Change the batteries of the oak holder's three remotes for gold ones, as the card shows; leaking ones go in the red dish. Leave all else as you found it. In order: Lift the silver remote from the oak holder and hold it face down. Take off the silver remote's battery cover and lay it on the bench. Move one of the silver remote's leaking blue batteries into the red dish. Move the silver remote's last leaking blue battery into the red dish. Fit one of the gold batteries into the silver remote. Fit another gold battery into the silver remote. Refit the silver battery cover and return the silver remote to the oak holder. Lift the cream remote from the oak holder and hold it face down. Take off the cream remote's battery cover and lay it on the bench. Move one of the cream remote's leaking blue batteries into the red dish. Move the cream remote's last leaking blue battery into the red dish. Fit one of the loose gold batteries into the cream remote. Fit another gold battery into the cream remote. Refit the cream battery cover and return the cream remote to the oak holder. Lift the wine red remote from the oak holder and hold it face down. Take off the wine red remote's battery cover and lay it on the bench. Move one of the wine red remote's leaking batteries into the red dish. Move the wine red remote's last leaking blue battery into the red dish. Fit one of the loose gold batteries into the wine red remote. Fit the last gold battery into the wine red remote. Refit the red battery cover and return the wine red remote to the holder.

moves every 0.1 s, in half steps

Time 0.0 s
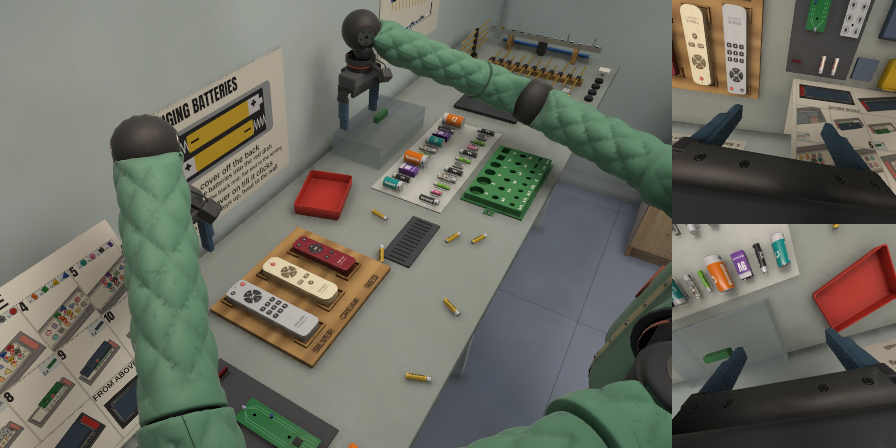C539 R512661542500600500438500421110e627657556 L436646397500600500438500421110e477644290

R503498499 L504496500
R503494499 L502494501
R502486501e489494495 L502486501e495496511
R504476502e491484496 L502476501e495484511
R504468500e491472496 L504466500e497474512
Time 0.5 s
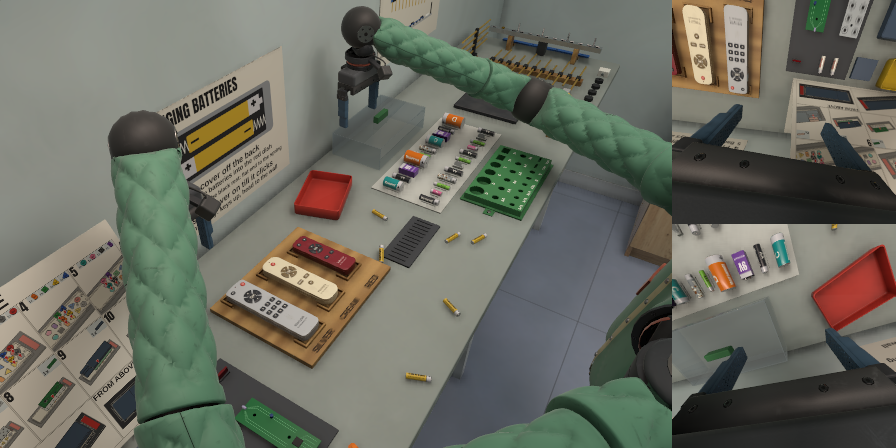C539 R512658542500600500438500421110e627654556 L435644397500600500438500421110e477642290

R504460500e489468495 L504458500e496468514
R503450499e487462494 L504450500e495462515
R501446498e485458493 L502446501e495460515
R503456499e489462495 L503454499e494464513
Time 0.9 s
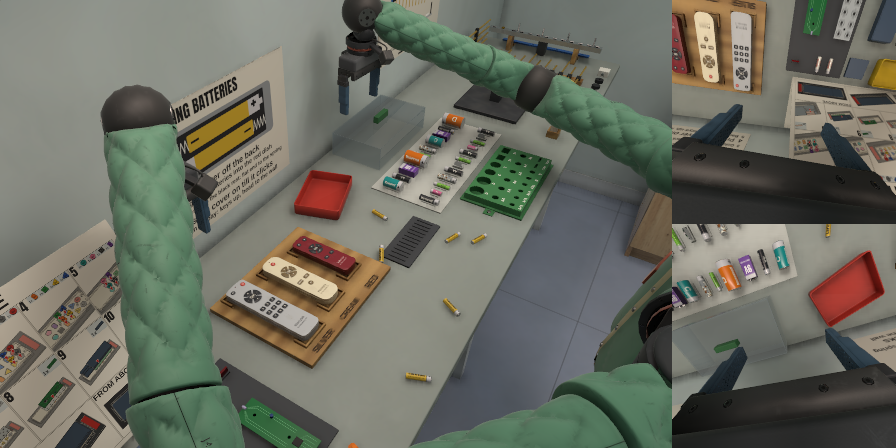C539 R512649542500600500438500421110e627646556 L435635397500600500438500421110e477634290

R502456501e489462495 L504454502e495460511
R504452502e491458496 L504450502e495456511
R504450502e489456495 L504448500e496456514
R504460500e491464496 L504458500e495466511
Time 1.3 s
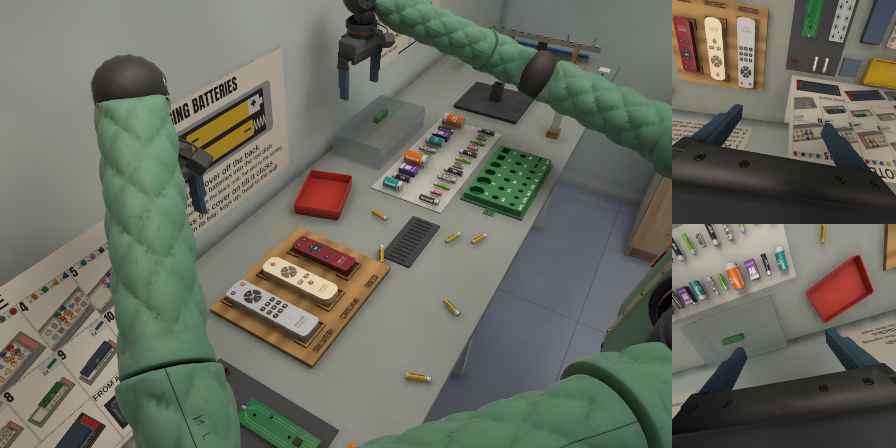C539 R512640542500600500438500421110e627637556 L435626397500600500438500421110e477624290

R503454499e489462495 L503454499e494464513
R503450499e489458495 L502450501e494458513
R503448499e489456495 L504448500e494454513
R504452500e489456495 L504450500e496458514
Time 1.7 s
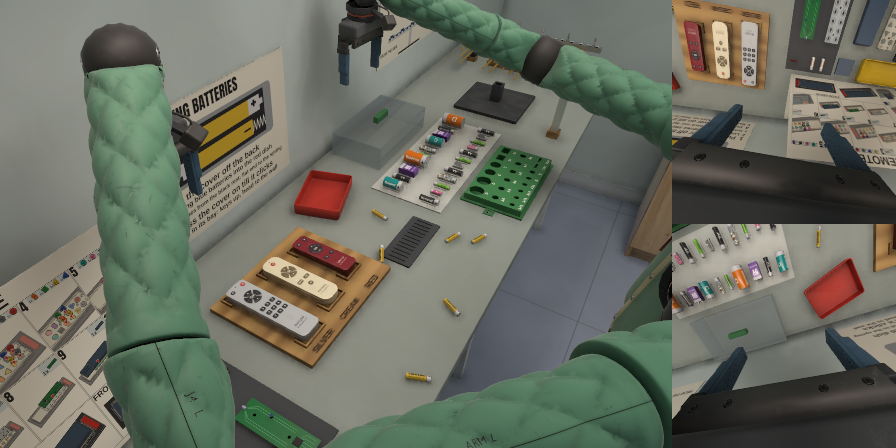C539 R512631542500600500438500421110e627628556 L435616397500600500438500421110e477615290

R504458502e489462495 L504456500e496464514
R504462502e489468495 L502462501e494468513
R503460499e487466494 L502460501e494466513
R503450499e487458494 L504450502e494458513
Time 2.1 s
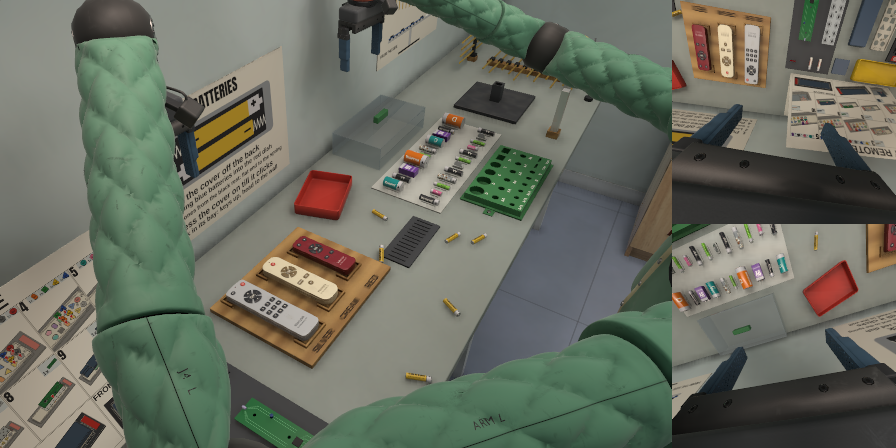C539 R512623542500600500438500421110e627619556 L435609397500600500438500421110e477607290

R503448499e489454495 L504446500e494454513
R504450500e489456495 L504448500e494456513
R504452500e489456495 L504450500e495458515
R504458502e487462494 L504456502e495464515
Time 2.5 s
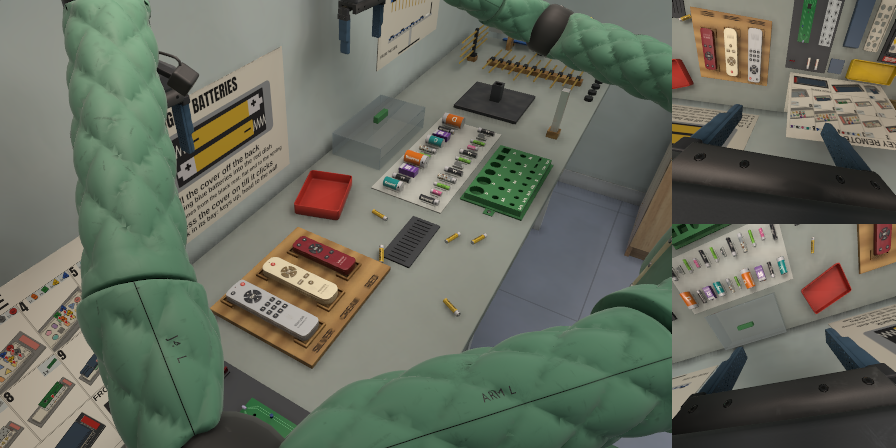C539 R512612542500600500438500421110e627609556 L436598397500600500438500421110e477597290

R502458501e487464494 L502456501e493464515
R503452499e487460494 L502452501e494458513
R503448499e487454494 L504448500e494454513
R504456500e489458495 L507454499e495458511
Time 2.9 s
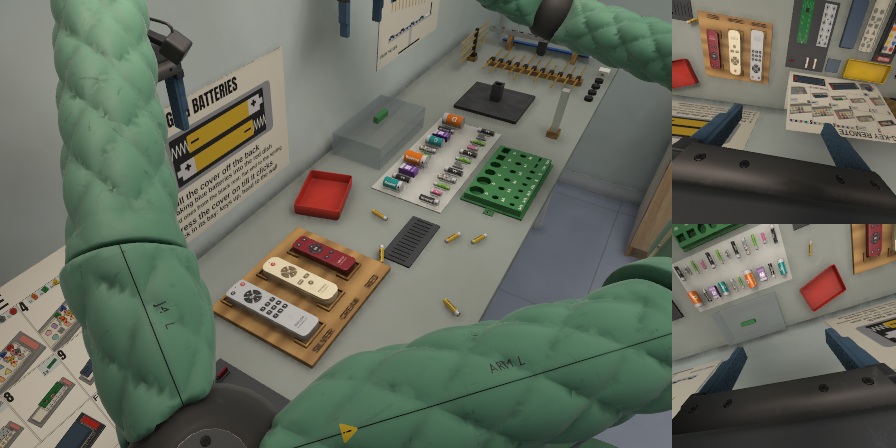C539 R512603542500600500438500421110e627600556 L435589397500600500438500421110e477588290

R504464500e491464496 L504464500e495464511
R504474500e489474495 L502474501e495474515
R502484501e487488494 L502484501e493490515
R502492501
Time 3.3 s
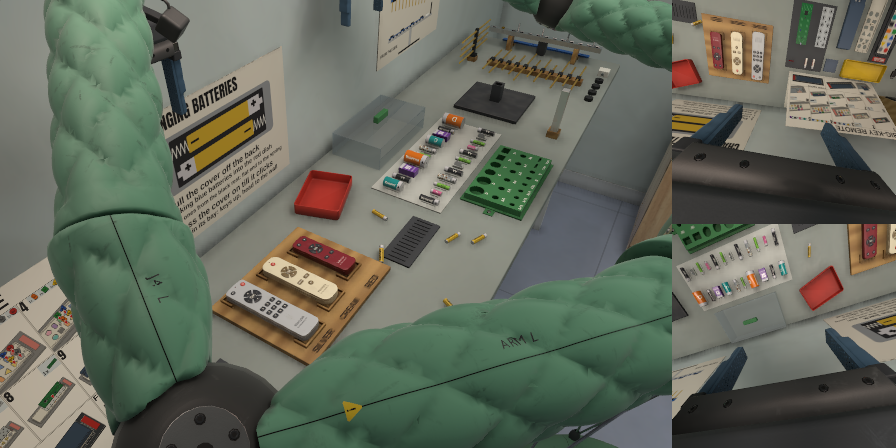C539 R512598542500600500438500421110e627595556 L435584397500600500438500421110e478582290

hold
hold
hold
hold
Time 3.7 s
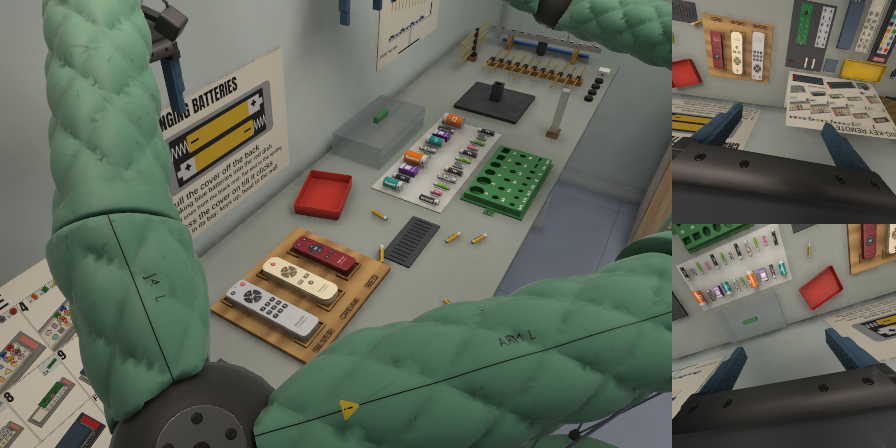C539 R512598542500600500438500421110e627594556 L435584397500600500438500421110e478582290

R504500473500502500460e494484499 L515518505504500506460e502496492
R502506444500506500460e497460501 L525546507507498510500e511500472
R504508420500508500460e500442504 L536578508510498516500e515518463
R503508411499508502500e498434499 L542596513515498520500
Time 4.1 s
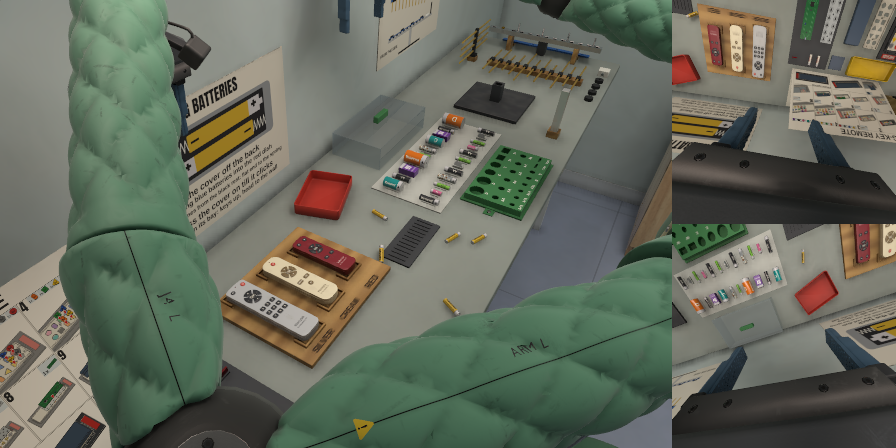C539 R512600532500600501436501423110e629587557 L439593398494600504439499421070e480582283

R503512407499508502500e495424496 L550610516516498523500
R502512409497508501500e483440490 L550610516517498521500
R502512409497510501474e469474486 L549610518517498521500
R502516409498510499500e459502483 L549612518518498524500
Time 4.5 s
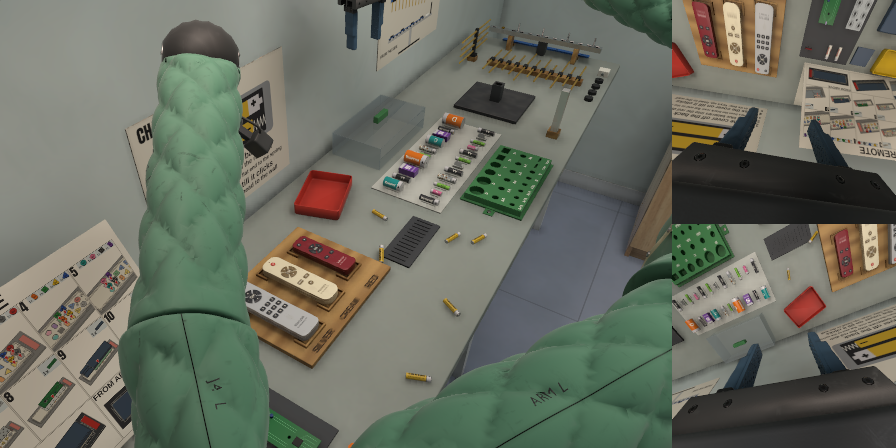C539 R512603512500600500431500428065e628575556 L449617401478596515440499420070e486589272

R502514410500508500500e456510482 L549610518518496524500
R502514409500508500500e455508479 L550610516517496521500
R503514407497508501500e456512480 L552612517517498521500
R502512409497508501500e454508476 L550608516516498523500
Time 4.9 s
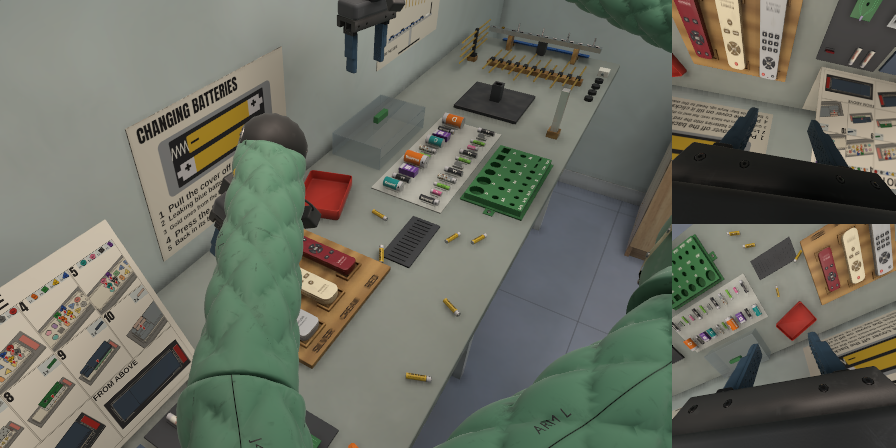C539 R512607494500600500427500432065e621576553 L458641405463589525443499418070e490596265

R502508419499508502500e454504476 L550606516518498524500
R504508438500506500500 L551610514516498523500
R503500464 L550604516516498523500
L548602515515498520500
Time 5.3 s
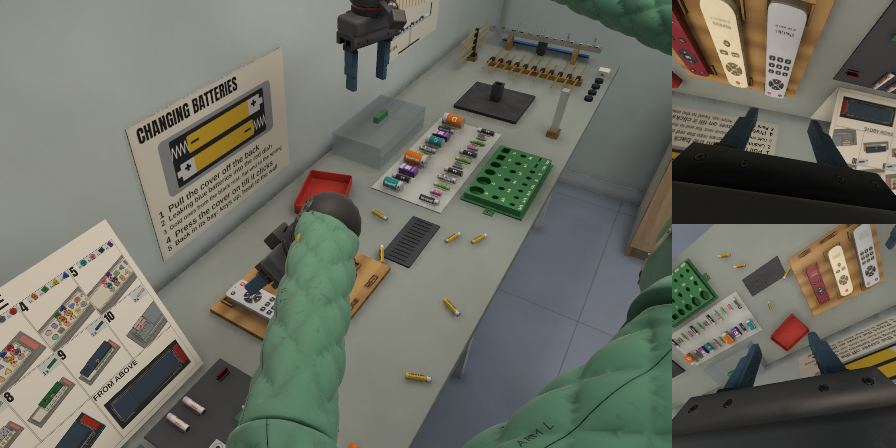C539 R512609480500600500424500435065e615575550 L468664408448578534444499417070e491605265

L538578513512498517500
R504496502 L529556509509498513500
L516526503
L507506499
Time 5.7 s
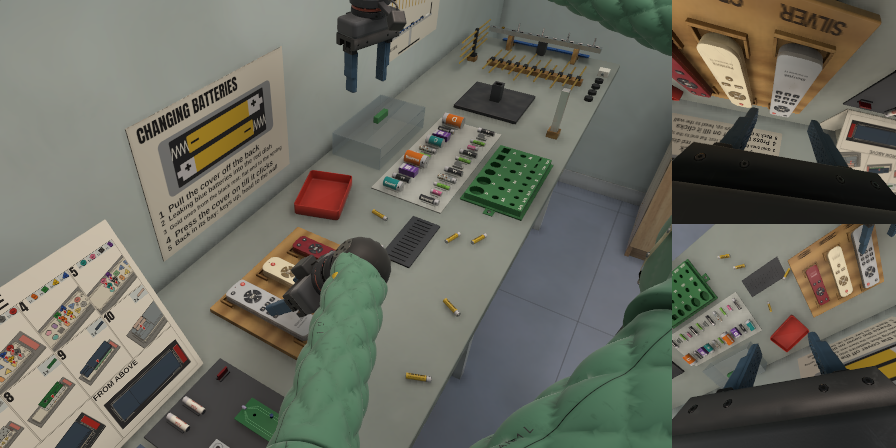C539 R512609480500600500424500435065e615576550 L474677410441571539445500416070e492613266

hold
hold
hold
hold
R505496503 L502494501
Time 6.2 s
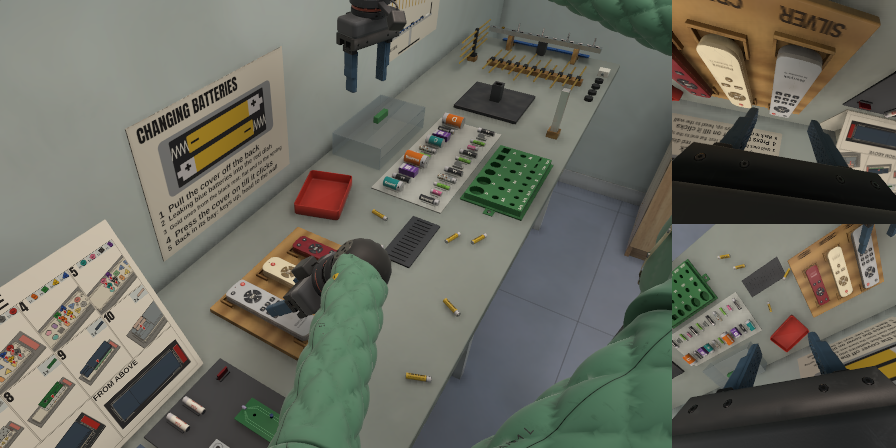C539 R512609480500600500424500435065e615576550 L474677410441571539445500416070e492613266

R506494501 L504494502
R506494501
hold
hold
hold
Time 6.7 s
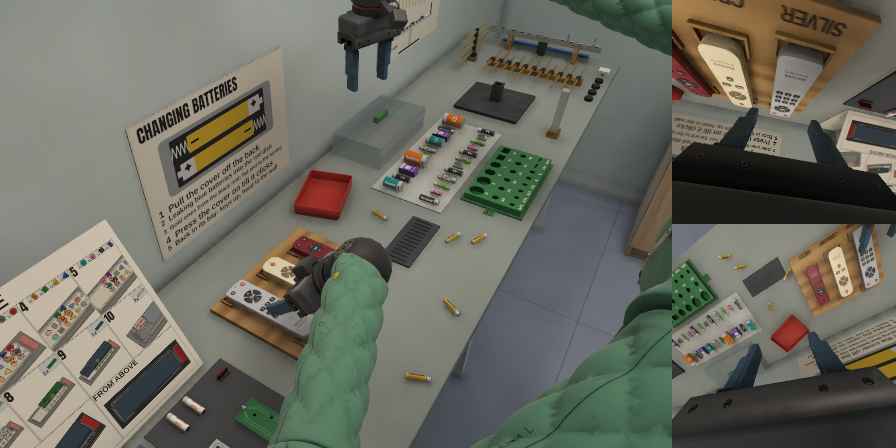C539 R512608480500600500424500435065e616575550 L474677410441571539445500416070e492613266

L503516499
L501536498
L500544500
L500538500501502503500
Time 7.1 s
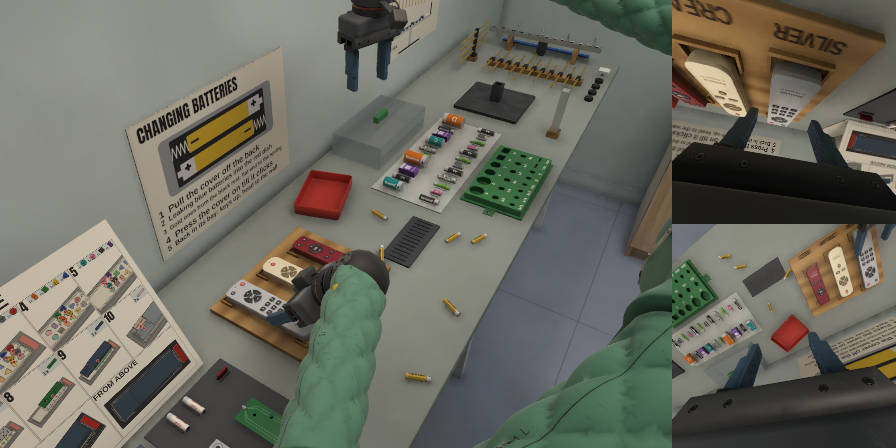C539 R512608480500600500424500435065e616576550 L473684410441571539445500416070e492616267

L504532500
L504526500500500500500
hold
L503502499
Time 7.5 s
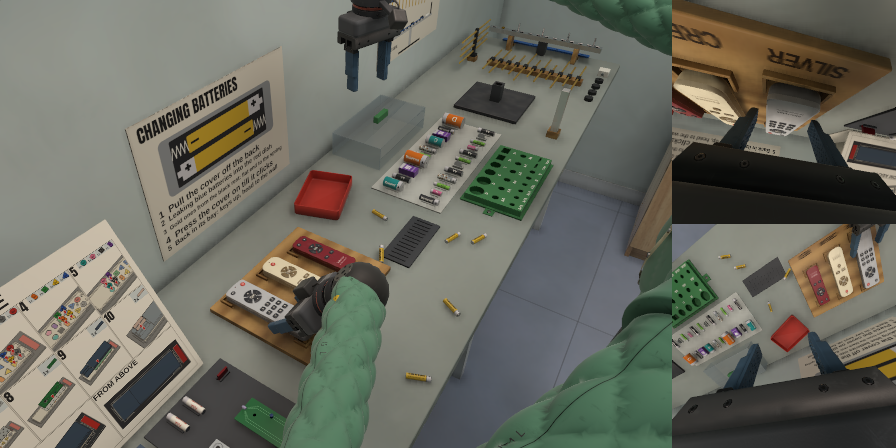C539 R512608480500600500424500435065e616575550 L473689410441571539445500417070e493618267

hold
L502498501500500500460
L502496501500500500460
L502496501500500500460
L503496499500500500460
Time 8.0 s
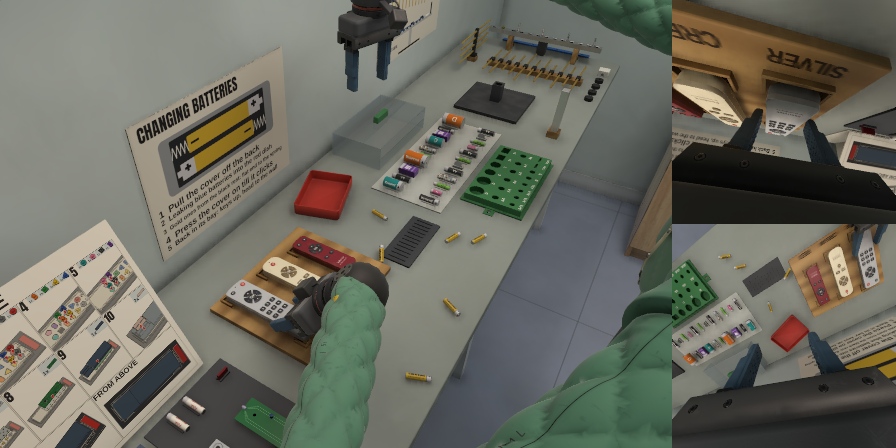C539 R512608480500600500424500435065e616575550 L473689410441571539445500417049e493618267

L502498501500500500460
L502498501500500500490
L502498501500500500490
L503498499500500500490
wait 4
L502474501
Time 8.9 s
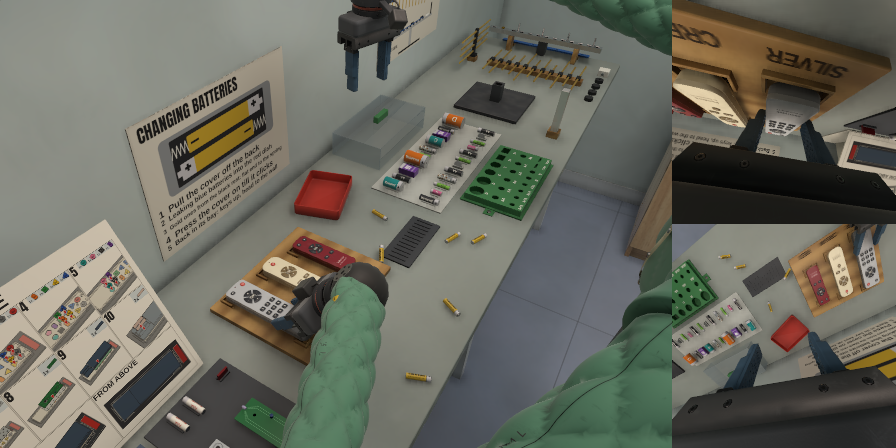C539 R512608480500600500424500435065e616576550 L473689410441571539445500417048e493618267

L502450501499500502500
L497434503495506511500
L489438506488512521500
L473448510478520534500
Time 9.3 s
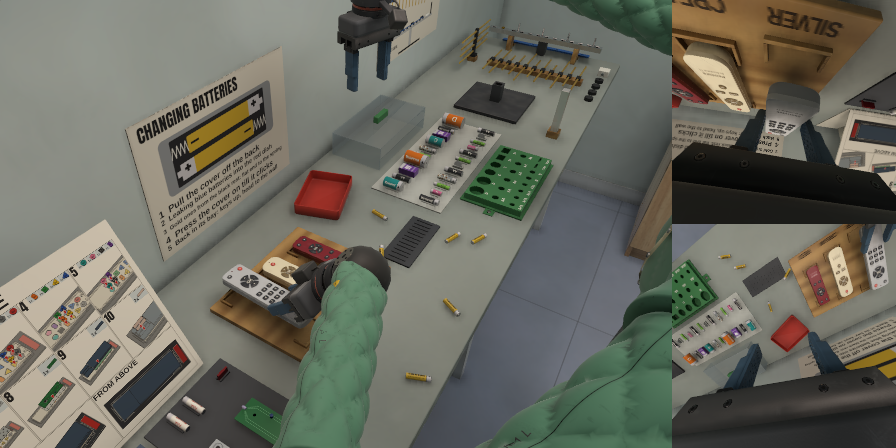C539 R512608480500600500424500435065e616575550 L472678410438568539442493419048e492615266

L463464514468526545500e482498529
L458472516462528555500e480502535
L459470517459530560500e482504534
L464468516459528560500e485506533
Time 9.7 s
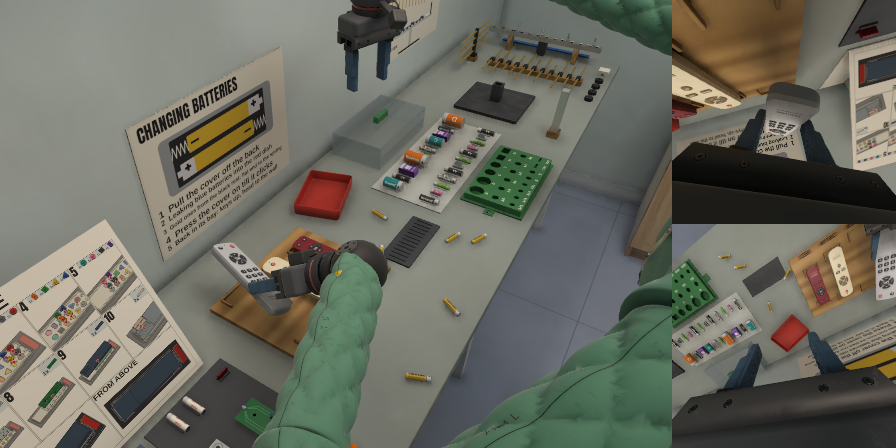C539 R512609481500600500424500435065e616575550 L463672413423552537437451439048e489614271

L467464518457524560500e484508535
L473458521455522561500e483506536
L477456522454520562500e482502534
L481454522454518562500e484502535
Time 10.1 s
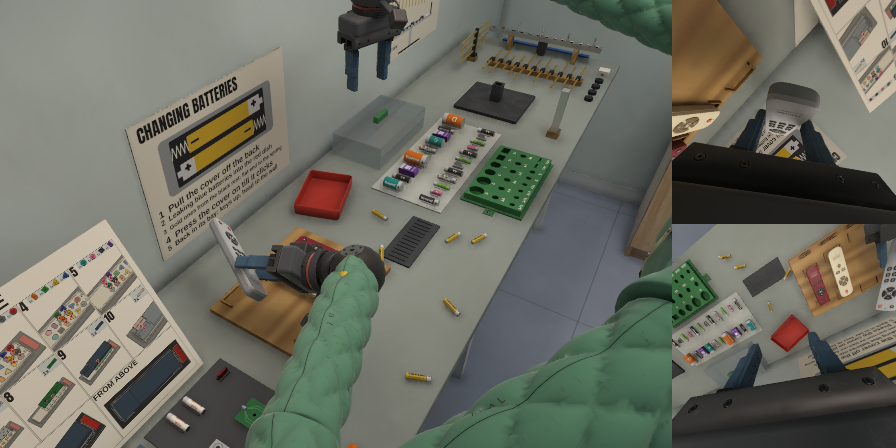C539 R512608480500600500424500435065e616575550 L457664417412528538460413471048e486614277

L486454522454514562500e484502535
L492450523456512563500e484498535
R500498496 L498448523455510565500e485498533
R486500478 L503448521457506564500e485496533
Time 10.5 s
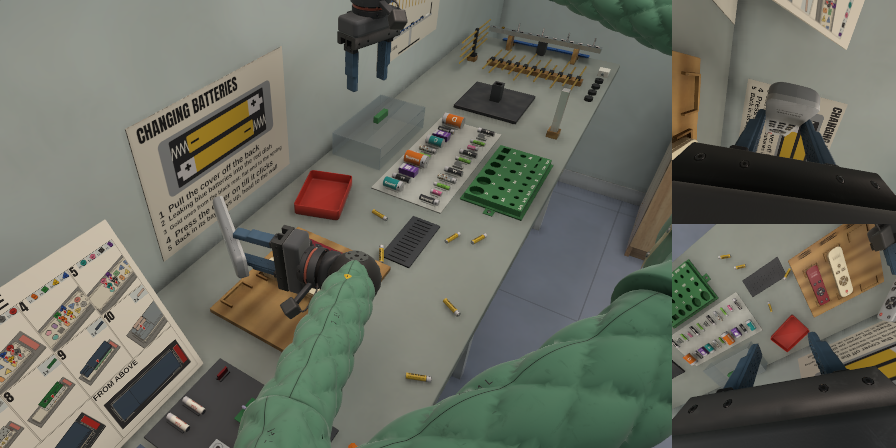C539 R512609480500600500424500435065e615575550 L454655422409500541502400504048e484613282

R467502456 L508448521457502566500
R445504428 L514448522459498565500
R427506409 L520448523460496568500
R422508401e396502424 L526450521462494568500e485492533
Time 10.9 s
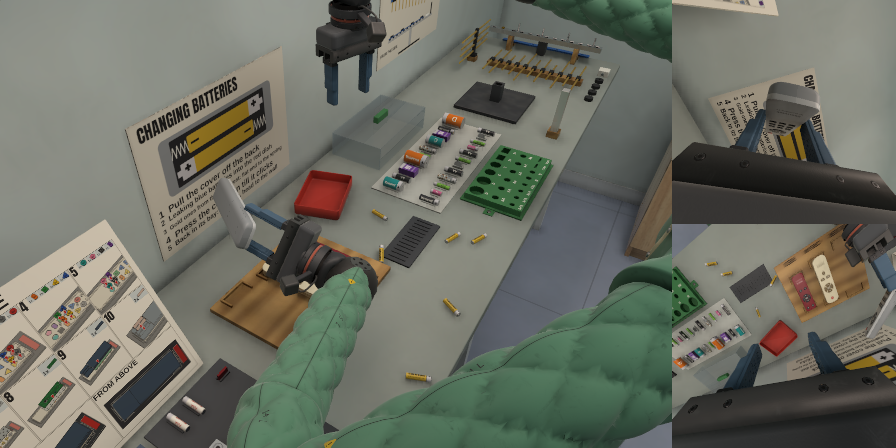C539 R501610467500600500424500435065e601576541 L456645427416472545546418533048e481612287

R421508400e399500418 L533450520464492569500e485488533
R421508398e400502410 L544450520466490570500e487490534
R423508403e408506409 L547454517470486570500e488496530
R429510410e416508411 L550456516472484571500e488492525
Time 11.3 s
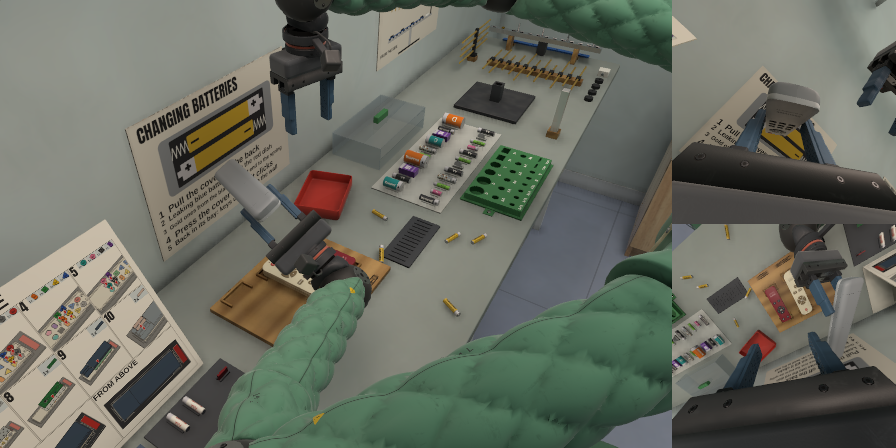C539 R484612446501600500424500435065e582575524 L464636431433445550574459554048e479610292

R441512427e430510422 L547464513476486566500e491494524
R458516443 L540472509482488553500e493494515
R471516458 L532480508489492539500e494494513
R484508477 L520486505495496520500
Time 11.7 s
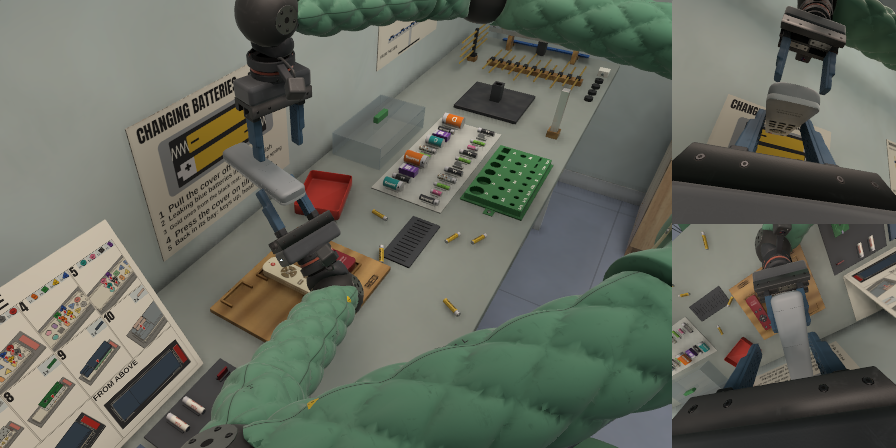C539 R473616433500600500424500435065e572576512 L471630432453430553577497564048e478608294

hold
L504496500499500502500
R504498500
hold
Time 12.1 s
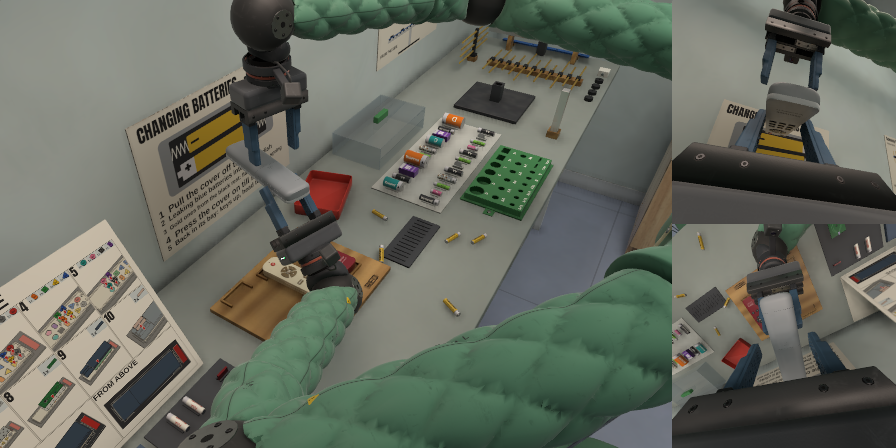C539 R472617432500600500424500435065e571576511 L472630433455429554576500565048e478607294

hold
L502496501
R503496499
hold
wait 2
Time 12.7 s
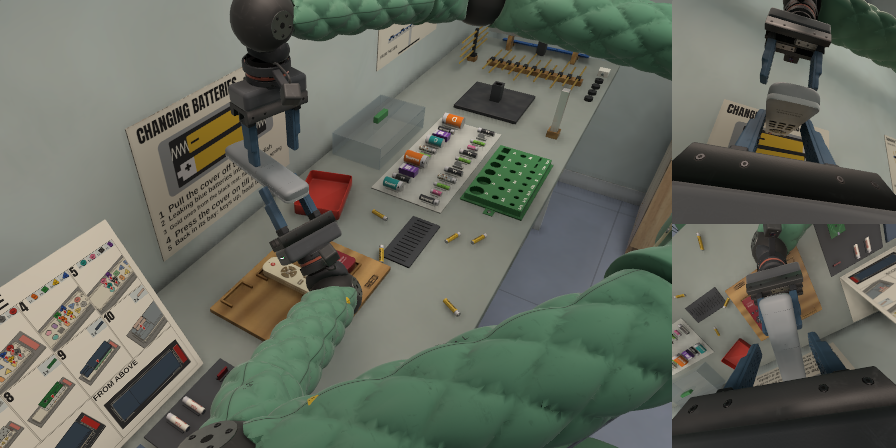C539 R472617432500600500424500435065e571576511 L472630433455429554576500565048e478607294

R500514504
R498530510500502500500
R497540512
R498534508
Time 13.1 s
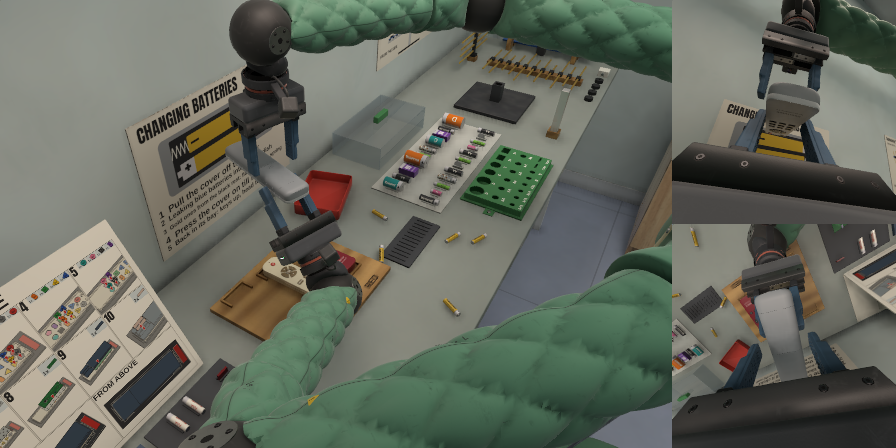C539 R471623434500600500423500436065e571579511 L472630433455429554576500565048e478607294

R502530505
R504524502
R504512500
hold
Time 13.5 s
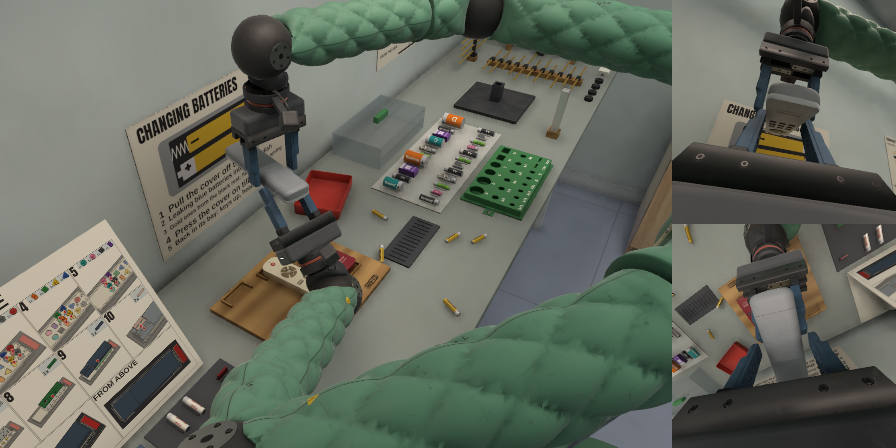C539 R471628434500600500423500436065e571582512 L472630433455429554576500565048e478607294

hold
R502496501501500503477
hold
R504496500500500500500
hold
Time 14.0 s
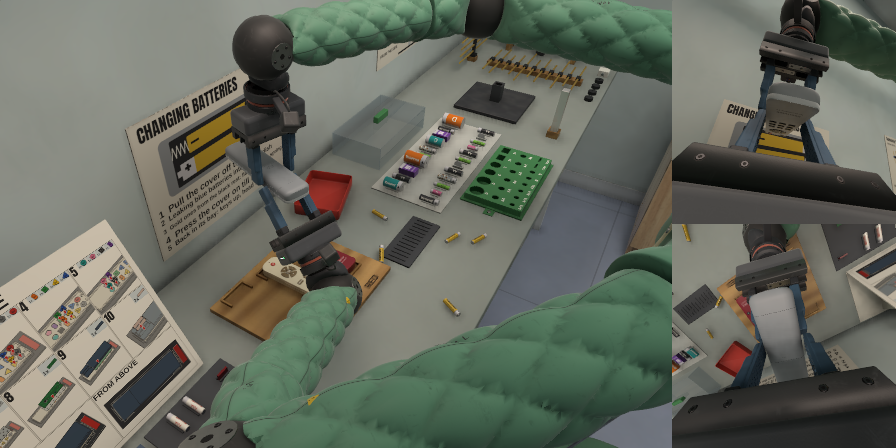C539 R471628434499600500423500436049e571582512 L472630433455429554576500565048e478607294

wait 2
R503496499500500500493
R503492499500500500504
R504488500
R504482500
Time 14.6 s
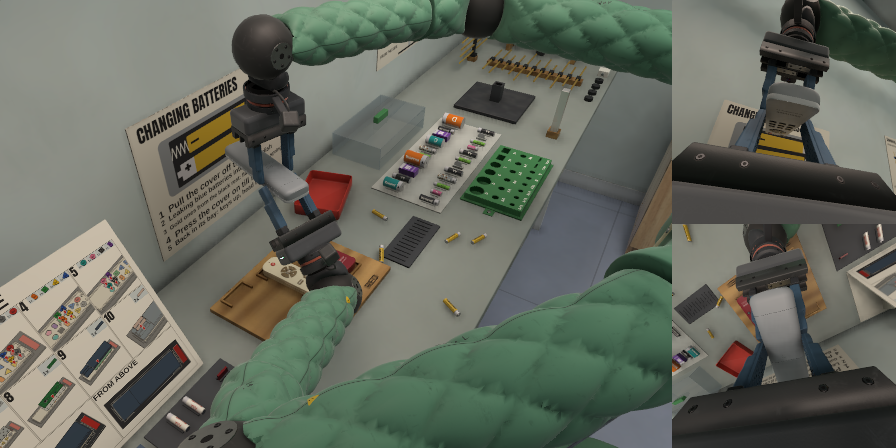C539 R471627434499600501423500436049e571582512 L472629432455429554576500565048e478607294

R504476500
R502476501
R503478499e491492487
R504484500
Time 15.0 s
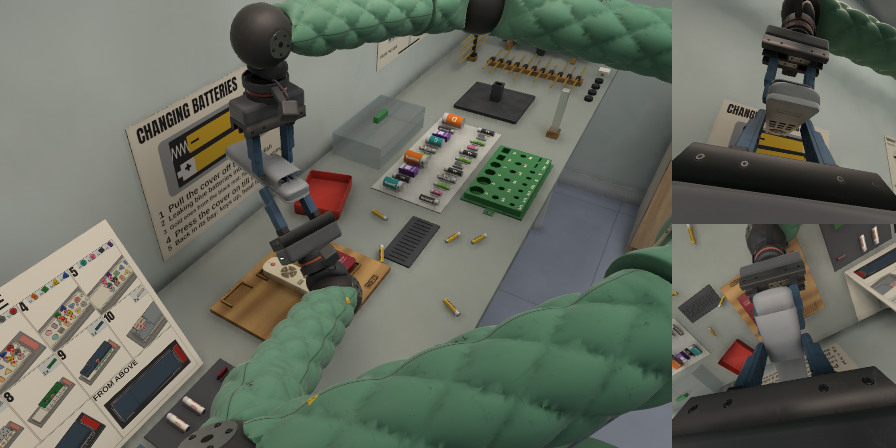C539 R471623434499600500423500436049e571580511 L472630433455429554576500565048e478607294

hold
hold
hold
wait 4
R515480511
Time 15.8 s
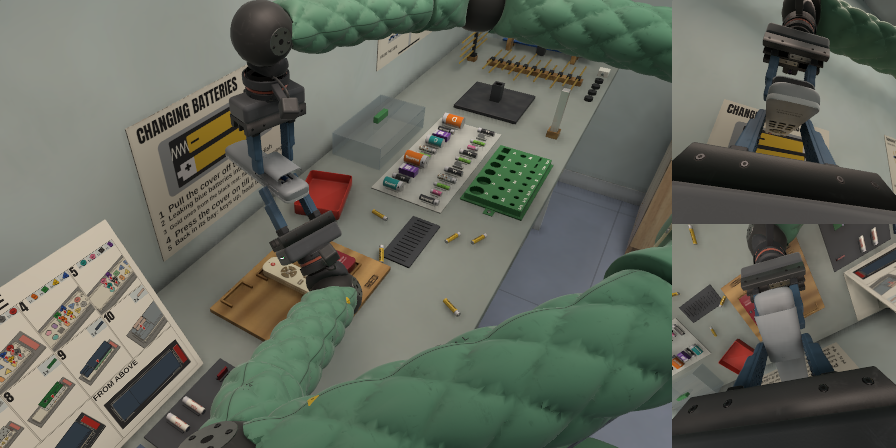C539 R471623434499600500423500436049e571579512 L472630433455429554576500565048e478607294

R530468525
R560474547
R584496561e557512568
R600526561e565526574
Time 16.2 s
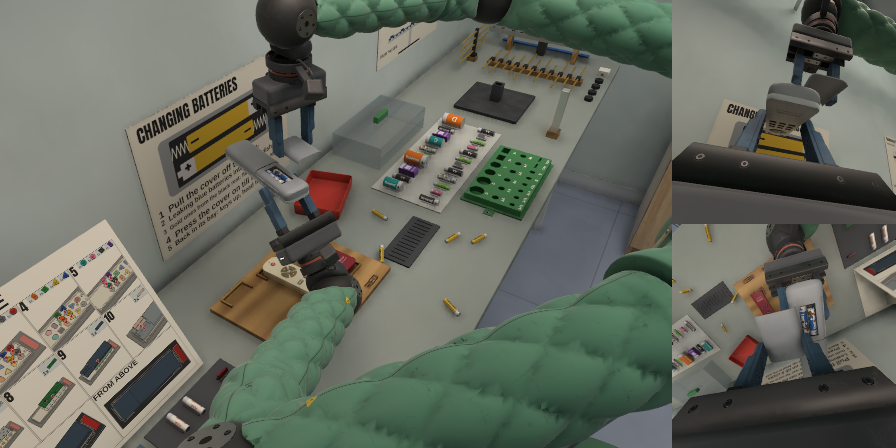C539 R481619442499600501423499436049e580578522 L472630433455429554576500564048e478607295

R600550541e559538562
R596572522e555550554
R592582511499500497500e548554544 Le498504508
R587588503
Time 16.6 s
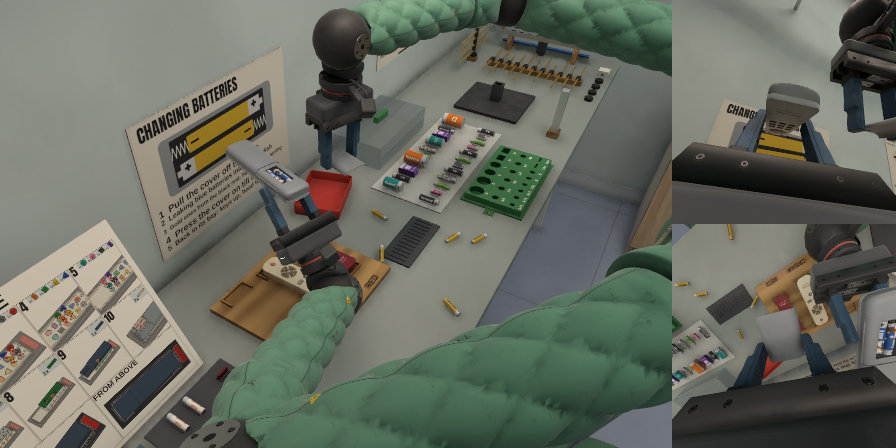C539 R501633448499600500423499436049e593586535 L472630432455429554576500565048e478607294

R587590498
R586592495
R585592497
R583590496e540552523
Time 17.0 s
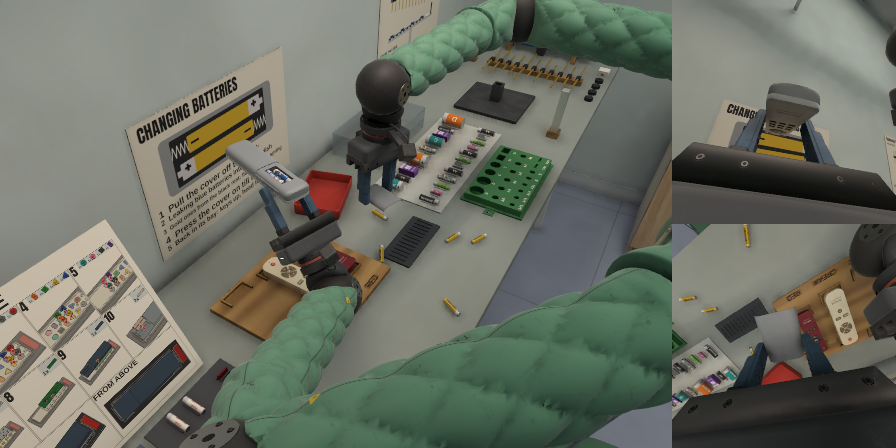C539 R518652448499600500423500436049e602598542 L472630433455429554576500565048e478607294

R583590496
R583590496
R585592497
R586592495
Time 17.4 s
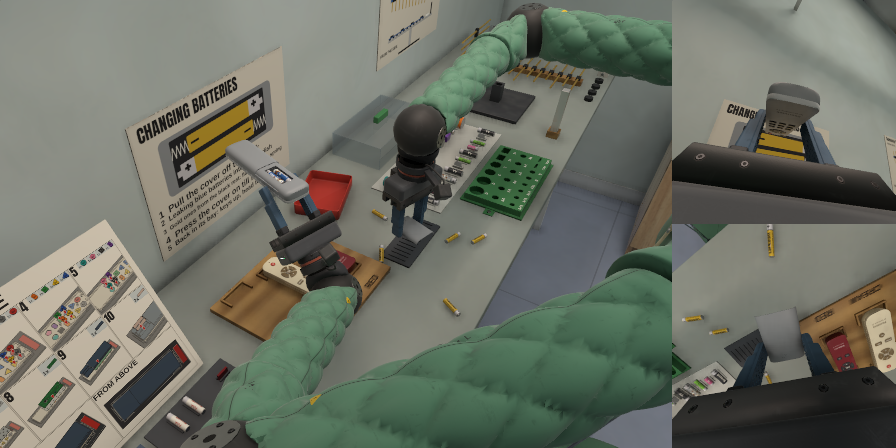C539 R535672447500600500423500436049e612609546 L472630433455429554576500565048e478607294

R581588496
R572582496e538548509
R556566497e529536504
R536546499
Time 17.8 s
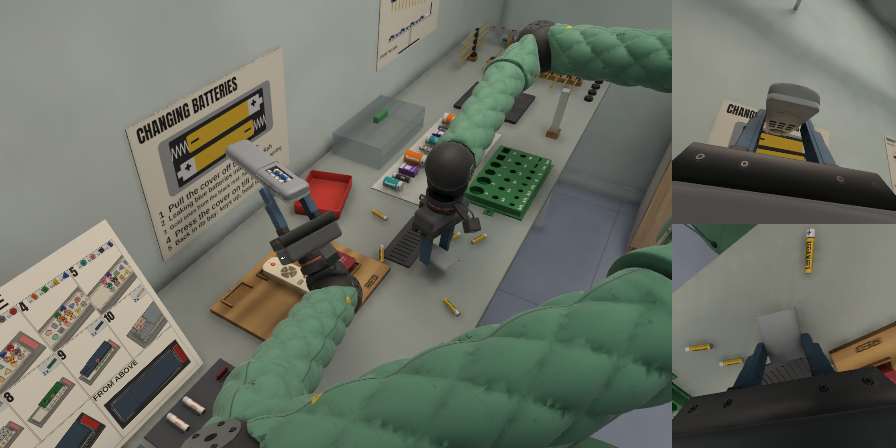C539 R549689447500600500423500436049e620618549 L472630433455429554576500565048e478607294

R521536498
R509528500
R506524501
R504514500
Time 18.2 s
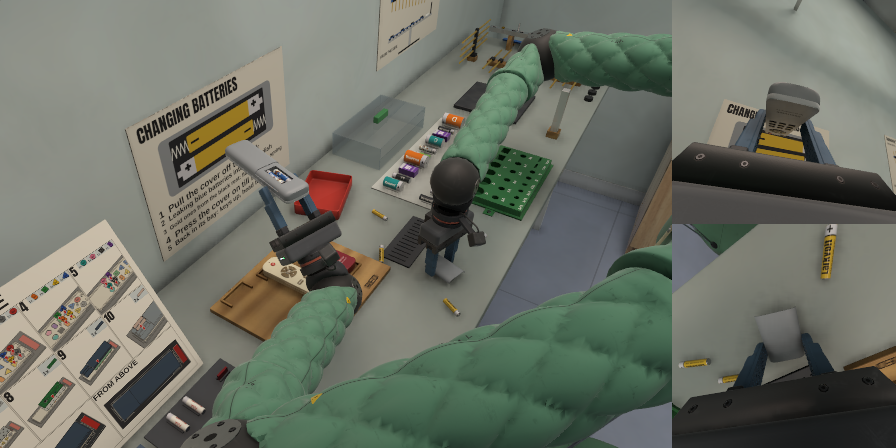C539 R552696446500600500423500436049e623623549 L472630433455429554576500565048e478607294

hold
hold
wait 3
R500498500
hold
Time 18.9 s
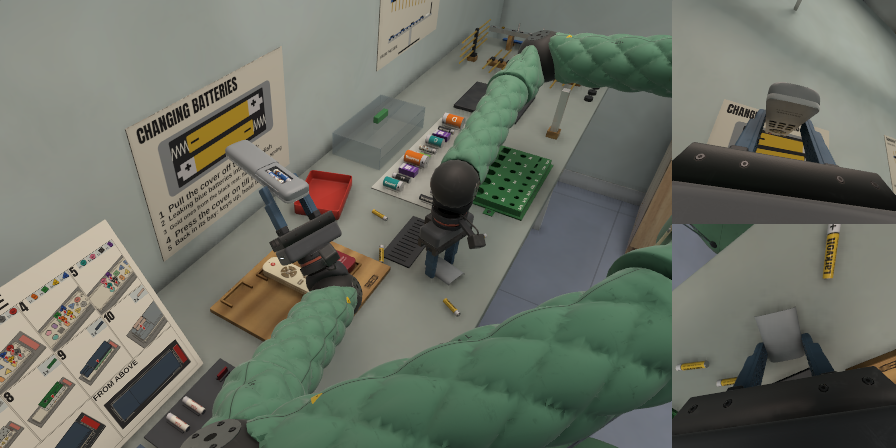C539 R551697446500600500423500436049e623623548 L472630433455429554576500565048e478607294

hold
hold
R503498499500500500516
hold
hold
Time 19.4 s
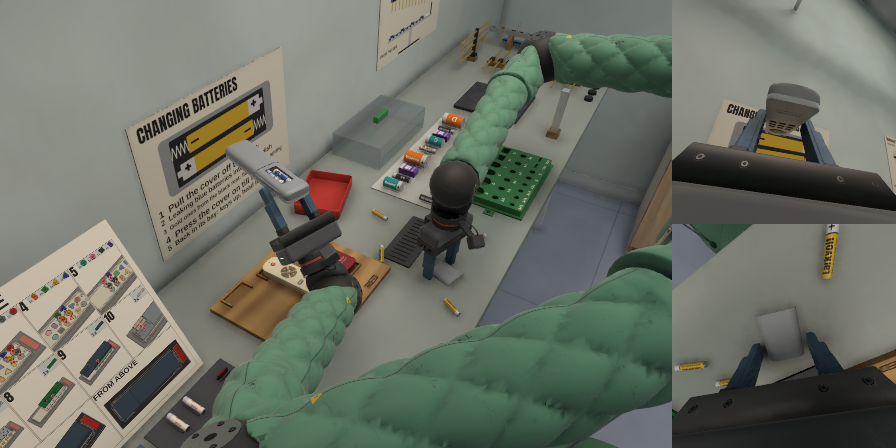C539 R551697446500600500423500436065e622623548 L472630433455429554576500565048e478607294

hold
R502482501
R500456500
R481428502e481460502
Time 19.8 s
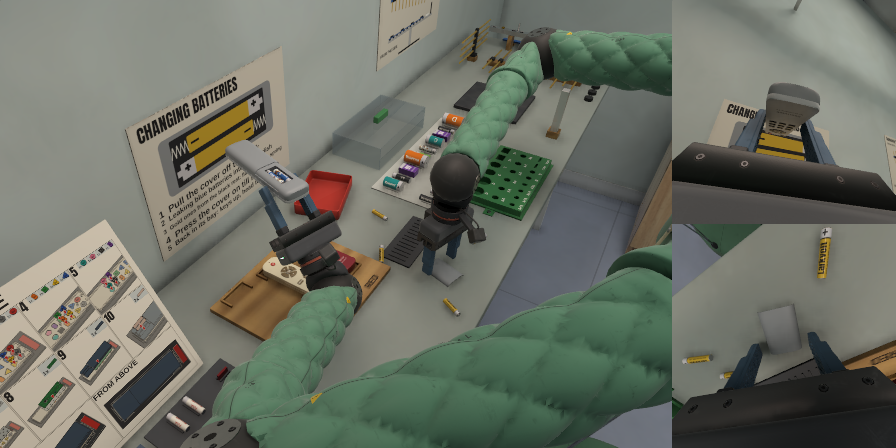C539 R551691446500600500423500436065e622621549 L472630433455429554576500565048e478607294

R456408504e466446498
R433396507500500500477e457440493
R428394509e455442488
R423390509e454442485
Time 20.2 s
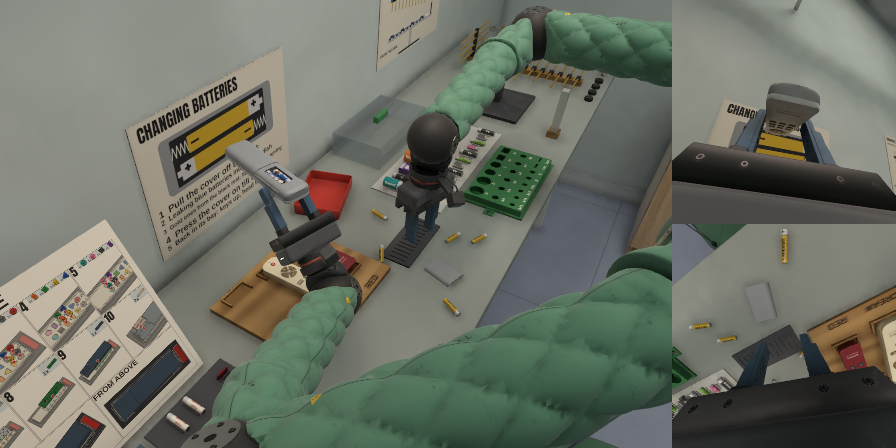C539 R537670448500600500423500436042e614609548 L472630432455429554576500565048e478608294

R423392509e452444480
R422392508e451444477
R423394509e454446476
R423392509e454446475
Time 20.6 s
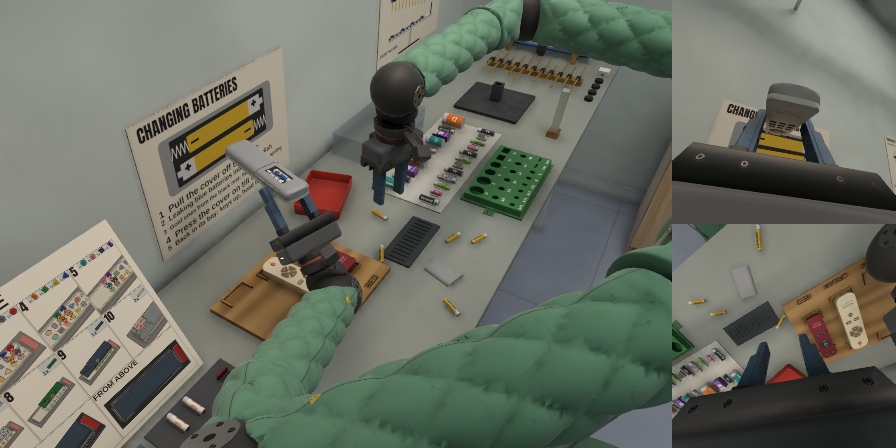C539 R520648449500600500423500436042e605596544 L472630433455429554576500565048e478607294

R423392509
R420396503
R413402493
R405416476
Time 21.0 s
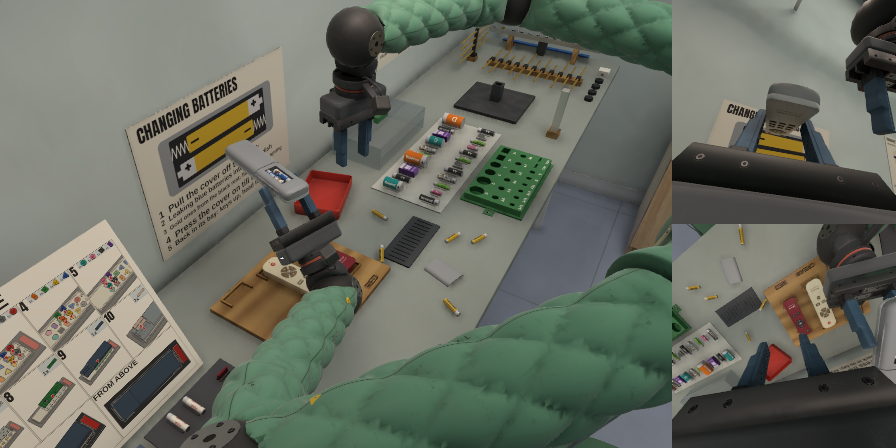C539 R502628449500600500423500436042e595585537 L472630433455429554576500565048e478607294

R400434459501500503500e416464424
R399452442e412470413
R399468432e410478404
R415484437
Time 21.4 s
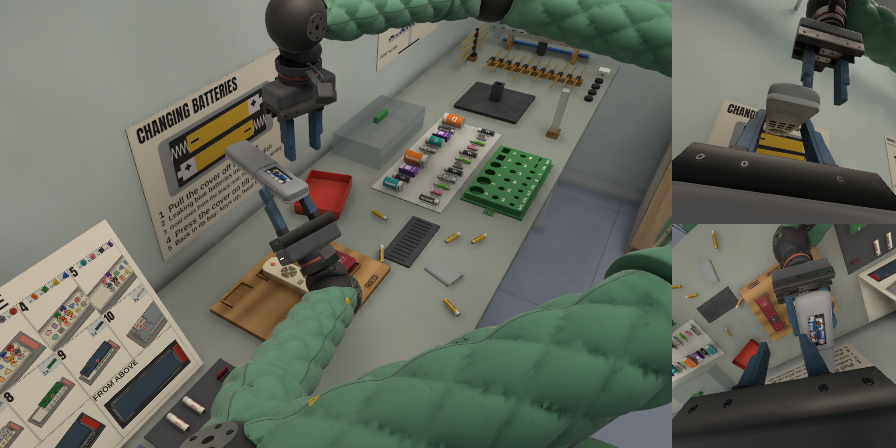C539 R481620437500600500423500436042e579578521 L472630432455429554576500565048e478608294

R434490448
R462496467
R487498485
hold
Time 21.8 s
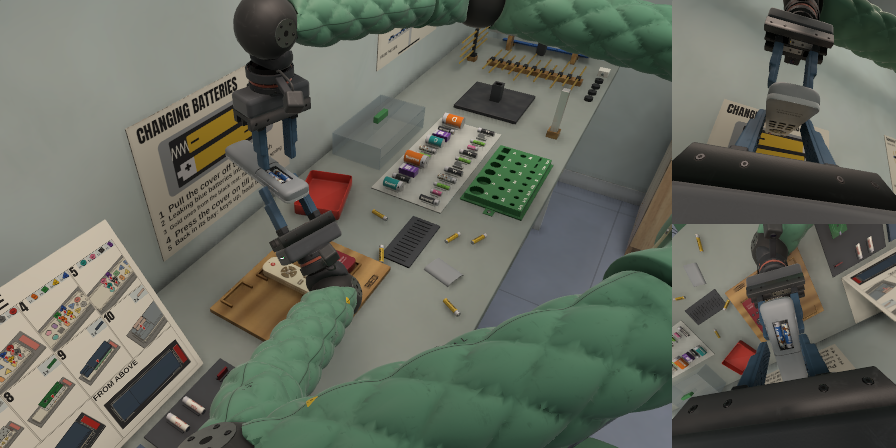C539 R473619431500600500423500436042e571577511 L472630433455429554576500564048e478608294

hold
hold
hold
hold
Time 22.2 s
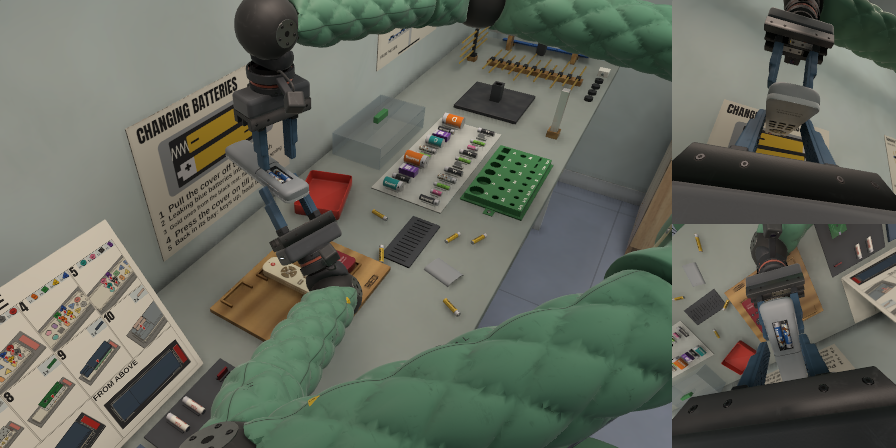C539 R473619431499600500423500436042e571577511 L472630432455429554576500565048e478607294

R504498500
hold
hold
hold
hold
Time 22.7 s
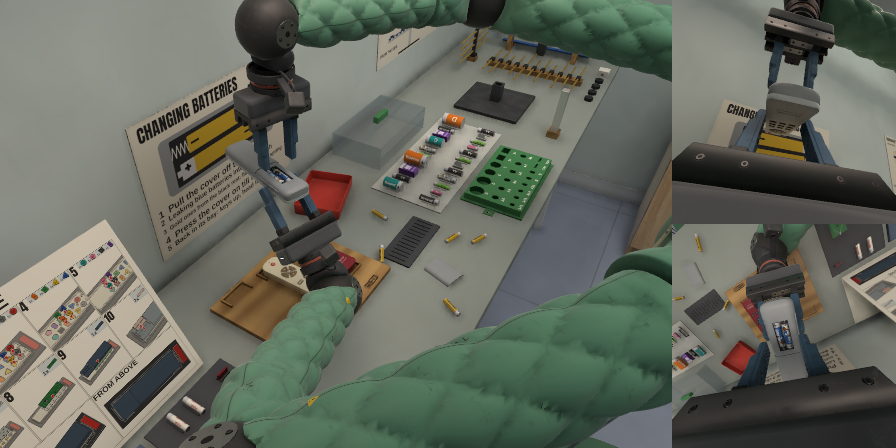C539 R473619431499600500423500436042e571577511 L472630433455429554576500565048e478608294

R507500508492500494490
R514504517483500485500
R518508528476500480500
R518508528476500480500
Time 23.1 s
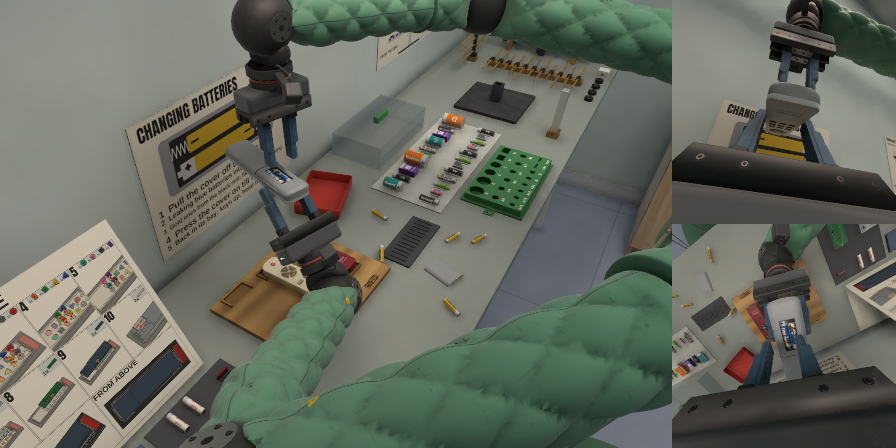C539 R475620434508599490423500436032e572582514 L472630433455429554576500565048e478608294

R514514522481500485500
R511520509489500491500
R505520503
R504516500
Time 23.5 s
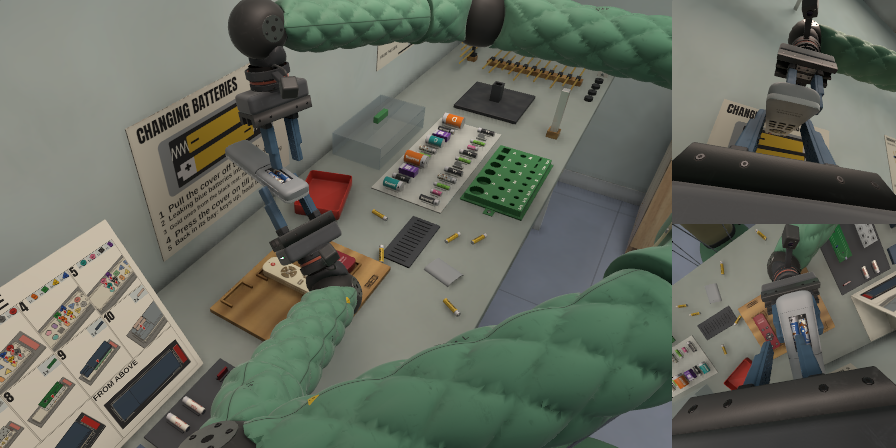C539 R477625437516597481423500436032e574589516 L472630433455429554576500565048e478607294

R504512500
R504508500
R504506502
R501504503
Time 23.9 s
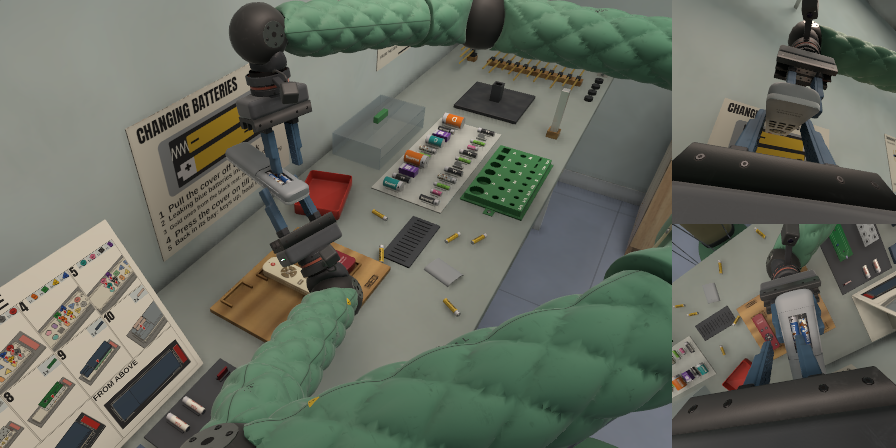C539 R477626437515597481423499436032e574590516 L472630432454430554576500565048e478608294

R499502506
R497502507e489500486
R498502510e492498490
R498502508
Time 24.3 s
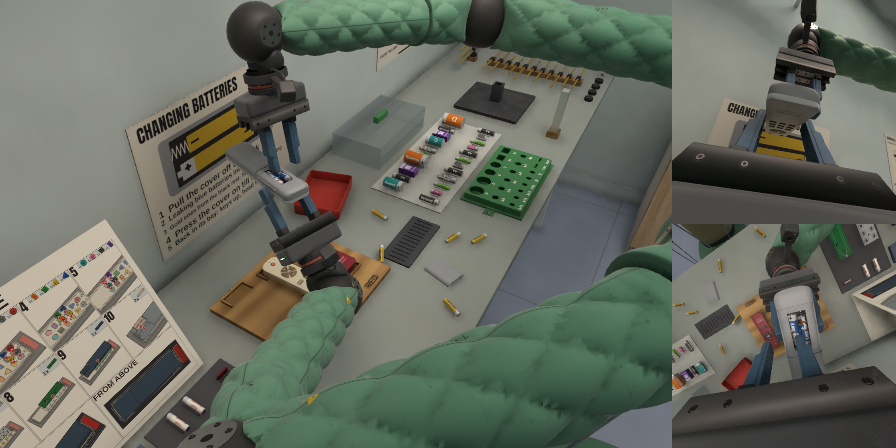C539 R476626438515597480424499436032e574588516 L472630433454430554576500565048e478607294

R499504506
R500498504
R503486503
R504470502
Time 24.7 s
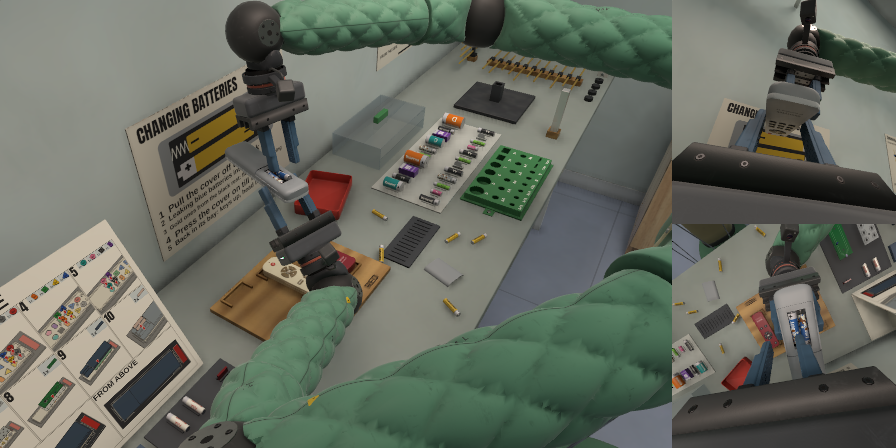C539 R475626438516597480424499436032e574588516 L472630433454430554576500565048e478607294

R504464500502500501500
R506470496504500502490
R507484479511500509500
R510494463522500519500
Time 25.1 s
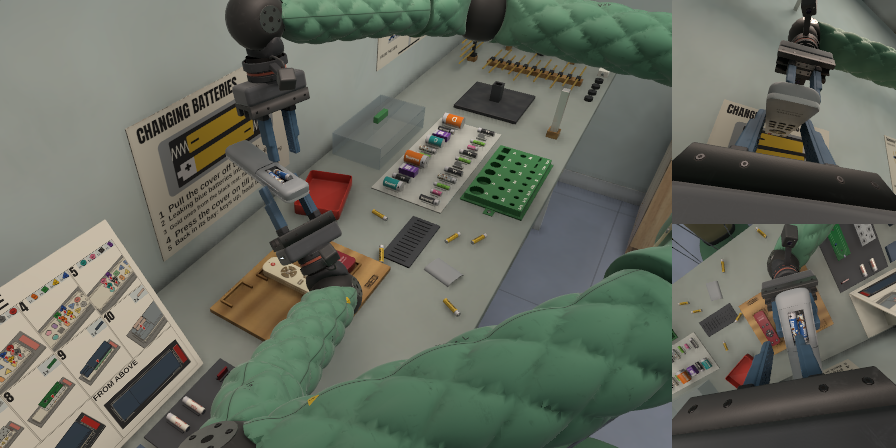C539 R476621437513598484423500436029e573585515 L472630433455429554576500565048e478607294

R513504453525500522500
R512510455526500521500
R508520473516500514500
R506526492e492506490
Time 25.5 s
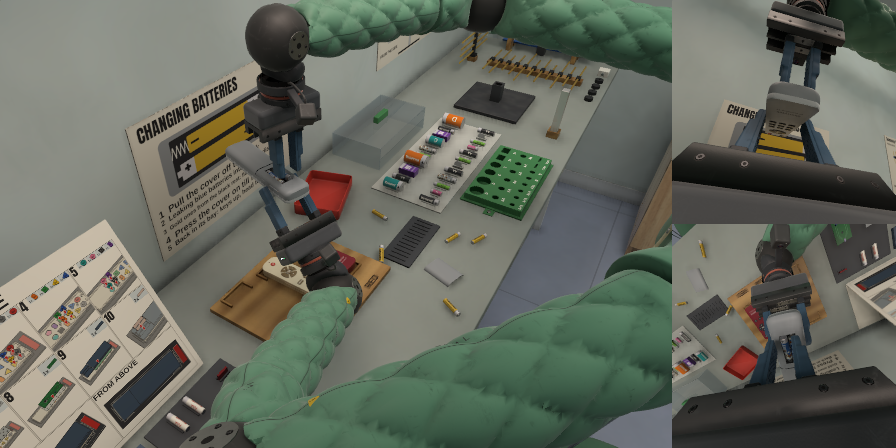C539 R477623428500600500424500435022e572580513 L472630432455429554576500565048e478607294

R503520503e493514492
hold
hold
R504502500500500500486
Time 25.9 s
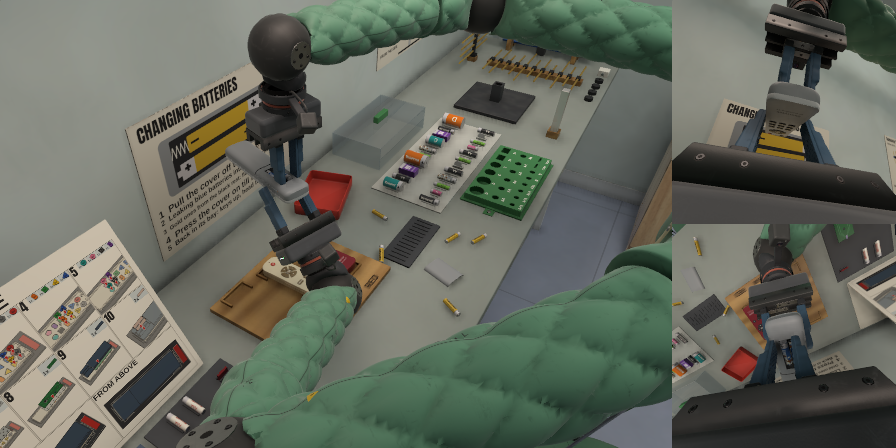C539 R477626429499600500423500436022e572580513 L472630433455429554576500564048e478607295

hold
hold
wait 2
R503500499500500500497
hold
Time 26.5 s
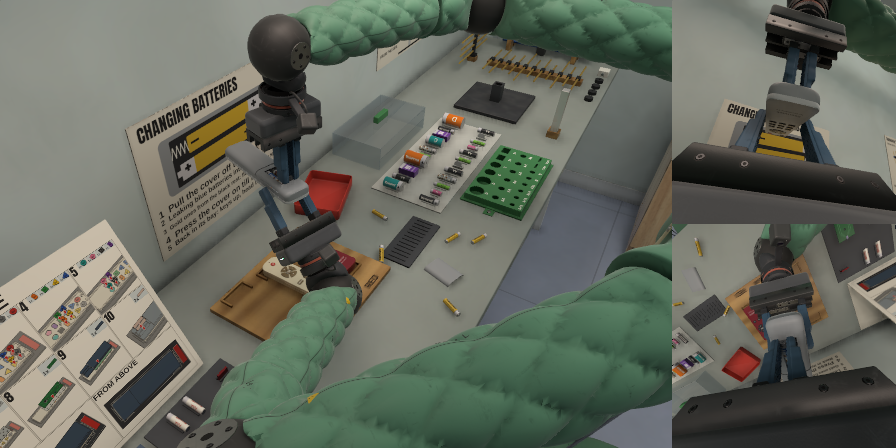C539 R477626429500600500424500436009e572581513 L472630432455429554576500565048e478607295

R503500499
hold
R504498502
R504484502
R505466503
R518450513
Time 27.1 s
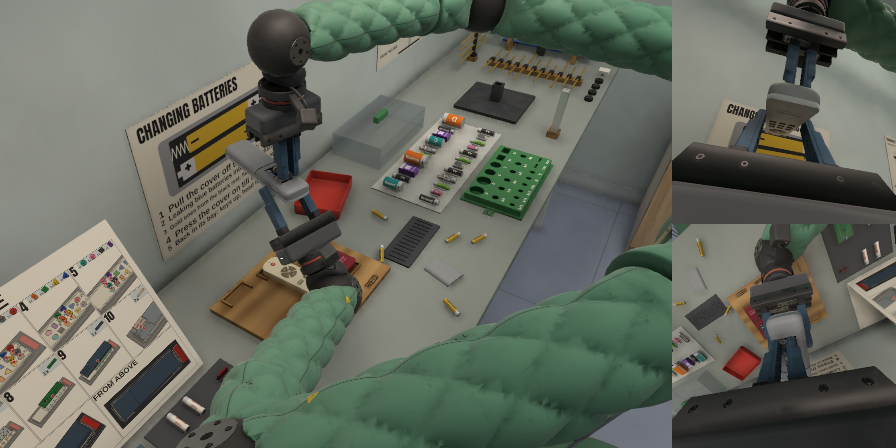C539 R477623429500600500424500436009e572579513 L472630433455429554576500565048e478607295

R533450528
R549482556e538500546
R555524581e551522561
R542562596e555546563
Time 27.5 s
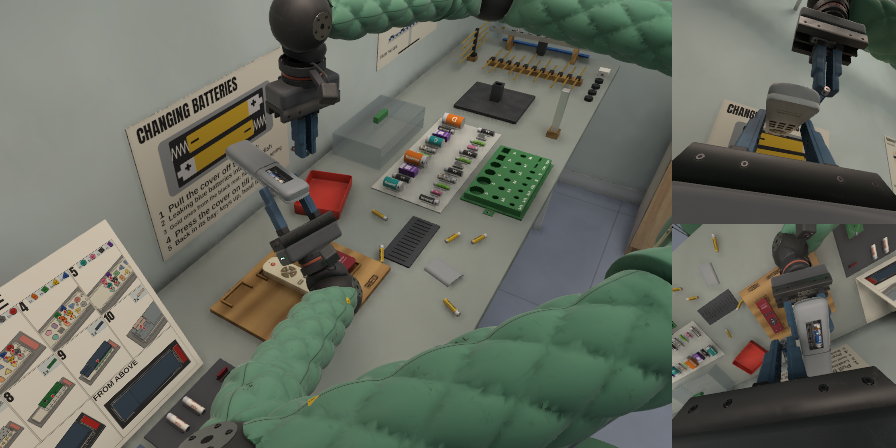C539 R486620439499600500424500436009e580578523 L472630433455429554576500565048e478608294

R524580597e545556550
R508588587e538552537
R503592585
R501592584
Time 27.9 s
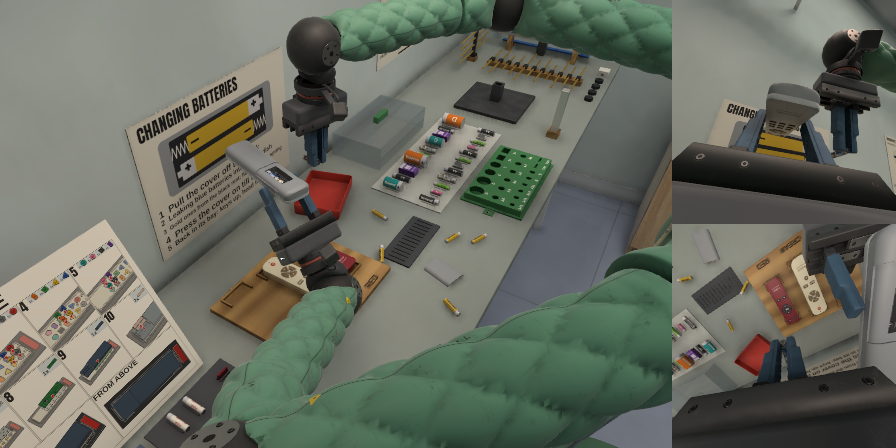C539 R488639458500600500424500436009e591588533 L472630433455429554576500565048e478608294

R502592587
R503594589
R502592587e527548517
R500592586e522548510
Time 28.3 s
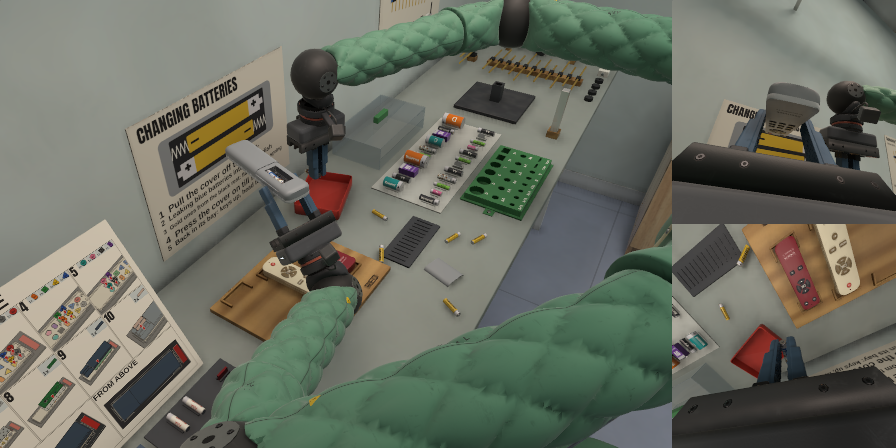C539 R488658477500600500424500436009e599598539 L472630433455429554576500565048e478608294

R501592584e519550507
R501590584e517546506
R502586578
R500566566
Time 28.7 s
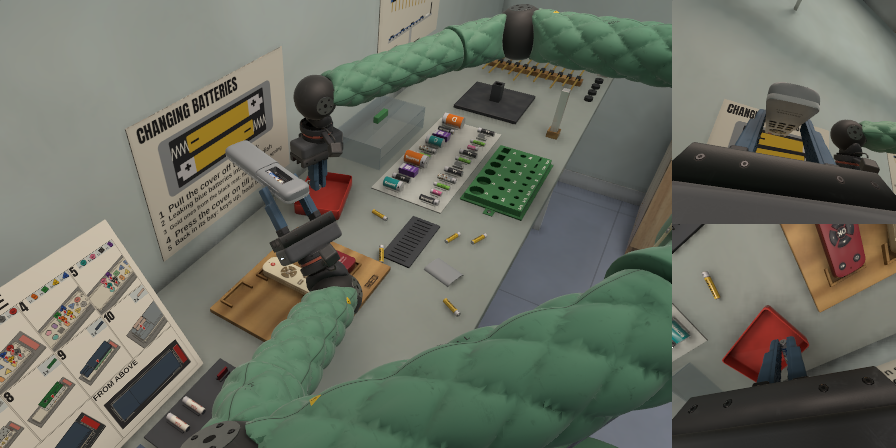C539 R488678494500600500424500436009e604607542 L472630433455429554576500565048e478608294

R503546546
R503522523
hold
hold
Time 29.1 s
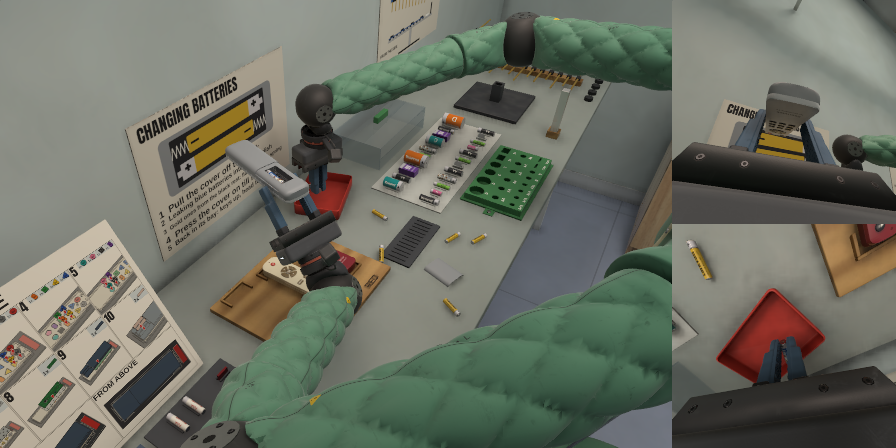C539 R488685500500600500424500436009e606610543 L472630433455429554576500565048e478608294

R503498499
R502500501
R504514502
R504526502500500500513
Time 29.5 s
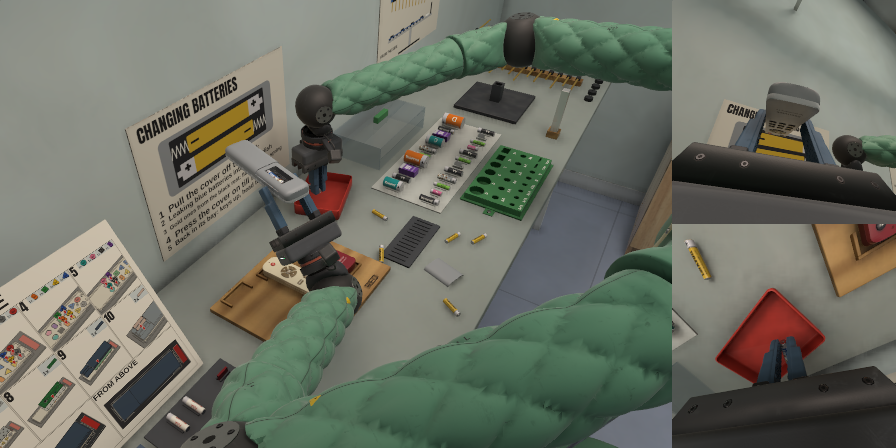C539 R487686500500600500424500436009e606611542 L472630433455429554576500565048e478608294

R504534500
R503528499
R503516499e486510487
R503504499
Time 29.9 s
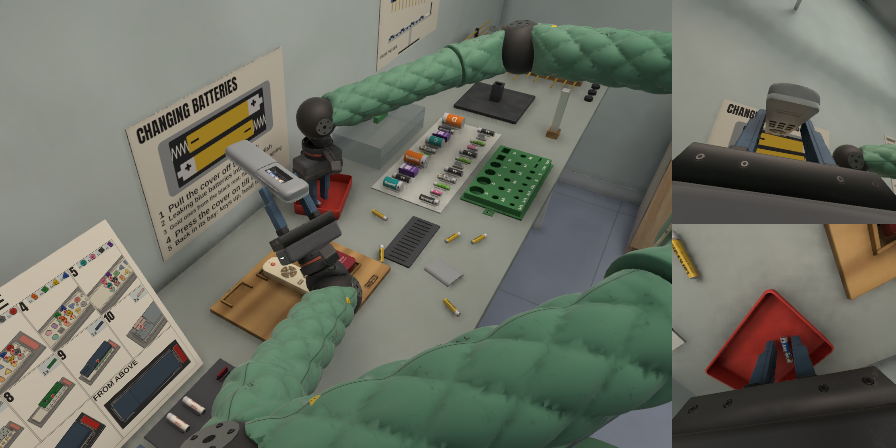C539 R488692500500600500424500436022e606614541 L472630433455429554576500565048e478608294

hold
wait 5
R502496501
hold
hold
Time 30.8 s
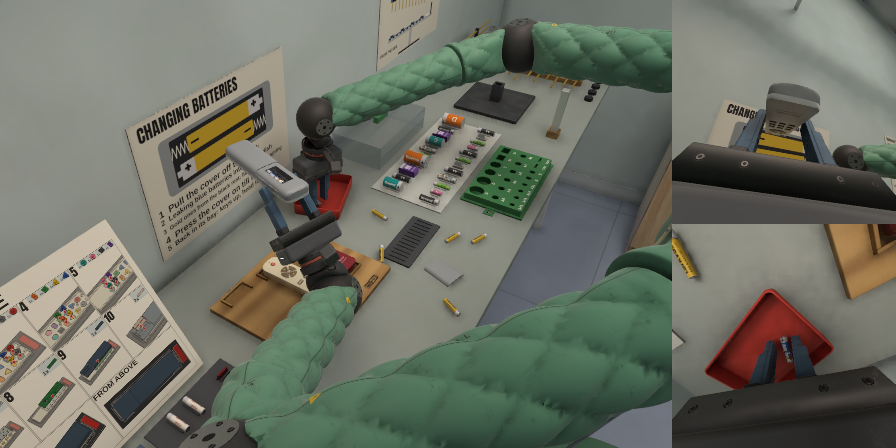C539 R488692500500600500424500436022e606614541 L472630433455429554576500565048e478607294

hold
R504470500
R503442497500500500520
R507414481
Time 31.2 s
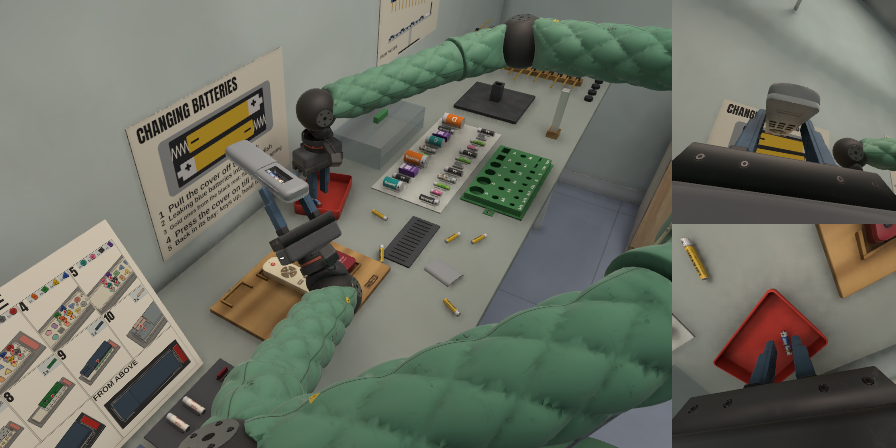C539 R488685500500600500424500435028e606611542 L472630433455429554576500565048e478607294

R511402461e486462498
R516398441e482456496
R517394429e476458491
R519400425e475462488
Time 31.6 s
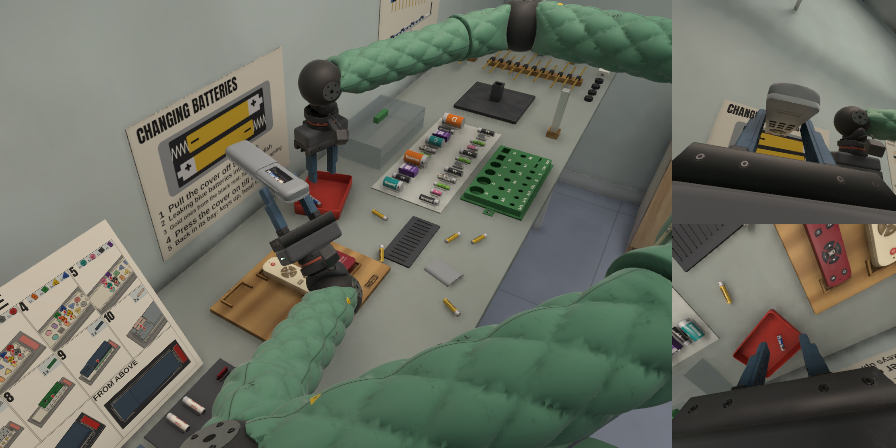C539 R491664487500600500424500436042e605602543 L472630432455429554576500565048e478607294

R519398425e470462484
R520398423e472458485
R520400423
R517396424
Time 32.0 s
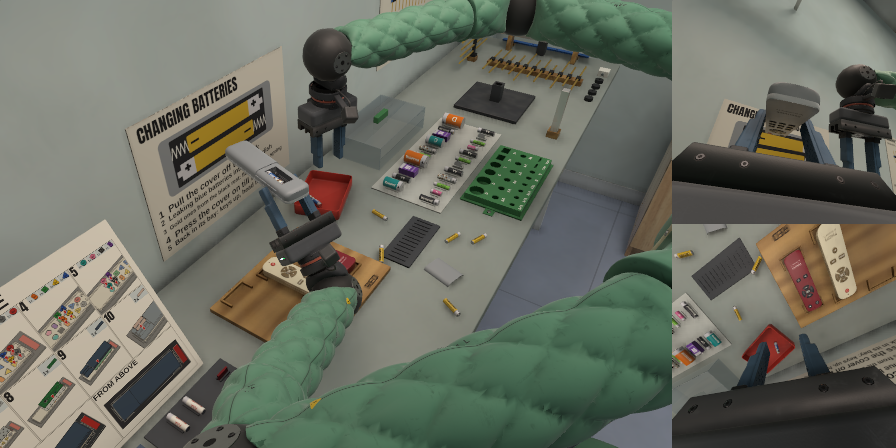C539 R494644471500600500424500436042e601592541 L472630433455429554576500565048e478608294

R515398423
R505404417e453456463
R489414414
R464430406
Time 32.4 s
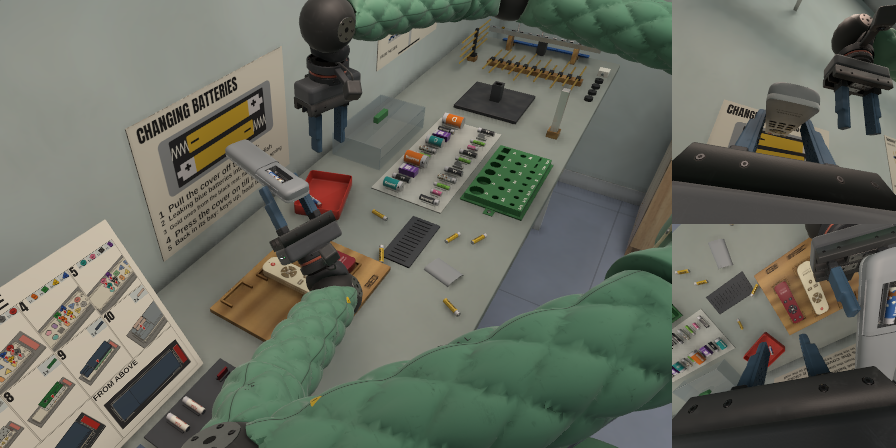C539 R493625454500600500424500436042e592582535 L472630433455429554576500565048e478608294

R445450404
R430468408e417484413
R425478419
R438488438
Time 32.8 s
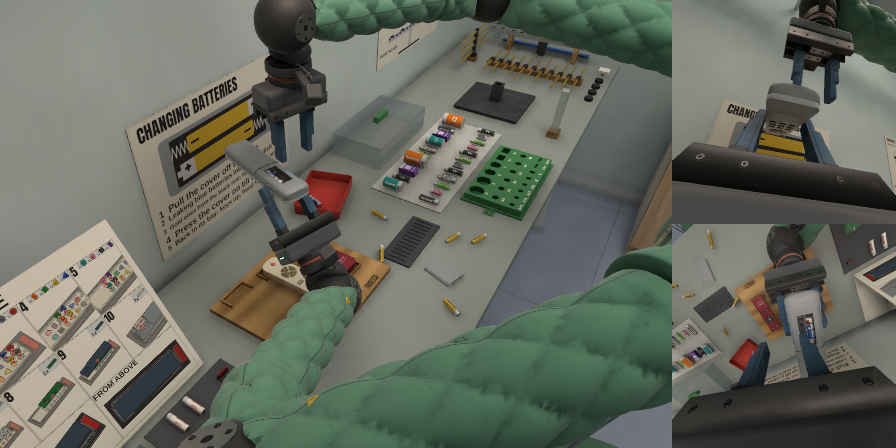C539 R478619436501600500424501436042e576577518 L472630432455429554576500565048e478607294

R456494458
R478496481
R494496493
hold
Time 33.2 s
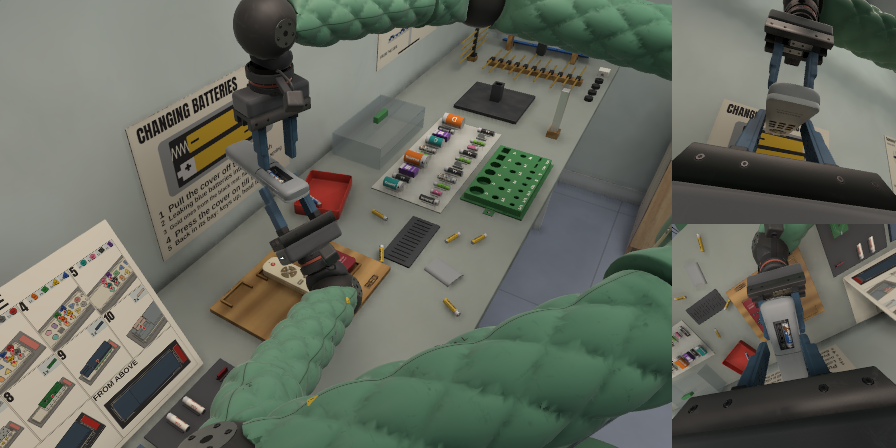C539 R473619432500600500424500436042e571577511 L472630433455429554576500565048e478607295

hold
R498500490509500509490
R493504481517500516500
R491506472523500522500
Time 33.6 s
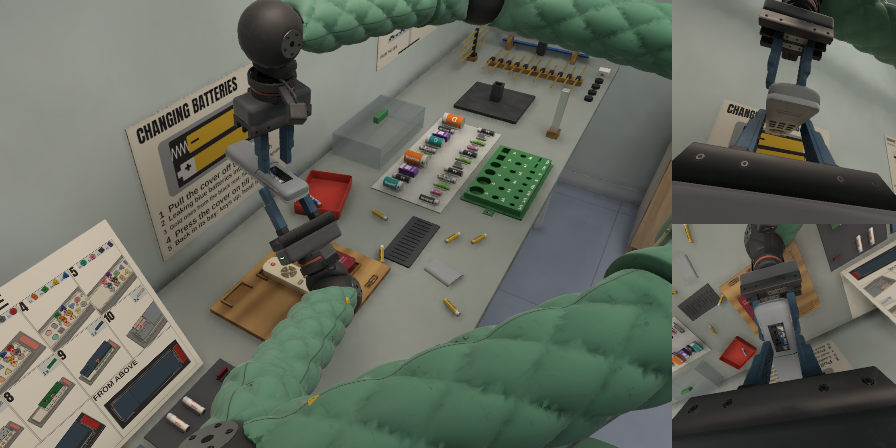C539 R472620429493599508424500436032e570575510 L472630432455429554576500565048e478607294

R490508473525500522500e480474467
R494512480518500517500
R496520489511500509500
R501522498
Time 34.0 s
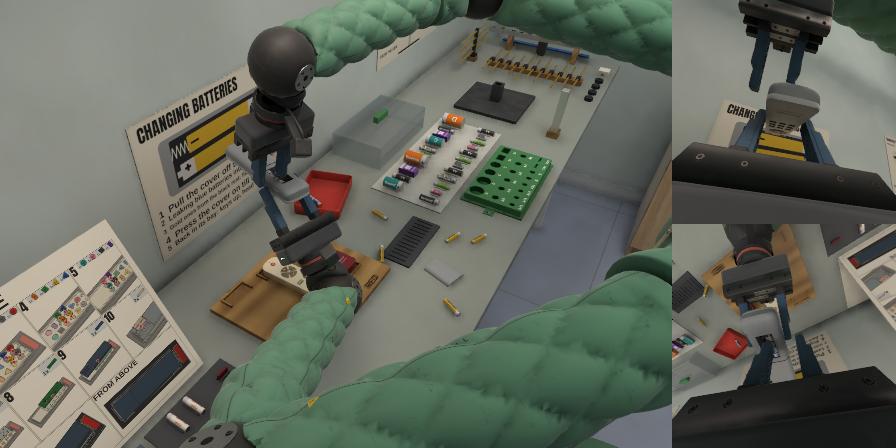C539 R470624425483597520424500436032e568571506 L472630432455429554576500565048e478607294

R502518501
R504510502
R504508500
R505506498
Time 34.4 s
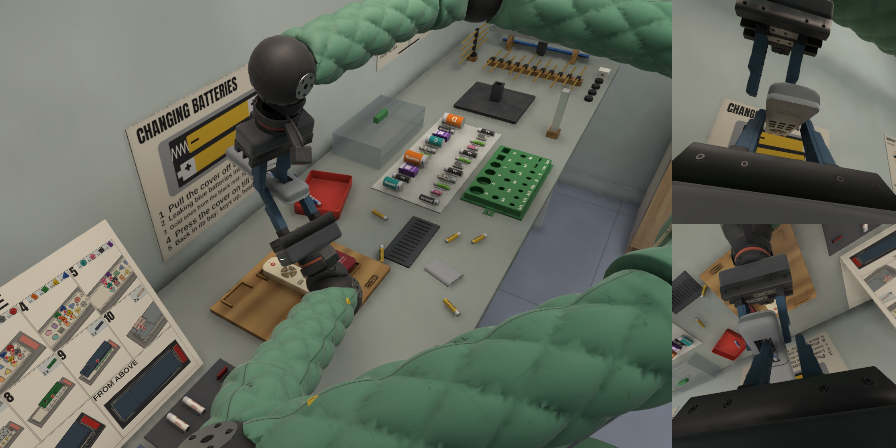C539 R470626425483597520423500436032e567572506 L472630433455429554576500565048e478608294

R505504498
R506504496
R508504497
R510504493
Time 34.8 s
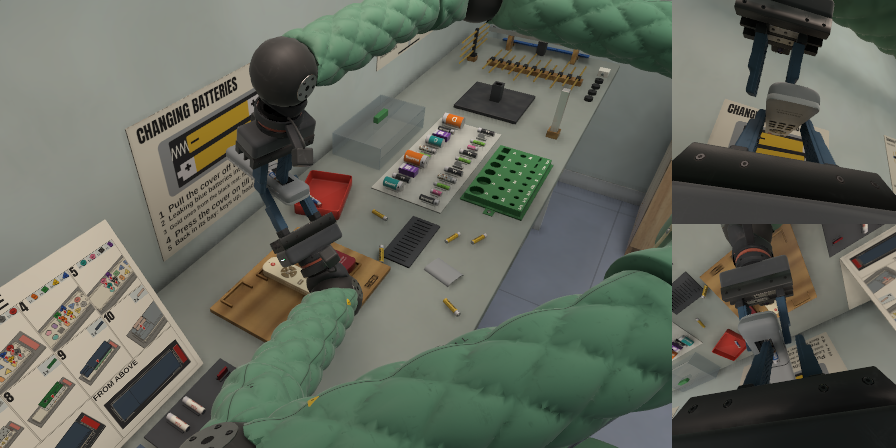C539 R471626424483597520424500435032e567572505 L472630432455429554576500565048e478608294

R509504495
R509504495
R505500498
R504486500
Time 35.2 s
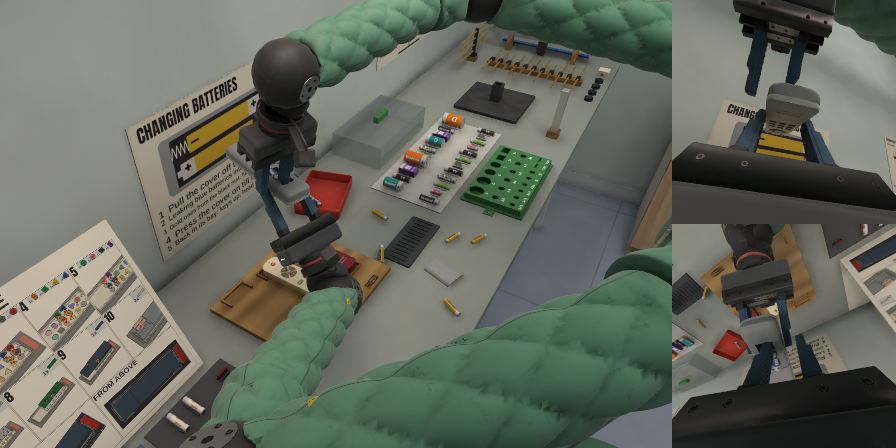C539 R471626424483597520424500435032e567572505 L472630432455429553576500565048e478608295

R504472502
R504464502
R502470505496500498490
R497484521489500491500
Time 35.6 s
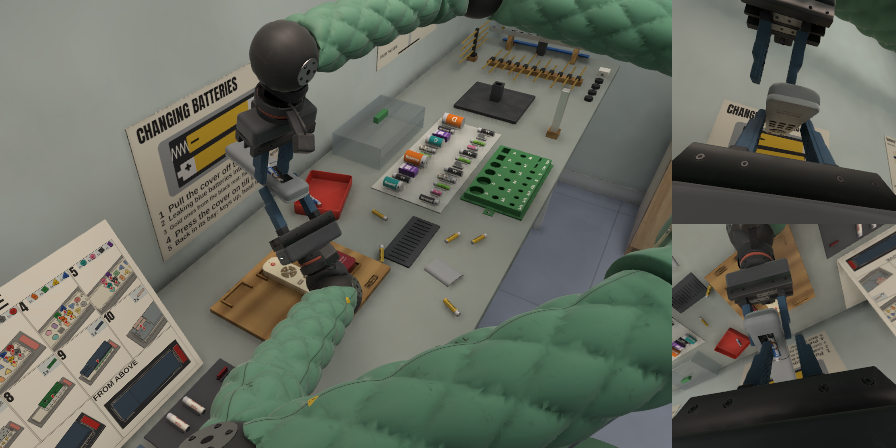C539 R471621425484597518424500435032e568570506 L472630432455429554576500565048e478607294

R494496541479500484500e503534512
R493506549472500479500e506542516
R495512544474500479500
R498520528484500486500
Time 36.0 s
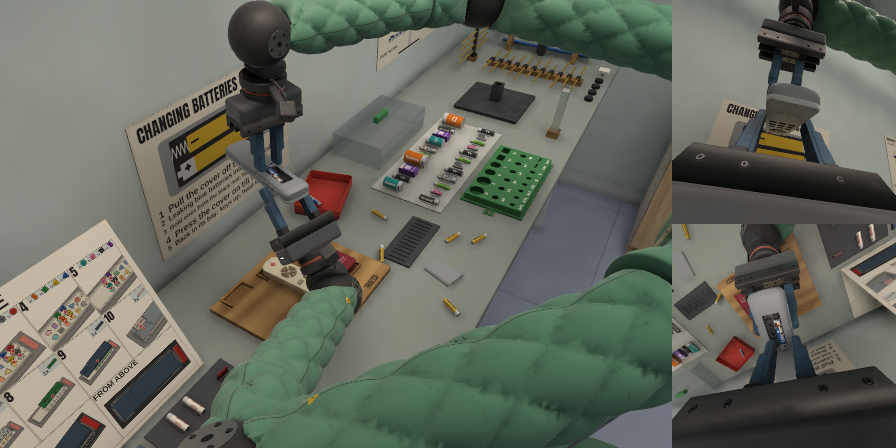C539 R469623434498600501424499436022e570577510 L472630433455429554576500565048e478608294

R502524510
R503518497
hold
hold
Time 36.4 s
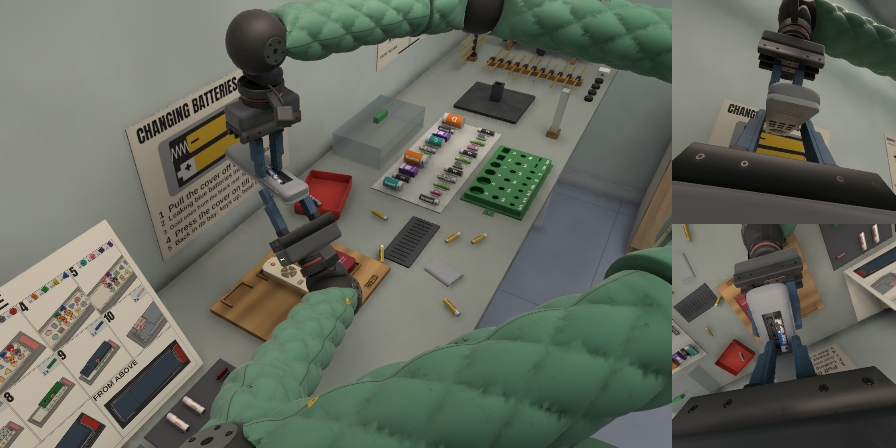C539 R469626434499600501424500435023e570580511 L472630432455429554576500565048e478607294

R504500502500500500485
hold
hold
hold
hold
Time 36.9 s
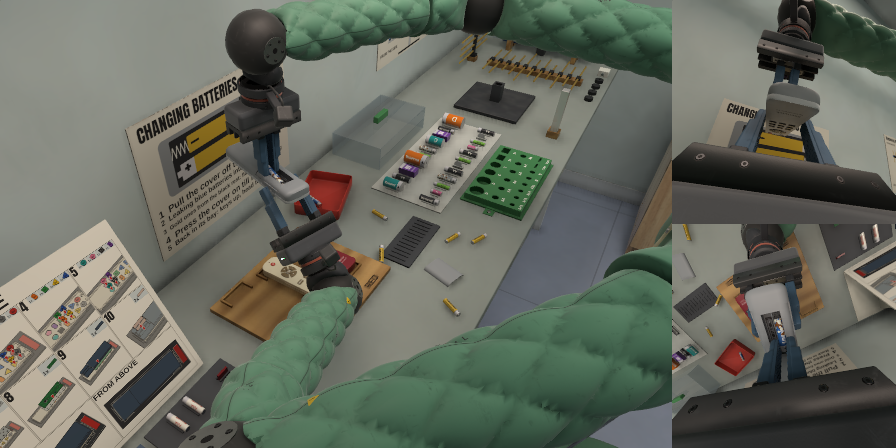C539 R469626434499600500424500435010e570580511 L472630433455429554577500564048e478607294

R504500500500500500497
hold
R504500502
hold
R504496502
R504482500
R505466503
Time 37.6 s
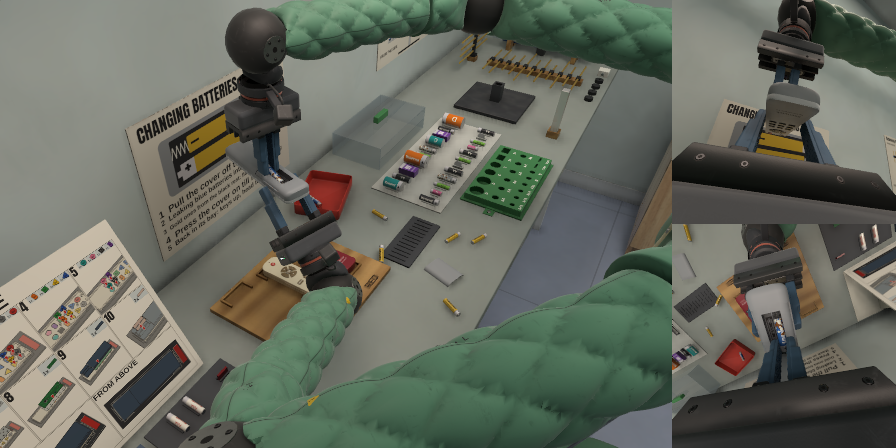C539 R469625434500600500424500435009e570579511 L472630433455429554576500565048e478607294

R518452513
R535452529
R553480557e537498548
R562522581e555518567
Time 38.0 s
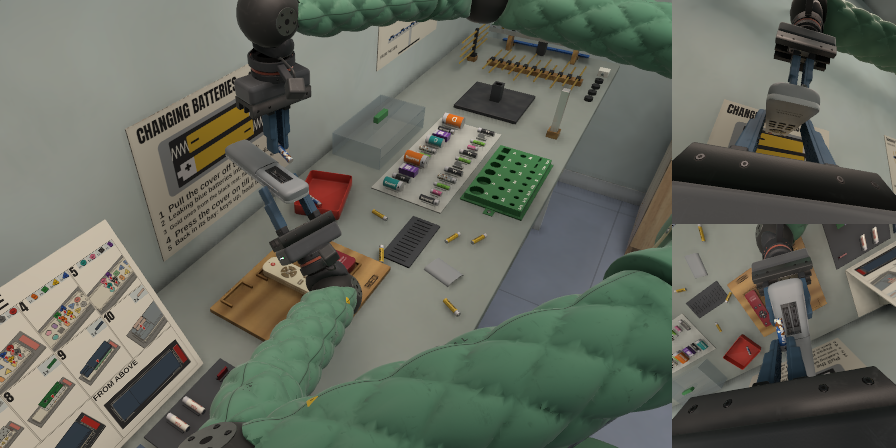C539 R475618440499600500424500435009e575576517 L472630432455429554576500564048e478607294

R552560592
R535580591
R522592587
R514592584
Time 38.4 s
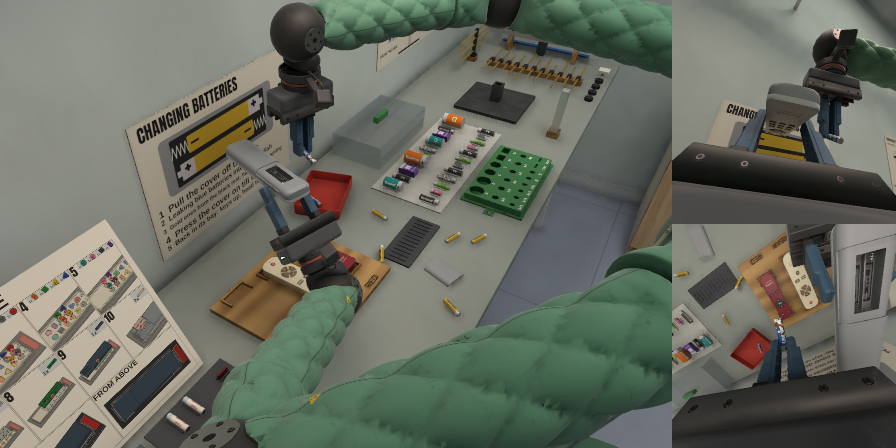C539 R482633459499600500424500435009e587585530 L472630433455429554576500565048e478608294

R514594585e538552533
R516592584
R515594586
R514592585
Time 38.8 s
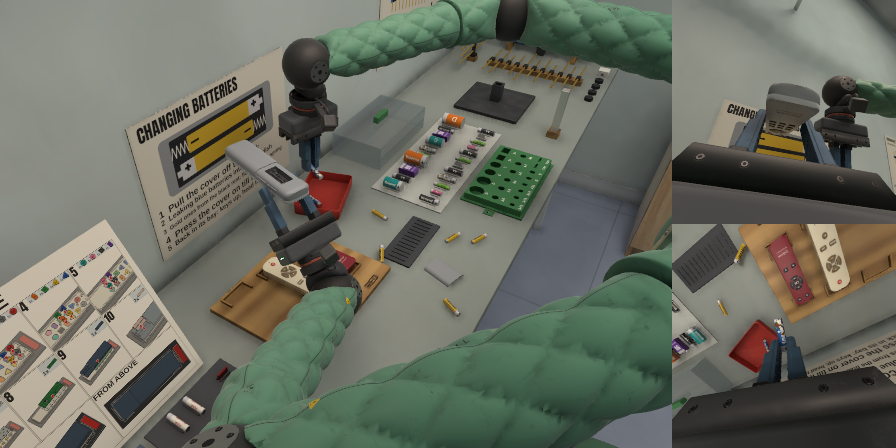C539 R485654476500600500424500435009e596595538 L472630432455429554576500565048e478608294

R514592584e528550515
R514594585e529550513
R514594584e526550510
R515588577e521546507
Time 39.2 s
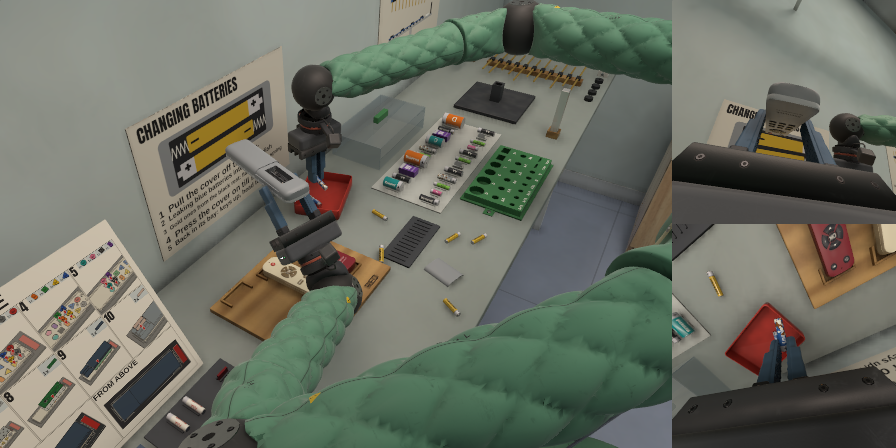C539 R487673494500600500424500435009e604605542 L472630433455429554576500565048e478607294

R512568565
R510548546
R505520522
R503504508
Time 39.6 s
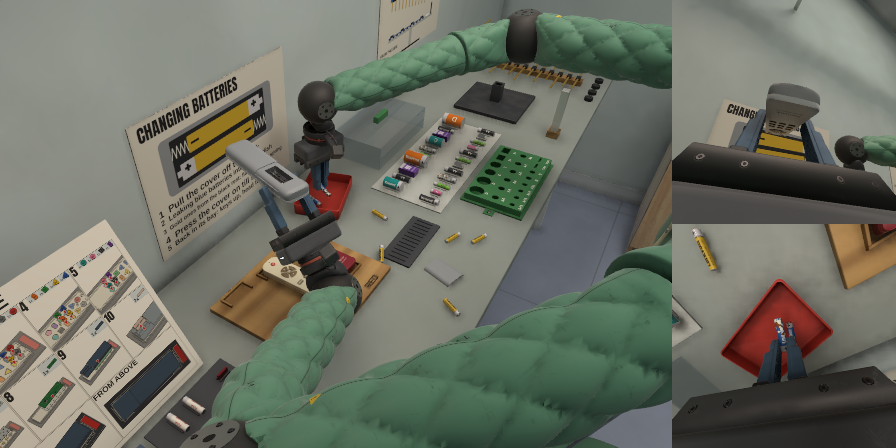C539 R489685504500600500424500435009e608609544 L472630433455429554576500565048e478608294

R502496501500500500500
hold
R503498499
R503512499
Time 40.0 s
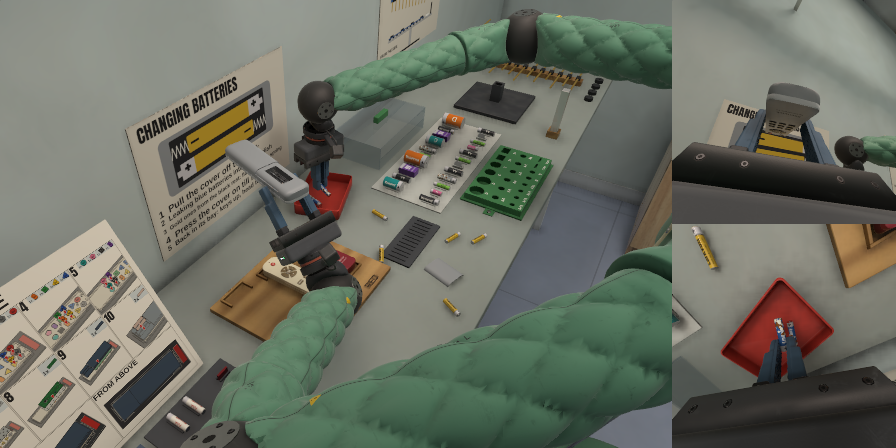C539 R488685504500600500424500435009e608609544 L472630433455429554576500565048e478608294

R504526500500500500513
R504532500
R504530502
R502516501
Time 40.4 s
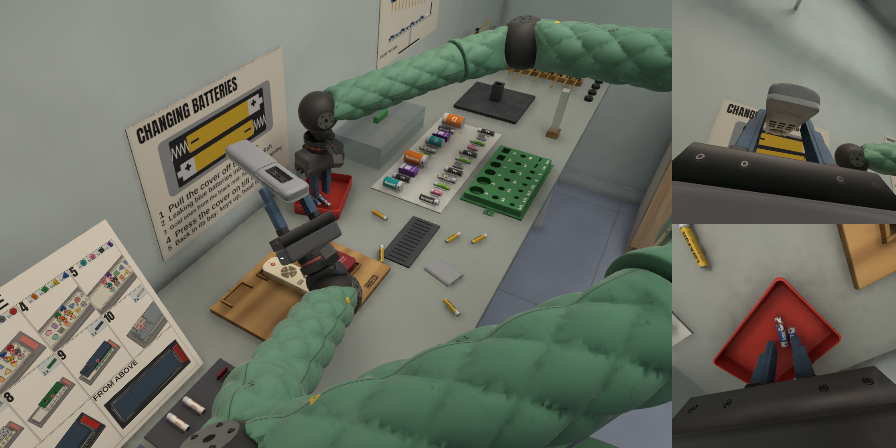C539 R489691504500600500424500435022e608613543 L472630433455429554576500565048e478608294

hold
hold
hold
hold
hold
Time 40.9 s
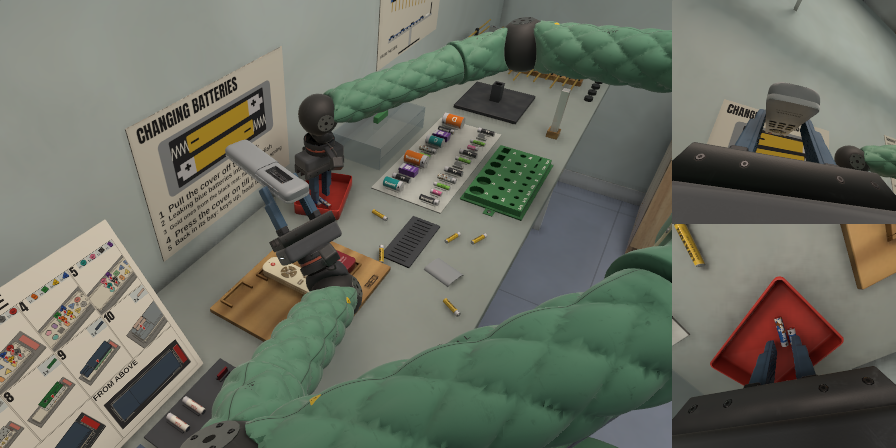C539 R489692504500600500424500435022e608613543 L472630433455429554576500565048e478608294

R504472500
R504448500500496500508e494478499
R510440498499482502500e497474503
R517450492500466500500e497476503
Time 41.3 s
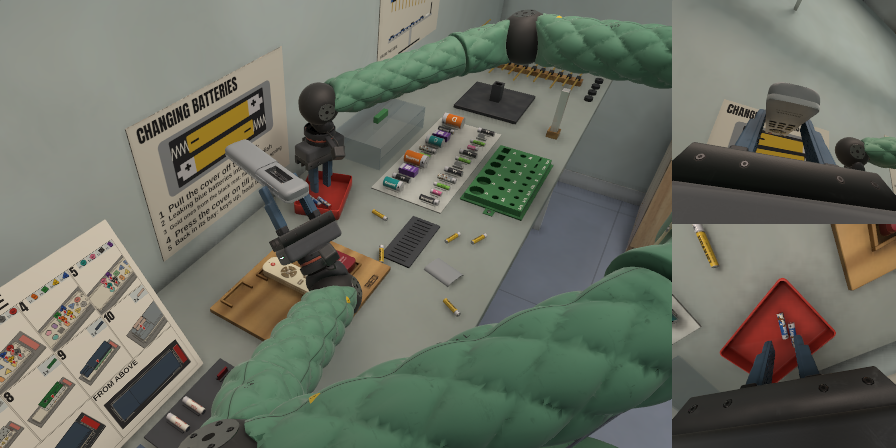C539 R489684504500600500427500431030e609609544 L472630433455429554576500565048e478607294

R526468488500446500500e505490504
R530478483500430500500e505492504
R536486484500420500500e508496506
R536490484500418500500e508496506
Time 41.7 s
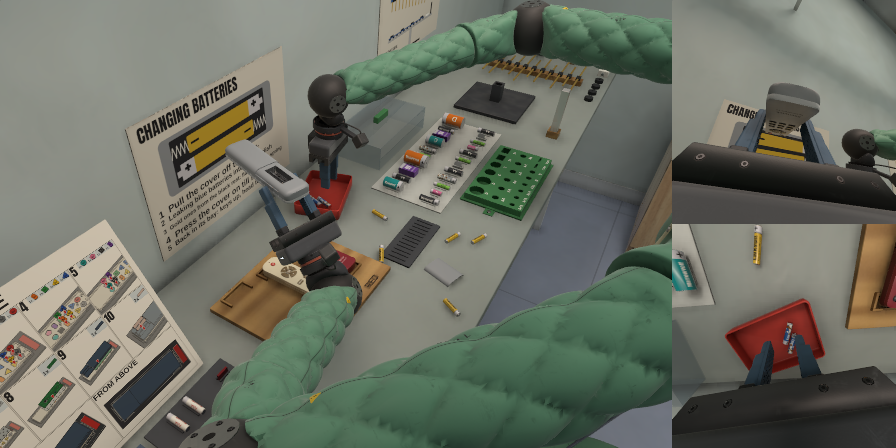C539 R495680501499600500466500406030e612605547 L472630433455429554576500565048e478607294

R536490484500418500500e508494506
R537490482500416500500e508492506
R536492484500418500500e506494505
R536494484500418500500e507500503
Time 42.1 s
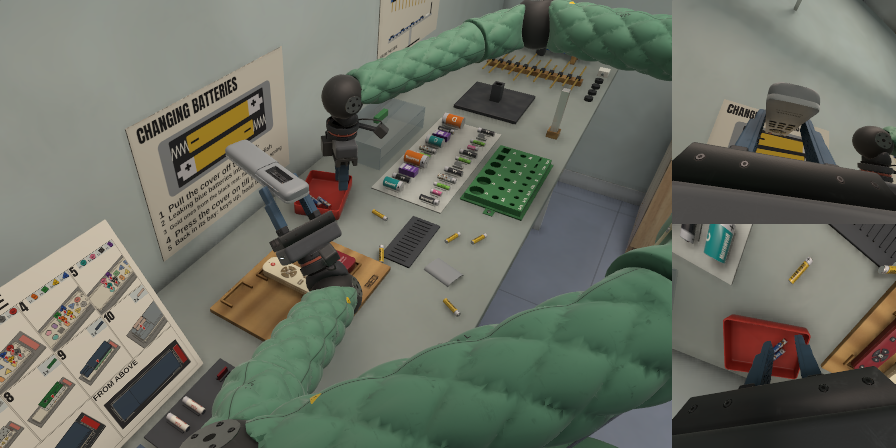C539 R502678497499600500524500403030e616603550 L472630433455429554576500565048e478607294

R537498482500418500500e507502503
R537500482500418500500e505500503
R536504484501418498500e504502502
R536504484500418500500e504500502
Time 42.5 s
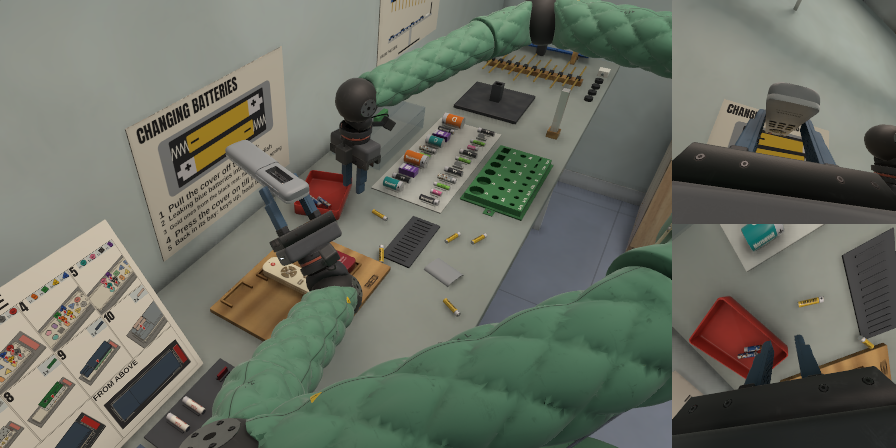C539 R509679494500600500574500433030e620601552 L472630433455429554576500565048e478607294

R537508482500418500500e505502503
R536508484500418500500e504502502
R536508484500416500500e505502503
R534508485500418500500e505502503
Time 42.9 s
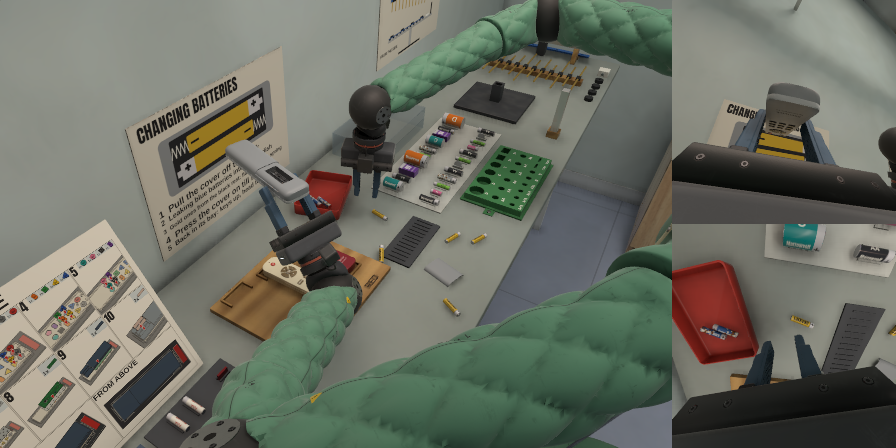C539 R516681490500600500599500486030e623600553 L472630433455429554576500565048e478607294

R534510483500418500500e504502502
R534512485500418500500e504502502
R531512486500424500500e502500501
R531512486500428500500
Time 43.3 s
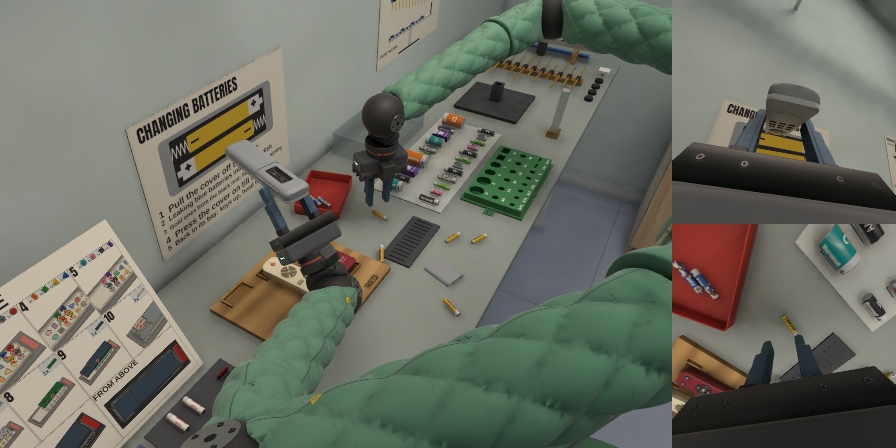C539 R522684487500600500590500543030e625599555 L472630433455429554576500565048e478607294

R525508489500444500500
R519506493500462500500
R511502496500480500500
hold
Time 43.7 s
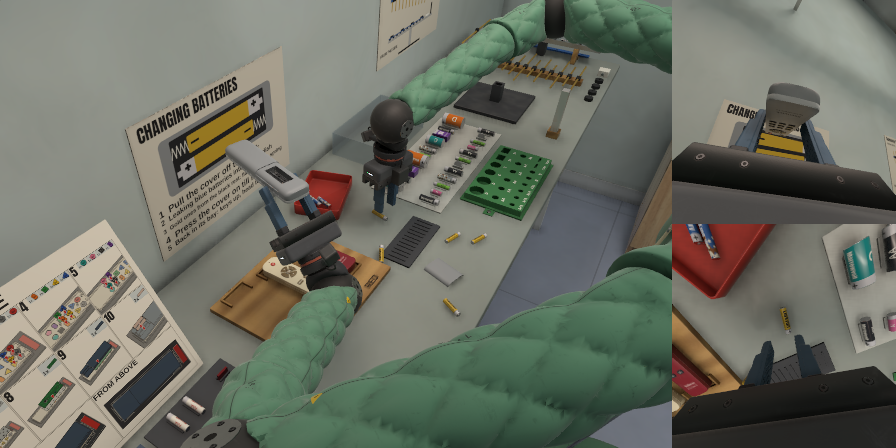C539 R526686485500600500573500568030e626599555 L472630433455429554576500565048e478607294

hold
R505514503500500500492
R510530507
R510536507
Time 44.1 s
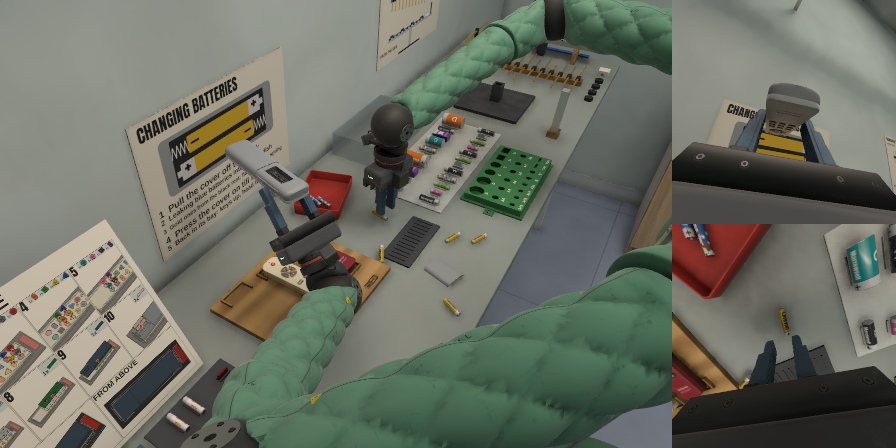C539 R526689486500600500573500568022e627601555 L472630432455429554576500565048e478607294

R506530505
R505528503
R504524500
R503512499
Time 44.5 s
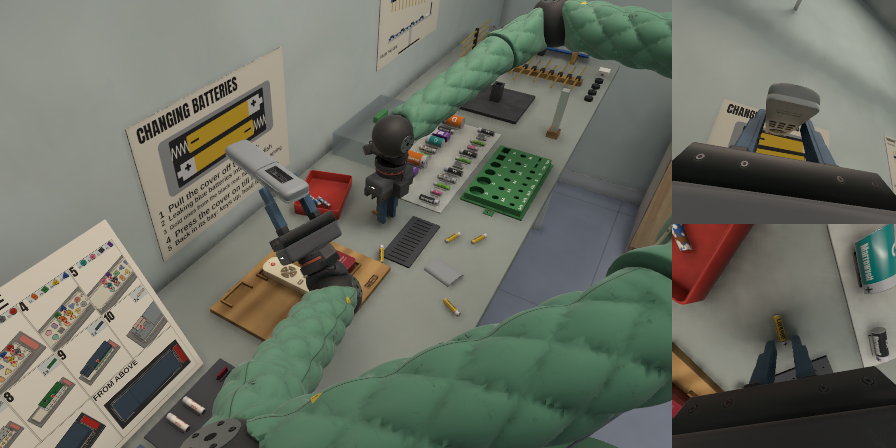C539 R527696486500600500573500568022e627605555 L472630433455429554576500565048e478607294

hold
hold
R502496501500500500484
R502498501
hold
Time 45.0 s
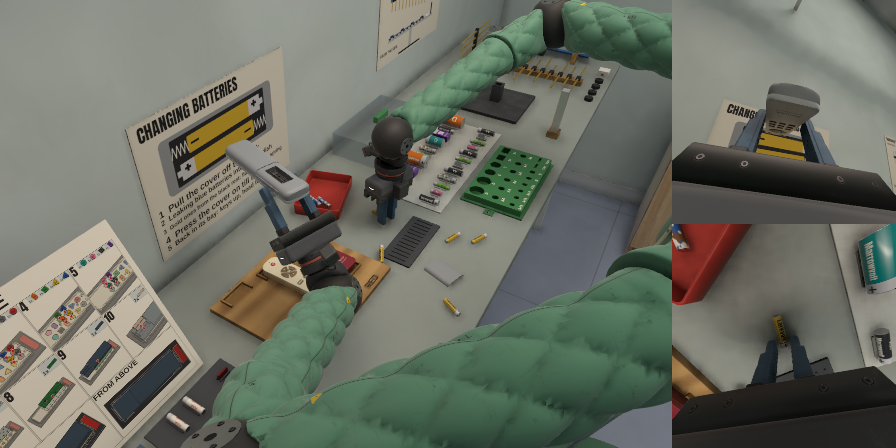C539 R527696486500600500573500568010e627605555 L472630433455429554576500565048e478607294

hold
hold
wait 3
R503470499498502499500e492486498
R498440495498508499500
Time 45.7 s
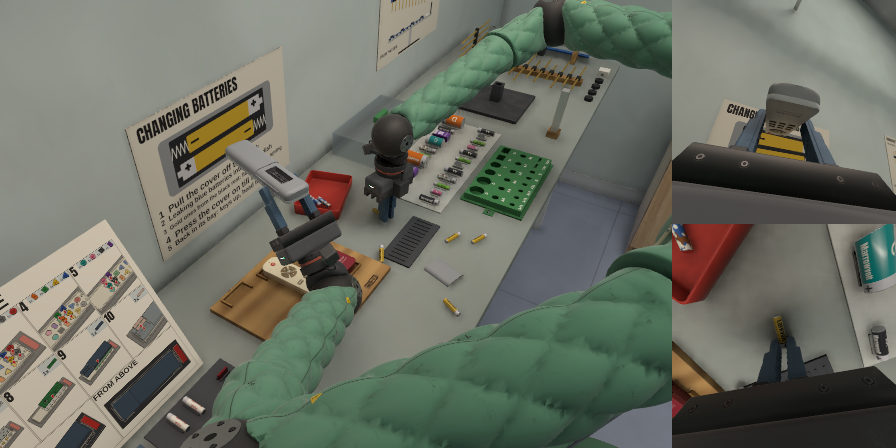C539 R527693486500600500574500568009e627604555 L472630433455429554576500565048e478607294

R482420483496532500500
R469418466494558499500
R456418458491576500500e459486483
R451420453489584499500e453488478
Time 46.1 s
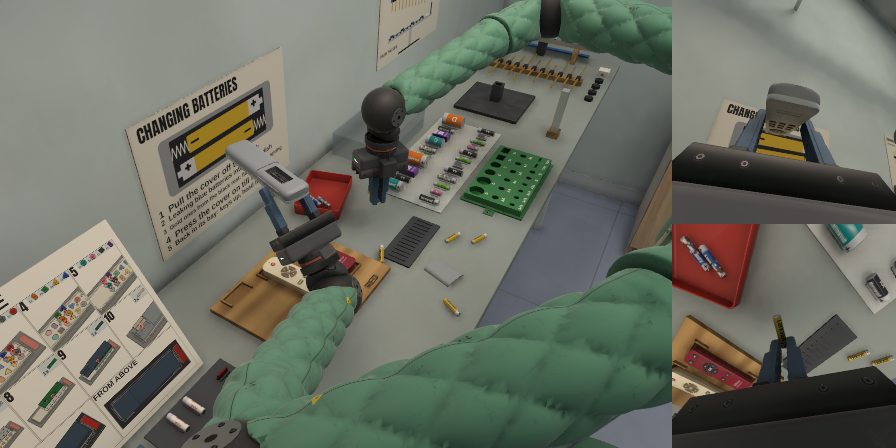C539 R519676480499600495595503531009e623598554 L472630432455429554576500565048e478608294

R449422452489586499500e455488479
R449418452489586499500e450486475
R450422455491586500500e455486477
R448418454490586502500e453484474
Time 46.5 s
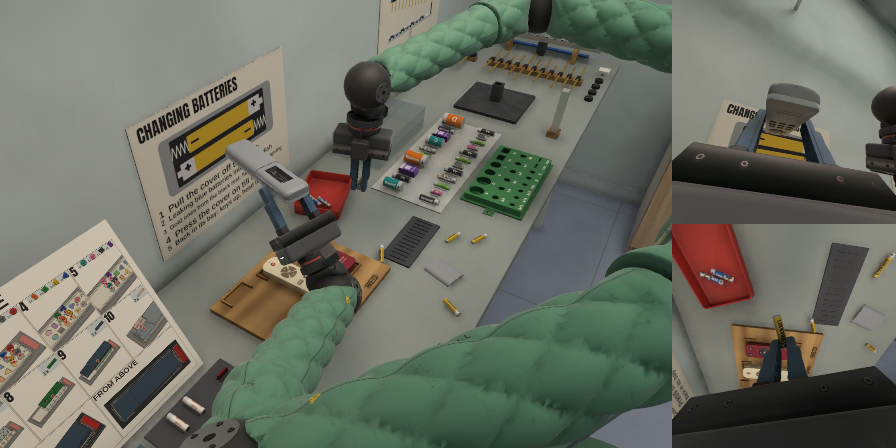C539 R508660470494599490595502469009e615594550 L472630433455429554576500565048e478607294

R448422454491586505500e454480475
R448420456493586506500e450478470
R446418455492588507500e447474467
R448420456494586508500e448468465
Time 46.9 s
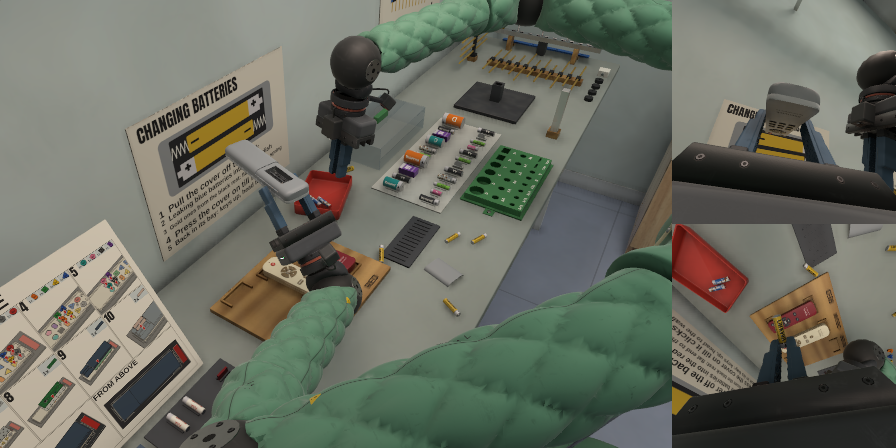C539 R496644460484598491559502420009e606588545 L472630433455429554576500565048e478607294

R448418456495588511500e445462462
R449420459496588509500e441458455
R446424460498588510500e437460449
R445428457498588510500e433458440
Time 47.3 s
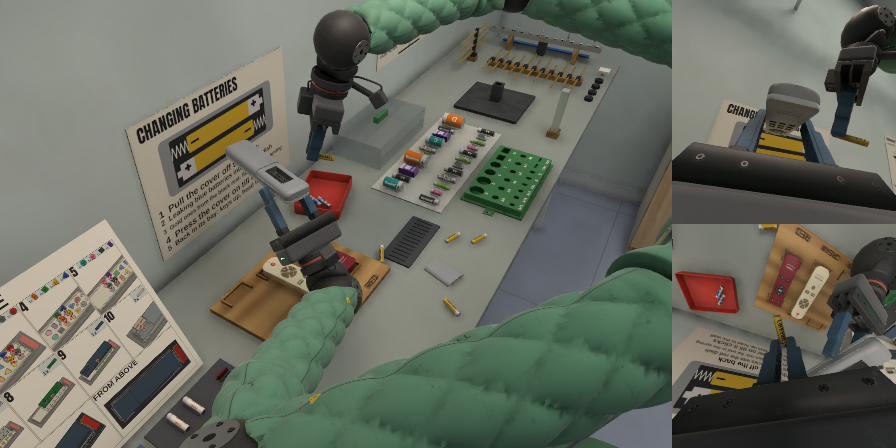C539 R485629452475597502500502400009e594578536 L472630433455429554576500565048e478607294

R446434455499586511500
R446442455501584512500
R443452452501584512500
R445468457502576510500e425478410
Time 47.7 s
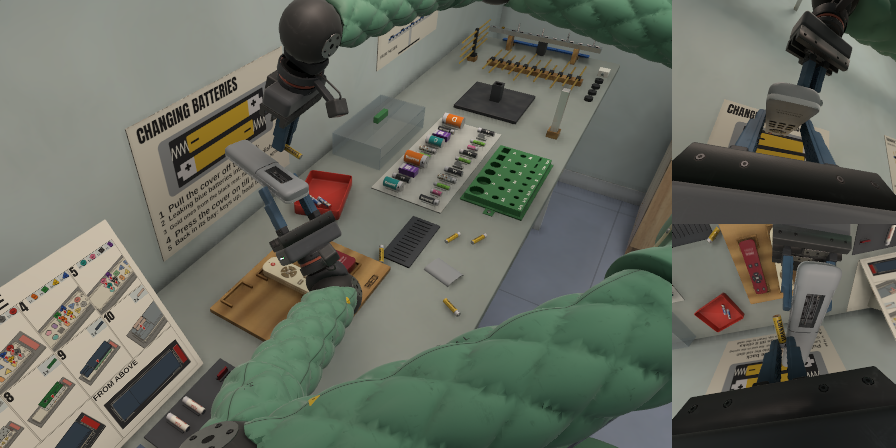C539 R472618442474595518443501418009e580569521 L472630432455429554576500565048e478607294

R458480463503560508500e437484421
R470490473502542505500e455494440
R486494487501524503500e473504463
hold
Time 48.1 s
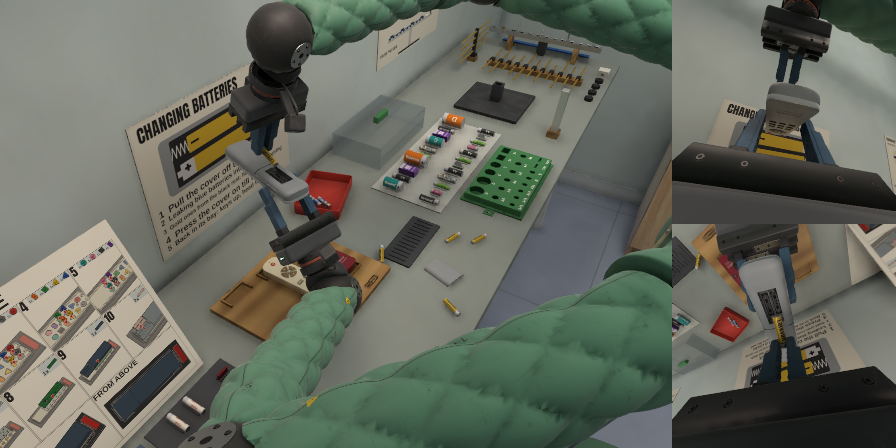C539 R466617437478594526423500436009e571565510 L472630433455429554576500565048e478607295

hold
hold
R507512494
R509526491501500503500
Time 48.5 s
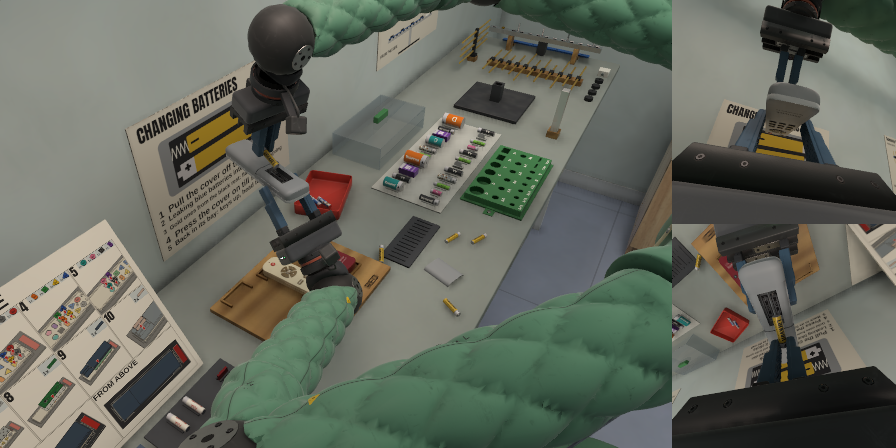C539 R467619437478594526424500436009e571566510 L472630433455429554576500565048e478607294

R509528491
R510520493
R510516493
R510514493500500500508
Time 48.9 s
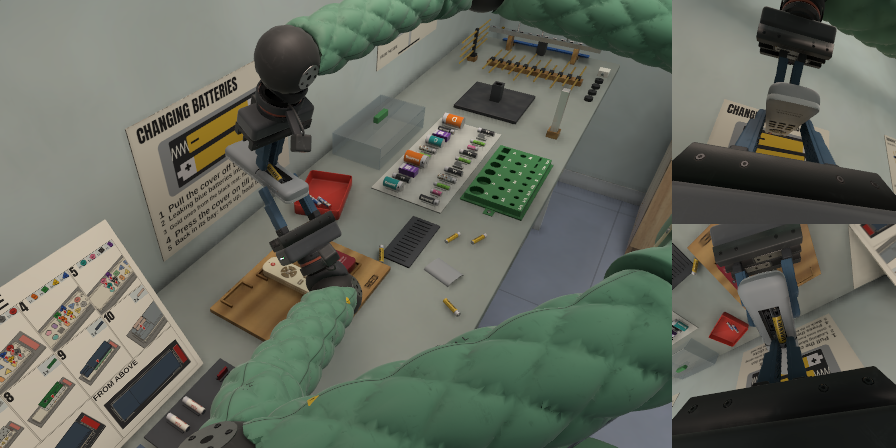C539 R468624435477594527423499436009e571569510 L472630433455429554576500565048e478607294

R506508496
hold
hold
hold
hold
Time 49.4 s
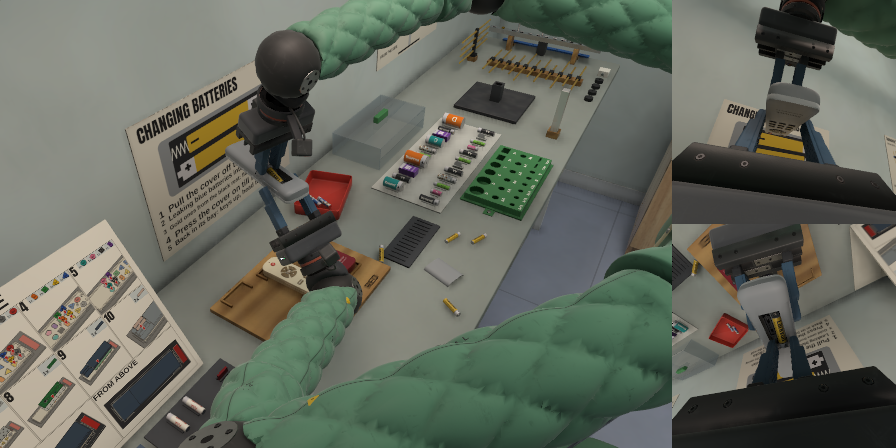C539 R468625435477594527423500436017e571570510 L472630433455429554576500565048e478607294

R504478500498500499500
R504464500494500495500
R504468502481500485500
R504488506469500472483e493538497
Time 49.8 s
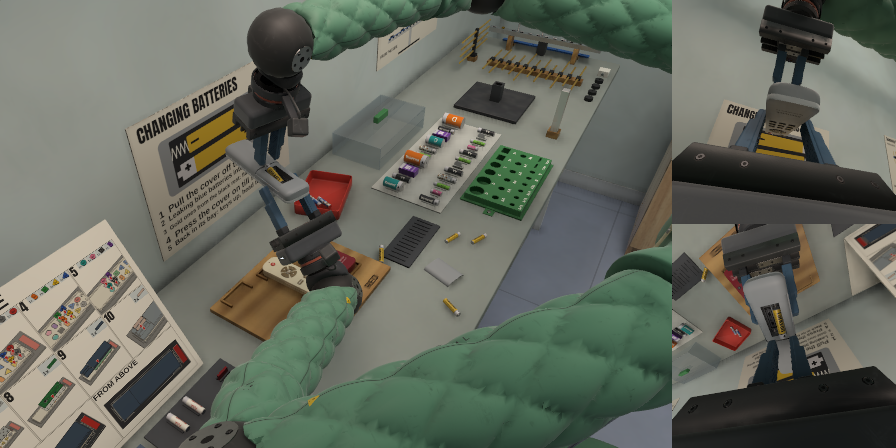C539 R468620435484597518423499436017e571570510 L472630432455429554576500565048e478607294

R503494508459500466500e488550492
R503494508452500460500
R504494506454498461500
R505492504457498465500
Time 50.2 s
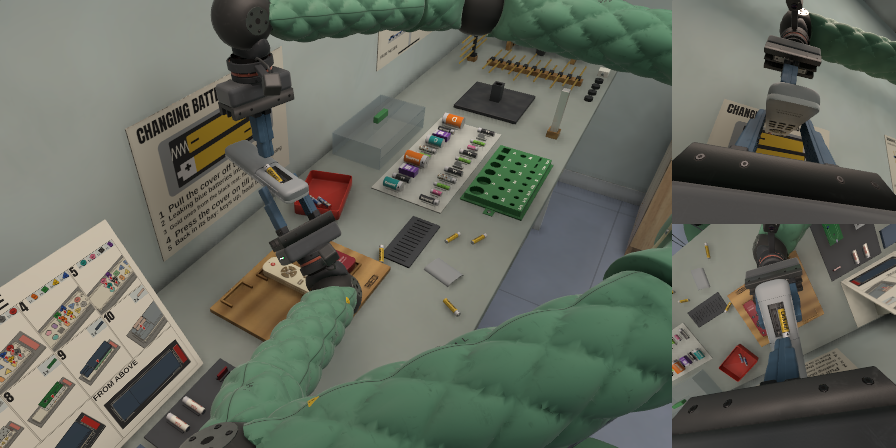C539 R468619437511598486424500435000e570580510 L472630433455429554576500565048e478608294

R506500501470500475500
R505512503481500485500
R506516501491500491500
R504514500
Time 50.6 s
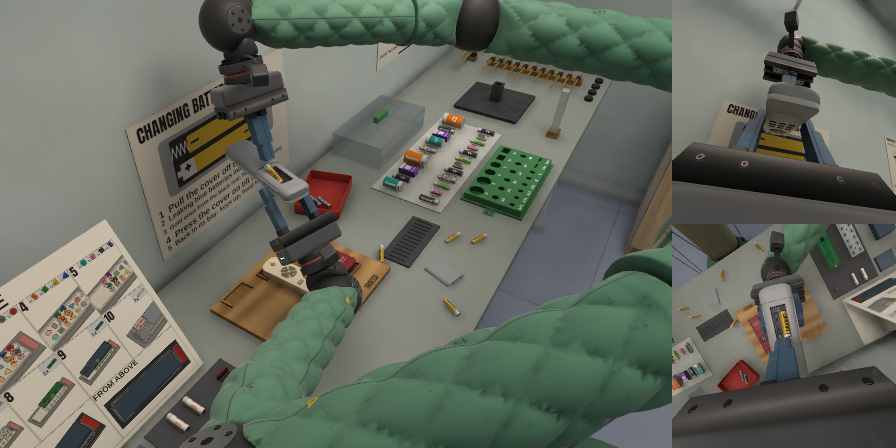C539 R469622437522594474424500435000e569588509 L472630433455429554576500565048e478608294

R507508494
R511506490
R514506489
R513508491
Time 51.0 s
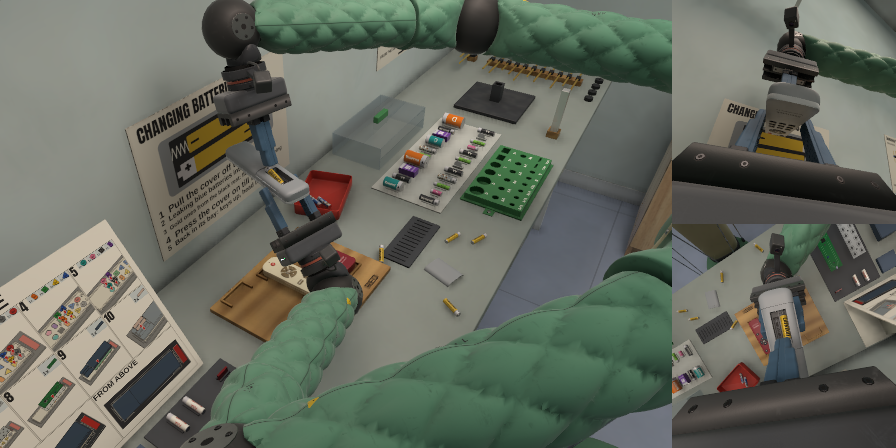C539 R470623435521594474424500436000e569589509 L472630432454429554576500565048e478608294

R510510492e495504491
R511510490e492506488
R510506492
R510502492
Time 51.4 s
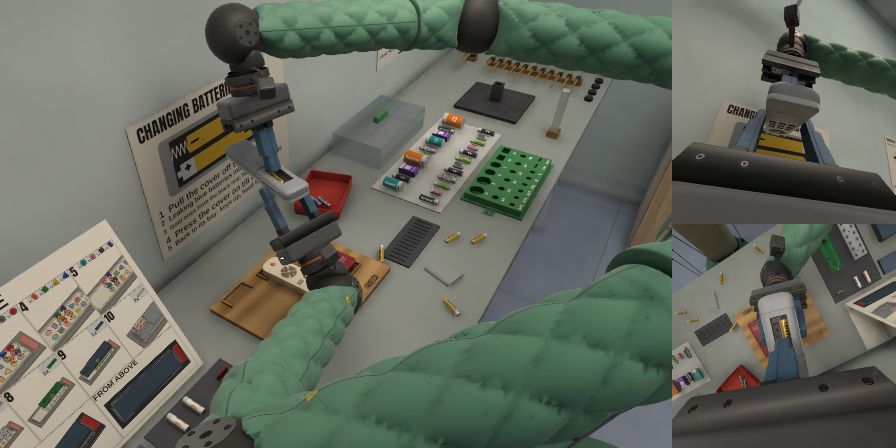C539 R471625433521594474424500435000e569589510 L472630432455429554576500565048e478606295

R510504493
R507496494
R506486496
R505476498501500503540
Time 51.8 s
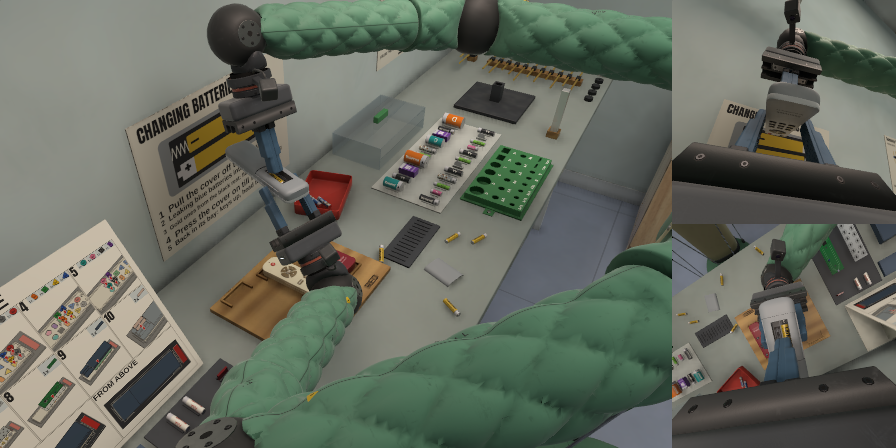C539 R472624432522594474424500436000e569590510 L472630433455429554576500565048e478607295

R504474502509500509540
R503480503517500515540
R501484503526500521523
R500484504530500525500
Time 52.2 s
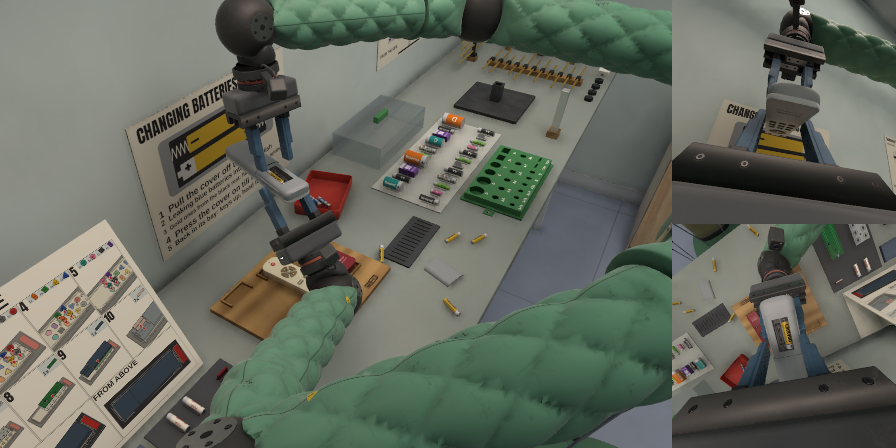C539 R472621433510599487424500436042e570584511 L472630433455429554576500565048e478607295

R500484504529500524500e498460495
R501488503522500519500e497466492
R501492503511500509500
hold
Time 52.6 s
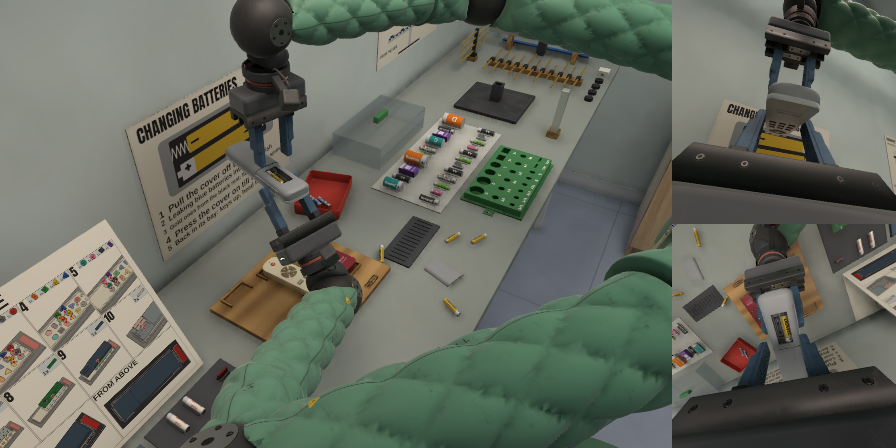C539 R471619434500600501424500435042e571576511 L472630432455429554576500565048e478608294

hold
hold
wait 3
R504496500
R504496500
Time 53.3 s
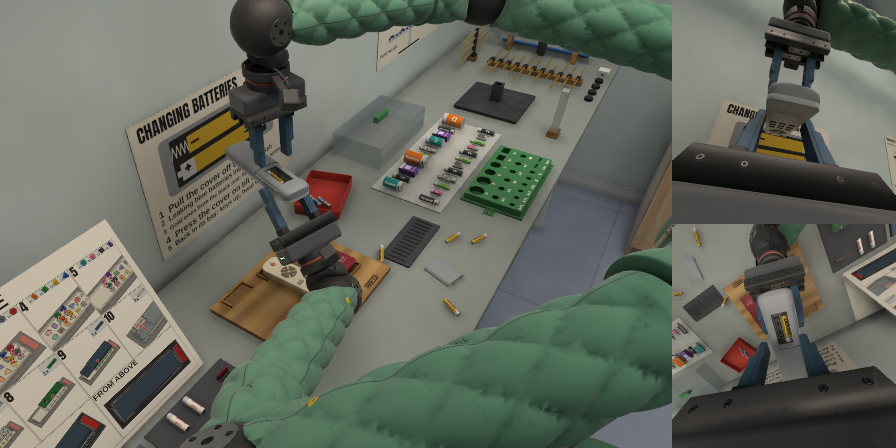C539 R471619434500600500424500435042e571576511 L472630433455429554576500565048e478608294

hold
hold
R526498516499492502488
R549504533499482502500
R577516548500470500500
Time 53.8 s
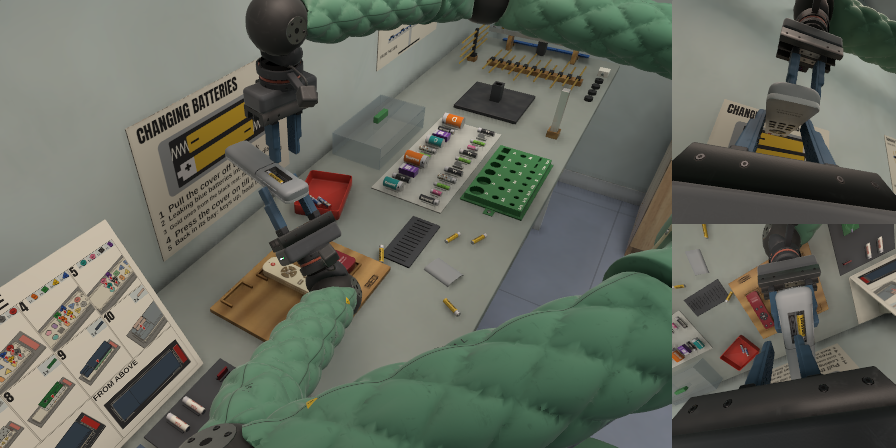C539 R478620438499600500430499429030e575577517 L472630433455429554576500564048e478608294

R596530551500462500500e559528569
R604544548500460500500
R606556542501458498500
R606564533501458498500
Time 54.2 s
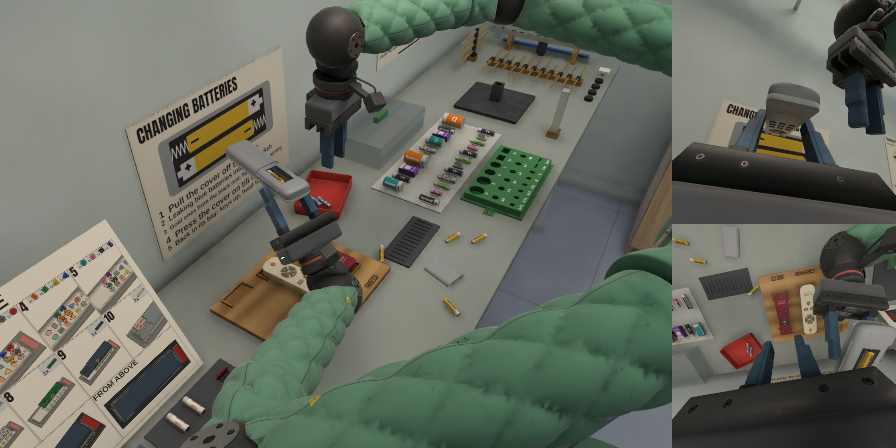C539 R498631447499600500453500412030e589583532 L472630433455429554576500565048e478608294

R603566530501458498500
R606570529499458497500e572548555
R603570530499460497500e569544547
R607572531501460498500e575544548
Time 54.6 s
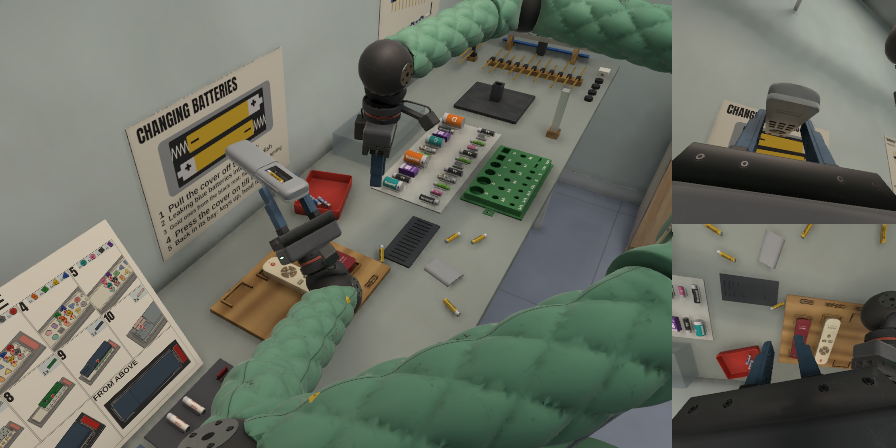C539 R519645453499600500481500402030e605591544 L472630433455429554576500564048e478607294

R606572529500460500500e577544544
R604570528500458500500e576540540
R602568527501460498500e577534538
R604570528501460498500
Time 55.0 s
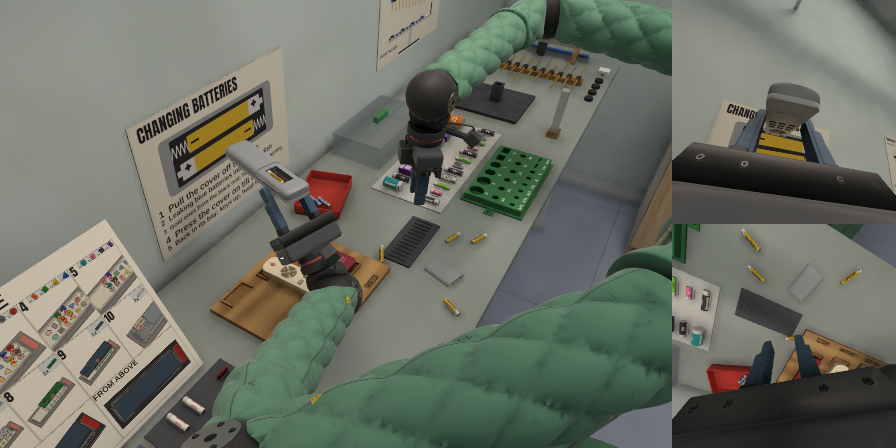C539 R540661459499600500510500400030e621599553 L472630433455429554576500565048e478607294

R604570528501460498500
R603570530500458500500
R604570528498458499500
R603568530500460500500e589524521
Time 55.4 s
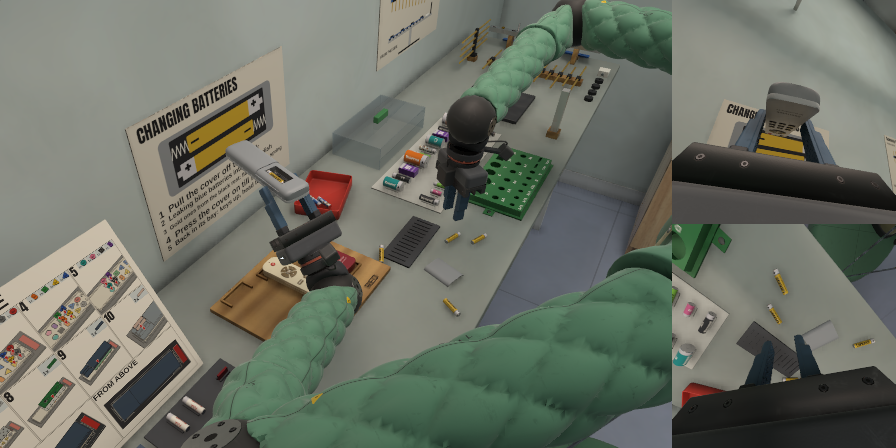C539 R561676465499600499539500408030e641606560 L472630433455429554576500565048e478608294

R596564526501464498500
R579552521501470498500
R558538513500478500500
R530518507500488500500
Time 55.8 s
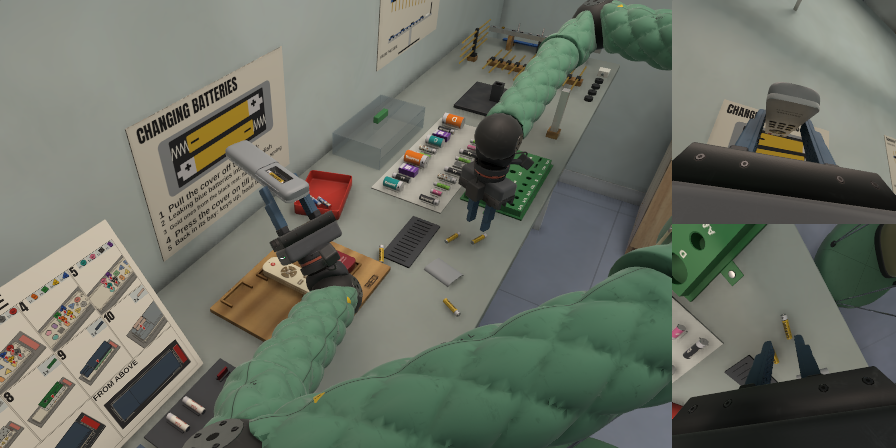C539 R576686469499600500556500417030e656609563 L472630432455429554576500565048e478607294

hold
hold
hold
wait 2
R502498501
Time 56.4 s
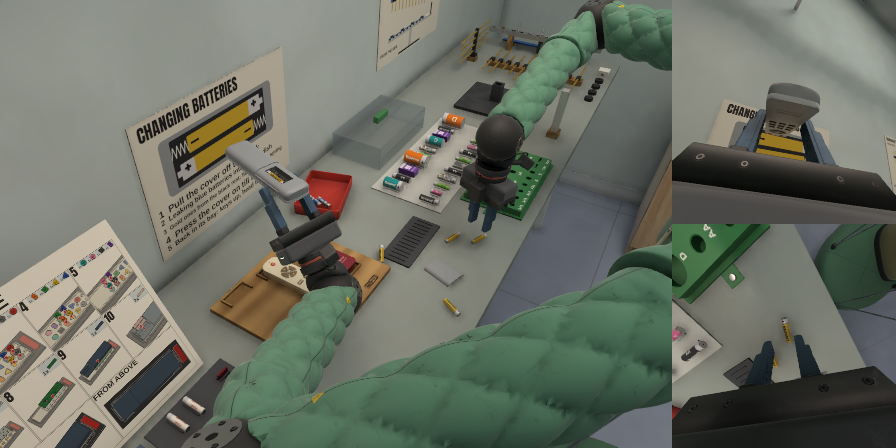C539 R576686469500600500556500417030e657609563 L472630433455429554576500565048e478607294

hold
R502500501
hold
R502498501
hold
R510504502500500500492
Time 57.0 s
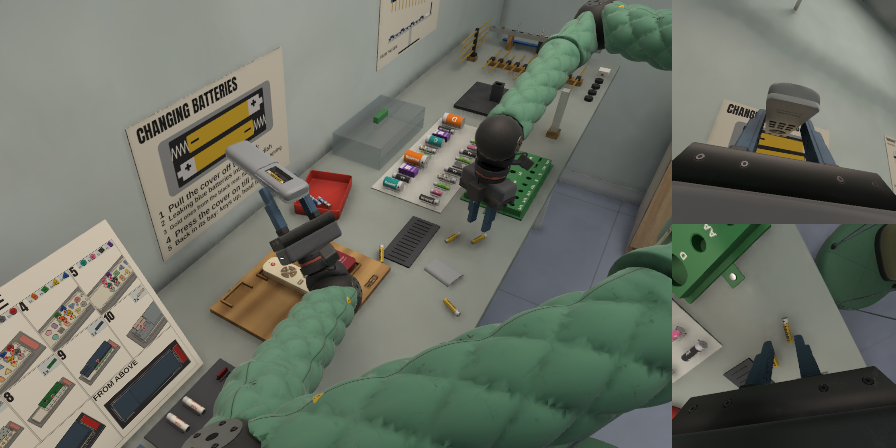C539 R576686469500600500556500417030e657609563 L472630433455429554576500565048e478607294

R523518506500498500500
R531528510
R531534510500498500500
R521532507
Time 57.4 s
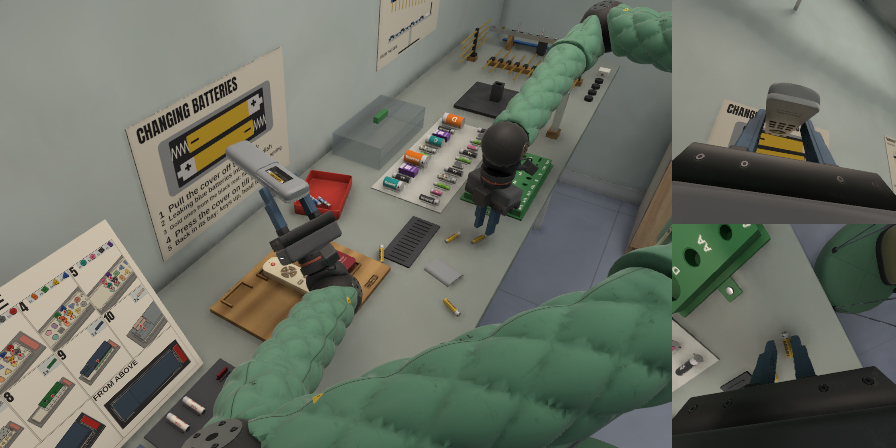C539 R580692471500600500557500418022e662612563 L472630433455429554576500565048e478607294

R510528502
R504520502
hold
hold
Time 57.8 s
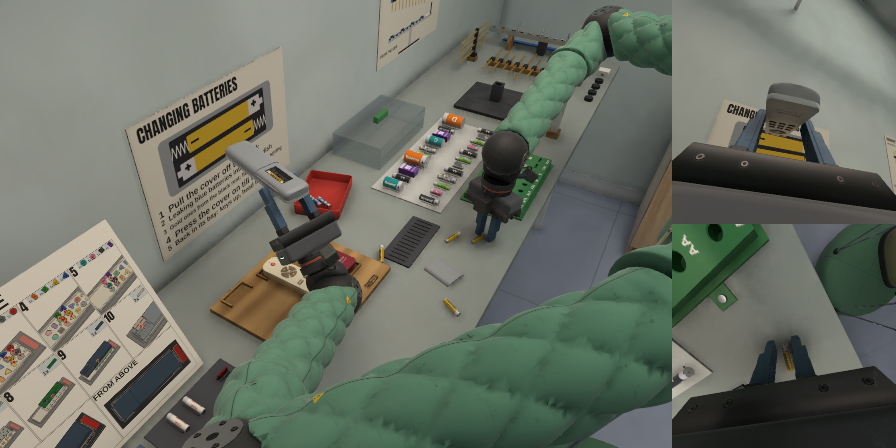C539 R581696472500600500558500418022e663614563 L472630433455429554576500565048e478608294

R503496499500500500485
R503498499
hold
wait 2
R502498501499500502497
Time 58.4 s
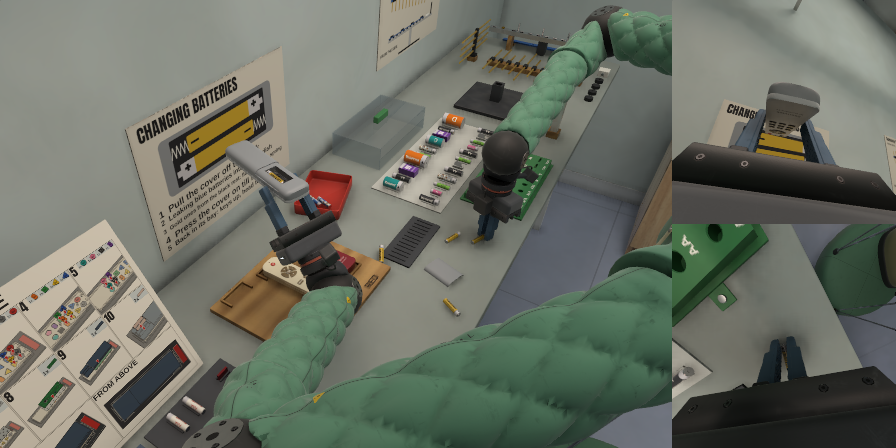C539 R581696471500600500558500418009e663614563 L472630433455429554576500565048e478607294

Re496492500
hold
hold
R503474499
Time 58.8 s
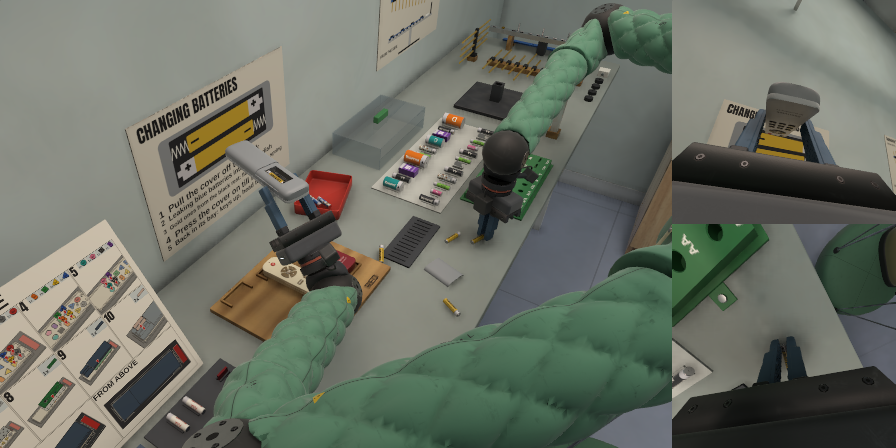C539 R581696472500600500558500418009e663613563 L472630433455429554576500565048e478608294

R495446496501502498500
R471426487502514496500
R440420477503526495500
R419422470502534492500
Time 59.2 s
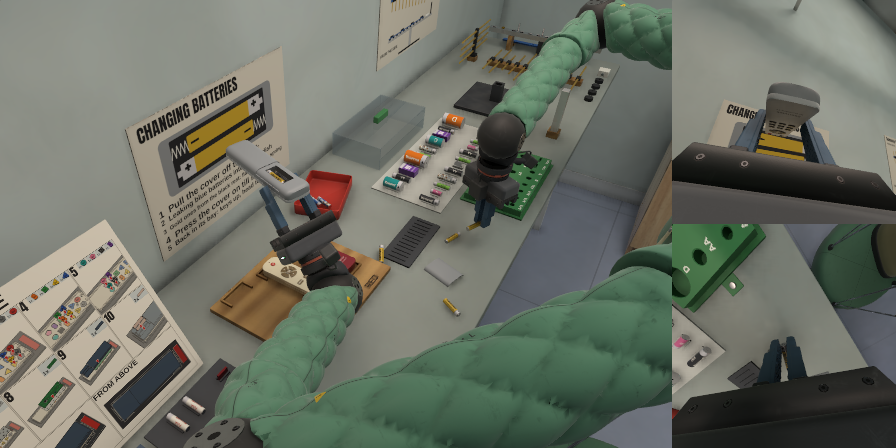C539 R575683469502600500550500413009e655608563 L472630433455429554576500565048e478608294

R410422465502538490500e384472475
R411424464502538490500e387468472
R407422462503540493500
R411426464502540492500
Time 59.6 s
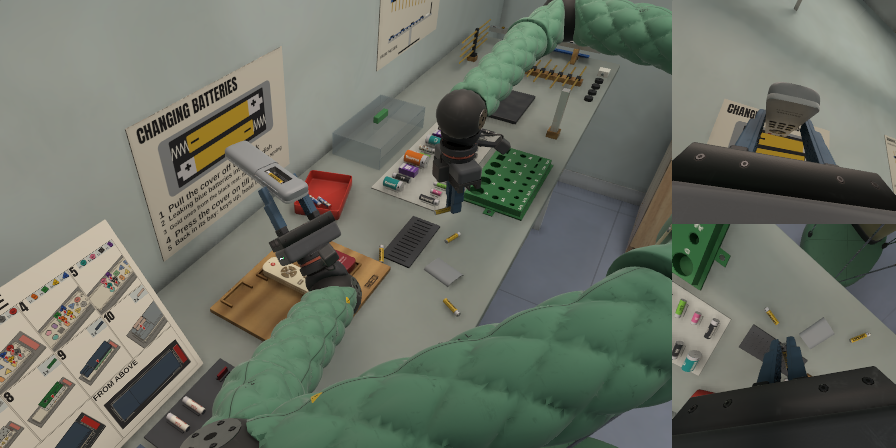C539 R556668462509600501524499403009e632602557 L472630433455429554576500565048e478607294

R413424464502540492500
R411424464502538492500
R409424463500538491500e407466453
R409422463500540491500
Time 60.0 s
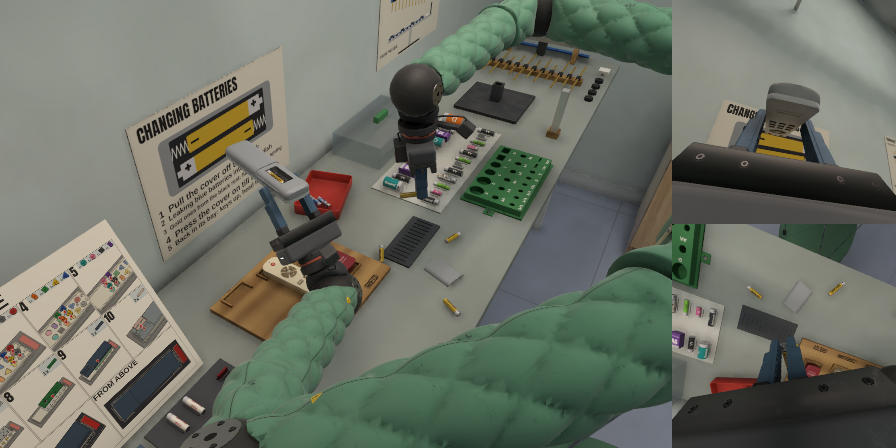C539 R537652454516599498496499400009e612595549 L472630433455429554576500565048e478607294

R409422463499540493500
R409424463497540492500
R411426464497538492500
R412426462497540492500
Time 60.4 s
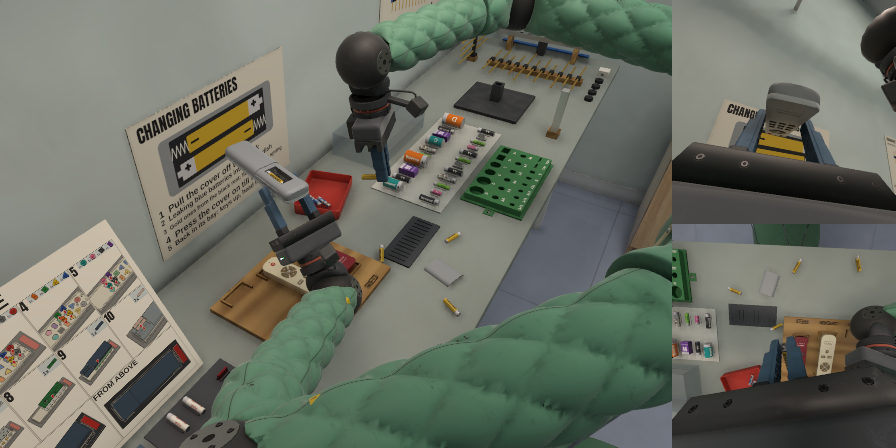C539 R517637446521597491467499406009e597588538 L472630433455429554576500565048e478607294

R411426459496540494500e429470439
R406430455496540494500e429466434
R406434450496540494500
R406444446494540493500
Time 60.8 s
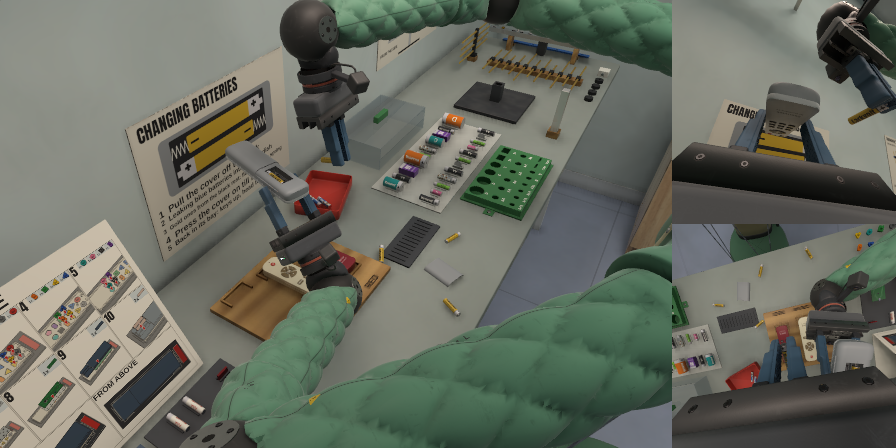C539 R497623437523596483442499419009e583580526 L472630432455429554576500565048e478608294

R410454443494538493500
R427474449495532496500
R450486460496522498500
R478496481497512501500
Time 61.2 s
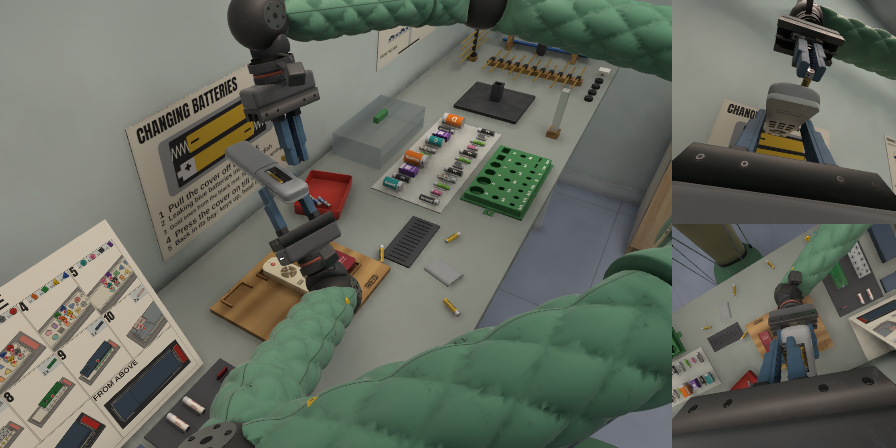C539 R481617427522594474425500434009e572579513 L472630432455429554576500565048e478607294

R496496494
hold
hold
R501514503e492508490
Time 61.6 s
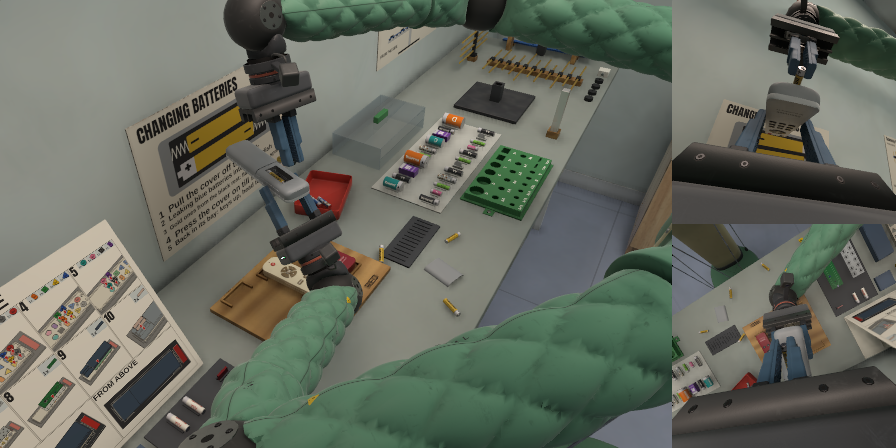C539 R480616426521594473423499436009e572579513 L472630433455429554576500565048e478607294

R497528505
R497528507
R497518507
R498516508
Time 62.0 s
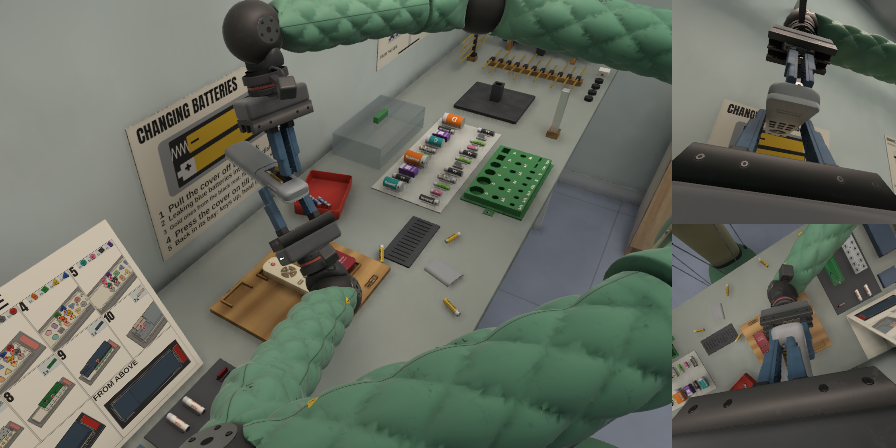C539 R479622427521594473424499436009e572581513 L472630432455429554576500565048e478608294

R499514506501500498508
R501508503
R502502501
hold
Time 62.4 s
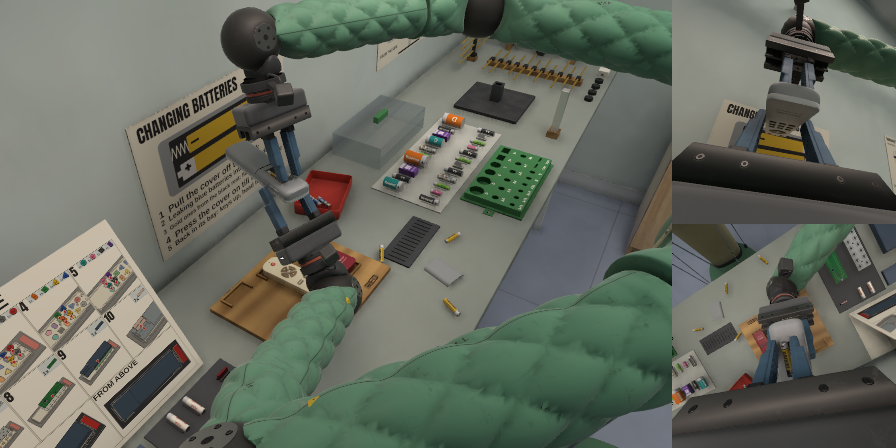C539 R478625428522594474424500436017e572582513 L472630433455429554576500565048e478608294

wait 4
R504496500
hold
hold
hold
R504478500501500503500
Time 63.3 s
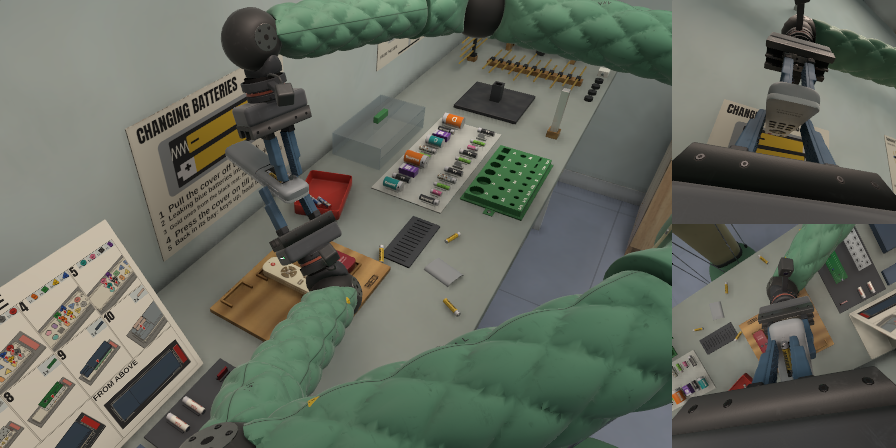C539 R478624428522594474424500436017e572582513 L472630433455429554576500565048e478608294

R504464500506500507500
R503468497518500517500
R503484495532500526483
R503492493543500535500e498432486
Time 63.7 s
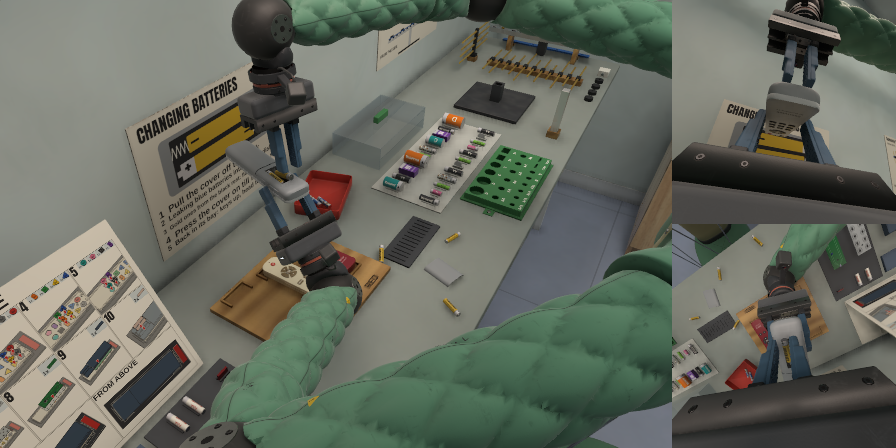C539 R478620427509599490424500436005e572574513 L472630433455429554576500565048e478608294

R503492493548500540500e498426481
R503490495546500539500e494434475
R503492495542500537500e493444472
R502502496531500528500e490462473
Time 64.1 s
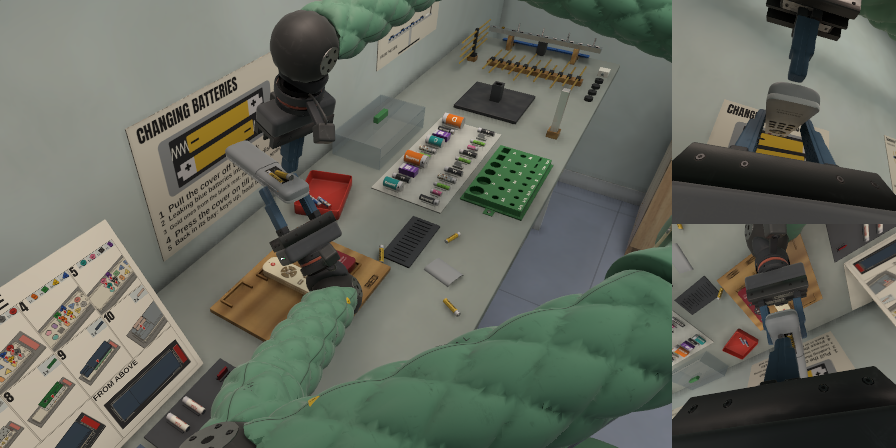C539 R478619426482596521423500436000e573559509 L472630432455429554576500565048e478607294

R503512499517500515500
R502516501507500508500
R501514503
R499510506
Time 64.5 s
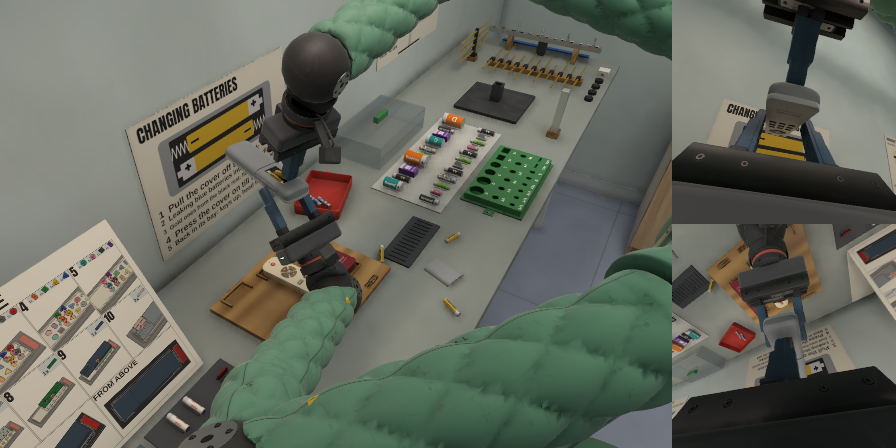C539 R478623426477594526423499436000e572556508 L472630433455429554576500565048e478607295

R496504509
R495504511
R495506511
R495510511
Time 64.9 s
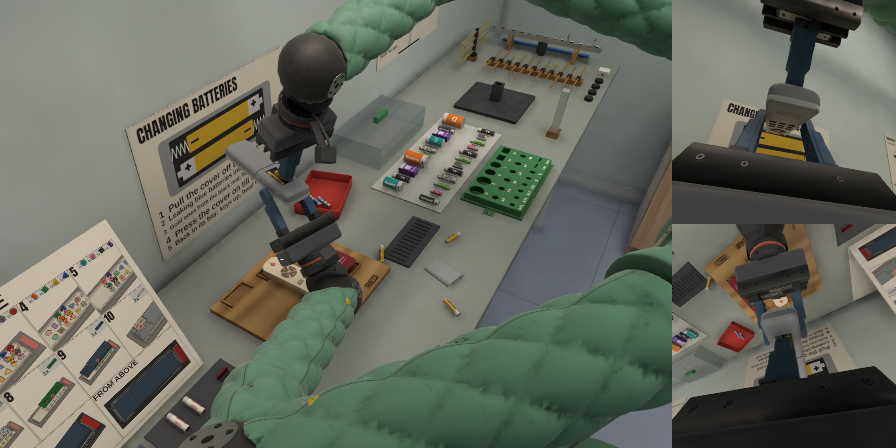C539 R476623428477594526424499436000e572558508 L472630433455429554576500565048e478608294

R495512511
R496510509
R495506511
R497502507
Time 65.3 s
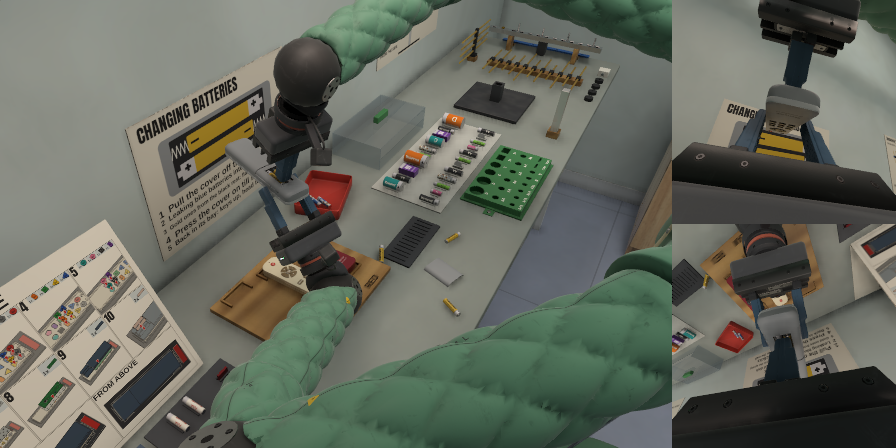C539 R475626430478594526423499436000e572559509 L472630433455429554576500565048e478607294

R499494506
R501484503
R502474501500500500540
R505474498493500492540
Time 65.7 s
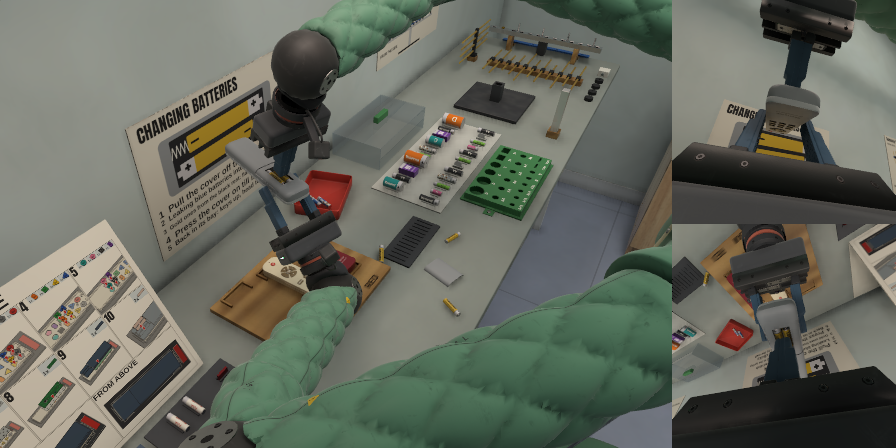C539 R474623430478594525424500436006e572558509 L472630433455429554576500565048e478607294

R506482496483500485540e496520500
R506486496472500479526
R506484496470500475500
R507486499473500477500
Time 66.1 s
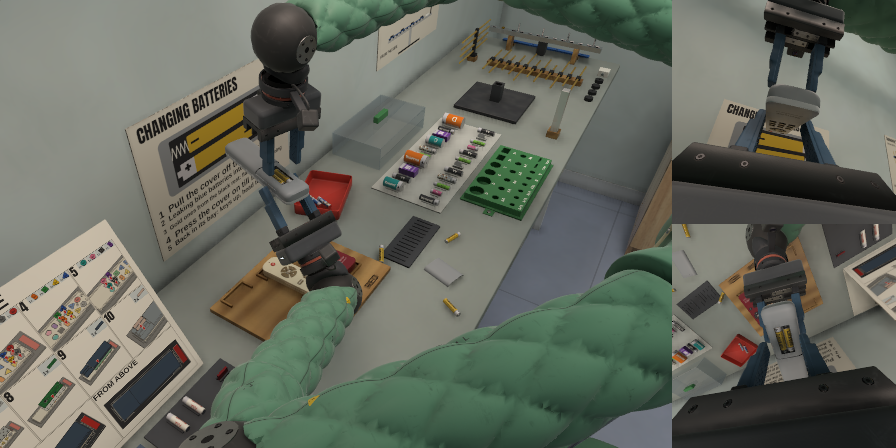C539 R475620429494600507423500436043e573563511 L472630433455429554576500565048e478607294

R505488498480500482500
hold
R505494498495500497500
hold
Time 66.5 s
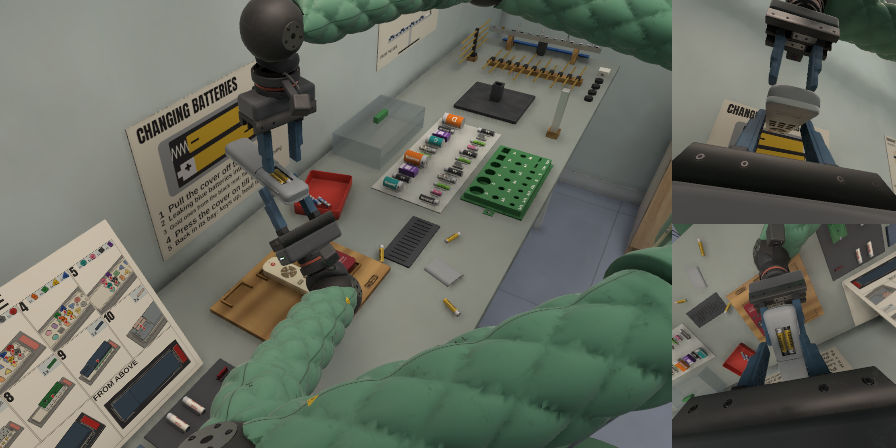C539 R475619429500600500423499436043e572567511 L472630432455429554576500565048e478607294

R504496502500500500500
R507498503500500500524
R525498518
R547498537e524504533
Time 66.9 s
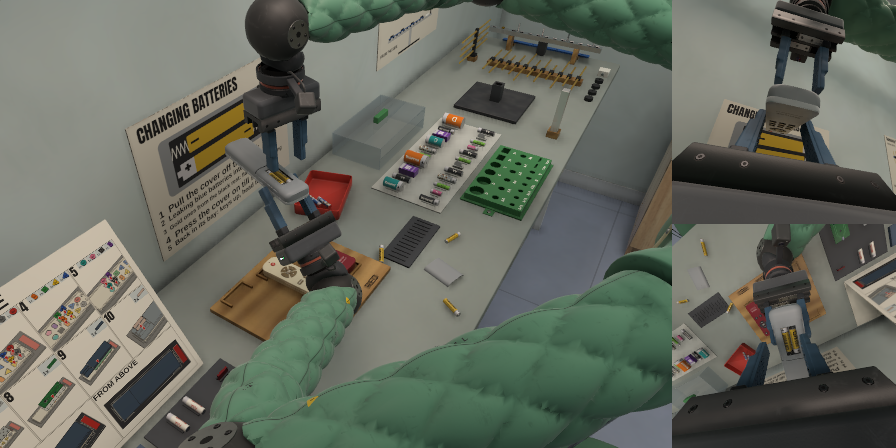C539 R478619431500600500423499436055e574567513 L472630432455429554576500564048e478607294

R572500559e549504560
R591502570e563510573
R601510573500500500500e572516577
R605520568
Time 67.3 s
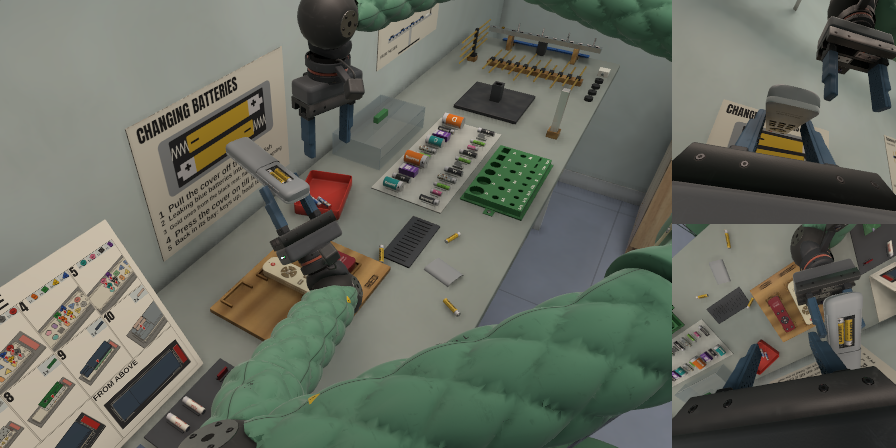C539 R496621446499600500424499436067e588567529 L472630433455429554576500565048e478607294

R608536558501500498500
R604552546
R597570525
R590586506e539548531
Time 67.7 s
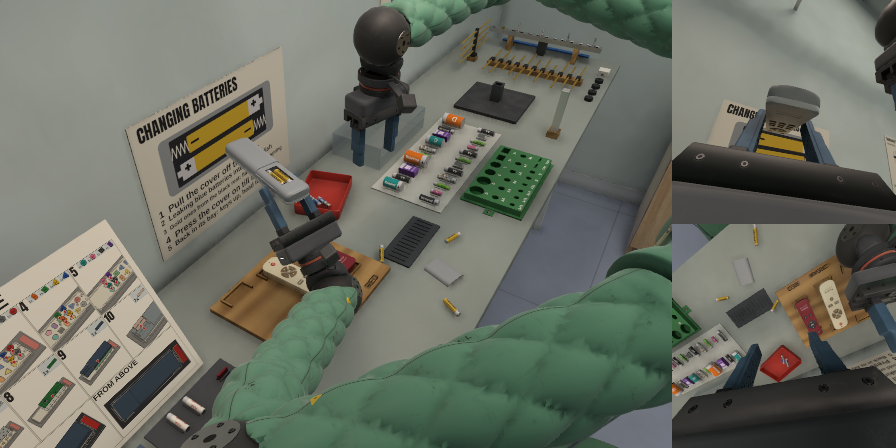C539 R517634453499600500423500436067e604573543 L472630432455429554576500565048e478607294

R582598489e526552521
R576600482e519556515
R575602480
R575602481
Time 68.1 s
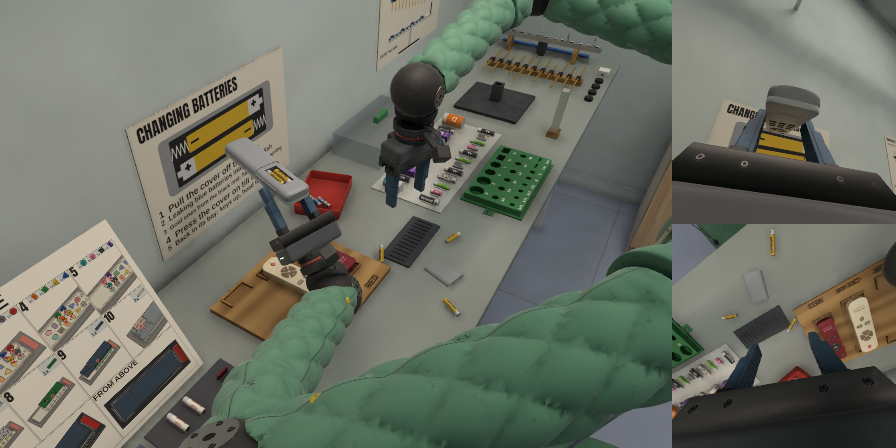C539 R532655450500600500423500436067e610583547 L472630432455429554576500565048e478607294

R575604481
R575602480e516562508
R573600481
R568594481
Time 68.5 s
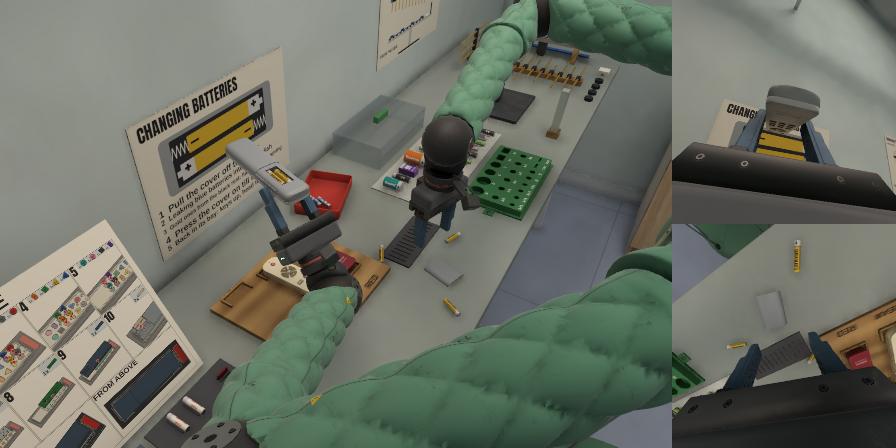C539 R547676446500600500423500436067e614596549 L472630433455429554576500565048e478608294

R556574484
R543552489
R522526495
hold
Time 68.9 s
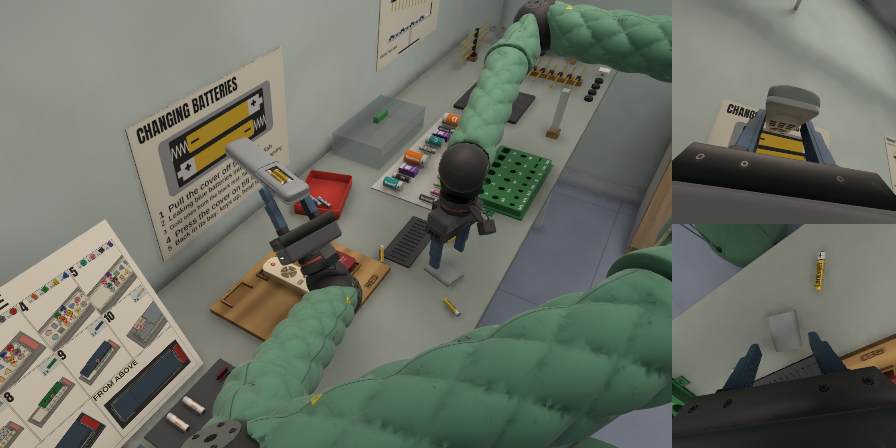C539 R554686444500600500423500436067e616605550 L472630433455429554576500565048e478608294

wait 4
R502498501
hold
hold
hold
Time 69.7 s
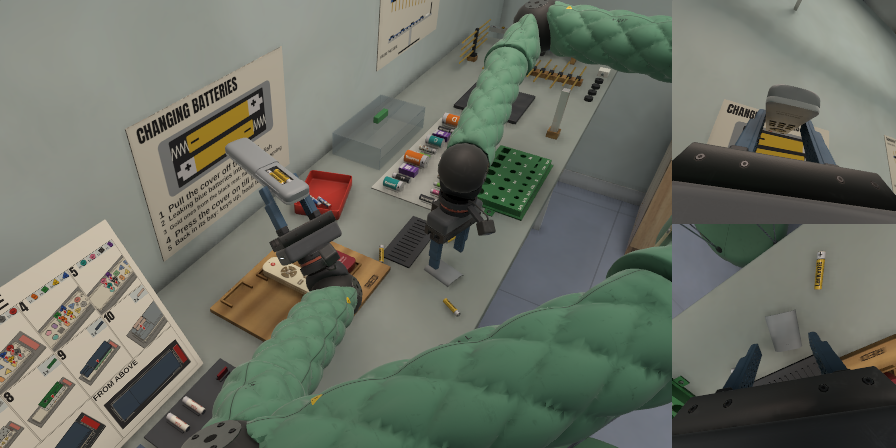C539 R554686444500600500423500436067e616605550 L472630433455429554576500565048e478608294

R503516499
R503532499e494516493
R503538499
R502532501
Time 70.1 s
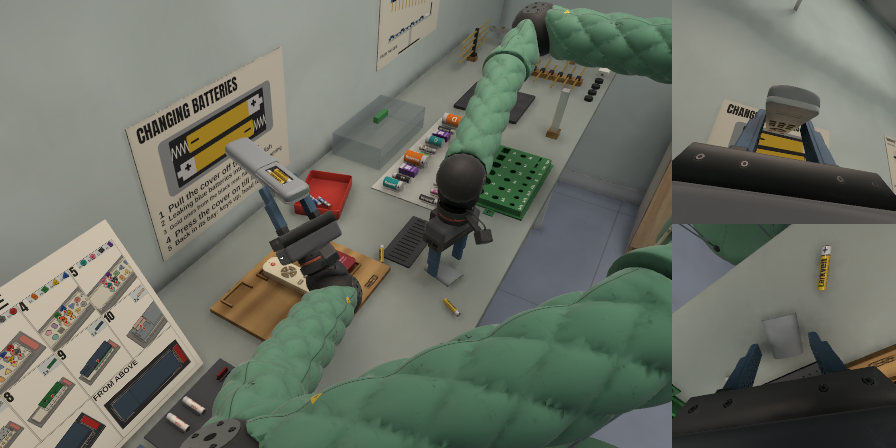C539 R553693444500600500423500436067e616607549 L472630433455429554576500565048e478607294

R504528500
R503520499
R503510499
hold
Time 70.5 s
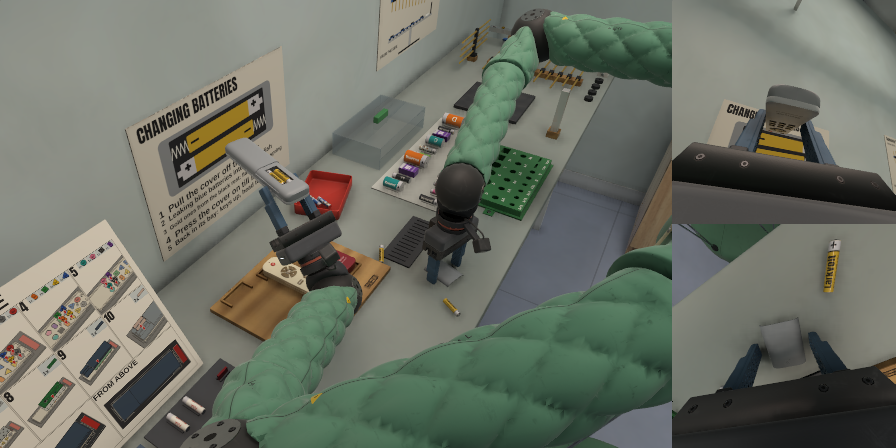C539 R554697444500600500423500436067e616611548 L472630433455429554576500565048e478607294

R502498501
R502498501500500500476
hold
hold
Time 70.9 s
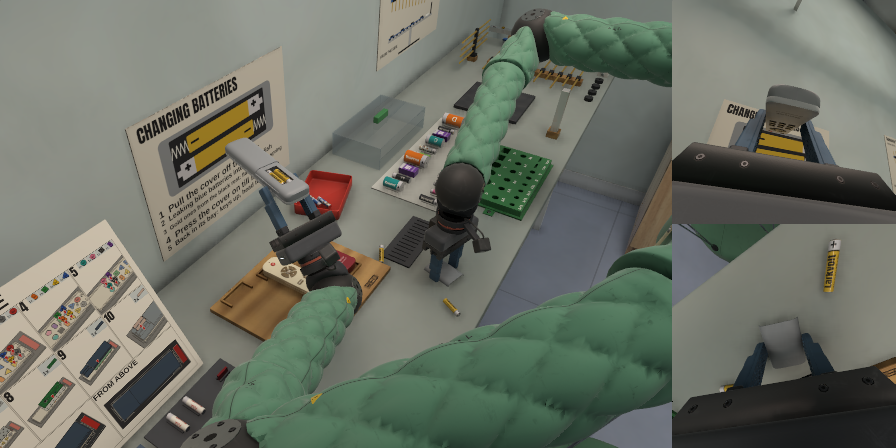C539 R554697444500600500423500436049e616611548 L472630433455429554576500565048e478607294

hold
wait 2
R500474500
R496446500
R473422501e481452498
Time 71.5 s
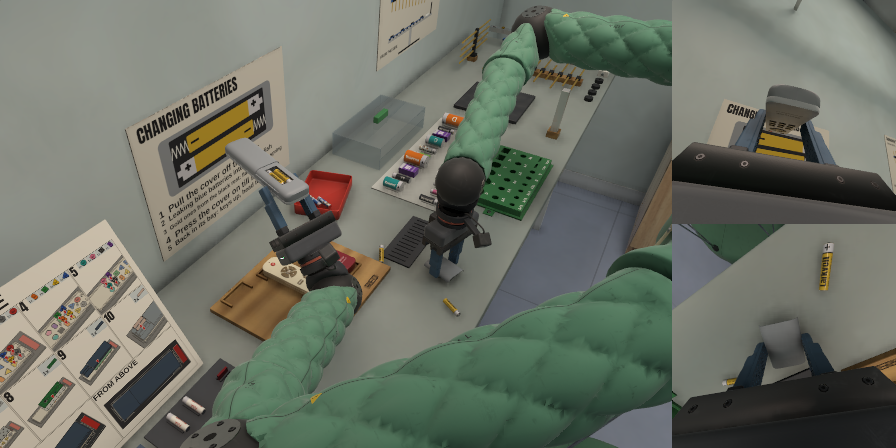C539 R553692444500600500423500436049e616608549 L472630433455429554576500565048e478607294

R451410502502500501500
R431406501
R423406504
R421406505
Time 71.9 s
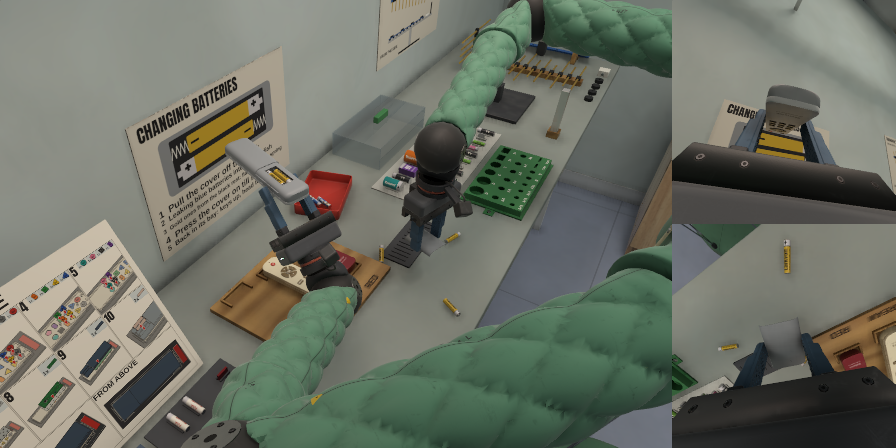C539 R539673444500600501423500436049e609597547 L472630432455429554576500565048e478607294

R423406504501500503500e462450478
R421406503e459446474 Le497500512
R419402504
R423408504502500501500
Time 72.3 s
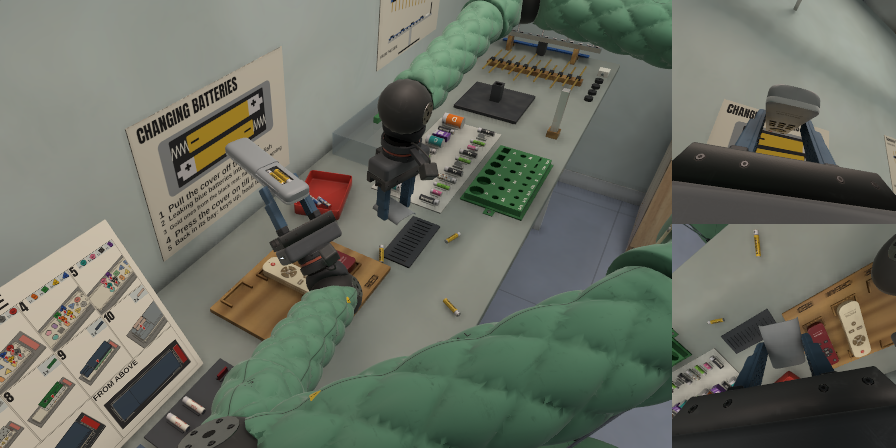C539 R523654445499600501423500436049e602585542 L472630433455429554576500565048e478607295

R421404503
R421406503
R420406503501500503500e455456459
R417408499e451452453
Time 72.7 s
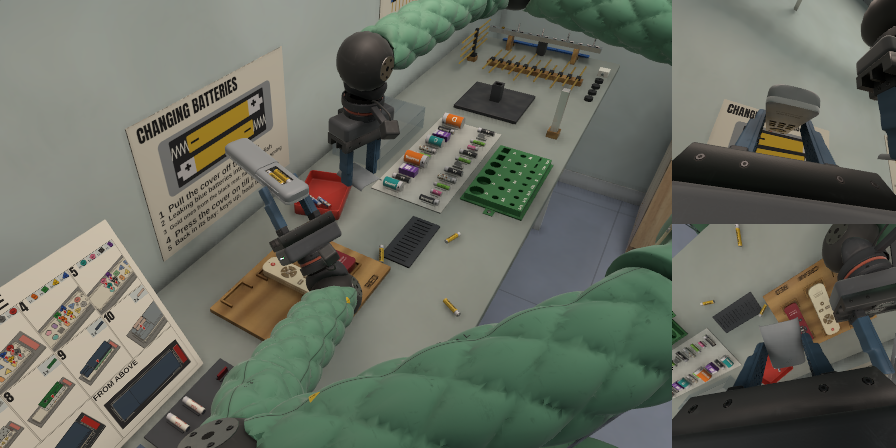C539 R505635446499600502423500436049e594575536 L472630433455429554576500565048e478607294

R414414491
R412428477501500503500
R406442461503500503500
R409468445
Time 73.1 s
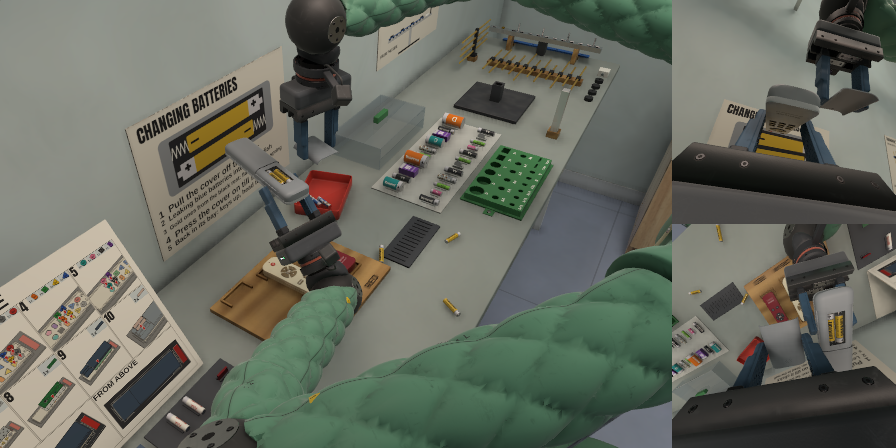C539 R486620442498600503423500436049e583567524 L472630433455429554576500565048e478607294

R417486437e423500409
R445510453
R472524474
R493520492
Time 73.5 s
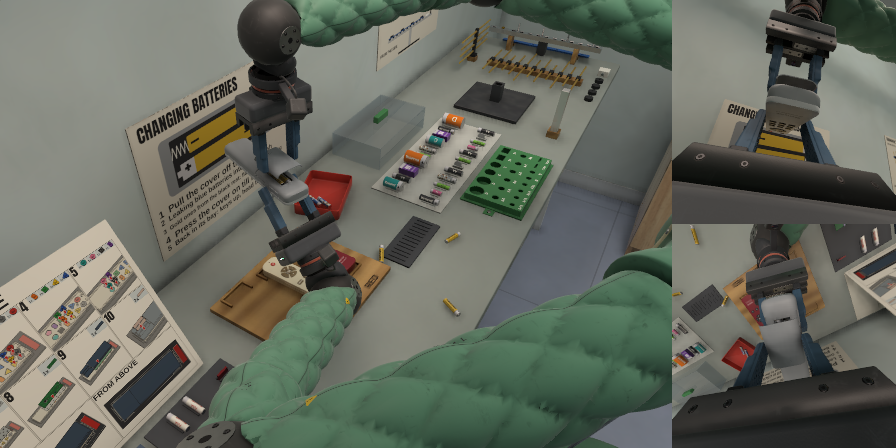C539 R473622432498600504423500436049e572568512 L472630432455429554576500565048e477607295

R502506501
hold
hold
hold
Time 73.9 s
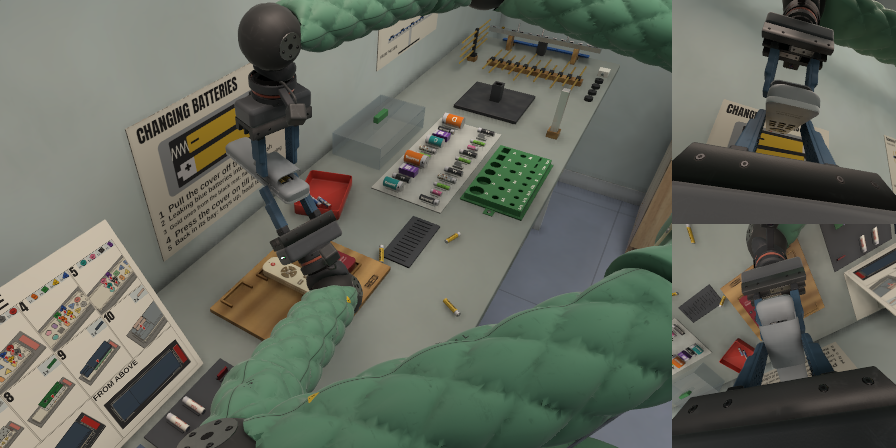C539 R473623432497600503423500436049e572568511 L472630433455429554576500565048e478607295

hold
R504508502
R504516502
R504518502
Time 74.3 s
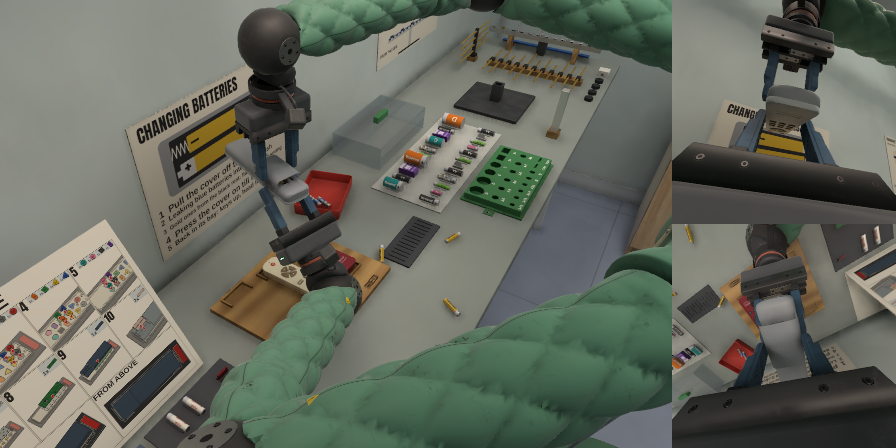C539 R473625432497600503423500436049e572570511 L472630432455429554576500565048e478607294

R504514502
R504510500
hold
R506502496
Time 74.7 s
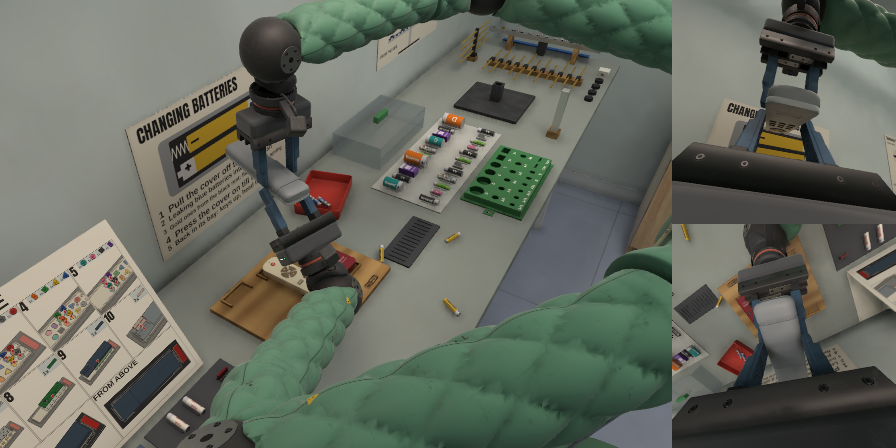C539 R473627432497600504423500436049e572571512 L472630433454430554576500565048e478607294

R509502495
R509502495
R509500495
R506500496
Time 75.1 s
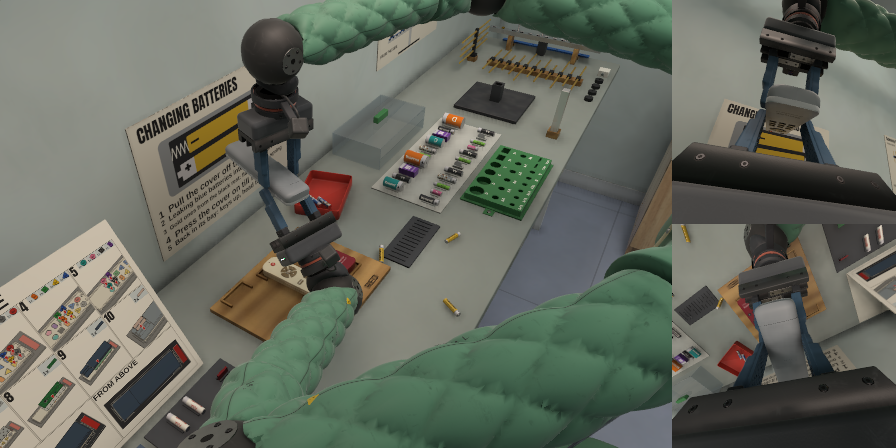C539 R473627431497600503423500436049e572571512 L472630432455429554576500564048e478607295

R506502496
R505504498
R504506500
R504506502
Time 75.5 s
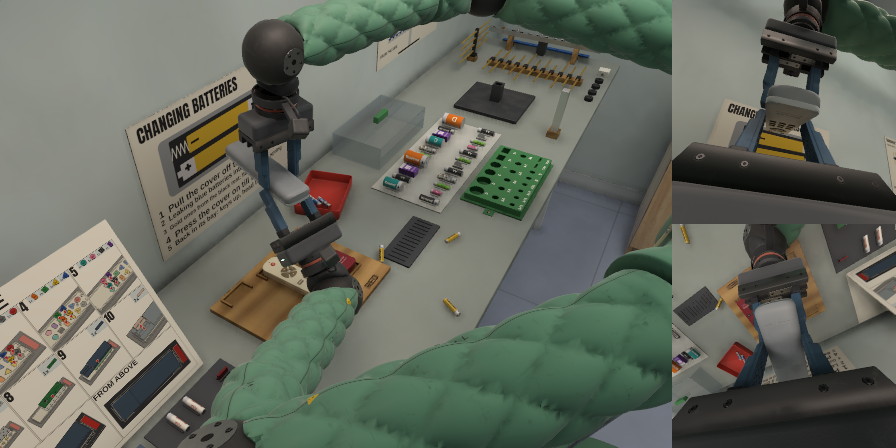C539 R473628431496600503423499436049e572572512 L472630432454429553576499565048e478608295

R504508502
hold
hold
hold
R504500502503500499516
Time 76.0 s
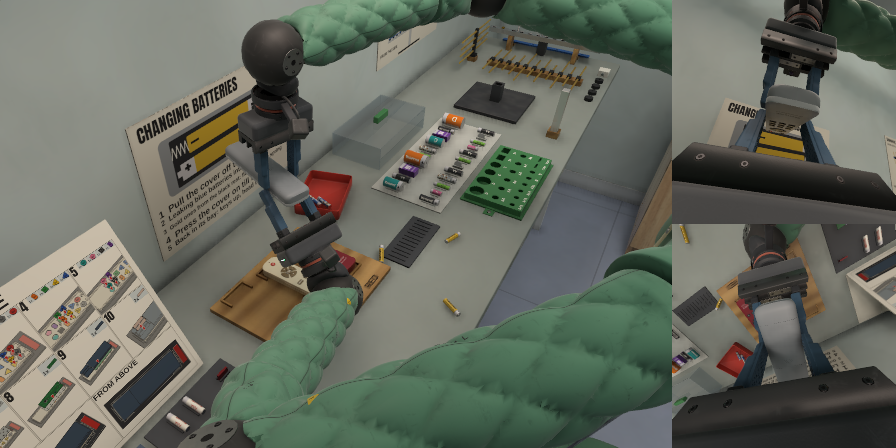C539 R473628431497600502423499436049e572572512 L472631432454429554576499565048e478608295

R504490502
R504470500e494488489
R507448503500500500500e494476489 L500498500501500498500
R520440523 L491504496505504485500
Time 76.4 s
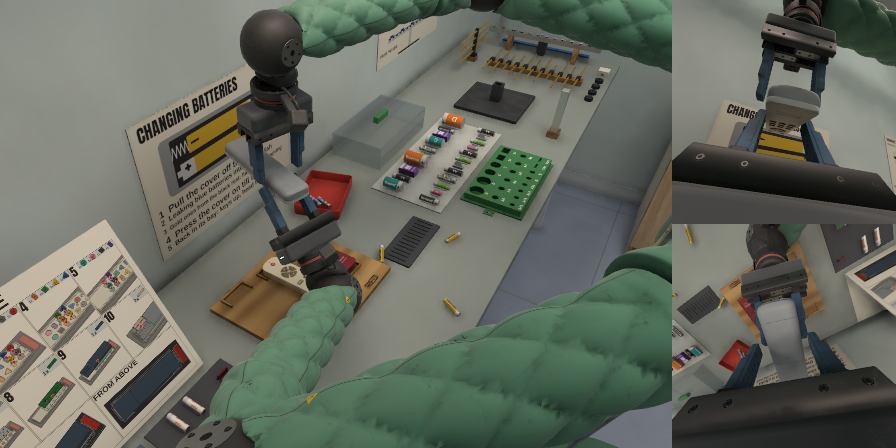C539 R473623431497600503423500436065e572568512 L472630433454429554576500565048e478607295

R540446547 L480510495510510469500
R561458574498500499500 L467518491515516452500
R572472588e562502570 L458524490520520437500
R577482597499500497500e571504575 L456530486526520428500
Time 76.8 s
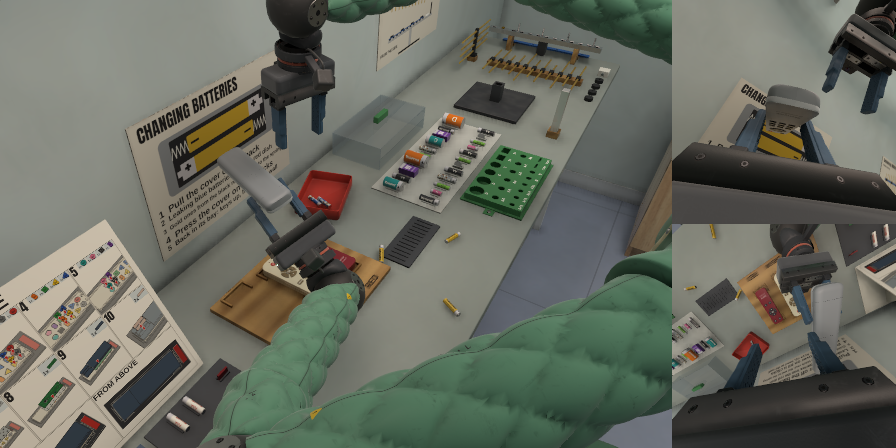C539 R484615445497600502424499436065e584565524 L465634431439441553578468555048e479609291

R576482594499500497500e570502568 L459532483529518427500
R576484594497500497500e574504565 L464536479533516429500
R576484592 L470538480534512430500
R576484592499500497500 L477542478539508430500e508510482
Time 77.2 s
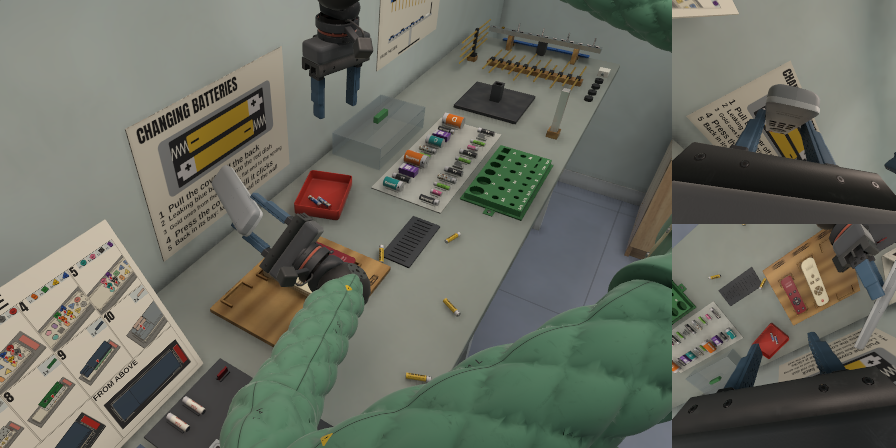C539 R499612464498600501424499436065e601564540 L457642427420466550554423533048e481610285

R570482587499500497500 L483542479541506431500e508506482
R556486570499500497500 L489542480543504431500e508504482
R540490547 L495542478543500431500e510506478
R522494523 L502544477543496434500e508506482
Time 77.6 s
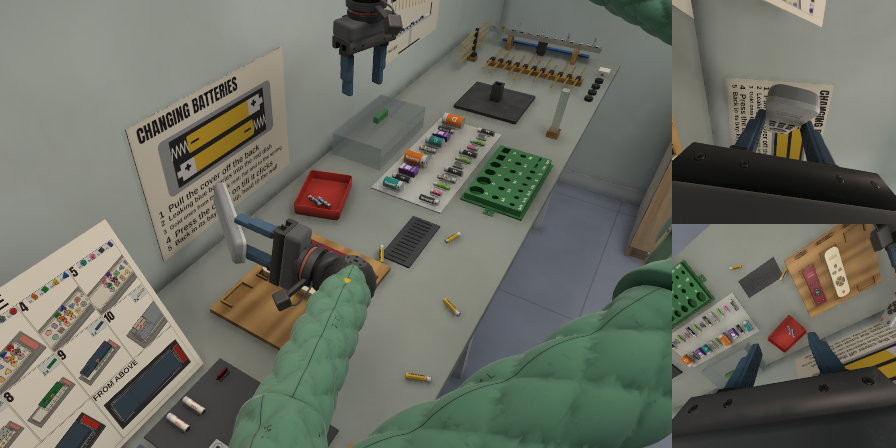C539 R511609479499600500424500435065e616565549 L454651423412494546509401505048e484610280

L506544477545494435500e510508483
L513542477545490435500e510508483
L519540478545486435500e510508483
L527540479545484435500e509504486
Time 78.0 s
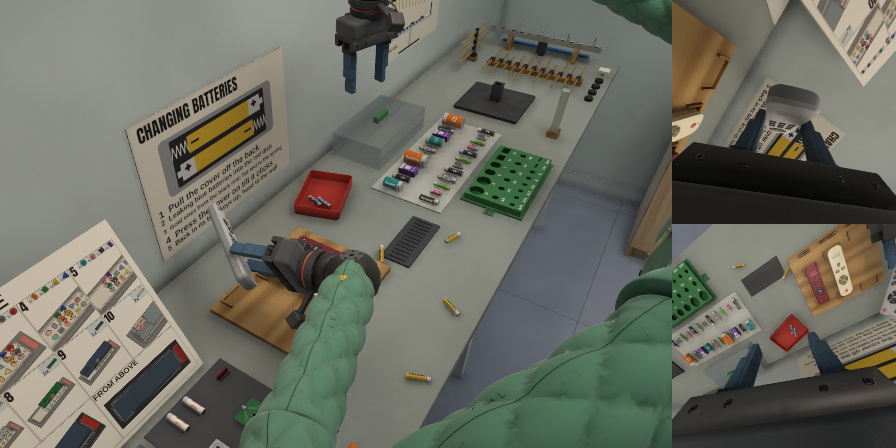C539 R511609480500600501424500435065e617565549 L455661418412522543464411471048e487611275

L533536480544480437500
L536534479544476437500
L541532482544474439500
L545528483542472438500
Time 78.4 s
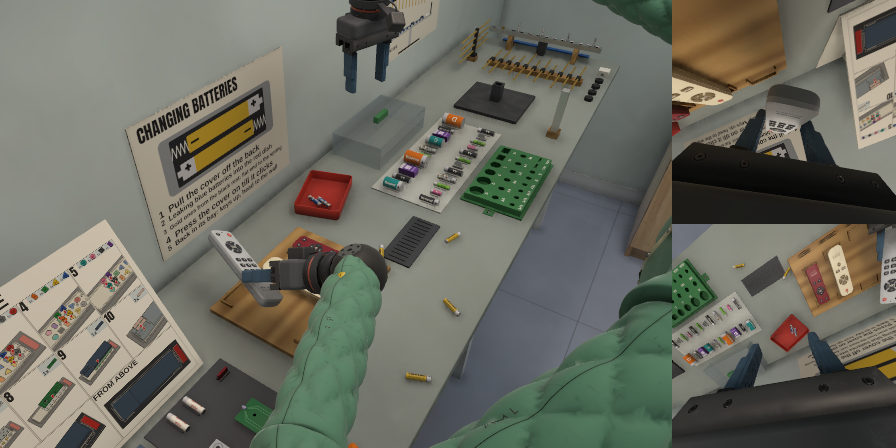C539 R511609480500600501424500435065e617565549 L463669414422547540438449440048e489612270

L548526482539470439500e509498486
L547524484536470446500e505494489
L543526489530474454500e506502492
L530536492520482467500
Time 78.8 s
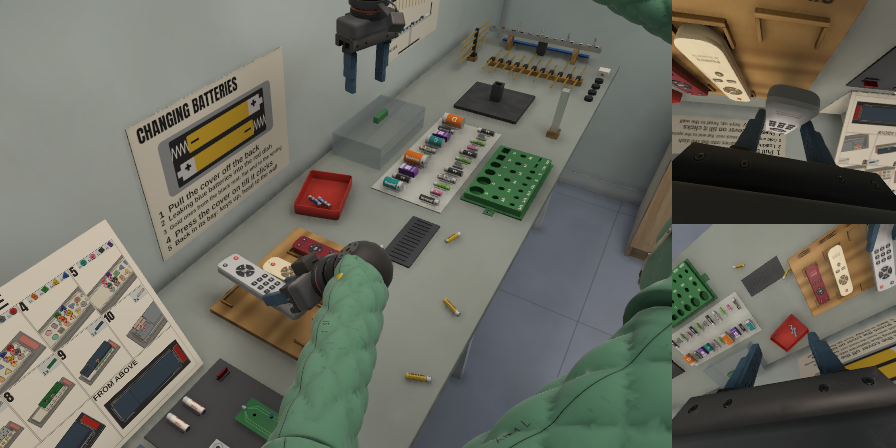C539 R511609480500600501424500435065e617565549 L472675410436565540442492419048e491612267

L517540497510490483500
L508528497
hold
hold
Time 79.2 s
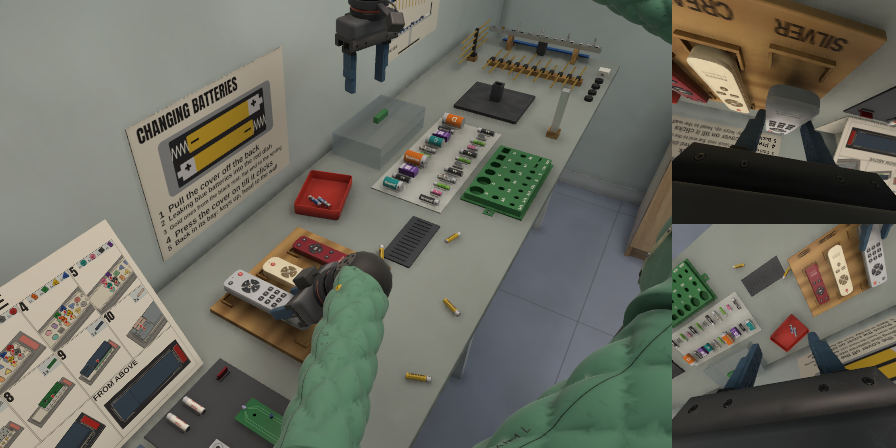C539 R511609480500600501424500435065e617565549 L473681410439569540445501416048e492614266

hold
hold
hold
R504496500
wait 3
L502512501
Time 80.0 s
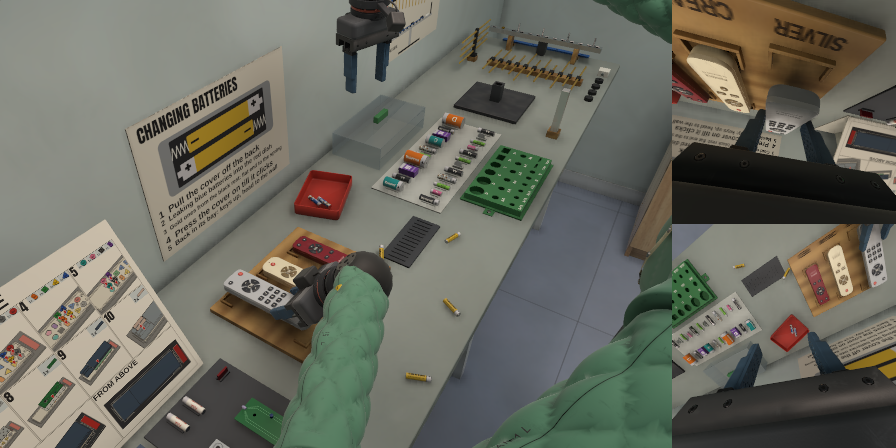C539 R511609480500600501424500435065e617564549 L473681410439569540445500416048e492614266

L504526502
L504526502502500501500
L504520502
L502516501
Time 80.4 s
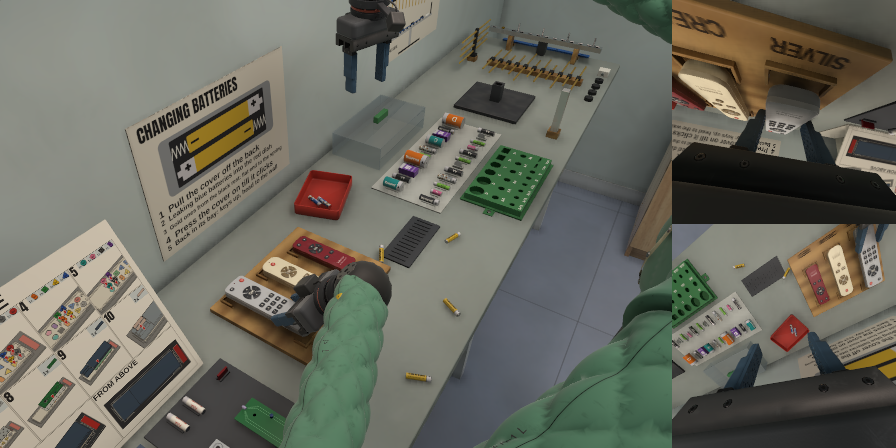C539 R511609480500600501424500435065e617564549 L473687410439568541445501416048e492616267

L502514501
L503506499
hold
L503498499
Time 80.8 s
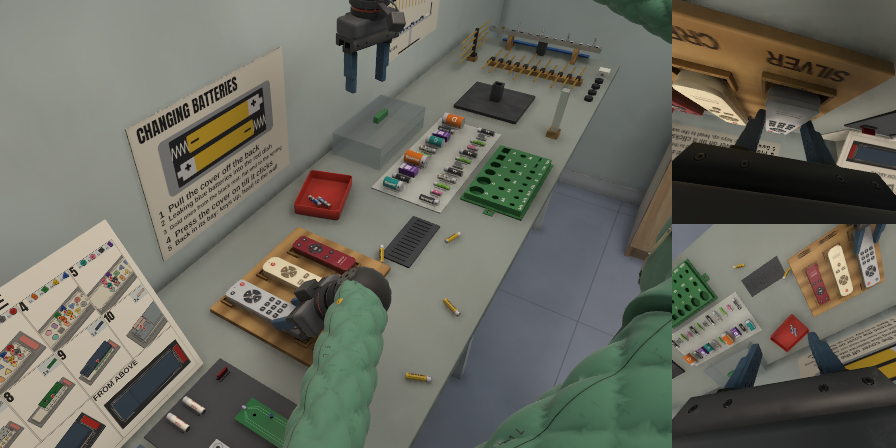C539 R512609480500600501424500435065e617564549 L473689410439568541445501416048e492617267

hold
L502498501500500500519
hold
hold
hold
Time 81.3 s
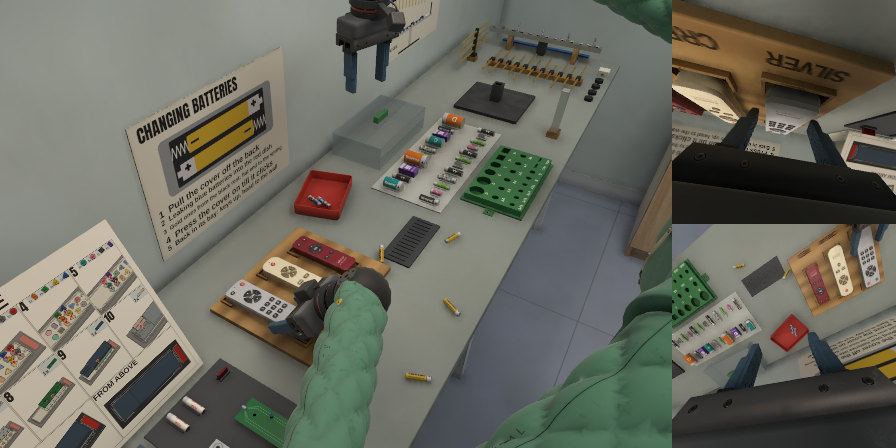C539 R511609480500600501424500435065e617565549 L473689410439568541445501416067e492617267

hold
hold
L504492500
L503474499
L503452503e491480505
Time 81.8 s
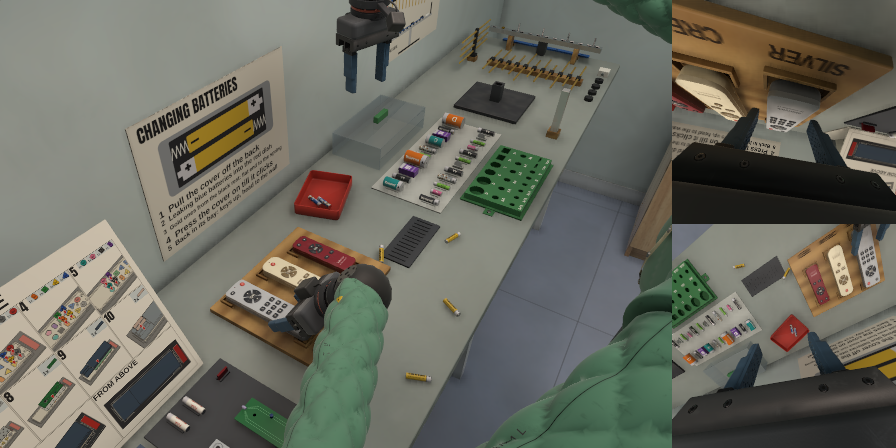C539 R511609480500600501424500435065e617564549 L473686410439568541445501416067e492617267

L512442521498500499500e483488523
L524448544e474506547
L535468571496500498500e464530578
L541482587497500497500e460540601
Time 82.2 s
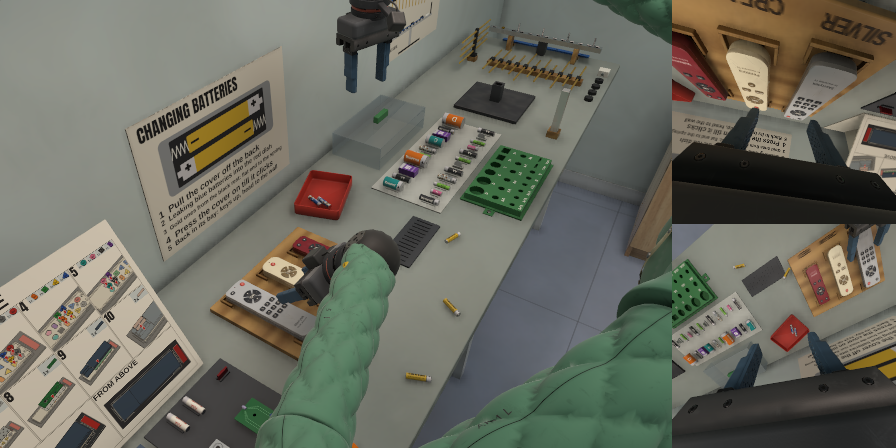C539 R512609480500600501424500435065e617565549 L478678421440569540445500416067e488617275

L540494580497500497500e465538594
L530496555
L517494525
L509494509500500500500
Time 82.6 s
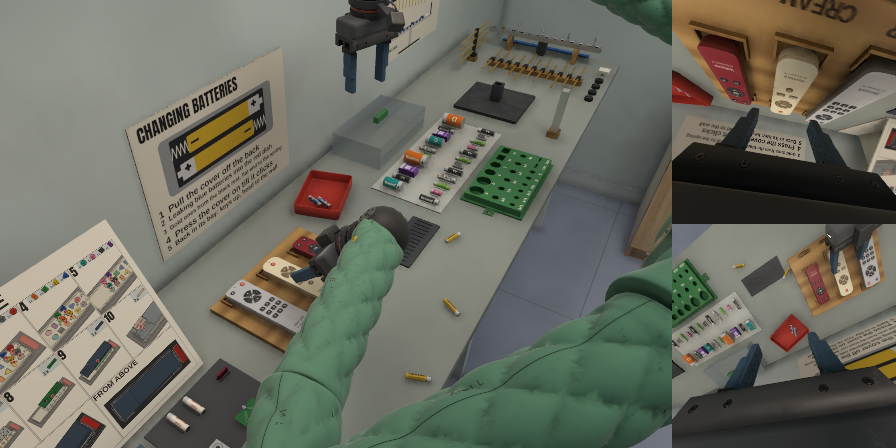C539 R511609480500600501424500435065e617565549 L483677430441571539445500416067e483622288

hold
hold
L502516501
L504534502
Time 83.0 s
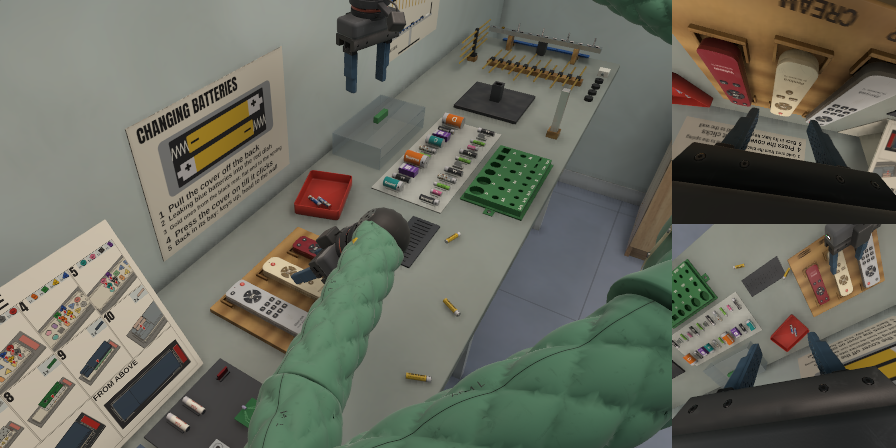C539 R512609480500600501424500435065e617565549 L483680431441571539445500416067e483623289

L504542502
L504536502
L504530500
L504524500e500508509
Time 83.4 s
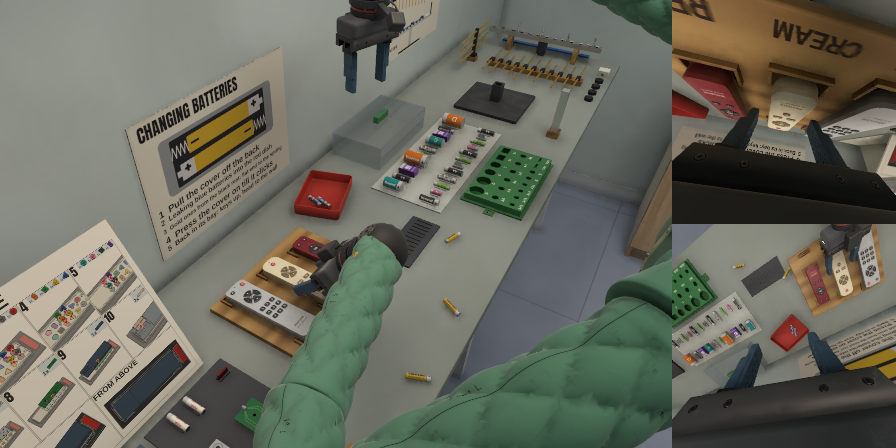C539 R511609480500600501424500435065e617565549 L483688431441571539445500416067e484627289

L503514499
hold
hold
L503496499500500500460
L502496501500500500460
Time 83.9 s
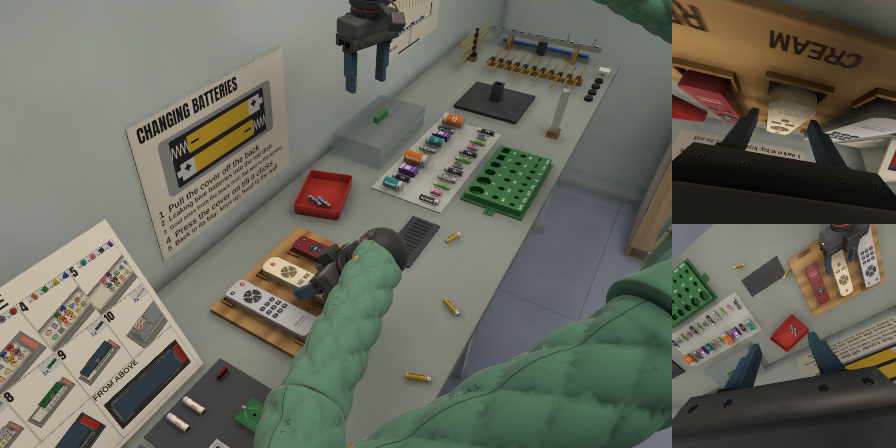C539 R511609480500600501424500435065e617564549 L483689431441571539445500416067e484627290

L502498501499500502460
hold
L503496499500500500460
L503496499500500500490
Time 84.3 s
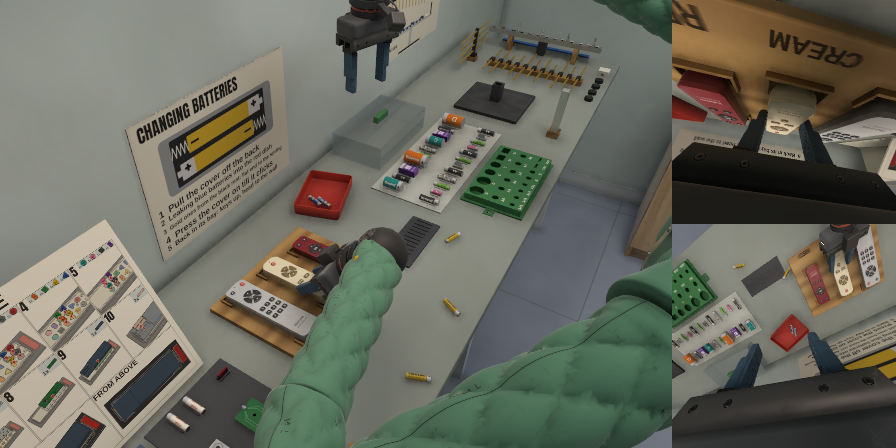C539 R511609480500600501424500435065e617564549 L483689431441571539445500416044e484627290

L503498499500500500490
L502498501500500500490
hold
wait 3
L504472500
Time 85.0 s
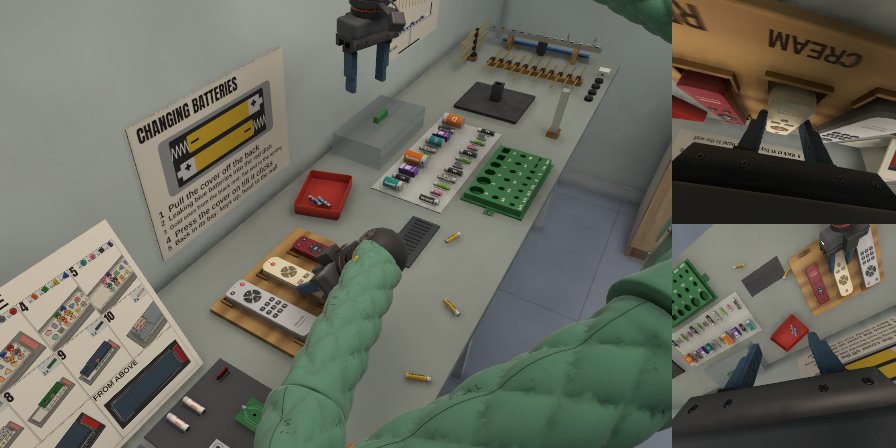C539 R511609480500600501424500435065e617564549 L483689431441571539445500416044e484627290

L502448501499502502500
L493434501494506508500
L484436501489510519500
L470444504479518536500e485474519
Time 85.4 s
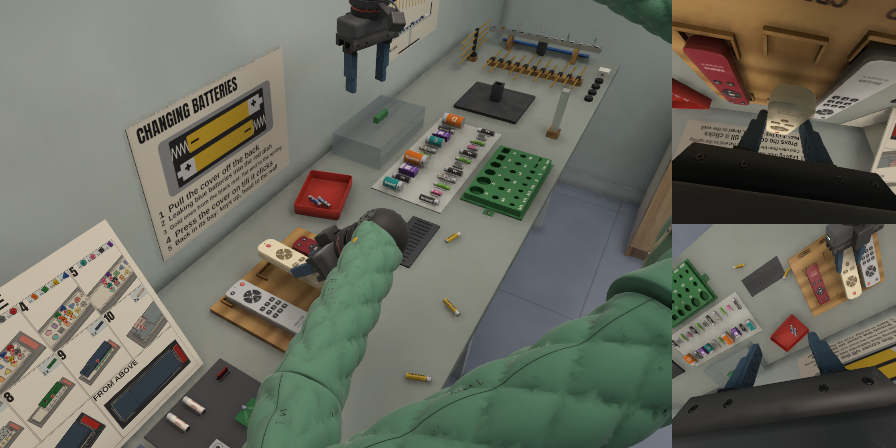C539 R512609480500600501424500435065e617564549 L481676431437567538441490420044e483623289

L458460505471524548500e484476521
L451466506465528557500e486480520
L452464504461530561500e489482519
L454460503459528565500e489480519
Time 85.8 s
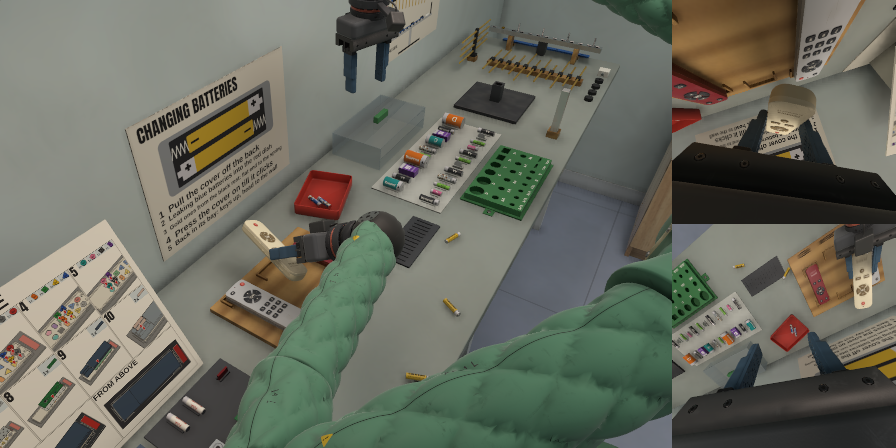C539 R511609480500600501424500435065e617564549 L470670432421547538440446441044e481617292

L461458504458524562500e489482519
L464456506458520562500e488482521
L469454505458518562500e489480519
L475452506456514563500e488480521
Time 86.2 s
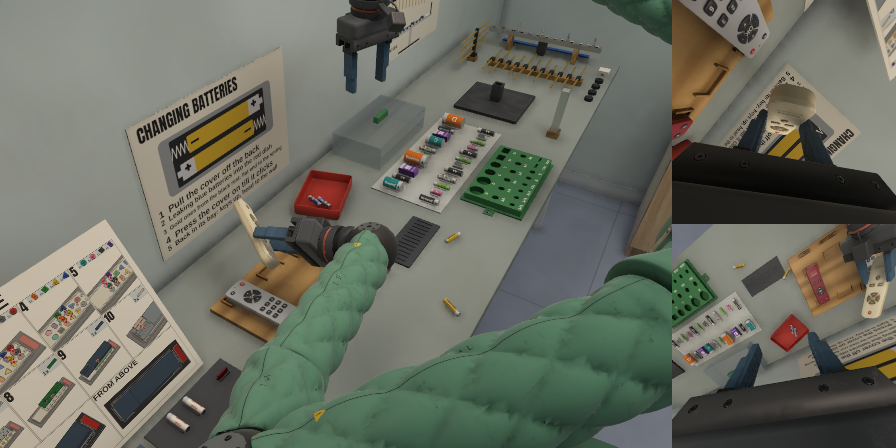C539 R511609480500600501424500435065e617565549 L462661433411521540466411471044e479613295

L480450504456510563500e489482524
L485450504455508565500e490484522
R502498496500500500496 L491448505455506565500e490480522
R486498478 L498448504455504565500e491478520
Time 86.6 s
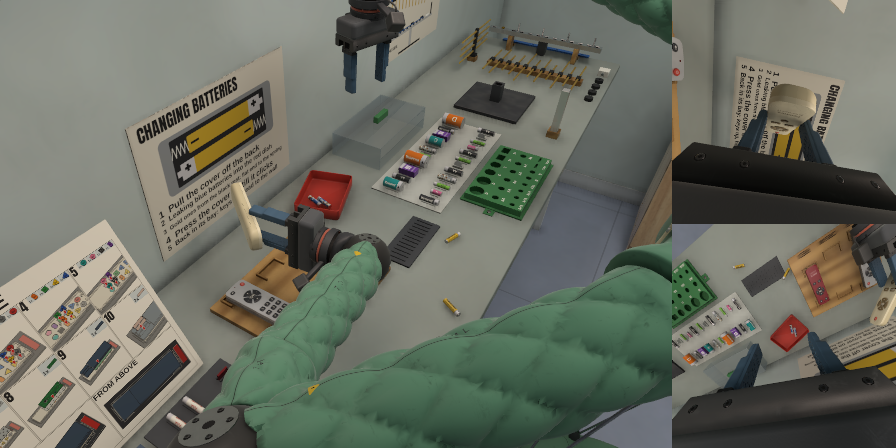C539 R511609480500600501424500435063e617564549 L459651434410493543510401504044e477608298

R467502456 L503448503457500564500e490478522
R443504428 L505450503458496567500e490480522
R429506410 L510452502460494568500e491480524
R423506399 L518454499460492568500e492478523
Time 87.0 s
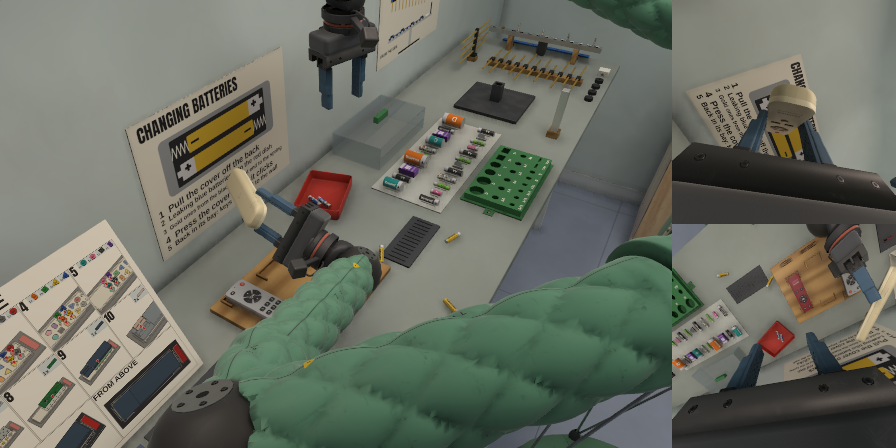C539 R498611464500600501424501435061e602564540 L460642434419465547553422533044e475603300

R423508399 L524454500463488567500e491478524
R425506400 L531456499466486568500e495492515
R424506401 L538458500467484571500e501510503
R431510411 L539464496470482570500e503516493
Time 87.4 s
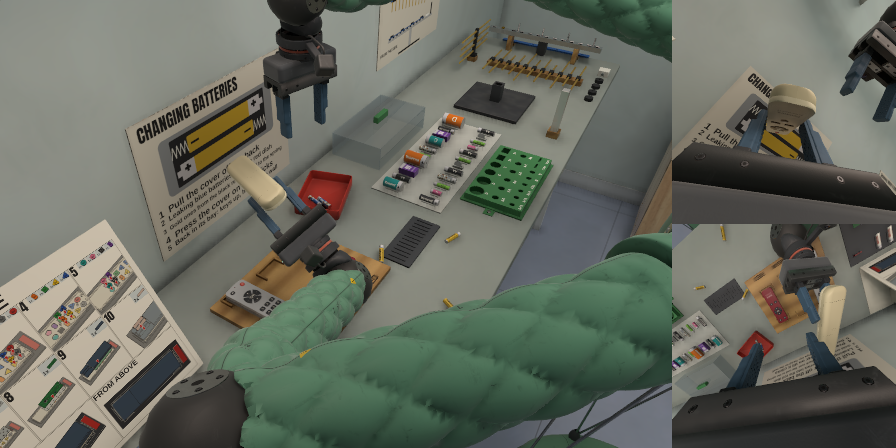C539 R482613444501600501424501435061e583564524 L466633434437441551576466555044e475600301

R442514425 L537468495474482565500e505518489
R458516443 L530476496481486551500e505516489
R471516458 L525484498486490535500e502504496
R486510478 L517490501493494521500e498500504
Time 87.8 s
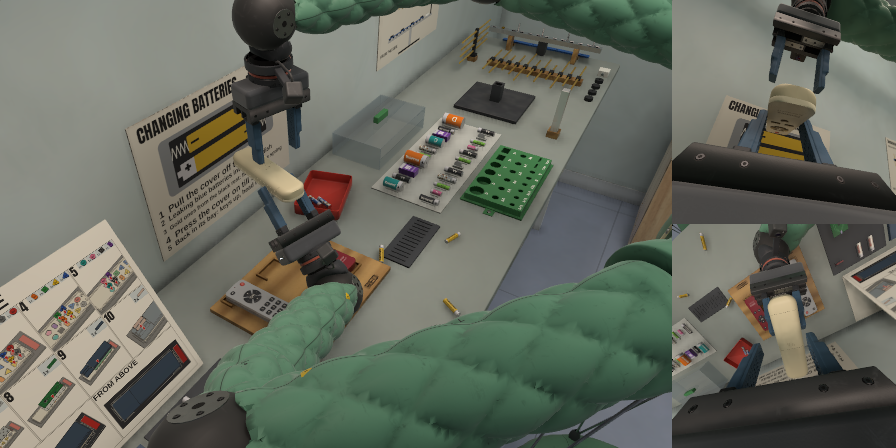C539 R473617432500600501424501435061e573566512 L472630433453430554577499564044e476602298

hold
hold
hold
R498512504 L503496499
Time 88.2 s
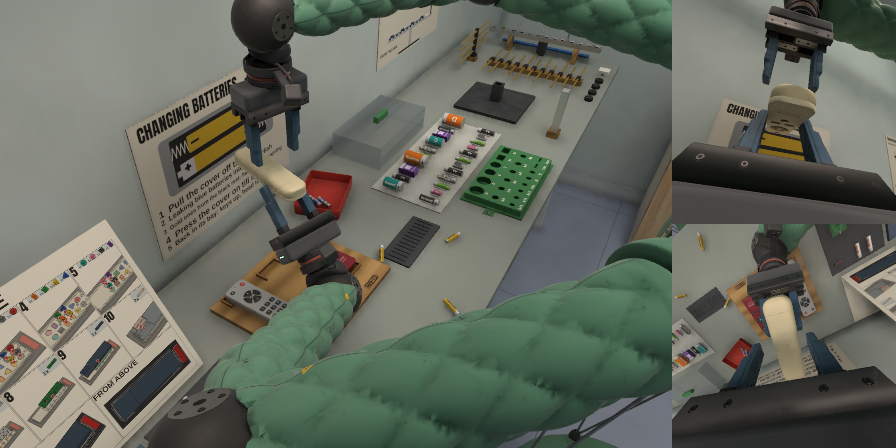C539 R472617432500600501424500435061e572566511 L472630433454429554576500565044e476602298

R493530510
R492538512
R495536511497498501500
R499532506
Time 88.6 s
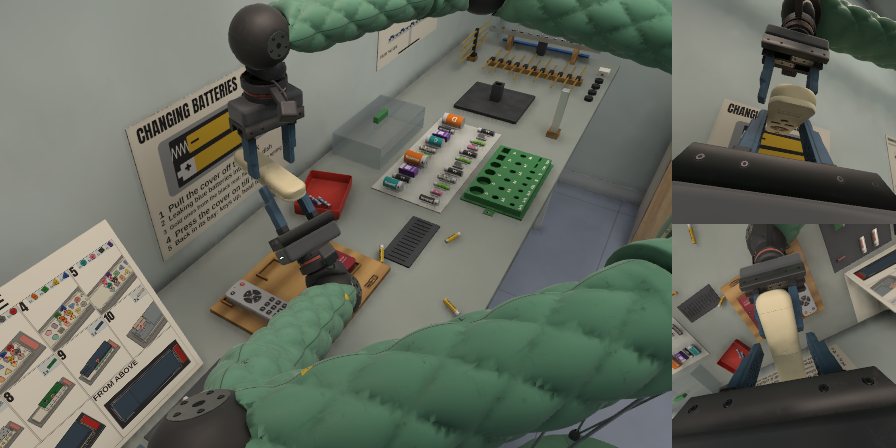C539 R470625434500600500424500435061e571570511 L472630433454429554576500565044e476602298

R503526503
R504512500
hold
hold
R504498502500500500477
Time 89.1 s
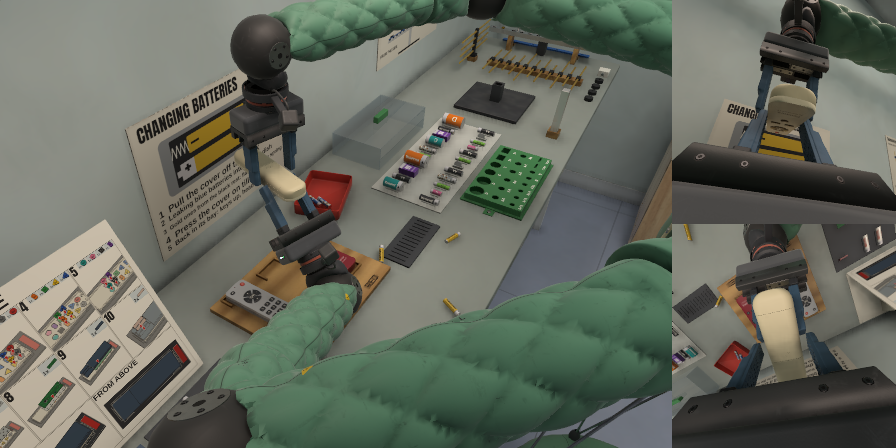C539 R470628434500600500424499435061e572573512 L472630433454429554576500565044e476602298

R504498502
hold
hold
hold
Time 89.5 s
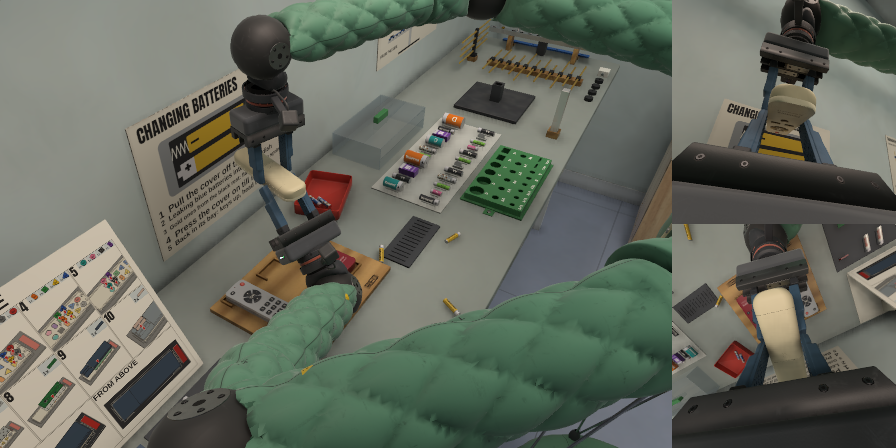C539 R470628434500600500424500435045e572573512 L472630433454429554576500565044e476602298

hold
R503494499
R503488499500500500504
R503484499
R504478500
R504478500
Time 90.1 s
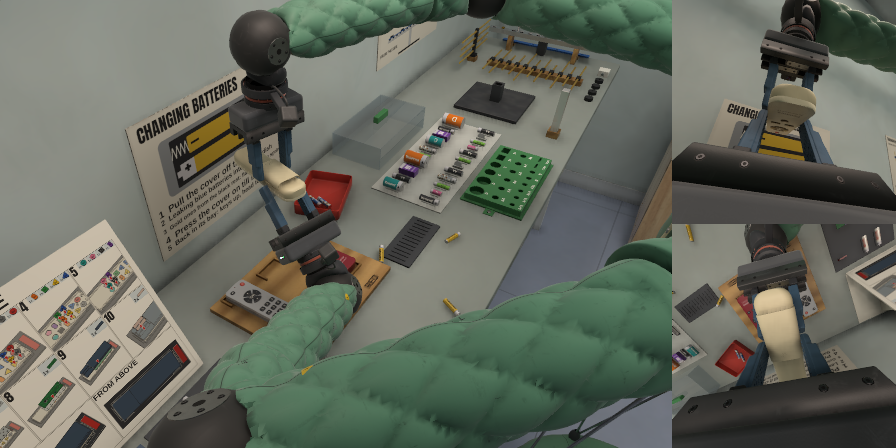C539 R470626434500600500424500435045e572572512 L472630433454429554576500565044e476602298

R504476500e491494487
R504480500e492490488
Re493500490
R502494501
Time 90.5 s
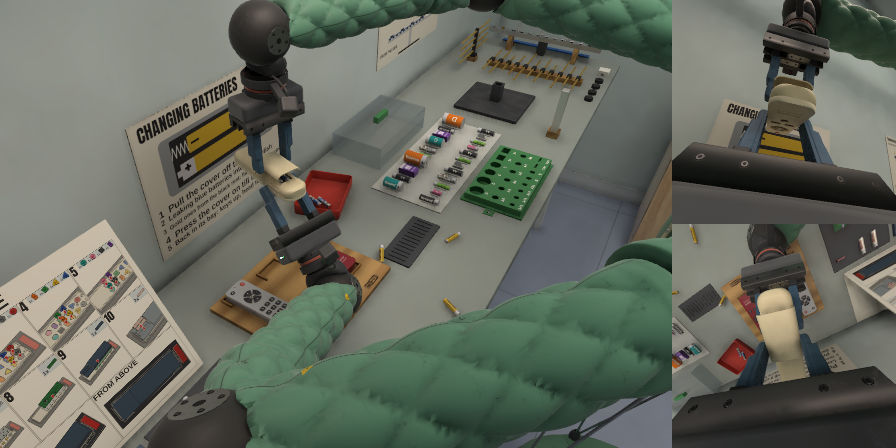C539 R471623434500600500424500435045e572569511 L472630433454429554576500565044e476602298

hold
hold
R516482509
R533470524
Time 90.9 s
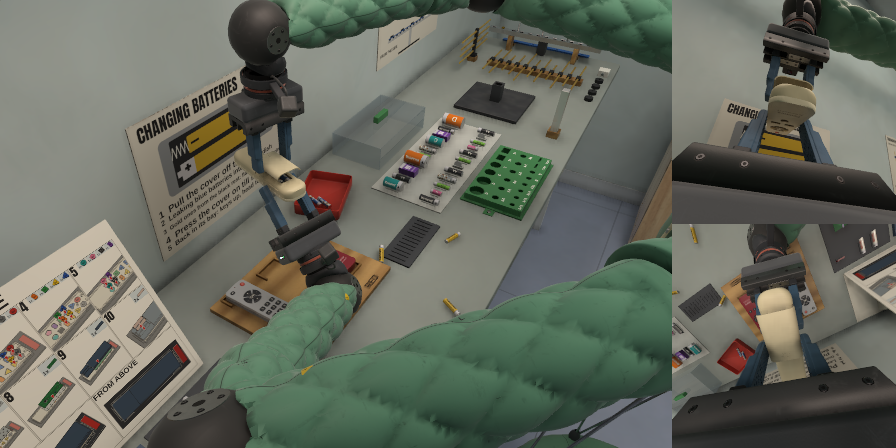C539 R471622435500600500424500435045e572569512 L472630433454429554576500565044e476602298

R560474547
R583496563e552506564
R598526560
R600550541
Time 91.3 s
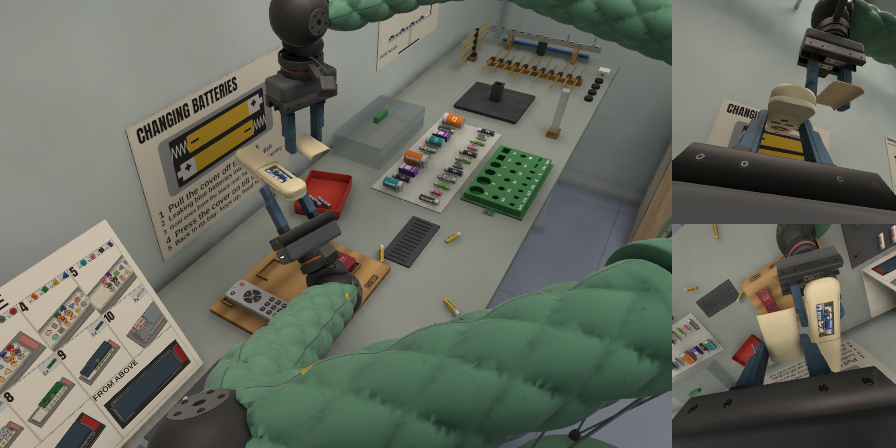C539 R486621446499600500424499435045e585569526 L472629433454429554576500565044e476602298

R597570523
R590580510
R590590502e538552537
R587592498e534550531
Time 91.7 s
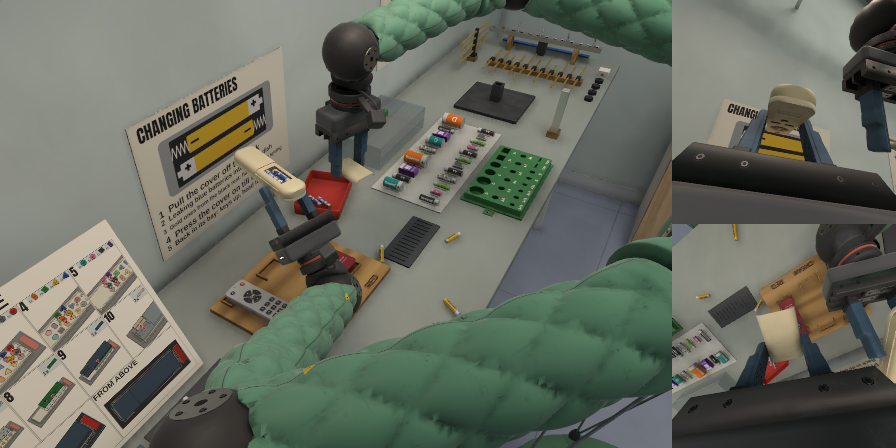C539 R505638449500600500424500435045e596578537 L472630433454429554576500565044e476602298

R583588496e533550528
R583590496500502500500
R585590497
R583588496
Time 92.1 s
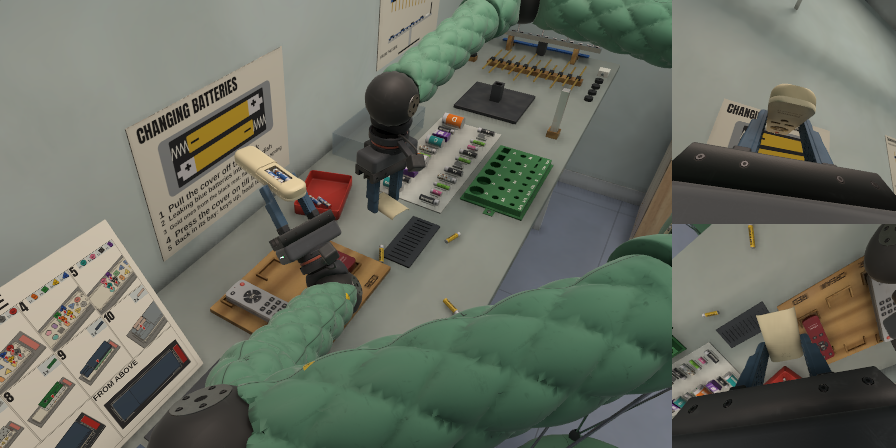C539 R522657448499600500424499435045e604588543 L472630433454429554576500565044e476601298

R581588496e533556520
R581590496e532552517
R583590496e533554515
R583590496e534556513
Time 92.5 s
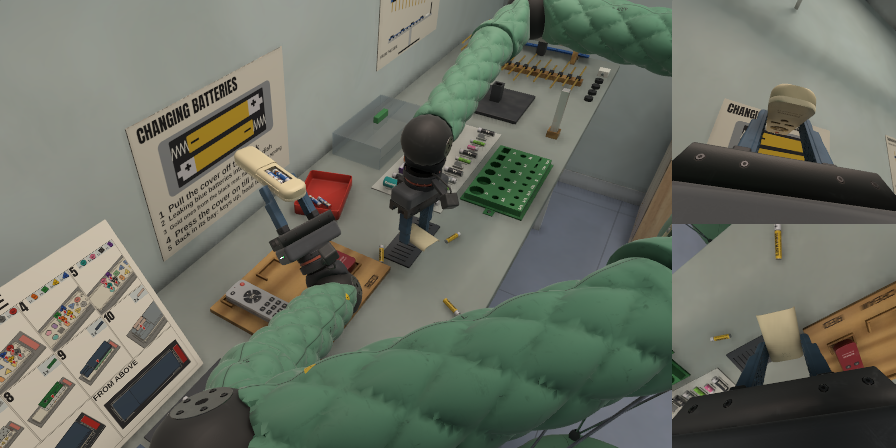C539 R538676447499600500424500435045e611598547 L472630433454429554576500565044e476602298

R574582497
R559566496
R538548498
R521536498
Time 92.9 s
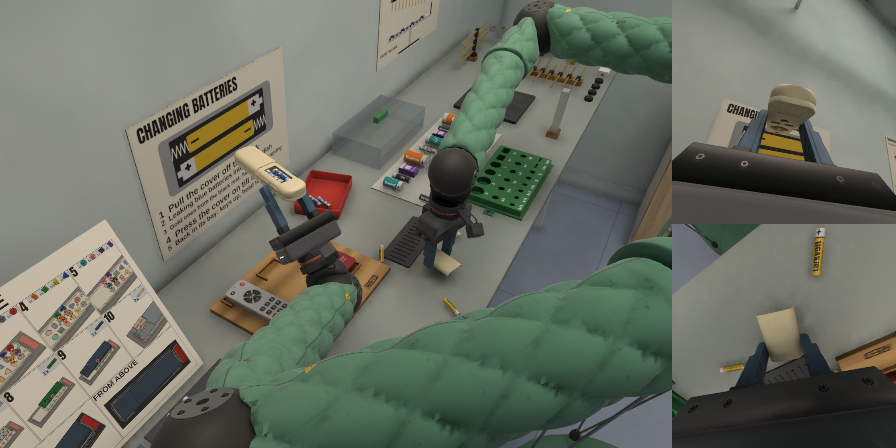C539 R550691447500600500424500435045e617607549 L472630433454429554576500565044e476602298

R509528500
R504526500
R504514500
hold
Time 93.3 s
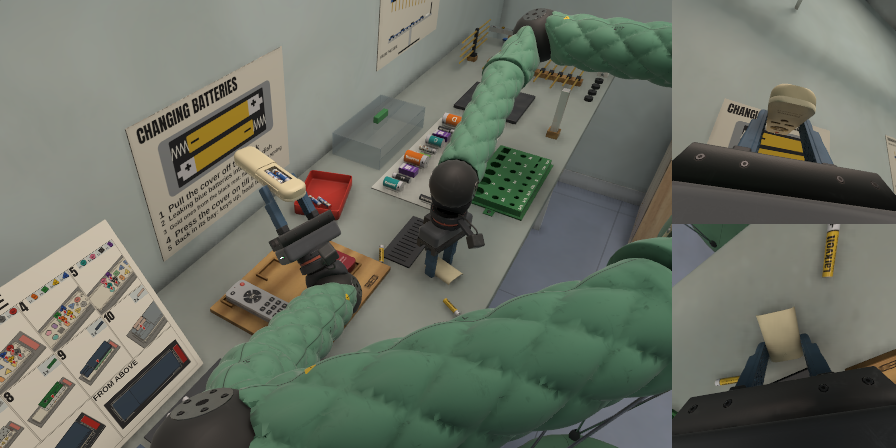C539 R551697447500600500424500435045e617611549 L472630433454429554576500565044e476602298

hold
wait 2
R500498500
hold
hold
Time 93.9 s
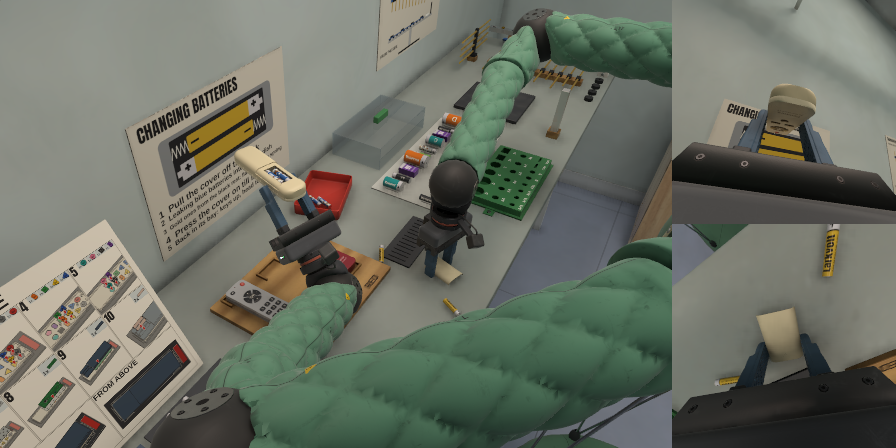C539 R551697447500600500424500435045e617611549 L472630433454429554576500565044e476602298

hold
R503498499500500500516
hold
hold
hold
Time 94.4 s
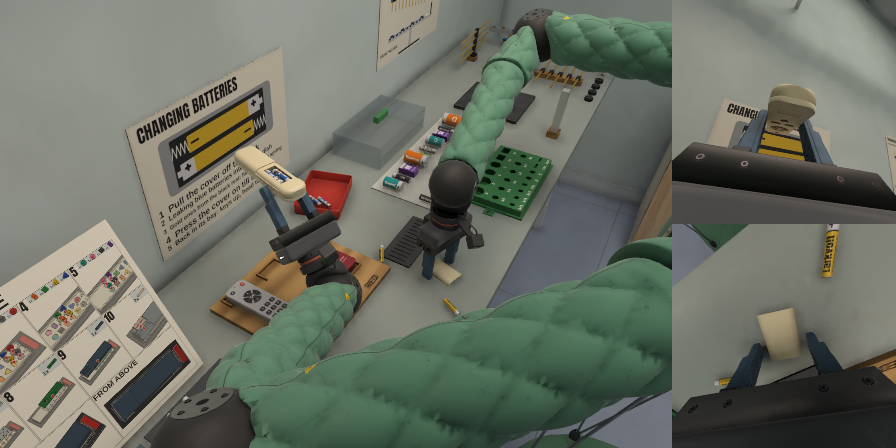C539 R551697446500600500424500435061e617611549 L472630433454429554576500565044e476602298

R500484500
R497460501e495476502
R480432500e485458500
R453412501e472448494
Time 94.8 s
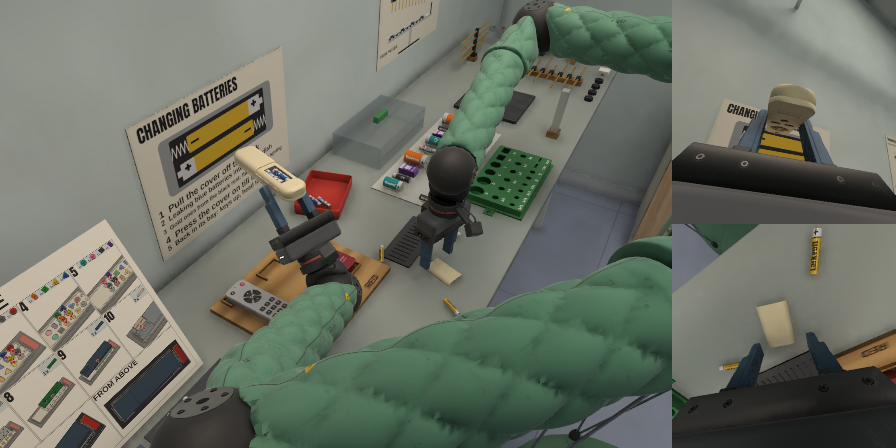C539 R548687446500600500424500435061e616606549 L472630433454429554576500565044e476602298

R434404500500500500481e461448484
R425402501e458448481
R419398500e455446477
R419400500
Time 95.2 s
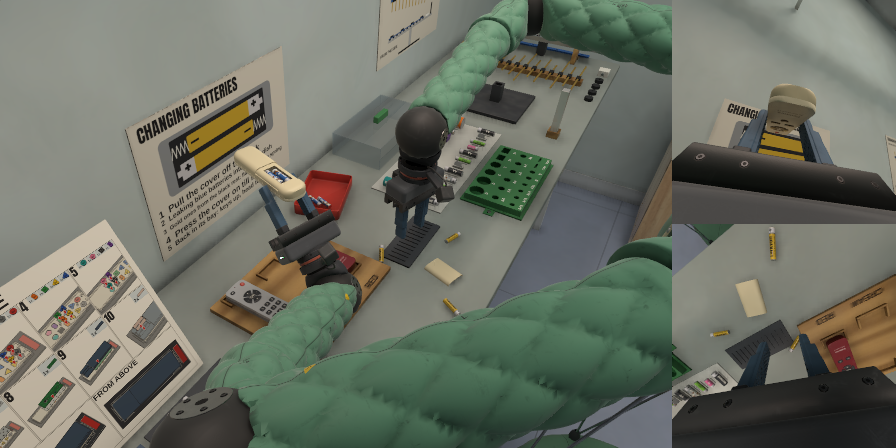C539 R531667447500600500424500435042e608594546 L472630433454429554576500565044e476602298

R419400500
R420400501
R420398501e457450469
R420400501
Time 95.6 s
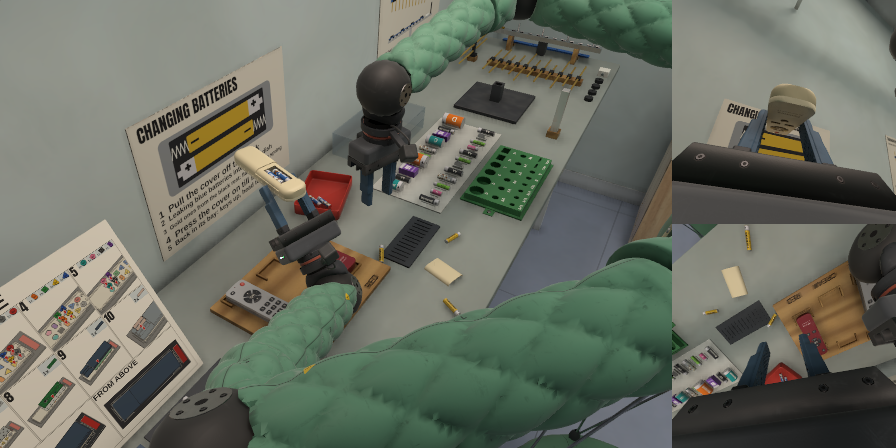C539 R514647447500600500424500435042e600583541 L472630433454429554576500565044e476602298

R417398499
R416404496
R413410489
R406418474e433462434
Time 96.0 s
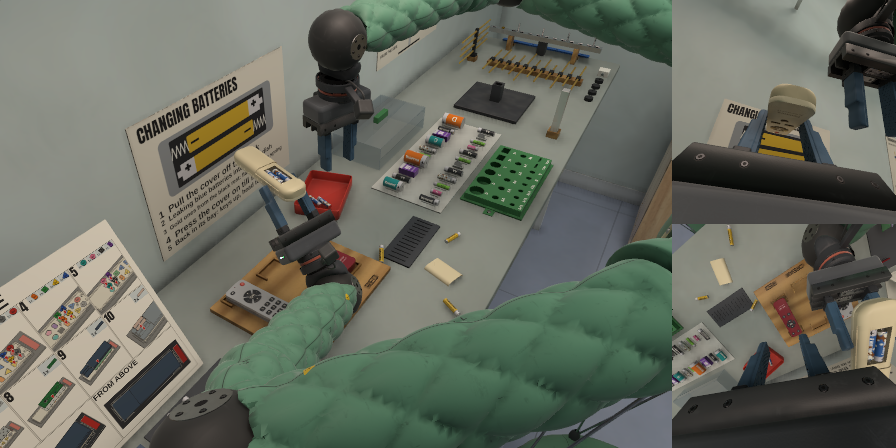C539 R495627445500600500424500435042e590574532 L472630433454429554576500565044e476602298

R405436458
R404454445
R417474442
R437488451
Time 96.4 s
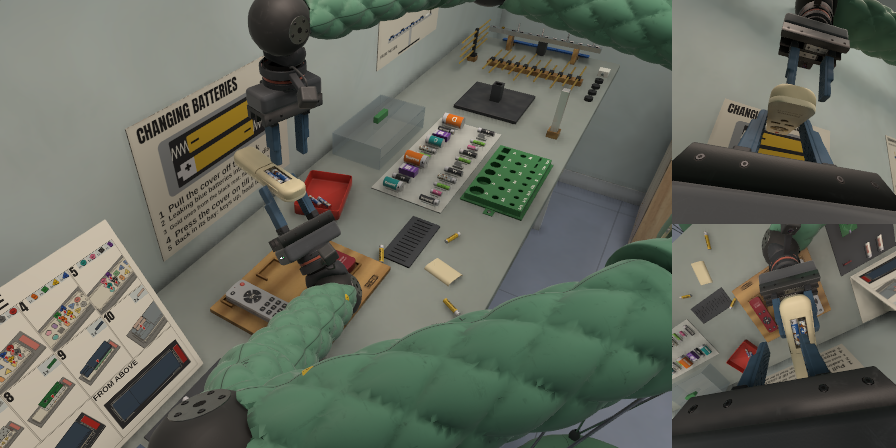C539 R476619434501600500424500435042e576568516 L472630433454429554576500565044e476602298

R463496470e463504452
R486498487
hold
hold
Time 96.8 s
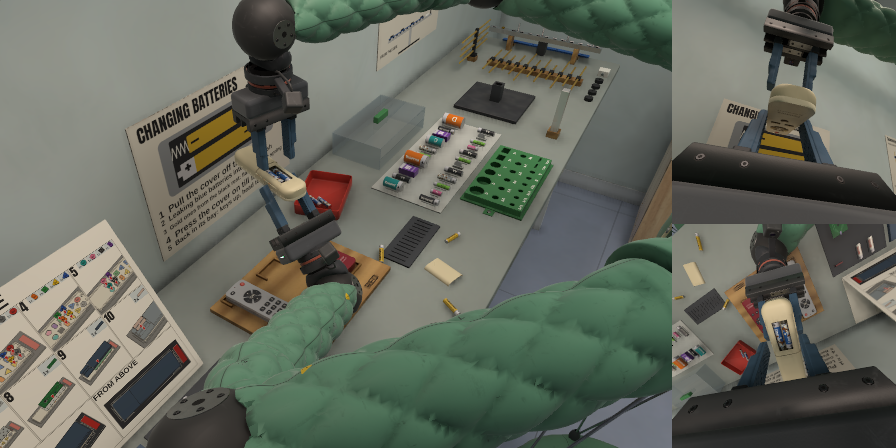C539 R473619432500600500424500435042e572567511 L472630433454429554576500565044e476602298

hold
R507500508492498494490
R514502517483498485500
R518506528476500480500
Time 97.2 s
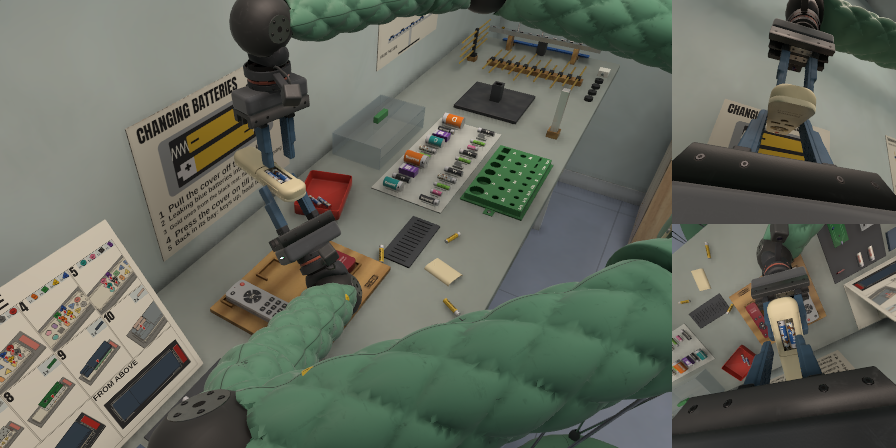C539 R474620434507599492424500435032e573571513 L472630433454429554576500565044e476602298

R520508529476500480500
R517516521481500485500
R511520509491500491500
R506520501497500497500
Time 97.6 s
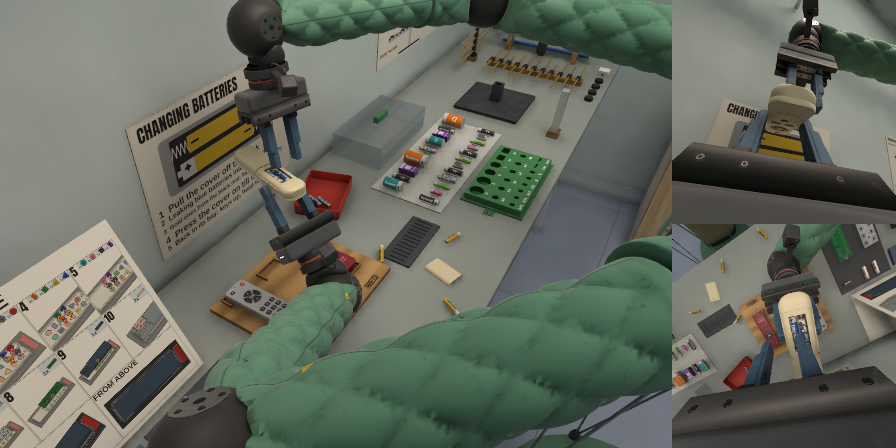C539 R476624437516597481424500435032e574579516 L472630433454429554576500565044e476602298

R503516499
R502510501
R504508502
R503506503
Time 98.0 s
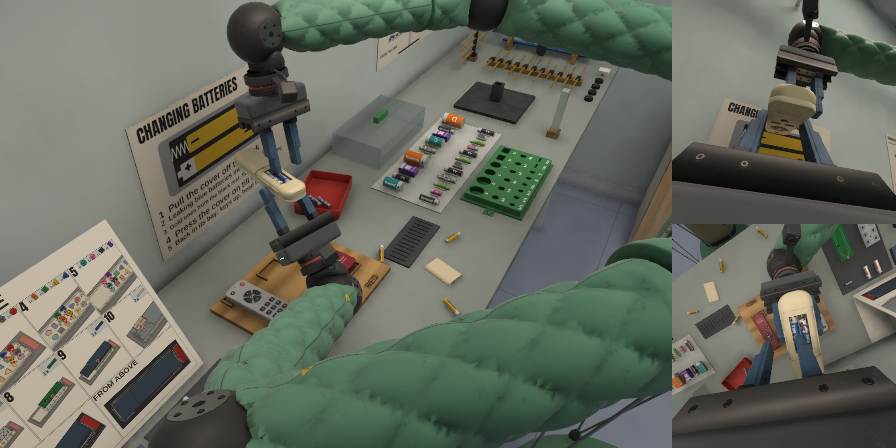C539 R476626437516597481424500435032e574580516 L472630433454430554576500565044e476602298

R502504505
R499504506
R496504509
R496504509
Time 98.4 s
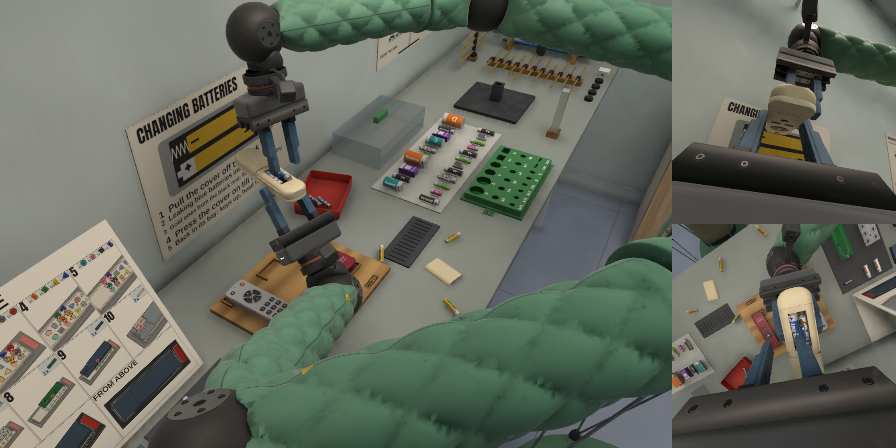C539 R475626438516597481424499435032e574581516 L472630433454430554576500565044e476602298

R498502508
hold
R502498505
R503484503e489492486
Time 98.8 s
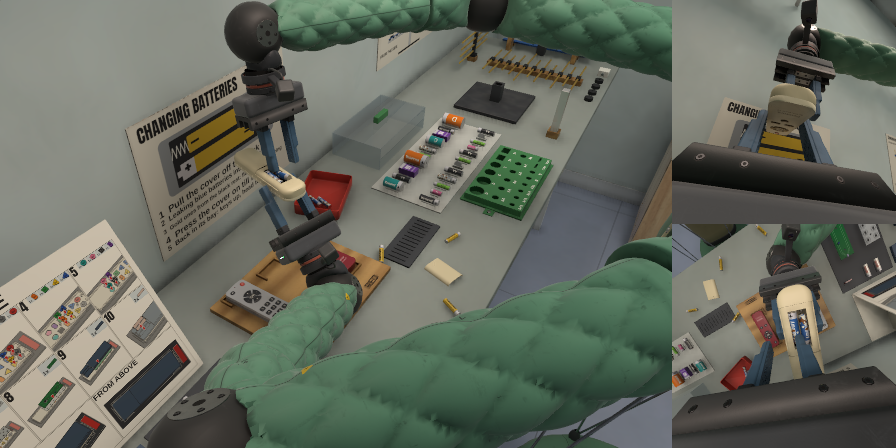C539 R475626439516597480424499435032e574581516 L472630433454430555576500565044e476602298

R504470502
R504464500
R504470495502500501490
R507484479511500509500
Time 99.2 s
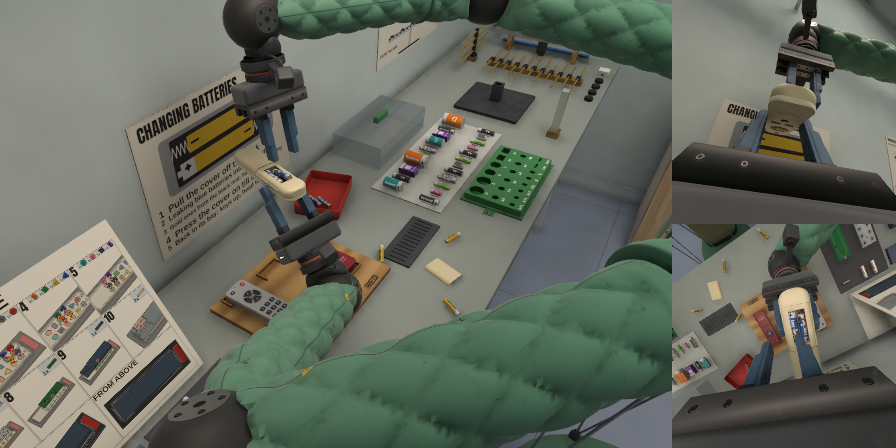C539 R475621438516597482424500435032e574577516 L472630433454429554576500565044e476602298

R511496461522500519500
R514504451527500523500
R511508457523500522500
R508520473514500513500e485494480
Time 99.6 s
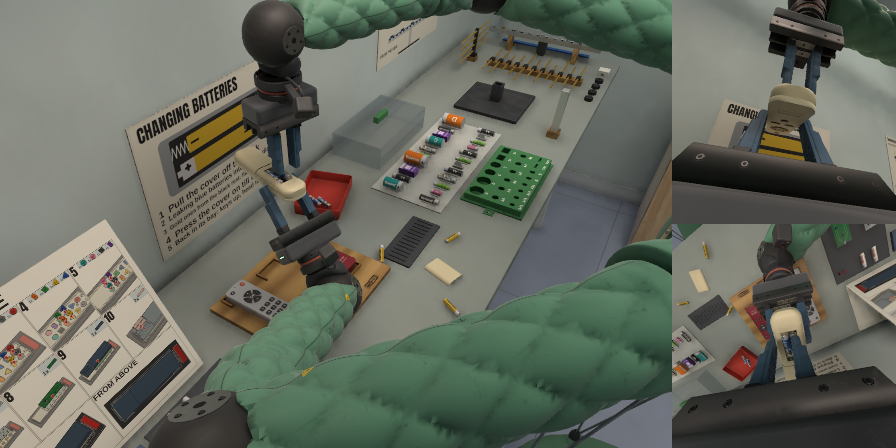C539 R477622429501600499424500435022e573571513 L472630433454429554576500565044e476602298

R504526491506500505500
R504520502
hold
hold
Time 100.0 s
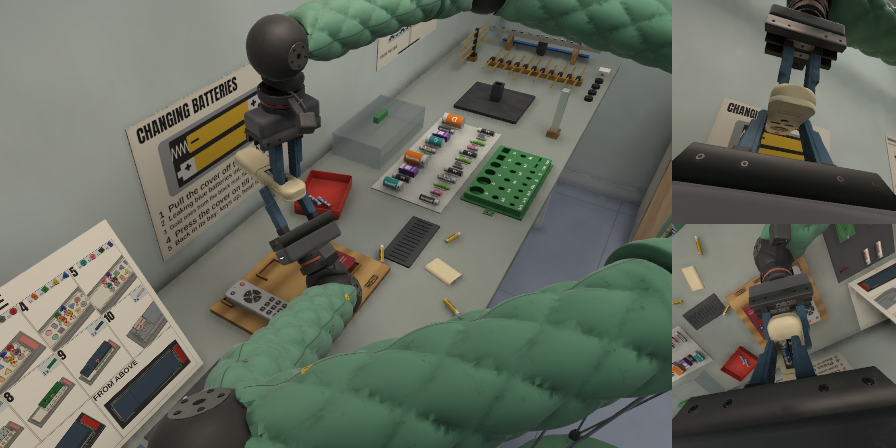C539 R477626429500600500424500435022e573571513 L472630433454429554576500565044e476602298

R504498500500500500485
hold
hold
hold
hold
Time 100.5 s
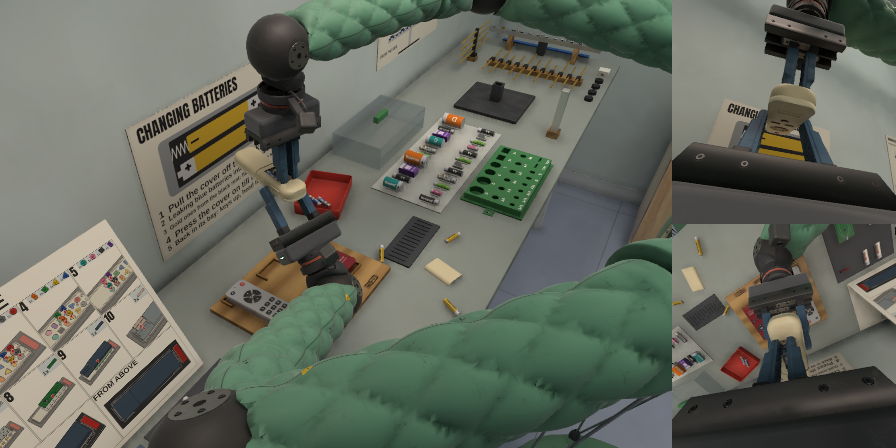C539 R477626429500600500424500435010e573571513 L472630433454429554576500565044e476602298

hold
hold
R504482502
R507464503
R521448516
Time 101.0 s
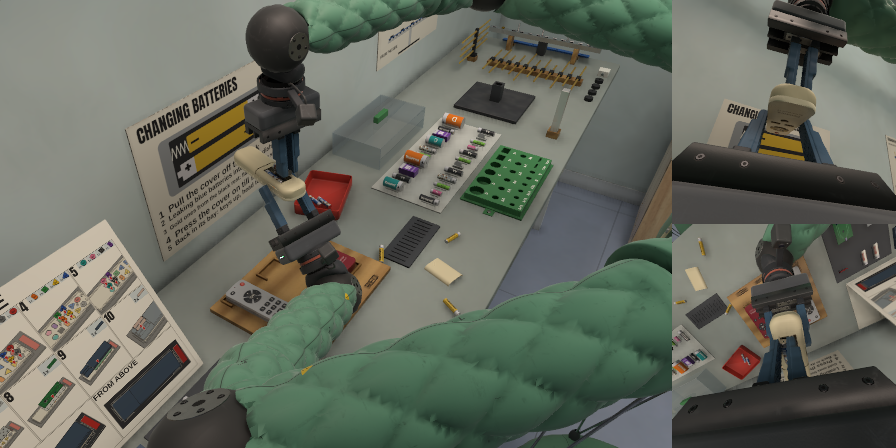C539 R477622429500600500424500435009e573569513 L472630433454429554576500565044e476602298

R540452534
R552486564e541500550
R554530589e552522564
R541564602e554542564
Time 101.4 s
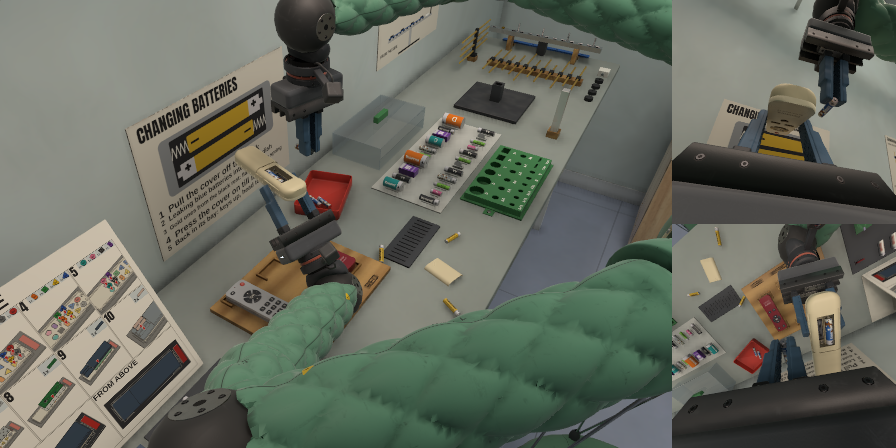C539 R487622444500600500424500435009e583568524 L472629433454429554576500565044e476602298

R524580601
R510590597
R506590593
R505592595e530558529
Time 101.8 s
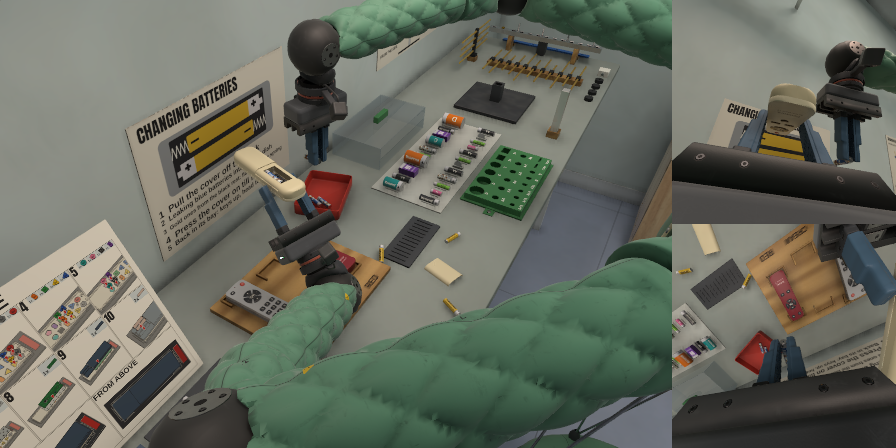C539 R489641464500600500424500435009e592579534 L472630433454429554576500565044e476602298

R507594596e531554528 Le498506508
R506588593
R506590597
R505594595
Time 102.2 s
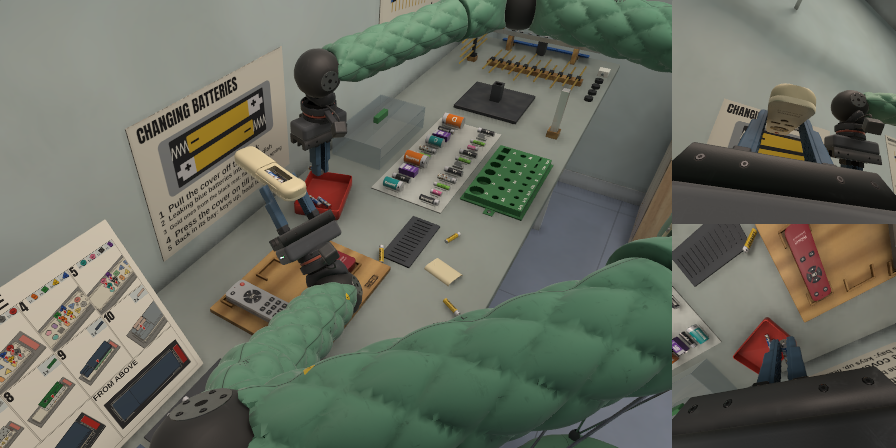C539 R489661484500600500424500435009e601589541 L472630433454429554576500565044e476602298

R503590594e521552512
R504588592e518548508
R504584588e515548505
R505570571e509546500
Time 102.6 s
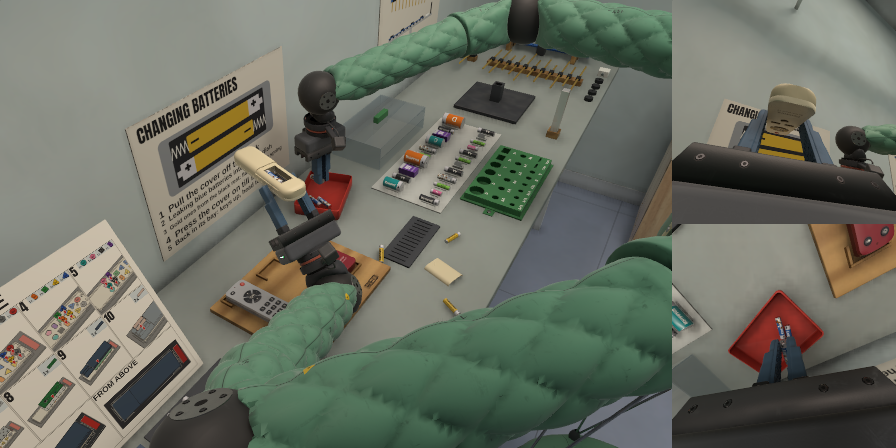C539 R490680502501600500424500435009e606598544 L472630433454429554576500565044e476602298

R504550553e505536498
R503524528e496522494
Re491512491
hold
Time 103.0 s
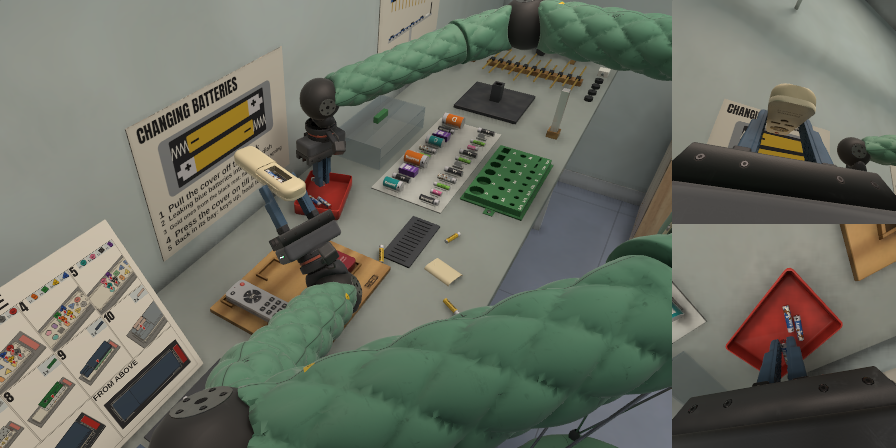C539 R490685507500600500424500435009e608602545 L472630433454429554576500565044e476602298

hold
hold
hold
R504512502
R505526503500500500513
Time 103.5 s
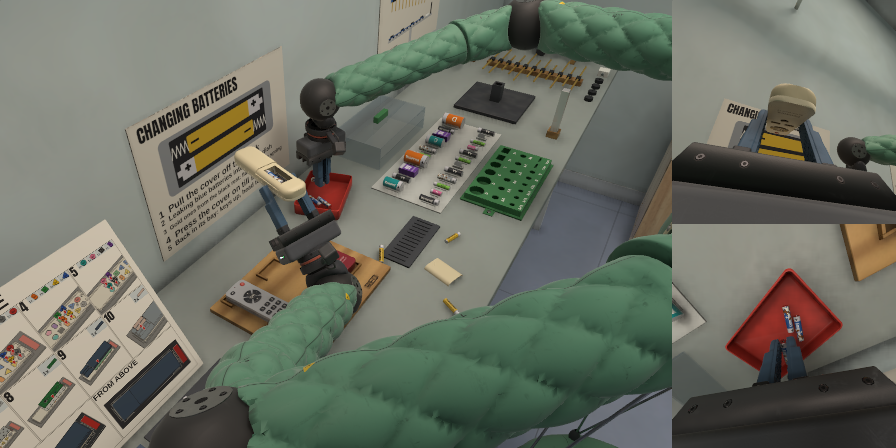C539 R490686507500600500424500435009e608602545 L472630433454429554576500565044e476602298

R506534501
R504530500
R504518500
R504504502
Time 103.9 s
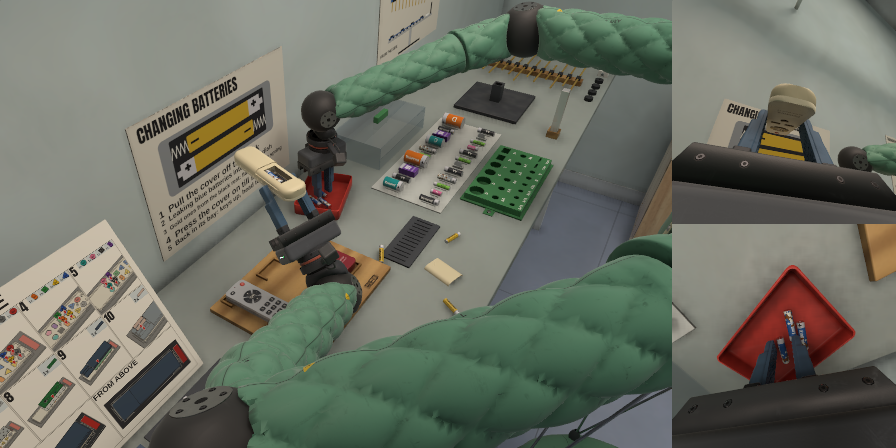C539 R490692507500600500424500435022e608606544 L472630433454429554576500565044e476602298

hold
hold
hold
hold
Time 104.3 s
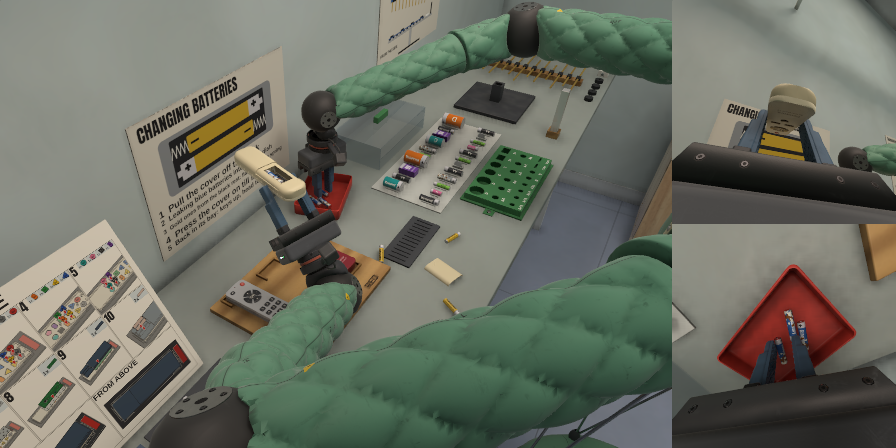C539 R490692508500600500424500435022e608606544 L472630433454429554576500565044e476602298

R503472499e491490496
R503442495499500502520e489474499
R502416477
R504406453500500500500
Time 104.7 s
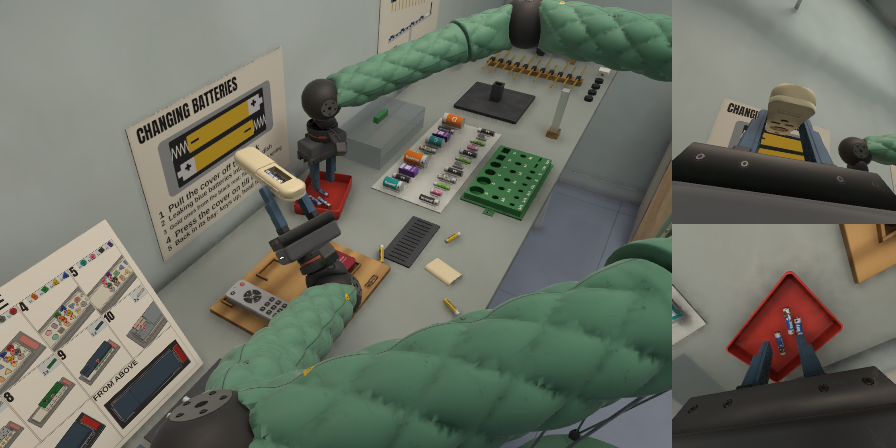C539 R490683506500600500424499435043e609600546 L472630433454429554576500565044e476602297

R505404432
R504404418e465462480
R503406411e462458478
R503404411e461458475
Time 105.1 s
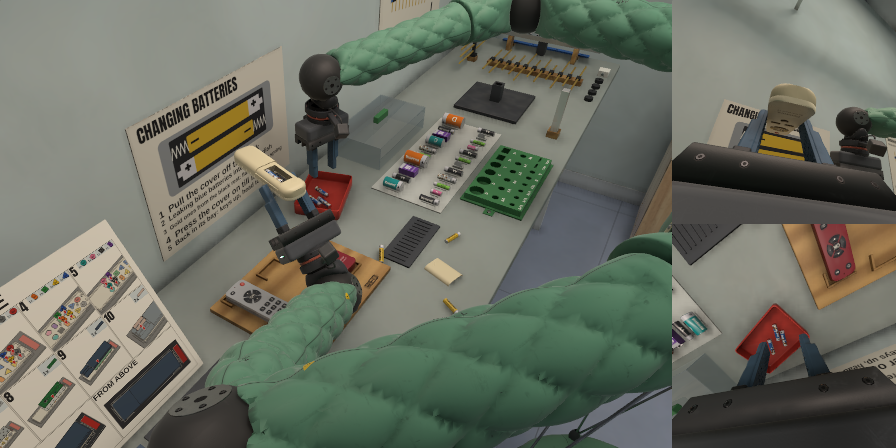C539 R490663490499600500424500435042e605590544 L472629433454429554576500565044e476601298

R505410412e459468474
R503400411e459460470
R506410415e456466467
R504404409e457460465
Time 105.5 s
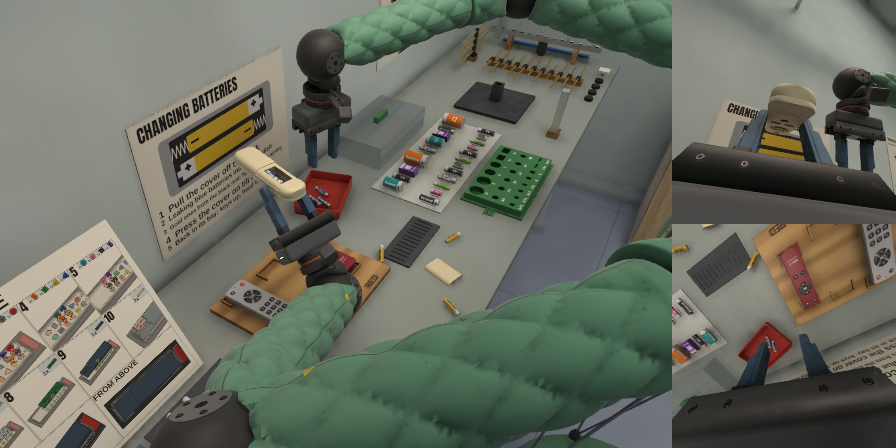C539 R491644472500600500424500435042e598581539 L472630433454429554576500565044e476602298

R502408410e451458458
R494410407
R480418405
R465432405
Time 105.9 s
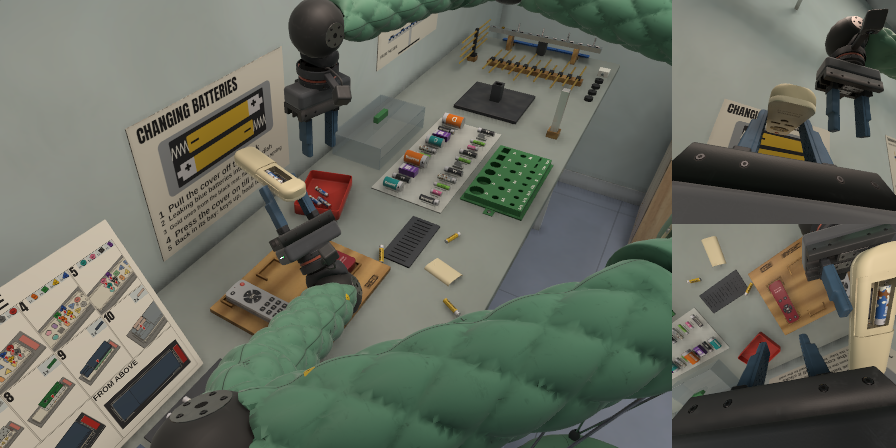C539 R489627453500600500424500435042e589572531 L472630433454429554576500565044e476602298

R447450405e423482418
R436466413e420490410
R441480431e433498421
R457492454e452504441
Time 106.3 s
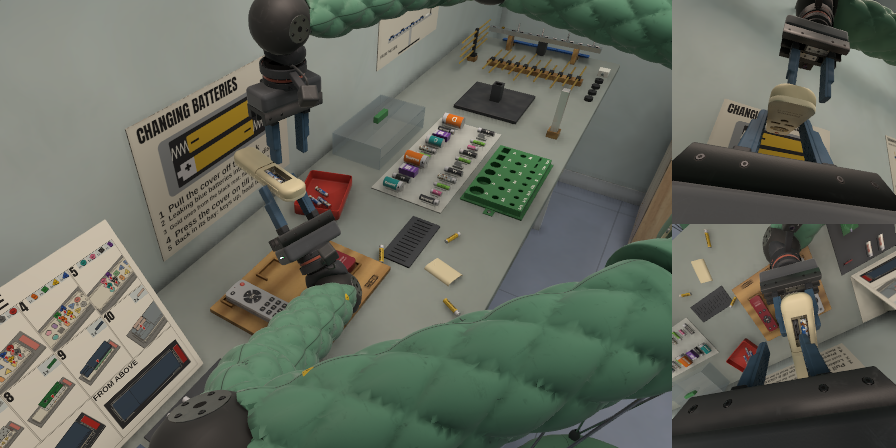C539 R476619435501600500424500435042e575567515 L472630433454429554576500565044e476602298

R479496479e472508465
R496496494
hold
hold
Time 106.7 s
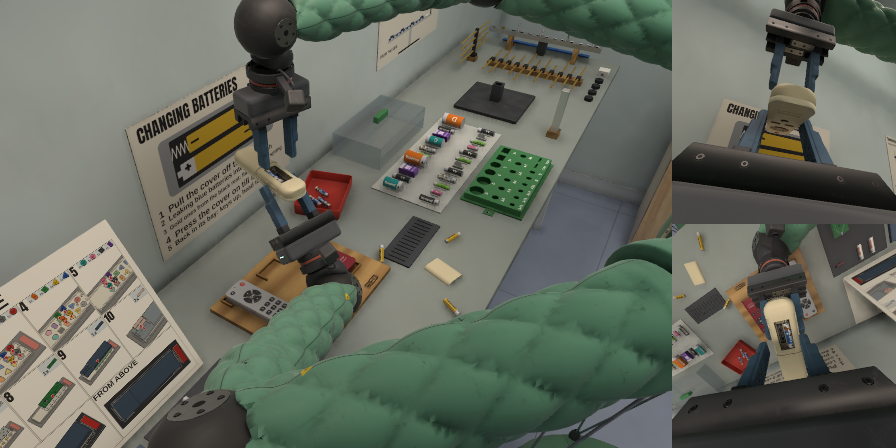C539 R473619432500600500424500435042e572567512 L472630433454429554576500565044e476602298

R498500490507500508490
R491504481517502515500
R487506470524500520500
R487508470525500522500
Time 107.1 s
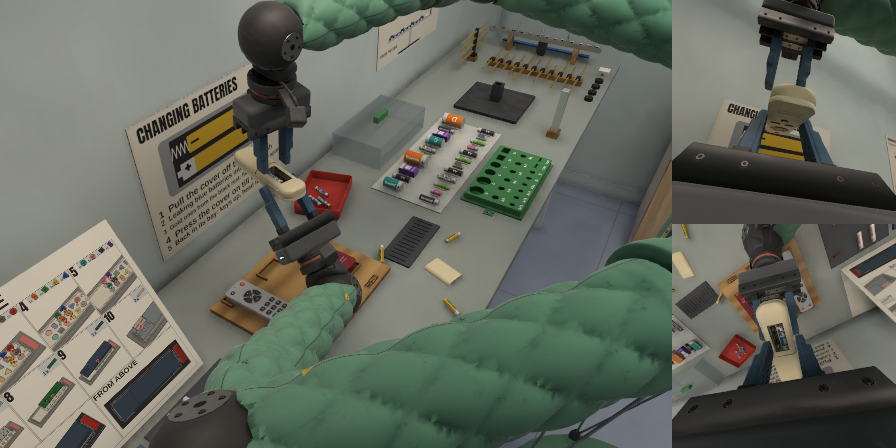C539 R471620428492599510424500435032e570564508 L472630433454429554576500565044e476602298

R492514479517500516500
R498520490509500509500
R500520500
R504516502502500501500
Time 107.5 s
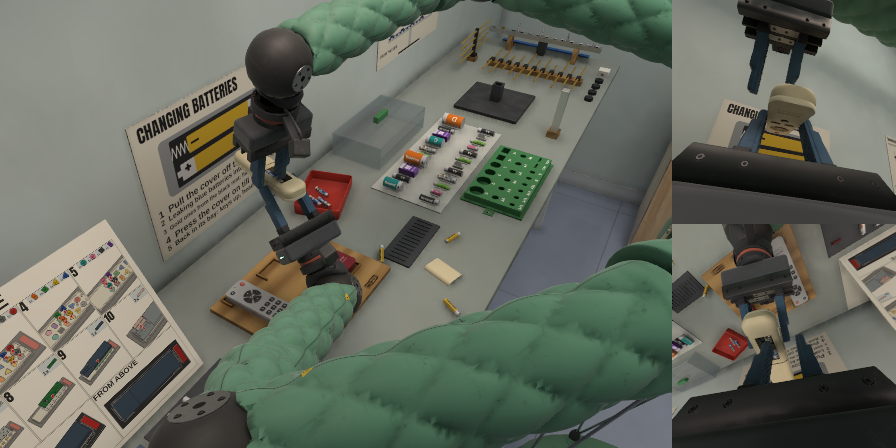C539 R470625426484597518424500435032e568563505 L472630433454429554576500565044e476602298

R504512500
R505508498e492508490
hold
R505502498
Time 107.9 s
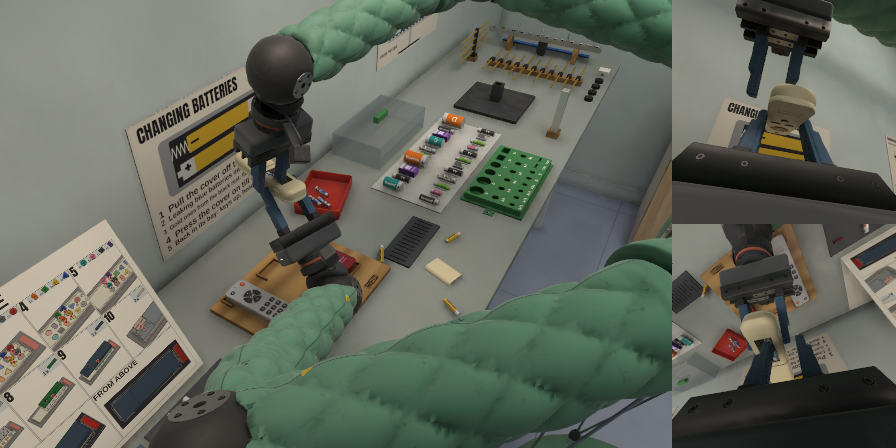C539 R470626425484597519424500435032e568562504 L472630433454429554576500565044e476602298

R506504496
R509504495
R510504493
R510504493
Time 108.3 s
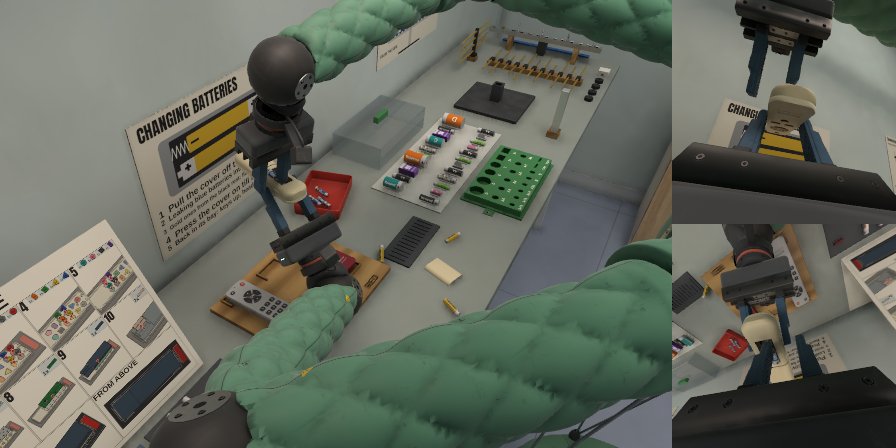C539 R470626425484597519424501435032e568562504 L472630433454429554576500565044e476602298

hold
R506500496
R504486500
R504470502
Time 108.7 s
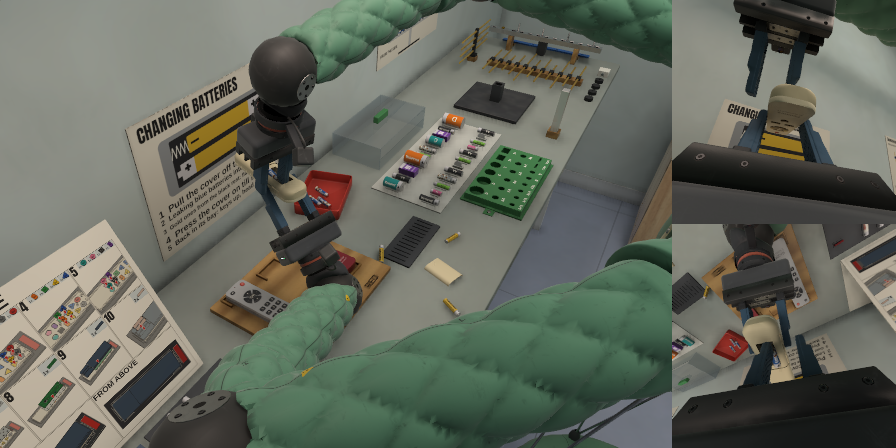C539 R471626424484597519424501435032e568562504 L472630433454429554576500565044e476602298

R502464501
R502470505496502498490
R499486522488500492500
R495496540479500484500
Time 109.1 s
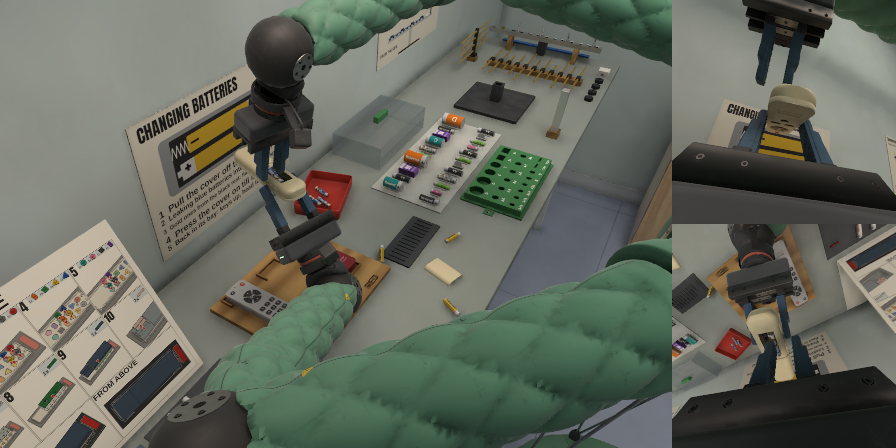C539 R470620426486598516424500435022e569561506 L472629433454429554576500565044e476602298

R493506549472500479500
R495512544474500479500e498548510
R498520528484500486500
R501524507
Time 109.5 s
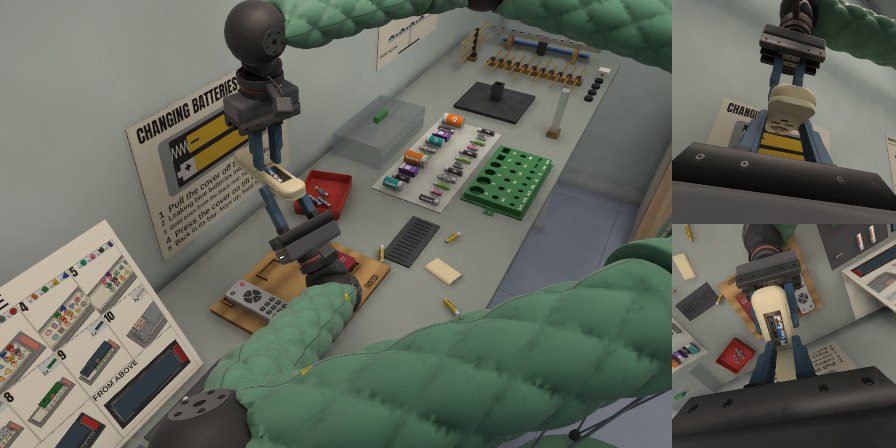C539 R468623435500600500424500435022e571569510 L472630433454429554576500565044e476602298

R503518497
hold
hold
R504500502500500500485
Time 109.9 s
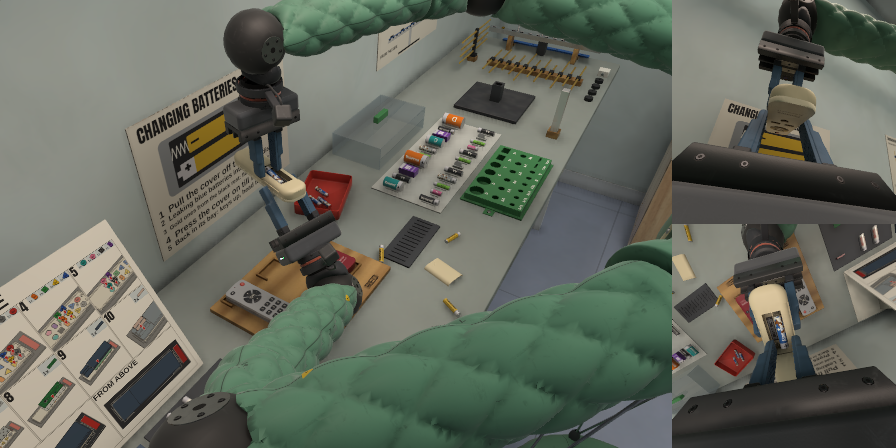C539 R469626434500600500424500435022e571571510 L472630433454430554576500565044e476602298

hold
hold
hold
hold
R504498500500500500497
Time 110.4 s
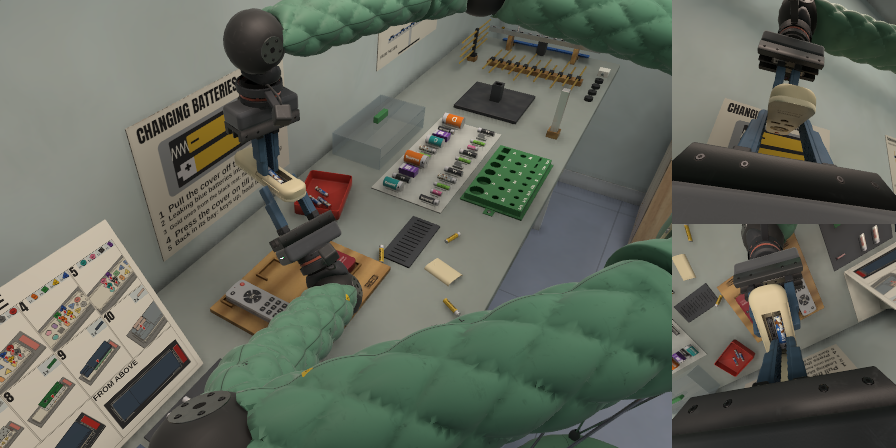C539 R469626434500600499424500435009e571571510 L472630433454430554576500565044e476602298

hold
hold
R504482502
R505464503
R520448514
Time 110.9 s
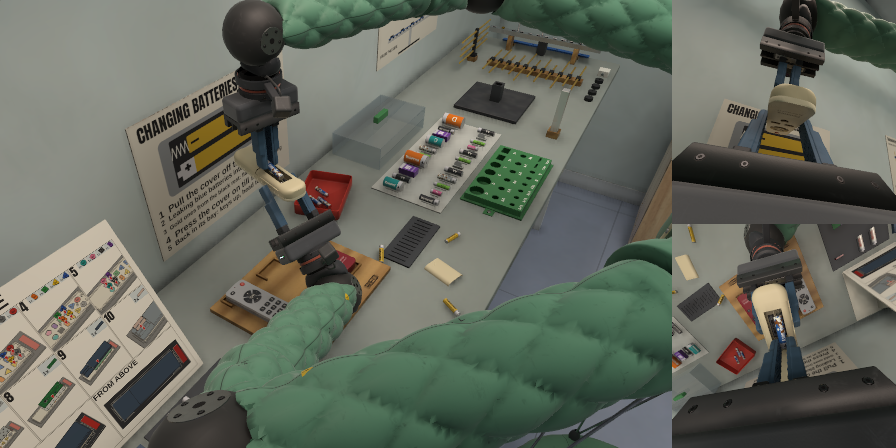C539 R469622435500600499424500435009e571570510 L472630433454429554576500565044e476602298

R540452532
R555486563e540502551
R563528588e554524569
R553564601500500500500e553540566
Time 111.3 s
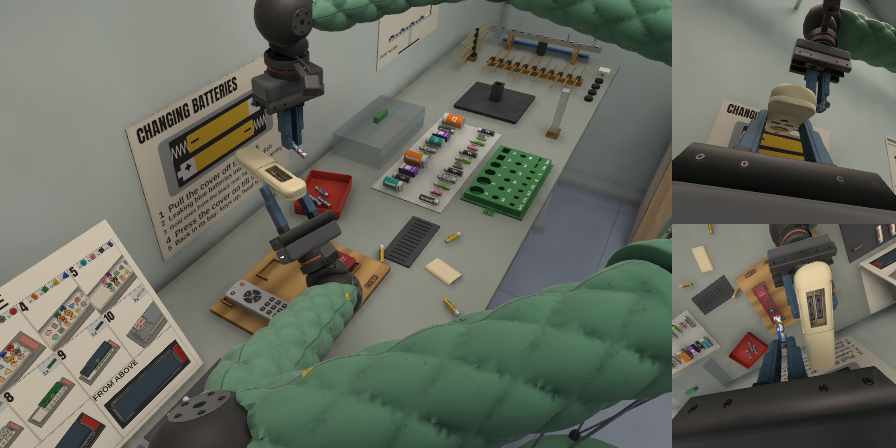C539 R480622449500600500424500435009e581568522 L472629433454429554576500565044e476602298

R535580597
R523588594
R520592591
R520590591e533554533
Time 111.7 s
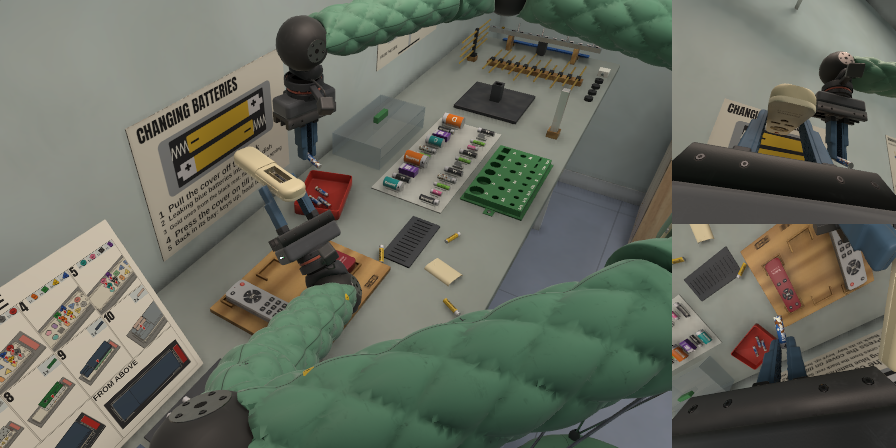C539 R484641468500600499424500435009e591579534 L472630433454429554576500565044e476602298

R519590592 Le497500512
R518590594
R518592594
R519594592
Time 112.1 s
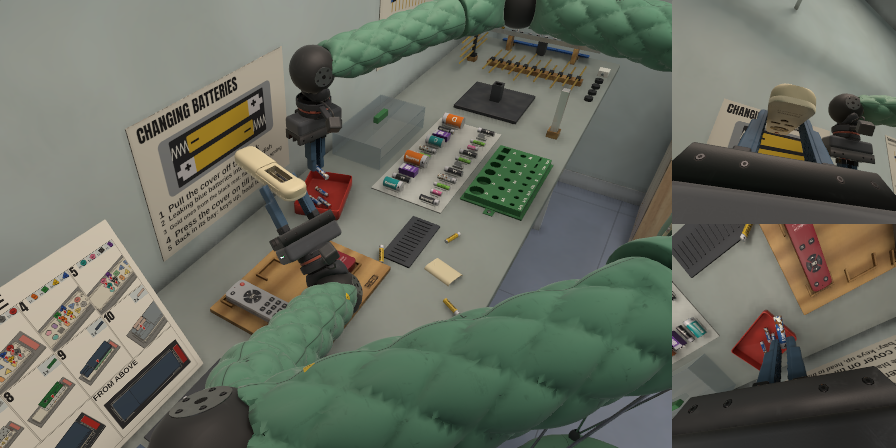C539 R487661488501600499424500435009e600588541 L472630433454429554576500565044e476602298

R518592594
R519590592501500503500e530556516
R519586588e525550512
R516570571e515542505
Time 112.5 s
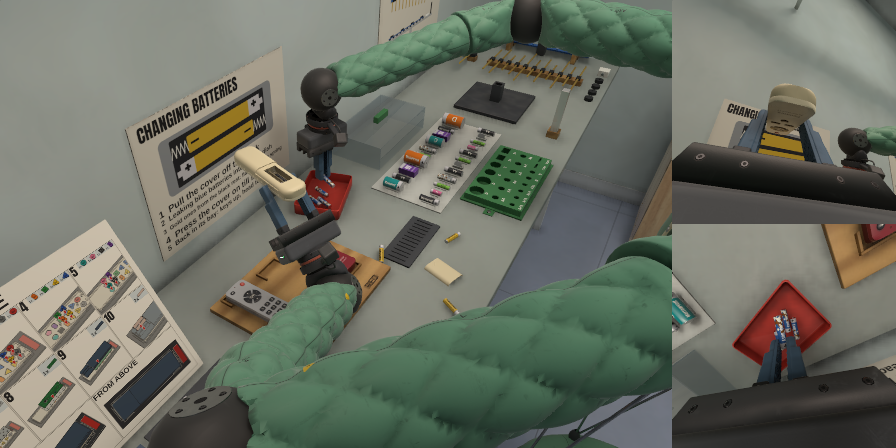C539 R491680506500600500424500435009e609598546 L472630433454429554576500565044e476602298

R511546549e499528497
R507524528e494518495
Re488512492
hold
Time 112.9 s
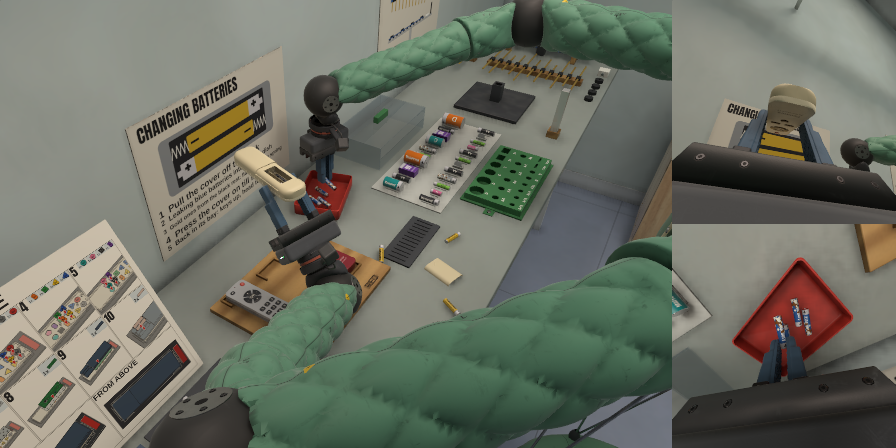C539 R491685511500600500424500435009e611601547 L472630433454429554576500565044e476602298

hold
hold
hold
R502512501
R504528502500500500513
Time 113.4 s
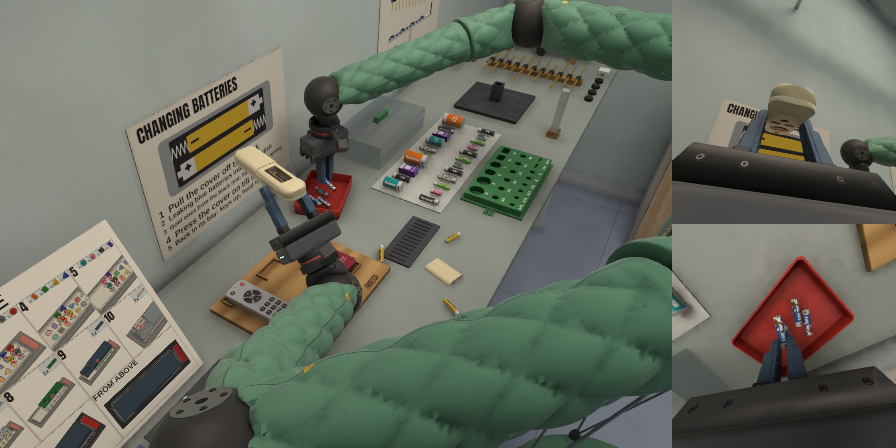C539 R491687511500600500424500435009e611601547 L472630433454429554576500565044e476602298

R504536500
R504530500
R503518499
hold
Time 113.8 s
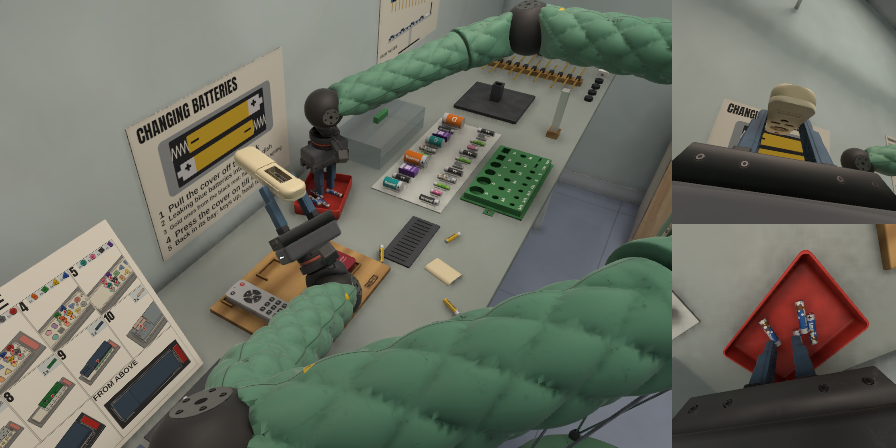C539 R491693511500600500424500435022e610605546 L472630433454429554576500565044e476602298

hold
hold
hold
hold
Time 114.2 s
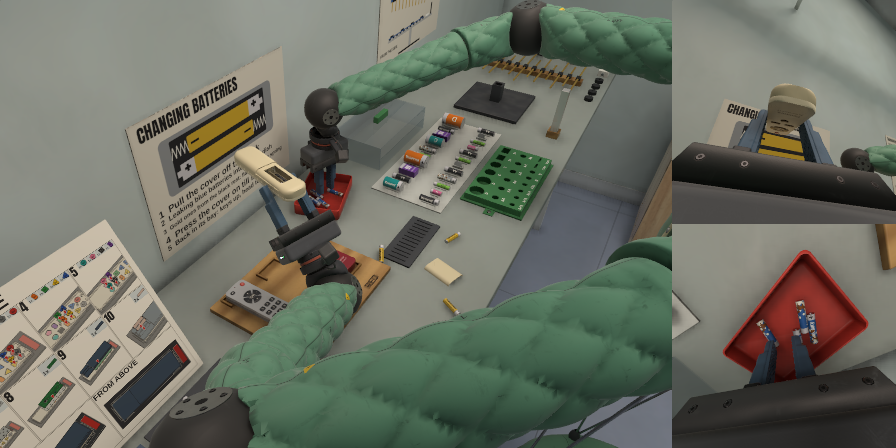C539 R491692511500600500424500435022e610605546 L472630433454429554576500565044e476602298

R504472502
R506446496500502500508
R520432472504510502500e497468503
R536440442505520503500
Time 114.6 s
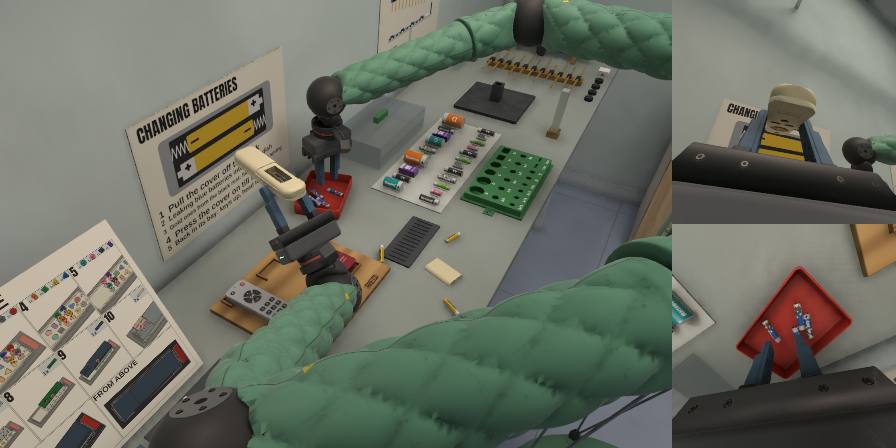C539 R494683508499600502421500439030e611601547 L472630433454429554576500565044e476602298

R547450418506528505500
R555468404506534505500
R560484398507536503500e488498492
R560494398507536503500e481496489
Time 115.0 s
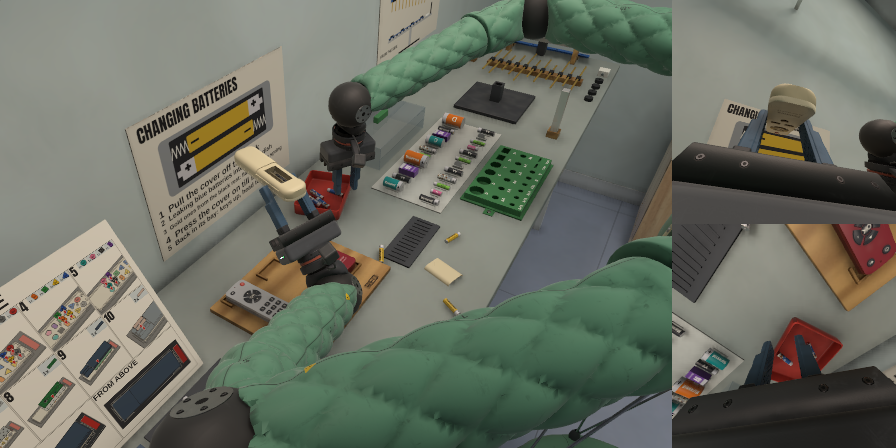C539 R504677488497600507409500459030e613597549 L472629433454429554576500565044e476602298

R561504396507538503500
R563516397508538502500
R559522400508536502500
R555526409508532502500e459528470
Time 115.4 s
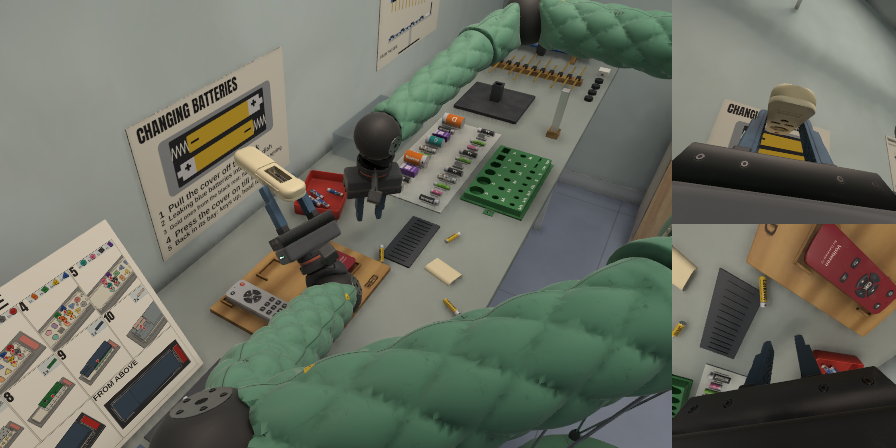C539 R516681467497599514401500485030e608599545 L472630433454429554576500565044e476602298

R547524427506526501500e462524472
R534518450504520500500e472520479
R519508473
R509502491500504500500
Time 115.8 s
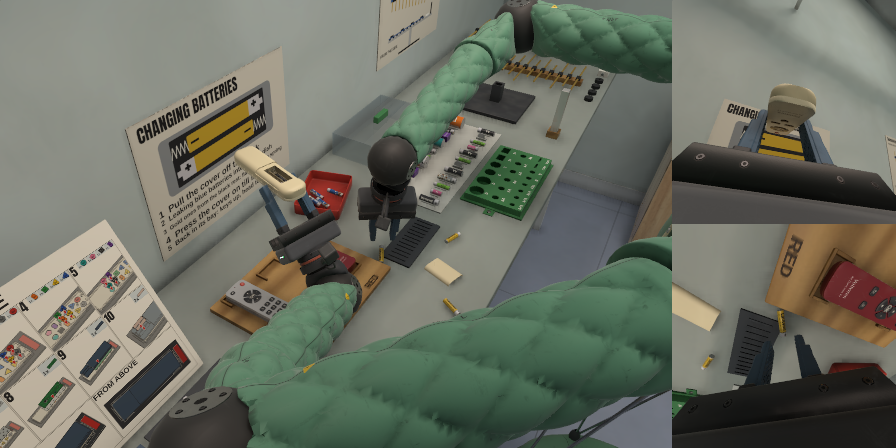C539 R522684458499598518400500496030e603602542 L472630433454429554576500565044e476602298

hold
hold
R503512503502510501490
R503526508503520499500
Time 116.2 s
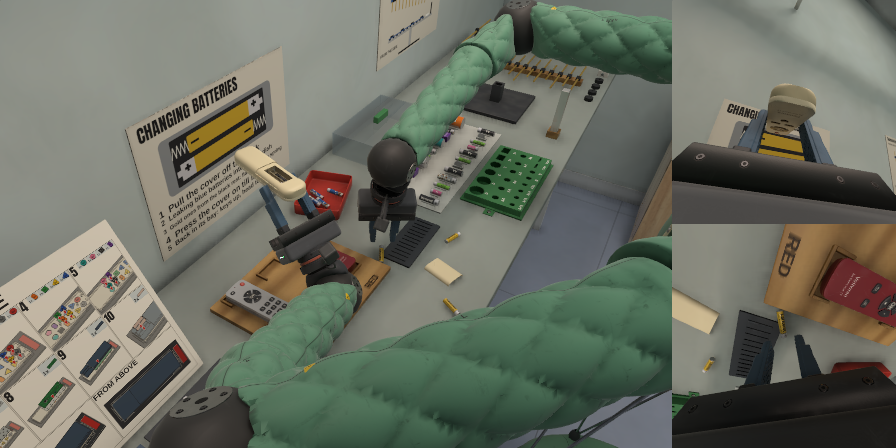C539 R522687458500598518400500501030e603603541 L472630433454429554576500565044e476602298

R504534511503520499500
R504530511502514501500
R506526507
R505522504
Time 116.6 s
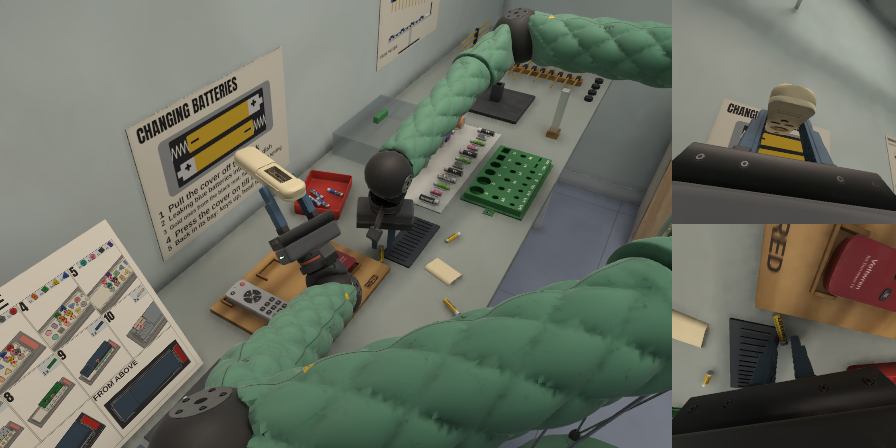C539 R522693460502598519400500510020e603608541 L472630433454429554576500565044e476602298

R504514502
hold
hold
R502498501500502500486
hold
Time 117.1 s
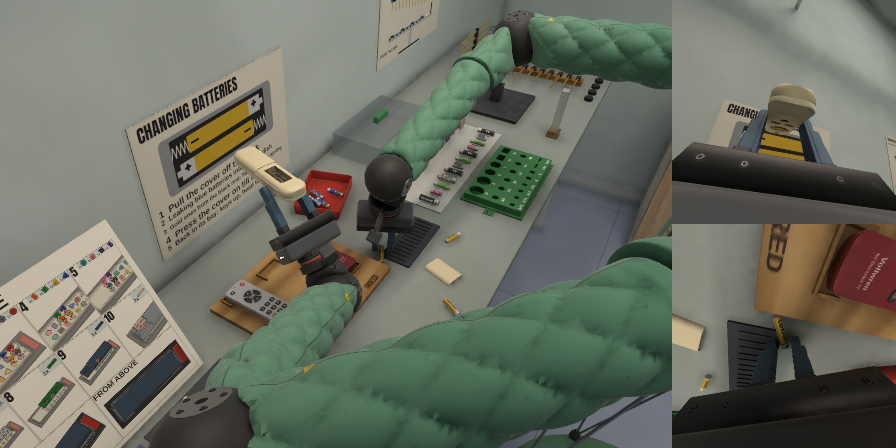C539 R522695460502598519401500510019e603609541 L472630433454429554576500565044e476602298

hold
hold
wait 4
R503470503e496484500
R499442506500498500500e499468506
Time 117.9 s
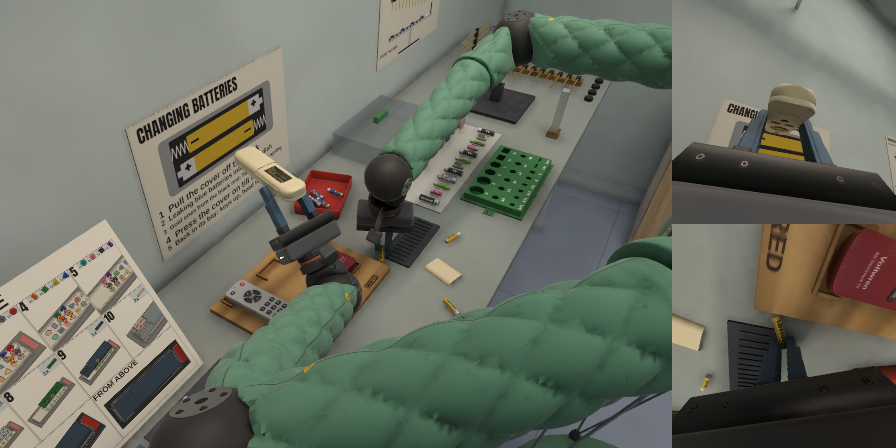C539 R523693461502598519401500510009e603608541 L472630433454429554576500565044e476602298

R486414502502492501500e487456499
R470404493502484501500e473448487
R450394484504478500500e461440480
R437392480506472501500e451438469
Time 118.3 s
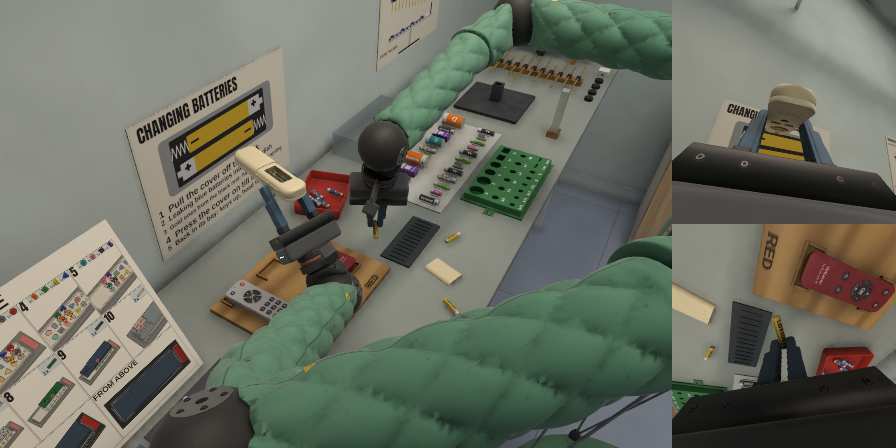C539 R516674460500598520400499501009e600596540 L472630433454429554576500565044e476602298

R431392477506470501500e449438463 Le498504510
R431392477506470501500e451436462 Le498504510
R433392478506470501500e456440462
R431388477505468503500e456440458
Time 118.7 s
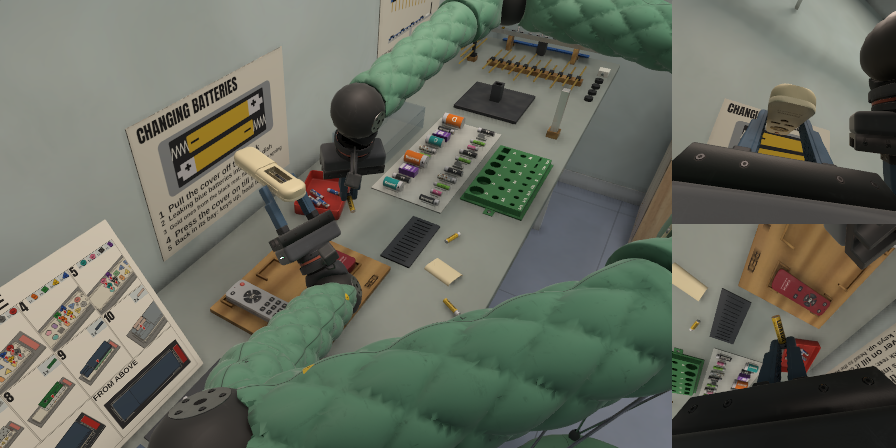C539 R501652455495597524402500479009e590582533 L472630433454429554576500565044e476602298

R433390478505468503500e458444457
R434394476505470503500e459450455
R427396471505468503500e457450449
R425404468505468503500e455456444
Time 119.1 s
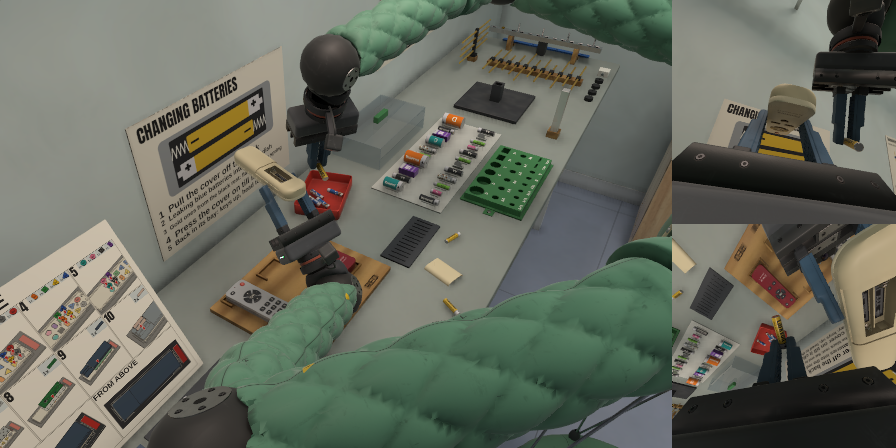C539 R486631450488596526410500457009e583569525 L472630433454429554576500565044e476601298

R418416458506468505500e449466435
R417436451506468505500e445478428
R429460450505474504500e448490432
R451482462503482503500
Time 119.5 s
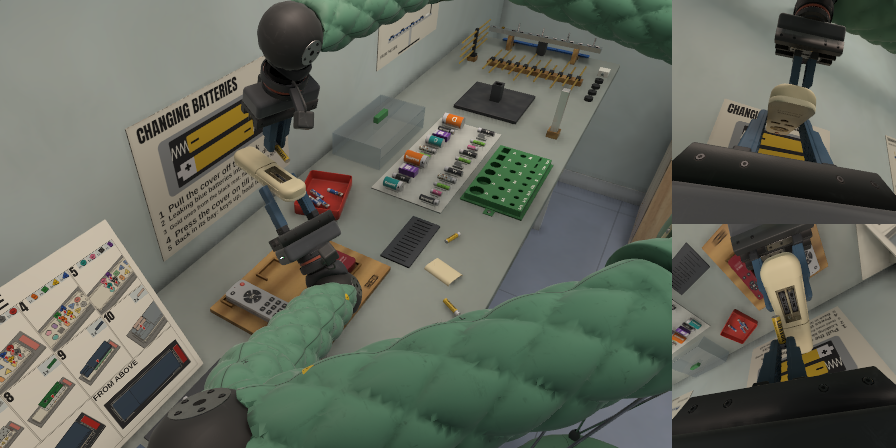C539 R469618440480594526421501439009e574562512 L472630433454429554576500565044e476602298

R477494478501490503500
hold
hold
R504496502
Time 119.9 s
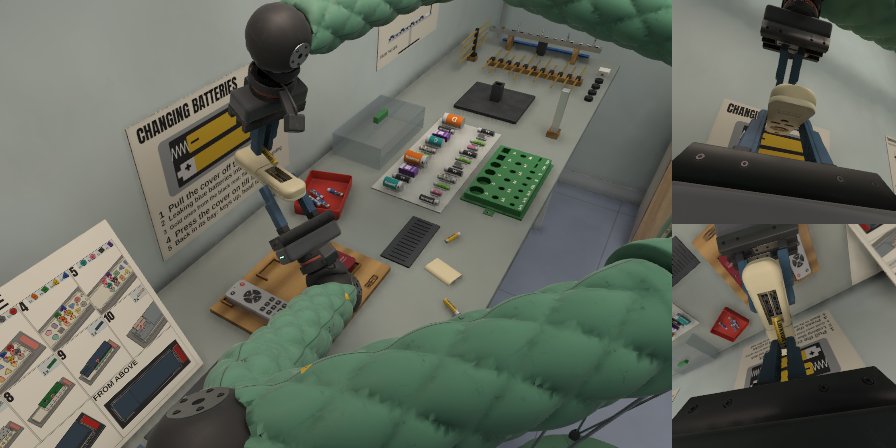C539 R466617438478594526424500435009e572562509 L472630433454429554576500565044e476602299

R503498499
R504512495
R507524494
R510526493
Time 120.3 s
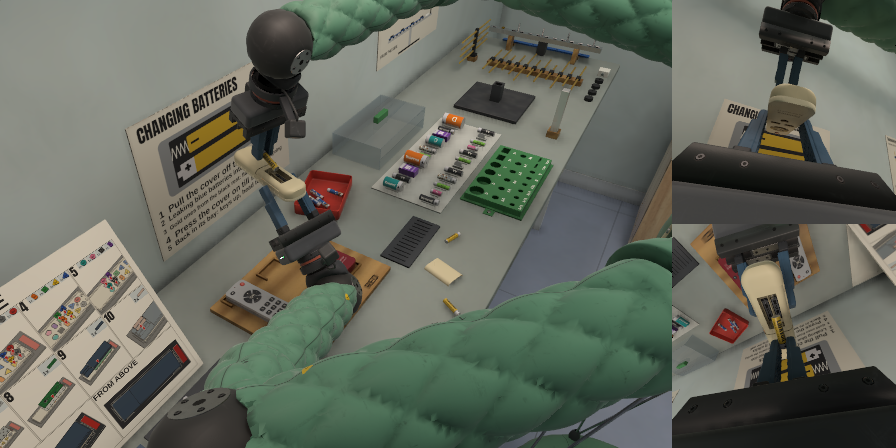C539 R466620437478594526424500435009e571563509 L472630433454429554576500565044e476602298

R510520493
R510516493
R510514493500500500508
hold
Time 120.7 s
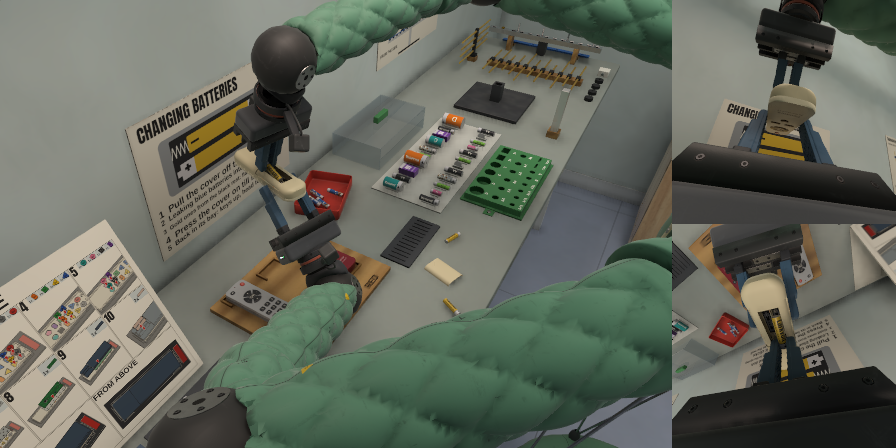C539 R468624436478594526424500435009e571566509 L472630433454429554576500565044e476602298

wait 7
R504496502
hold
hold
hold
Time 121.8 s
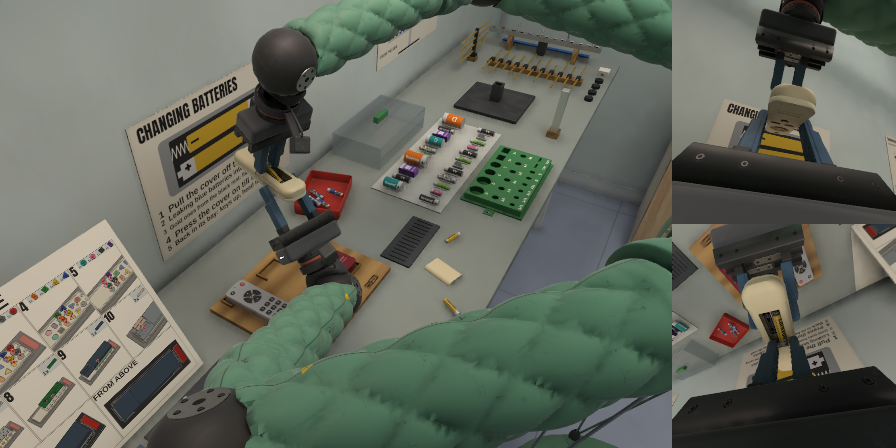C539 R468625436478594526424500435017e571566509 L472630433454429554576500565044e476602298

R504480500498500499500
R504464500494500495500e498496495
R504468502481500485500e495510496
R505486504468500474483
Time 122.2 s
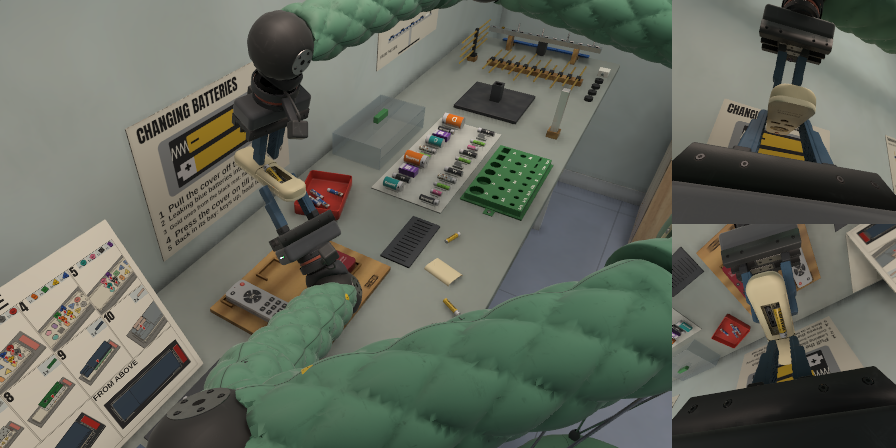C539 R468620436483596520424500435017e571565510 L472630433454429554576500565044e476602298

R503496508457500465500
R503496508454500461500
R504494506454500461500
R505494503459500466500
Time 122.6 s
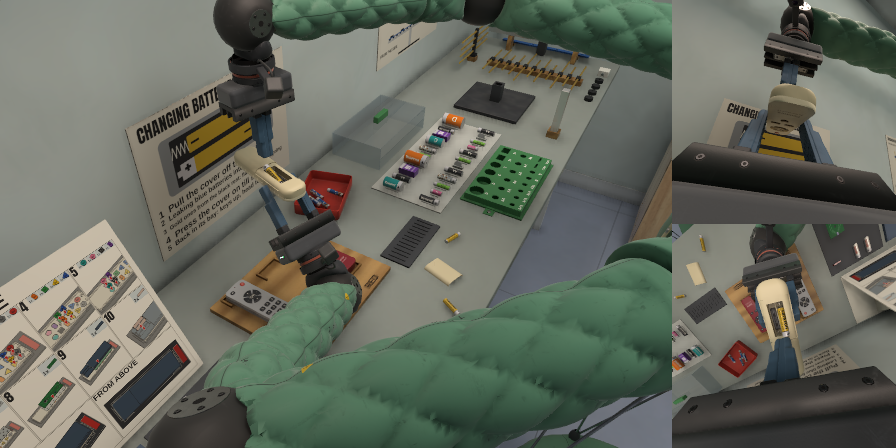C539 R468619437509599489424500436000e570577510 L472630433454429554576500565044e476602298

R505502503469500472500
R506510501481500485500
R506514501492500494500
R506514501
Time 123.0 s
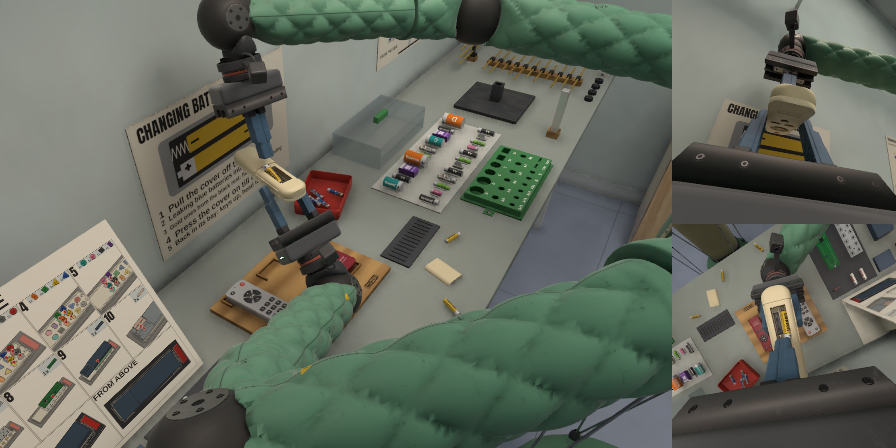C539 R468621437522594473424500436000e569585509 L472630433454429554576500565044e476602298

R509510495500500500500e490508489
R510506492
R511504490
R511506490
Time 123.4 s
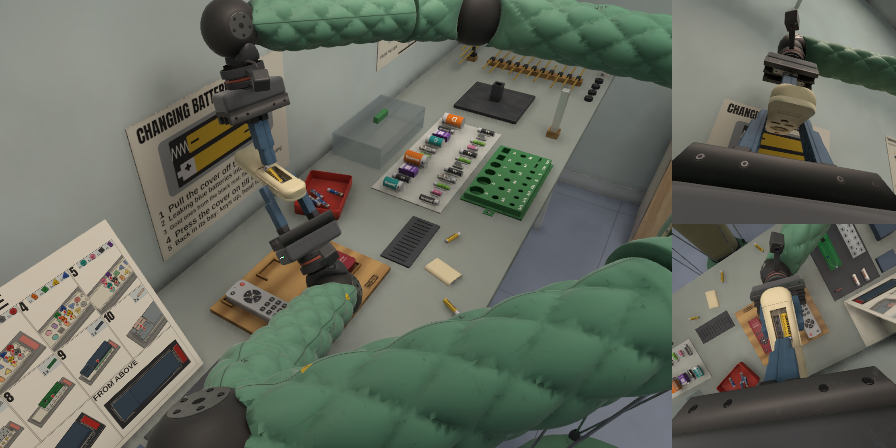C539 R469624436522594473424500436000e569585510 L472630433454429554576500565044e476602298

R511508490
R510508492
R510506492
R510502492
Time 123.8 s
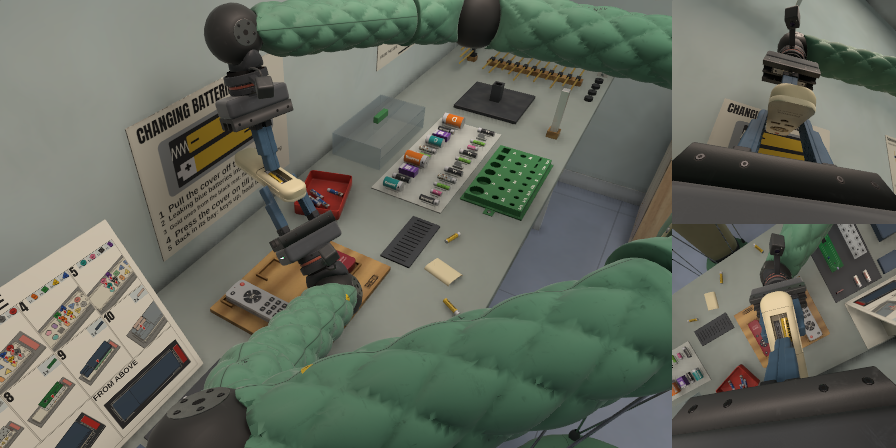C539 R471625434522594473423500436000e570587510 L472630433454429554576500565044e476602298

R510500492
R509496495
R508484497
R505474498502500501540
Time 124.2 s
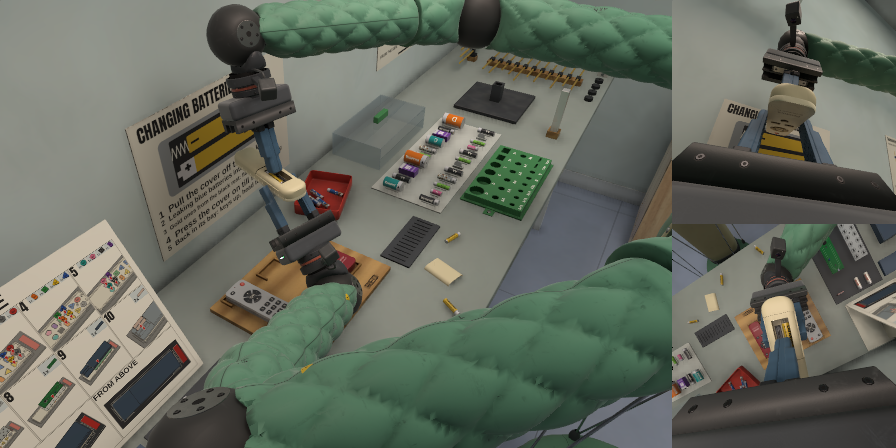C539 R472625433522594473424500436000e570587510 L472630433454429554576500565044e476601298

R502474501508500506540
R501482503517500515540
R500486504525500522540
R500484504530500527519e498450495
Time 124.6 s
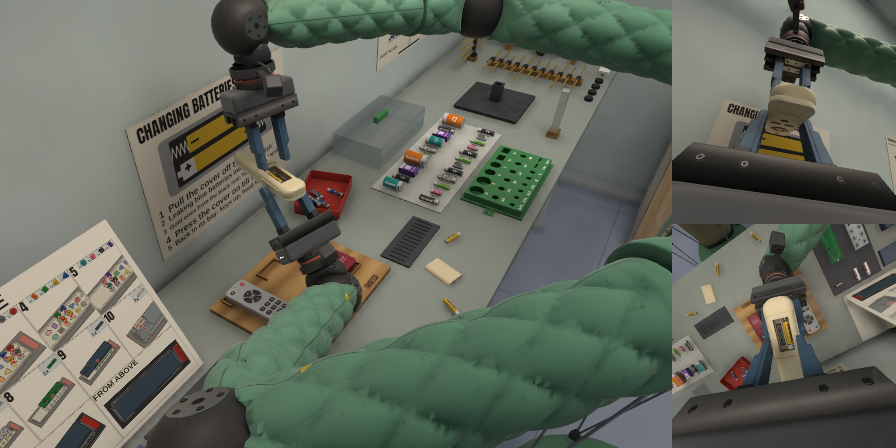C539 R471621434513598484424500436041e571581511 L472630433454429554576500565044e476601298

R501484503529500524500e499452493
R501486503522500519500
R501492503511500509500
R501494503
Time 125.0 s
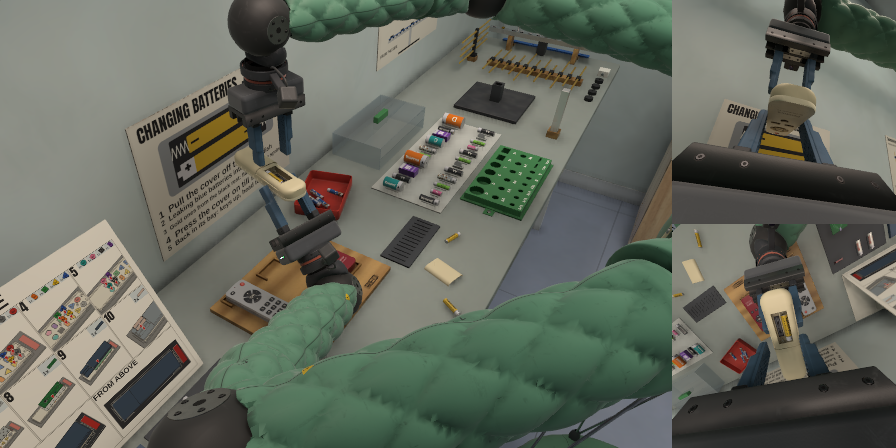C539 R471619434500600499424500436042e572572512 L472630433454429554576500565044e476602298

hold
hold
R526498516500490500488
R550504534500478500500
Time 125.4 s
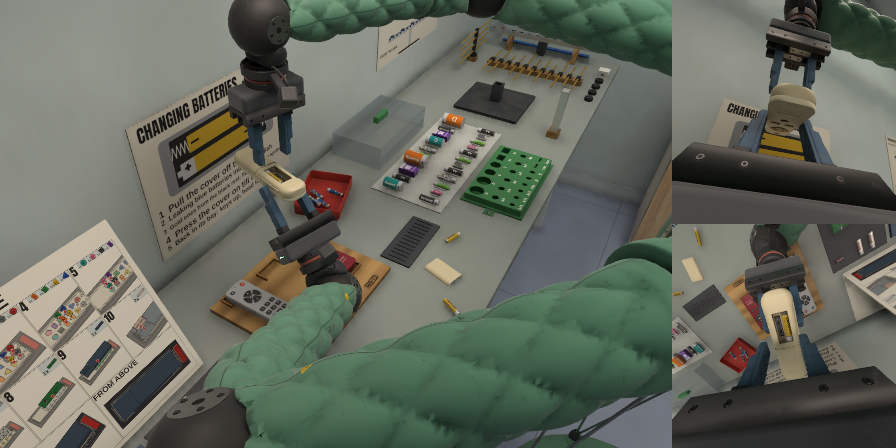C539 R472619435500600500425500434041e573572513 L472630433454429554576500565044e476602298

R578520551500466500500
R596536555500456500500e560534571
R604552552500452500500e564538571
R604562546500450500500e568542568
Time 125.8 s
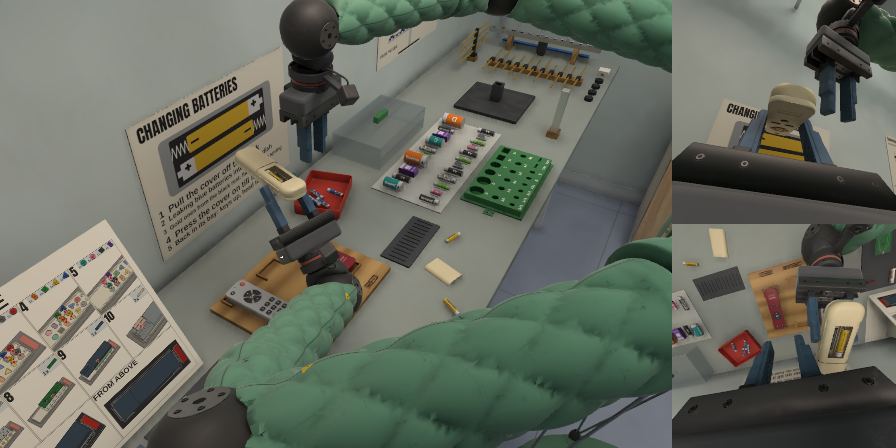C539 R490627446500600500447500415030e586577529 L472630433454429554576500565044e476602298

R601572538501452498500
R597574534501454498500
R600580531501454498500
R600578533500454500500
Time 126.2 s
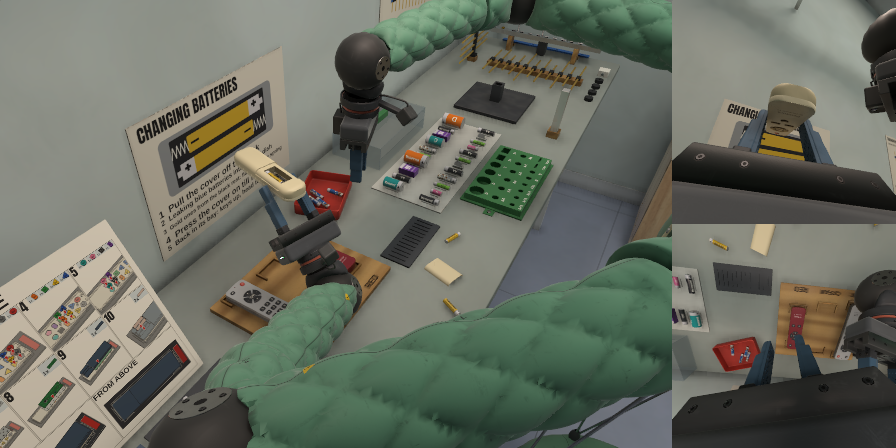C539 R510643453500600500479500402030e601587541 L472630433454429554576500565044e476602298

R598576532498454499500e571548546
R600578533498452499500e573542542
R600578533500452500500
R598578532500454500500
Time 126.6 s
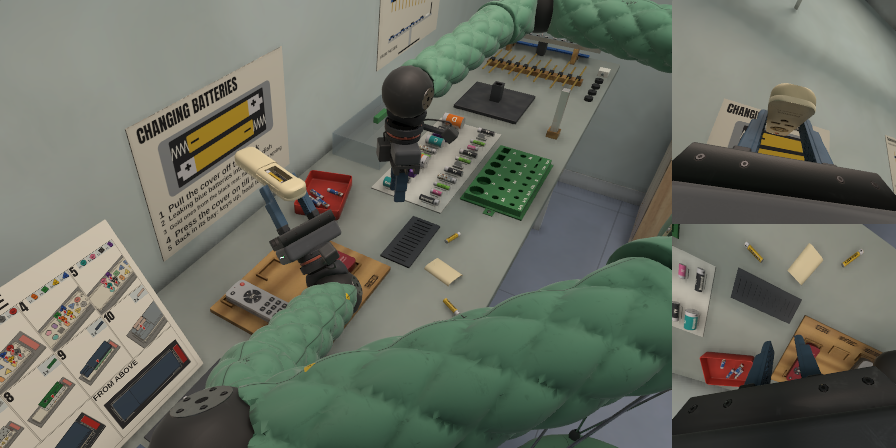C539 R530659460499600500513500401030e617595551 L472630433454429554576500565044e476602298

R598578532501454498500
R598578532501454498500
R596576531500456500500e580528528
R593572532500458500500
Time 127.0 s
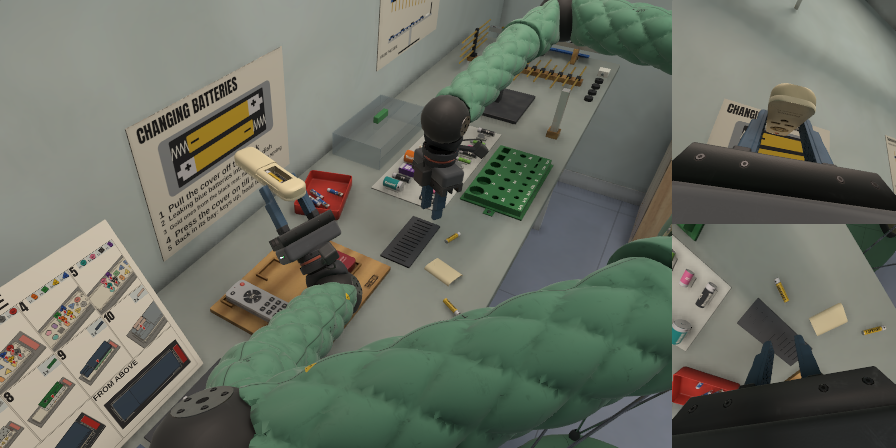C539 R550676467500600500545500410030e635602558 L472630433454429554576500565044e476602298

R576558526500464500500
R554542516500474500500
R529520509
R512506503500496500500
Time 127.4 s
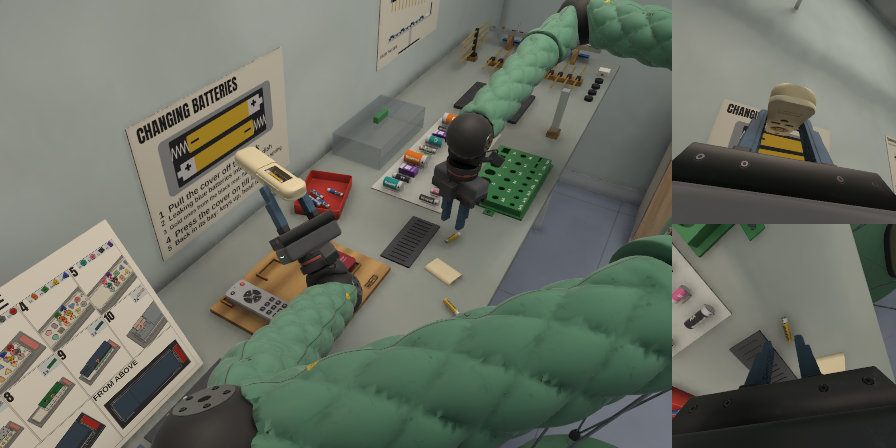C539 R562686470500600500561500421030e645605561 L472630433454429554576500565044e476602298

hold
hold
hold
hold
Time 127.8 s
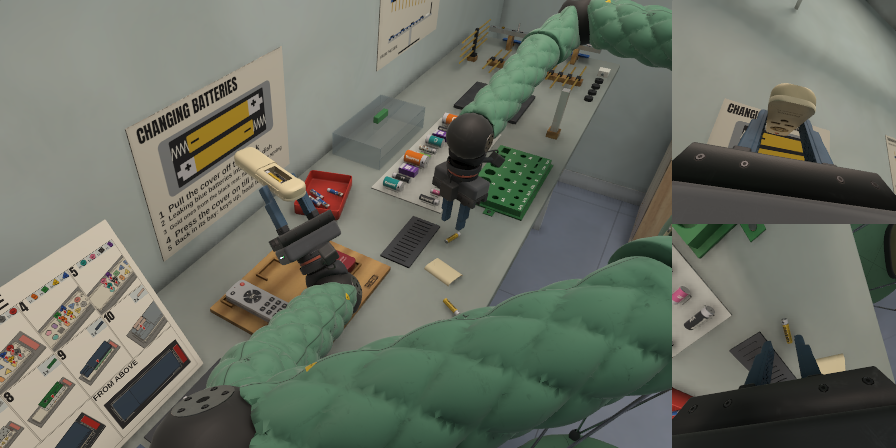C539 R562686471500600500561500421030e646605561 L472630433454429554576500565044e476602298

R515512505500500500492
R526526510
R528534511500498500500
R522532510
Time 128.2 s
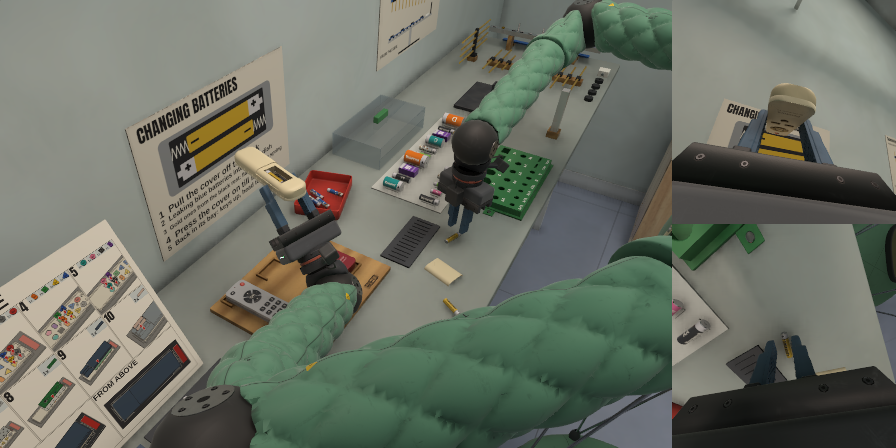C539 R566691472500600500562500421022e650608562 L472630433454429554576500565044e476602298

R514530504
R507526503
R504516502
hold
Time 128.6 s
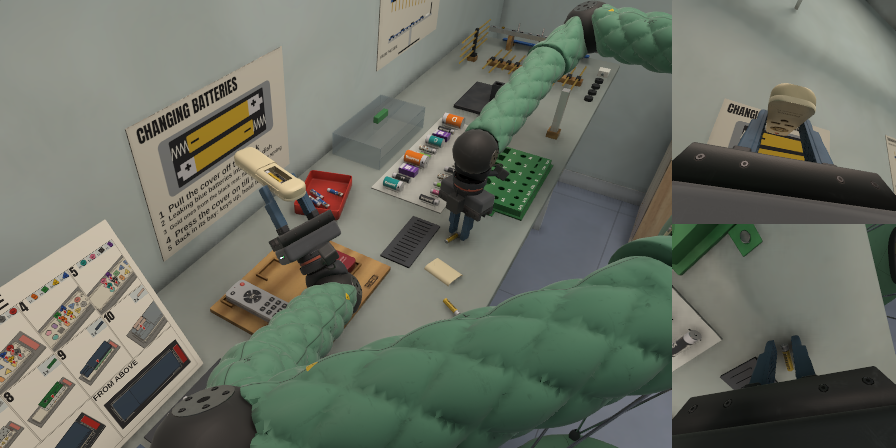C539 R567696473500600500562500421022e651611561 L472630433454429554576500565044e476602298

R503498499
R503498499500500500484
hold
hold
hold
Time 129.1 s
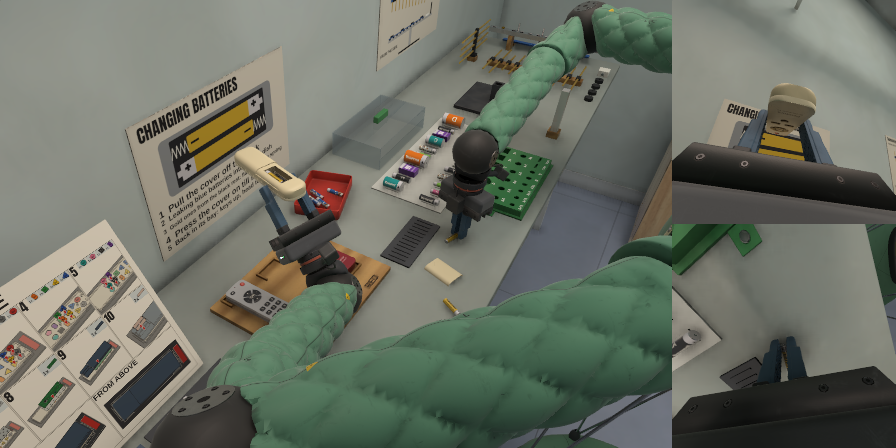C539 R567696473500600500562500421009e651611561 L472630433454429554576500565044e476602298

hold
hold
R503498499500500500504
hold
hold
R501500498
Re490498498
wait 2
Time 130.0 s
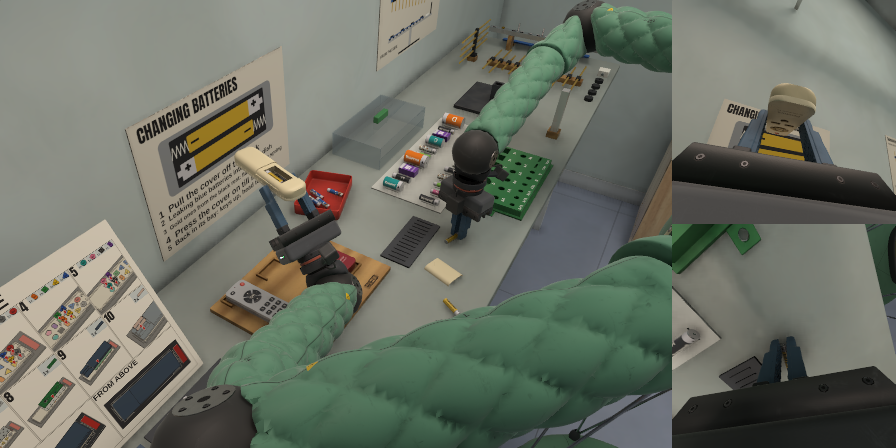C539 R567696473500600500562500421009e650610561 L472630433454429554576500565044e476602298

hold
hold
R502474501
R495446496500504500500
R470426484502516496500
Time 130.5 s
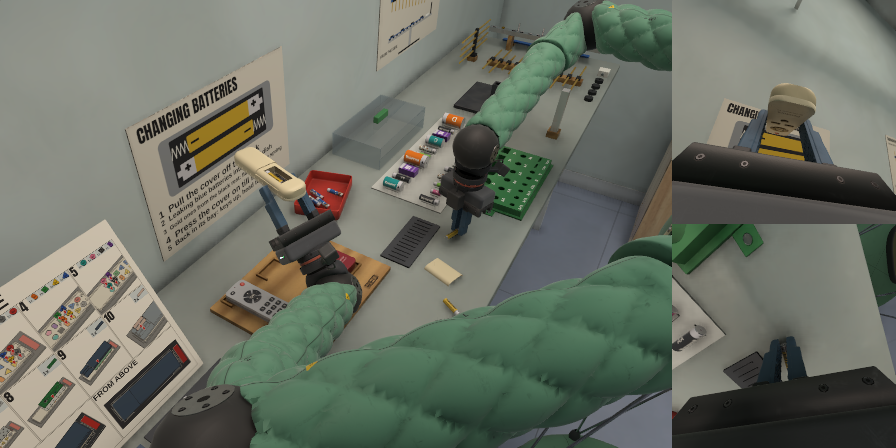C539 R566691472500600500561500421009e650608562 L472630433454429554576500565044e476602298

R444420470503530493500e414470480
R422420460504540491500e392468472
R413420454504544491500
R412424453504546491500
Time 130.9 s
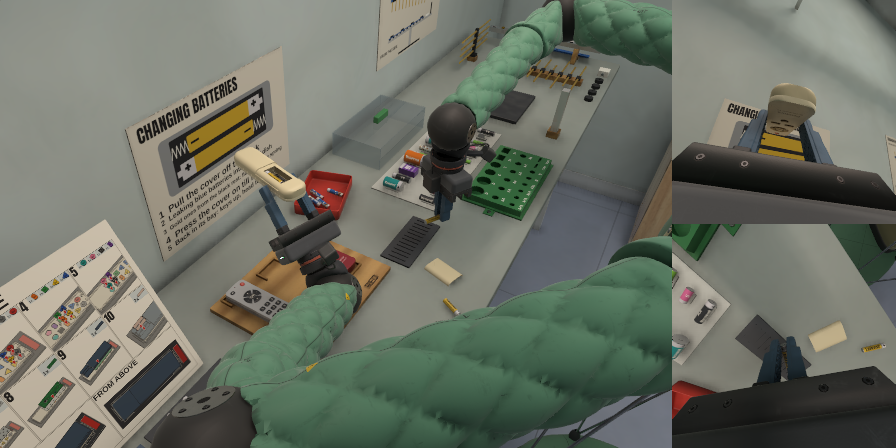C539 R551676465506600502539499408009e631601557 L472630433454429554576500565044e476602298

R413424454502546490500
R413424454502546490500
R414422452502546490500e403472449
R414426452501544489500e410470447
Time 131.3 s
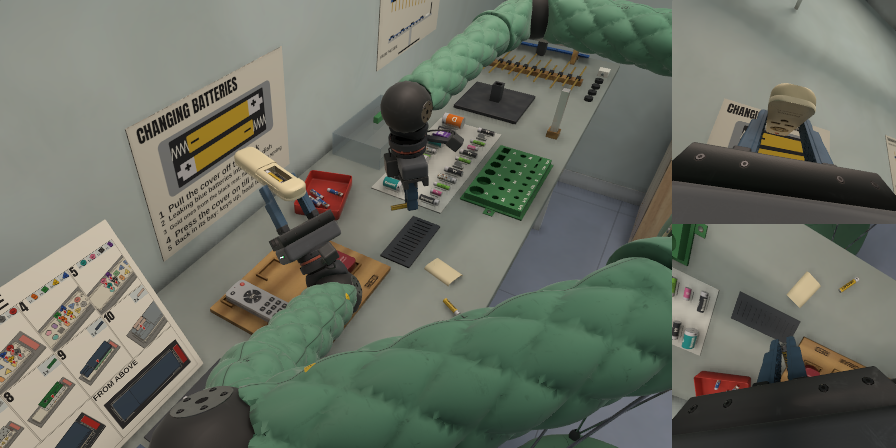C539 R533660455515599500506499400009e610596547 L472630433454429554576500565044e476602298

R412424451500546491500e415472446
R412426451498546490500e418474443
R412422451498546490500
R414424452497544492500
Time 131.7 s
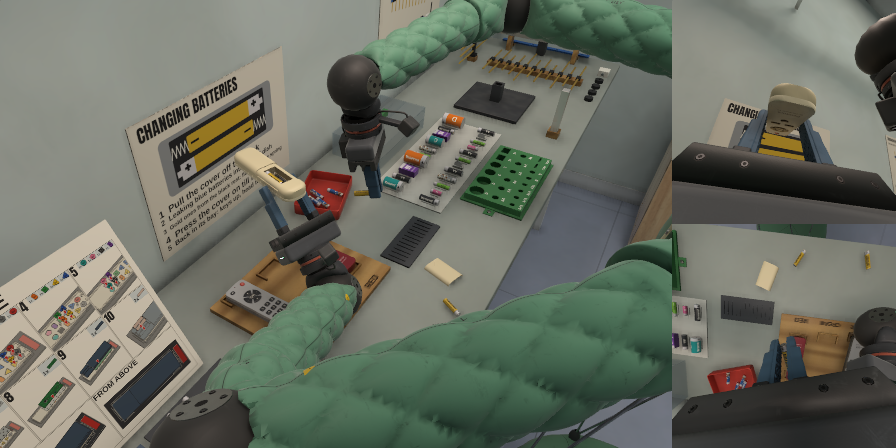C539 R514645445522597493473499404009e594589536 L472630433454429554576500565044e476602298

R414422452495544491500
R415424450495546491500
R412424448494546493500e431472429
R413426449494544493500
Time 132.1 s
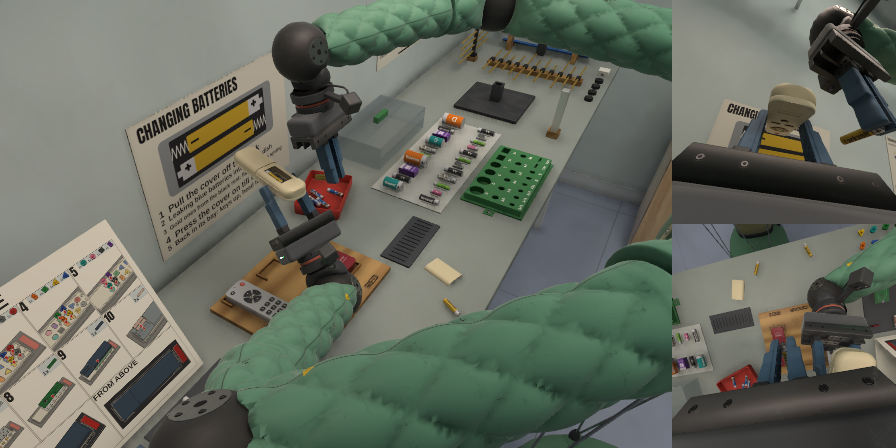C539 R495630434524595483443500418009e580582523 L472630433454429554576500565044e476602298

R422432455494540493500
R435444464495534496500
R454458475496524498500
R477476487498514499500
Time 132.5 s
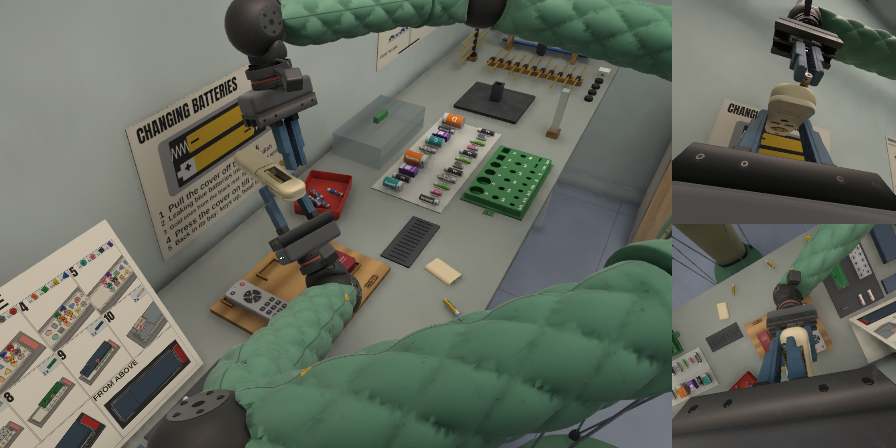C539 R480618427523594474425500434009e572578513 L472630433454429554576500565044e476602298

hold
R504496502
hold
hold
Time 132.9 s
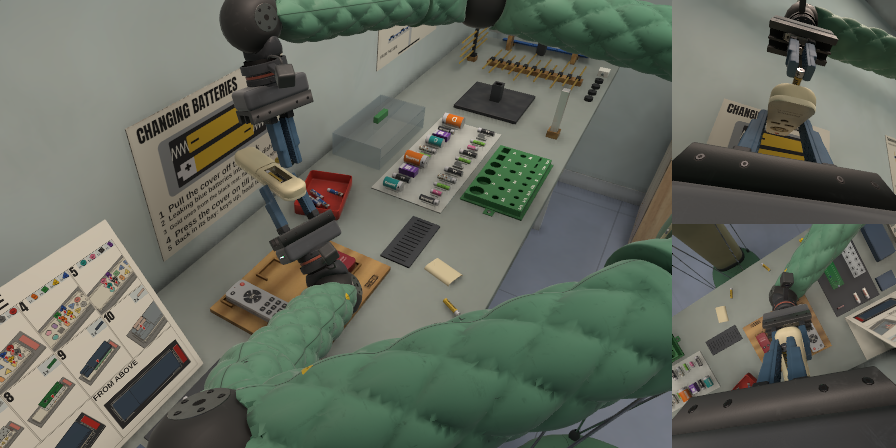C539 R479617426523594473424500435009e571577512 L472630433454429554576500565044e476602298

hold
R501510503
R499524506
R498526508
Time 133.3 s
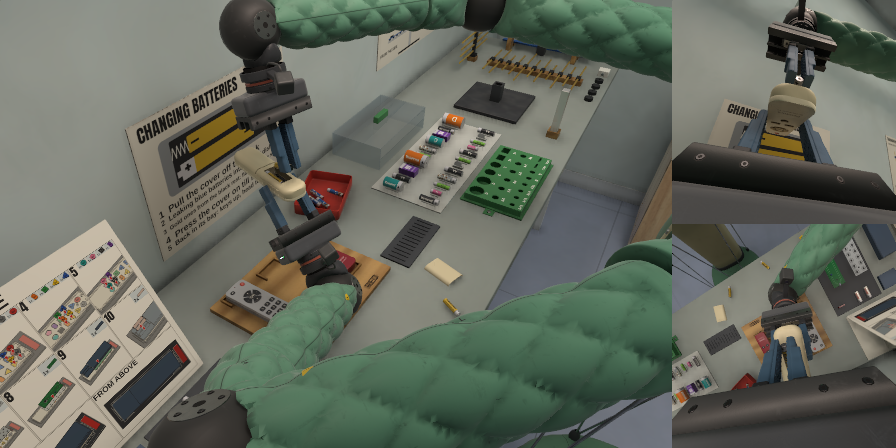C539 R479621427523594473424500435009e571579512 L472630433454429554576500565044e476602298

R498520508
R499516506
R500514504500500500514e493508490
R501506503500500500508e493508490
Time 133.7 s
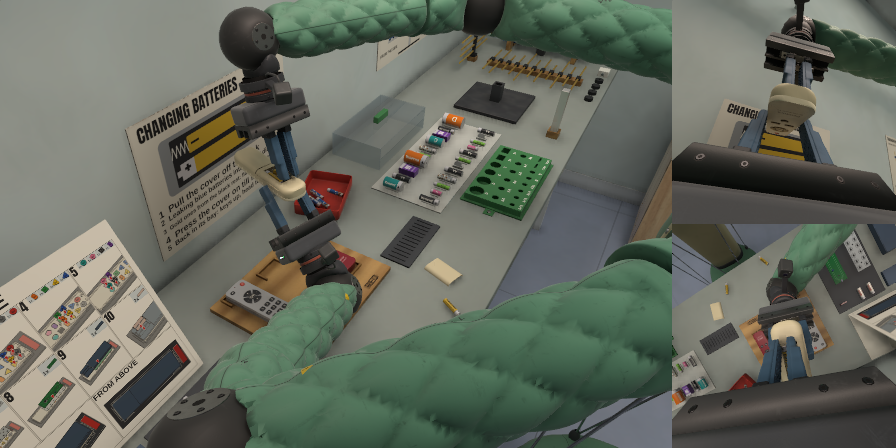C539 R478625428523594473424500435009e571581512 L472630433454429554576500565044e476602298

Re490508489 Le498506508
R504498502
hold
hold
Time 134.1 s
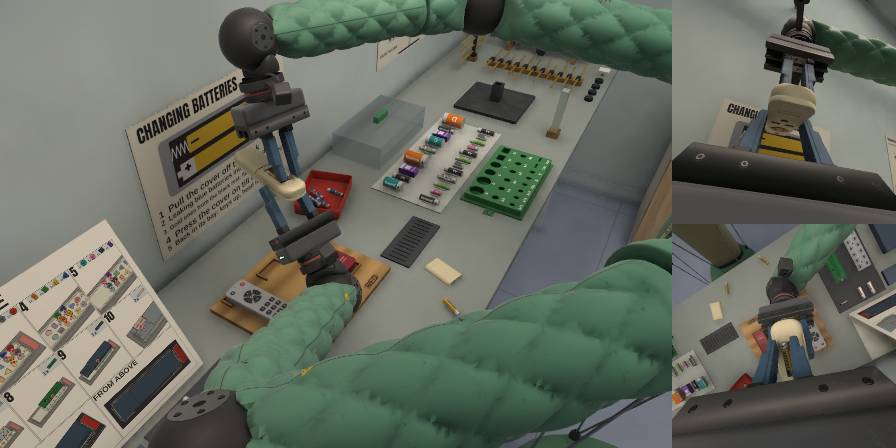C539 R478625428523594473424500435017e571581512 L472630433454429554576500565044e476602298

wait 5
R504496500
hold
hold
R504496502
R504494502
R504480502
R503466499505500504500
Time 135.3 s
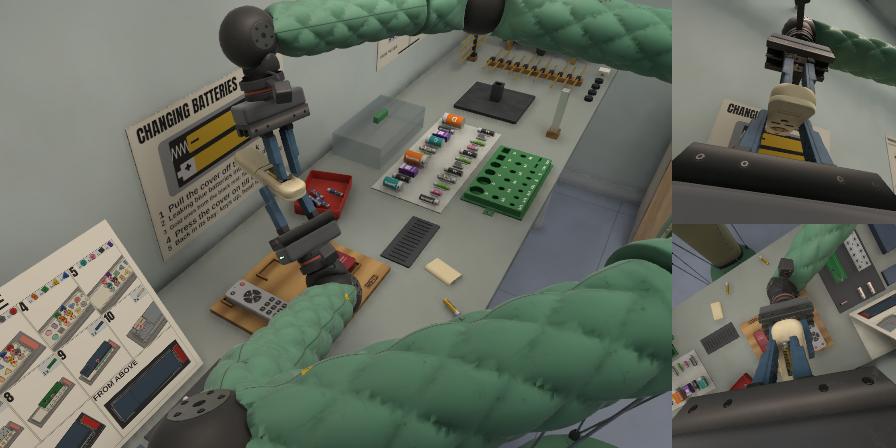C539 R478623428523594473424500435017e572580513 L472630433454429554576500565044e476602298

R503470497518500517500
R503482495533500528483
R503490495542500537500e498432486
R503492495546500539500e495426478
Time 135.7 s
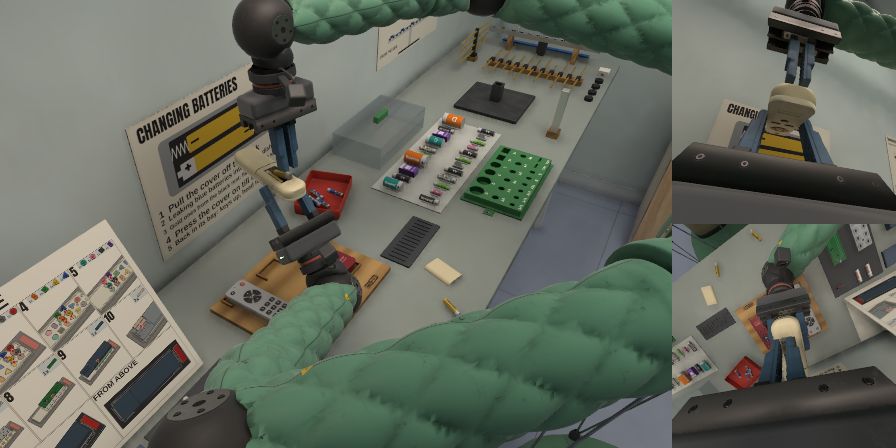C539 R478620428507599492424500435000e572569512 L472630433454429554576500565044e476602298

R503492495548500540500e495428473
R503494495542500537500e492442470
R502500496531498528500
R503510497517500516500
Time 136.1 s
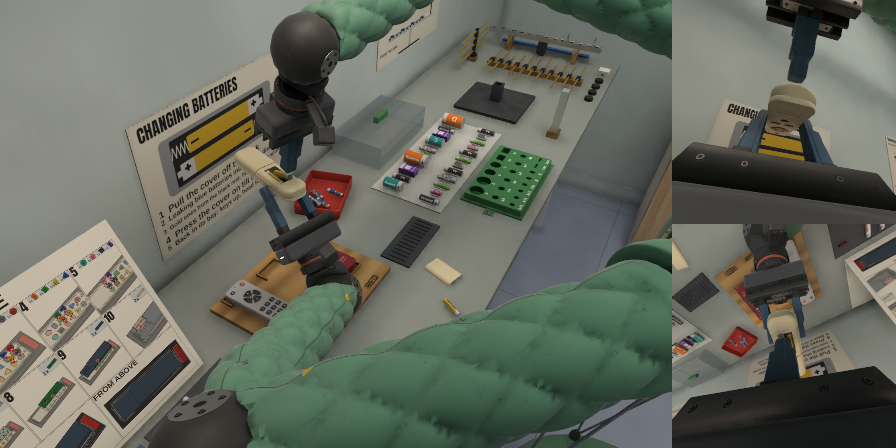C539 R478619426482596522424500435000e573555508 L472630433454429554576500565044e476602298

R502516501507500508500
R501514503
R499508506
R496504509
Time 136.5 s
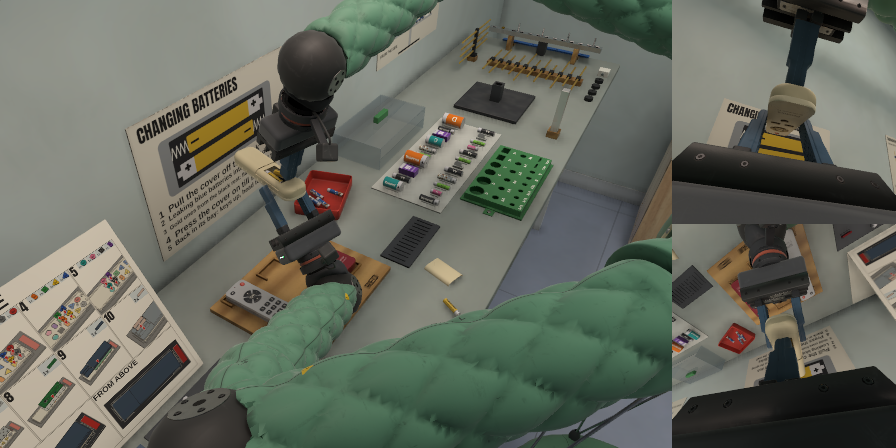C539 R477623427479595525424500435000e572556508 L472630433454429554576500565044e476602298

R495504511
R495508511
R495510511
R496508509
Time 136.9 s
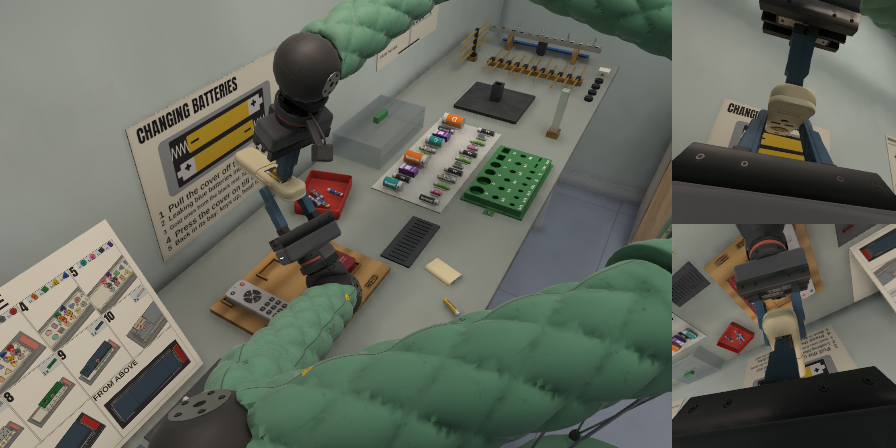C539 R475625429479595525424500435000e572557508 L472630433454429554576500565044e476602298

R497504507
R497502505
R499500506
R499496506
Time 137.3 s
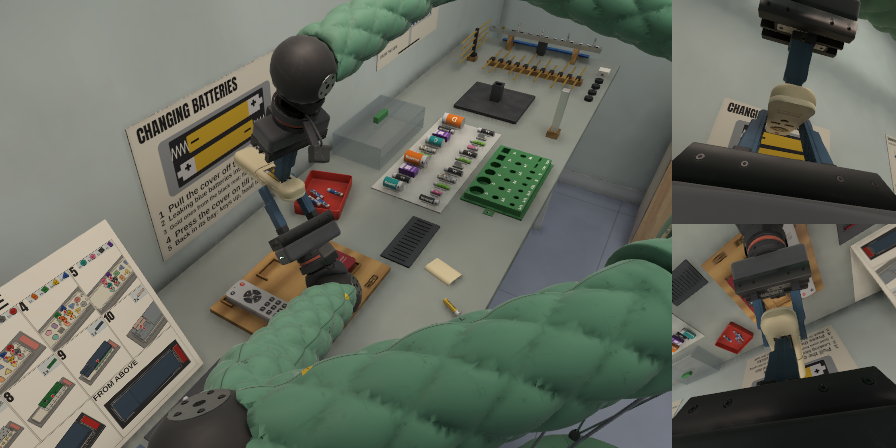C539 R474625430479595524424500435000e572558509 L471630433454430554576500565044e476602298

R499486506
R501476503500500500540e495494491
R503474499493500492540
R505480498484500486540
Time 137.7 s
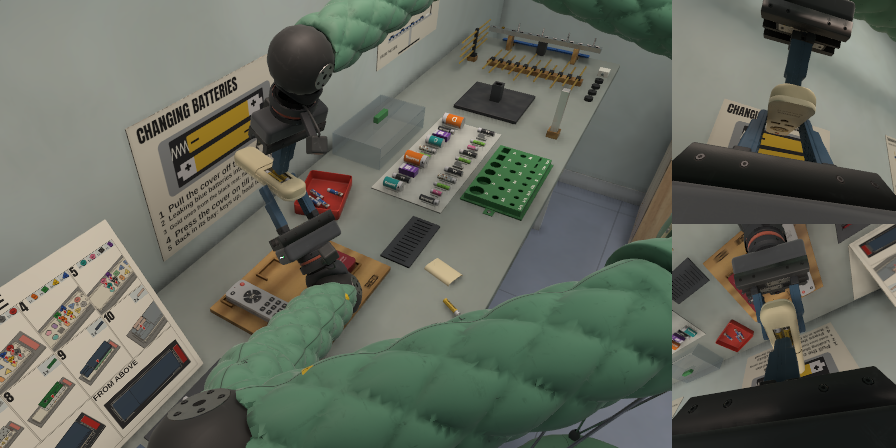C539 R474622431481595523424500435008e573556509 L472630433454429554576500565044e476602298

R506486496474500479534
R506486496470500475500
R505486498471500476500
R505488498480500482500
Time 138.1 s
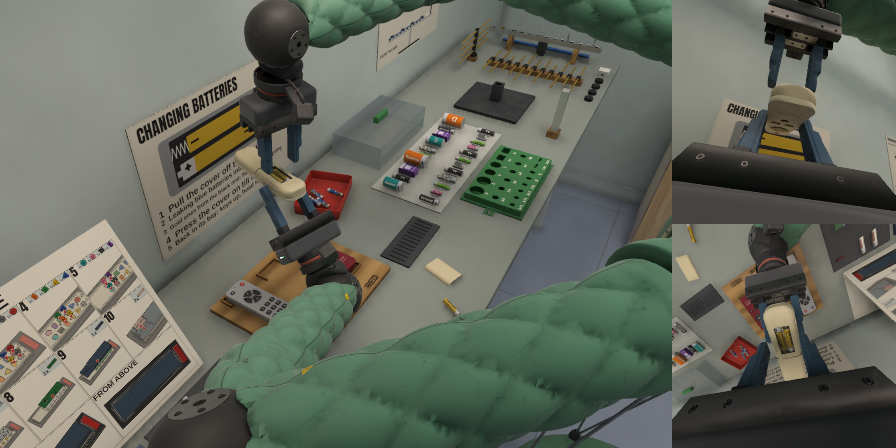C539 R474620430497600504424500435042e572564511 L472630433454429554576500565044e476602298

R505490498489500491500
hold
hold
hold
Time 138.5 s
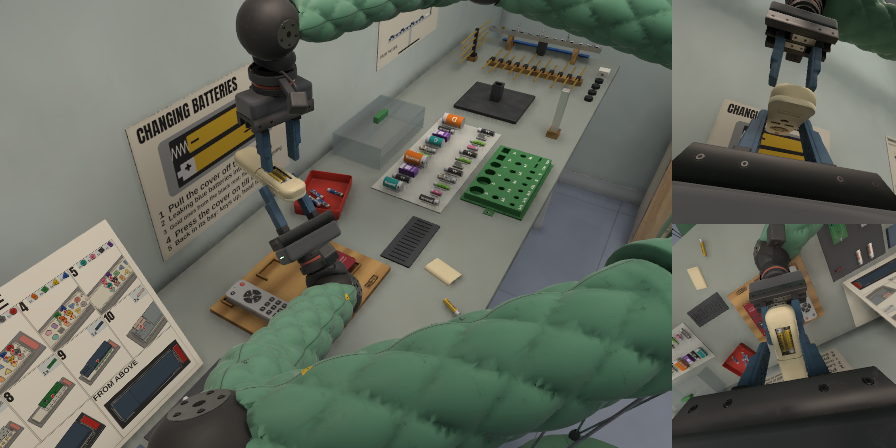C539 R475619430501600499424500435042e572566511 L472630433454429554576500565044e476602298

R525498518500500500520e509504513
R549498538e529502538
R575500561e550506563
R593504571e564514576
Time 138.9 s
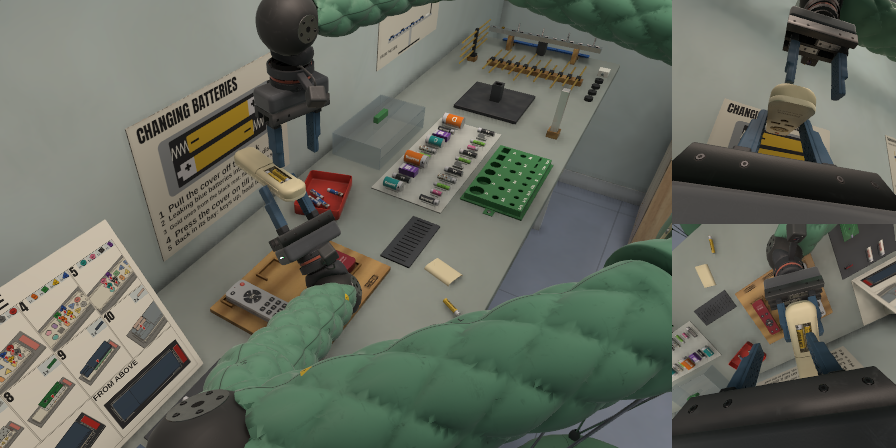C539 R483619436501600499424500435062e579565520 L472630433454429554576500565044e476602298

R603512574e573520580
R607522569e577524577
R607538556e576528570
R605550544
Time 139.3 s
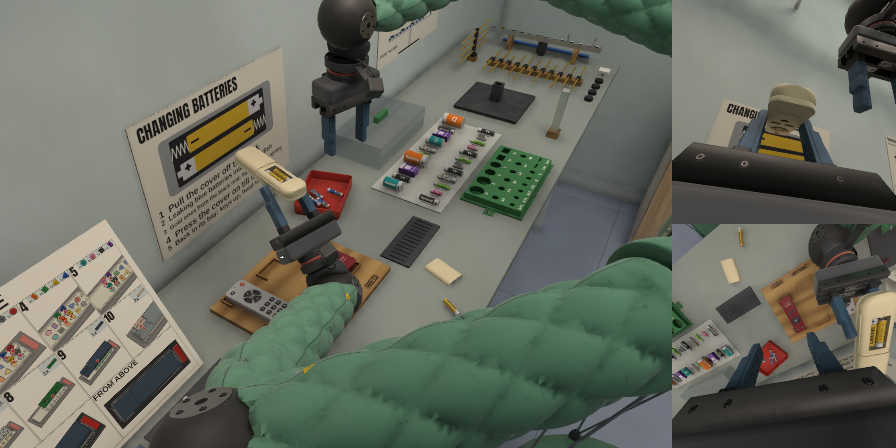C539 R504624451500600499424500435062e597567537 L472630433454429554576500565044e476602298

R597570523
R588584505
R584598490e527558523
R576598482500502500500e519552515
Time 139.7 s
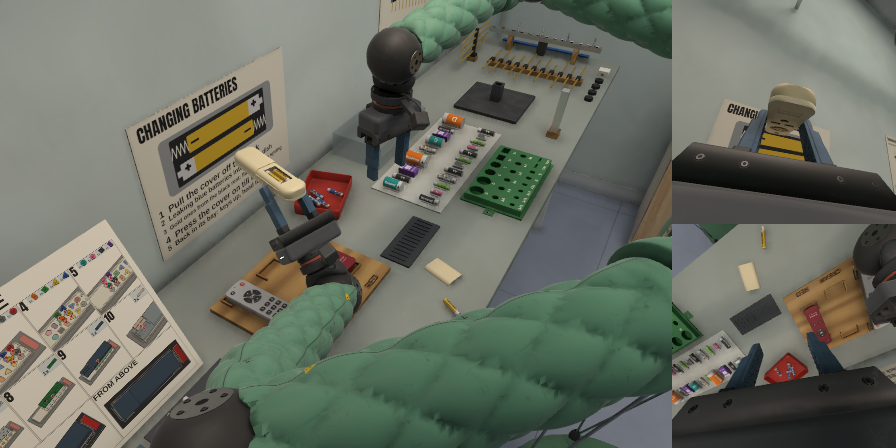C539 R523642453501600499424500435062e608577546 L472630433454429554576500565044e476602298

R574600479
R576604478500500500500
R575598480
R575600480
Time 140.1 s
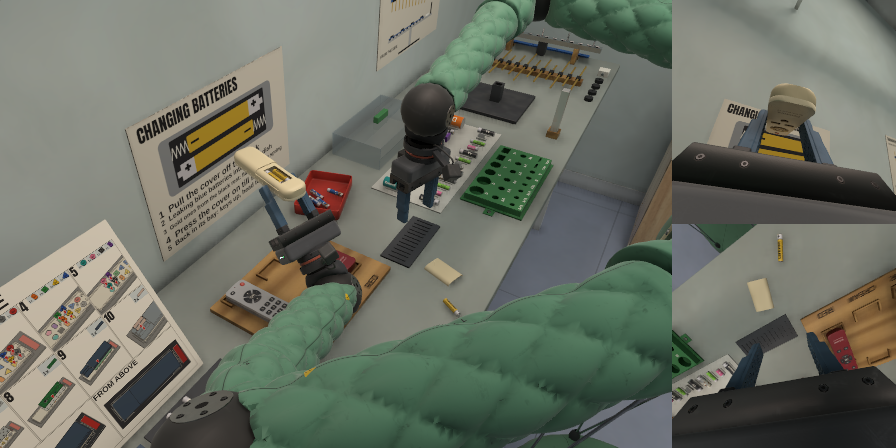C539 R538663448500600499424500435062e612588548 L472630433454429554576500565044e476602298

R573598481e514562504
R568594481e513560501
R555574486502500501500e512548503
R540554490e508538502
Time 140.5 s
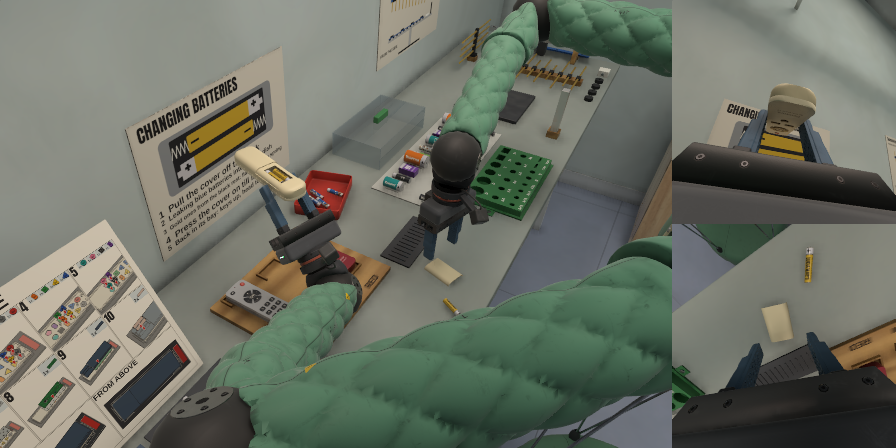C539 R551683445500600500424500435062e615600549 L472630433454429554576500565044e476602298

R523526493
hold
hold
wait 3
R502498501
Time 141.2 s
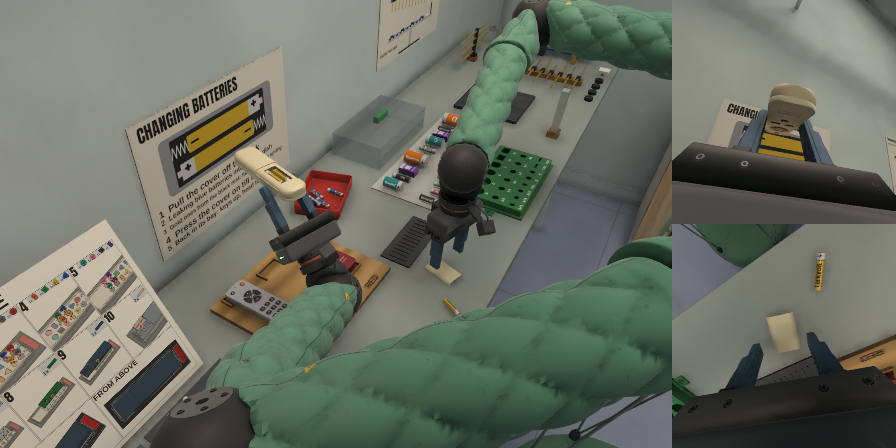C539 R554686444500600500424500435062e615602549 L472630433454429554576500565044e476602298

hold
R502498501
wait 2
R502516501
R502532501
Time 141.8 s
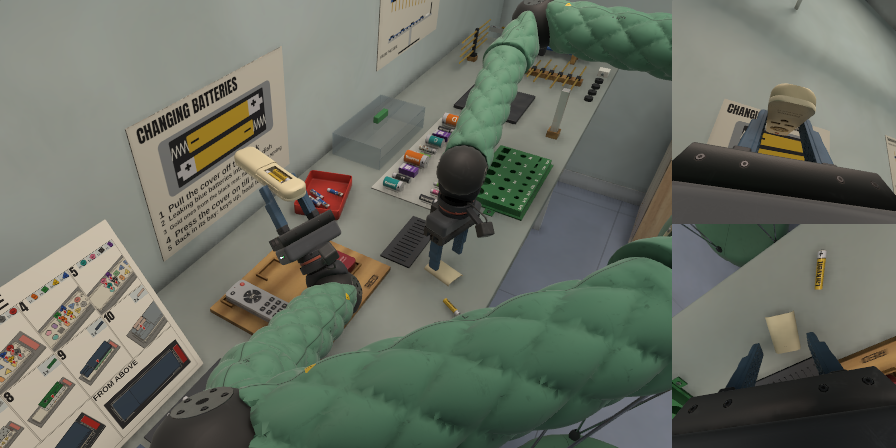C539 R553689444500600500424500435062e615603549 L472630433454429554576500565044e476602298

R503538499499502502500
R503532499
R503526499
R503520499
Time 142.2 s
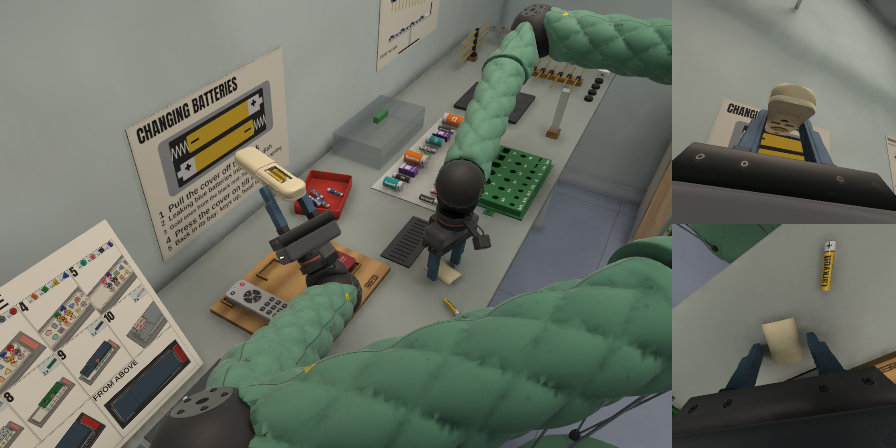C539 R553695444500600500423500436062e616608549 L472630433454429554576500565044e476602298

R502512501
hold
hold
R504498500500500500477
hold
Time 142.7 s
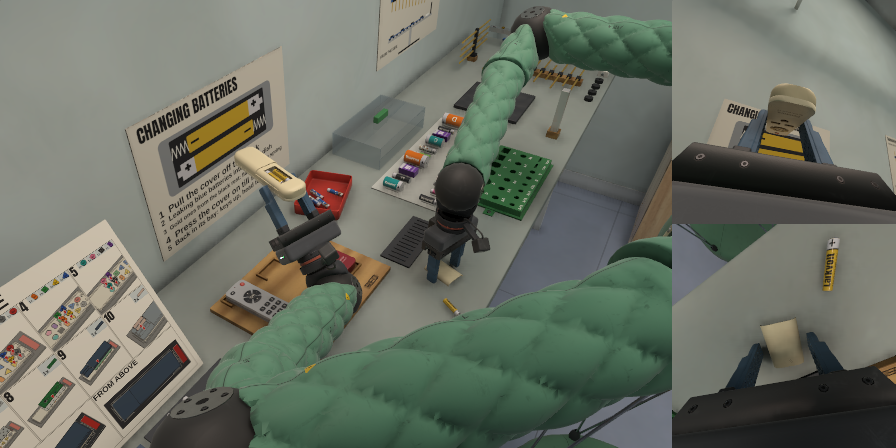C539 R553697444500600500423500436062e616609548 L472630433454429554576500565044e476602298

hold
R502498501
hold
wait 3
R502472501e496482500
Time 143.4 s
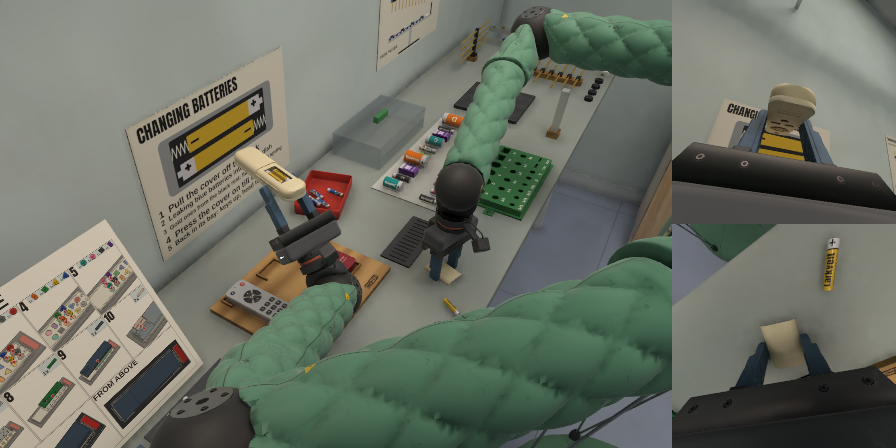C539 R553697444500600500423500436045e616609548 L472630433454429554576500565044e476602298

R496446500e494466504
R473422501e485454500
R449412501e473448492
R430404503
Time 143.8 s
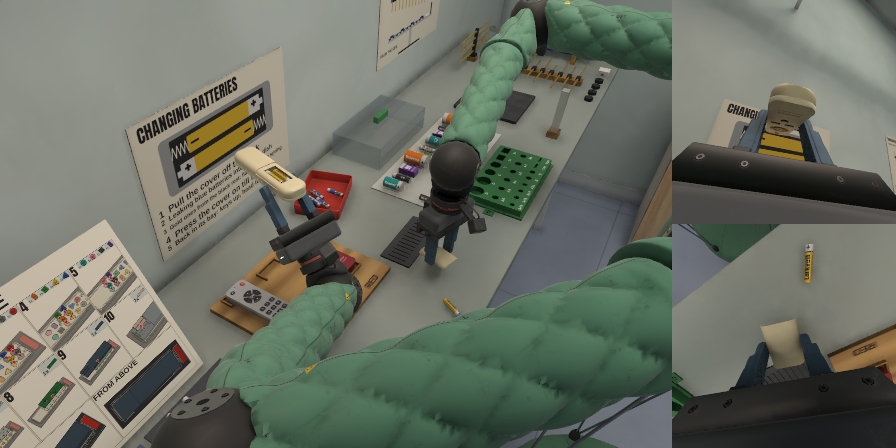C539 R548683444500600500423500436045e613600548 L472630433454429554576500565044e476602298

R421404505
R418404506
R420404507
R422406506e464454479
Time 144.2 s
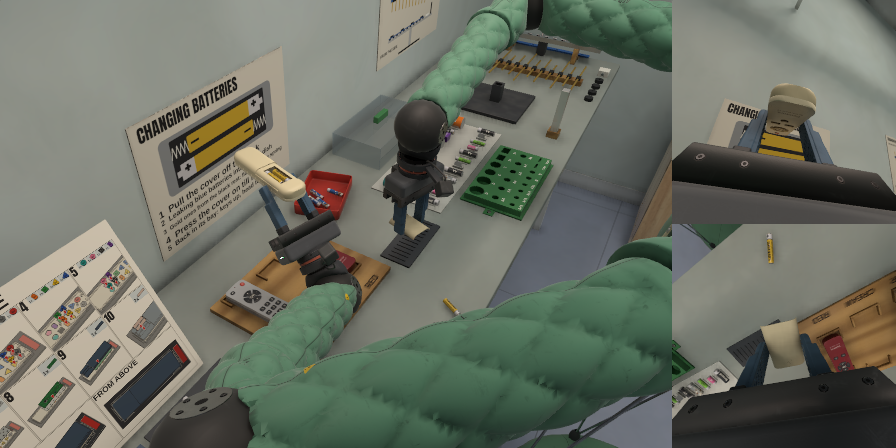C539 R531664446500600500423500436045e606589545 L472630433454429554576500565044e476602298

R421404505e460450473 Le498506508
R421406503e461454471
R419404504498498499500e460456468
R423408504
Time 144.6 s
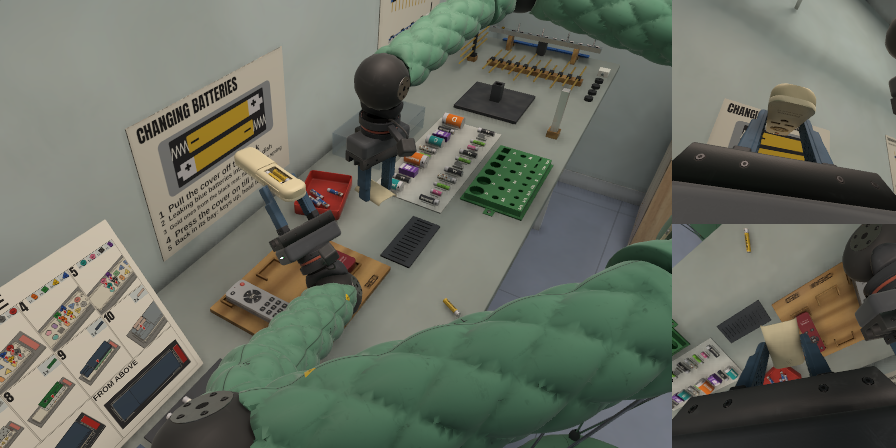C539 R513644446501600499423500436045e598578539 L472630433454429554576500565044e476602298

R421408505
R419412500
R415414494
R412428477
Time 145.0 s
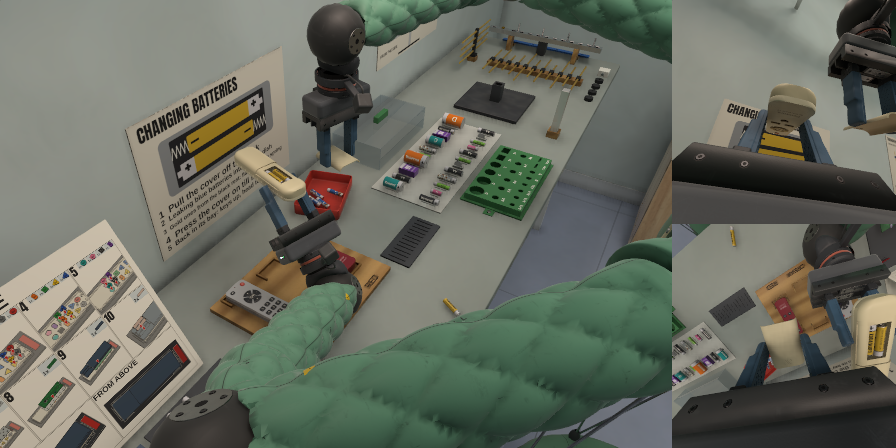C539 R496626447501600499424500435045e590570531 L472630433454429554576500565044e476602298

R407442462e426478422
R407464444e418486410
R418486438e426500413
R446512451
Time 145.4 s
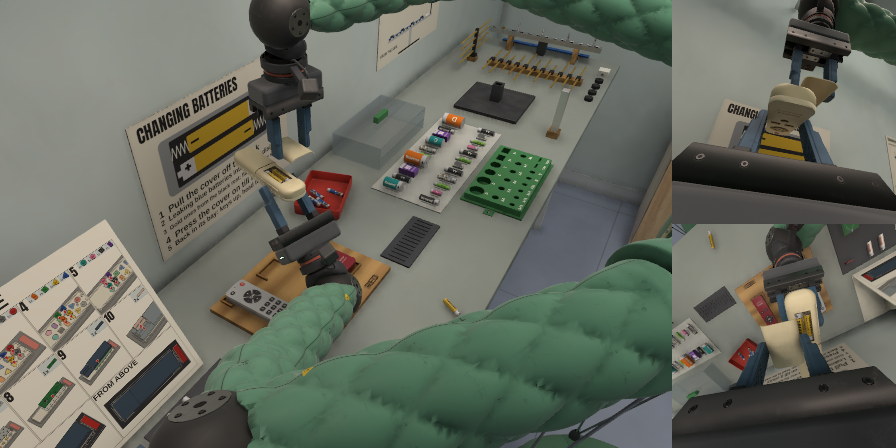C539 R476618436502600499424500435045e576565515 L472630433454429554576500565044e476602298

R470526473
R493520492
hold
R504498500
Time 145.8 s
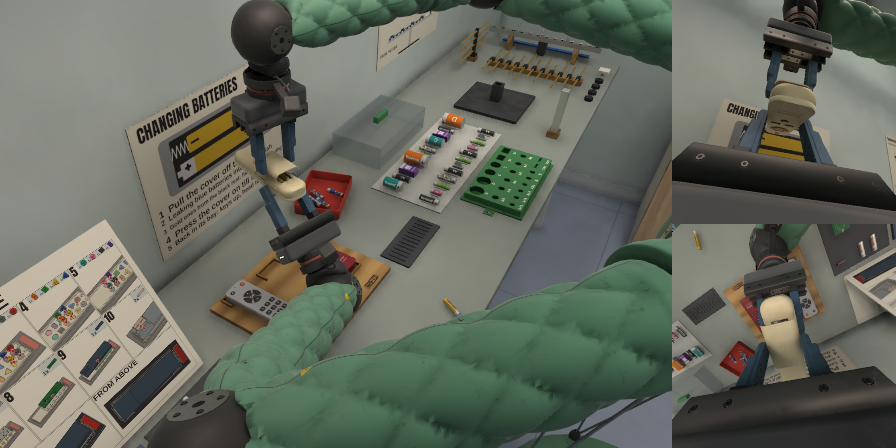C539 R472622433501600499424500435045e572568512 L472630433454429554576500565044e476602298

hold
hold
hold
R502508501
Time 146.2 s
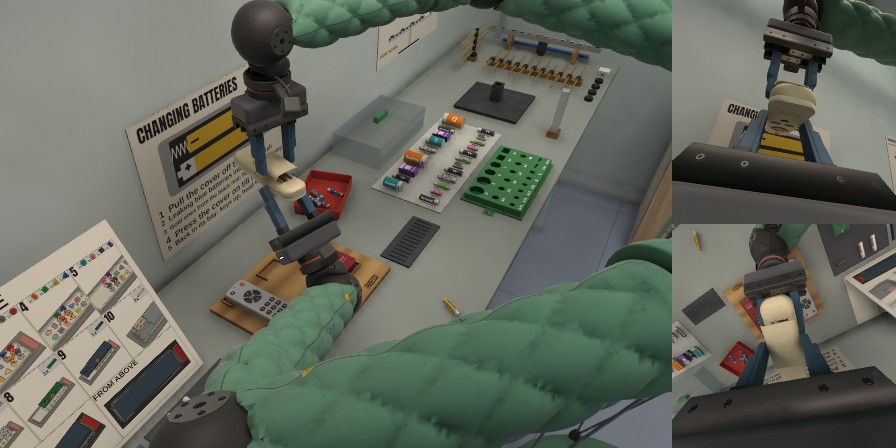C539 R472622432501600499424500435045e572568511 L472630433454429554576500565044e476602298

R504518500
R504520500
R504516500
R504508500
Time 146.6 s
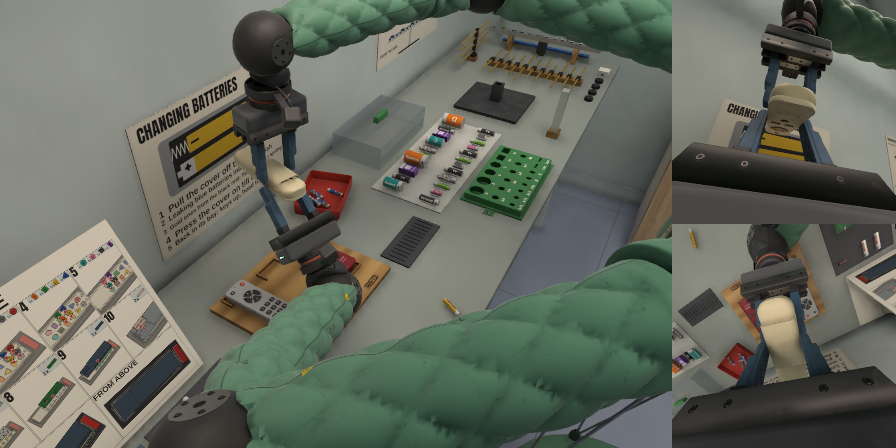C539 R472627433501600499424500435045e572570512 L472630433454429554576500565044e476602298

R505504498
R506502496
R509500495
R510500493
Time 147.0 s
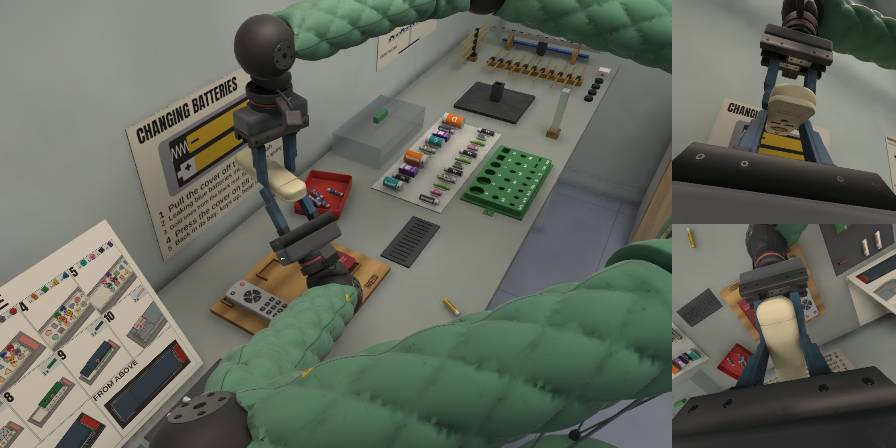C539 R472627432500600499424500436045e572571512 L472630433454430554576500565044e476602298

R510500493
hold
R507500499
R507502499
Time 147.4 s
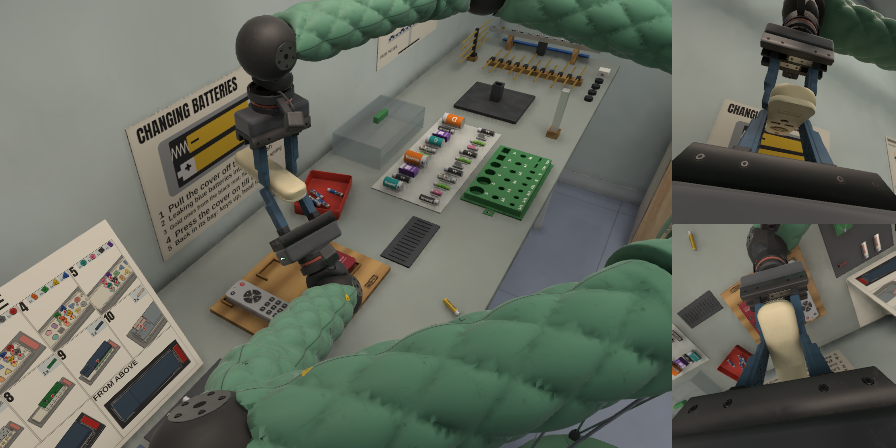C539 R473627431500600499424499436045e572571512 L472630433454429553576500565044e476602298

R504504500
R504506502
R504508502
hold
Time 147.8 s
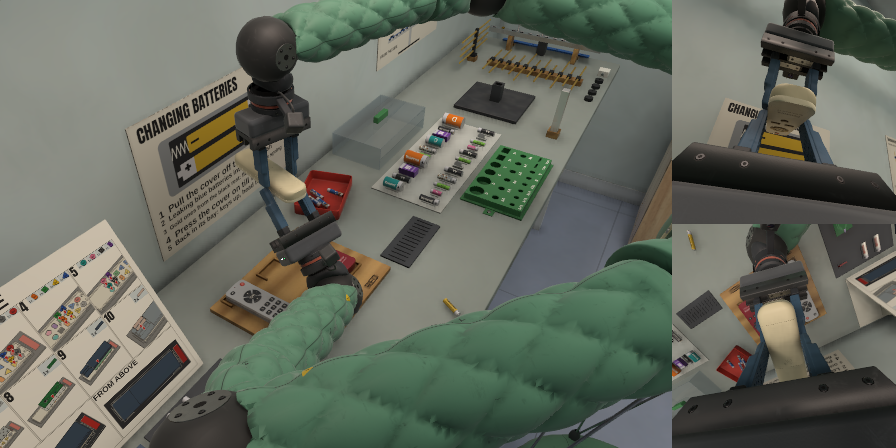C539 R473628432500600498424499436045e572572512 L472630433454429554576499565044e476602298

hold
hold
R504498502501500498516
R504490502
R504470502e490488484
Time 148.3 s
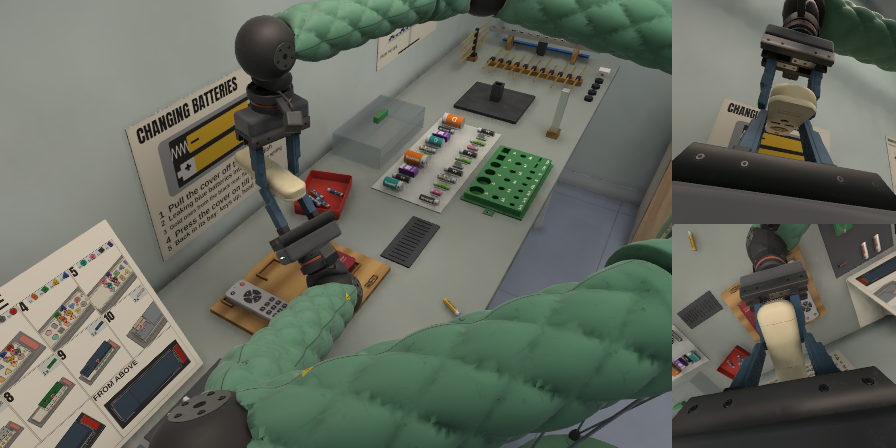C539 R473628432501600498423499436061e572571512 L472630433454429554576500565044e476602298

R507448503 L502498501501502498500
R522438523502500501500 L496502500504506486500
R540446547 L486506502511510472500
R561460574e548488557 L473514505517514453500e498514508
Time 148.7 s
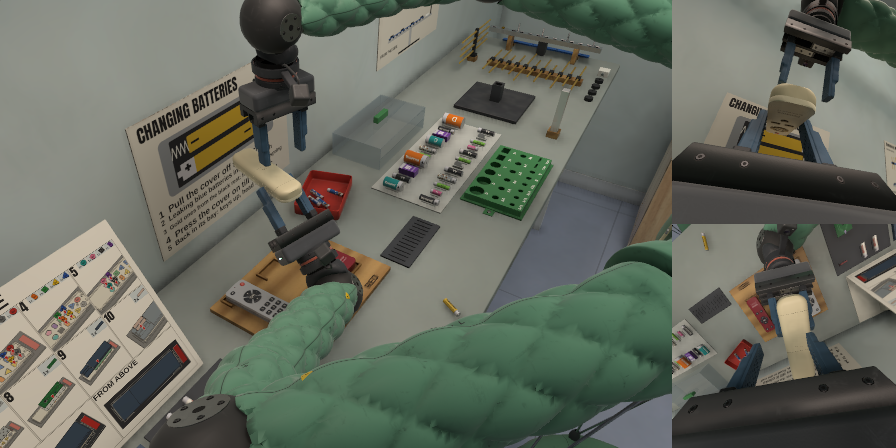C539 R476617436501600499423500436061e576565516 L470630433450432553578490561044e476603298

R574474589e562496570 L466522506522518438500e499514506
R577482595500500500500e570502572 L466526506527520431500e504516502
R576484592e570504568 L468530503533518429500e503516495
R576482592e576504566 L472534498535516428500e505520498
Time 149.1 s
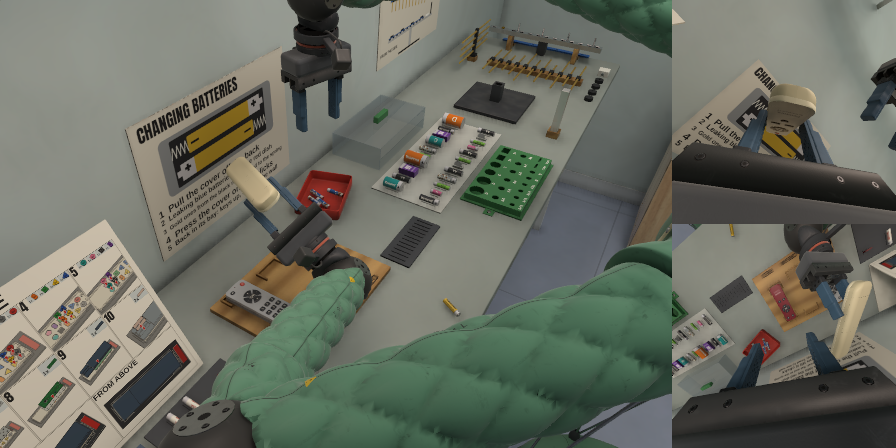C539 R492613455500600499424500436061e592563532 L462636434428452550569443544044e477605297

R575484590e577506562 L478536499536514431500e504520495
R574482589 L485538500538510432500e504522495
R571484585502500501500 L490540498540508432500e506522496
R560486571 L497544497543504430500e505522498
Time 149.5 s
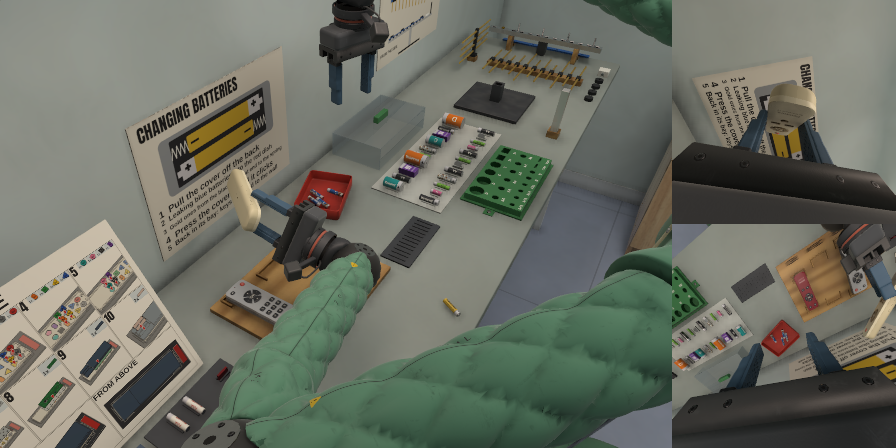C539 R506610474500600500424499435061e611562546 L458645434414478547534408518044e478609295

R542490548 L502542496544500432500e505524498
R520494523 L509544495543498434500e505522498
R507498508 L513546495546494433500e506526496
L520544496546490433500e505524498
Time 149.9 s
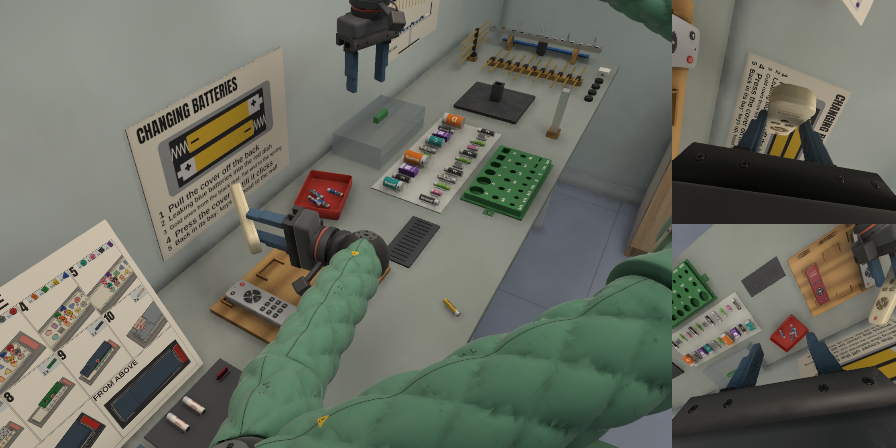C539 R511609480500600500424500435061e617563549 L459655433410507543486402486044e479613292

L528544497545488435500e505524498
L535540496545484435500e505522498
L539538496543482436500e508524497
L546536495543478436500e508524497
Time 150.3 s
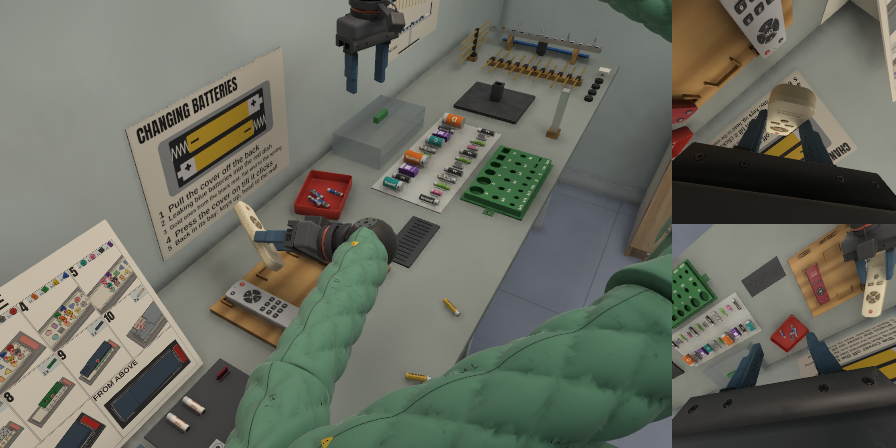C539 R512610480500600500424500435061e618563549 L465665432416535540448428454044e481618291

L549534494542474438500e508524497
L553532494540470437500e507526499
L557530495537470438500e508526497
L557528495533470443500e507522499
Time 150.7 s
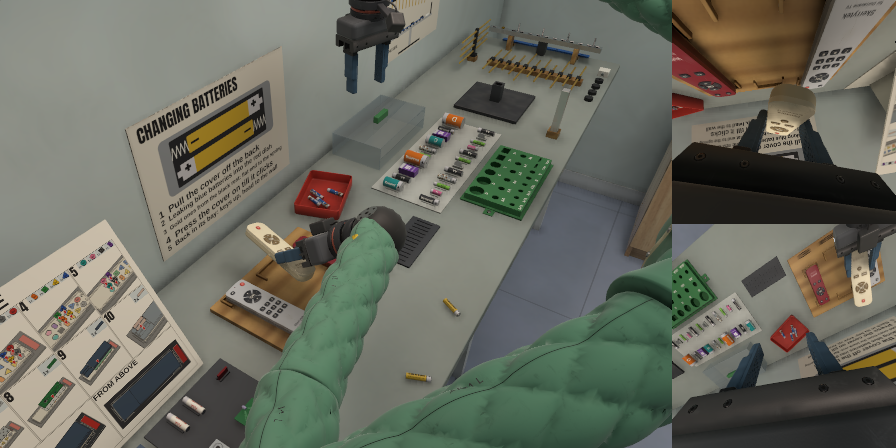C539 R511610480500600500424500435061e617563549 L476672431430560538437474427044e483623289

L550528497526474453500
L536536499517482468500
L521542498508490482500
L509528500
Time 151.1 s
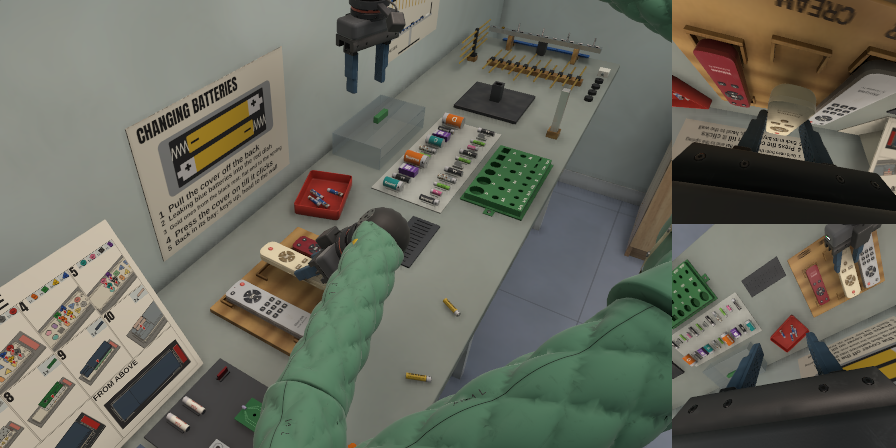C539 R512610480500600500424500435061e617563549 L483680430441571538445499416044e485627288

hold
L502498501
R504496500
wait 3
R504496500
hold
hold
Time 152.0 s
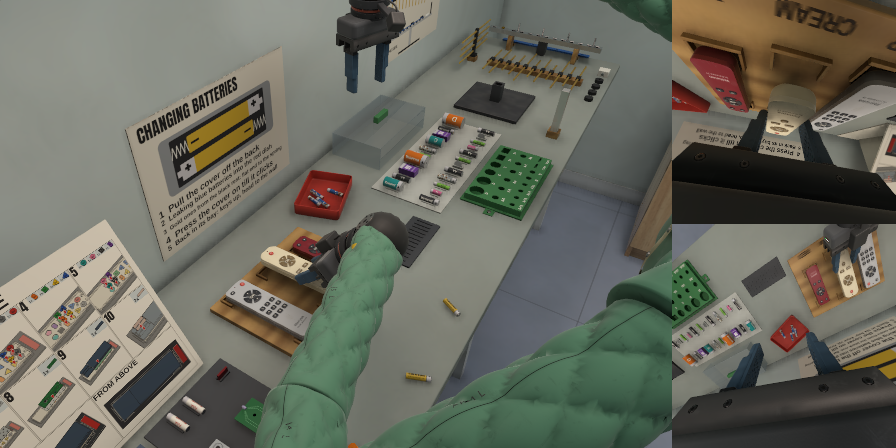C539 R512609480500600500424500435061e618562549 L483682430441572538445499416044e485628288

hold
L504510500
L504524500503500499500
L504528502
L504522502500500500500
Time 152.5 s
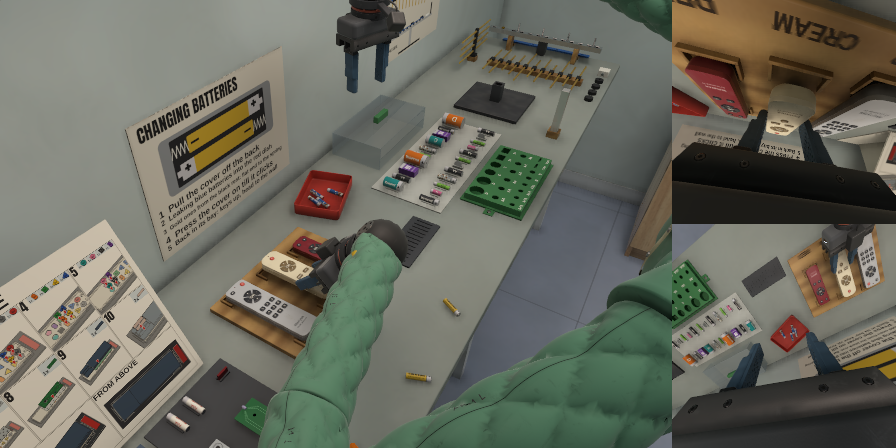C539 R512609480500600500424500435061e618562549 L483686430442571539445501416044e486630288

L504518500
L503514499
L503506499
hold
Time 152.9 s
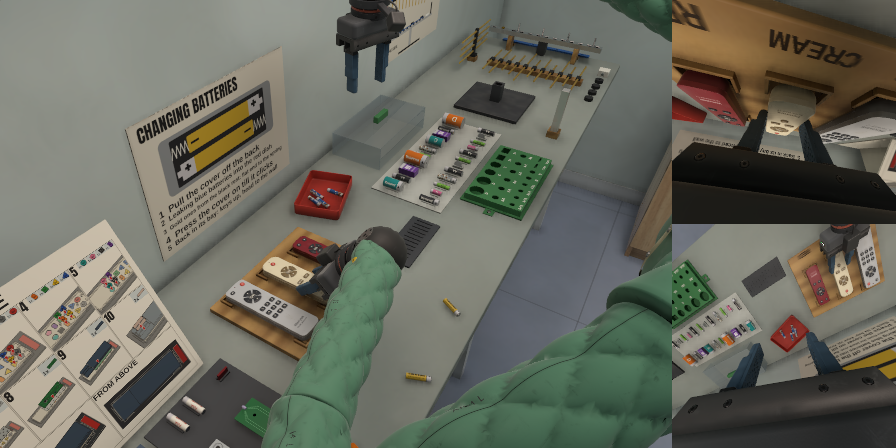C539 R512609480500600500424500435061e618562549 L483689431442571538445500416044e486632288

hold
L502498501
L502500501500500500519
hold
hold
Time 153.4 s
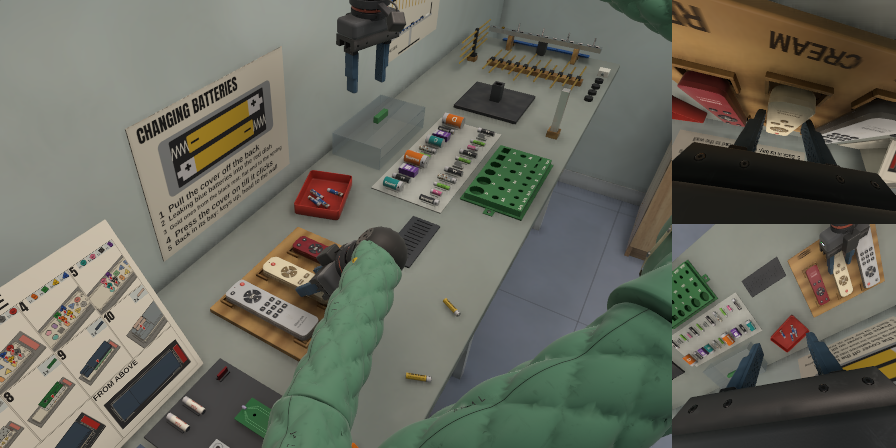C539 R512609480500600500424500435061e617562549 L483689430442572539445501416061e487632288

hold
L503492499
L503472499e493486506
L504452502
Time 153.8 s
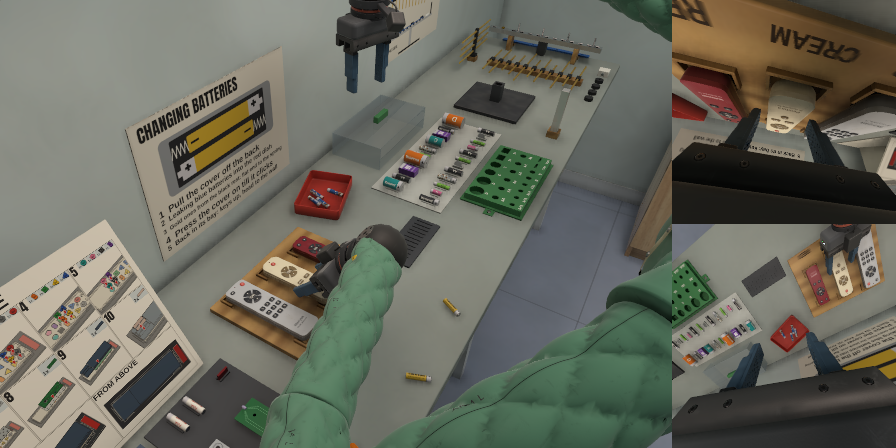C539 R512609480500600500424500435061e618562549 L483686430442572539445501416063e486631288

L511442520
L521450540
L533462568501500503500e478520582
L541482583e480532601
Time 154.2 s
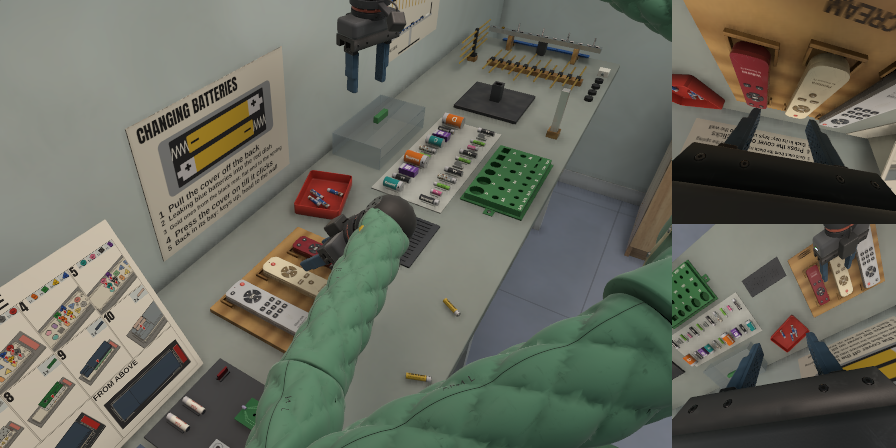C539 R512609480500600500424500435061e618563549 L488678440441571539445500416063e483630297

L538492575e486532593
L530494555e493524572
L515496525
L507494508
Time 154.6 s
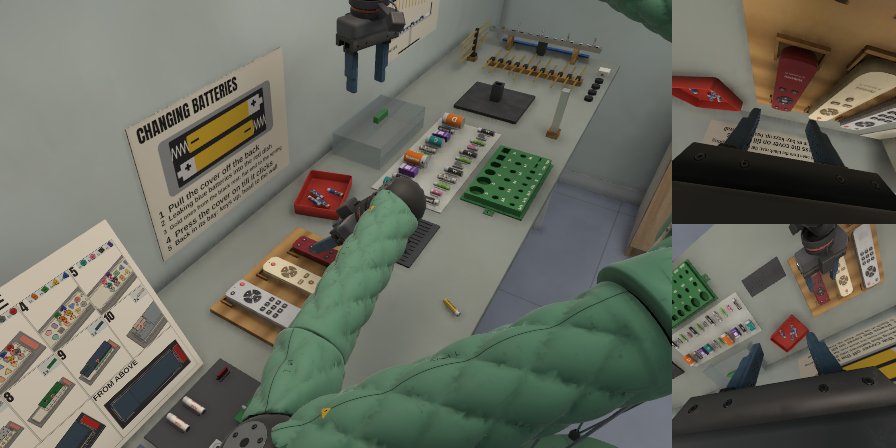C539 R512609480500600500424500435061e617562549 L492677450441571539445500416063e481635311

hold
hold
L504518502
L503536503499502502500
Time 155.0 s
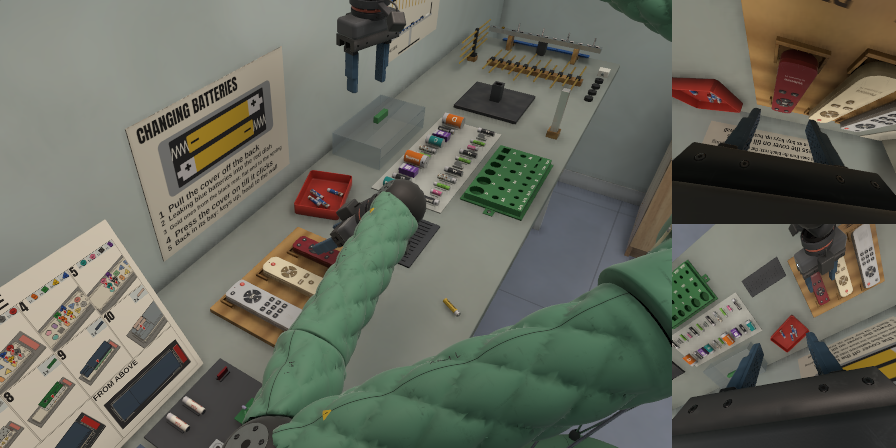C539 R512609480500600500424500435061e617562549 L493680450441571539445500416063e481636311

L503542503
L502534501
L503530499
L504526500e502508505
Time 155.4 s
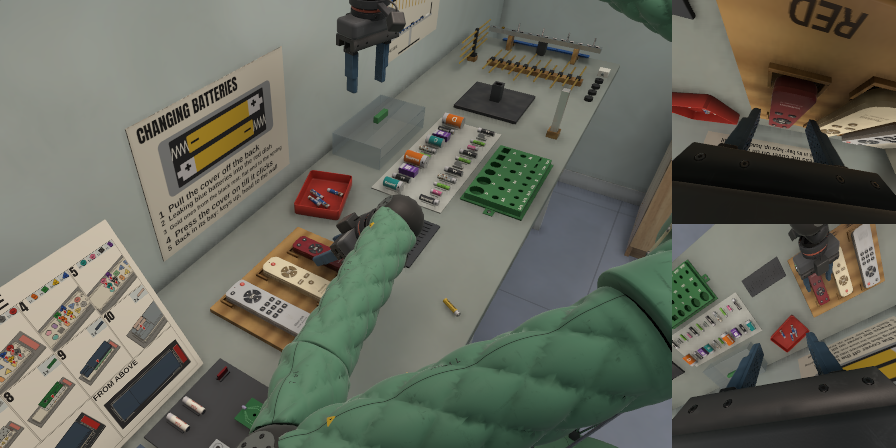C539 R512609480500600500424500435061e617562549 L492688450441571539445500417063e483640311

L504514500
hold
hold
L502496501500500500460
L502496501500500500460
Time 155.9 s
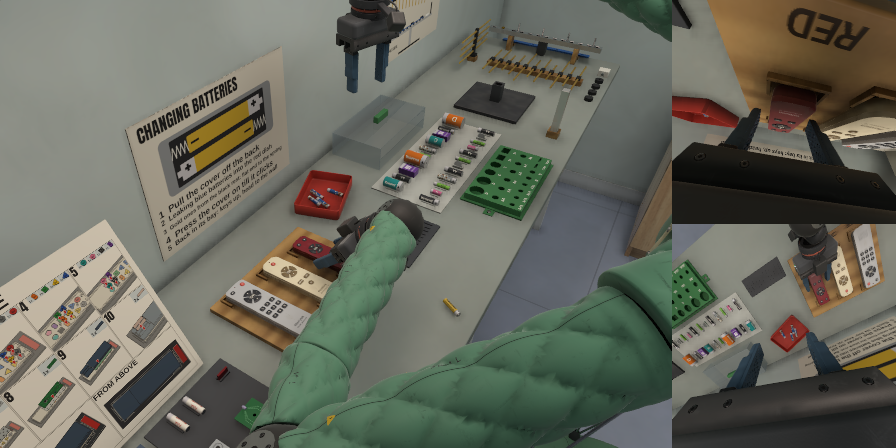C539 R512609480500600500424500435061e617562549 L492689450441571539445500417063e483640311

L502498501500500500460
L502498501500500500460
L502498501500500500460
hold
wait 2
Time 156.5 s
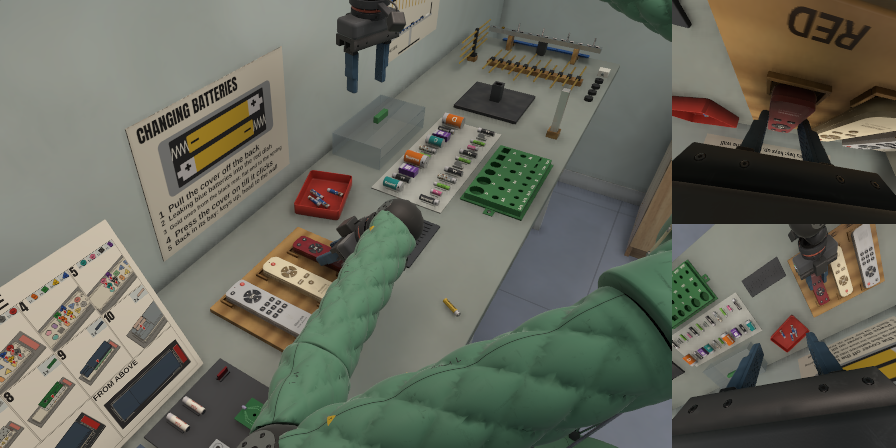C539 R512609480500600500424500435061e617562549 L492689450441571539445500417040e483640311

L503474499
L500450500499500502500
L494432499496504509500
L484436497491510520500e484464510
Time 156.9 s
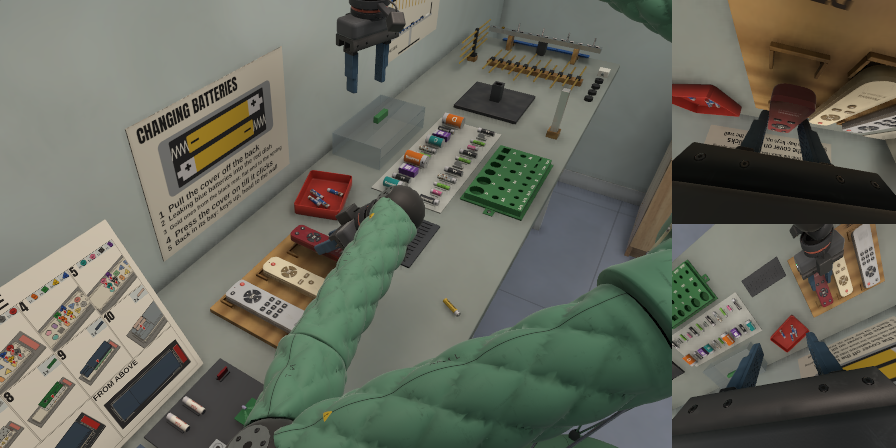C539 R512609480500600500424500435061e617562549 L491680450439569539443496418040e482637311

L465444495481518537500
L450456494472524551500
L443462494466526559500
L444462492463526562500e484456506
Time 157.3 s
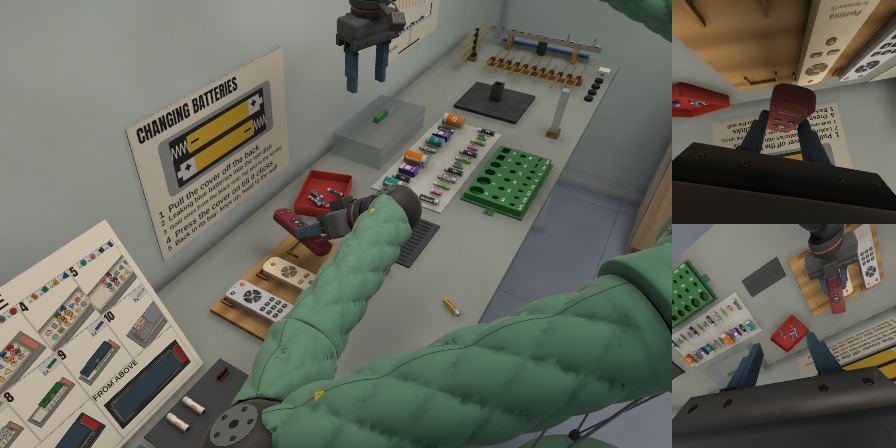C539 R512609480500600500424500435061e617562549 L481671449424552538438459433040e478628311

L447458491459524565500e483452508
L452454489459522565500e487456505
L458452490457518564500e489462506
L463450490457516564500e489460506
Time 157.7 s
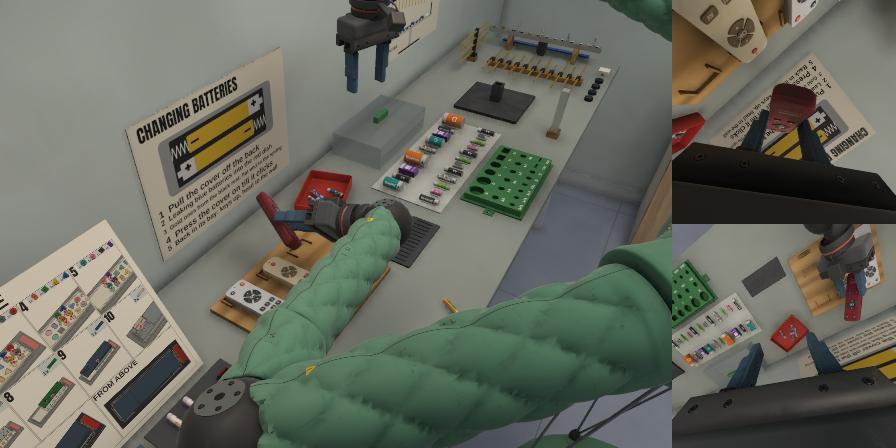C539 R512609480500600500424500435061e617562549 L470662447412525539459418461040e476618311

L467450489457512564500e489460506
L473450487456508563500e490460508
L480448486456506563500e492464507
R502498496500500500496 L486448487456502563500e492466507
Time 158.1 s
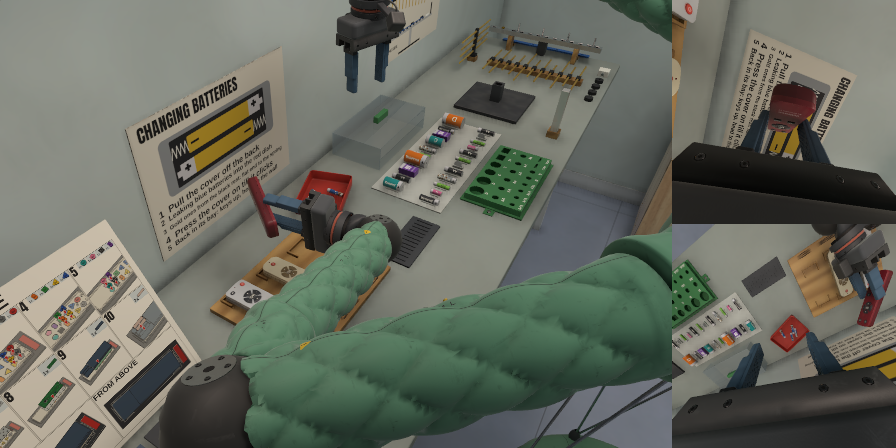C539 R512609480500600500424500435061e617562549 L464652444409496542501400492040e474609311

R486500478 L491450487457500564500e492464512
R467500456 L495450487457498566500e493464510
R443504428 L499452484457494566500e494466508
R429506410 L504454482459490565500e496474505
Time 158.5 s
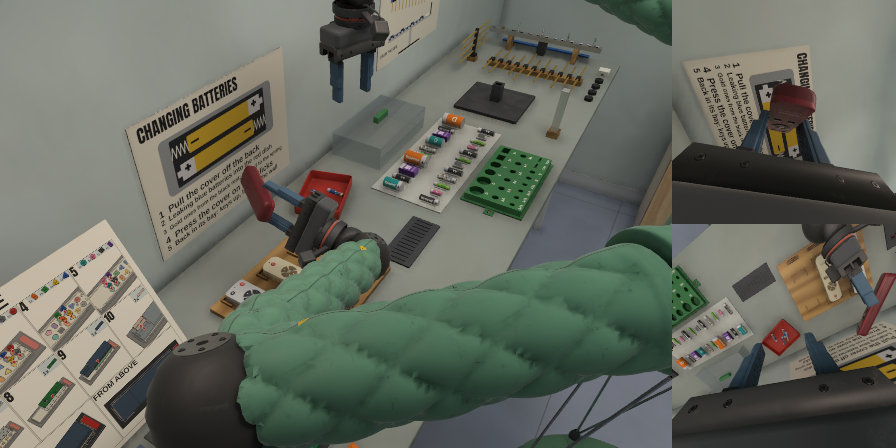C539 R502610469500600500424500435057e608562544 L463643441416468545545414523040e473601311

R422506401 L511454481461488566500e502496492
R422506401 L517456482461486566500e506514477
R423504399 L524460480462484568500e508518473
R424506401 L527464479466482570500e508516473
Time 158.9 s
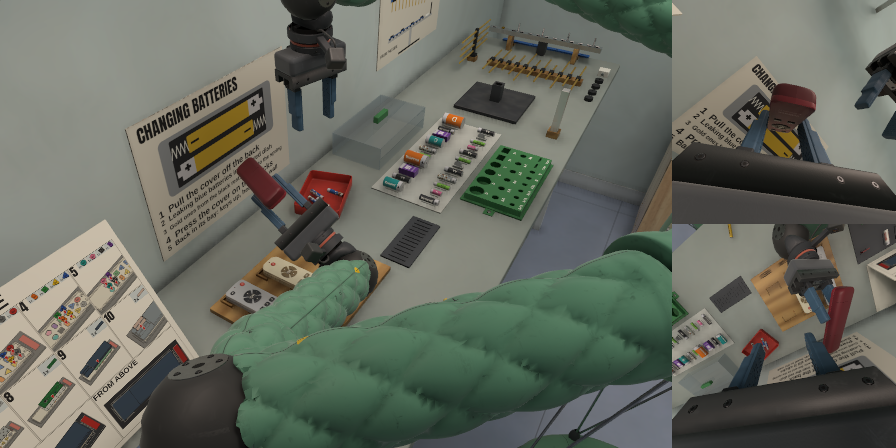C539 R486612448501600500424501435057e588562528 L466635437432445549574453549040e474601306

R433508412 L530468478469482567500e509514471
R444512426 L529472480472482562500
R456514442 L527478484478484552500
R469514457 L522484490485488537500
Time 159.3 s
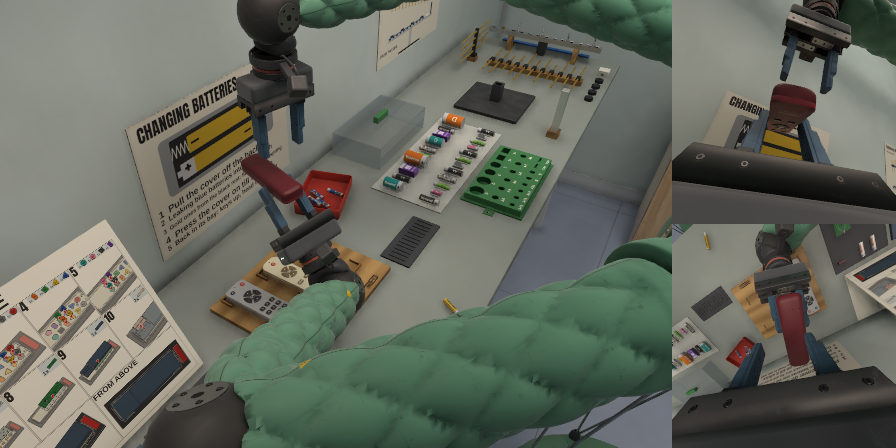C539 R474616434501600500424501436057e574564513 L471630433452430553577494563040e475601300

R486510478 L513490495493494521500
hold
hold
hold
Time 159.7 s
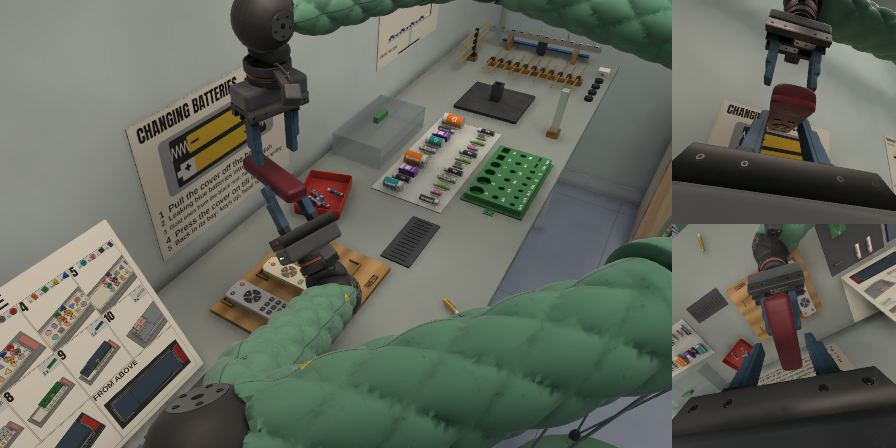C539 R472617432500600500424500435057e572565511 L472630432455429554576500565040e475601299

hold
hold
R498512504
R496528509
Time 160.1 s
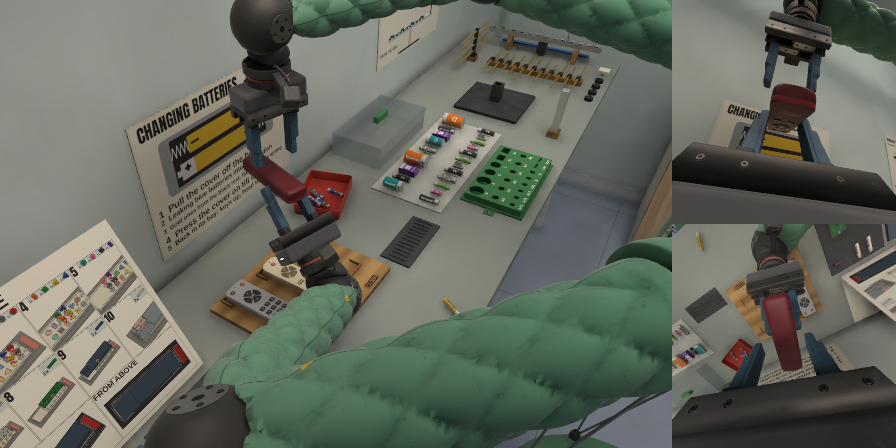C539 R472619432500600500424500435057e572565511 L472630432455429554576500565040e475601299

R495538511501500503500
R498534510e492520494
R500530504
R502524501
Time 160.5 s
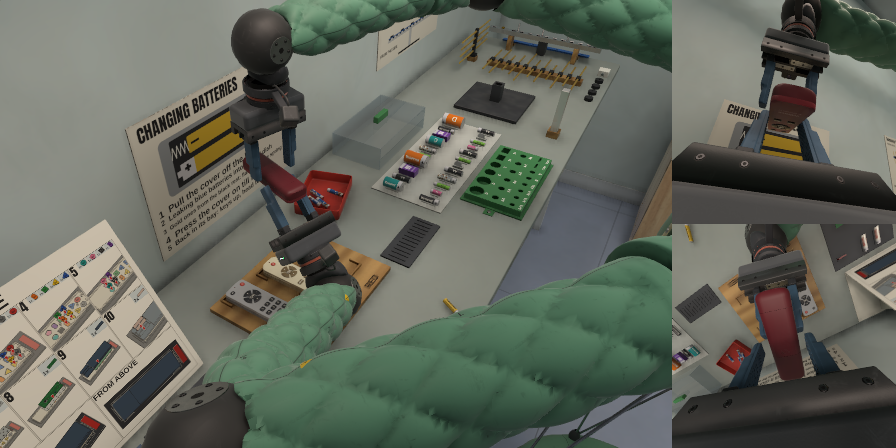C539 R471626434499600500424500435057e572568511 L472630432455429554576500564040e475600299

R503514499
hold
hold
R504496500500500500477
hold
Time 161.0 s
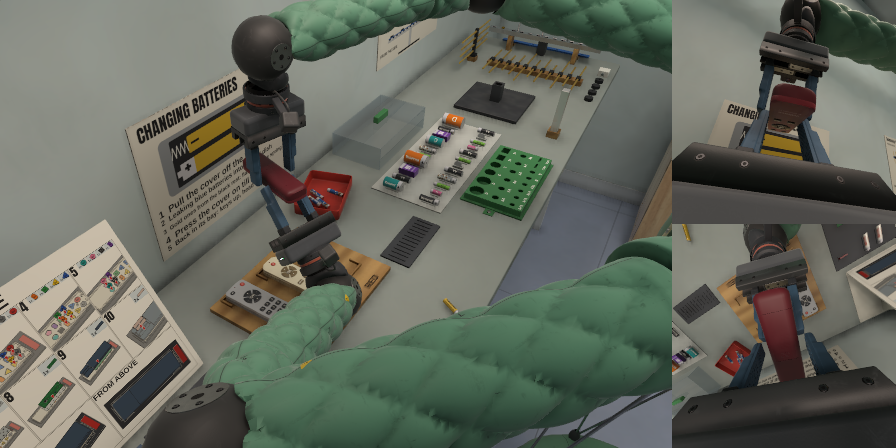C539 R471628434499600501424500435049e572570511 L472630432455429554576500564040e475601299

hold
hold
R504494502
R504490502
R504484500499500502504
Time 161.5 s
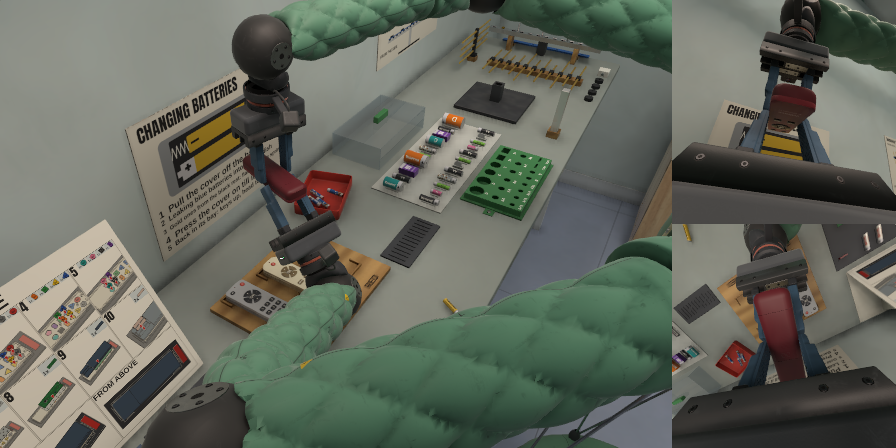C539 R471627434499600501424500435041e572570511 L472629432455429554576500564040e475600299

R503478499
R503476499
R504478500
R504482502
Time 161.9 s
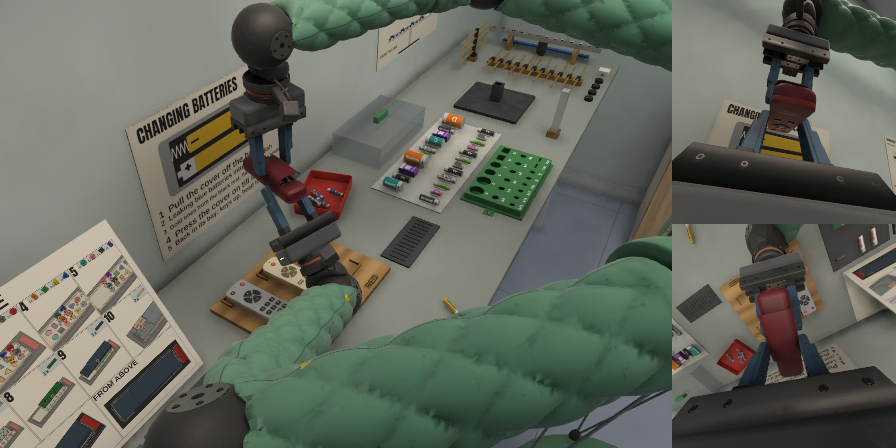C539 R471623434498600500424499435041e572568511 L472630432455429554576500564040e475601299

R504488502
hold
hold
hold
R516482509
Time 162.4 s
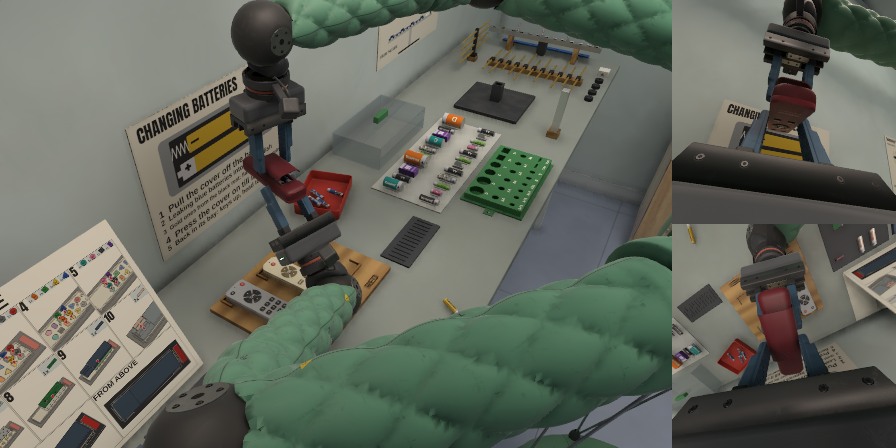C539 R471623434499600500424499435041e572568511 L472630432455429554576500564040e475601299

R531470523
R560474547e536496545
R584496561e554504564
R598524560499500497500e563520573
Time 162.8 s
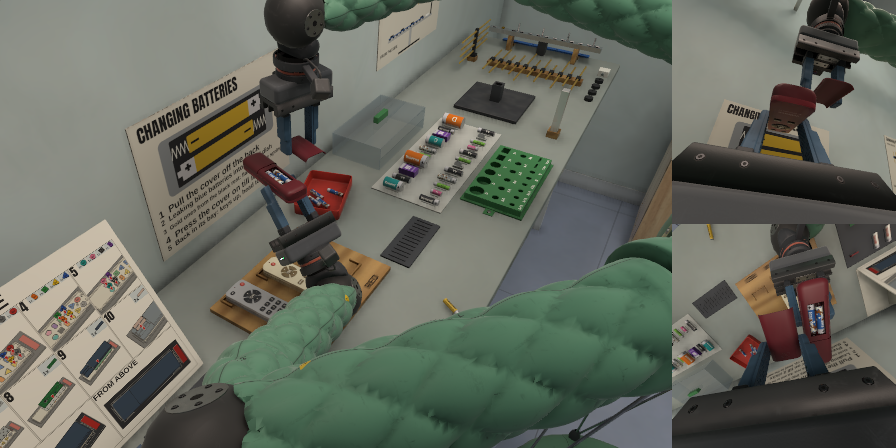C539 R484620444498600500424499435041e581565522 L472630432455429554576500564040e475601299

R600550541e557534563
R598572525
R592582511
R585586502
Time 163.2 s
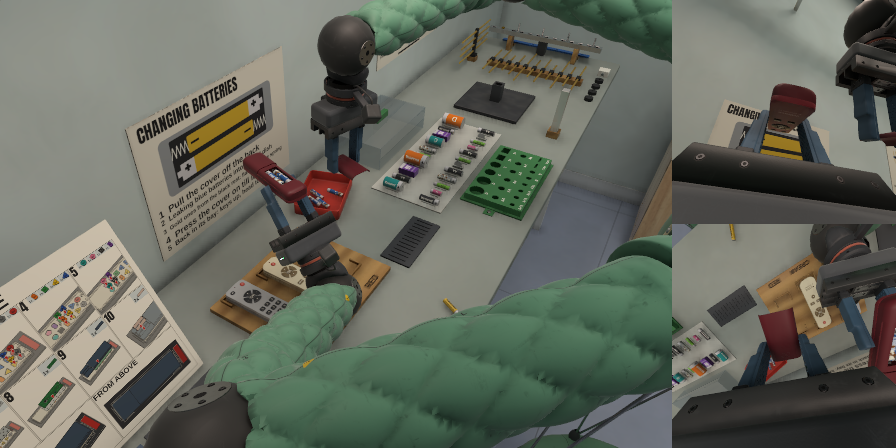C539 R503635448499600500424500435041e593572535 L472630432455429554576500564040e475601298

R587590498e535550534
R586590495
R583590496
R582590498
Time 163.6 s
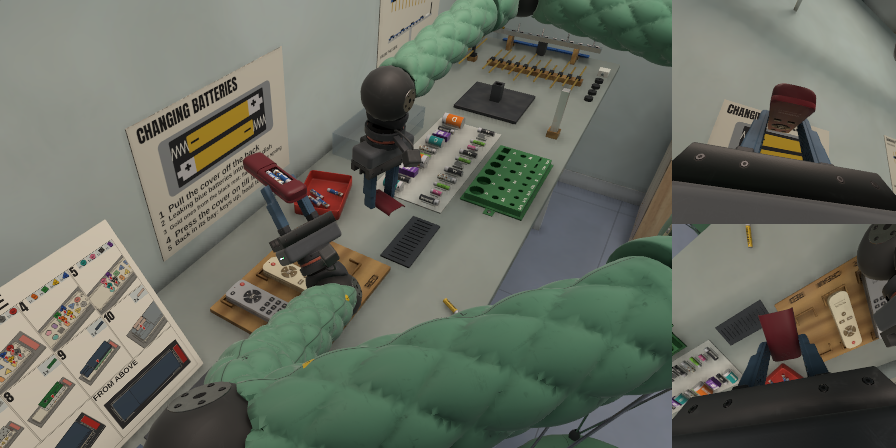C539 R520655448499600500424500435041e601582542 L472630432455429554576500564040e475601299

R583590496e530558520
R583592496e529554518
R581590496e528554515
R581590496e532556517
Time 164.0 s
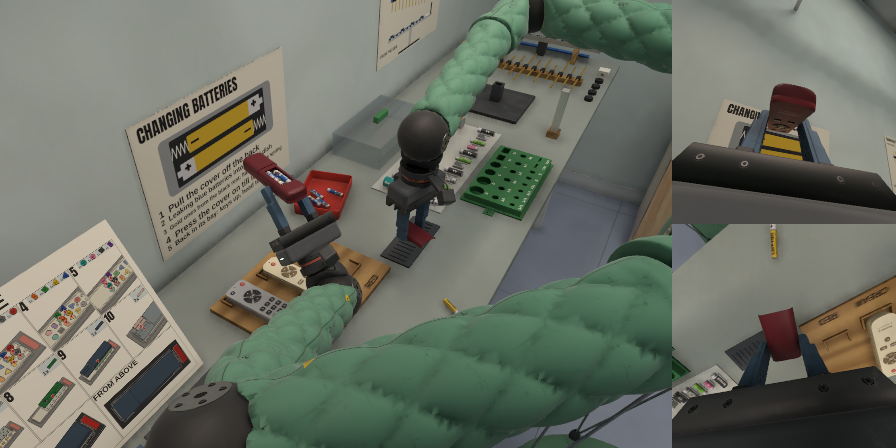C539 R537674447500600500424500435041e608592546 L472630432455429554576500564040e475601299

R583588496
R572578498
R558568498
R536548499
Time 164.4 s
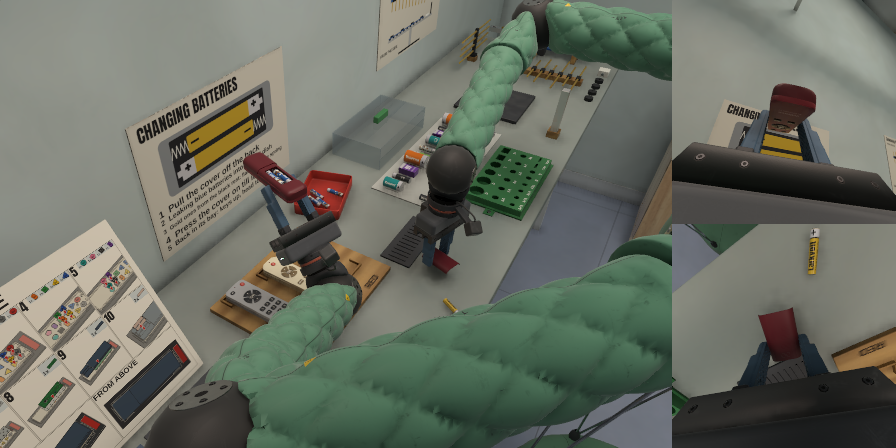C539 R550690447499600500424500435041e615603549 L472630432455429554576500564040e475600299

R521536498
R510528498
R504524500e497514497
R504514500
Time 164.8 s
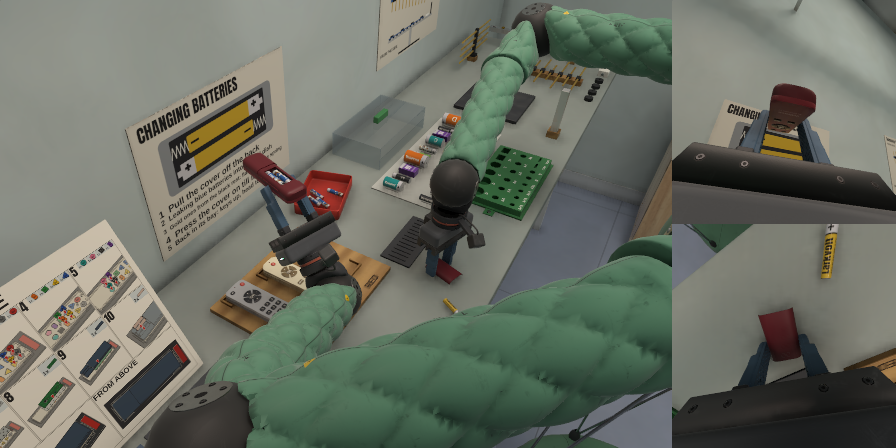C539 R551697446500600500424500435041e616608549 L472630432455429554576500564040e475601299

hold
hold
hold
R502498501498500499516
hold
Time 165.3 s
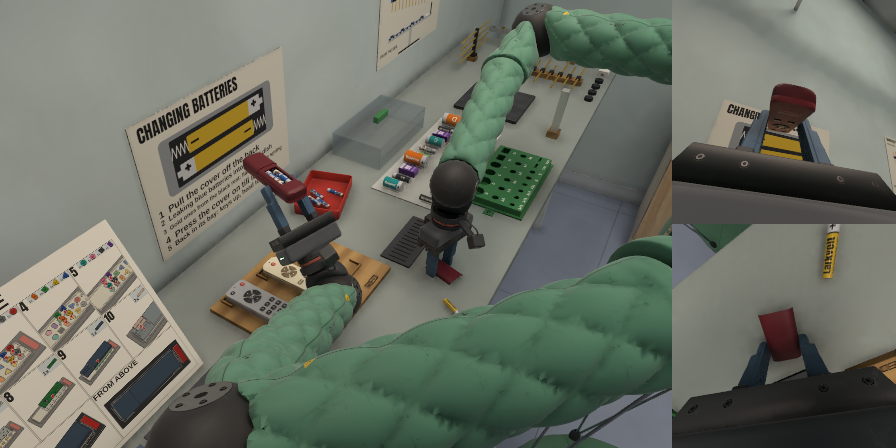C539 R551697446500600500424500435051e616608549 L472630432455429554576500564040e475601299

R502498501500500500500
hold
R501484498
R499458497
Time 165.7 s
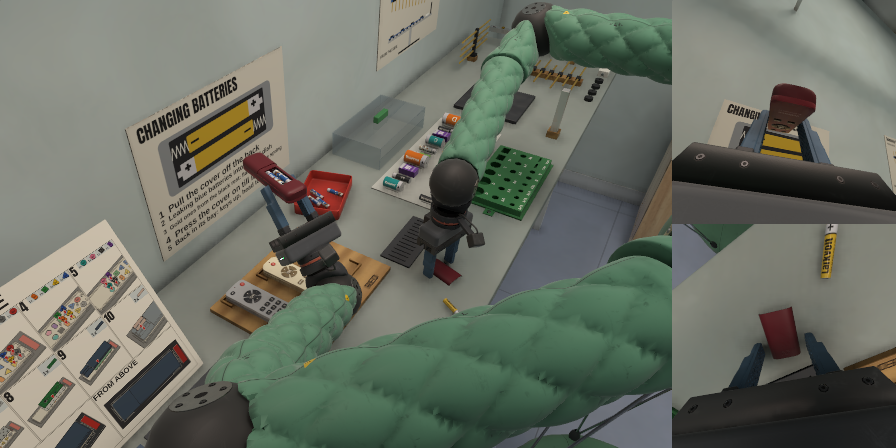C539 R551695446500600500424500435057e616607549 L472630432455429554576500564040e475601299

R483432499
R455412501e475448493
R432404500500500500485e461442484
R421398499e458442481
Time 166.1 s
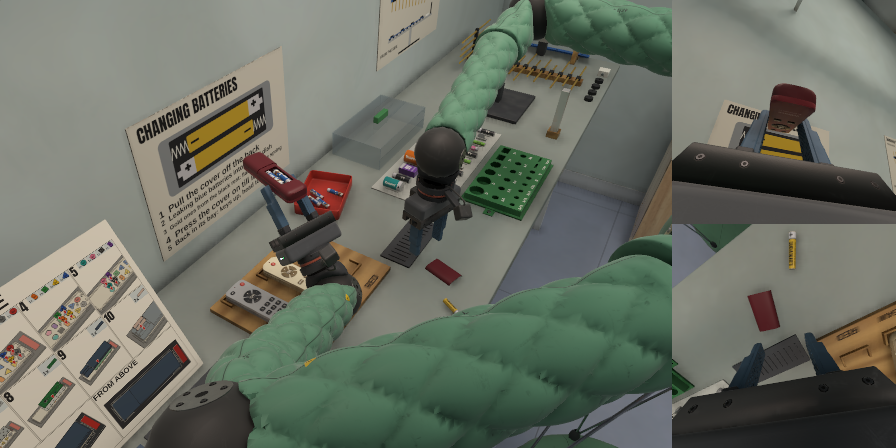C539 R541677446500600500424500435047e612597548 L472630432455429554576500564040e475601298

R421402499e461452480
R418398502e460450477
R420400501501500503500e457452474
R420400501e458452472 Le497502512
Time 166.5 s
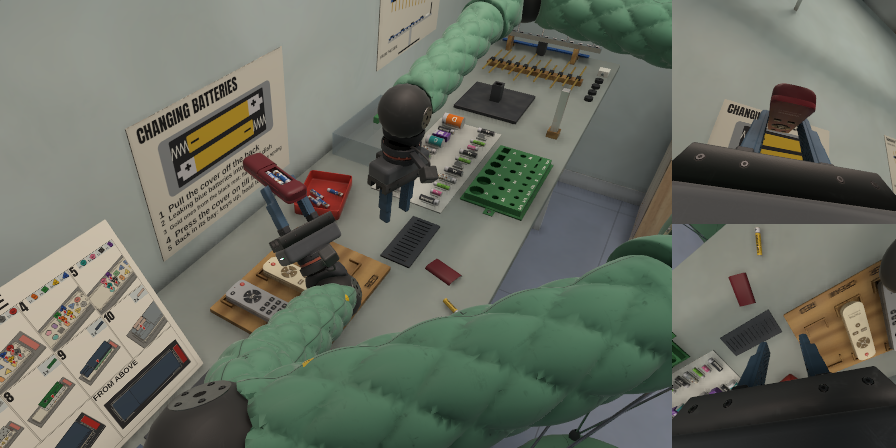C539 R523657446499600500424500435042e604586543 L472630432455429554576500564040e475601299

R420398501e456456467
R419400500e455460464
R418400497e454460461
R417404495e452456456
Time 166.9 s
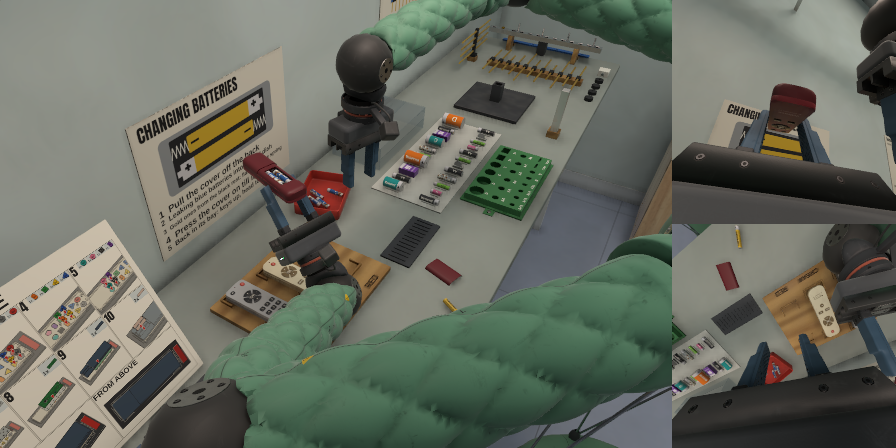C539 R506637446499600500424500435042e595575537 L472630432455429554576500564040e475600299

R413410489
R406416474
R404434460
R402454444
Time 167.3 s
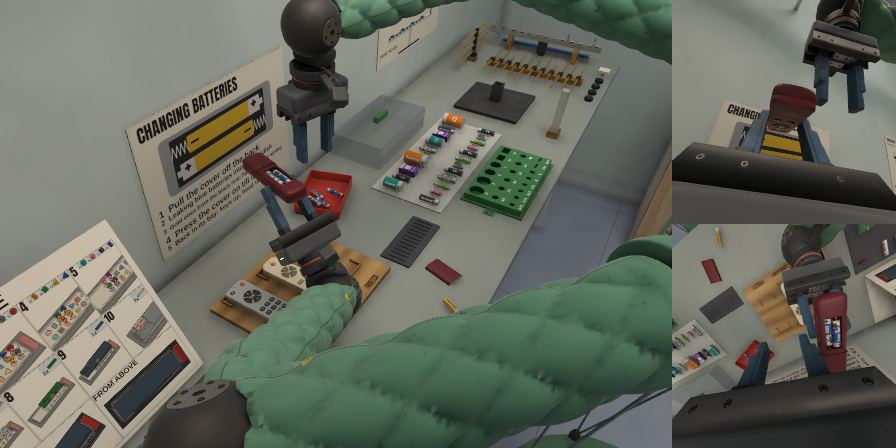C539 R485621440500600500424500435042e583567525 L472630432455429554576500565040e475600299

R416474444e428496416
R437486451
R465494471
R488498488
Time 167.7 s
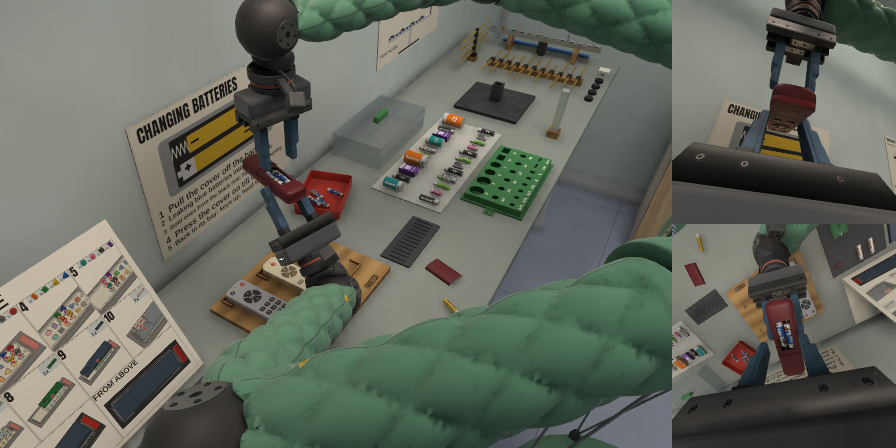C539 R473619431500600500424500435042e573565511 L472630432455429554576500564040e475600299

hold
hold
hold
hold
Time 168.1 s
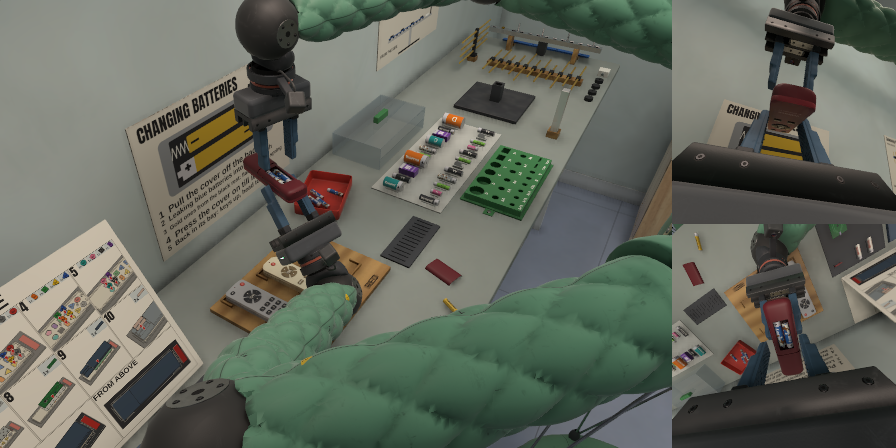C539 R473619431499600500424499435042e572566511 L472630432455429554576500564040e475600299

hold
R503498499
R503498499
hold
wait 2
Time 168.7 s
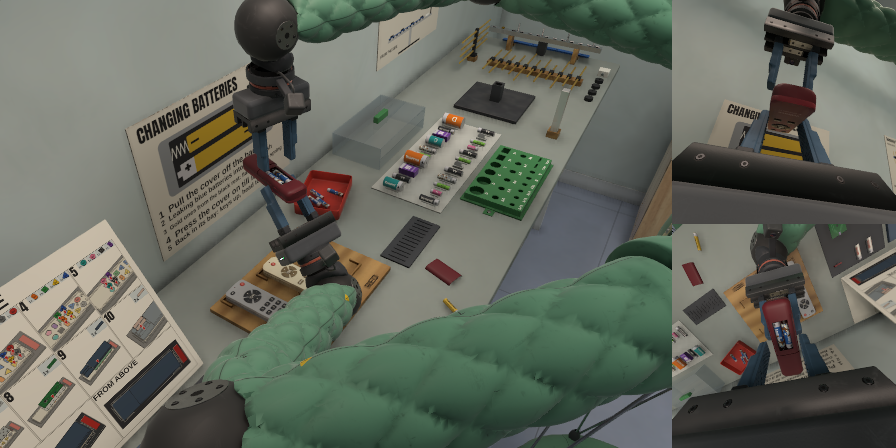C539 R473619431499600500424499435042e572566511 L472630432455429554576500564040e475600299

R509500509492502494490
R514502517484502486500
R518506528476500480500
R520508529474500479500
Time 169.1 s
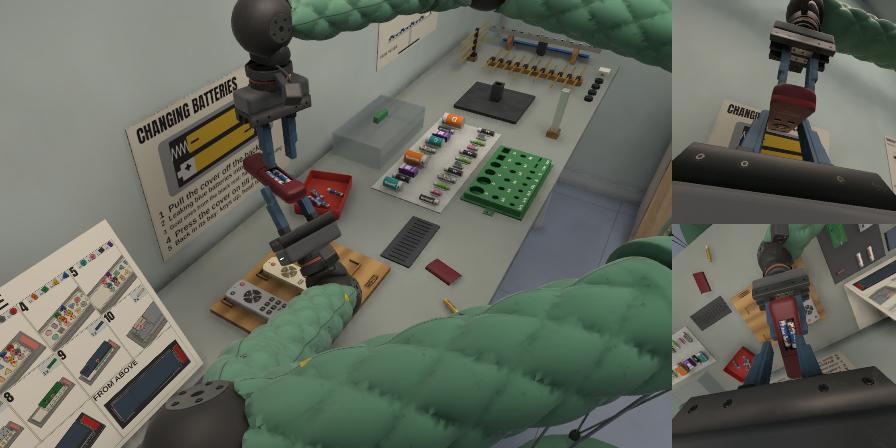C539 R475620434507599491423500436032e574571514 L472630432455429554576500564040e475600299

R517516521481500485500
R511520509489500491500
R506520501e493520492
R503516499
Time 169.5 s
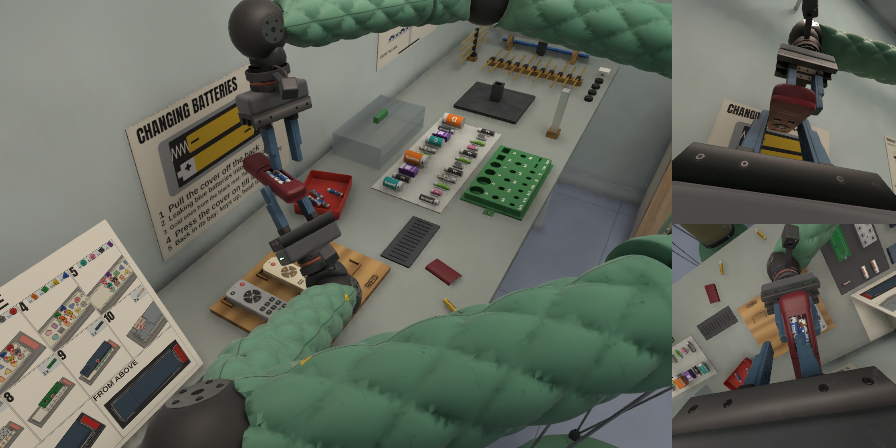C539 R477625437515597481423499436032e575577516 L472630432455429554576500564040e475600299

R503510499
R504508502
R503506503
R502504505
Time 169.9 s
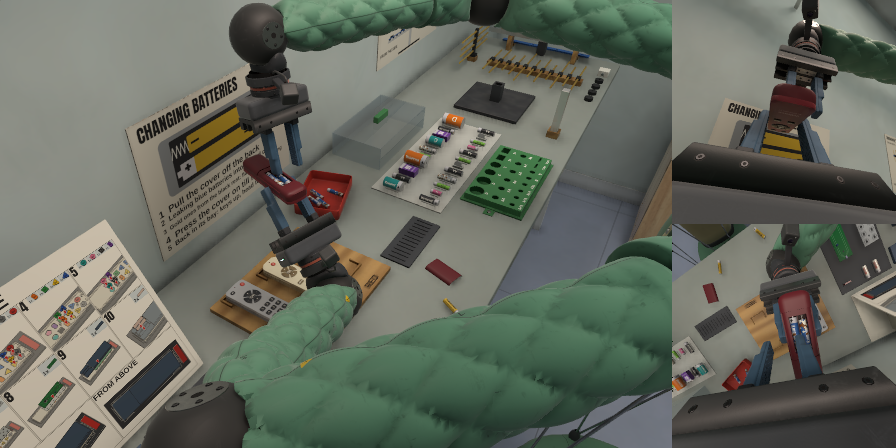C539 R477626437515597481423499436032e575578517 L472630432454430554576500565040e475600299

R499502506
R497502507
R496502509
R497502507
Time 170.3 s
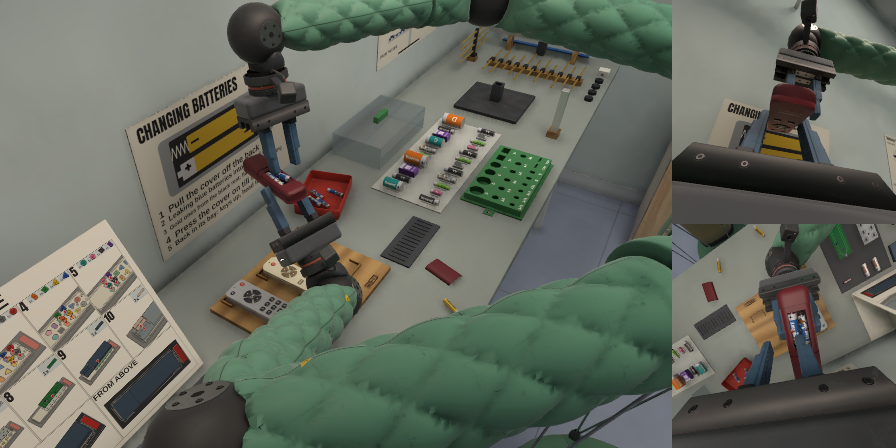C539 R475626438515597481423499436032e575578516 L472630432454429554576500564040e475600299

hold
R503498503
R503484503
R504470502
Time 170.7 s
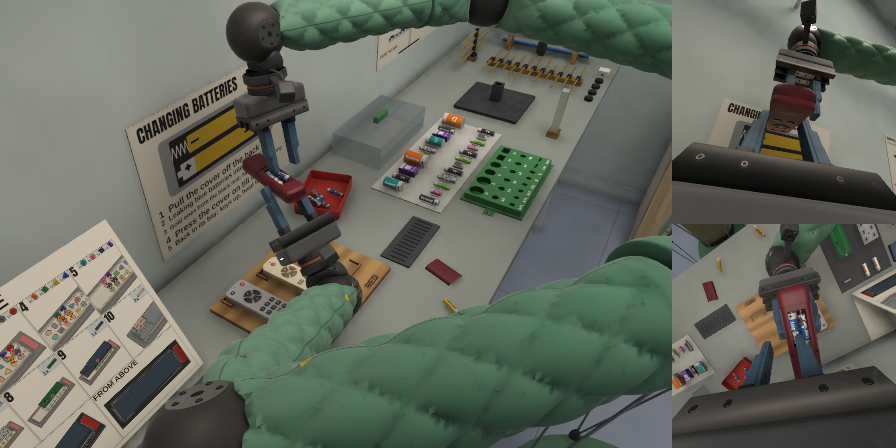C539 R475626438515597481423499436032e575578516 L472630433454429554576500565040e475600299

R504464502
R504470495504500502490
R507484479511500509500
R511496461522500519500
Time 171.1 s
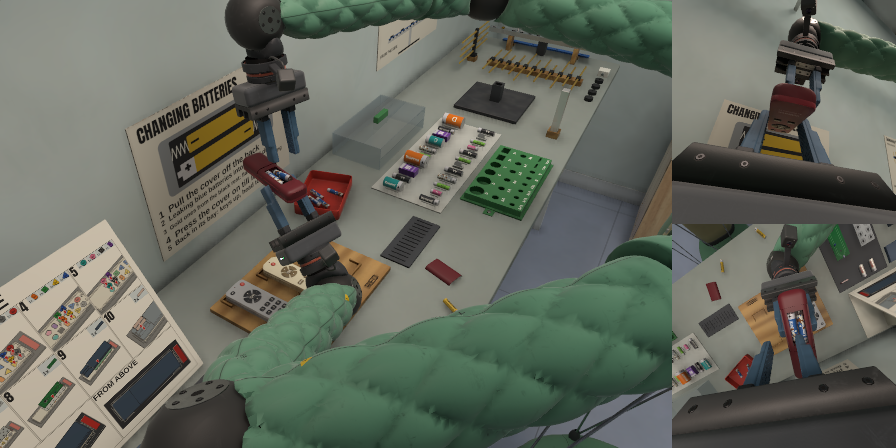C539 R476621437513598484423500436026e574574516 L472630432455429554576500564040e475600299

R513504453527500523500e487464476
R512508455526500521500
R508518473516500514500
R505528489
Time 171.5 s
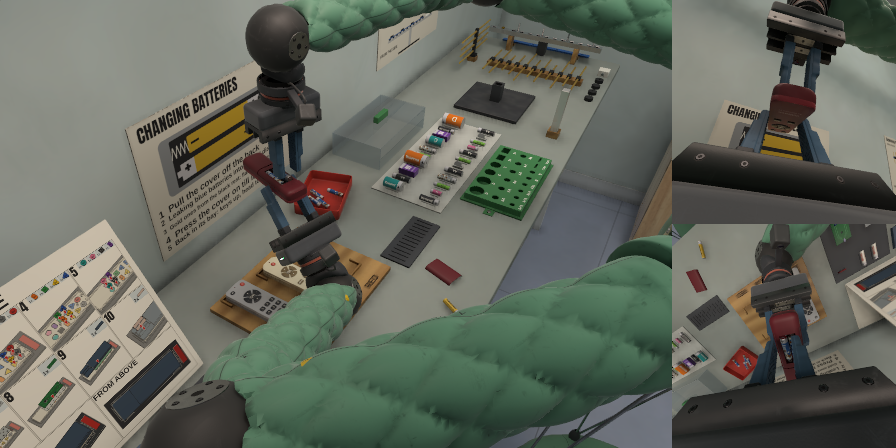C539 R477623428499600500423500436022e573567512 L472630432455429554576500564040e475600299

R503520503
hold
hold
R504498500500500500485
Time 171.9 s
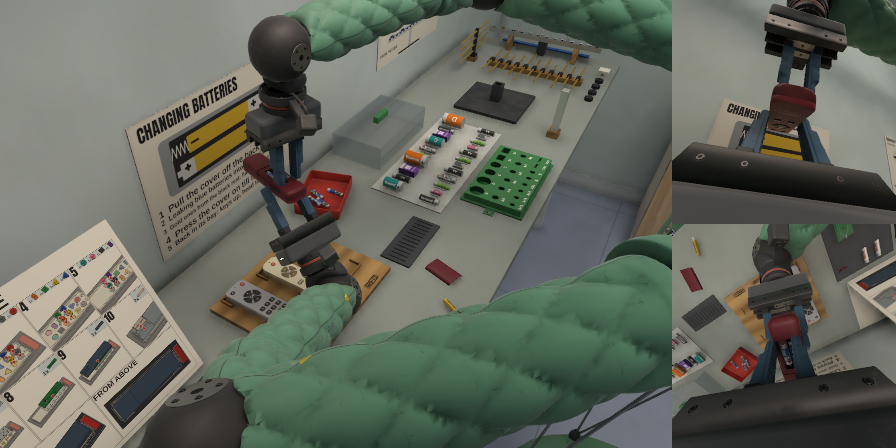C539 R477626428499600500423499436022e573569513 L472630433455429554576500564040e475600299

hold
hold
hold
hold
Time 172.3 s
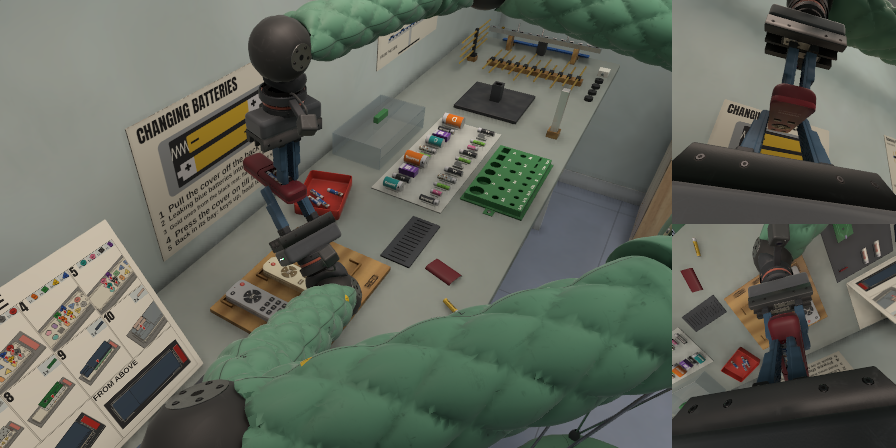C539 R477626428499600500423499436009e573569513 L472630432455429554576500564040e475600299

hold
hold
R504484500
R506466501
R517448510
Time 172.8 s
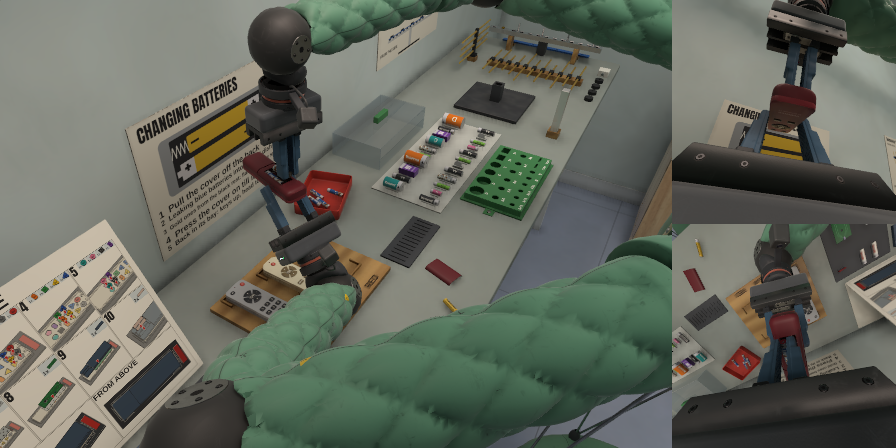C539 R478622428499600500423499436009e573567513 L472630432455429554576500564040e475600299

R531448528e517478516
R548478557e537492544
R559516582
R548552597
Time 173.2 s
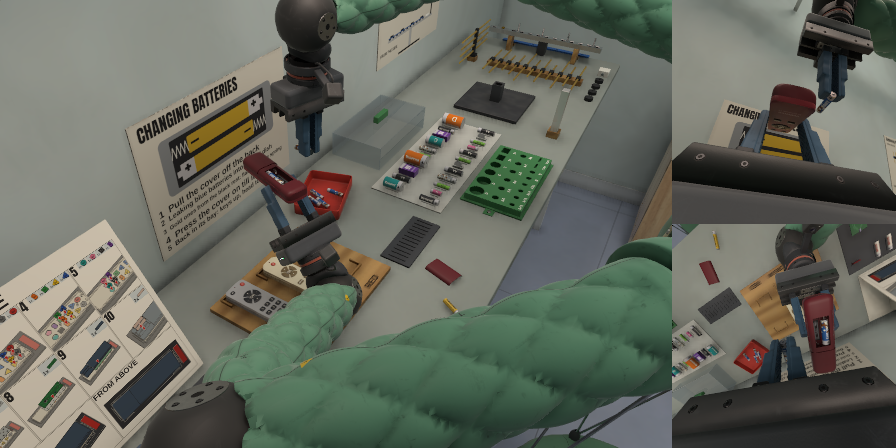C539 R487621441499600500423499436009e582565523 L472630432455429554576500564040e475600299

R529568599
R516576595e537550544
R511578591e535550538
R510580593e534554536
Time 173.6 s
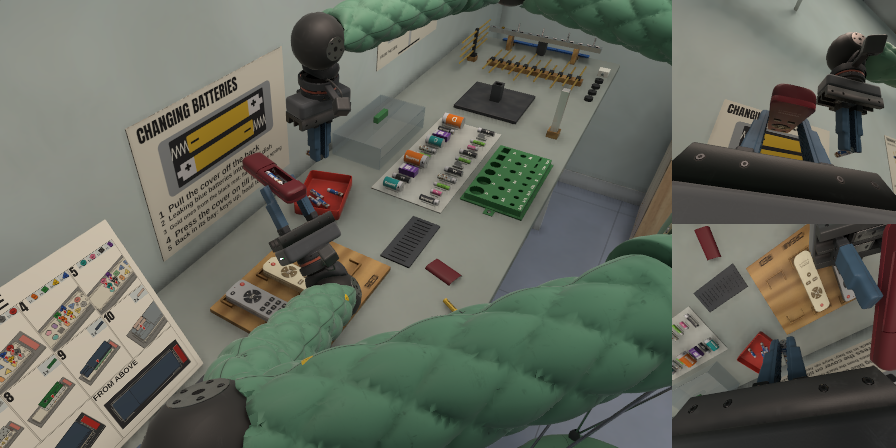C539 R490637461499600500423499436009e592574534 L472630432455429554576500564040e475600299

R511582595e530554529
R509580596500500500500e530550527
R508582594e529556524
R507580596500500500500e529548522
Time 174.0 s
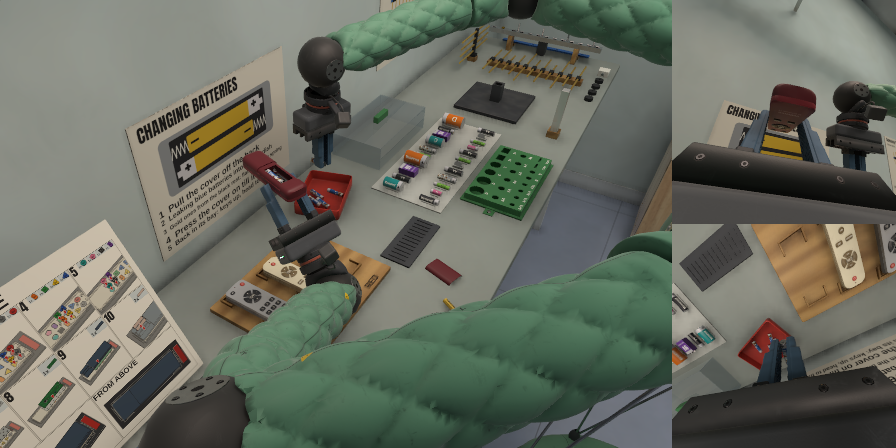C539 R491655481499600500423499436009e601583542 L472629432455429554576500564040e475599299

R510586593
R507578596
R508578592
R510580593e518548508
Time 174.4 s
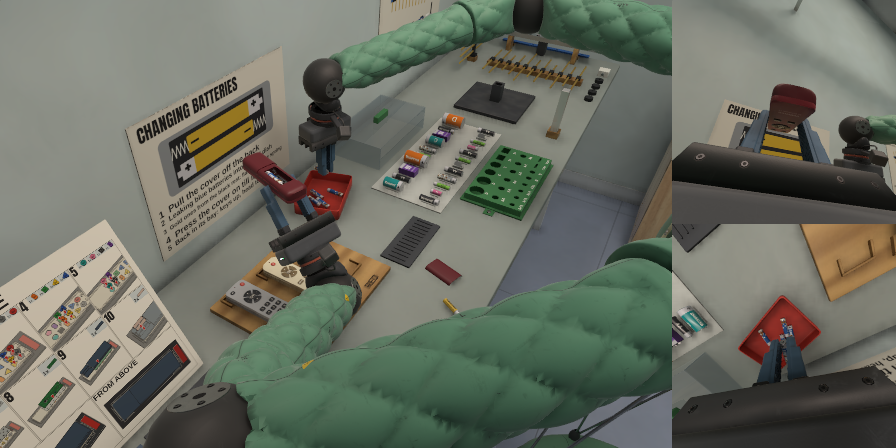C539 R492673501500600500423500436009e608593546 L472630432455429554576500564040e475601298

R510576588e514546504
R505556571e503532499
R505546551e500534496
R502520525e490520493
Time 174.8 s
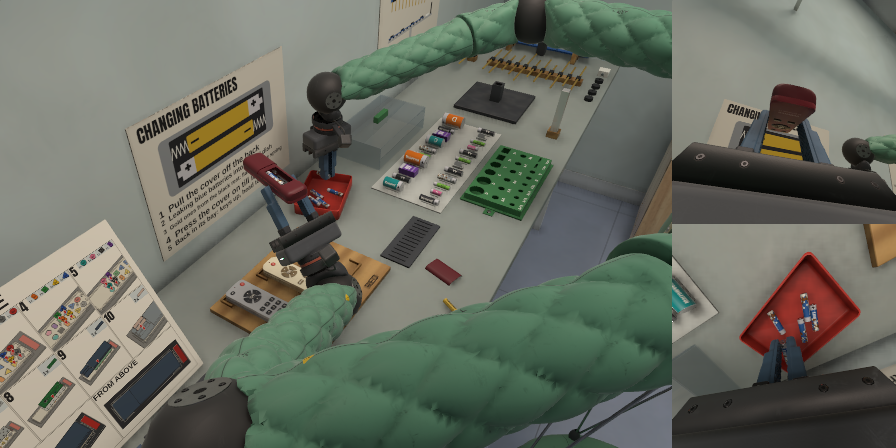C539 R493685514500600500423500436009e612599548 L472630432455429554576500564040e475600299

Re488510492
hold
R504494500500500500500
R504500500
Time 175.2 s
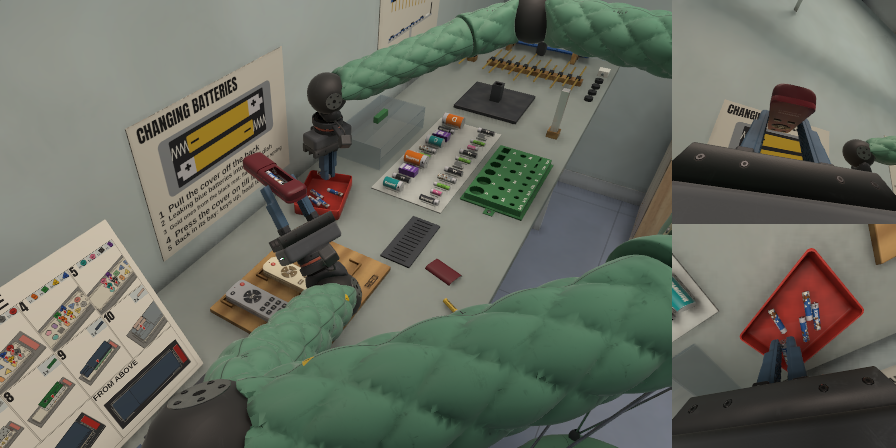C539 R493685514500600500423500436009e613599548 L472630432455429554576500564040e475600299

R502512501
R502526501500500500513
R502532501
R503528499
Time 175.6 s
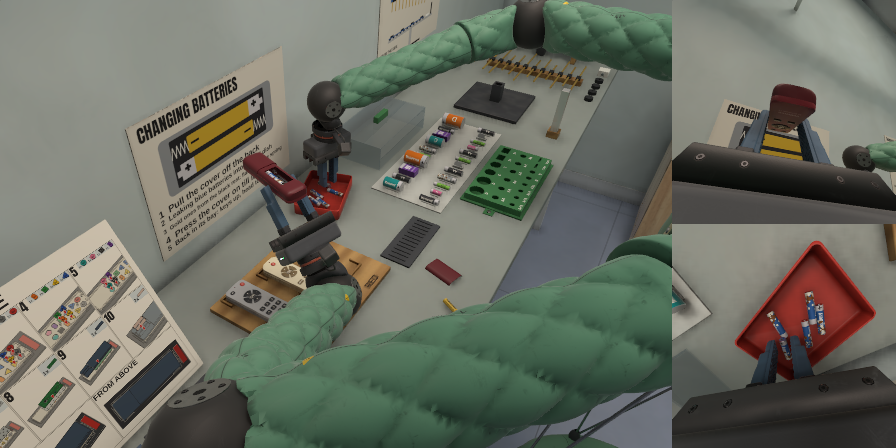C539 R493691515500600500423500436022e612602548 L472630432455429554576500564040e475600299

R503514499
R503504499
hold
hold
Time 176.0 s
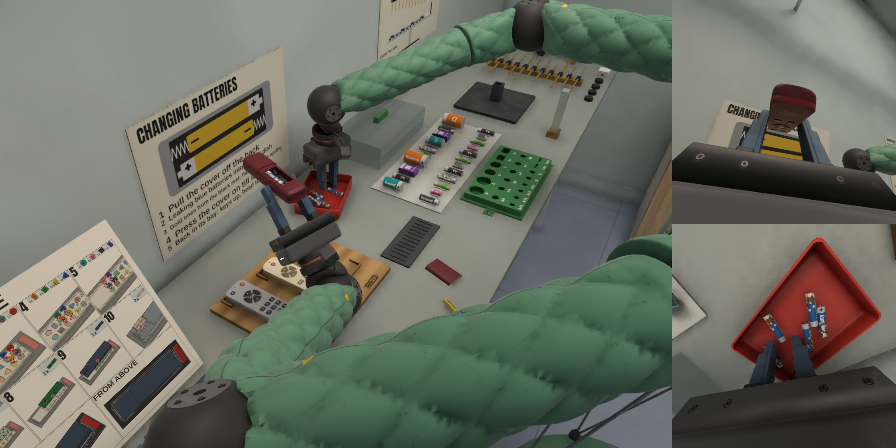C539 R493692515500600500423500436022e612603547 L472630432455429554576500564040e475600299

hold
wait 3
R504496502
hold
hold
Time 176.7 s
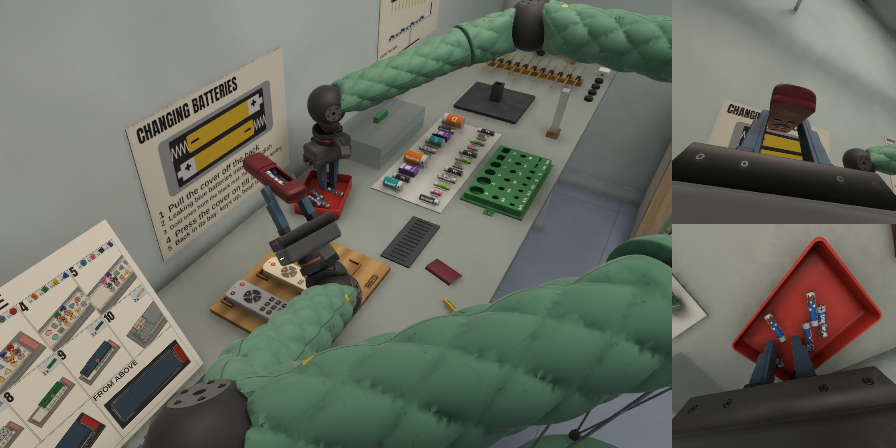C539 R493692515500600500423500436022e612603547 L472630432455429554576500564040e475600299

hold
R503468499
R503438495500500500520
R502414472e486464496
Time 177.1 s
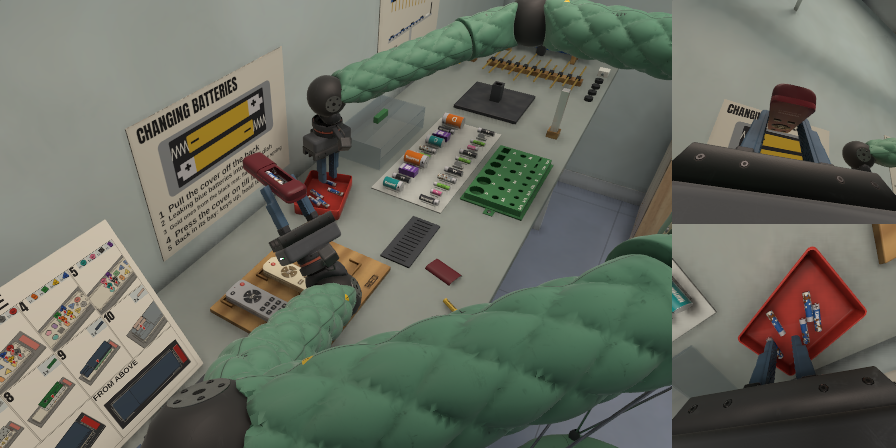C539 R493684514500600500423500436022e612601548 L472630432455429554576500564040e475600299

R502408444e480458491
R499404420e469460486
R501406408e464464479
R500412405500500500500e462468478
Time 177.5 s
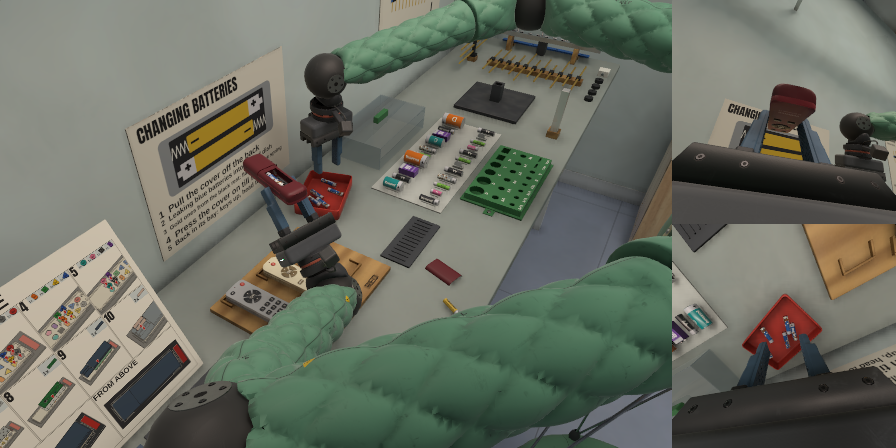C539 R493665497500600500423500436042e609591547 L472630432455429554576500564040e475601298

R500406405e459460474
R502412400e456470471
R500402403e453460468 Le497496512
R501406402e450460461
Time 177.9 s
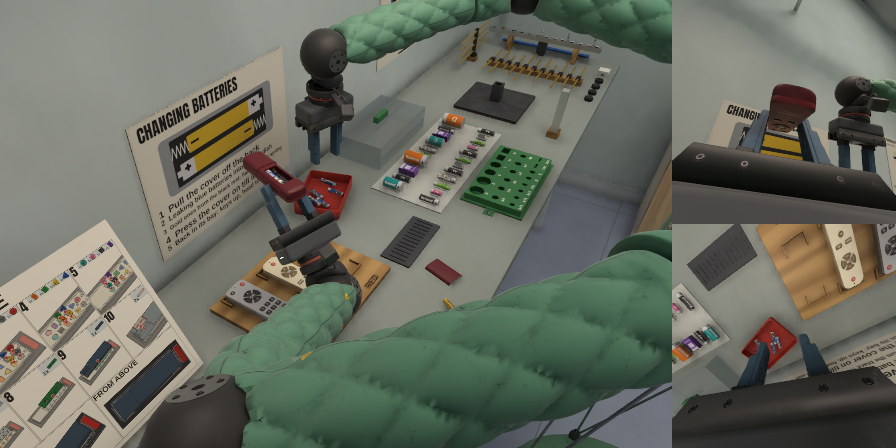C539 R492647477499600500423500436042e602581542 L472630432455429554577500564040e475599299

R500412403e449464459
R496406399e448462456
R492410402e444462450
R481422397e433466436
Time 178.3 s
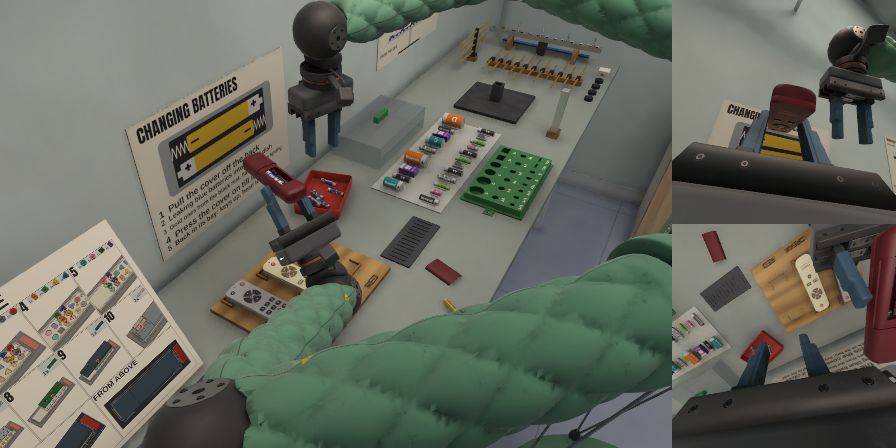C539 R490629456500600500423500436042e593571534 L472630432455429554576500564040e475600299

R464432397
R446448398
R435464406
R438478425e430498417
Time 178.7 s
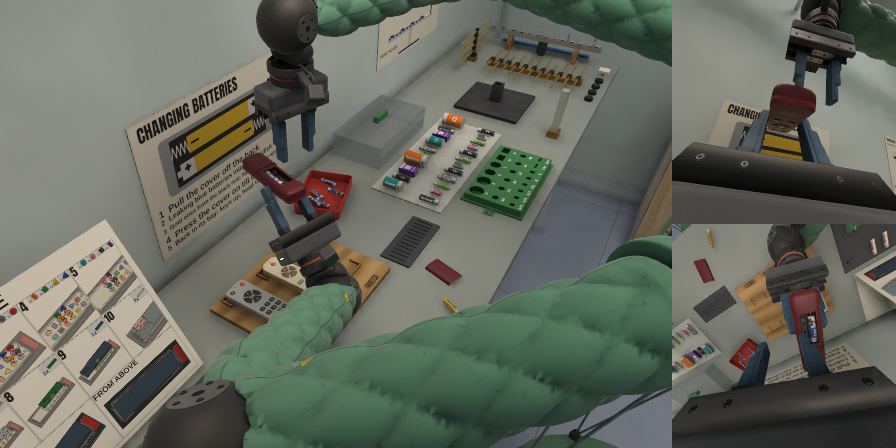C539 R478619436500600500423500436042e578566519 L472630432455429554576500564040e475600299

R453490450501500503500
R477496478
hold
R503496503
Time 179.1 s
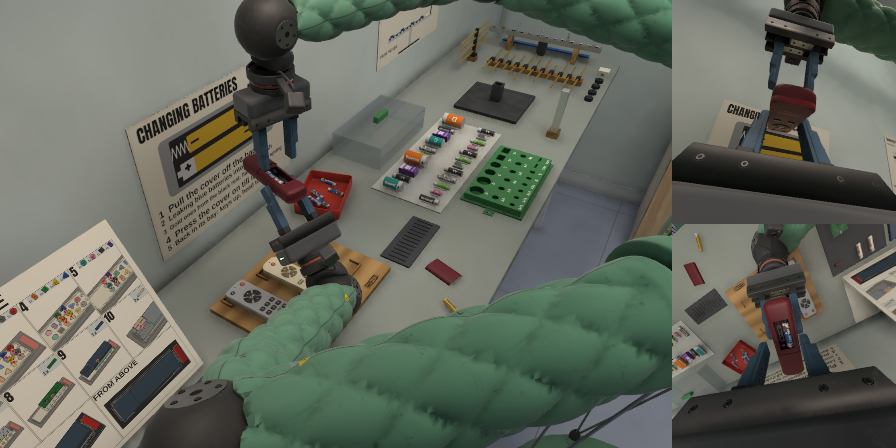C539 R473619431499600501423500436042e572565511 L472630432455429554576500564040e475600299

hold
R501498498501500503490
R499500488507500508500
R494504480516500514500
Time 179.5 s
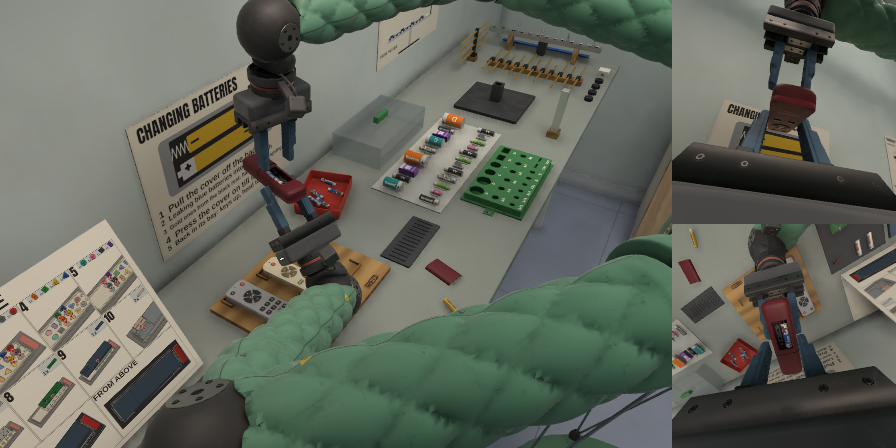C539 R473620430496600504423499436032e572564510 L472630432455429554576500565040e475600299

R490506473522500519500
R489508471526500521500
R492514479518500517500
R497520488511500509500e485500475
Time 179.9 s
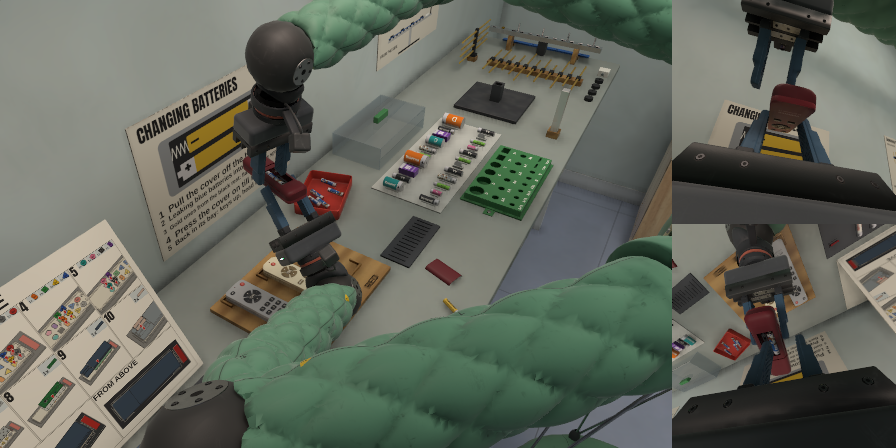C539 R470623425484597518423499436032e569560505 L472630432455429554576500564040e475600299

R502522501
R504514502
R504512502
R503506499
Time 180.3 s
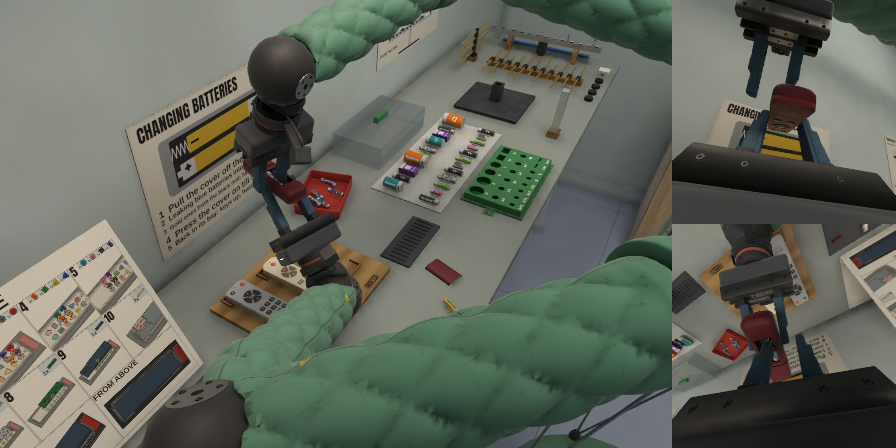C539 R470626425483597520423500436032e568560504 L472630432455429554576500564040e475600299

R503506497
R505504498
R506504496
R509504495
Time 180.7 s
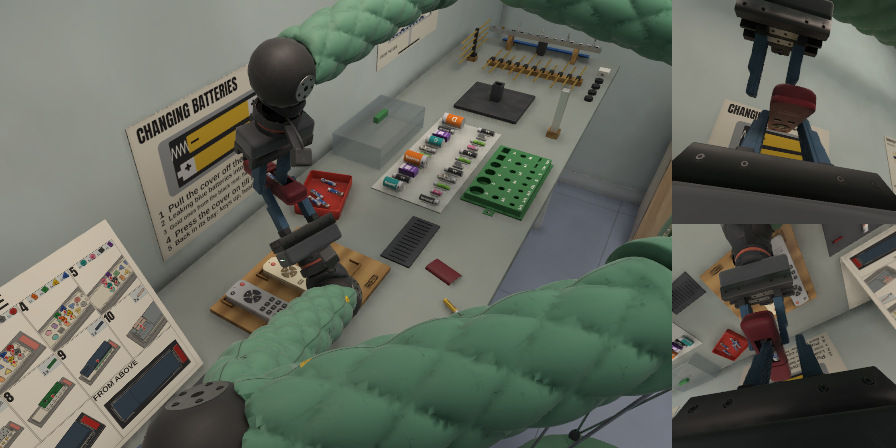C539 R470626425483597520423500436033e568560503 L472630432455429554576500564040e475600299

R510504493
R510502493
R507502494
R506500496
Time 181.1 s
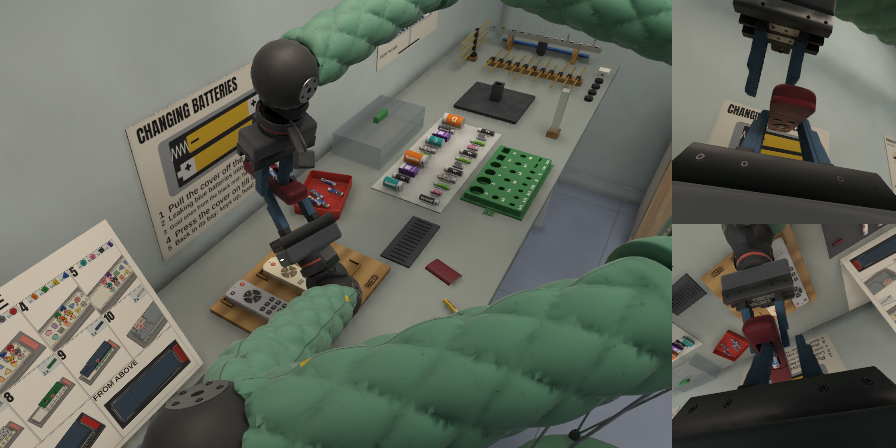C539 R471626424483596520423500436033e568560503 L472630432455429553576500564040e475600299

R503486499
R502470501
R504464500
R503470503498500499490
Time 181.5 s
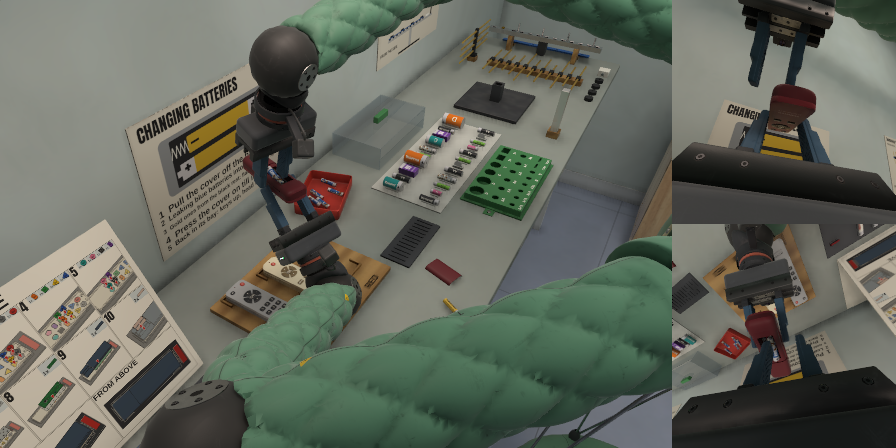C539 R471622424483597520424500436032e569558503 L472630432455429554576500564040e475600299

R499484522488500492500
R494494541477500483500
R494506552472500479500e504554524
R493512543476500480500e500550513
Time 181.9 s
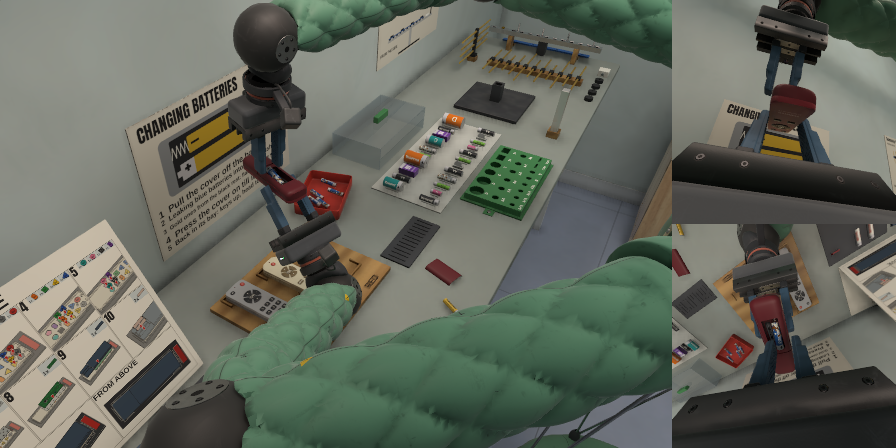C539 R469622432495600505423499436022e571564508 L472630433455429554576500564040e475600299

R496520527484500486500e493542501
R501526507
R503516497
hold
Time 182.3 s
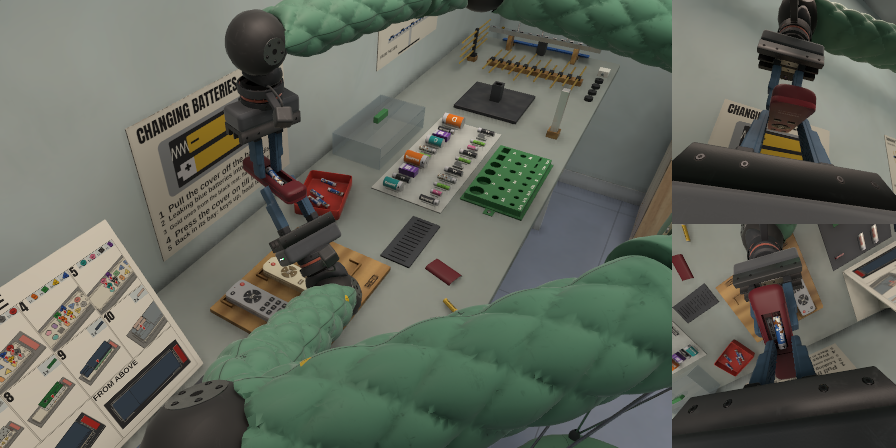C539 R469626434499600500424500436022e571569510 L472630432455429554576500565040e475600299

hold
R504500502500500500485
R504500502
hold
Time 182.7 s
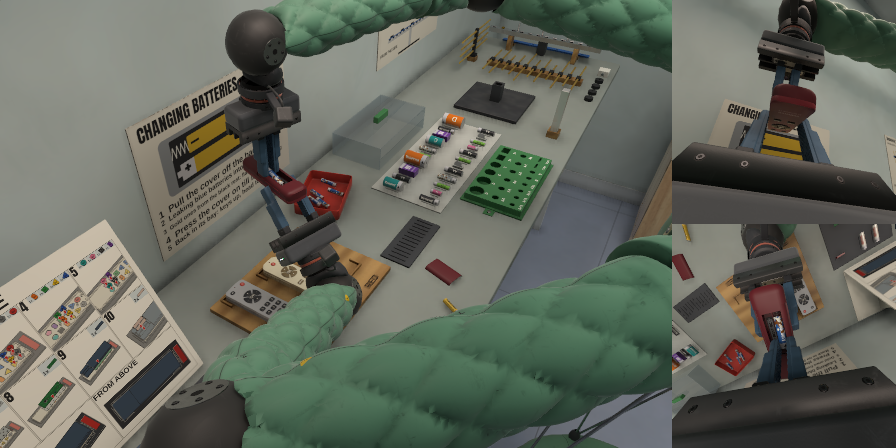C539 R469626434499600500423500436010e571569510 L472630432455429554576500565040e475600299

hold
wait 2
R503482499
R505466503
R517450512
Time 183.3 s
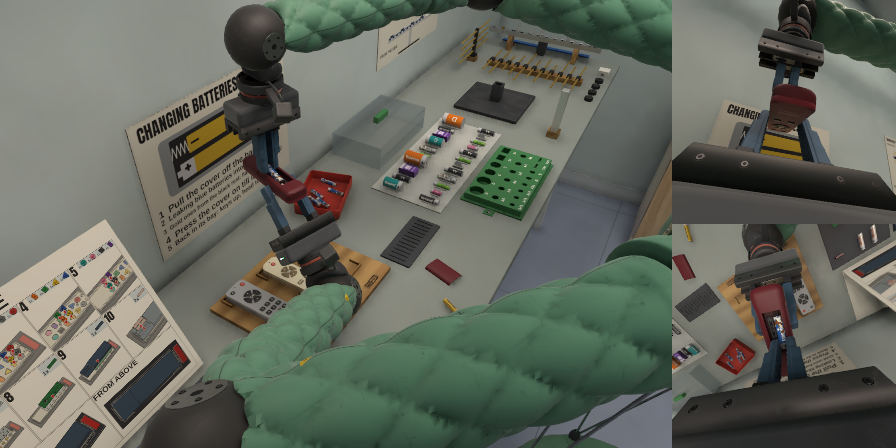C539 R469623434499600501424500436010e571567510 L472630432455429554576500564040e475600299

R532450526
R550478554e536496545
R561520579e551518565
R549558589e547540561
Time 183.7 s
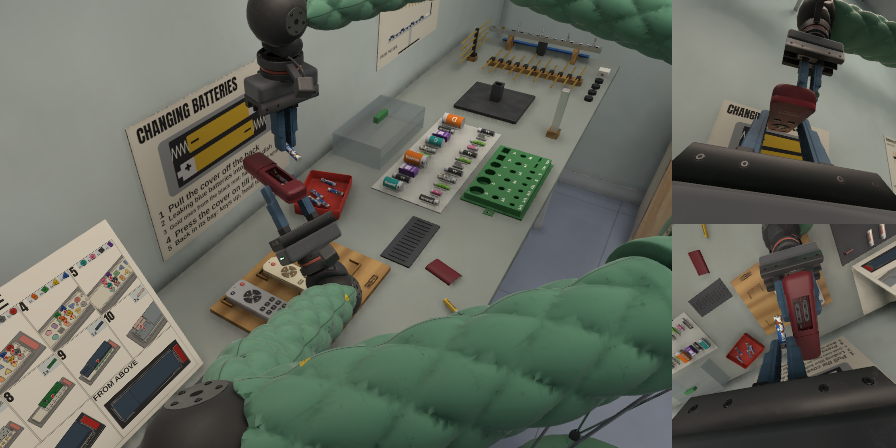C539 R477620444499600501424499436010e580565520 L472630432455429554577500564040e475600299

R532580589e538556551
R515588582e527560537
R510594579e523562531
R510594579e521560525
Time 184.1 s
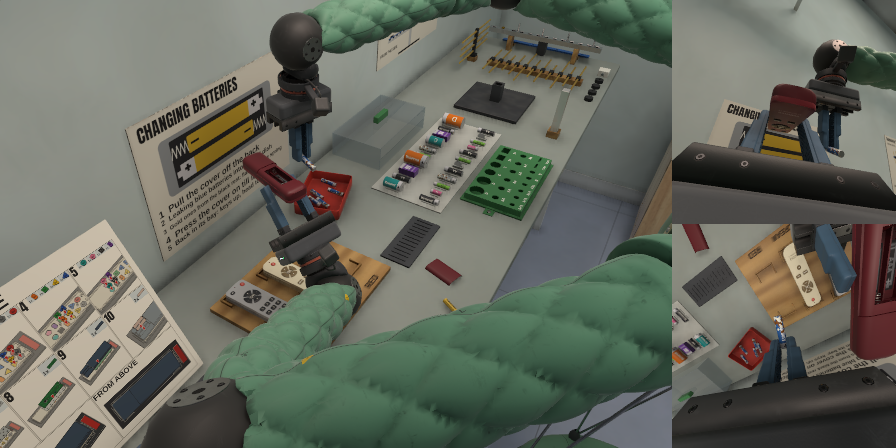C539 R481638461499600500424500436010e588575530 L472630432455429554576500564040e475600299

R511596582e523562526
R511592582500500500500e522562523
R511592582e520556518
R512598580e518562513
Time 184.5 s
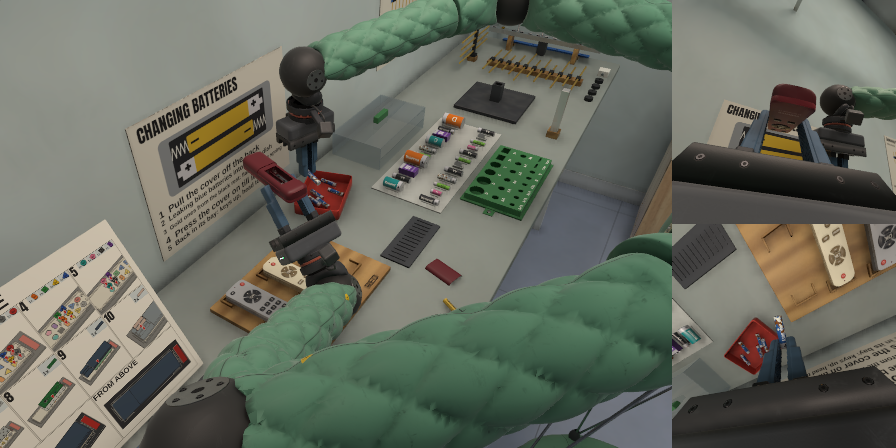C539 R483658478500600500424500436010e595586537 L472630432455429554576500564040e475600299

R507592580500500500500e517560512 Le499506506
R508590578e515558507
R510592573e511558505
R506564560
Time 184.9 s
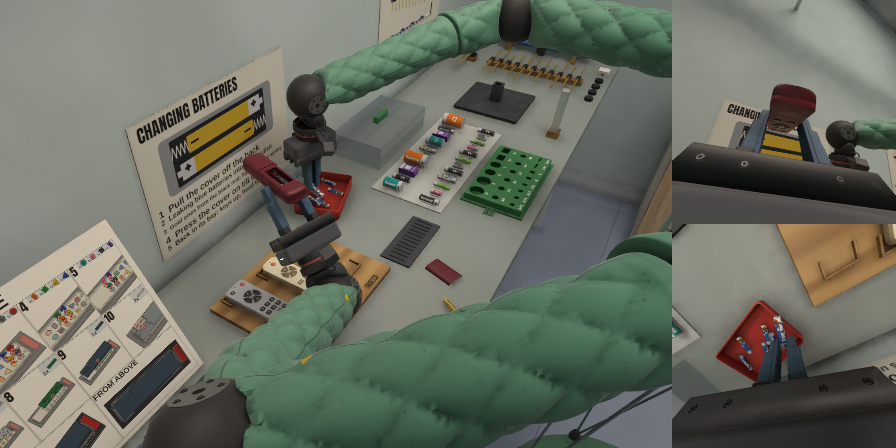C539 R484678494500600500424500435010e600596540 L472629432455429554576500564040e475600299

R507550543
R503518521
hold
R502498501
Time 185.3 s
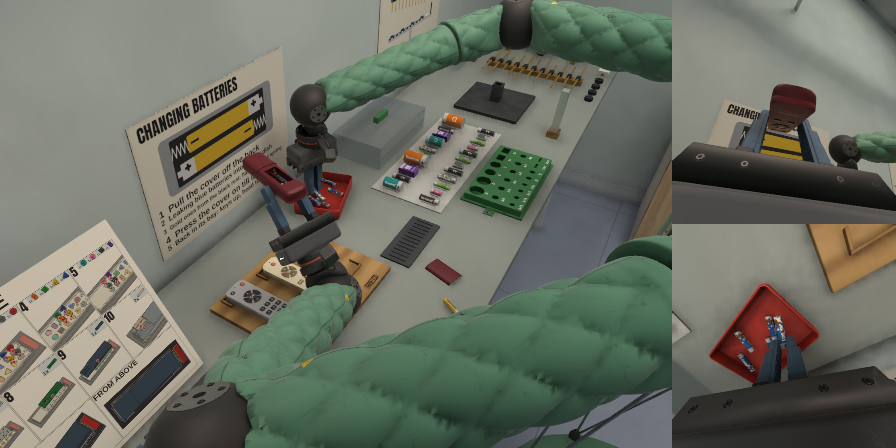C539 R485685500500600500424500435010e602600541 L472630432455429554576500564040e475601298

hold
R502500501
R504512500
R504526500500500500513
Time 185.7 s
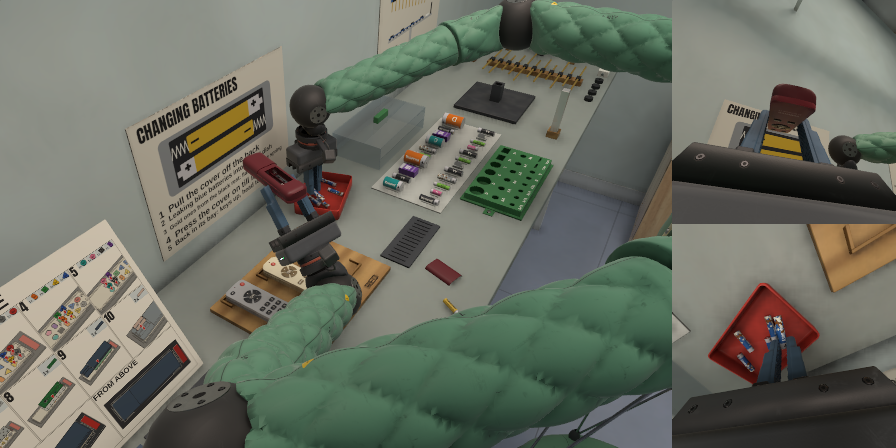C539 R485686500500600500424500436010e602601541 L472630432455429554576500564040e475601298

R503534499
R502528501
R503516499
hold
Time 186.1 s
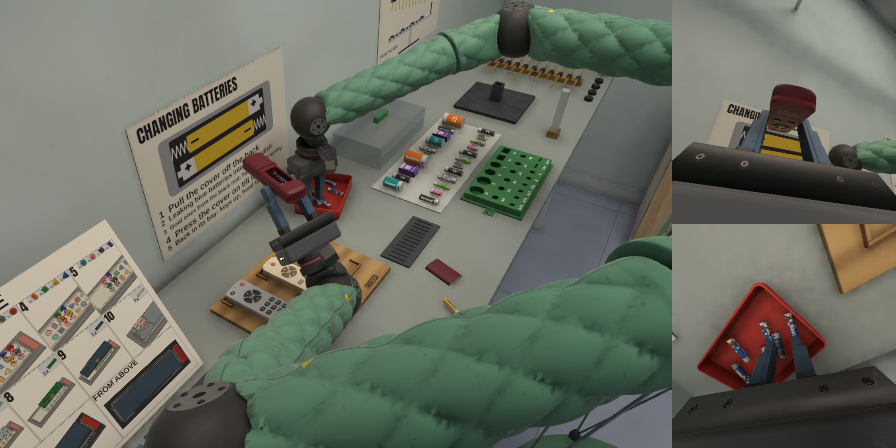C539 R485692500500600500424500436023e601604540 L472630432455429554576500564040e475601298

hold
hold
hold
hold
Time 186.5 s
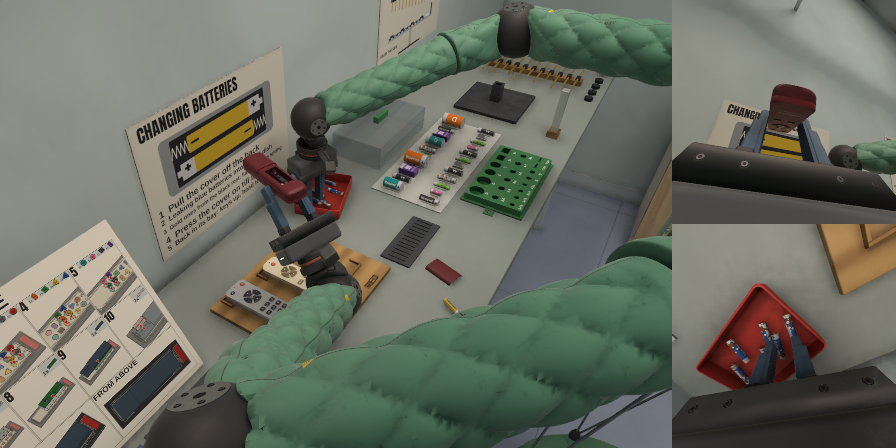C539 R485692500500600500424500436023e601604540 L472630432455429554576500564040e475601298

R502472501e490490493
R506448496500496500508e495480497
R521438479500478500500e501476503
R540448457500458500500e506478507
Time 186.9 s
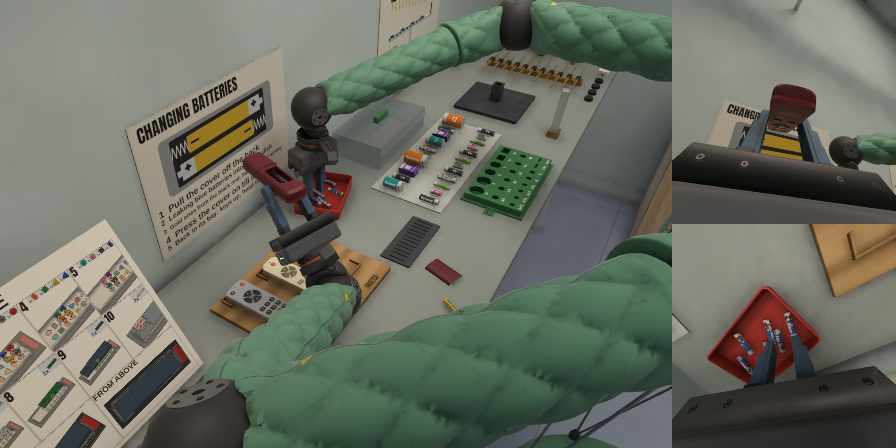C539 R486685499500600500428500431023e602600542 L472630432455429554576500564040e475600299

R553462437500438500500e509482509
R565474422500424500500e506494505
R567482416498420499500e506494505
R569488417498420499500e500498500
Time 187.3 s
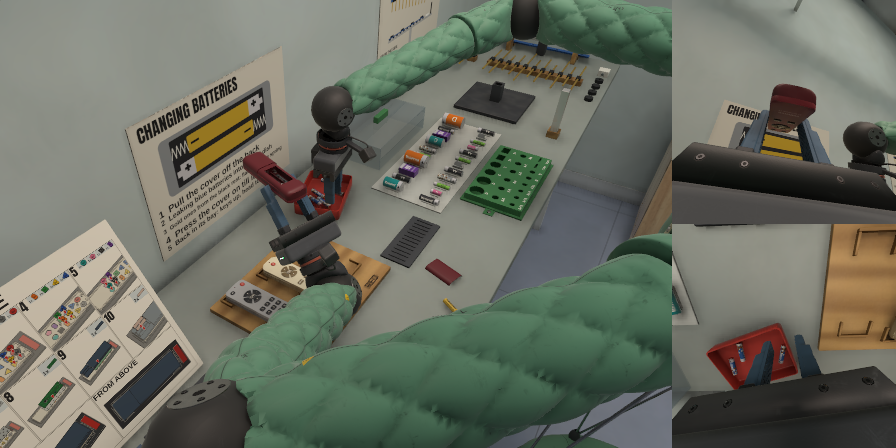C539 R498679484499600500469500405031e606595545 L472629432455429554576500564040e475600299

R572492414500418500500e500500500
R570488415500418500500e496492498
R572494414498416499500
R570494415501418498500
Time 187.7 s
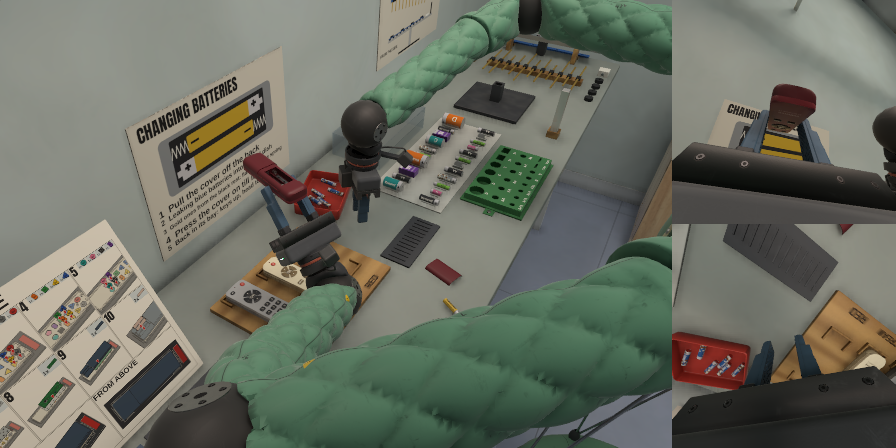C539 R512678466499600500528500404031e607593545 L472630432455429554576500564040e475601298

R570500415501420498500
R570504415500420500500e480502486
R570506415498420499500e478500486
R569506417498420499500e473502481
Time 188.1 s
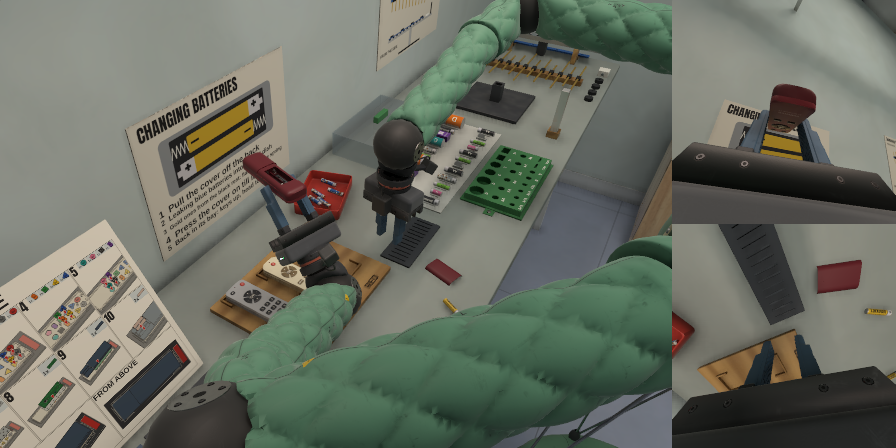C539 R526678448499600500577501436031e604592543 L472630432455429554576500564040e475600299

R569512417500420500500e469510477
R569514417500420500500e464510473
R570516415500418500500e458504467
R568516419500420500500
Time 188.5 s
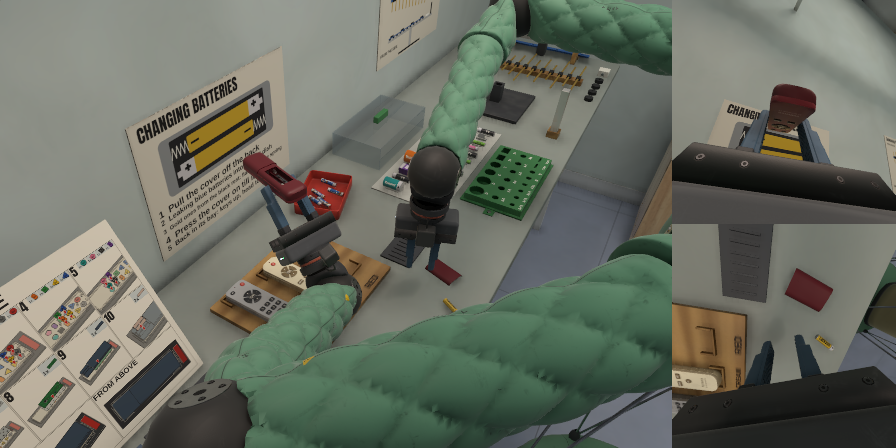C539 R540682431500600500599500489031e597592538 L472630432455429554576500564040e475600299

R565514420500422500500
R559514430501432498500
R547512445500446500500
R533508462498462499500
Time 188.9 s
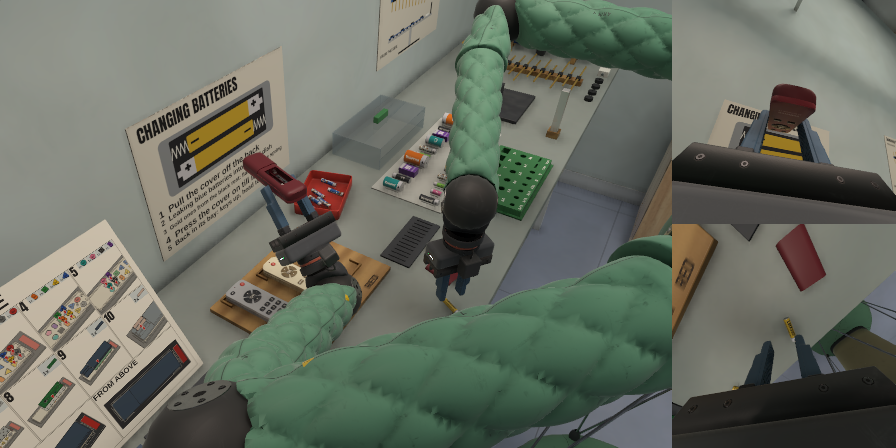C539 R551685416500600500593500538031e588593531 L472630432455429554576500564040e475600299

R520502481498480499500
hold
hold
hold
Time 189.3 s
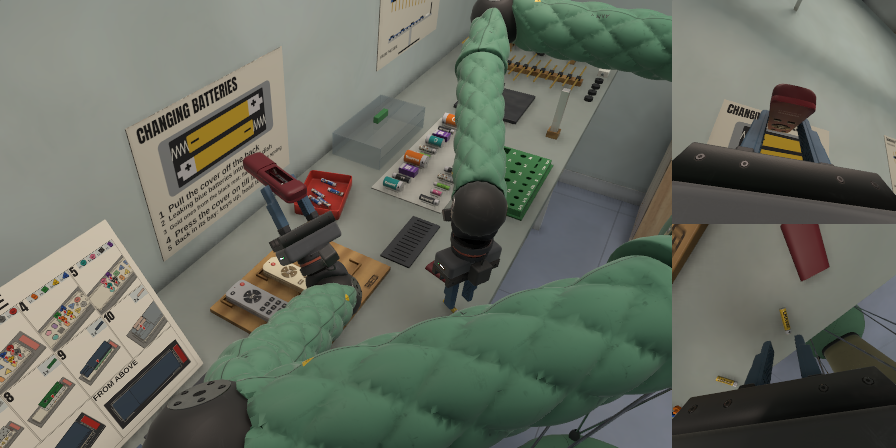C539 R554686414500600500589500546031e586593529 L472630432455429554576500564040e475600299

R506514501500500500492
R513530501500498500500
R512536503500496500500
R509532504
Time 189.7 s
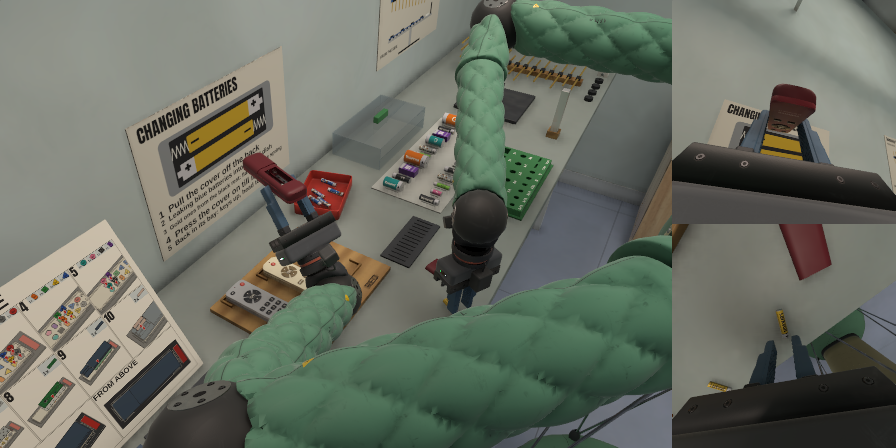C539 R555691414500600500588500547023e587597529 L472630432455429554576500564040e475600299

R505530503
R504524500
R503512499
hold
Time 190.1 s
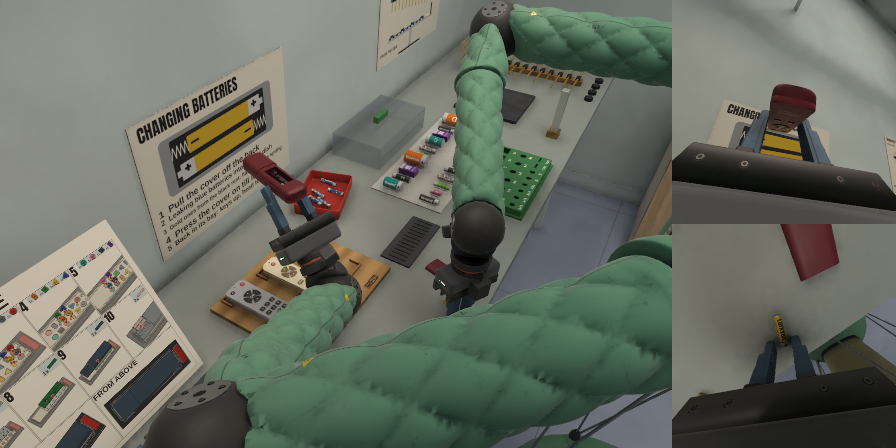C539 R555696414500600500588500548023e587600529 L472630432455429554576500564040e475600299

hold
R504498500500500500484
hold
hold
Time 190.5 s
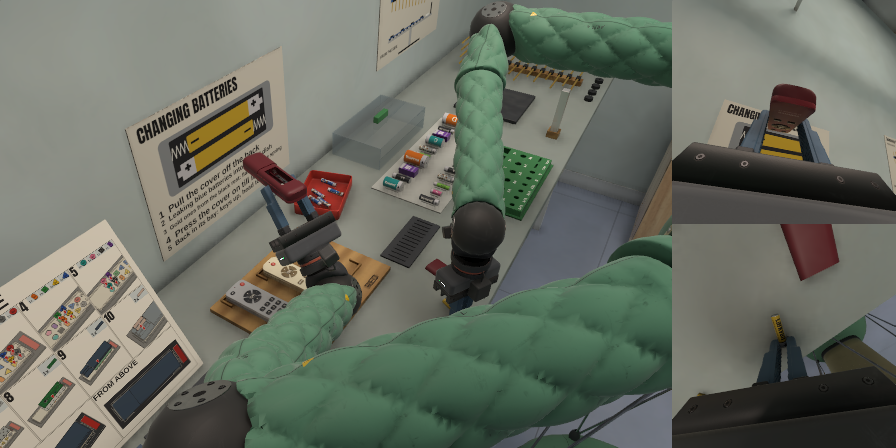C539 R556696414500600500588500548010e587600529 L472630432455429554576500564040e475600299

hold
hold
R502498501499500502497
hold
hold
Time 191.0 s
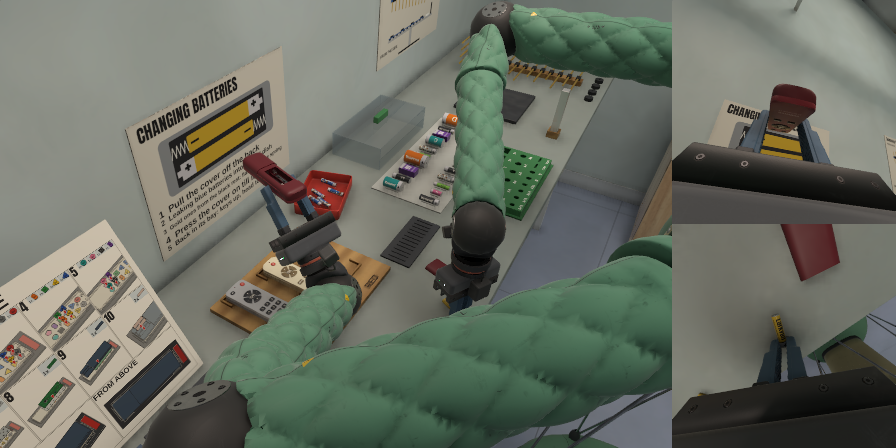C539 R555696414500600499588501548009e587601529 L472630432455429554576500564040e475600299

hold
R502472501e496476498
R497446501500506500500e498460504
R473424510497526501500e511462514
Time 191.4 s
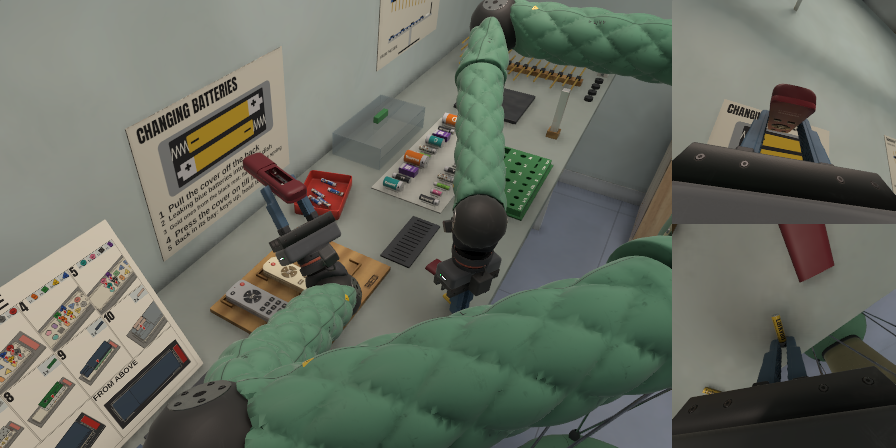C539 R555691415500600499589501546009e587596529 L472630432455429554576500564040e475600299

R451422519494550499500
R432420528491568500500
R423420528490576502500
R419422529490578502500
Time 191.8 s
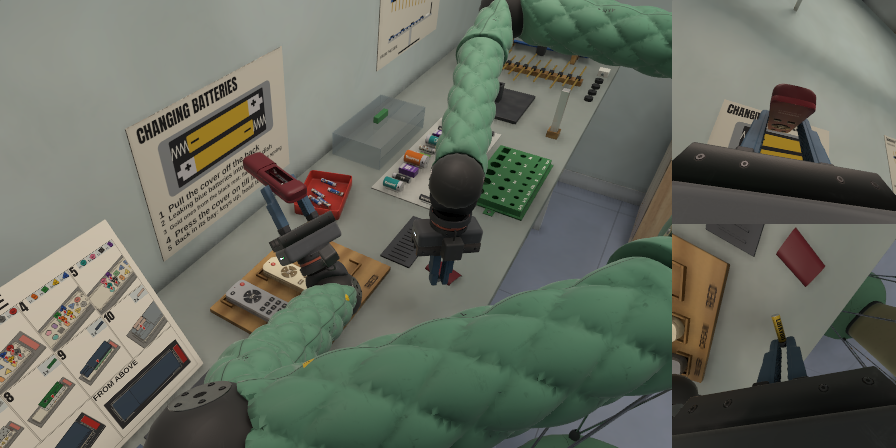C539 R542675419498600494600502504009e592591534 L472630432455429554576500564040e475601299

R417420532490582502500e516480514
R419422533489580504500e510478507
R417420532491580505500e505478504
R417422532491580505500e500480500
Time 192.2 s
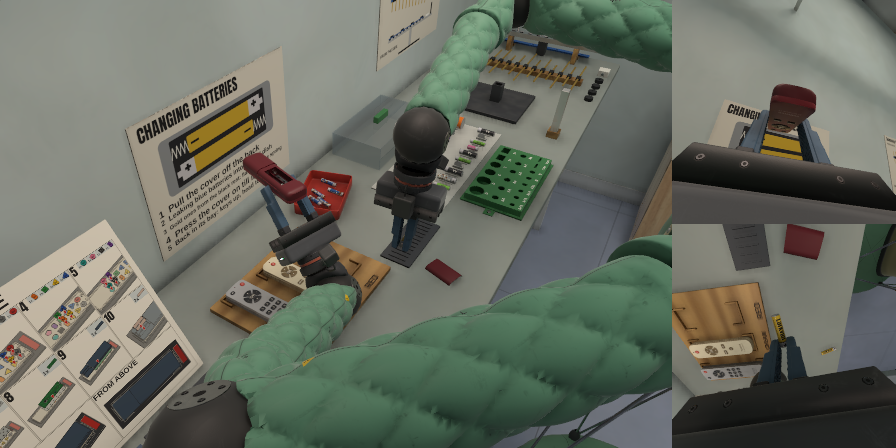C539 R524659426492599490586502448009e595586537 L472630432455429554576500564040e475600299

R416420534492582507500
R416420534494582508500
R419422533496580509500
R418420535498578510500e479462479
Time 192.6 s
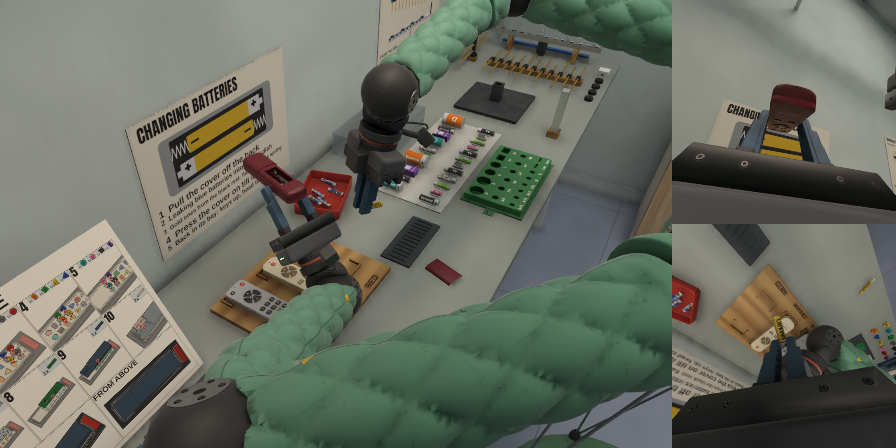C539 R506643433482598494542502409009e594579536 L472630432455429554576500564040e475600299

R417420537497580512500e478456477
R417422532499580513500
R419426529499580511500
R421434519501580512500
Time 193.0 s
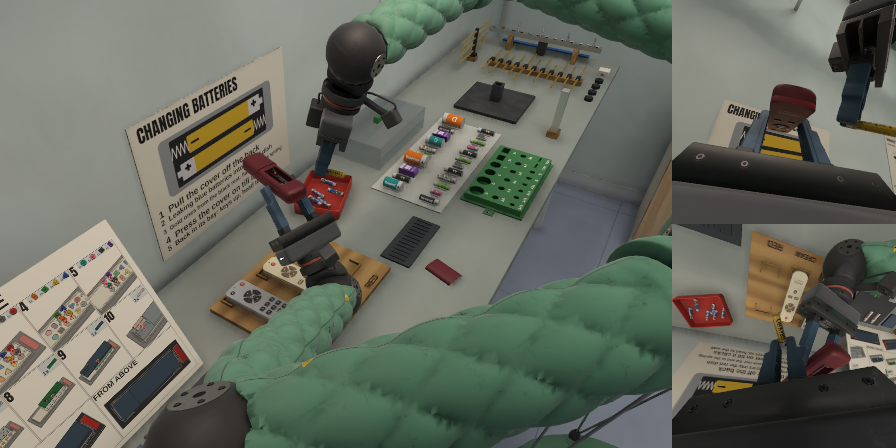C539 R488628440474596506485502401009e588569530 L472630432455429554576500565040e475600299

R422442512501580512500e445464437
R424452498502576510500
R432464486503568508500
R446478478503556508500
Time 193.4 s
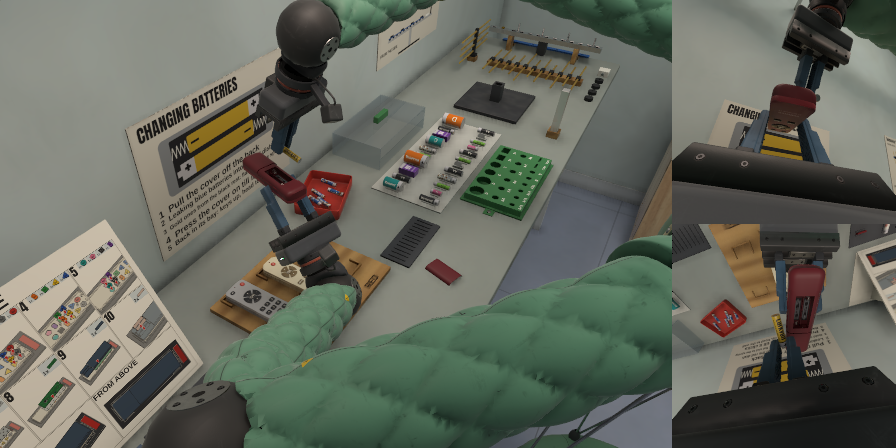C539 R472618440475595521436500423009e577562516 L472630432455429554576500564040e475600299

R463488476504540506500
R484496486503520503500
hold
hold
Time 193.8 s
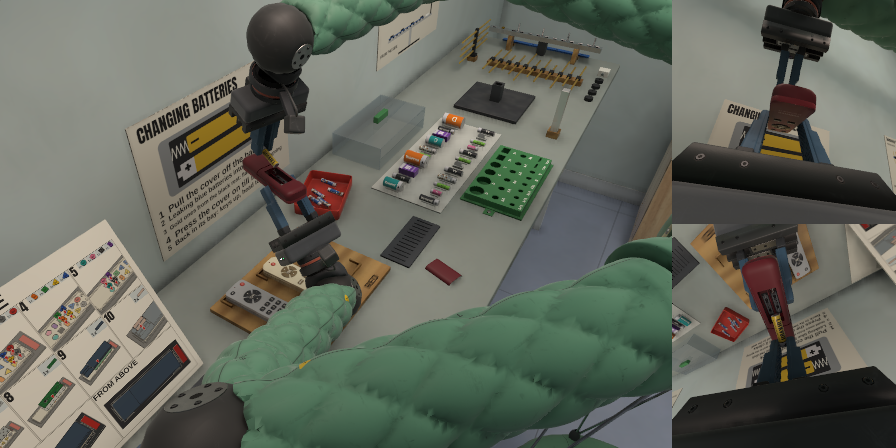C539 R466617437478594527423500436009e572561509 L472630432455429554576500564040e475600299

hold
R504512495
R507526490500498500500e486518487
R508530488
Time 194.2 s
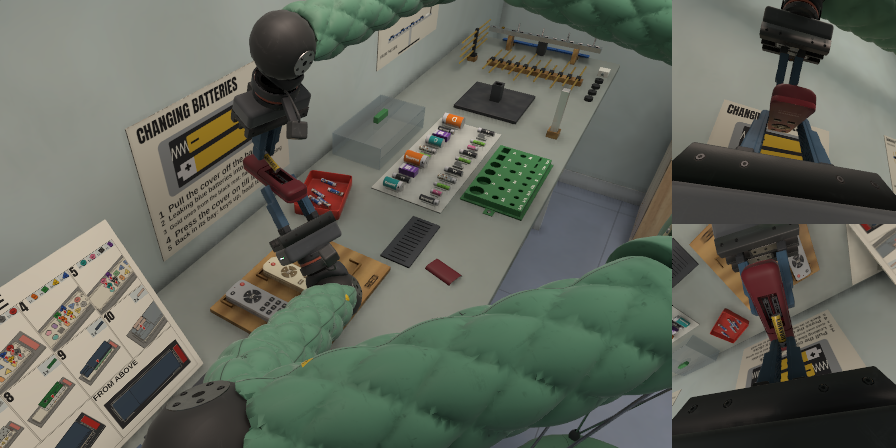C539 R467620436477594527423500436009e571562509 L472630432455429554576500564040e475600299

R508518493
R509516495
R509514495500500500508
R508508497
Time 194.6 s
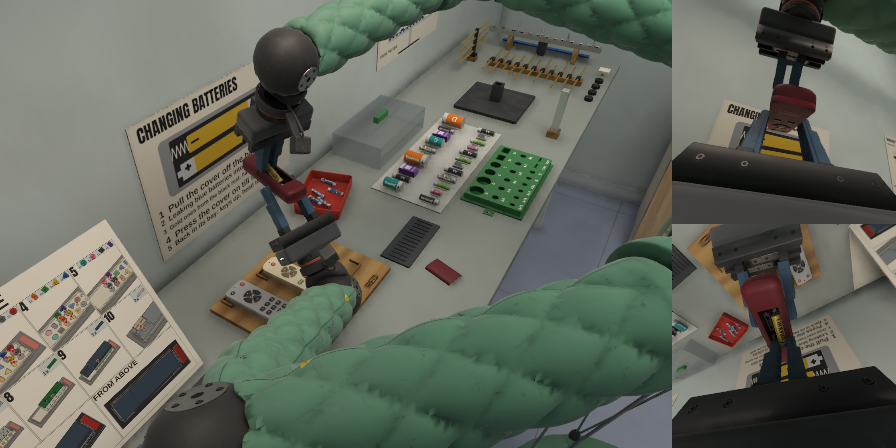C539 R468624435477594527424500436009e571564509 L472630432455429554576500564040e475600299

hold
hold
hold
hold
R504480500498500499500
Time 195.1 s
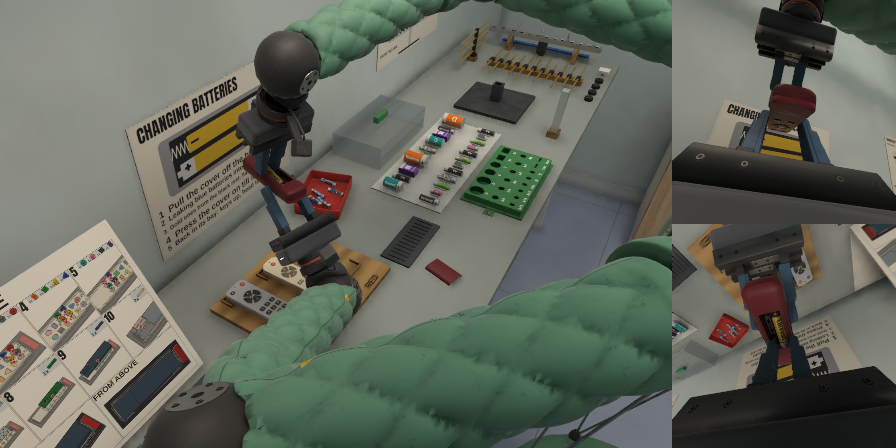C539 R468625435477594526424500435017e571564509 L472630432455429554576500564040e475600299

R504466502495500496500
R503468503483500485500
R503484503468500474483
R504494506457500465500e489560499
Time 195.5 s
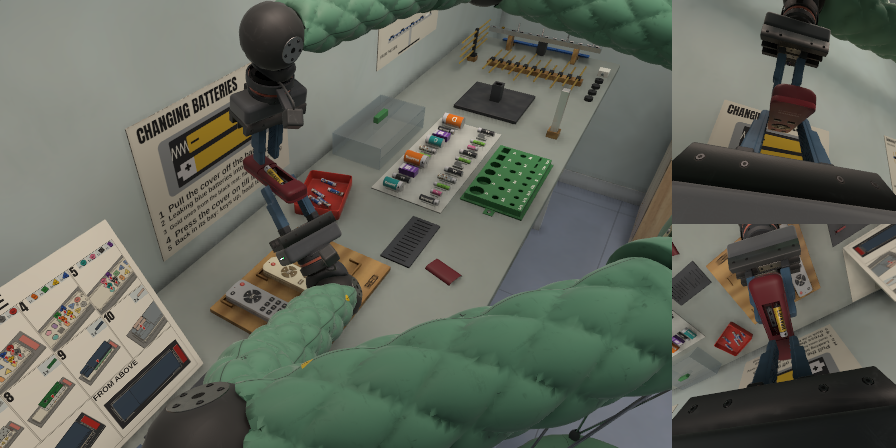C539 R468620435490599511424500436010e571566510 L472630432455429554576500564040e475600299

R503496508452500460500
R504494506454500461500
R505494504459500466500
R505500503470500475500
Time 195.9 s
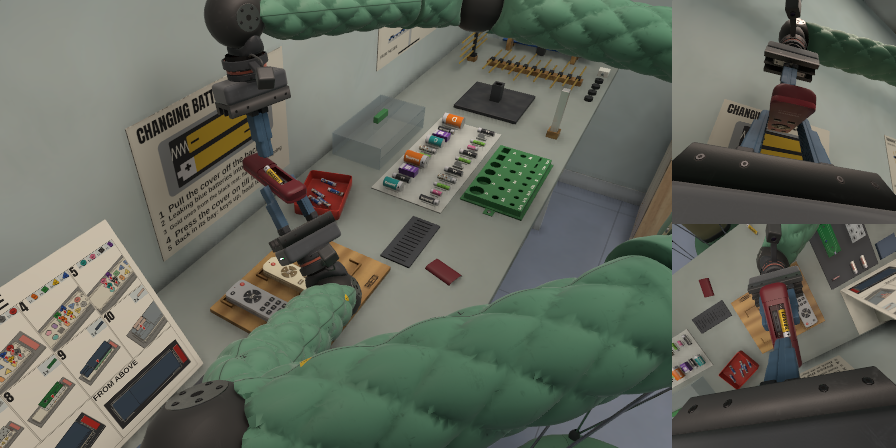C539 R468620437516597480423500436000e570578510 L472630432455429554576500564040e475600299

R506510501481500485500
R506516501491500491500
R505514498
R507508494
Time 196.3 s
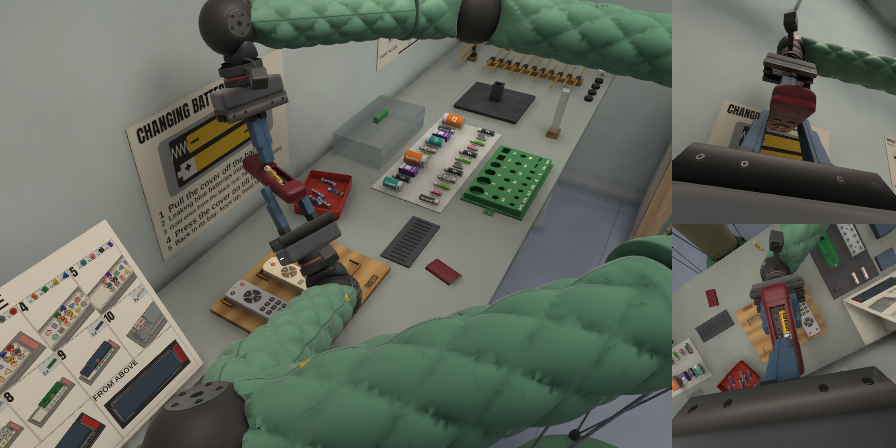C539 R469623436522594474423500436000e569584509 L472630432455429554576500564040e475600299

R511506490e492506490
R513504491
R513506491
R513512491
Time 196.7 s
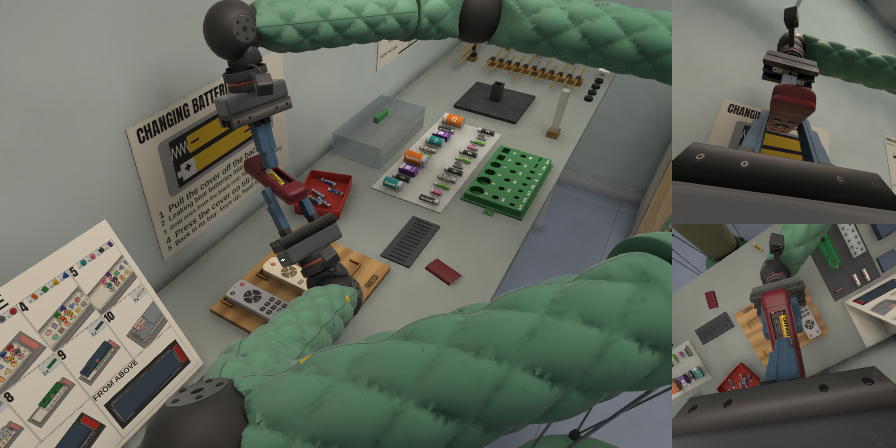C539 R470624434521594474423500436000e570584510 L472630432455429554576500564040e475600299

R510510492
R510506492
R510502492
R508500493
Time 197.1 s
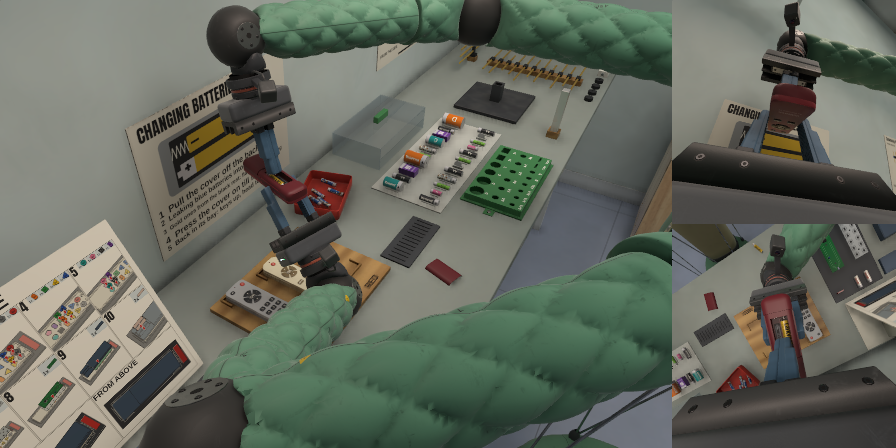C539 R472626433521594474423500436000e570585510 L472630432455429554576500564040e475600299

R507496494
R506486496
R505476498501500503540
R504474502507500508540
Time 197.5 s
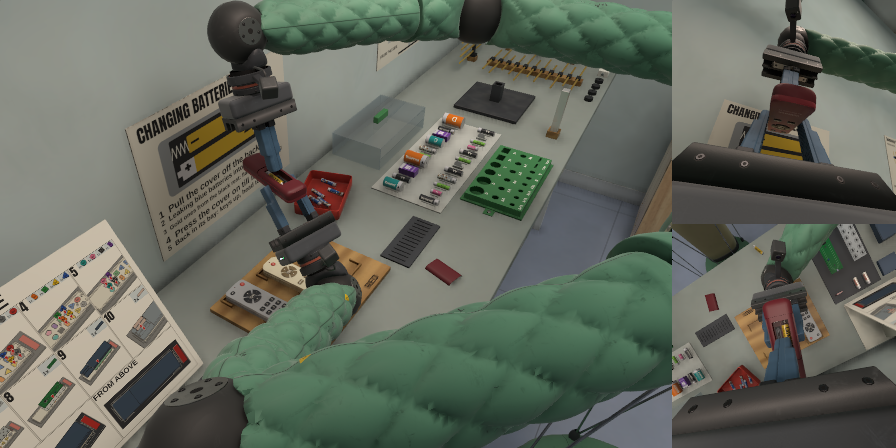C539 R472623432520595475423499436000e570584510 L472630432455429554576500564040e475600299

R501480503517500515540
R501484503526500521539e497458492
R501484503532500526500
R501484503527500523500
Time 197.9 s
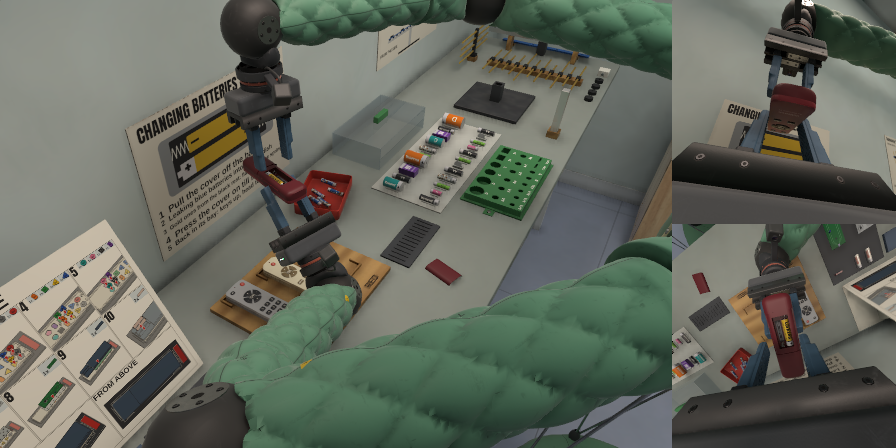C539 R471621433505600494423500436042e571575511 L472630432455429554576500565040e475601299

R501486503520500518500
R500492504510500511500
R501496503505500504500
hold
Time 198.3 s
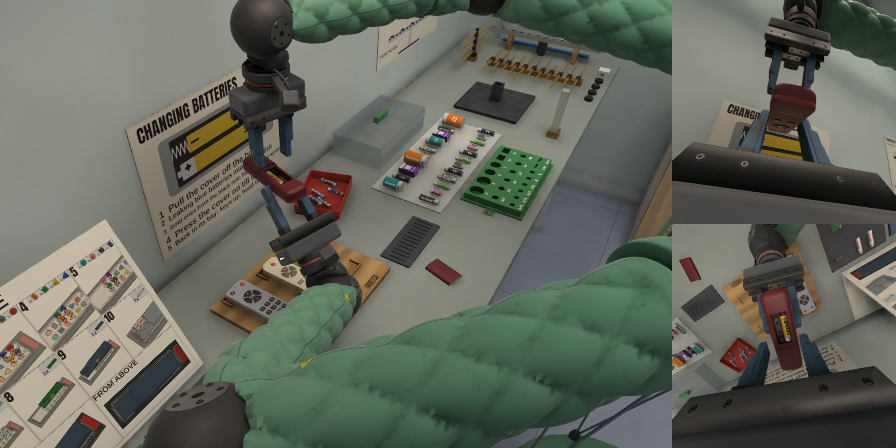C539 R471620433499600501423500436042e572571511 L472630432455429554576500564040e475600299

R504496500
R508496502500500500488
R526496516500496500500
R549496538500492500500
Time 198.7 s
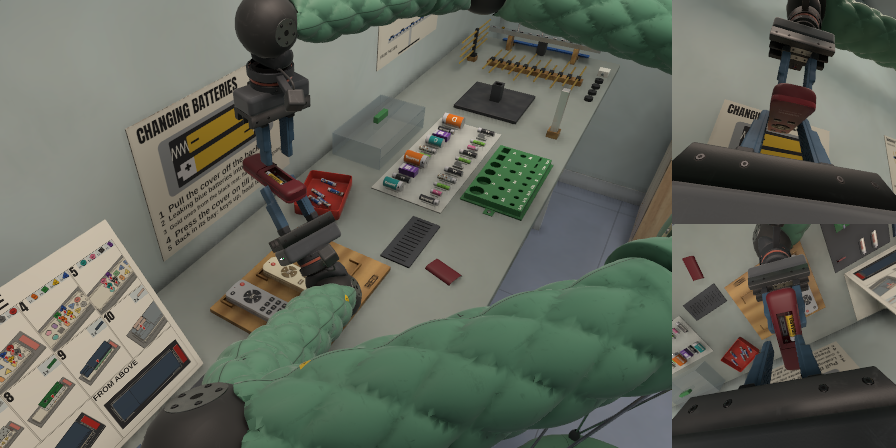C539 R474620435499600501425500434030e573571513 L472630432455429554576500564040e475600299

R575496563500490500500e550508563
R592498578498488499500e568506577
R604502581498484499500
R612508573500482500500
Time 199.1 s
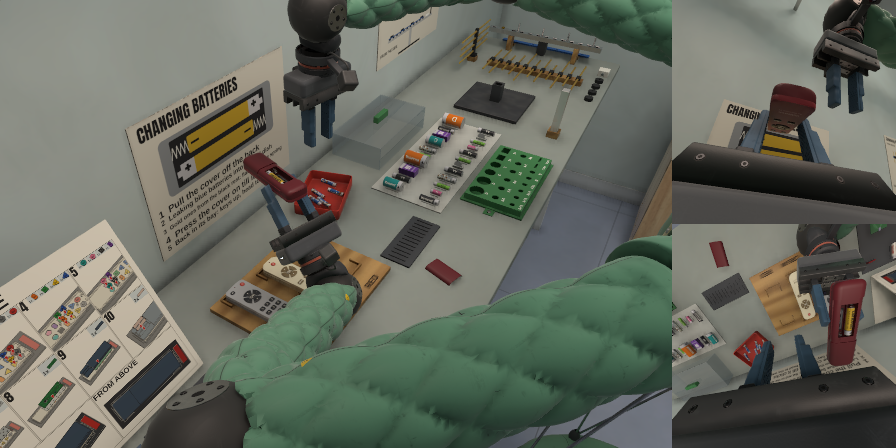C539 R492620451498600500431499427030e588571530 L472630433455429554576500564040e475600299

R615522555501478498500
R614538530499476497500
R598558488499476497500e541538534
R577572447501478498500
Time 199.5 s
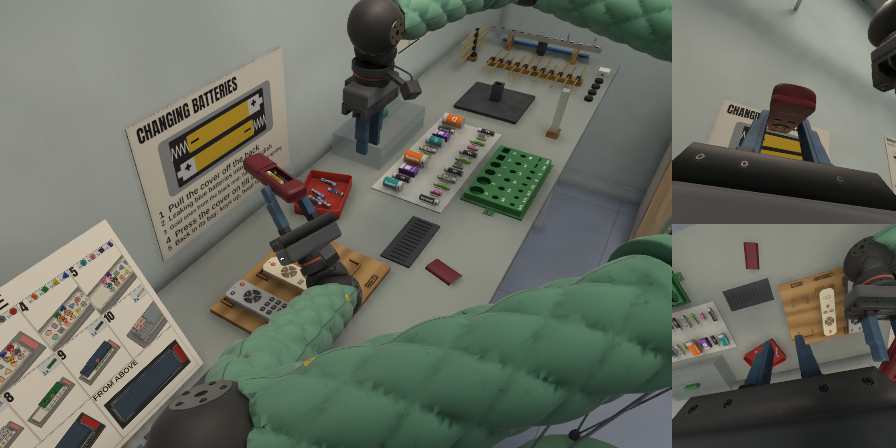C539 R514630454499600500444499417030e603577543 L472630432455429554576500565040e475600298

R553578414501480498500
R536578402499482497500
R528576396498484499500
R527574398500486500500e441548451
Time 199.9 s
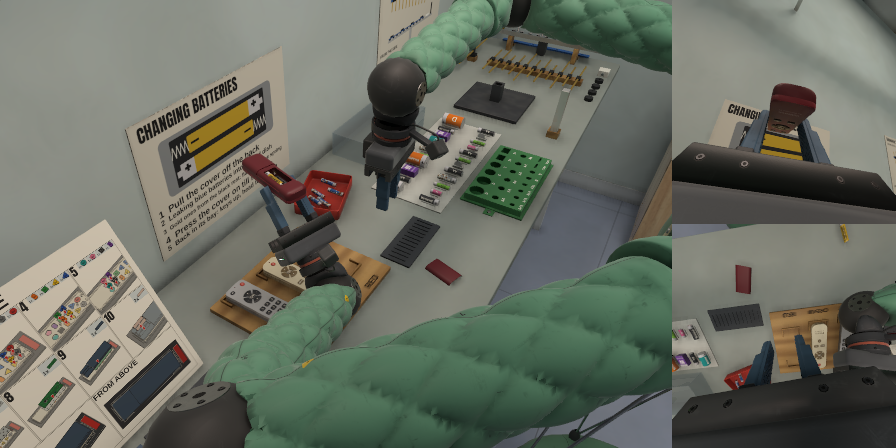C539 R520646434500600500455500411030e595586537 L472630432455429554576500564040e475600299

R528574396500484500500e440546448
R526574395500484500500e437548440
R526578395498484499500e441560438
R523572396497484501500e444556435
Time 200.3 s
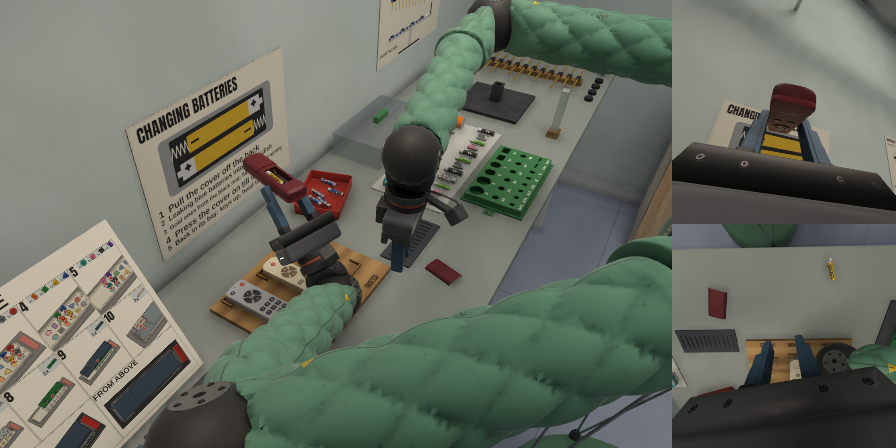C539 R525662412500600500465500406030e583595525 L472630432455429554576500564040e475600299

R524574399499486502500e446556431
R526574400500486500500e447558425
R524570399500486500500e451558425
R523568403500486500500e454550424
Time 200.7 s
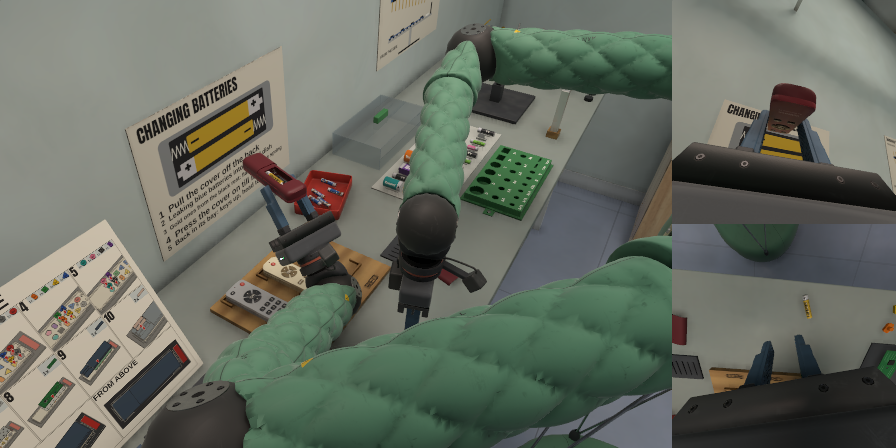C539 R530678391500600500475500403030e572606510 L472630432455429554576500564040e475600299

R521558421500488500500
R516538446499492502500
R508516473497496501500
hold
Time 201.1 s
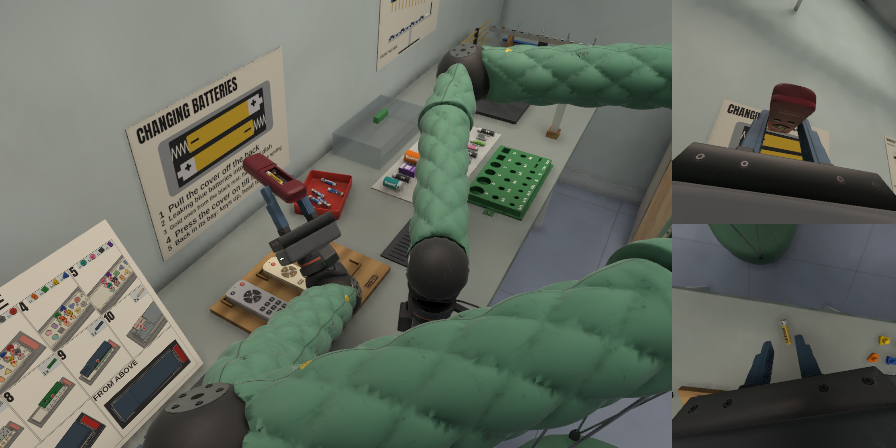C539 R532686381500600500480500402030e566612500 L472630432455429554576500564040e475600299

R502498501
hold
hold
hold
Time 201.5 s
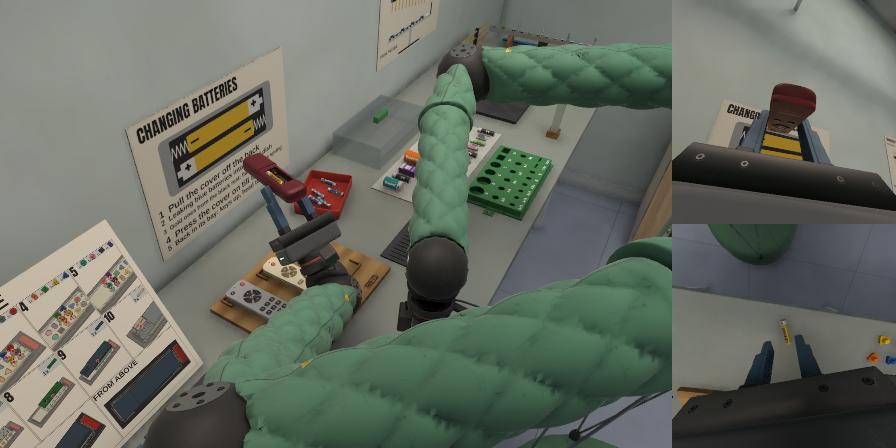C539 R532686381500600500480500402030e566612500 L472630432455429554576500564040e475600299

R515512496502500501492
R527526490
R529534489
R521532492
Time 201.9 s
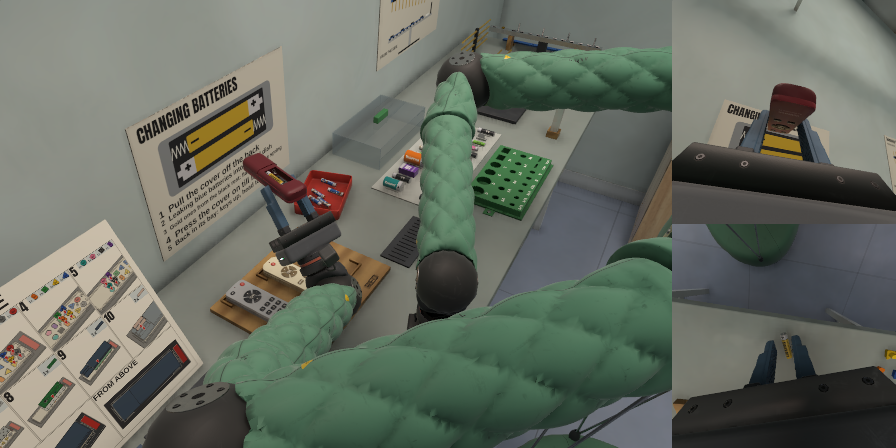C539 R536691379500600500480500402022e566615499 L472630432455429554576500564040e475600299

R512530497
R507524499
R504514500
hold
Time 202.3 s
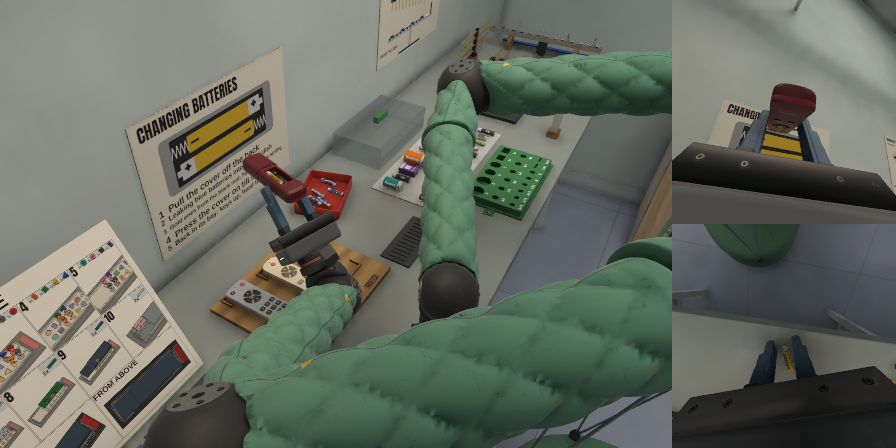C539 R537696379500600500480500402022e567619498 L472630432455429554576500564040e475600299

hold
R502498501500502500484
hold
hold
hold
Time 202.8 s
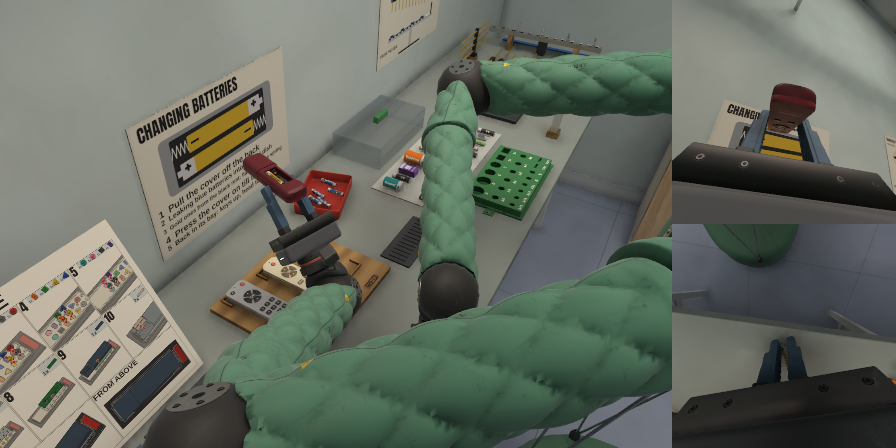C539 R537696379500600500479500402009e567619499 L472630432455429554576500564040e475600299

hold
hold
R502472501
R499444506e498470510
R493422530498506499500e508456530
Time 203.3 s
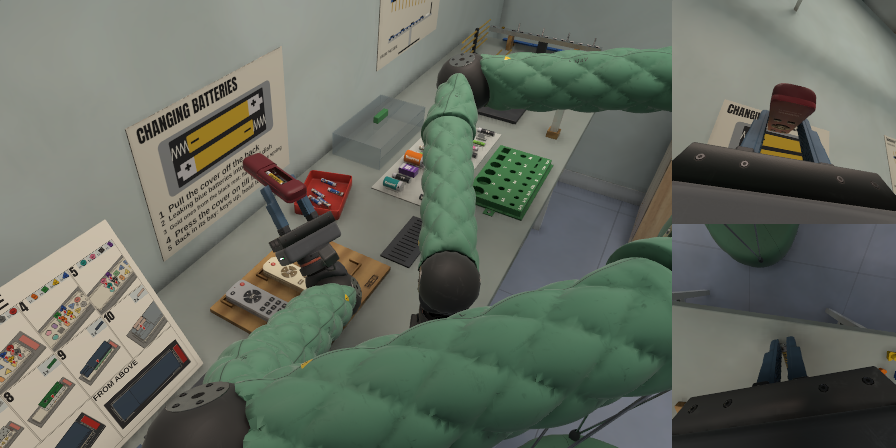C539 R536689380500600500479500402009e567616499 L472630432455429554576500564040e475600299

R485416557498510495500
R477414578497514492500
R476414586497516492500
R474412589497516492500
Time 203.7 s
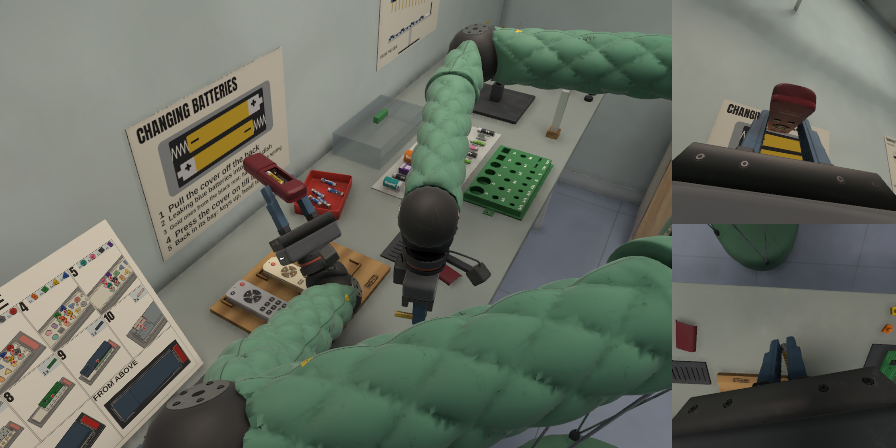C539 R531672396505600498469499405009e573606512 L472630433455429554576500564040e475600299

R473416587497516492500
R473416587497516492500e539456553
R473414587497516492500
R472412589497516492500
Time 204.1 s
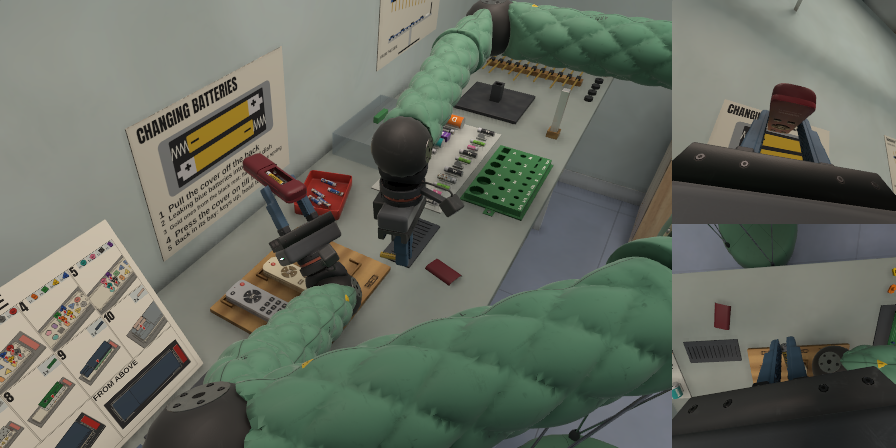C539 R525654414510599494458499409009e582597524 L472630432455429554576500564040e475600299

R474414589497516492500
R474416589497516492500
R473416587497516492500
R469414582496516494500e528464526
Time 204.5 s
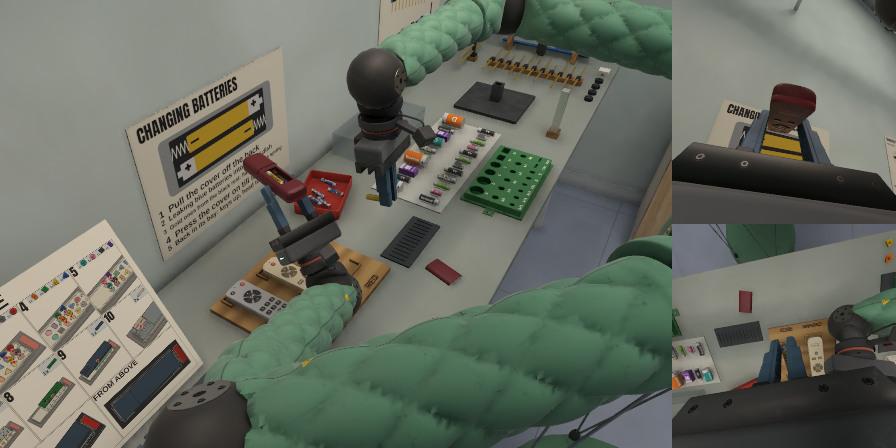C539 R519637432515598490448499415009e591589534 L472630432455429554576500564040e475600299

R460414576494518493500e519464515
R441416557493522490500e495466496
R419424527493524490500
R404440489493524490500
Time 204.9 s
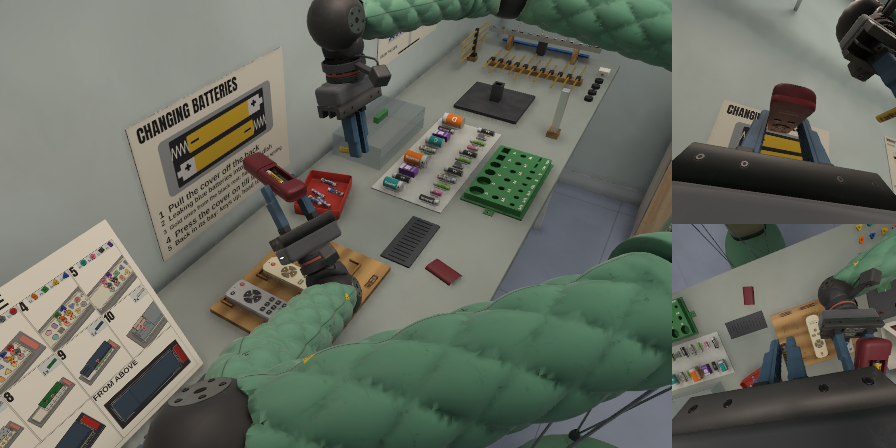C539 R505621442519597483435499424009e591580534 L472630432455429554576500564040e475600299

R398462458493522492500
R401476437493520492500
R412486433494518495500e423500414
R433494440497512497500
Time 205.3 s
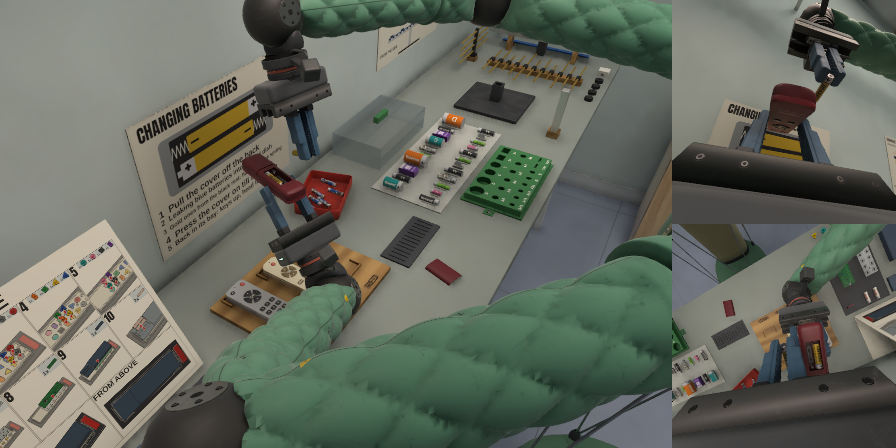C539 R485617430522594475425500433009e577579519 L472630432455429554576500564040e475600299

R454496457498508499500
R479496475
R497500492499502502500
hold
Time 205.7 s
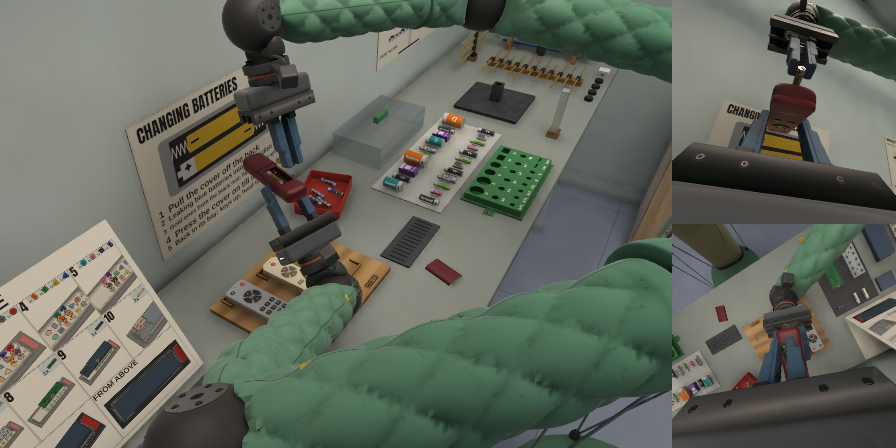C539 R480617425522594474424500435009e572579512 L472630432455429554576500564040e475601299

R504498502
R500500500
R499512502
R498524504
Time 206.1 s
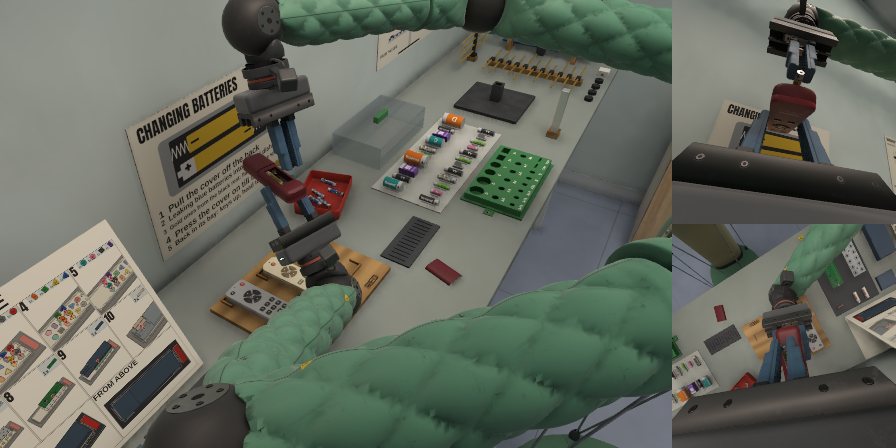C539 R479619426522594474424500435009e571580512 L472630432455429554576500564040e475601299

R497526507498502499500
R497520507
R498516508
R499512506502500501508
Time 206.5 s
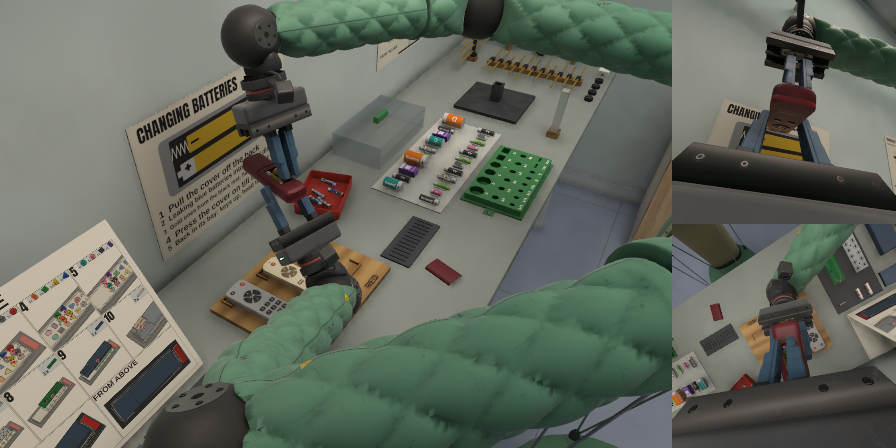C539 R478624427522594473423500436009e571583512 L472630432455429554576500564040e475601299

R501506503
hold
hold
hold
hold
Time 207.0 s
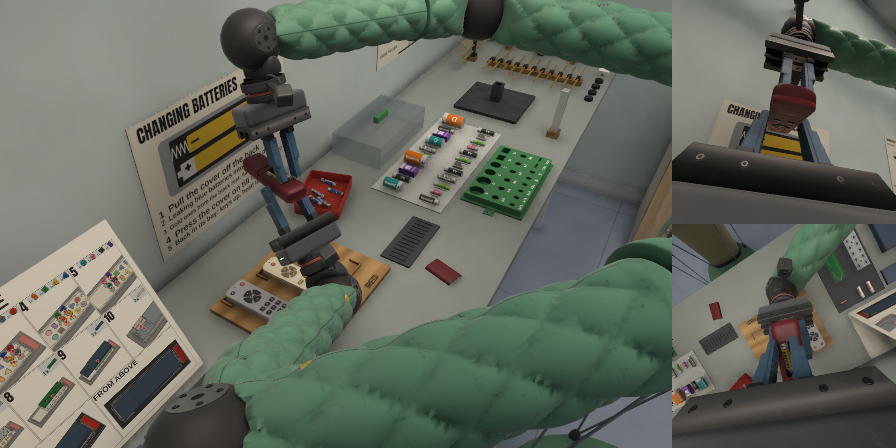C539 R478625427522594474423500436017e571583512 L472630432455429554576500564040e475601299

R504480502501500503500
R504466500505500504500
R503468497517500515500
R503484495531500528483e496446489
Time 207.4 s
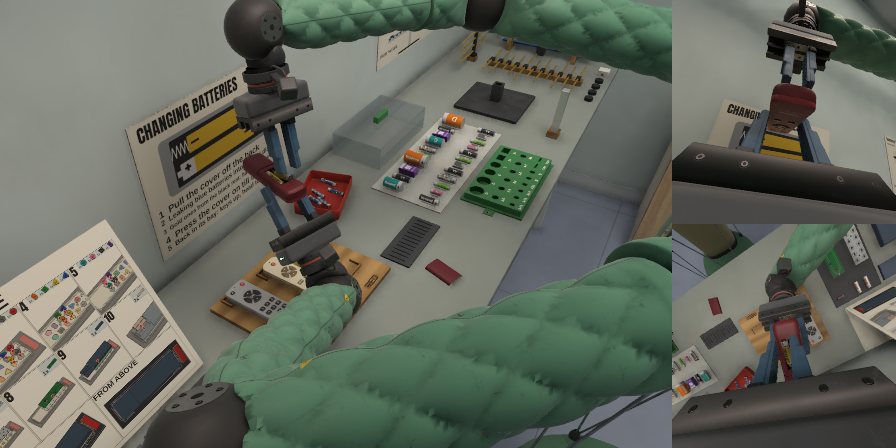C539 R478620427515597481423500436017e571579512 L472630432455429554576500564040e475601299

R503492493542500537500e499430488
R503492495548500540500
R503492495546500539500
R502492496541500534500
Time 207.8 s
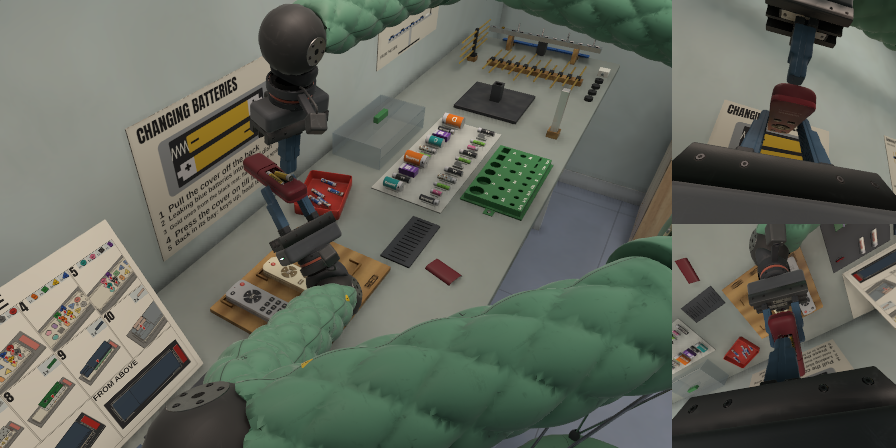C539 R478619426488598514423500436000e572563510 L472630432455429554576500564040e475600299

R502502496531500528500
R503512497519500515500
R503516499
R501512503503500503500
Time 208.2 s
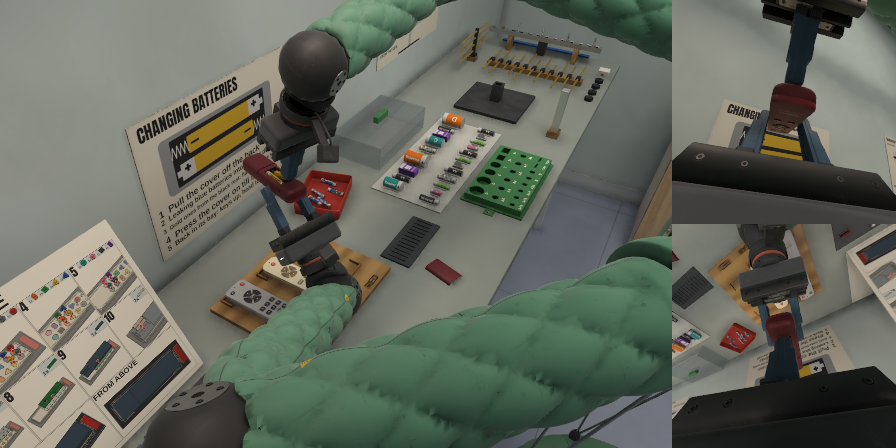C539 R477622425478594526423500436000e571558507 L472630432455429554576500564040e475600299

R498508508
R497504512500500500500
R495504511
R496506509e495508496
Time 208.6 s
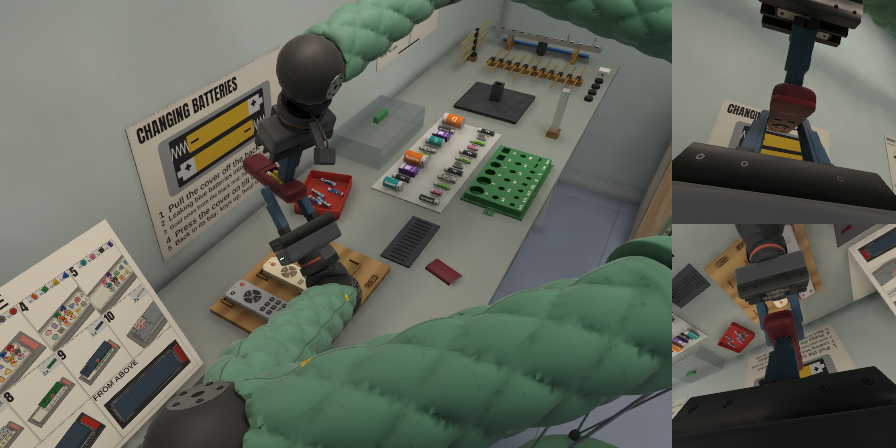C539 R476624427478594526423500436000e571559508 L472630432455429554576500564040e475600299

R495508511e494512495
R495508511e492516494
R497506507
R497502505
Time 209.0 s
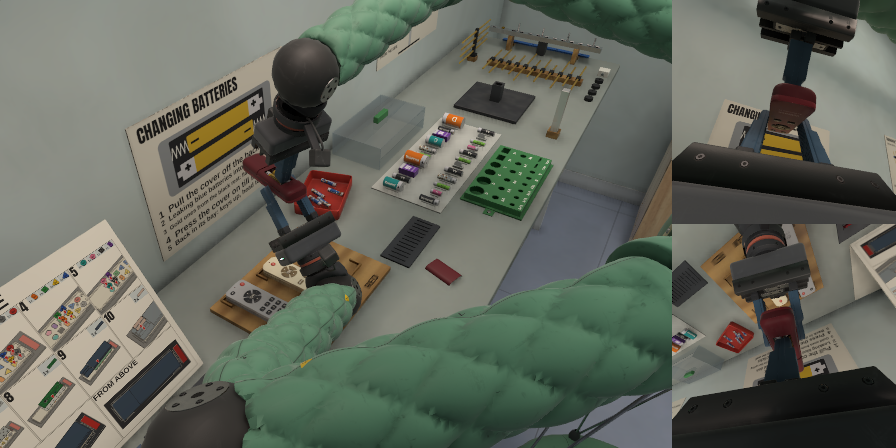C539 R475625429478594526423500436000e571560508 L472630432455429554576500564040e475600299

R499500506
R499496506
R500486504
R502474501498500499540
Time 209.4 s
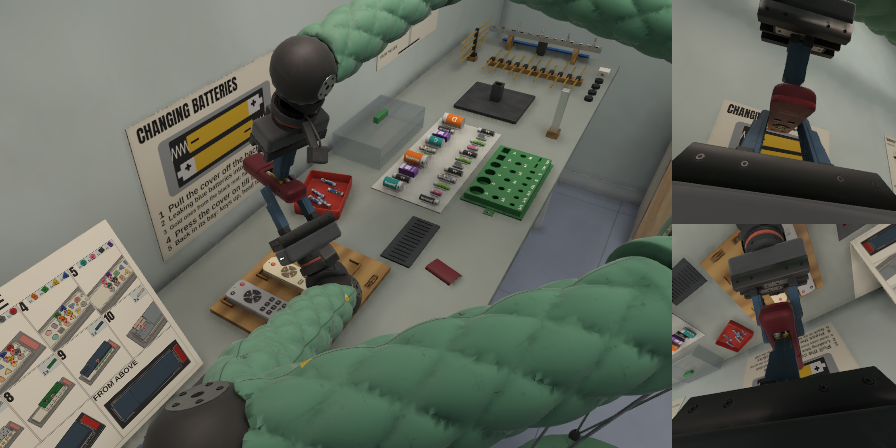C539 R474624430478594526423500436000e572560508 L472630432455429554576500564040e475600299

R505474498492500494540
R505482498483500485540
R505486498472500479540
R506486496470500475521e494546504
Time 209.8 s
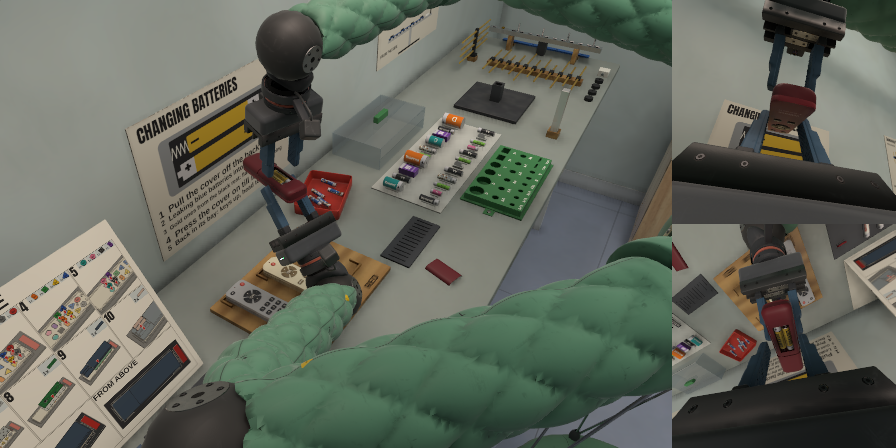C539 R474621429489599512423499436042e572563510 L472630432455429554576500564040e475600299

R506486496472500479500e492538498
R506488496479498484500e488530492
R506492496487498490500
R505492498495500496500
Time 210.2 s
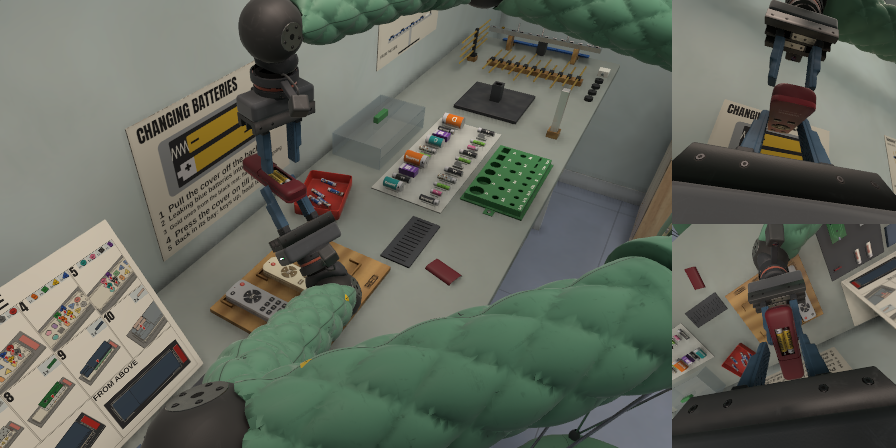C539 R475619429500600499424499435042e572567511 L472630432455429554576500564040e475600299

R504496500
hold
hold
hold
R523498517500500500516
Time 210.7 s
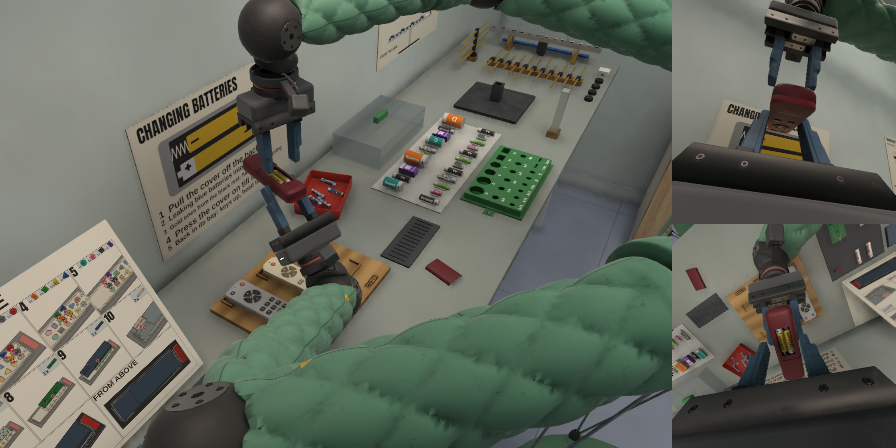C539 R475619429500600500423500436042e572568511 L472630432455429554576500564040e475600299

R546498534
R572502555
R590508563e561512572
R602522566
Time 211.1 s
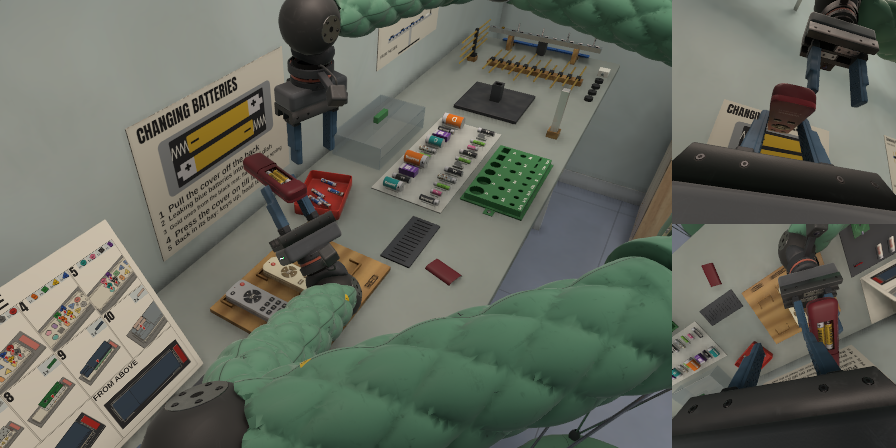C539 R490621440499600500423499436058e582568524 L472630433455429554576500564040e475600299

R604534557
R602554540
R596566526e553540548
R590580510e542542537
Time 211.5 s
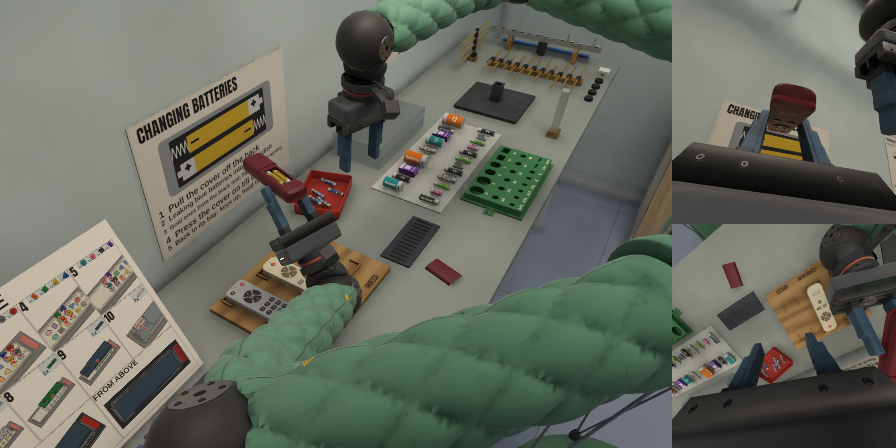C539 R510633448500600500423499436058e597574538 L472630432455429554576500564040e475600299

R586590500
R583592492
R581592491
R581594491
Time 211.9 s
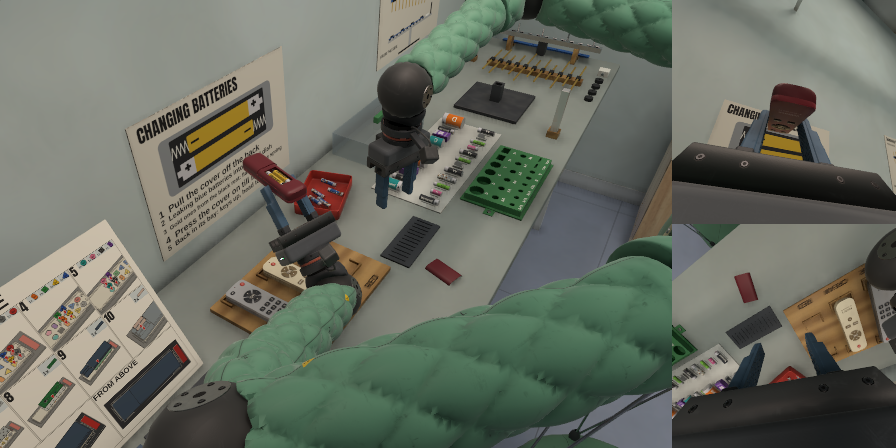C539 R527653447500600500423500436058e605584544 L472630432455429554576500564040e475600299

R579592490e527558517
R579592490e526554514
R578592492e527556513
R578594492e528562511
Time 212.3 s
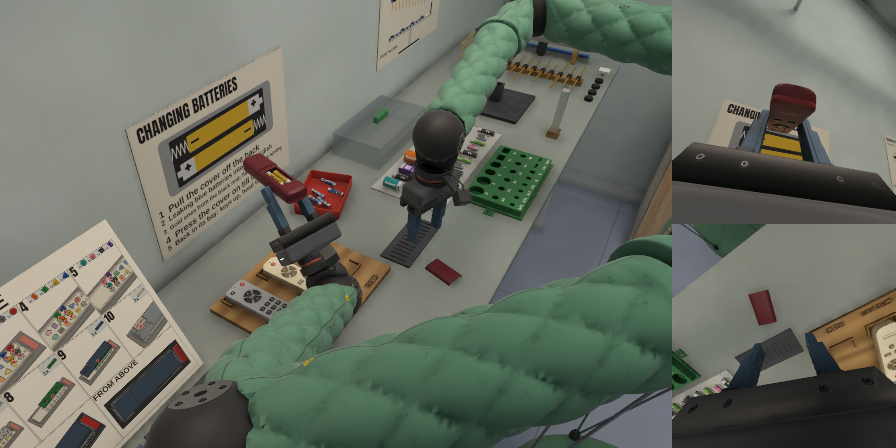C539 R543673445500600500423500436058e611595548 L472630432455429554576500564040e475600299

R572582491
R561568493
R544548496
R523522497
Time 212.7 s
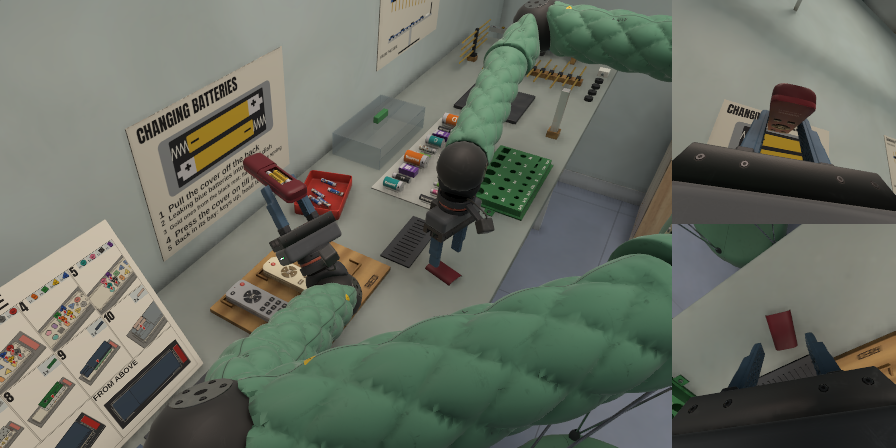C539 R553686444500600499423500436058e616605549 L472630432455429554576500564040e475600299

hold
hold
hold
R502516501502498501500
R502532501
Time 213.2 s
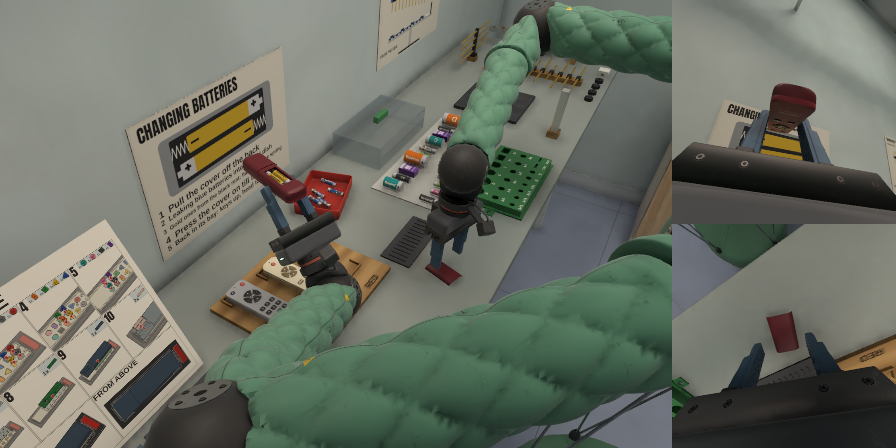C539 R553687444500600500424500435058e616606549 L472630432455429554576500564040e475600299

R502538501e496522494
R502530501e497514497
R504526502
R504522502
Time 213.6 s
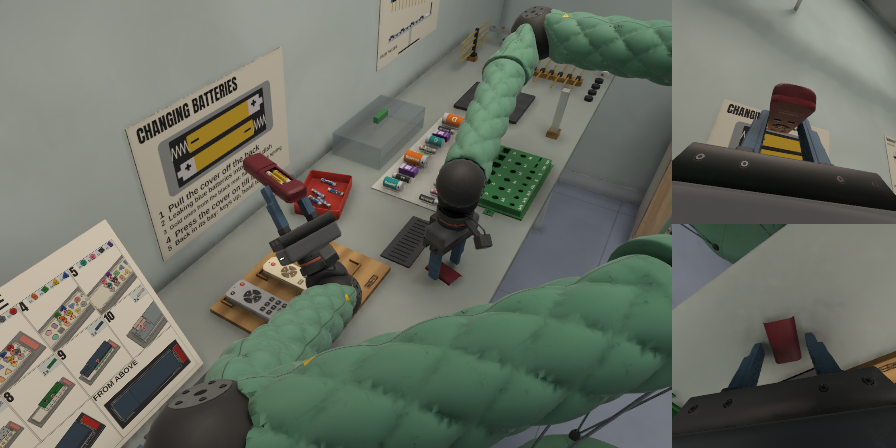C539 R554695444500600500424500435058e616610548 L472630432455429554576500564040e475600299

R502512501
hold
hold
R503498499500500500477
hold
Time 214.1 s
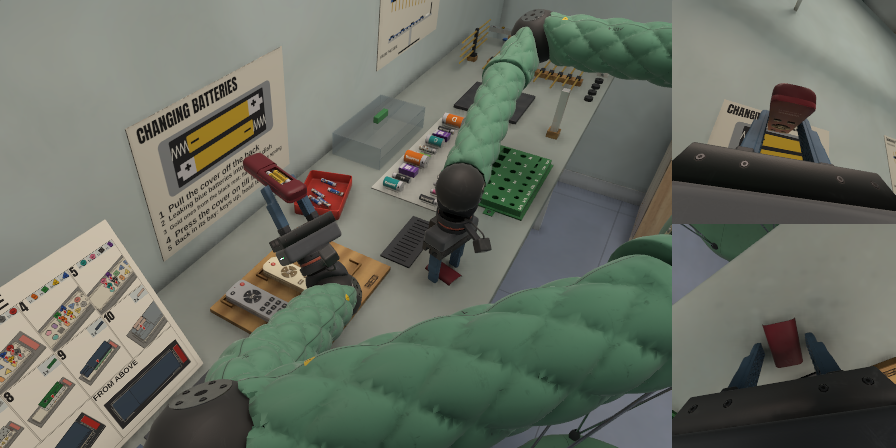C539 R553697444500600500424500435058e616611548 L472630432455429554576500564040e475600299

hold
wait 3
R502498501
hold
hold
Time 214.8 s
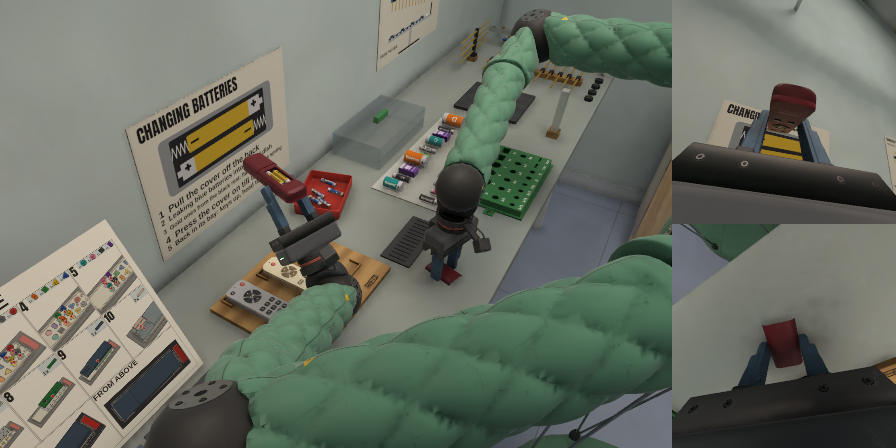C539 R553697444500600500424500435041e616611548 L472630432455429554576500564040e475600299

R502474501
R496446500
R473422501
R451412502e472446494
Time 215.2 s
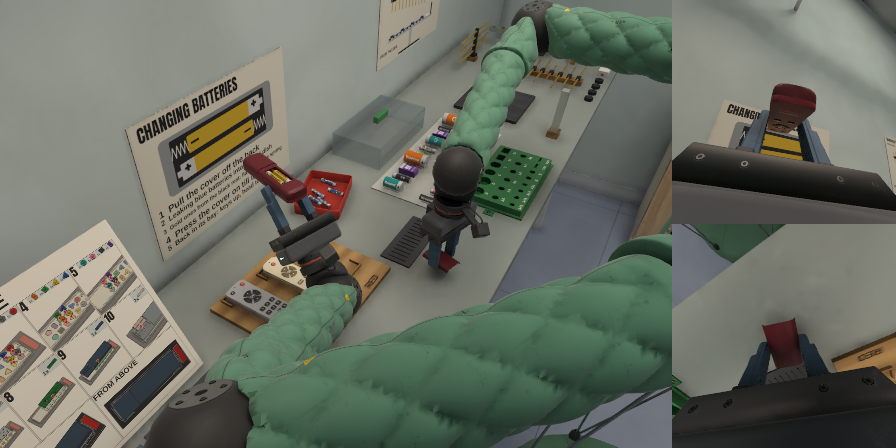C539 R550685444500600500424500435041e615606549 L472630432455429554576500564040e475600299

R430406503
R421404505
R421408503
R421406503e463450481
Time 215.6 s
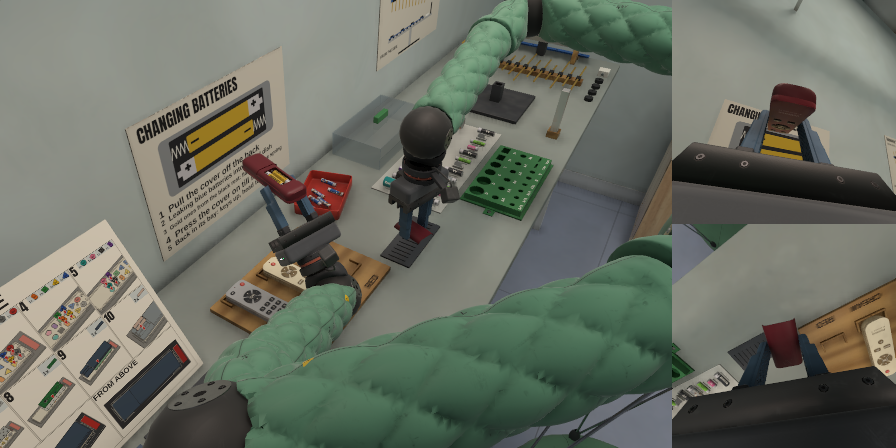C539 R533666445500600500424500435041e608595546 L472630432455429554576500564040e475600299

R421404503e459450474 Le497500512
R423406504e459454474
R421408503e461458471 Le498504510
R419404504e458456467
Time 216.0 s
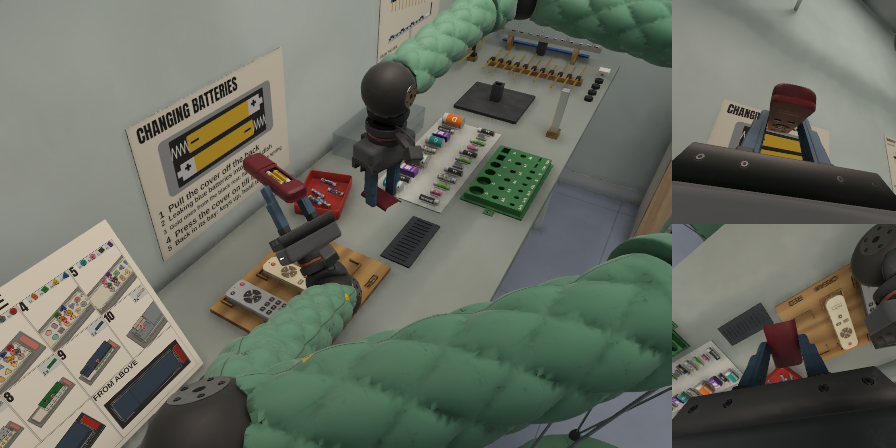C539 R516647446500600500424500435041e600583541 L472630432455429554576500564040e475600299

R420406503e457460465
R421408503e458460463
R419410498
R416414492499502502500
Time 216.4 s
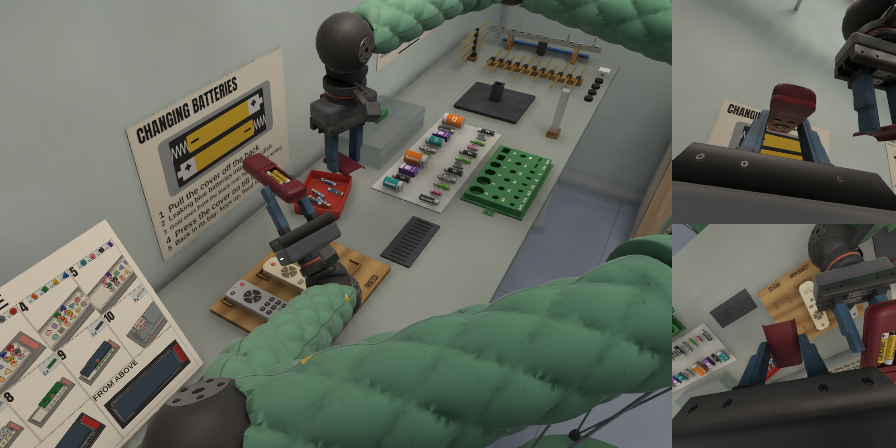C539 R498628446500600500424500435041e592573533 L472630432455429554576500564040e475600299

R409424478
R407444462
R409466445e423488414
R417488436e423498409
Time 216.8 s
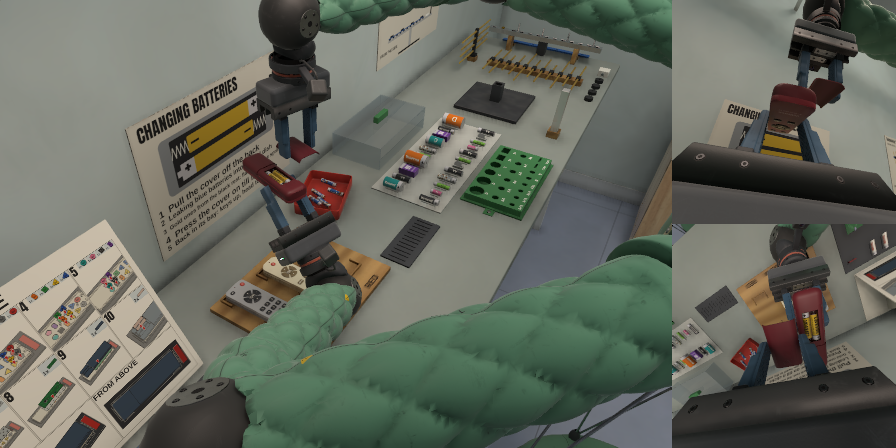C539 R478618437500600500423500436041e579568520 L472630432455429554576500564040e475600299

R444512450e443514432
R472526474e466524460
R493520492
hold
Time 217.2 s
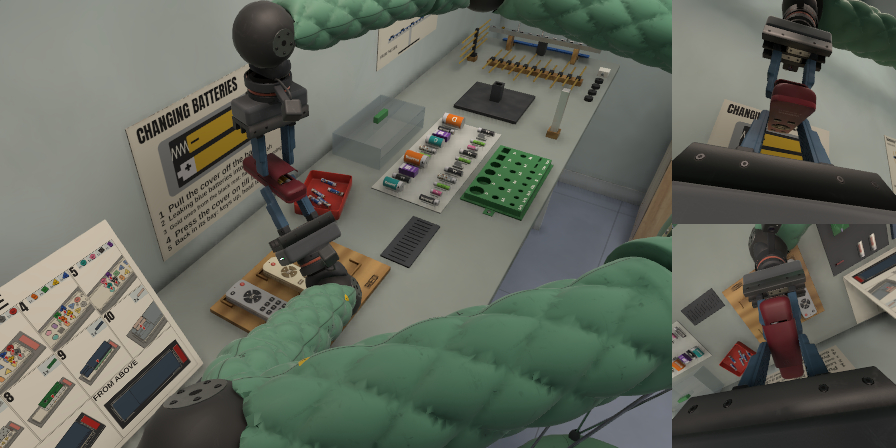C539 R472622432500600500423500436041e572569511 L472630433455429554576500564040e475600299

hold
hold
hold
R503498499
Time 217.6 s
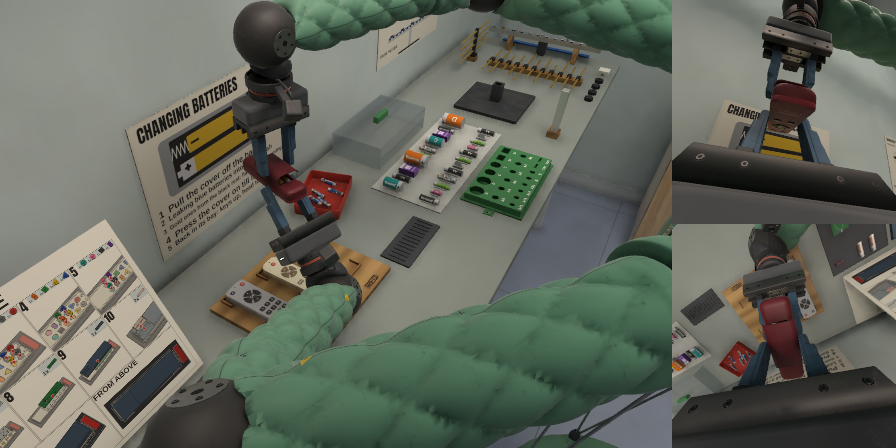C539 R472622431500600500423500436041e572569511 L472630432455429554576500564040e475600299

R504504502
R505512503
R505518503
R504516502
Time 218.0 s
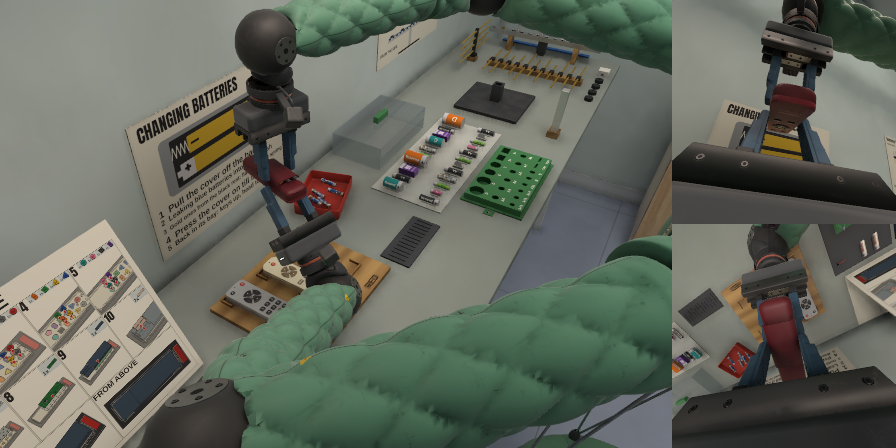C539 R472626432500600500423500436041e572571512 L472630432455429554576500564040e475600299

R503512499
R503506499
R505502498
R509502495
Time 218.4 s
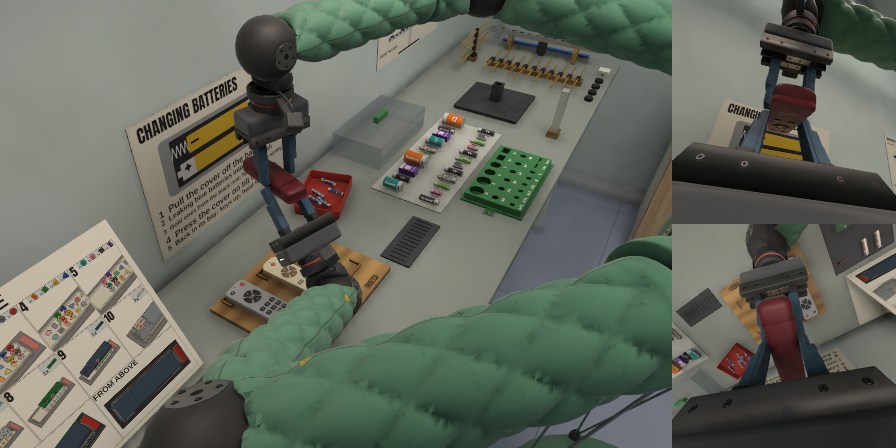C539 R472627432499600500423500436041e572572512 L472630432455429554576500564040e475600299

R510502493
R509500495
R506500496
R506500496
R506502496
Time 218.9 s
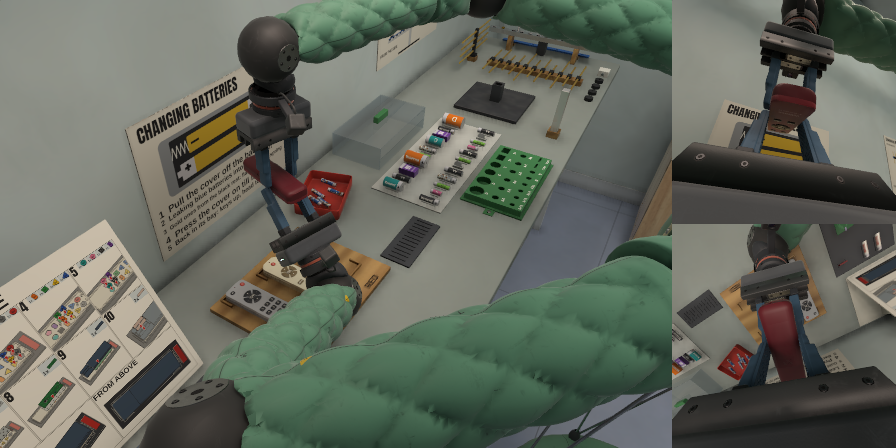C539 R473627431499600500424500436041e572572512 L472630432455428554577500564040e475600299

R505504498
R504506500498500499500
R502508501
hold
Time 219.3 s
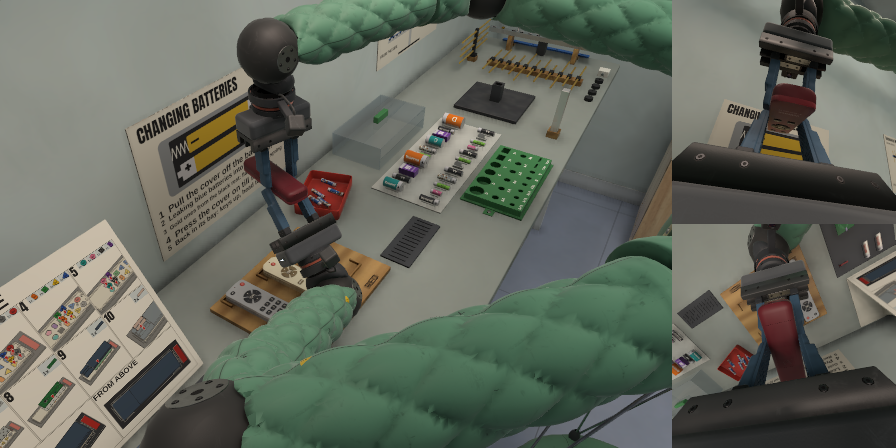C539 R473628431500600500424500436041e571573512 L472630432455429554576501564040e475600299

hold
hold
R504500500500500500516
R504490502
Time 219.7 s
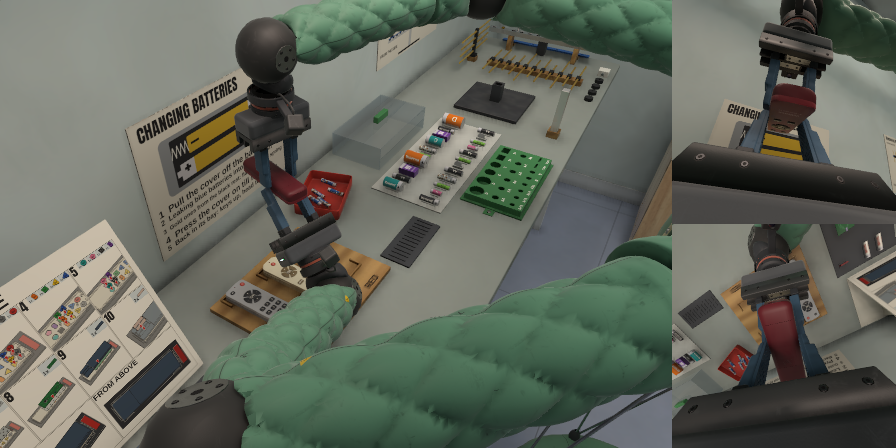C539 R473628431501600500424501436042e571573511 L472630432455429554576501564040e475600299

R504470502
R507450503 L504496502501502498500
R522440523e514474513 L508494506506510492500
R540444547 L512488512515522483500
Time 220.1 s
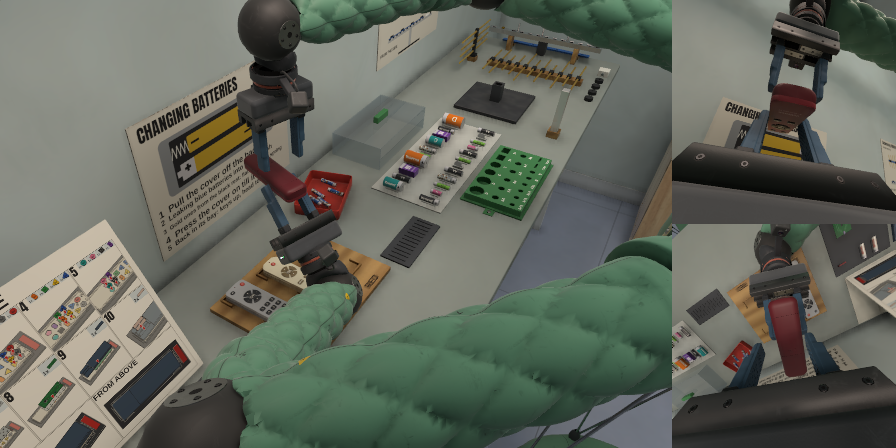C539 R475619434500600500423500436057e573569513 L472629433455429554579495561040e475600300

R558458575 L515484520524534471500
R572476588 L515486525529542461500
R577482597500500500500e571502575 L505490527534544450500e496518522
R579482596e575498572 L497498525535542443500e495518524
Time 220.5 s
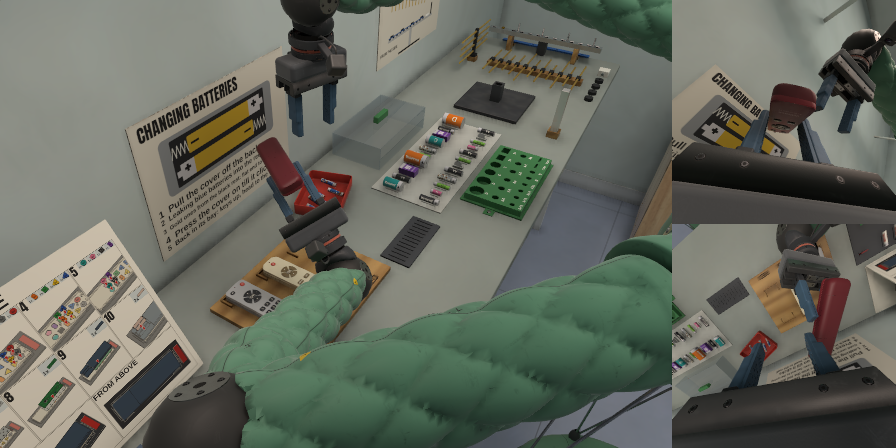C539 R489614452500600500424500436057e587566528 L474627438449432552586459531040e475602302

R577480595e577500566 L484508521532534440500e498520519
R576482594e579506563 L475520517532530435500e500524513
R573482591e579506558 L473526516533526434500e501526512
R571484585 L477528516533522434500e501526512
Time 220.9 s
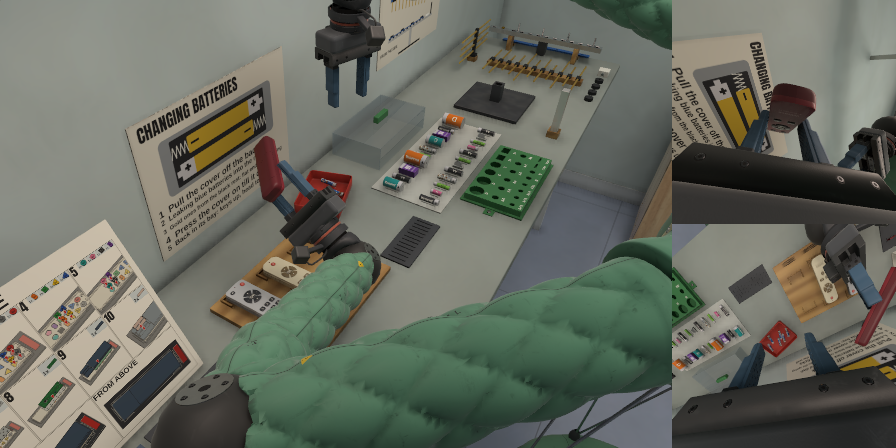C539 R505611471500600500424500436057e606565543 L468632442431448551560420500040e475606304

R558486571 L482534516534518432500e502530510
R540490547 L486536516535516433500e502528510
R522494523 L490538513540514432500e503530512
R509496509 L494540513541512435500e504532511
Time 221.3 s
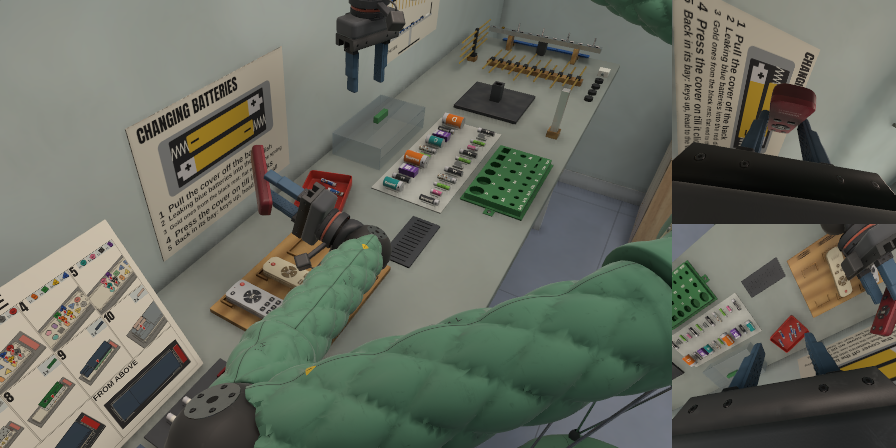C539 R512609480500600500424500435057e617565549 L465640445417472548516405471040e475612305

L499542513541508435500e506538511
L504542511543504434500e506536511
R504498500 L511542509543500436500e506536511
L517542510542498438500e507536510
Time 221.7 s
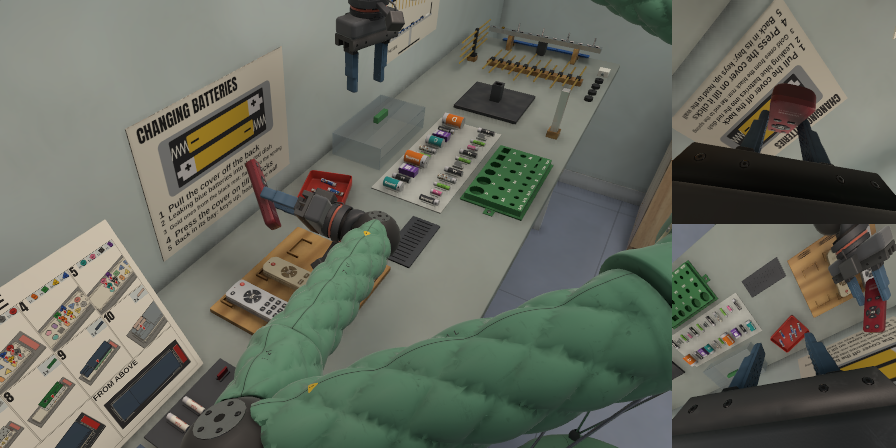C539 R511609480500600500424500436057e617565549 L466650447411498546473422444040e477618306

L522544510543496436500e509540509
L527544508543492436500e509540509
L534548507539488434500e510542511
L545554507534486432500e511542514
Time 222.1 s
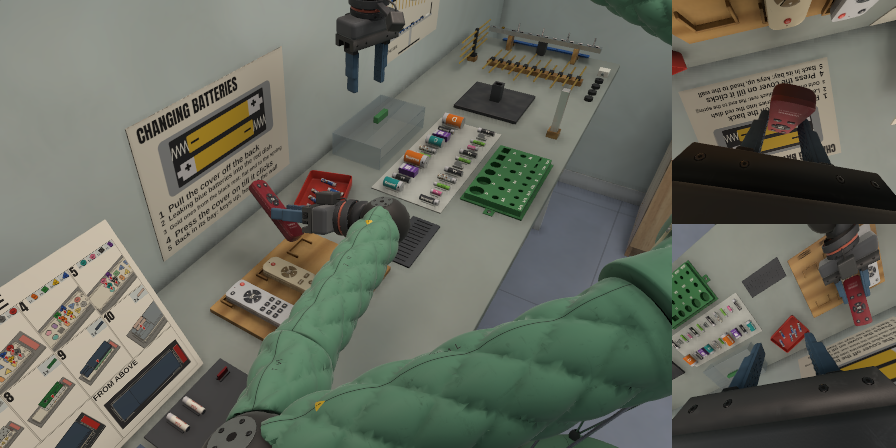C539 R511609480500600500424500436057e617565549 L471660449414527543449461423040e479627307

L560554508524486429500e510536518
L578558507516486428500e508534521
L588558505503490431500e505532522
L586558504494496440500e505528522
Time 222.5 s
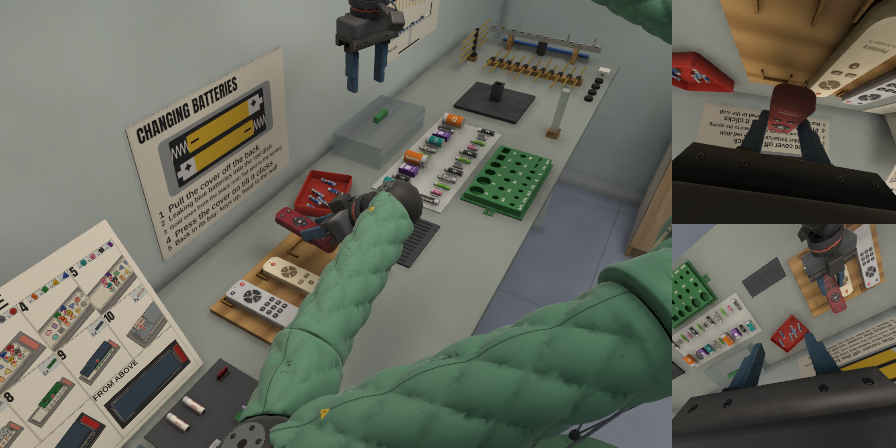C539 R512609480500600500424500436057e617565549 L487673450433563540446495416040e481634310

L558552503493500462500e507524514
L529546500497500483500e507520508
L512530499
L504508500
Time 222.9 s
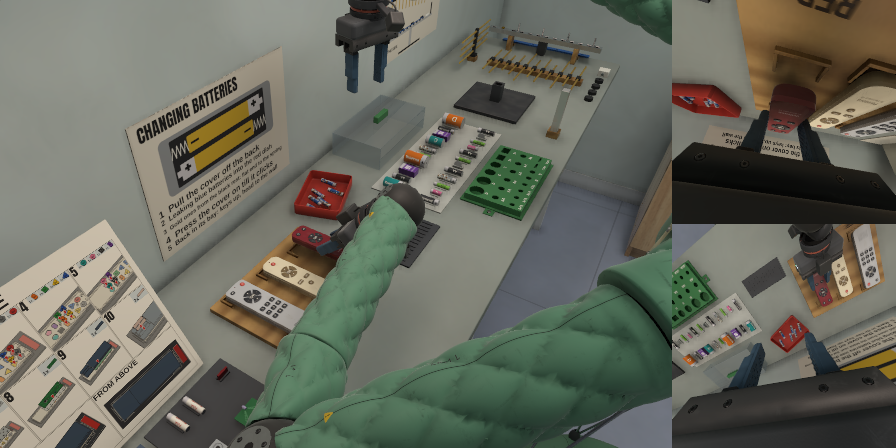C539 R511609480500600500424500436057e617565549 L493682450442572538445500416040e482637311

hold
L502496501
L502498501
L502510501
L502524501499502502500
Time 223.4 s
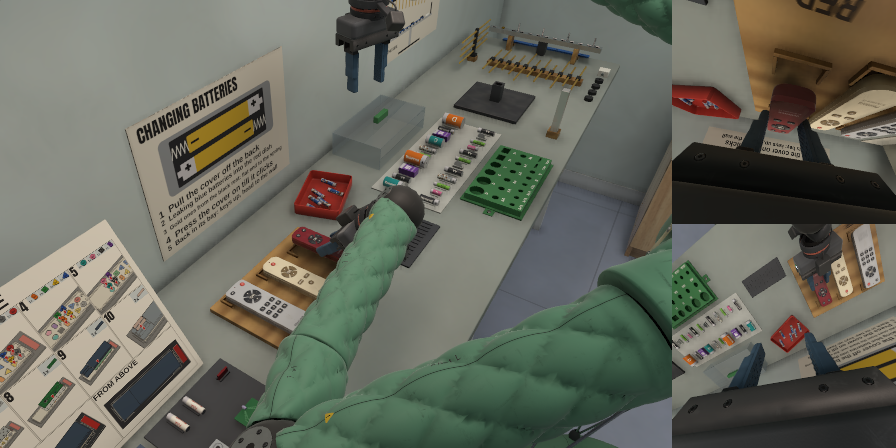C539 R512609480500600500424500436057e617565549 L492684450442572538445500416040e482638311

L502526501
L504522502
L504518502
L503514499
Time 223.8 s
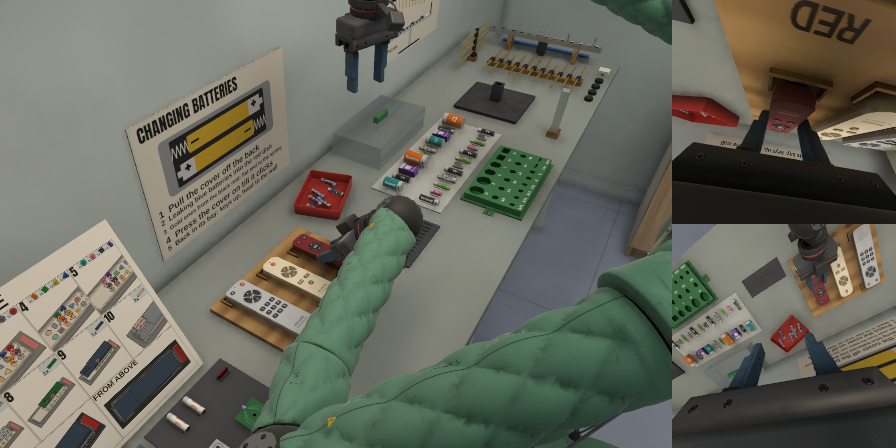C539 R511609480500600500424500436057e617565549 L492689451441571538445499417040e483641311

L503508499
hold
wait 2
L502496501
hold
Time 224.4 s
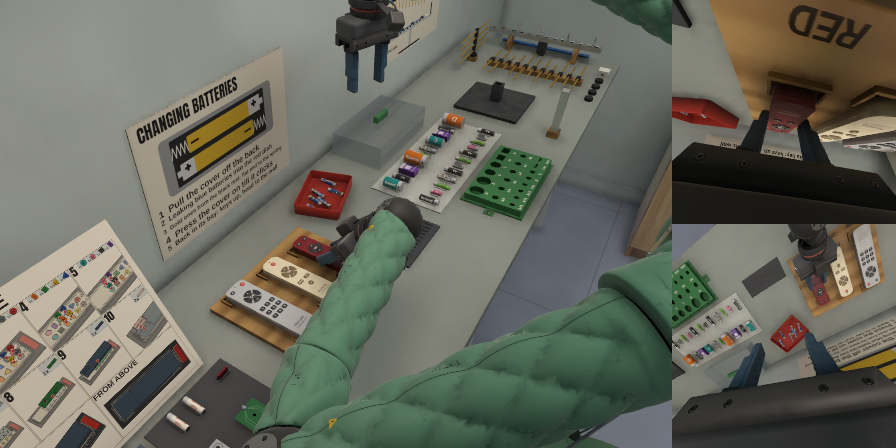C539 R511609480500600500424500436057e617565549 L492689451442571539445500417040e484641311

hold
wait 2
L503498499500500500519
hold
hold
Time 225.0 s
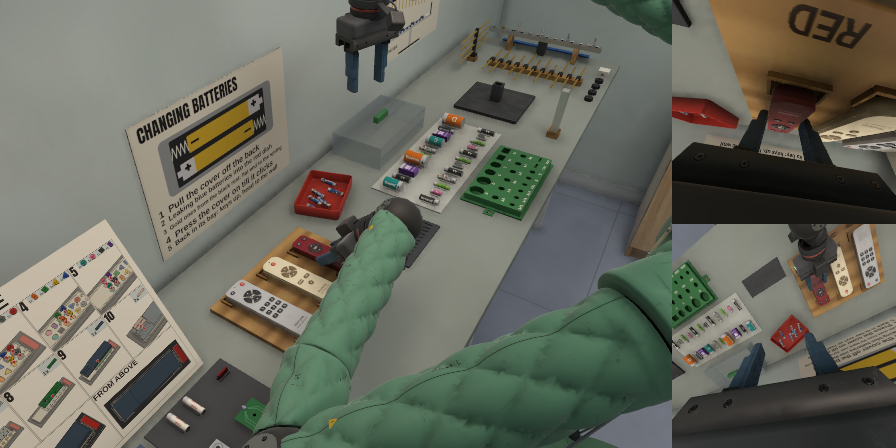C539 R511609480500600500424500436057e617565549 L492689451442571539445500417055e484641311

hold
hold
hold
L504492500
L504476500
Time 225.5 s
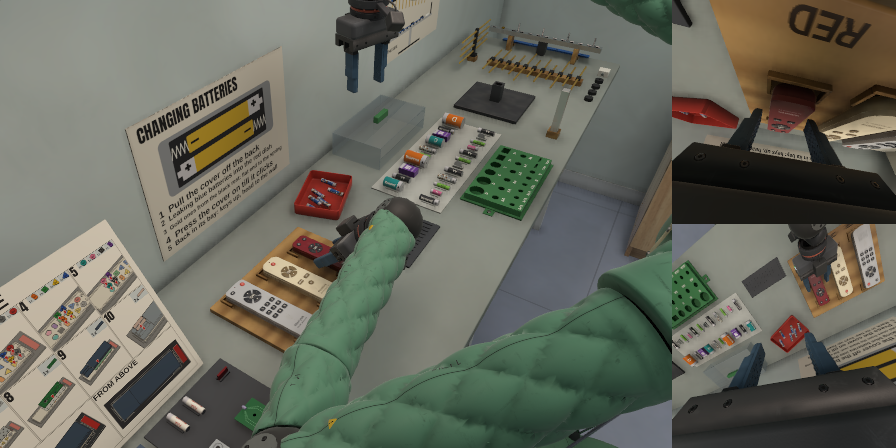C539 R511609480500600500424500436057e617565549 L492689450442571538445500417059e484641311

L503456499
L505438498
L511428496e487472505
L518422489e487468505
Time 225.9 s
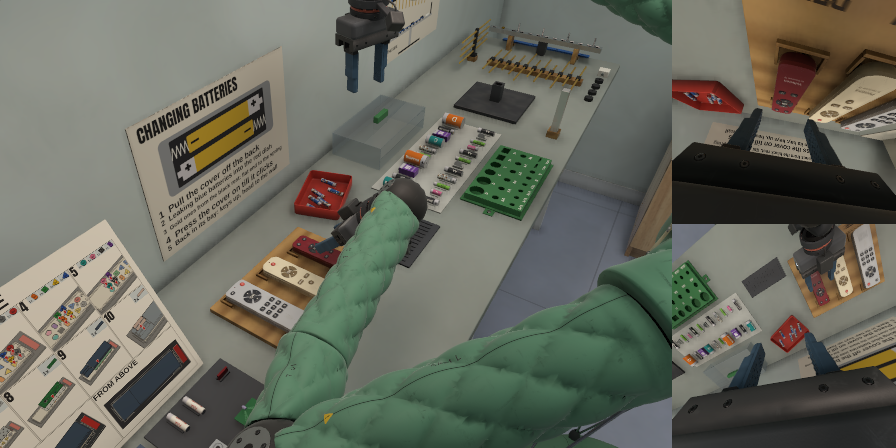C539 R511609480500600500424500436057e617565549 L493676450442571539444500417059e482637311

L523424484e488472501
L523436484e491480500
L517452488
L510474493
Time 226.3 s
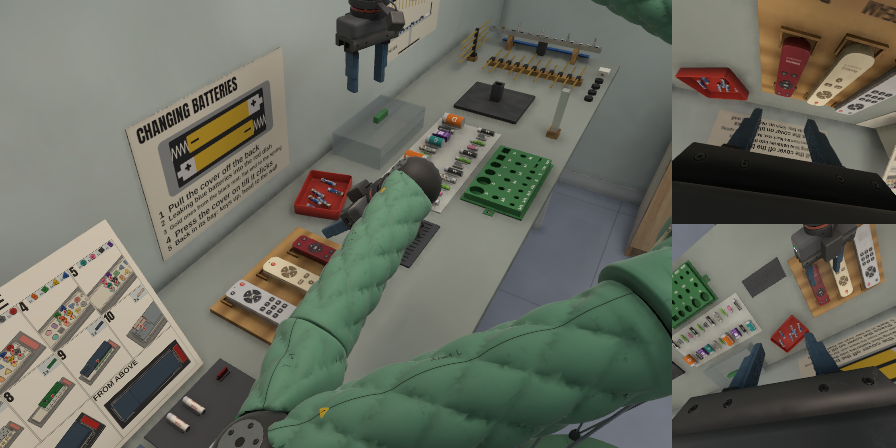C539 R512609480500600500424500436057e617565549 L497665447442571539445500417059e480632310

L504490500
hold
hold
hold
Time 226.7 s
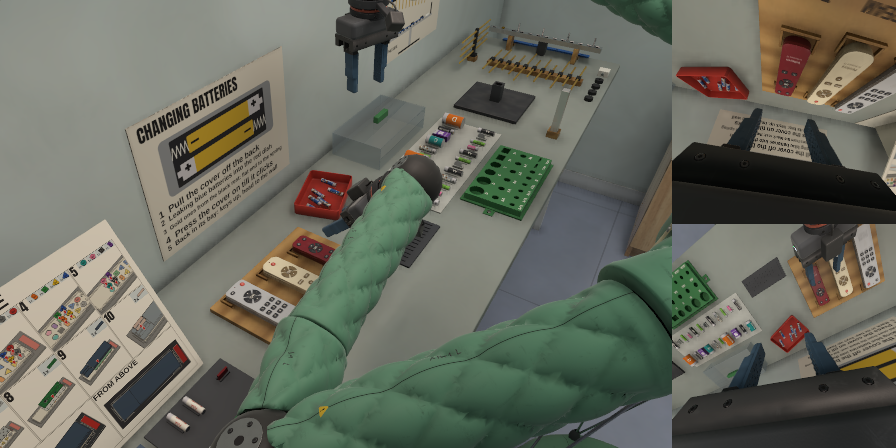C539 R511609480500600500424500436057e617565549 L497665447442571538445500417059e480632311

hold
hold
hold
hold
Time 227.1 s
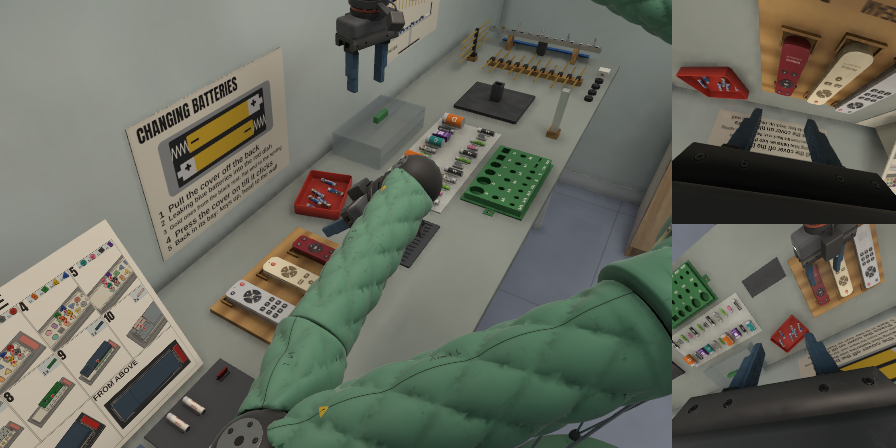C539 R511609480500600500424500436057e617565549 L497665447442571539445500417059e480632311

hold
hold
hold
hold
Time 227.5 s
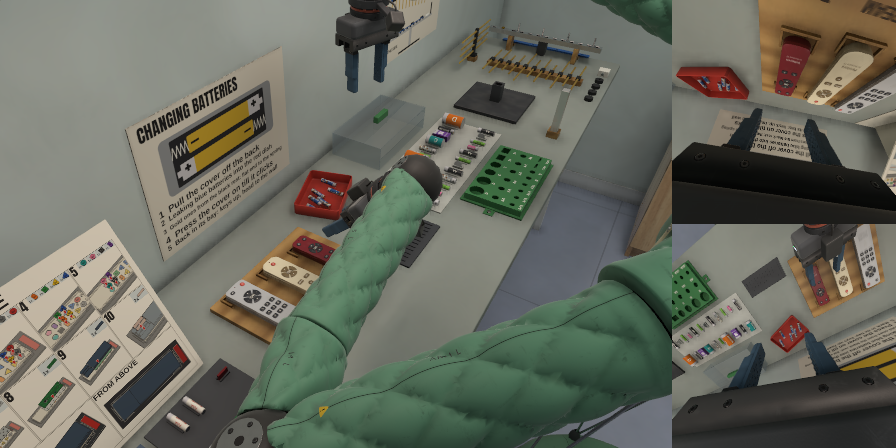C539 R511609480500600500424500436057e617565549 L497665447442571538445500417059e480632311

done
